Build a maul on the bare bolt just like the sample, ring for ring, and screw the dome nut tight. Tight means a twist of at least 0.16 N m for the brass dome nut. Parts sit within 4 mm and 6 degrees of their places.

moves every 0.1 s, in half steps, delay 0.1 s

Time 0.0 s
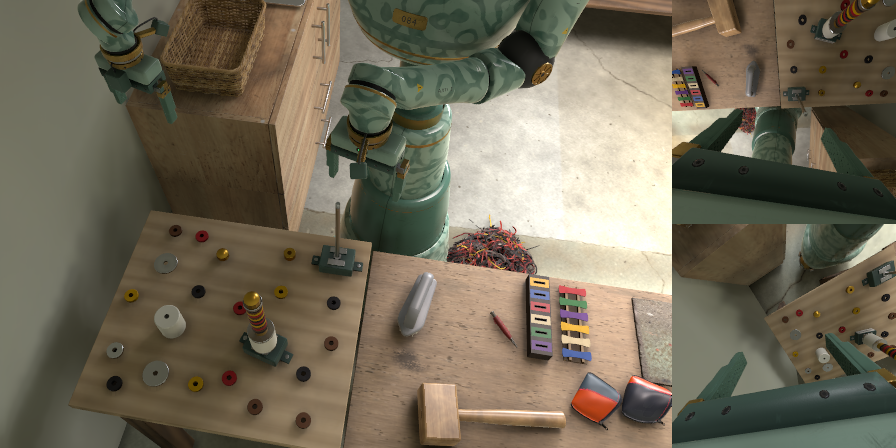C557 R408696443500600500590500457110e419609507 L514693395500600500410500543110e577651427

hold
Le505498490
Le514496475
R502498500 Le516496467
R502498500
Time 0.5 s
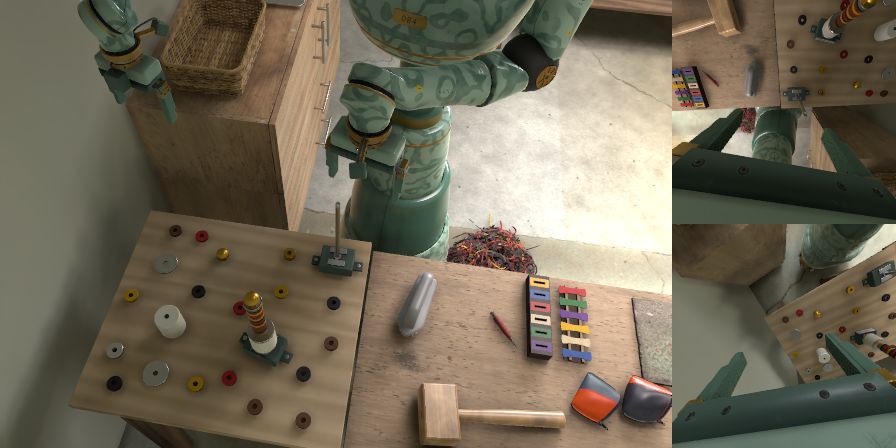C557 R407697443500600500590500457110e419609507 L514694395500600499410501543110e579650425

hold
hold
B500499500
B497494500
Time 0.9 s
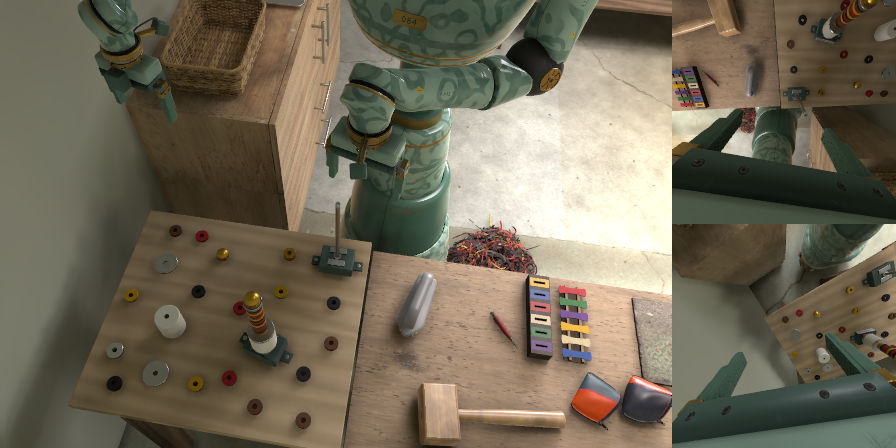C557 R408696443500600500590500457110e419609507 L514694394500600500410500543110e580650422

B494486501
B492479501
B492477501
B493481501
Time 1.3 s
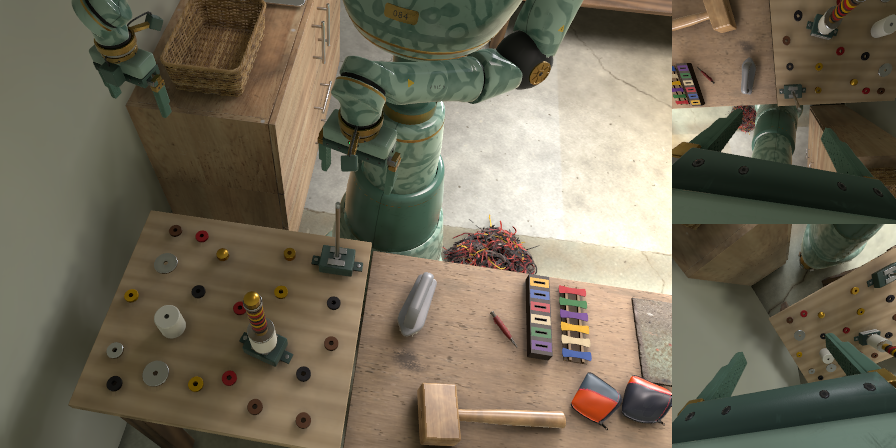C557 R403696448500600500590500457110e415609511 L509694400500600500410500543110e576650427

B495488501
L508500494
hold
hold
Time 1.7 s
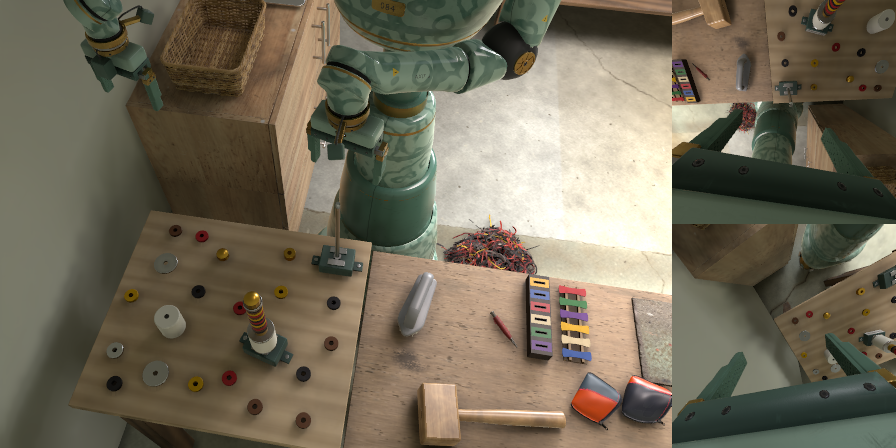C557 R399697452500600500590500457110e411609516 L506693403501600499410501543110e572650431

hold
hold
L522470475488500505500
L547442447473500512500
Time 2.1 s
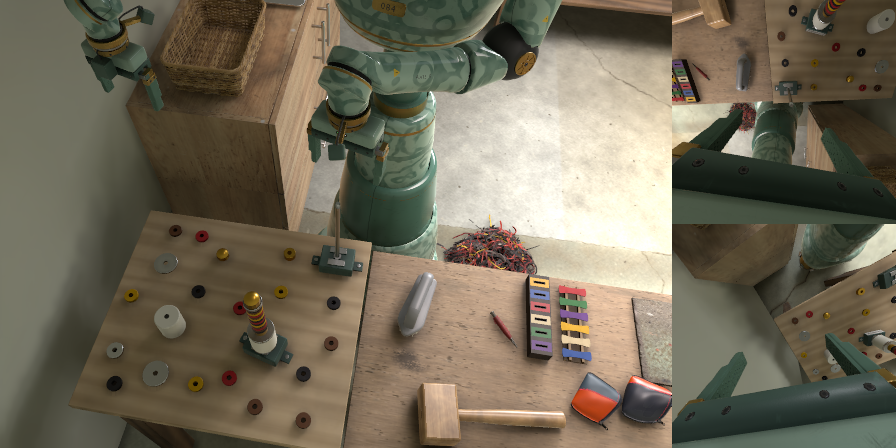C557 R399697451500600500590500457110e411609515 L506693403500600499410501543110e572650431

L558430437469500516500
L558430439469500514500
L554430441469500514500
L552430439467500514500
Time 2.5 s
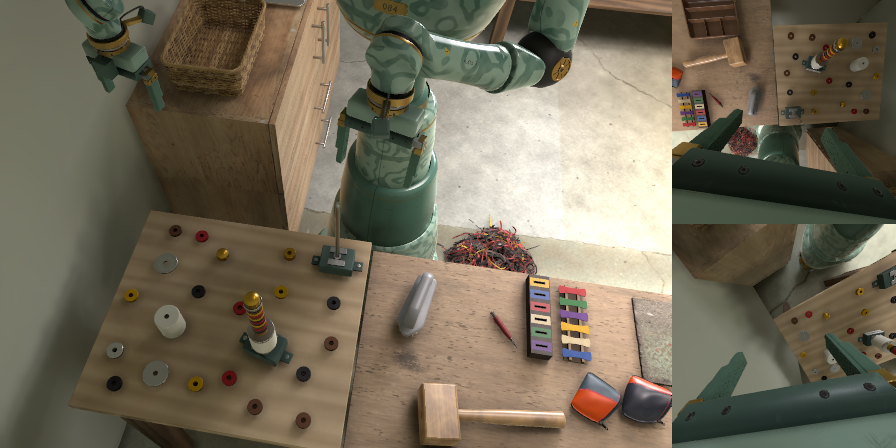C557 R400696451500600500590500457110e411609515 L517680391490597479410500543110e585651429

L554428439467500514500e574486468
L556426437469498514500e576480466
L556426439469498514500
L554426441469500514500
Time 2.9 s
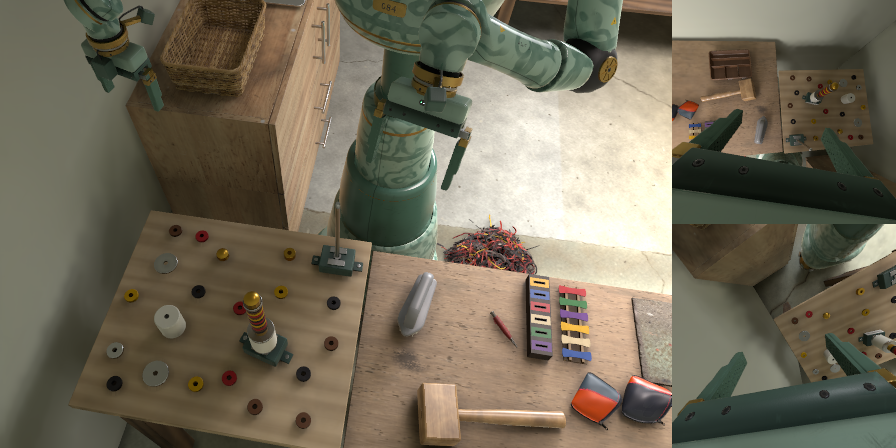C557 R400696451500600500590500457110e411609515 L528664378480588457410500543110e600649423

L554426441467500514500
L554426441467500516500
L556426441469500516500
L556424441469500514500
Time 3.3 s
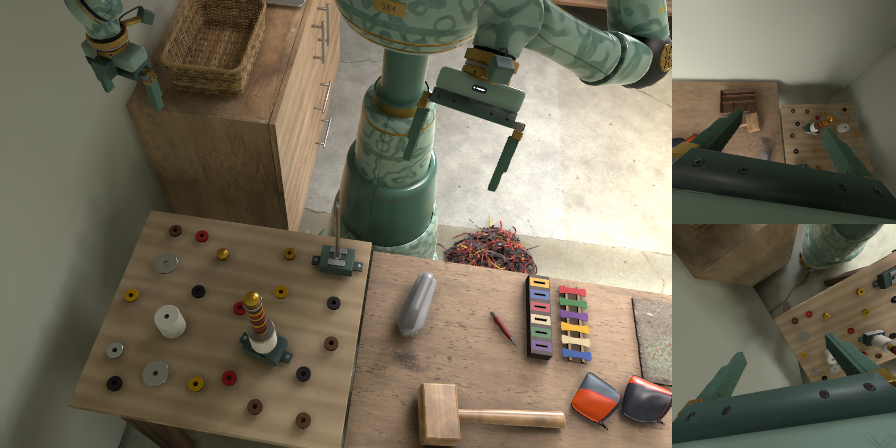C557 R400697451500600500590500457110e411609515 L539648365471572437410500543110e617642418

L556424441467500514500
L555424443467500514500
L555422443467500516500
L555422443467500516500e569444512
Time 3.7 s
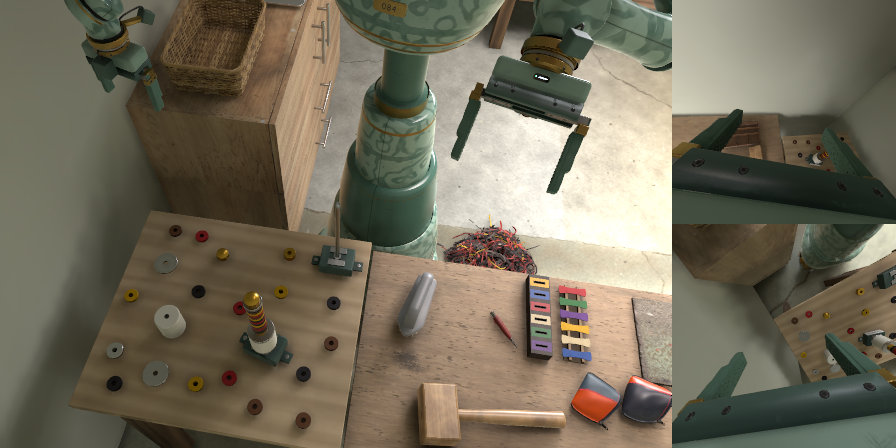C557 R400696451500600500590500457110e411609515 L552631353464552423410500543110e634631417

L555424443469498516500e561446514
L553430449471498514500e547458519
L534456468481500509500e525480516
L511484491e508496506
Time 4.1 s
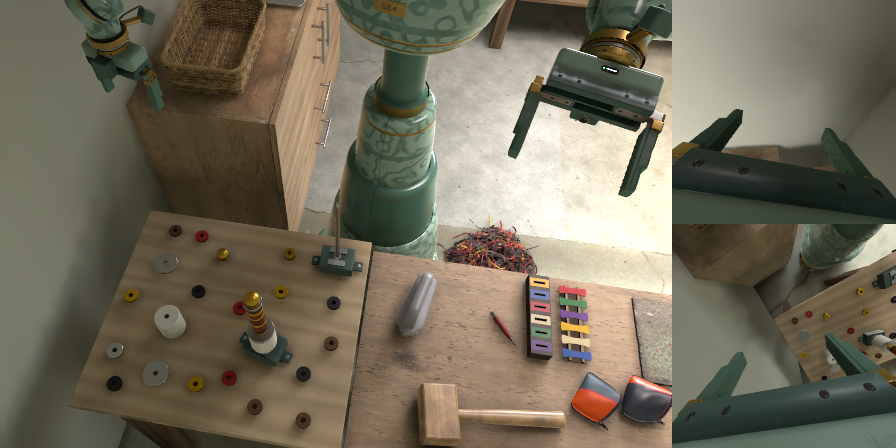C557 R400696451500600500590500457110e411609516 L564614340459527413410500543110e647620420

hold
hold
hold
hold
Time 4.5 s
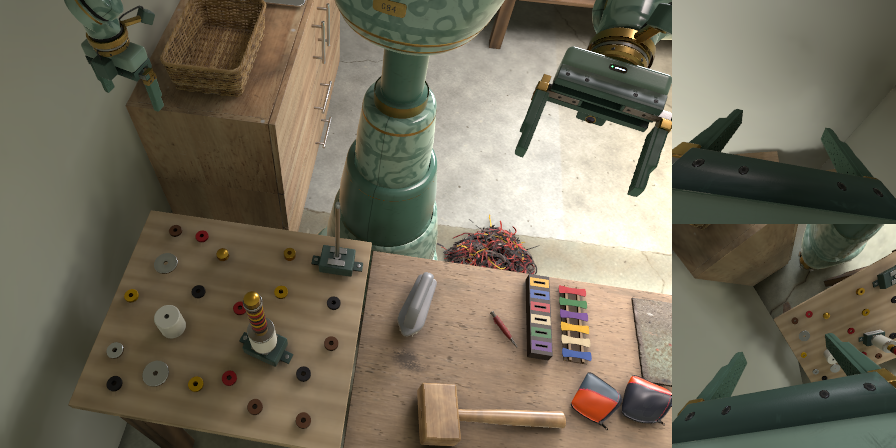C557 R400696451500600500590500457110e411609516 L564613340458526413410500543110e648619421

R502498500 L502500500
L502500500
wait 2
R500500498
R499498490496498502500
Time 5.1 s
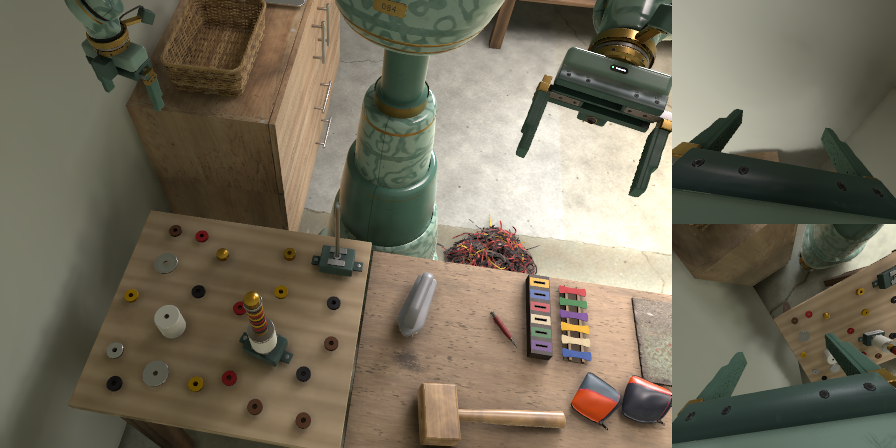C557 R400696451500600500590500457110e411609516 L565613340459526413410500543110e648619421

R493494476492494508500
R486490459485488511500e497496490
R482484439479482515500e495492484
R477476418473476520500e497496482
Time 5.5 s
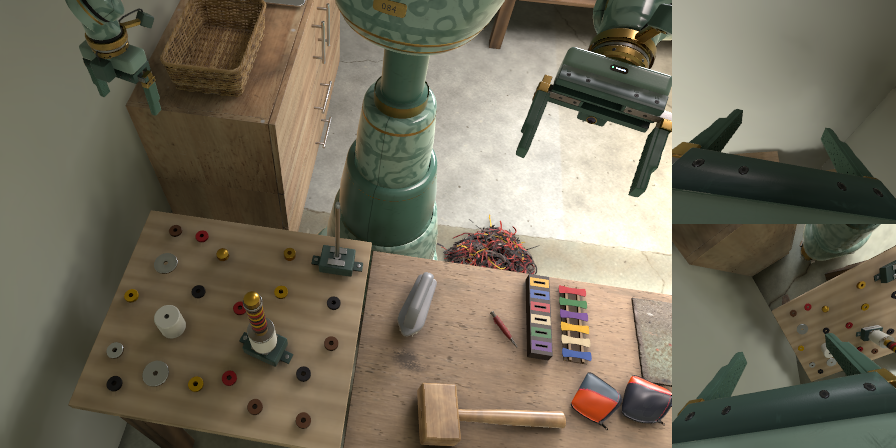C557 R398695446495600494592502461110e411609514 L565613340459526413410500543110e648619421

R478464399464470526500e495494478
R479448383458464532500e493488476
R484428369454456537500e494486472 L502500500
R491406355451448541500e494486468
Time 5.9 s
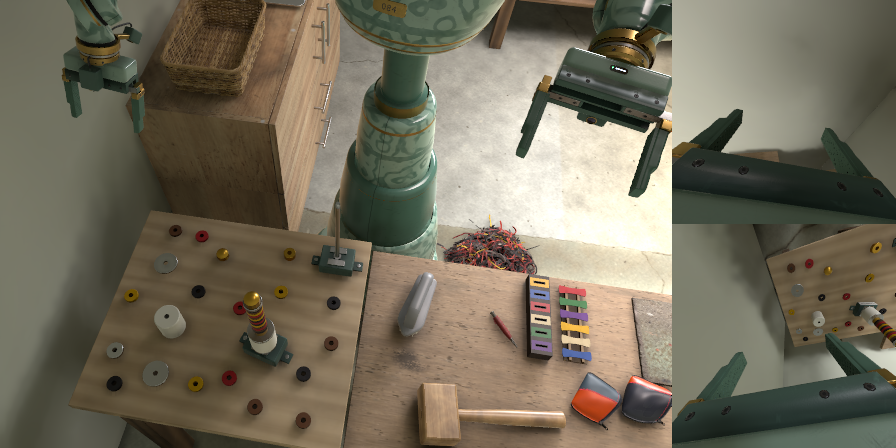C557 R393688425482593467597512480110e410608509 L565613340459526413410500543110e648619421

R501382350447440547500e492480465
R513360350445432555500e490472465
R528338357444428563500e492470465
R544320372446426571500e492466463
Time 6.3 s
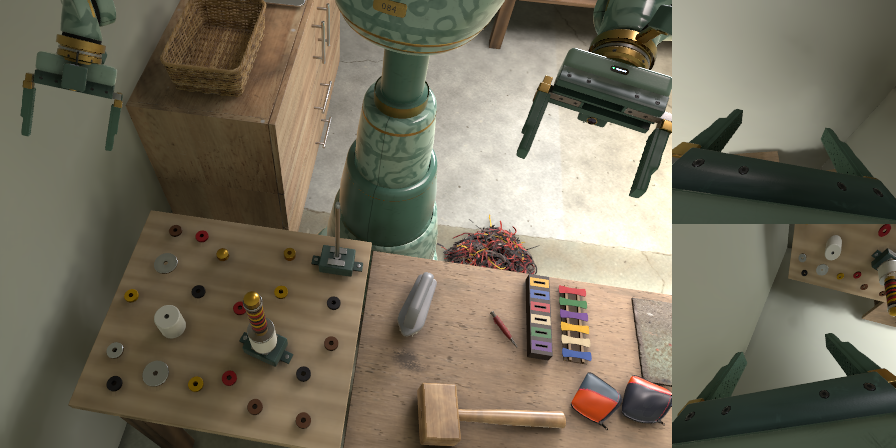C557 R392668397476570432592539508110e408603501 L565613339459526413410500543110e649619421

R556310393445422579500e492458465
R567312418449422587500
R576324442453424591500
R578342467456428596500
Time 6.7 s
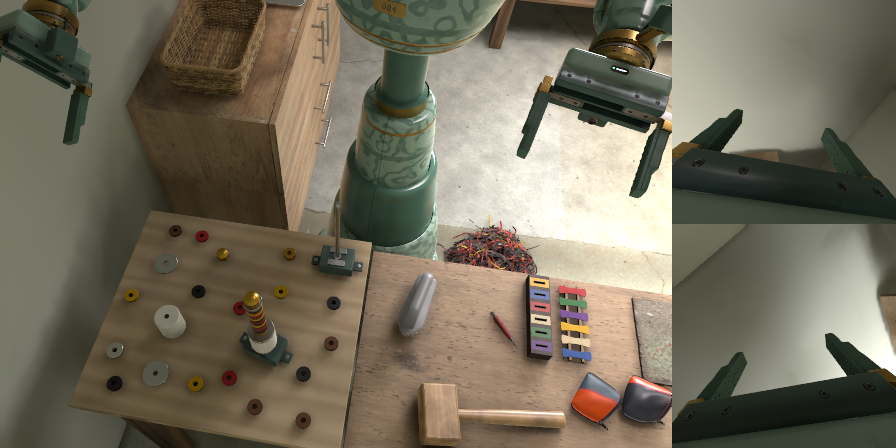C557 R404624370501524403536590523110e406594494 L565613339459526413410500543110e649619421

R577366491462432598500
R570392508468434598500
R557420521474438597500
R540442530482444593500e501450484
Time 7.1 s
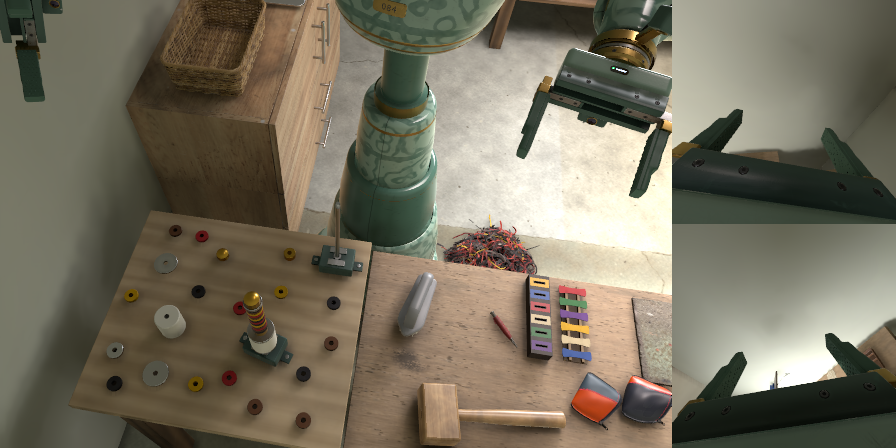C557 R419598366535511407468595500110e406583488 L565613339459526413410500543110e649619421

R522460535489450587500
R504472538493456580500
R490478539500462572500
R478482539504470564500
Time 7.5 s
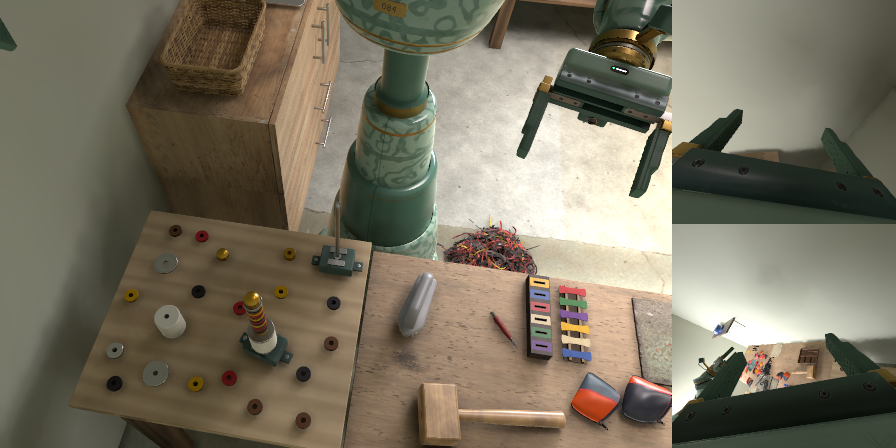C557 R426586373555536425420548464110e406572486 L565613339459526413410500543110e649619421

R472482536505476556500e506462500
R470482532505480548500e506470498
R470484528508484539500e506476496
R475488525508490531500
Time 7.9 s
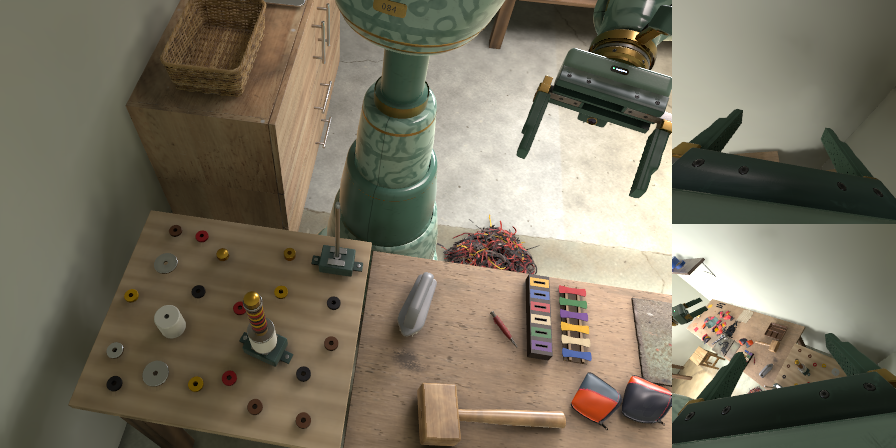C557 R420582381547560436415512449110e407563486 L565613339459526413410500543110e649619421

R481490519507494522500
R487492511503496512500
R494496506
hold
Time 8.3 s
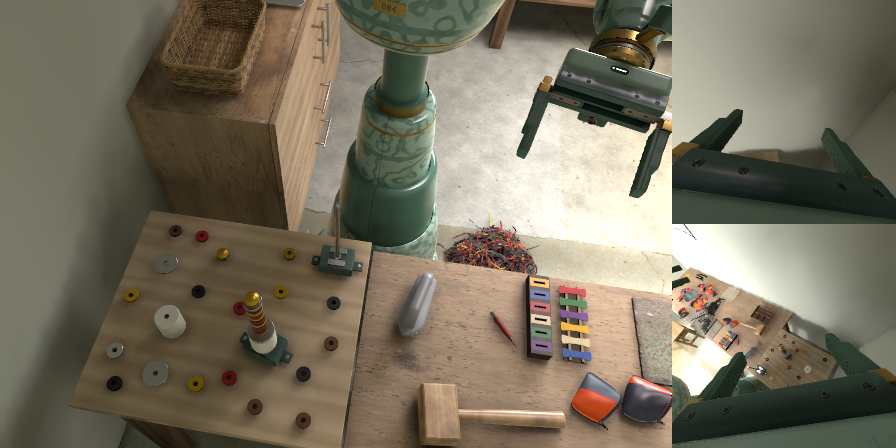C557 R416580385539570441417500445110e408560486 L565613339459526413410500543110e649619421

hold
hold
hold
R502504500e500510498 L500506502e494516504
R502514500e498524498 L500514500e490532505
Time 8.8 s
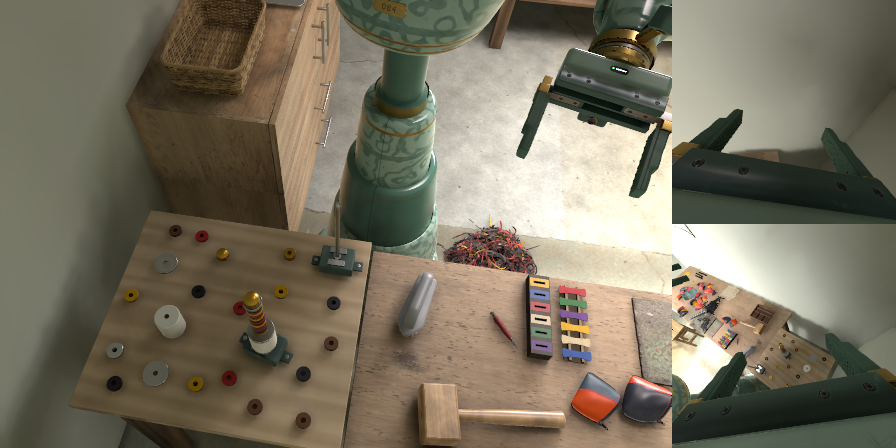C557 R416580385539570441417500445110e408560486 L565613339459526413410500543110e649619421

R500526500e498534498 L500524500e490542505
R498534500e498542498 L500532500e492550506
R500540502e498550498 L500540500e492556506
R502548502e498554498 L500548500e490560507
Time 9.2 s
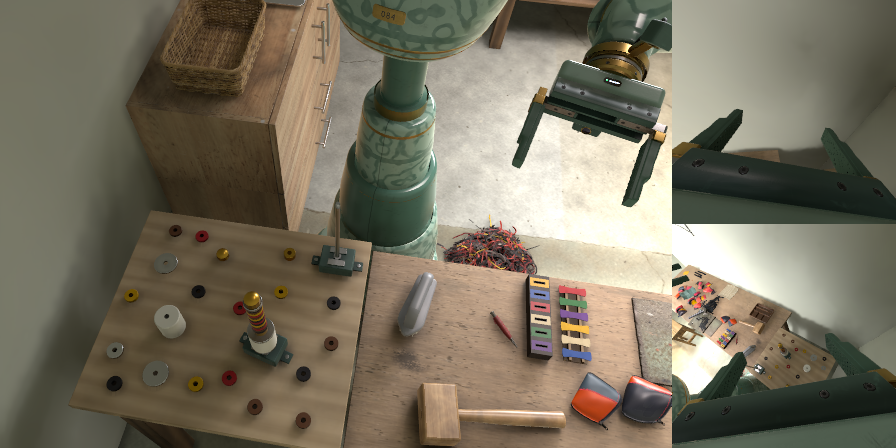C557 R416584385539570441417500445110e408566486 L565617339459526413410500543110e647628422

R502552500e498556498 L500552502e489562511
R500546500e498552498 L500546502e494554508
R500540500e498546498 L500540500e496548504
R500540500e498544498 L500538500e494548504
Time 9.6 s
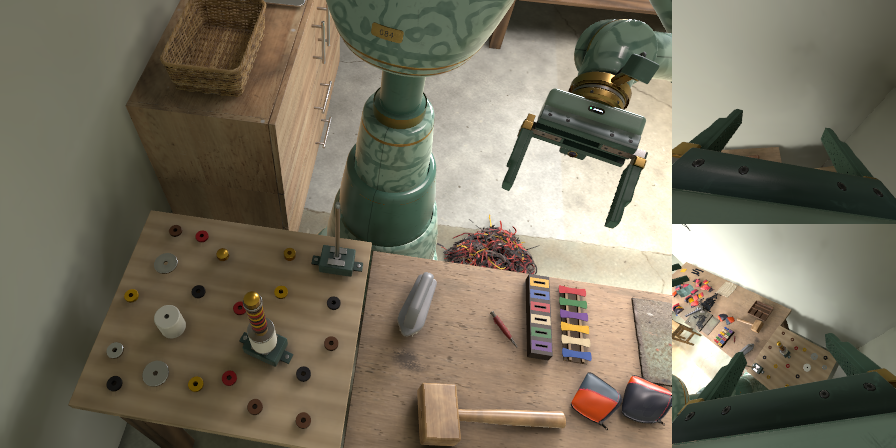C557 R416596385539570441417500445110e407578485 L565629339459526413410500543110e645640424

R500538502e498542498 L502538500e496546502
R500540502e498544498 L502540500e496546502
R502538500e498544498 L500538502e496546502
R502538500e498544496 L500538502e496546502
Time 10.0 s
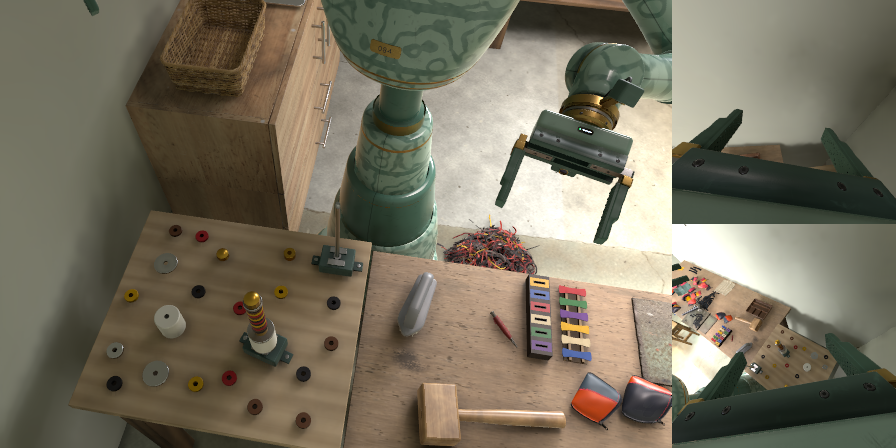C557 R416604385539570441417500445110e407588485 L565637339459526413410500543110e644650425

R500540500e498544498 L500540500e496548502
R500540500e498544498 L500540500e496546500
R500540500e498546498 L500540500e496546502
R500540502e498546498 L500540500e496546502
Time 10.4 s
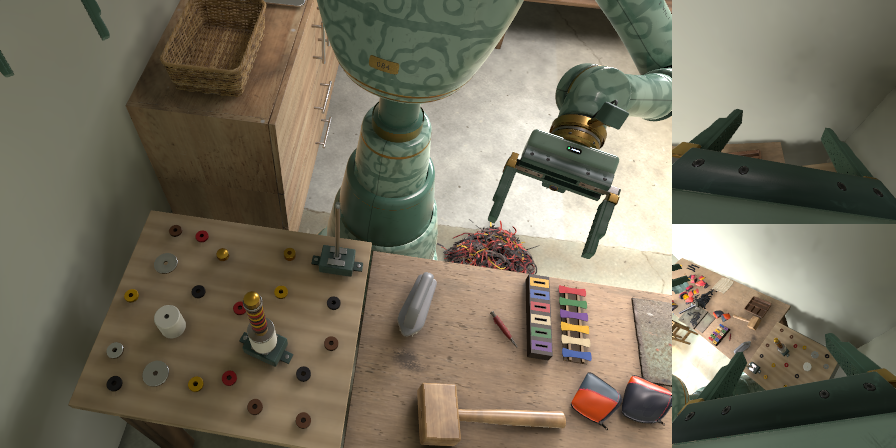C557 R416614385539570441417500445110e407597485 L565647339459526413410500543110e643660425

R500542502e498546498 L500542500e496548502
R500542500e498546498 L500542500e496548502
R500542500e498546498 L500542500e496548502
R500540500e498546498 L500540502e496546502
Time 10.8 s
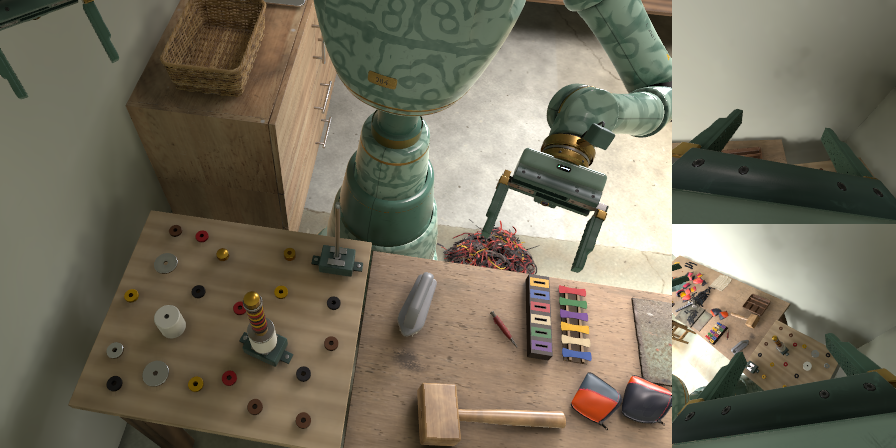C557 R416623385539570441417500445110e406608485 L565656339459526413410500543110e642671425

R502540502e498546498 L500538502e496546502
R502540502e496544498 L502538500e496546502
R500538502e496544498 L502538500e496546502
R500538500e496546496 L500540502e496546502
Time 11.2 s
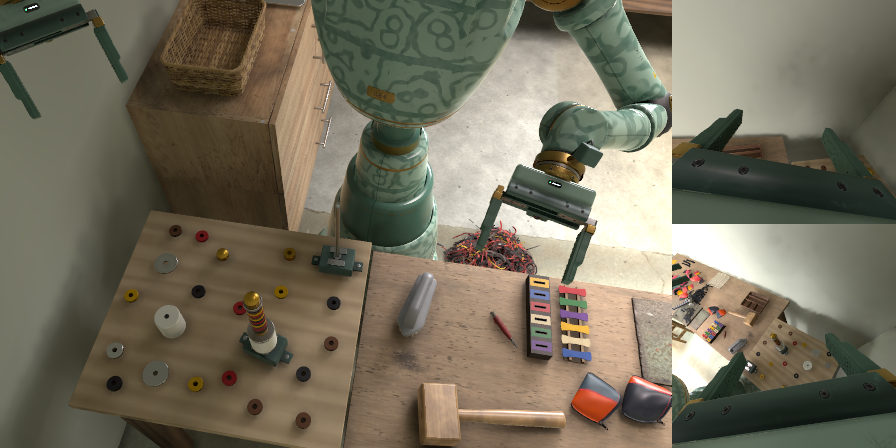C557 R416632385539570441417500445110e405617484 L565665339459526413410500543110e641681426

R500538500e496546496 L500540500e496546502
R500538500e496546496 L500538500e494546500
R500532502e496542496 L500532500e494544498
R502522502e498534496 L500522502e496538496
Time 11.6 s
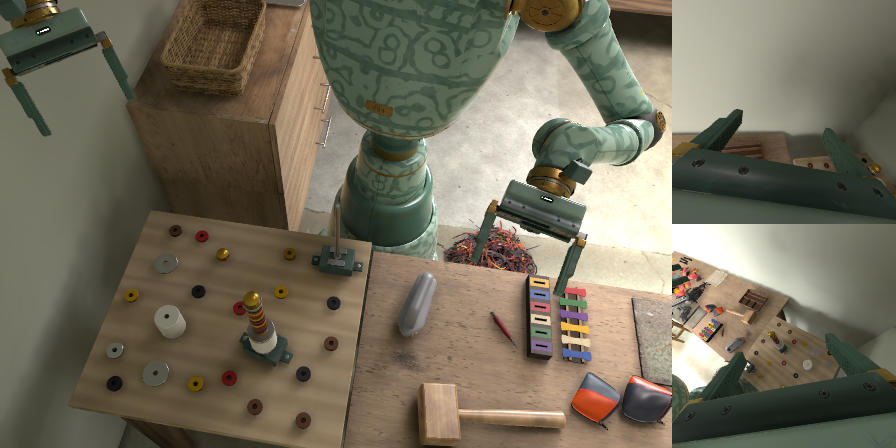C557 R416639385539570441417500445110e405628484 L565672339459526413410500543110e640691426

R502512502e498522496 L500510502498500500500e496526498
Re500510496 Le496512502
L502500500
hold
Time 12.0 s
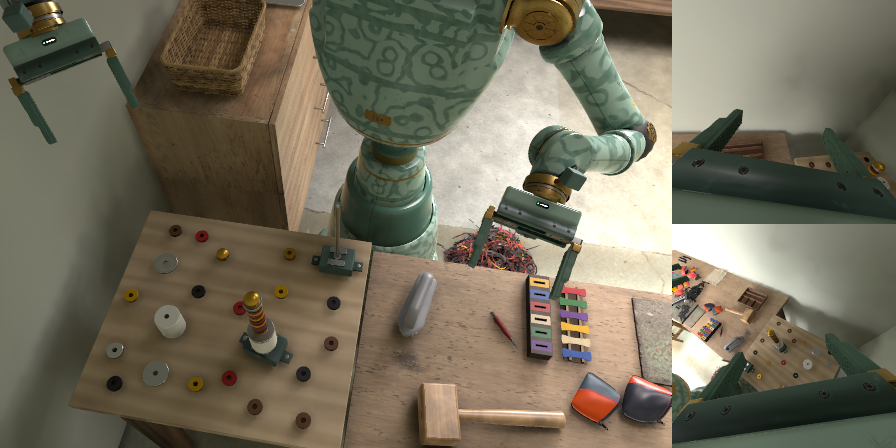C557 R416643385539570441417500445110e404633483 L565676339459525413410500543110e639696425

R502500500
hold
R500500500
R500506500e500508498 L500506502e496510500
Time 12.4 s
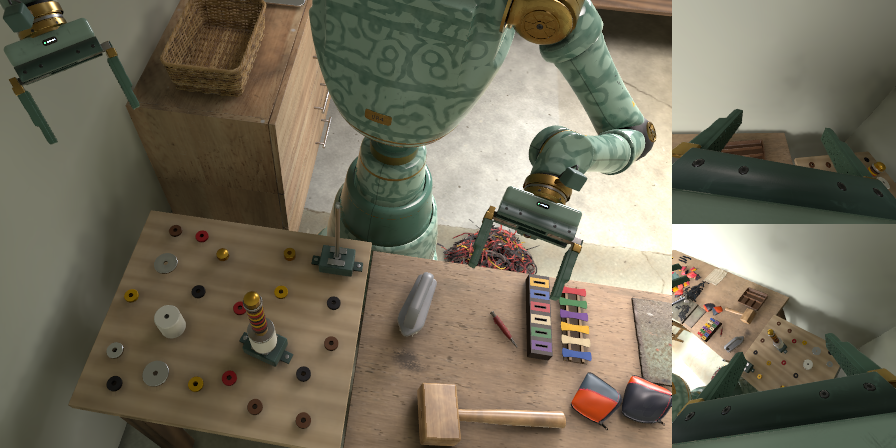C557 R416643385539570441417500445110e404633483 L565676339459525413410500543110e639696426

R500516500e498520496 L500516502e494522500
R500528500e498532496 L500526500e494532500
R500534500e496540496 L500534498e494538500
R500542500e494548496 L500542500e494546502
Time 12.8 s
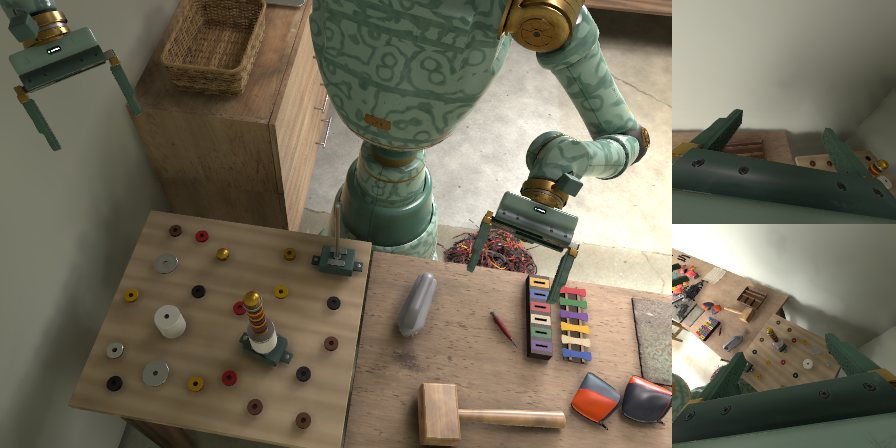C557 R416648385539570441417500445110e404637483 L565681339459526413410500543110e638700426

R500550500e494552498 L500550500502500500500e494550504
R500554500502500500500e494554498 L500554500e494550508
R498550500e494550498 L500550500e496548508
R500544500e494548498 L500544500e496546504
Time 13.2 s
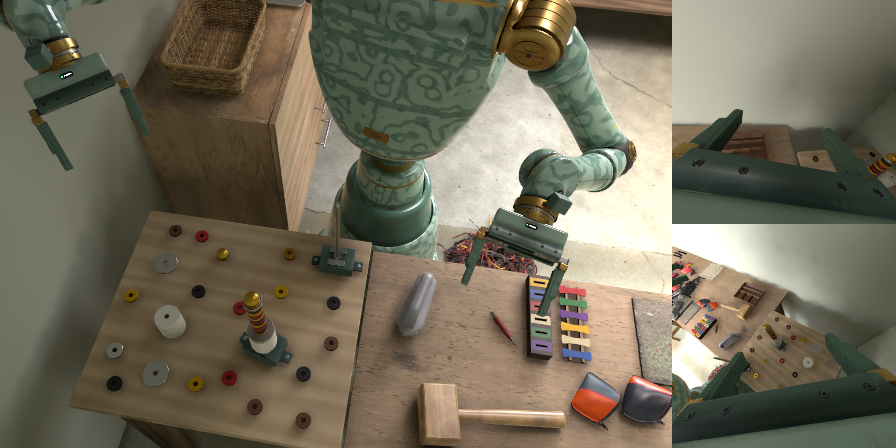C557 R416659384539571442417501445110e403648483 L565692339459526413410500543110e637711427

R500538500e494544498 L500538500e498542500
R500540500e494544500 L500538500e498542500
R500542500e494546500 L500544500e496546502
R500544500e492548498 L500548498e492550504
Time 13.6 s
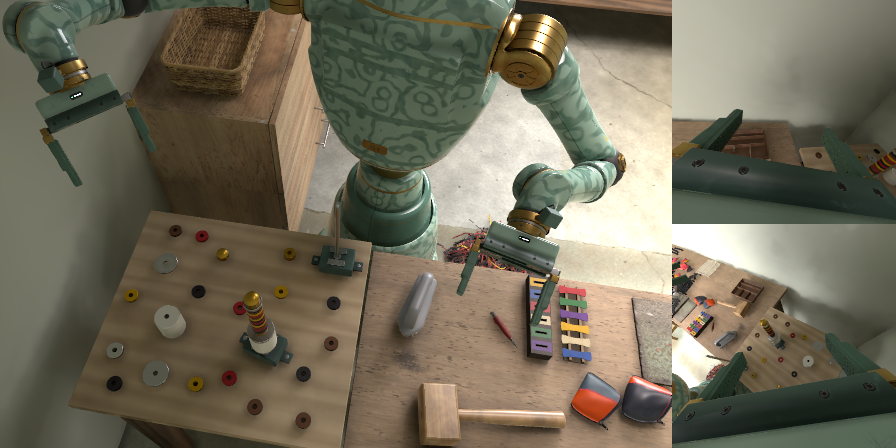C557 R416668384539571442417501445110e401658482 L565701339459526413410500543110e636720427

R500540500e492548498 L498546496e492548500
R502542500e492548498 L498550496502500498500e494544498
R502540502e492546498 L498554496504500498500e496542496
R500540502e492546498 L498556494504500498500e496542496
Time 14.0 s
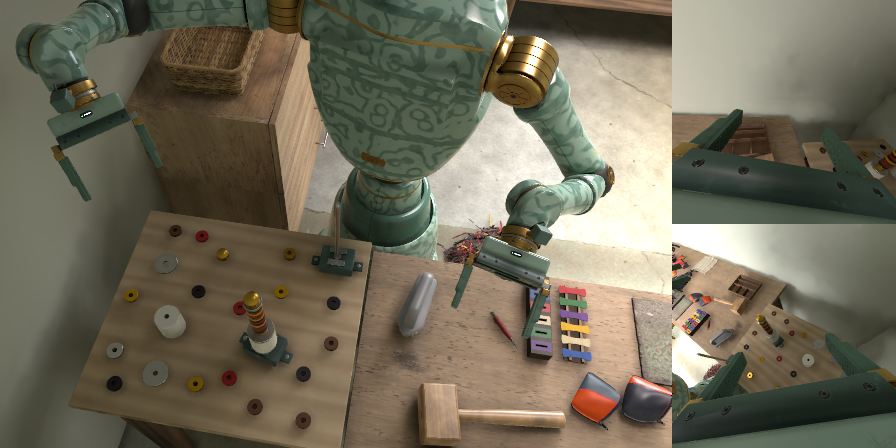C557 R416678384539571442417501445110e400668482 L564712338459528413410500543110e635731428

R500540500e492546498 L496556494504500498500e498540494
R500542500e492546498 L496558494504500498500e498540494
R500540500e492548498 L496560494504500498500e498542496
R500540500e492548496 L498560494504500498500e496542496
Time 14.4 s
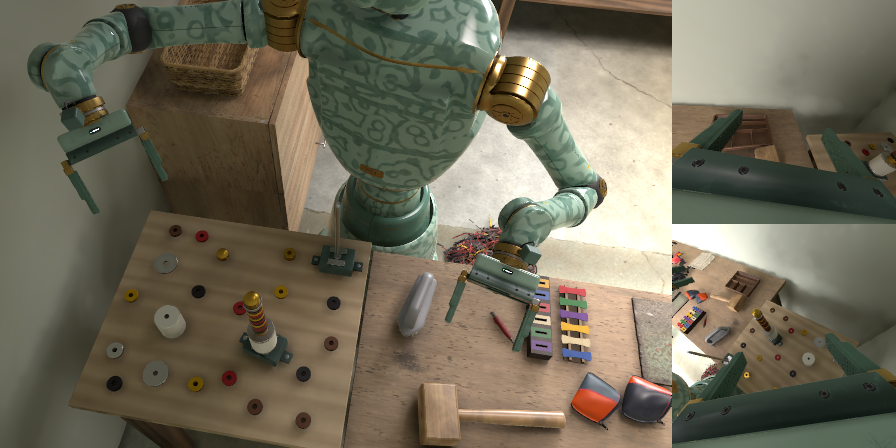C557 R415686384539571442417501445110e398678481 L564723337459531414410500543110e635739427

R502542500e492548498 L496560492504500498500e496542496
R500540502e492548498 L496558494504500498500e498540494
R500540502e492548498 L498558494504500498500e498540492
R500542500e492550498 L498564494506500496500e498542494
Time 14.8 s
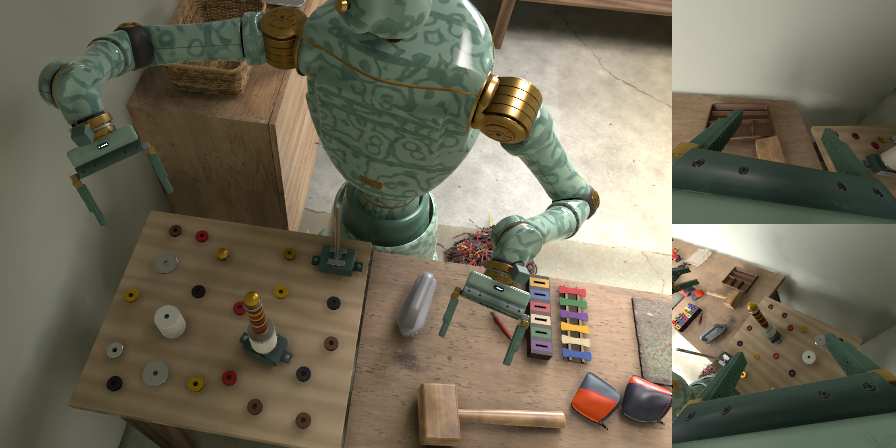C557 R415695384539571442417501445110e396689481 L563736335460534415410500543110e634749426

R502540500e492548496 L496562494506500496500e496540494
R502536502e492546498 L496556494504500498500e496538494
R502530504e492544496 L498550496504500498500e500536492
R502524502e492542494 L500542498e501534488
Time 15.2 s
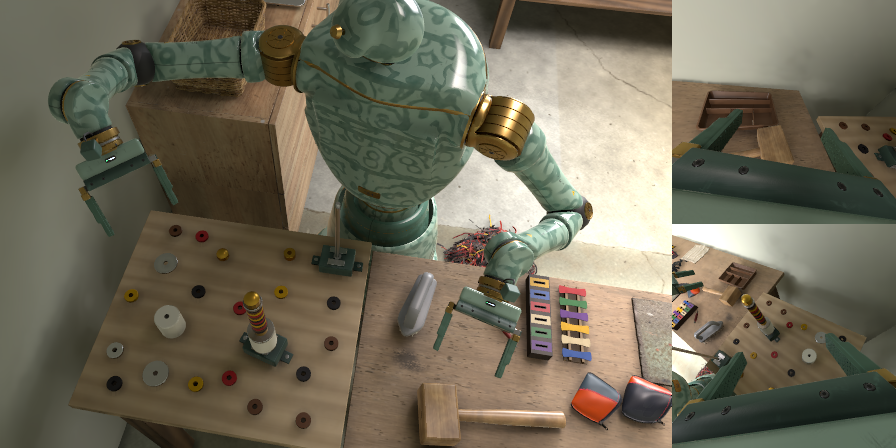C557 R416703384539571442417501445110e395699480 L562749334460538416410500543110e633757424

R502516502e494530496 L498526498502500498500e500524492
R502504504498500500500e498516500 L500514498e498510496
L502502500500500500500e500502500
L502502502e500500502
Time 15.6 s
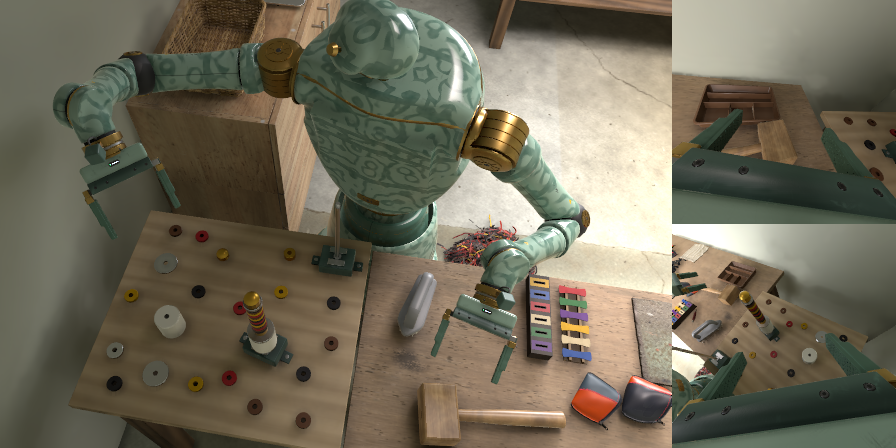C557 R416706385539570441417500445110e393705479 L562756333461540417410500543110e634762423

hold
hold
R498526506500498500468 L527478488490500505500
R493552512500496502500 L556456471479500511500
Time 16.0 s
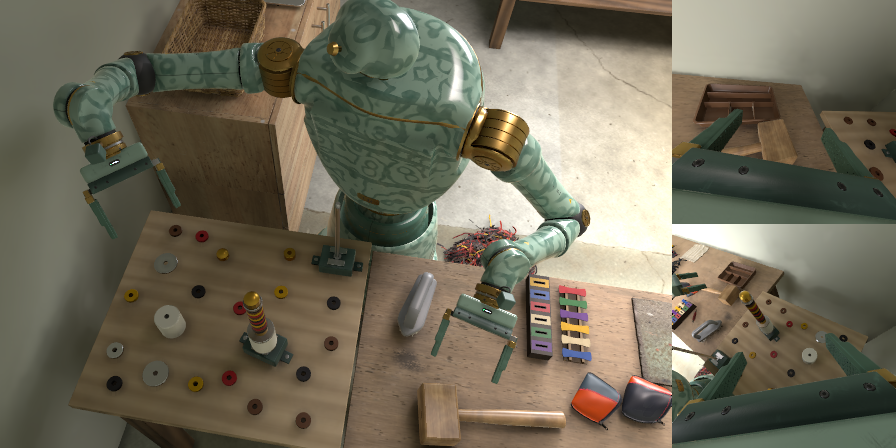C557 R416707385539570441417500445110e393706479 L562755333460539417410500543110e634762423

R487576521500490502500 L566448466475500511500
R482592529500484500500 L566446468473500512500
R478600533500480498500 L566446468473500512500
R478600535500478500500 L568446468473498512500
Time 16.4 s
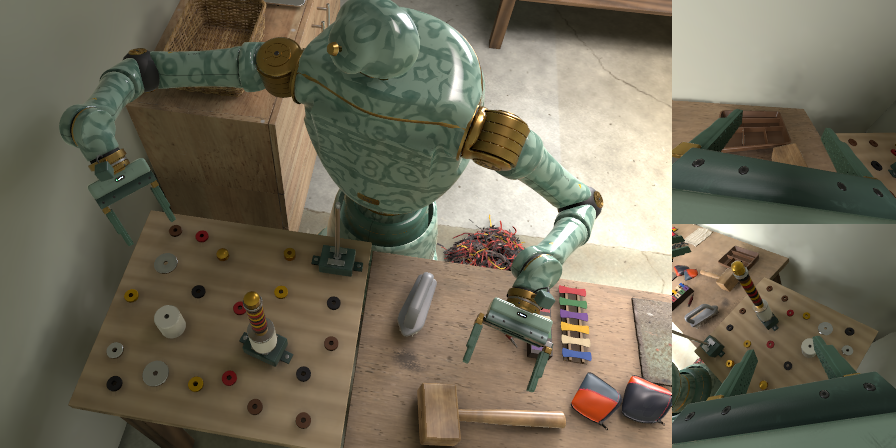C557 R413725390544571444422500438078e393710487 L576744326457520412410500543110e640756429

R478600537502478500500 L570446466473498512500
R476600539502480500500 L568448468473498512500
R476600539500480500500 L568446468473498512500
R476598539500478500500 L564450472475500511500
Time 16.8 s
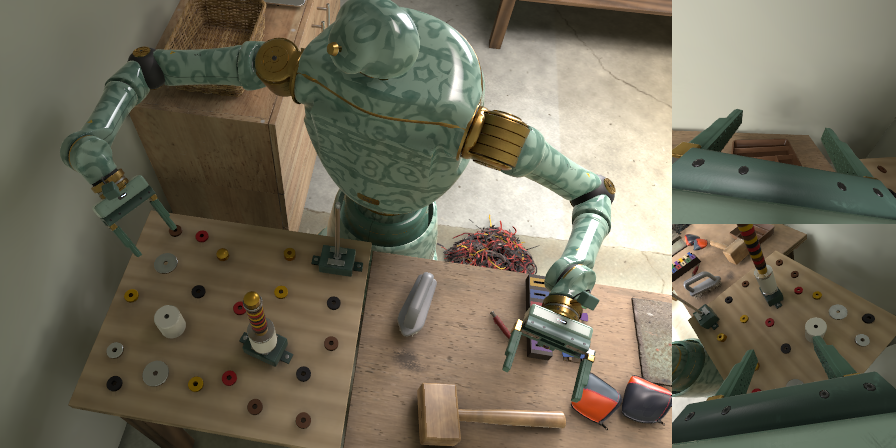C557 R407747397552571452433500426078e394714493 L591733318457499410410500543110e645750432

R478598537500478500500 L541468482486500507500
R478598535502480500500
R480586529502484500500 L502498500498498502500
R487570521500490500500
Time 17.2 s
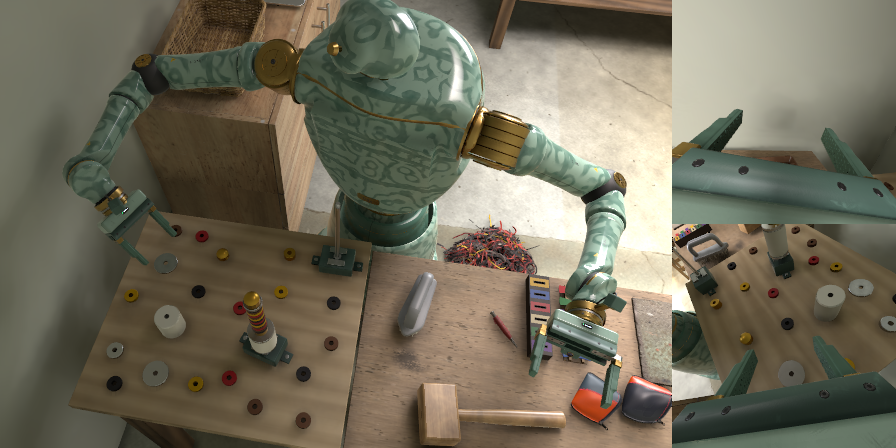C557 R403766404558571460444500417078e395719494 L598727315457489410410500543110e649744431

R491552514500494502500
R496536508
R498518504
hold
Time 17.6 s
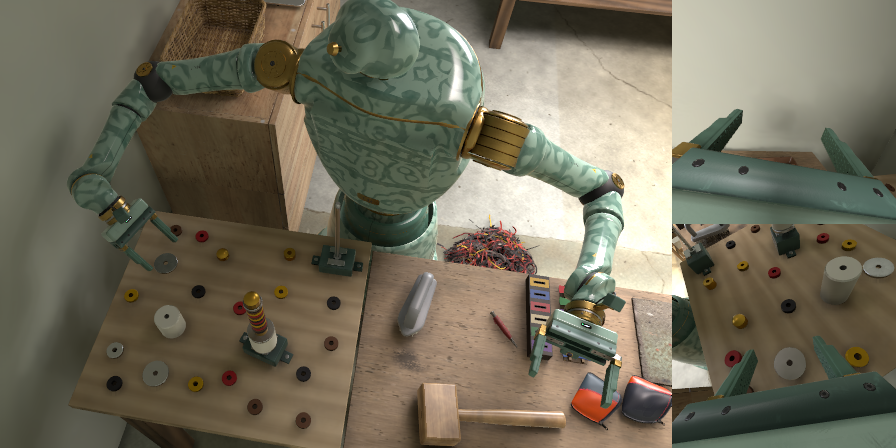C557 R400778407560571464448500414078e396723492 L598727315458489410410500543110e648745431

R500500500
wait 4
L500498500
hold
hold
hold
R500520502
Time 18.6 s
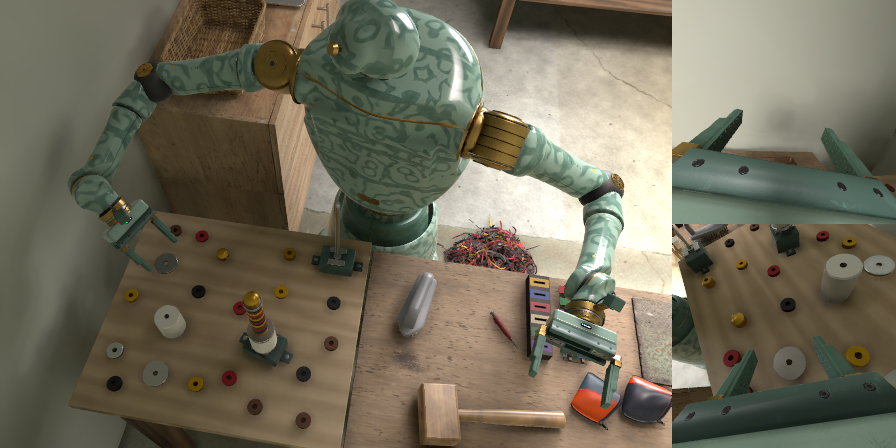C557 R400779407560571464448500414078e396723492 L598727315458489410410500543110e648745431

R498540504
R498544504
R500536502
R500526500
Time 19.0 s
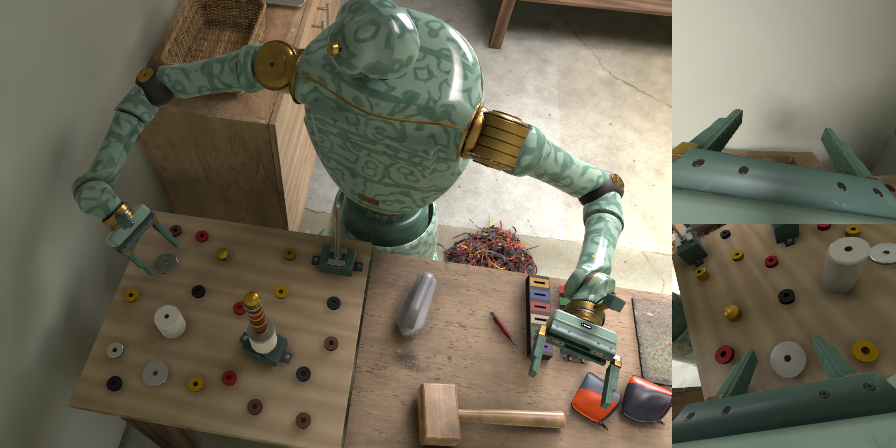C557 R400784408560571464448500414078e396726491 L598727315458489410410500543110e648745431

R500518500
hold
hold
hold
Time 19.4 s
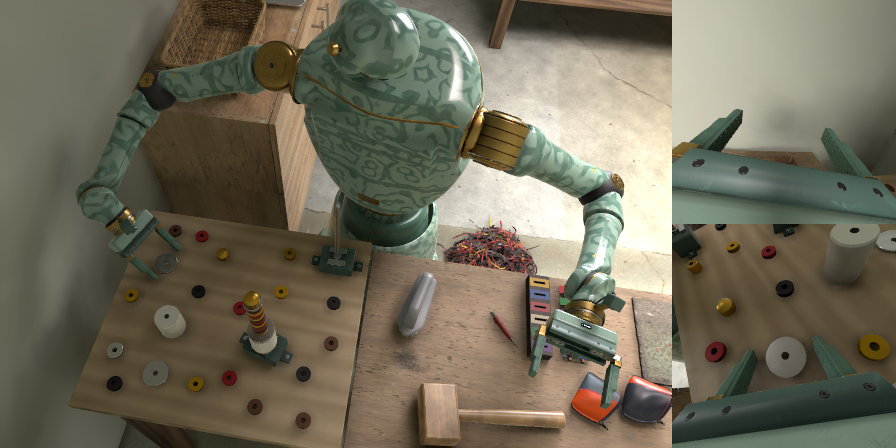C557 R400789408560571463448500414078e397728490 L598727315458489410410500543110e648745431

R500500502500500500460
R500500502500500500460
R500498500500500500460
R502500500500500500490
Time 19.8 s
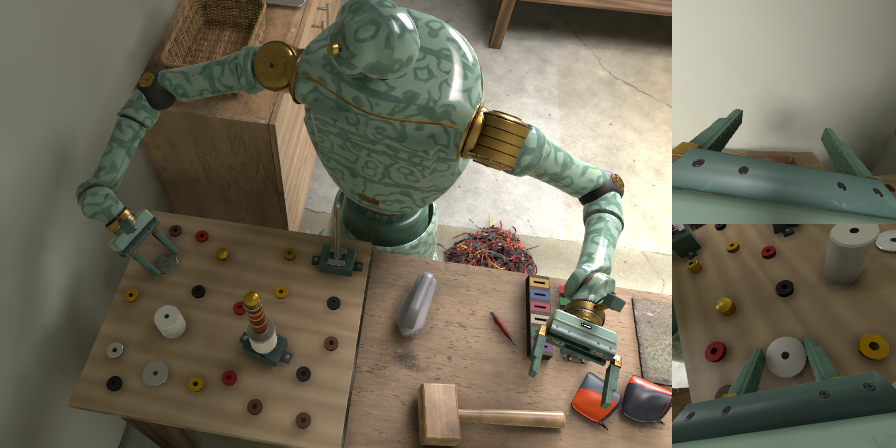C557 R400789408560571463448500415055e397728490 L598727315458489410410500543110e648745431

R508488500500500500490
R520466501500498500490
R540444498500496500500
R564430498500494500500
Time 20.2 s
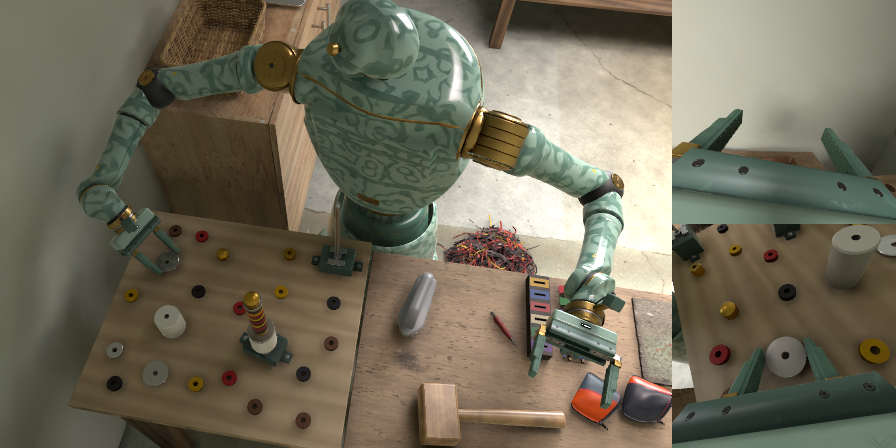C557 R401788408560571464448500414055e396726492 L598727315458489410410500543110e648745431

R580426497500492498500e495468518
R588428497500488498500
R590432499500488498500
R592434501500488498500
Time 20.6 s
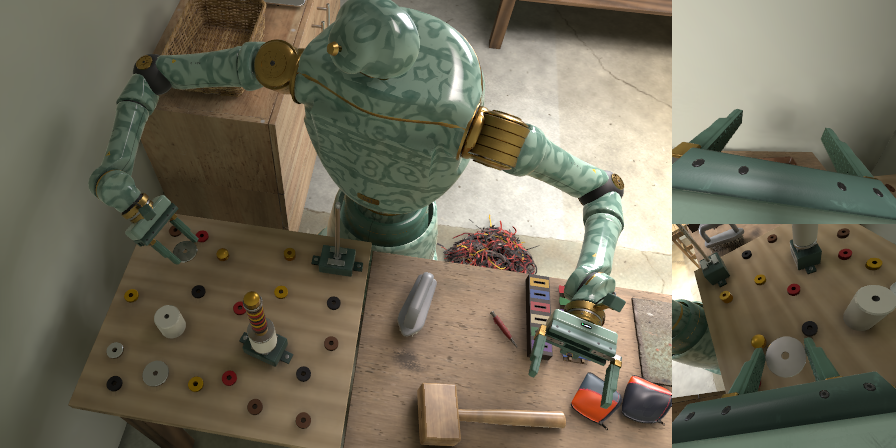C557 R418772407562571467454500411055e395720495 L598727315458488410410500543110e648745431

R592432503500488498500
R592432505500488500500
R592432507500488500500
R591432511498488498500
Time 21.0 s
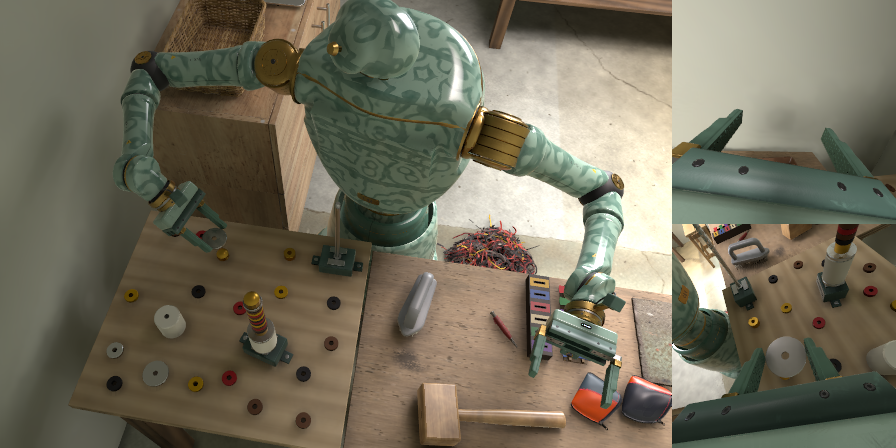C557 R435759407564572472460500408055e395718495 L598727315458489410410500543110e648745431

R589432513500486498500
R587430513500486498500
R589430511500488498500
R590430509500488498500e500494434
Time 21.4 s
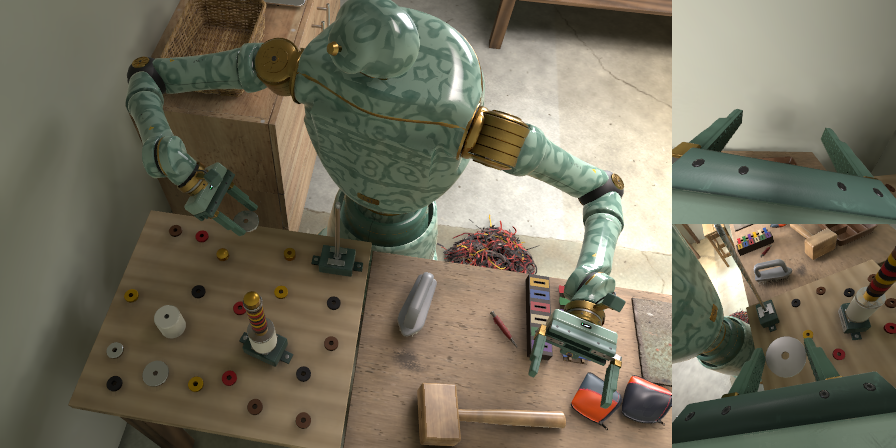C557 R457743410567572479470500405055e394718488 L598727315458489410410500543110e648745431

R590432507500488498500e503490422
R592436503498488498500
R588444499498490500500
R576454497500494500500 L500498502
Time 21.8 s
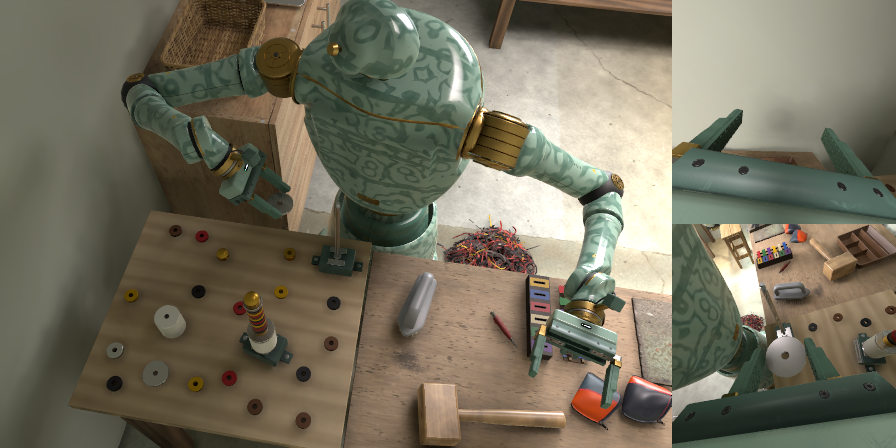C557 R477729412568571485479500402055e395716471 L598727315458489410409500543110e648746431

R560468496500496498500
R542480496
R526488498
hold
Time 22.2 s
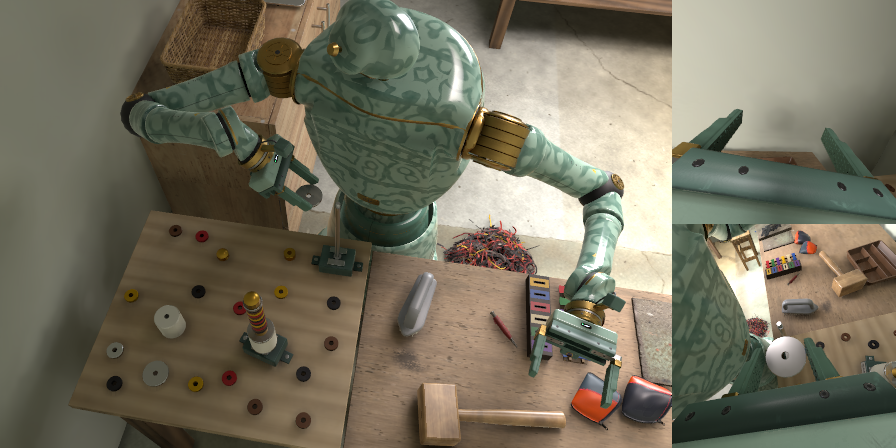C557 R490722411569571488482500402055e399714456 L598727315458489410410500543110e648746431

hold
hold
hold
R528504498
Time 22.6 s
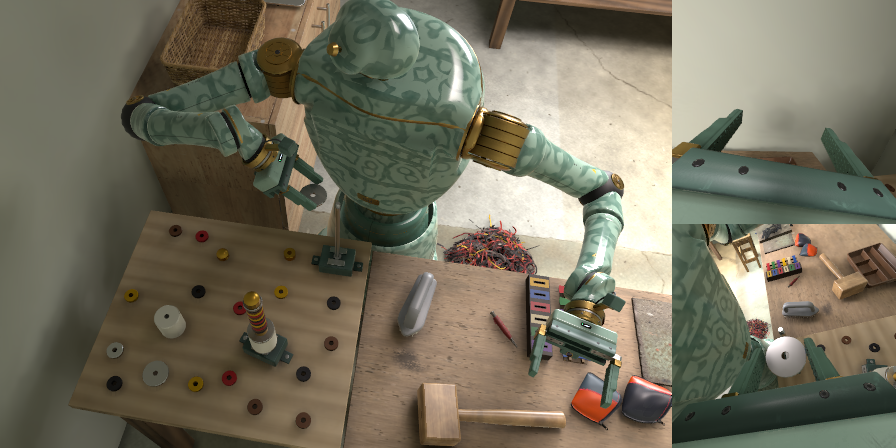C557 R492721411569571487482500402055e400714454 L598727315458489410410500543110e648746431

R554506495
R558506493
R542504494
R524504499
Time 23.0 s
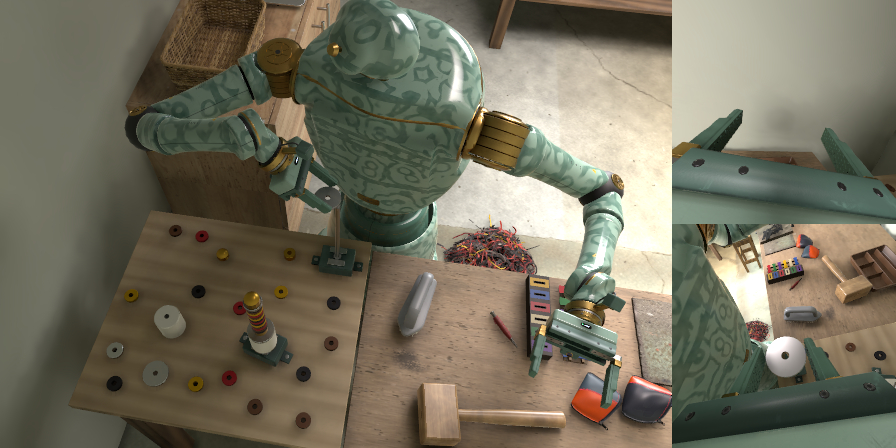C557 R500723409569571488482500402055e404714446 L598727315458489410409500543110e648746431

R512504501
R506504500
R502506500
R500510502
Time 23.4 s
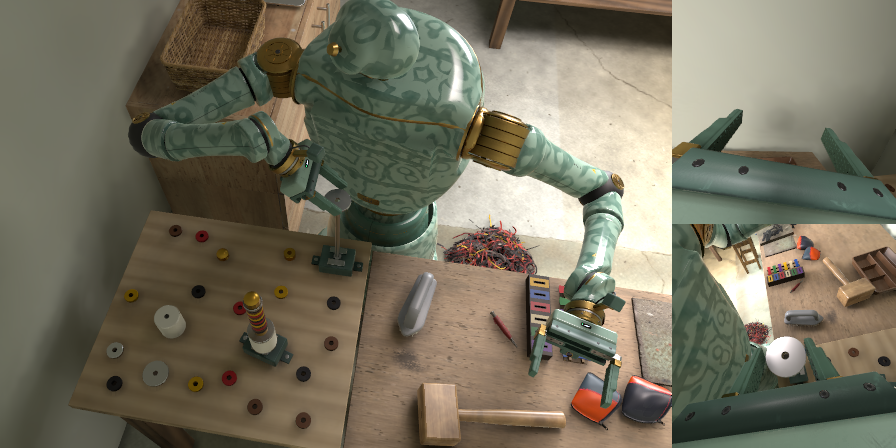C557 R504724409569571488482500402055e405714443 L598727315458489410410500543110e648746431

R500514502
R500510502
hold
hold
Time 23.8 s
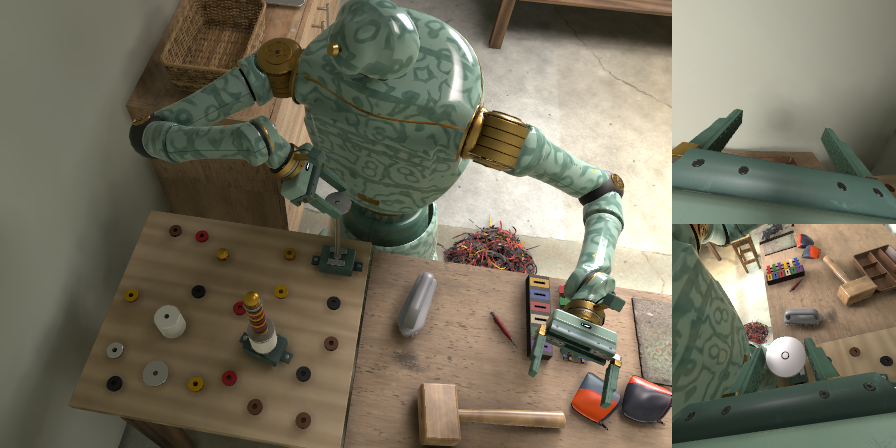C557 R504726409569571487482500402055e405716444 L598727315458489410410500543110e648746431

R500518500
R500542500
R500572502
R500592502
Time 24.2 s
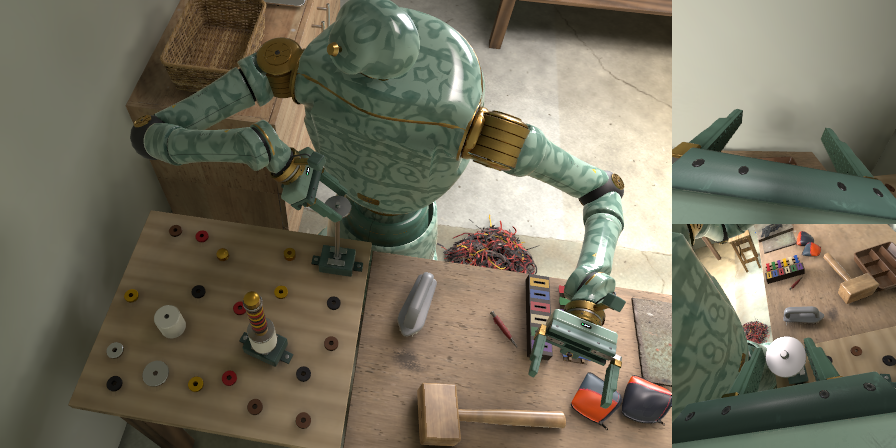C557 R504731409569571488482500402055e405719445 L598727315458489410410500543110e648746431

R500602502
R500604502
R498604502
R498602504
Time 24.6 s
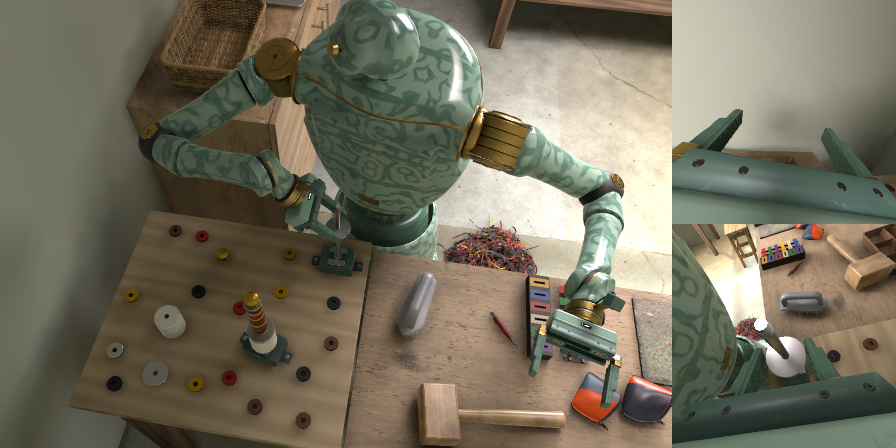C557 R504752409570571488482500402055e405730451 L598727315458489410410500543110e648745431

R500596502
R500586502
R500562502
R500538504
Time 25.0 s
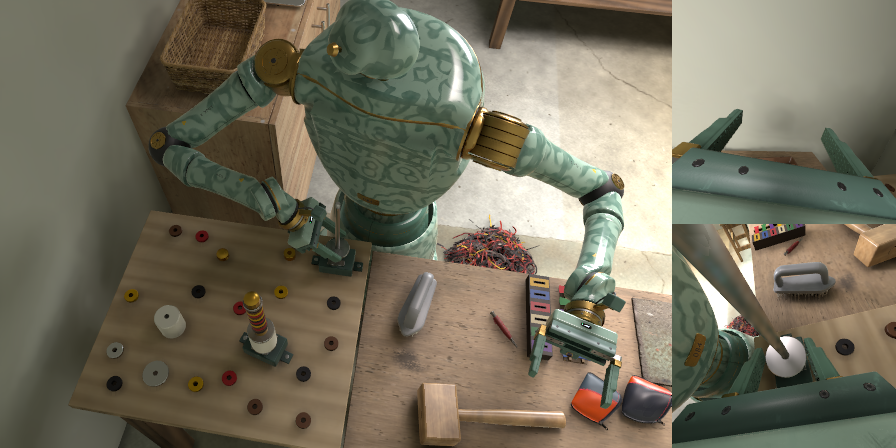C557 R504771409570571488482500402055e406740457 L598727315458489410410500543110e648745431

R500520504
R500512504
hold
hold
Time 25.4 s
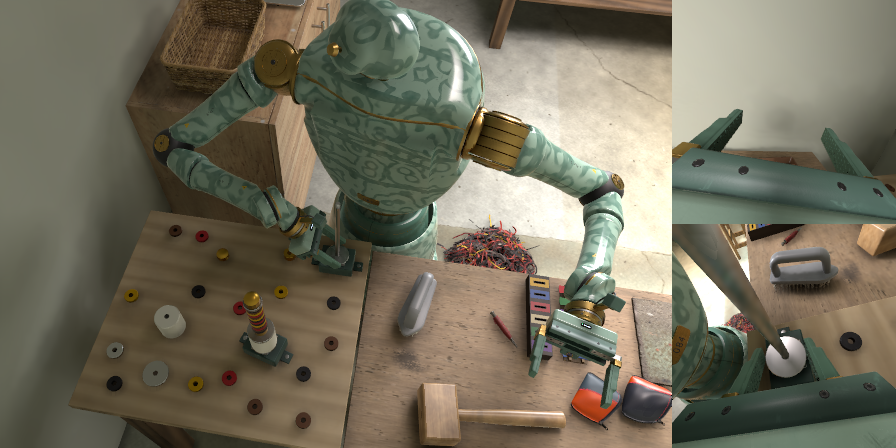C557 R504780409569571487482499402055e407743459 L598727315458489410410500543110e648745431

R500500502502500500523
hold
hold
hold
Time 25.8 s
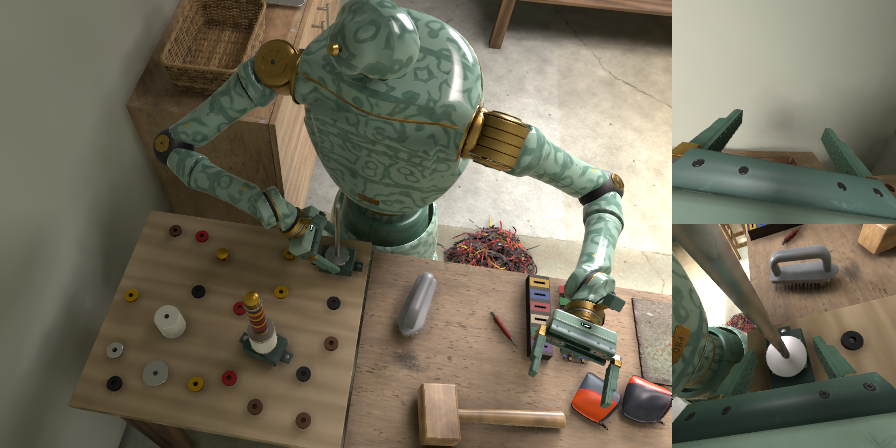C557 R504780409569571487482500402078e407743459 L598727315458489410410500543110e648746431

R496498500
R476492499
R450486493
R425484480500504500500
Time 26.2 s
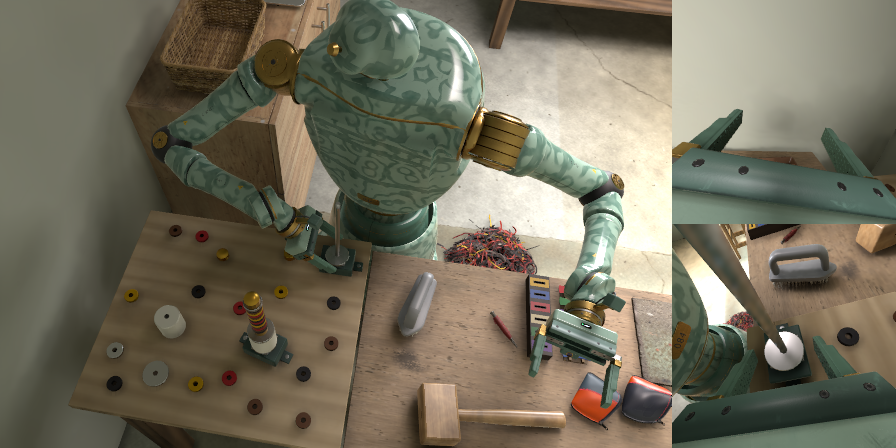C557 R500779409569571487482500402078e406742460 L598727315458489410410500543110e648746431

R408482466500508500500
R400482456500512500500
R401484452500514500500
R401484450500514500500
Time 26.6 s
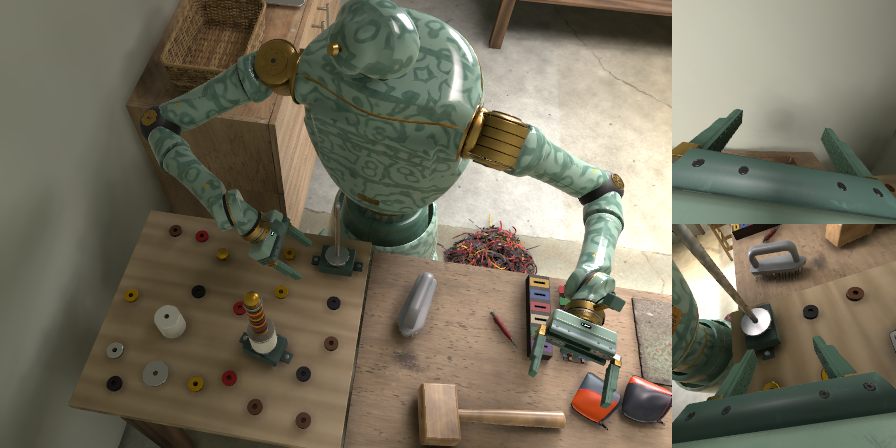C557 R483776402568571483476500403078e400734468 L598727315458489410410500543110e648745431

R401484450500512500500
R403484450500514500500
R403484450500514500500
R401484450500514502500
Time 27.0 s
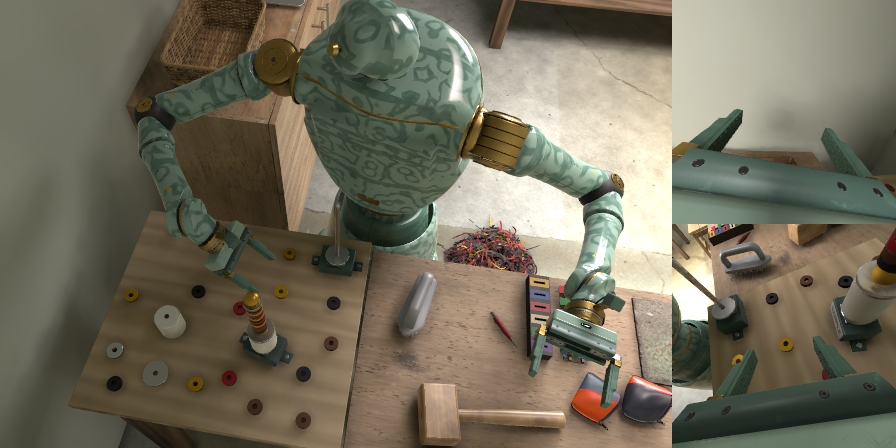C557 R459772390567571476465500406078e398730472 L598727315458489410410500543110e648745431

R401486450500514502500
R403486450500514500500
R403486452500514500500
R401488450500514502500
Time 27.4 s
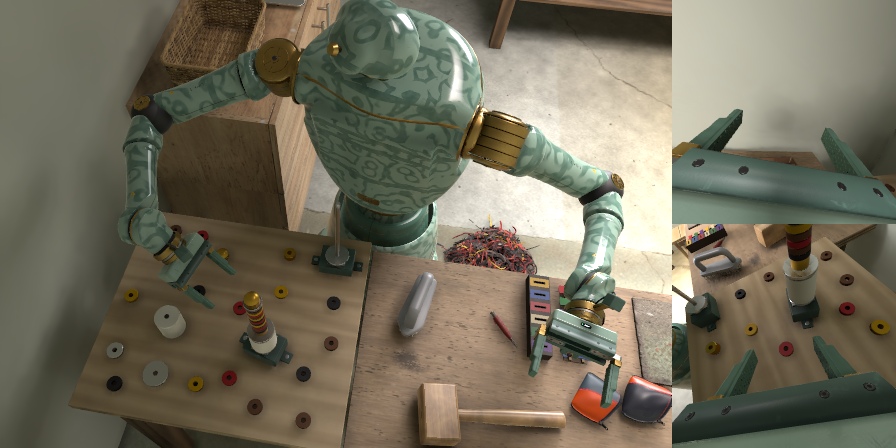C557 R437768379564570469456501410078e398727469 L598727315458489410410500543110e648746431

R403490452500514502500
R416494459500510502500
R432498466500506502500
R451502475
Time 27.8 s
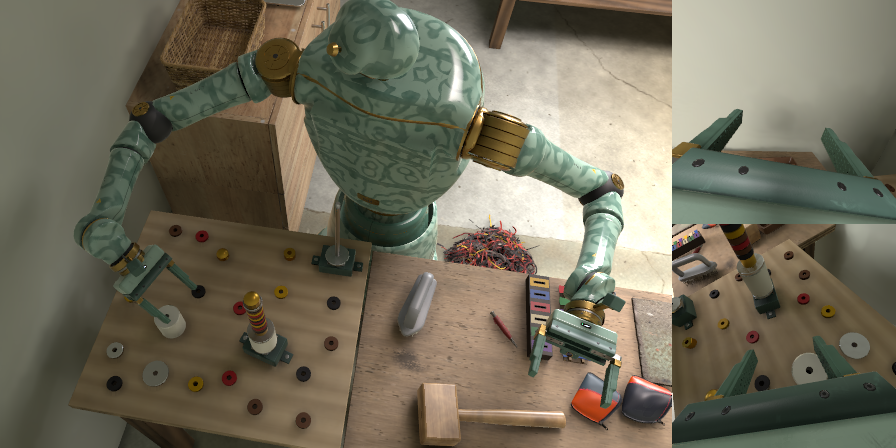C557 R417766370561571464449500414078e399725462 L598727315458489410410500543110e648746431

R469506484500502502500
R485506491
hold
hold
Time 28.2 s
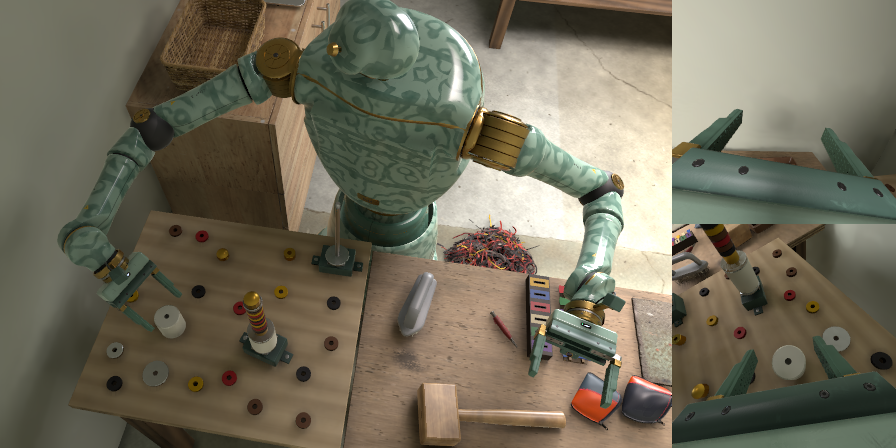C557 R411767367561571463448500414078e401724456 L598727315458489410410500543110e648746431

hold
R498524504
R498548506
R498554504
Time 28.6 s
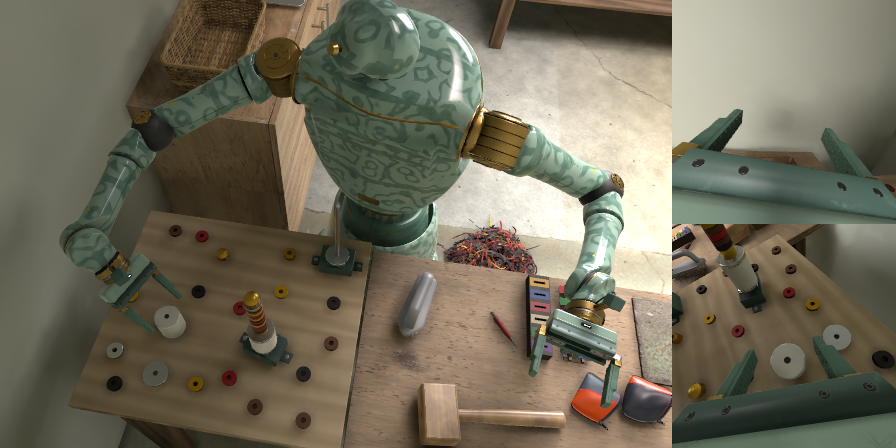C557 R411771367560571464448500415078e401725456 L598727315458489410410500543110e648746431

R498546502
R500532502
R502518502
hold
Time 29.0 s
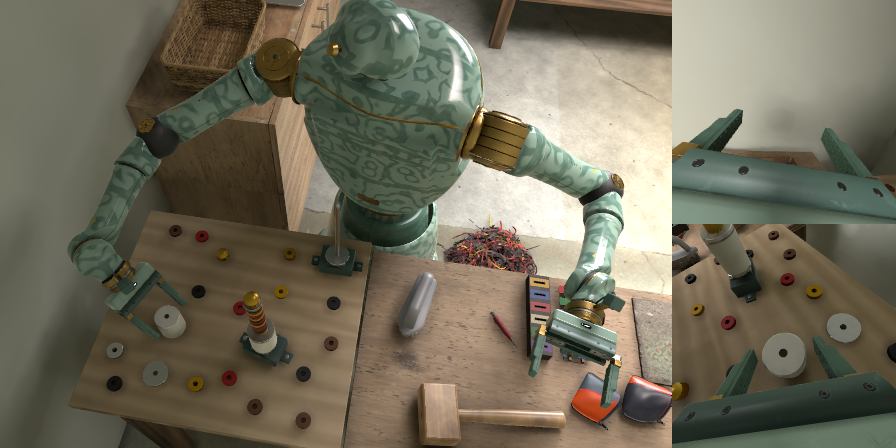C557 R411780367560571464448500415078e403729455 L598727315458489410410500543110e648746431

hold
hold
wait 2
R500500500500500500460
R500500500500500500460
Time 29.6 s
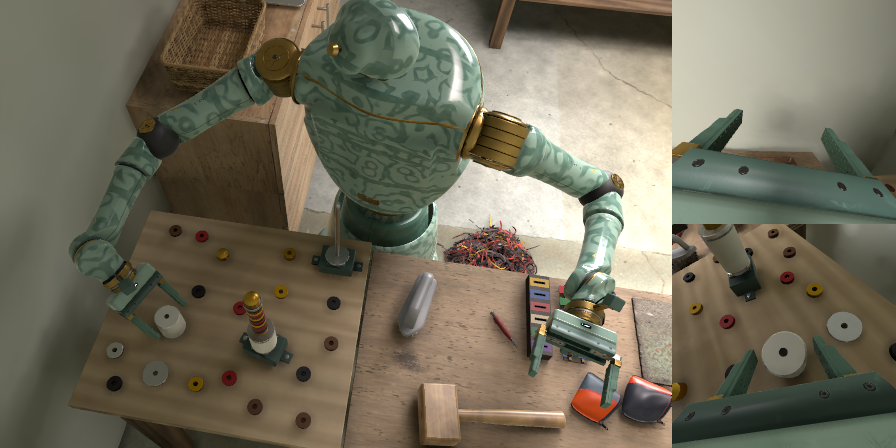C557 R411780367560571463448500415078e403729455 L598727315458489410410500543110e648746431

R500498500500500500460
R500498502500500500490
R506486504500500500490
R513466511500498500490
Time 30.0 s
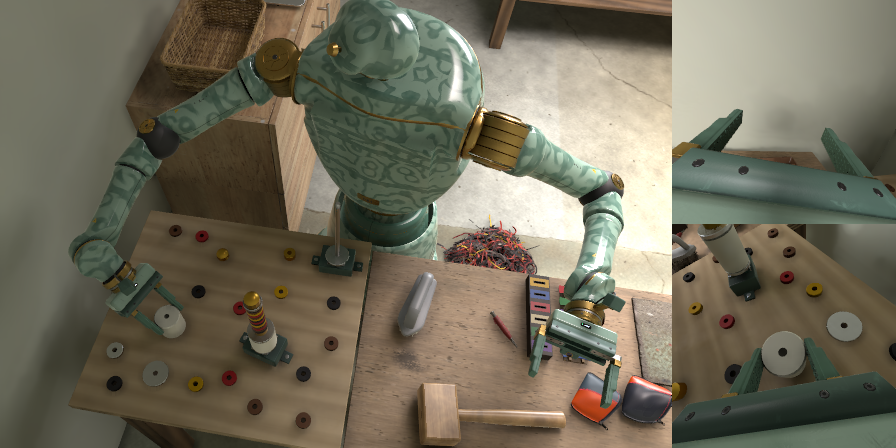C557 R411780367560571464448500415055e403729455 L598727315458489410410500543110e648746431

R529444522498496500500
R548430535498490500500
R562426544500486498500
R567426548500482498500e482466537
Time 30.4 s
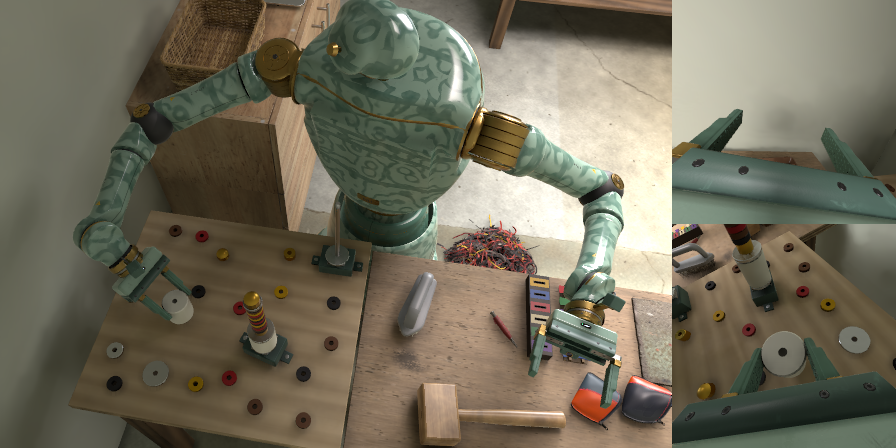C557 R419768373561571466452499412055e399726462 L598727315458488410410500543110e648746431

R569428548500482498500
R571428550502482498500
R571430550502482498500
R571432550500482498500
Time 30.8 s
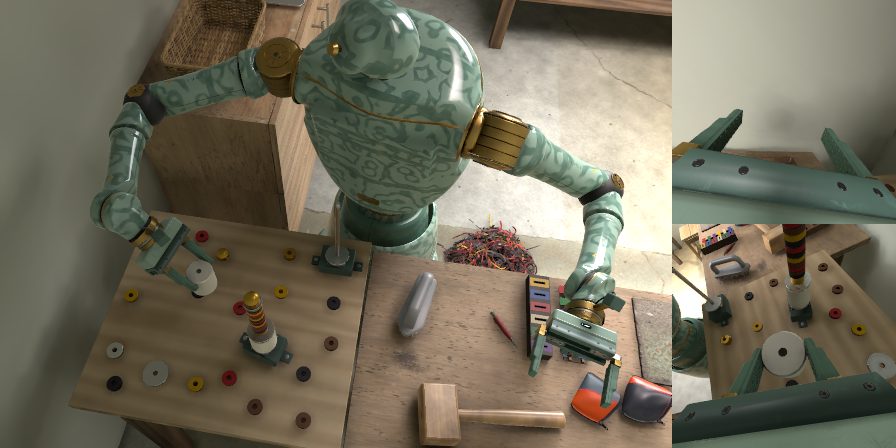C557 R434753383565571474463500407055e396719469 L598727315458489410410500543110e648745431

R571432554500480498500
R569432554500480500500
R569432554500484500500
R571432552500486498500
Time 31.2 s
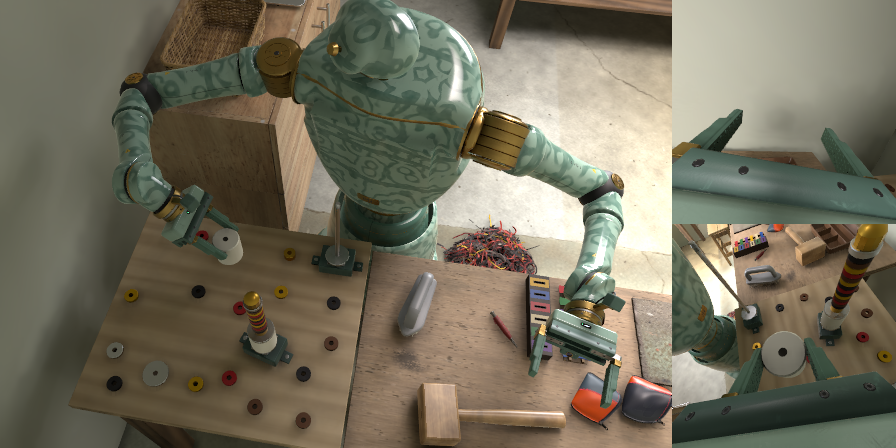C557 R447741393568571482475500403055e395715473 L598727315458488410410500543110e648745431

R573434550500490498500
R575436547
R580438543
R582440539
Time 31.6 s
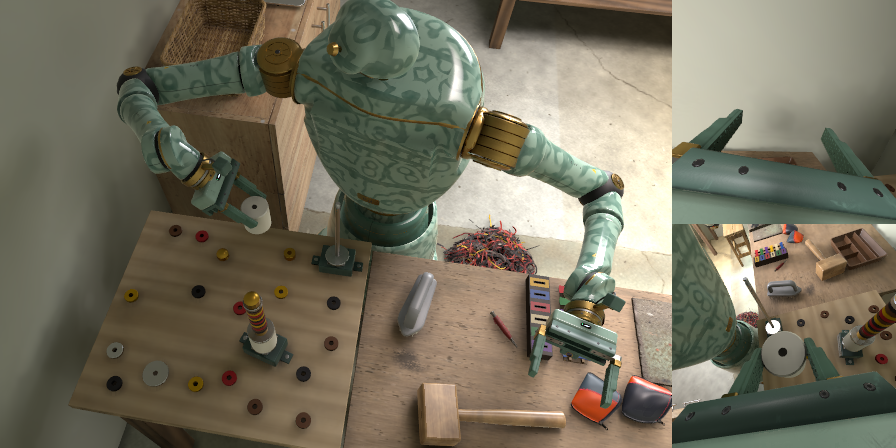C557 R465726405569571486481499402055e394711473 L598727315458488410410500543110e648746431

R576444535
R567454526
R555466517e508480466
R541478510
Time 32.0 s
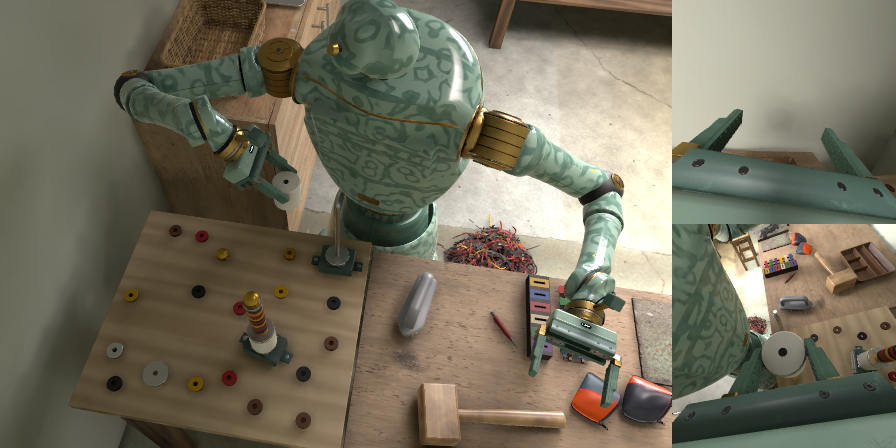C557 R480715412569571487481500402055e395707466 L598727315458488410410500543110e648746431

R526486506
hold
R502498500
hold
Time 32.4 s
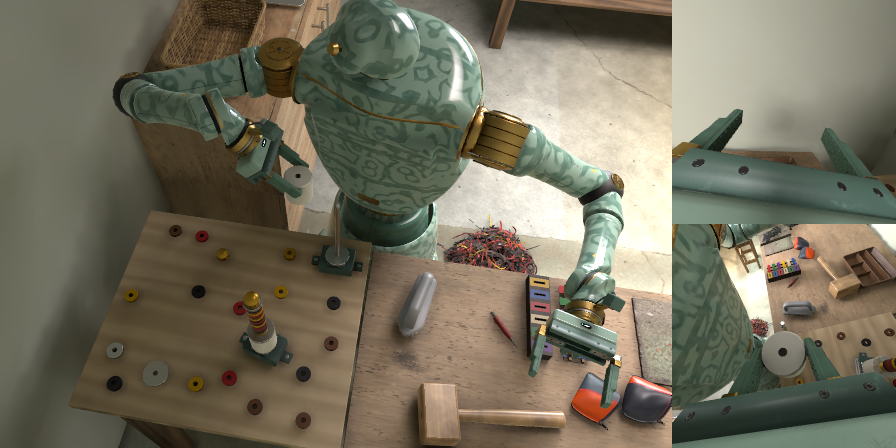C557 R485713413569571487482500402055e396705462 L598727315458489410410500543110e648745431

hold
R534500496
R567502490
R575502486
R565502490
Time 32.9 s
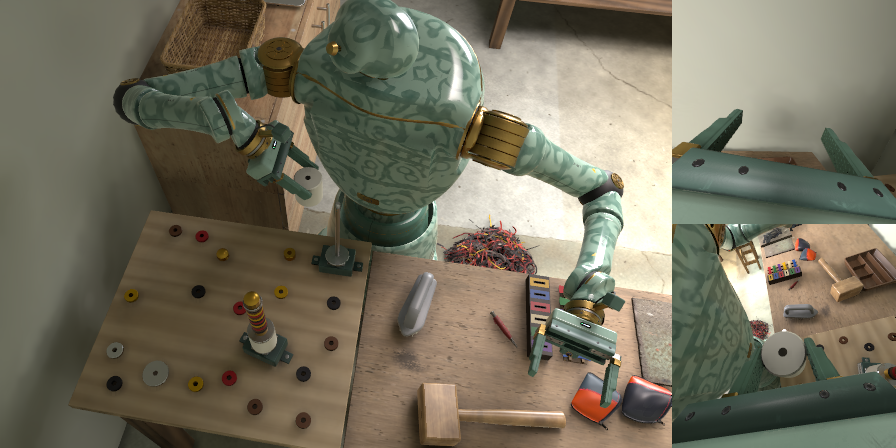C557 R489714412569571487482500402055e399705455 L597727315458489410410500543110e648745431

R549500493
R532500494
R520500497
R510502501
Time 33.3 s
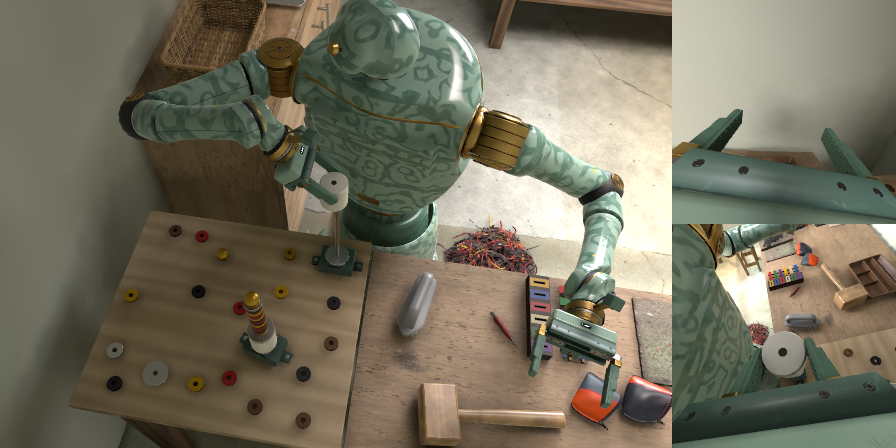C557 R502714409569571487482500402055e404703445 L598727315458489410410500543110e648746431

R504504500
R502506500
R500510502
R500514502
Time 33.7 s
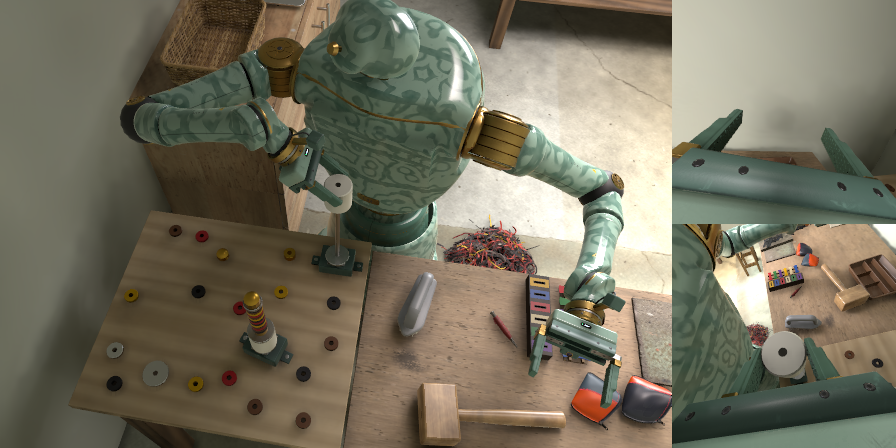C557 R504715409569571487482500402055e405704444 L598727315458489410410500543110e648745431

hold
hold
hold
R500520502
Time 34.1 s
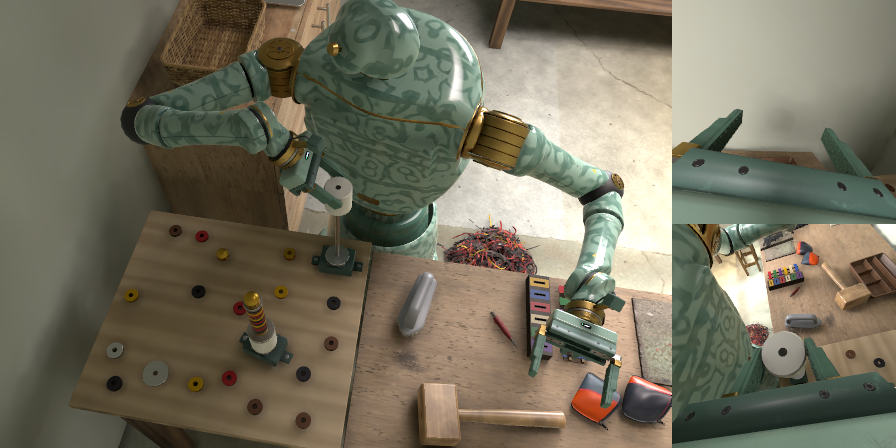C557 R504718409569571487482500402055e404705444 L598727315458489410410500543110e648745431

R500544502
R500570500
R500592500
R500602502
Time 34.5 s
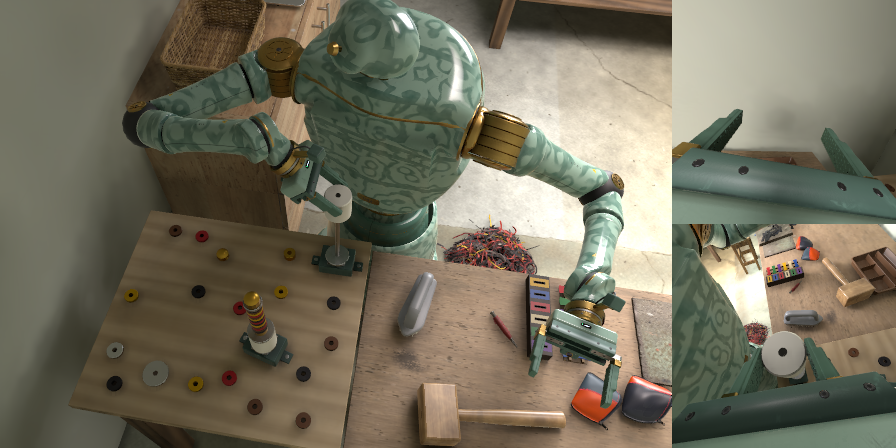C557 R504727409569571487482500402055e404710446 L598727315458489410410500543110e648745431

R500604502
R502604502
R500602502e501544520
R500590502
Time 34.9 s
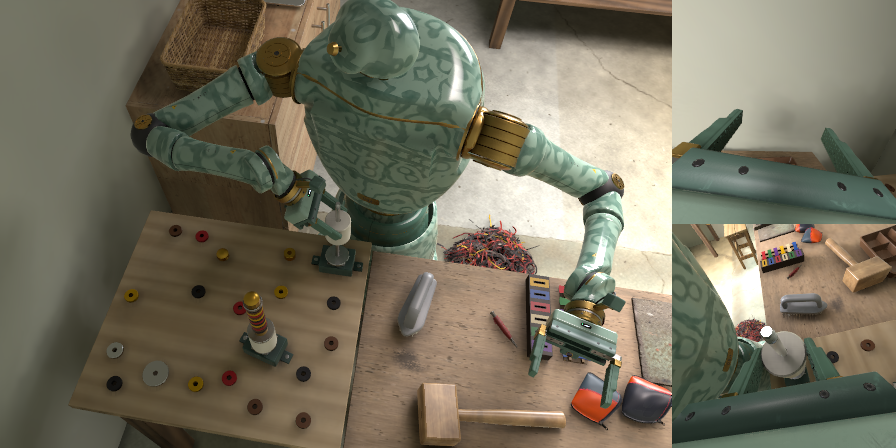C557 R504750409570570487482500402055e403723450 L598727315458489410410500543110e648745431

R500576504
R500554504
R500534502
R500520502
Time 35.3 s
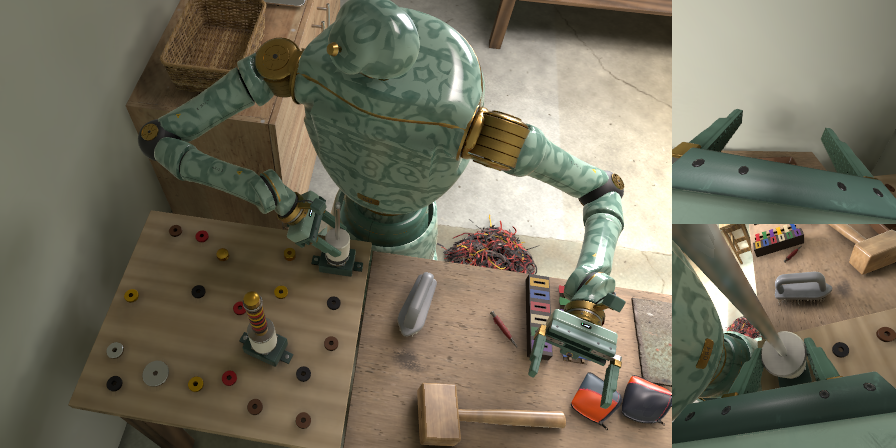C557 R504767409570571486481500402055e404731454 L598727315458489410410500543110e648745431

R500510502
R502502502
hold
hold
R502502502500498500523
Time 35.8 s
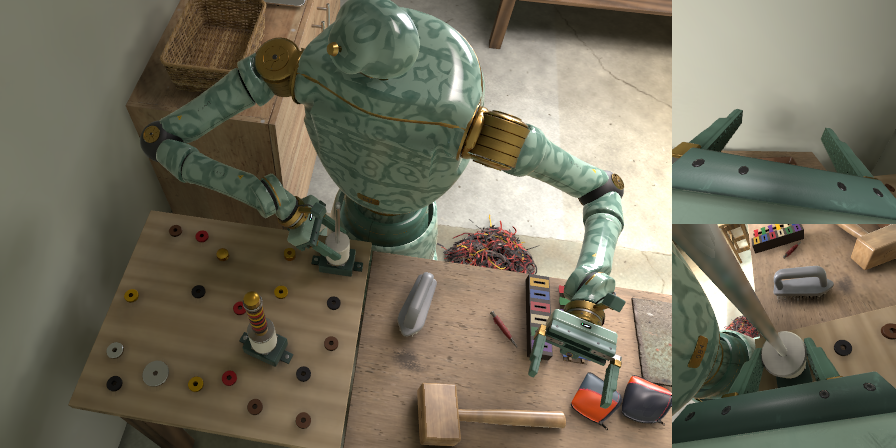C557 R504769409570571486481500402055e404732454 L598727315458489410410500543110e648745431

hold
hold
hold
R486496499
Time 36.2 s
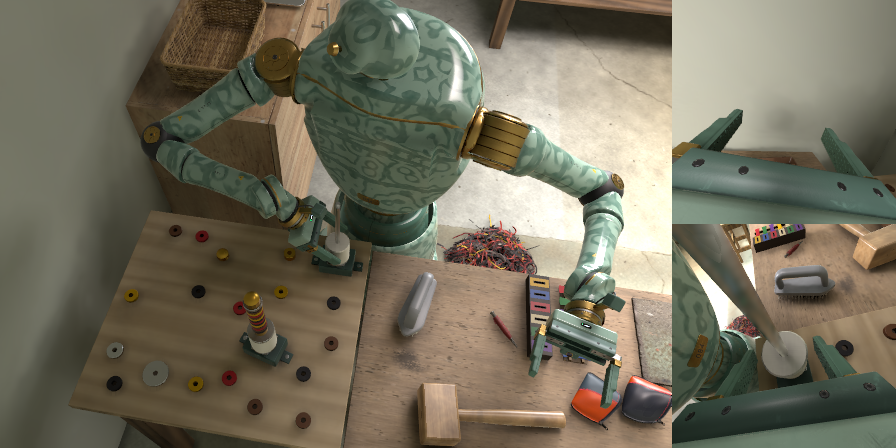C557 R504770409570571487482500402078e404732454 L598727315458489410410500543110e648745431

R464492498
R439492488
R417496473
R408500459
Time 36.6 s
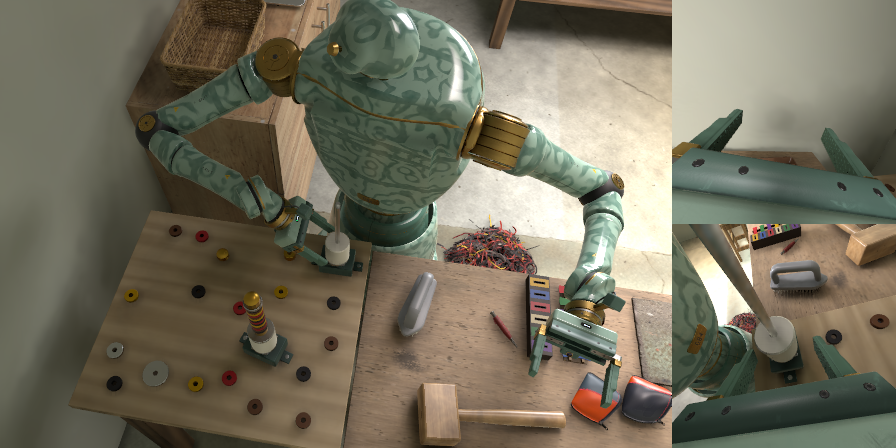C557 R495769407570571487482500402078e401730459 L598727315458488410410500543110e648745431

R409502447
R413504441502504500500
R416504437500512502500
R416502433500520502500
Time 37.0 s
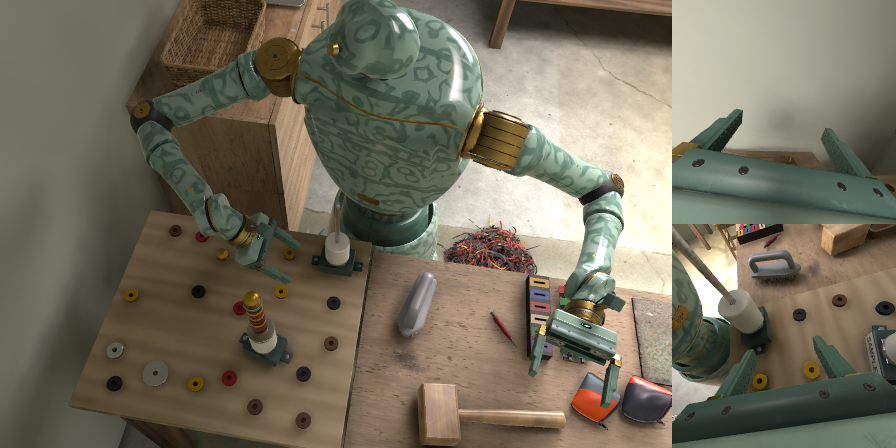C557 R475769395570570486480500402078e398726464 L598727315458489410410500543110e648745431

R416500431500528500500
R416498429500532500500
R416498429500534502500
R414498427500534502500
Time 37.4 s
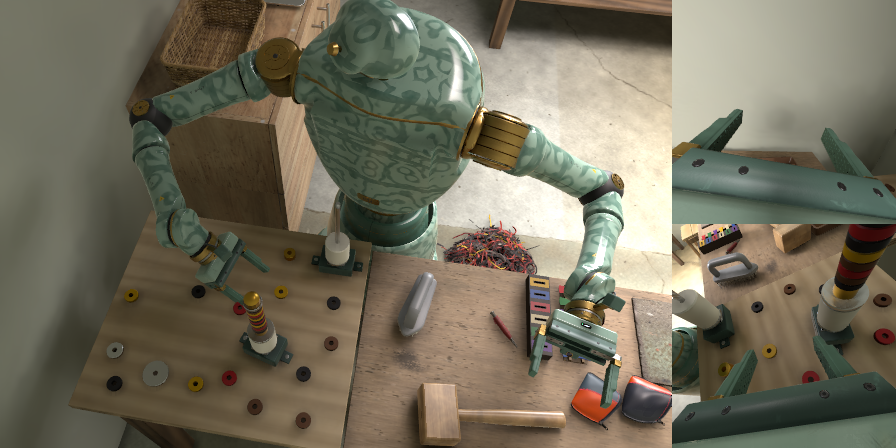C557 R456769380565570472460501408078e398725465 L598727315458489410410500543110e648745431

R416498427500534502500
R416498427500536502500
R414500427498536502500
R414502427498536502500e510494469
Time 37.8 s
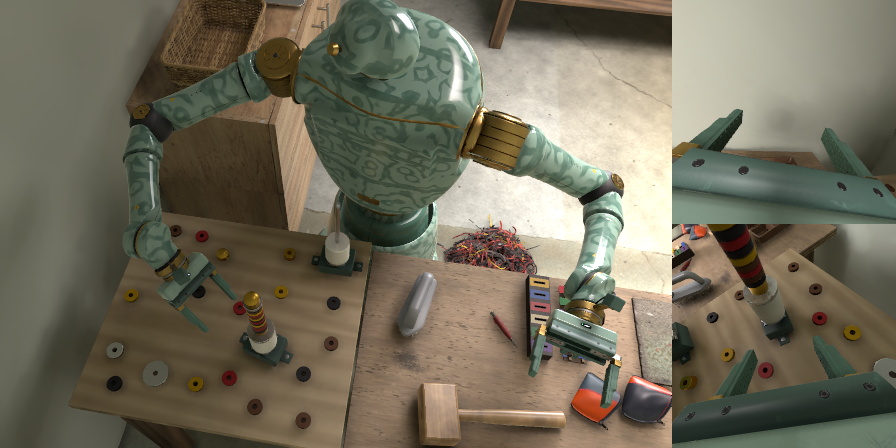C557 R438769365556571457439501421078e399725461 L598727315458489410410500543110e648745431

R414504429500536502500
R414508429500534502500
R416516431500534502500
R424522437500528502500
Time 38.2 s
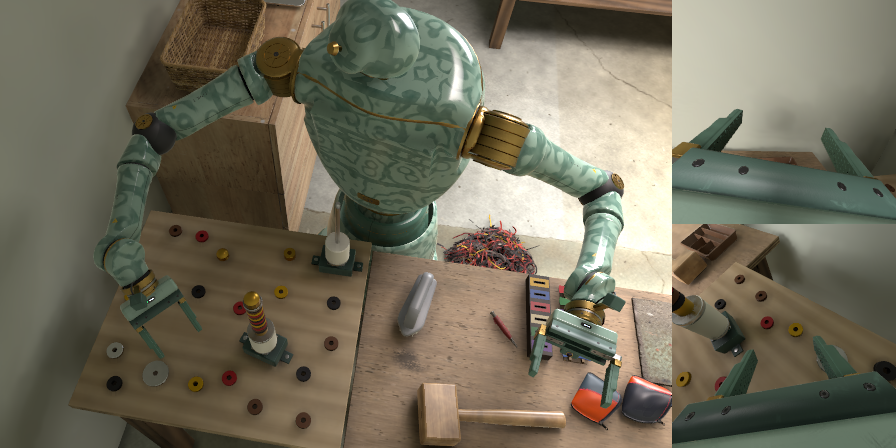C557 R421770351545571446423501436078e402724453 L598727315458489410410500543110e648745431

R437528450498520502500
R456530465
R475530480500504502500
R489522489
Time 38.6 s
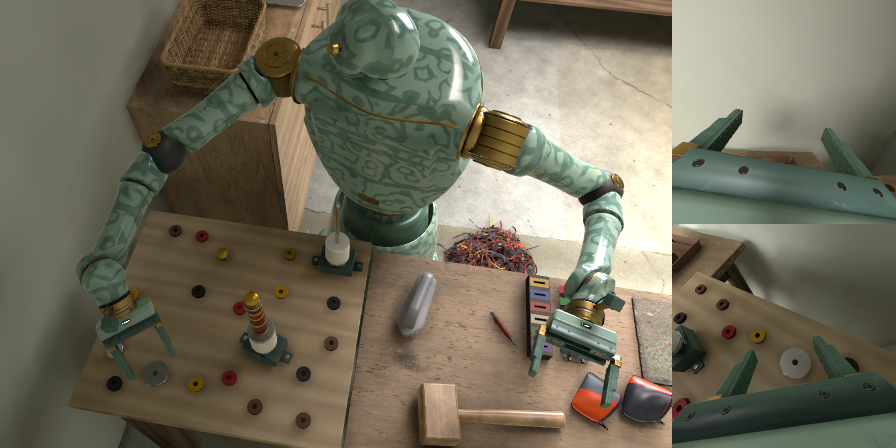C557 R407775340537570440415501448078e409726442 L598727315458489410410500543110e648745431

R496510496500502502500
hold
hold
hold
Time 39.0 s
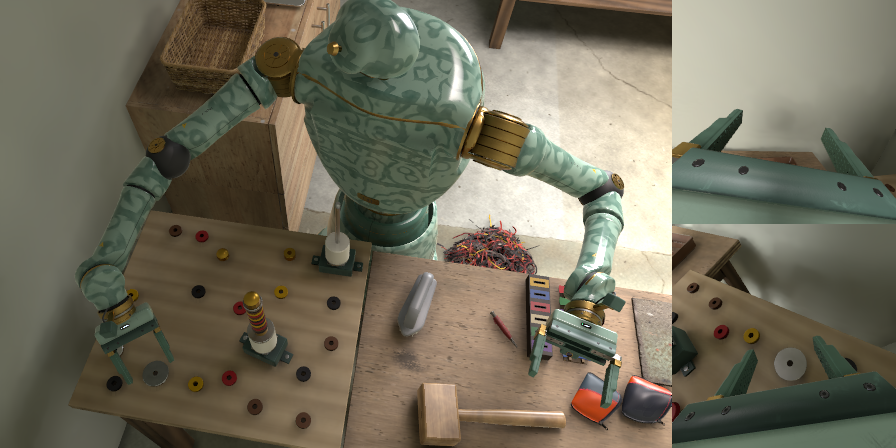C557 R406778339536571439414500449078e411727439 L598727315458489410410500543110e648745431

R498522502
R498542506
R498546506
R500536502
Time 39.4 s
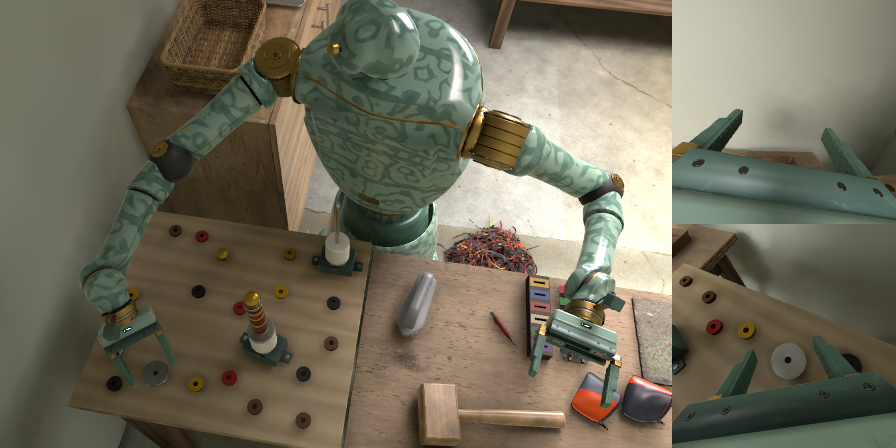C557 R405784340536571439414500449078e413729438 L598727315458489410410500543110e648745431

R500526502
R500518502
hold
hold
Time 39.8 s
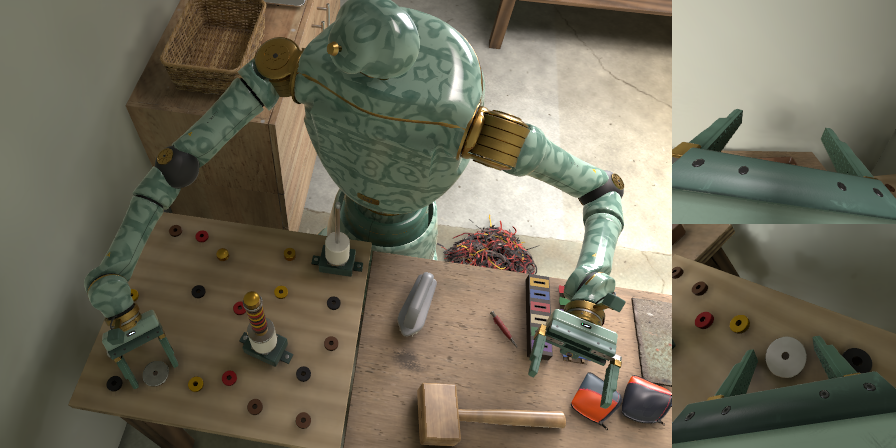C557 R405789340536571439414500449078e415732437 L598727315458489410410500543110e648745431

hold
R500500500500500500460
R500500500500500500460
R500500500500500500460
R502500502500500500460
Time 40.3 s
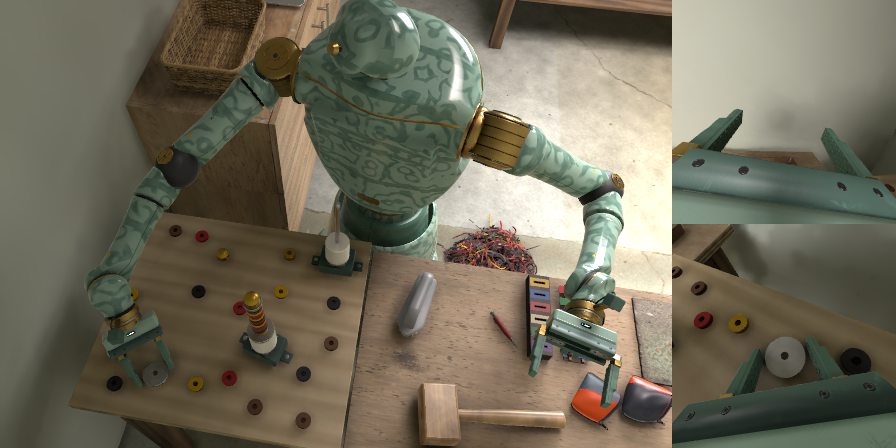C557 R405789340536571439414499449061e415732437 L598727315458489410410500543110e648745431

R502500502500500500490
R500502502502500498490
R504490502502500498490
R512470507500500500500
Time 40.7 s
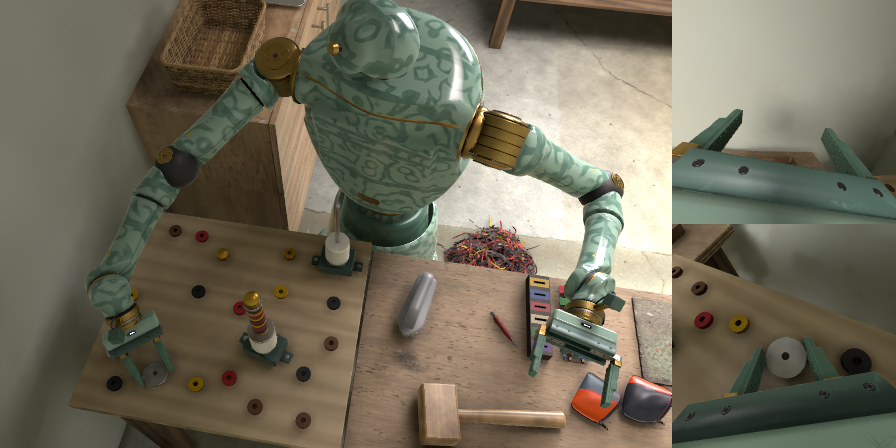C557 R405789340536571439414500449054e415732437 L598727315458488410410500543110e648745431

R527446516
R548430529
R564430542
R569436550
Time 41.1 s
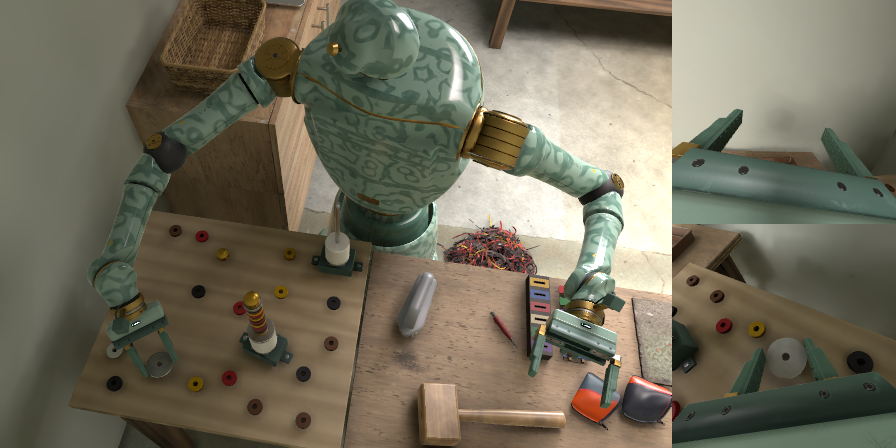C557 R411780343535571439414499449053e407729446 L598727315458488410410500543110e648745431

R569440554
R571440556
R571442560502494498500
R568442562502488498500
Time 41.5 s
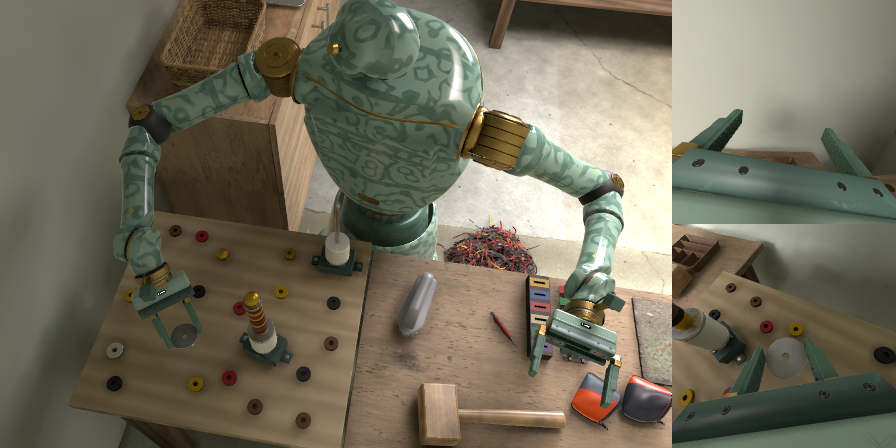C557 R426767354535571439414499449053e399722460 L598727315458488410410500543110e648745431

R568444564500478500500
R568444566500470500500
R568444566500466498500
R570444568500462498500
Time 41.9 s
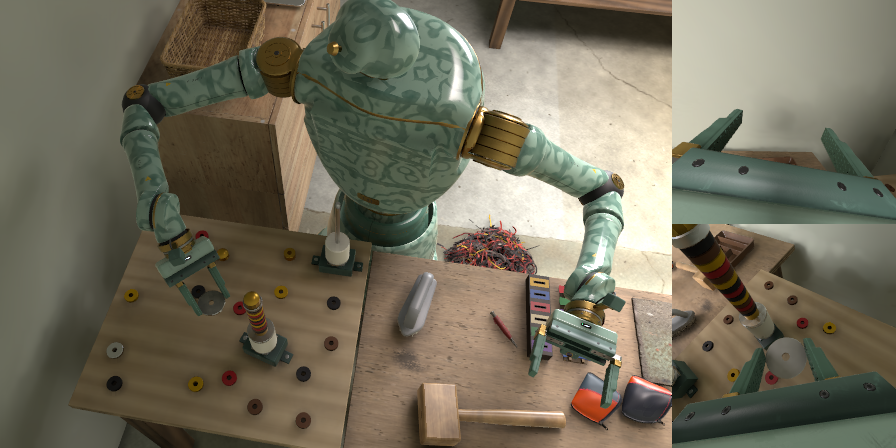C557 R441755368543571444422499438053e396717468 L598727315458488410410500543110e648745431

R570444570500462498500
R568444570500462498500
R570446570502462500500
R570444568500462500500e498474496
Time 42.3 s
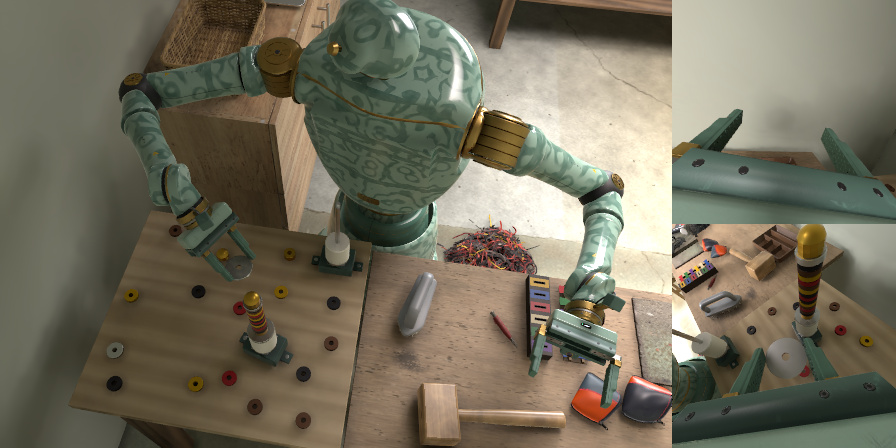C557 R455744383557571458441499419053e395713472 L598727315458488410410500543110e648745431

R570446568500462498500
R572448568502462498500
R574450566500464498500
R578450563500470498500
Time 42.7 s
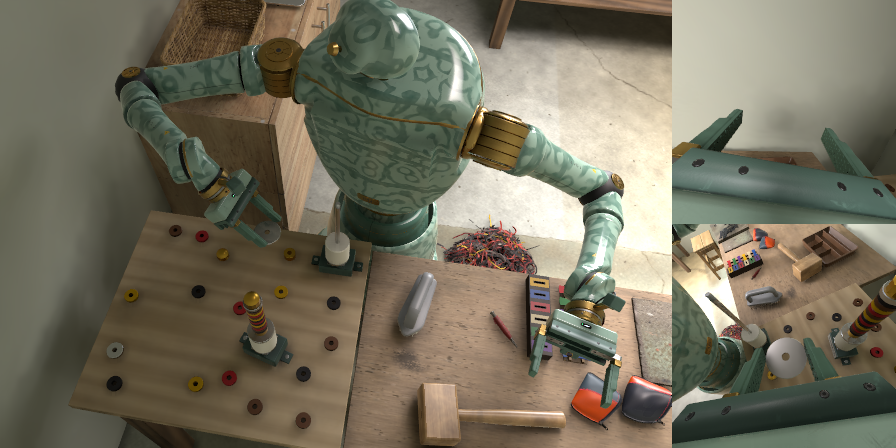C557 R471733398566571475465500406053e394709470 L598727315458488410410500543110e648746431

R575456555500476500500
R566466542500486500500
R554476527500494498500
R541486514
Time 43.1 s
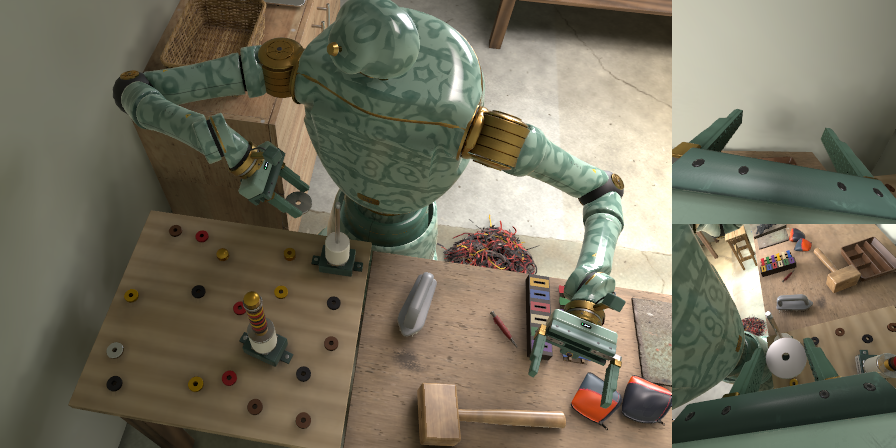C557 R486724409569571486481500402053e396705463 L598727315458489410410500543110e648746431

R526492508
hold
hold
hold
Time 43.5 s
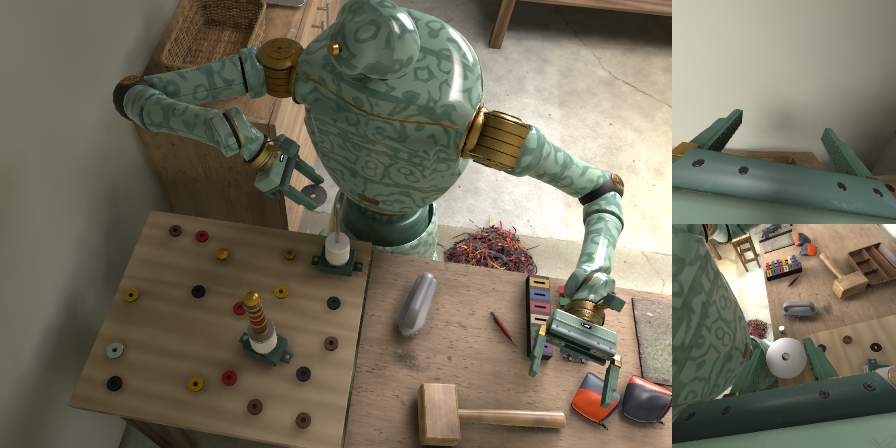C557 R492723411569571487482500402053e397704459 L598727315458489410410500543110e648746431

hold
R524500497
R545502493e517490457
R549504491e521488453
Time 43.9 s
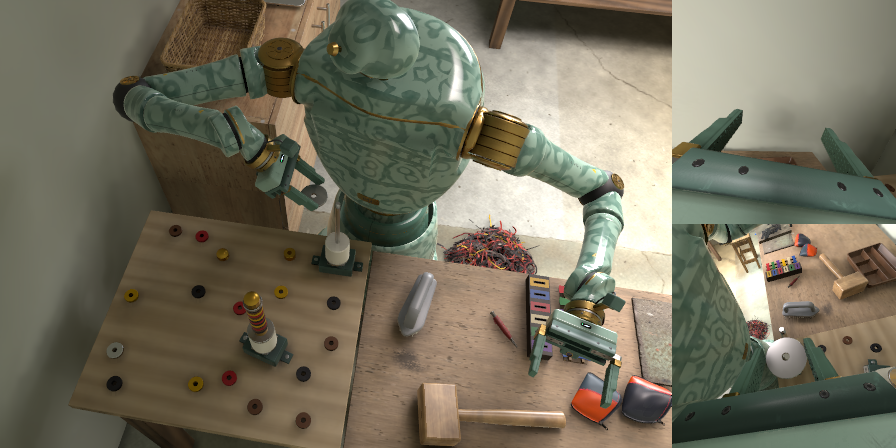C557 R494723411570571487482500402053e398704457 L597727315458489410410500543110e648745431

R542502494
R530500496
R520500497
R514502499
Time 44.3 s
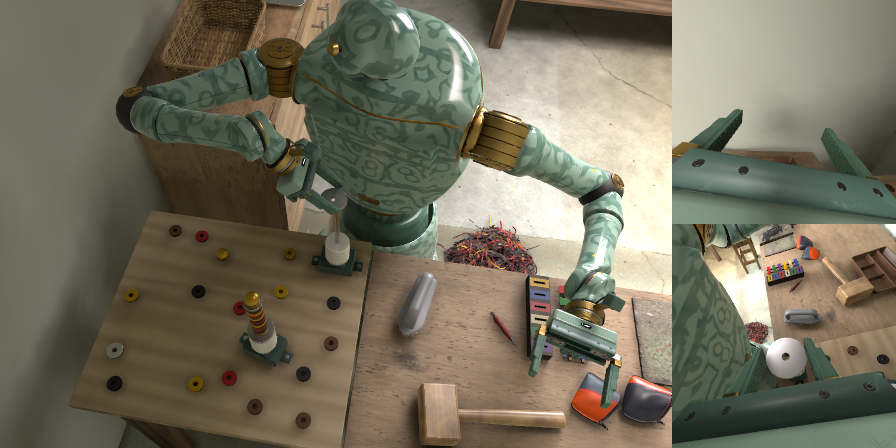C557 R502723410569571487482500402053e402702448 L598727315458489410410500543110e648746431

R508502500
R502504500
R500508502
R500512502
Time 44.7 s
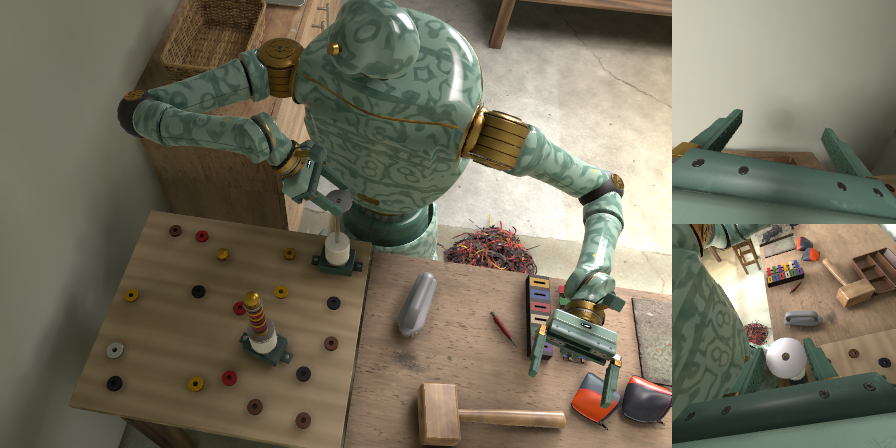C557 R505724409570571487482500402053e403703446 L598727315458489410410500543110e648745431

R500516502
R500528502
R500544500
R500570500
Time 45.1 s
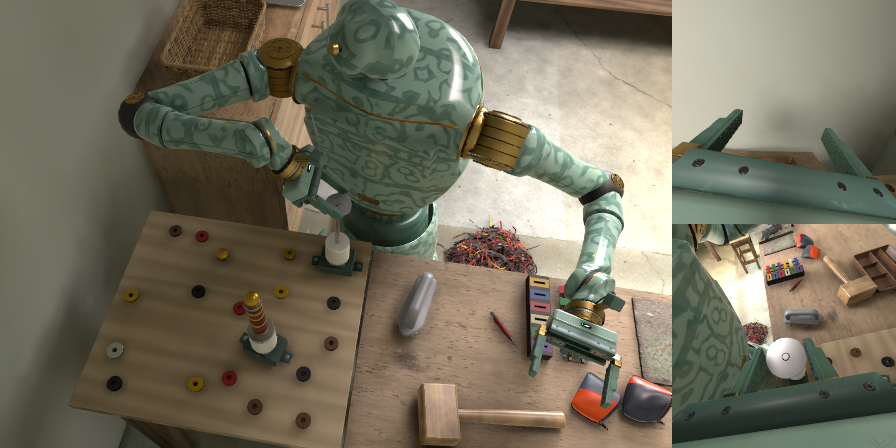C557 R505727409570571487482500402053e403705447 L598727315458489410410500543110e648745431

R500592502
R500602502
R500602502
R500580502
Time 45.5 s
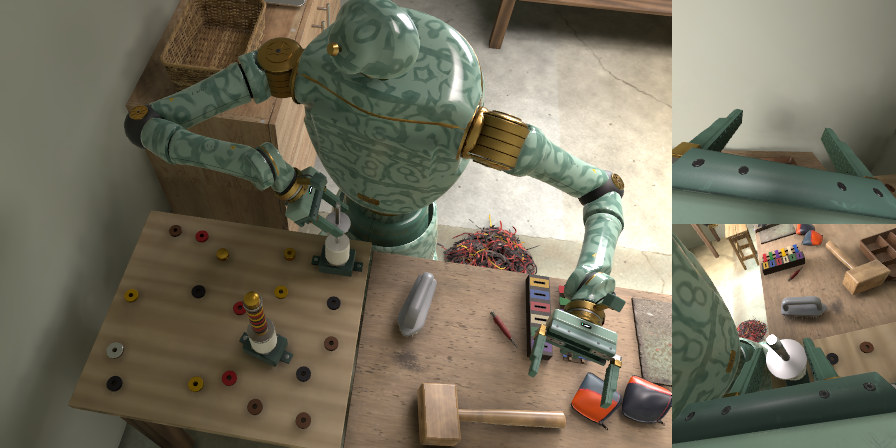C557 R505747409570570487482500402053e402716449 L598727315458489410410500543110e648745431

R500556502e502522506
R500536502
R502526502
R500516502
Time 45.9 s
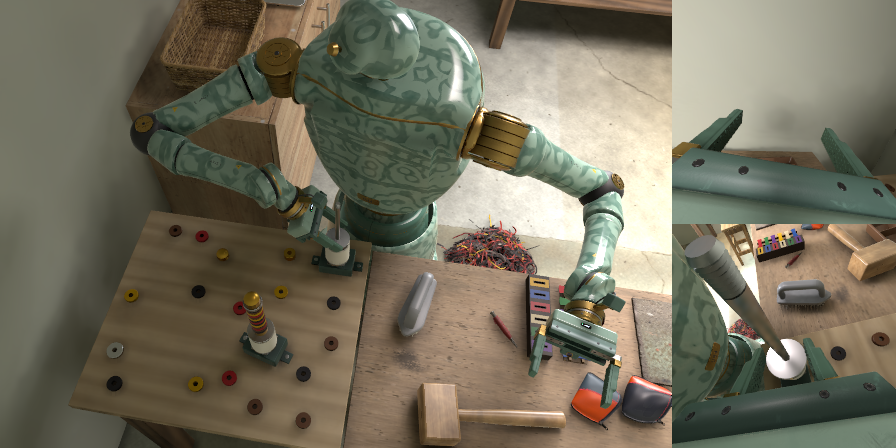C557 R505761409570571487482500402052e403722451 L598727315458489410410500543110e648745431

R500510502
hold
hold
hold
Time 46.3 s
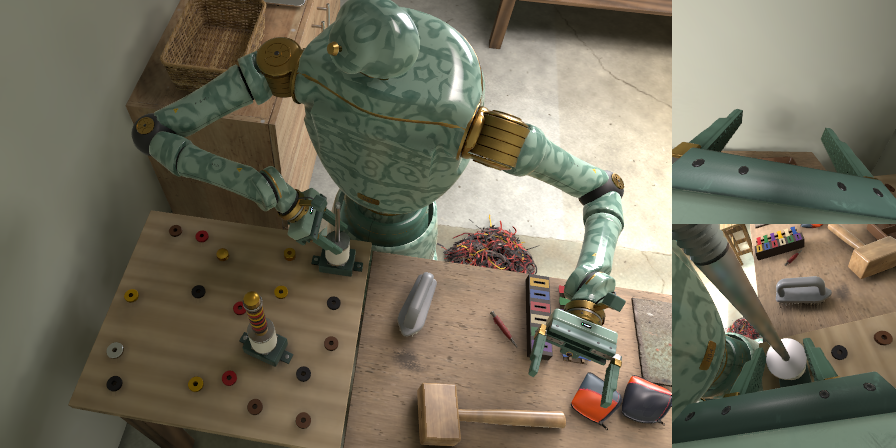C557 R505763409570570486482499402052e403723451 L598727315458489410410500543110e648745431

R502506502502500502514
hold
hold
hold
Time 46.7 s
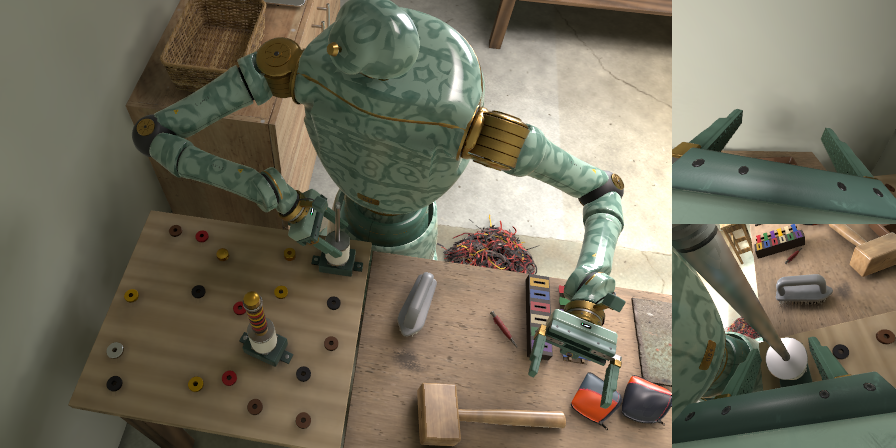C557 R505764409569571487482500402066e403724451 L598727315458489410410500543110e648746431

R488496503
R470494506
R447500509
R429512514
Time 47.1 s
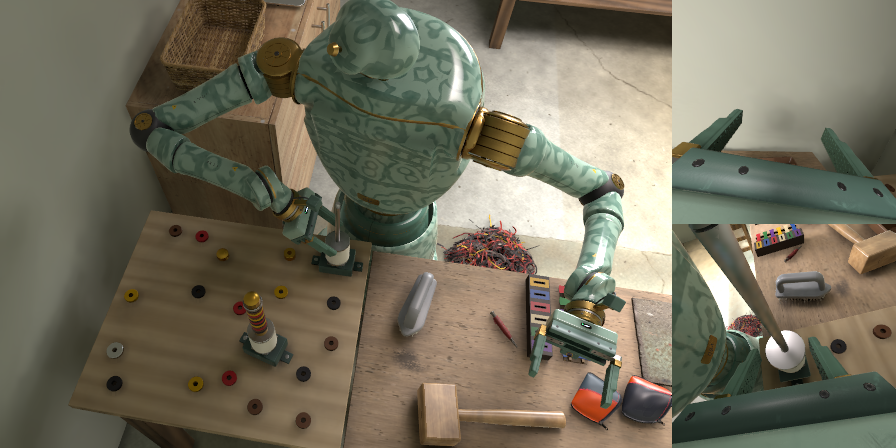C557 R502763410569571487482500402066e401723454 L598727315458489410410500543110e648745431

R419526513500502500500
R419536513
R429540512
R443540509
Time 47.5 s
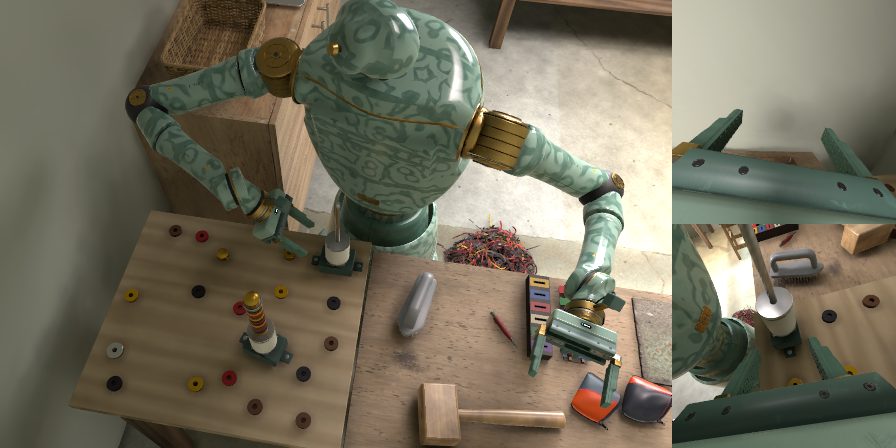C557 R483770412569571486480499402066e396721470 L598727315458489410410500543110e648745431

R462536506
R478530505
R490520503
hold
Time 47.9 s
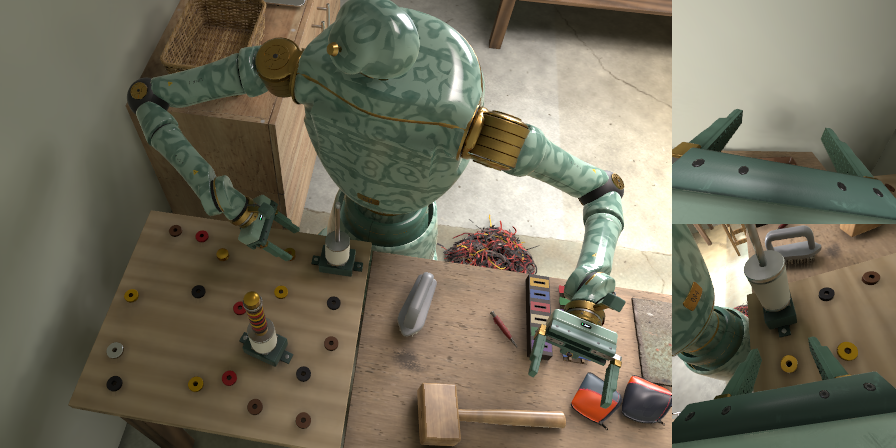C557 R476777414569571486481500402066e395722478 L598727315458489410410500543110e648745431

hold
hold
R498520502500500500486
R496542502
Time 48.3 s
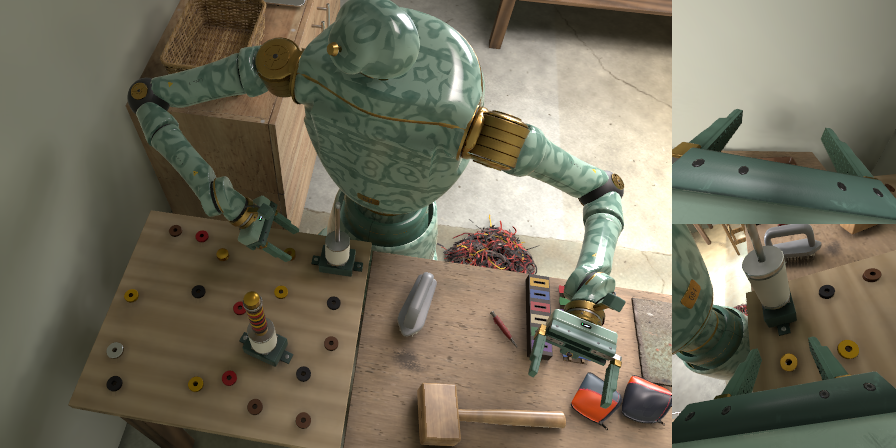C557 R476778414569571486481500402066e395723478 L598727315458489410410500543110e648745431

R498546502
R498538502
R500526502
R500516502
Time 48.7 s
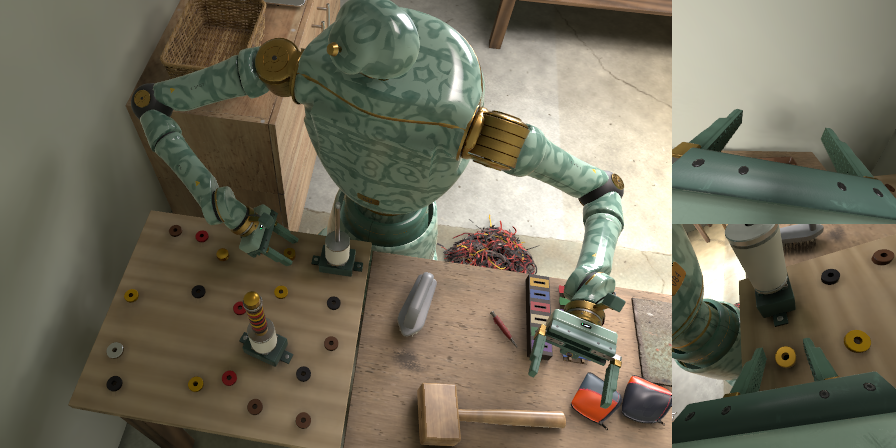C557 R475786414569571486481500402052e396726478 L598727315458489410410500543110e648745431

R500508500
hold
hold
hold
R500500502500500500460
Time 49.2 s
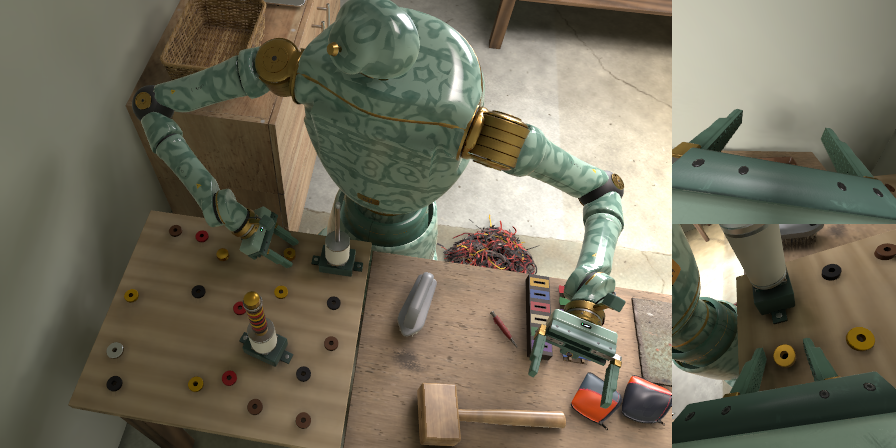C557 R475789414569571486481500402052e397727477 L598727315458489410410500543110e648745431

R500500502500500500460
R500498500500500500461
R500498500
R500486500
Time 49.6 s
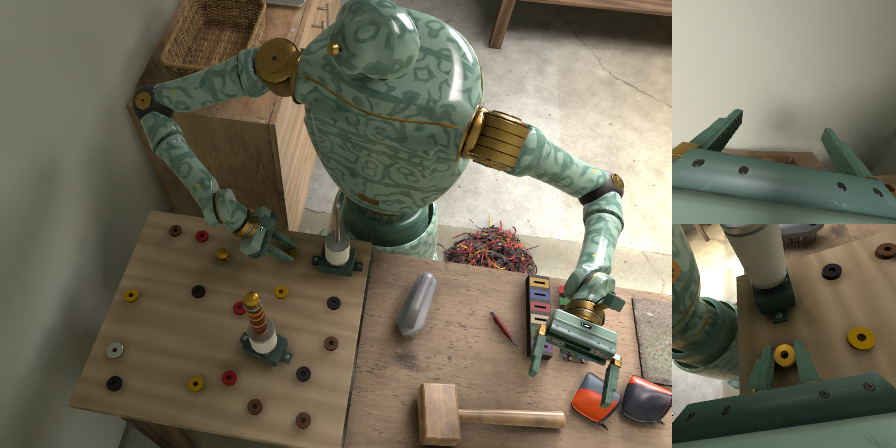C557 R475789414569571486481500402027e397727477 L598727315458489410410500543110e648745431

R502464500e494480502
R506438500e492470502
R512416499e492466500
R516404497e494466494
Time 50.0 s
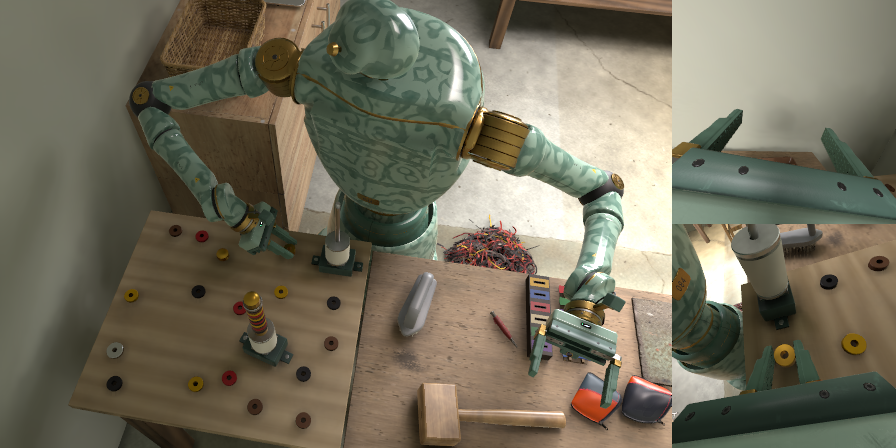C557 R476781414569571486480499402027e396724478 L598727315458489410410500543110e648746431

R520402497e495466490
R524404497
R528404496
R532404494
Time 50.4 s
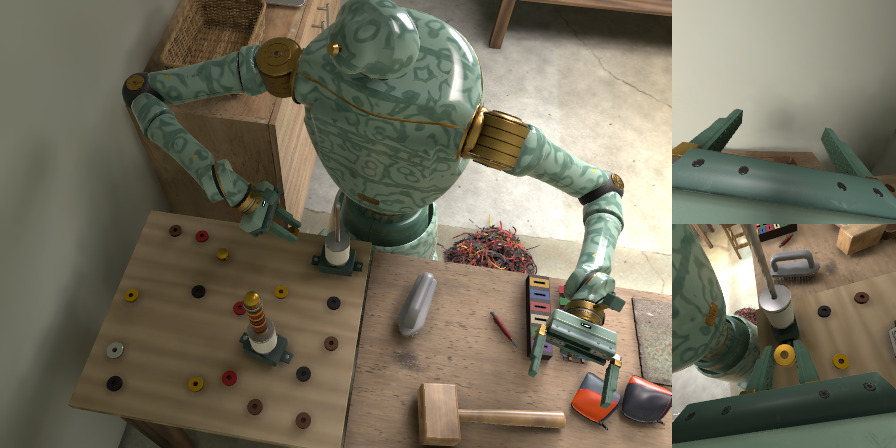C557 R480761413569571486480500402027e394716476 L598727315458489410410500543110e648746431

R534404494500498498500
R536406494
R536408494e509456456
R536416494
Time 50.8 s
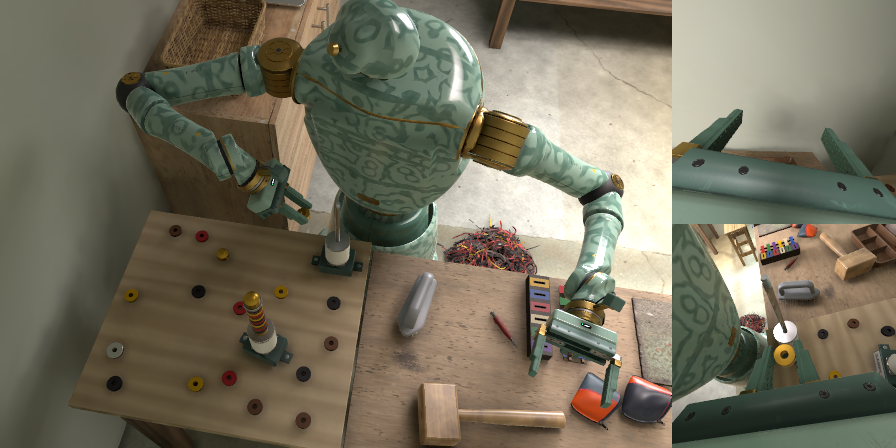C557 R487740412569571487481500402027e395709467 L598727315458488410410500543110e648746431

R534428494
R528448496
R522464495
R516478497
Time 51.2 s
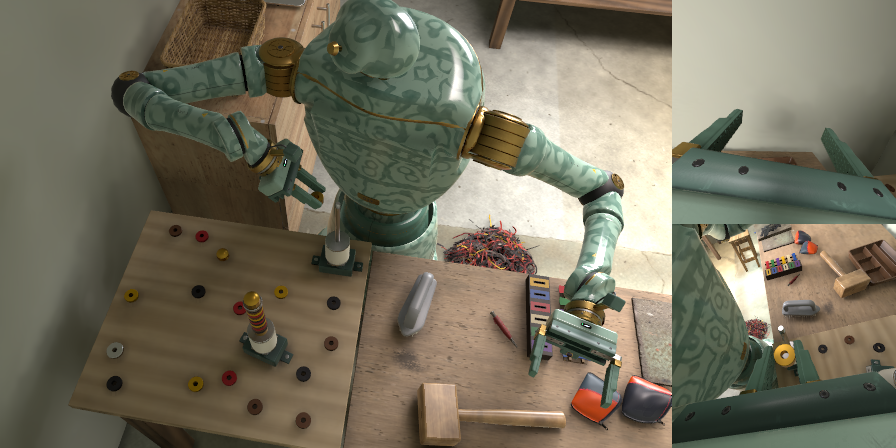C557 R494725411569571487481500402027e398701458 L598727315458489410410500543110e648745431

hold
hold
hold
hold
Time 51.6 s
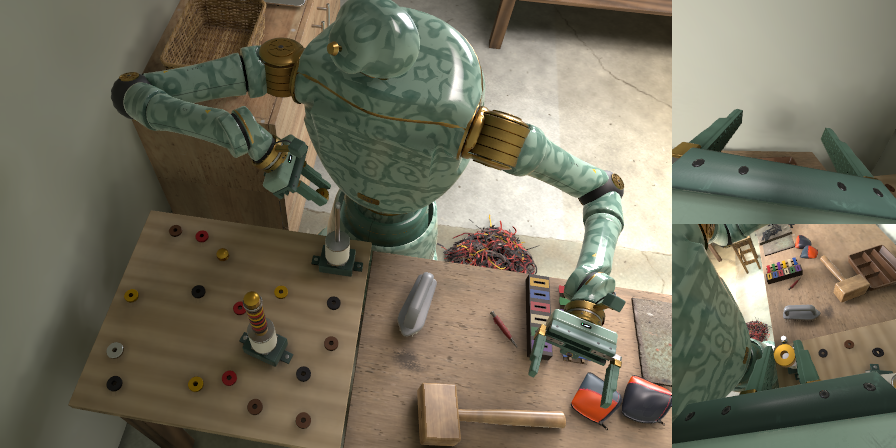C557 R496722411570571487481500402027e399700456 L598727315458489410410500543110e648745431

R520500497
R538502494
R538502494
R528502496
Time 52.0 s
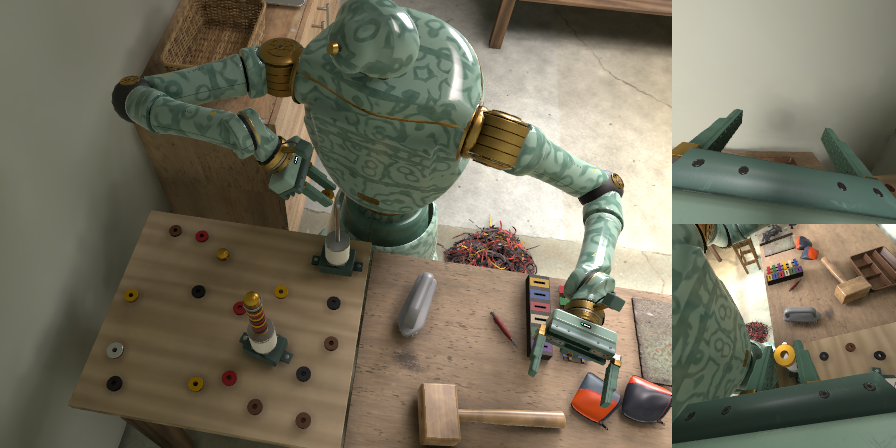C557 R499722410570571487482500402027e400699452 L597727315458489410410500543110e648745431

R516502499
R508502498
R502504500
R500506502
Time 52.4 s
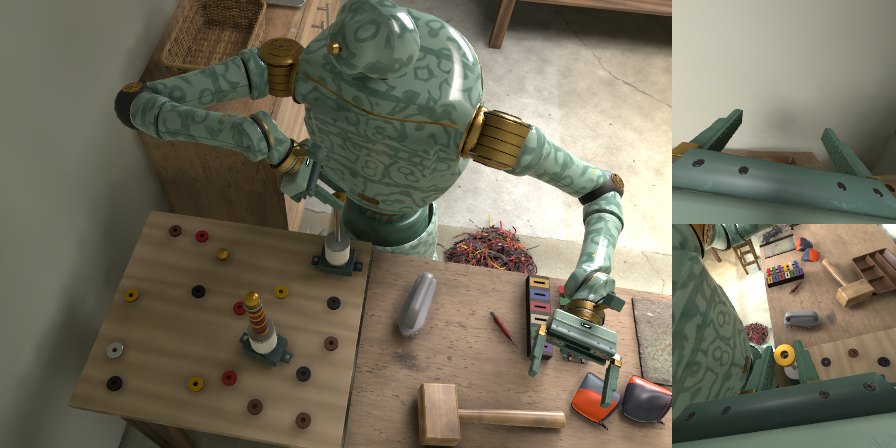C557 R504723409570571487482500402027e403699448 L598727315458489410410500543110e648745431

R500512502
R500518502
R500530502
R500544502
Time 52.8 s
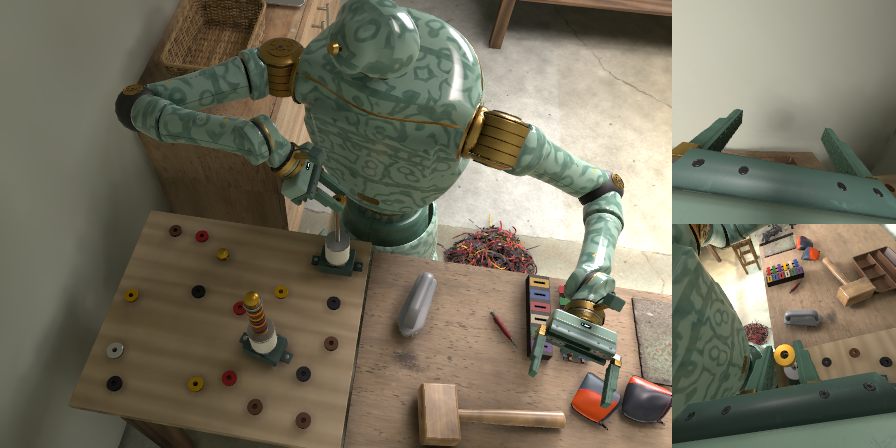C557 R504726409570571487482500402027e402700448 L598727315458489410410500543110e648745431

R500570500
R500592500e498542504
R502604502
R500600502
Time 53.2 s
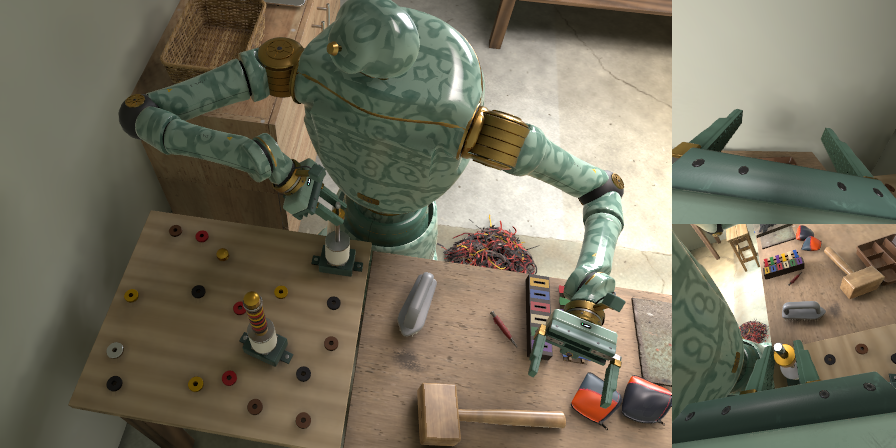C557 R504738409570570487482500402027e402708449 L598727315458489410410500543110e648745431

R500576502
R500552502500500502500
R500532502
R500520502
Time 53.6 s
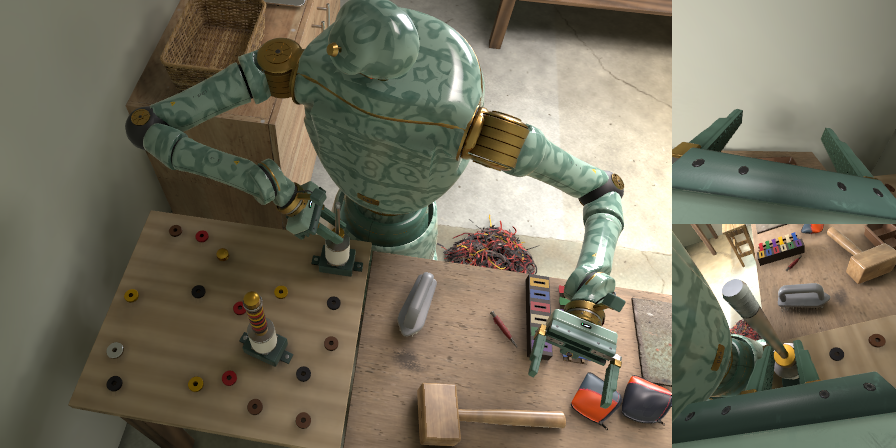C557 R504758409570571487482500402027e402717450 L598727315458489410410500543110e648745431

R500514502
R502510502
hold
hold
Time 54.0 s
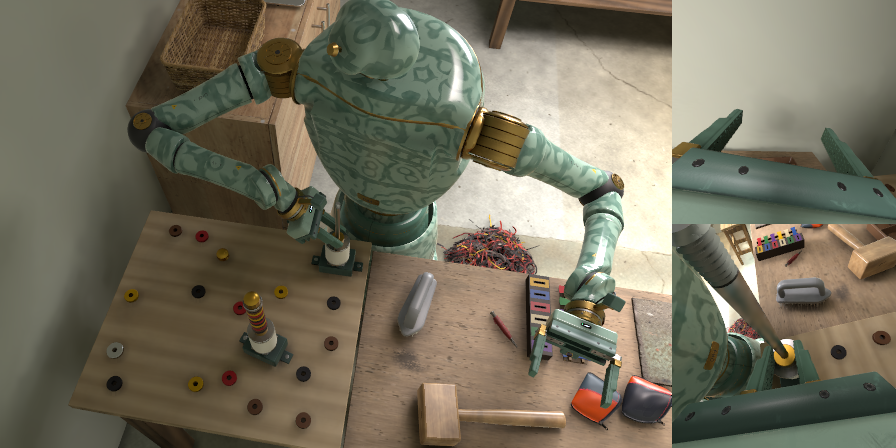C557 R504761409570571487482500402027e402719450 L598727315458489410410500543110e648746431

R500502502500500500528
hold
hold
hold
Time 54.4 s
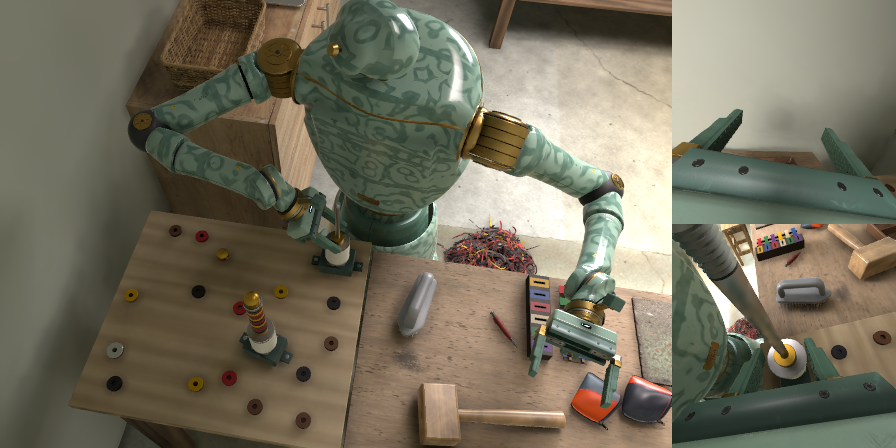C557 R504762409570570487482500402055e402719450 L598727315458489410410500543110e648746431

R498498500
R478494501
R456492495
R442502472
R439514446
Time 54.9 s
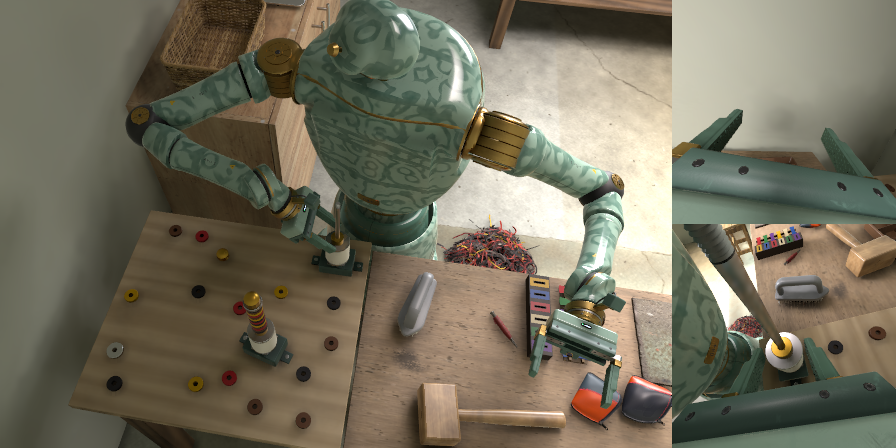C557 R500761409570571487481500402055e400718454 L598727315458489410410500543110e648746431

R456524427
R485530419502502500500
R521538423500502502500e534514436
R546542435
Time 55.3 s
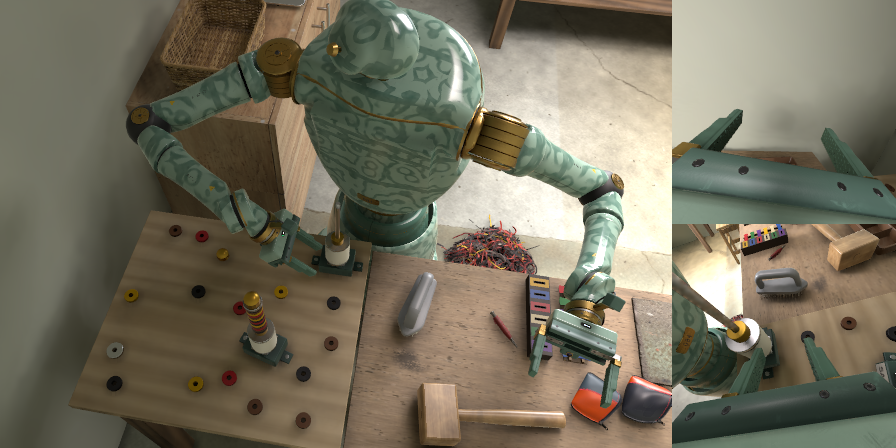C557 R491765394570570487481501402055e401720452 L598727315458489410410500543110e648746431

R553540453
R546538469
R531532482
R519526491500502500500
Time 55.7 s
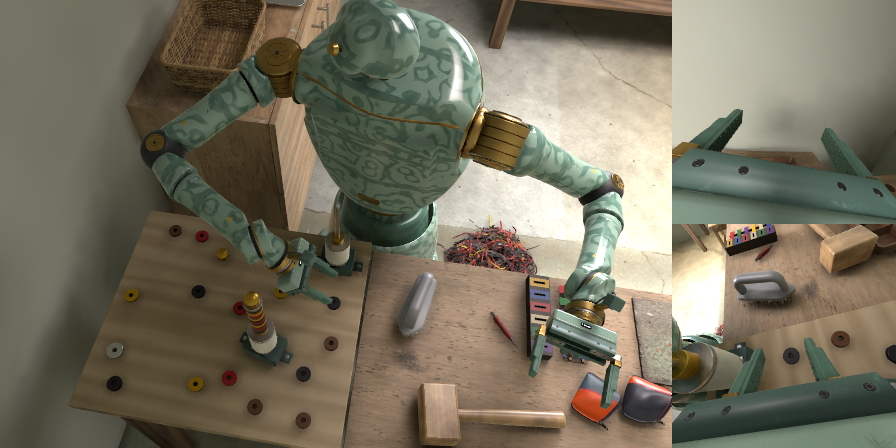C557 R500774383569571487481500402055e410725440 L598727315458489410409500543110e648746431

R510514497
hold
hold
hold
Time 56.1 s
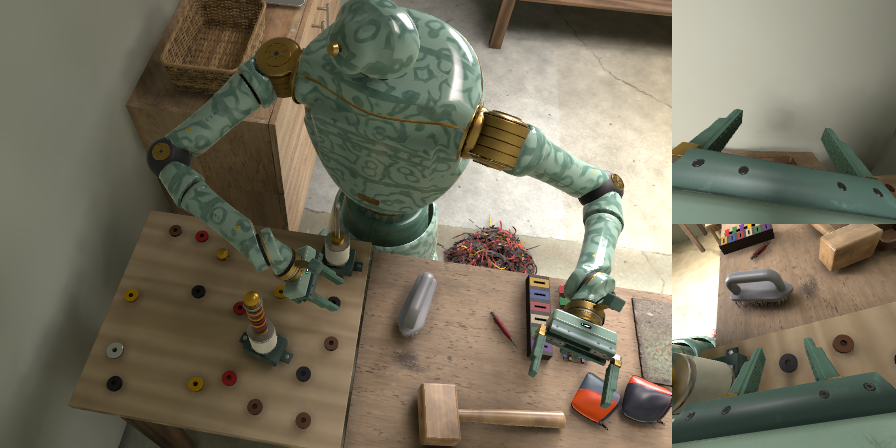C557 R503778382569571487480501402055e412727438 L598727315458489410410500543110e648745431

R498522504
R496542506
R498546506
R500538504
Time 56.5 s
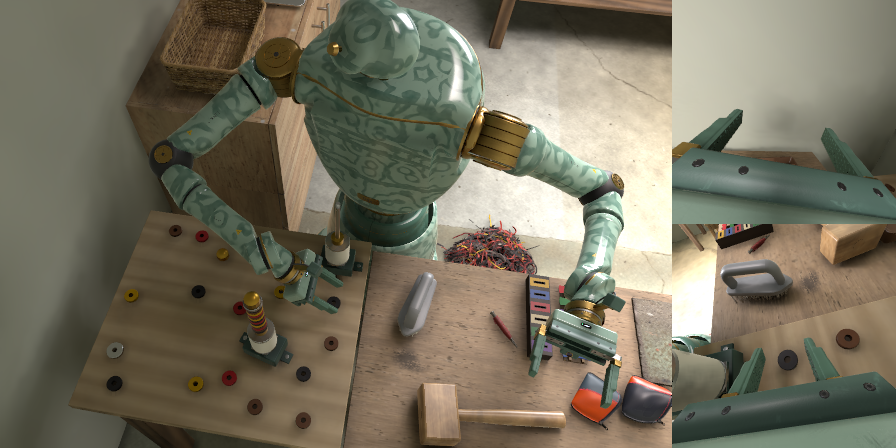C557 R502784382569571486480500402055e413729439 L598727315458489410410500543110e648745431

R500528502
R500518502
hold
hold
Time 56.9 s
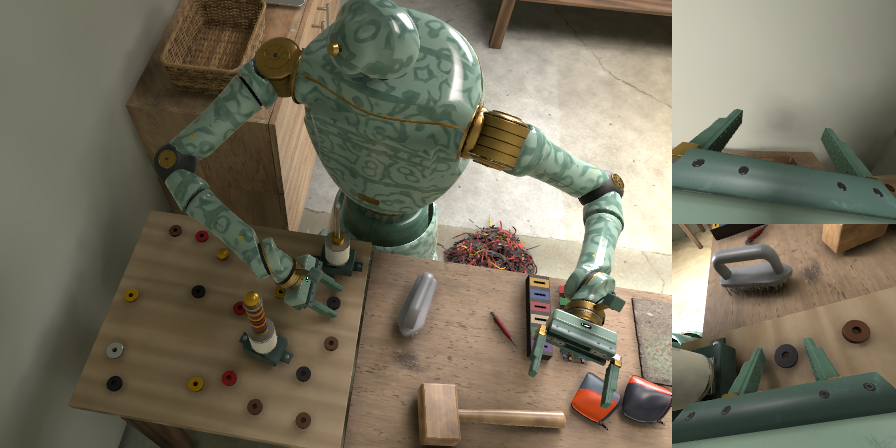C557 R502789383569571486480500402055e414733439 L598727315458489410410500543110e648745431

hold
hold
R500500500498500500460
R500500500500500500460
R500498502500500500462
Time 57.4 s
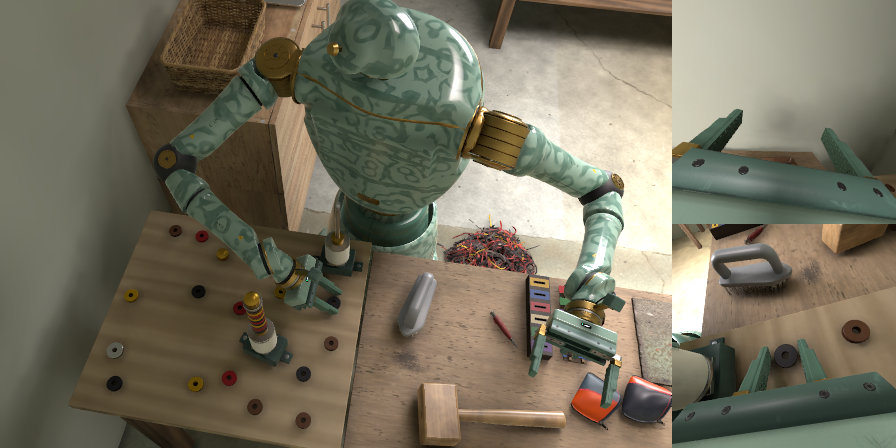C557 R502789382569571486480500402031e414733439 L598727315458489410410500543110e648745431

hold
R500494502
R498474504
R494450508
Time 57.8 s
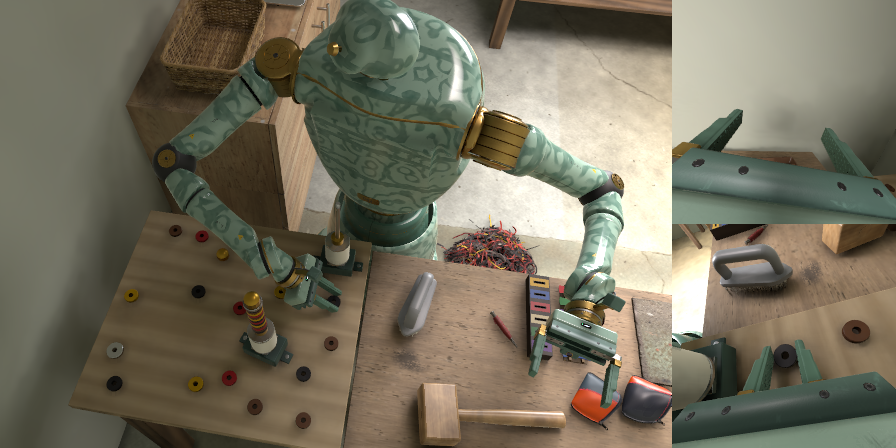C557 R502788383569571486480500402031e413733439 L598727315458489410410500543110e648745431

R487424521
R480406533
R474400539
R471402542
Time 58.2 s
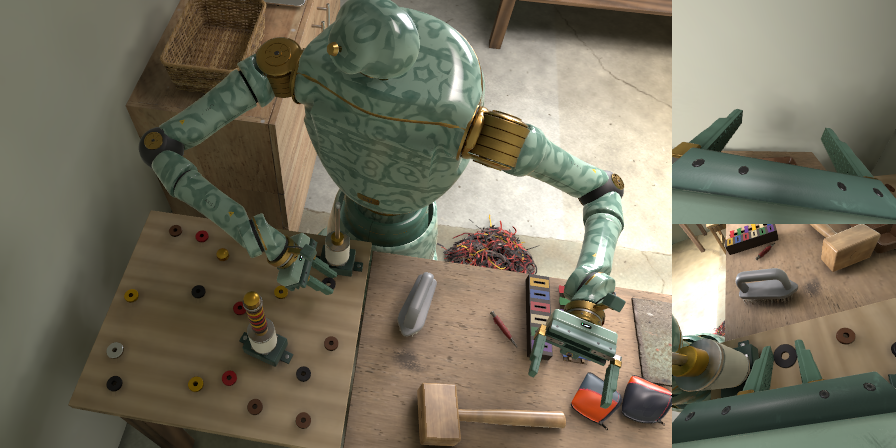C557 R499774387569571485480499402031e408725443 L598727315458488410410500543110e648745431

R469402544e465442542
R471404546
R473404546
R477402549502496500500
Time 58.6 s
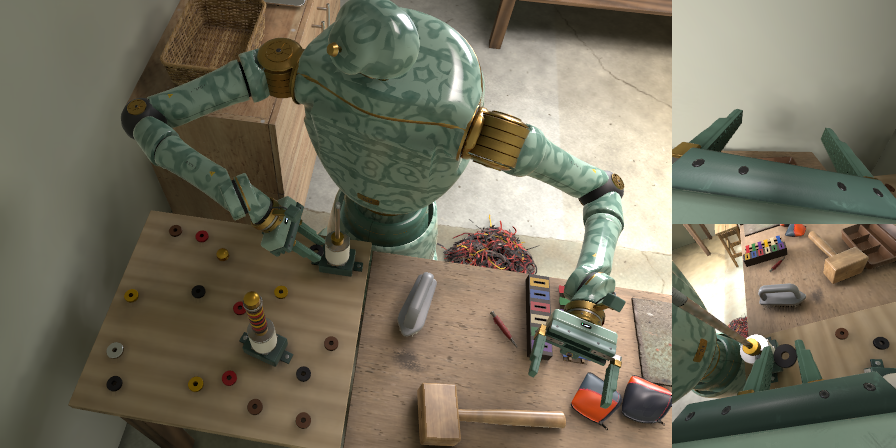C557 R493753396569571485480499402031e400713452 L598727315458488410410500543110e648745431

R487402549
R499404548
R514418541
R526436530
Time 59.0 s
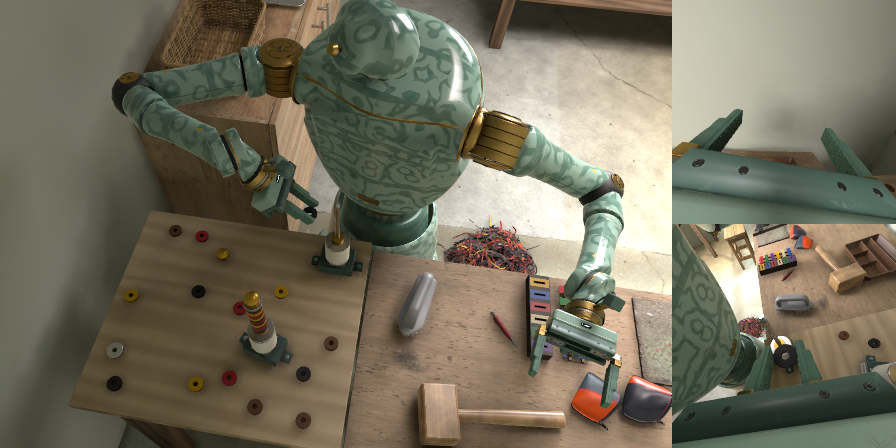C557 R490732406569571486481499402031e397703460 L598727315458488410410500543110e648745431

R533460516500498498500
R530480508e509482481
R518492503
hold
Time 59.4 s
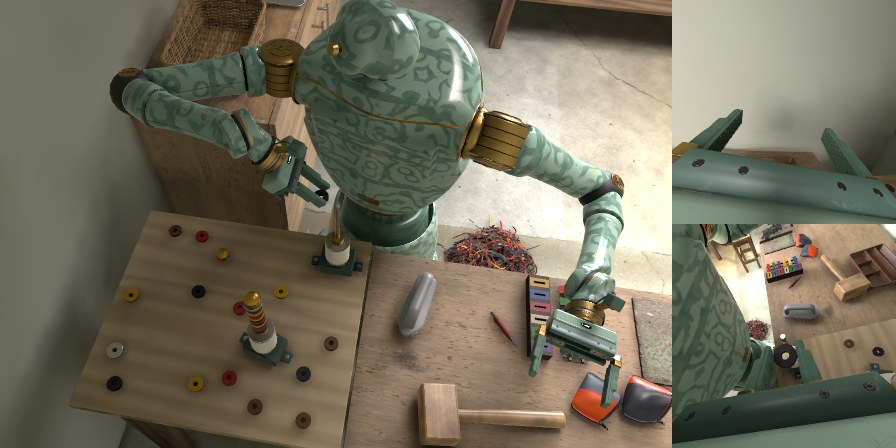C557 R496723411569571487482500402031e398698457 L598727315458489410410500543110e648746431

hold
hold
hold
R518500497
R536504494
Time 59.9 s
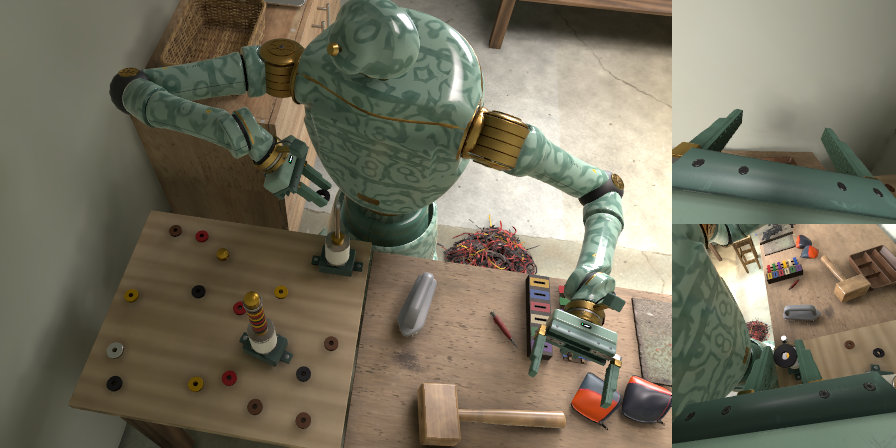C557 R496723411570571487482500402031e399697457 L598727315458489410410500543110e648746431

R536504494
R526502496
R516502499
R508502498
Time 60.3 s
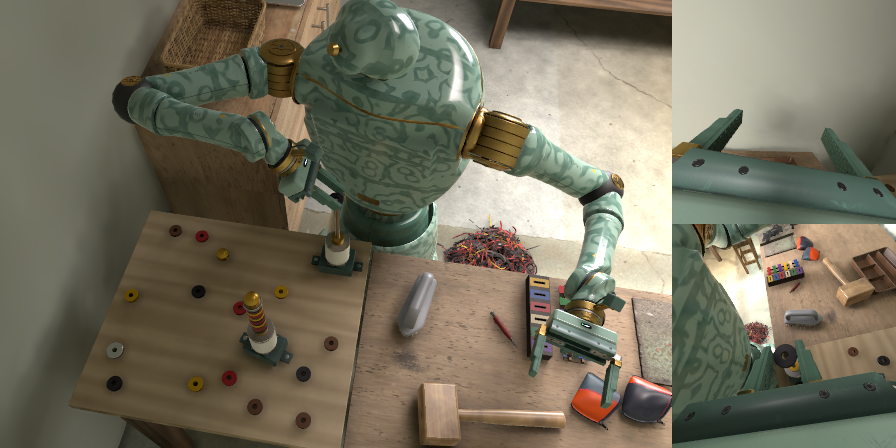C557 R503723409569571487482500402031e402696450 L598727315458489410410500543110e648746431

R504504500
R500508500
R500512502
R500518502
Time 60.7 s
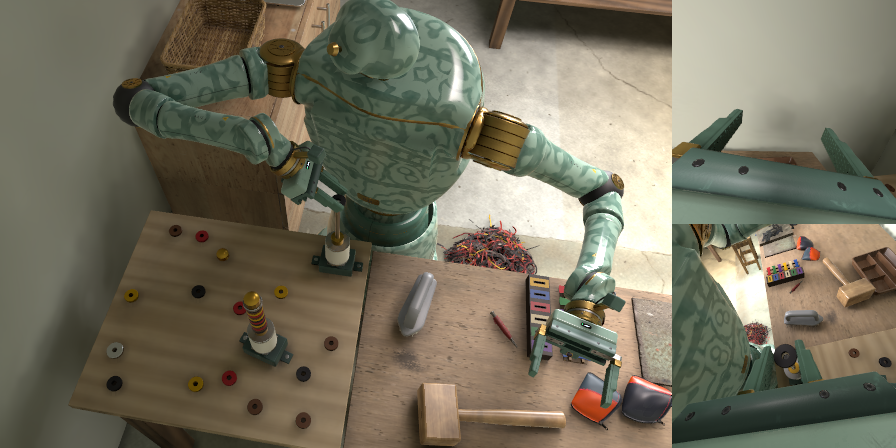C557 R504725409570571487482500402031e402697449 L598727315458489410410500543110e648746431

R500530502
R500544500
R500570502
R500592502
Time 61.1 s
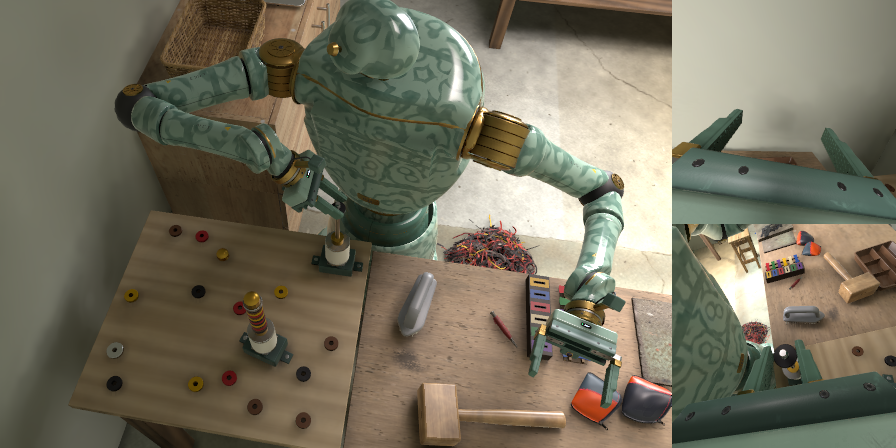C557 R504731409570571487482500402031e402700449 L598727315458489410410500543110e648745431

R500600502e500546502
R500594502
R502570502
R500542502
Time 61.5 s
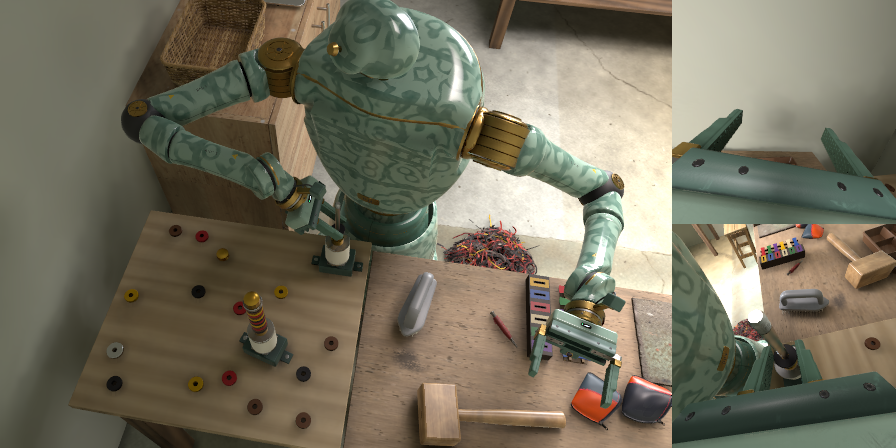C557 R504752409570570487482500402031e402711449 L598727315458489410410500543110e648745431

R500520502
R500510502
hold
R500502502
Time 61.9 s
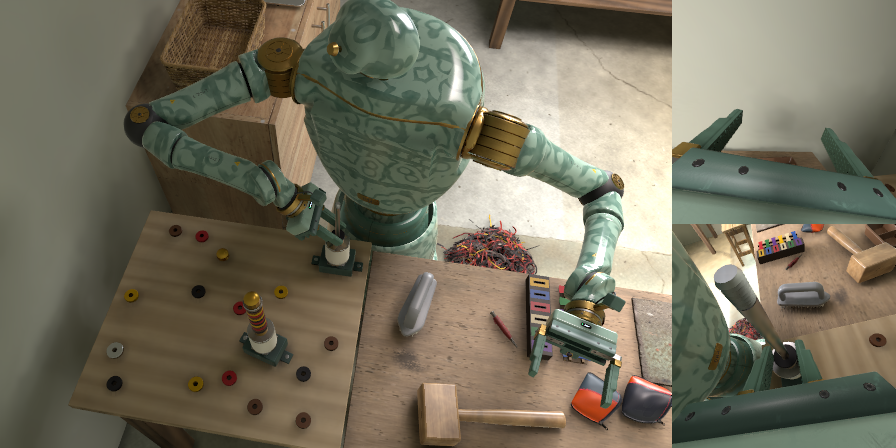C557 R504758409570570487482500402031e402714449 L598727315458489410410500543110e648745431

hold
hold
R500502502500500502524
hold
hold
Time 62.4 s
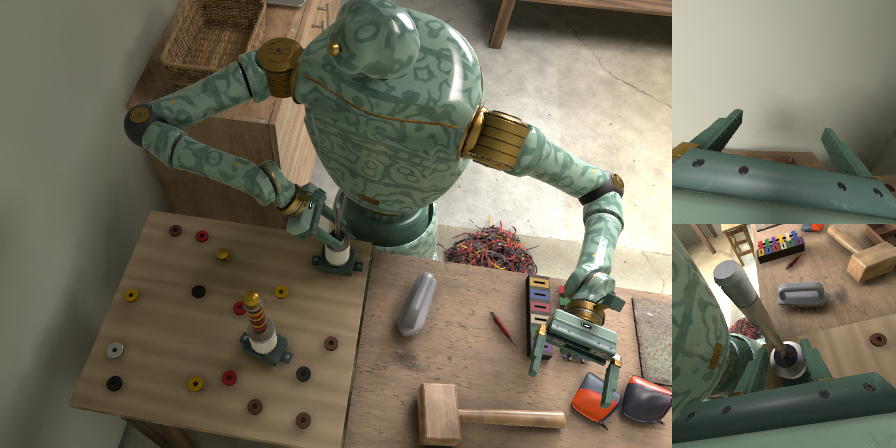C557 R504758409570571487482499402055e402714450 L598727315458489410410500543110e648745431

hold
R488496499500502500500
R466494498500506500500
R445496485500514500500
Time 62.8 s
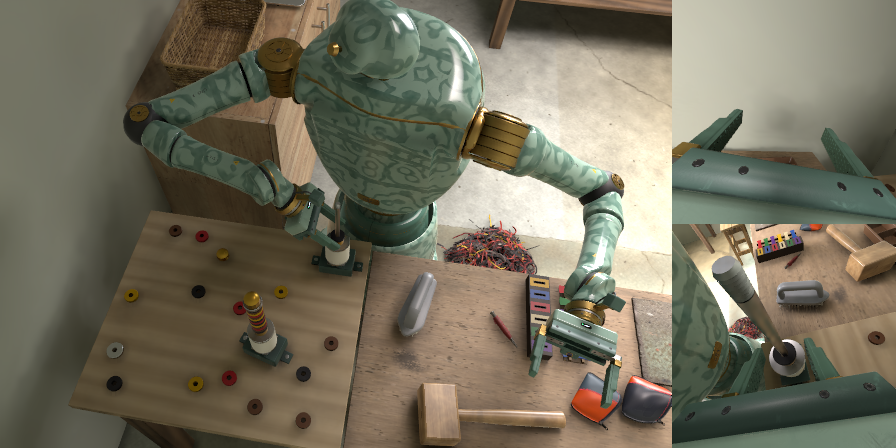C557 R502758409569571486481499402055e401714450 L598727315458489410410500543110e648745431

R432502460500524500500
R440508434502532500500
R463514416500536500500e505500488
R490516405500536500500
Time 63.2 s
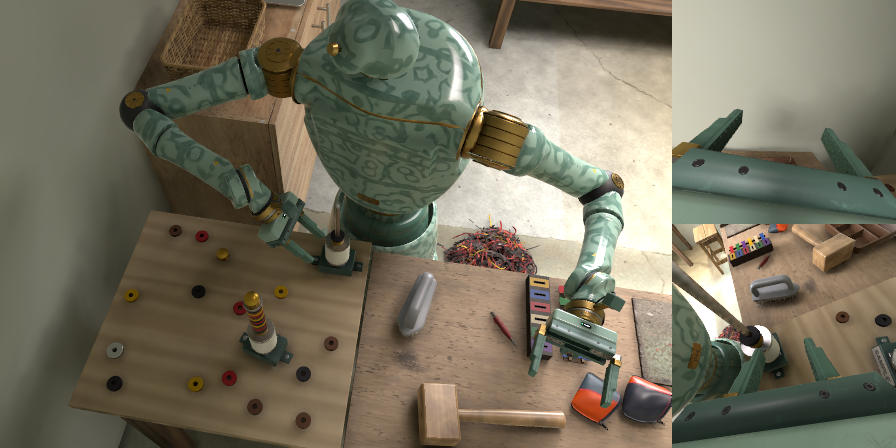C557 R490759399566571473462500407055e398714459 L598727315458489410410500543110e648745431

R510516402500536502500
R524518405498538502500
R534522408498538500500
R537526412498538500500
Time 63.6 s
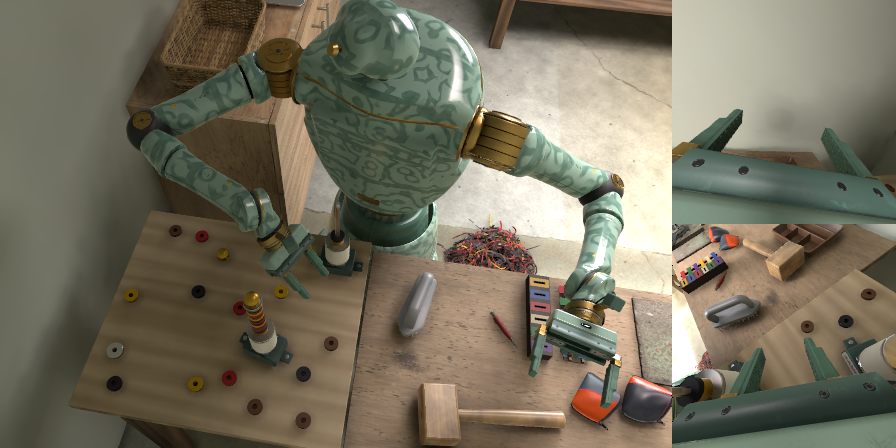C557 R492763378556571457439500421055e403716447 L598727315458489410410500543110e648746431

R537534414498538502500
R535540424498534500500
R526544441498526500500
R516540461498518500500
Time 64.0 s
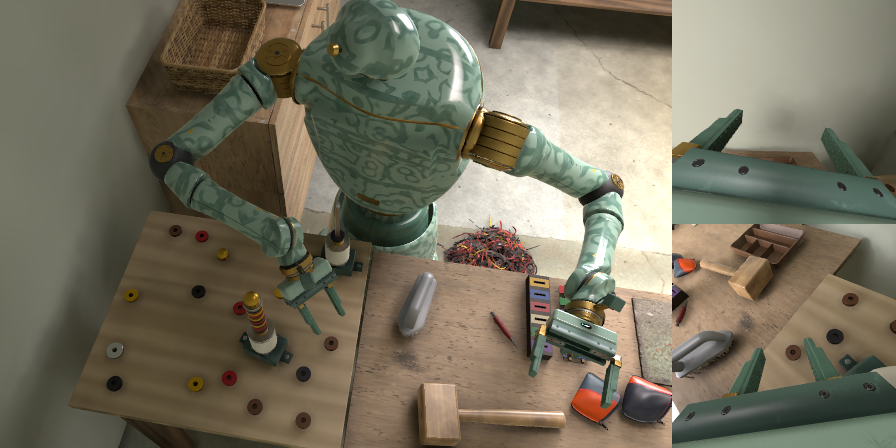C557 R498770362545571446423500437055e415724433 L598727315458489410409500543110e648746431

R509534479
R504524492498504500500
hold
hold
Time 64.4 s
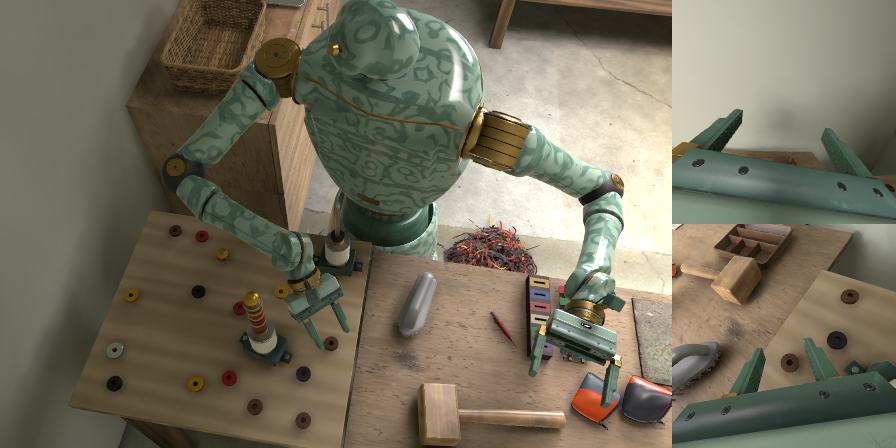C557 R500778356540571442418500443055e420731431 L598727315458489410410500543110e648746431

hold
R500520502
R498540504
R498544504
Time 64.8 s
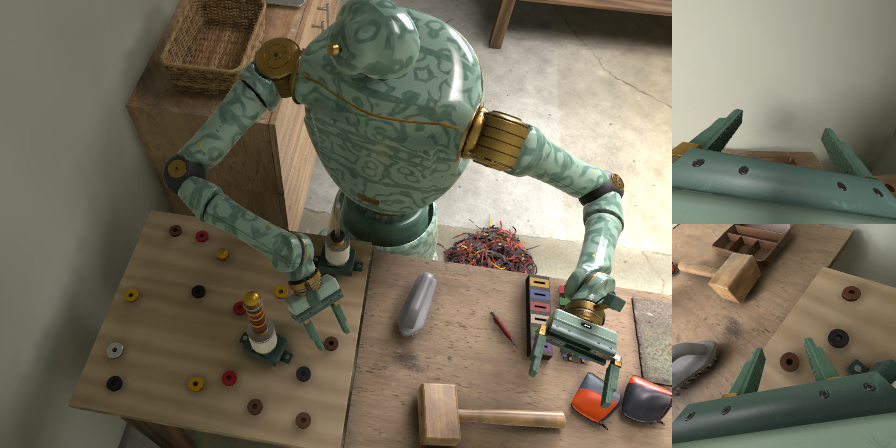C557 R500781356540571442418500443055e420732431 L598727315458489410410500543110e648746431

R498538504
R500528502e506510502
R500516500
R500506502
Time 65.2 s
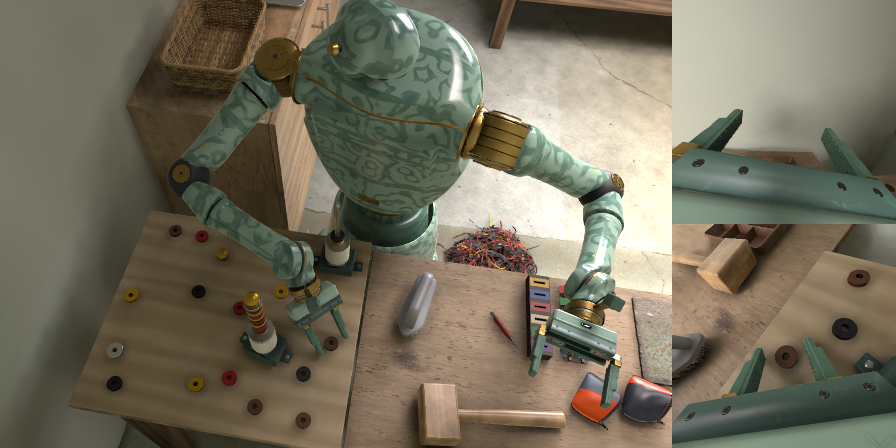C557 R500788357540571442418500443055e422737432 L598727315458489410410500543110e648745431

R500502502
hold
hold
R500498502500500500460
R500498502500500500460
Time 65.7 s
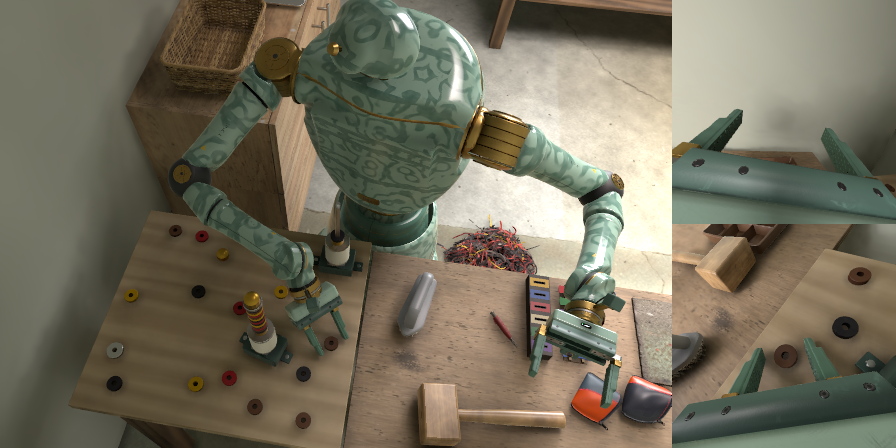C557 R500789357540571442418500443055e422737433 L598727315458489410410500543110e648745431

R500498500500500500460
hold
R500496502
R493478512500498500500
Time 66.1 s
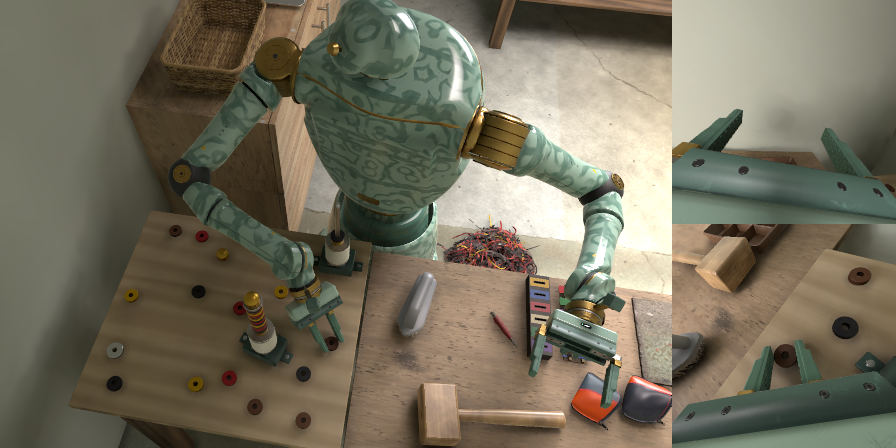C557 R500789357540571442418500443031e422737433 L598727315458489410410500543110e648745431

R487456523500494500500
R479438545500482500500
R474430565500470500500
R474424575502464500500
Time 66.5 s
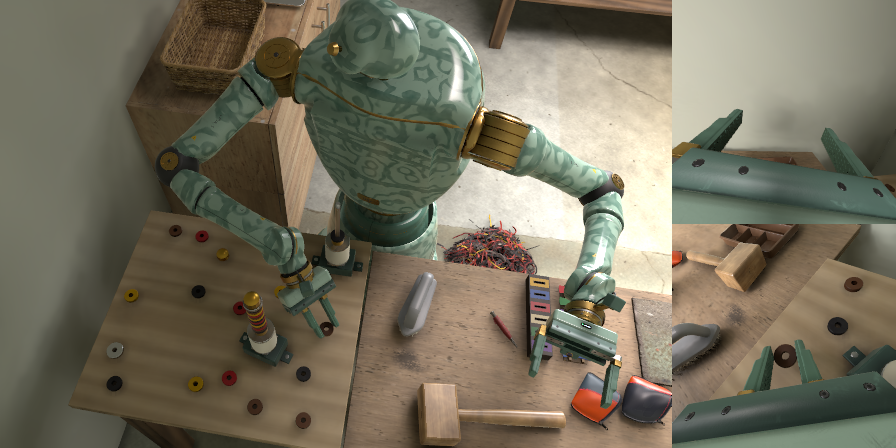C557 R497779364545571445423499436031e416731436 L598727315458488410410500543110e648745431

R479422577502462500500
R485422579502462500500e455424545
R487420579502462498500
R491418578502460498500
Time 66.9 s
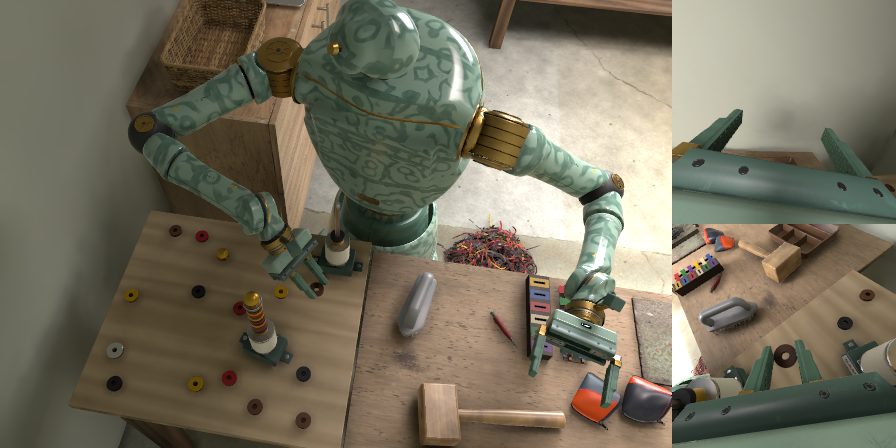C557 R492762381557571459442499418031e404716445 L598727315458488410410500543110e648745431

R493416578500460500500
R494414576500460500500
R492412574502462498500
R496410568502468498500
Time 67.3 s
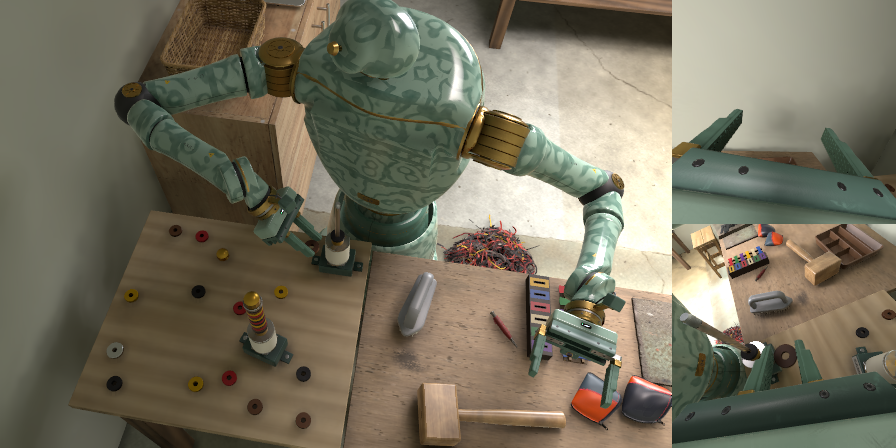C557 R490744397566571476467499405031e399705456 L598727315458488410410500543110e648745431

R502412562502476500500
R515424549502486500500
R528438534
R531458520
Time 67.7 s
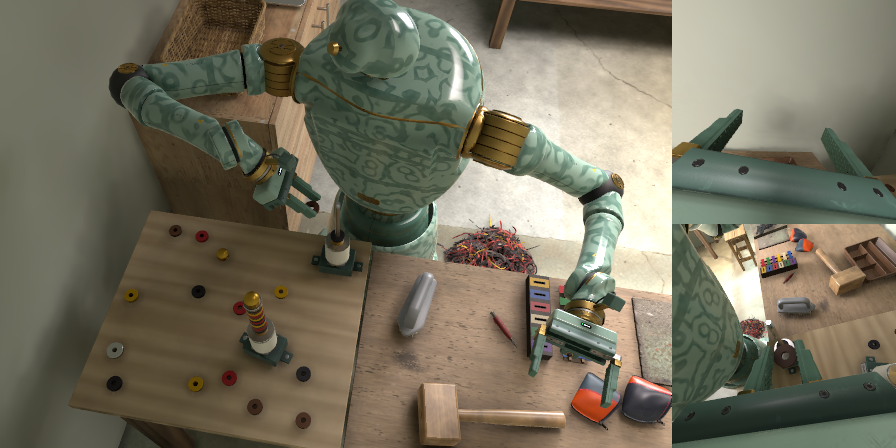C557 R491729408569571486480499402031e397698461 L598727315458488410410500543110e648745431

R527476510500498498500
R516490505
hold
hold
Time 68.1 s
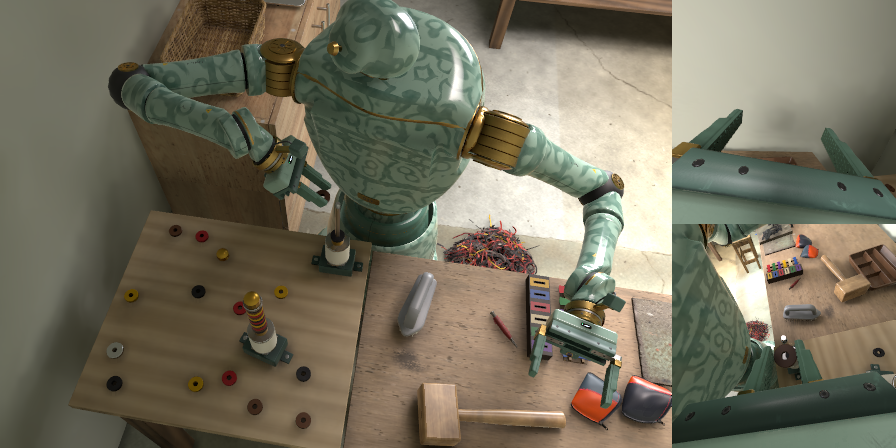C557 R496723411569571487482500402031e399695458 L598727315458489410410500543110e648745431

R500498500
hold
R510500499e504488492
R528502496e512486475
R536502494
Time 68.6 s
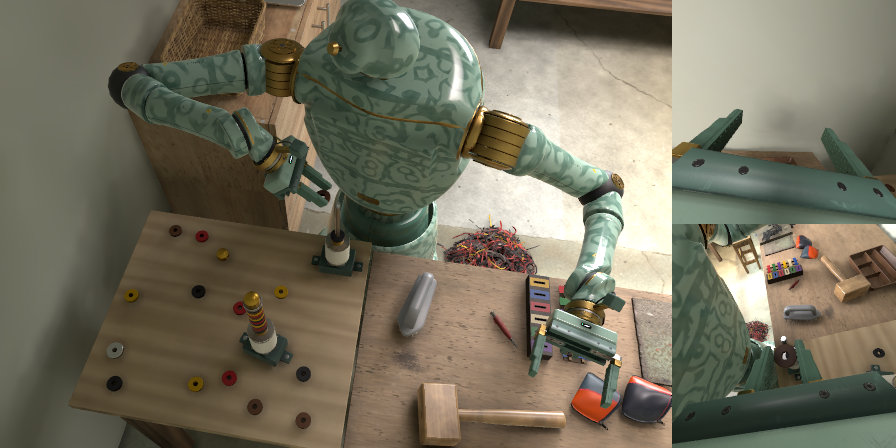C557 R497723410570571487482500402031e399694457 L598727315458489410410500543110e648745431

R532500496
R522502497
R512502499
R504504500
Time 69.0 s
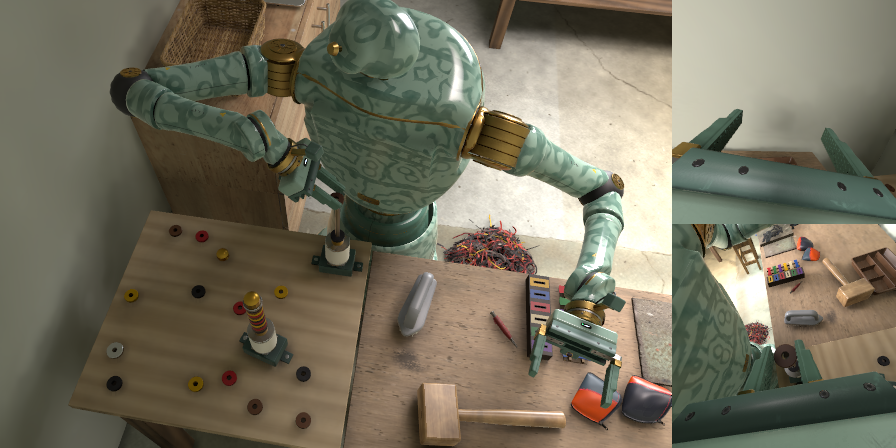C557 R504723409570571487482500402031e402692450 L598727315458489410410500543110e648745431

R502506500
R500510500
R500514502
R500522502
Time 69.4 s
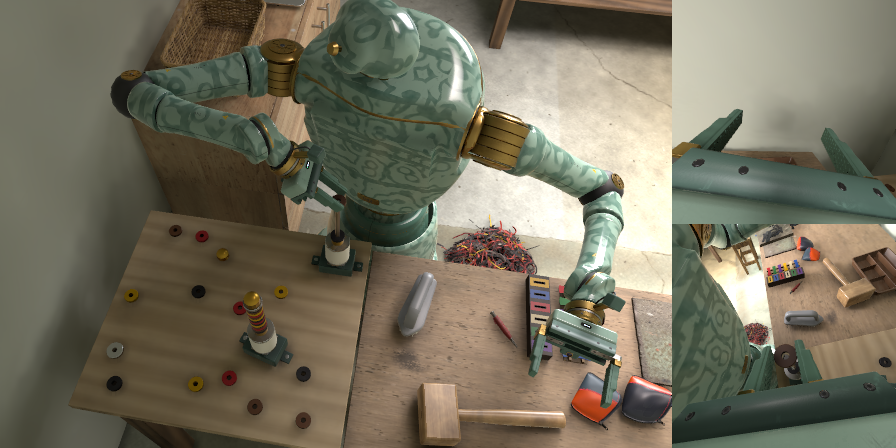C557 R504725409570571487482500402031e402693450 L598727315458489410410500543110e648745431

R500534502
R500558502
R500584500
R500594502
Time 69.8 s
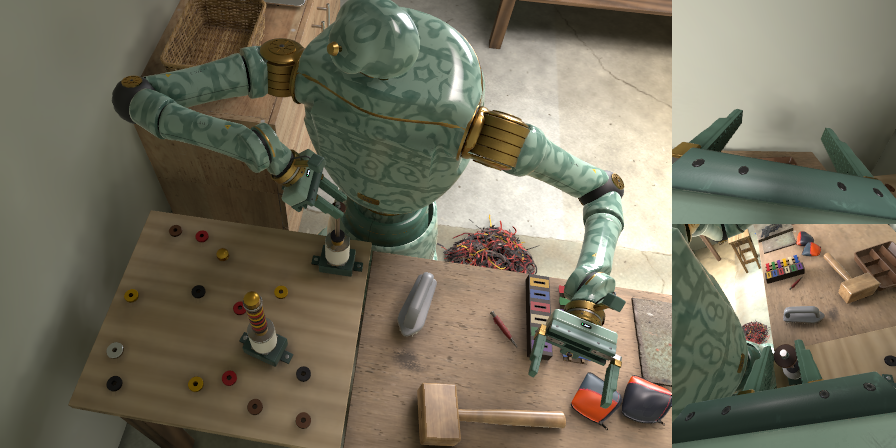C557 R504733409570570487482500402031e402697450 L598727315458489410410500543110e648745431

R500588502e500538496
R500570502
R500546502
R500528502
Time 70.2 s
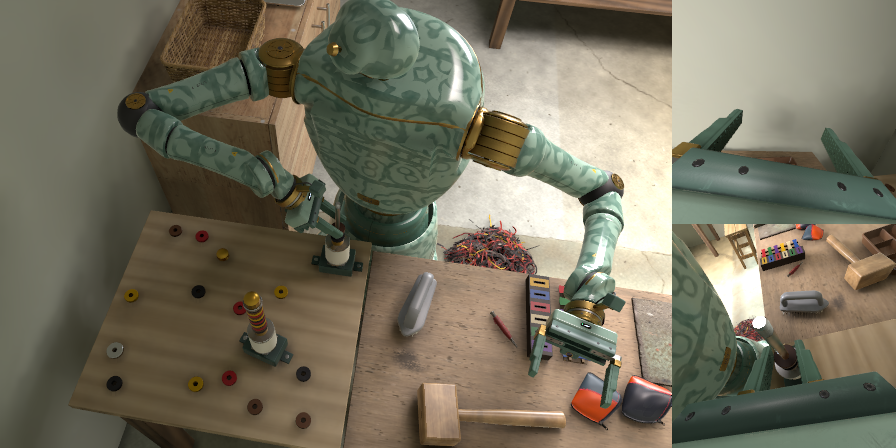C557 R504750409570570487482500402030e402706449 L598727315458489410410500543110e648745431

R500516502
R500508502
R500502502500500502500
hold
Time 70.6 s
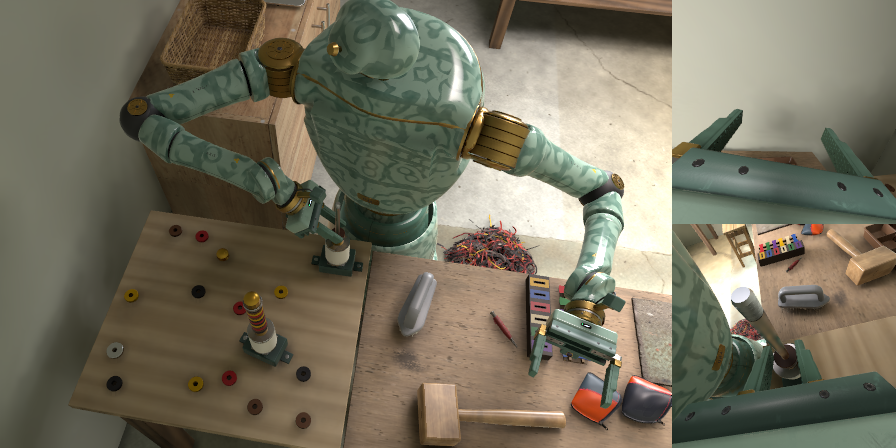C557 R504756409570570487482500402030e402709449 L598727315458489410410500543110e648745431

hold
R500502502502500500524
hold
hold
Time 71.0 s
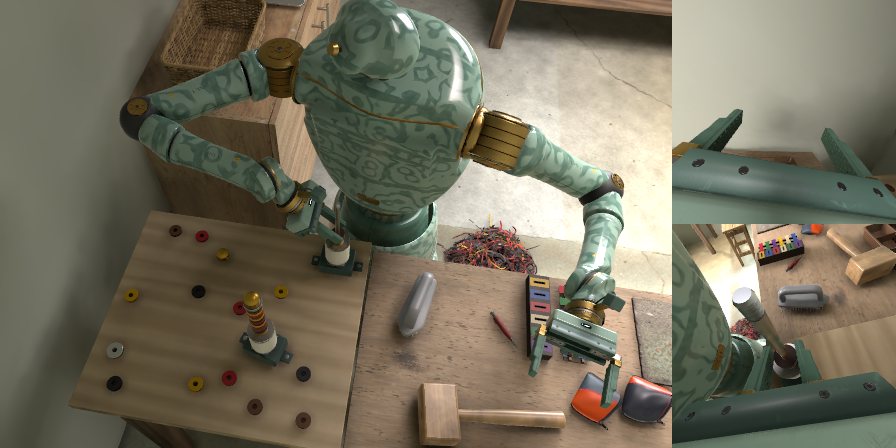C557 R504756409570571487482500402038e402708449 L598727315458489410410500543110e648745431

hold
R498498500
R478498499
R454498493
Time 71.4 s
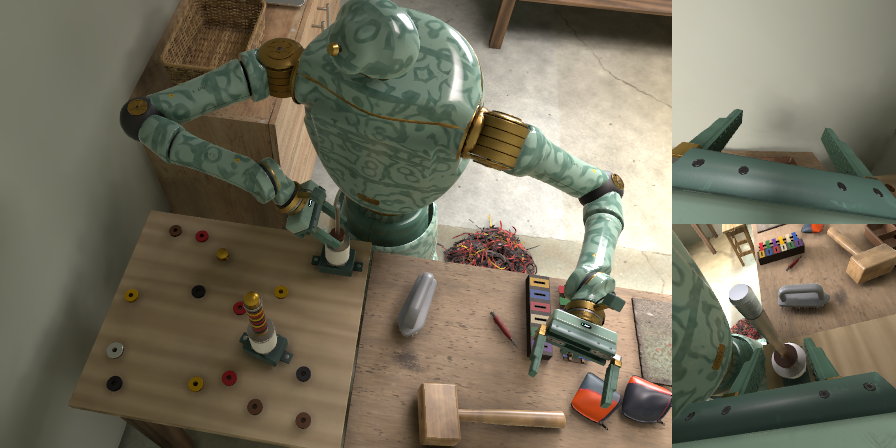C557 R504756409569571487482500402054e402708449 L598727315458489410410500543110e648745431

R433504482
R420512469
R414518461
R416522457
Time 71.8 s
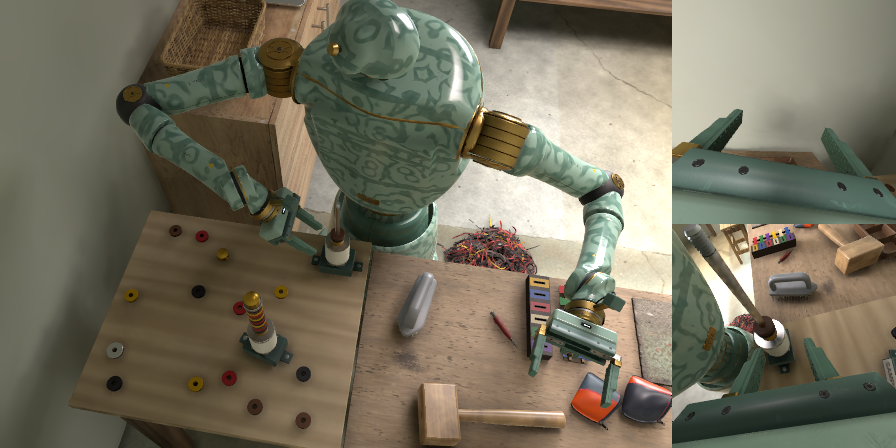C557 R488758404569571487482500402054e398709459 L598727315458489410410500543110e648745431

R419528453
R421530451500502500500
R423532451
R425534449
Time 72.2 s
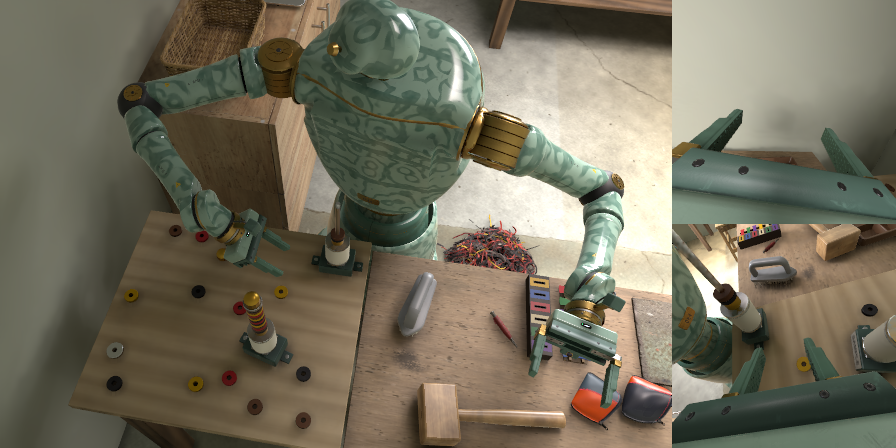C557 R471764394570570487481500402054e396712463 L598727315458489410410500543110e648745431

R429538450e507508478
R431540450
R440538456498502502500
R452534467
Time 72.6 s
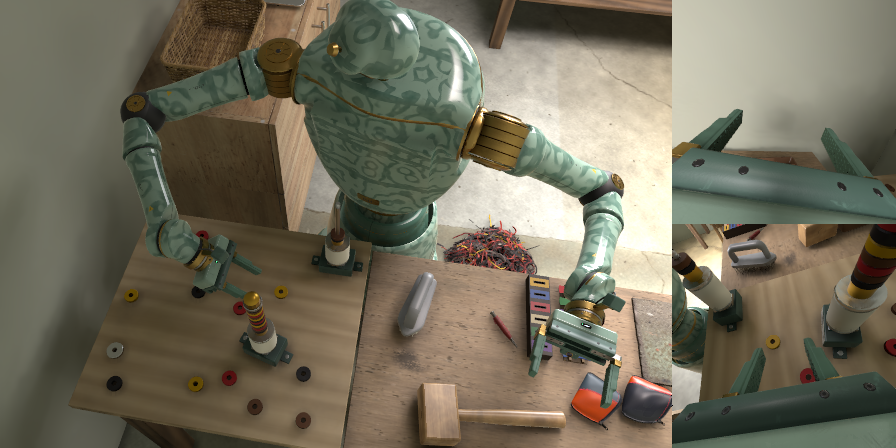C557 R455772383570570486481500402054e398715459 L598727315458489410410500543110e648746431

R469528478
R483522487
R490512493
hold
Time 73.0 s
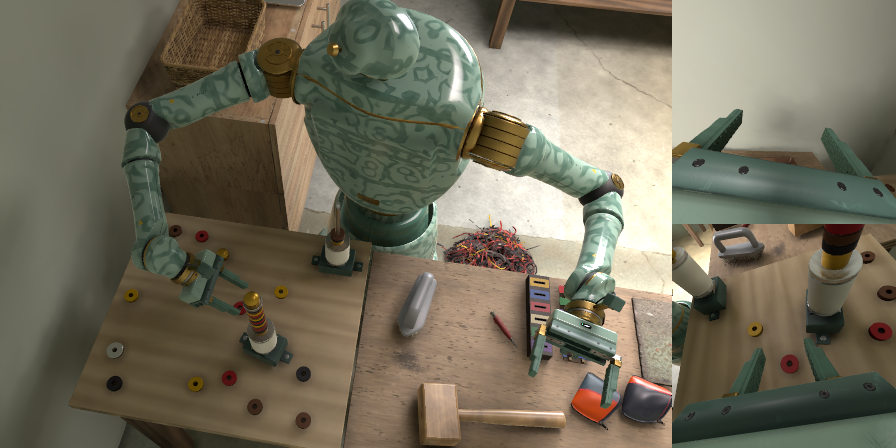C557 R449777379570570486480500402054e400718455 L598727315458489410410500543110e648746431

hold
hold
R500522504
R498542506
R498546504
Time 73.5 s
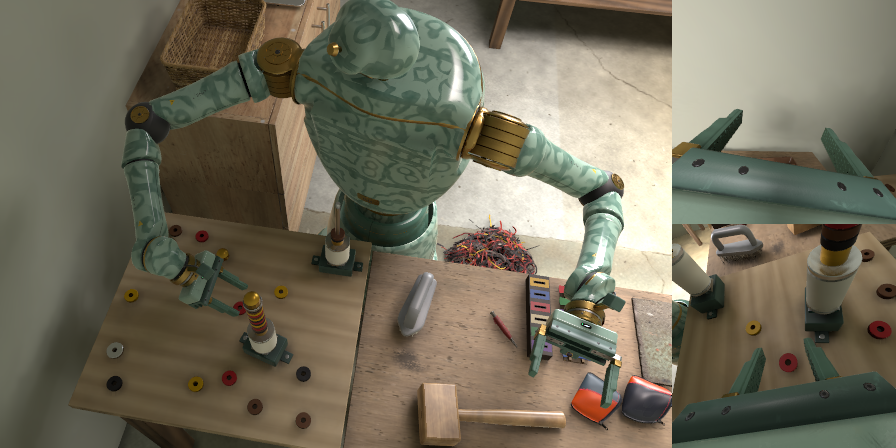C557 R448779379569571486480499402054e400719455 L598727315458489410410500543110e648746431

R500538502
R500528502
R500518502
hold
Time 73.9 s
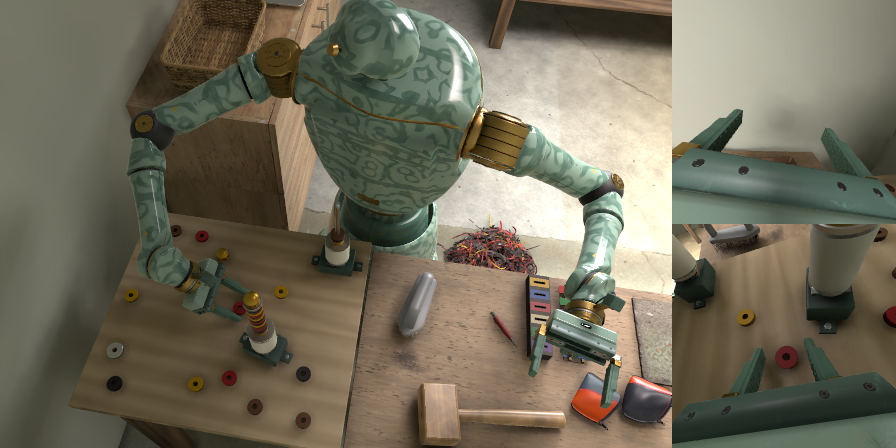C557 R448788379569571486480500402054e401724454 L598727315458489410410500543110e648746431

hold
hold
R500500500500500500460
R500500500500500500460
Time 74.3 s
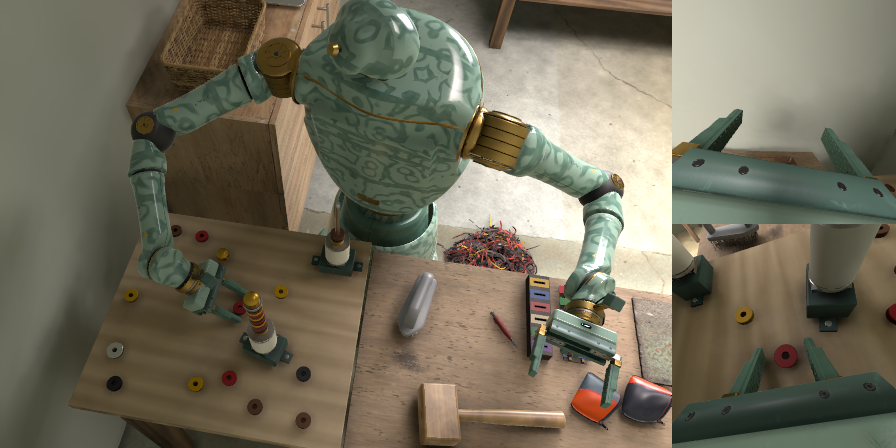C557 R448789379569571485480499402054e402724454 L598727315458489410410500543110e648746431

R502500502500500500460
R502498502500500500490
R504486504500500500490
R510464509500500500490
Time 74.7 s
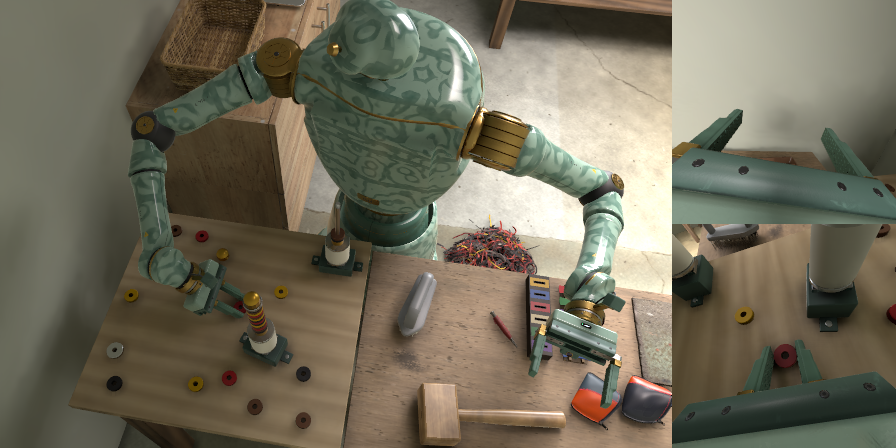C557 R448789379569571486480500402031e402724454 L598727315458489410410500543110e648746431

R523442517
R540422528
R552414537
R556414541e487456523
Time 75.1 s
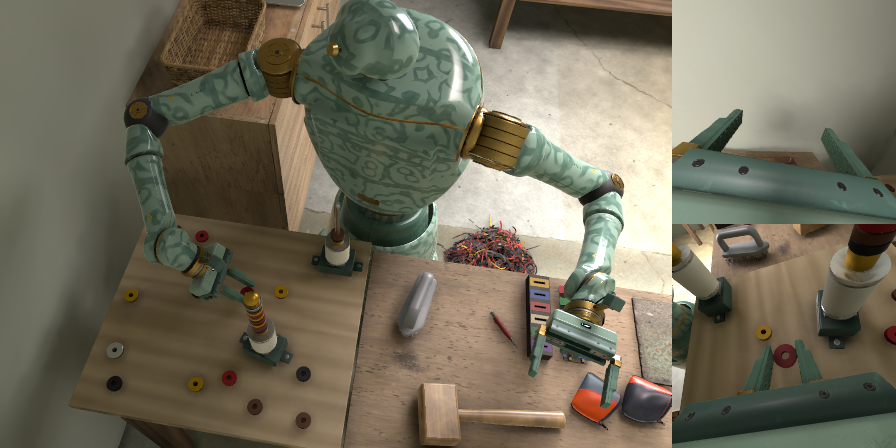C557 R455775384569571485480499402031e399719458 L598727315458488410410500543110e648746431

R558416541
R560416542502498500500
R562418542
R562418542500498498500
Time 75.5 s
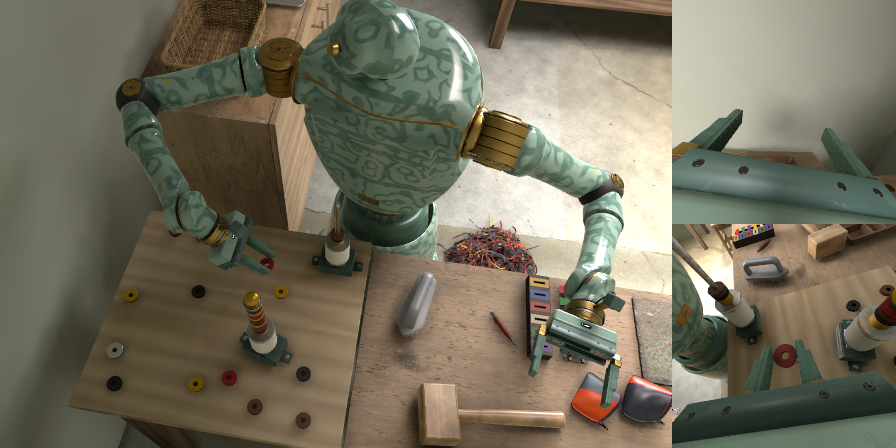C557 R466760392569571486480499402031e396710464 L598727315458488410410500543110e648745431

R562416542500498498500
R562418542
R562418542e504460492
R562418542500498498500e507456488
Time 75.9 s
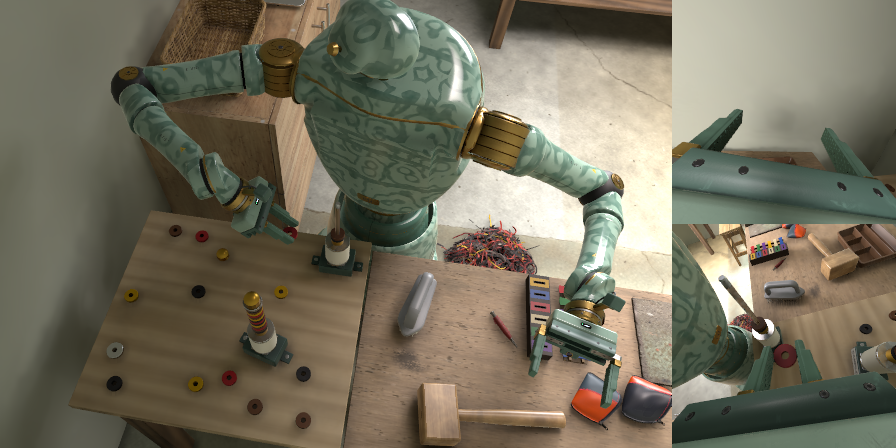C557 R481740402569571486481500402031e396703465 L598727315458488410410500543110e648746431

R558426537
R552440531
R543454523
R533468514
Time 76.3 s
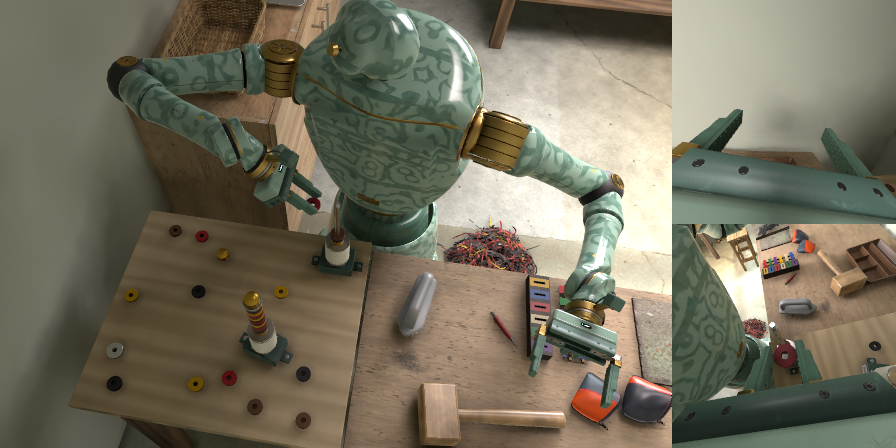C557 R493726409569571487481500402031e397694461 L598727315458489410410500543110e648746431

R522482507
hold
R502498502
hold
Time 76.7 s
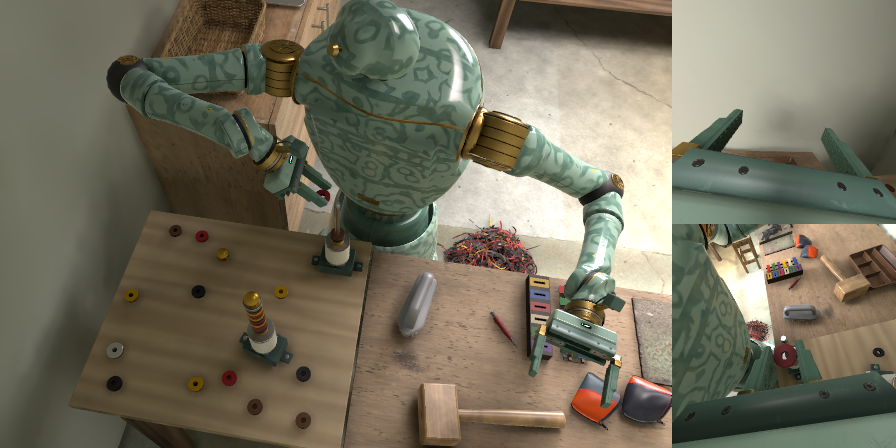C557 R496723411570571487482500402031e399691459 L598727315458489410410500543110e648746431

hold
R518502497
R536504494
R536504494
R526502496
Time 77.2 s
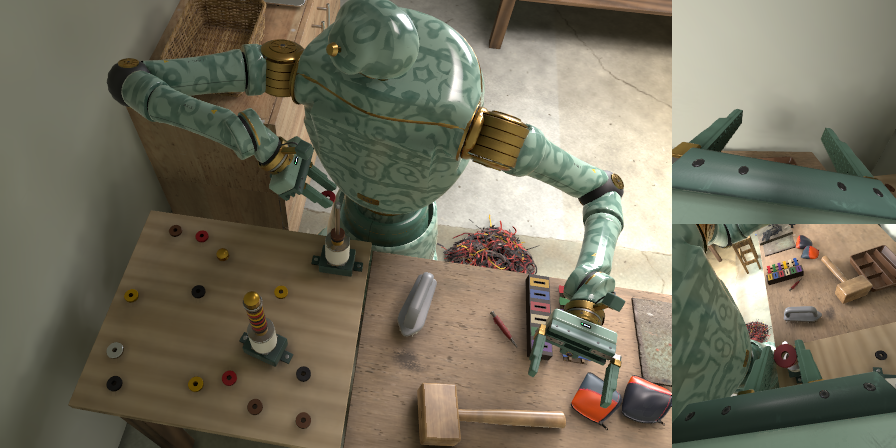C557 R500723410569571487482500402031e401690455 L598727315458489410410500543110e648746431

R516502499
R508504498
R504506500
R502506500
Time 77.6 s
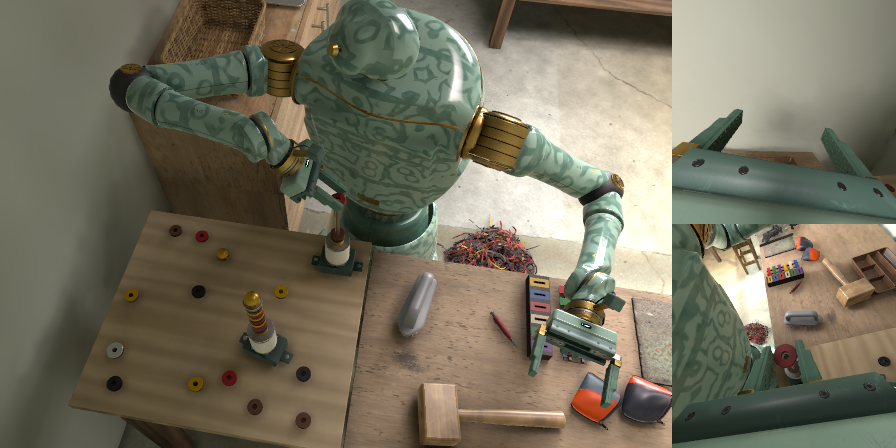C557 R504724409570571487482500402031e402690451 L598727315458489410410500543110e648746431

R500510502
R500518502
R500530502
R500546500e498514498
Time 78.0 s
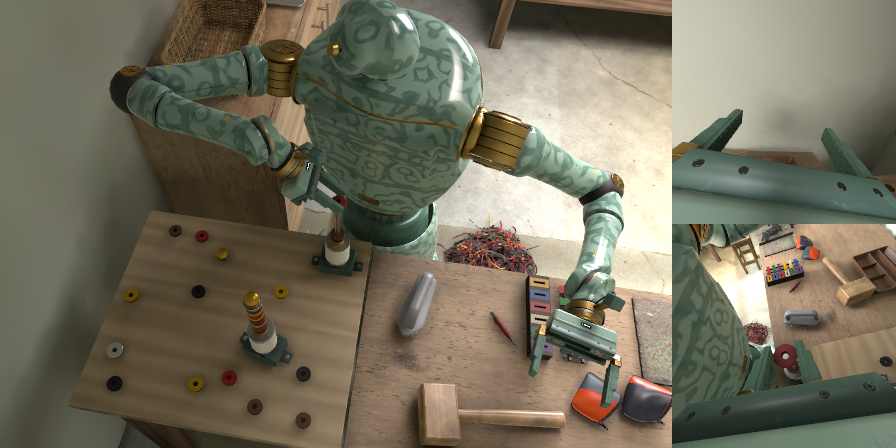C557 R504726409570571487482500402031e402691450 L598727315458489410410500543110e648746431

R500570500
R502590502
R500586502
R500568502
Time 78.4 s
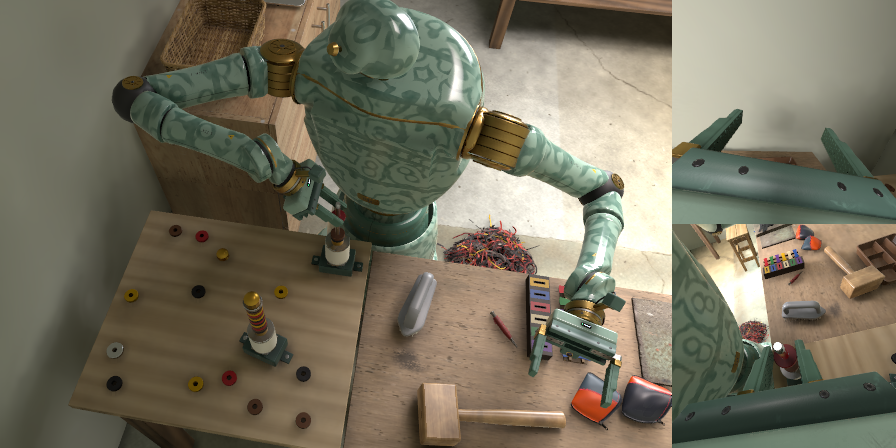C557 R504738409570571487482500402031e402697449 L598727315458489410410500543110e648746431

R500548502
R500532502
R500520502
R500512502
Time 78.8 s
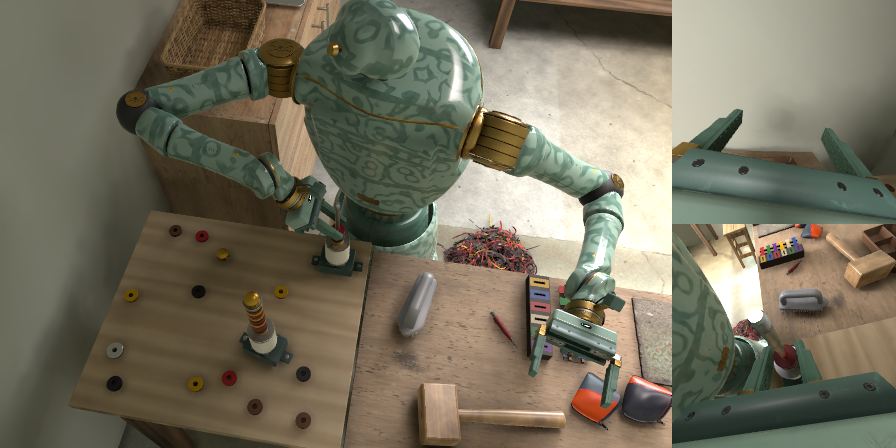C557 R504753409570570487481500402031e402704448 L598727315458489410410500543110e648746431

hold
hold
R500502502500500502524
hold
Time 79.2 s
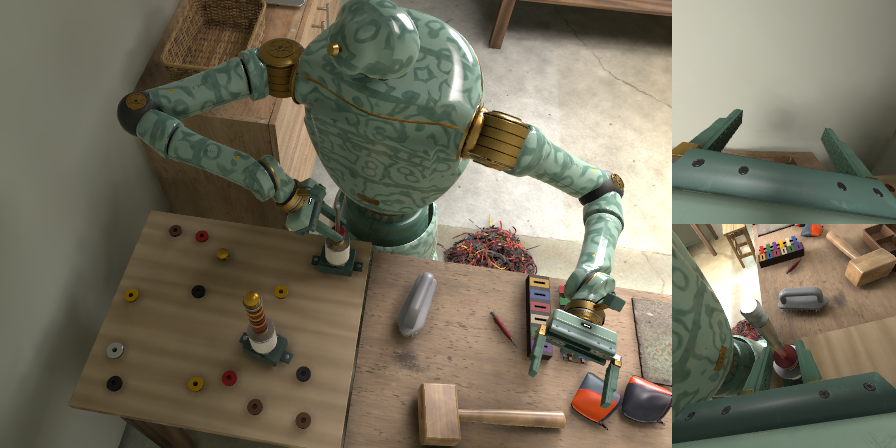C557 R504754409570570487482500402031e402704448 L598727315458489410410500543110e648746431

hold
hold
R496498502
R478498505
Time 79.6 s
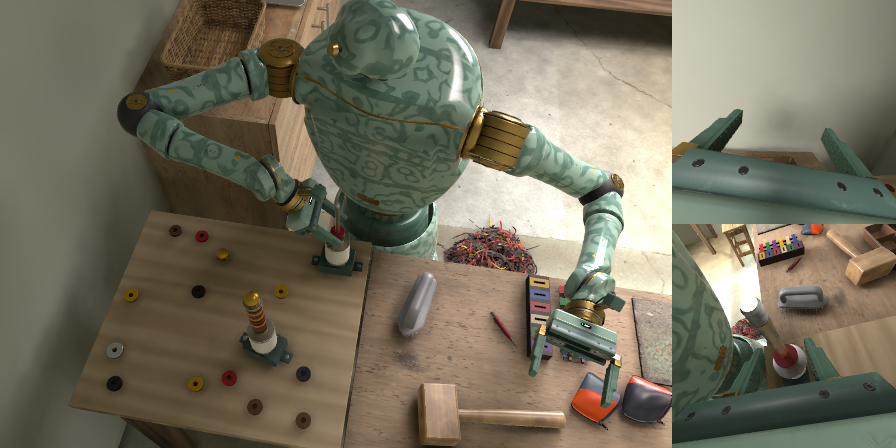C557 R504754409569571487482500402055e402704448 L598727315458489410410500543110e648746431

R453496509500502500500
R427502516500506500500
R409510521500510500500e466502608
R403518522502512500500
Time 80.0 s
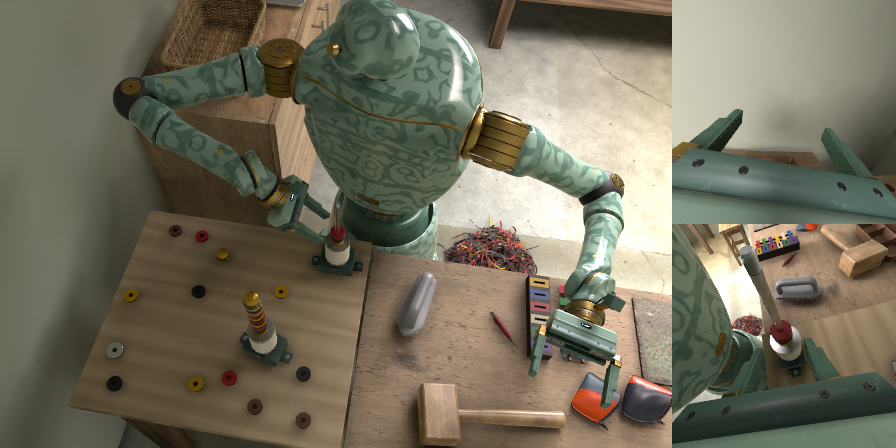C557 R492755411569571484478499402055e397705459 L598727315458489410410500543110e648745431

R403520522502512500500
R403522522502514500500
R401522522500514500500
R401522522500514500500
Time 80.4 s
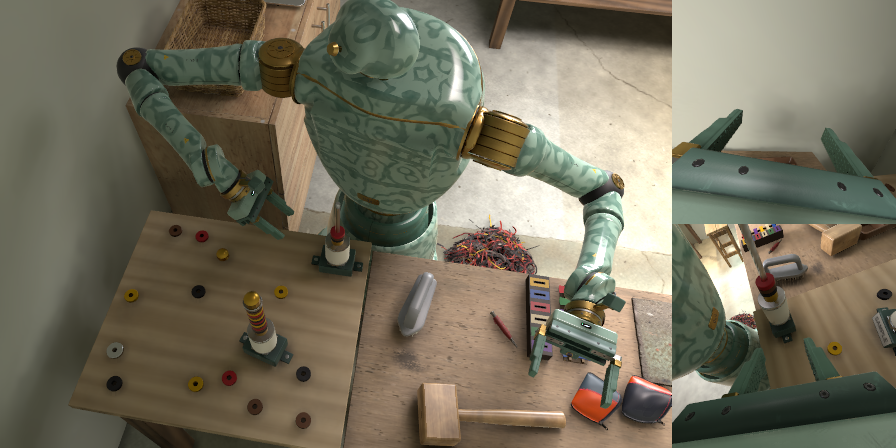C557 R471759416567570478468500405055e393707484 L598727315458489410410500543110e648745431

R401522522502514502500
R401522522502514502500
R401522520500514500500
R401524520500512500500
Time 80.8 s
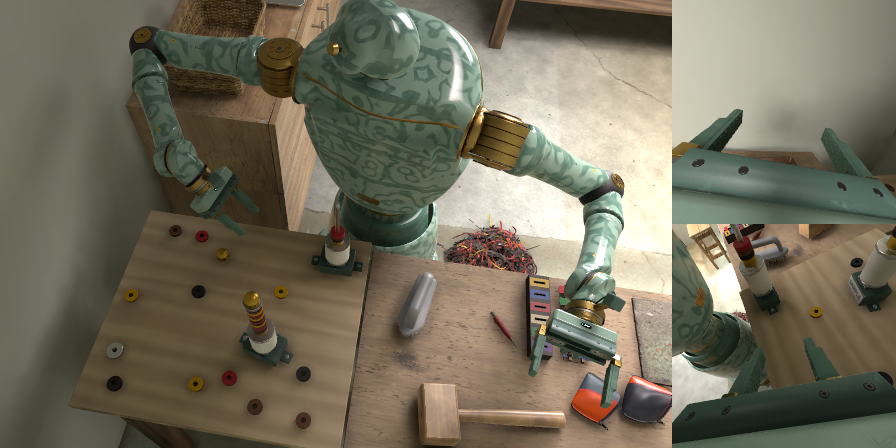C557 R449764421564571470459500409055e396708503 L598727315458489410410500543110e648745431

R401524520502512502500
R401524520502514502500
R401526522500516500500
R401528522500514500500
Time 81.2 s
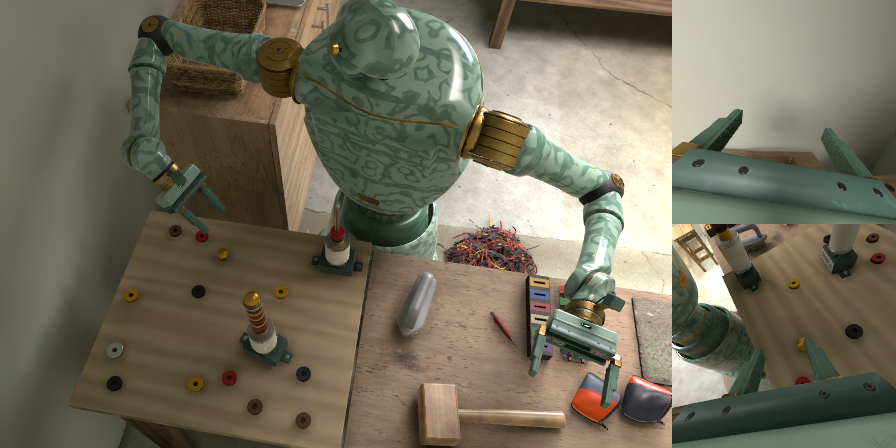C557 R428769425561571464450500414055e399708513 L598727315458489410410500543110e648745431

R403528520502512502500
R417526515502510502500
R435524512500506500500
R453522509
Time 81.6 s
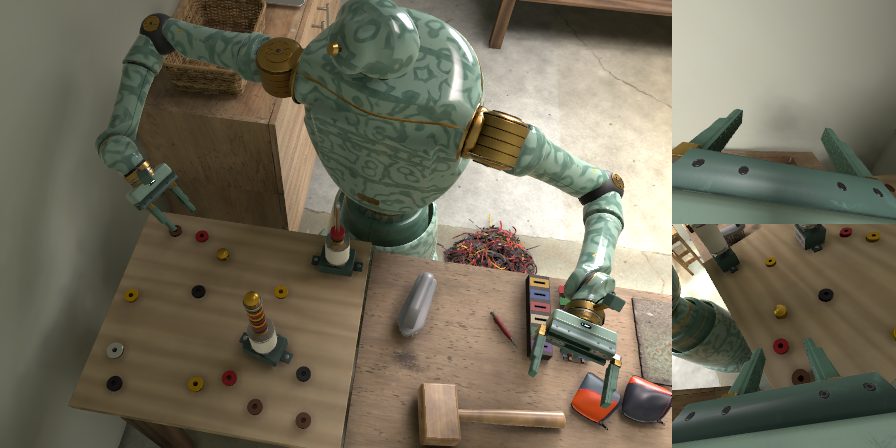C557 R410774429558571460443500418055e399708515 L598727315458489410410500543110e648745431

R470518506
R486510503
hold
hold
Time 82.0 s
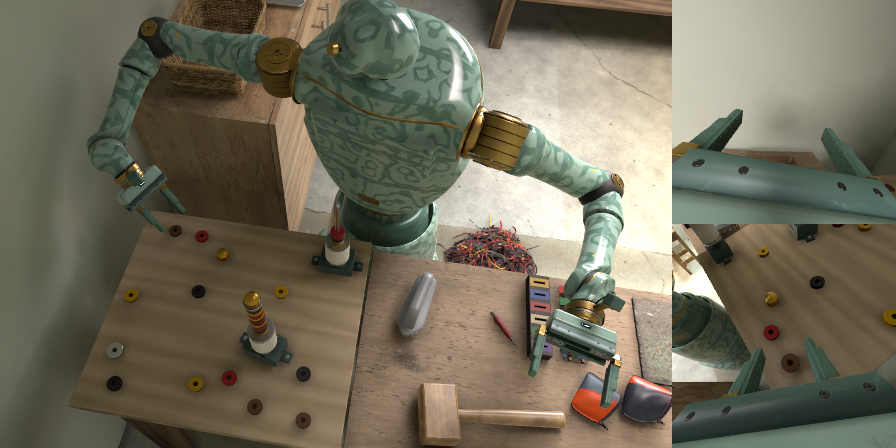C557 R403778430558570459442500418055e399708513 L598727315458489410410500543110e648745431

R500522502
R498544502
R496548502
R498540502
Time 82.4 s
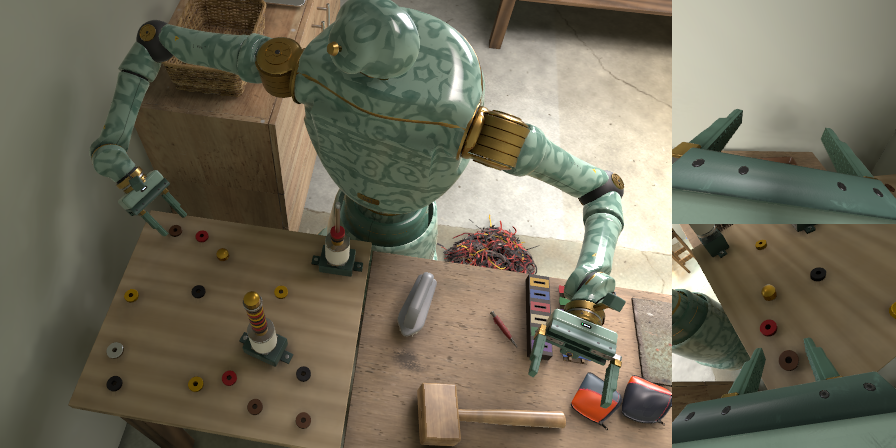C557 R403782430558571459442500418055e398709511 L598727315458489410410500543110e648745431

R500528502
R500516502
R500508500
hold
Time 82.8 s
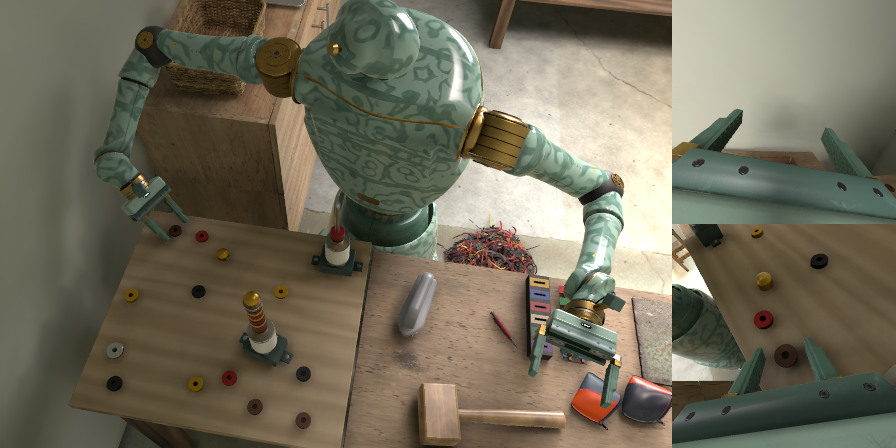C557 R402789431558571459442500418055e397711508 L598727315458489410410500543110e648745431

hold
hold
R500498500500502500460
R500498500500502500460
R502498502500500500460
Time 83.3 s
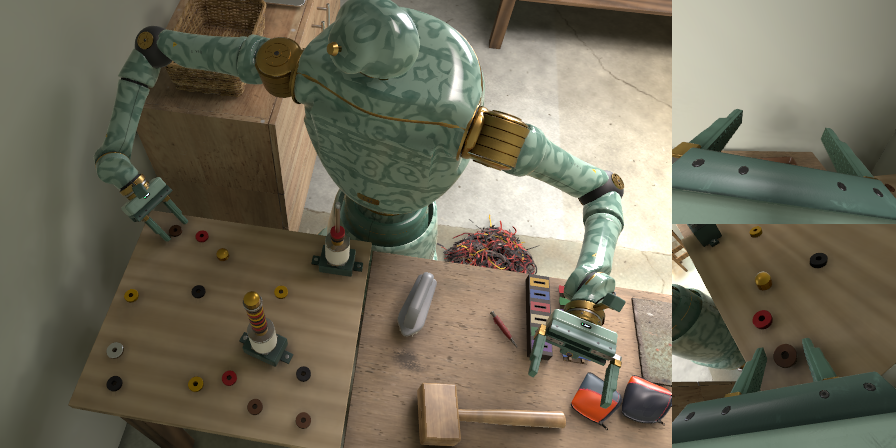C557 R402789430557571459442500419035e397711508 L598727315458489410410500543110e648745431

R502498502500500500490
R506488498500500500490
R516470493500498500490
R537454488500494500500
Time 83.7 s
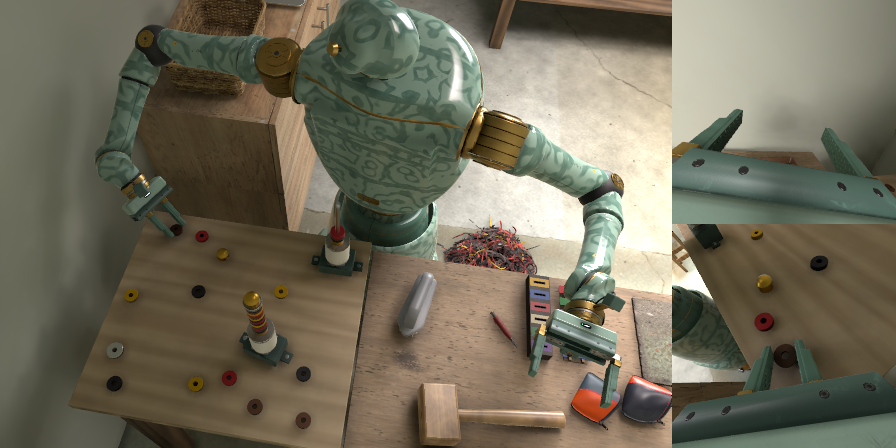C557 R403788430558571459442500419031e397711508 L598727315458489410410500543110e648745431

R561442482500490500500
R576438476500488500500
R580438475500484500500
R584440477500482498500
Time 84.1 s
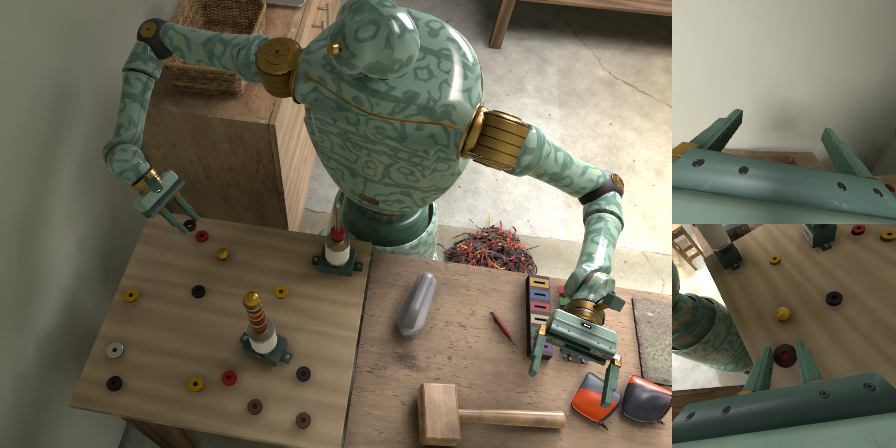C557 R417775426560571463448500415031e398709511 L598727315458488410410500543110e648745431

R586442477500482498500
R585444479500484500500
R583444481500484500500
R583442483500482498500
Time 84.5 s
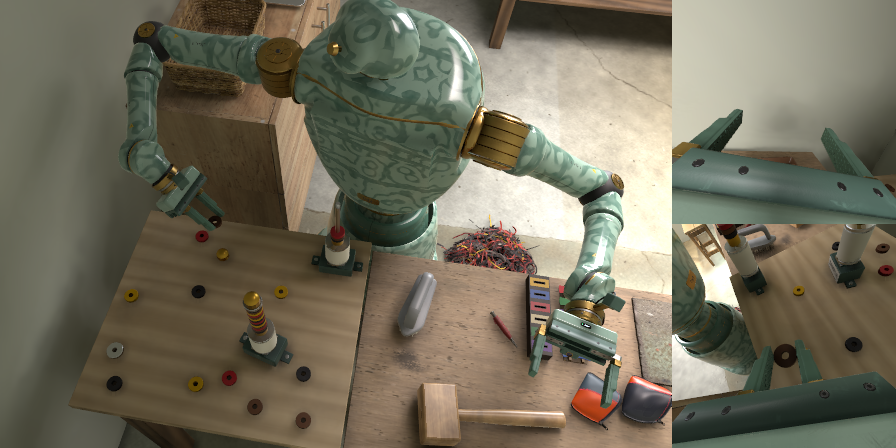C557 R435763421564572472459500409031e397708508 L598727315458489410410500543110e648746431

R585440485498482498500
R583438487498484498500e489484455
R581436489500484498500e491482443
R581436487500484500500
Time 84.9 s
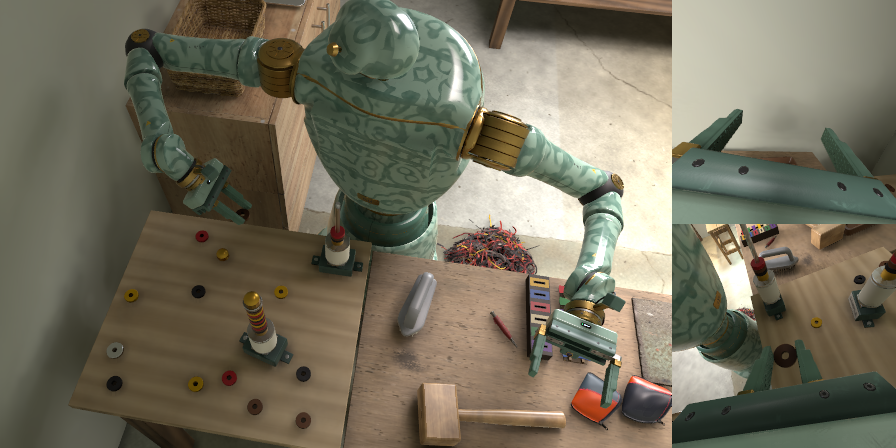C557 R453750418567571480471500404031e395707499 L598727315458489410410500543110e648746431

R583438489500484498500
R583440487498488498500
R583440485
R585442485e506470424
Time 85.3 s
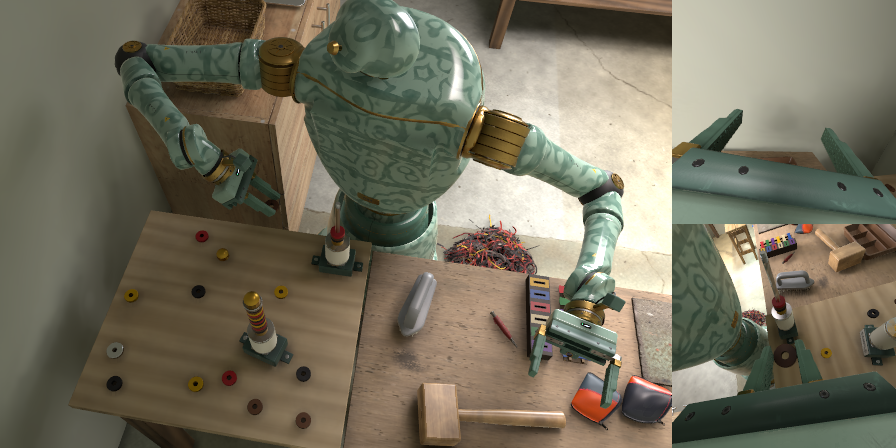C557 R469739415569571487481500402031e393703485 L598727315458489410410500543110e648745431

R587444485e513462421
R579450485
R569458488
R555472491
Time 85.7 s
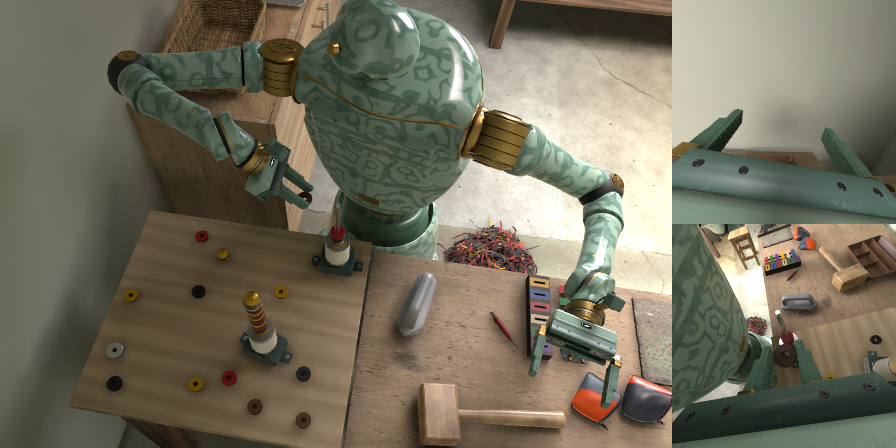C557 R489726412569571487481500402031e396696468 L598727315458489410410500543110e648745431

R539482492
R524490495
hold
hold
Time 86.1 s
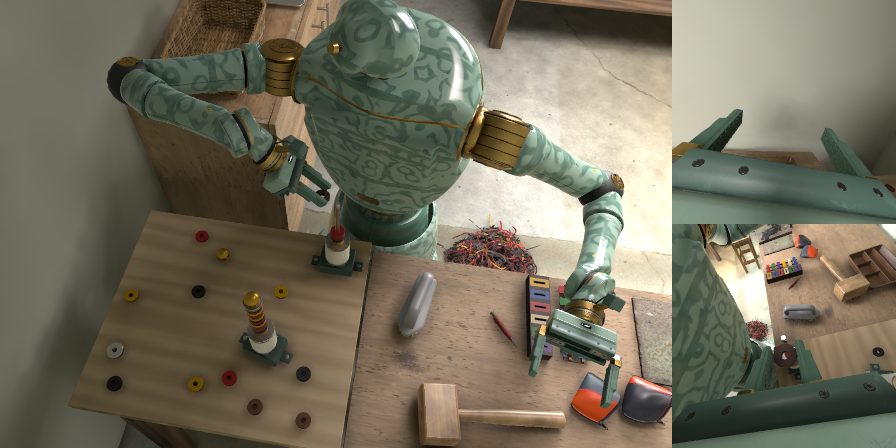C557 R497723411569571487481500402031e399692459 L598727315458489410410500543110e648745431

hold
hold
R518502497
R534504494
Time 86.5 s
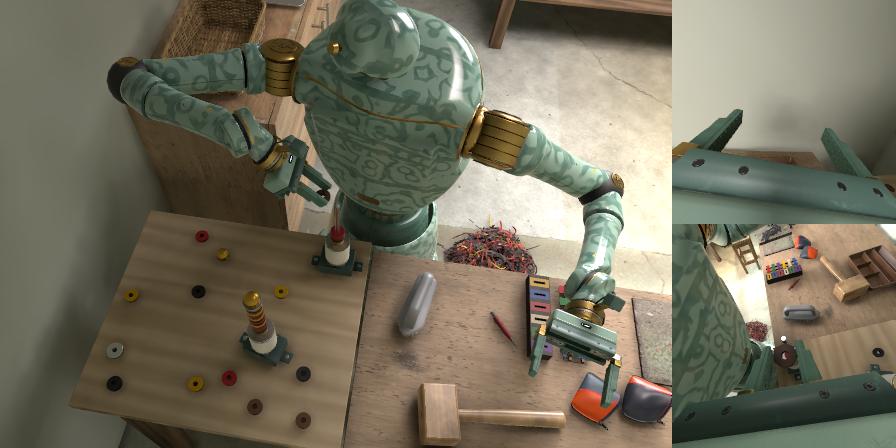C557 R497723410570570486481500402031e399692459 L598727315458489410410500543110e648745431

R536504494
R528502496
R516502499
R506504498
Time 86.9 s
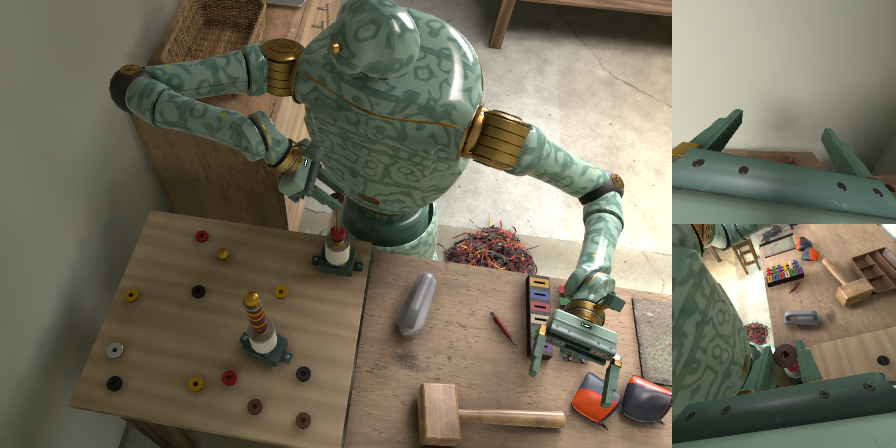C557 R503723409569571487481500402031e402691451 L598727315458489410410500543110e648745431

R502506500
R502506502e504494498
R502510502
R500518502
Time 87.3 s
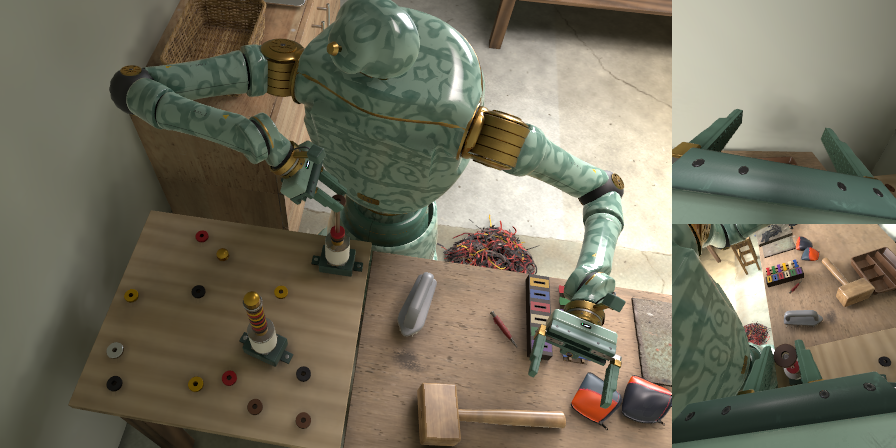C557 R504725409570571487481500402031e402691451 L598727315458489410410500543110e648745431

R500530502
R500546500
R500570500
R500588502
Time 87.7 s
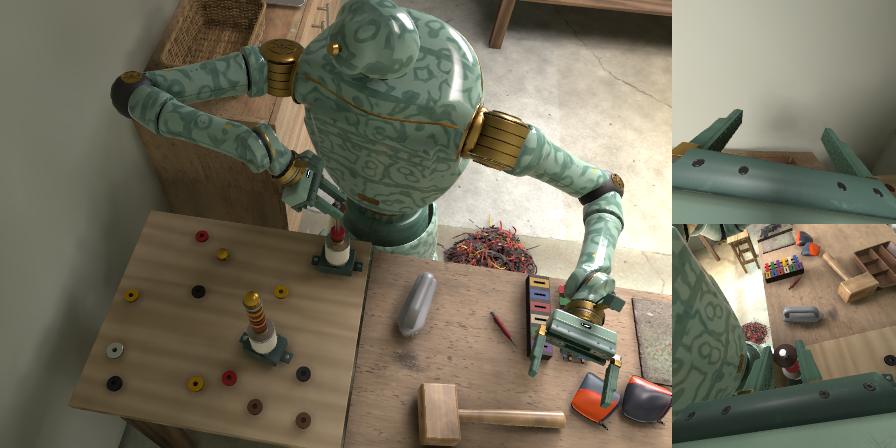C557 R504733409570570487481500402031e402694450 L598727315458489410410500543110e648745431

R500580502500500502500
R500558502
R500538502
R500528502
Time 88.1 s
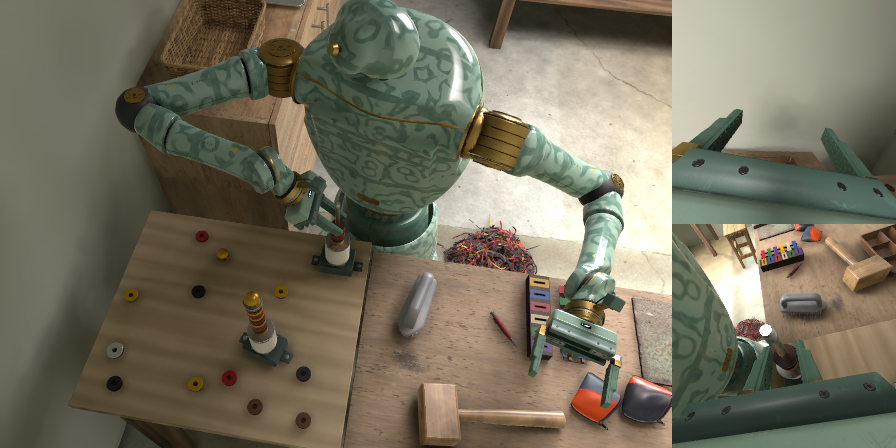C557 R504749409569571487482500402031e402702449 L598727315458489410410500543110e648745431

R500518502e500502498
R500510502
R500504500
hold
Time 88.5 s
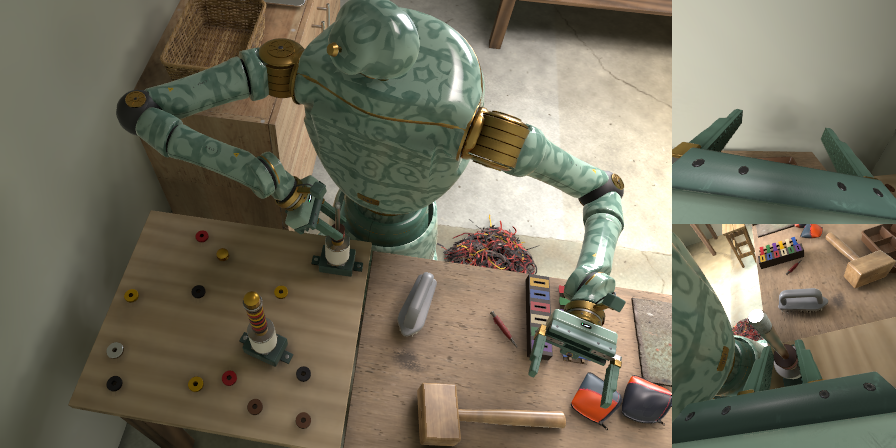C557 R504752409569571487481500402031e402703448 L598727315458489410410500543110e648746431

hold
hold
R500502502500500500524
hold
R500500500
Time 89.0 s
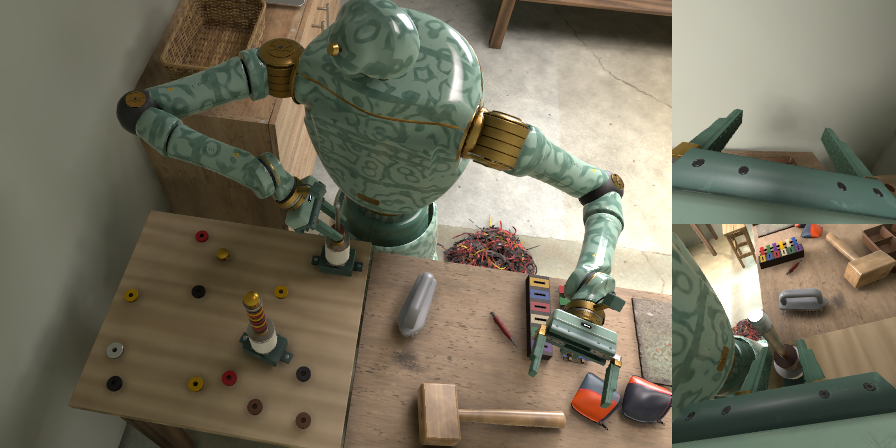C557 R504752409570570487481500402051e402704449 L598727315458489410410500543110e648746431

hold
R488500499
R466500498
R445510489
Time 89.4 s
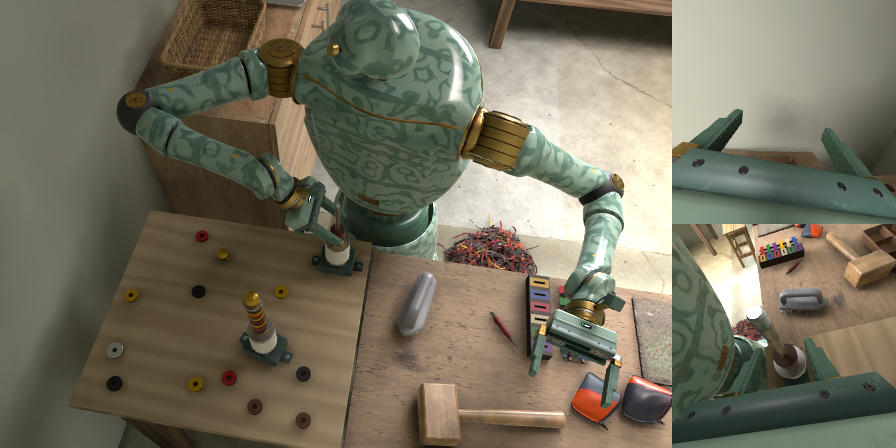C557 R503753409570571487481500402055e401704449 L598727315458489410410500543110e648746431

R431528474
R426544462
R431552454
R435554450502502502500
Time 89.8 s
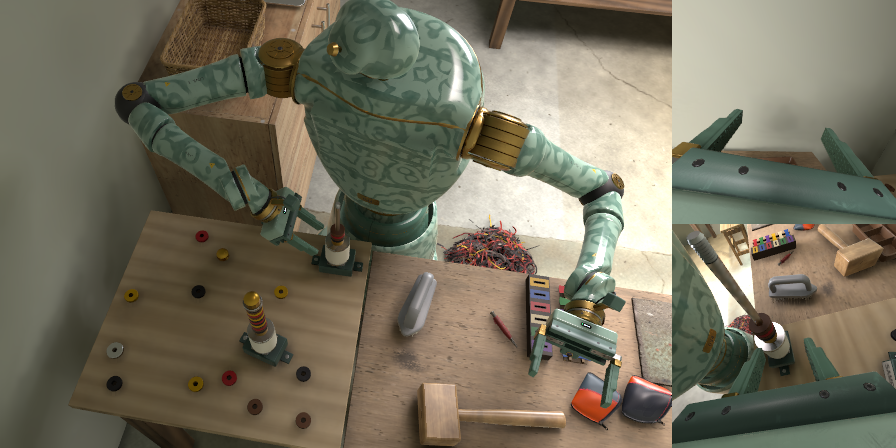C557 R489758404570570487481500402055e398708458 L598727315458489410410500543110e648745431

R439556448
R447554453
R458550461
R471542474
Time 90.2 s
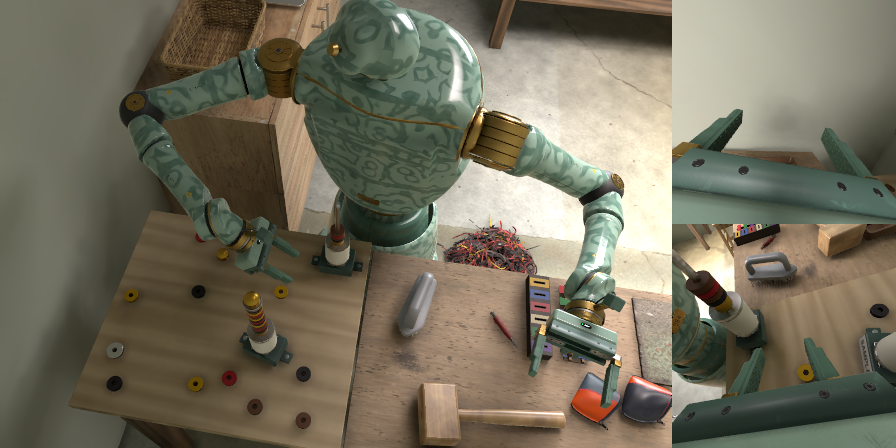C557 R478769394569571487481501402055e398714458 L598727315458489410410500543110e648745431

R483534485
R492522492
hold
R500500500
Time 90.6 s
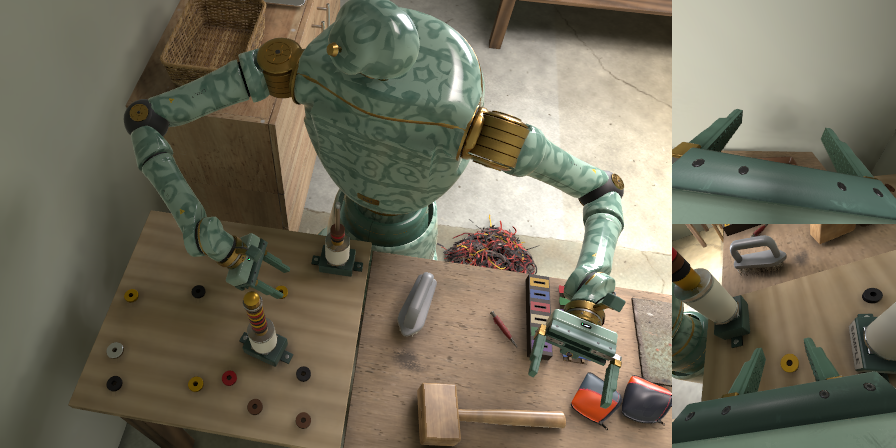C557 R472778389569571487481501402055e399718456 L598727315458489410410500543110e648746431

hold
hold
R498522502e502504500
R496542506e504514500
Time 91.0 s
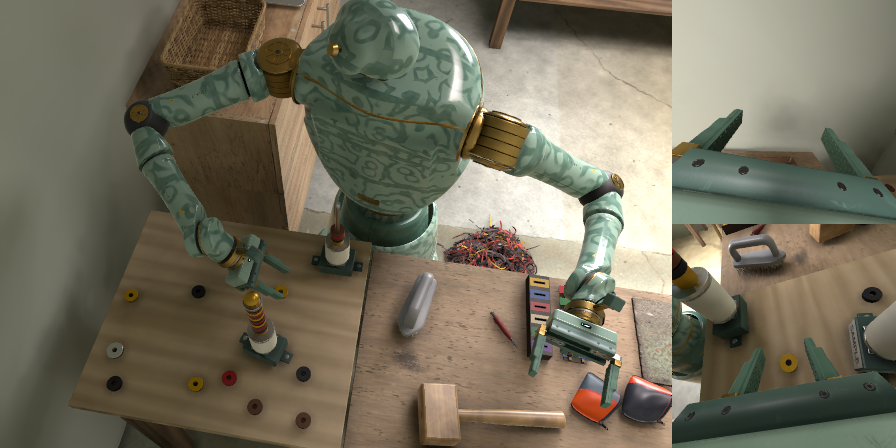C557 R472778389569571487480500402055e399718456 L598727315458489410410500543110e648746431

R496546506e504520500
R498538502
R500528502
R500516502
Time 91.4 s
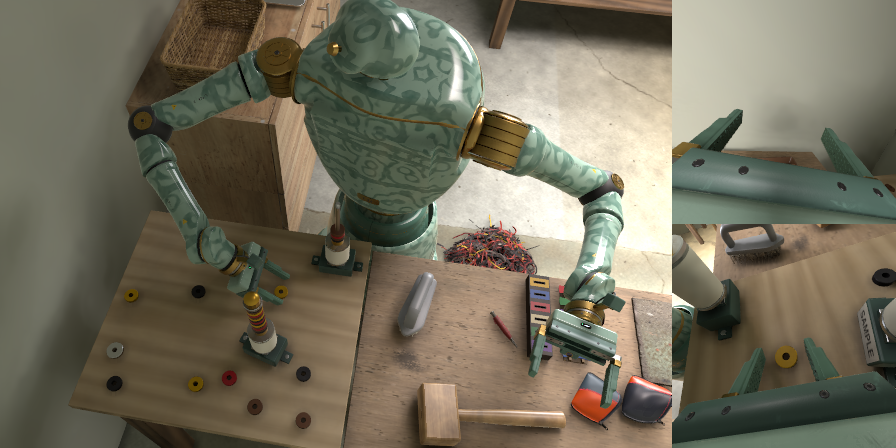C557 R471788389569571487480500402055e400722456 L598727315458489410410500543110e648745431

R500508502
R500502500
hold
hold
R500498500498500500460
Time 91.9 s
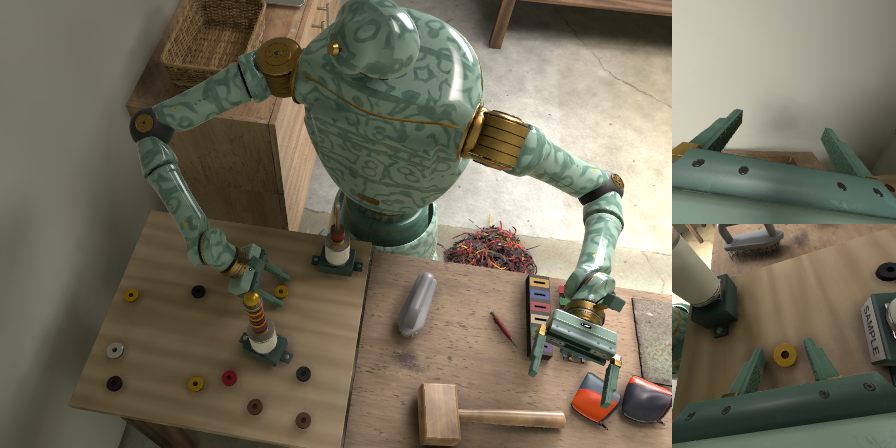C557 R471789389569571486480500402055e401723456 L598727315458489410410500543110e648745431

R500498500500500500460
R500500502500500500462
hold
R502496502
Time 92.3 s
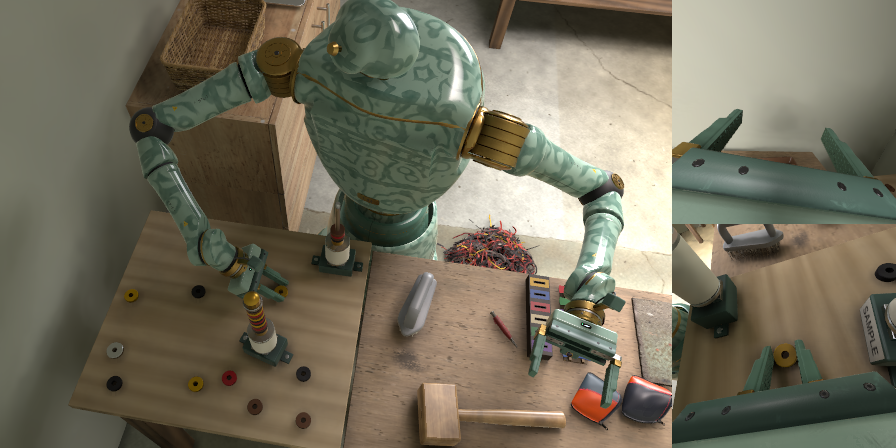C557 R471789389569571486480500402031e401723456 L598727315458489410410500543110e648745431

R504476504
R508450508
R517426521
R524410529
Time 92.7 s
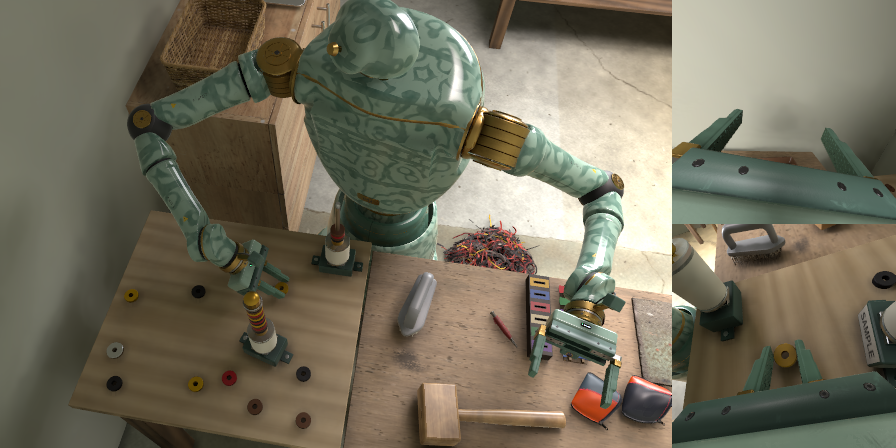C557 R472784390569571486480500402031e400720457 L598727315458489410410500543110e648745431

R530404534
R534404536e489452517
R534404536e493450512
R536404534
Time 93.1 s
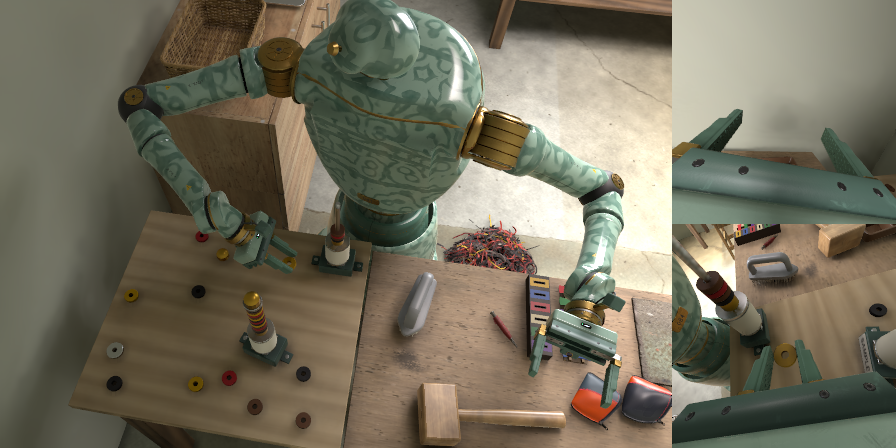C557 R478764397569571486480499402031e397711461 L598727315458488410410500543110e648745431

R538404532500498498500
R538404530
R538404530
R540406528
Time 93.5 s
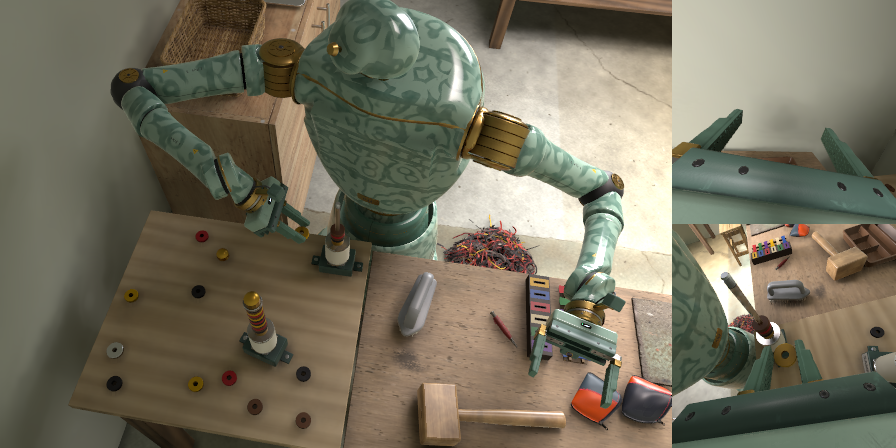C557 R486744404569571486481499402031e396701463 L598727315458488410410500543110e648746431

R537420524e511456489
R533436520e511460489
R527454514500498498500
R520470507
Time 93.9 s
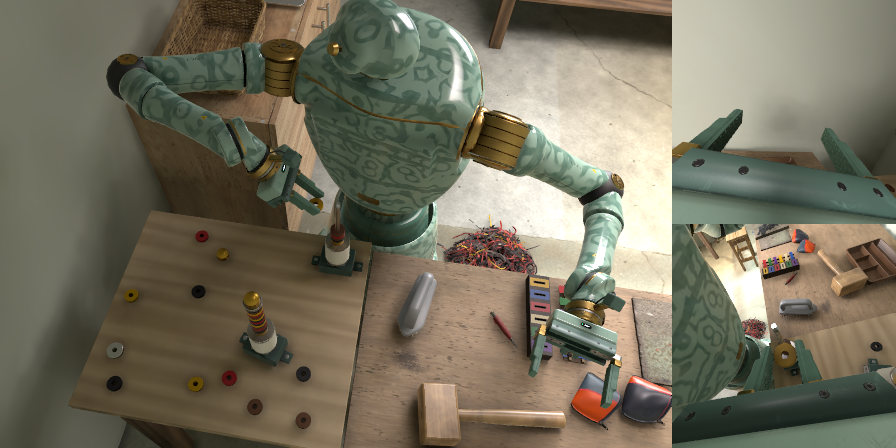C557 R493728409569571486481499402031e398692461 L598727315458488410410500543110e648745431

R512486503
R504496502500500500500
hold
hold
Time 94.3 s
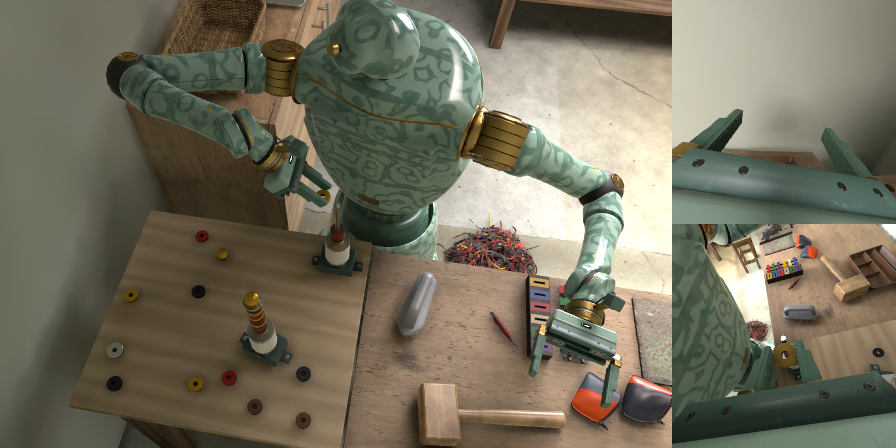C557 R496723411569571487482500402031e399690459 L598727315458489410410500543110e648746431

R518500497
R536502494
R536504494
R526504496
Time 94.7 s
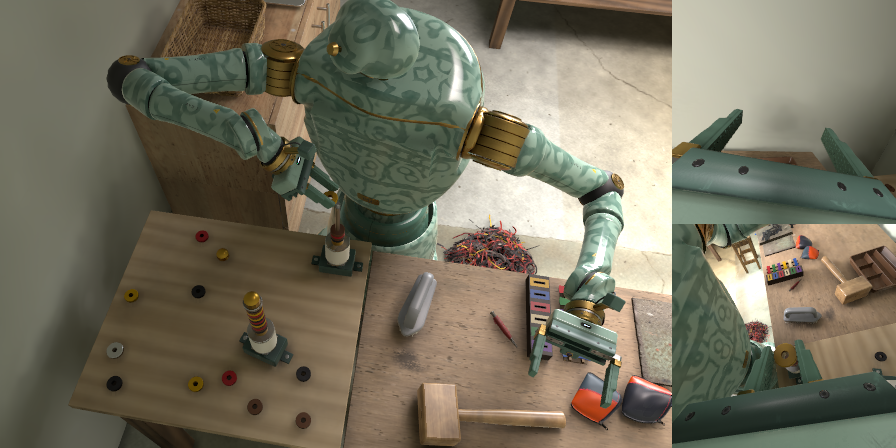C557 R501723410569571487482500402031e401689455 L598727315458489410410500543110e648745431

R514502499
R508502500
R504504500
R500508500
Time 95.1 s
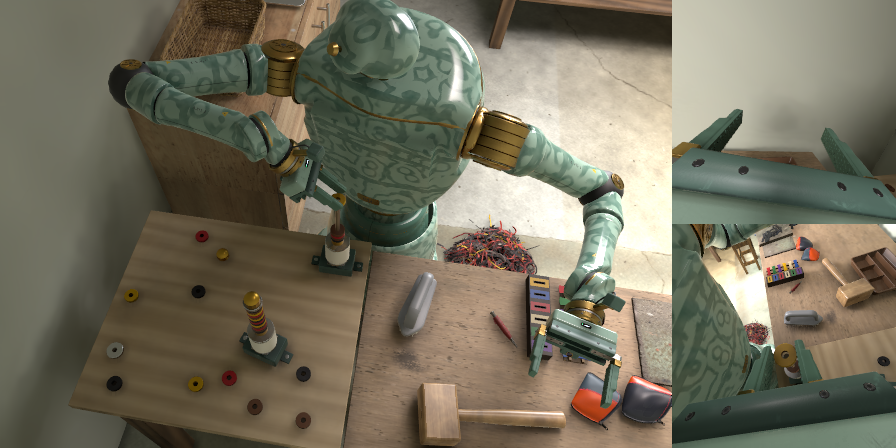C557 R504724409569571487482500402031e403688452 L598727315458489410410500543110e648746431

R500512500
R500518502
R500528502
R500544502
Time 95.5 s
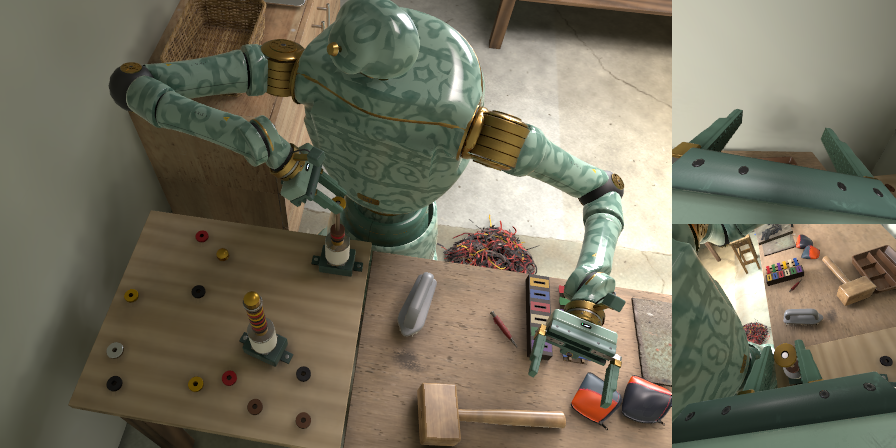C557 R504727409569571487482500402031e402689451 L598727315458489410410500543110e648745431

R500570502e498524494
R500590502
R500574502
R500550502
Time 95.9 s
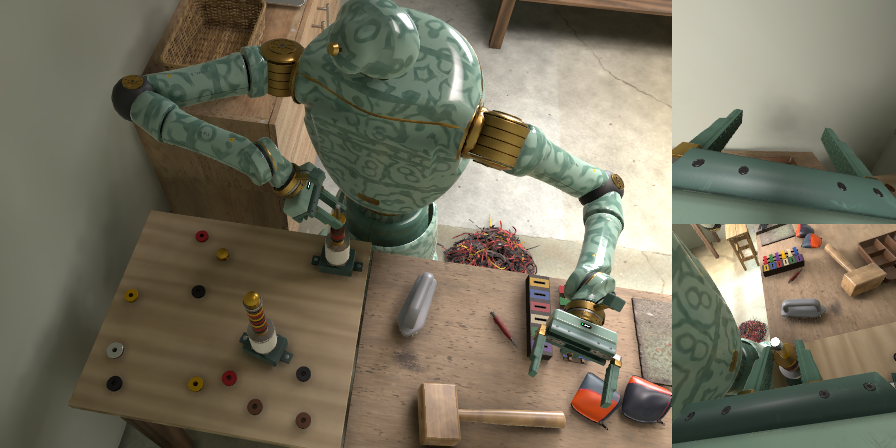C557 R504743409570571487482500402031e402695450 L598727315458489410410500543110e648745431

R500530502
R500520502
R500512502
R500508500
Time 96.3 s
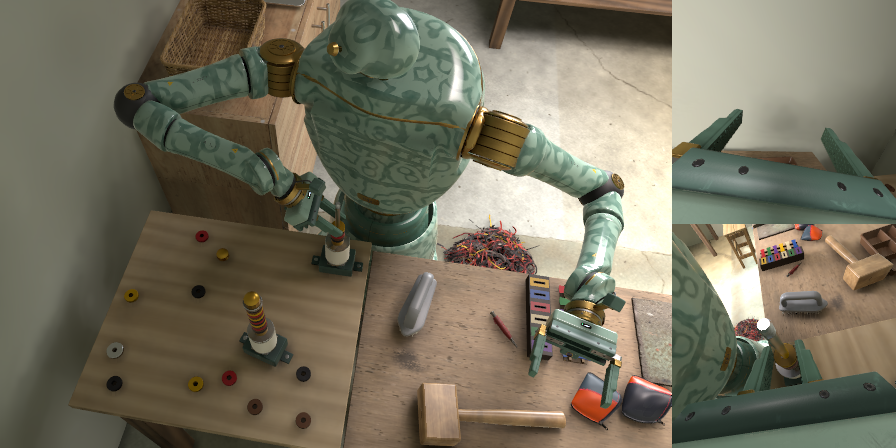C557 R504749409570571487481500402031e402699449 L598727315458489410410500543110e648745431

hold
R500502502
hold
hold
R500502500500500502524
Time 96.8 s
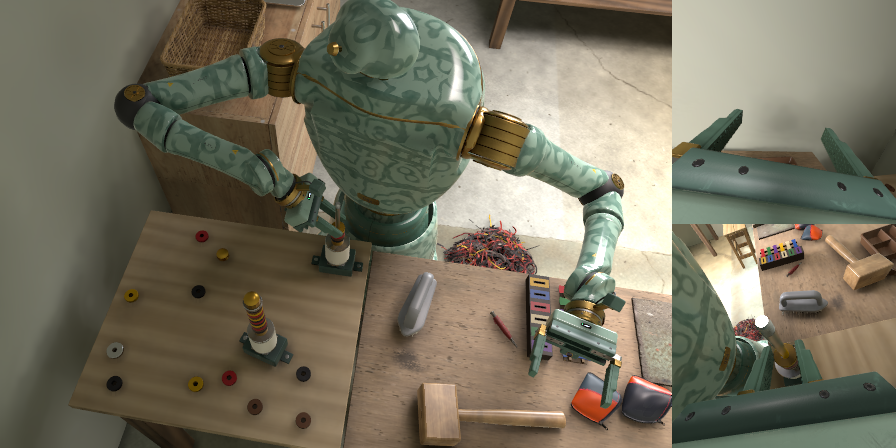C557 R504750409570570487482500402031e402700449 L598727315458489410410500543110e648745431

hold
hold
hold
R496498502
R476498501
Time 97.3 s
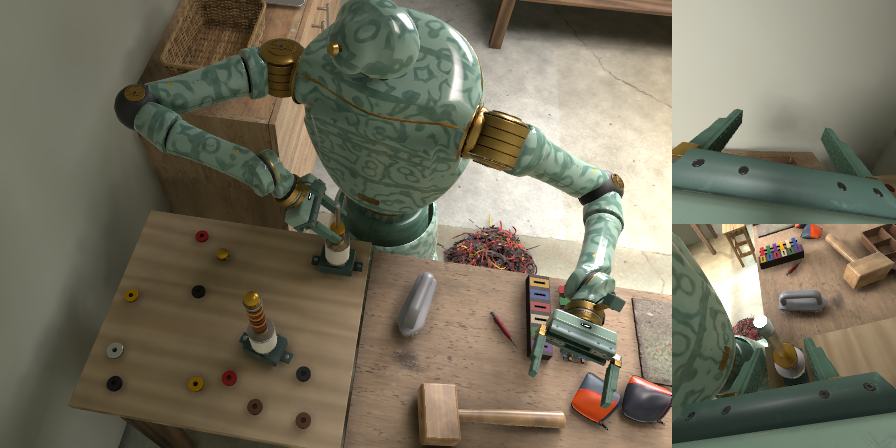C557 R504750409569571487482499402055e402700448 L598727315458489410410500543110e648745431

R450500499
R422510491
R405522482
R399530476502500500500
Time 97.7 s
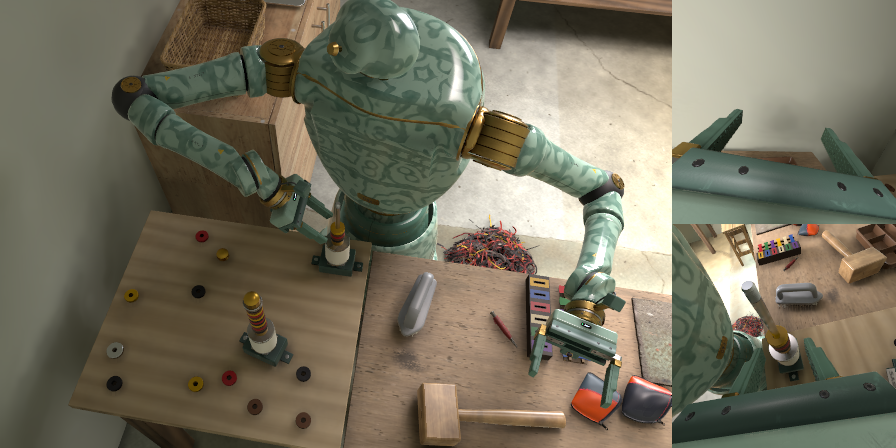C557 R494751408569571486481499402055e398702458 L598727315458489410410500543110e648745431

R401532474
R401534474500500500500
R399536472
R399536472
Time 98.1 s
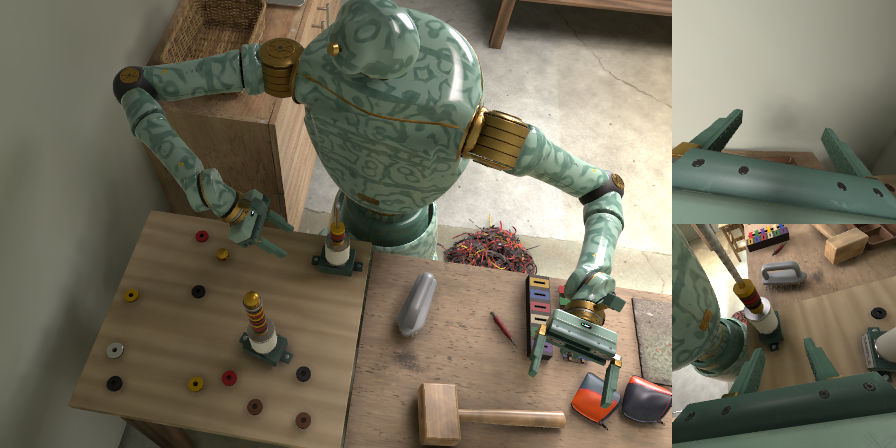C557 R472758403569571487481500402055e395707470 L598727315458489410410500543110e648745431

R402534470e500506506
R401534472e500504498
R401536472500502500500e503508488
R401538472
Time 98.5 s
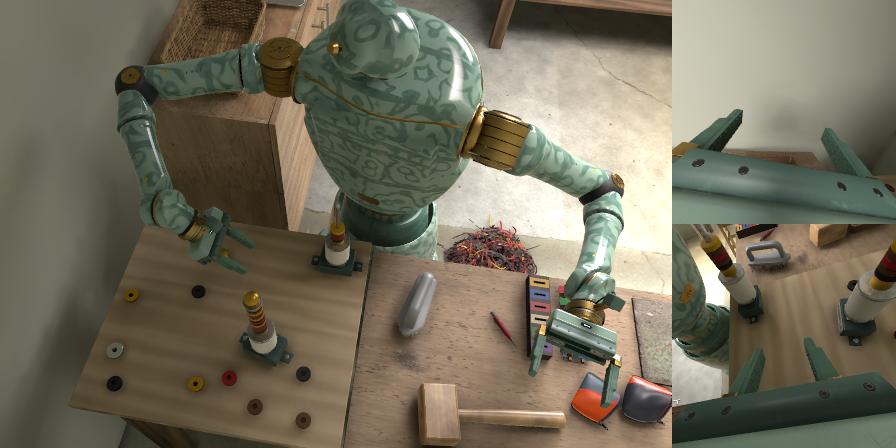C557 R451765397570571486481499402055e394709472 L598727315458489410410500543110e648745431

R403538472
R417536475
R433532480
R455526487
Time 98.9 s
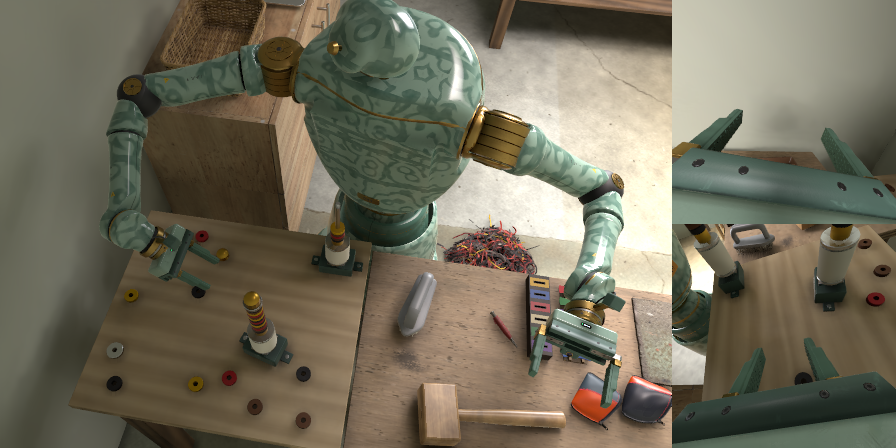C557 R430773391570570486480500402055e395712468 L598727315458489410410500543110e648745431

R472522492
R486512495
hold
hold
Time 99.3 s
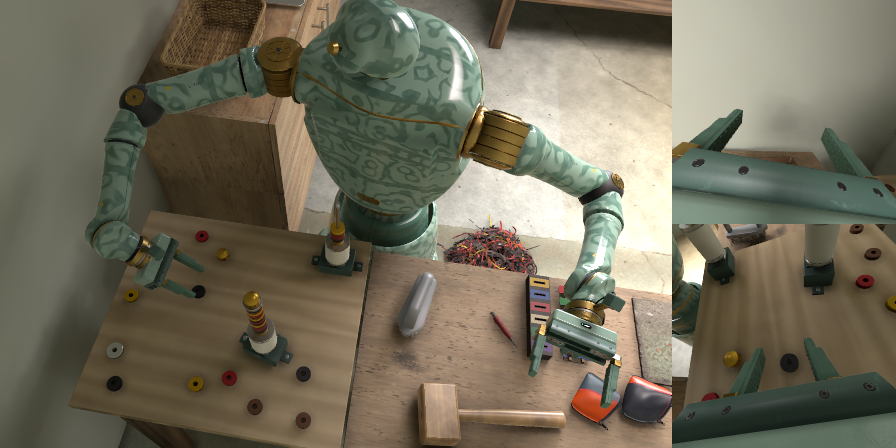C557 R423778389570570486480500402055e396714464 L598727315458489410410500543110e648745431

hold
R500520502
R498542504
R498548502
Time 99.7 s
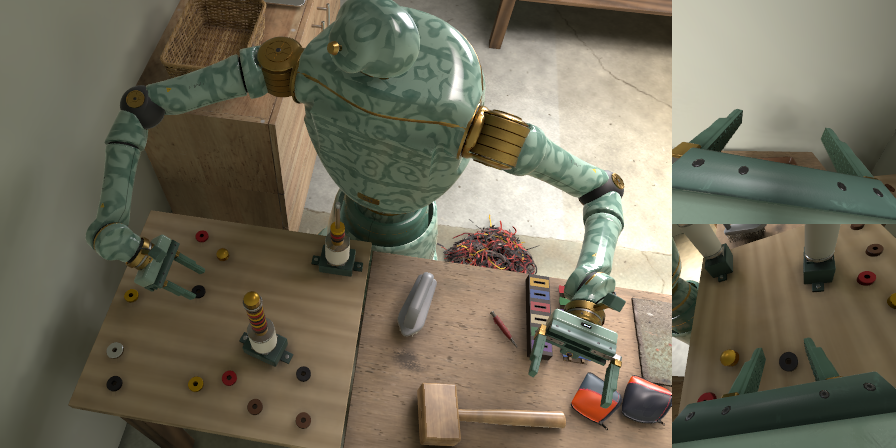C557 R423781389569571486481500402055e397715463 L598727315458489410410500543110e648745431

R500538502
R502526502
R500516500
R500508500
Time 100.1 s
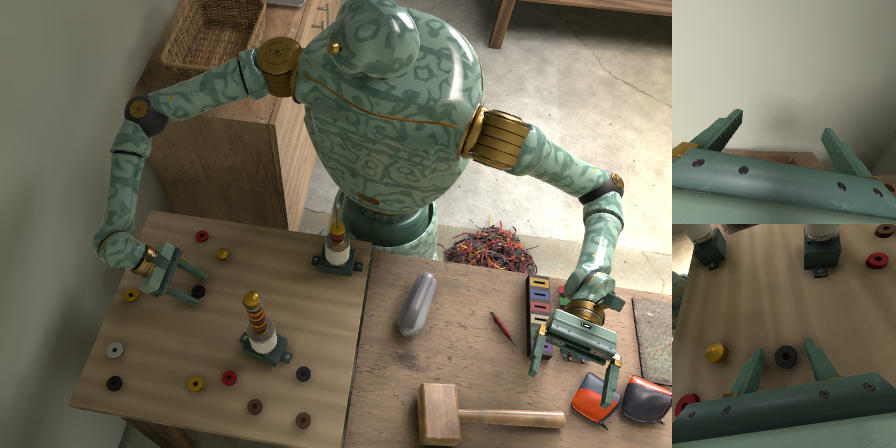C557 R423788389570570486480500402055e398719462 L598727315458489410410500543110e648745431

hold
hold
hold
R500500500500500500460
R500500500500500500460
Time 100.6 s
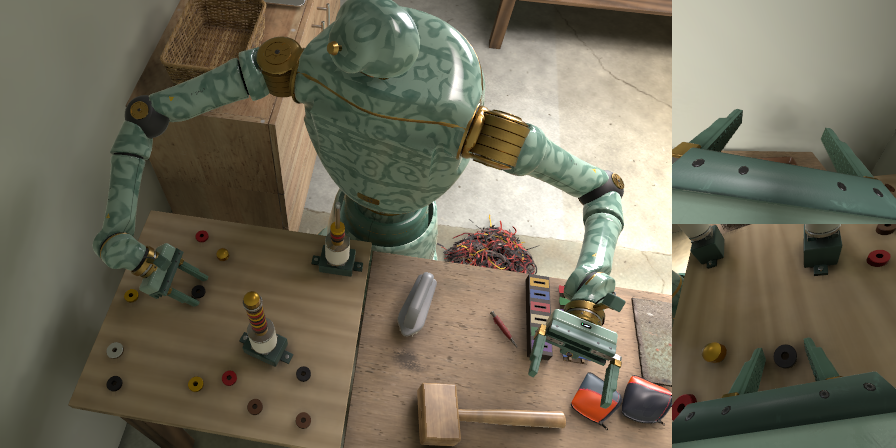C557 R423789389569571486480500402053e398720461 L598727315458489410410500543110e648745431

R500498502500500500462
R500498502
R506486504
R517466509
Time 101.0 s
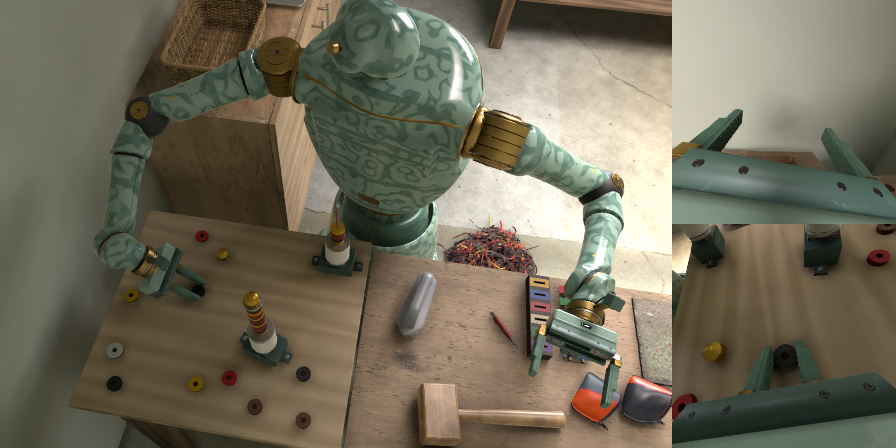C557 R423789389569571486480500402030e398720461 L598727315458489410410500543110e648745431

R535446516
R557430525
R570424532e485460545
R576424535
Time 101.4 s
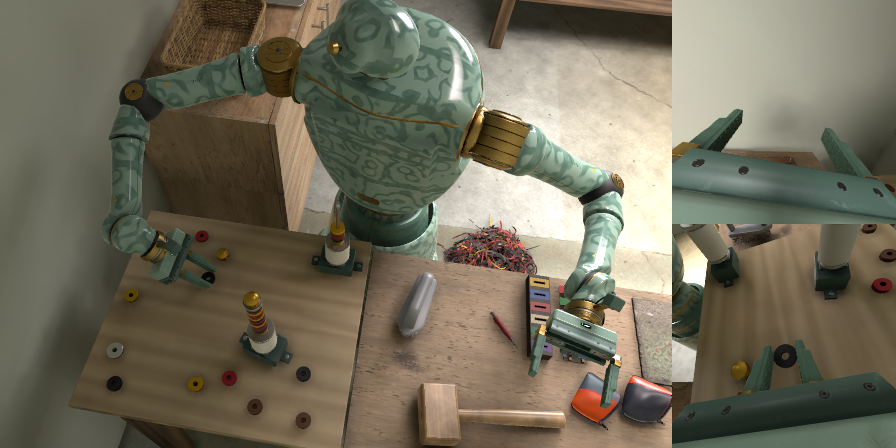C557 R432777393569571485480499402030e395715468 L598727315458488410410500543110e648745431

R578426535
R578426533
R578424531
R580426529502498500500
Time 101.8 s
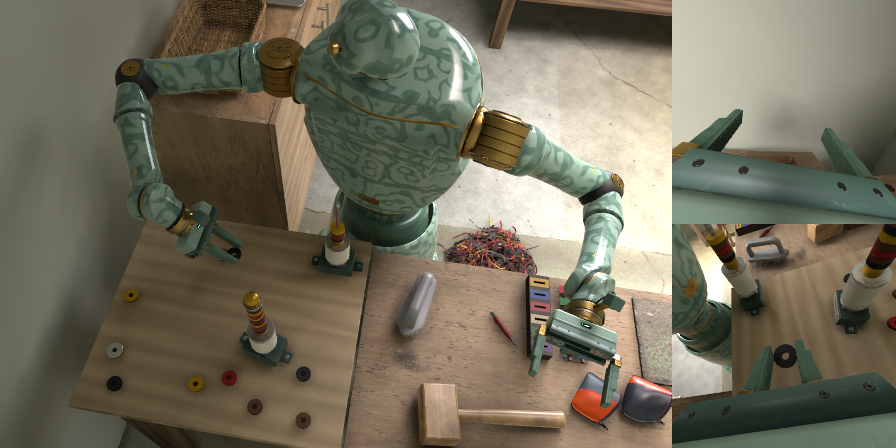C557 R447763400569571486480499402030e394708477 L598727315458488410410500543110e648745431

R583426525
R585430523
R587430521e503470480
R587428519e506464470
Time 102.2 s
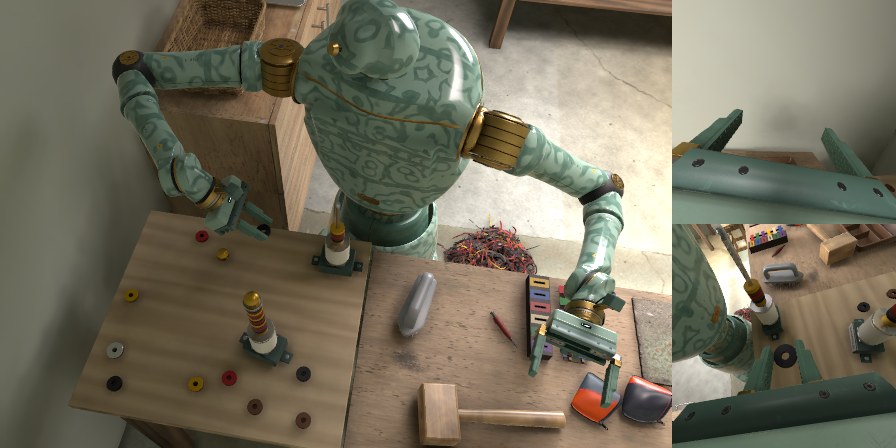C557 R464747405569572487481500402030e394703477 L598727315458488410410500543110e648745431

R585428517498498498500e508462464
R583428515
R577434513
R568444510
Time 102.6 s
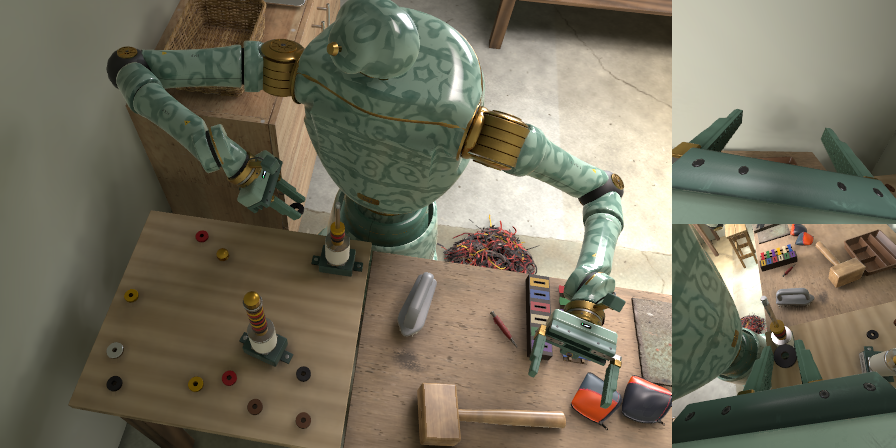C557 R485730410569571487482500402030e395695469 L598727315458489410410500543110e648746431

R554460507
R540472502
R524484501
R510492501
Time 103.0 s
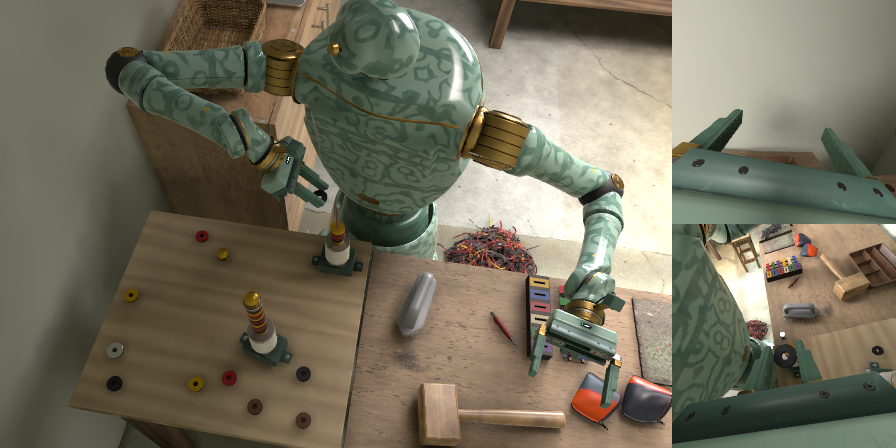C557 R495723411569571487482500402030e399688461 L598727315458489410410500543110e648745431

hold
hold
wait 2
R518502497
R536506494
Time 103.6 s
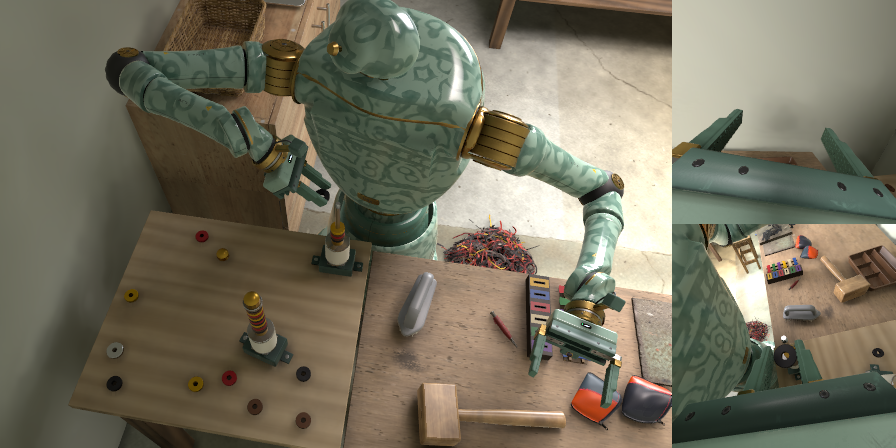C557 R496722411570571487482500402030e399688460 L598727315458489410410500543110e648745431

R538506494
R528502496
R516502497
R508504498
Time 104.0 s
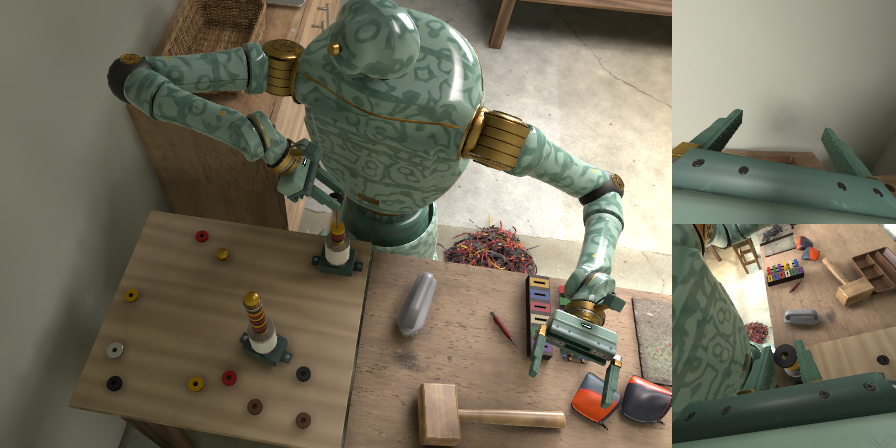C557 R503723409569571487482500402030e402686453 L598727315458489410410500543110e648745431

R502504500
R500506502
R500512502
R500518502
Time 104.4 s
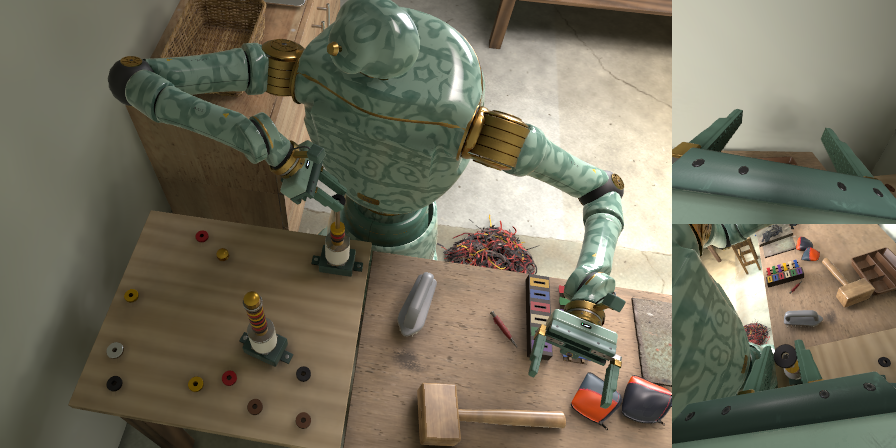C557 R504725409570571487482500402030e403686452 L598727315458489410410500543110e648745431

R500530502e502506496
R500544502e502510494
R500570500
R500588502
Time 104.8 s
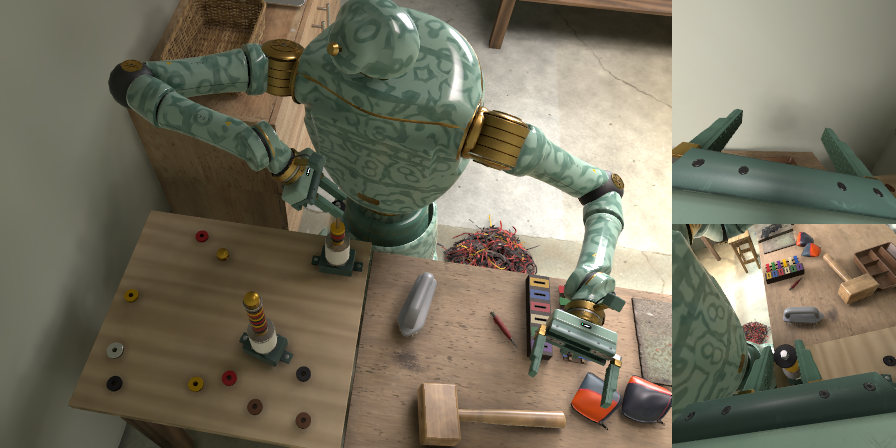C557 R504731409570571487482500402030e403688451 L598727315458489410410500543110e648745431

R500574502
R500548502
R500526502
R500512502
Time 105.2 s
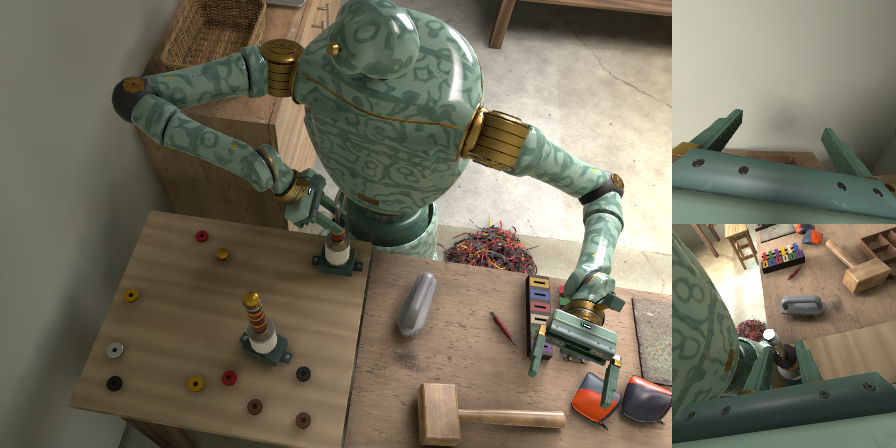C557 R504747409570570487482500402030e402695449 L598727315458489410410500543110e648745431

hold
hold
R500504500502500502524
hold
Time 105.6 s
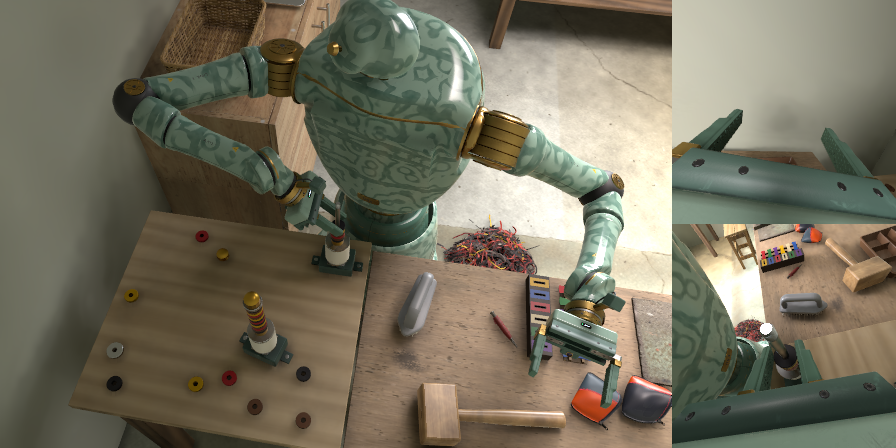C557 R504748409570570487482499402030e402696449 L598727315458489410410500543110e648745431

hold
R500498502
R488498505
R467498508
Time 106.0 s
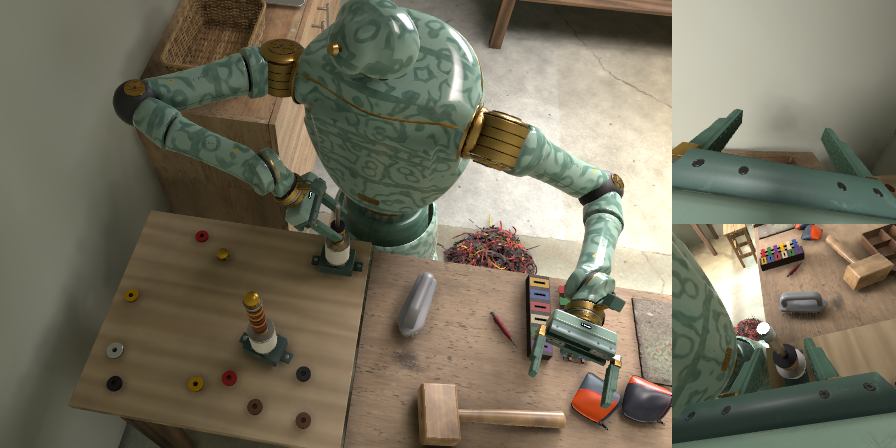C557 R504749409569571487482500402054e403696448 L598727315458489410410500543110e648745431

R441502513
R421512517
R411522521
R407528523e478520595
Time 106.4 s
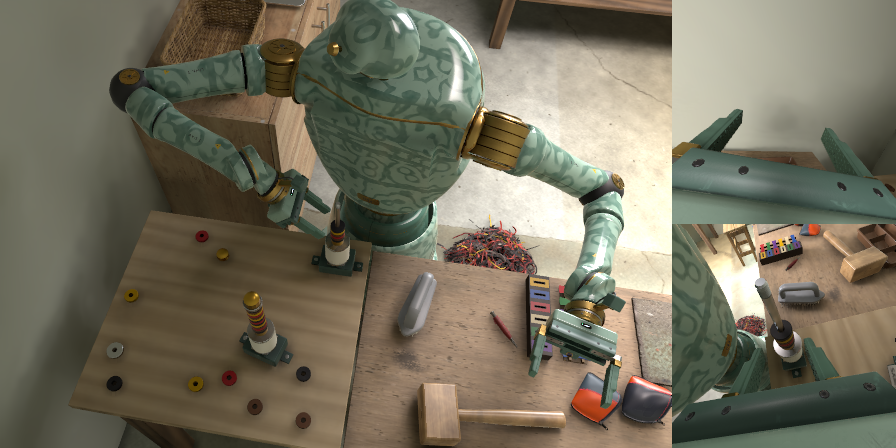C557 R493750411569571487481500402054e397699461 L598727315458489410410500543110e648745431

R409532523e485518591
R409532521e491516584
R409532521502500500500
R409532521
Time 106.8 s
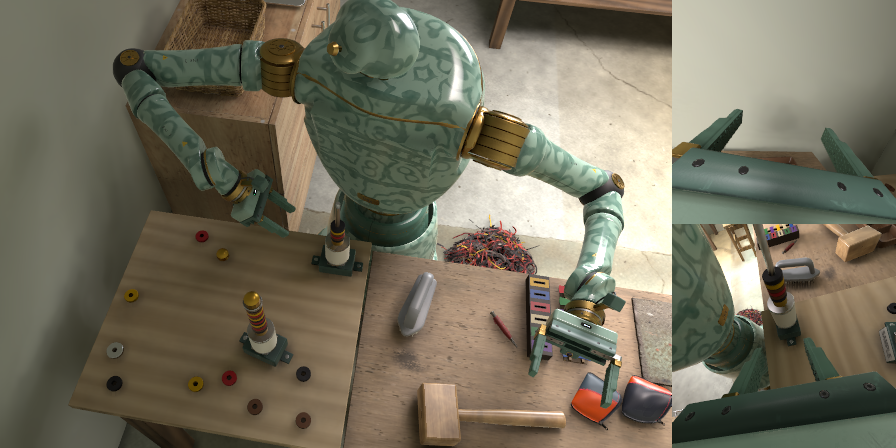C557 R475755415569571487481500402054e393703481 L598727315458489410410500543110e648745431

R407532521
R407532521
R409534519500502500500
R409534519
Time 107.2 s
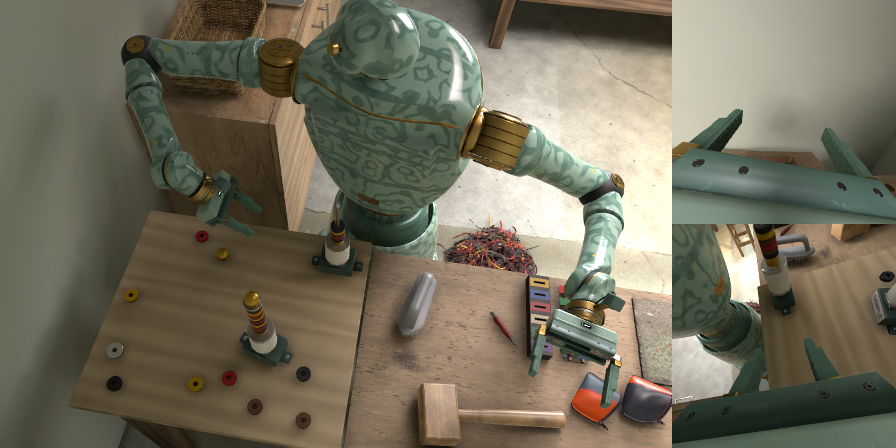C557 R453763420570571487481500402054e394706495 L598727315458489410410500543110e648745431

R409536519
R409538519
R417536517
R429532516
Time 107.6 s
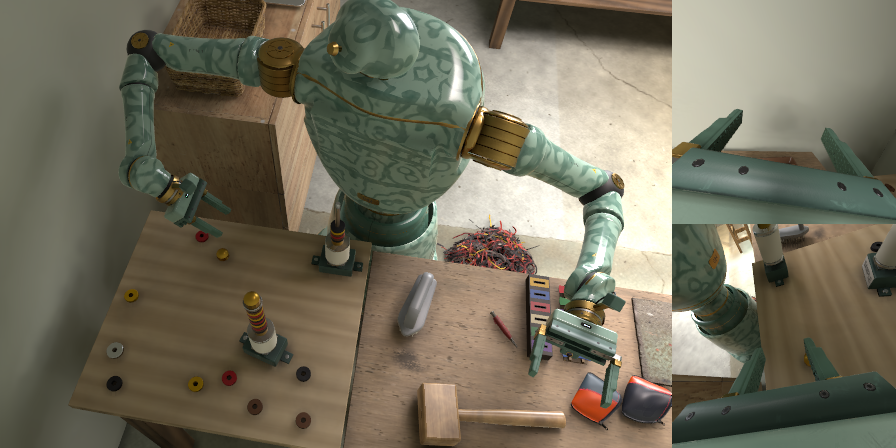C557 R436770424570570486480500402054e395708501 L598727315458489410410500543110e648745431

R447528511
R466524506
R482516505
R492506502
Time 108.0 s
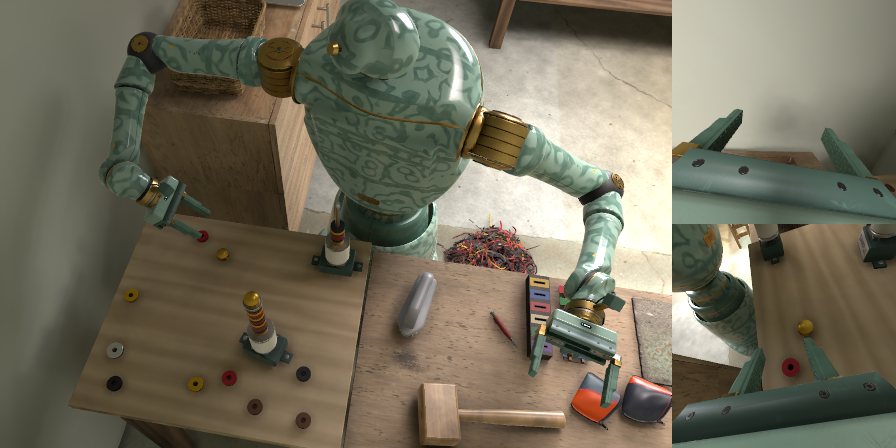C557 R421777427570570486480500402054e395709500 L598727315458489410410500543110e648745431

hold
R500500500
hold
R500512502
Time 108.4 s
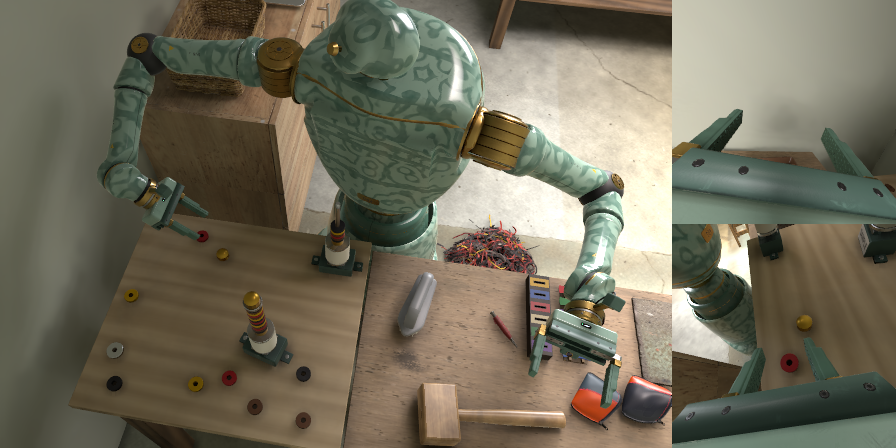C557 R420778427569571486480500402054e395709500 L598727315458489410410500543110e648745431

R498532502e497502484
R496544502e497504482
R496542502e497506482
R500534502
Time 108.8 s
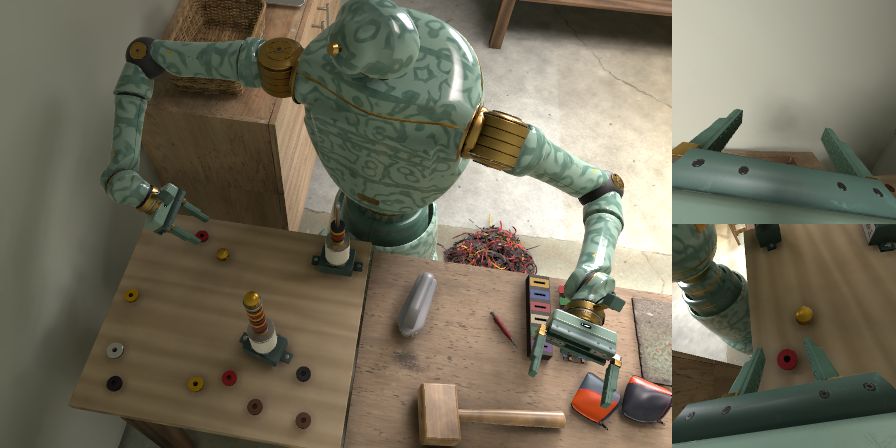C557 R420785427569571486480500402054e394710497 L598727315458489410410500543110e648745431

R500520500
R500510500
R500504502
hold
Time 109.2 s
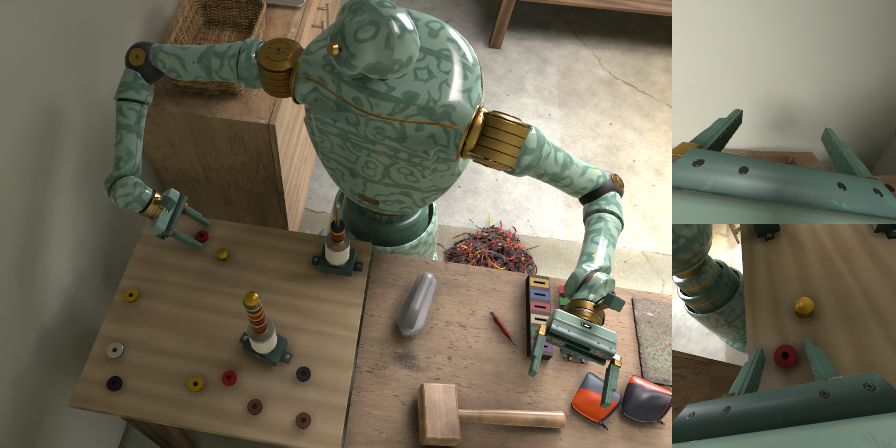C557 R420789427569571486480500402054e394711495 L598727315458489410410500543110e648745431

hold
hold
R500498500500500500460
R500500500500500500460
R500500500500500500462
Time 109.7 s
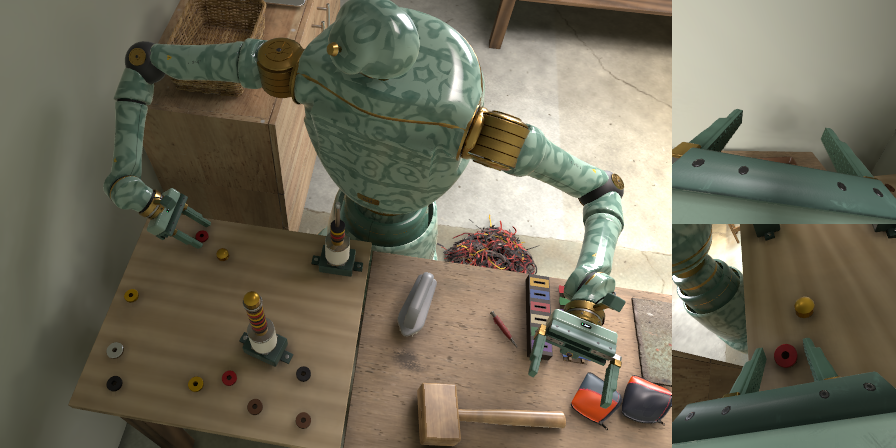C557 R420789427569571486480500402052e394711495 L598727315458489410410500543110e648745431

hold
R506488500
R516470499
R534450498
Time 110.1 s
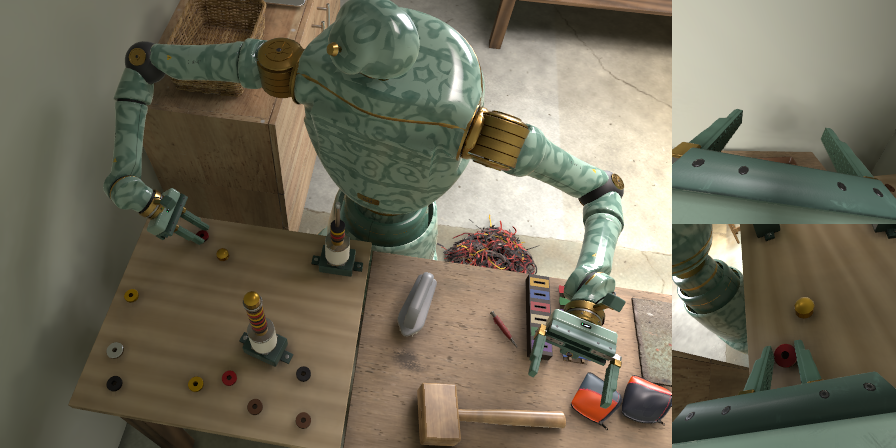C557 R420789427569571486480500402030e394711495 L598727315458489410410500543110e648746431

R556438497
R570432494
R575432492
R577434491
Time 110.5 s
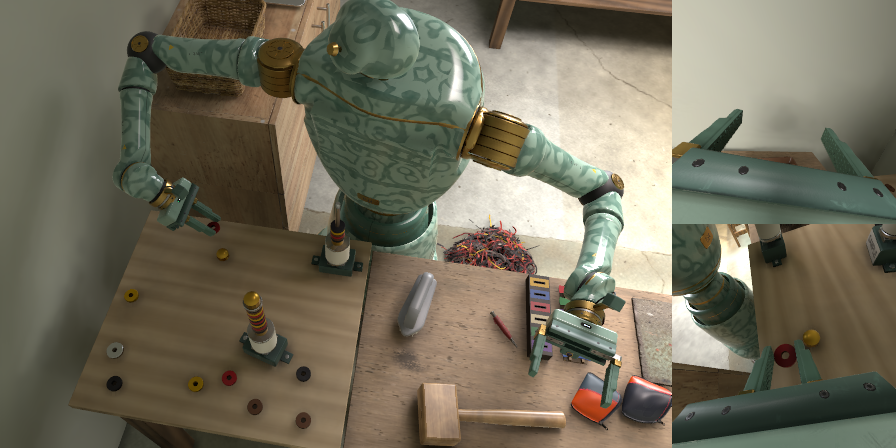C557 R431776426569571486480500402030e395709501 L598727315458488410410500543110e648746431

R577436491
R577434489
R577434487500498500500
R577436485
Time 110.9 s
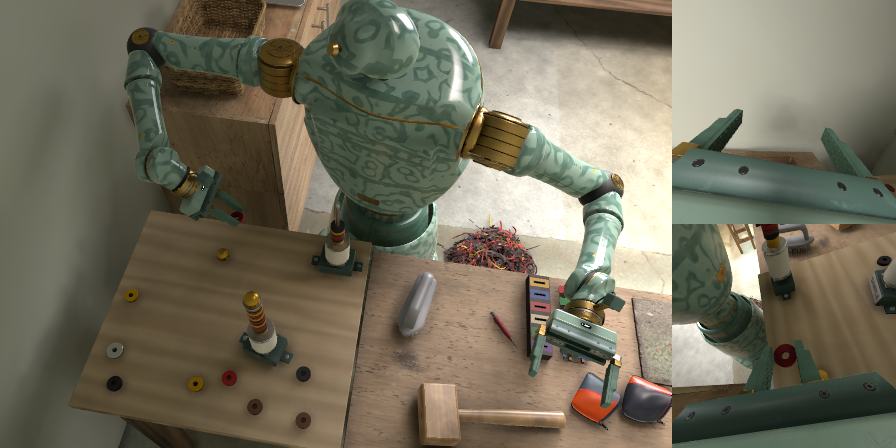C557 R447762424569571486480500402030e395707501 L598727315458488410410500543110e648746431

R577436483e492478461
R577438481e495472448
R577438479
R577436479
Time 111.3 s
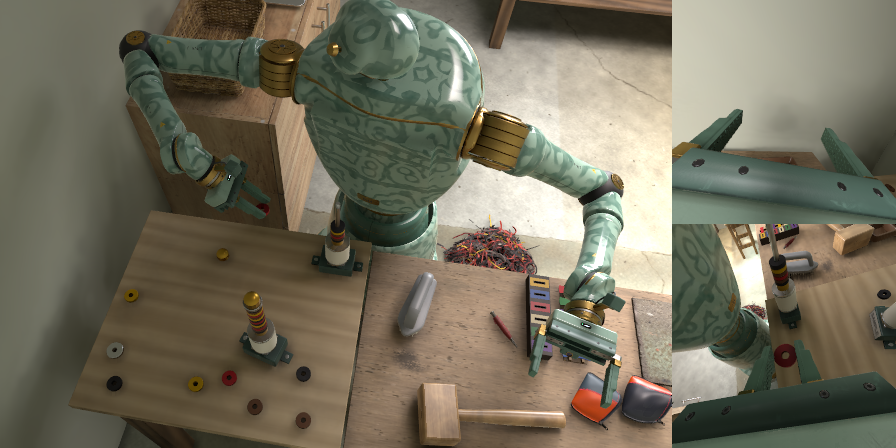C557 R464748420569572487481500402030e394702492 L598727315458489410410500543110e648746431

R575434478498500498500
R574436476
R574436476
R570440476e518452431
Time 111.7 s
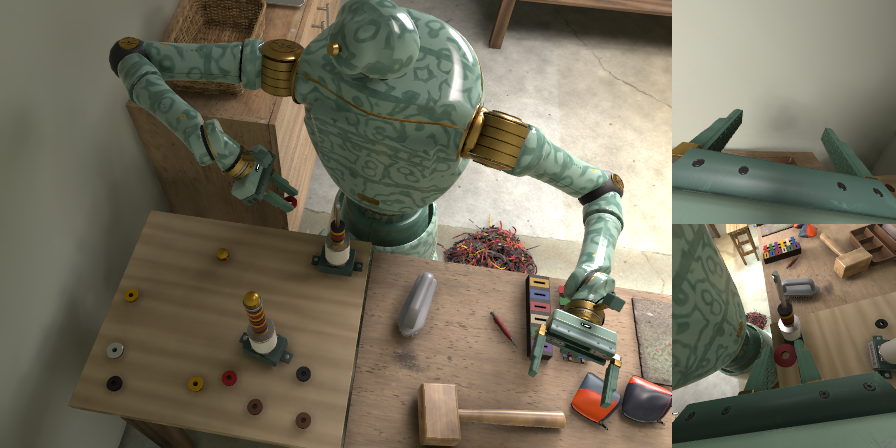C557 R480735416569571487481500402030e394695477 L598727315458489410409500543110e648746431

R559448479
R547462483
R535476488
R520486493
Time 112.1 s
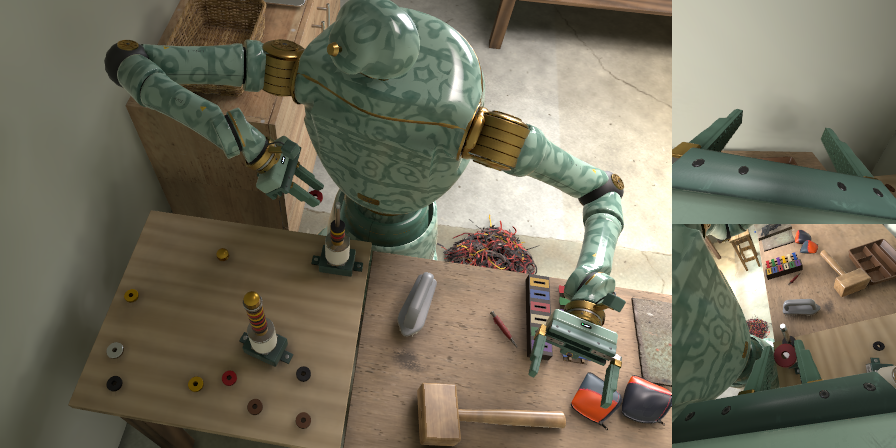C557 R493724412569571487481500402030e399686463 L598727315458489410409500543110e648746431

hold
R502498500
hold
hold
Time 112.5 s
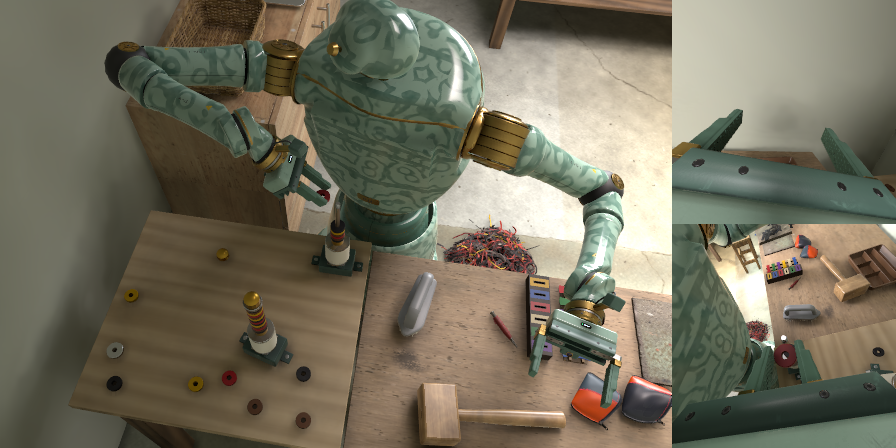C557 R496722411569571487481500402030e400685461 L598727315458489410410500543110e648746431

R518500497
R534502494
R536502494
R528502496
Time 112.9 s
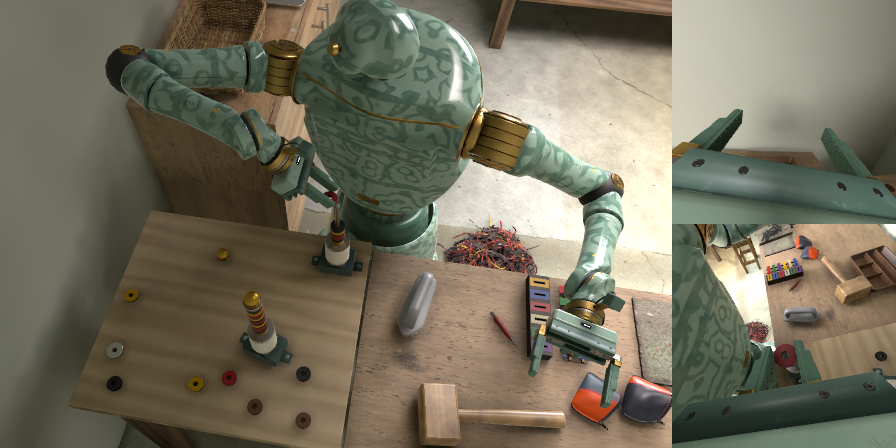C557 R501723410569571487482500402030e401684457 L598727315458489410410500543110e648746431

R516502499
R508502498
R504504500
R500508500
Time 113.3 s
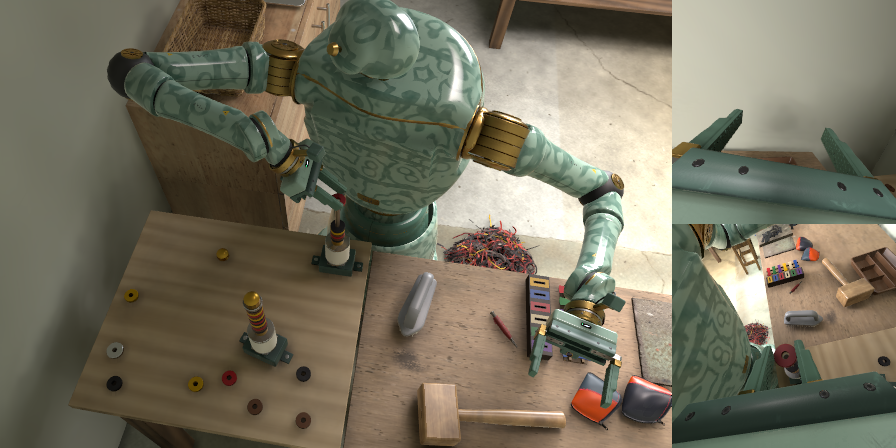C557 R504723409569571487481500402030e404682453 L598727315458489410410500543110e648746431

R500512502
R500518502
R500530502
R500544502
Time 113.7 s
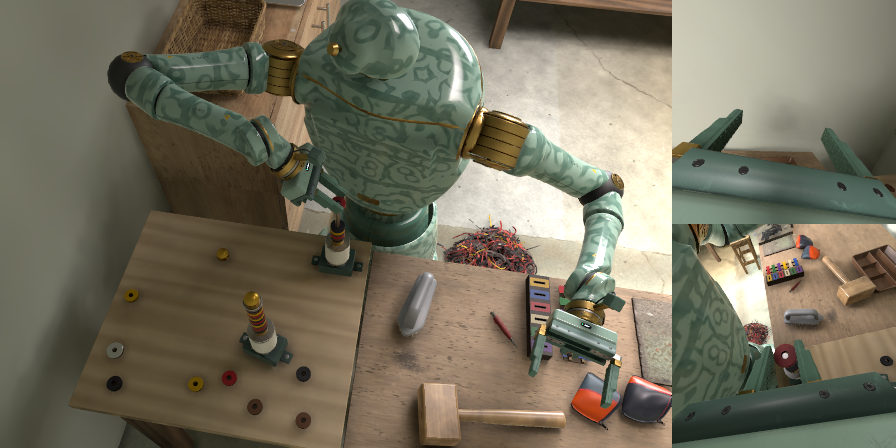C557 R504726409569571487481500402030e403684452 L598727315458489410410500543110e648745431

R500566502e501522488
R500578502e501524486
R500564502
R500540502
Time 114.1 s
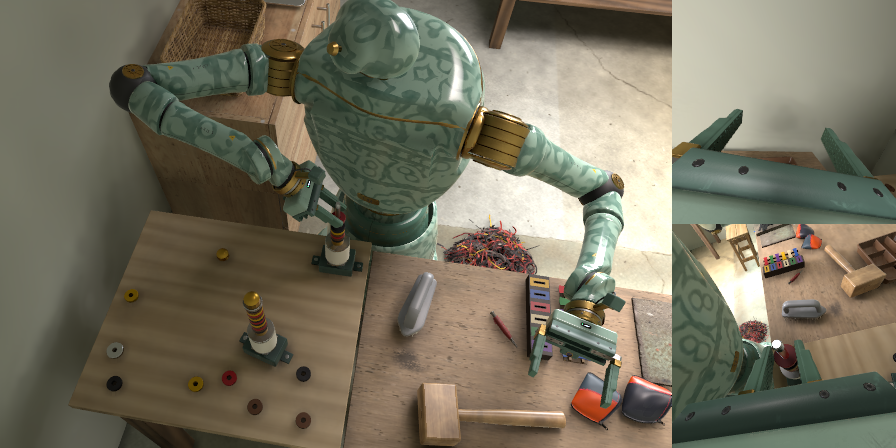C557 R504741409570570487482500402030e403689450 L598727315458489410410500543110e648745431

R500522500
R500512500
hold
hold
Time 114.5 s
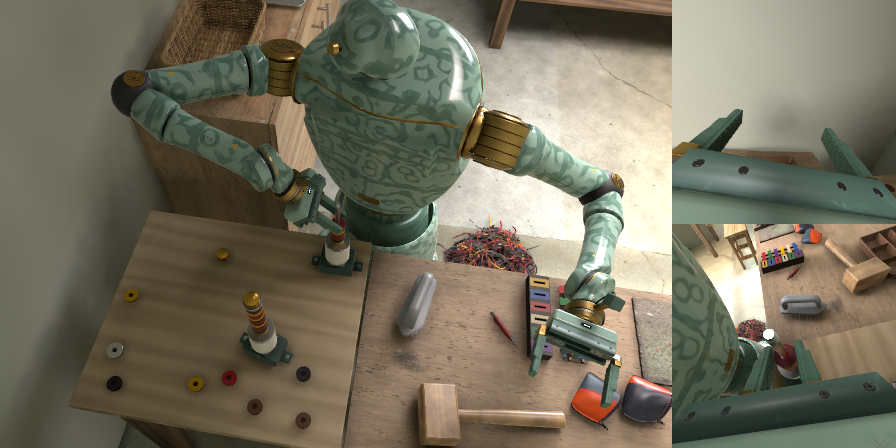C557 R504746409570571487481500402029e403691449 L598727315458489410410500543110e648745431

R500502502500500502525
hold
hold
R500498500
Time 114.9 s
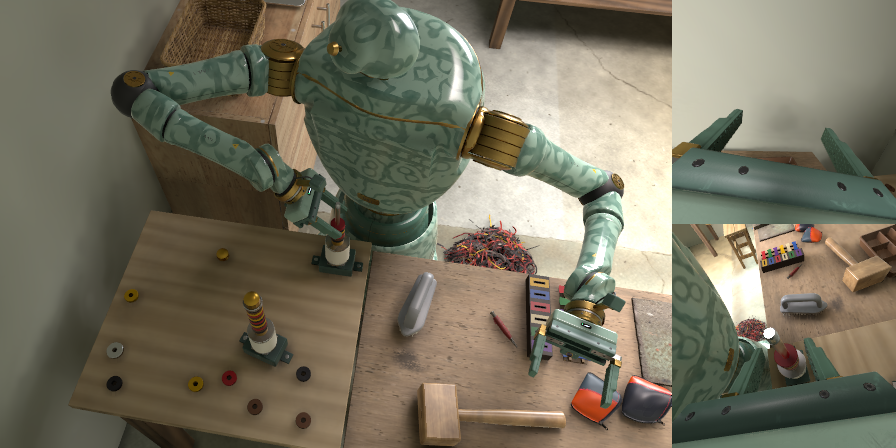C557 R504746409569571487481500402054e403691449 L598727315458489410410500543110e648745431

R496498500
R476496497
R452496493
R429504480500504500500
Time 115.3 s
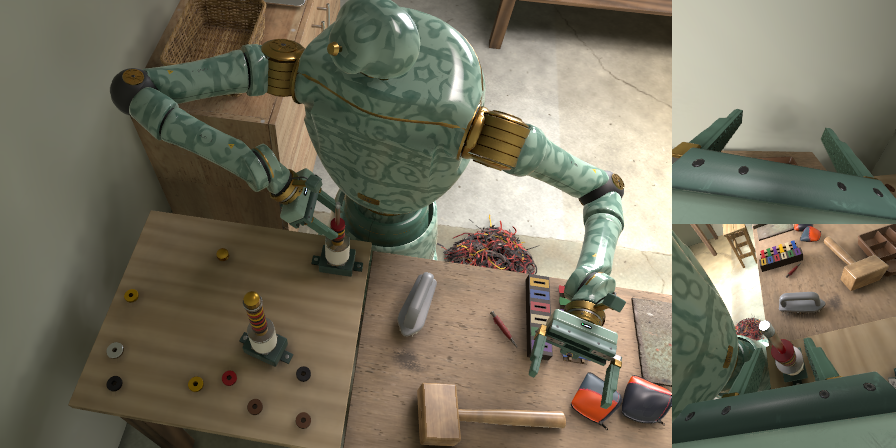C557 R501746408569571487481500402054e402692450 L598727315458489410410500543110e648745431

R414512463500512500500
R409518451500520500500
R409522445500528500500
R411522441500534500500e492508532
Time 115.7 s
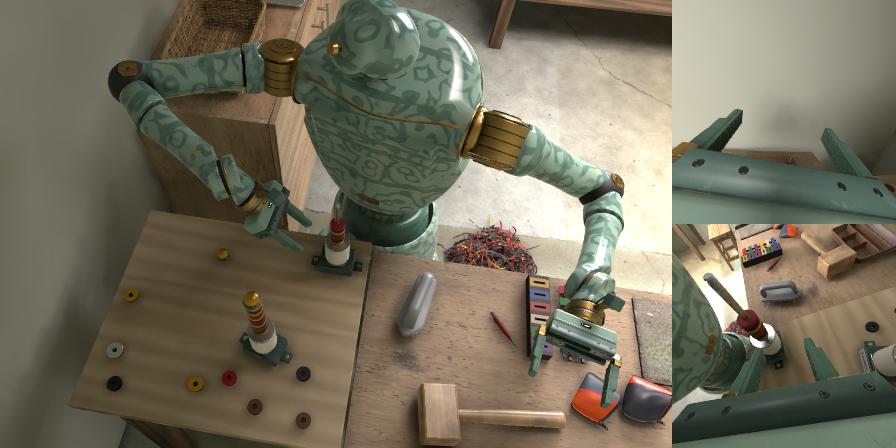C557 R482748400568571479471500404054e397697462 L598727315458489410410500543110e648745431

R411522439500536502500
R412520437500536502500
R412520437500536500500
R412518435500538502500
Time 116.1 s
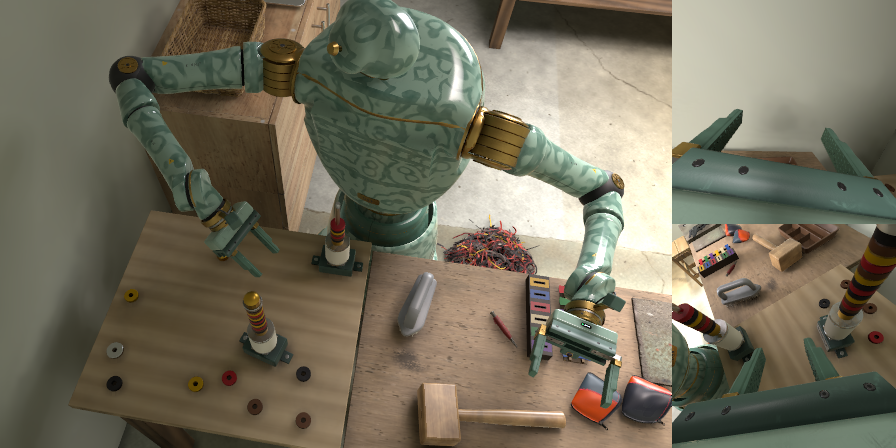C557 R463753387560571463447500415054e395699468 L598727315458489410410500543110e648745431

R412516435500538502500
R412516435500538502500
R410516437500538502500e503500486
R410516437498536502500e505496478
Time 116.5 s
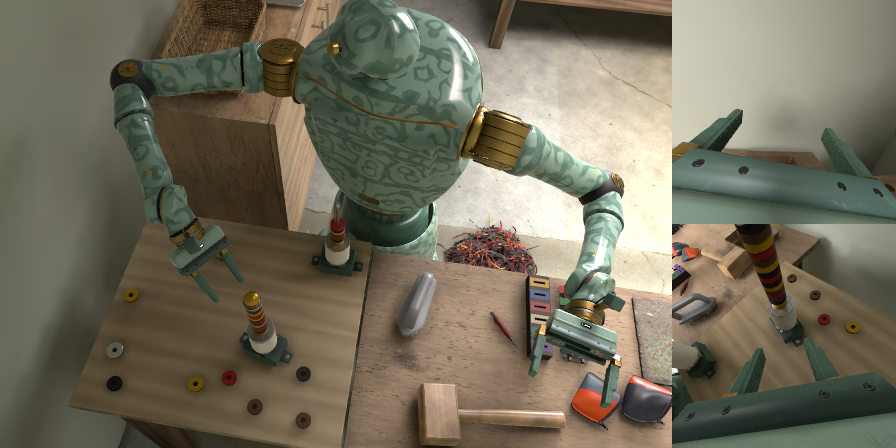C557 R444757373548571448426501433054e395701468 L598727315458489410410500543110e648745431

R410514435498536502500e505500476
R410516437500538502500e508504470
R412518437500538500500e510506467
R412516437498538502500
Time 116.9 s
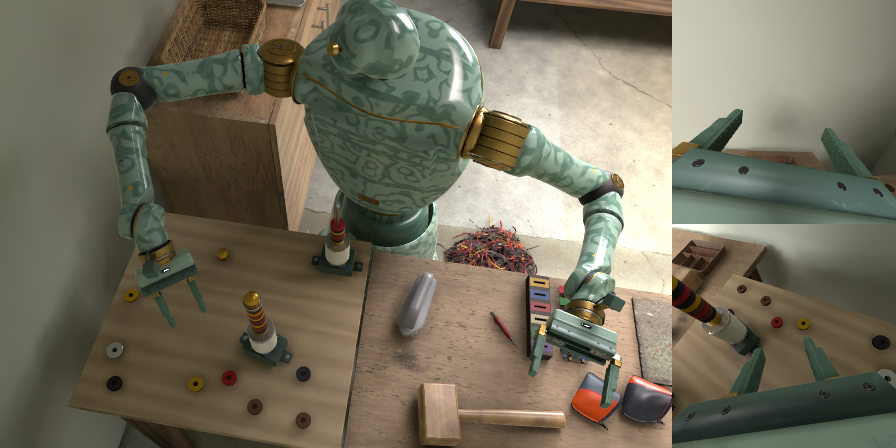C557 R426760361534571439412501452054e396702463 L598727315458489410410500543110e648745431

R409518439498538502500
R409522439500536502500
R409526441500536502500
R411530441498536502500
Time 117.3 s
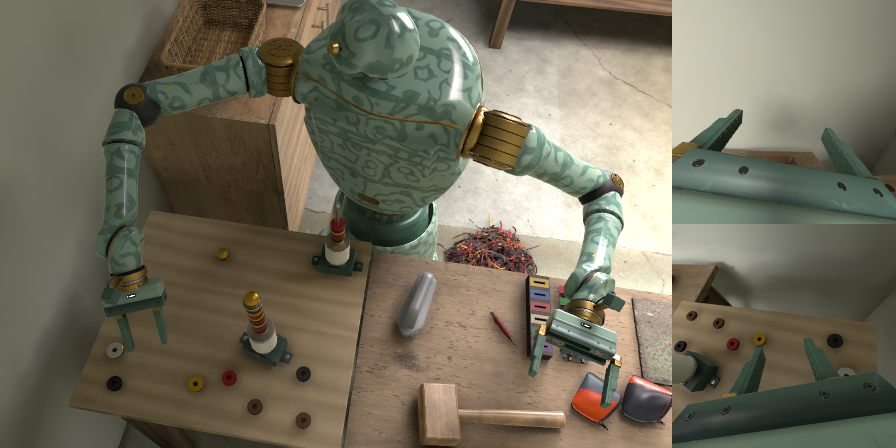C557 R404765346515571431402501480054e399704454 L598727315458489410410500543110e648745431

R415534445498532502500
R431536454500524502500
R448536465500516502500
R467532478
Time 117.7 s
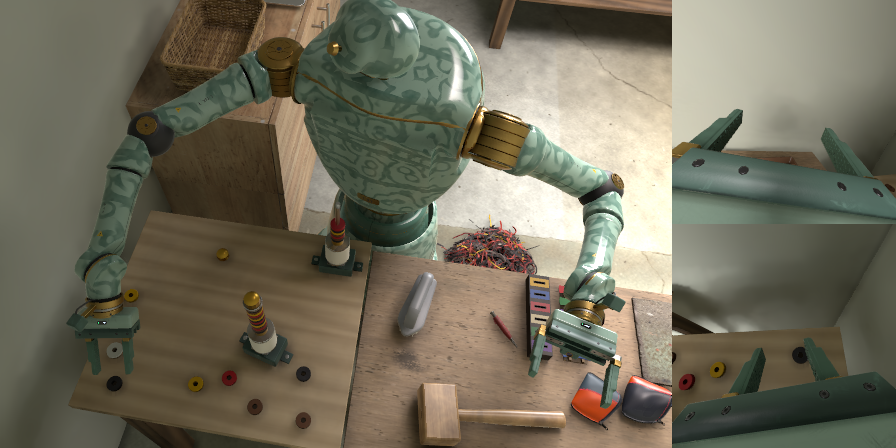C557 R387773335500571430400500500054e406712442 L598727315458489410410500543110e648745431

R483526489
R492516494498502500500
hold
hold
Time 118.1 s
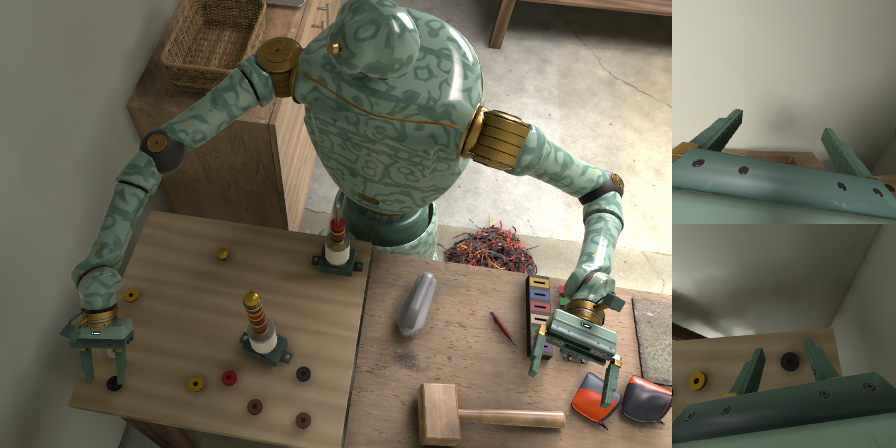C557 R384778333499571430400500502054e411719436 L598727315458489410410500543110e648745431

R502498500
R502502500
R502518502
R502536504
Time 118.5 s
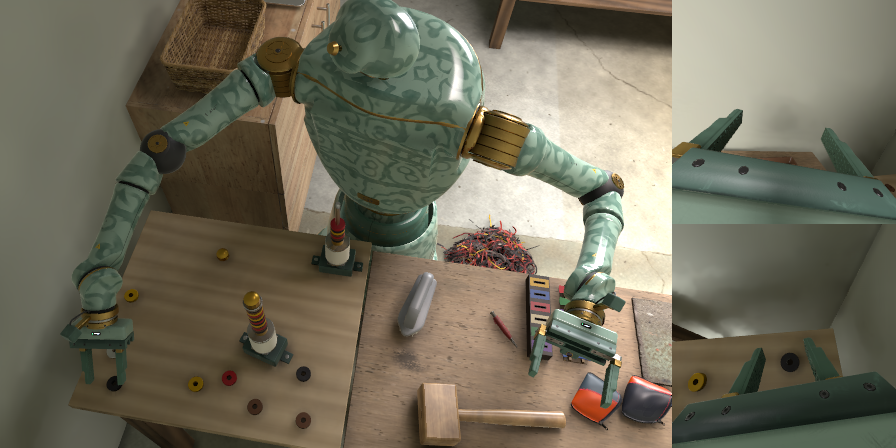C557 R384779333498571429400500502054e411719436 L598727315458489410410500543110e648745431

R500540504
R500536504
R500524502
R500516500
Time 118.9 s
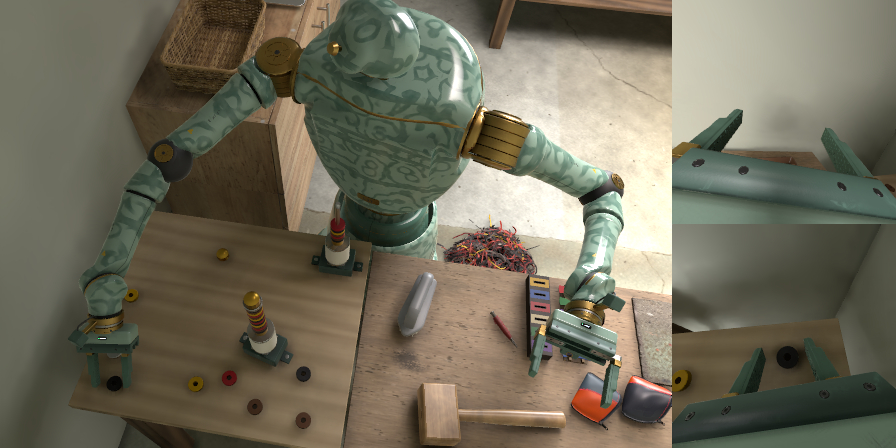C557 R384787334499571430400500502054e414725435 L598727315458489410410500543110e648745431

hold
hold
R500498502
hold
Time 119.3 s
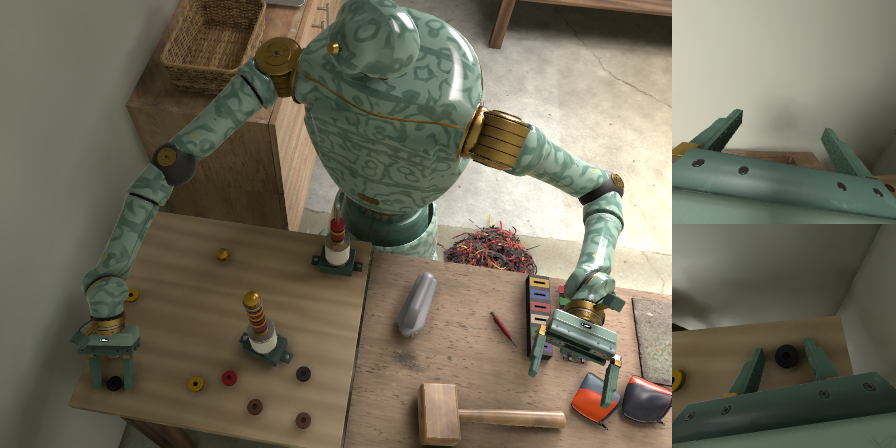C557 R384789334498571430400500502054e415726434 L598727315458489410410500543110e648745431

hold
R500498500500500500460
R500498500500500500460
R500498500500500500460
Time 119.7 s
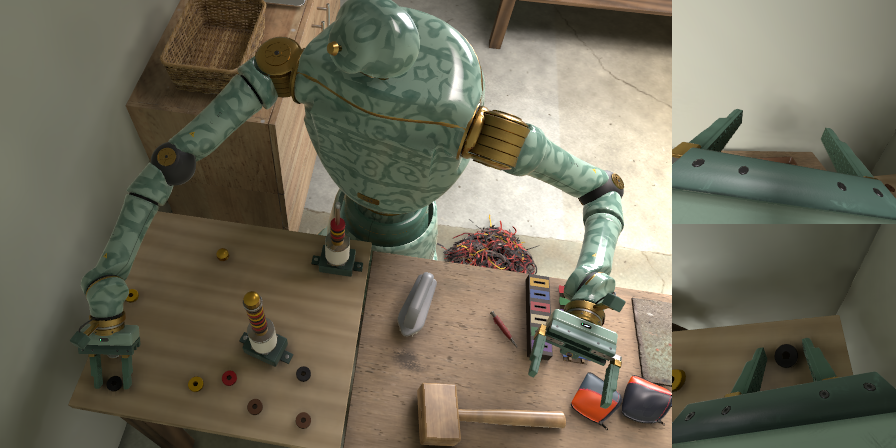C557 R384789334498571430400500503034e415726434 L598727315458489410410500543110e648745431

R500500500500500500490
R502496502500500500490
R510476507500498500490
R517454513500496502500
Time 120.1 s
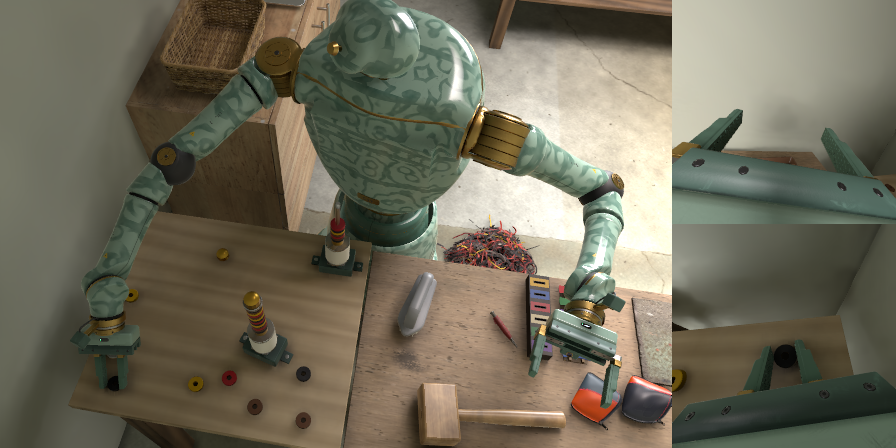C557 R384788334499571430400500502031e415726434 L598727315458489410410500543110e648745431

R538438530500488500500
R561432548500478498500
R577436557500470498500
R583442559502464498500e464450564
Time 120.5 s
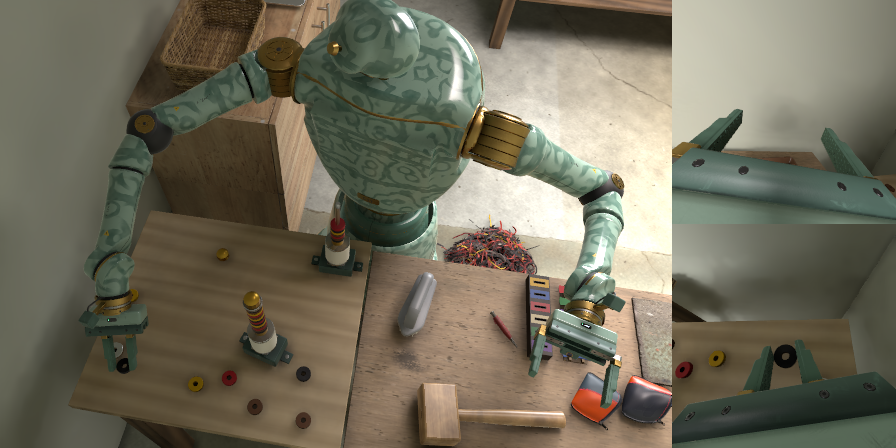C557 R394775341506571429400499491031e404714445 L598727315458488410410500543110e648745431

R585444561502460498500
R587446561500460498500
R586448563500460498500
R588450563500460498500
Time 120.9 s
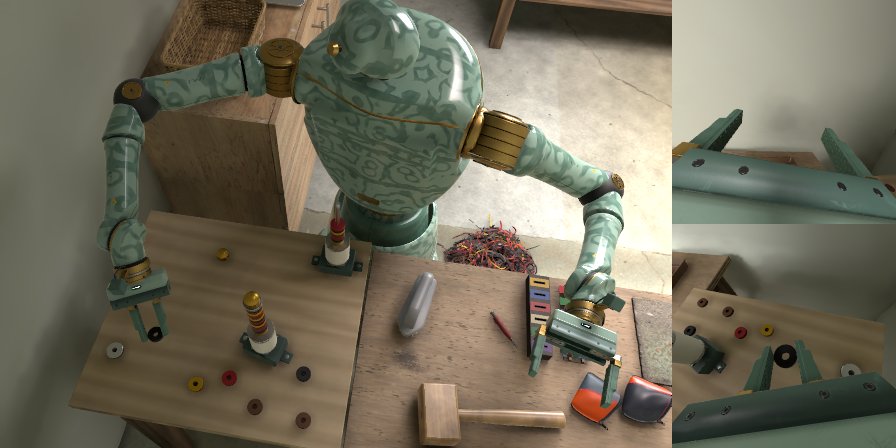C557 R409765352522571433405499468031e397705459 L598727315458488410410500543110e648745431

R589450561500460498500
R589452561502460500500
R588452563502460500500
R588452563500460498500e497482522
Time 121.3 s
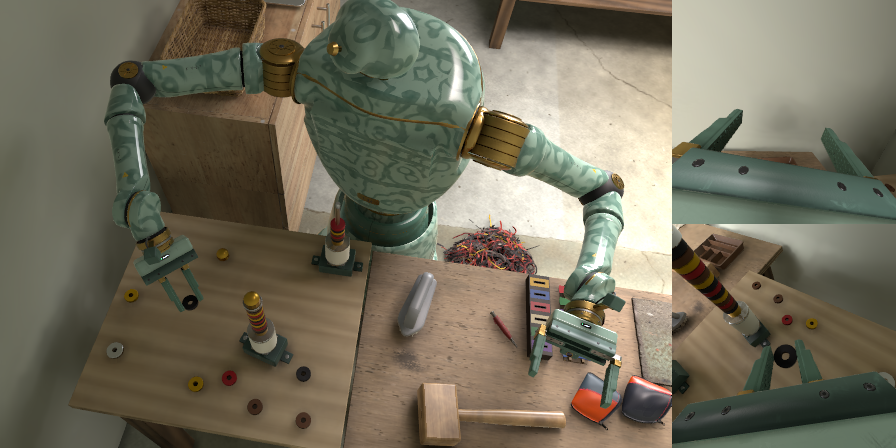C557 R430753367542571444420499440031e395702468 L598727315458488410410500543110e648745431

R588454563500460498500e499480514
R588454563500460498500
R588452563500460498500
R586452563500460498500
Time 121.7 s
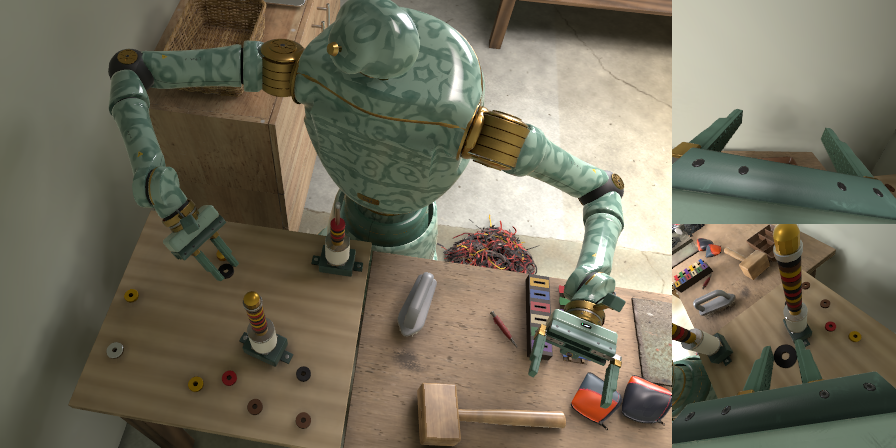C557 R449744381556571457440499420031e394698472 L598727315458489410410500543110e648745431

R587452561500460500500
R589454561502460500500
R589454561502462498500
R589454561500464498500e510474475
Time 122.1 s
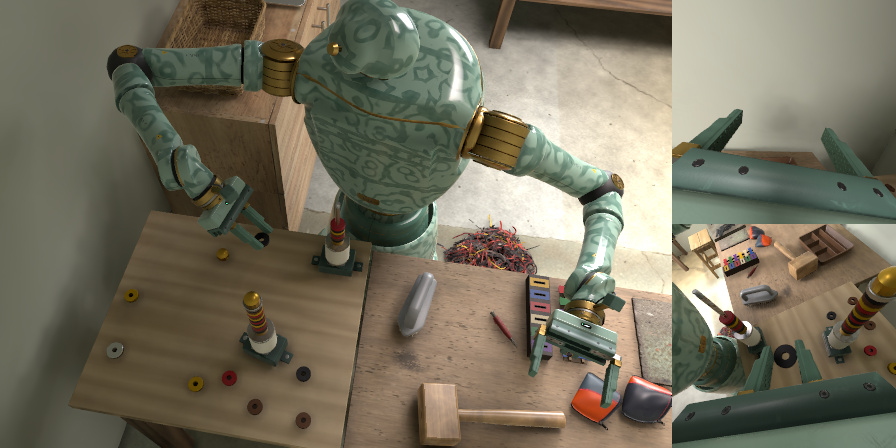C557 R468734394565571475465500406031e395695471 L598727315458489410410500543110e648745431

R589456559500472498500e512466475
R587458555500482498500e511468477
R577464545e514474475
R566472536
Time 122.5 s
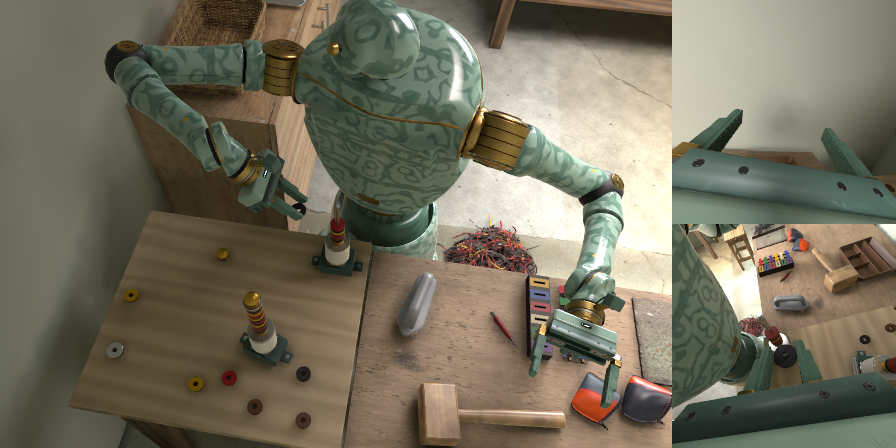C557 R486726406569571486481500402031e397688466 L598727315458488410410500543110e648746431

R549480523
R535488512
R520494505
R508498502500498500500
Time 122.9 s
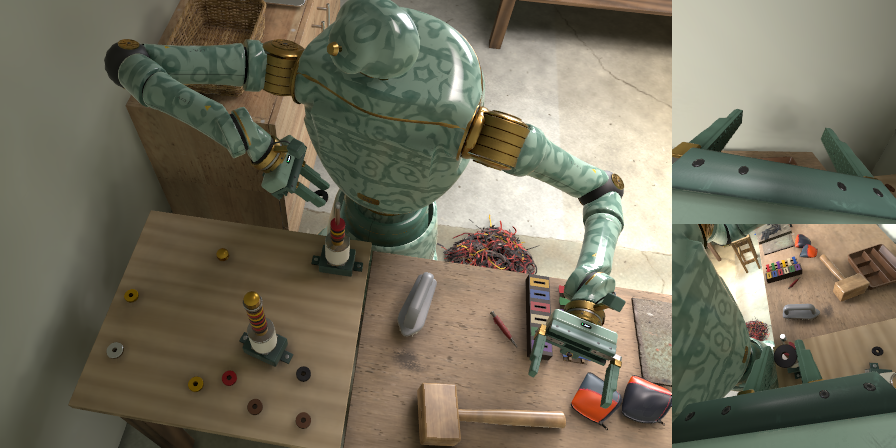C557 R496722411569571487482500402031e400684462 L598727315458489410410500543110e648746431

hold
hold
R518502497
R535502492
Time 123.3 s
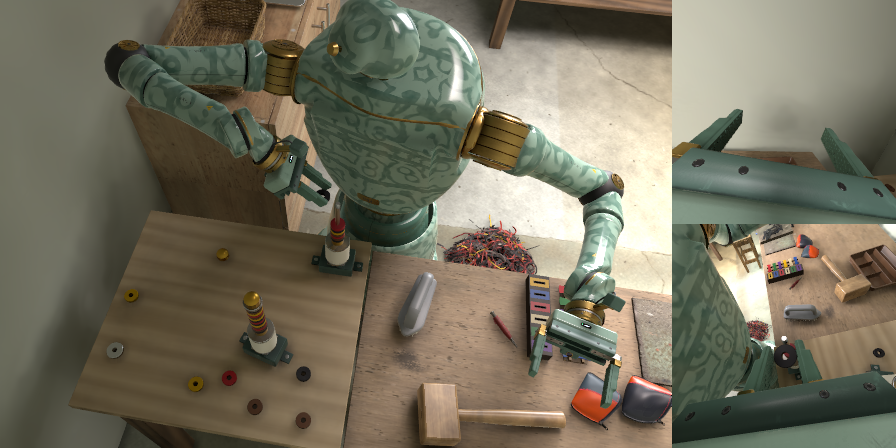C557 R497722411569571487482500402031e400684461 L598727315458489410410500543110e648745431

R537502492
R528502496
R516502499
R508502498
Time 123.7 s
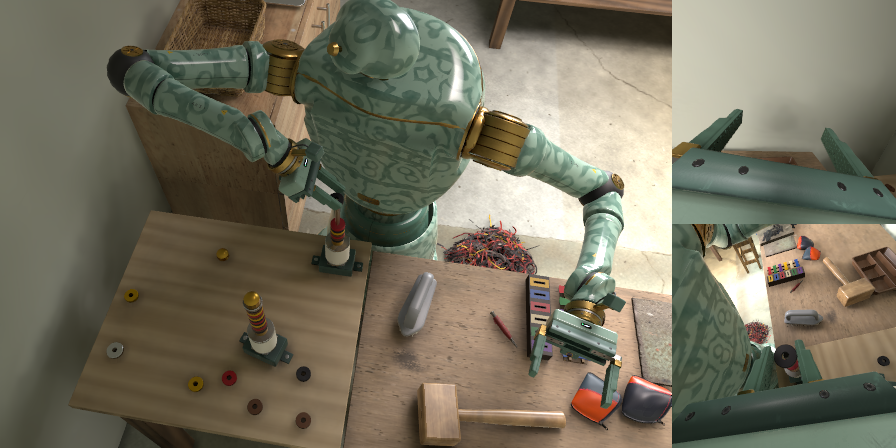C557 R504723409569571488482500402031e403681454 L598727315458489410410500543110e648745431

R504506500
R500508502
R500512502
R500516500
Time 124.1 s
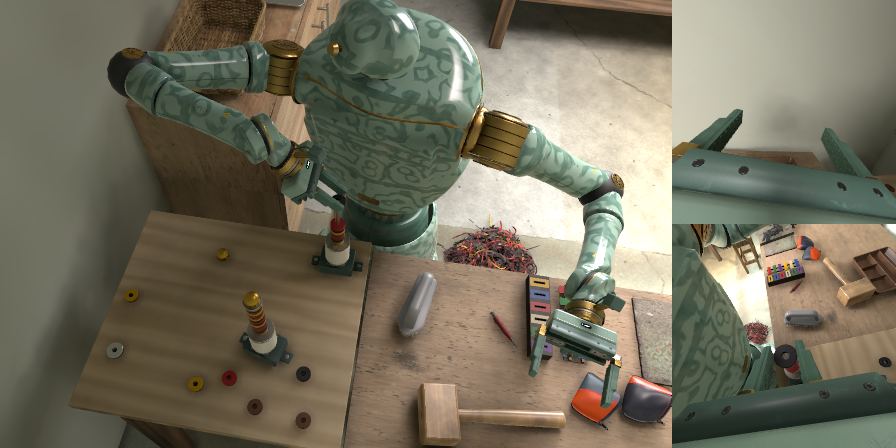C557 R504725409569571487482500402031e404682453 L598727315458489410410500543110e648745431

R500528500
R500544502
R500560502e501516490
R500566502
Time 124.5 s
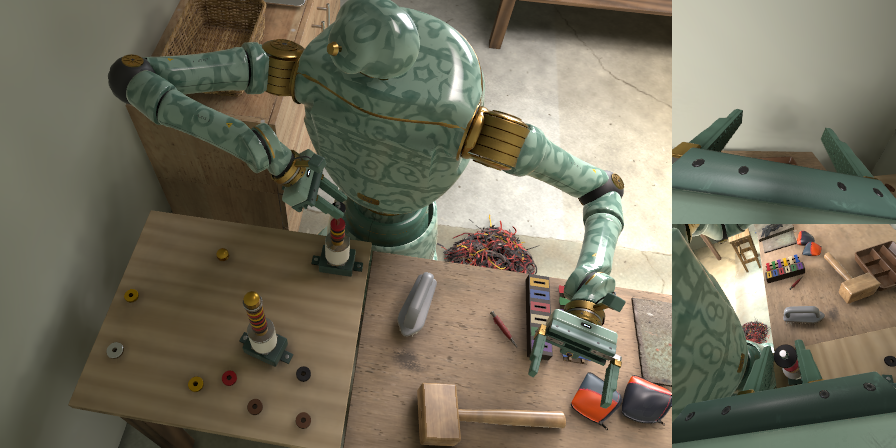C557 R504733409570571488482500402031e404685451 L598727315458489410410500543110e648745431

R500554502
R500538502
R500520500
R500512502
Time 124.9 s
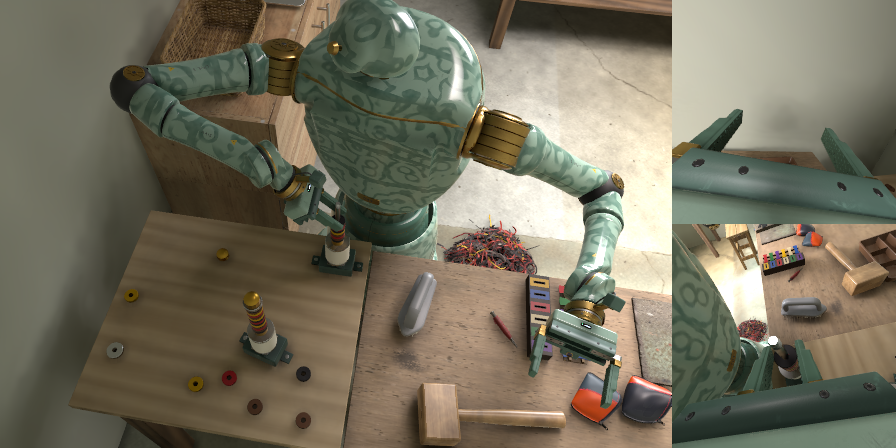C557 R504742409570571487482500402031e404688449 L598727315458489410410500543110e648745431

hold
hold
hold
R500502502500500500524
hold
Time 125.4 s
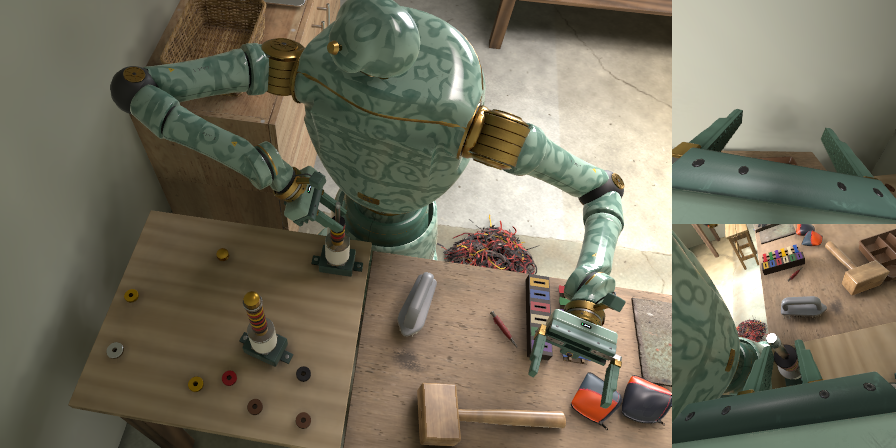C557 R504744409570571487482500402031e404689449 L598727315458489410410500543110e648745431

hold
hold
R488498499
R464496498
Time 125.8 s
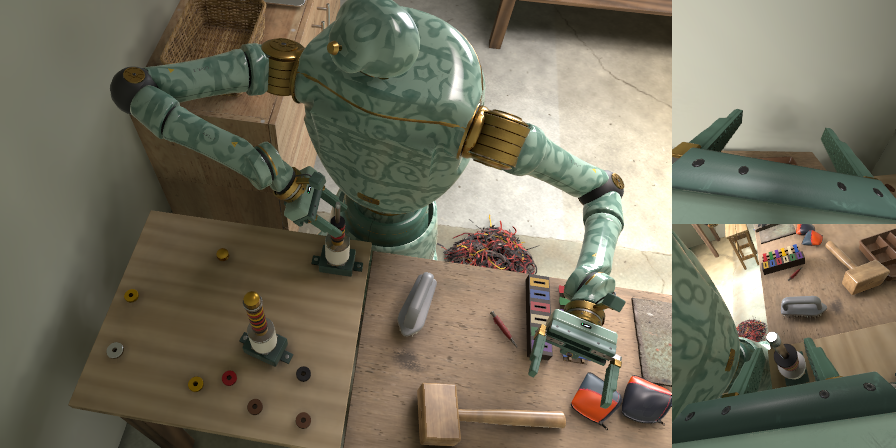C557 R504744409570571487482500402055e403689449 L598727315458489410410500543110e648745431

R439502484500504500500
R420514463500510500500
R413524443502518500500
R416526429502524502500
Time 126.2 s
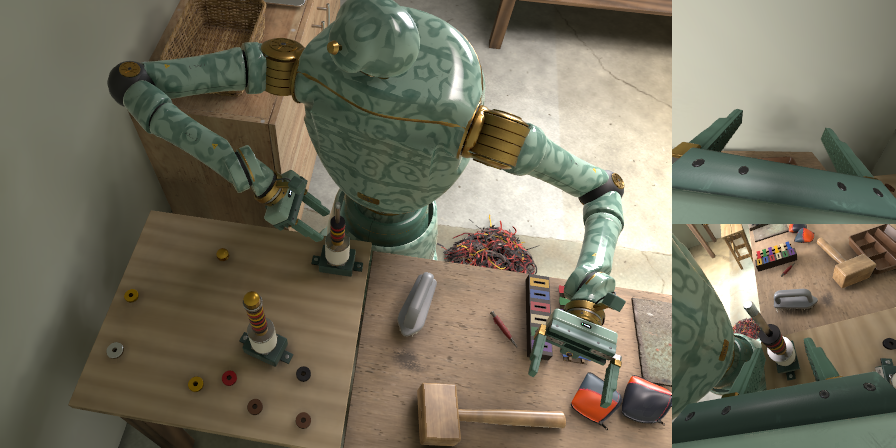C557 R492745405569570485479500402055e399694458 L598727315458489410410500543110e648745431

R418526423500528502500e493512514
R421526421500530502500e498508504
R423524417500530502500e500510494
R423522417498530502500e503512488
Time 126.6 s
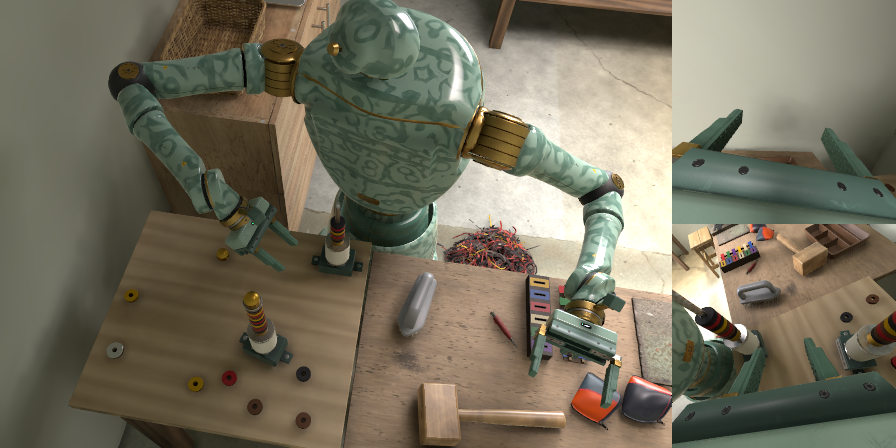C557 R476750391566571474463500407055e397698462 L598727315458489410410500543110e648745431

R423524415498530502500e505512482
R425524415500530500500e507512476
R427524416500530500500
R427528414498530502500
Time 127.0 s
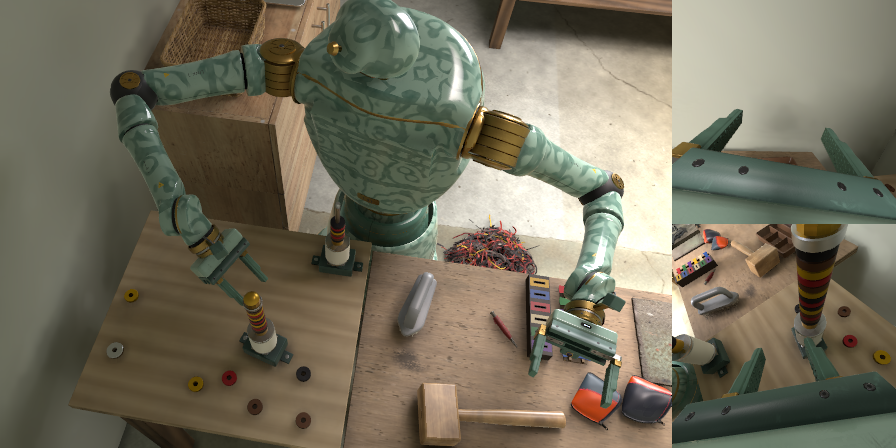C557 R457756371558571459441501419055e398700458 L598727315458489410410500543110e648745431

R429530414498526502500
R431532416500520502500
R435536416500512502500
R439544416
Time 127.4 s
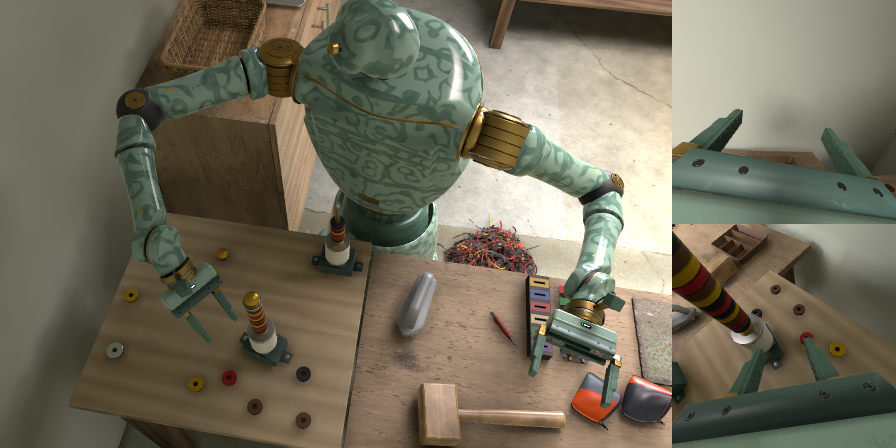C557 R444762355550571450429501430055e401706449 L598727315458489410410500543110e648745431

R450546425
R464546438
R477542457
R488534473
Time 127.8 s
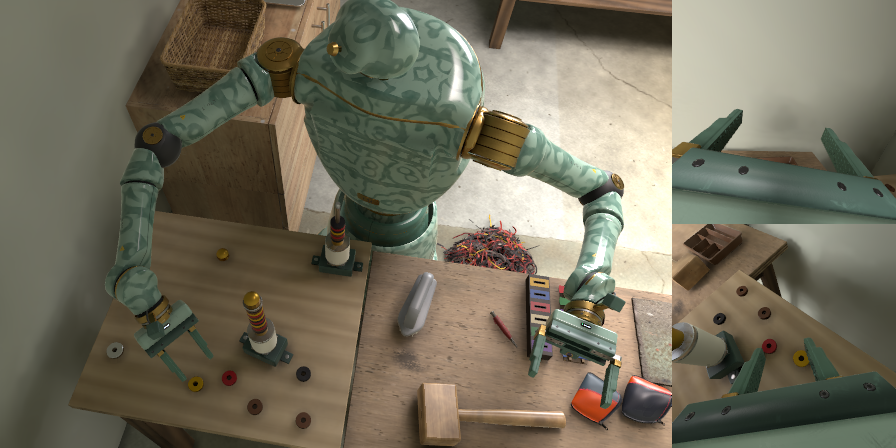C557 R430772337548571449427501432055e411716435 L598727315458489410410500543110e648745431

R495522486
hold
hold
R502498500498500500500
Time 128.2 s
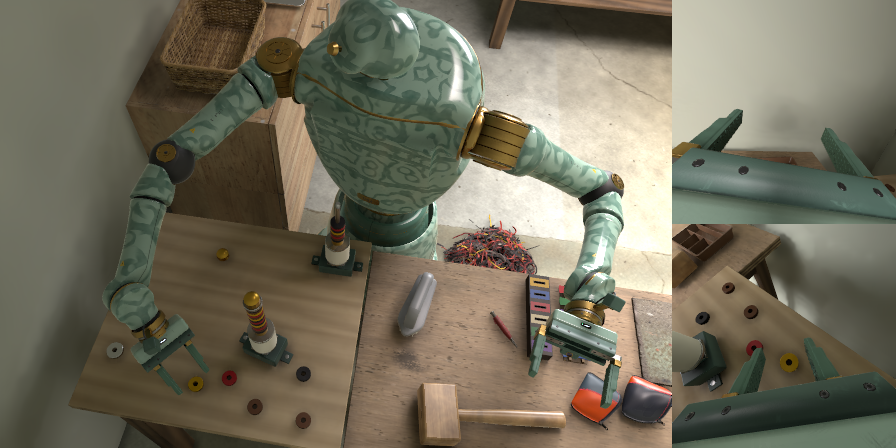C557 R428778333548571449427500432055e417720430 L598727315458489410410500543110e648745431

hold
R500500500
hold
hold
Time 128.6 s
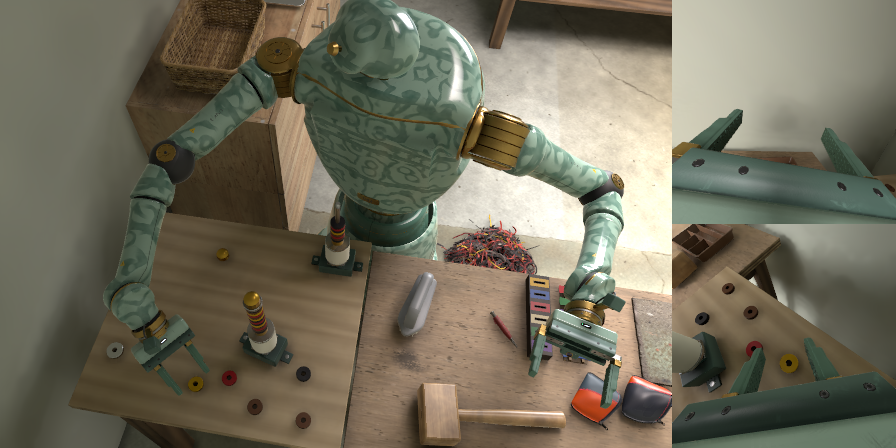C557 R428778333548571448427500432055e416720431 L598727315458489410410500543110e648745431

R500520504
R498540506
R498544506
R498536502
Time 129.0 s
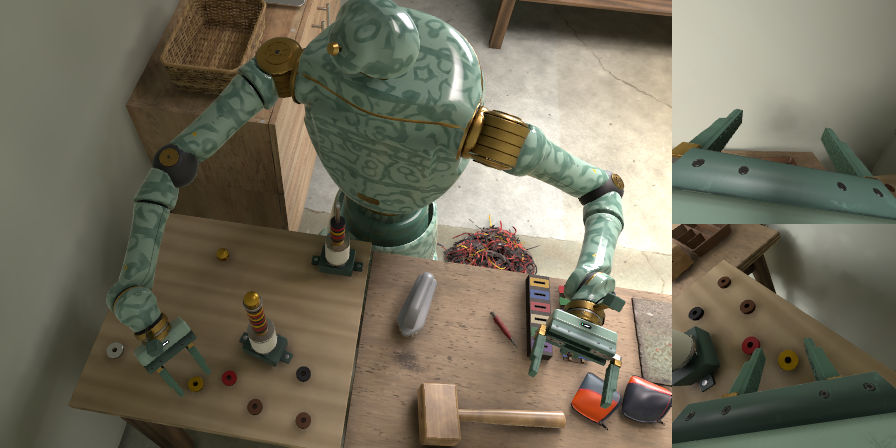C557 R428782334548571448427500432055e418723430 L598727315458489410410500543110e648745431

R500526502
R502516502
R500508502
hold
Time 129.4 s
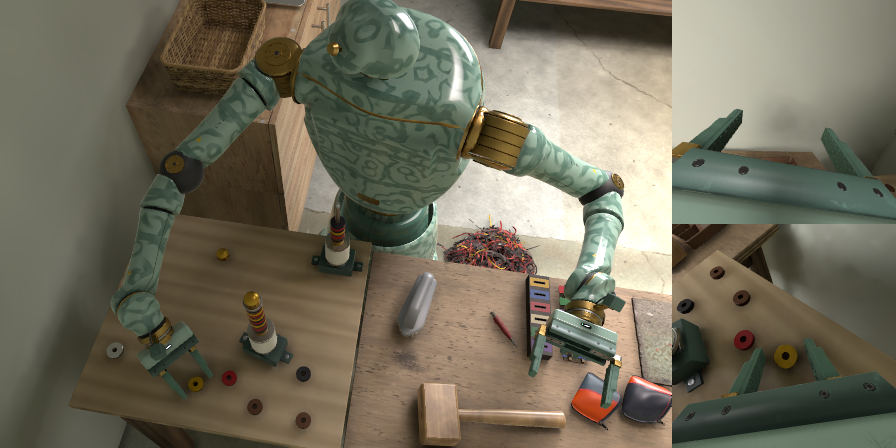C557 R428789334548571448427500432055e420727429 L598727315458489410410500543110e648745431

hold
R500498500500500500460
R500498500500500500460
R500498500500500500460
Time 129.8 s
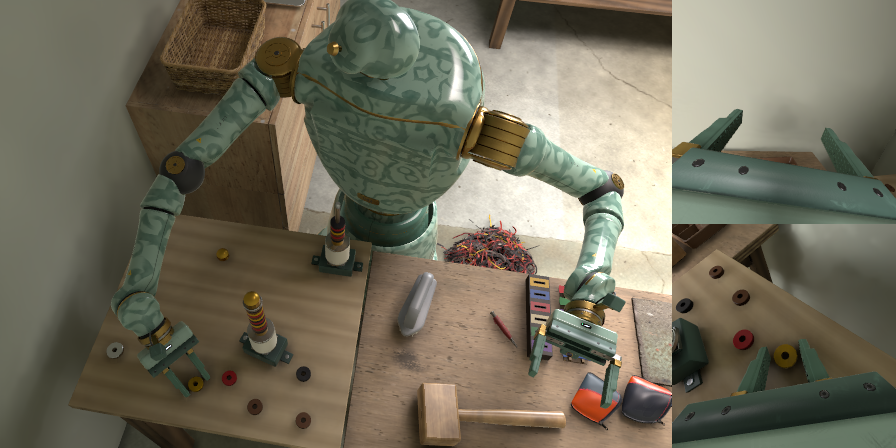C557 R428789334548571448427500432030e420727429 L598727315458489410410500543110e648745431

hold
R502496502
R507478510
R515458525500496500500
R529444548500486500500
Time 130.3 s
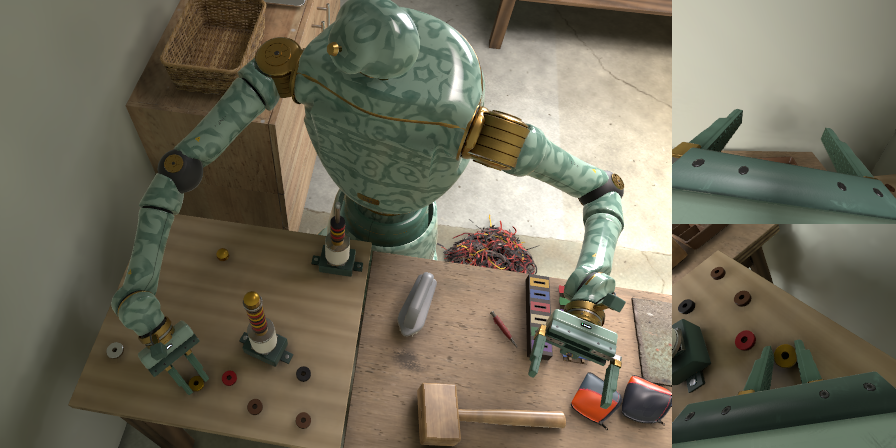C557 R429787335548571448426500432030e418726431 L598727315458489410410500543110e648745431

R542436567500476500500e445448551
R552434577500468498500
R553438579502466498500
R555442579502464498500
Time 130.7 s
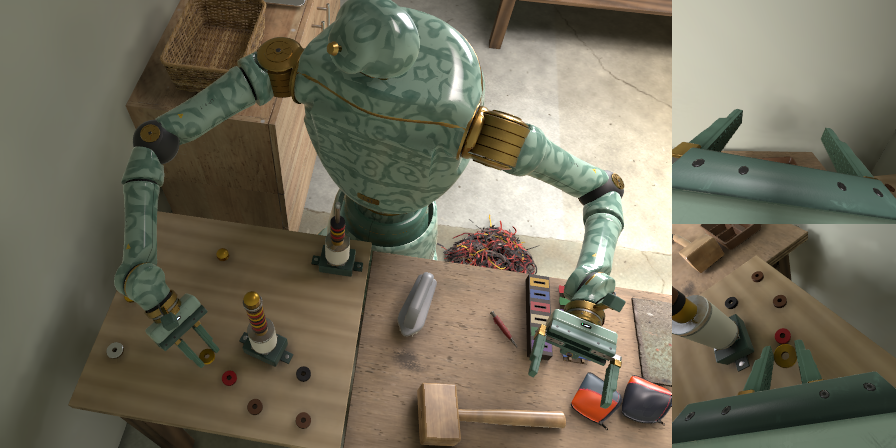C557 R437774347555571455437499422030e407716442 L598727315458488410410500543110e648745431

R555440581502462498500
R557440582502462498500
R559442580500464498500
R562444578500466498500e489466523
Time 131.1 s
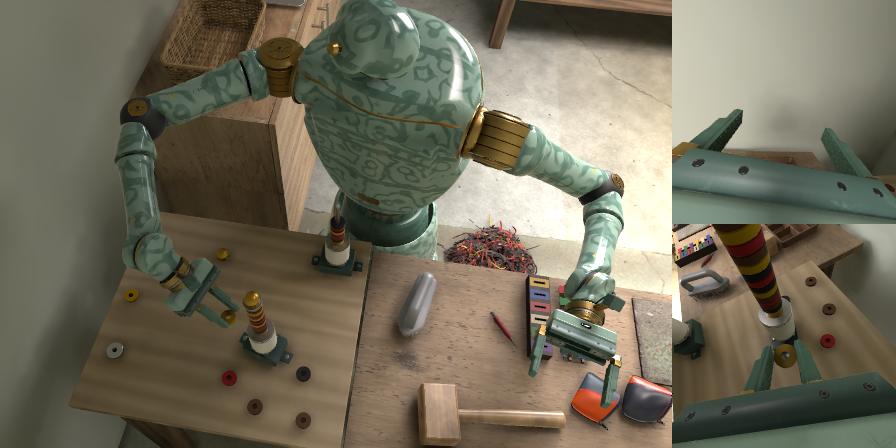C557 R449762364564571471459500409030e401708450 L598727315458488410410500543110e648745431

R562442576502468500500
R562442572502478500500
R564442568500488498500
R564442566500494498500
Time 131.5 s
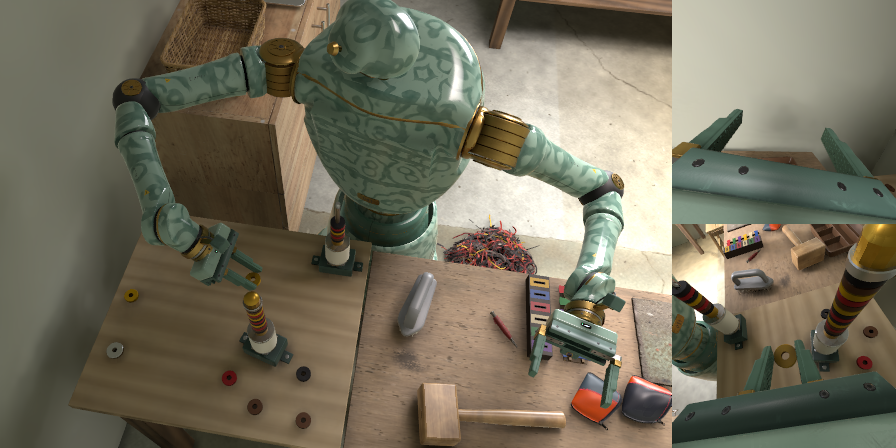C557 R460751378568571484478499402030e399701456 L598727315458488410410500543110e648745431

R564442566
R566442564
R566442562e501464514
R567442560
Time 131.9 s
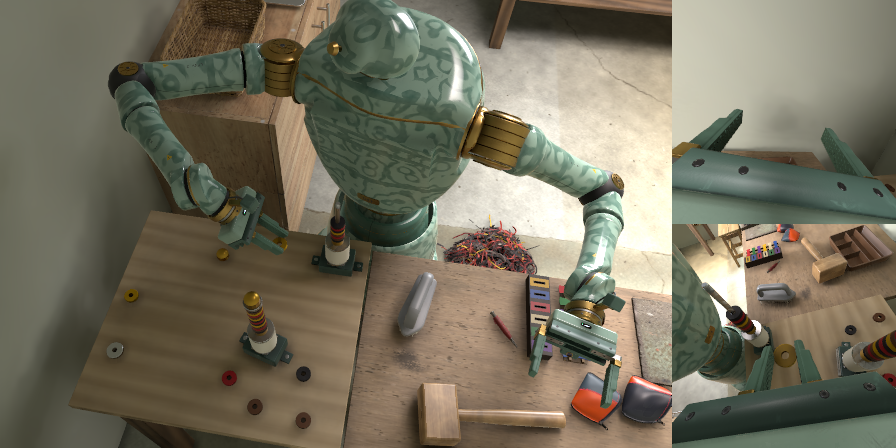C557 R476738394569571486481499402030e397696461 L598727315458488410410500543110e648745431

R567444558
R561450552
R552460541
R538472528
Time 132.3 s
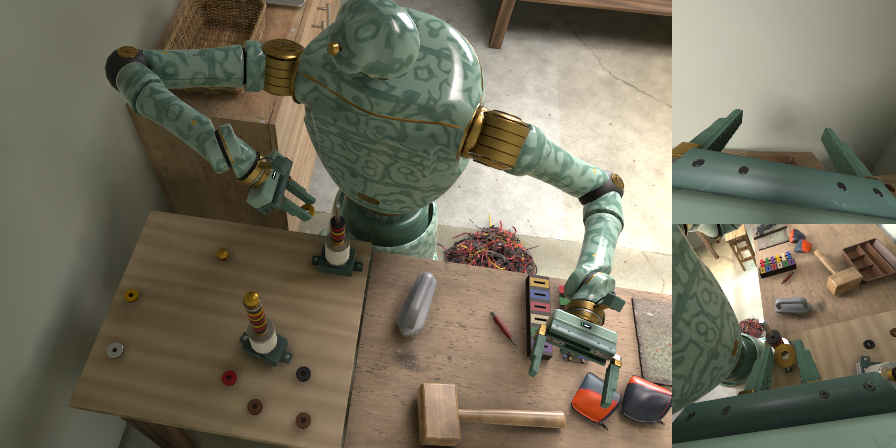C557 R488728405569571487481500402030e398688463 L598727315458488410410500543110e648745431

R527482518
R515490509
R506496502
hold
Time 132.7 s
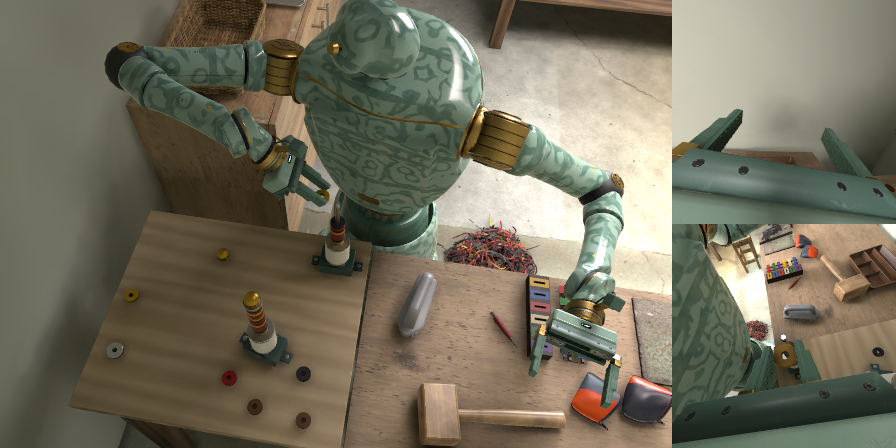C557 R496722411569571487482500402030e400685461 L598727315458489410410500543110e648745431

hold
R518502497
R536504494
R537504492
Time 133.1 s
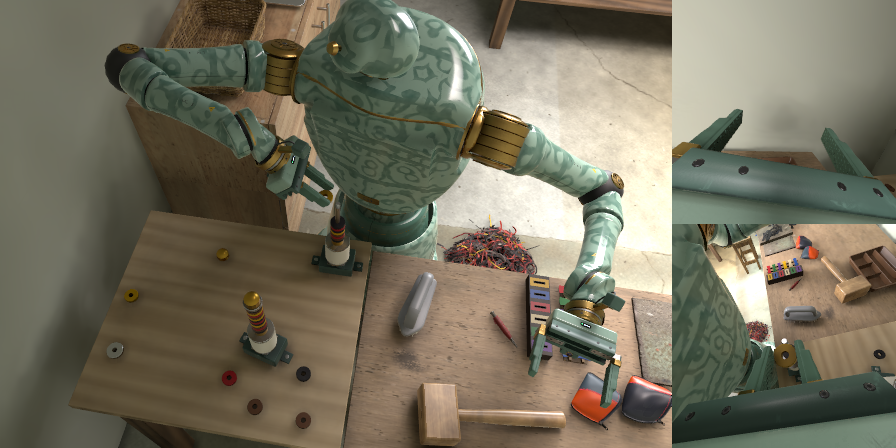C557 R498722410570571487482500402030e400685459 L597727315458489410410500543110e648745431

R526502496
R516502499
R508502498e506490492
R504504500
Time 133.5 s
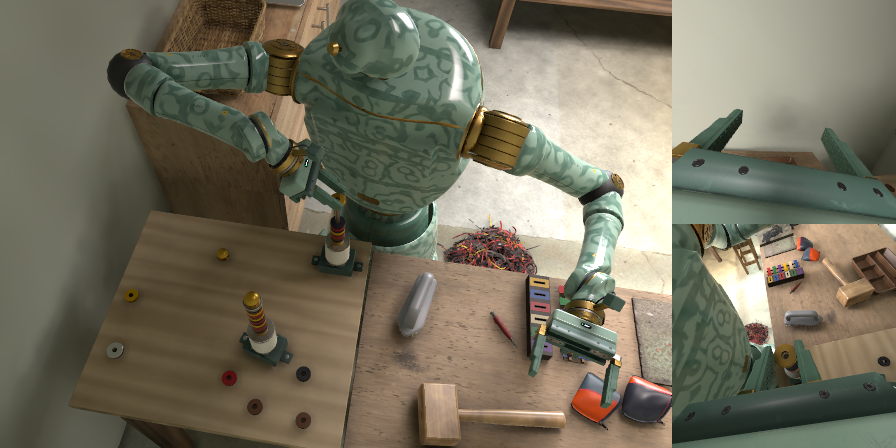C557 R504724409570571487482500402030e403683453 L598727315458489410410500543110e648745431

R500506502
R500512502
R500518500
R500530500
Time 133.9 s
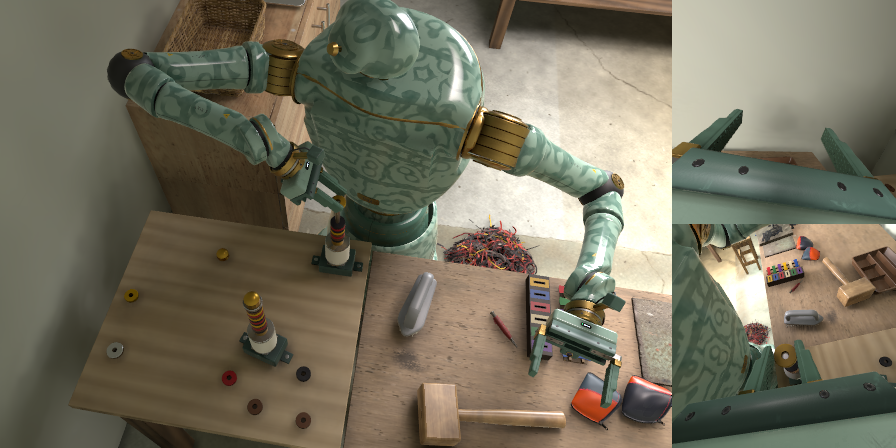C557 R504725409570571487482500402030e404682453 L598727315458489410410500543110e648745431

R500542502
R500550502
R500554500
R500544500
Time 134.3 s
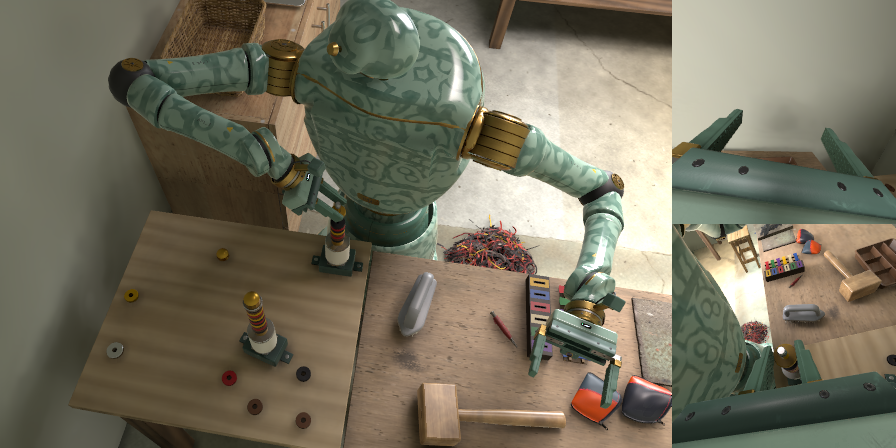C557 R504735409570570487482500402030e403686451 L598727315458489410410500543110e648745431

R500532502500500502500
R500520502
R500512502
hold
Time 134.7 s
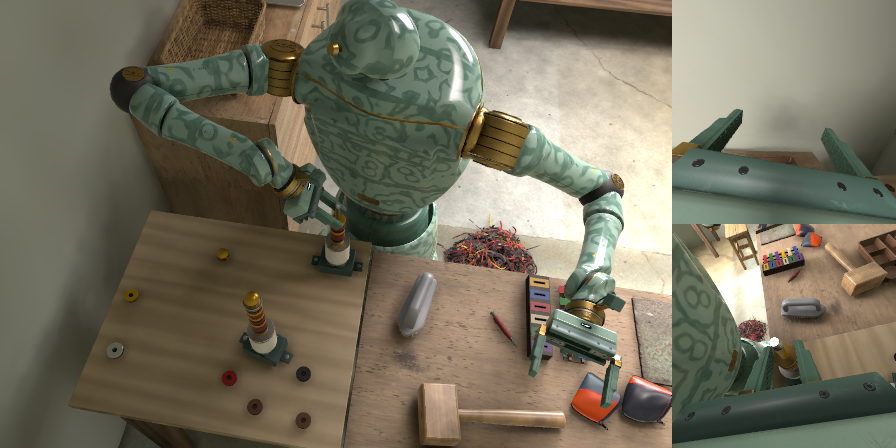C557 R504742409569571487482500402029e403689449 L598727315458489410410500543110e648745431

hold
hold
R500502500500500500525
hold
hold
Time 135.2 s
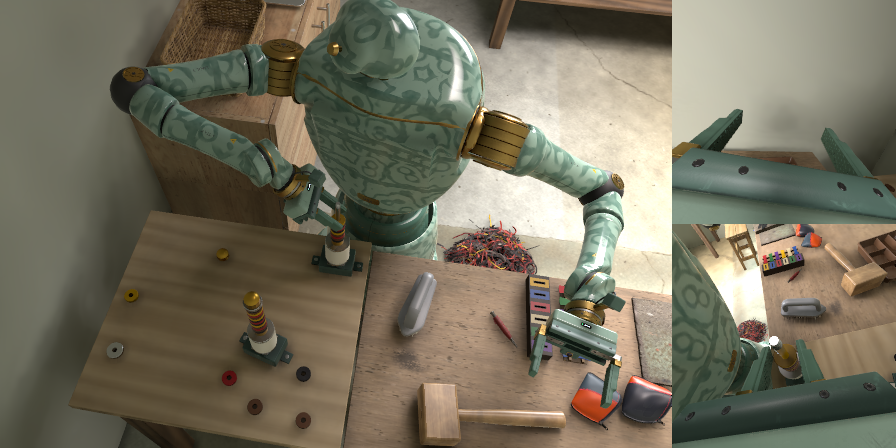C557 R504742409570571487482500402050e403690450 L598727315458489410410500543110e648745431

hold
R488498499
R464496498
R437500484
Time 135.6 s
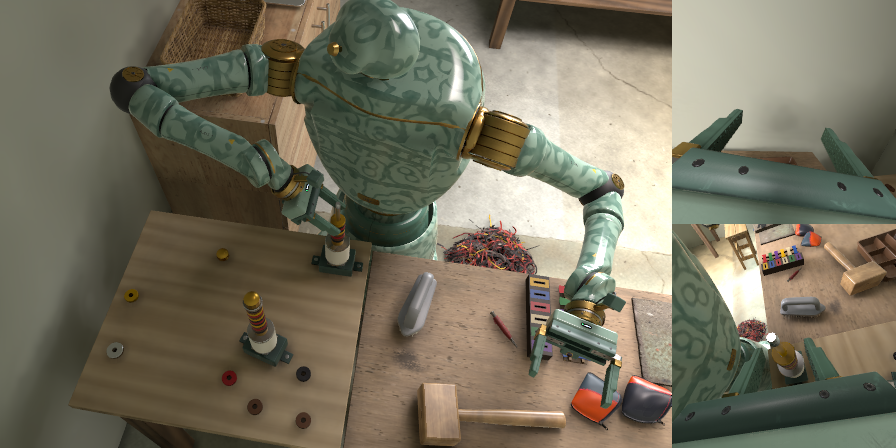C557 R502742409569571487482500402054e403690450 L598727315458489410410500543110e648745431

R420510463
R413518445e484524531
R414520435e495518510
R416520431500502500500
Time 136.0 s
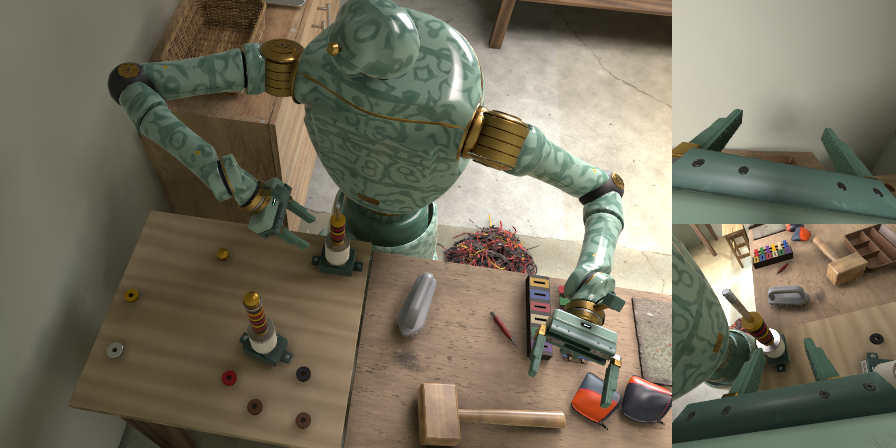C557 R485744400570570487482500402054e398695459 L598727315458489410410500543110e648745431

R416522429500508500500
R418520425500512502500
R423520421500516502500
R427520418500520502500
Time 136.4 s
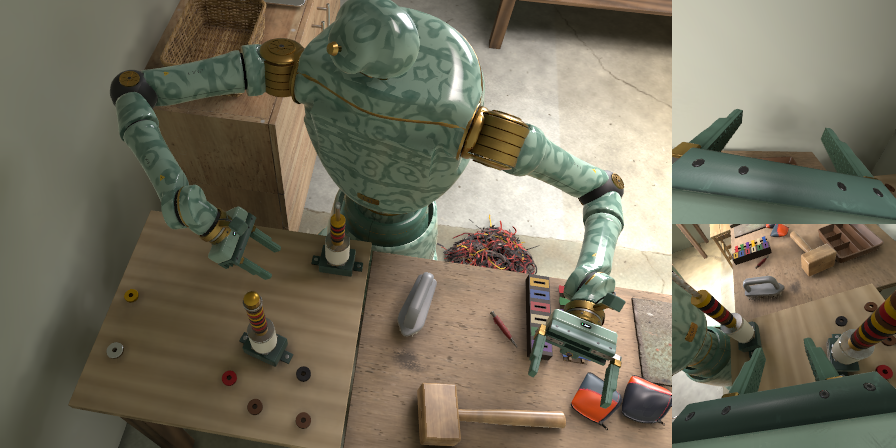C557 R469748386569570484477500403054e398700459 L598727315458489410410500543110e648745431

R429522414500520502500e514508465
R435522408500520502500e521508451
R444524403500522502500e525514445
R456528399498522502500e532522440
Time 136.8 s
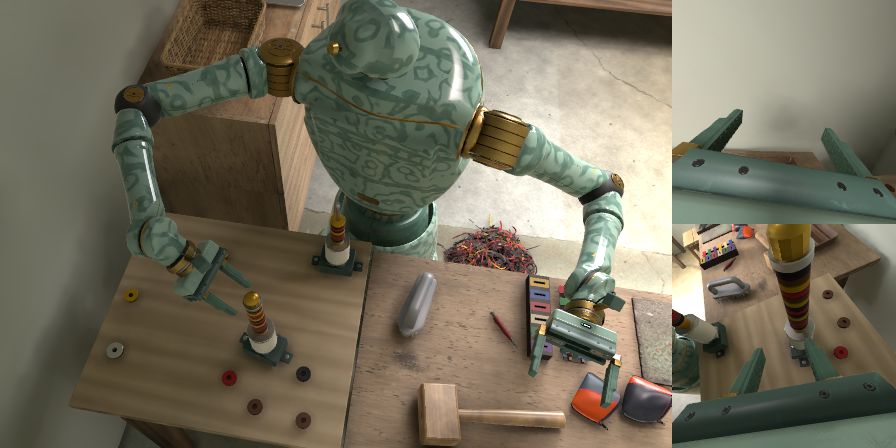C557 R454753368566571475464501407054e401702451 L598727315458489410410500543110e648745431

R468532396498522502500e542526432
R488536395500522502500e555528425
R508542394500522502500e567532420
R530548402498520502500e573536424
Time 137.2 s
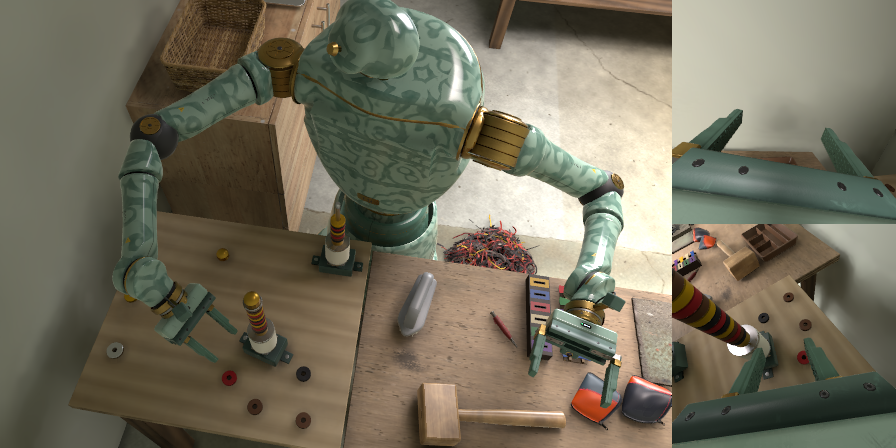C557 R446760346562571466451501413054e410708436 L598727315458489410410500543110e648746431

R547552411498520502500e578538432
R554550427498518502500e575536444
R553546447498514502500
R544540467
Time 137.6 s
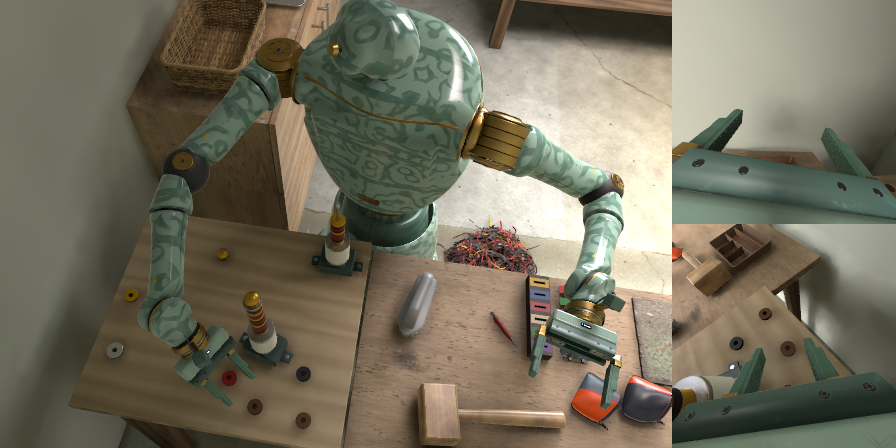C557 R456771326556571457439501421054e426716421 L598727315458489410410500543110e648746431

R529532480
R517520489
R508508494500502500500
hold
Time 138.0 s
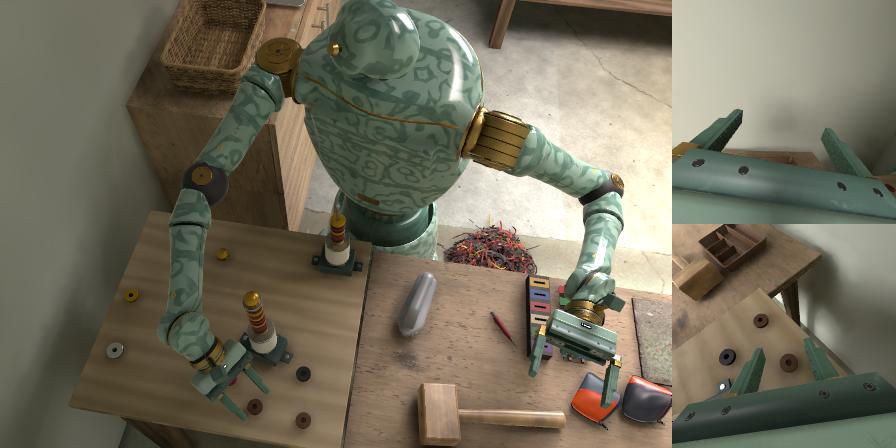C557 R461777322555571456437500422054e435721416 L598727315458489410410500543110e648746431

hold
hold
R500520504
R498540508
R498544506
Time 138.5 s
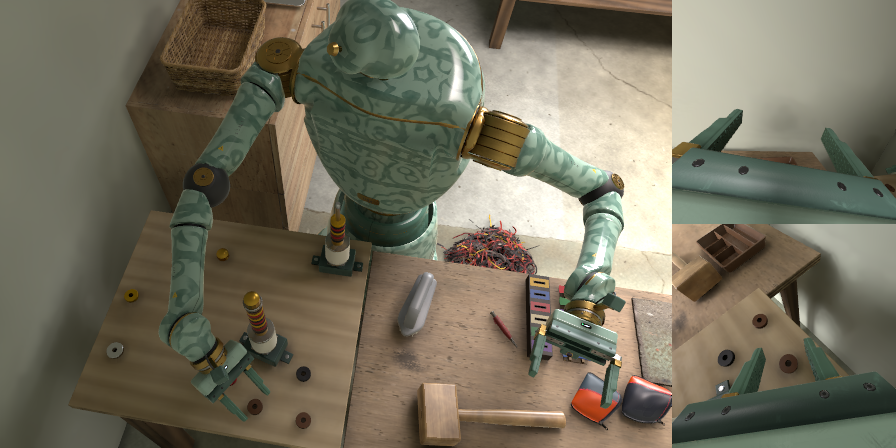C557 R461779322555571456437500423054e436722416 L598727315458489410410500543110e648745431

R498538504
R500528504
R502516502
R500506500
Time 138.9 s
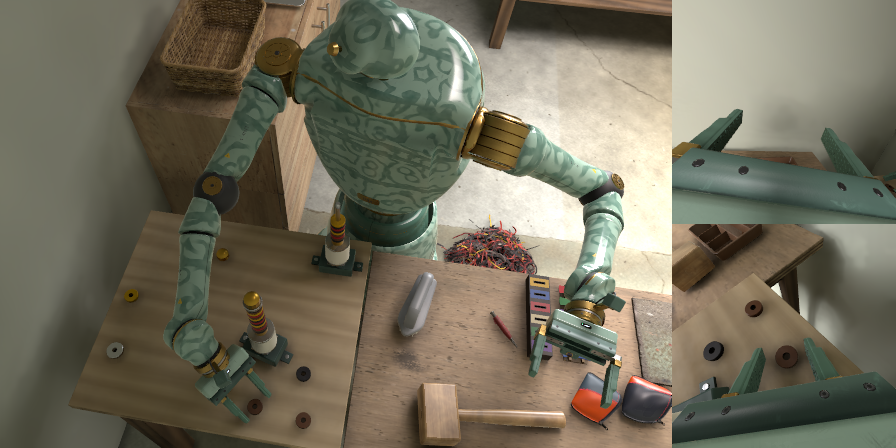C557 R461788323555571456437500423054e440727416 L598727315458489410410500543110e648745431

R500502500
hold
hold
R500498502500500500460
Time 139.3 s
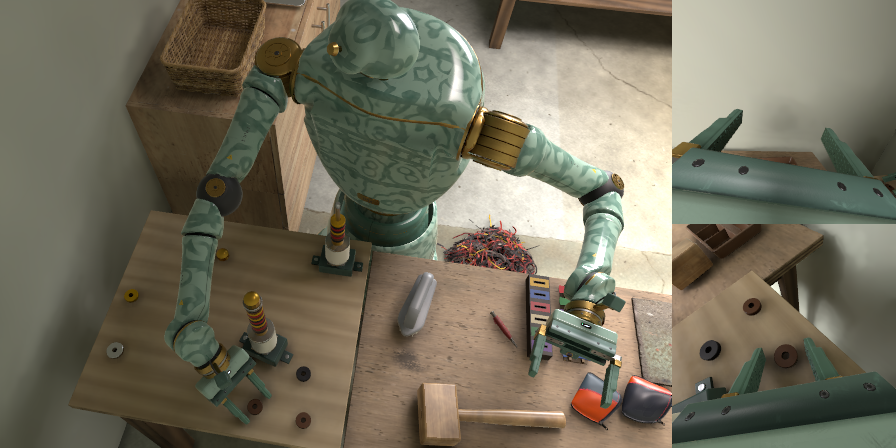C557 R461789323555571455437500423054e441728415 L598727315458489410410500543110e648745431

R500498502500500500460
R500498500500500500460
R500498500500500500490
R500496500500500500490
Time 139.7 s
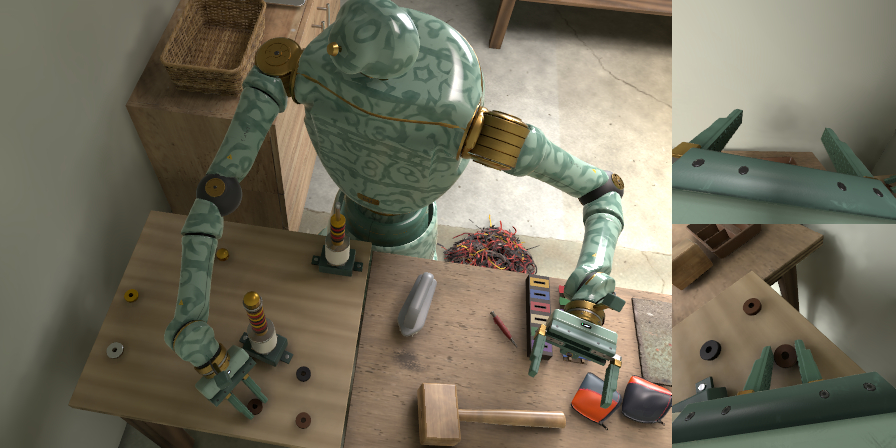C557 R461789323555571456437500423031e441728416 L598727315458489410410500543110e648745431

R490478503498500500490
R478456507498498500500
R459436520500492500500
R448426535500486500500
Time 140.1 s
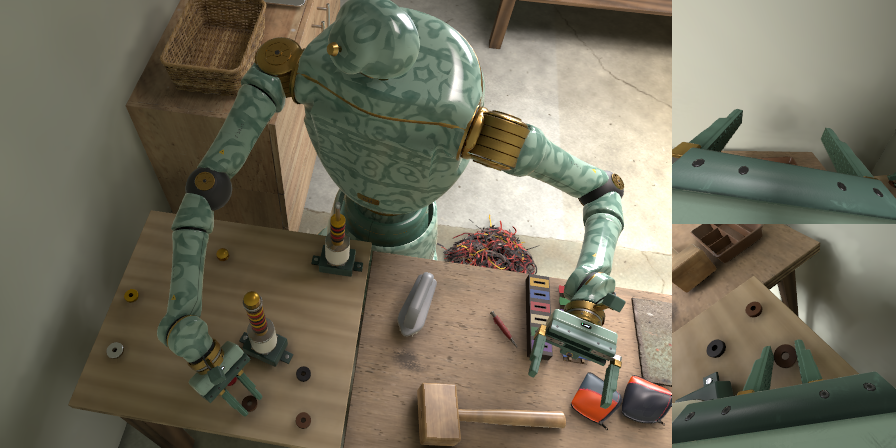C557 R459784323555571455437499422031e436725417 L598727315458489410410500543110e648745431

R451426555500482500500
R460430574502480498500
R475436587502480498500
R491440592500478498500
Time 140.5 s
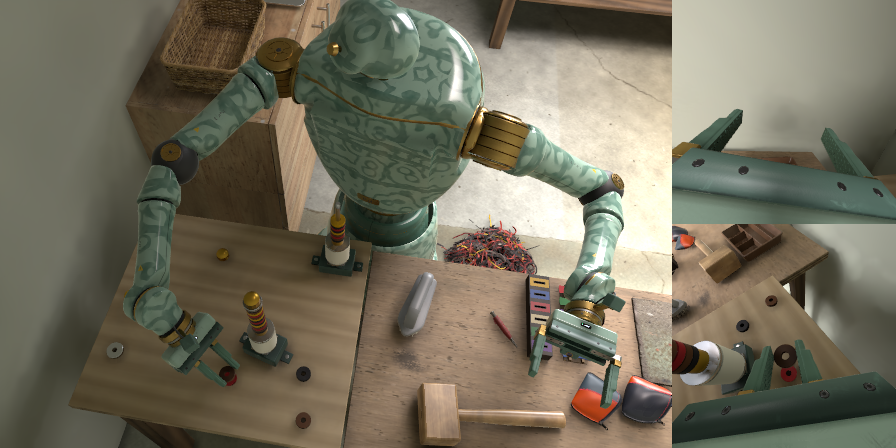C557 R449769334559571462446499416031e420715426 L598727315458488410410500543110e648745431

R504442596500478498500
R516444597502478498500e450458565
R526448596502478498500e460460560
R534450596502476500500
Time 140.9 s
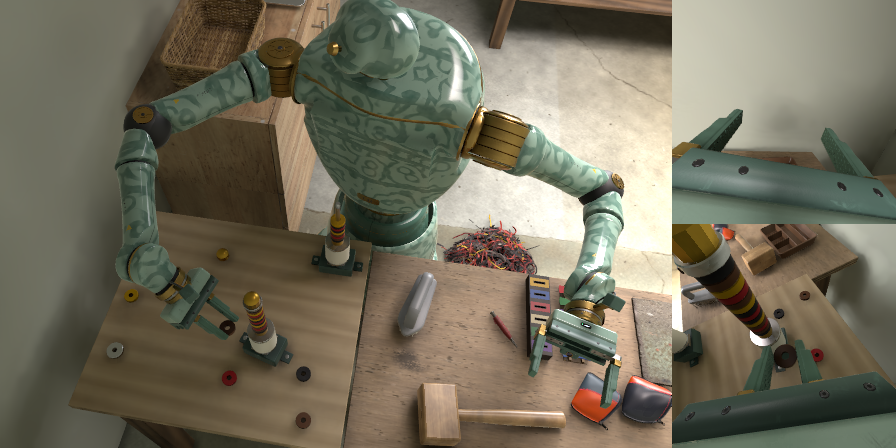C557 R449756356565571472461499408031e406706441 L598727315458488410410500543110e648745431

R543454593502476500500
R549454589502478498500
R555454585502482498500
R559454584500484498500
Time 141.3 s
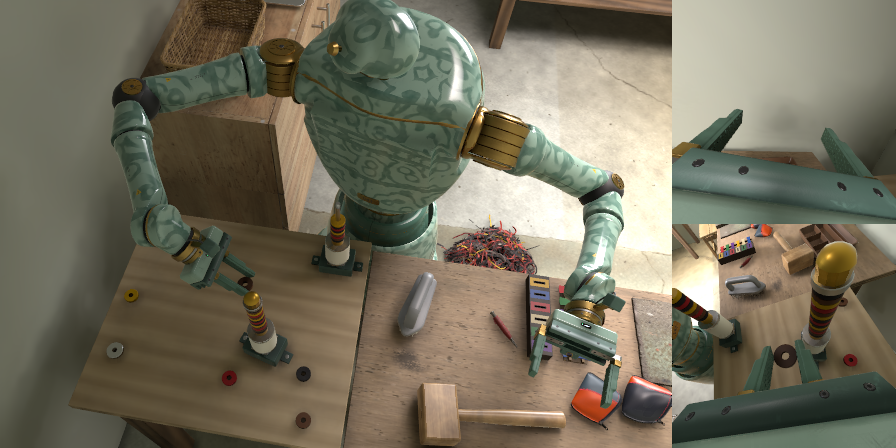C557 R459746376568571482475499403031e400700453 L598727315458488410410500543110e648745431

R563454580e490476535
R564454576502494500500e492470534
R568454572
R570452568
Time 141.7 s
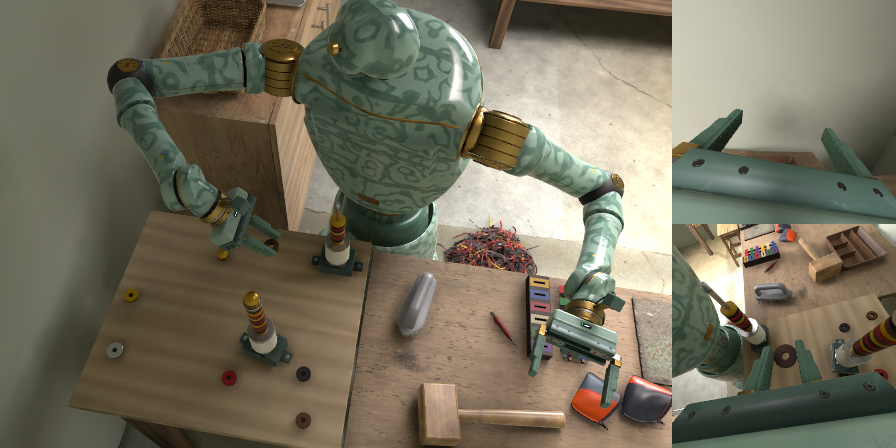C557 R472736392569571487481500402031e397695461 L598727315458488410410500543110e648745431

R572452564
R573452560
R567458550e506468496
R558466539e511470489
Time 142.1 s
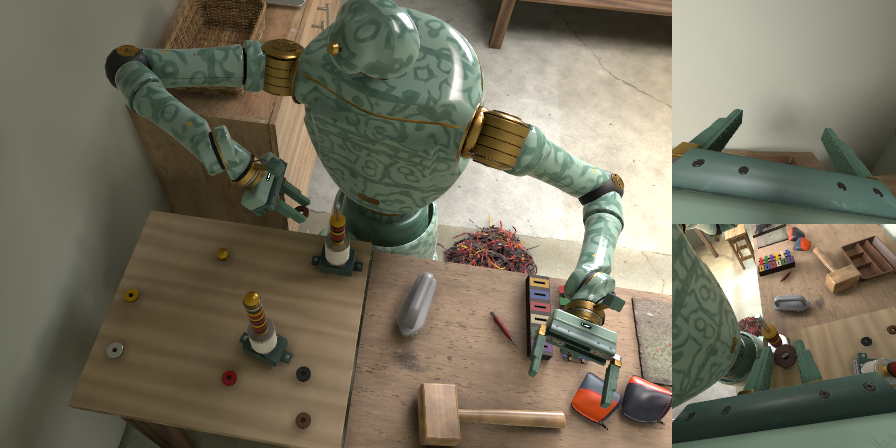C557 R488727406569571487482500402031e398689464 L598727315458488410410500543110e648745431

R545478525500500498500e509478486
R531486514
R518492507
hold
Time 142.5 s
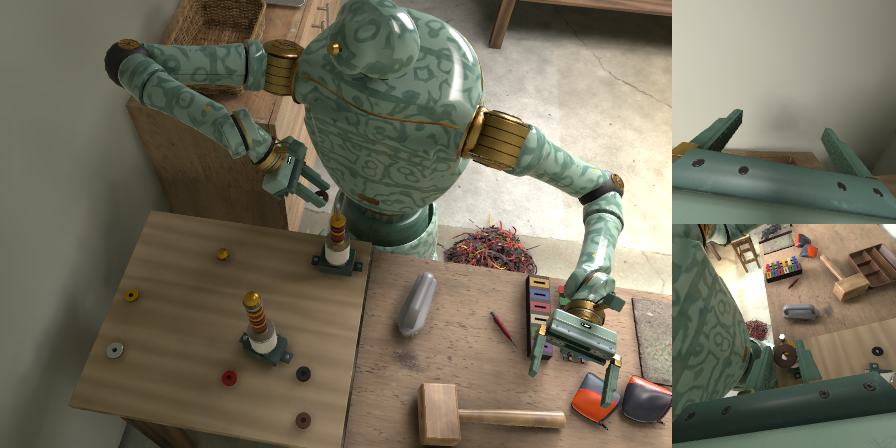C557 R496722410569571487482500402031e400684461 L598727315458489410410500543110e648745431

hold
hold
R518502497
R534504494
R536504494
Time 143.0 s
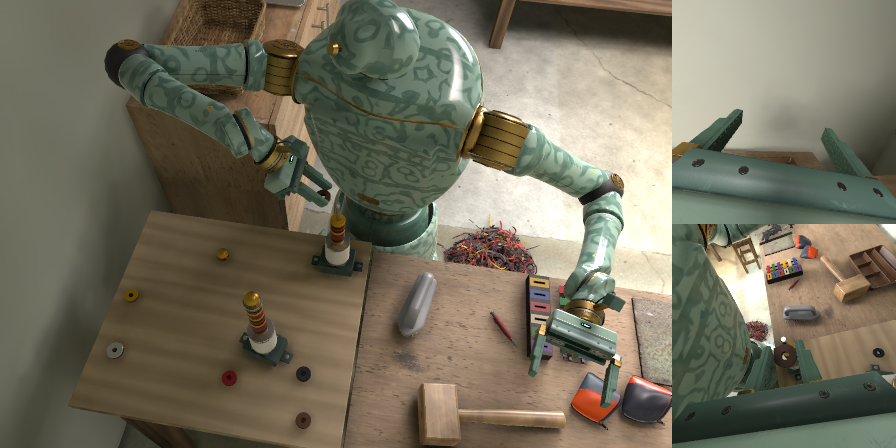C557 R497722410569571487481500402031e401683459 L598727315458489410410500543110e648745431

R528502496
R516502499
R508502500
R504504500
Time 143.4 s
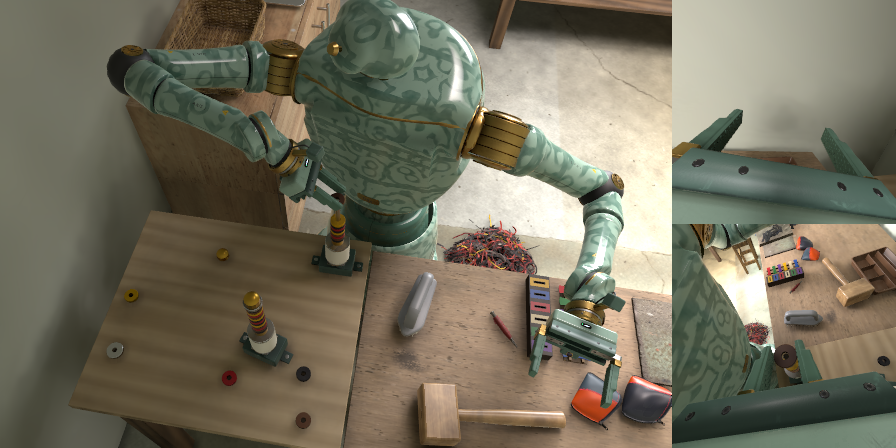C557 R504723409569571487482500402031e404681453 L598727315458489410410500543110e648745431

R500508500
R500512502
R500518502
R500530502
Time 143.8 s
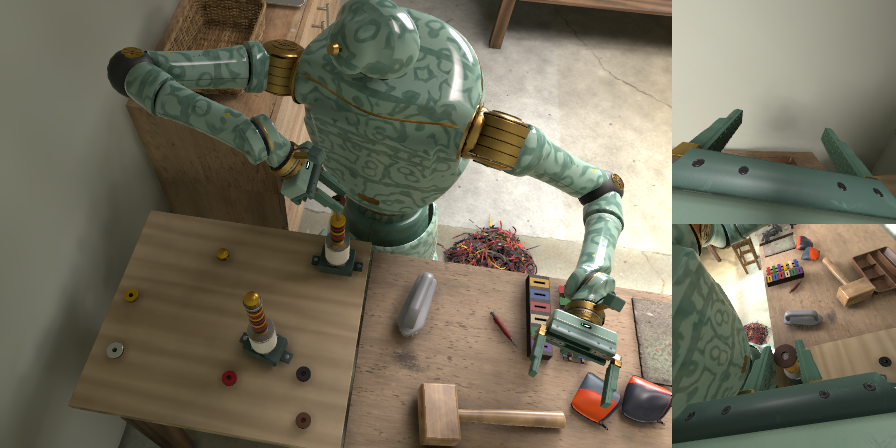C557 R504725409570571487482500402031e404682453 L598727315458489410410500543110e648745431

R500540502
R500546502e498510494
R500544500
R500536500
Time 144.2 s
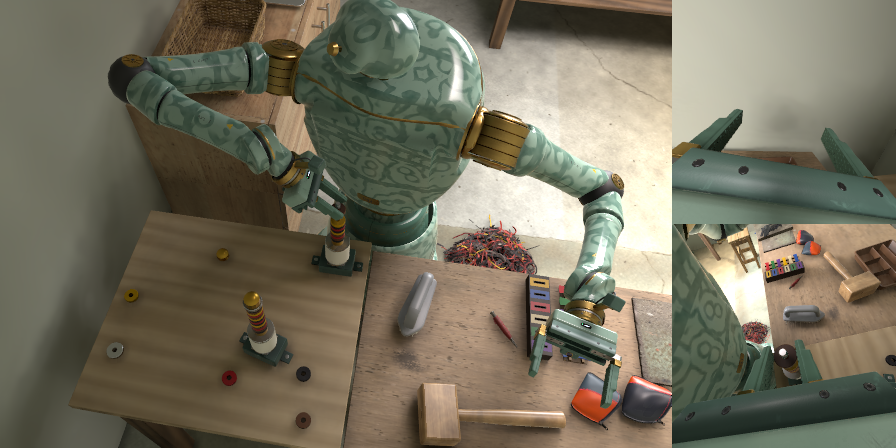C557 R504733409570571487482500402031e404684451 L598727315458489410410500543110e648745431

R500526502
R500516502
R500510502
hold
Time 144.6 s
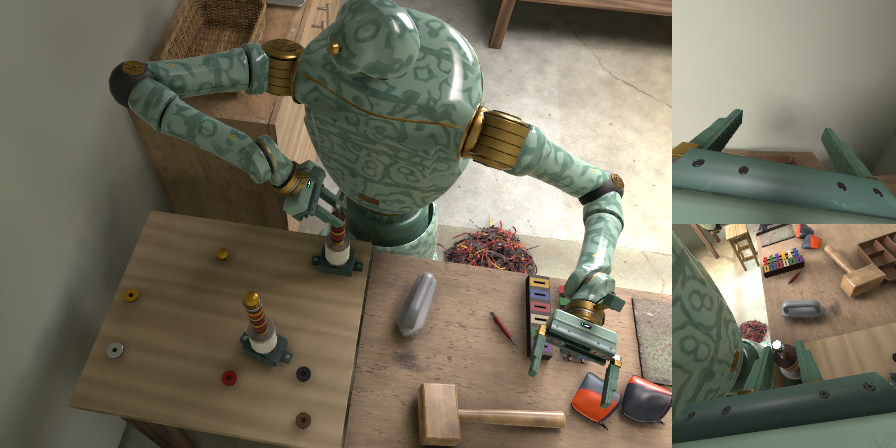C557 R504739409570571487482500402031e404687450 L598727315458489410410500543110e648745431

hold
hold
R500502500500500500515
R500502500500500500513
hold
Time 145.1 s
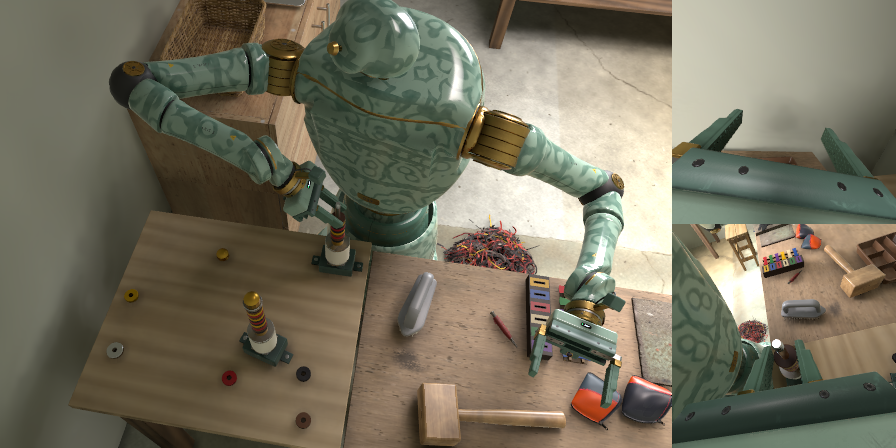C557 R504740409570570487482500402031e404687450 L598727315458489410410500543110e648745431

hold
R488498501
R466496498
R443502485
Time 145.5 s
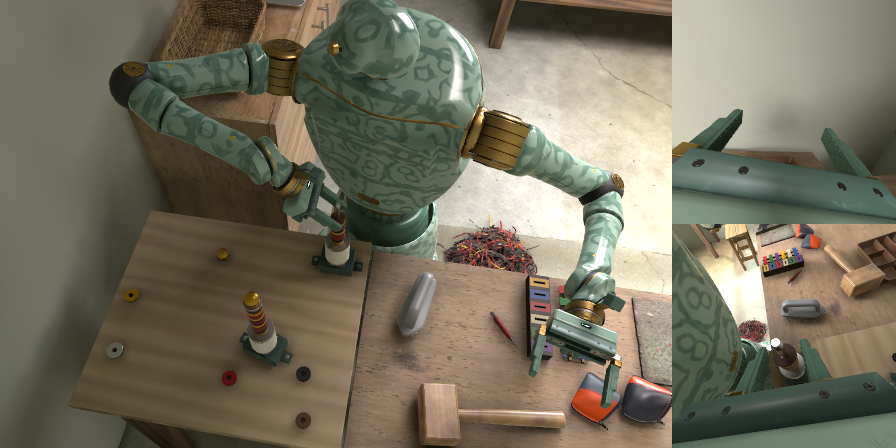C557 R503740409570571487482500402044e403687451 L598727315458489410410500543110e648745431

R428516464500504500500
R423528445500506500500
R424534437500508502500
R426534434500510502500
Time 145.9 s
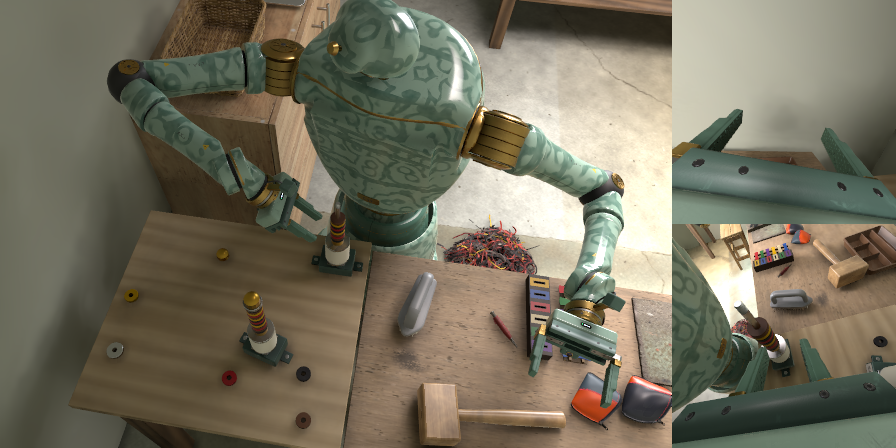C557 R489743402570570485479500402044e398694459 L598727315458489410410500543110e648745431

R428534434500510500500e498518498
R428534432500510500500
R428532430500510502500
R428532430500510502500
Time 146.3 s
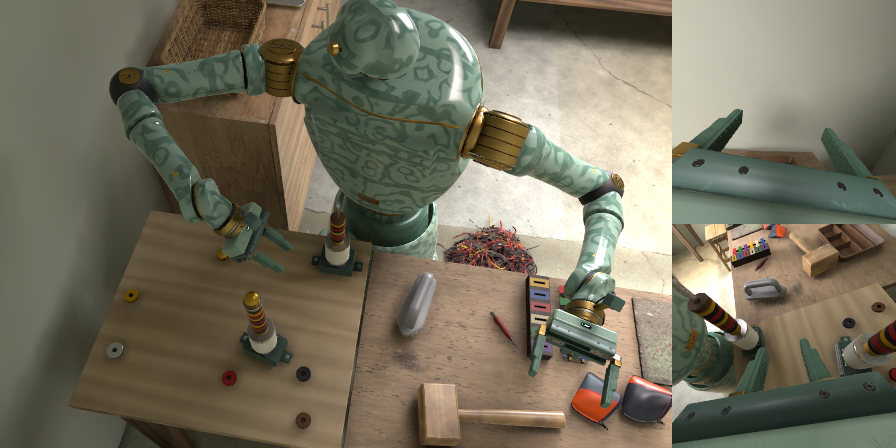C557 R475750389569570481473500404044e398699459 L598727315458489410410500543110e648745431

R428532430500512502500
R430532428500512502500
R436532424500510500500
R443532418498510500500
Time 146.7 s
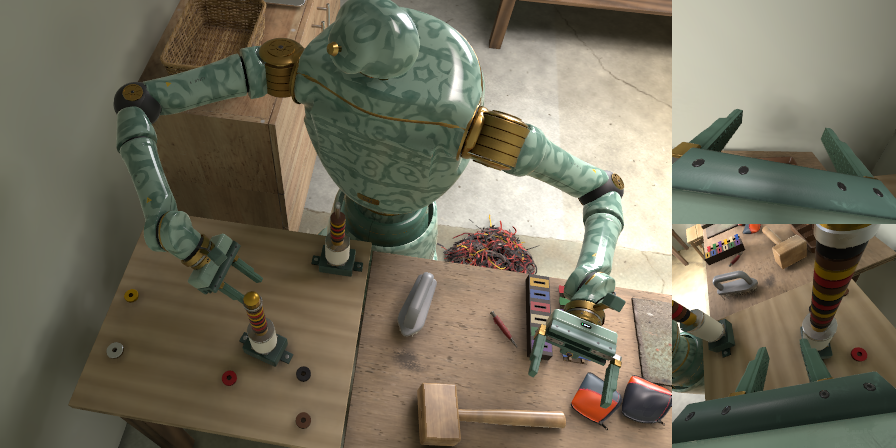C557 R459757374567571476466500406044e400704453 L598727315458489410410500543110e648745431

R449534417498512502500
R459540413500512502500e544524432
R475546408500510502500e559530423
R493546415498510502500e563536426
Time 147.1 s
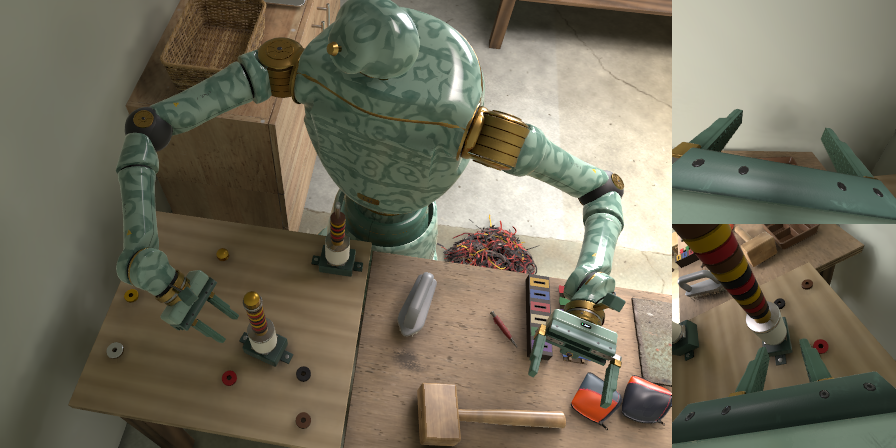C557 R446766354565570471459501409044e407710440 L598727315458489410409500543110e648745431

R506544430
R511536451498504502500
R514530471
R509520485
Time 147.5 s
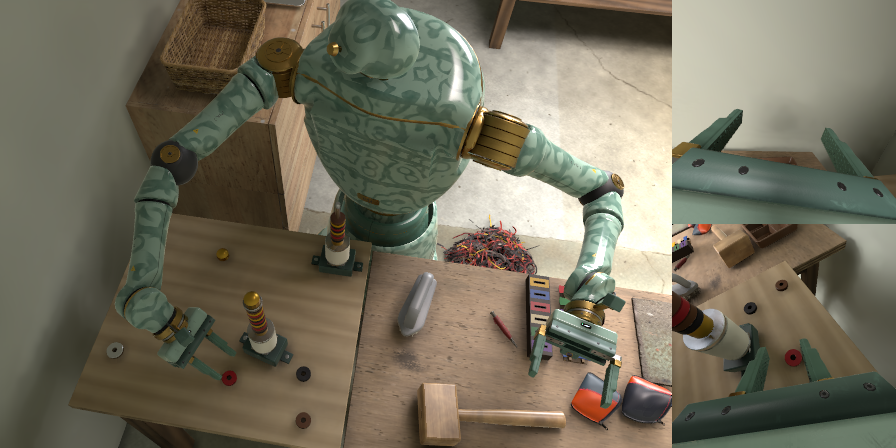C557 R445775339564570468455500411044e420718426 L598727315458489410409500543110e648745431

R504508492
hold
R502498500500502500500
hold
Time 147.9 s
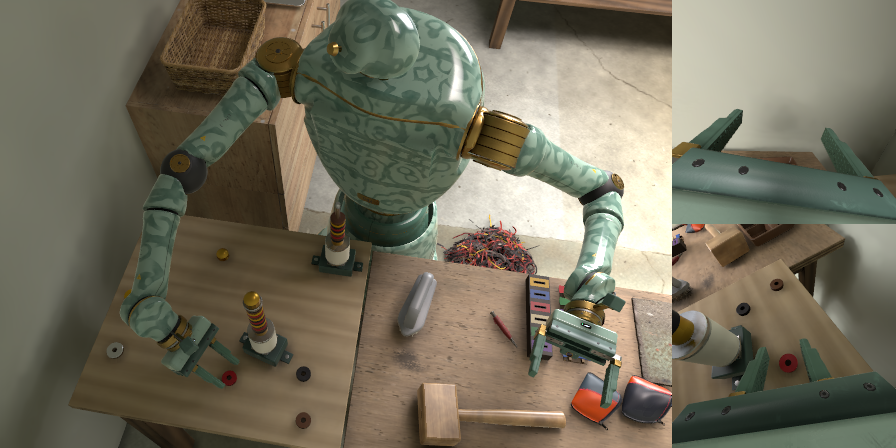C557 R446778337563571468455500411044e424720424 L598727315458489410410500543110e648745431

hold
R498520504
R498542506
R498546506
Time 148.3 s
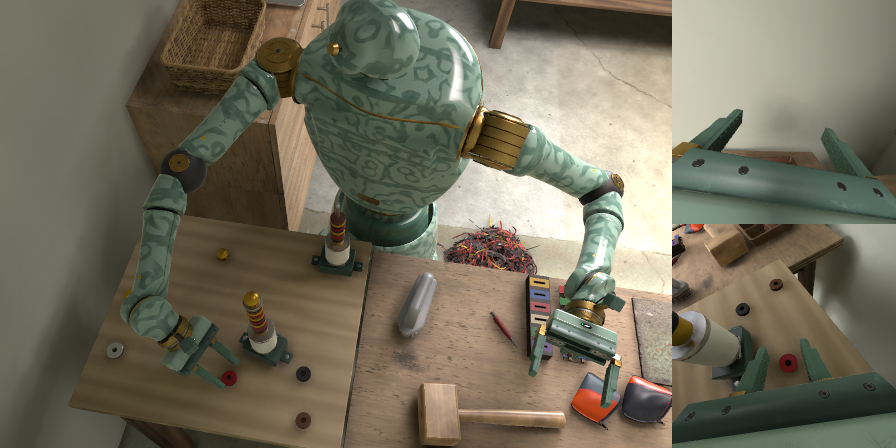C557 R446779337563571467454500411044e424721424 L598727315458489410410500543110e648745431

R500538502
R500526502
R502516502
R498506500
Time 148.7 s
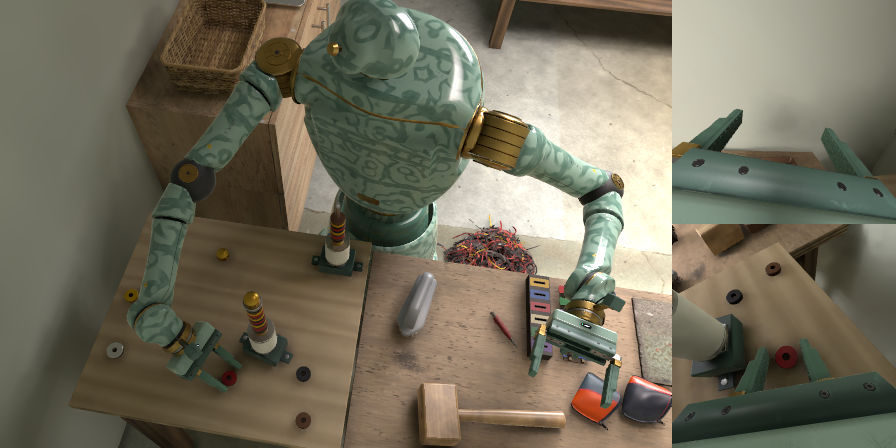C557 R446788338563571467454500411044e427726423 L598727315458489410410500543110e648745431

hold
hold
hold
R502498500500500500460
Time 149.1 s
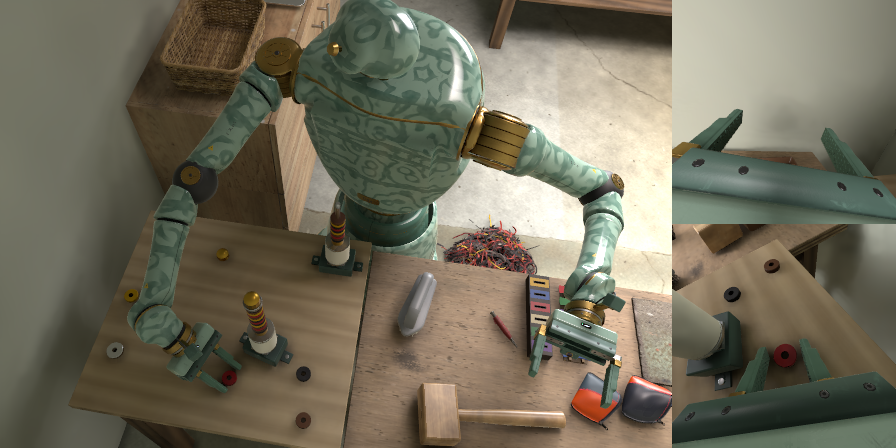C557 R446789338563571467454500411044e428727423 L598727315458489410410500543110e648745431

R502498500500500500460
R500498502500500500470
hold
R498488504
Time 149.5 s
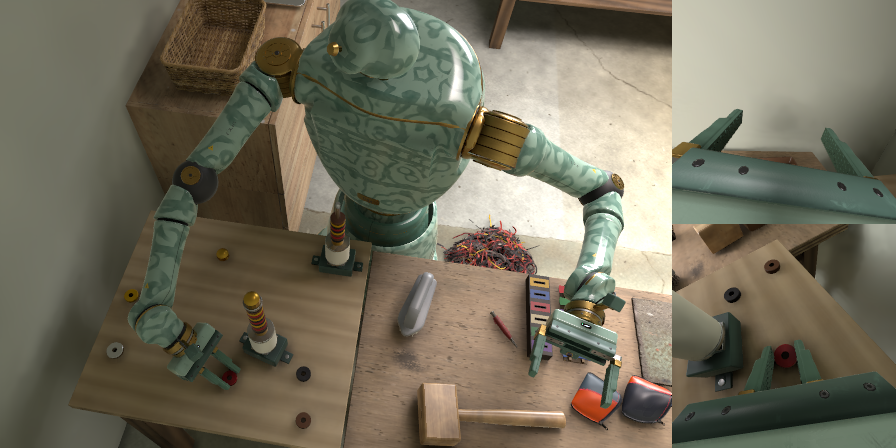C557 R446789338563571467454500411029e428727423 L598727315458489410410500543110e648745431

R495468510
R490446529500498500500
R491432554500494500500
R498428570500492500500
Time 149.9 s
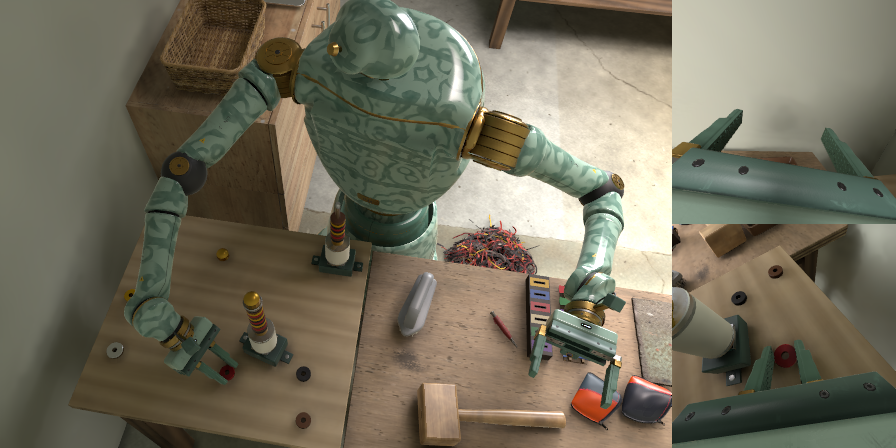C557 R445783341563571467454500411029e420722427 L598727315458489410410500543110e648745431

R507430577500490500500
R519436579502490498500
R529438582502490498500e456452564
R537442580500490498500
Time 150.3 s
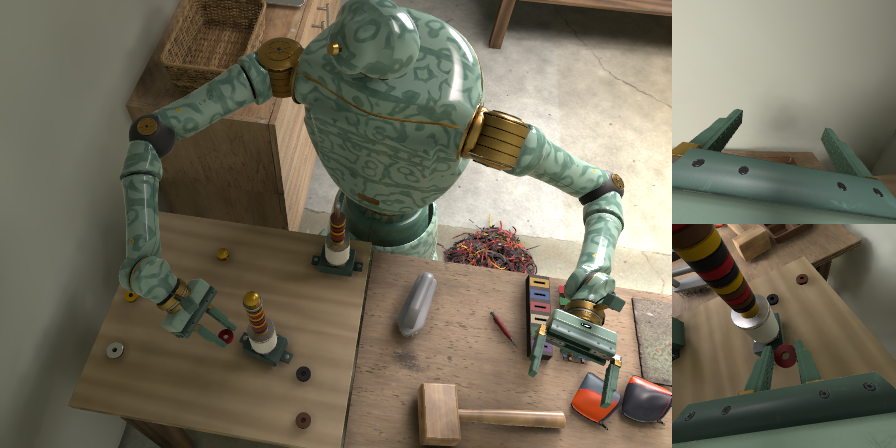C557 R446770354564571470458499409029e406711442 L598727315458488410410500543110e648745431

R543444579502490498500
R550444575502490500500
R552444571502490500500
R554446571500488498500
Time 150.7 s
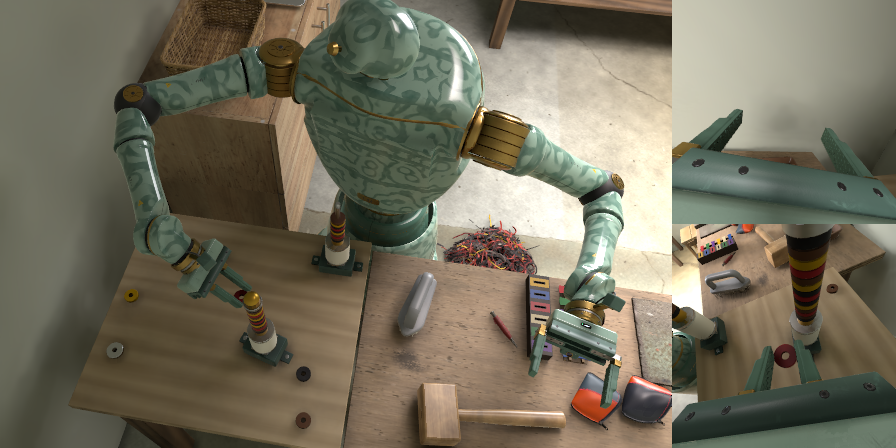C557 R456756373566571475465499406029e399703455 L598727315458488410410500543110e648745431

R558446570500488498500e492472530
R558444566502490500500e494466526
R560442564502490500500e497468522
R562442564500490498500e499474518
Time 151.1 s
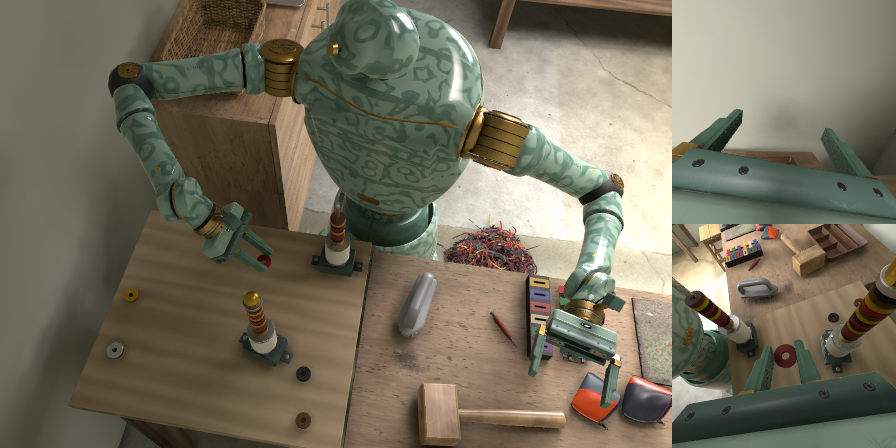C557 R468744387567571479472499404029e397696462 L598727315458488410410500543110e648746431

R562442562500490498500e501472512
R563444560502490500500
R565444556502492500500
R563450550500494500500
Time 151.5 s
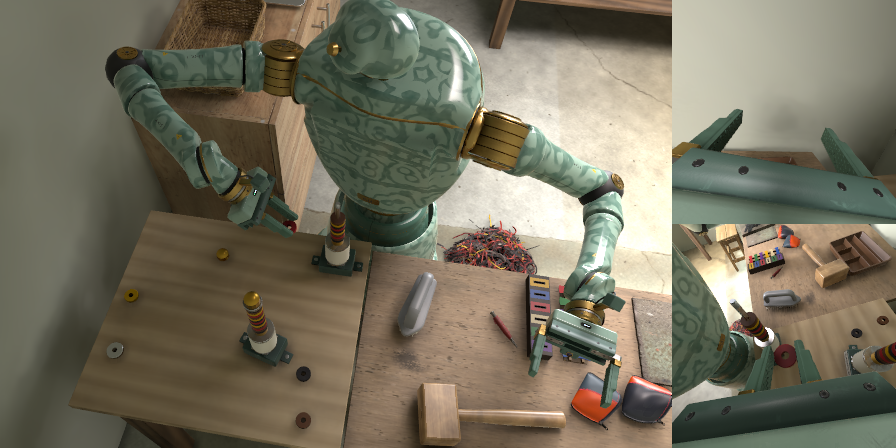C557 R481732401569571484478499402029e397690465 L598727315458489410410500543110e648746431

R558458541500494498500
R546470529
R537482516
R523492509
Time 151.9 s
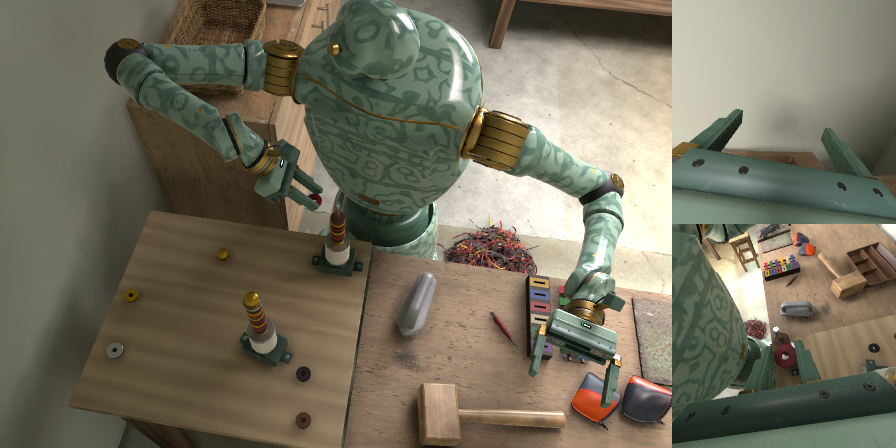C557 R493723410569571487482500402029e399684463 L598727315458489410410500543110e648746431

hold
R502498500
hold
hold
R518502497
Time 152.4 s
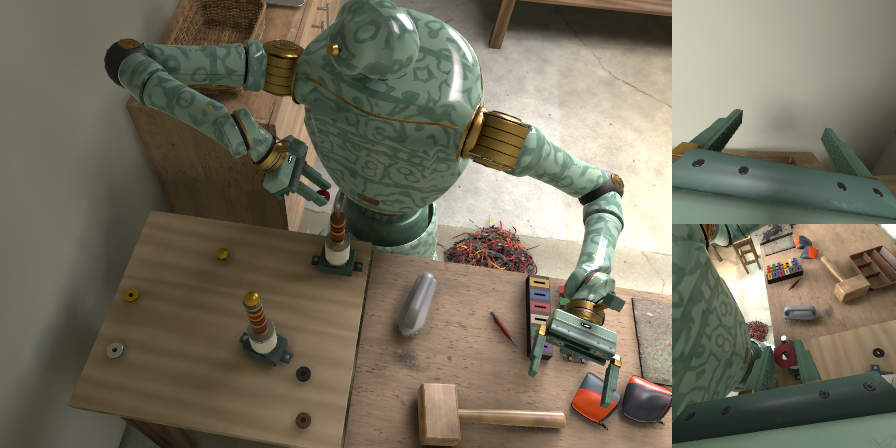C557 R496722411570570487482500402029e400683461 L598727315458489410410500543110e648746431

R536504494e516480469
R538504494
R528502498
R514502499
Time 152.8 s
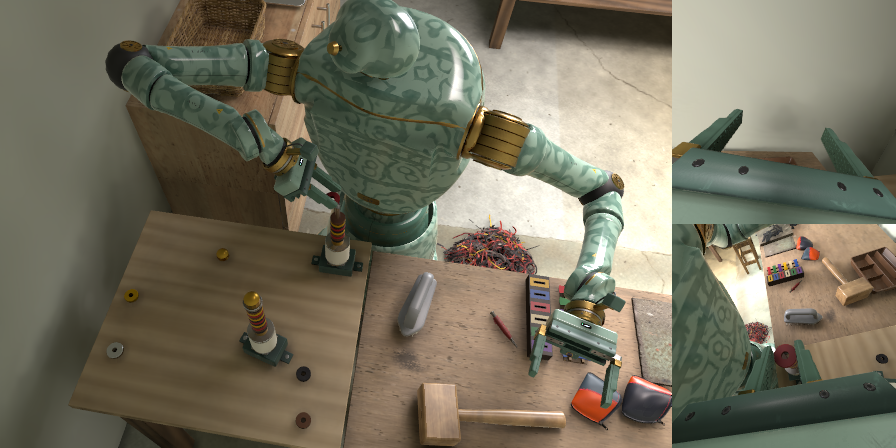C557 R501723410570571487482500402029e403680456 L598727315458489410410500543110e648745431

R506502498
R504504500
R502508500
R500512500
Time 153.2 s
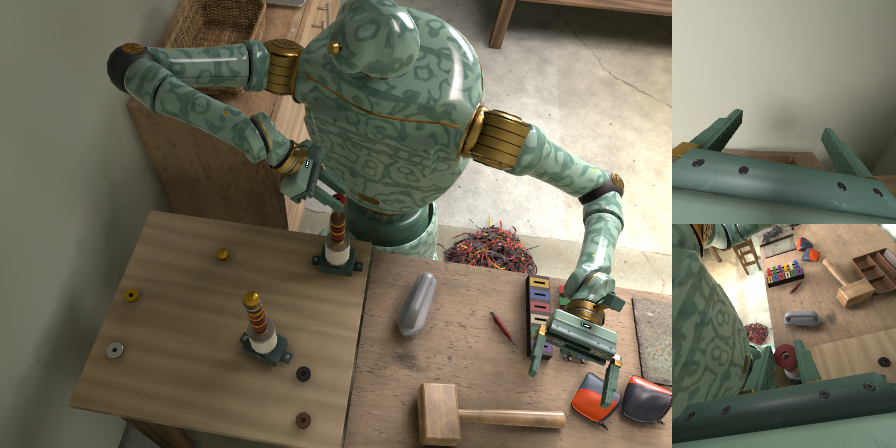C557 R504724409570570487482500402029e404680454 L598727315458489410410500543110e648745431

R500516502
R500530502
R500542502
R500542502
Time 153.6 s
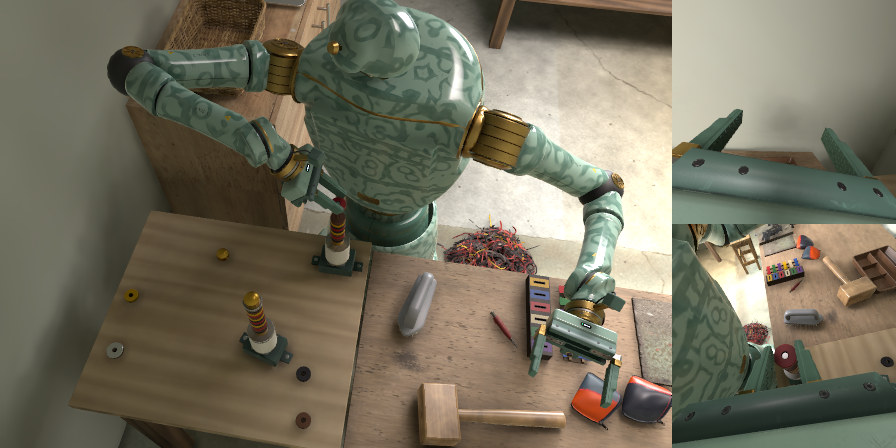C557 R504727409570570487482500402029e404682453 L598727315458489410410500543110e648745431

R500536500
R500526500
R500518502
R500512502
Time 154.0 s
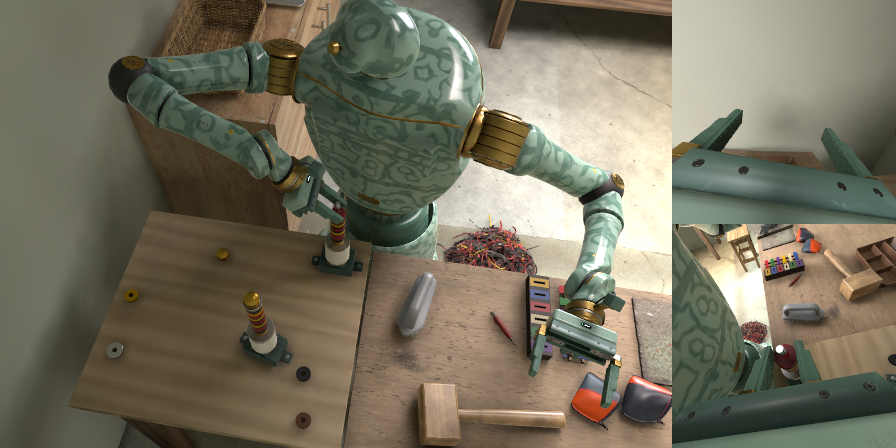C557 R504736409570570487482500402029e404685451 L598727315458489410410500543110e648745431

R500510500
hold
R500502502500500502500
hold
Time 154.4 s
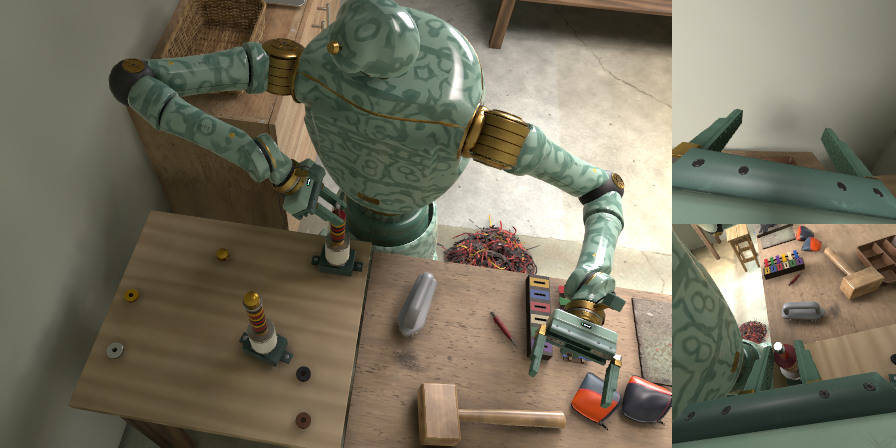C557 R504738409570570487482500402029e404686451 L598727315458489410410500543110e648745431

hold
R500502500500500500525
hold
hold
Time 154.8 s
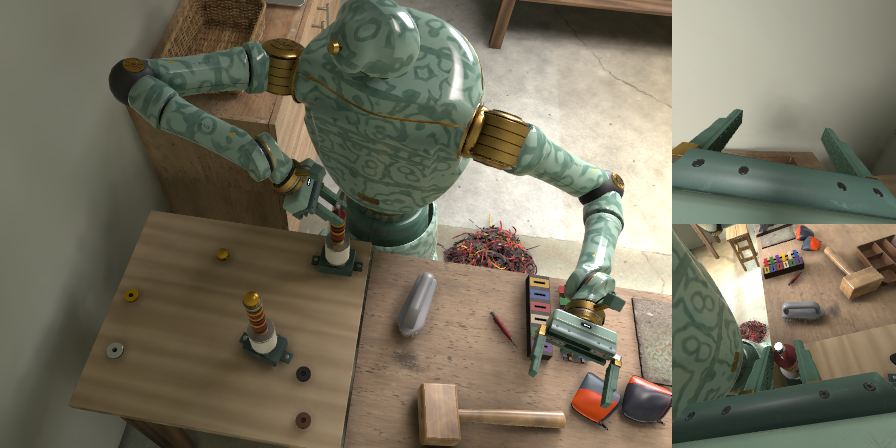C557 R504738409570570487482500402033e404686451 L598727315458489410410500543110e648745431

hold
R496498502
R474500500
R448502499500502500500
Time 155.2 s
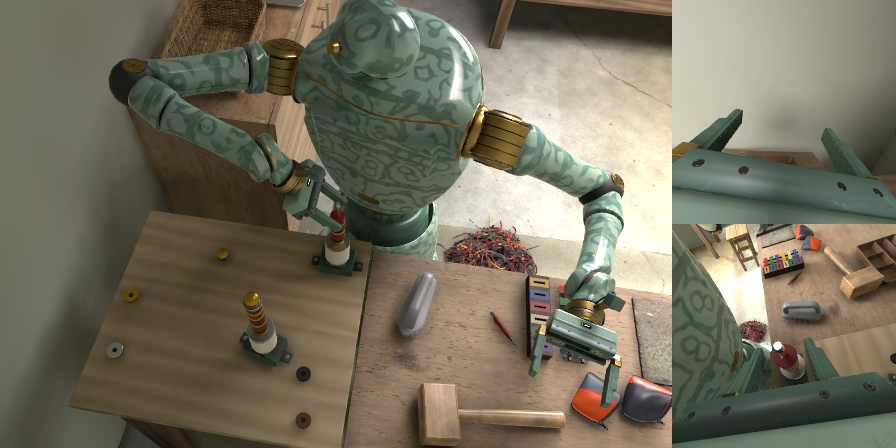C557 R504738409570571487482500402054e404686451 L598727315458489410410500543110e648745431

R422512493500508500500e468520568
R403522486502516500500
R395530480502522500500
R395534478500526502500
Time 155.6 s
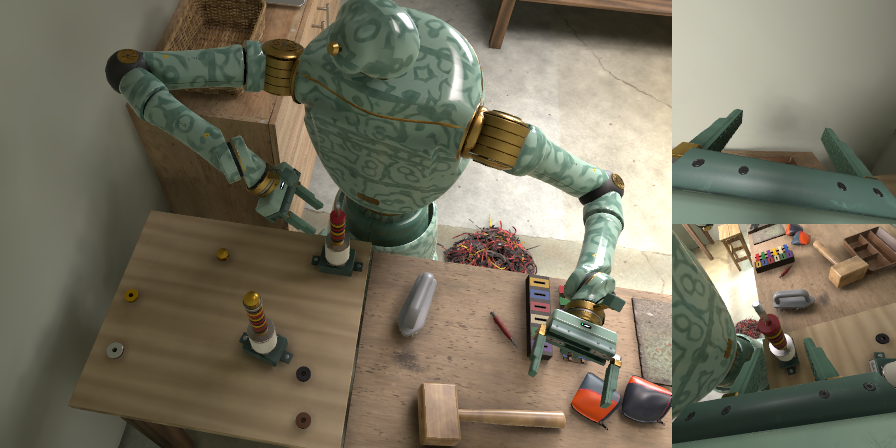C557 R488741407569570483476500403054e397691465 L598727315458489410410500543110e648745431

R395536476500528502500
R393536476502528502500
R393536476500528502500
R393534478500530502500
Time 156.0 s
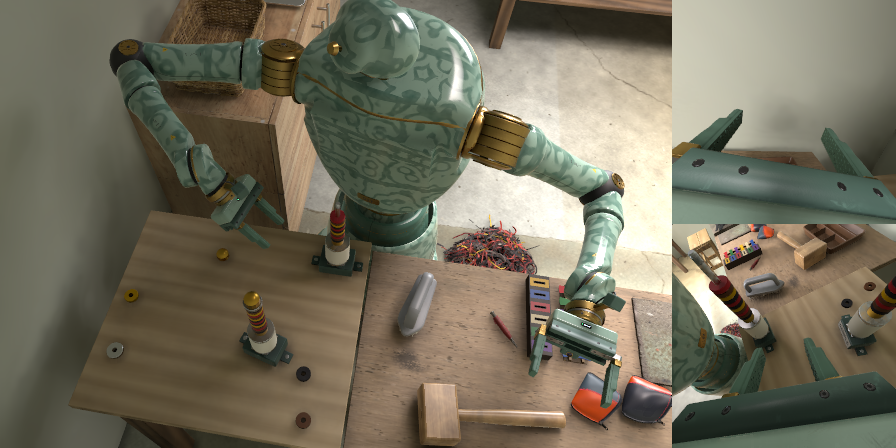C557 R465748402564570470457500410054e394698480 L598727315458489410410500543110e648745431

R391534478500530502500
R391534478500528500500
R391534476500528500500e501508522
R393534476500530502500
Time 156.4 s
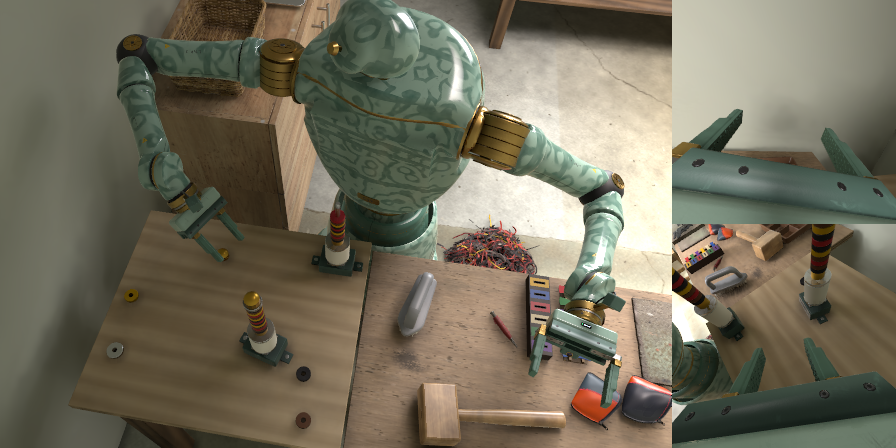C557 R442755397556570457439500421054e393703490 L598727315458489410410500543110e648745431

R393534476500530502500
R391536478502530502500
R391536478500530502500
R393536478500530502500
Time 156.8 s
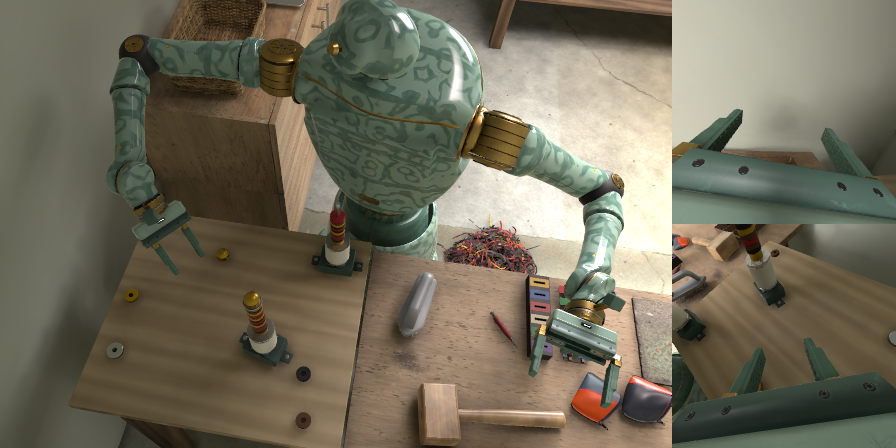C557 R422762393547570447425500434054e393705491 L598727315458489410410500543110e648745431

R393538478500526502500
R397538478500522502500
R411534481500516502500
R431530484500510500500e500510464
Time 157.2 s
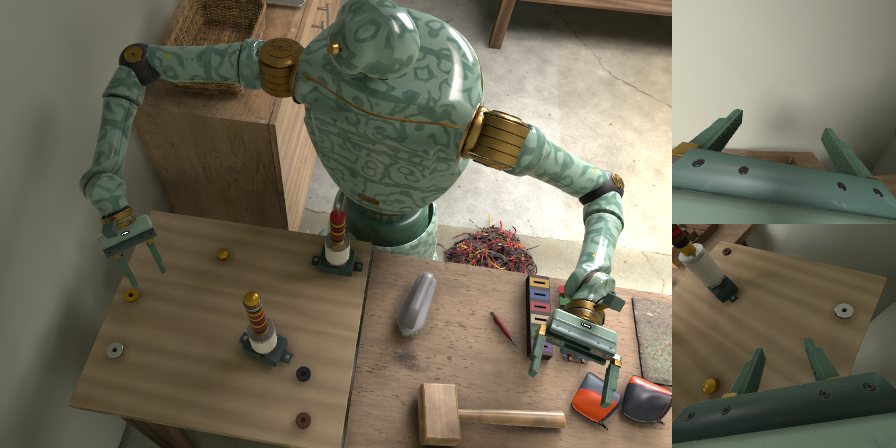C557 R398770388536571439414500450054e393708487 L598727315458489410410500543110e648745431

R453526489
R468520492
R484512497
hold
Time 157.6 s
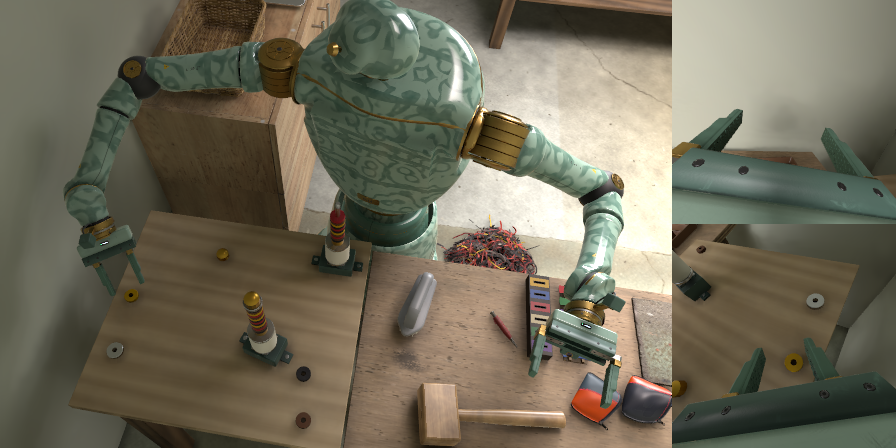C557 R384777385532571437411501455054e393710481 L598727315458489410410500543110e648745431

hold
hold
R500520502
R498540502
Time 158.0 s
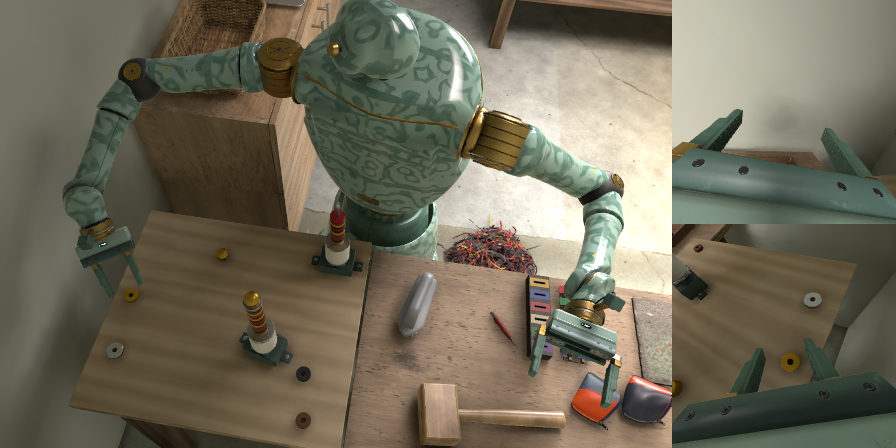C557 R383778385532571437411500455054e393711480 L598727315458489410410500543110e648745431

R498546502
R498538502
R500526502
R500516502
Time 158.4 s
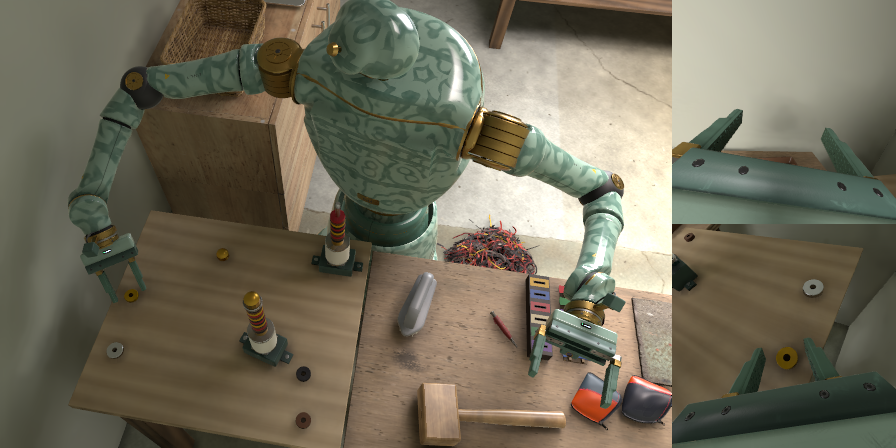C557 R383786385532571437411500455054e394715478 L598727315458489410410500543110e648745431

hold
hold
hold
R500500500500500500460
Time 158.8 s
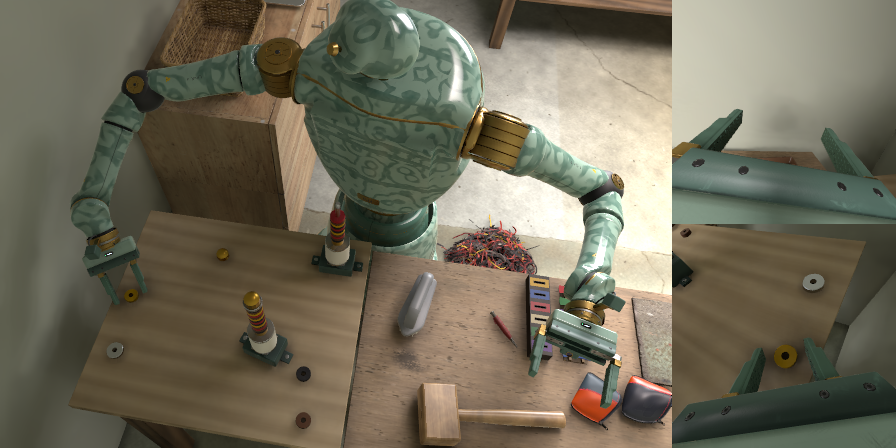C557 R383789385532571437411500455054e394716477 L598727315458489410410500543110e648745431

R500500500500500500460
R502500500500500500460
R502498502500500502490
R506488506500500502490
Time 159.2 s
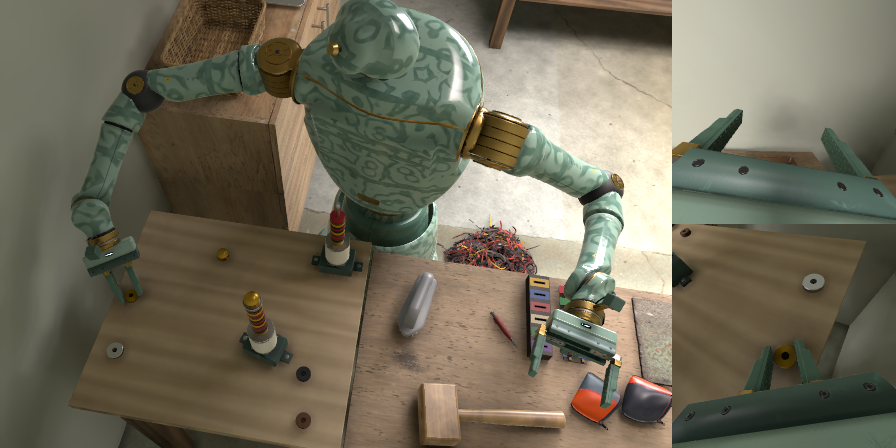C557 R383789385532571437411500455030e394716477 L598727315458489410410500543110e648745431

R517470515500498500490
R538456530500494500500
R559448546500488500500
R575446553500482498500
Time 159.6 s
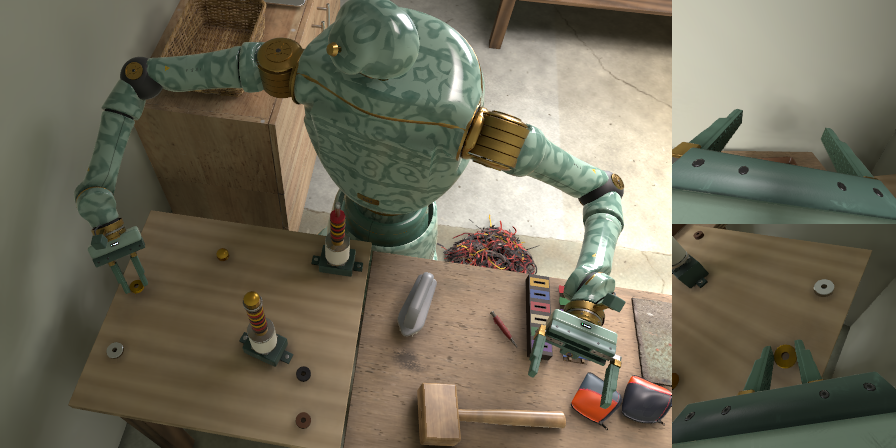C557 R389782390532571438412499453030e393713484 L598727315458488410410500543110e648745431

R585448553500476498500
R589448549500474498500
R591448545500474498500
R594446538500474498500
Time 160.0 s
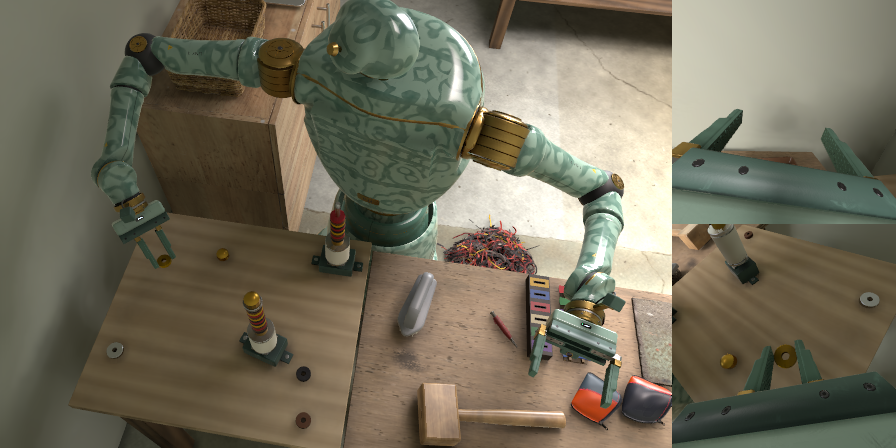C557 R407771401542571444421499439030e394708498 L598727315458488410410500543110e648745431

R594446530500474498500
R597446522502474498500
R597444516500474498500
R597444514500474498500
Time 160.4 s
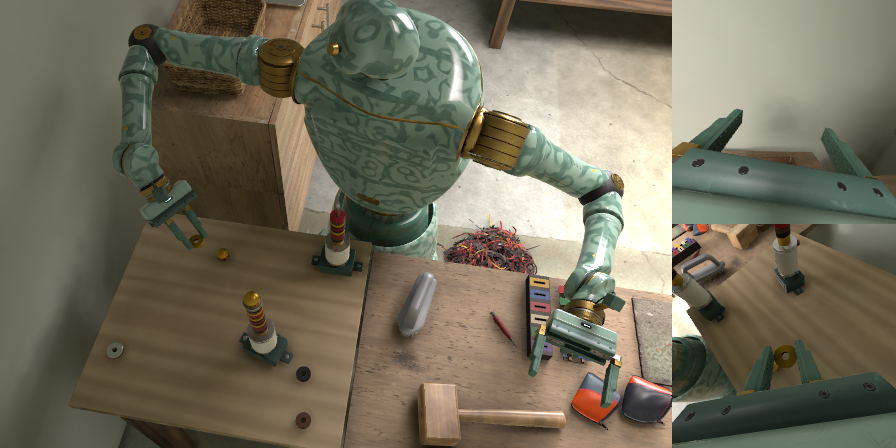C557 R424761406551571451431499427030e396707504 L598727315458488410410500543110e648746431

R597444512500474498500e493478476
R598446510500474500500e494476464
R596446508500474500500
R598446508500474498500
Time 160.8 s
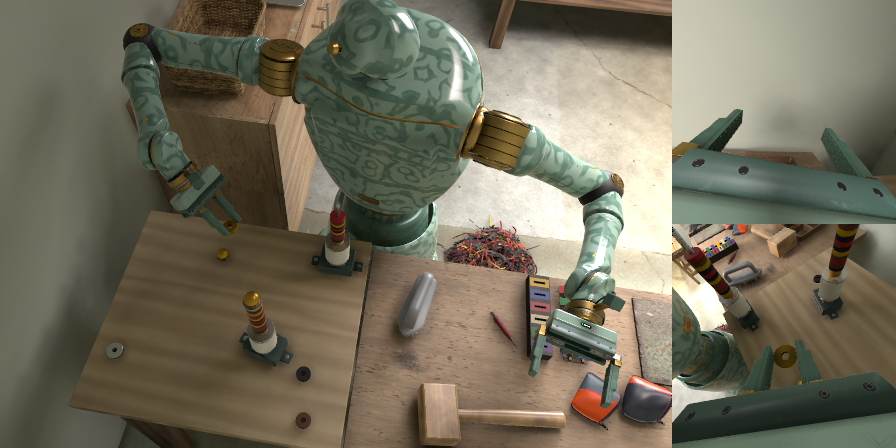C557 R448748409560571463448499415030e395703499 L598727315458488410410500543110e648745431

R598446508500474498500
R596446508500474498500
R596446508500476498500
R596446506500476498500
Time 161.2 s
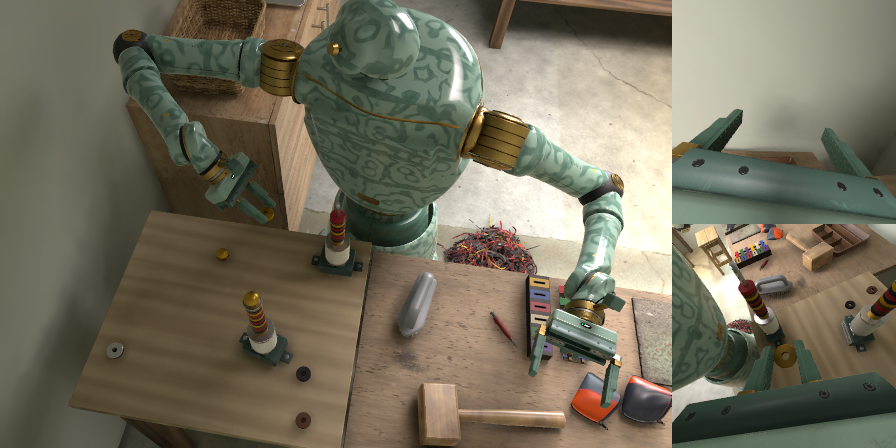C557 R469737410566571475465500406030e394698487 L598727315458489410409500543110e648746431

R596446504498478500500e515456417
R588450503498482498500e520452425
R576458500500486498500
R558470497500492498500
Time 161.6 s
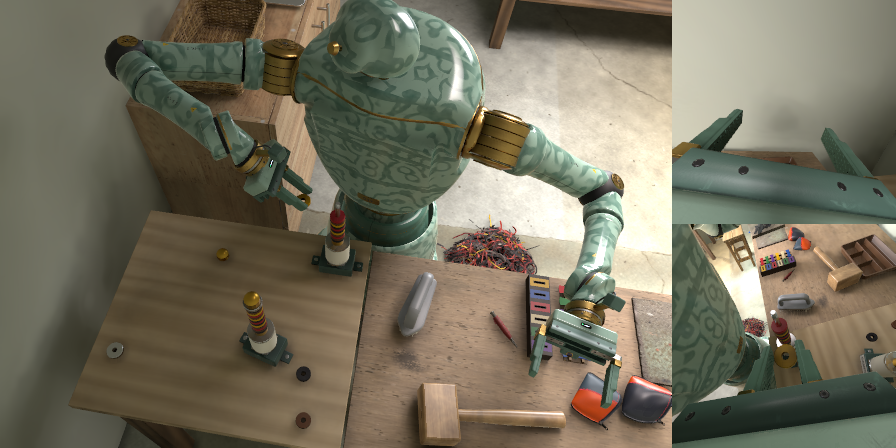C557 R488726411569571485479499402030e396688470 L598727315458488410409500543110e648745431

R542480496
R526488500
R510494501
hold
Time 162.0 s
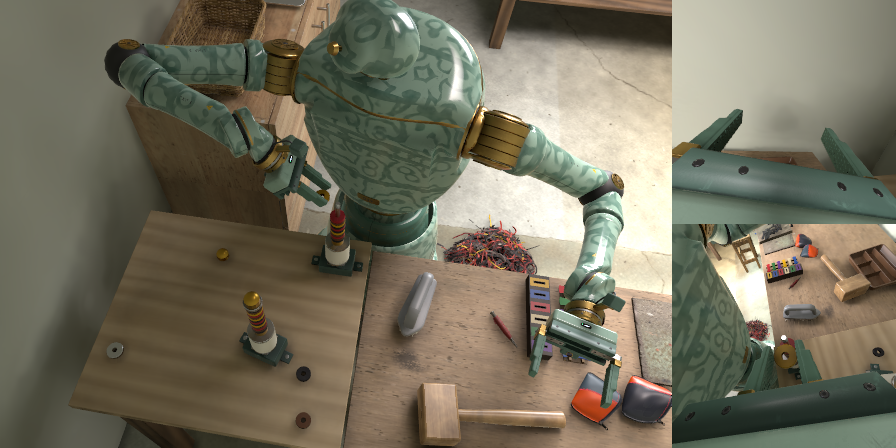C557 R496722411569571487482500402030e400683461 L598727315458489410410500543110e648745431

hold
hold
R520500497
R536502494
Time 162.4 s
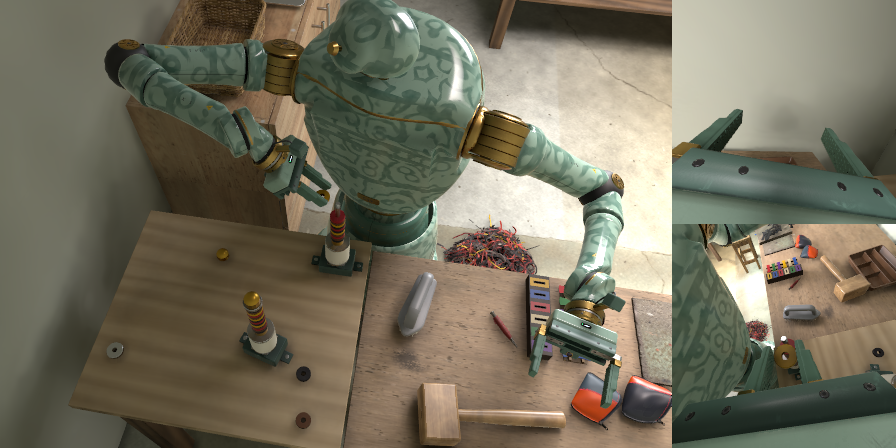C557 R497722410569571487481500402030e400684461 L598727315458489410410500543110e648745431

R536504494
R526502496
R516502499
R508504498
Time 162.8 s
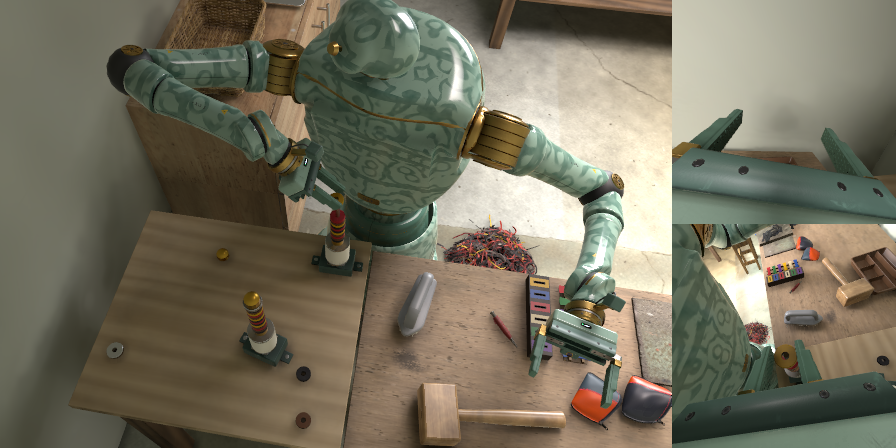C557 R504723409569571487482500402030e403681454 L598727315458489410410500543110e648745431

R504506500
R502506500
R500510502
R500518502
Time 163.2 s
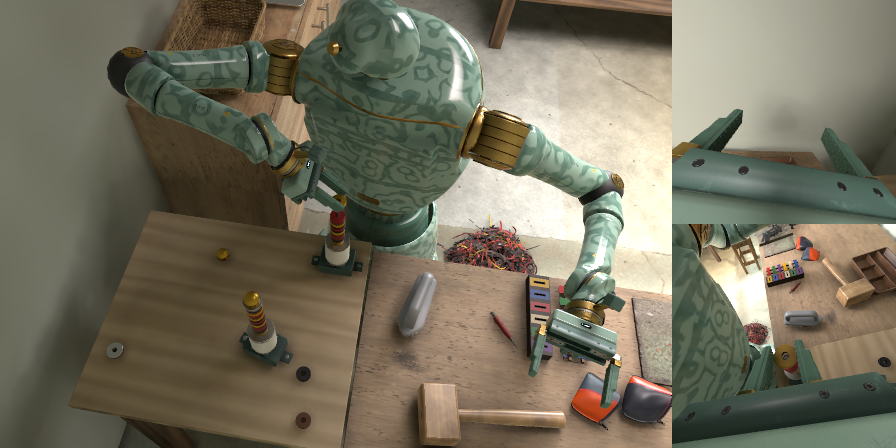C557 R505724409569571487482500402030e404681453 L598727315458489410410500543110e648745431

R500530502
R500540502
R500540500e498510494
R500534500
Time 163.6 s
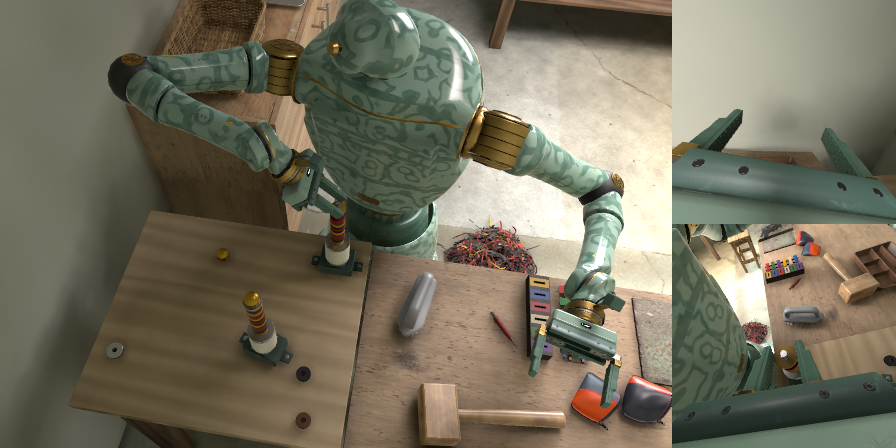C557 R504732409570571487482500402030e404684452 L598727315458489410410500543110e648745431

R500522502
R500512502
hold
R500502500
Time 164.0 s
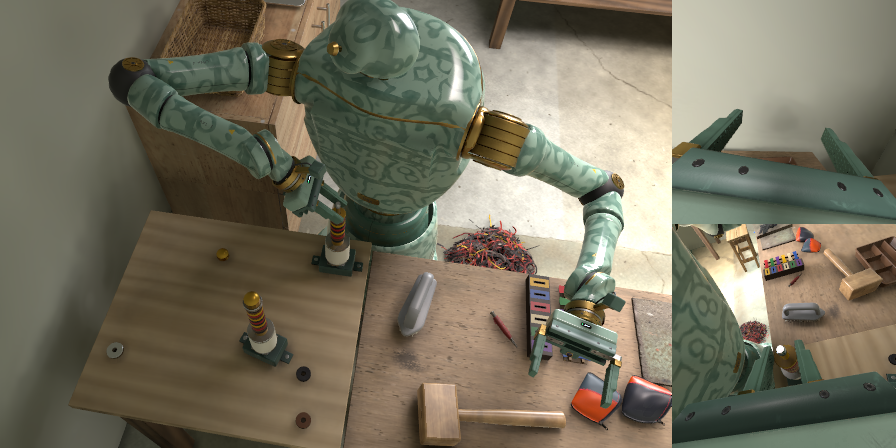C557 R504736409570571487482500402030e404685451 L598727315458489410410500543110e648745431

hold
hold
R500502500500500502525
hold
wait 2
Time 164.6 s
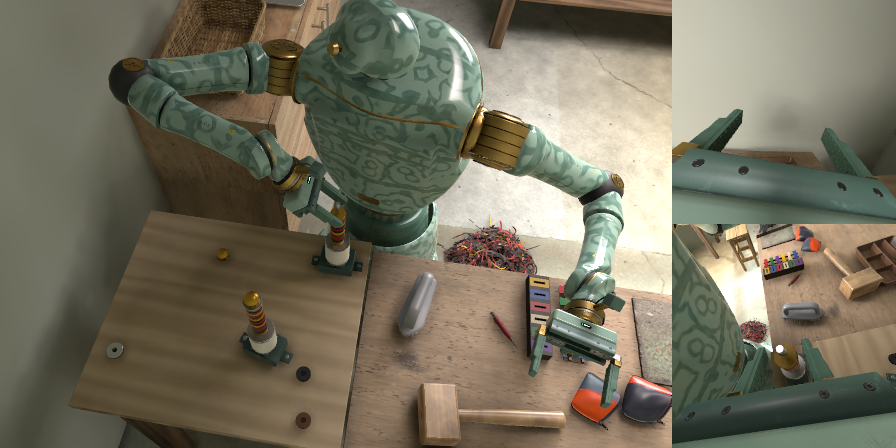C557 R504736409569571487482500402055e404685451 L598727315458489410410500543110e648745431

R498496502
R480486505
R458474502500504500500
R443456487500516500500
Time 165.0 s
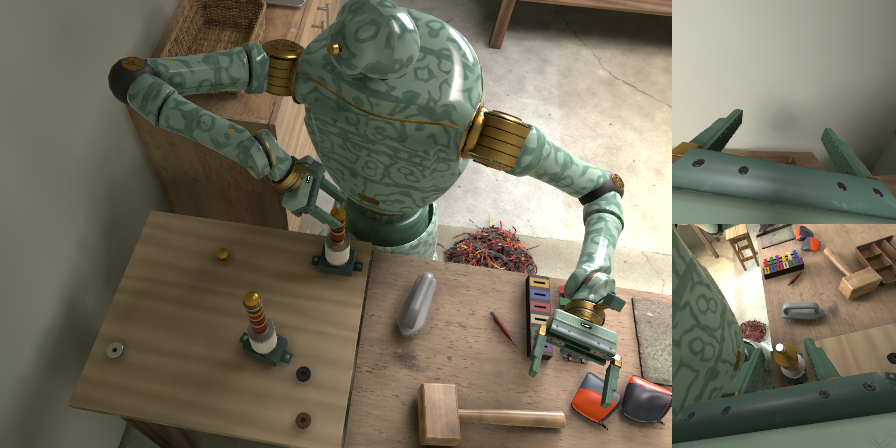C557 R503735409569571487482500402055e403685453 L598727315458489410410500543110e648745431

R442442467500526500500
R466448438500532500500
R495466416500534500500e520462475
R516484403500536500500e537454446
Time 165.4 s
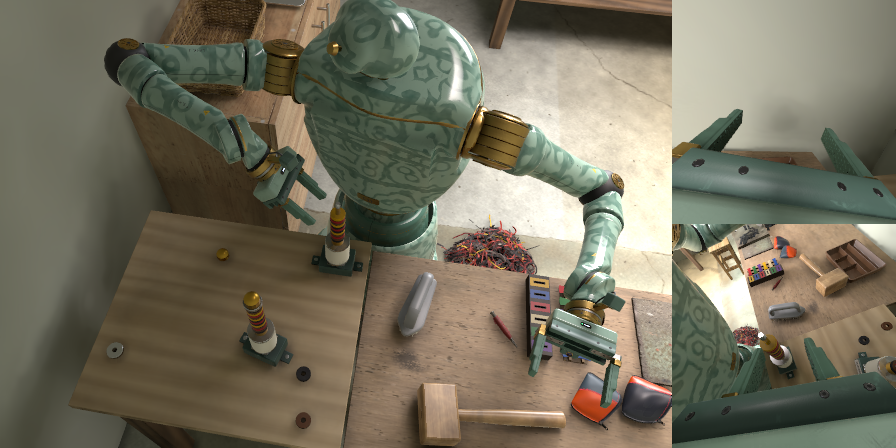C557 R492725402566571475465500406055e400683462 L597727316458488410410500543110e648745431

R526496403500538500500
R532506406498538502500
R534514406498538502500
R534520406498538500500
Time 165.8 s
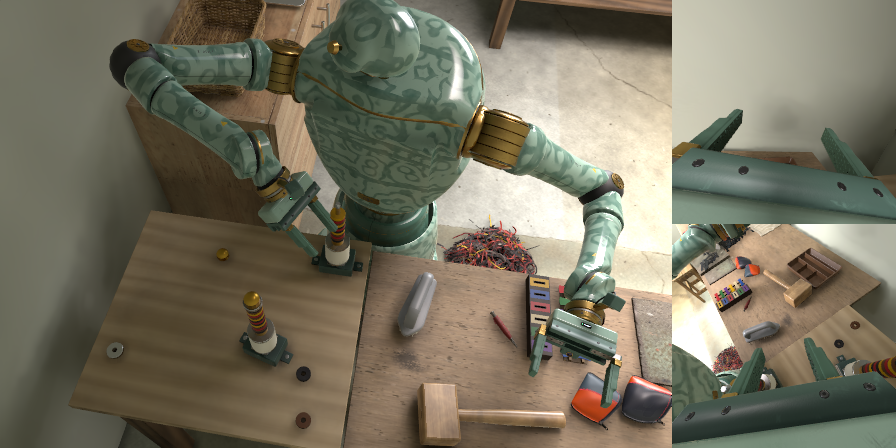C557 R497723382557571459442500419055e409674449 L598727315458488410409500543110e648745431

R530526408498538500500
R523532409498538500500
R519538411498538500500e574496436
R511544413498538500500e568510440
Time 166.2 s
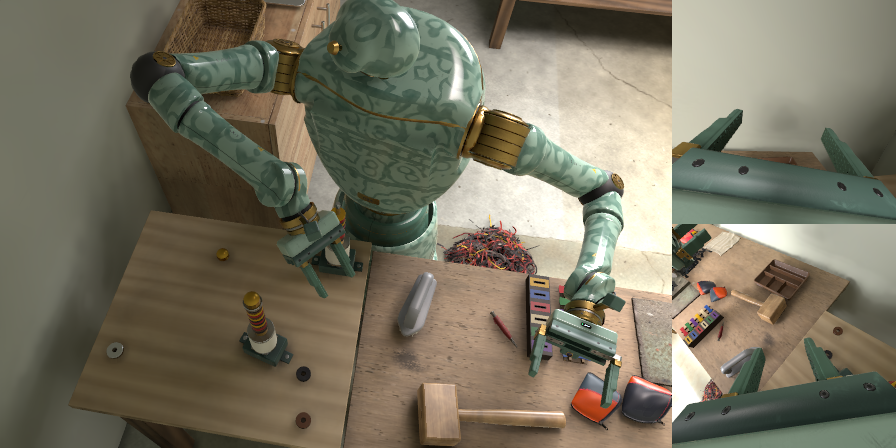C557 R503729361544571445422500438055e424669434 L598727315458489410409500543110e648745431

R505548416498538502500
R495554420498538502500
R489560421498538500500
R480566427498538500500
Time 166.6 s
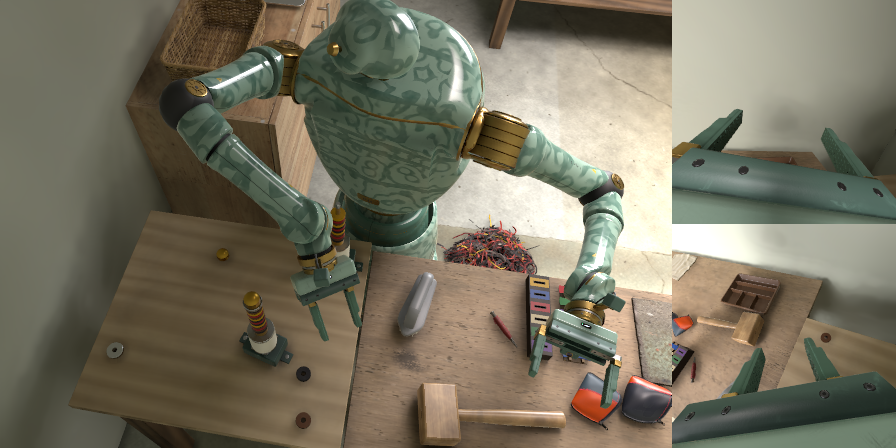C557 R504740343527571435408500461055e437674421 L598727315458489410410500543110e648745431

R474568432498538502500
R467570440498538502500
R463572444498538500500e546558469
R457576447498538500500e548560473
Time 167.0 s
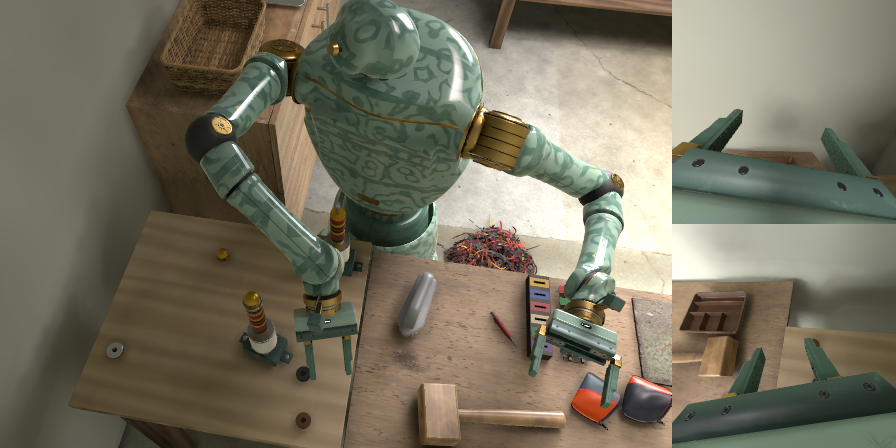C557 R498754328508571430401500488055e447686413 L598727315458489410410500543110e648745431

R455576451498534502500
R460568462498524502500
R468560472498516500500
R477546483
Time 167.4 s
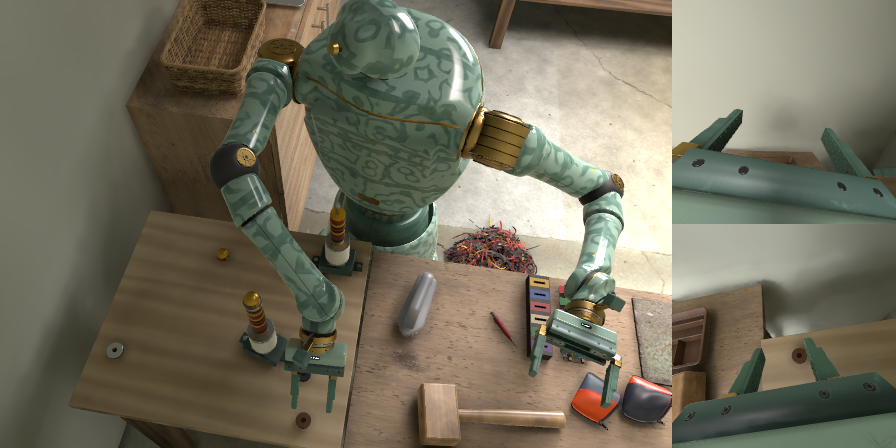C557 R489770317491571430401500512055e455699408 L598727315458489410409500543110e648745431

R486532491500504502500
R492516496500502502500
hold
hold
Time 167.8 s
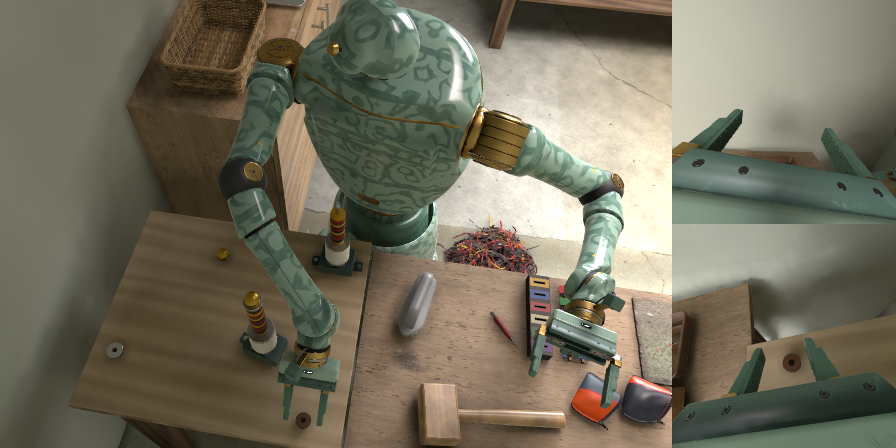C557 R485777314488571431401499517055e457706407 L598727315458489410410500543110e648745431

hold
R500522506
R498544508
R498548506
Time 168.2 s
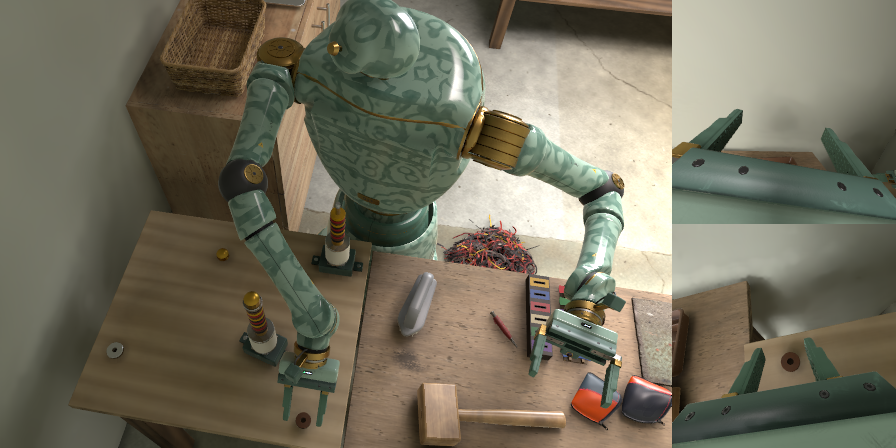C557 R485779315488571431401499517055e457708407 L598727315458489410410500543110e648745431

R500540504
R500528504
R500516502
R500506502
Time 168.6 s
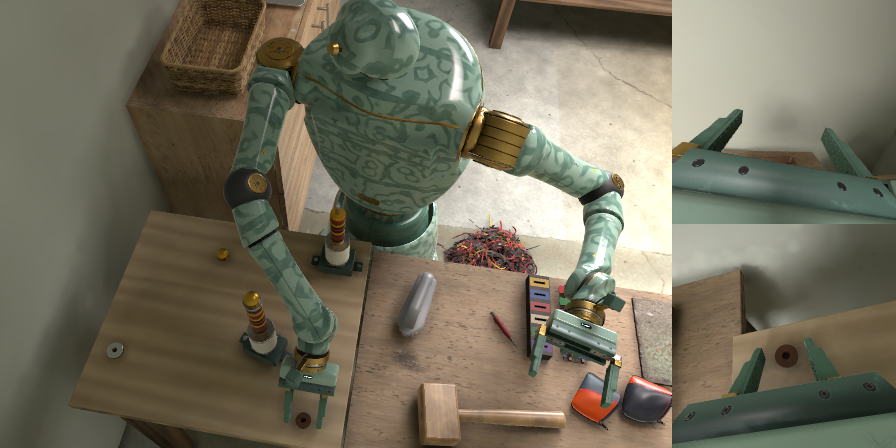C557 R485789315488571431401500517055e458714408 L598727315458489410410500543110e648745431

hold
hold
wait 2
R500498500500500500460
R500498500500500500460
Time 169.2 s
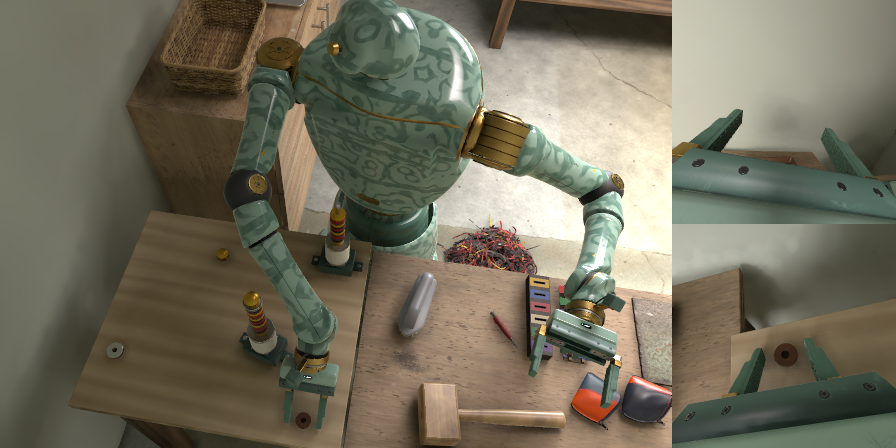C557 R485789316488571431401500517055e458715408 L598727315458489410410500543110e648745431

R502500500500500500460
R500500502500500500490
R500496502500500500490
R504476496500498500490
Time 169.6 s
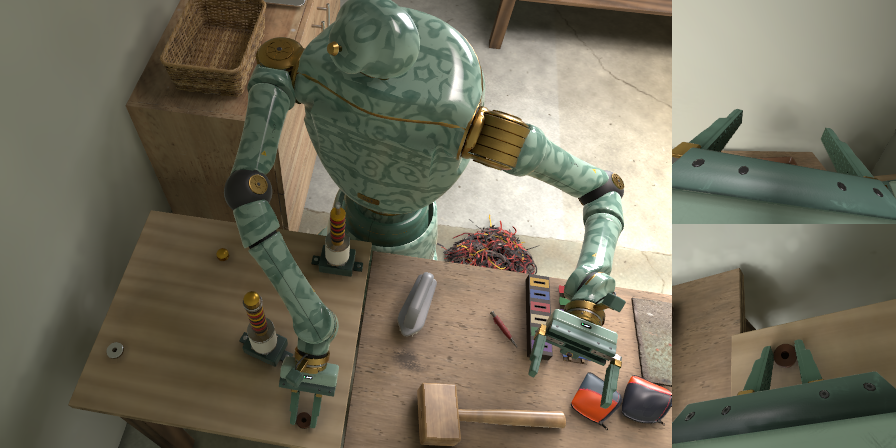C557 R485789316488571431401499517031e458715408 L598727315458489410410500543110e648745431

R512450493500494500500
R523422489500486500500
R533404488500478498500e490436499
R534398494500470498500
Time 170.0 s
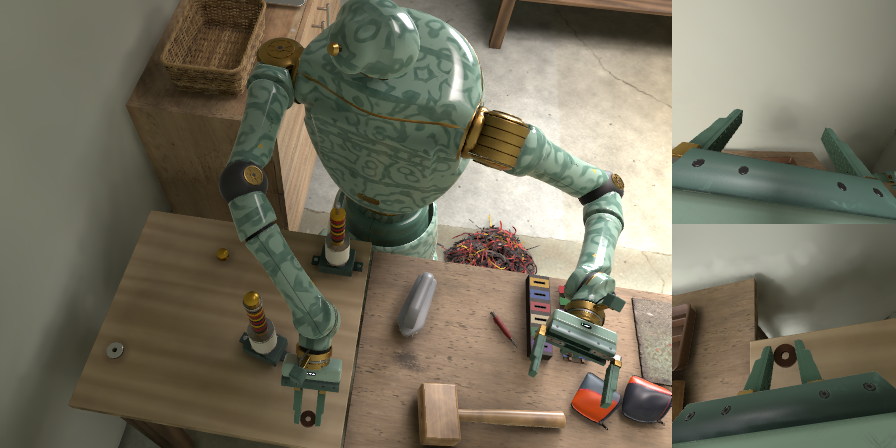C557 R488779314492571430401499511030e457709407 L598727315458489410410500543110e648745431

R532398502500464500500
R525398514500462500500
R521398523500462498500
R516402537500462498500
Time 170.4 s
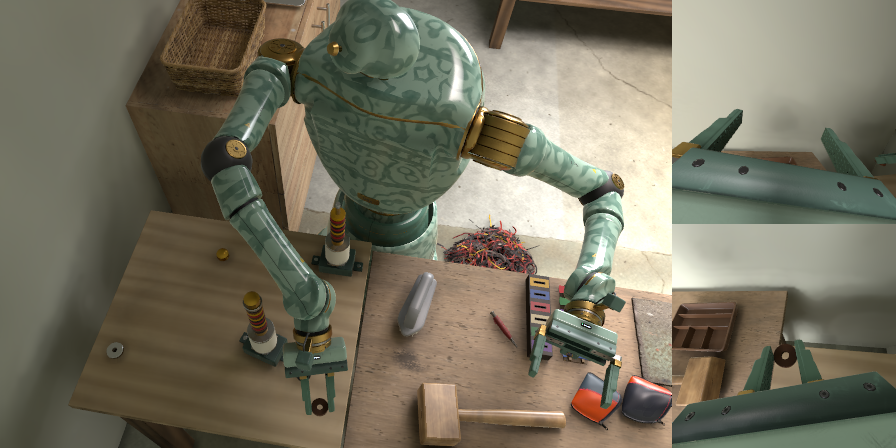C557 R495755315511571430401499483030e451694409 L598727315458488410410500543110e648745431

R511406549502462500500
R506416562502462500500
R503426576502462498500
R501438588500462498500
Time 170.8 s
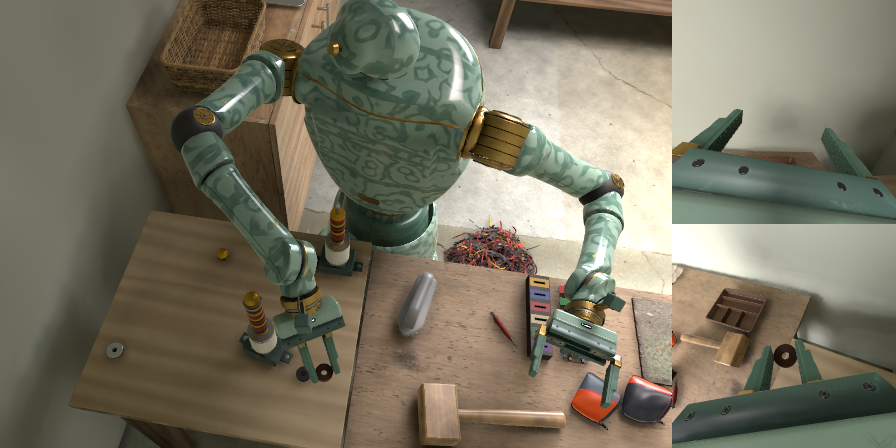C557 R497736326530571436410499457030e439683417 L598727315458488410410500543110e648745431

R500450596502460498500
R498462600502460500500
R498470604502462500500
R498478608502462498500
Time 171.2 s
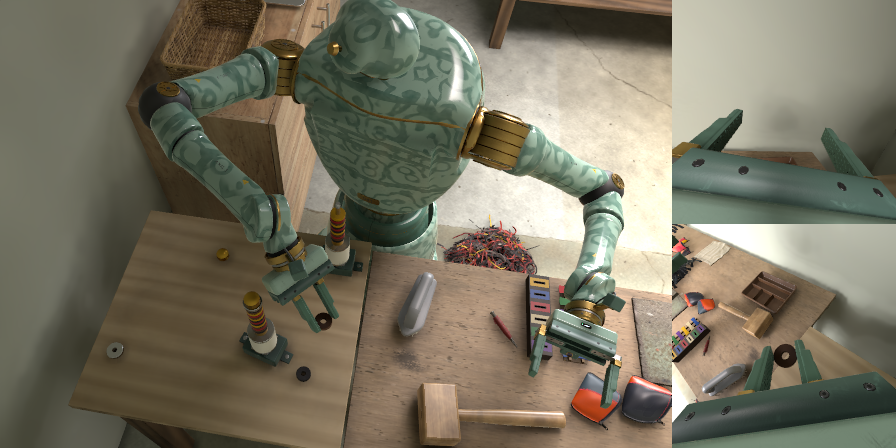C557 R497725347546571447425499434030e424679428 L598727315458489410410500543110e648745431

R498482608502460498500e445508555
R496488608502460500500e451514551
R497492610502462500500e455520549
R497496610502462500500e459522548
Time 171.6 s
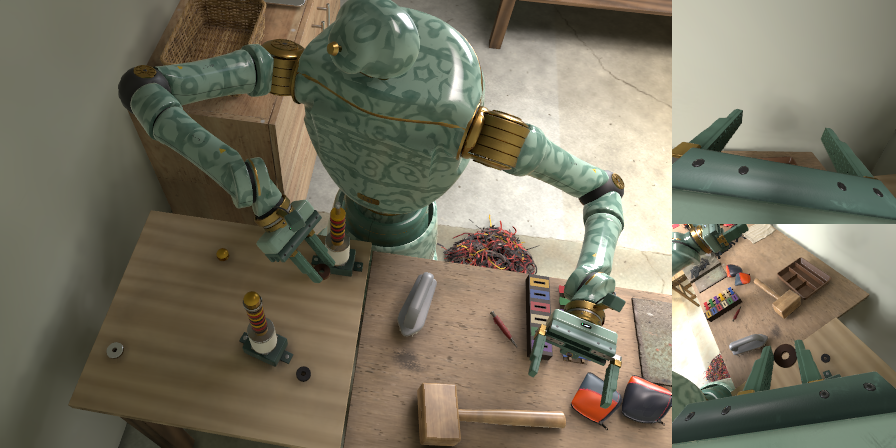C557 R496722370559571462447499415030e412681440 L598727315458489410410500543110e648745431

R495496612502462500500e463518550
R495500612502462498500
R497502610502464498500
R498504598502474500500
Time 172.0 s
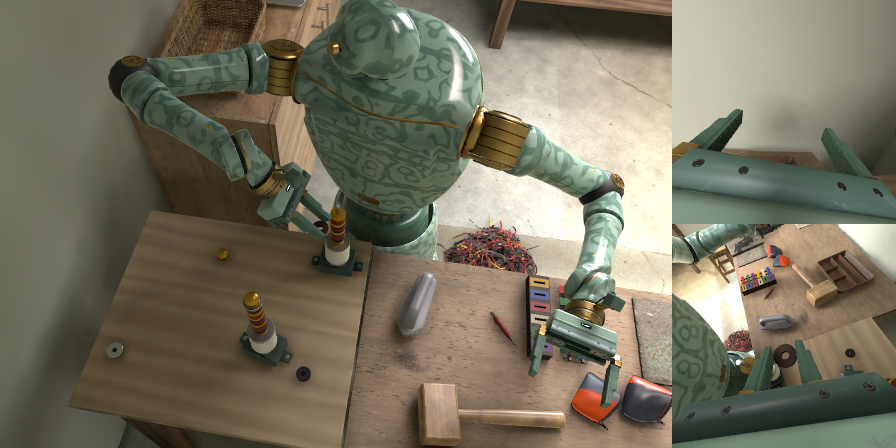C557 R496721391567571476468499405030e404685451 L598727315458489410410500543110e648745431

R501504580502484500500
R505506558502492500500
R506506538502496500500
R503502520
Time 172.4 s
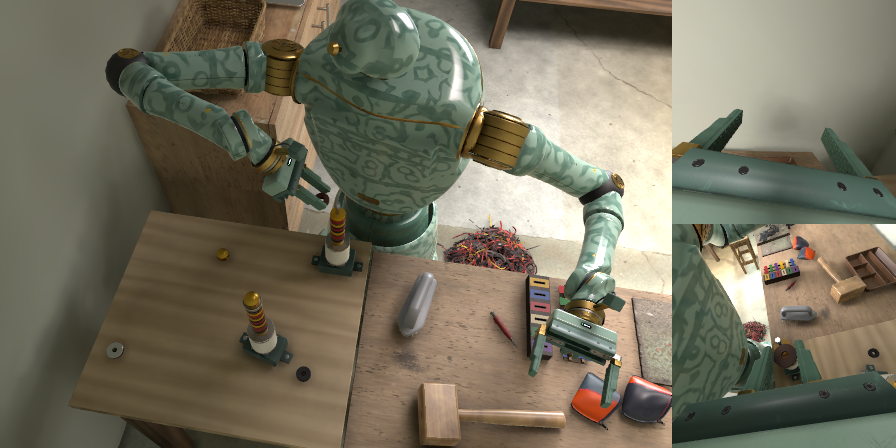C557 R496722409569571486481499402030e400687459 L598727315458488410410500543110e648745431

hold
hold
hold
R518504497
R536506494
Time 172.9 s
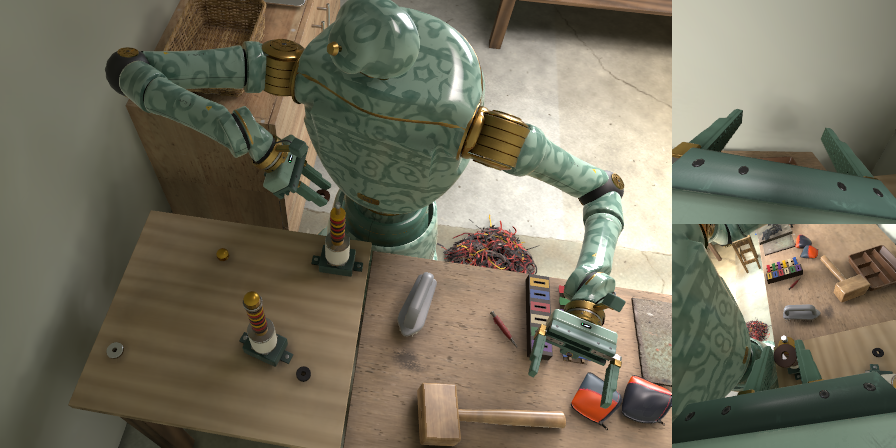C557 R496722411569571487482500402030e399688460 L598727315458489410410500543110e648745431

R538504494e518484465
R528502496e516486475
R516502499e511492485
R506504500
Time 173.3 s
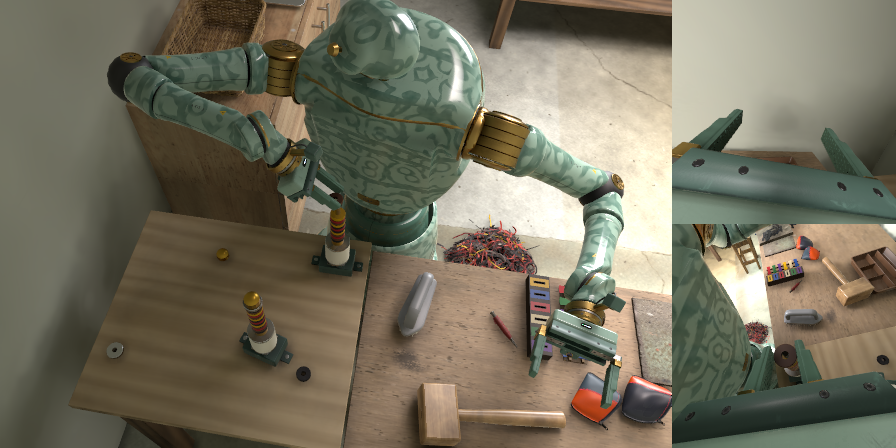C557 R503723409569571487482500402030e403685453 L598727315458489410410500543110e648746431

R502506500
R500506500
R500510502
R500518502
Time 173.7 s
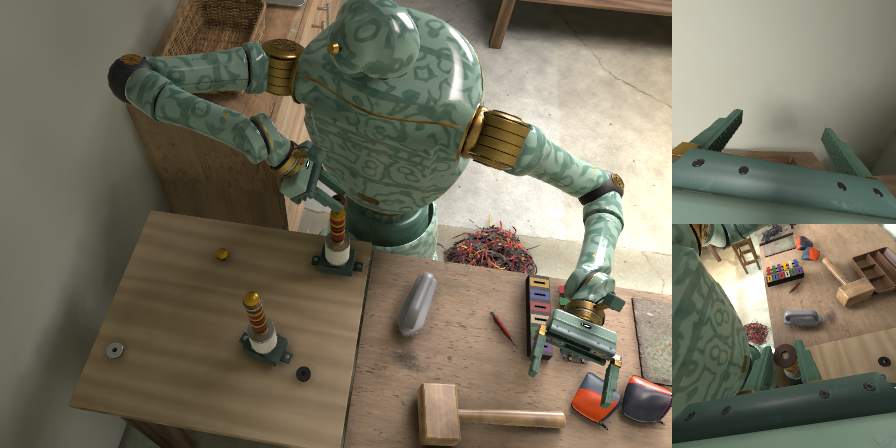C557 R504725409569571487482500402030e403685452 L598727315458489410410500543110e648745431

R500528500
R502536500
R500532502
R500522502
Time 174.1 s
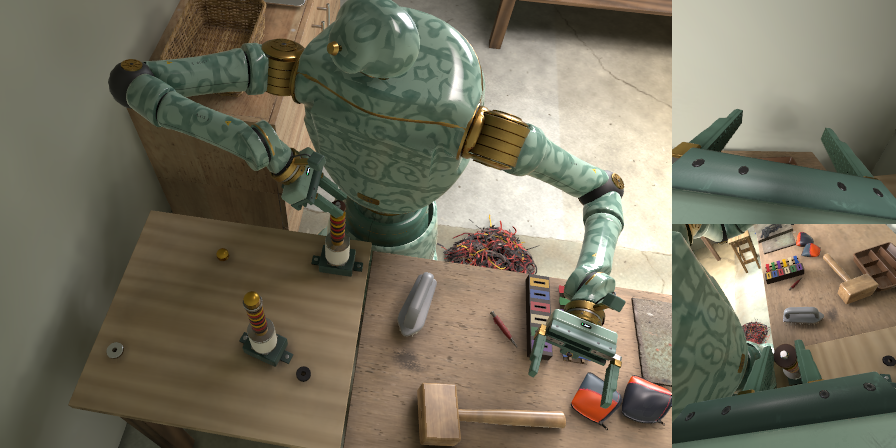C557 R504731409569571487482500402030e403688451 L598727315458489410410500543110e648745431

R500514502
R500508500
R500504500
hold
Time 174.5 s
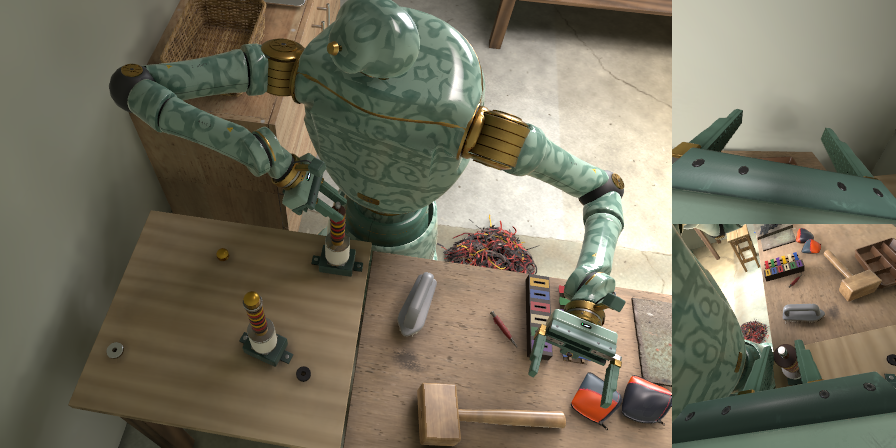C557 R504734409570571487482500402030e403689451 L598727315458489410410500543110e648745431

hold
R500502500500500500525
hold
R500502500
hold
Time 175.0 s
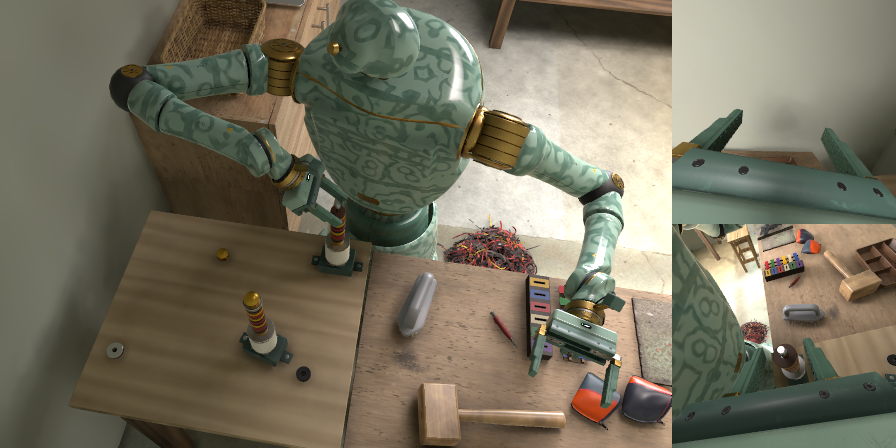C557 R504734409570570487482500402055e402690451 L598727315458489410410500543110e648745431

R486498501500502502500
R462496500500506502500
R445500489500514500500
R438510472502526500500
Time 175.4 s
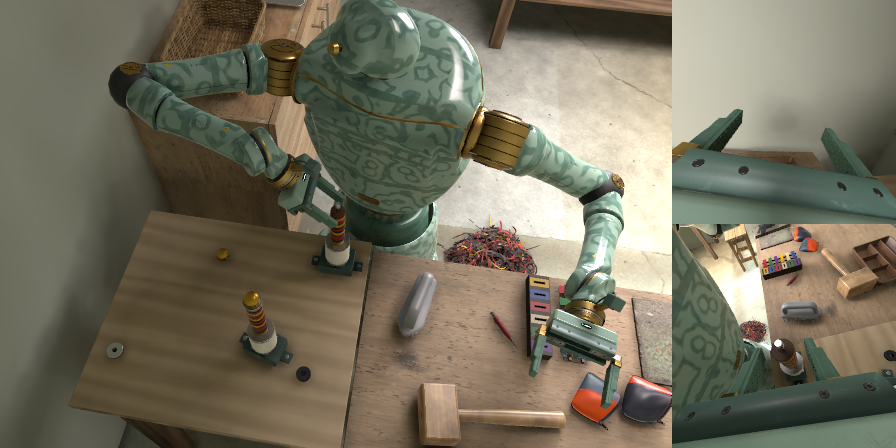C557 R501734409569571485480500402055e401690454 L598727315458489410410500543110e648745431

R442518457502536502500e488500535
R455520445500538504500e499490512
R467522440500538504500
R478524437500538504500
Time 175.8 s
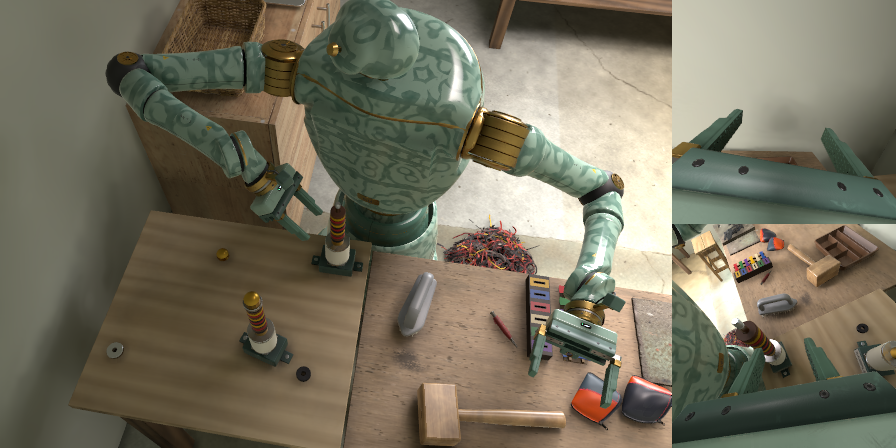C557 R489738400563572471458500409055e398691462 L598727315458489410410500543110e648745431

R486526433500538502500
R492526431500540502500
R498526432502540502500
R504526432502538502500
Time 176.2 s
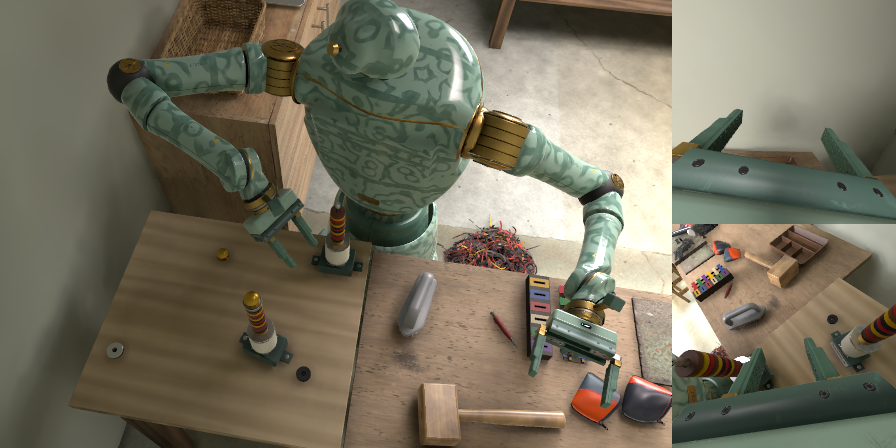C557 R485743386552573455434500425055e400690455 L598727315458489410410500543110e648745431

R506526432500538502500
R508526434500540502500e540508434
R512528437500540502500e544512432
R514530437500540502500
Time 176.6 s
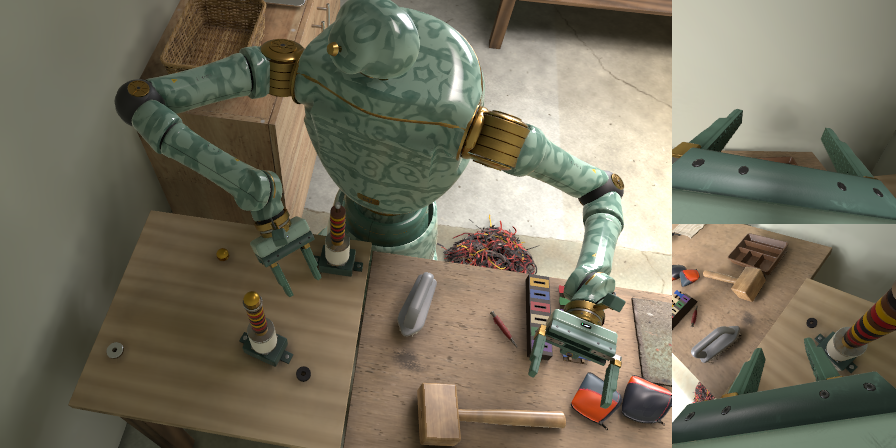C557 R486749371536574444416501446055e407692442 L598727315458489410409500543110e648745431

R514532437500538502500
R514534439500538502500
R511538443502538502500
R507542444502540500500
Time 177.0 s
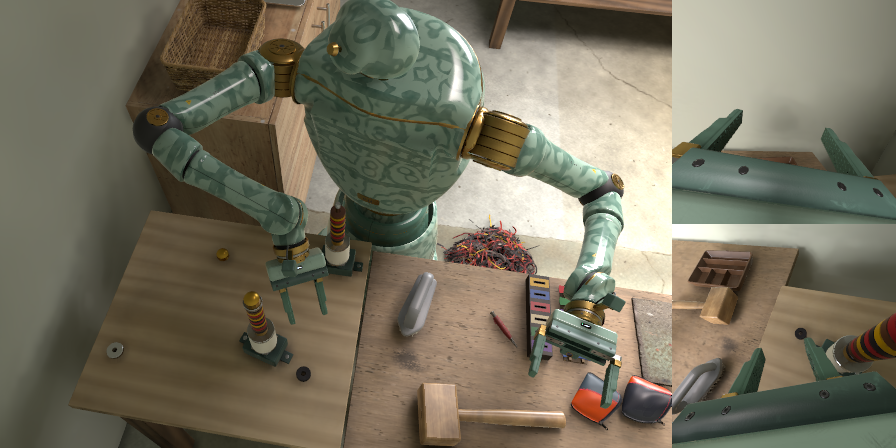C557 R488757358518575437404500472055e418697428 L598727315458489410409500543110e648746431

R501544446500538500500
R495548450500538502500
R489550455500534502500e552528467
R484550461500528500500
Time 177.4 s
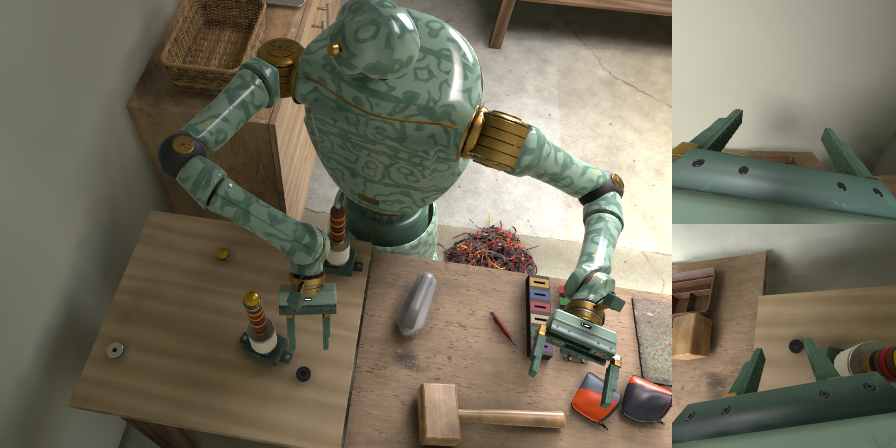C557 R488765347502576435400500497055e429704418 L598727315458489410409500543110e648746431

R486544471500520500500
R491536481500510500500
R495524490500504500500
hold
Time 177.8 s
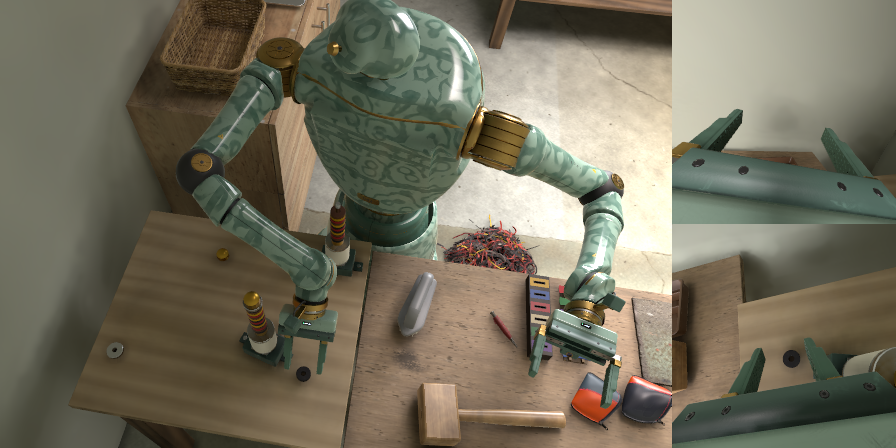C557 R485776339490577437401500516055e436710415 L598727315458489410410500543110e648745431

hold
hold
hold
R498522504
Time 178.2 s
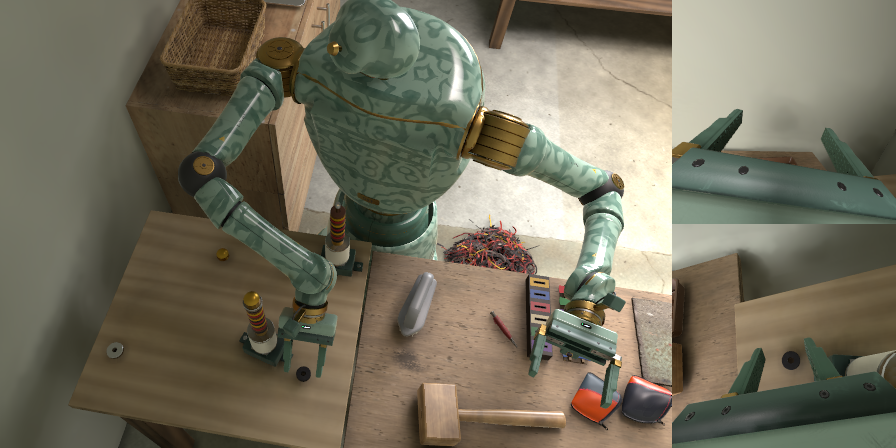C557 R484778338490577437401500516055e436711415 L598727315458489410410500543110e648745431

R498542508
R498546506
R500538502
R500526502
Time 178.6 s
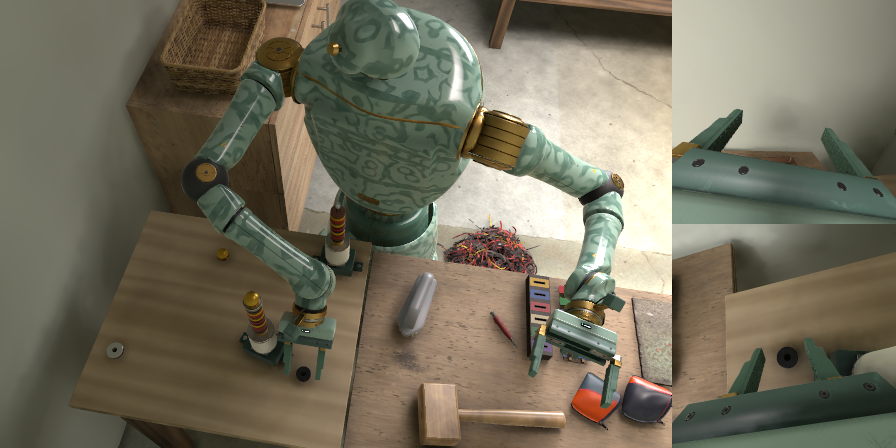C557 R484786339490577437401500516055e436716415 L598727315458489410410500543110e648745431

R500516502
hold
R500502502
hold
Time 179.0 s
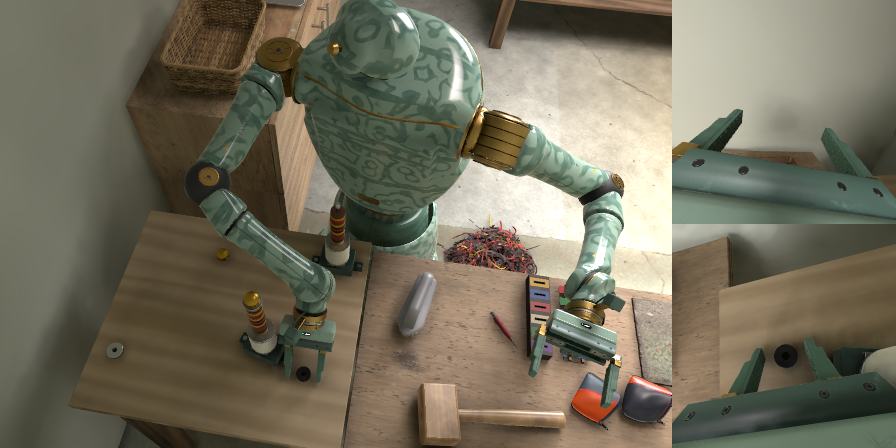C557 R484789339490577437401500516055e437719415 L598727315458489410410500543110e648745431

hold
R500498500500500500460
R500498500500500500460
R500498500500500500460
R500500502500500500490
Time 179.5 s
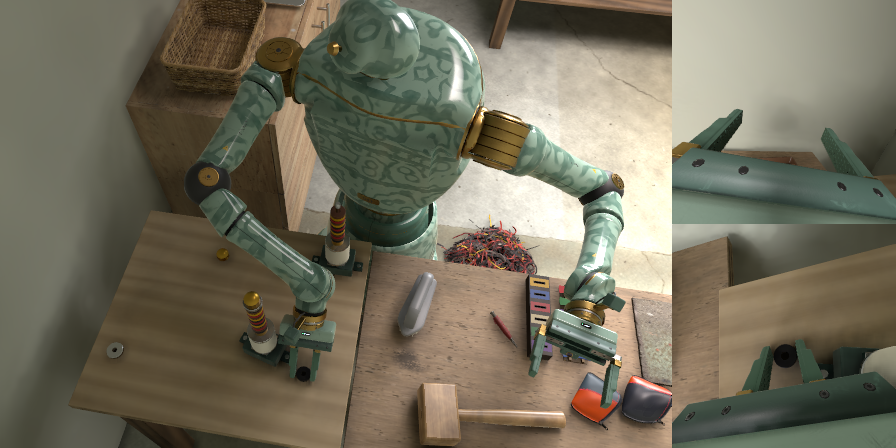C557 R484789339490577437401500516030e437719415 L598727315458489410410500543110e648745431

R502496502500500500490
R504476502500498500490
R508450502500494500500
R514428507500482500500e480448503
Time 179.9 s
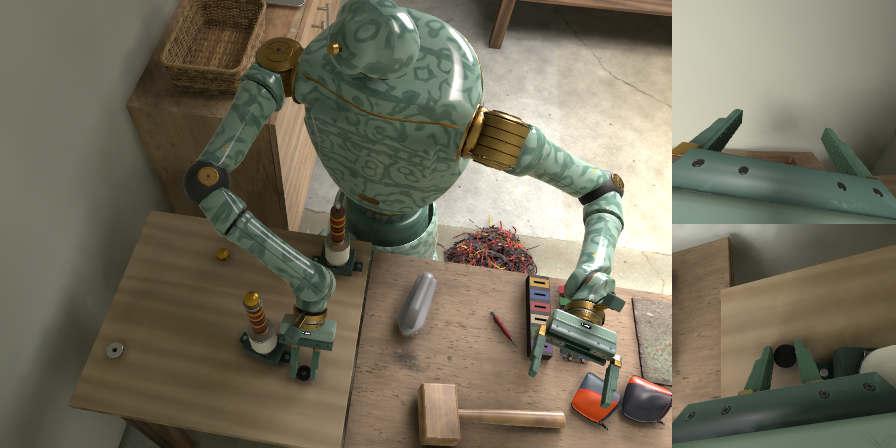C557 R484787340490577437401500516030e437718415 L598727315458489410410500543110e648745431

R521416511500472500500e473440508
R523416515500466500500e471444514
R525422518500464500500e471450518
R525426522500464498500e473454518
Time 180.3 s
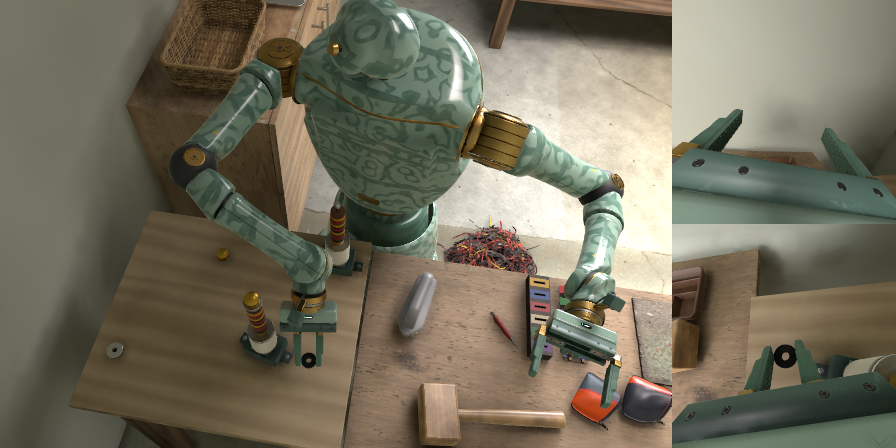C557 R488771342501577436400499498030e431706417 L598727315458489410410500543110e648745431

R523428525500464498500
R522428529500464500500
R520428533502464500500
R514430539502464500500
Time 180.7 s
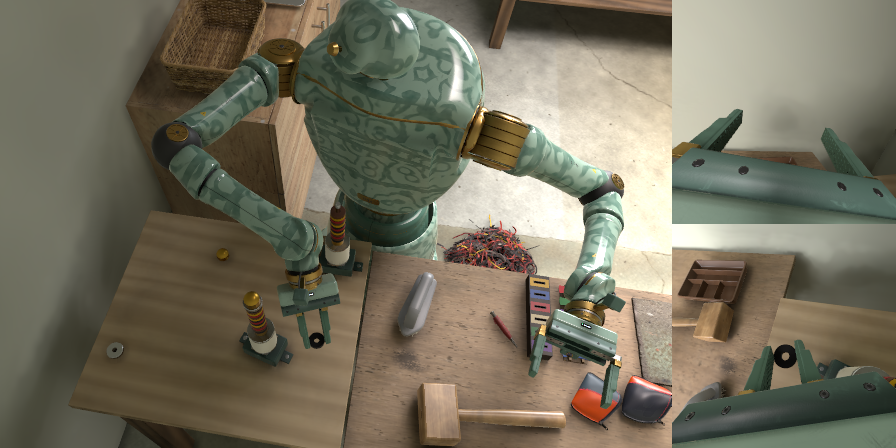C557 R493755347518576438404500471030e425696422 L598727315458489410410500543110e648745431

R507432545500464498500
R501436550500464498500
R493442554502462500500
R486448559502462500500
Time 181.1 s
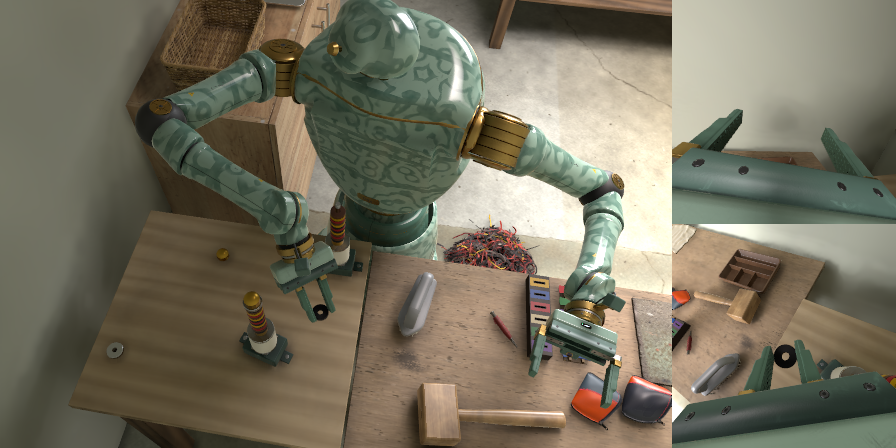C557 R495741356534576445415500448030e418689429 L598727315458488410410500543110e648745431

R482452563500464498500
R480460567500464498500
R482466571502462500500
R488470575502462500500
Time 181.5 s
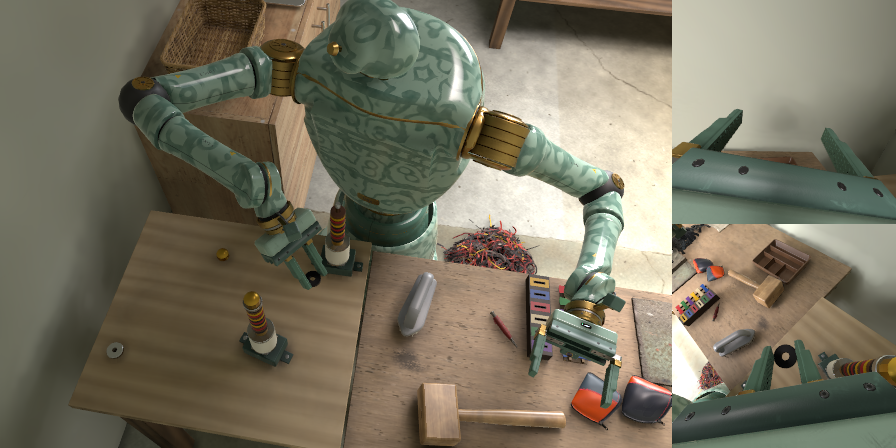C557 R491731370547576456432499427030e409687440 L598727315458488410410500543110e648745431

R491474578502464500500
R497480580502464500500
R503484580502462498500
R511486583502462498500e486500529
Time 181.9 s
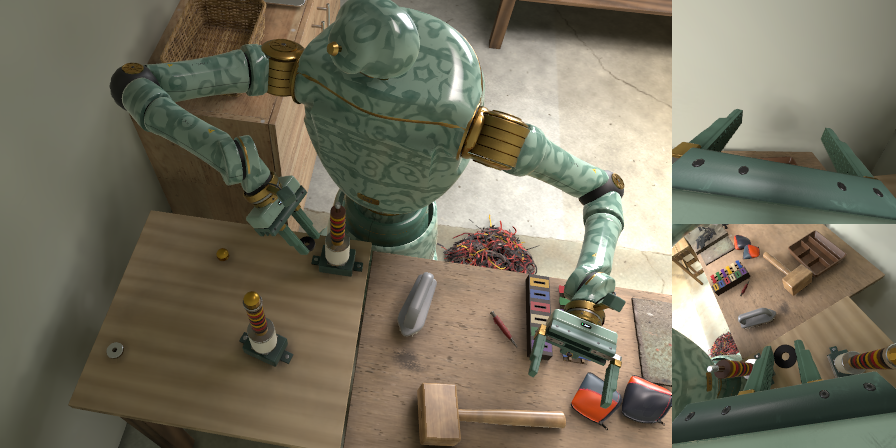C557 R489725386556577470454499411030e403688450 L598727315458488410410500543110e648745431

R517488583502464500500e491498521
R523490578500472500500e493502516
R526494566500480498500e495504510
R523498547502488500500e498500502
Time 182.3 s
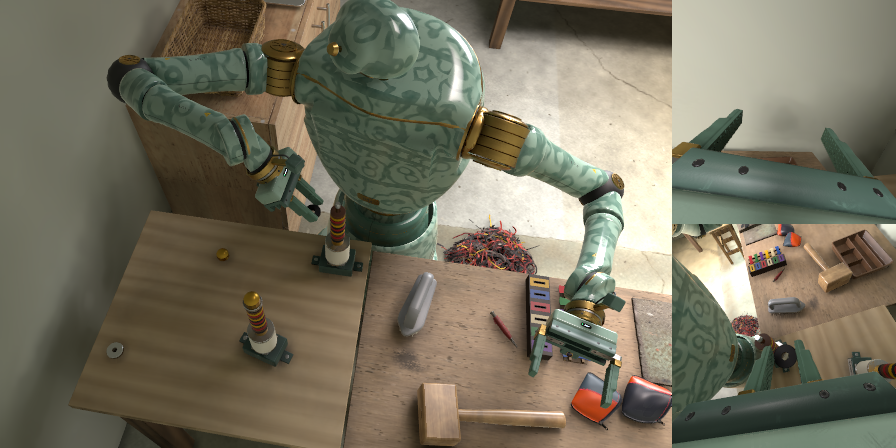C557 R493723403562577484477499403030e401688455 L598727315458489410410500543110e648745431

R520500529e502494496
R513500515
hold
hold
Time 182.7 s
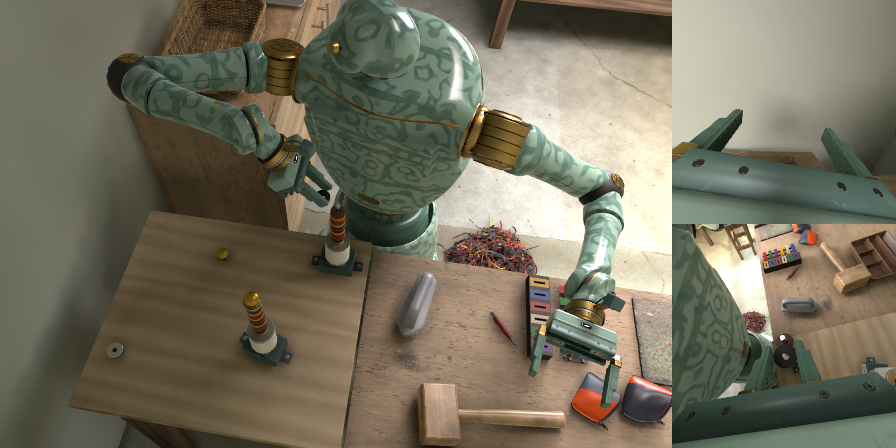C557 R497722410563577488482500402030e401687455 L598727315458488410410500543110e648745431

hold
hold
R518502497
R534504494
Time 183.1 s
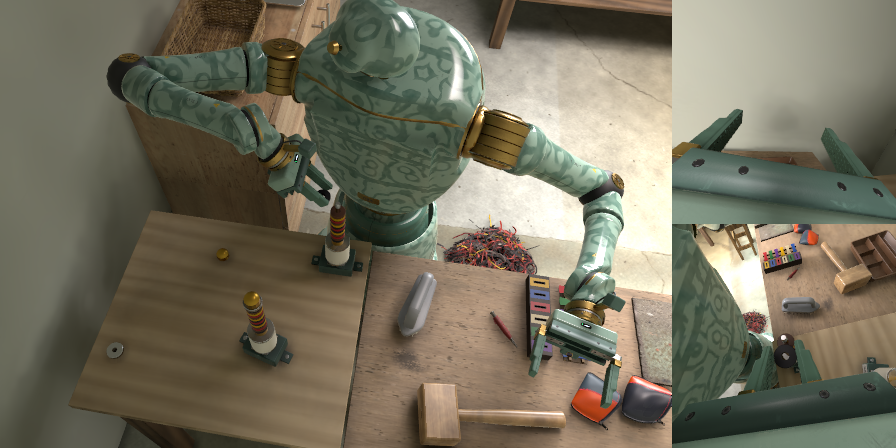C557 R497723410563577488482500402030e401687455 L598727315458489410410500543110e648745431

R536504494
R526500496
R514500499
R508502500
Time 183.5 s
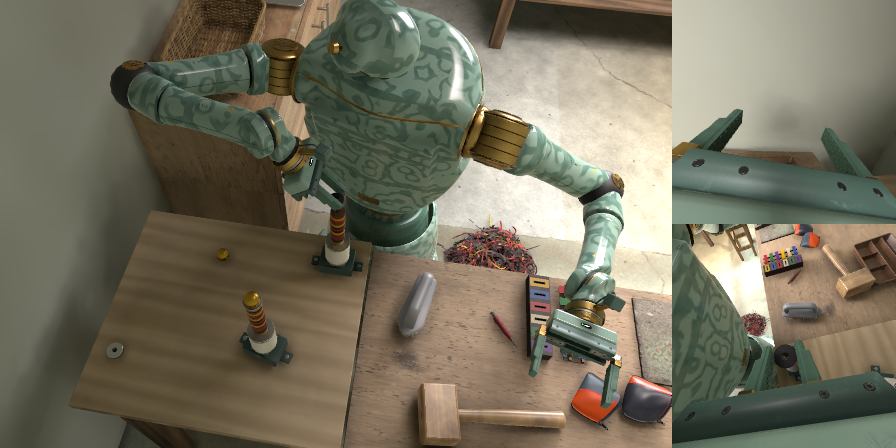C557 R504723409563577489482500402030e405686449 L598727315458489410410500543110e648745431

R504506500
R502508500
R500512502
R500516502
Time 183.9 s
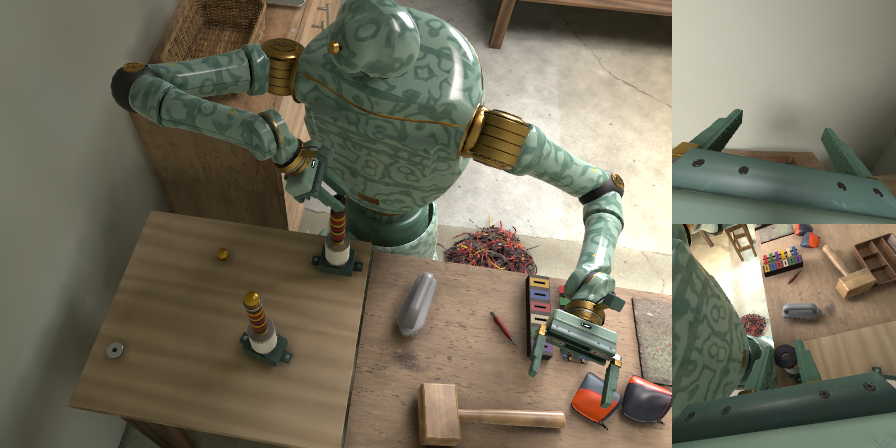C557 R505725409563577488482500402030e405686447 L598727315458489410410500543110e648745431

R500522500
R500526500
R500522502
R500518502
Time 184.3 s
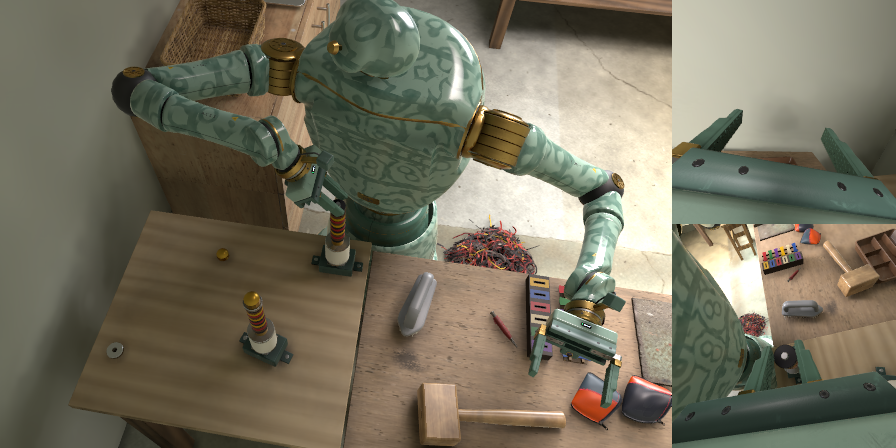C557 R504730409563577489482500402030e405688447 L598727315458489410410500543110e648745431

R500510500
R500508500
hold
R500502502
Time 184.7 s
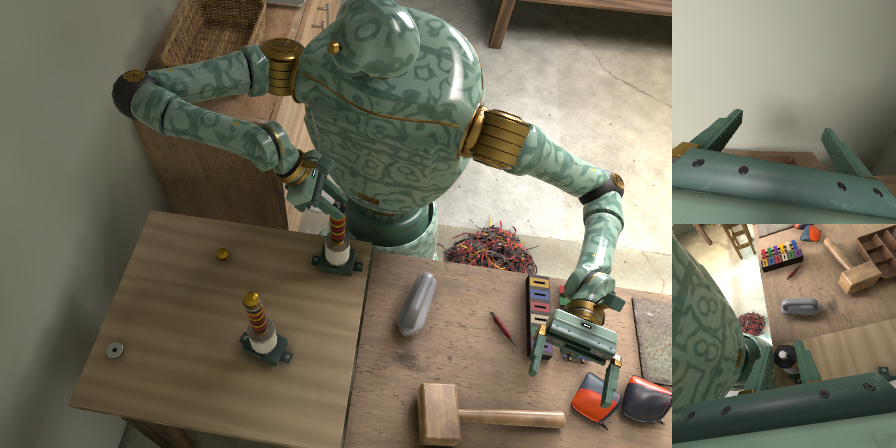C557 R505732409563577488482500402030e405690447 L598727315458489410410500543110e648745431

hold
R500502502500500500500
R500502502500500500529
hold
R500500500
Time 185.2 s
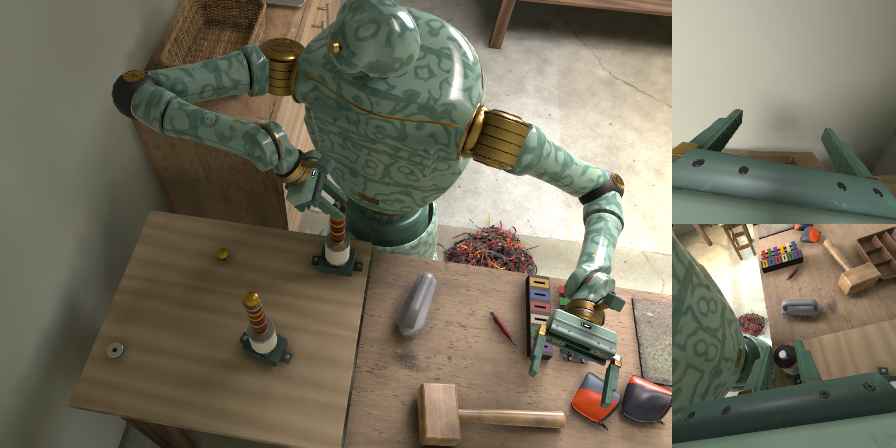C557 R504732409563577488482500402040e404690447 L598727315458489410410500543110e648745431

hold
R496498500
R476498501
R452500495
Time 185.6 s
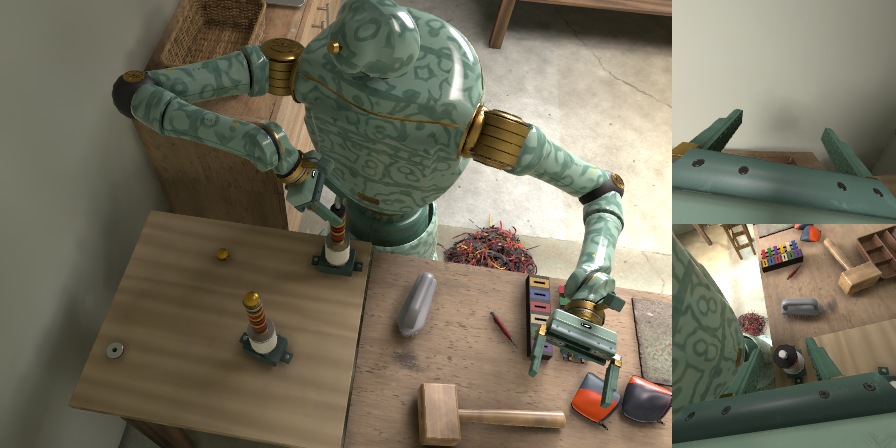C557 R504732409563577488482500402059e404690447 L598727315458489410410500543110e648745431

R429508484
R411518473500504500500e472520558
R408526466500510500500e474522559
R408530461500516498500e479524555
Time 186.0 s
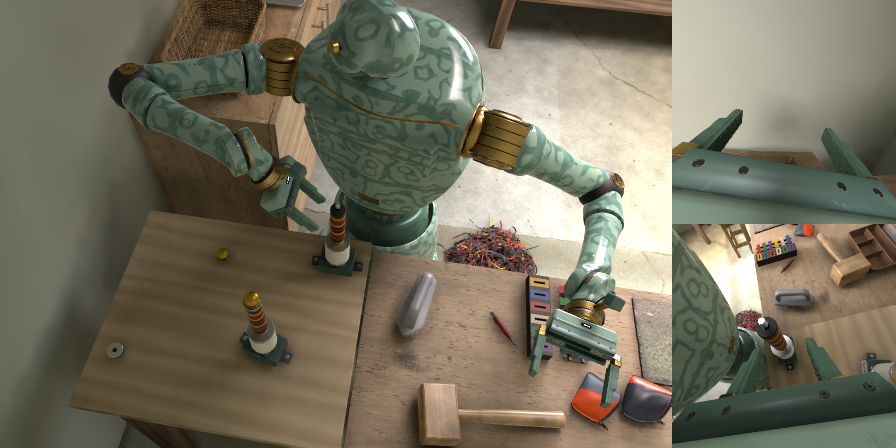C557 R490734405563576487481500402059e399694458 L598727315458489410410500543110e648745431

R408532457500522498500
R408534457500526500500
R411534455500528500500
R411534453500530500500
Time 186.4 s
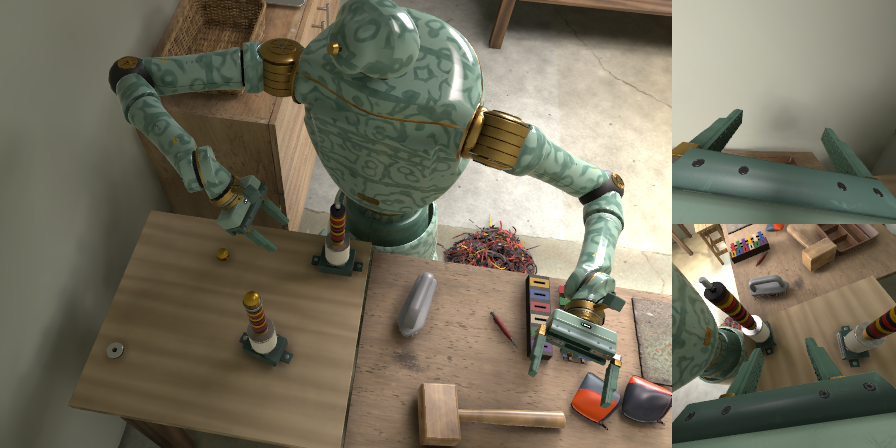C557 R470741396562575478466500406059e395699468 L598727315458489410410500543110e648745431

R411534453498530500500
R409532451498530500500
R409530451498528500500
R409528449498528500500
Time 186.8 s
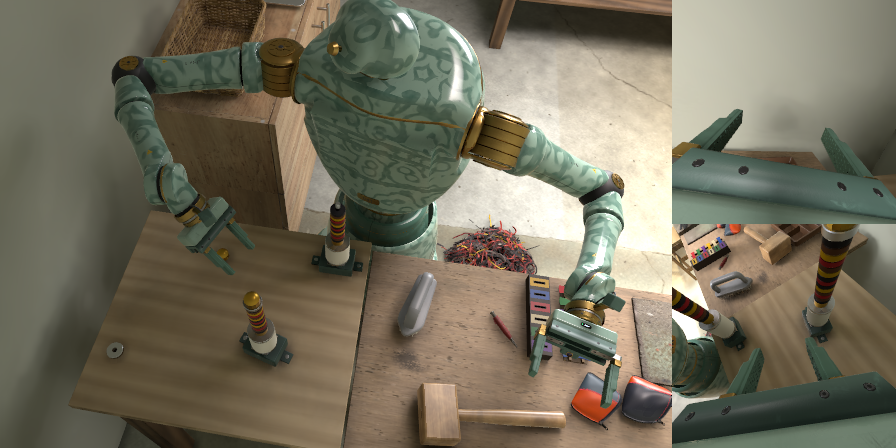C557 R450748386557575465447500415059e394704473 L598727315458489410410500543110e648745431

R409528451498530498500e500506496
R409526451498530498500
R407524450498530500500
R407526450498530500500
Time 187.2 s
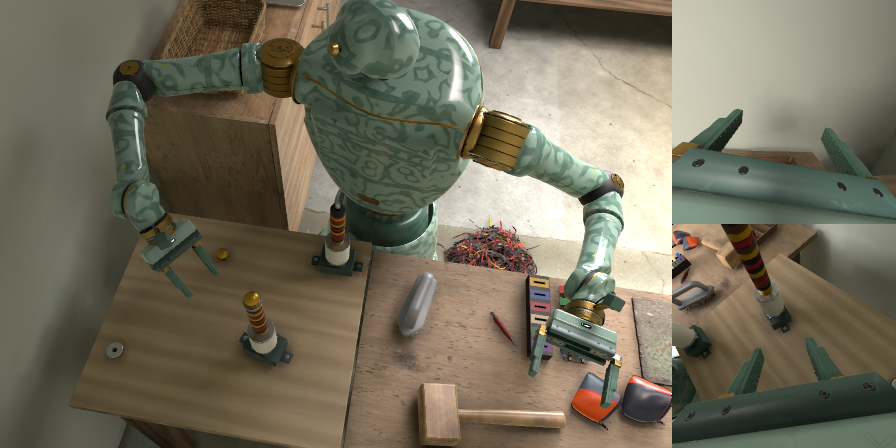C557 R430755375549573453430501429059e394706473 L598727315458489410410500543110e648745431

R409528451496530500500
R409530453496530500500
R409532453498530502500
R409536455498530502500
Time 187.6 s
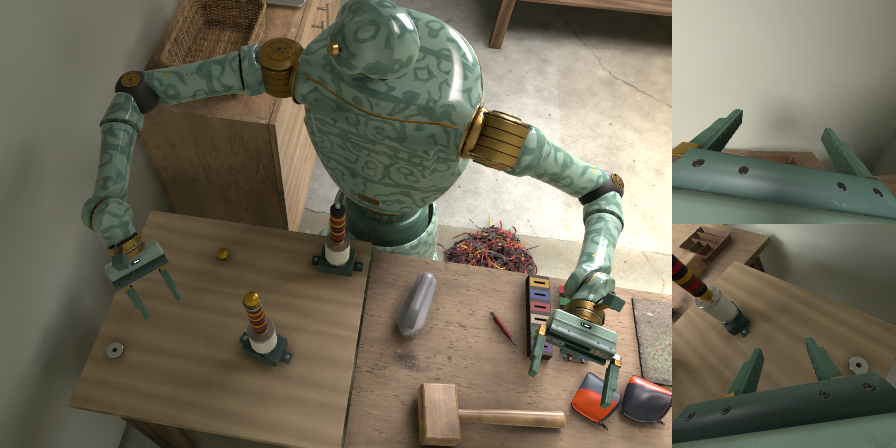C557 R410761365539572442416501445059e395710468 L598727315458489410410500543110e648745431

R410540457496528500500
R414544459496524500500
R428544466498518500500
R446538473498512502500
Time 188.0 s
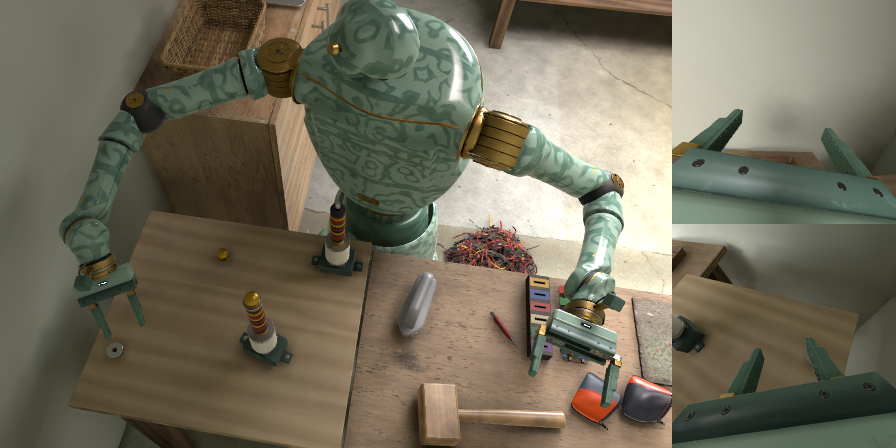C557 R390770356527571435407501462059e398716459 L598727315458489410410500543110e648745431

R465530482498508502500
R481522487
R492512494
hold
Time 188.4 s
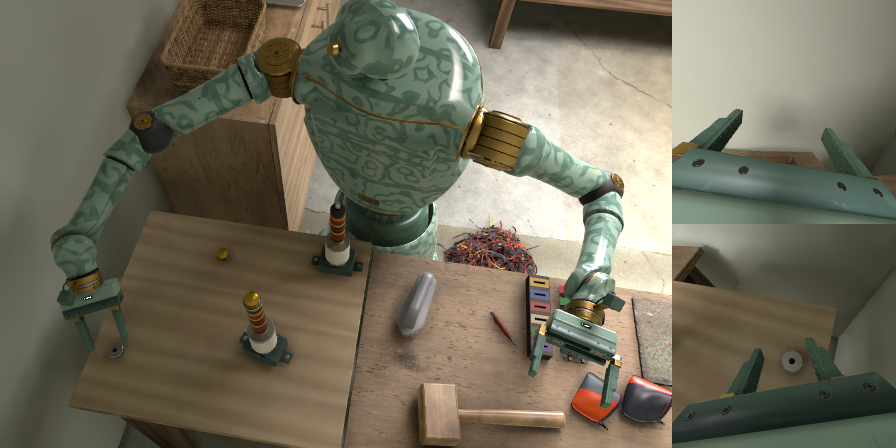C557 R381777352523571433405500468059e402721451 L598727315458489410410500543110e648745431

hold
R500520502
R498540502
R500546502
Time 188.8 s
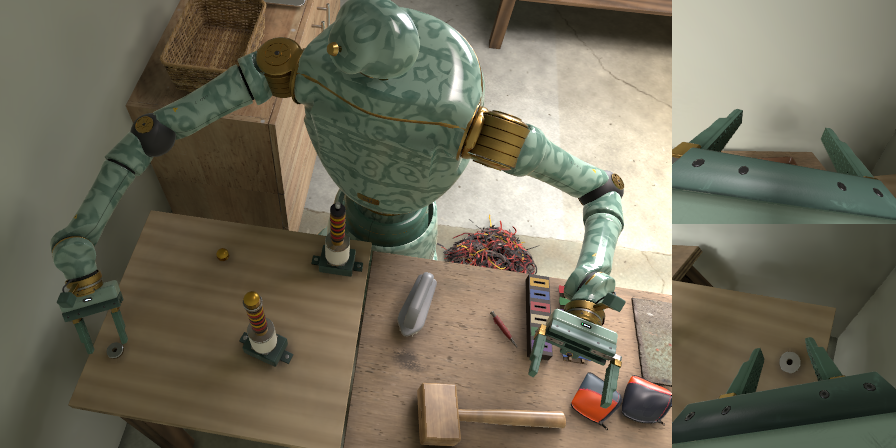C557 R381779352522571433405500468059e403722450 L598727315458489410410500543110e648745431

R502536502
R500526502
R500516500
R500506500
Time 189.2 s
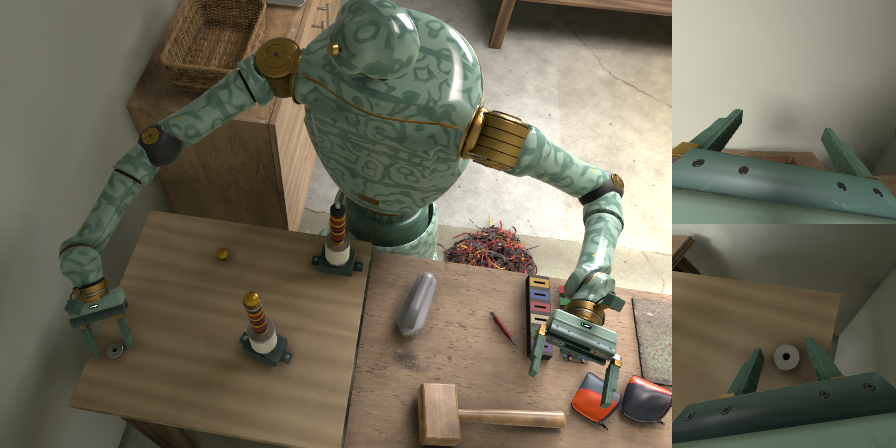C557 R380787352522571433405500468059e406727447 L598727315458489410410500543110e648745431

hold
hold
R500500500500500500460
R500500500500500500460
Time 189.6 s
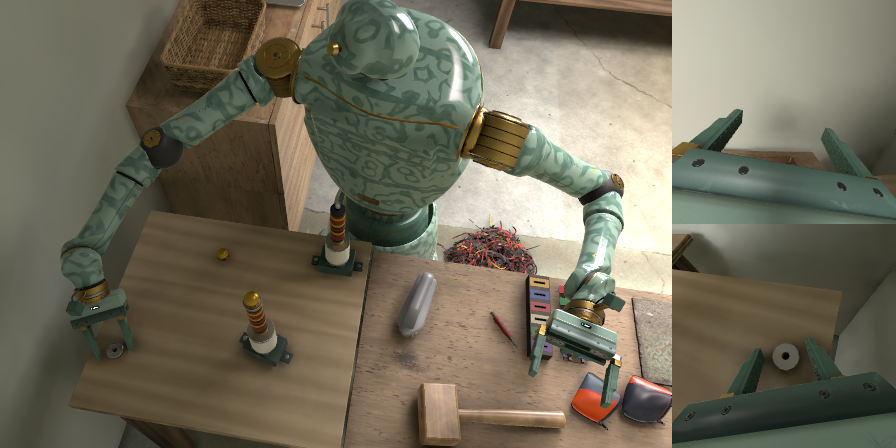C557 R380789352522571433405500468059e407728447 L598727315458489410410500543110e648745431

R502498500500500500460
R500498502500500500490
R506488502500500500490
R516468507500500500490
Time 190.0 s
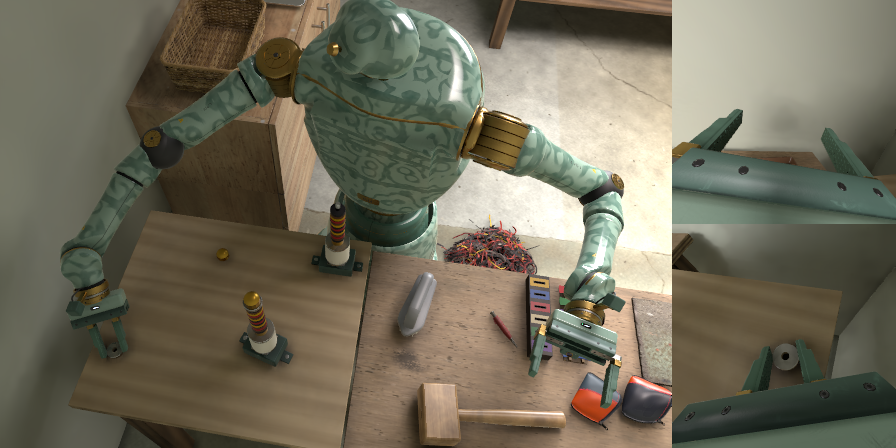C557 R381789352522571433405500468033e407728446 L598727315458489410410500543110e648745431

R533450516
R556440527
R576438535500498500500e462442570
R584440539500494498500
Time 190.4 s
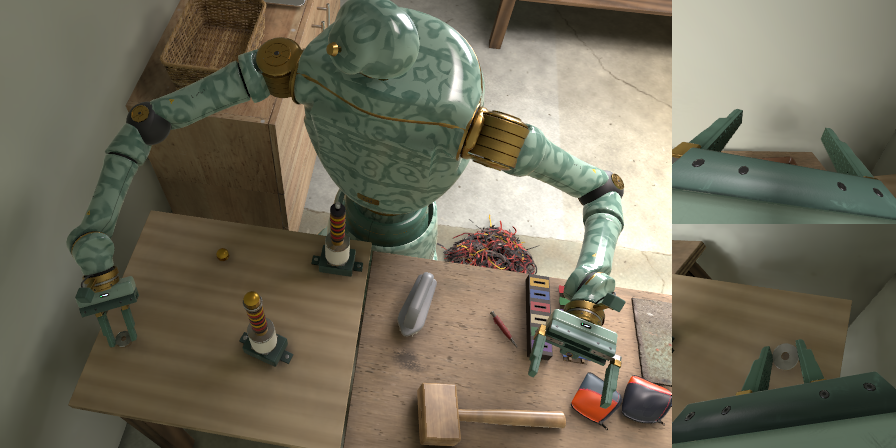C557 R388780355522571433405499469033e399721458 L598727315458488410410500543110e648745431

R586444541500488498500
R586448541500480498500
R590450543502472498500
R589450545502468498500
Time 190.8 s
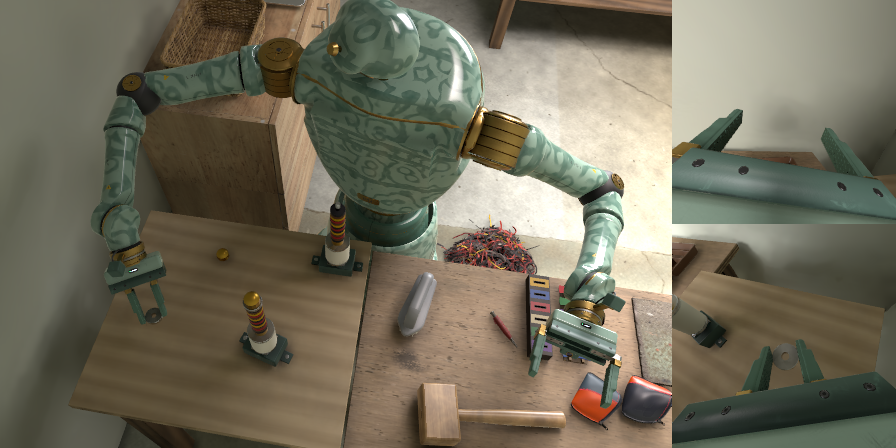C557 R408767365529570435409500459033e395711470 L598727315458488410410500543110e648745431

R589450547500468500500
R589452547500468500500
R589452547500466498500
R589452549500466498500
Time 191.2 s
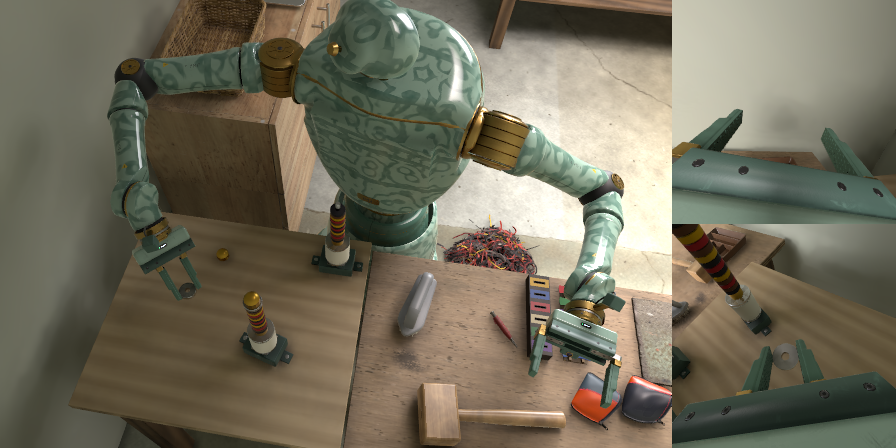C557 R427756375543571444421499439033e394707476 L598727315458488410410500543110e648745431

R587452551500466498500e500480508
R587452551500466500500
R587452549500468500500
R587452549502468498500
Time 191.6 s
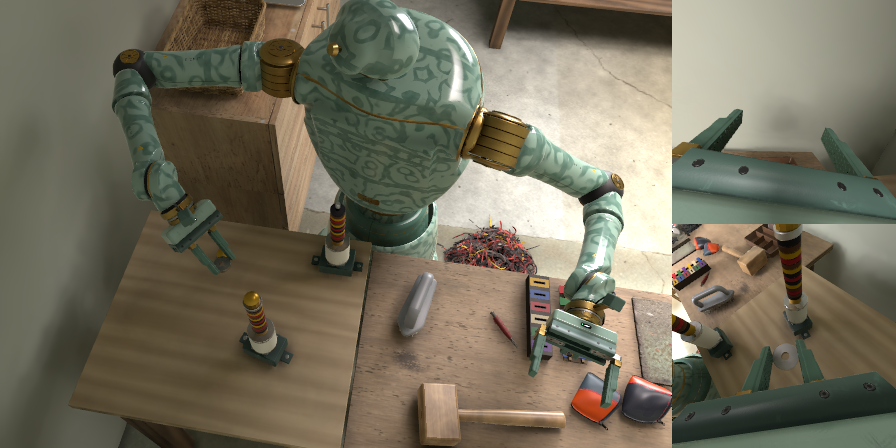C557 R446747386555571455437499422033e393703479 L598727315458489410410500543110e648746431

R587450549502466498500
R587450549500466500500
R587450549500466500500
R587452549500466498500
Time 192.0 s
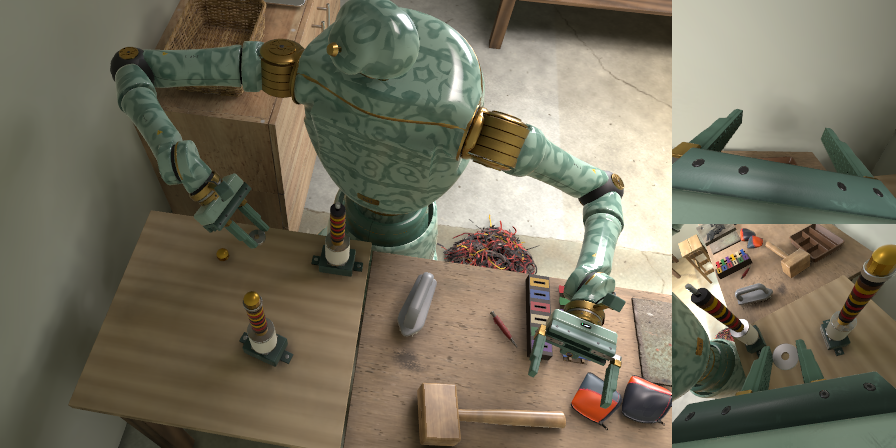C557 R465736396564571470457500410033e394700476 L598727315458489410410500543110e648746431

R589452547500468498500e510470459
R589454545500472498500
R584458539500480498500
R570466532500488498500
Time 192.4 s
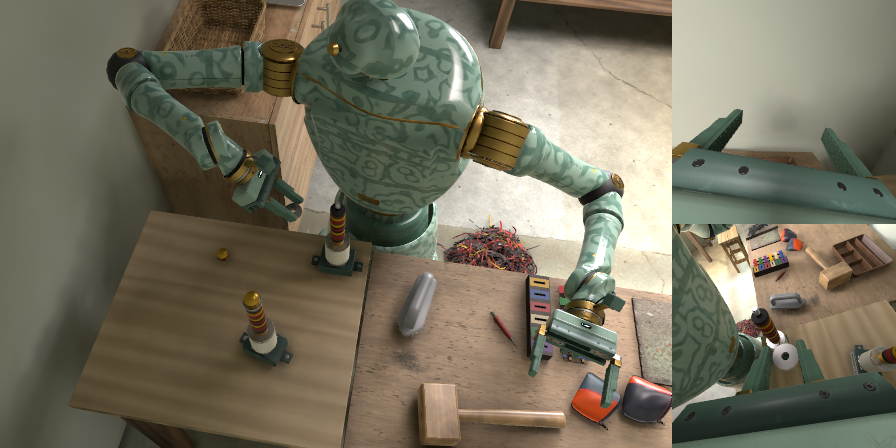C557 R484727406569571484478500403033e396694468 L598727315458488410410500543110e648746431

R555476523500492500500
R541484512
R528490506
hold
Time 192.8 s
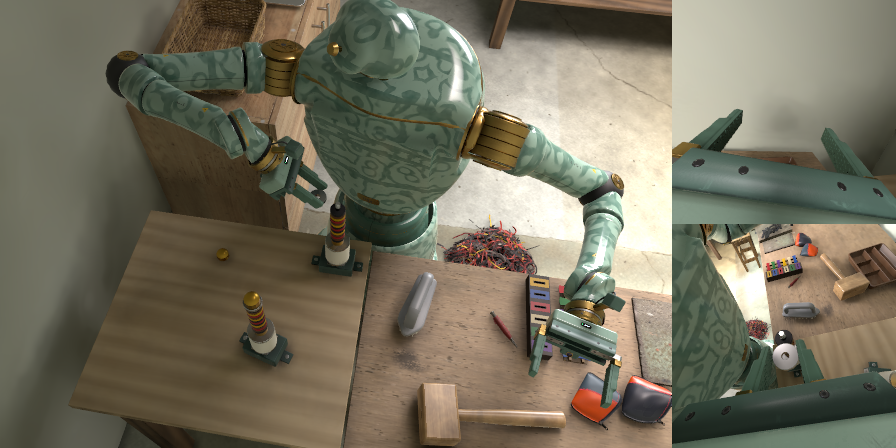C557 R494723410569571487482500402033e398690461 L598727315458489410410500543110e648746431

R502498502
hold
hold
R520500497
R540502494
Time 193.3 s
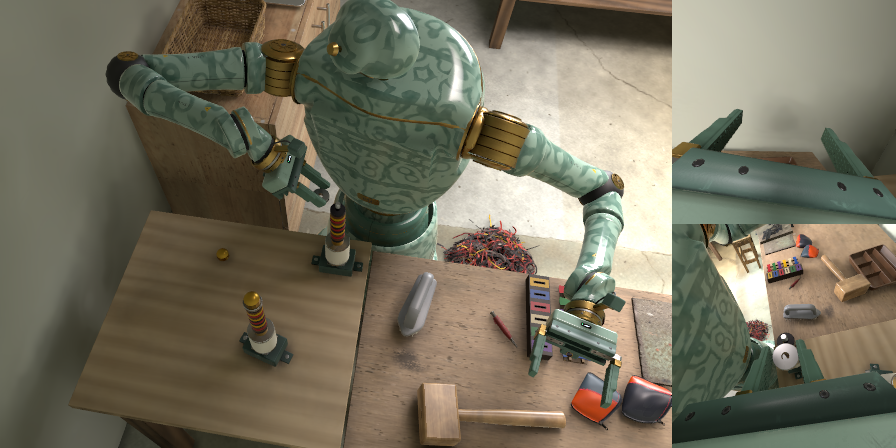C557 R496722411569571487482500402033e399690460 L598727315458489410410500543110e648745431

R541504492
R530502496
R518502499
R508502498
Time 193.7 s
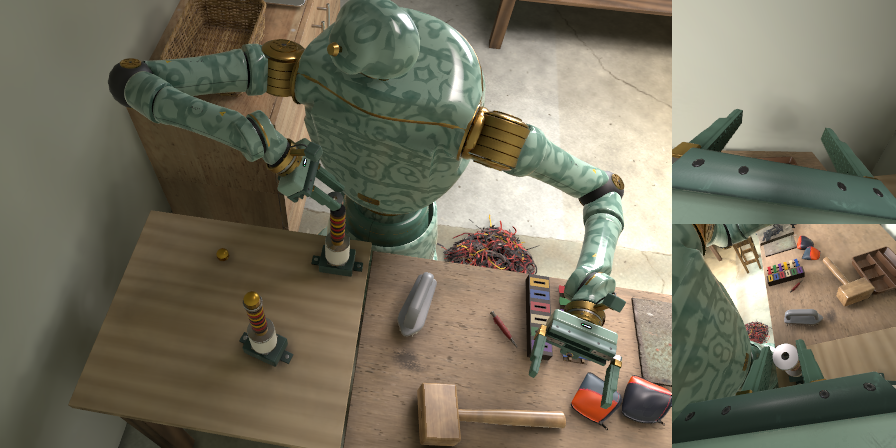C557 R503723409569571488482500402033e402688452 L598727315458489410410500543110e648746431

R504506500
R502508500
R500512502
R500514502
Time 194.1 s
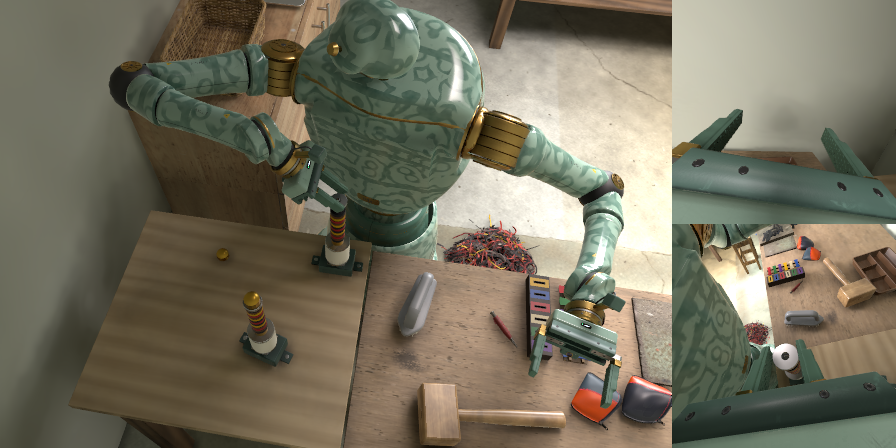C557 R505724409569571487482500402033e403688451 L598727315458489410410500543110e648745431

R500518502e498502502
R500522502
R500518500
R500514500
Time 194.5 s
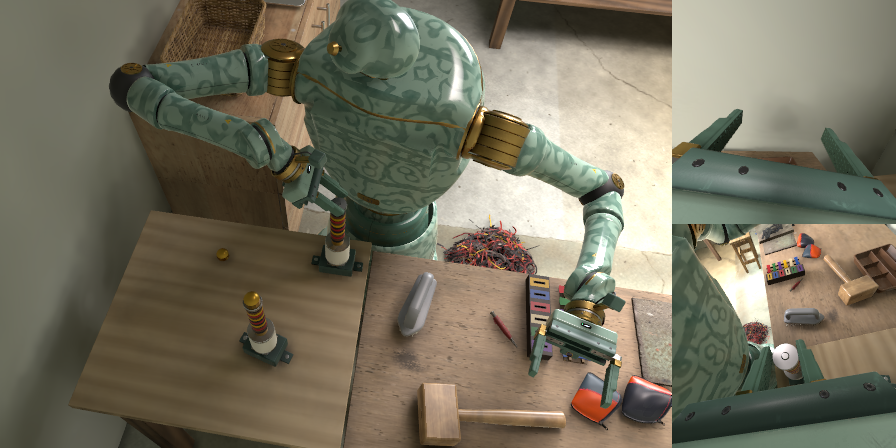C557 R505728409570571487482500402034e403689451 L598727315458489410410500543110e648745431

hold
hold
hold
R500500500500500500520
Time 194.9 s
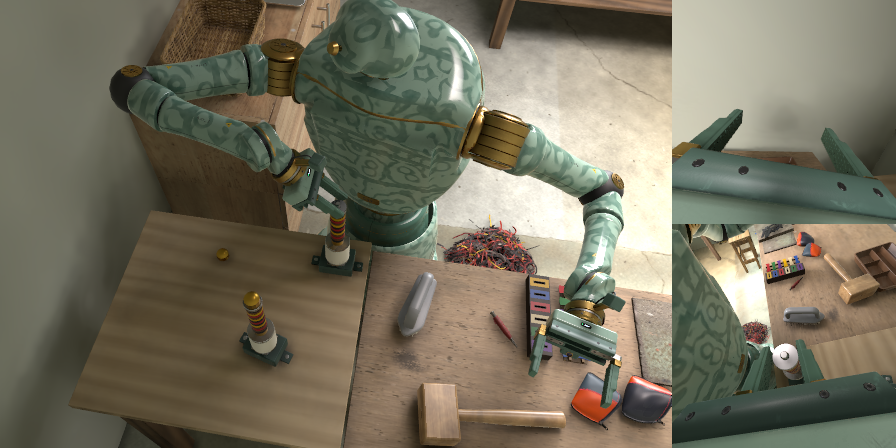C557 R505730409570571487482500402033e403690450 L598727315458489410410500543110e648745431

hold
hold
hold
R488502503
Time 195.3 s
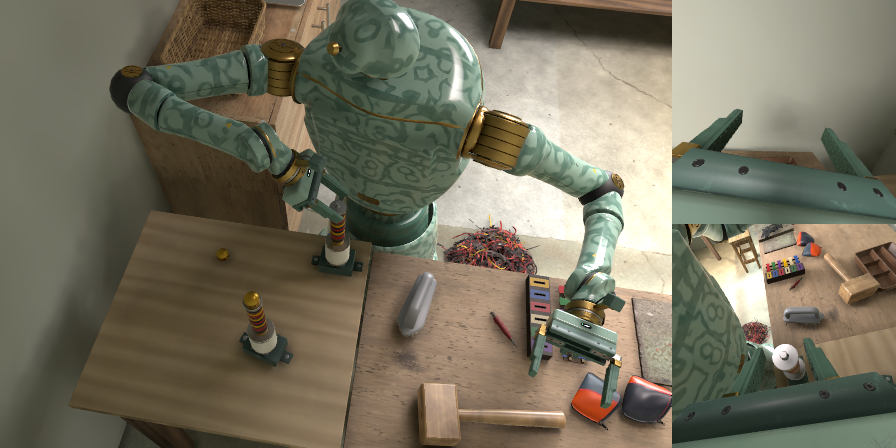C557 R505730409570571487482500402053e403690450 L598727315458489410410500543110e648745431

R466504506
R439516508
R421532509
R413546507500502500500
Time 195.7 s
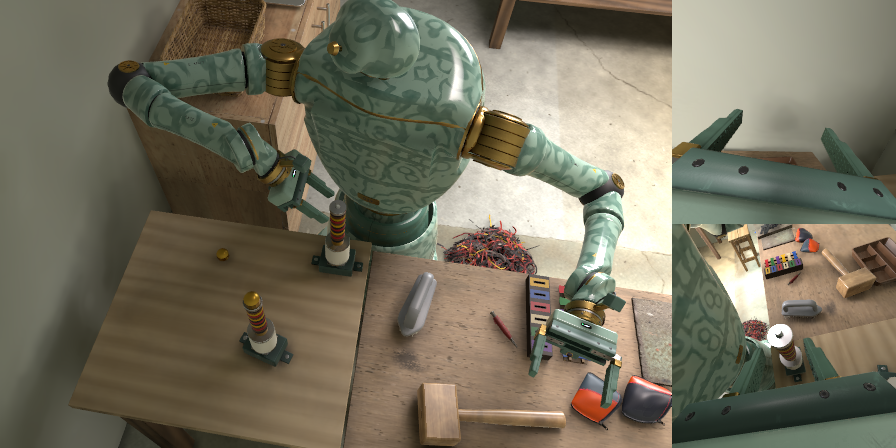C557 R495733410570571487482500402053e399693457 L598727315458489410410500543110e648745431

R411554507
R411558507
R413560507
R414562505
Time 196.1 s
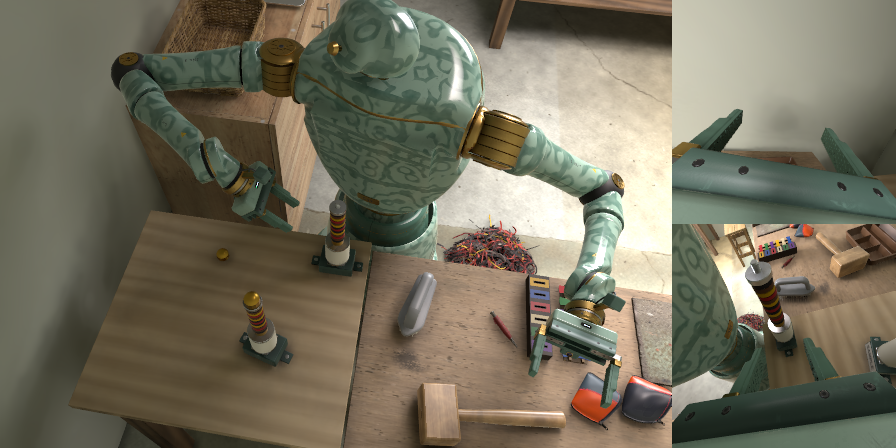C557 R476744411570570486481500402053e394702474 L598727315458489410410500543110e648745431

R414560505e497514548
R413560507
R416560505
R416562505502502500500
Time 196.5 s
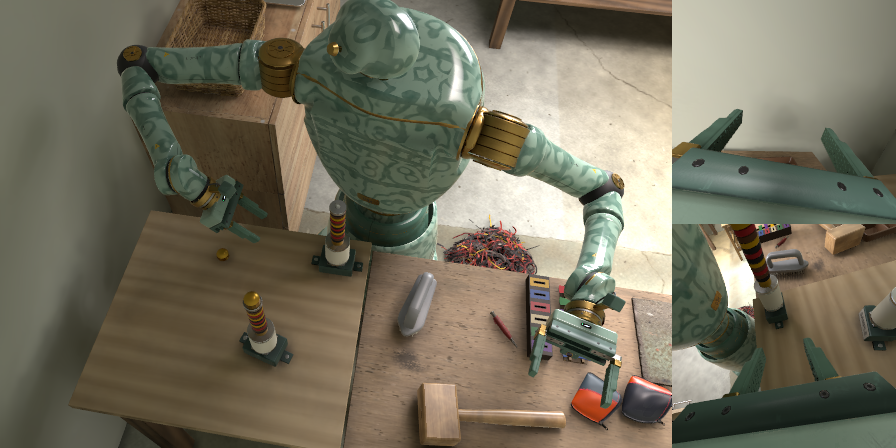C557 R457758412570570486481499402053e393706486 L598727315458489410410500543110e648745431

R418564505
R426560506
R438552504
R456542503
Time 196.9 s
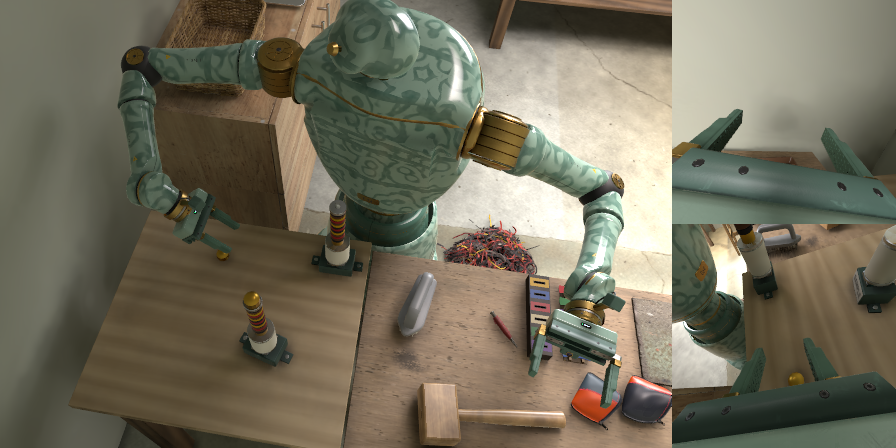C557 R440771413570570486480500402053e393710489 L598727315458489410410500543110e648745431

R472534502
R484522501
hold
hold
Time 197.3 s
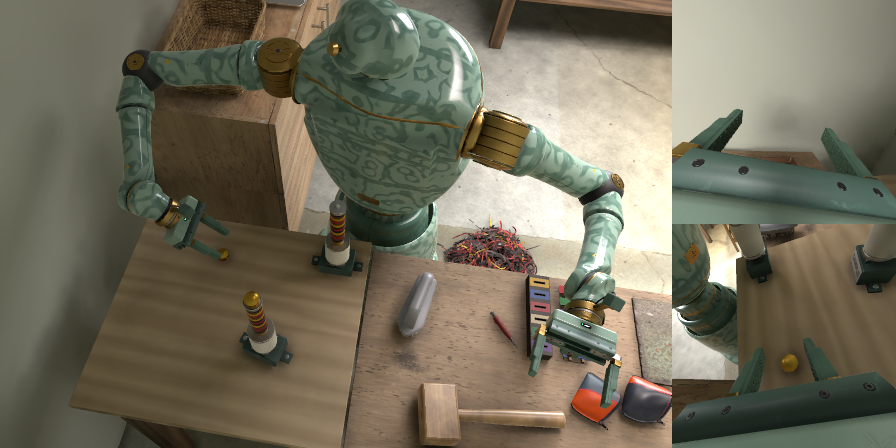C557 R435777413570570486480500402053e394712489 L598727315458489410410500543110e648745431

hold
R500522502
R498544502
R498548502
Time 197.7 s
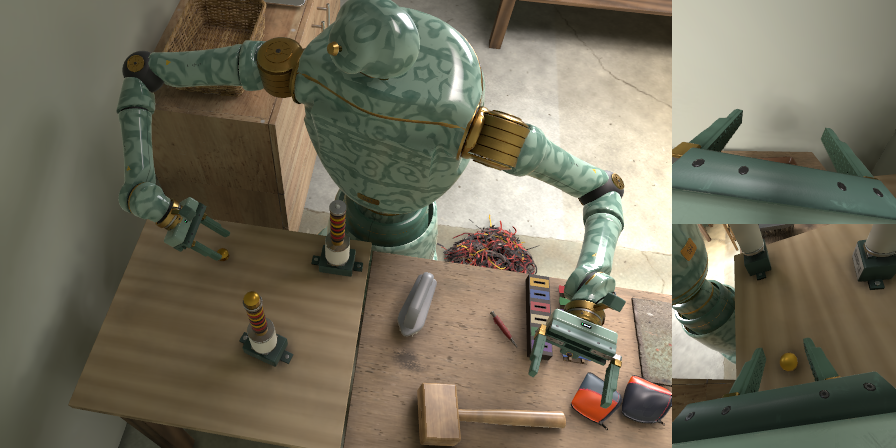C557 R435780414570570486480500402053e394713488 L598727315458489410410500543110e648745431

R498540502e501508488
R500528502
R500516500
hold
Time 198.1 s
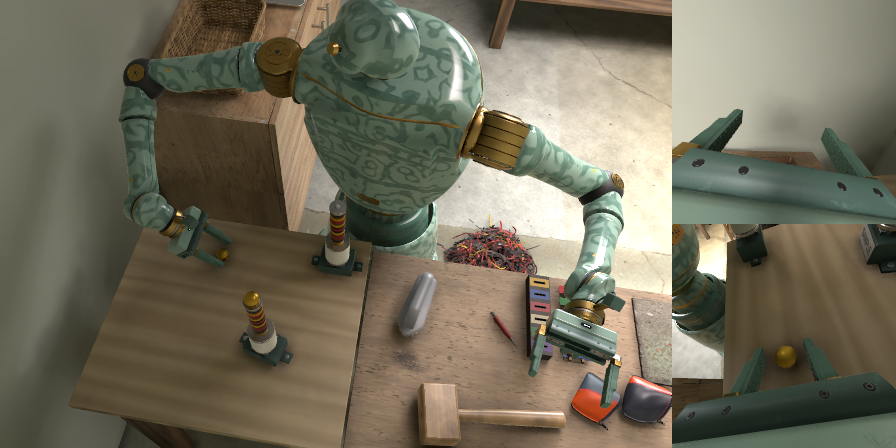C557 R434788414570570486480500402053e394715485 L598727315458489410410500543110e648745431

R500502500
hold
hold
R500498502500500500460
R500498502500500500460
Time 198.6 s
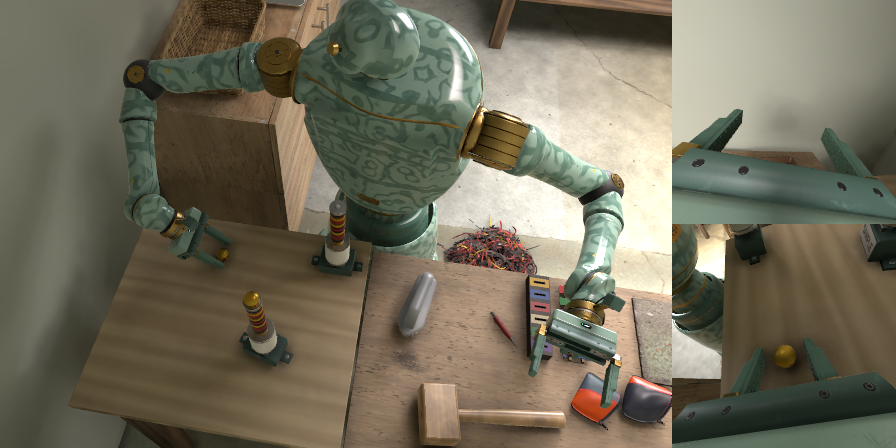C557 R434789414570570486480500402053e394715485 L598727315458489410410500543110e648745431

R500500500500500500463
R500500500
R502496500
R508478502
R518456501
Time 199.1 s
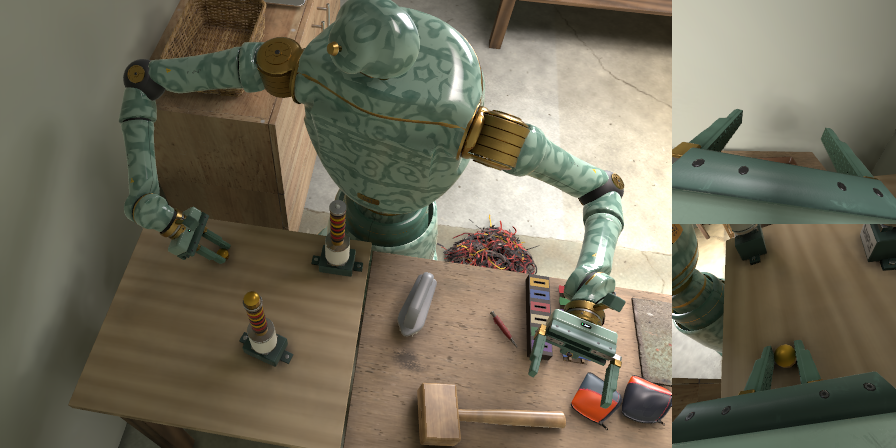C557 R434789414570570486480500402029e394715485 L598727315458489410410500543110e648745431

R538436502
R556426503
R564422502
R566424502
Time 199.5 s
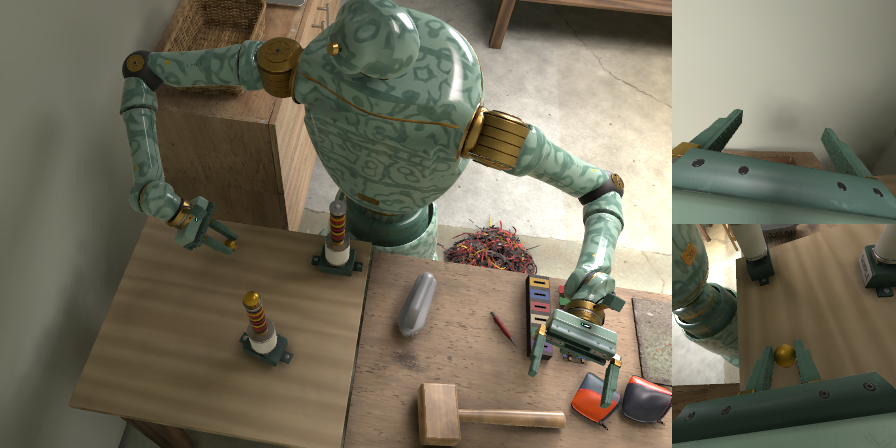C557 R440779414569571486480500402029e394712489 L598727315458489410410500543110e648745431

R568426500
R568428498498498500500e499478486
R570426498e499476478
R568426498e500480474
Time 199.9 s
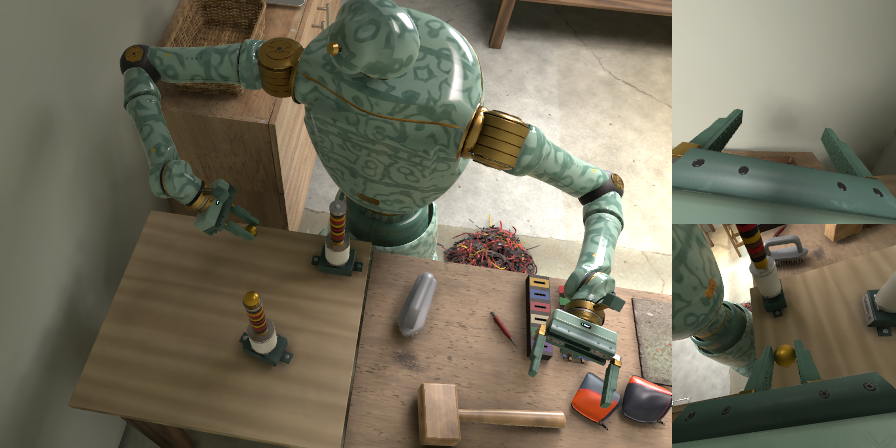C557 R457761414569571486481500402029e393708488 L598727315458488410410500543110e648745431

R568428496e500478466
R568428496e502474458
R570428496e505470452
R568426494
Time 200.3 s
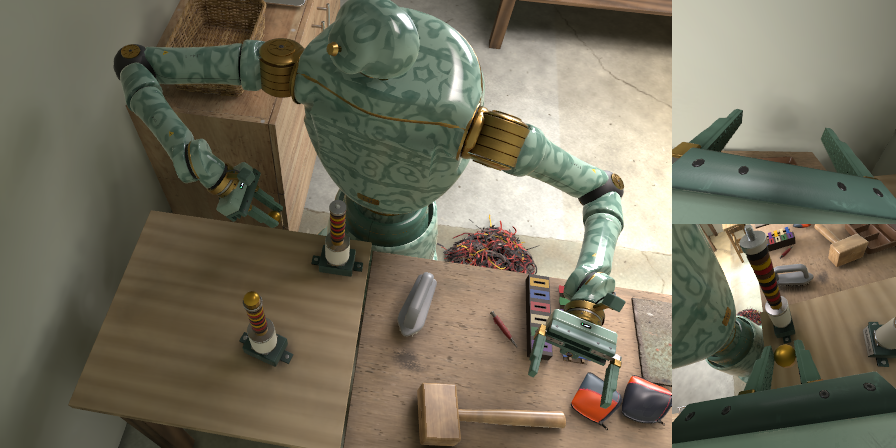C557 R472745413569571486481500402029e393702481 L598727315458489410410500543110e648746431

R569428492
R569432492500498498500
R562440494
R551452493
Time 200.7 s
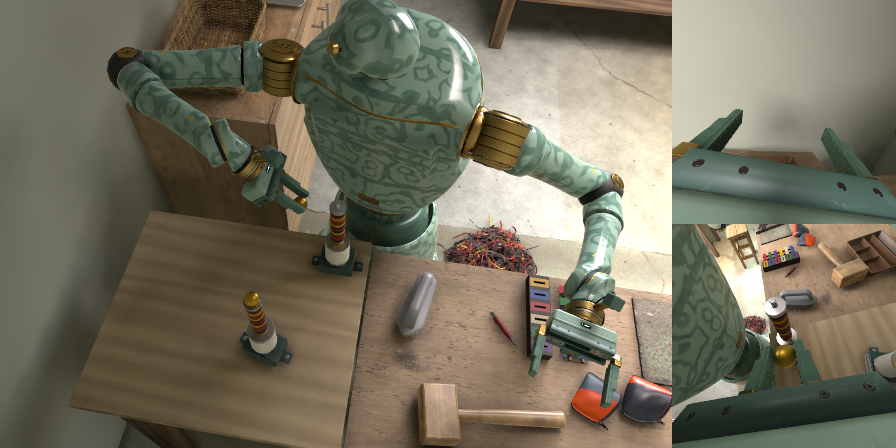C557 R487730412569571487482500402029e396695468 L598727315458489410409500543110e648746431

R538468496
R528480498
R514490499
R504496498
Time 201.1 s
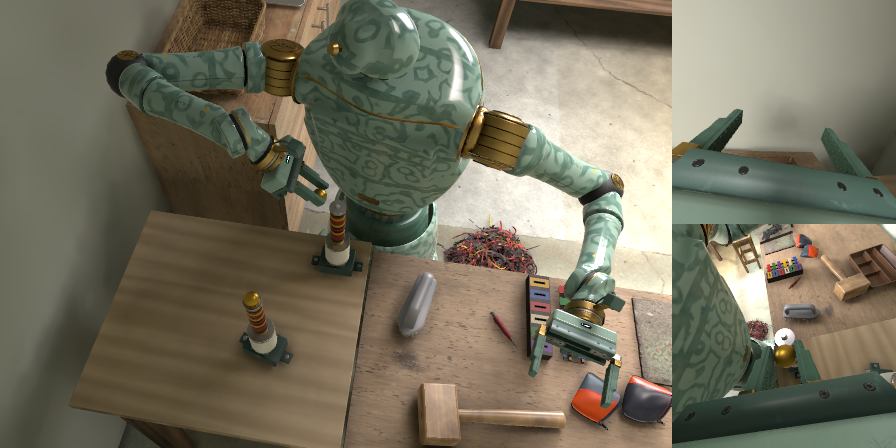C557 R496722411570571487482500402029e399689460 L598727315458489410410500543110e648746431

hold
hold
R518502497e509488485
R536504494
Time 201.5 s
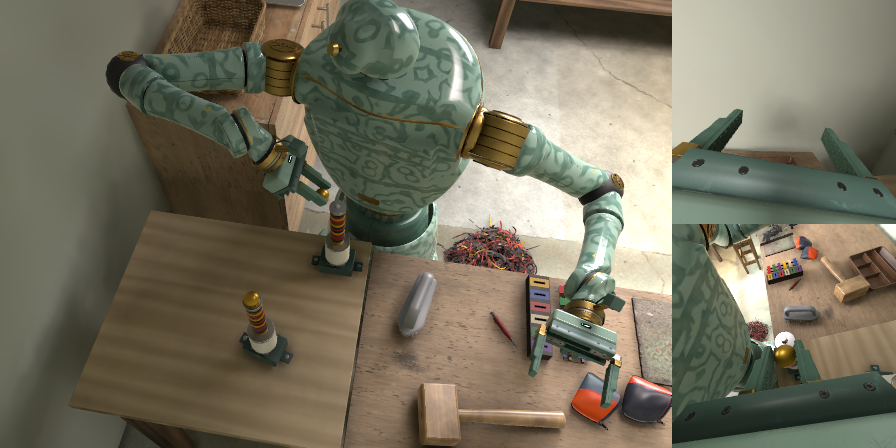C557 R497722410570570487482500402029e399689459 L598727315458489410410500543110e648745431

R538502494
R528502496
R516502499
R508502500
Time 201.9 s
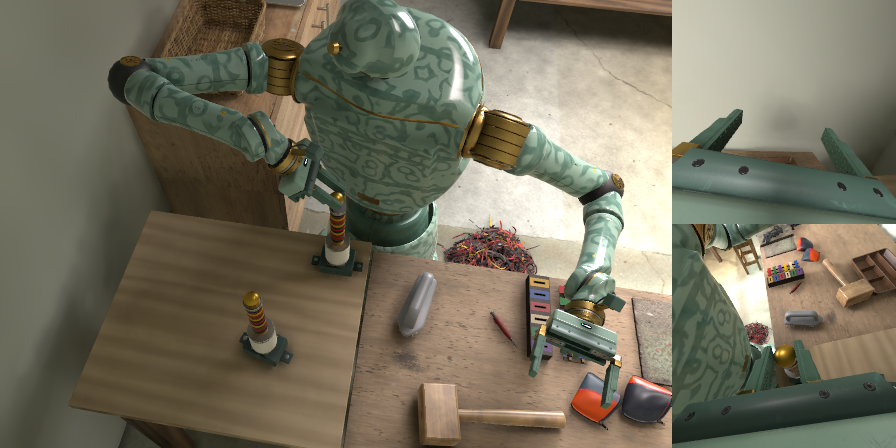C557 R503723409570571487482500402029e402686453 L598727315458489410410500543110e648745431

R504504500
R500506500
R500510502
R500512502
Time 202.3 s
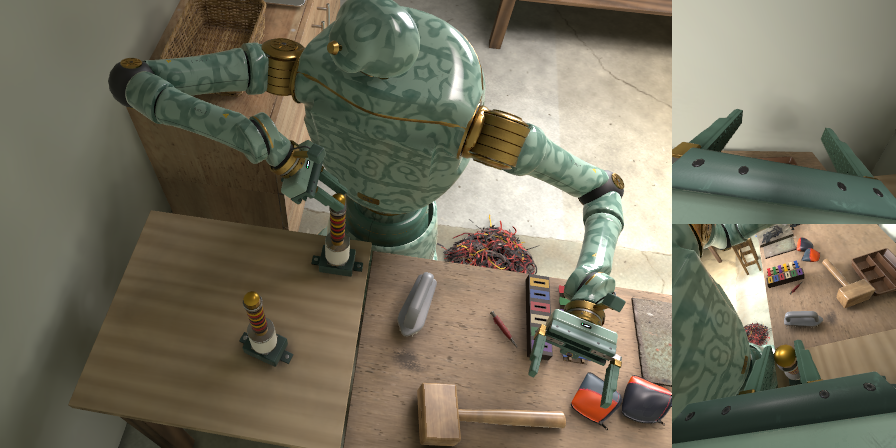C557 R504724409570570487482500402029e403687451 L598727315458489410410500543110e648745431

R500510502
R500508500
hold
hold
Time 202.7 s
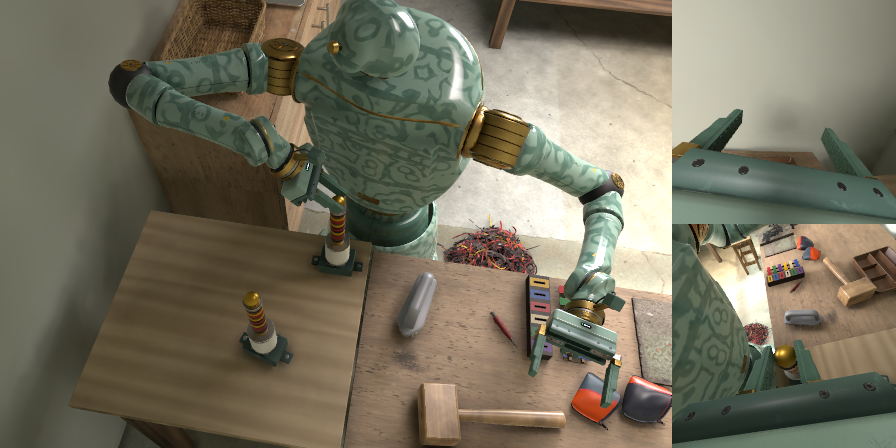C557 R504726409570570487482500402029e403688451 L598727315458488410410500543110e648745431

hold
R500504500500500502519
hold
hold
hold
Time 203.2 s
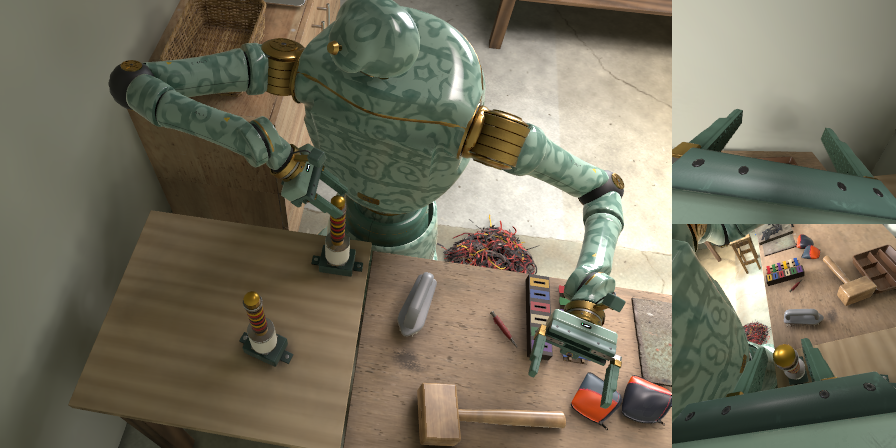C557 R504727409570571487482500402048e403688451 L598727315458489410410500543110e648745431

R500498502500500508500
R500500502503500520500
R498502500506500530500
R498502500506500534500
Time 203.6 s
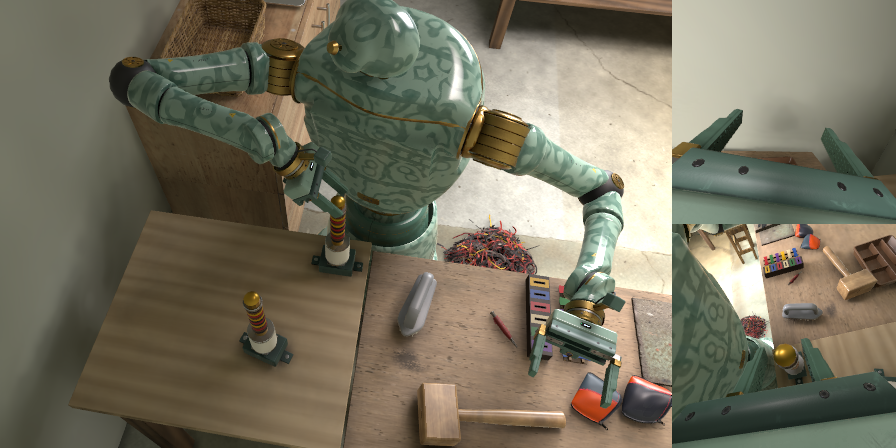C557 R504727409565575488482500402048e405684449 L598727315458489410410500543110e648745431

R498500502506500536500
R498502502506500536500e550434475
R496502502506500534500
R496502502506500534500
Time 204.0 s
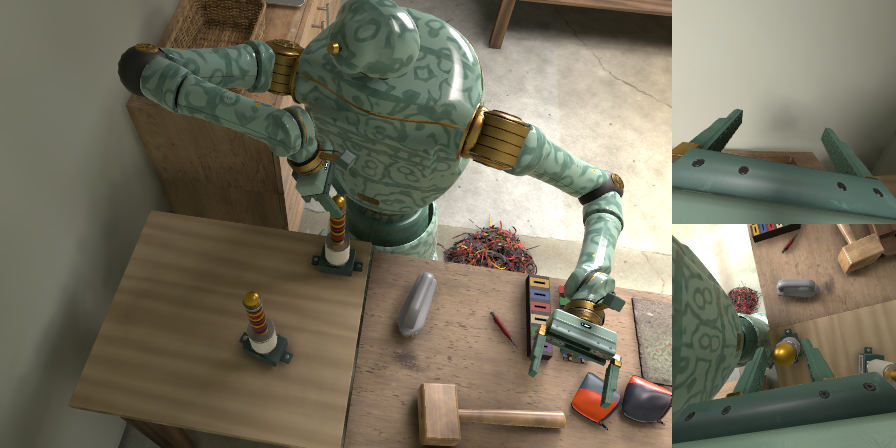C557 R504728409540591492482500402048e414671443 L598727315458489410409500543110e648745431

R498502502506500534500
R498504502506500534500
R496504502506500534500
R496504502506500534500
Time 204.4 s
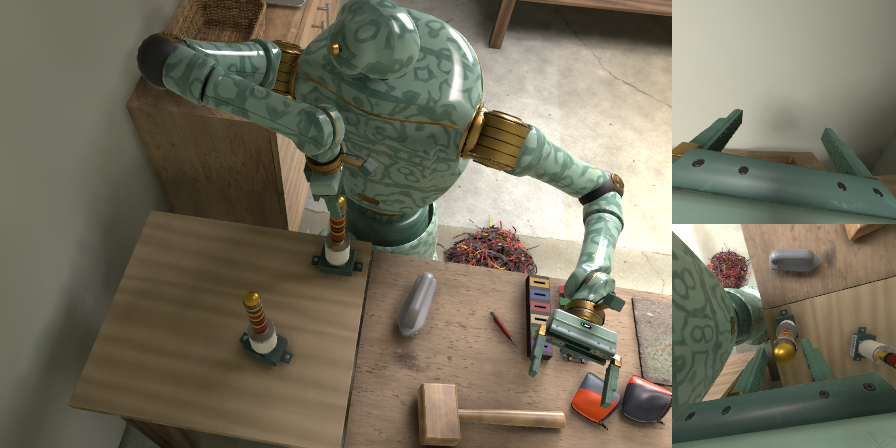C557 R503728409515599497482500402048e427661438 L598727315458489410410500543110e648746431

R498502500504500526500
hold
R498500502500500504500
hold
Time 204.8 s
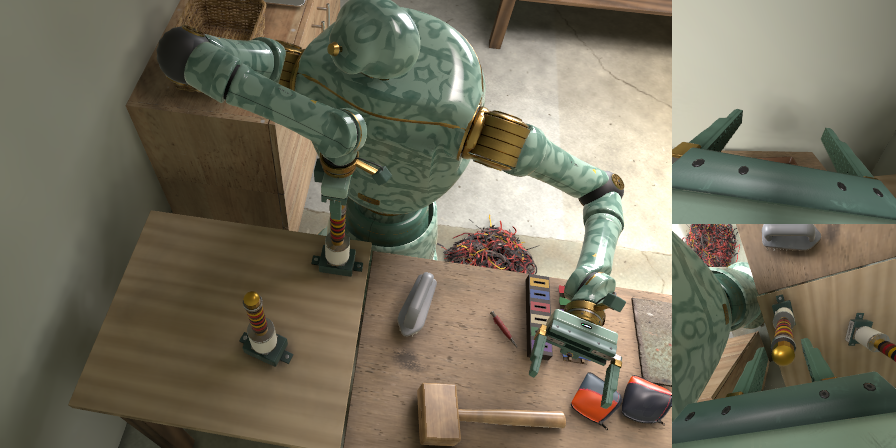C557 R503729409500600500482500402048e437655435 L598727315458489410410500543110e648746431

hold
hold
R500498500500500500460
R500498500500500500460
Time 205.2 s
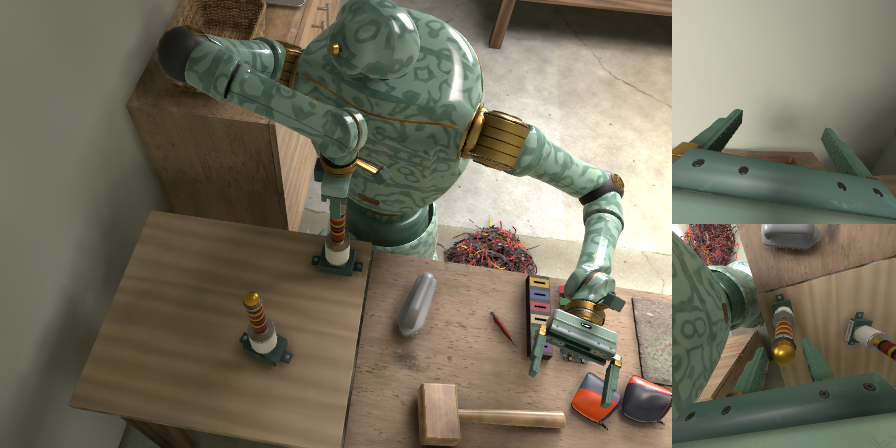C557 R502729409499600500482500402047e438655435 L598727315458489410410500543110e648745431

R500498500500500500466
hold
R500500500500508500500
R500500500500542500500
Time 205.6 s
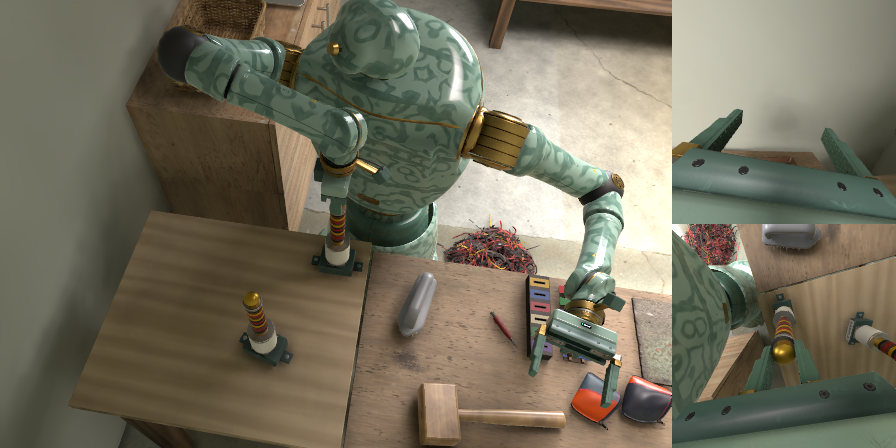C557 R502729410499600500481500402029e438655435 L598727315458489410410500543110e648745431

R500500500498580500500
R500500500498600500500e509484511
R500500500500602500500
R500498500500602502500
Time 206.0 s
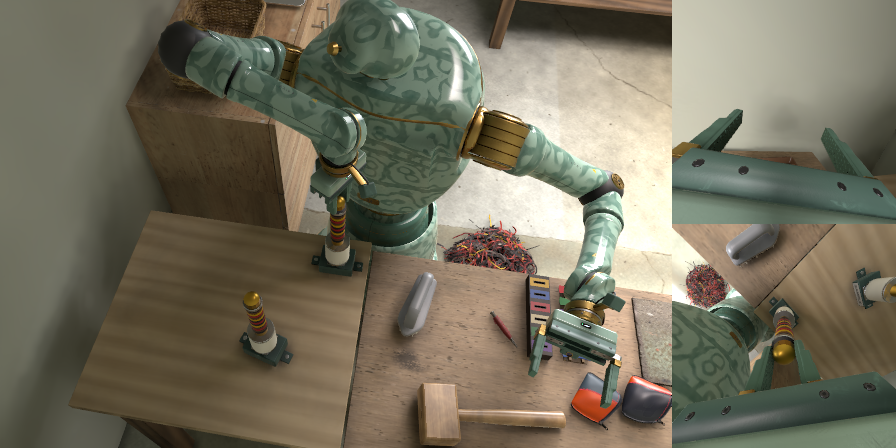C557 R502729410500600500429500429029e438653436 L598727315458488410410500543110e648745431

R500498500498604502500
R500498500498604502500e515480515
R500498500500602502500
R500498500500602502500e510490507
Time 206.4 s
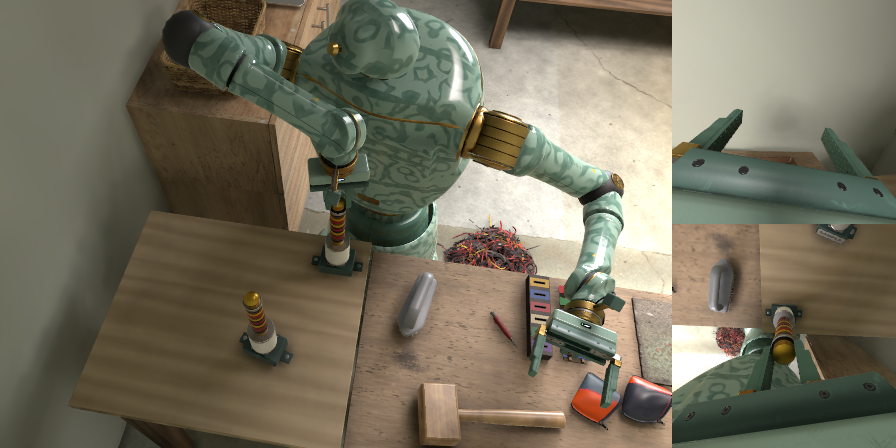C557 R502729409500600500401500489029e440650438 L598727315458489410410500543110e648745431

R500498500498602502500e504498500
R502498500498604502500
R502498500500604502500e502502496
R502498500500604502500
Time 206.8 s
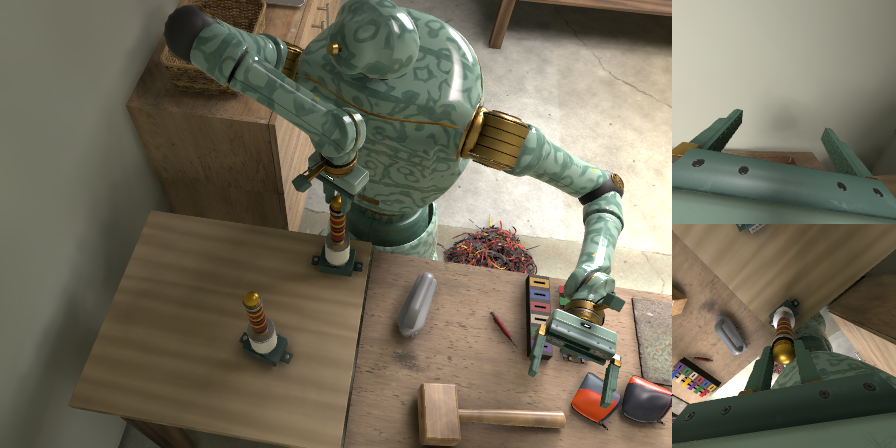C557 R502729409500600500428500569029e442649440 L597727315458489410410500543110e648745431

R502498500500602500500e502500498
R502498500500602500500e500502498
R502498500500604500500
R502498500500604502500
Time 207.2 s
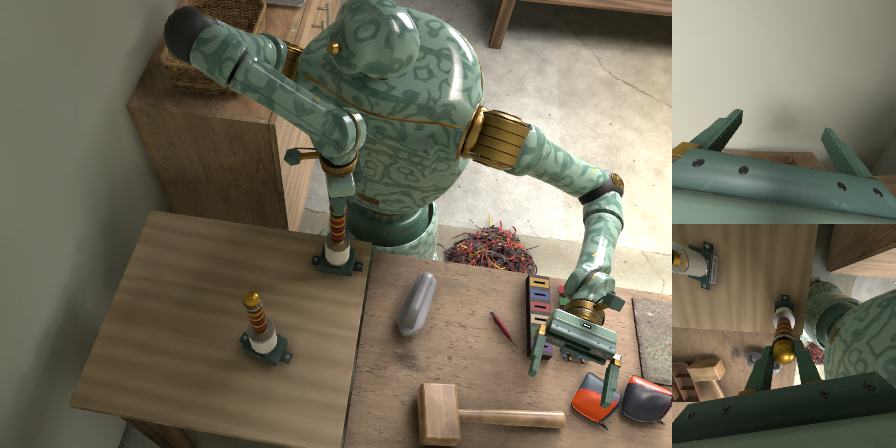C557 R502729410500600500496500600029e441649439 L598727315458489410410500543110e648745431

R502498500500596502500
R502498500500560500500
hold
hold
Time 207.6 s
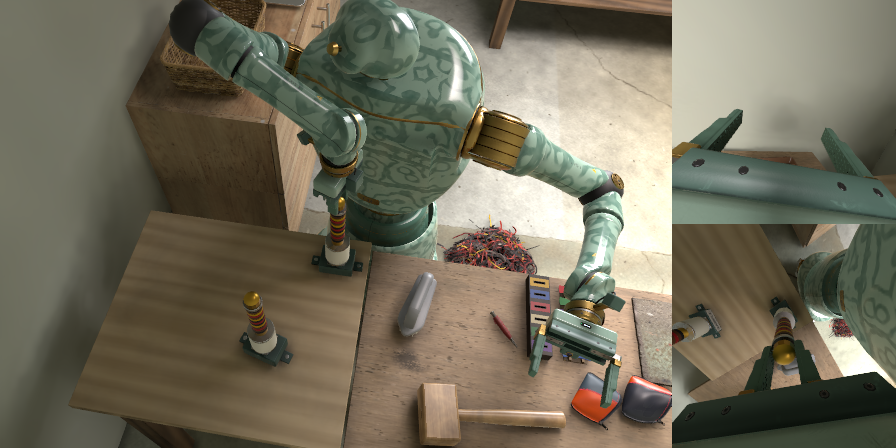C557 R502729410500600500549500587029e444646441 L598727315458489410410500543110e648745431

hold
R502498498500500500517
hold
hold
hold
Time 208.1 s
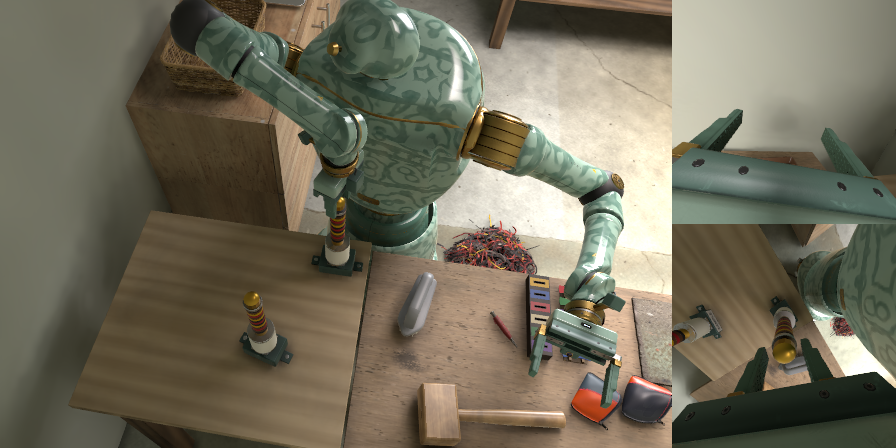C557 R503729409499600500550500586046e444646441 L598727315458489410410500543110e648745431

R500498502500476500500
R500498502500436498500
R500500502500408498500
R498500500500398500500
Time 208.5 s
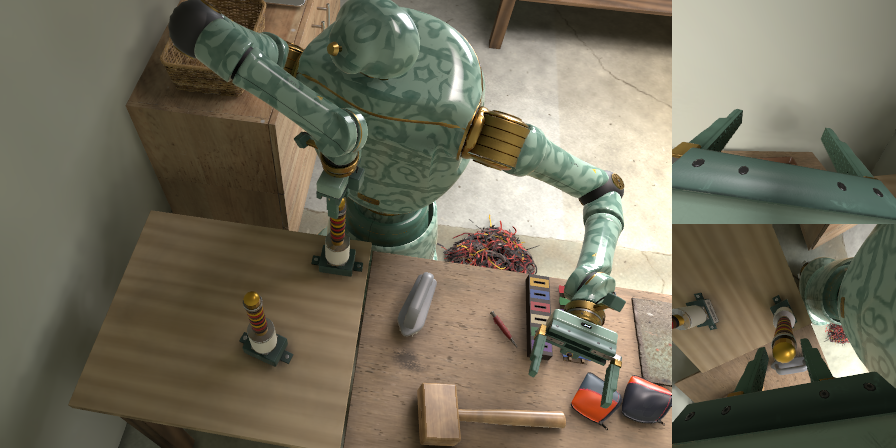C557 R503729409500600500530500595046e443647440 L598727315458489410410500543110e648745431

R500500502500398500500
R502500502500398500500
R500500500500398500500
R500500500500398500500
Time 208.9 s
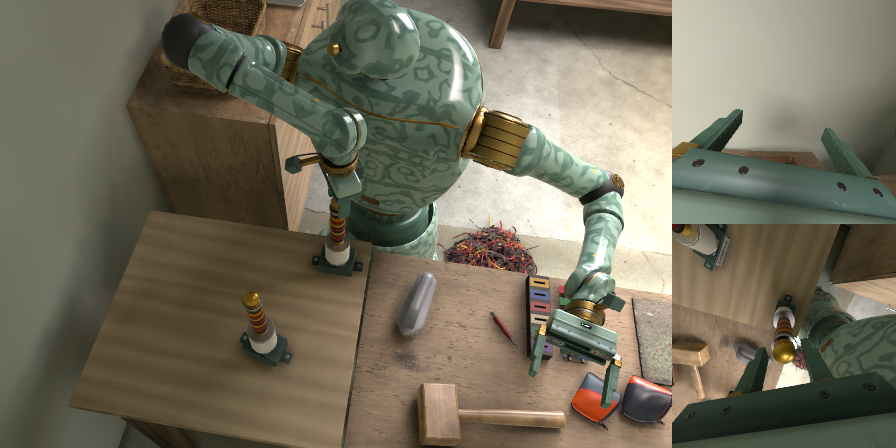C557 R503729409500600500464500593046e440651437 L598727315458489410410500543110e648745431

R500498500500398500500
R500498502500398500500
R500500502500398500500e494508496
R500500502502398500500
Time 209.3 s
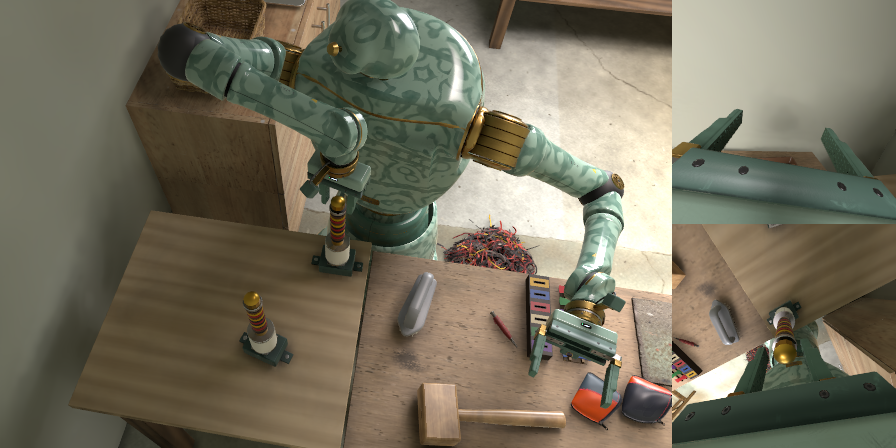C557 R502729409500600500406500534046e438655435 L598727315458489410410500543110e648745431

R500498500500398500500
R500500500500398498500
R500500502502398498500
R500500500500398500500
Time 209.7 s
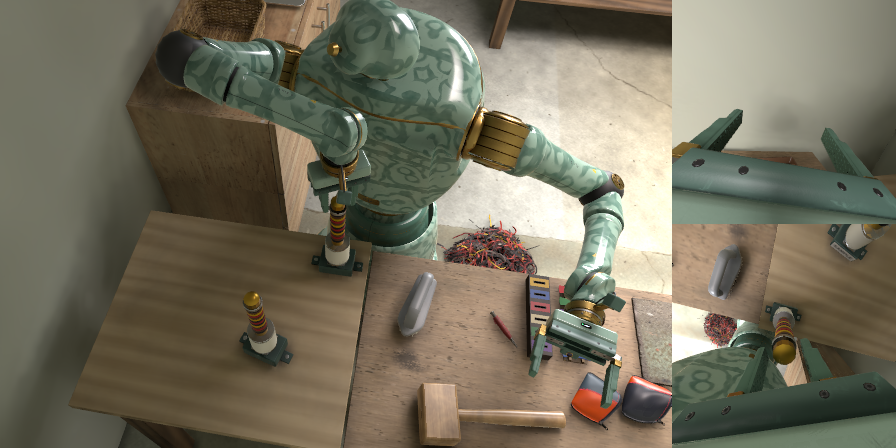C557 R502729409500600500409500459046e436657434 L598727315458489410410500543110e648745431

R500500500500398500500
R500500502500398500500e498504498
R500498502500398498500
R500498502500398498500
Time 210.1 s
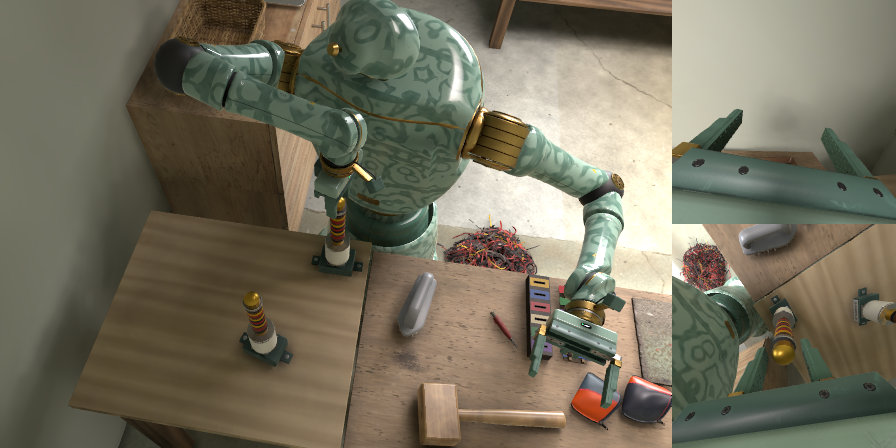C557 R502729409500600500463500407046e436659433 L598727315458489410410500543110e648746431

R500500500500398500500
R500500500502398500500
R502498500502398500500
R500498502500398500500
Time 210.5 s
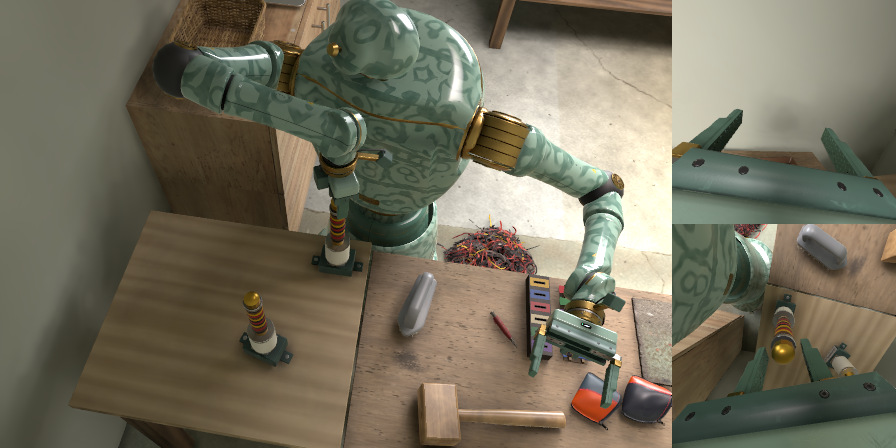C557 R502729409500600500538500407046e435661432 L598727315458489410410500543110e648746431

R500500502500398500500e498500500
R500500500500398500500
R500500500500398500500
R500500502502398498500
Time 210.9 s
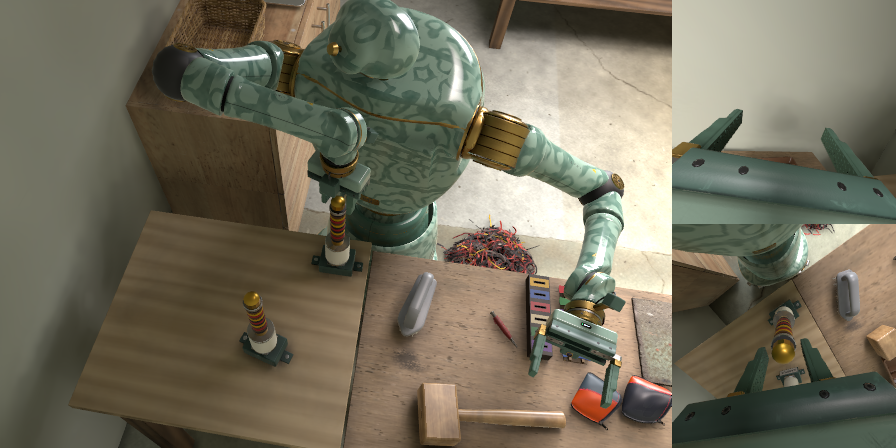C557 R502729409500600500592500460046e435661431 L598727315458489410410500543110e648745431

R500500502502398500500
R500498500500398500500
R502498500500420500500
R500498502500462500500
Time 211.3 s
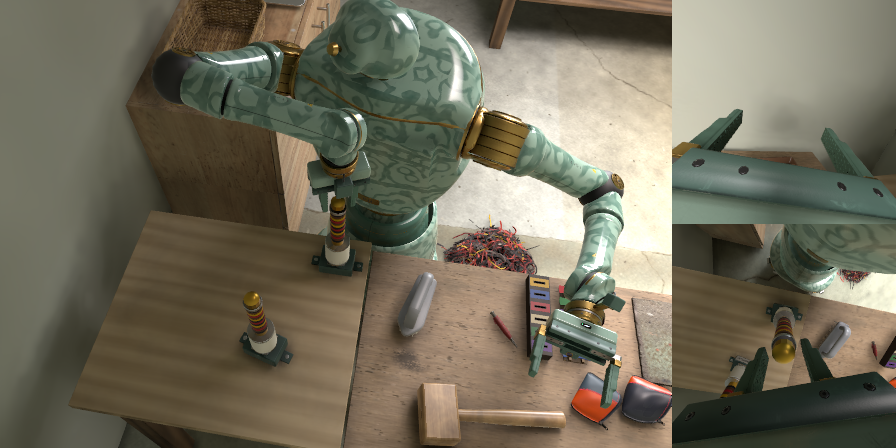C557 R502729409500600500594500535046e434663430 L598727315458489410410500543110e648745431

R500500502
R500500500500500500500
hold
hold
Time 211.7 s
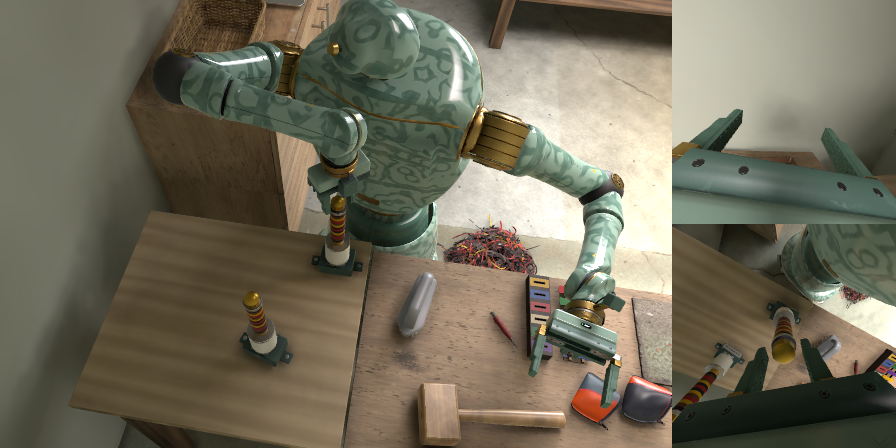C557 R502729409500600500586500550046e434663430 L598727315458489410410500543110e648745431

R500498502500500500460
R500498502500500500460
R500500502500500500465
hold
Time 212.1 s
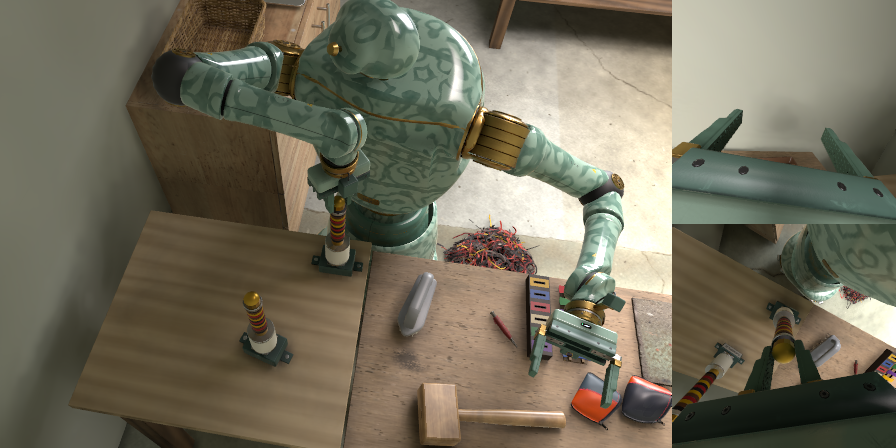C557 R502729409500600500586500550029e434663430 L598727315458489410410500543110e648745431

R500500502500524500500
R500500502500568500500e504492504
R500500502498598500500
R500500502498606502500
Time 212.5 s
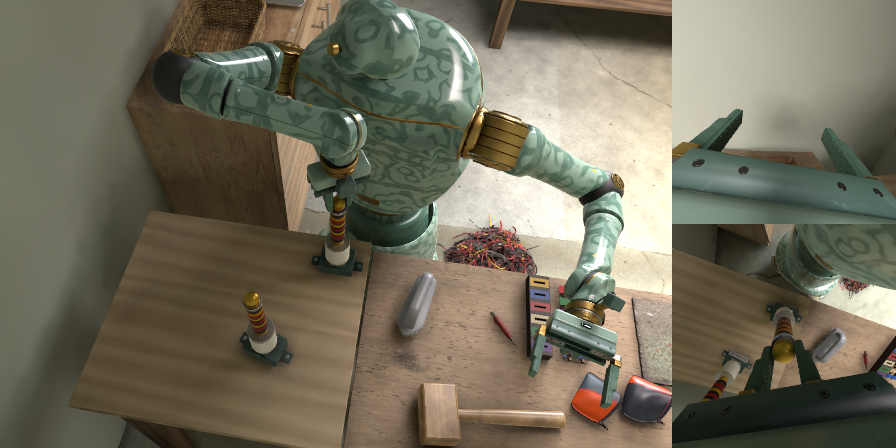C557 R502729409500600500593500538029e434662430 L598727315458489410410500543110e648745431

R502500502500608500500
R502500502500608500500
R502500502500608500500
R502498502500608500500
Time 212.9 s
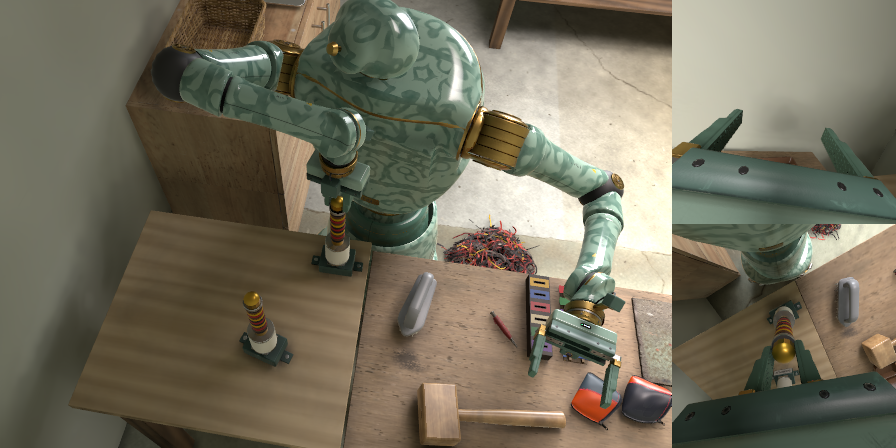C557 R502729409500600500587500451029e434662431 L597727315458489410410500543110e648745431

R502498500500608502500e506490504
R502498500500608502500
R504498500500608500500
R504498500500608500500
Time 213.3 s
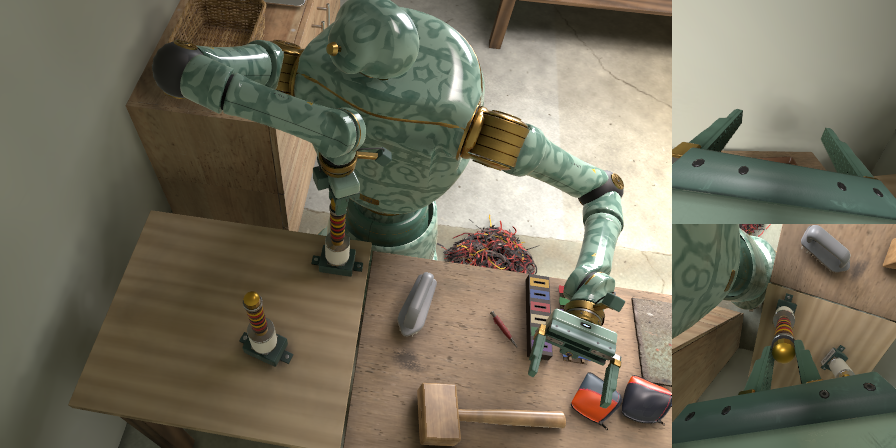C557 R502729409500600500524500403029e435660432 L598727315458489410410500543110e648745431

R504498500500608500500e508488506
R504498498498610500500
R504498498498608502500
R502498498500608502500
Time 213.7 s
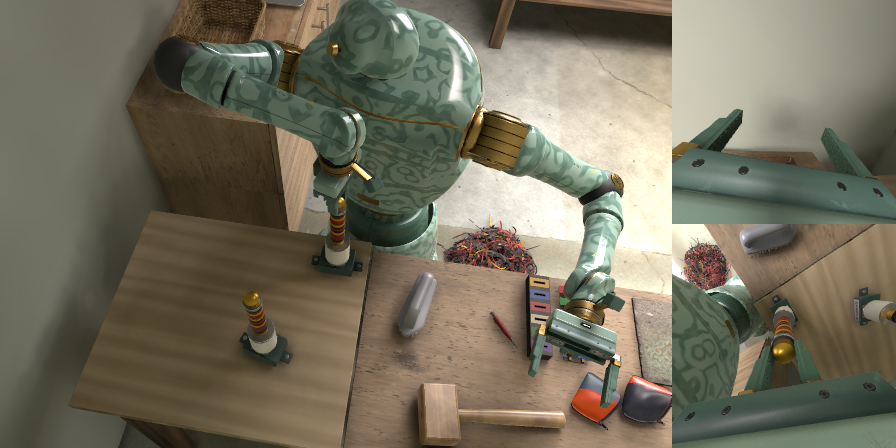C557 R502729410500600500446500416029e436658433 L597727315458489410410500543110e648746431

R502498498498608500500
R502498498498608500500
R502498498498608502500
R502498498498608502500e512482509
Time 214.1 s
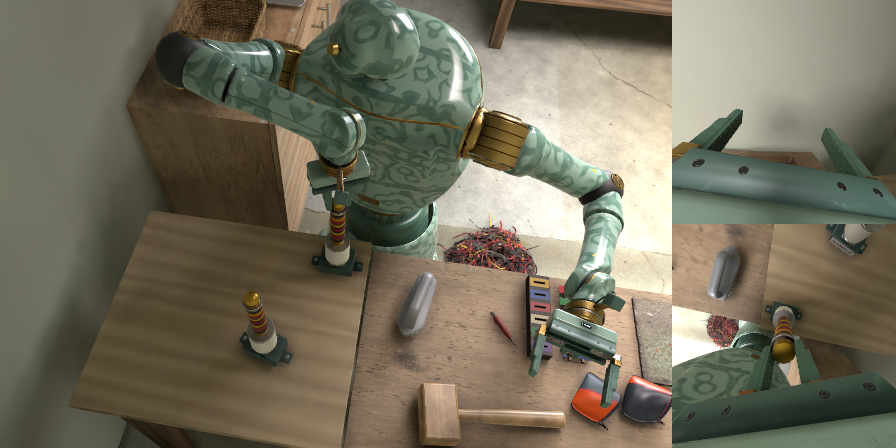C557 R502729410500600500402500481029e436657434 L598727315458489410410500543110e648746431

R502498498498608502500
R500498498500610502500
R500498498500610502500
R500498498500608502500e515480513
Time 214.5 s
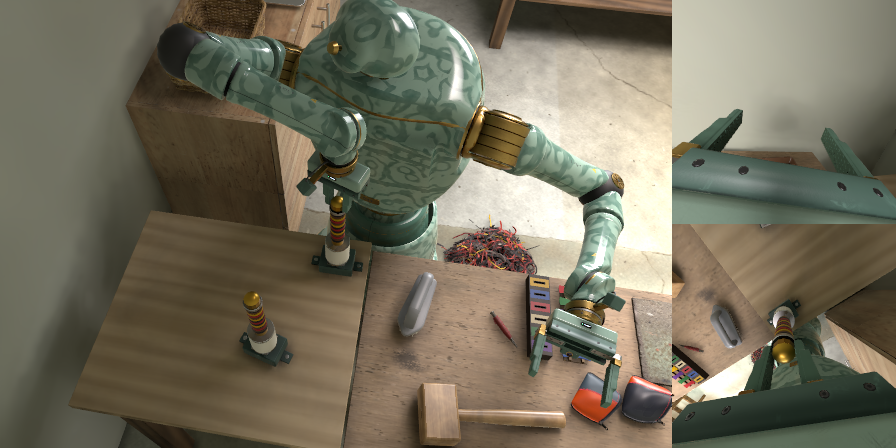C557 R502729410500600500419500559029e438654436 L598727315458488410410500543110e648745431

R500498498500608502500
R500496498500608502500
R500496498500608502500
R500496500500608502500
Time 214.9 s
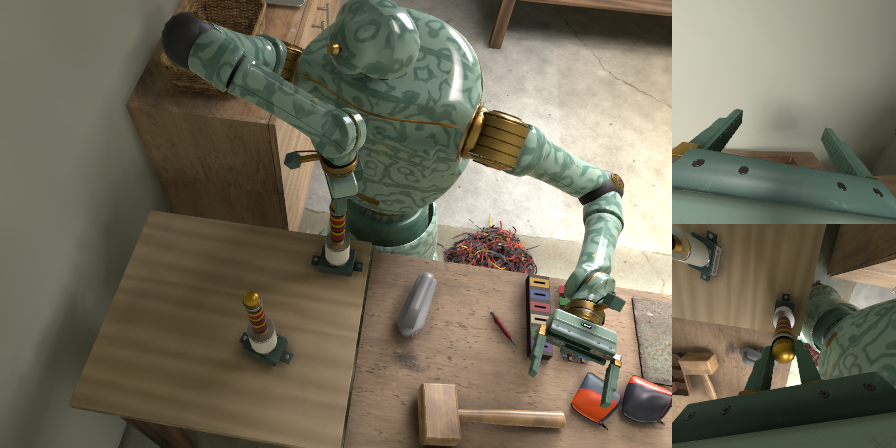C557 R503729410501600500487500599029e440650438 L598727315458489410410500543110e648745431

R500496500500584502500
R500496500500540502500
hold
R500496500500502500500
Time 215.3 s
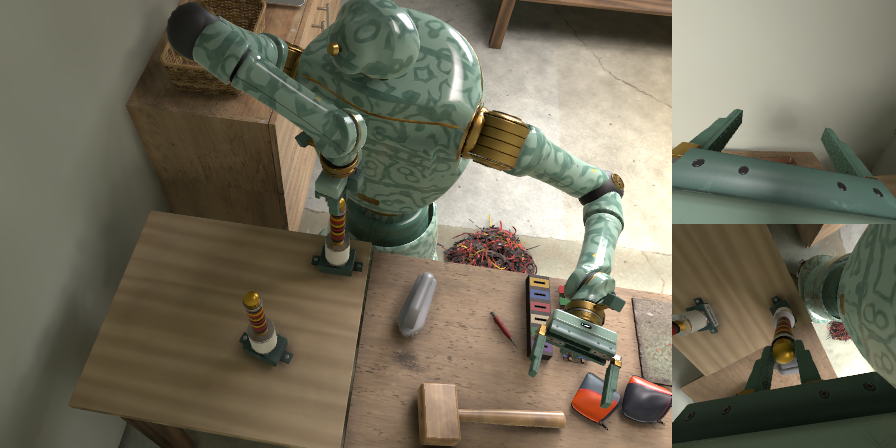C557 R503729409500600500544500590029e443647440 L598727315458489410410500543110e648745431

hold
hold
R500496500500500500517
hold
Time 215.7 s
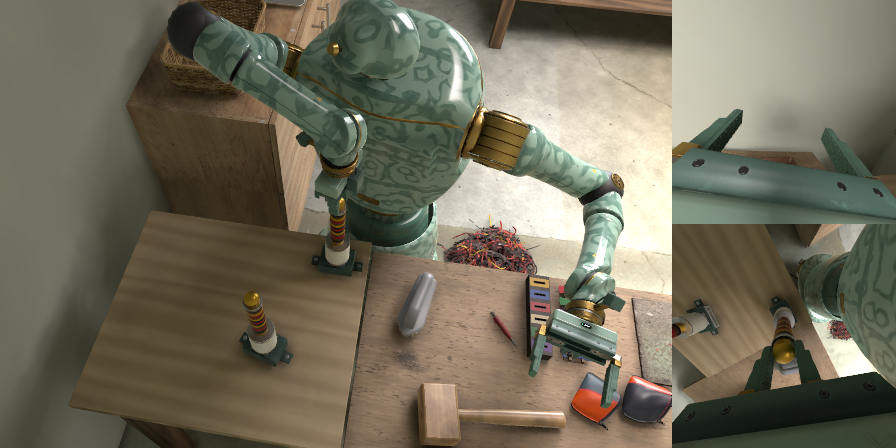C557 R503729409500600500545500589029e443647440 L598727315458489410410500543110e648745431

hold
hold
R500500502500476500500
R500500502500436500500
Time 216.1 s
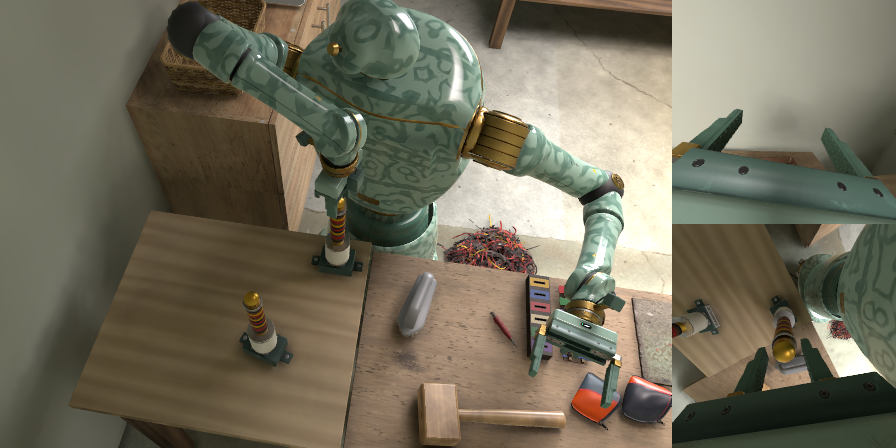C557 R503729409500600500545500589046e443647440 L598727315458489410410500543110e648745431

R500500502500408500500
R500500500500398500500
R500500500500398500500
R500500500500398500500
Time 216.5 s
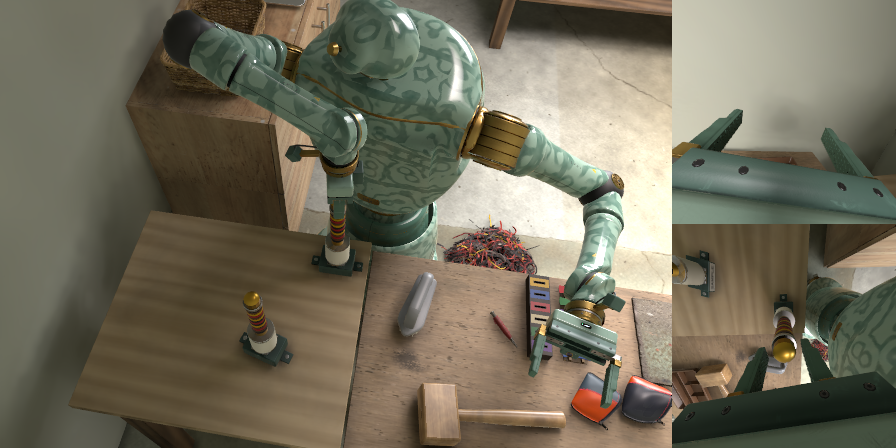C557 R503729409500600500496500600046e440651438 L598727315458489410410500543110e648745431

R500500502500398500500
R500500502500398500500e492510494
R500498502502398500500
R500498500502398500500
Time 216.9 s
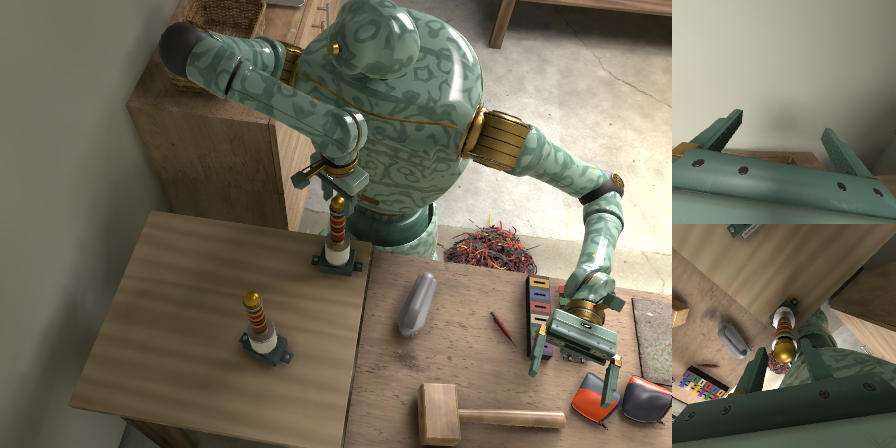C557 R503729409500600500421500562046e438654436 L598727315458489410410500543110e648745431

R500500500500398498500
R500500500500398498500
R500500502500398500500
R500500502500398500500
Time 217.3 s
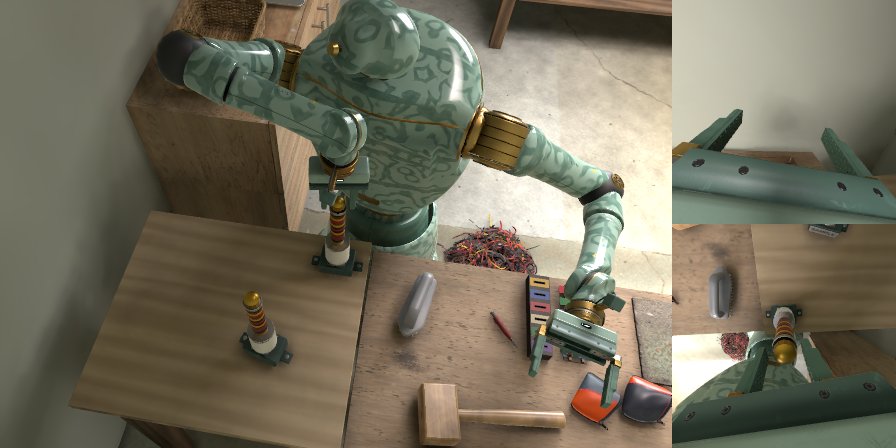C557 R502729409500600500400500499046e437657434 L598727315458489410410500543110e648745431

R500498502500398500500e496504498
R500498502500398498500
R500500500500398498500
R500500500500398500500
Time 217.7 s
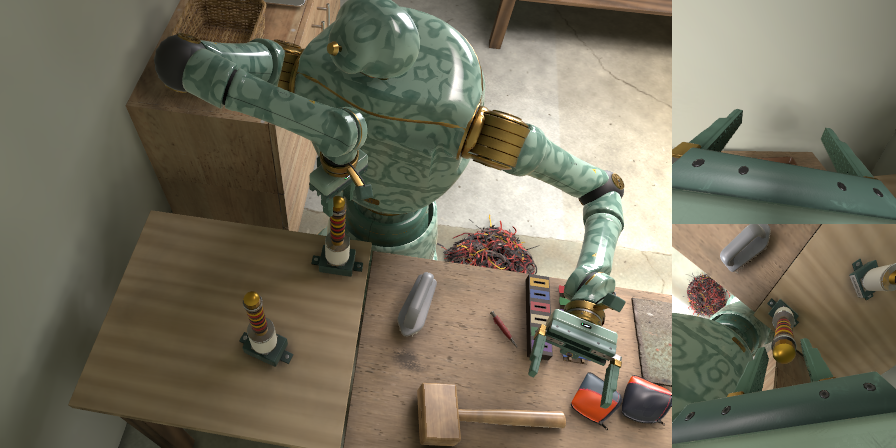C557 R502729409500600500429499430046e436658433 L598727315458489410410500543110e648745431

R500500500500398500500
R500500502502398500500
R500500502502398500500
R502498500500398500500
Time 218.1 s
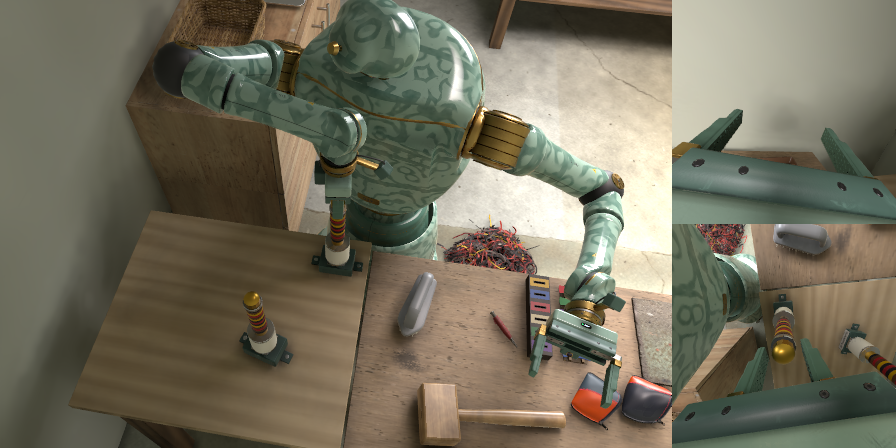C557 R502729409500600500507500400046e435660432 L598727315458489410410500543110e648745431

R500498500500398498500e500502500
R500500502500398498500
R500500502500398500500
R500498500500398500500
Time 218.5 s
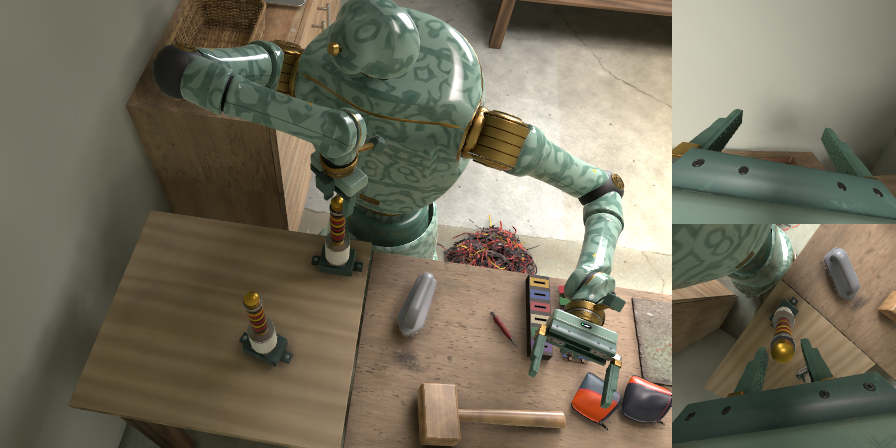C557 R502729409500600500574500433046e434661431 L598727315458489410410500543110e648745431

R500498500500398500500
R500500502500398500500
R500500502502398500500
R500498500502398500500
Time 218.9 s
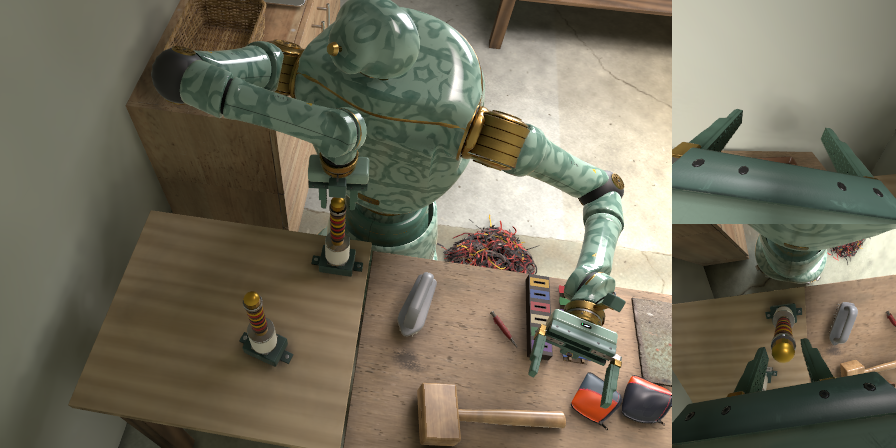C557 R502729409500600500600500494046e434663430 L598727315458489410410500543110e648745431

R500498500500422500500
R500500502500462500500
hold
hold
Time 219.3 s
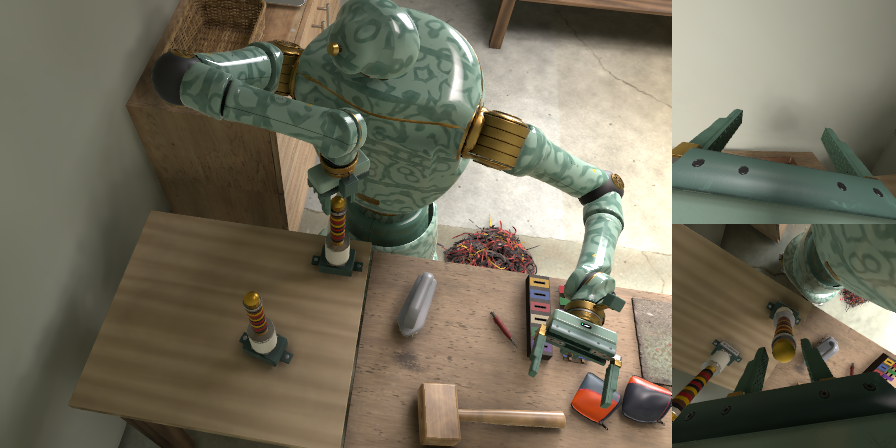C557 R502729409500600500583500555046e434663430 L598727315458489410410500543110e648745431

hold
R500498500500500500460
R500498500500500500460
R500500500498500500460
R500500500498500500490
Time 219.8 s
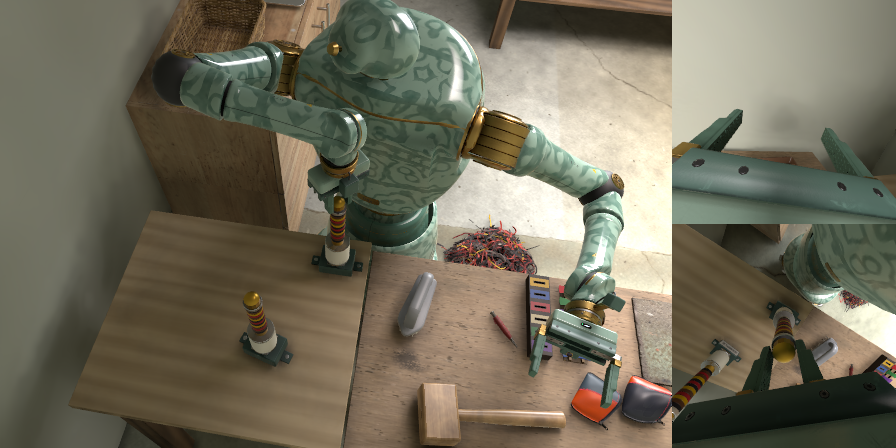C557 R502729409500600501583500556029e434663430 L598727315458489410410500543110e648745431

R500500500500524500490
R500500500500564500490e504492504
R500500500500592500500
R500500502500600500500
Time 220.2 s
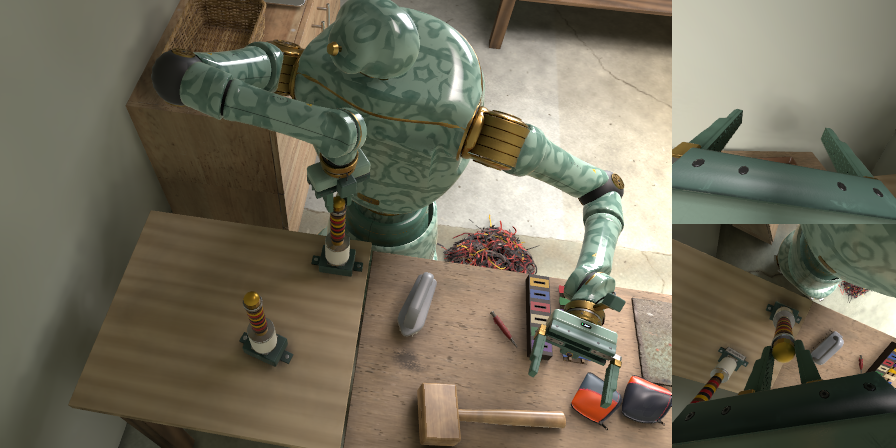C557 R502729409500600500593500536029e434663430 L598727315458489410410500543110e648745431

R500500502500602502500
R502500502500602502500
R502500500500602502500
R502500500500602502500
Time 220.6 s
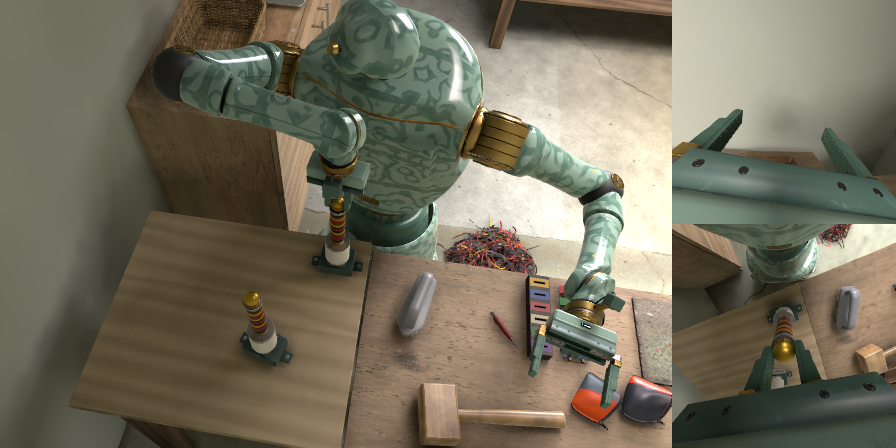C557 R502729409500600500592500462029e434662431 L598727315458489410410500543110e648745431

R502500500498602502500
R502500500498602500500e504490506
R502498500500602500500
R502498500500602500500
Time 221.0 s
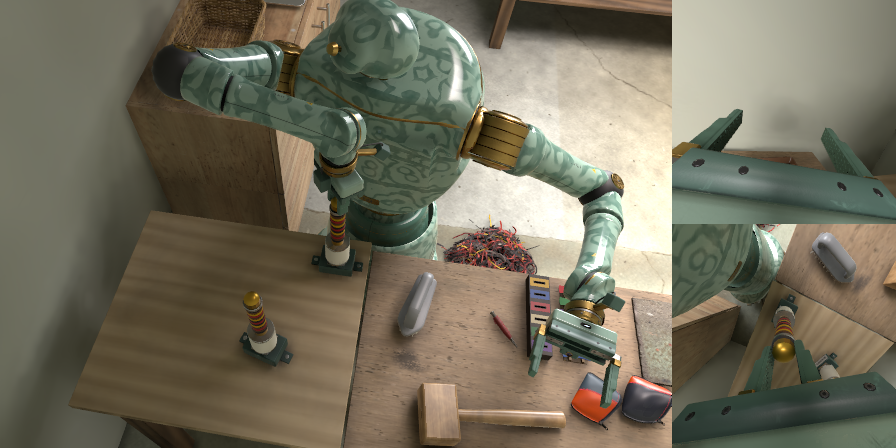C557 R502729409500600500540500408029e435661432 L597727315458489410410500543110e648745431

R504498500498602500500
R504498500498602502500
R502498498500602502500
R502498498498602500500e504488508
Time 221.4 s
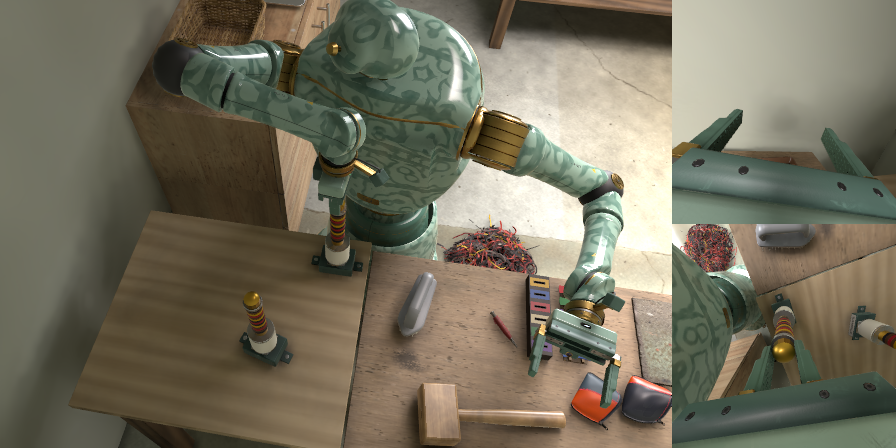C557 R502729410500600500474500403029e435659432 L597727315458489410410500543110e648745431

R502498498498602500500
R502498498498602500500
R502498498498602502500
R502498498498604502500
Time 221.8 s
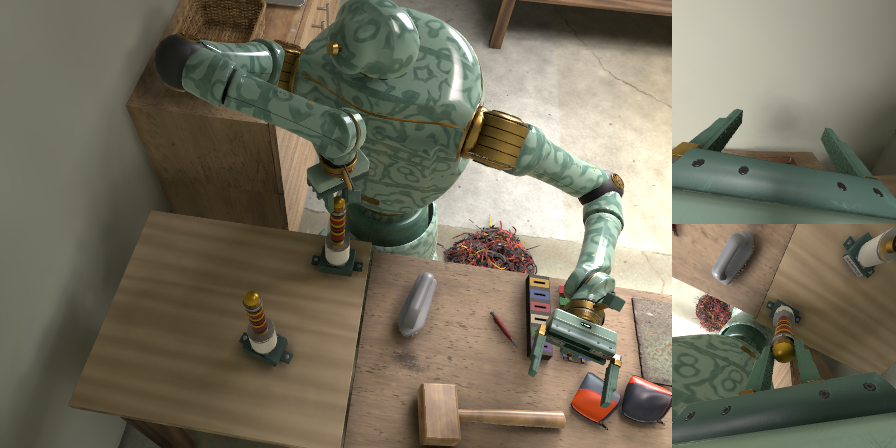C557 R502729410500600500410500457029e436658433 L598727315458489410410500543110e648745431

R502498498498604502500e510484509
R502498498498602502500
R500498498500600502500
R500498498500602502500
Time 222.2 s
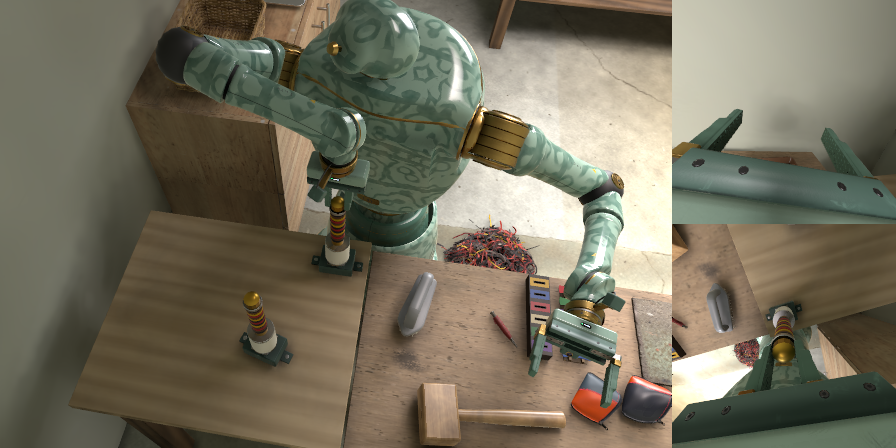C557 R502729410500600500405500532029e437655435 L598727315458489410410500543110e648745431

R500498498500604502500
R500498498500602502500e515480513
R500498498500602502500
R500498498500602502500
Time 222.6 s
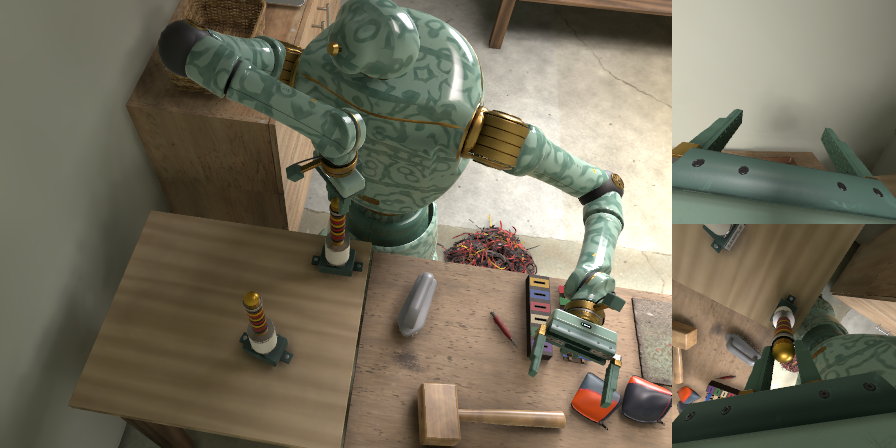C557 R503729410501600500454500589029e439653437 L598727315458488410410500543110e648746431

R500498498500602502500
R500498500500602502500
R500496500500580502500
R500496500500540502500
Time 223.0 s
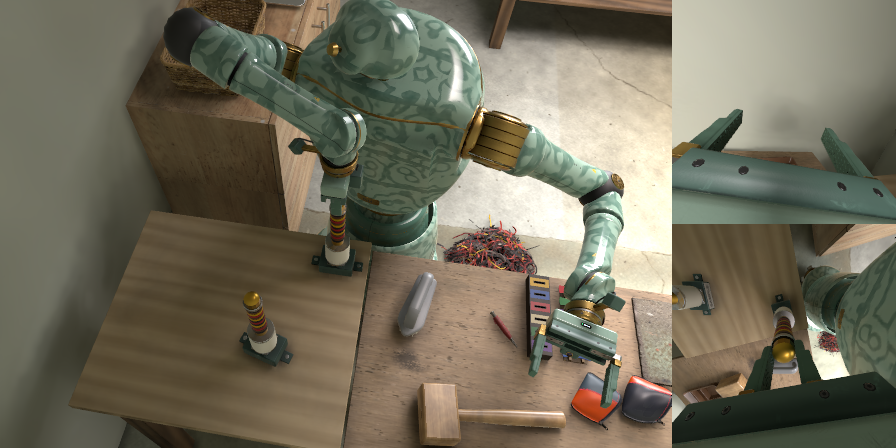C557 R503729409500600500528500596029e441649439 L598727315458489410410500543110e648746431

hold
R500496500500500500500
hold
R500496500500500500517
hold
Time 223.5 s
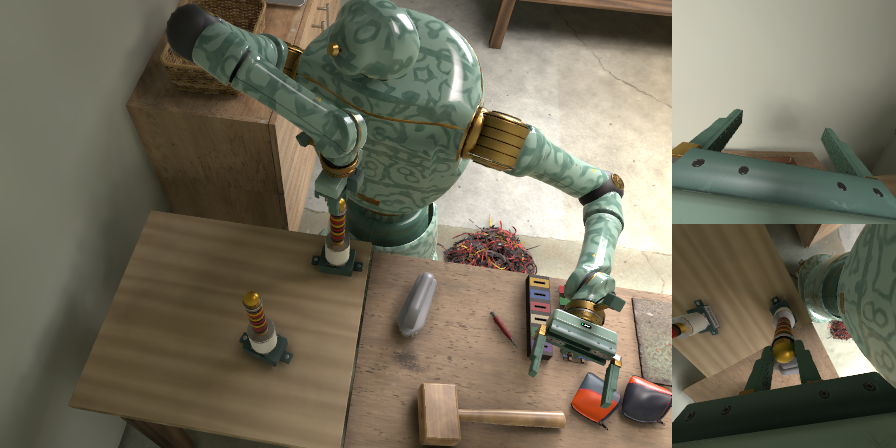C557 R503729409500600500545500589029e442648440 L598727315458489410410500543110e648746431

hold
hold
R500500502500476500500
R500500502500436500500
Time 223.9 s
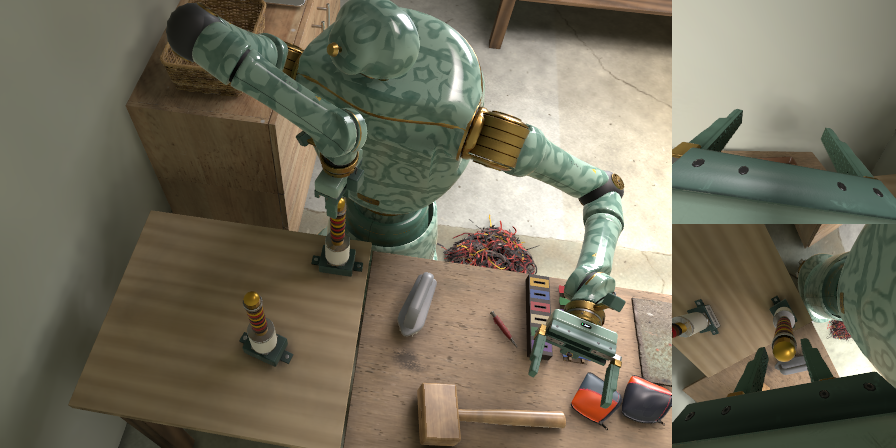C557 R503729409500600500545500589046e442648440 L598727315458489410410500543110e648746431

R500500500500408500500
R500500500500398500500
R500500502500398500500
R500500502500398498500
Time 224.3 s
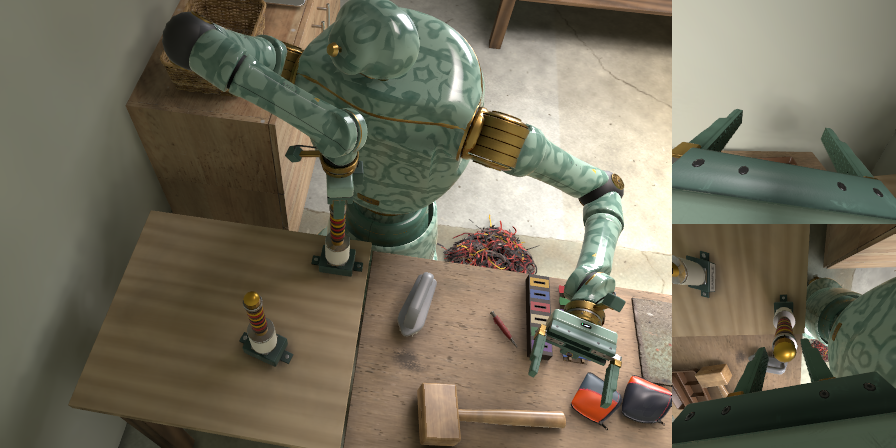C557 R502729409500600500486500599046e440651438 L598727315458489410410500543110e648746431

R500500500500398498500
R500500500500398500500e496508494
R500498500500398500500
R500498502500398500500
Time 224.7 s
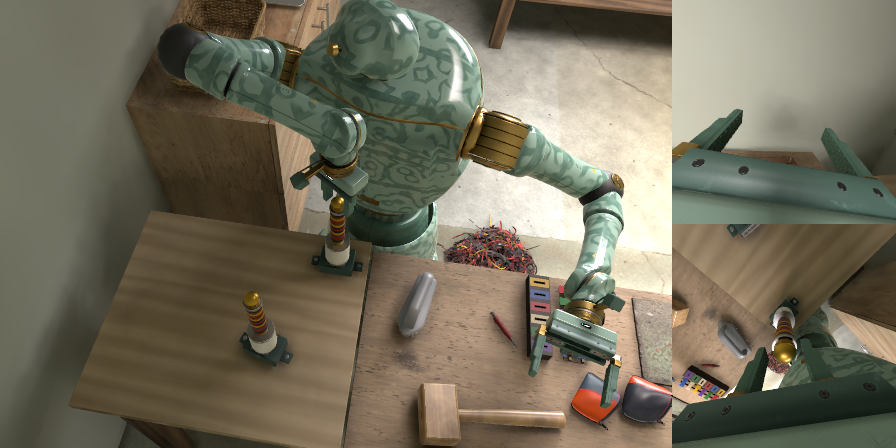C557 R502729409500600500421500562046e438654436 L598727315458489410410500543110e648746431

R500500502500398500500
R500500500500398500500
R500500502500398500500
R500500502500398498500
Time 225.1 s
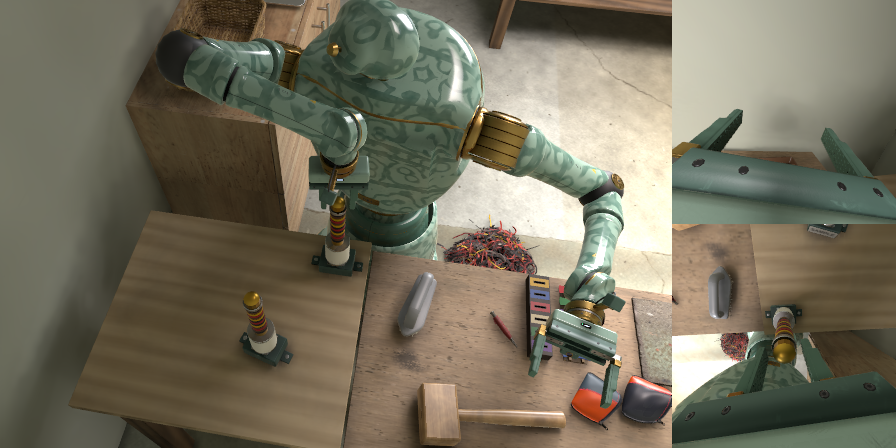C557 R502729409500600500400500499046e437657434 L598727315458489410410500543110e648746431

R500500500502398500500
R500498500500398500500
R502498500500398498500e496502500
R500500502500398500500
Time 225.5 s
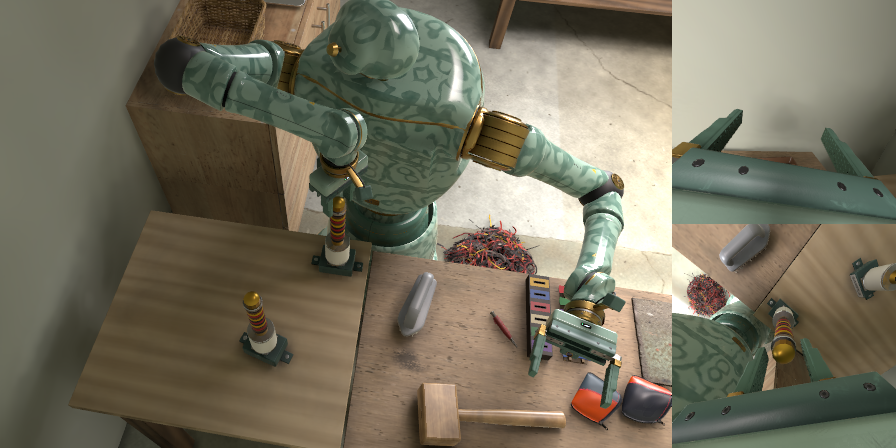C557 R502729409500600500436500423046e436659432 L598727315458489410410500543110e648746431

R500500502500398500500
R500500502502398500500
R500498500502398500500
R500498500500398498500
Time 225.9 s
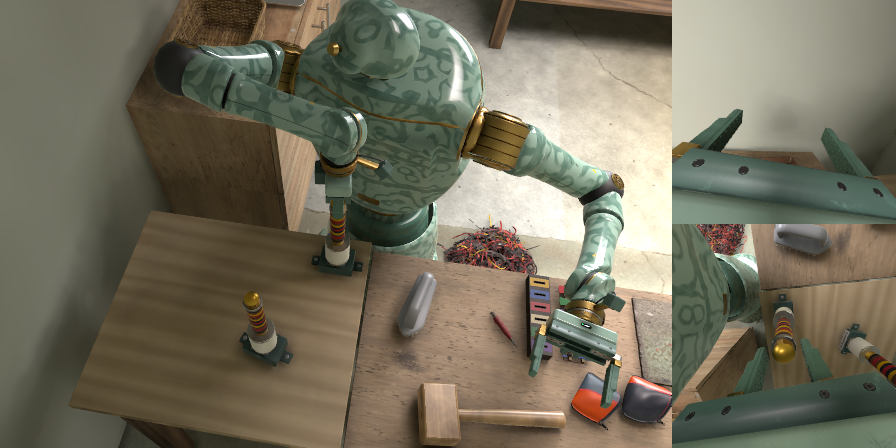C557 R502729409500600500507500400046e435660432 L598727315458489410410500543110e648745431

R500500502500398498500
R500500502500398500500
R500500500500398500500
R500500500500398500500
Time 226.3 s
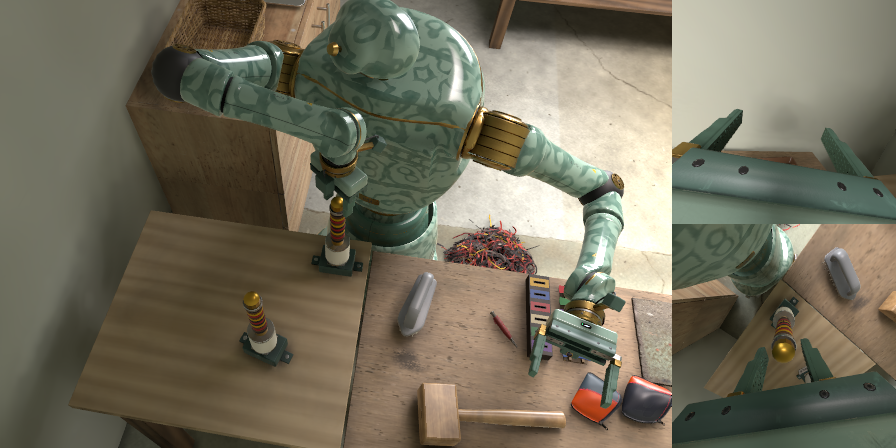C557 R502729409500600500568500426046e434662431 L598727315458489410410500543110e648745431

R500498502500398500500
R500498502502398500500e502498500
R500500500502398500500
R500500500500398500500
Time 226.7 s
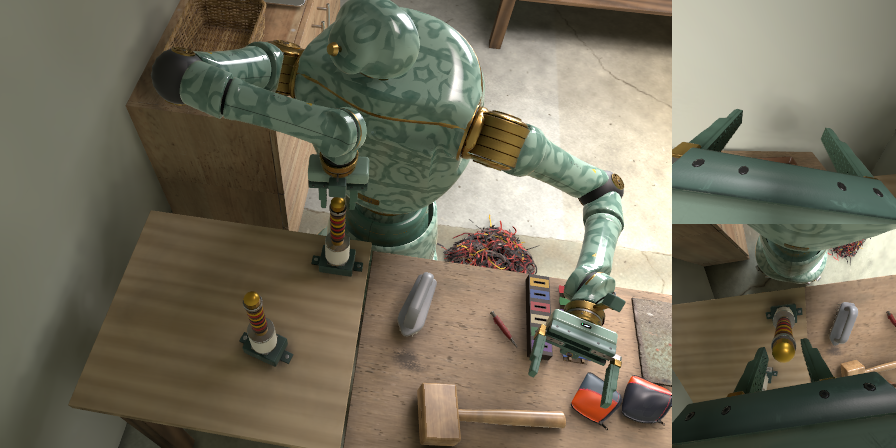C557 R502729409500600500600500504046e434663430 L598727315458489410410500543110e648745431

R500498502500422500500
R500498502500462500500
hold
hold
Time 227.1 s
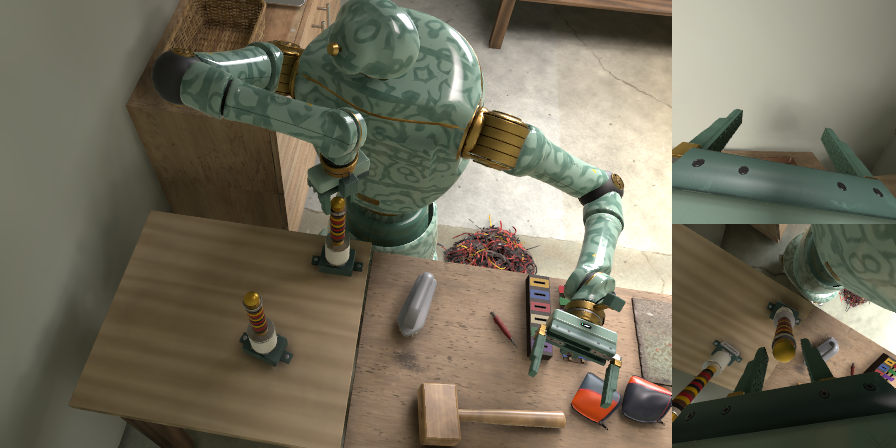C557 R502729409500600500583500555046e434663430 L598727315458489410410500543110e648745431

R500500500500500500460
R500500500500500500460
R500500502500502500460
R500500502500502500490
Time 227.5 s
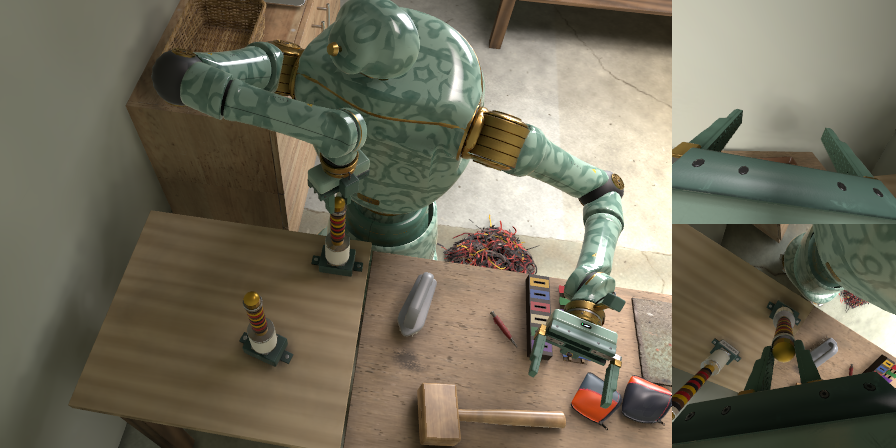C557 R502729409500600500583500556029e434663430 L598727315458489410410500543110e648745431

R500500502500506500490
R500500502500542500490
R500500500500582500500
R500498502500600500500
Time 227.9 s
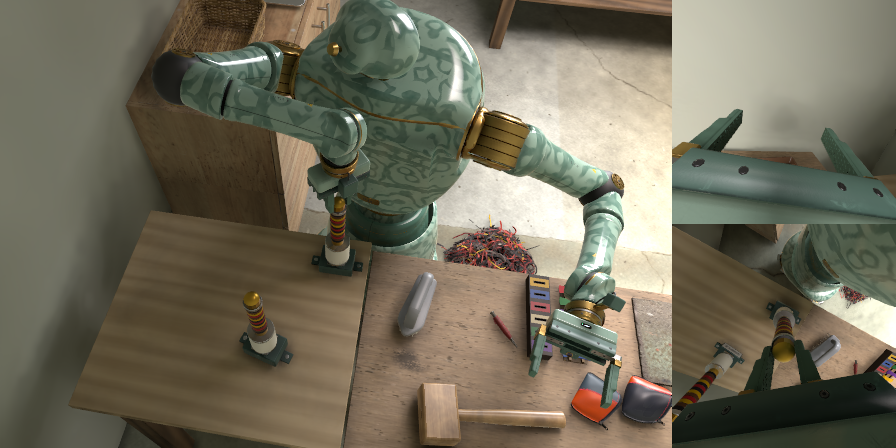C557 R502729409500600500586500551029e434663430 L598727315458489410410500543110e648745431

R500498502500602500500e504492504
R502498502500602502500
R502498502498602502500
R502498502500602500500
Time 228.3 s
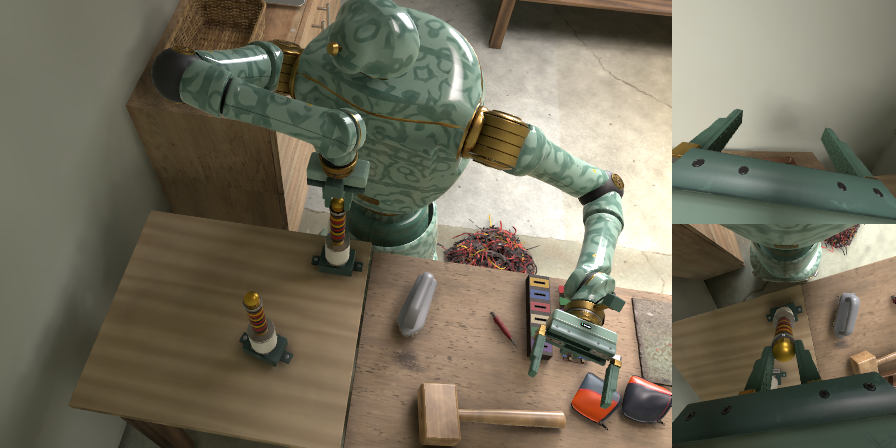C557 R502729409500600500598500480029e434662431 L597727315458489410410500543110e648745431

R502498500500602500500
R502498500500602500500
R502498500500602500500e506492504
R502498500500602502500
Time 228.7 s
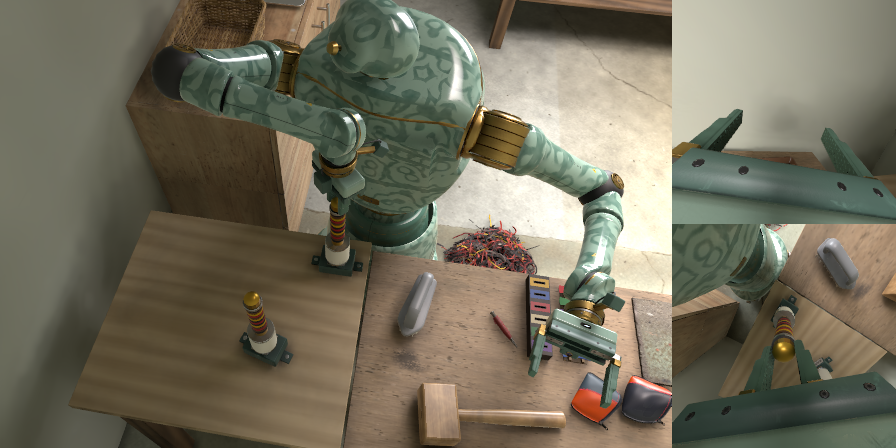C557 R502729409500600500548500412029e434662431 L597727315458489410410500543110e648745431

R504498500500602502500
R504498500498602500500
R504498498498602500500
R502498498498602500500
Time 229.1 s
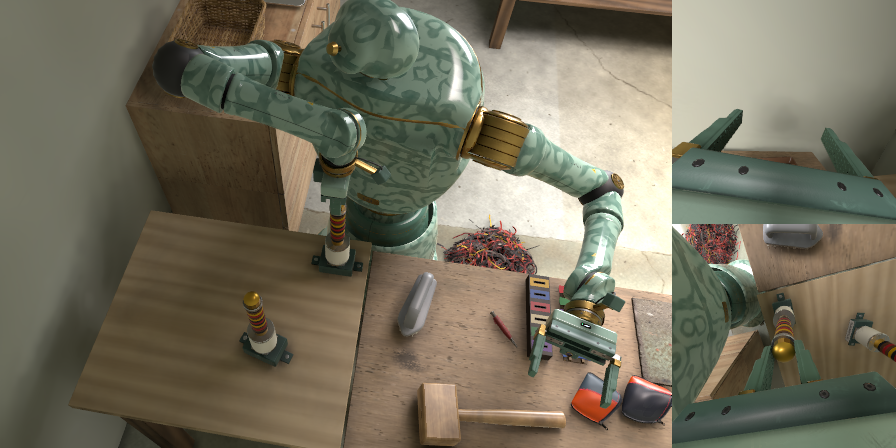C557 R502729410500600500474500403029e435660432 L597727315458489410410500543110e648745431

R502498498498602500500e508486508
R502498498498602502500
R502498498498602502500
R502498498498602502500
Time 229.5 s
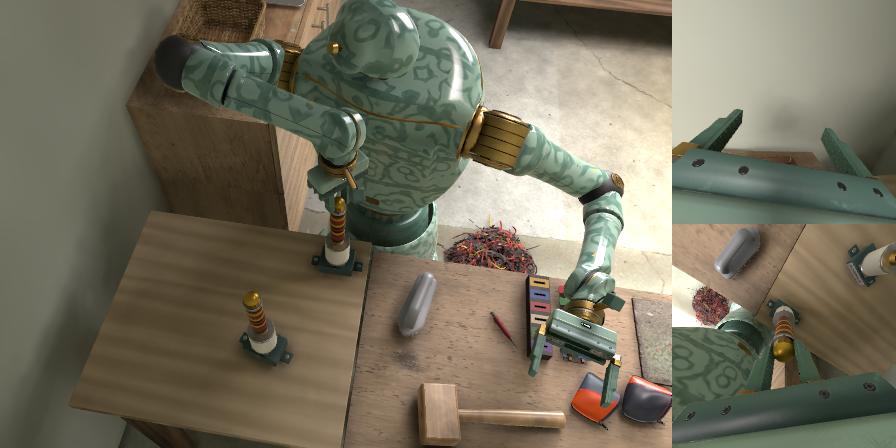C557 R502729410500600500414500449029e436658433 L598727315458488410410500543110e648745431

R502498498498602502500
R502498498498602502500
R502498498500602502500
R500498498500604502500e511482511
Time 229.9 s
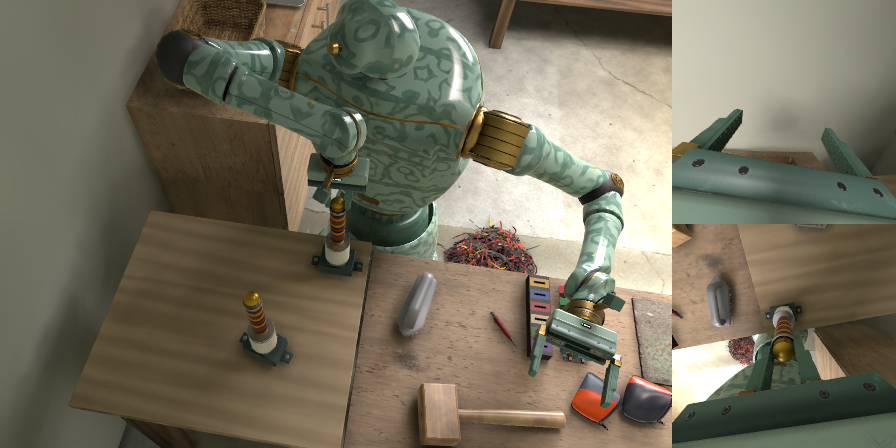C557 R502729410500600500401500513029e437656434 L598727315458489410410500543110e648745431

R500498498498602502500
R500498498498602502500
R500496498500602502500
R500496498500602502500
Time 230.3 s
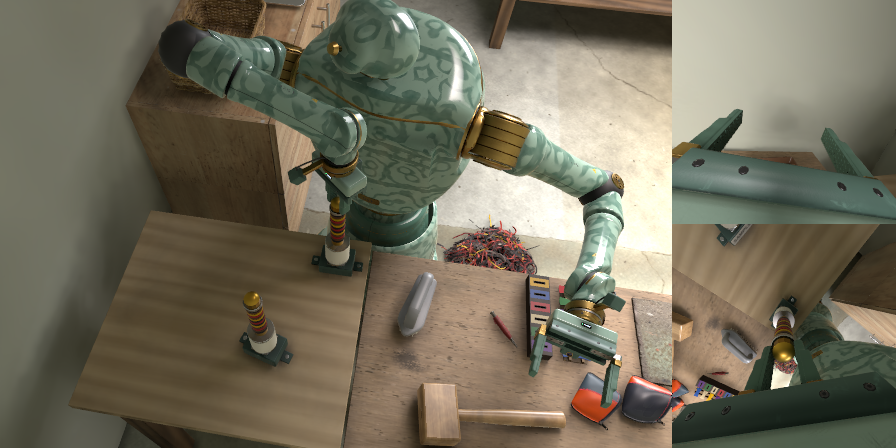C557 R503729410500600500445500584029e439653436 L598727315458488410410500543110e648745431

R500496498500602502500
R500496498500602500500
R500496500498596500500
R500496500500560502500
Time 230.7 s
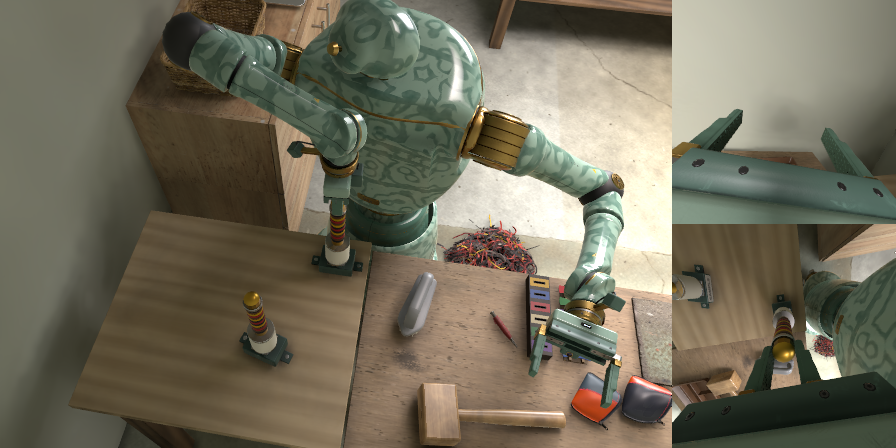C557 R503729410500600500510500600029e441650438 L598727315458489410410500543110e648745431

R500496500500520502500
hold
hold
R500496500500500500517
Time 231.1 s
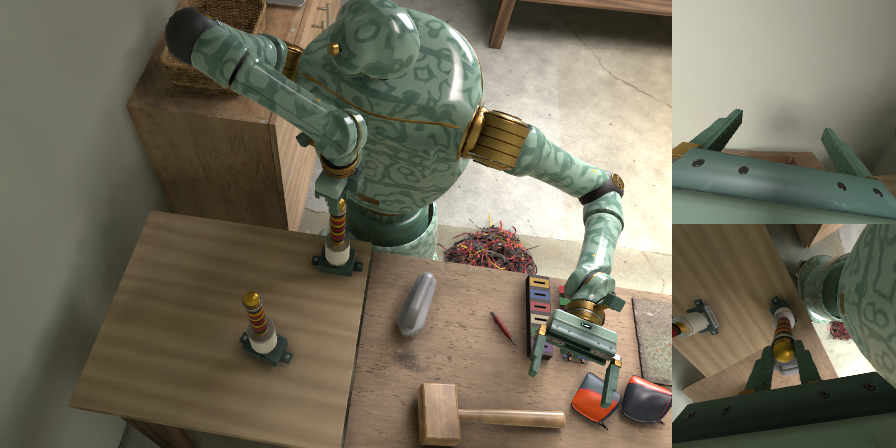C557 R503729409500600500544500590029e442649439 L598727315458489410410500543110e648745431

hold
hold
hold
R500500502498494500500
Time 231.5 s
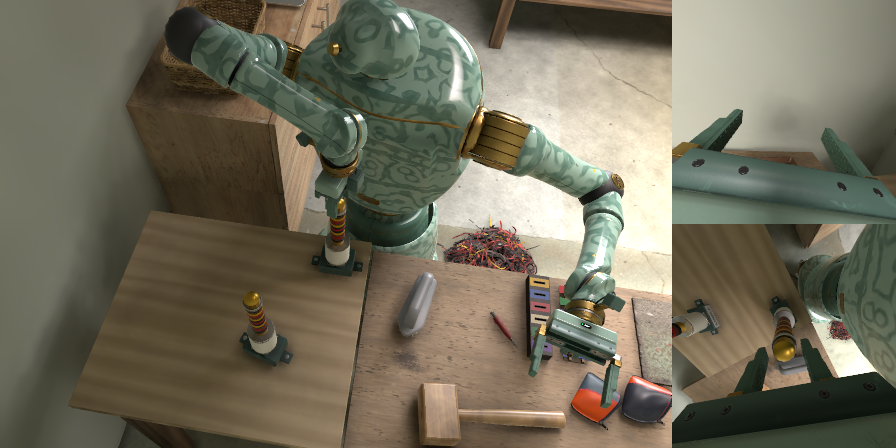C557 R503729409500600501544500590046e442649439 L598727315458489410410500543110e648745431

R500500502500458500500
R500500502500418500500
R500500500500400500500e490512491
R500500500500398498500
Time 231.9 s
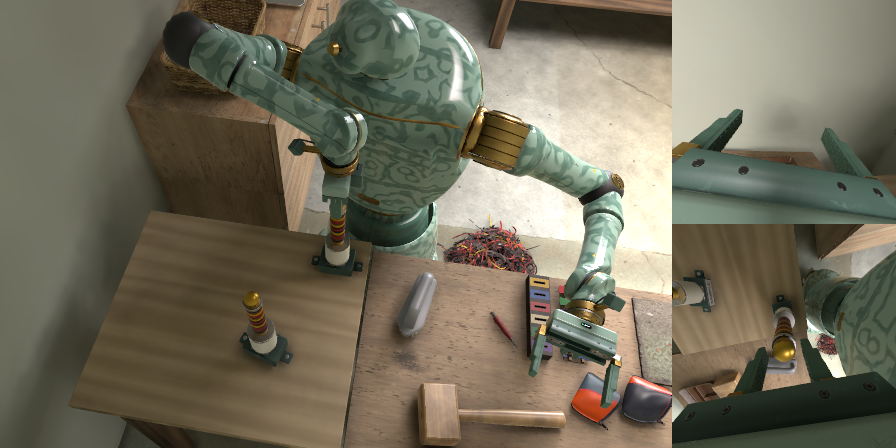C557 R502729409500600500505500600046e441650438 L598727315458489410410500543110e648745431

R500498500500398498500
R498500502500398500500
R500500502500398500500
R500500500500398500500
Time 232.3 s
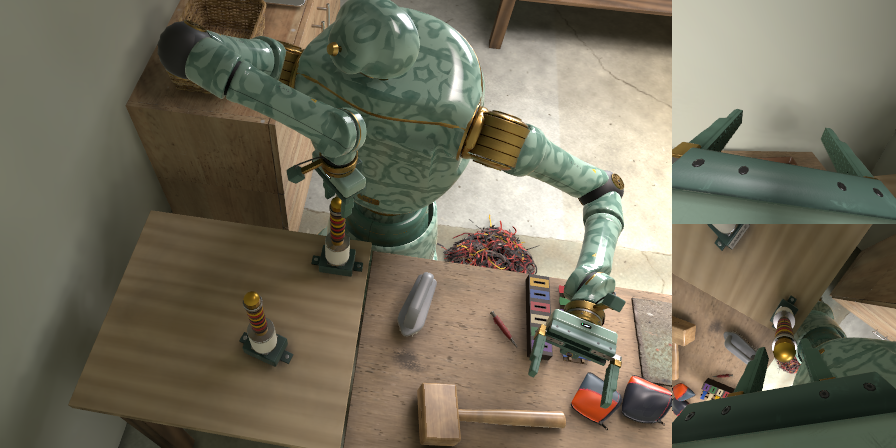C557 R502729409500600500434500575046e438654436 L598727315458489410410500543110e648745431

R500498500500400500500
R500498500500398500500
R500500502500398500500e498506496
R500500502500398500500
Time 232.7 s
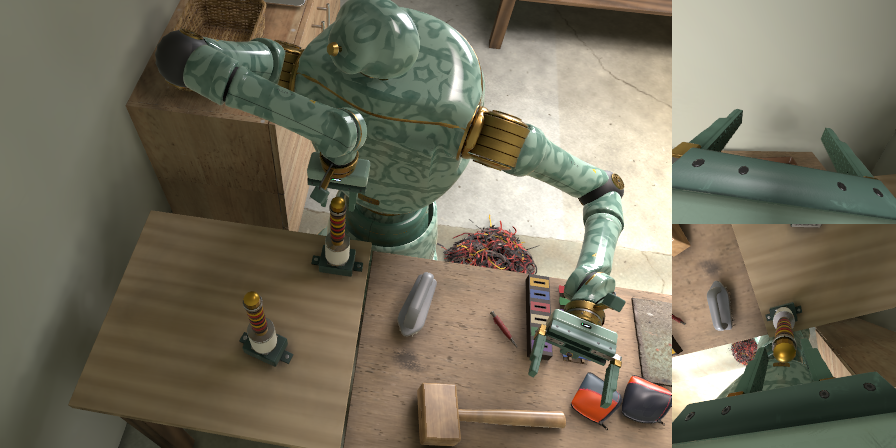C557 R502729409500600500400500509046e437656434 L598727315458489410410500543110e648745431

R500500500500398500500
R500500500500398500500
R500500502502398498500
R500498502502398498500
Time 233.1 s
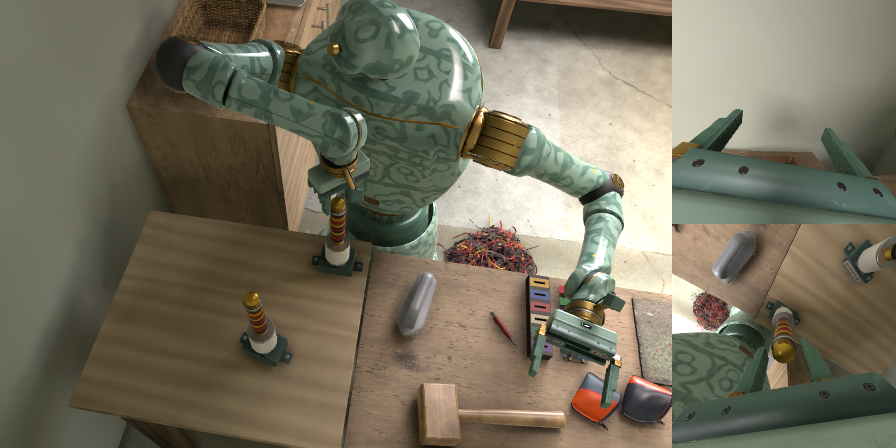C557 R502729409499600499417499445046e436658433 L598727315458489410410500543110e648745431

R502498500500398500500
R502500500500398500500
R500500502500398500500
R498498502500398498500e500502500
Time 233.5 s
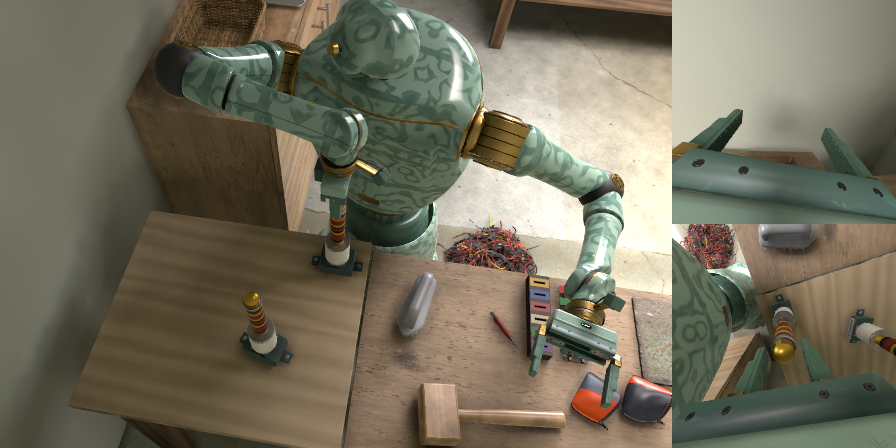C557 R503729409500600500488500401046e435660432 L598727315458489410410500543110e648745431

R500498502500398498500
R500500500500398500500
R500500500500398500500
R500500500502398500500
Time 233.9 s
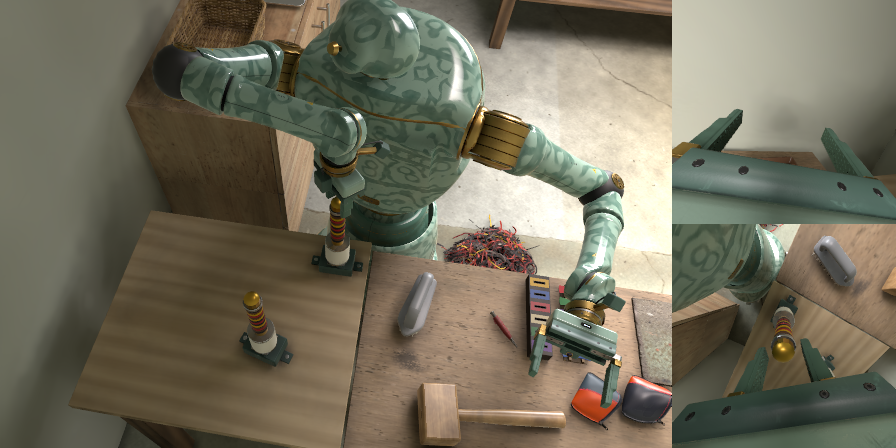C557 R502729409500600500552500415046e434661431 L598727315458489410410500543110e648745431

R500500502502398500500
R500498502500398500500
R500498502500398500500
R500500502500398500500
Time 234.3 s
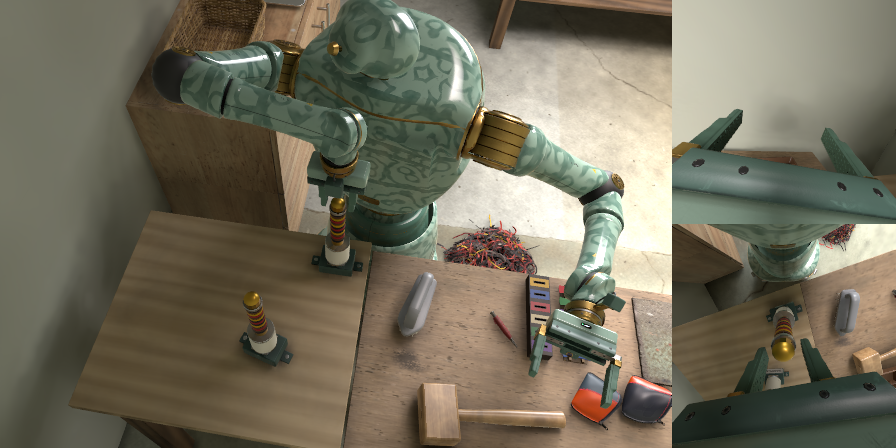C557 R502729409500600500599500484046e434663430 L598727315458489410410500543110e648745431

R500500500500398500500
R500498500500406500500
R502498500502442500500
R502500500502478500500
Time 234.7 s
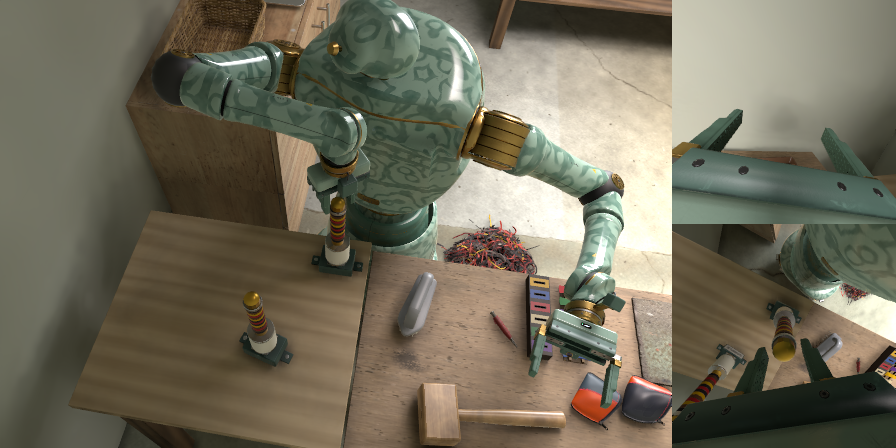C557 R502729409500600500588500547046e434664430 L598727315458489410410500543110e648745431

hold
hold
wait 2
R498498502
hold
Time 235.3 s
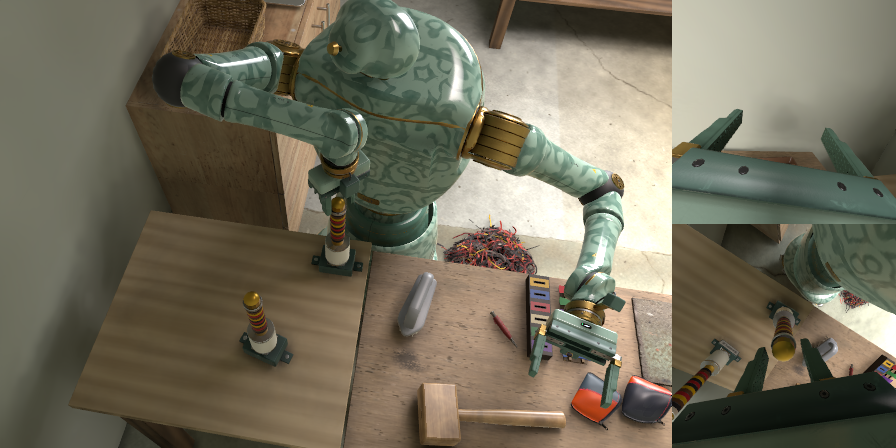C557 R503729409500600500583500556046e434664430 L598727315458489410410500543110e648745431

hold
R500500502
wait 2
R500500502500500500460
R500500502500500500460
R500498500498500500460
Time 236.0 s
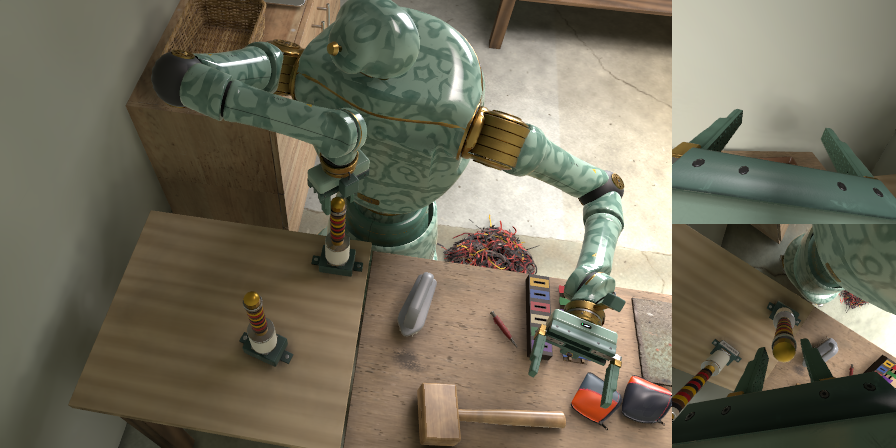C557 R502729410500600500583500556042e434664430 L598727315458489410410500543110e648745431

R500498500498500500490
R500498500500524500490
R500498500500564500490e504492504
R500498500500594500500
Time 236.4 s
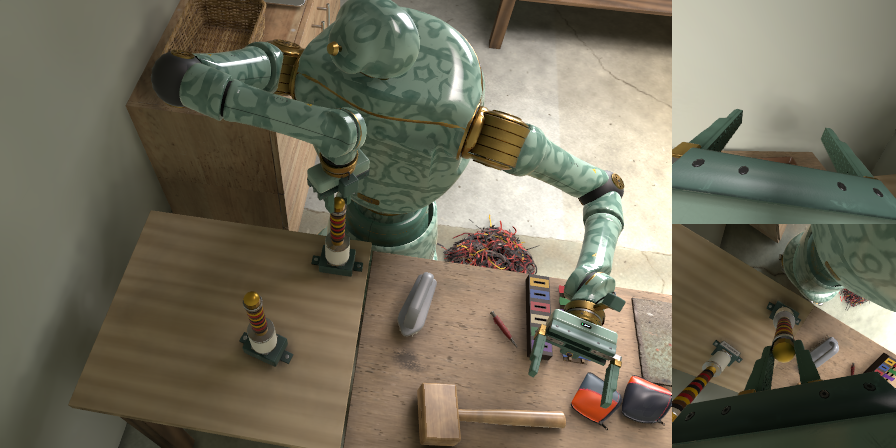C557 R502729410500600500587500550029e434664430 L598727315458489410410500543110e648745431

R500498500498602500500
R500498500498604502500
R500498500500602502500
R500498500500602500500
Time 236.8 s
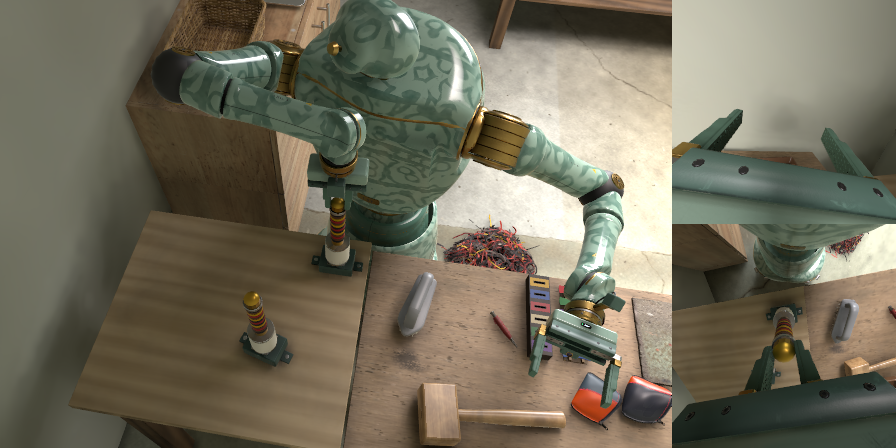C557 R502729410500600500599500489029e434663430 L598727315458489410410500543110e648745431

R500498500500604500500e504490506
R500498500500604502500
R500498500498602502500
R500498500500602502500
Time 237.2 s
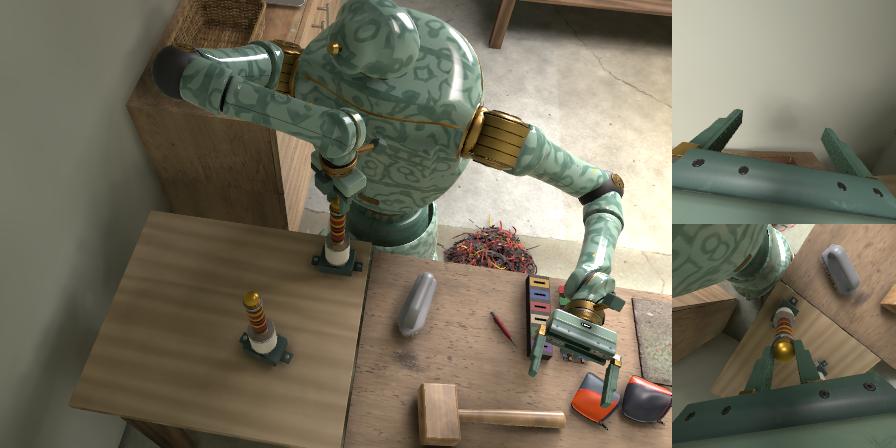C557 R502729410500600500555500417029e434661431 L598727315458489410410500543110e648745431

R500498500500604500500
R500498500498604500500
R500498500500602502500
R500498500500602502500e506488506
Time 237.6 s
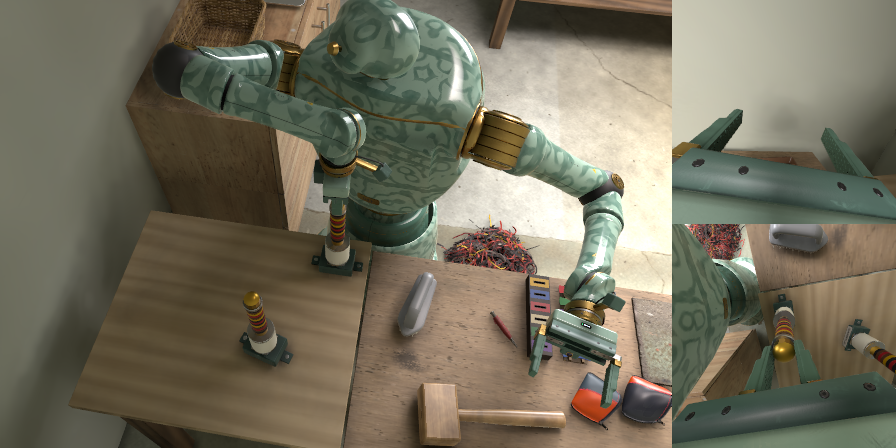C557 R502729410500600500481500402029e435660432 L598727315458489410410500543110e648745431

R500498500498604502500
R500498500498604502500
R500498500498602502500
R500496500498602502500
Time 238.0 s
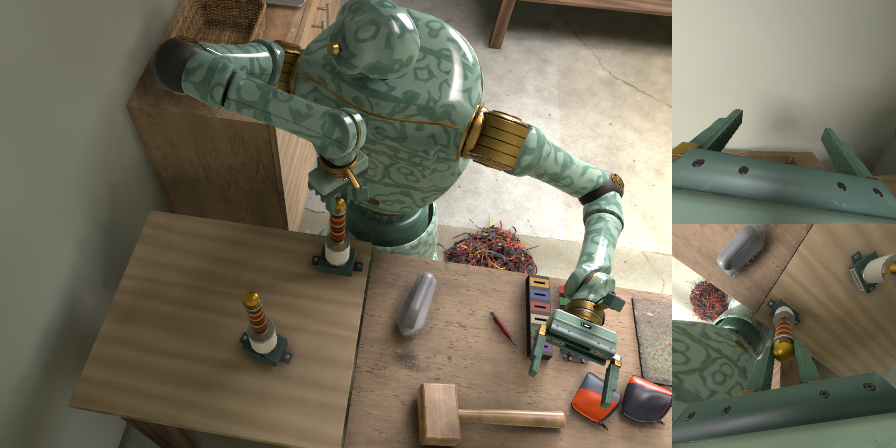C557 R502729410500600500418500443029e436659433 L598727315458489410410500543110e648745431

R500496500500604502500e508484508
R500496500500604502500
R500496500498604502500
R500496500500592502500
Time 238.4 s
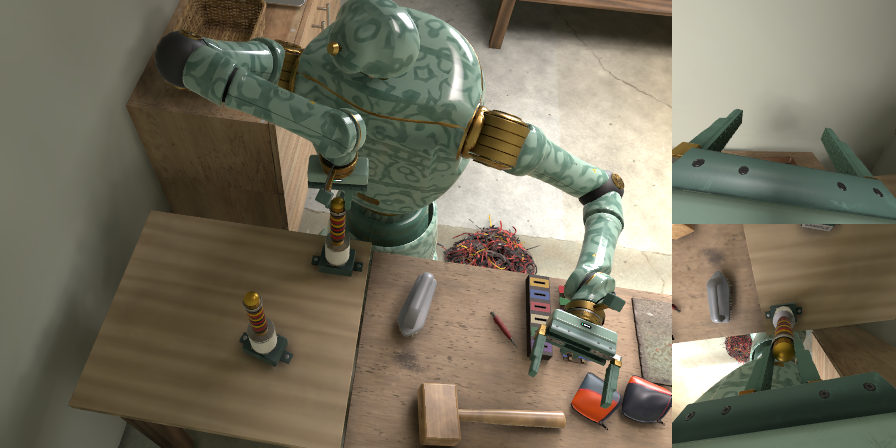C557 R502729410500600500400500507029e437656434 L598727315458488410410500543110e648745431

R500496500500574502500
R500496500500562502500
R500496502500558500500
R500496502500558500500
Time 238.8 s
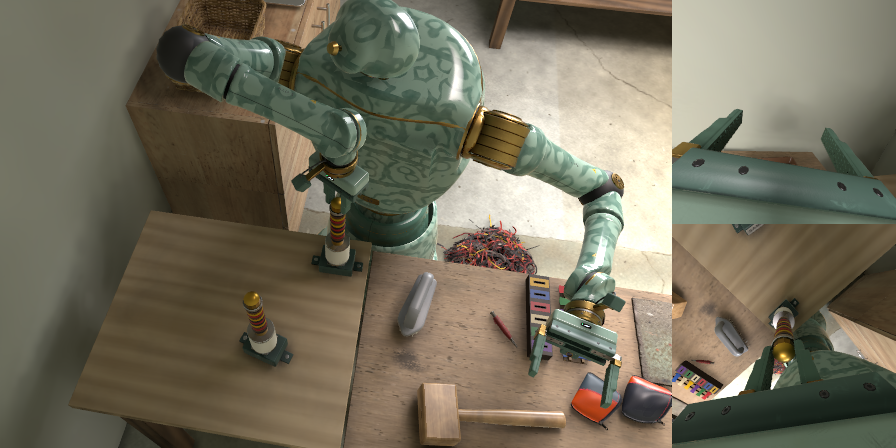C557 R502729409500600500427500568029e438655435 L598727315458489410410500543110e648745431

R500498502500560502500e510486509
R500498502500560502500
R500498500500558500500
R500498500500556500500
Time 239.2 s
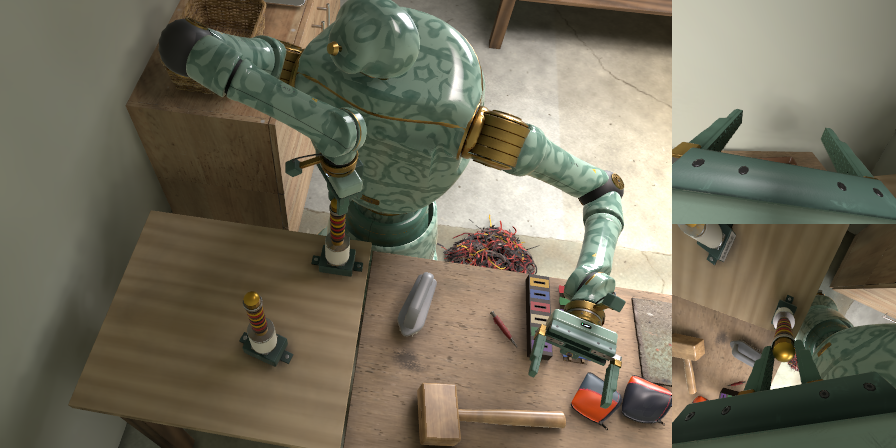C557 R502729410500600500462500592029e439653437 L598727315458489410410500543110e648745431

R500498500500558500500
R502498500500550500500
R500498500502536500500
R500498500500520500500
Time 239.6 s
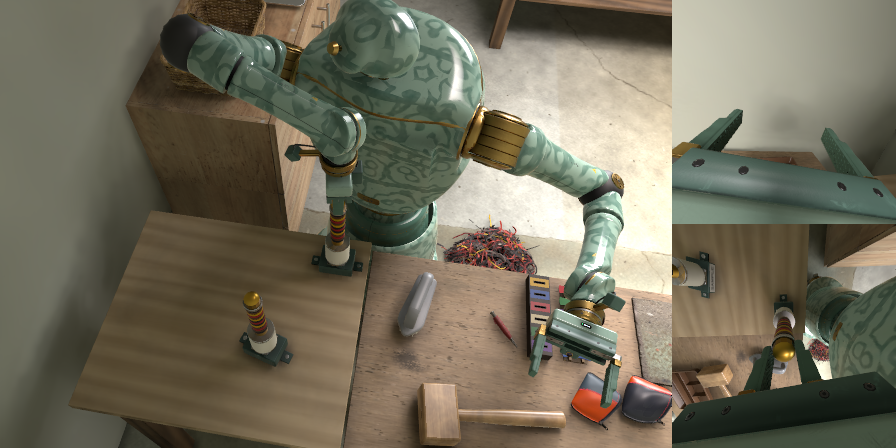C557 R502729410500600500501500600030e440651438 L598727315458489410410500543110e648745431

hold
hold
hold
hold
R500498500500500500531
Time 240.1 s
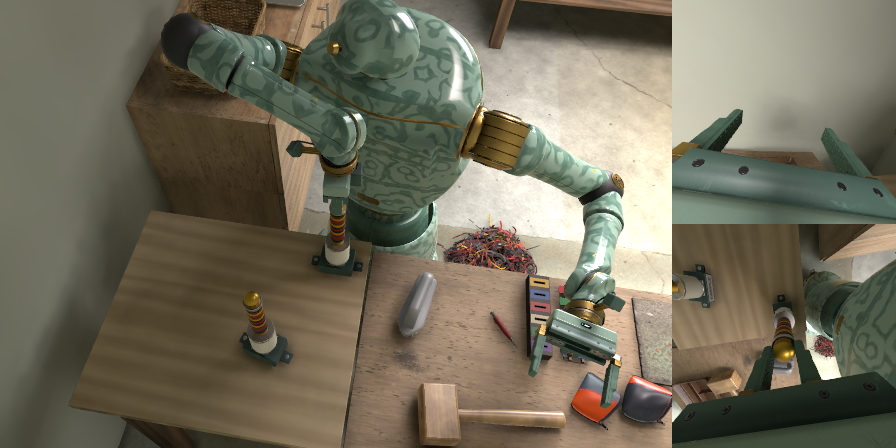C557 R502729410500600500509500600029e440651438 L598727315458489410410500543110e648745431

hold
hold
R500500502
R500490502
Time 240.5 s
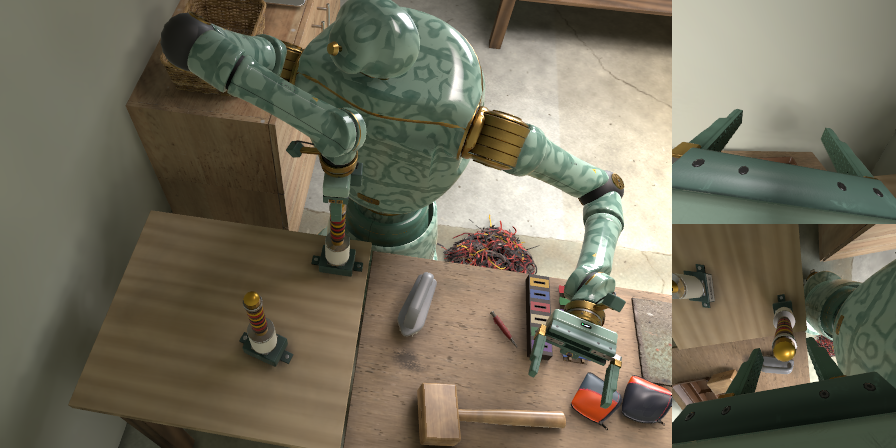C557 R502729409500600500509500600060e440651438 L598727315458489410410500543110e648745431

R500470502
R492448500
R480432497e482488529
R460428496e466498532
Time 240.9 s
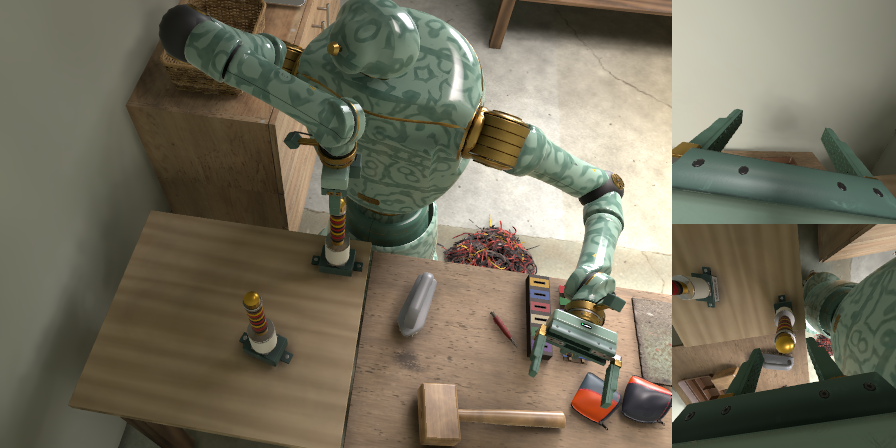C557 R501721409500600500509500600060e439649441 L598727315458488410410500543110e648745431

R436434492e450510533
R422448489e446518531
R418466489
R430480492
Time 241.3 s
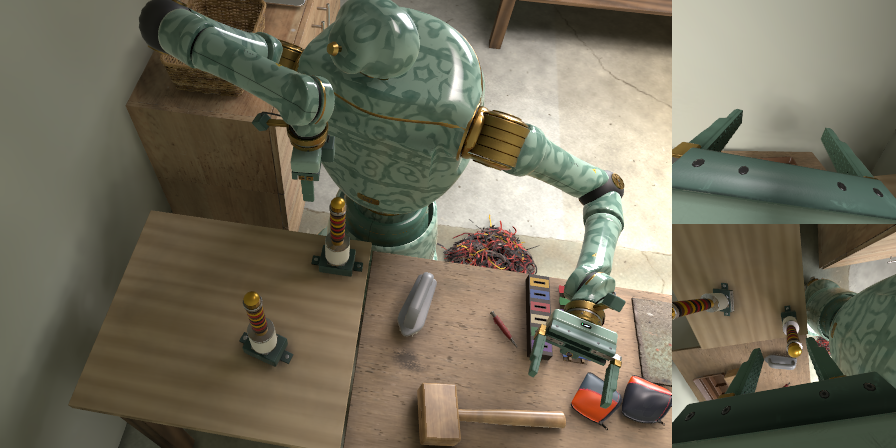C557 R487708407501600500509500600060e429651448 L598727315458489410410500543110e648745431

R448488495
R470492496
hold
R498500500
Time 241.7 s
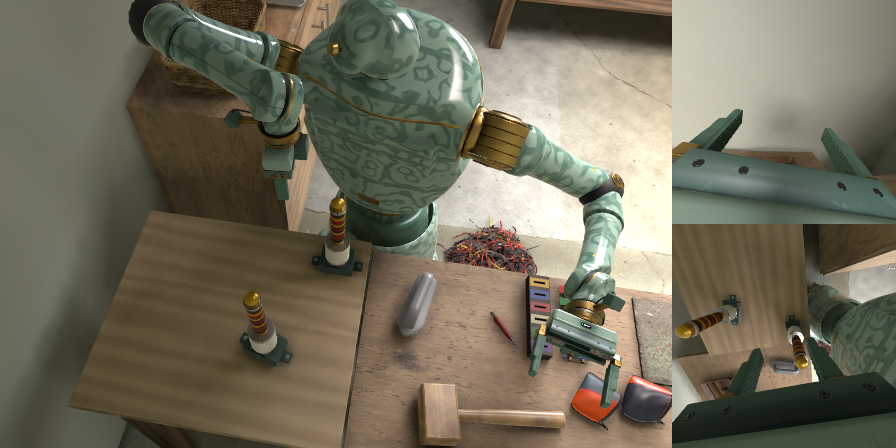C557 R478706406500600500509500600060e423652454 L598727315458489410410500543110e648745431

hold
hold
hold
hold
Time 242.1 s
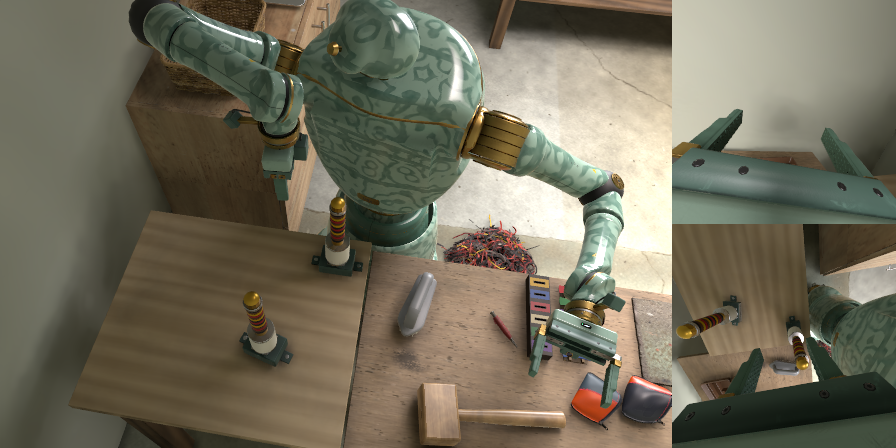C557 R478706406500600500509500600060e423652454 L598727315458489410410500543110e648745431

hold
hold
hold
hold
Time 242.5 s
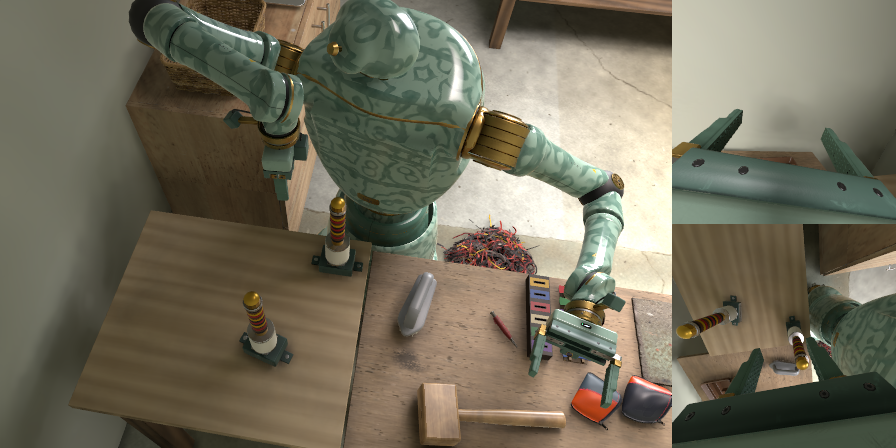C557 R478706406500600500509500600060e423652454 L598727315458489410410500543110e648745431

done
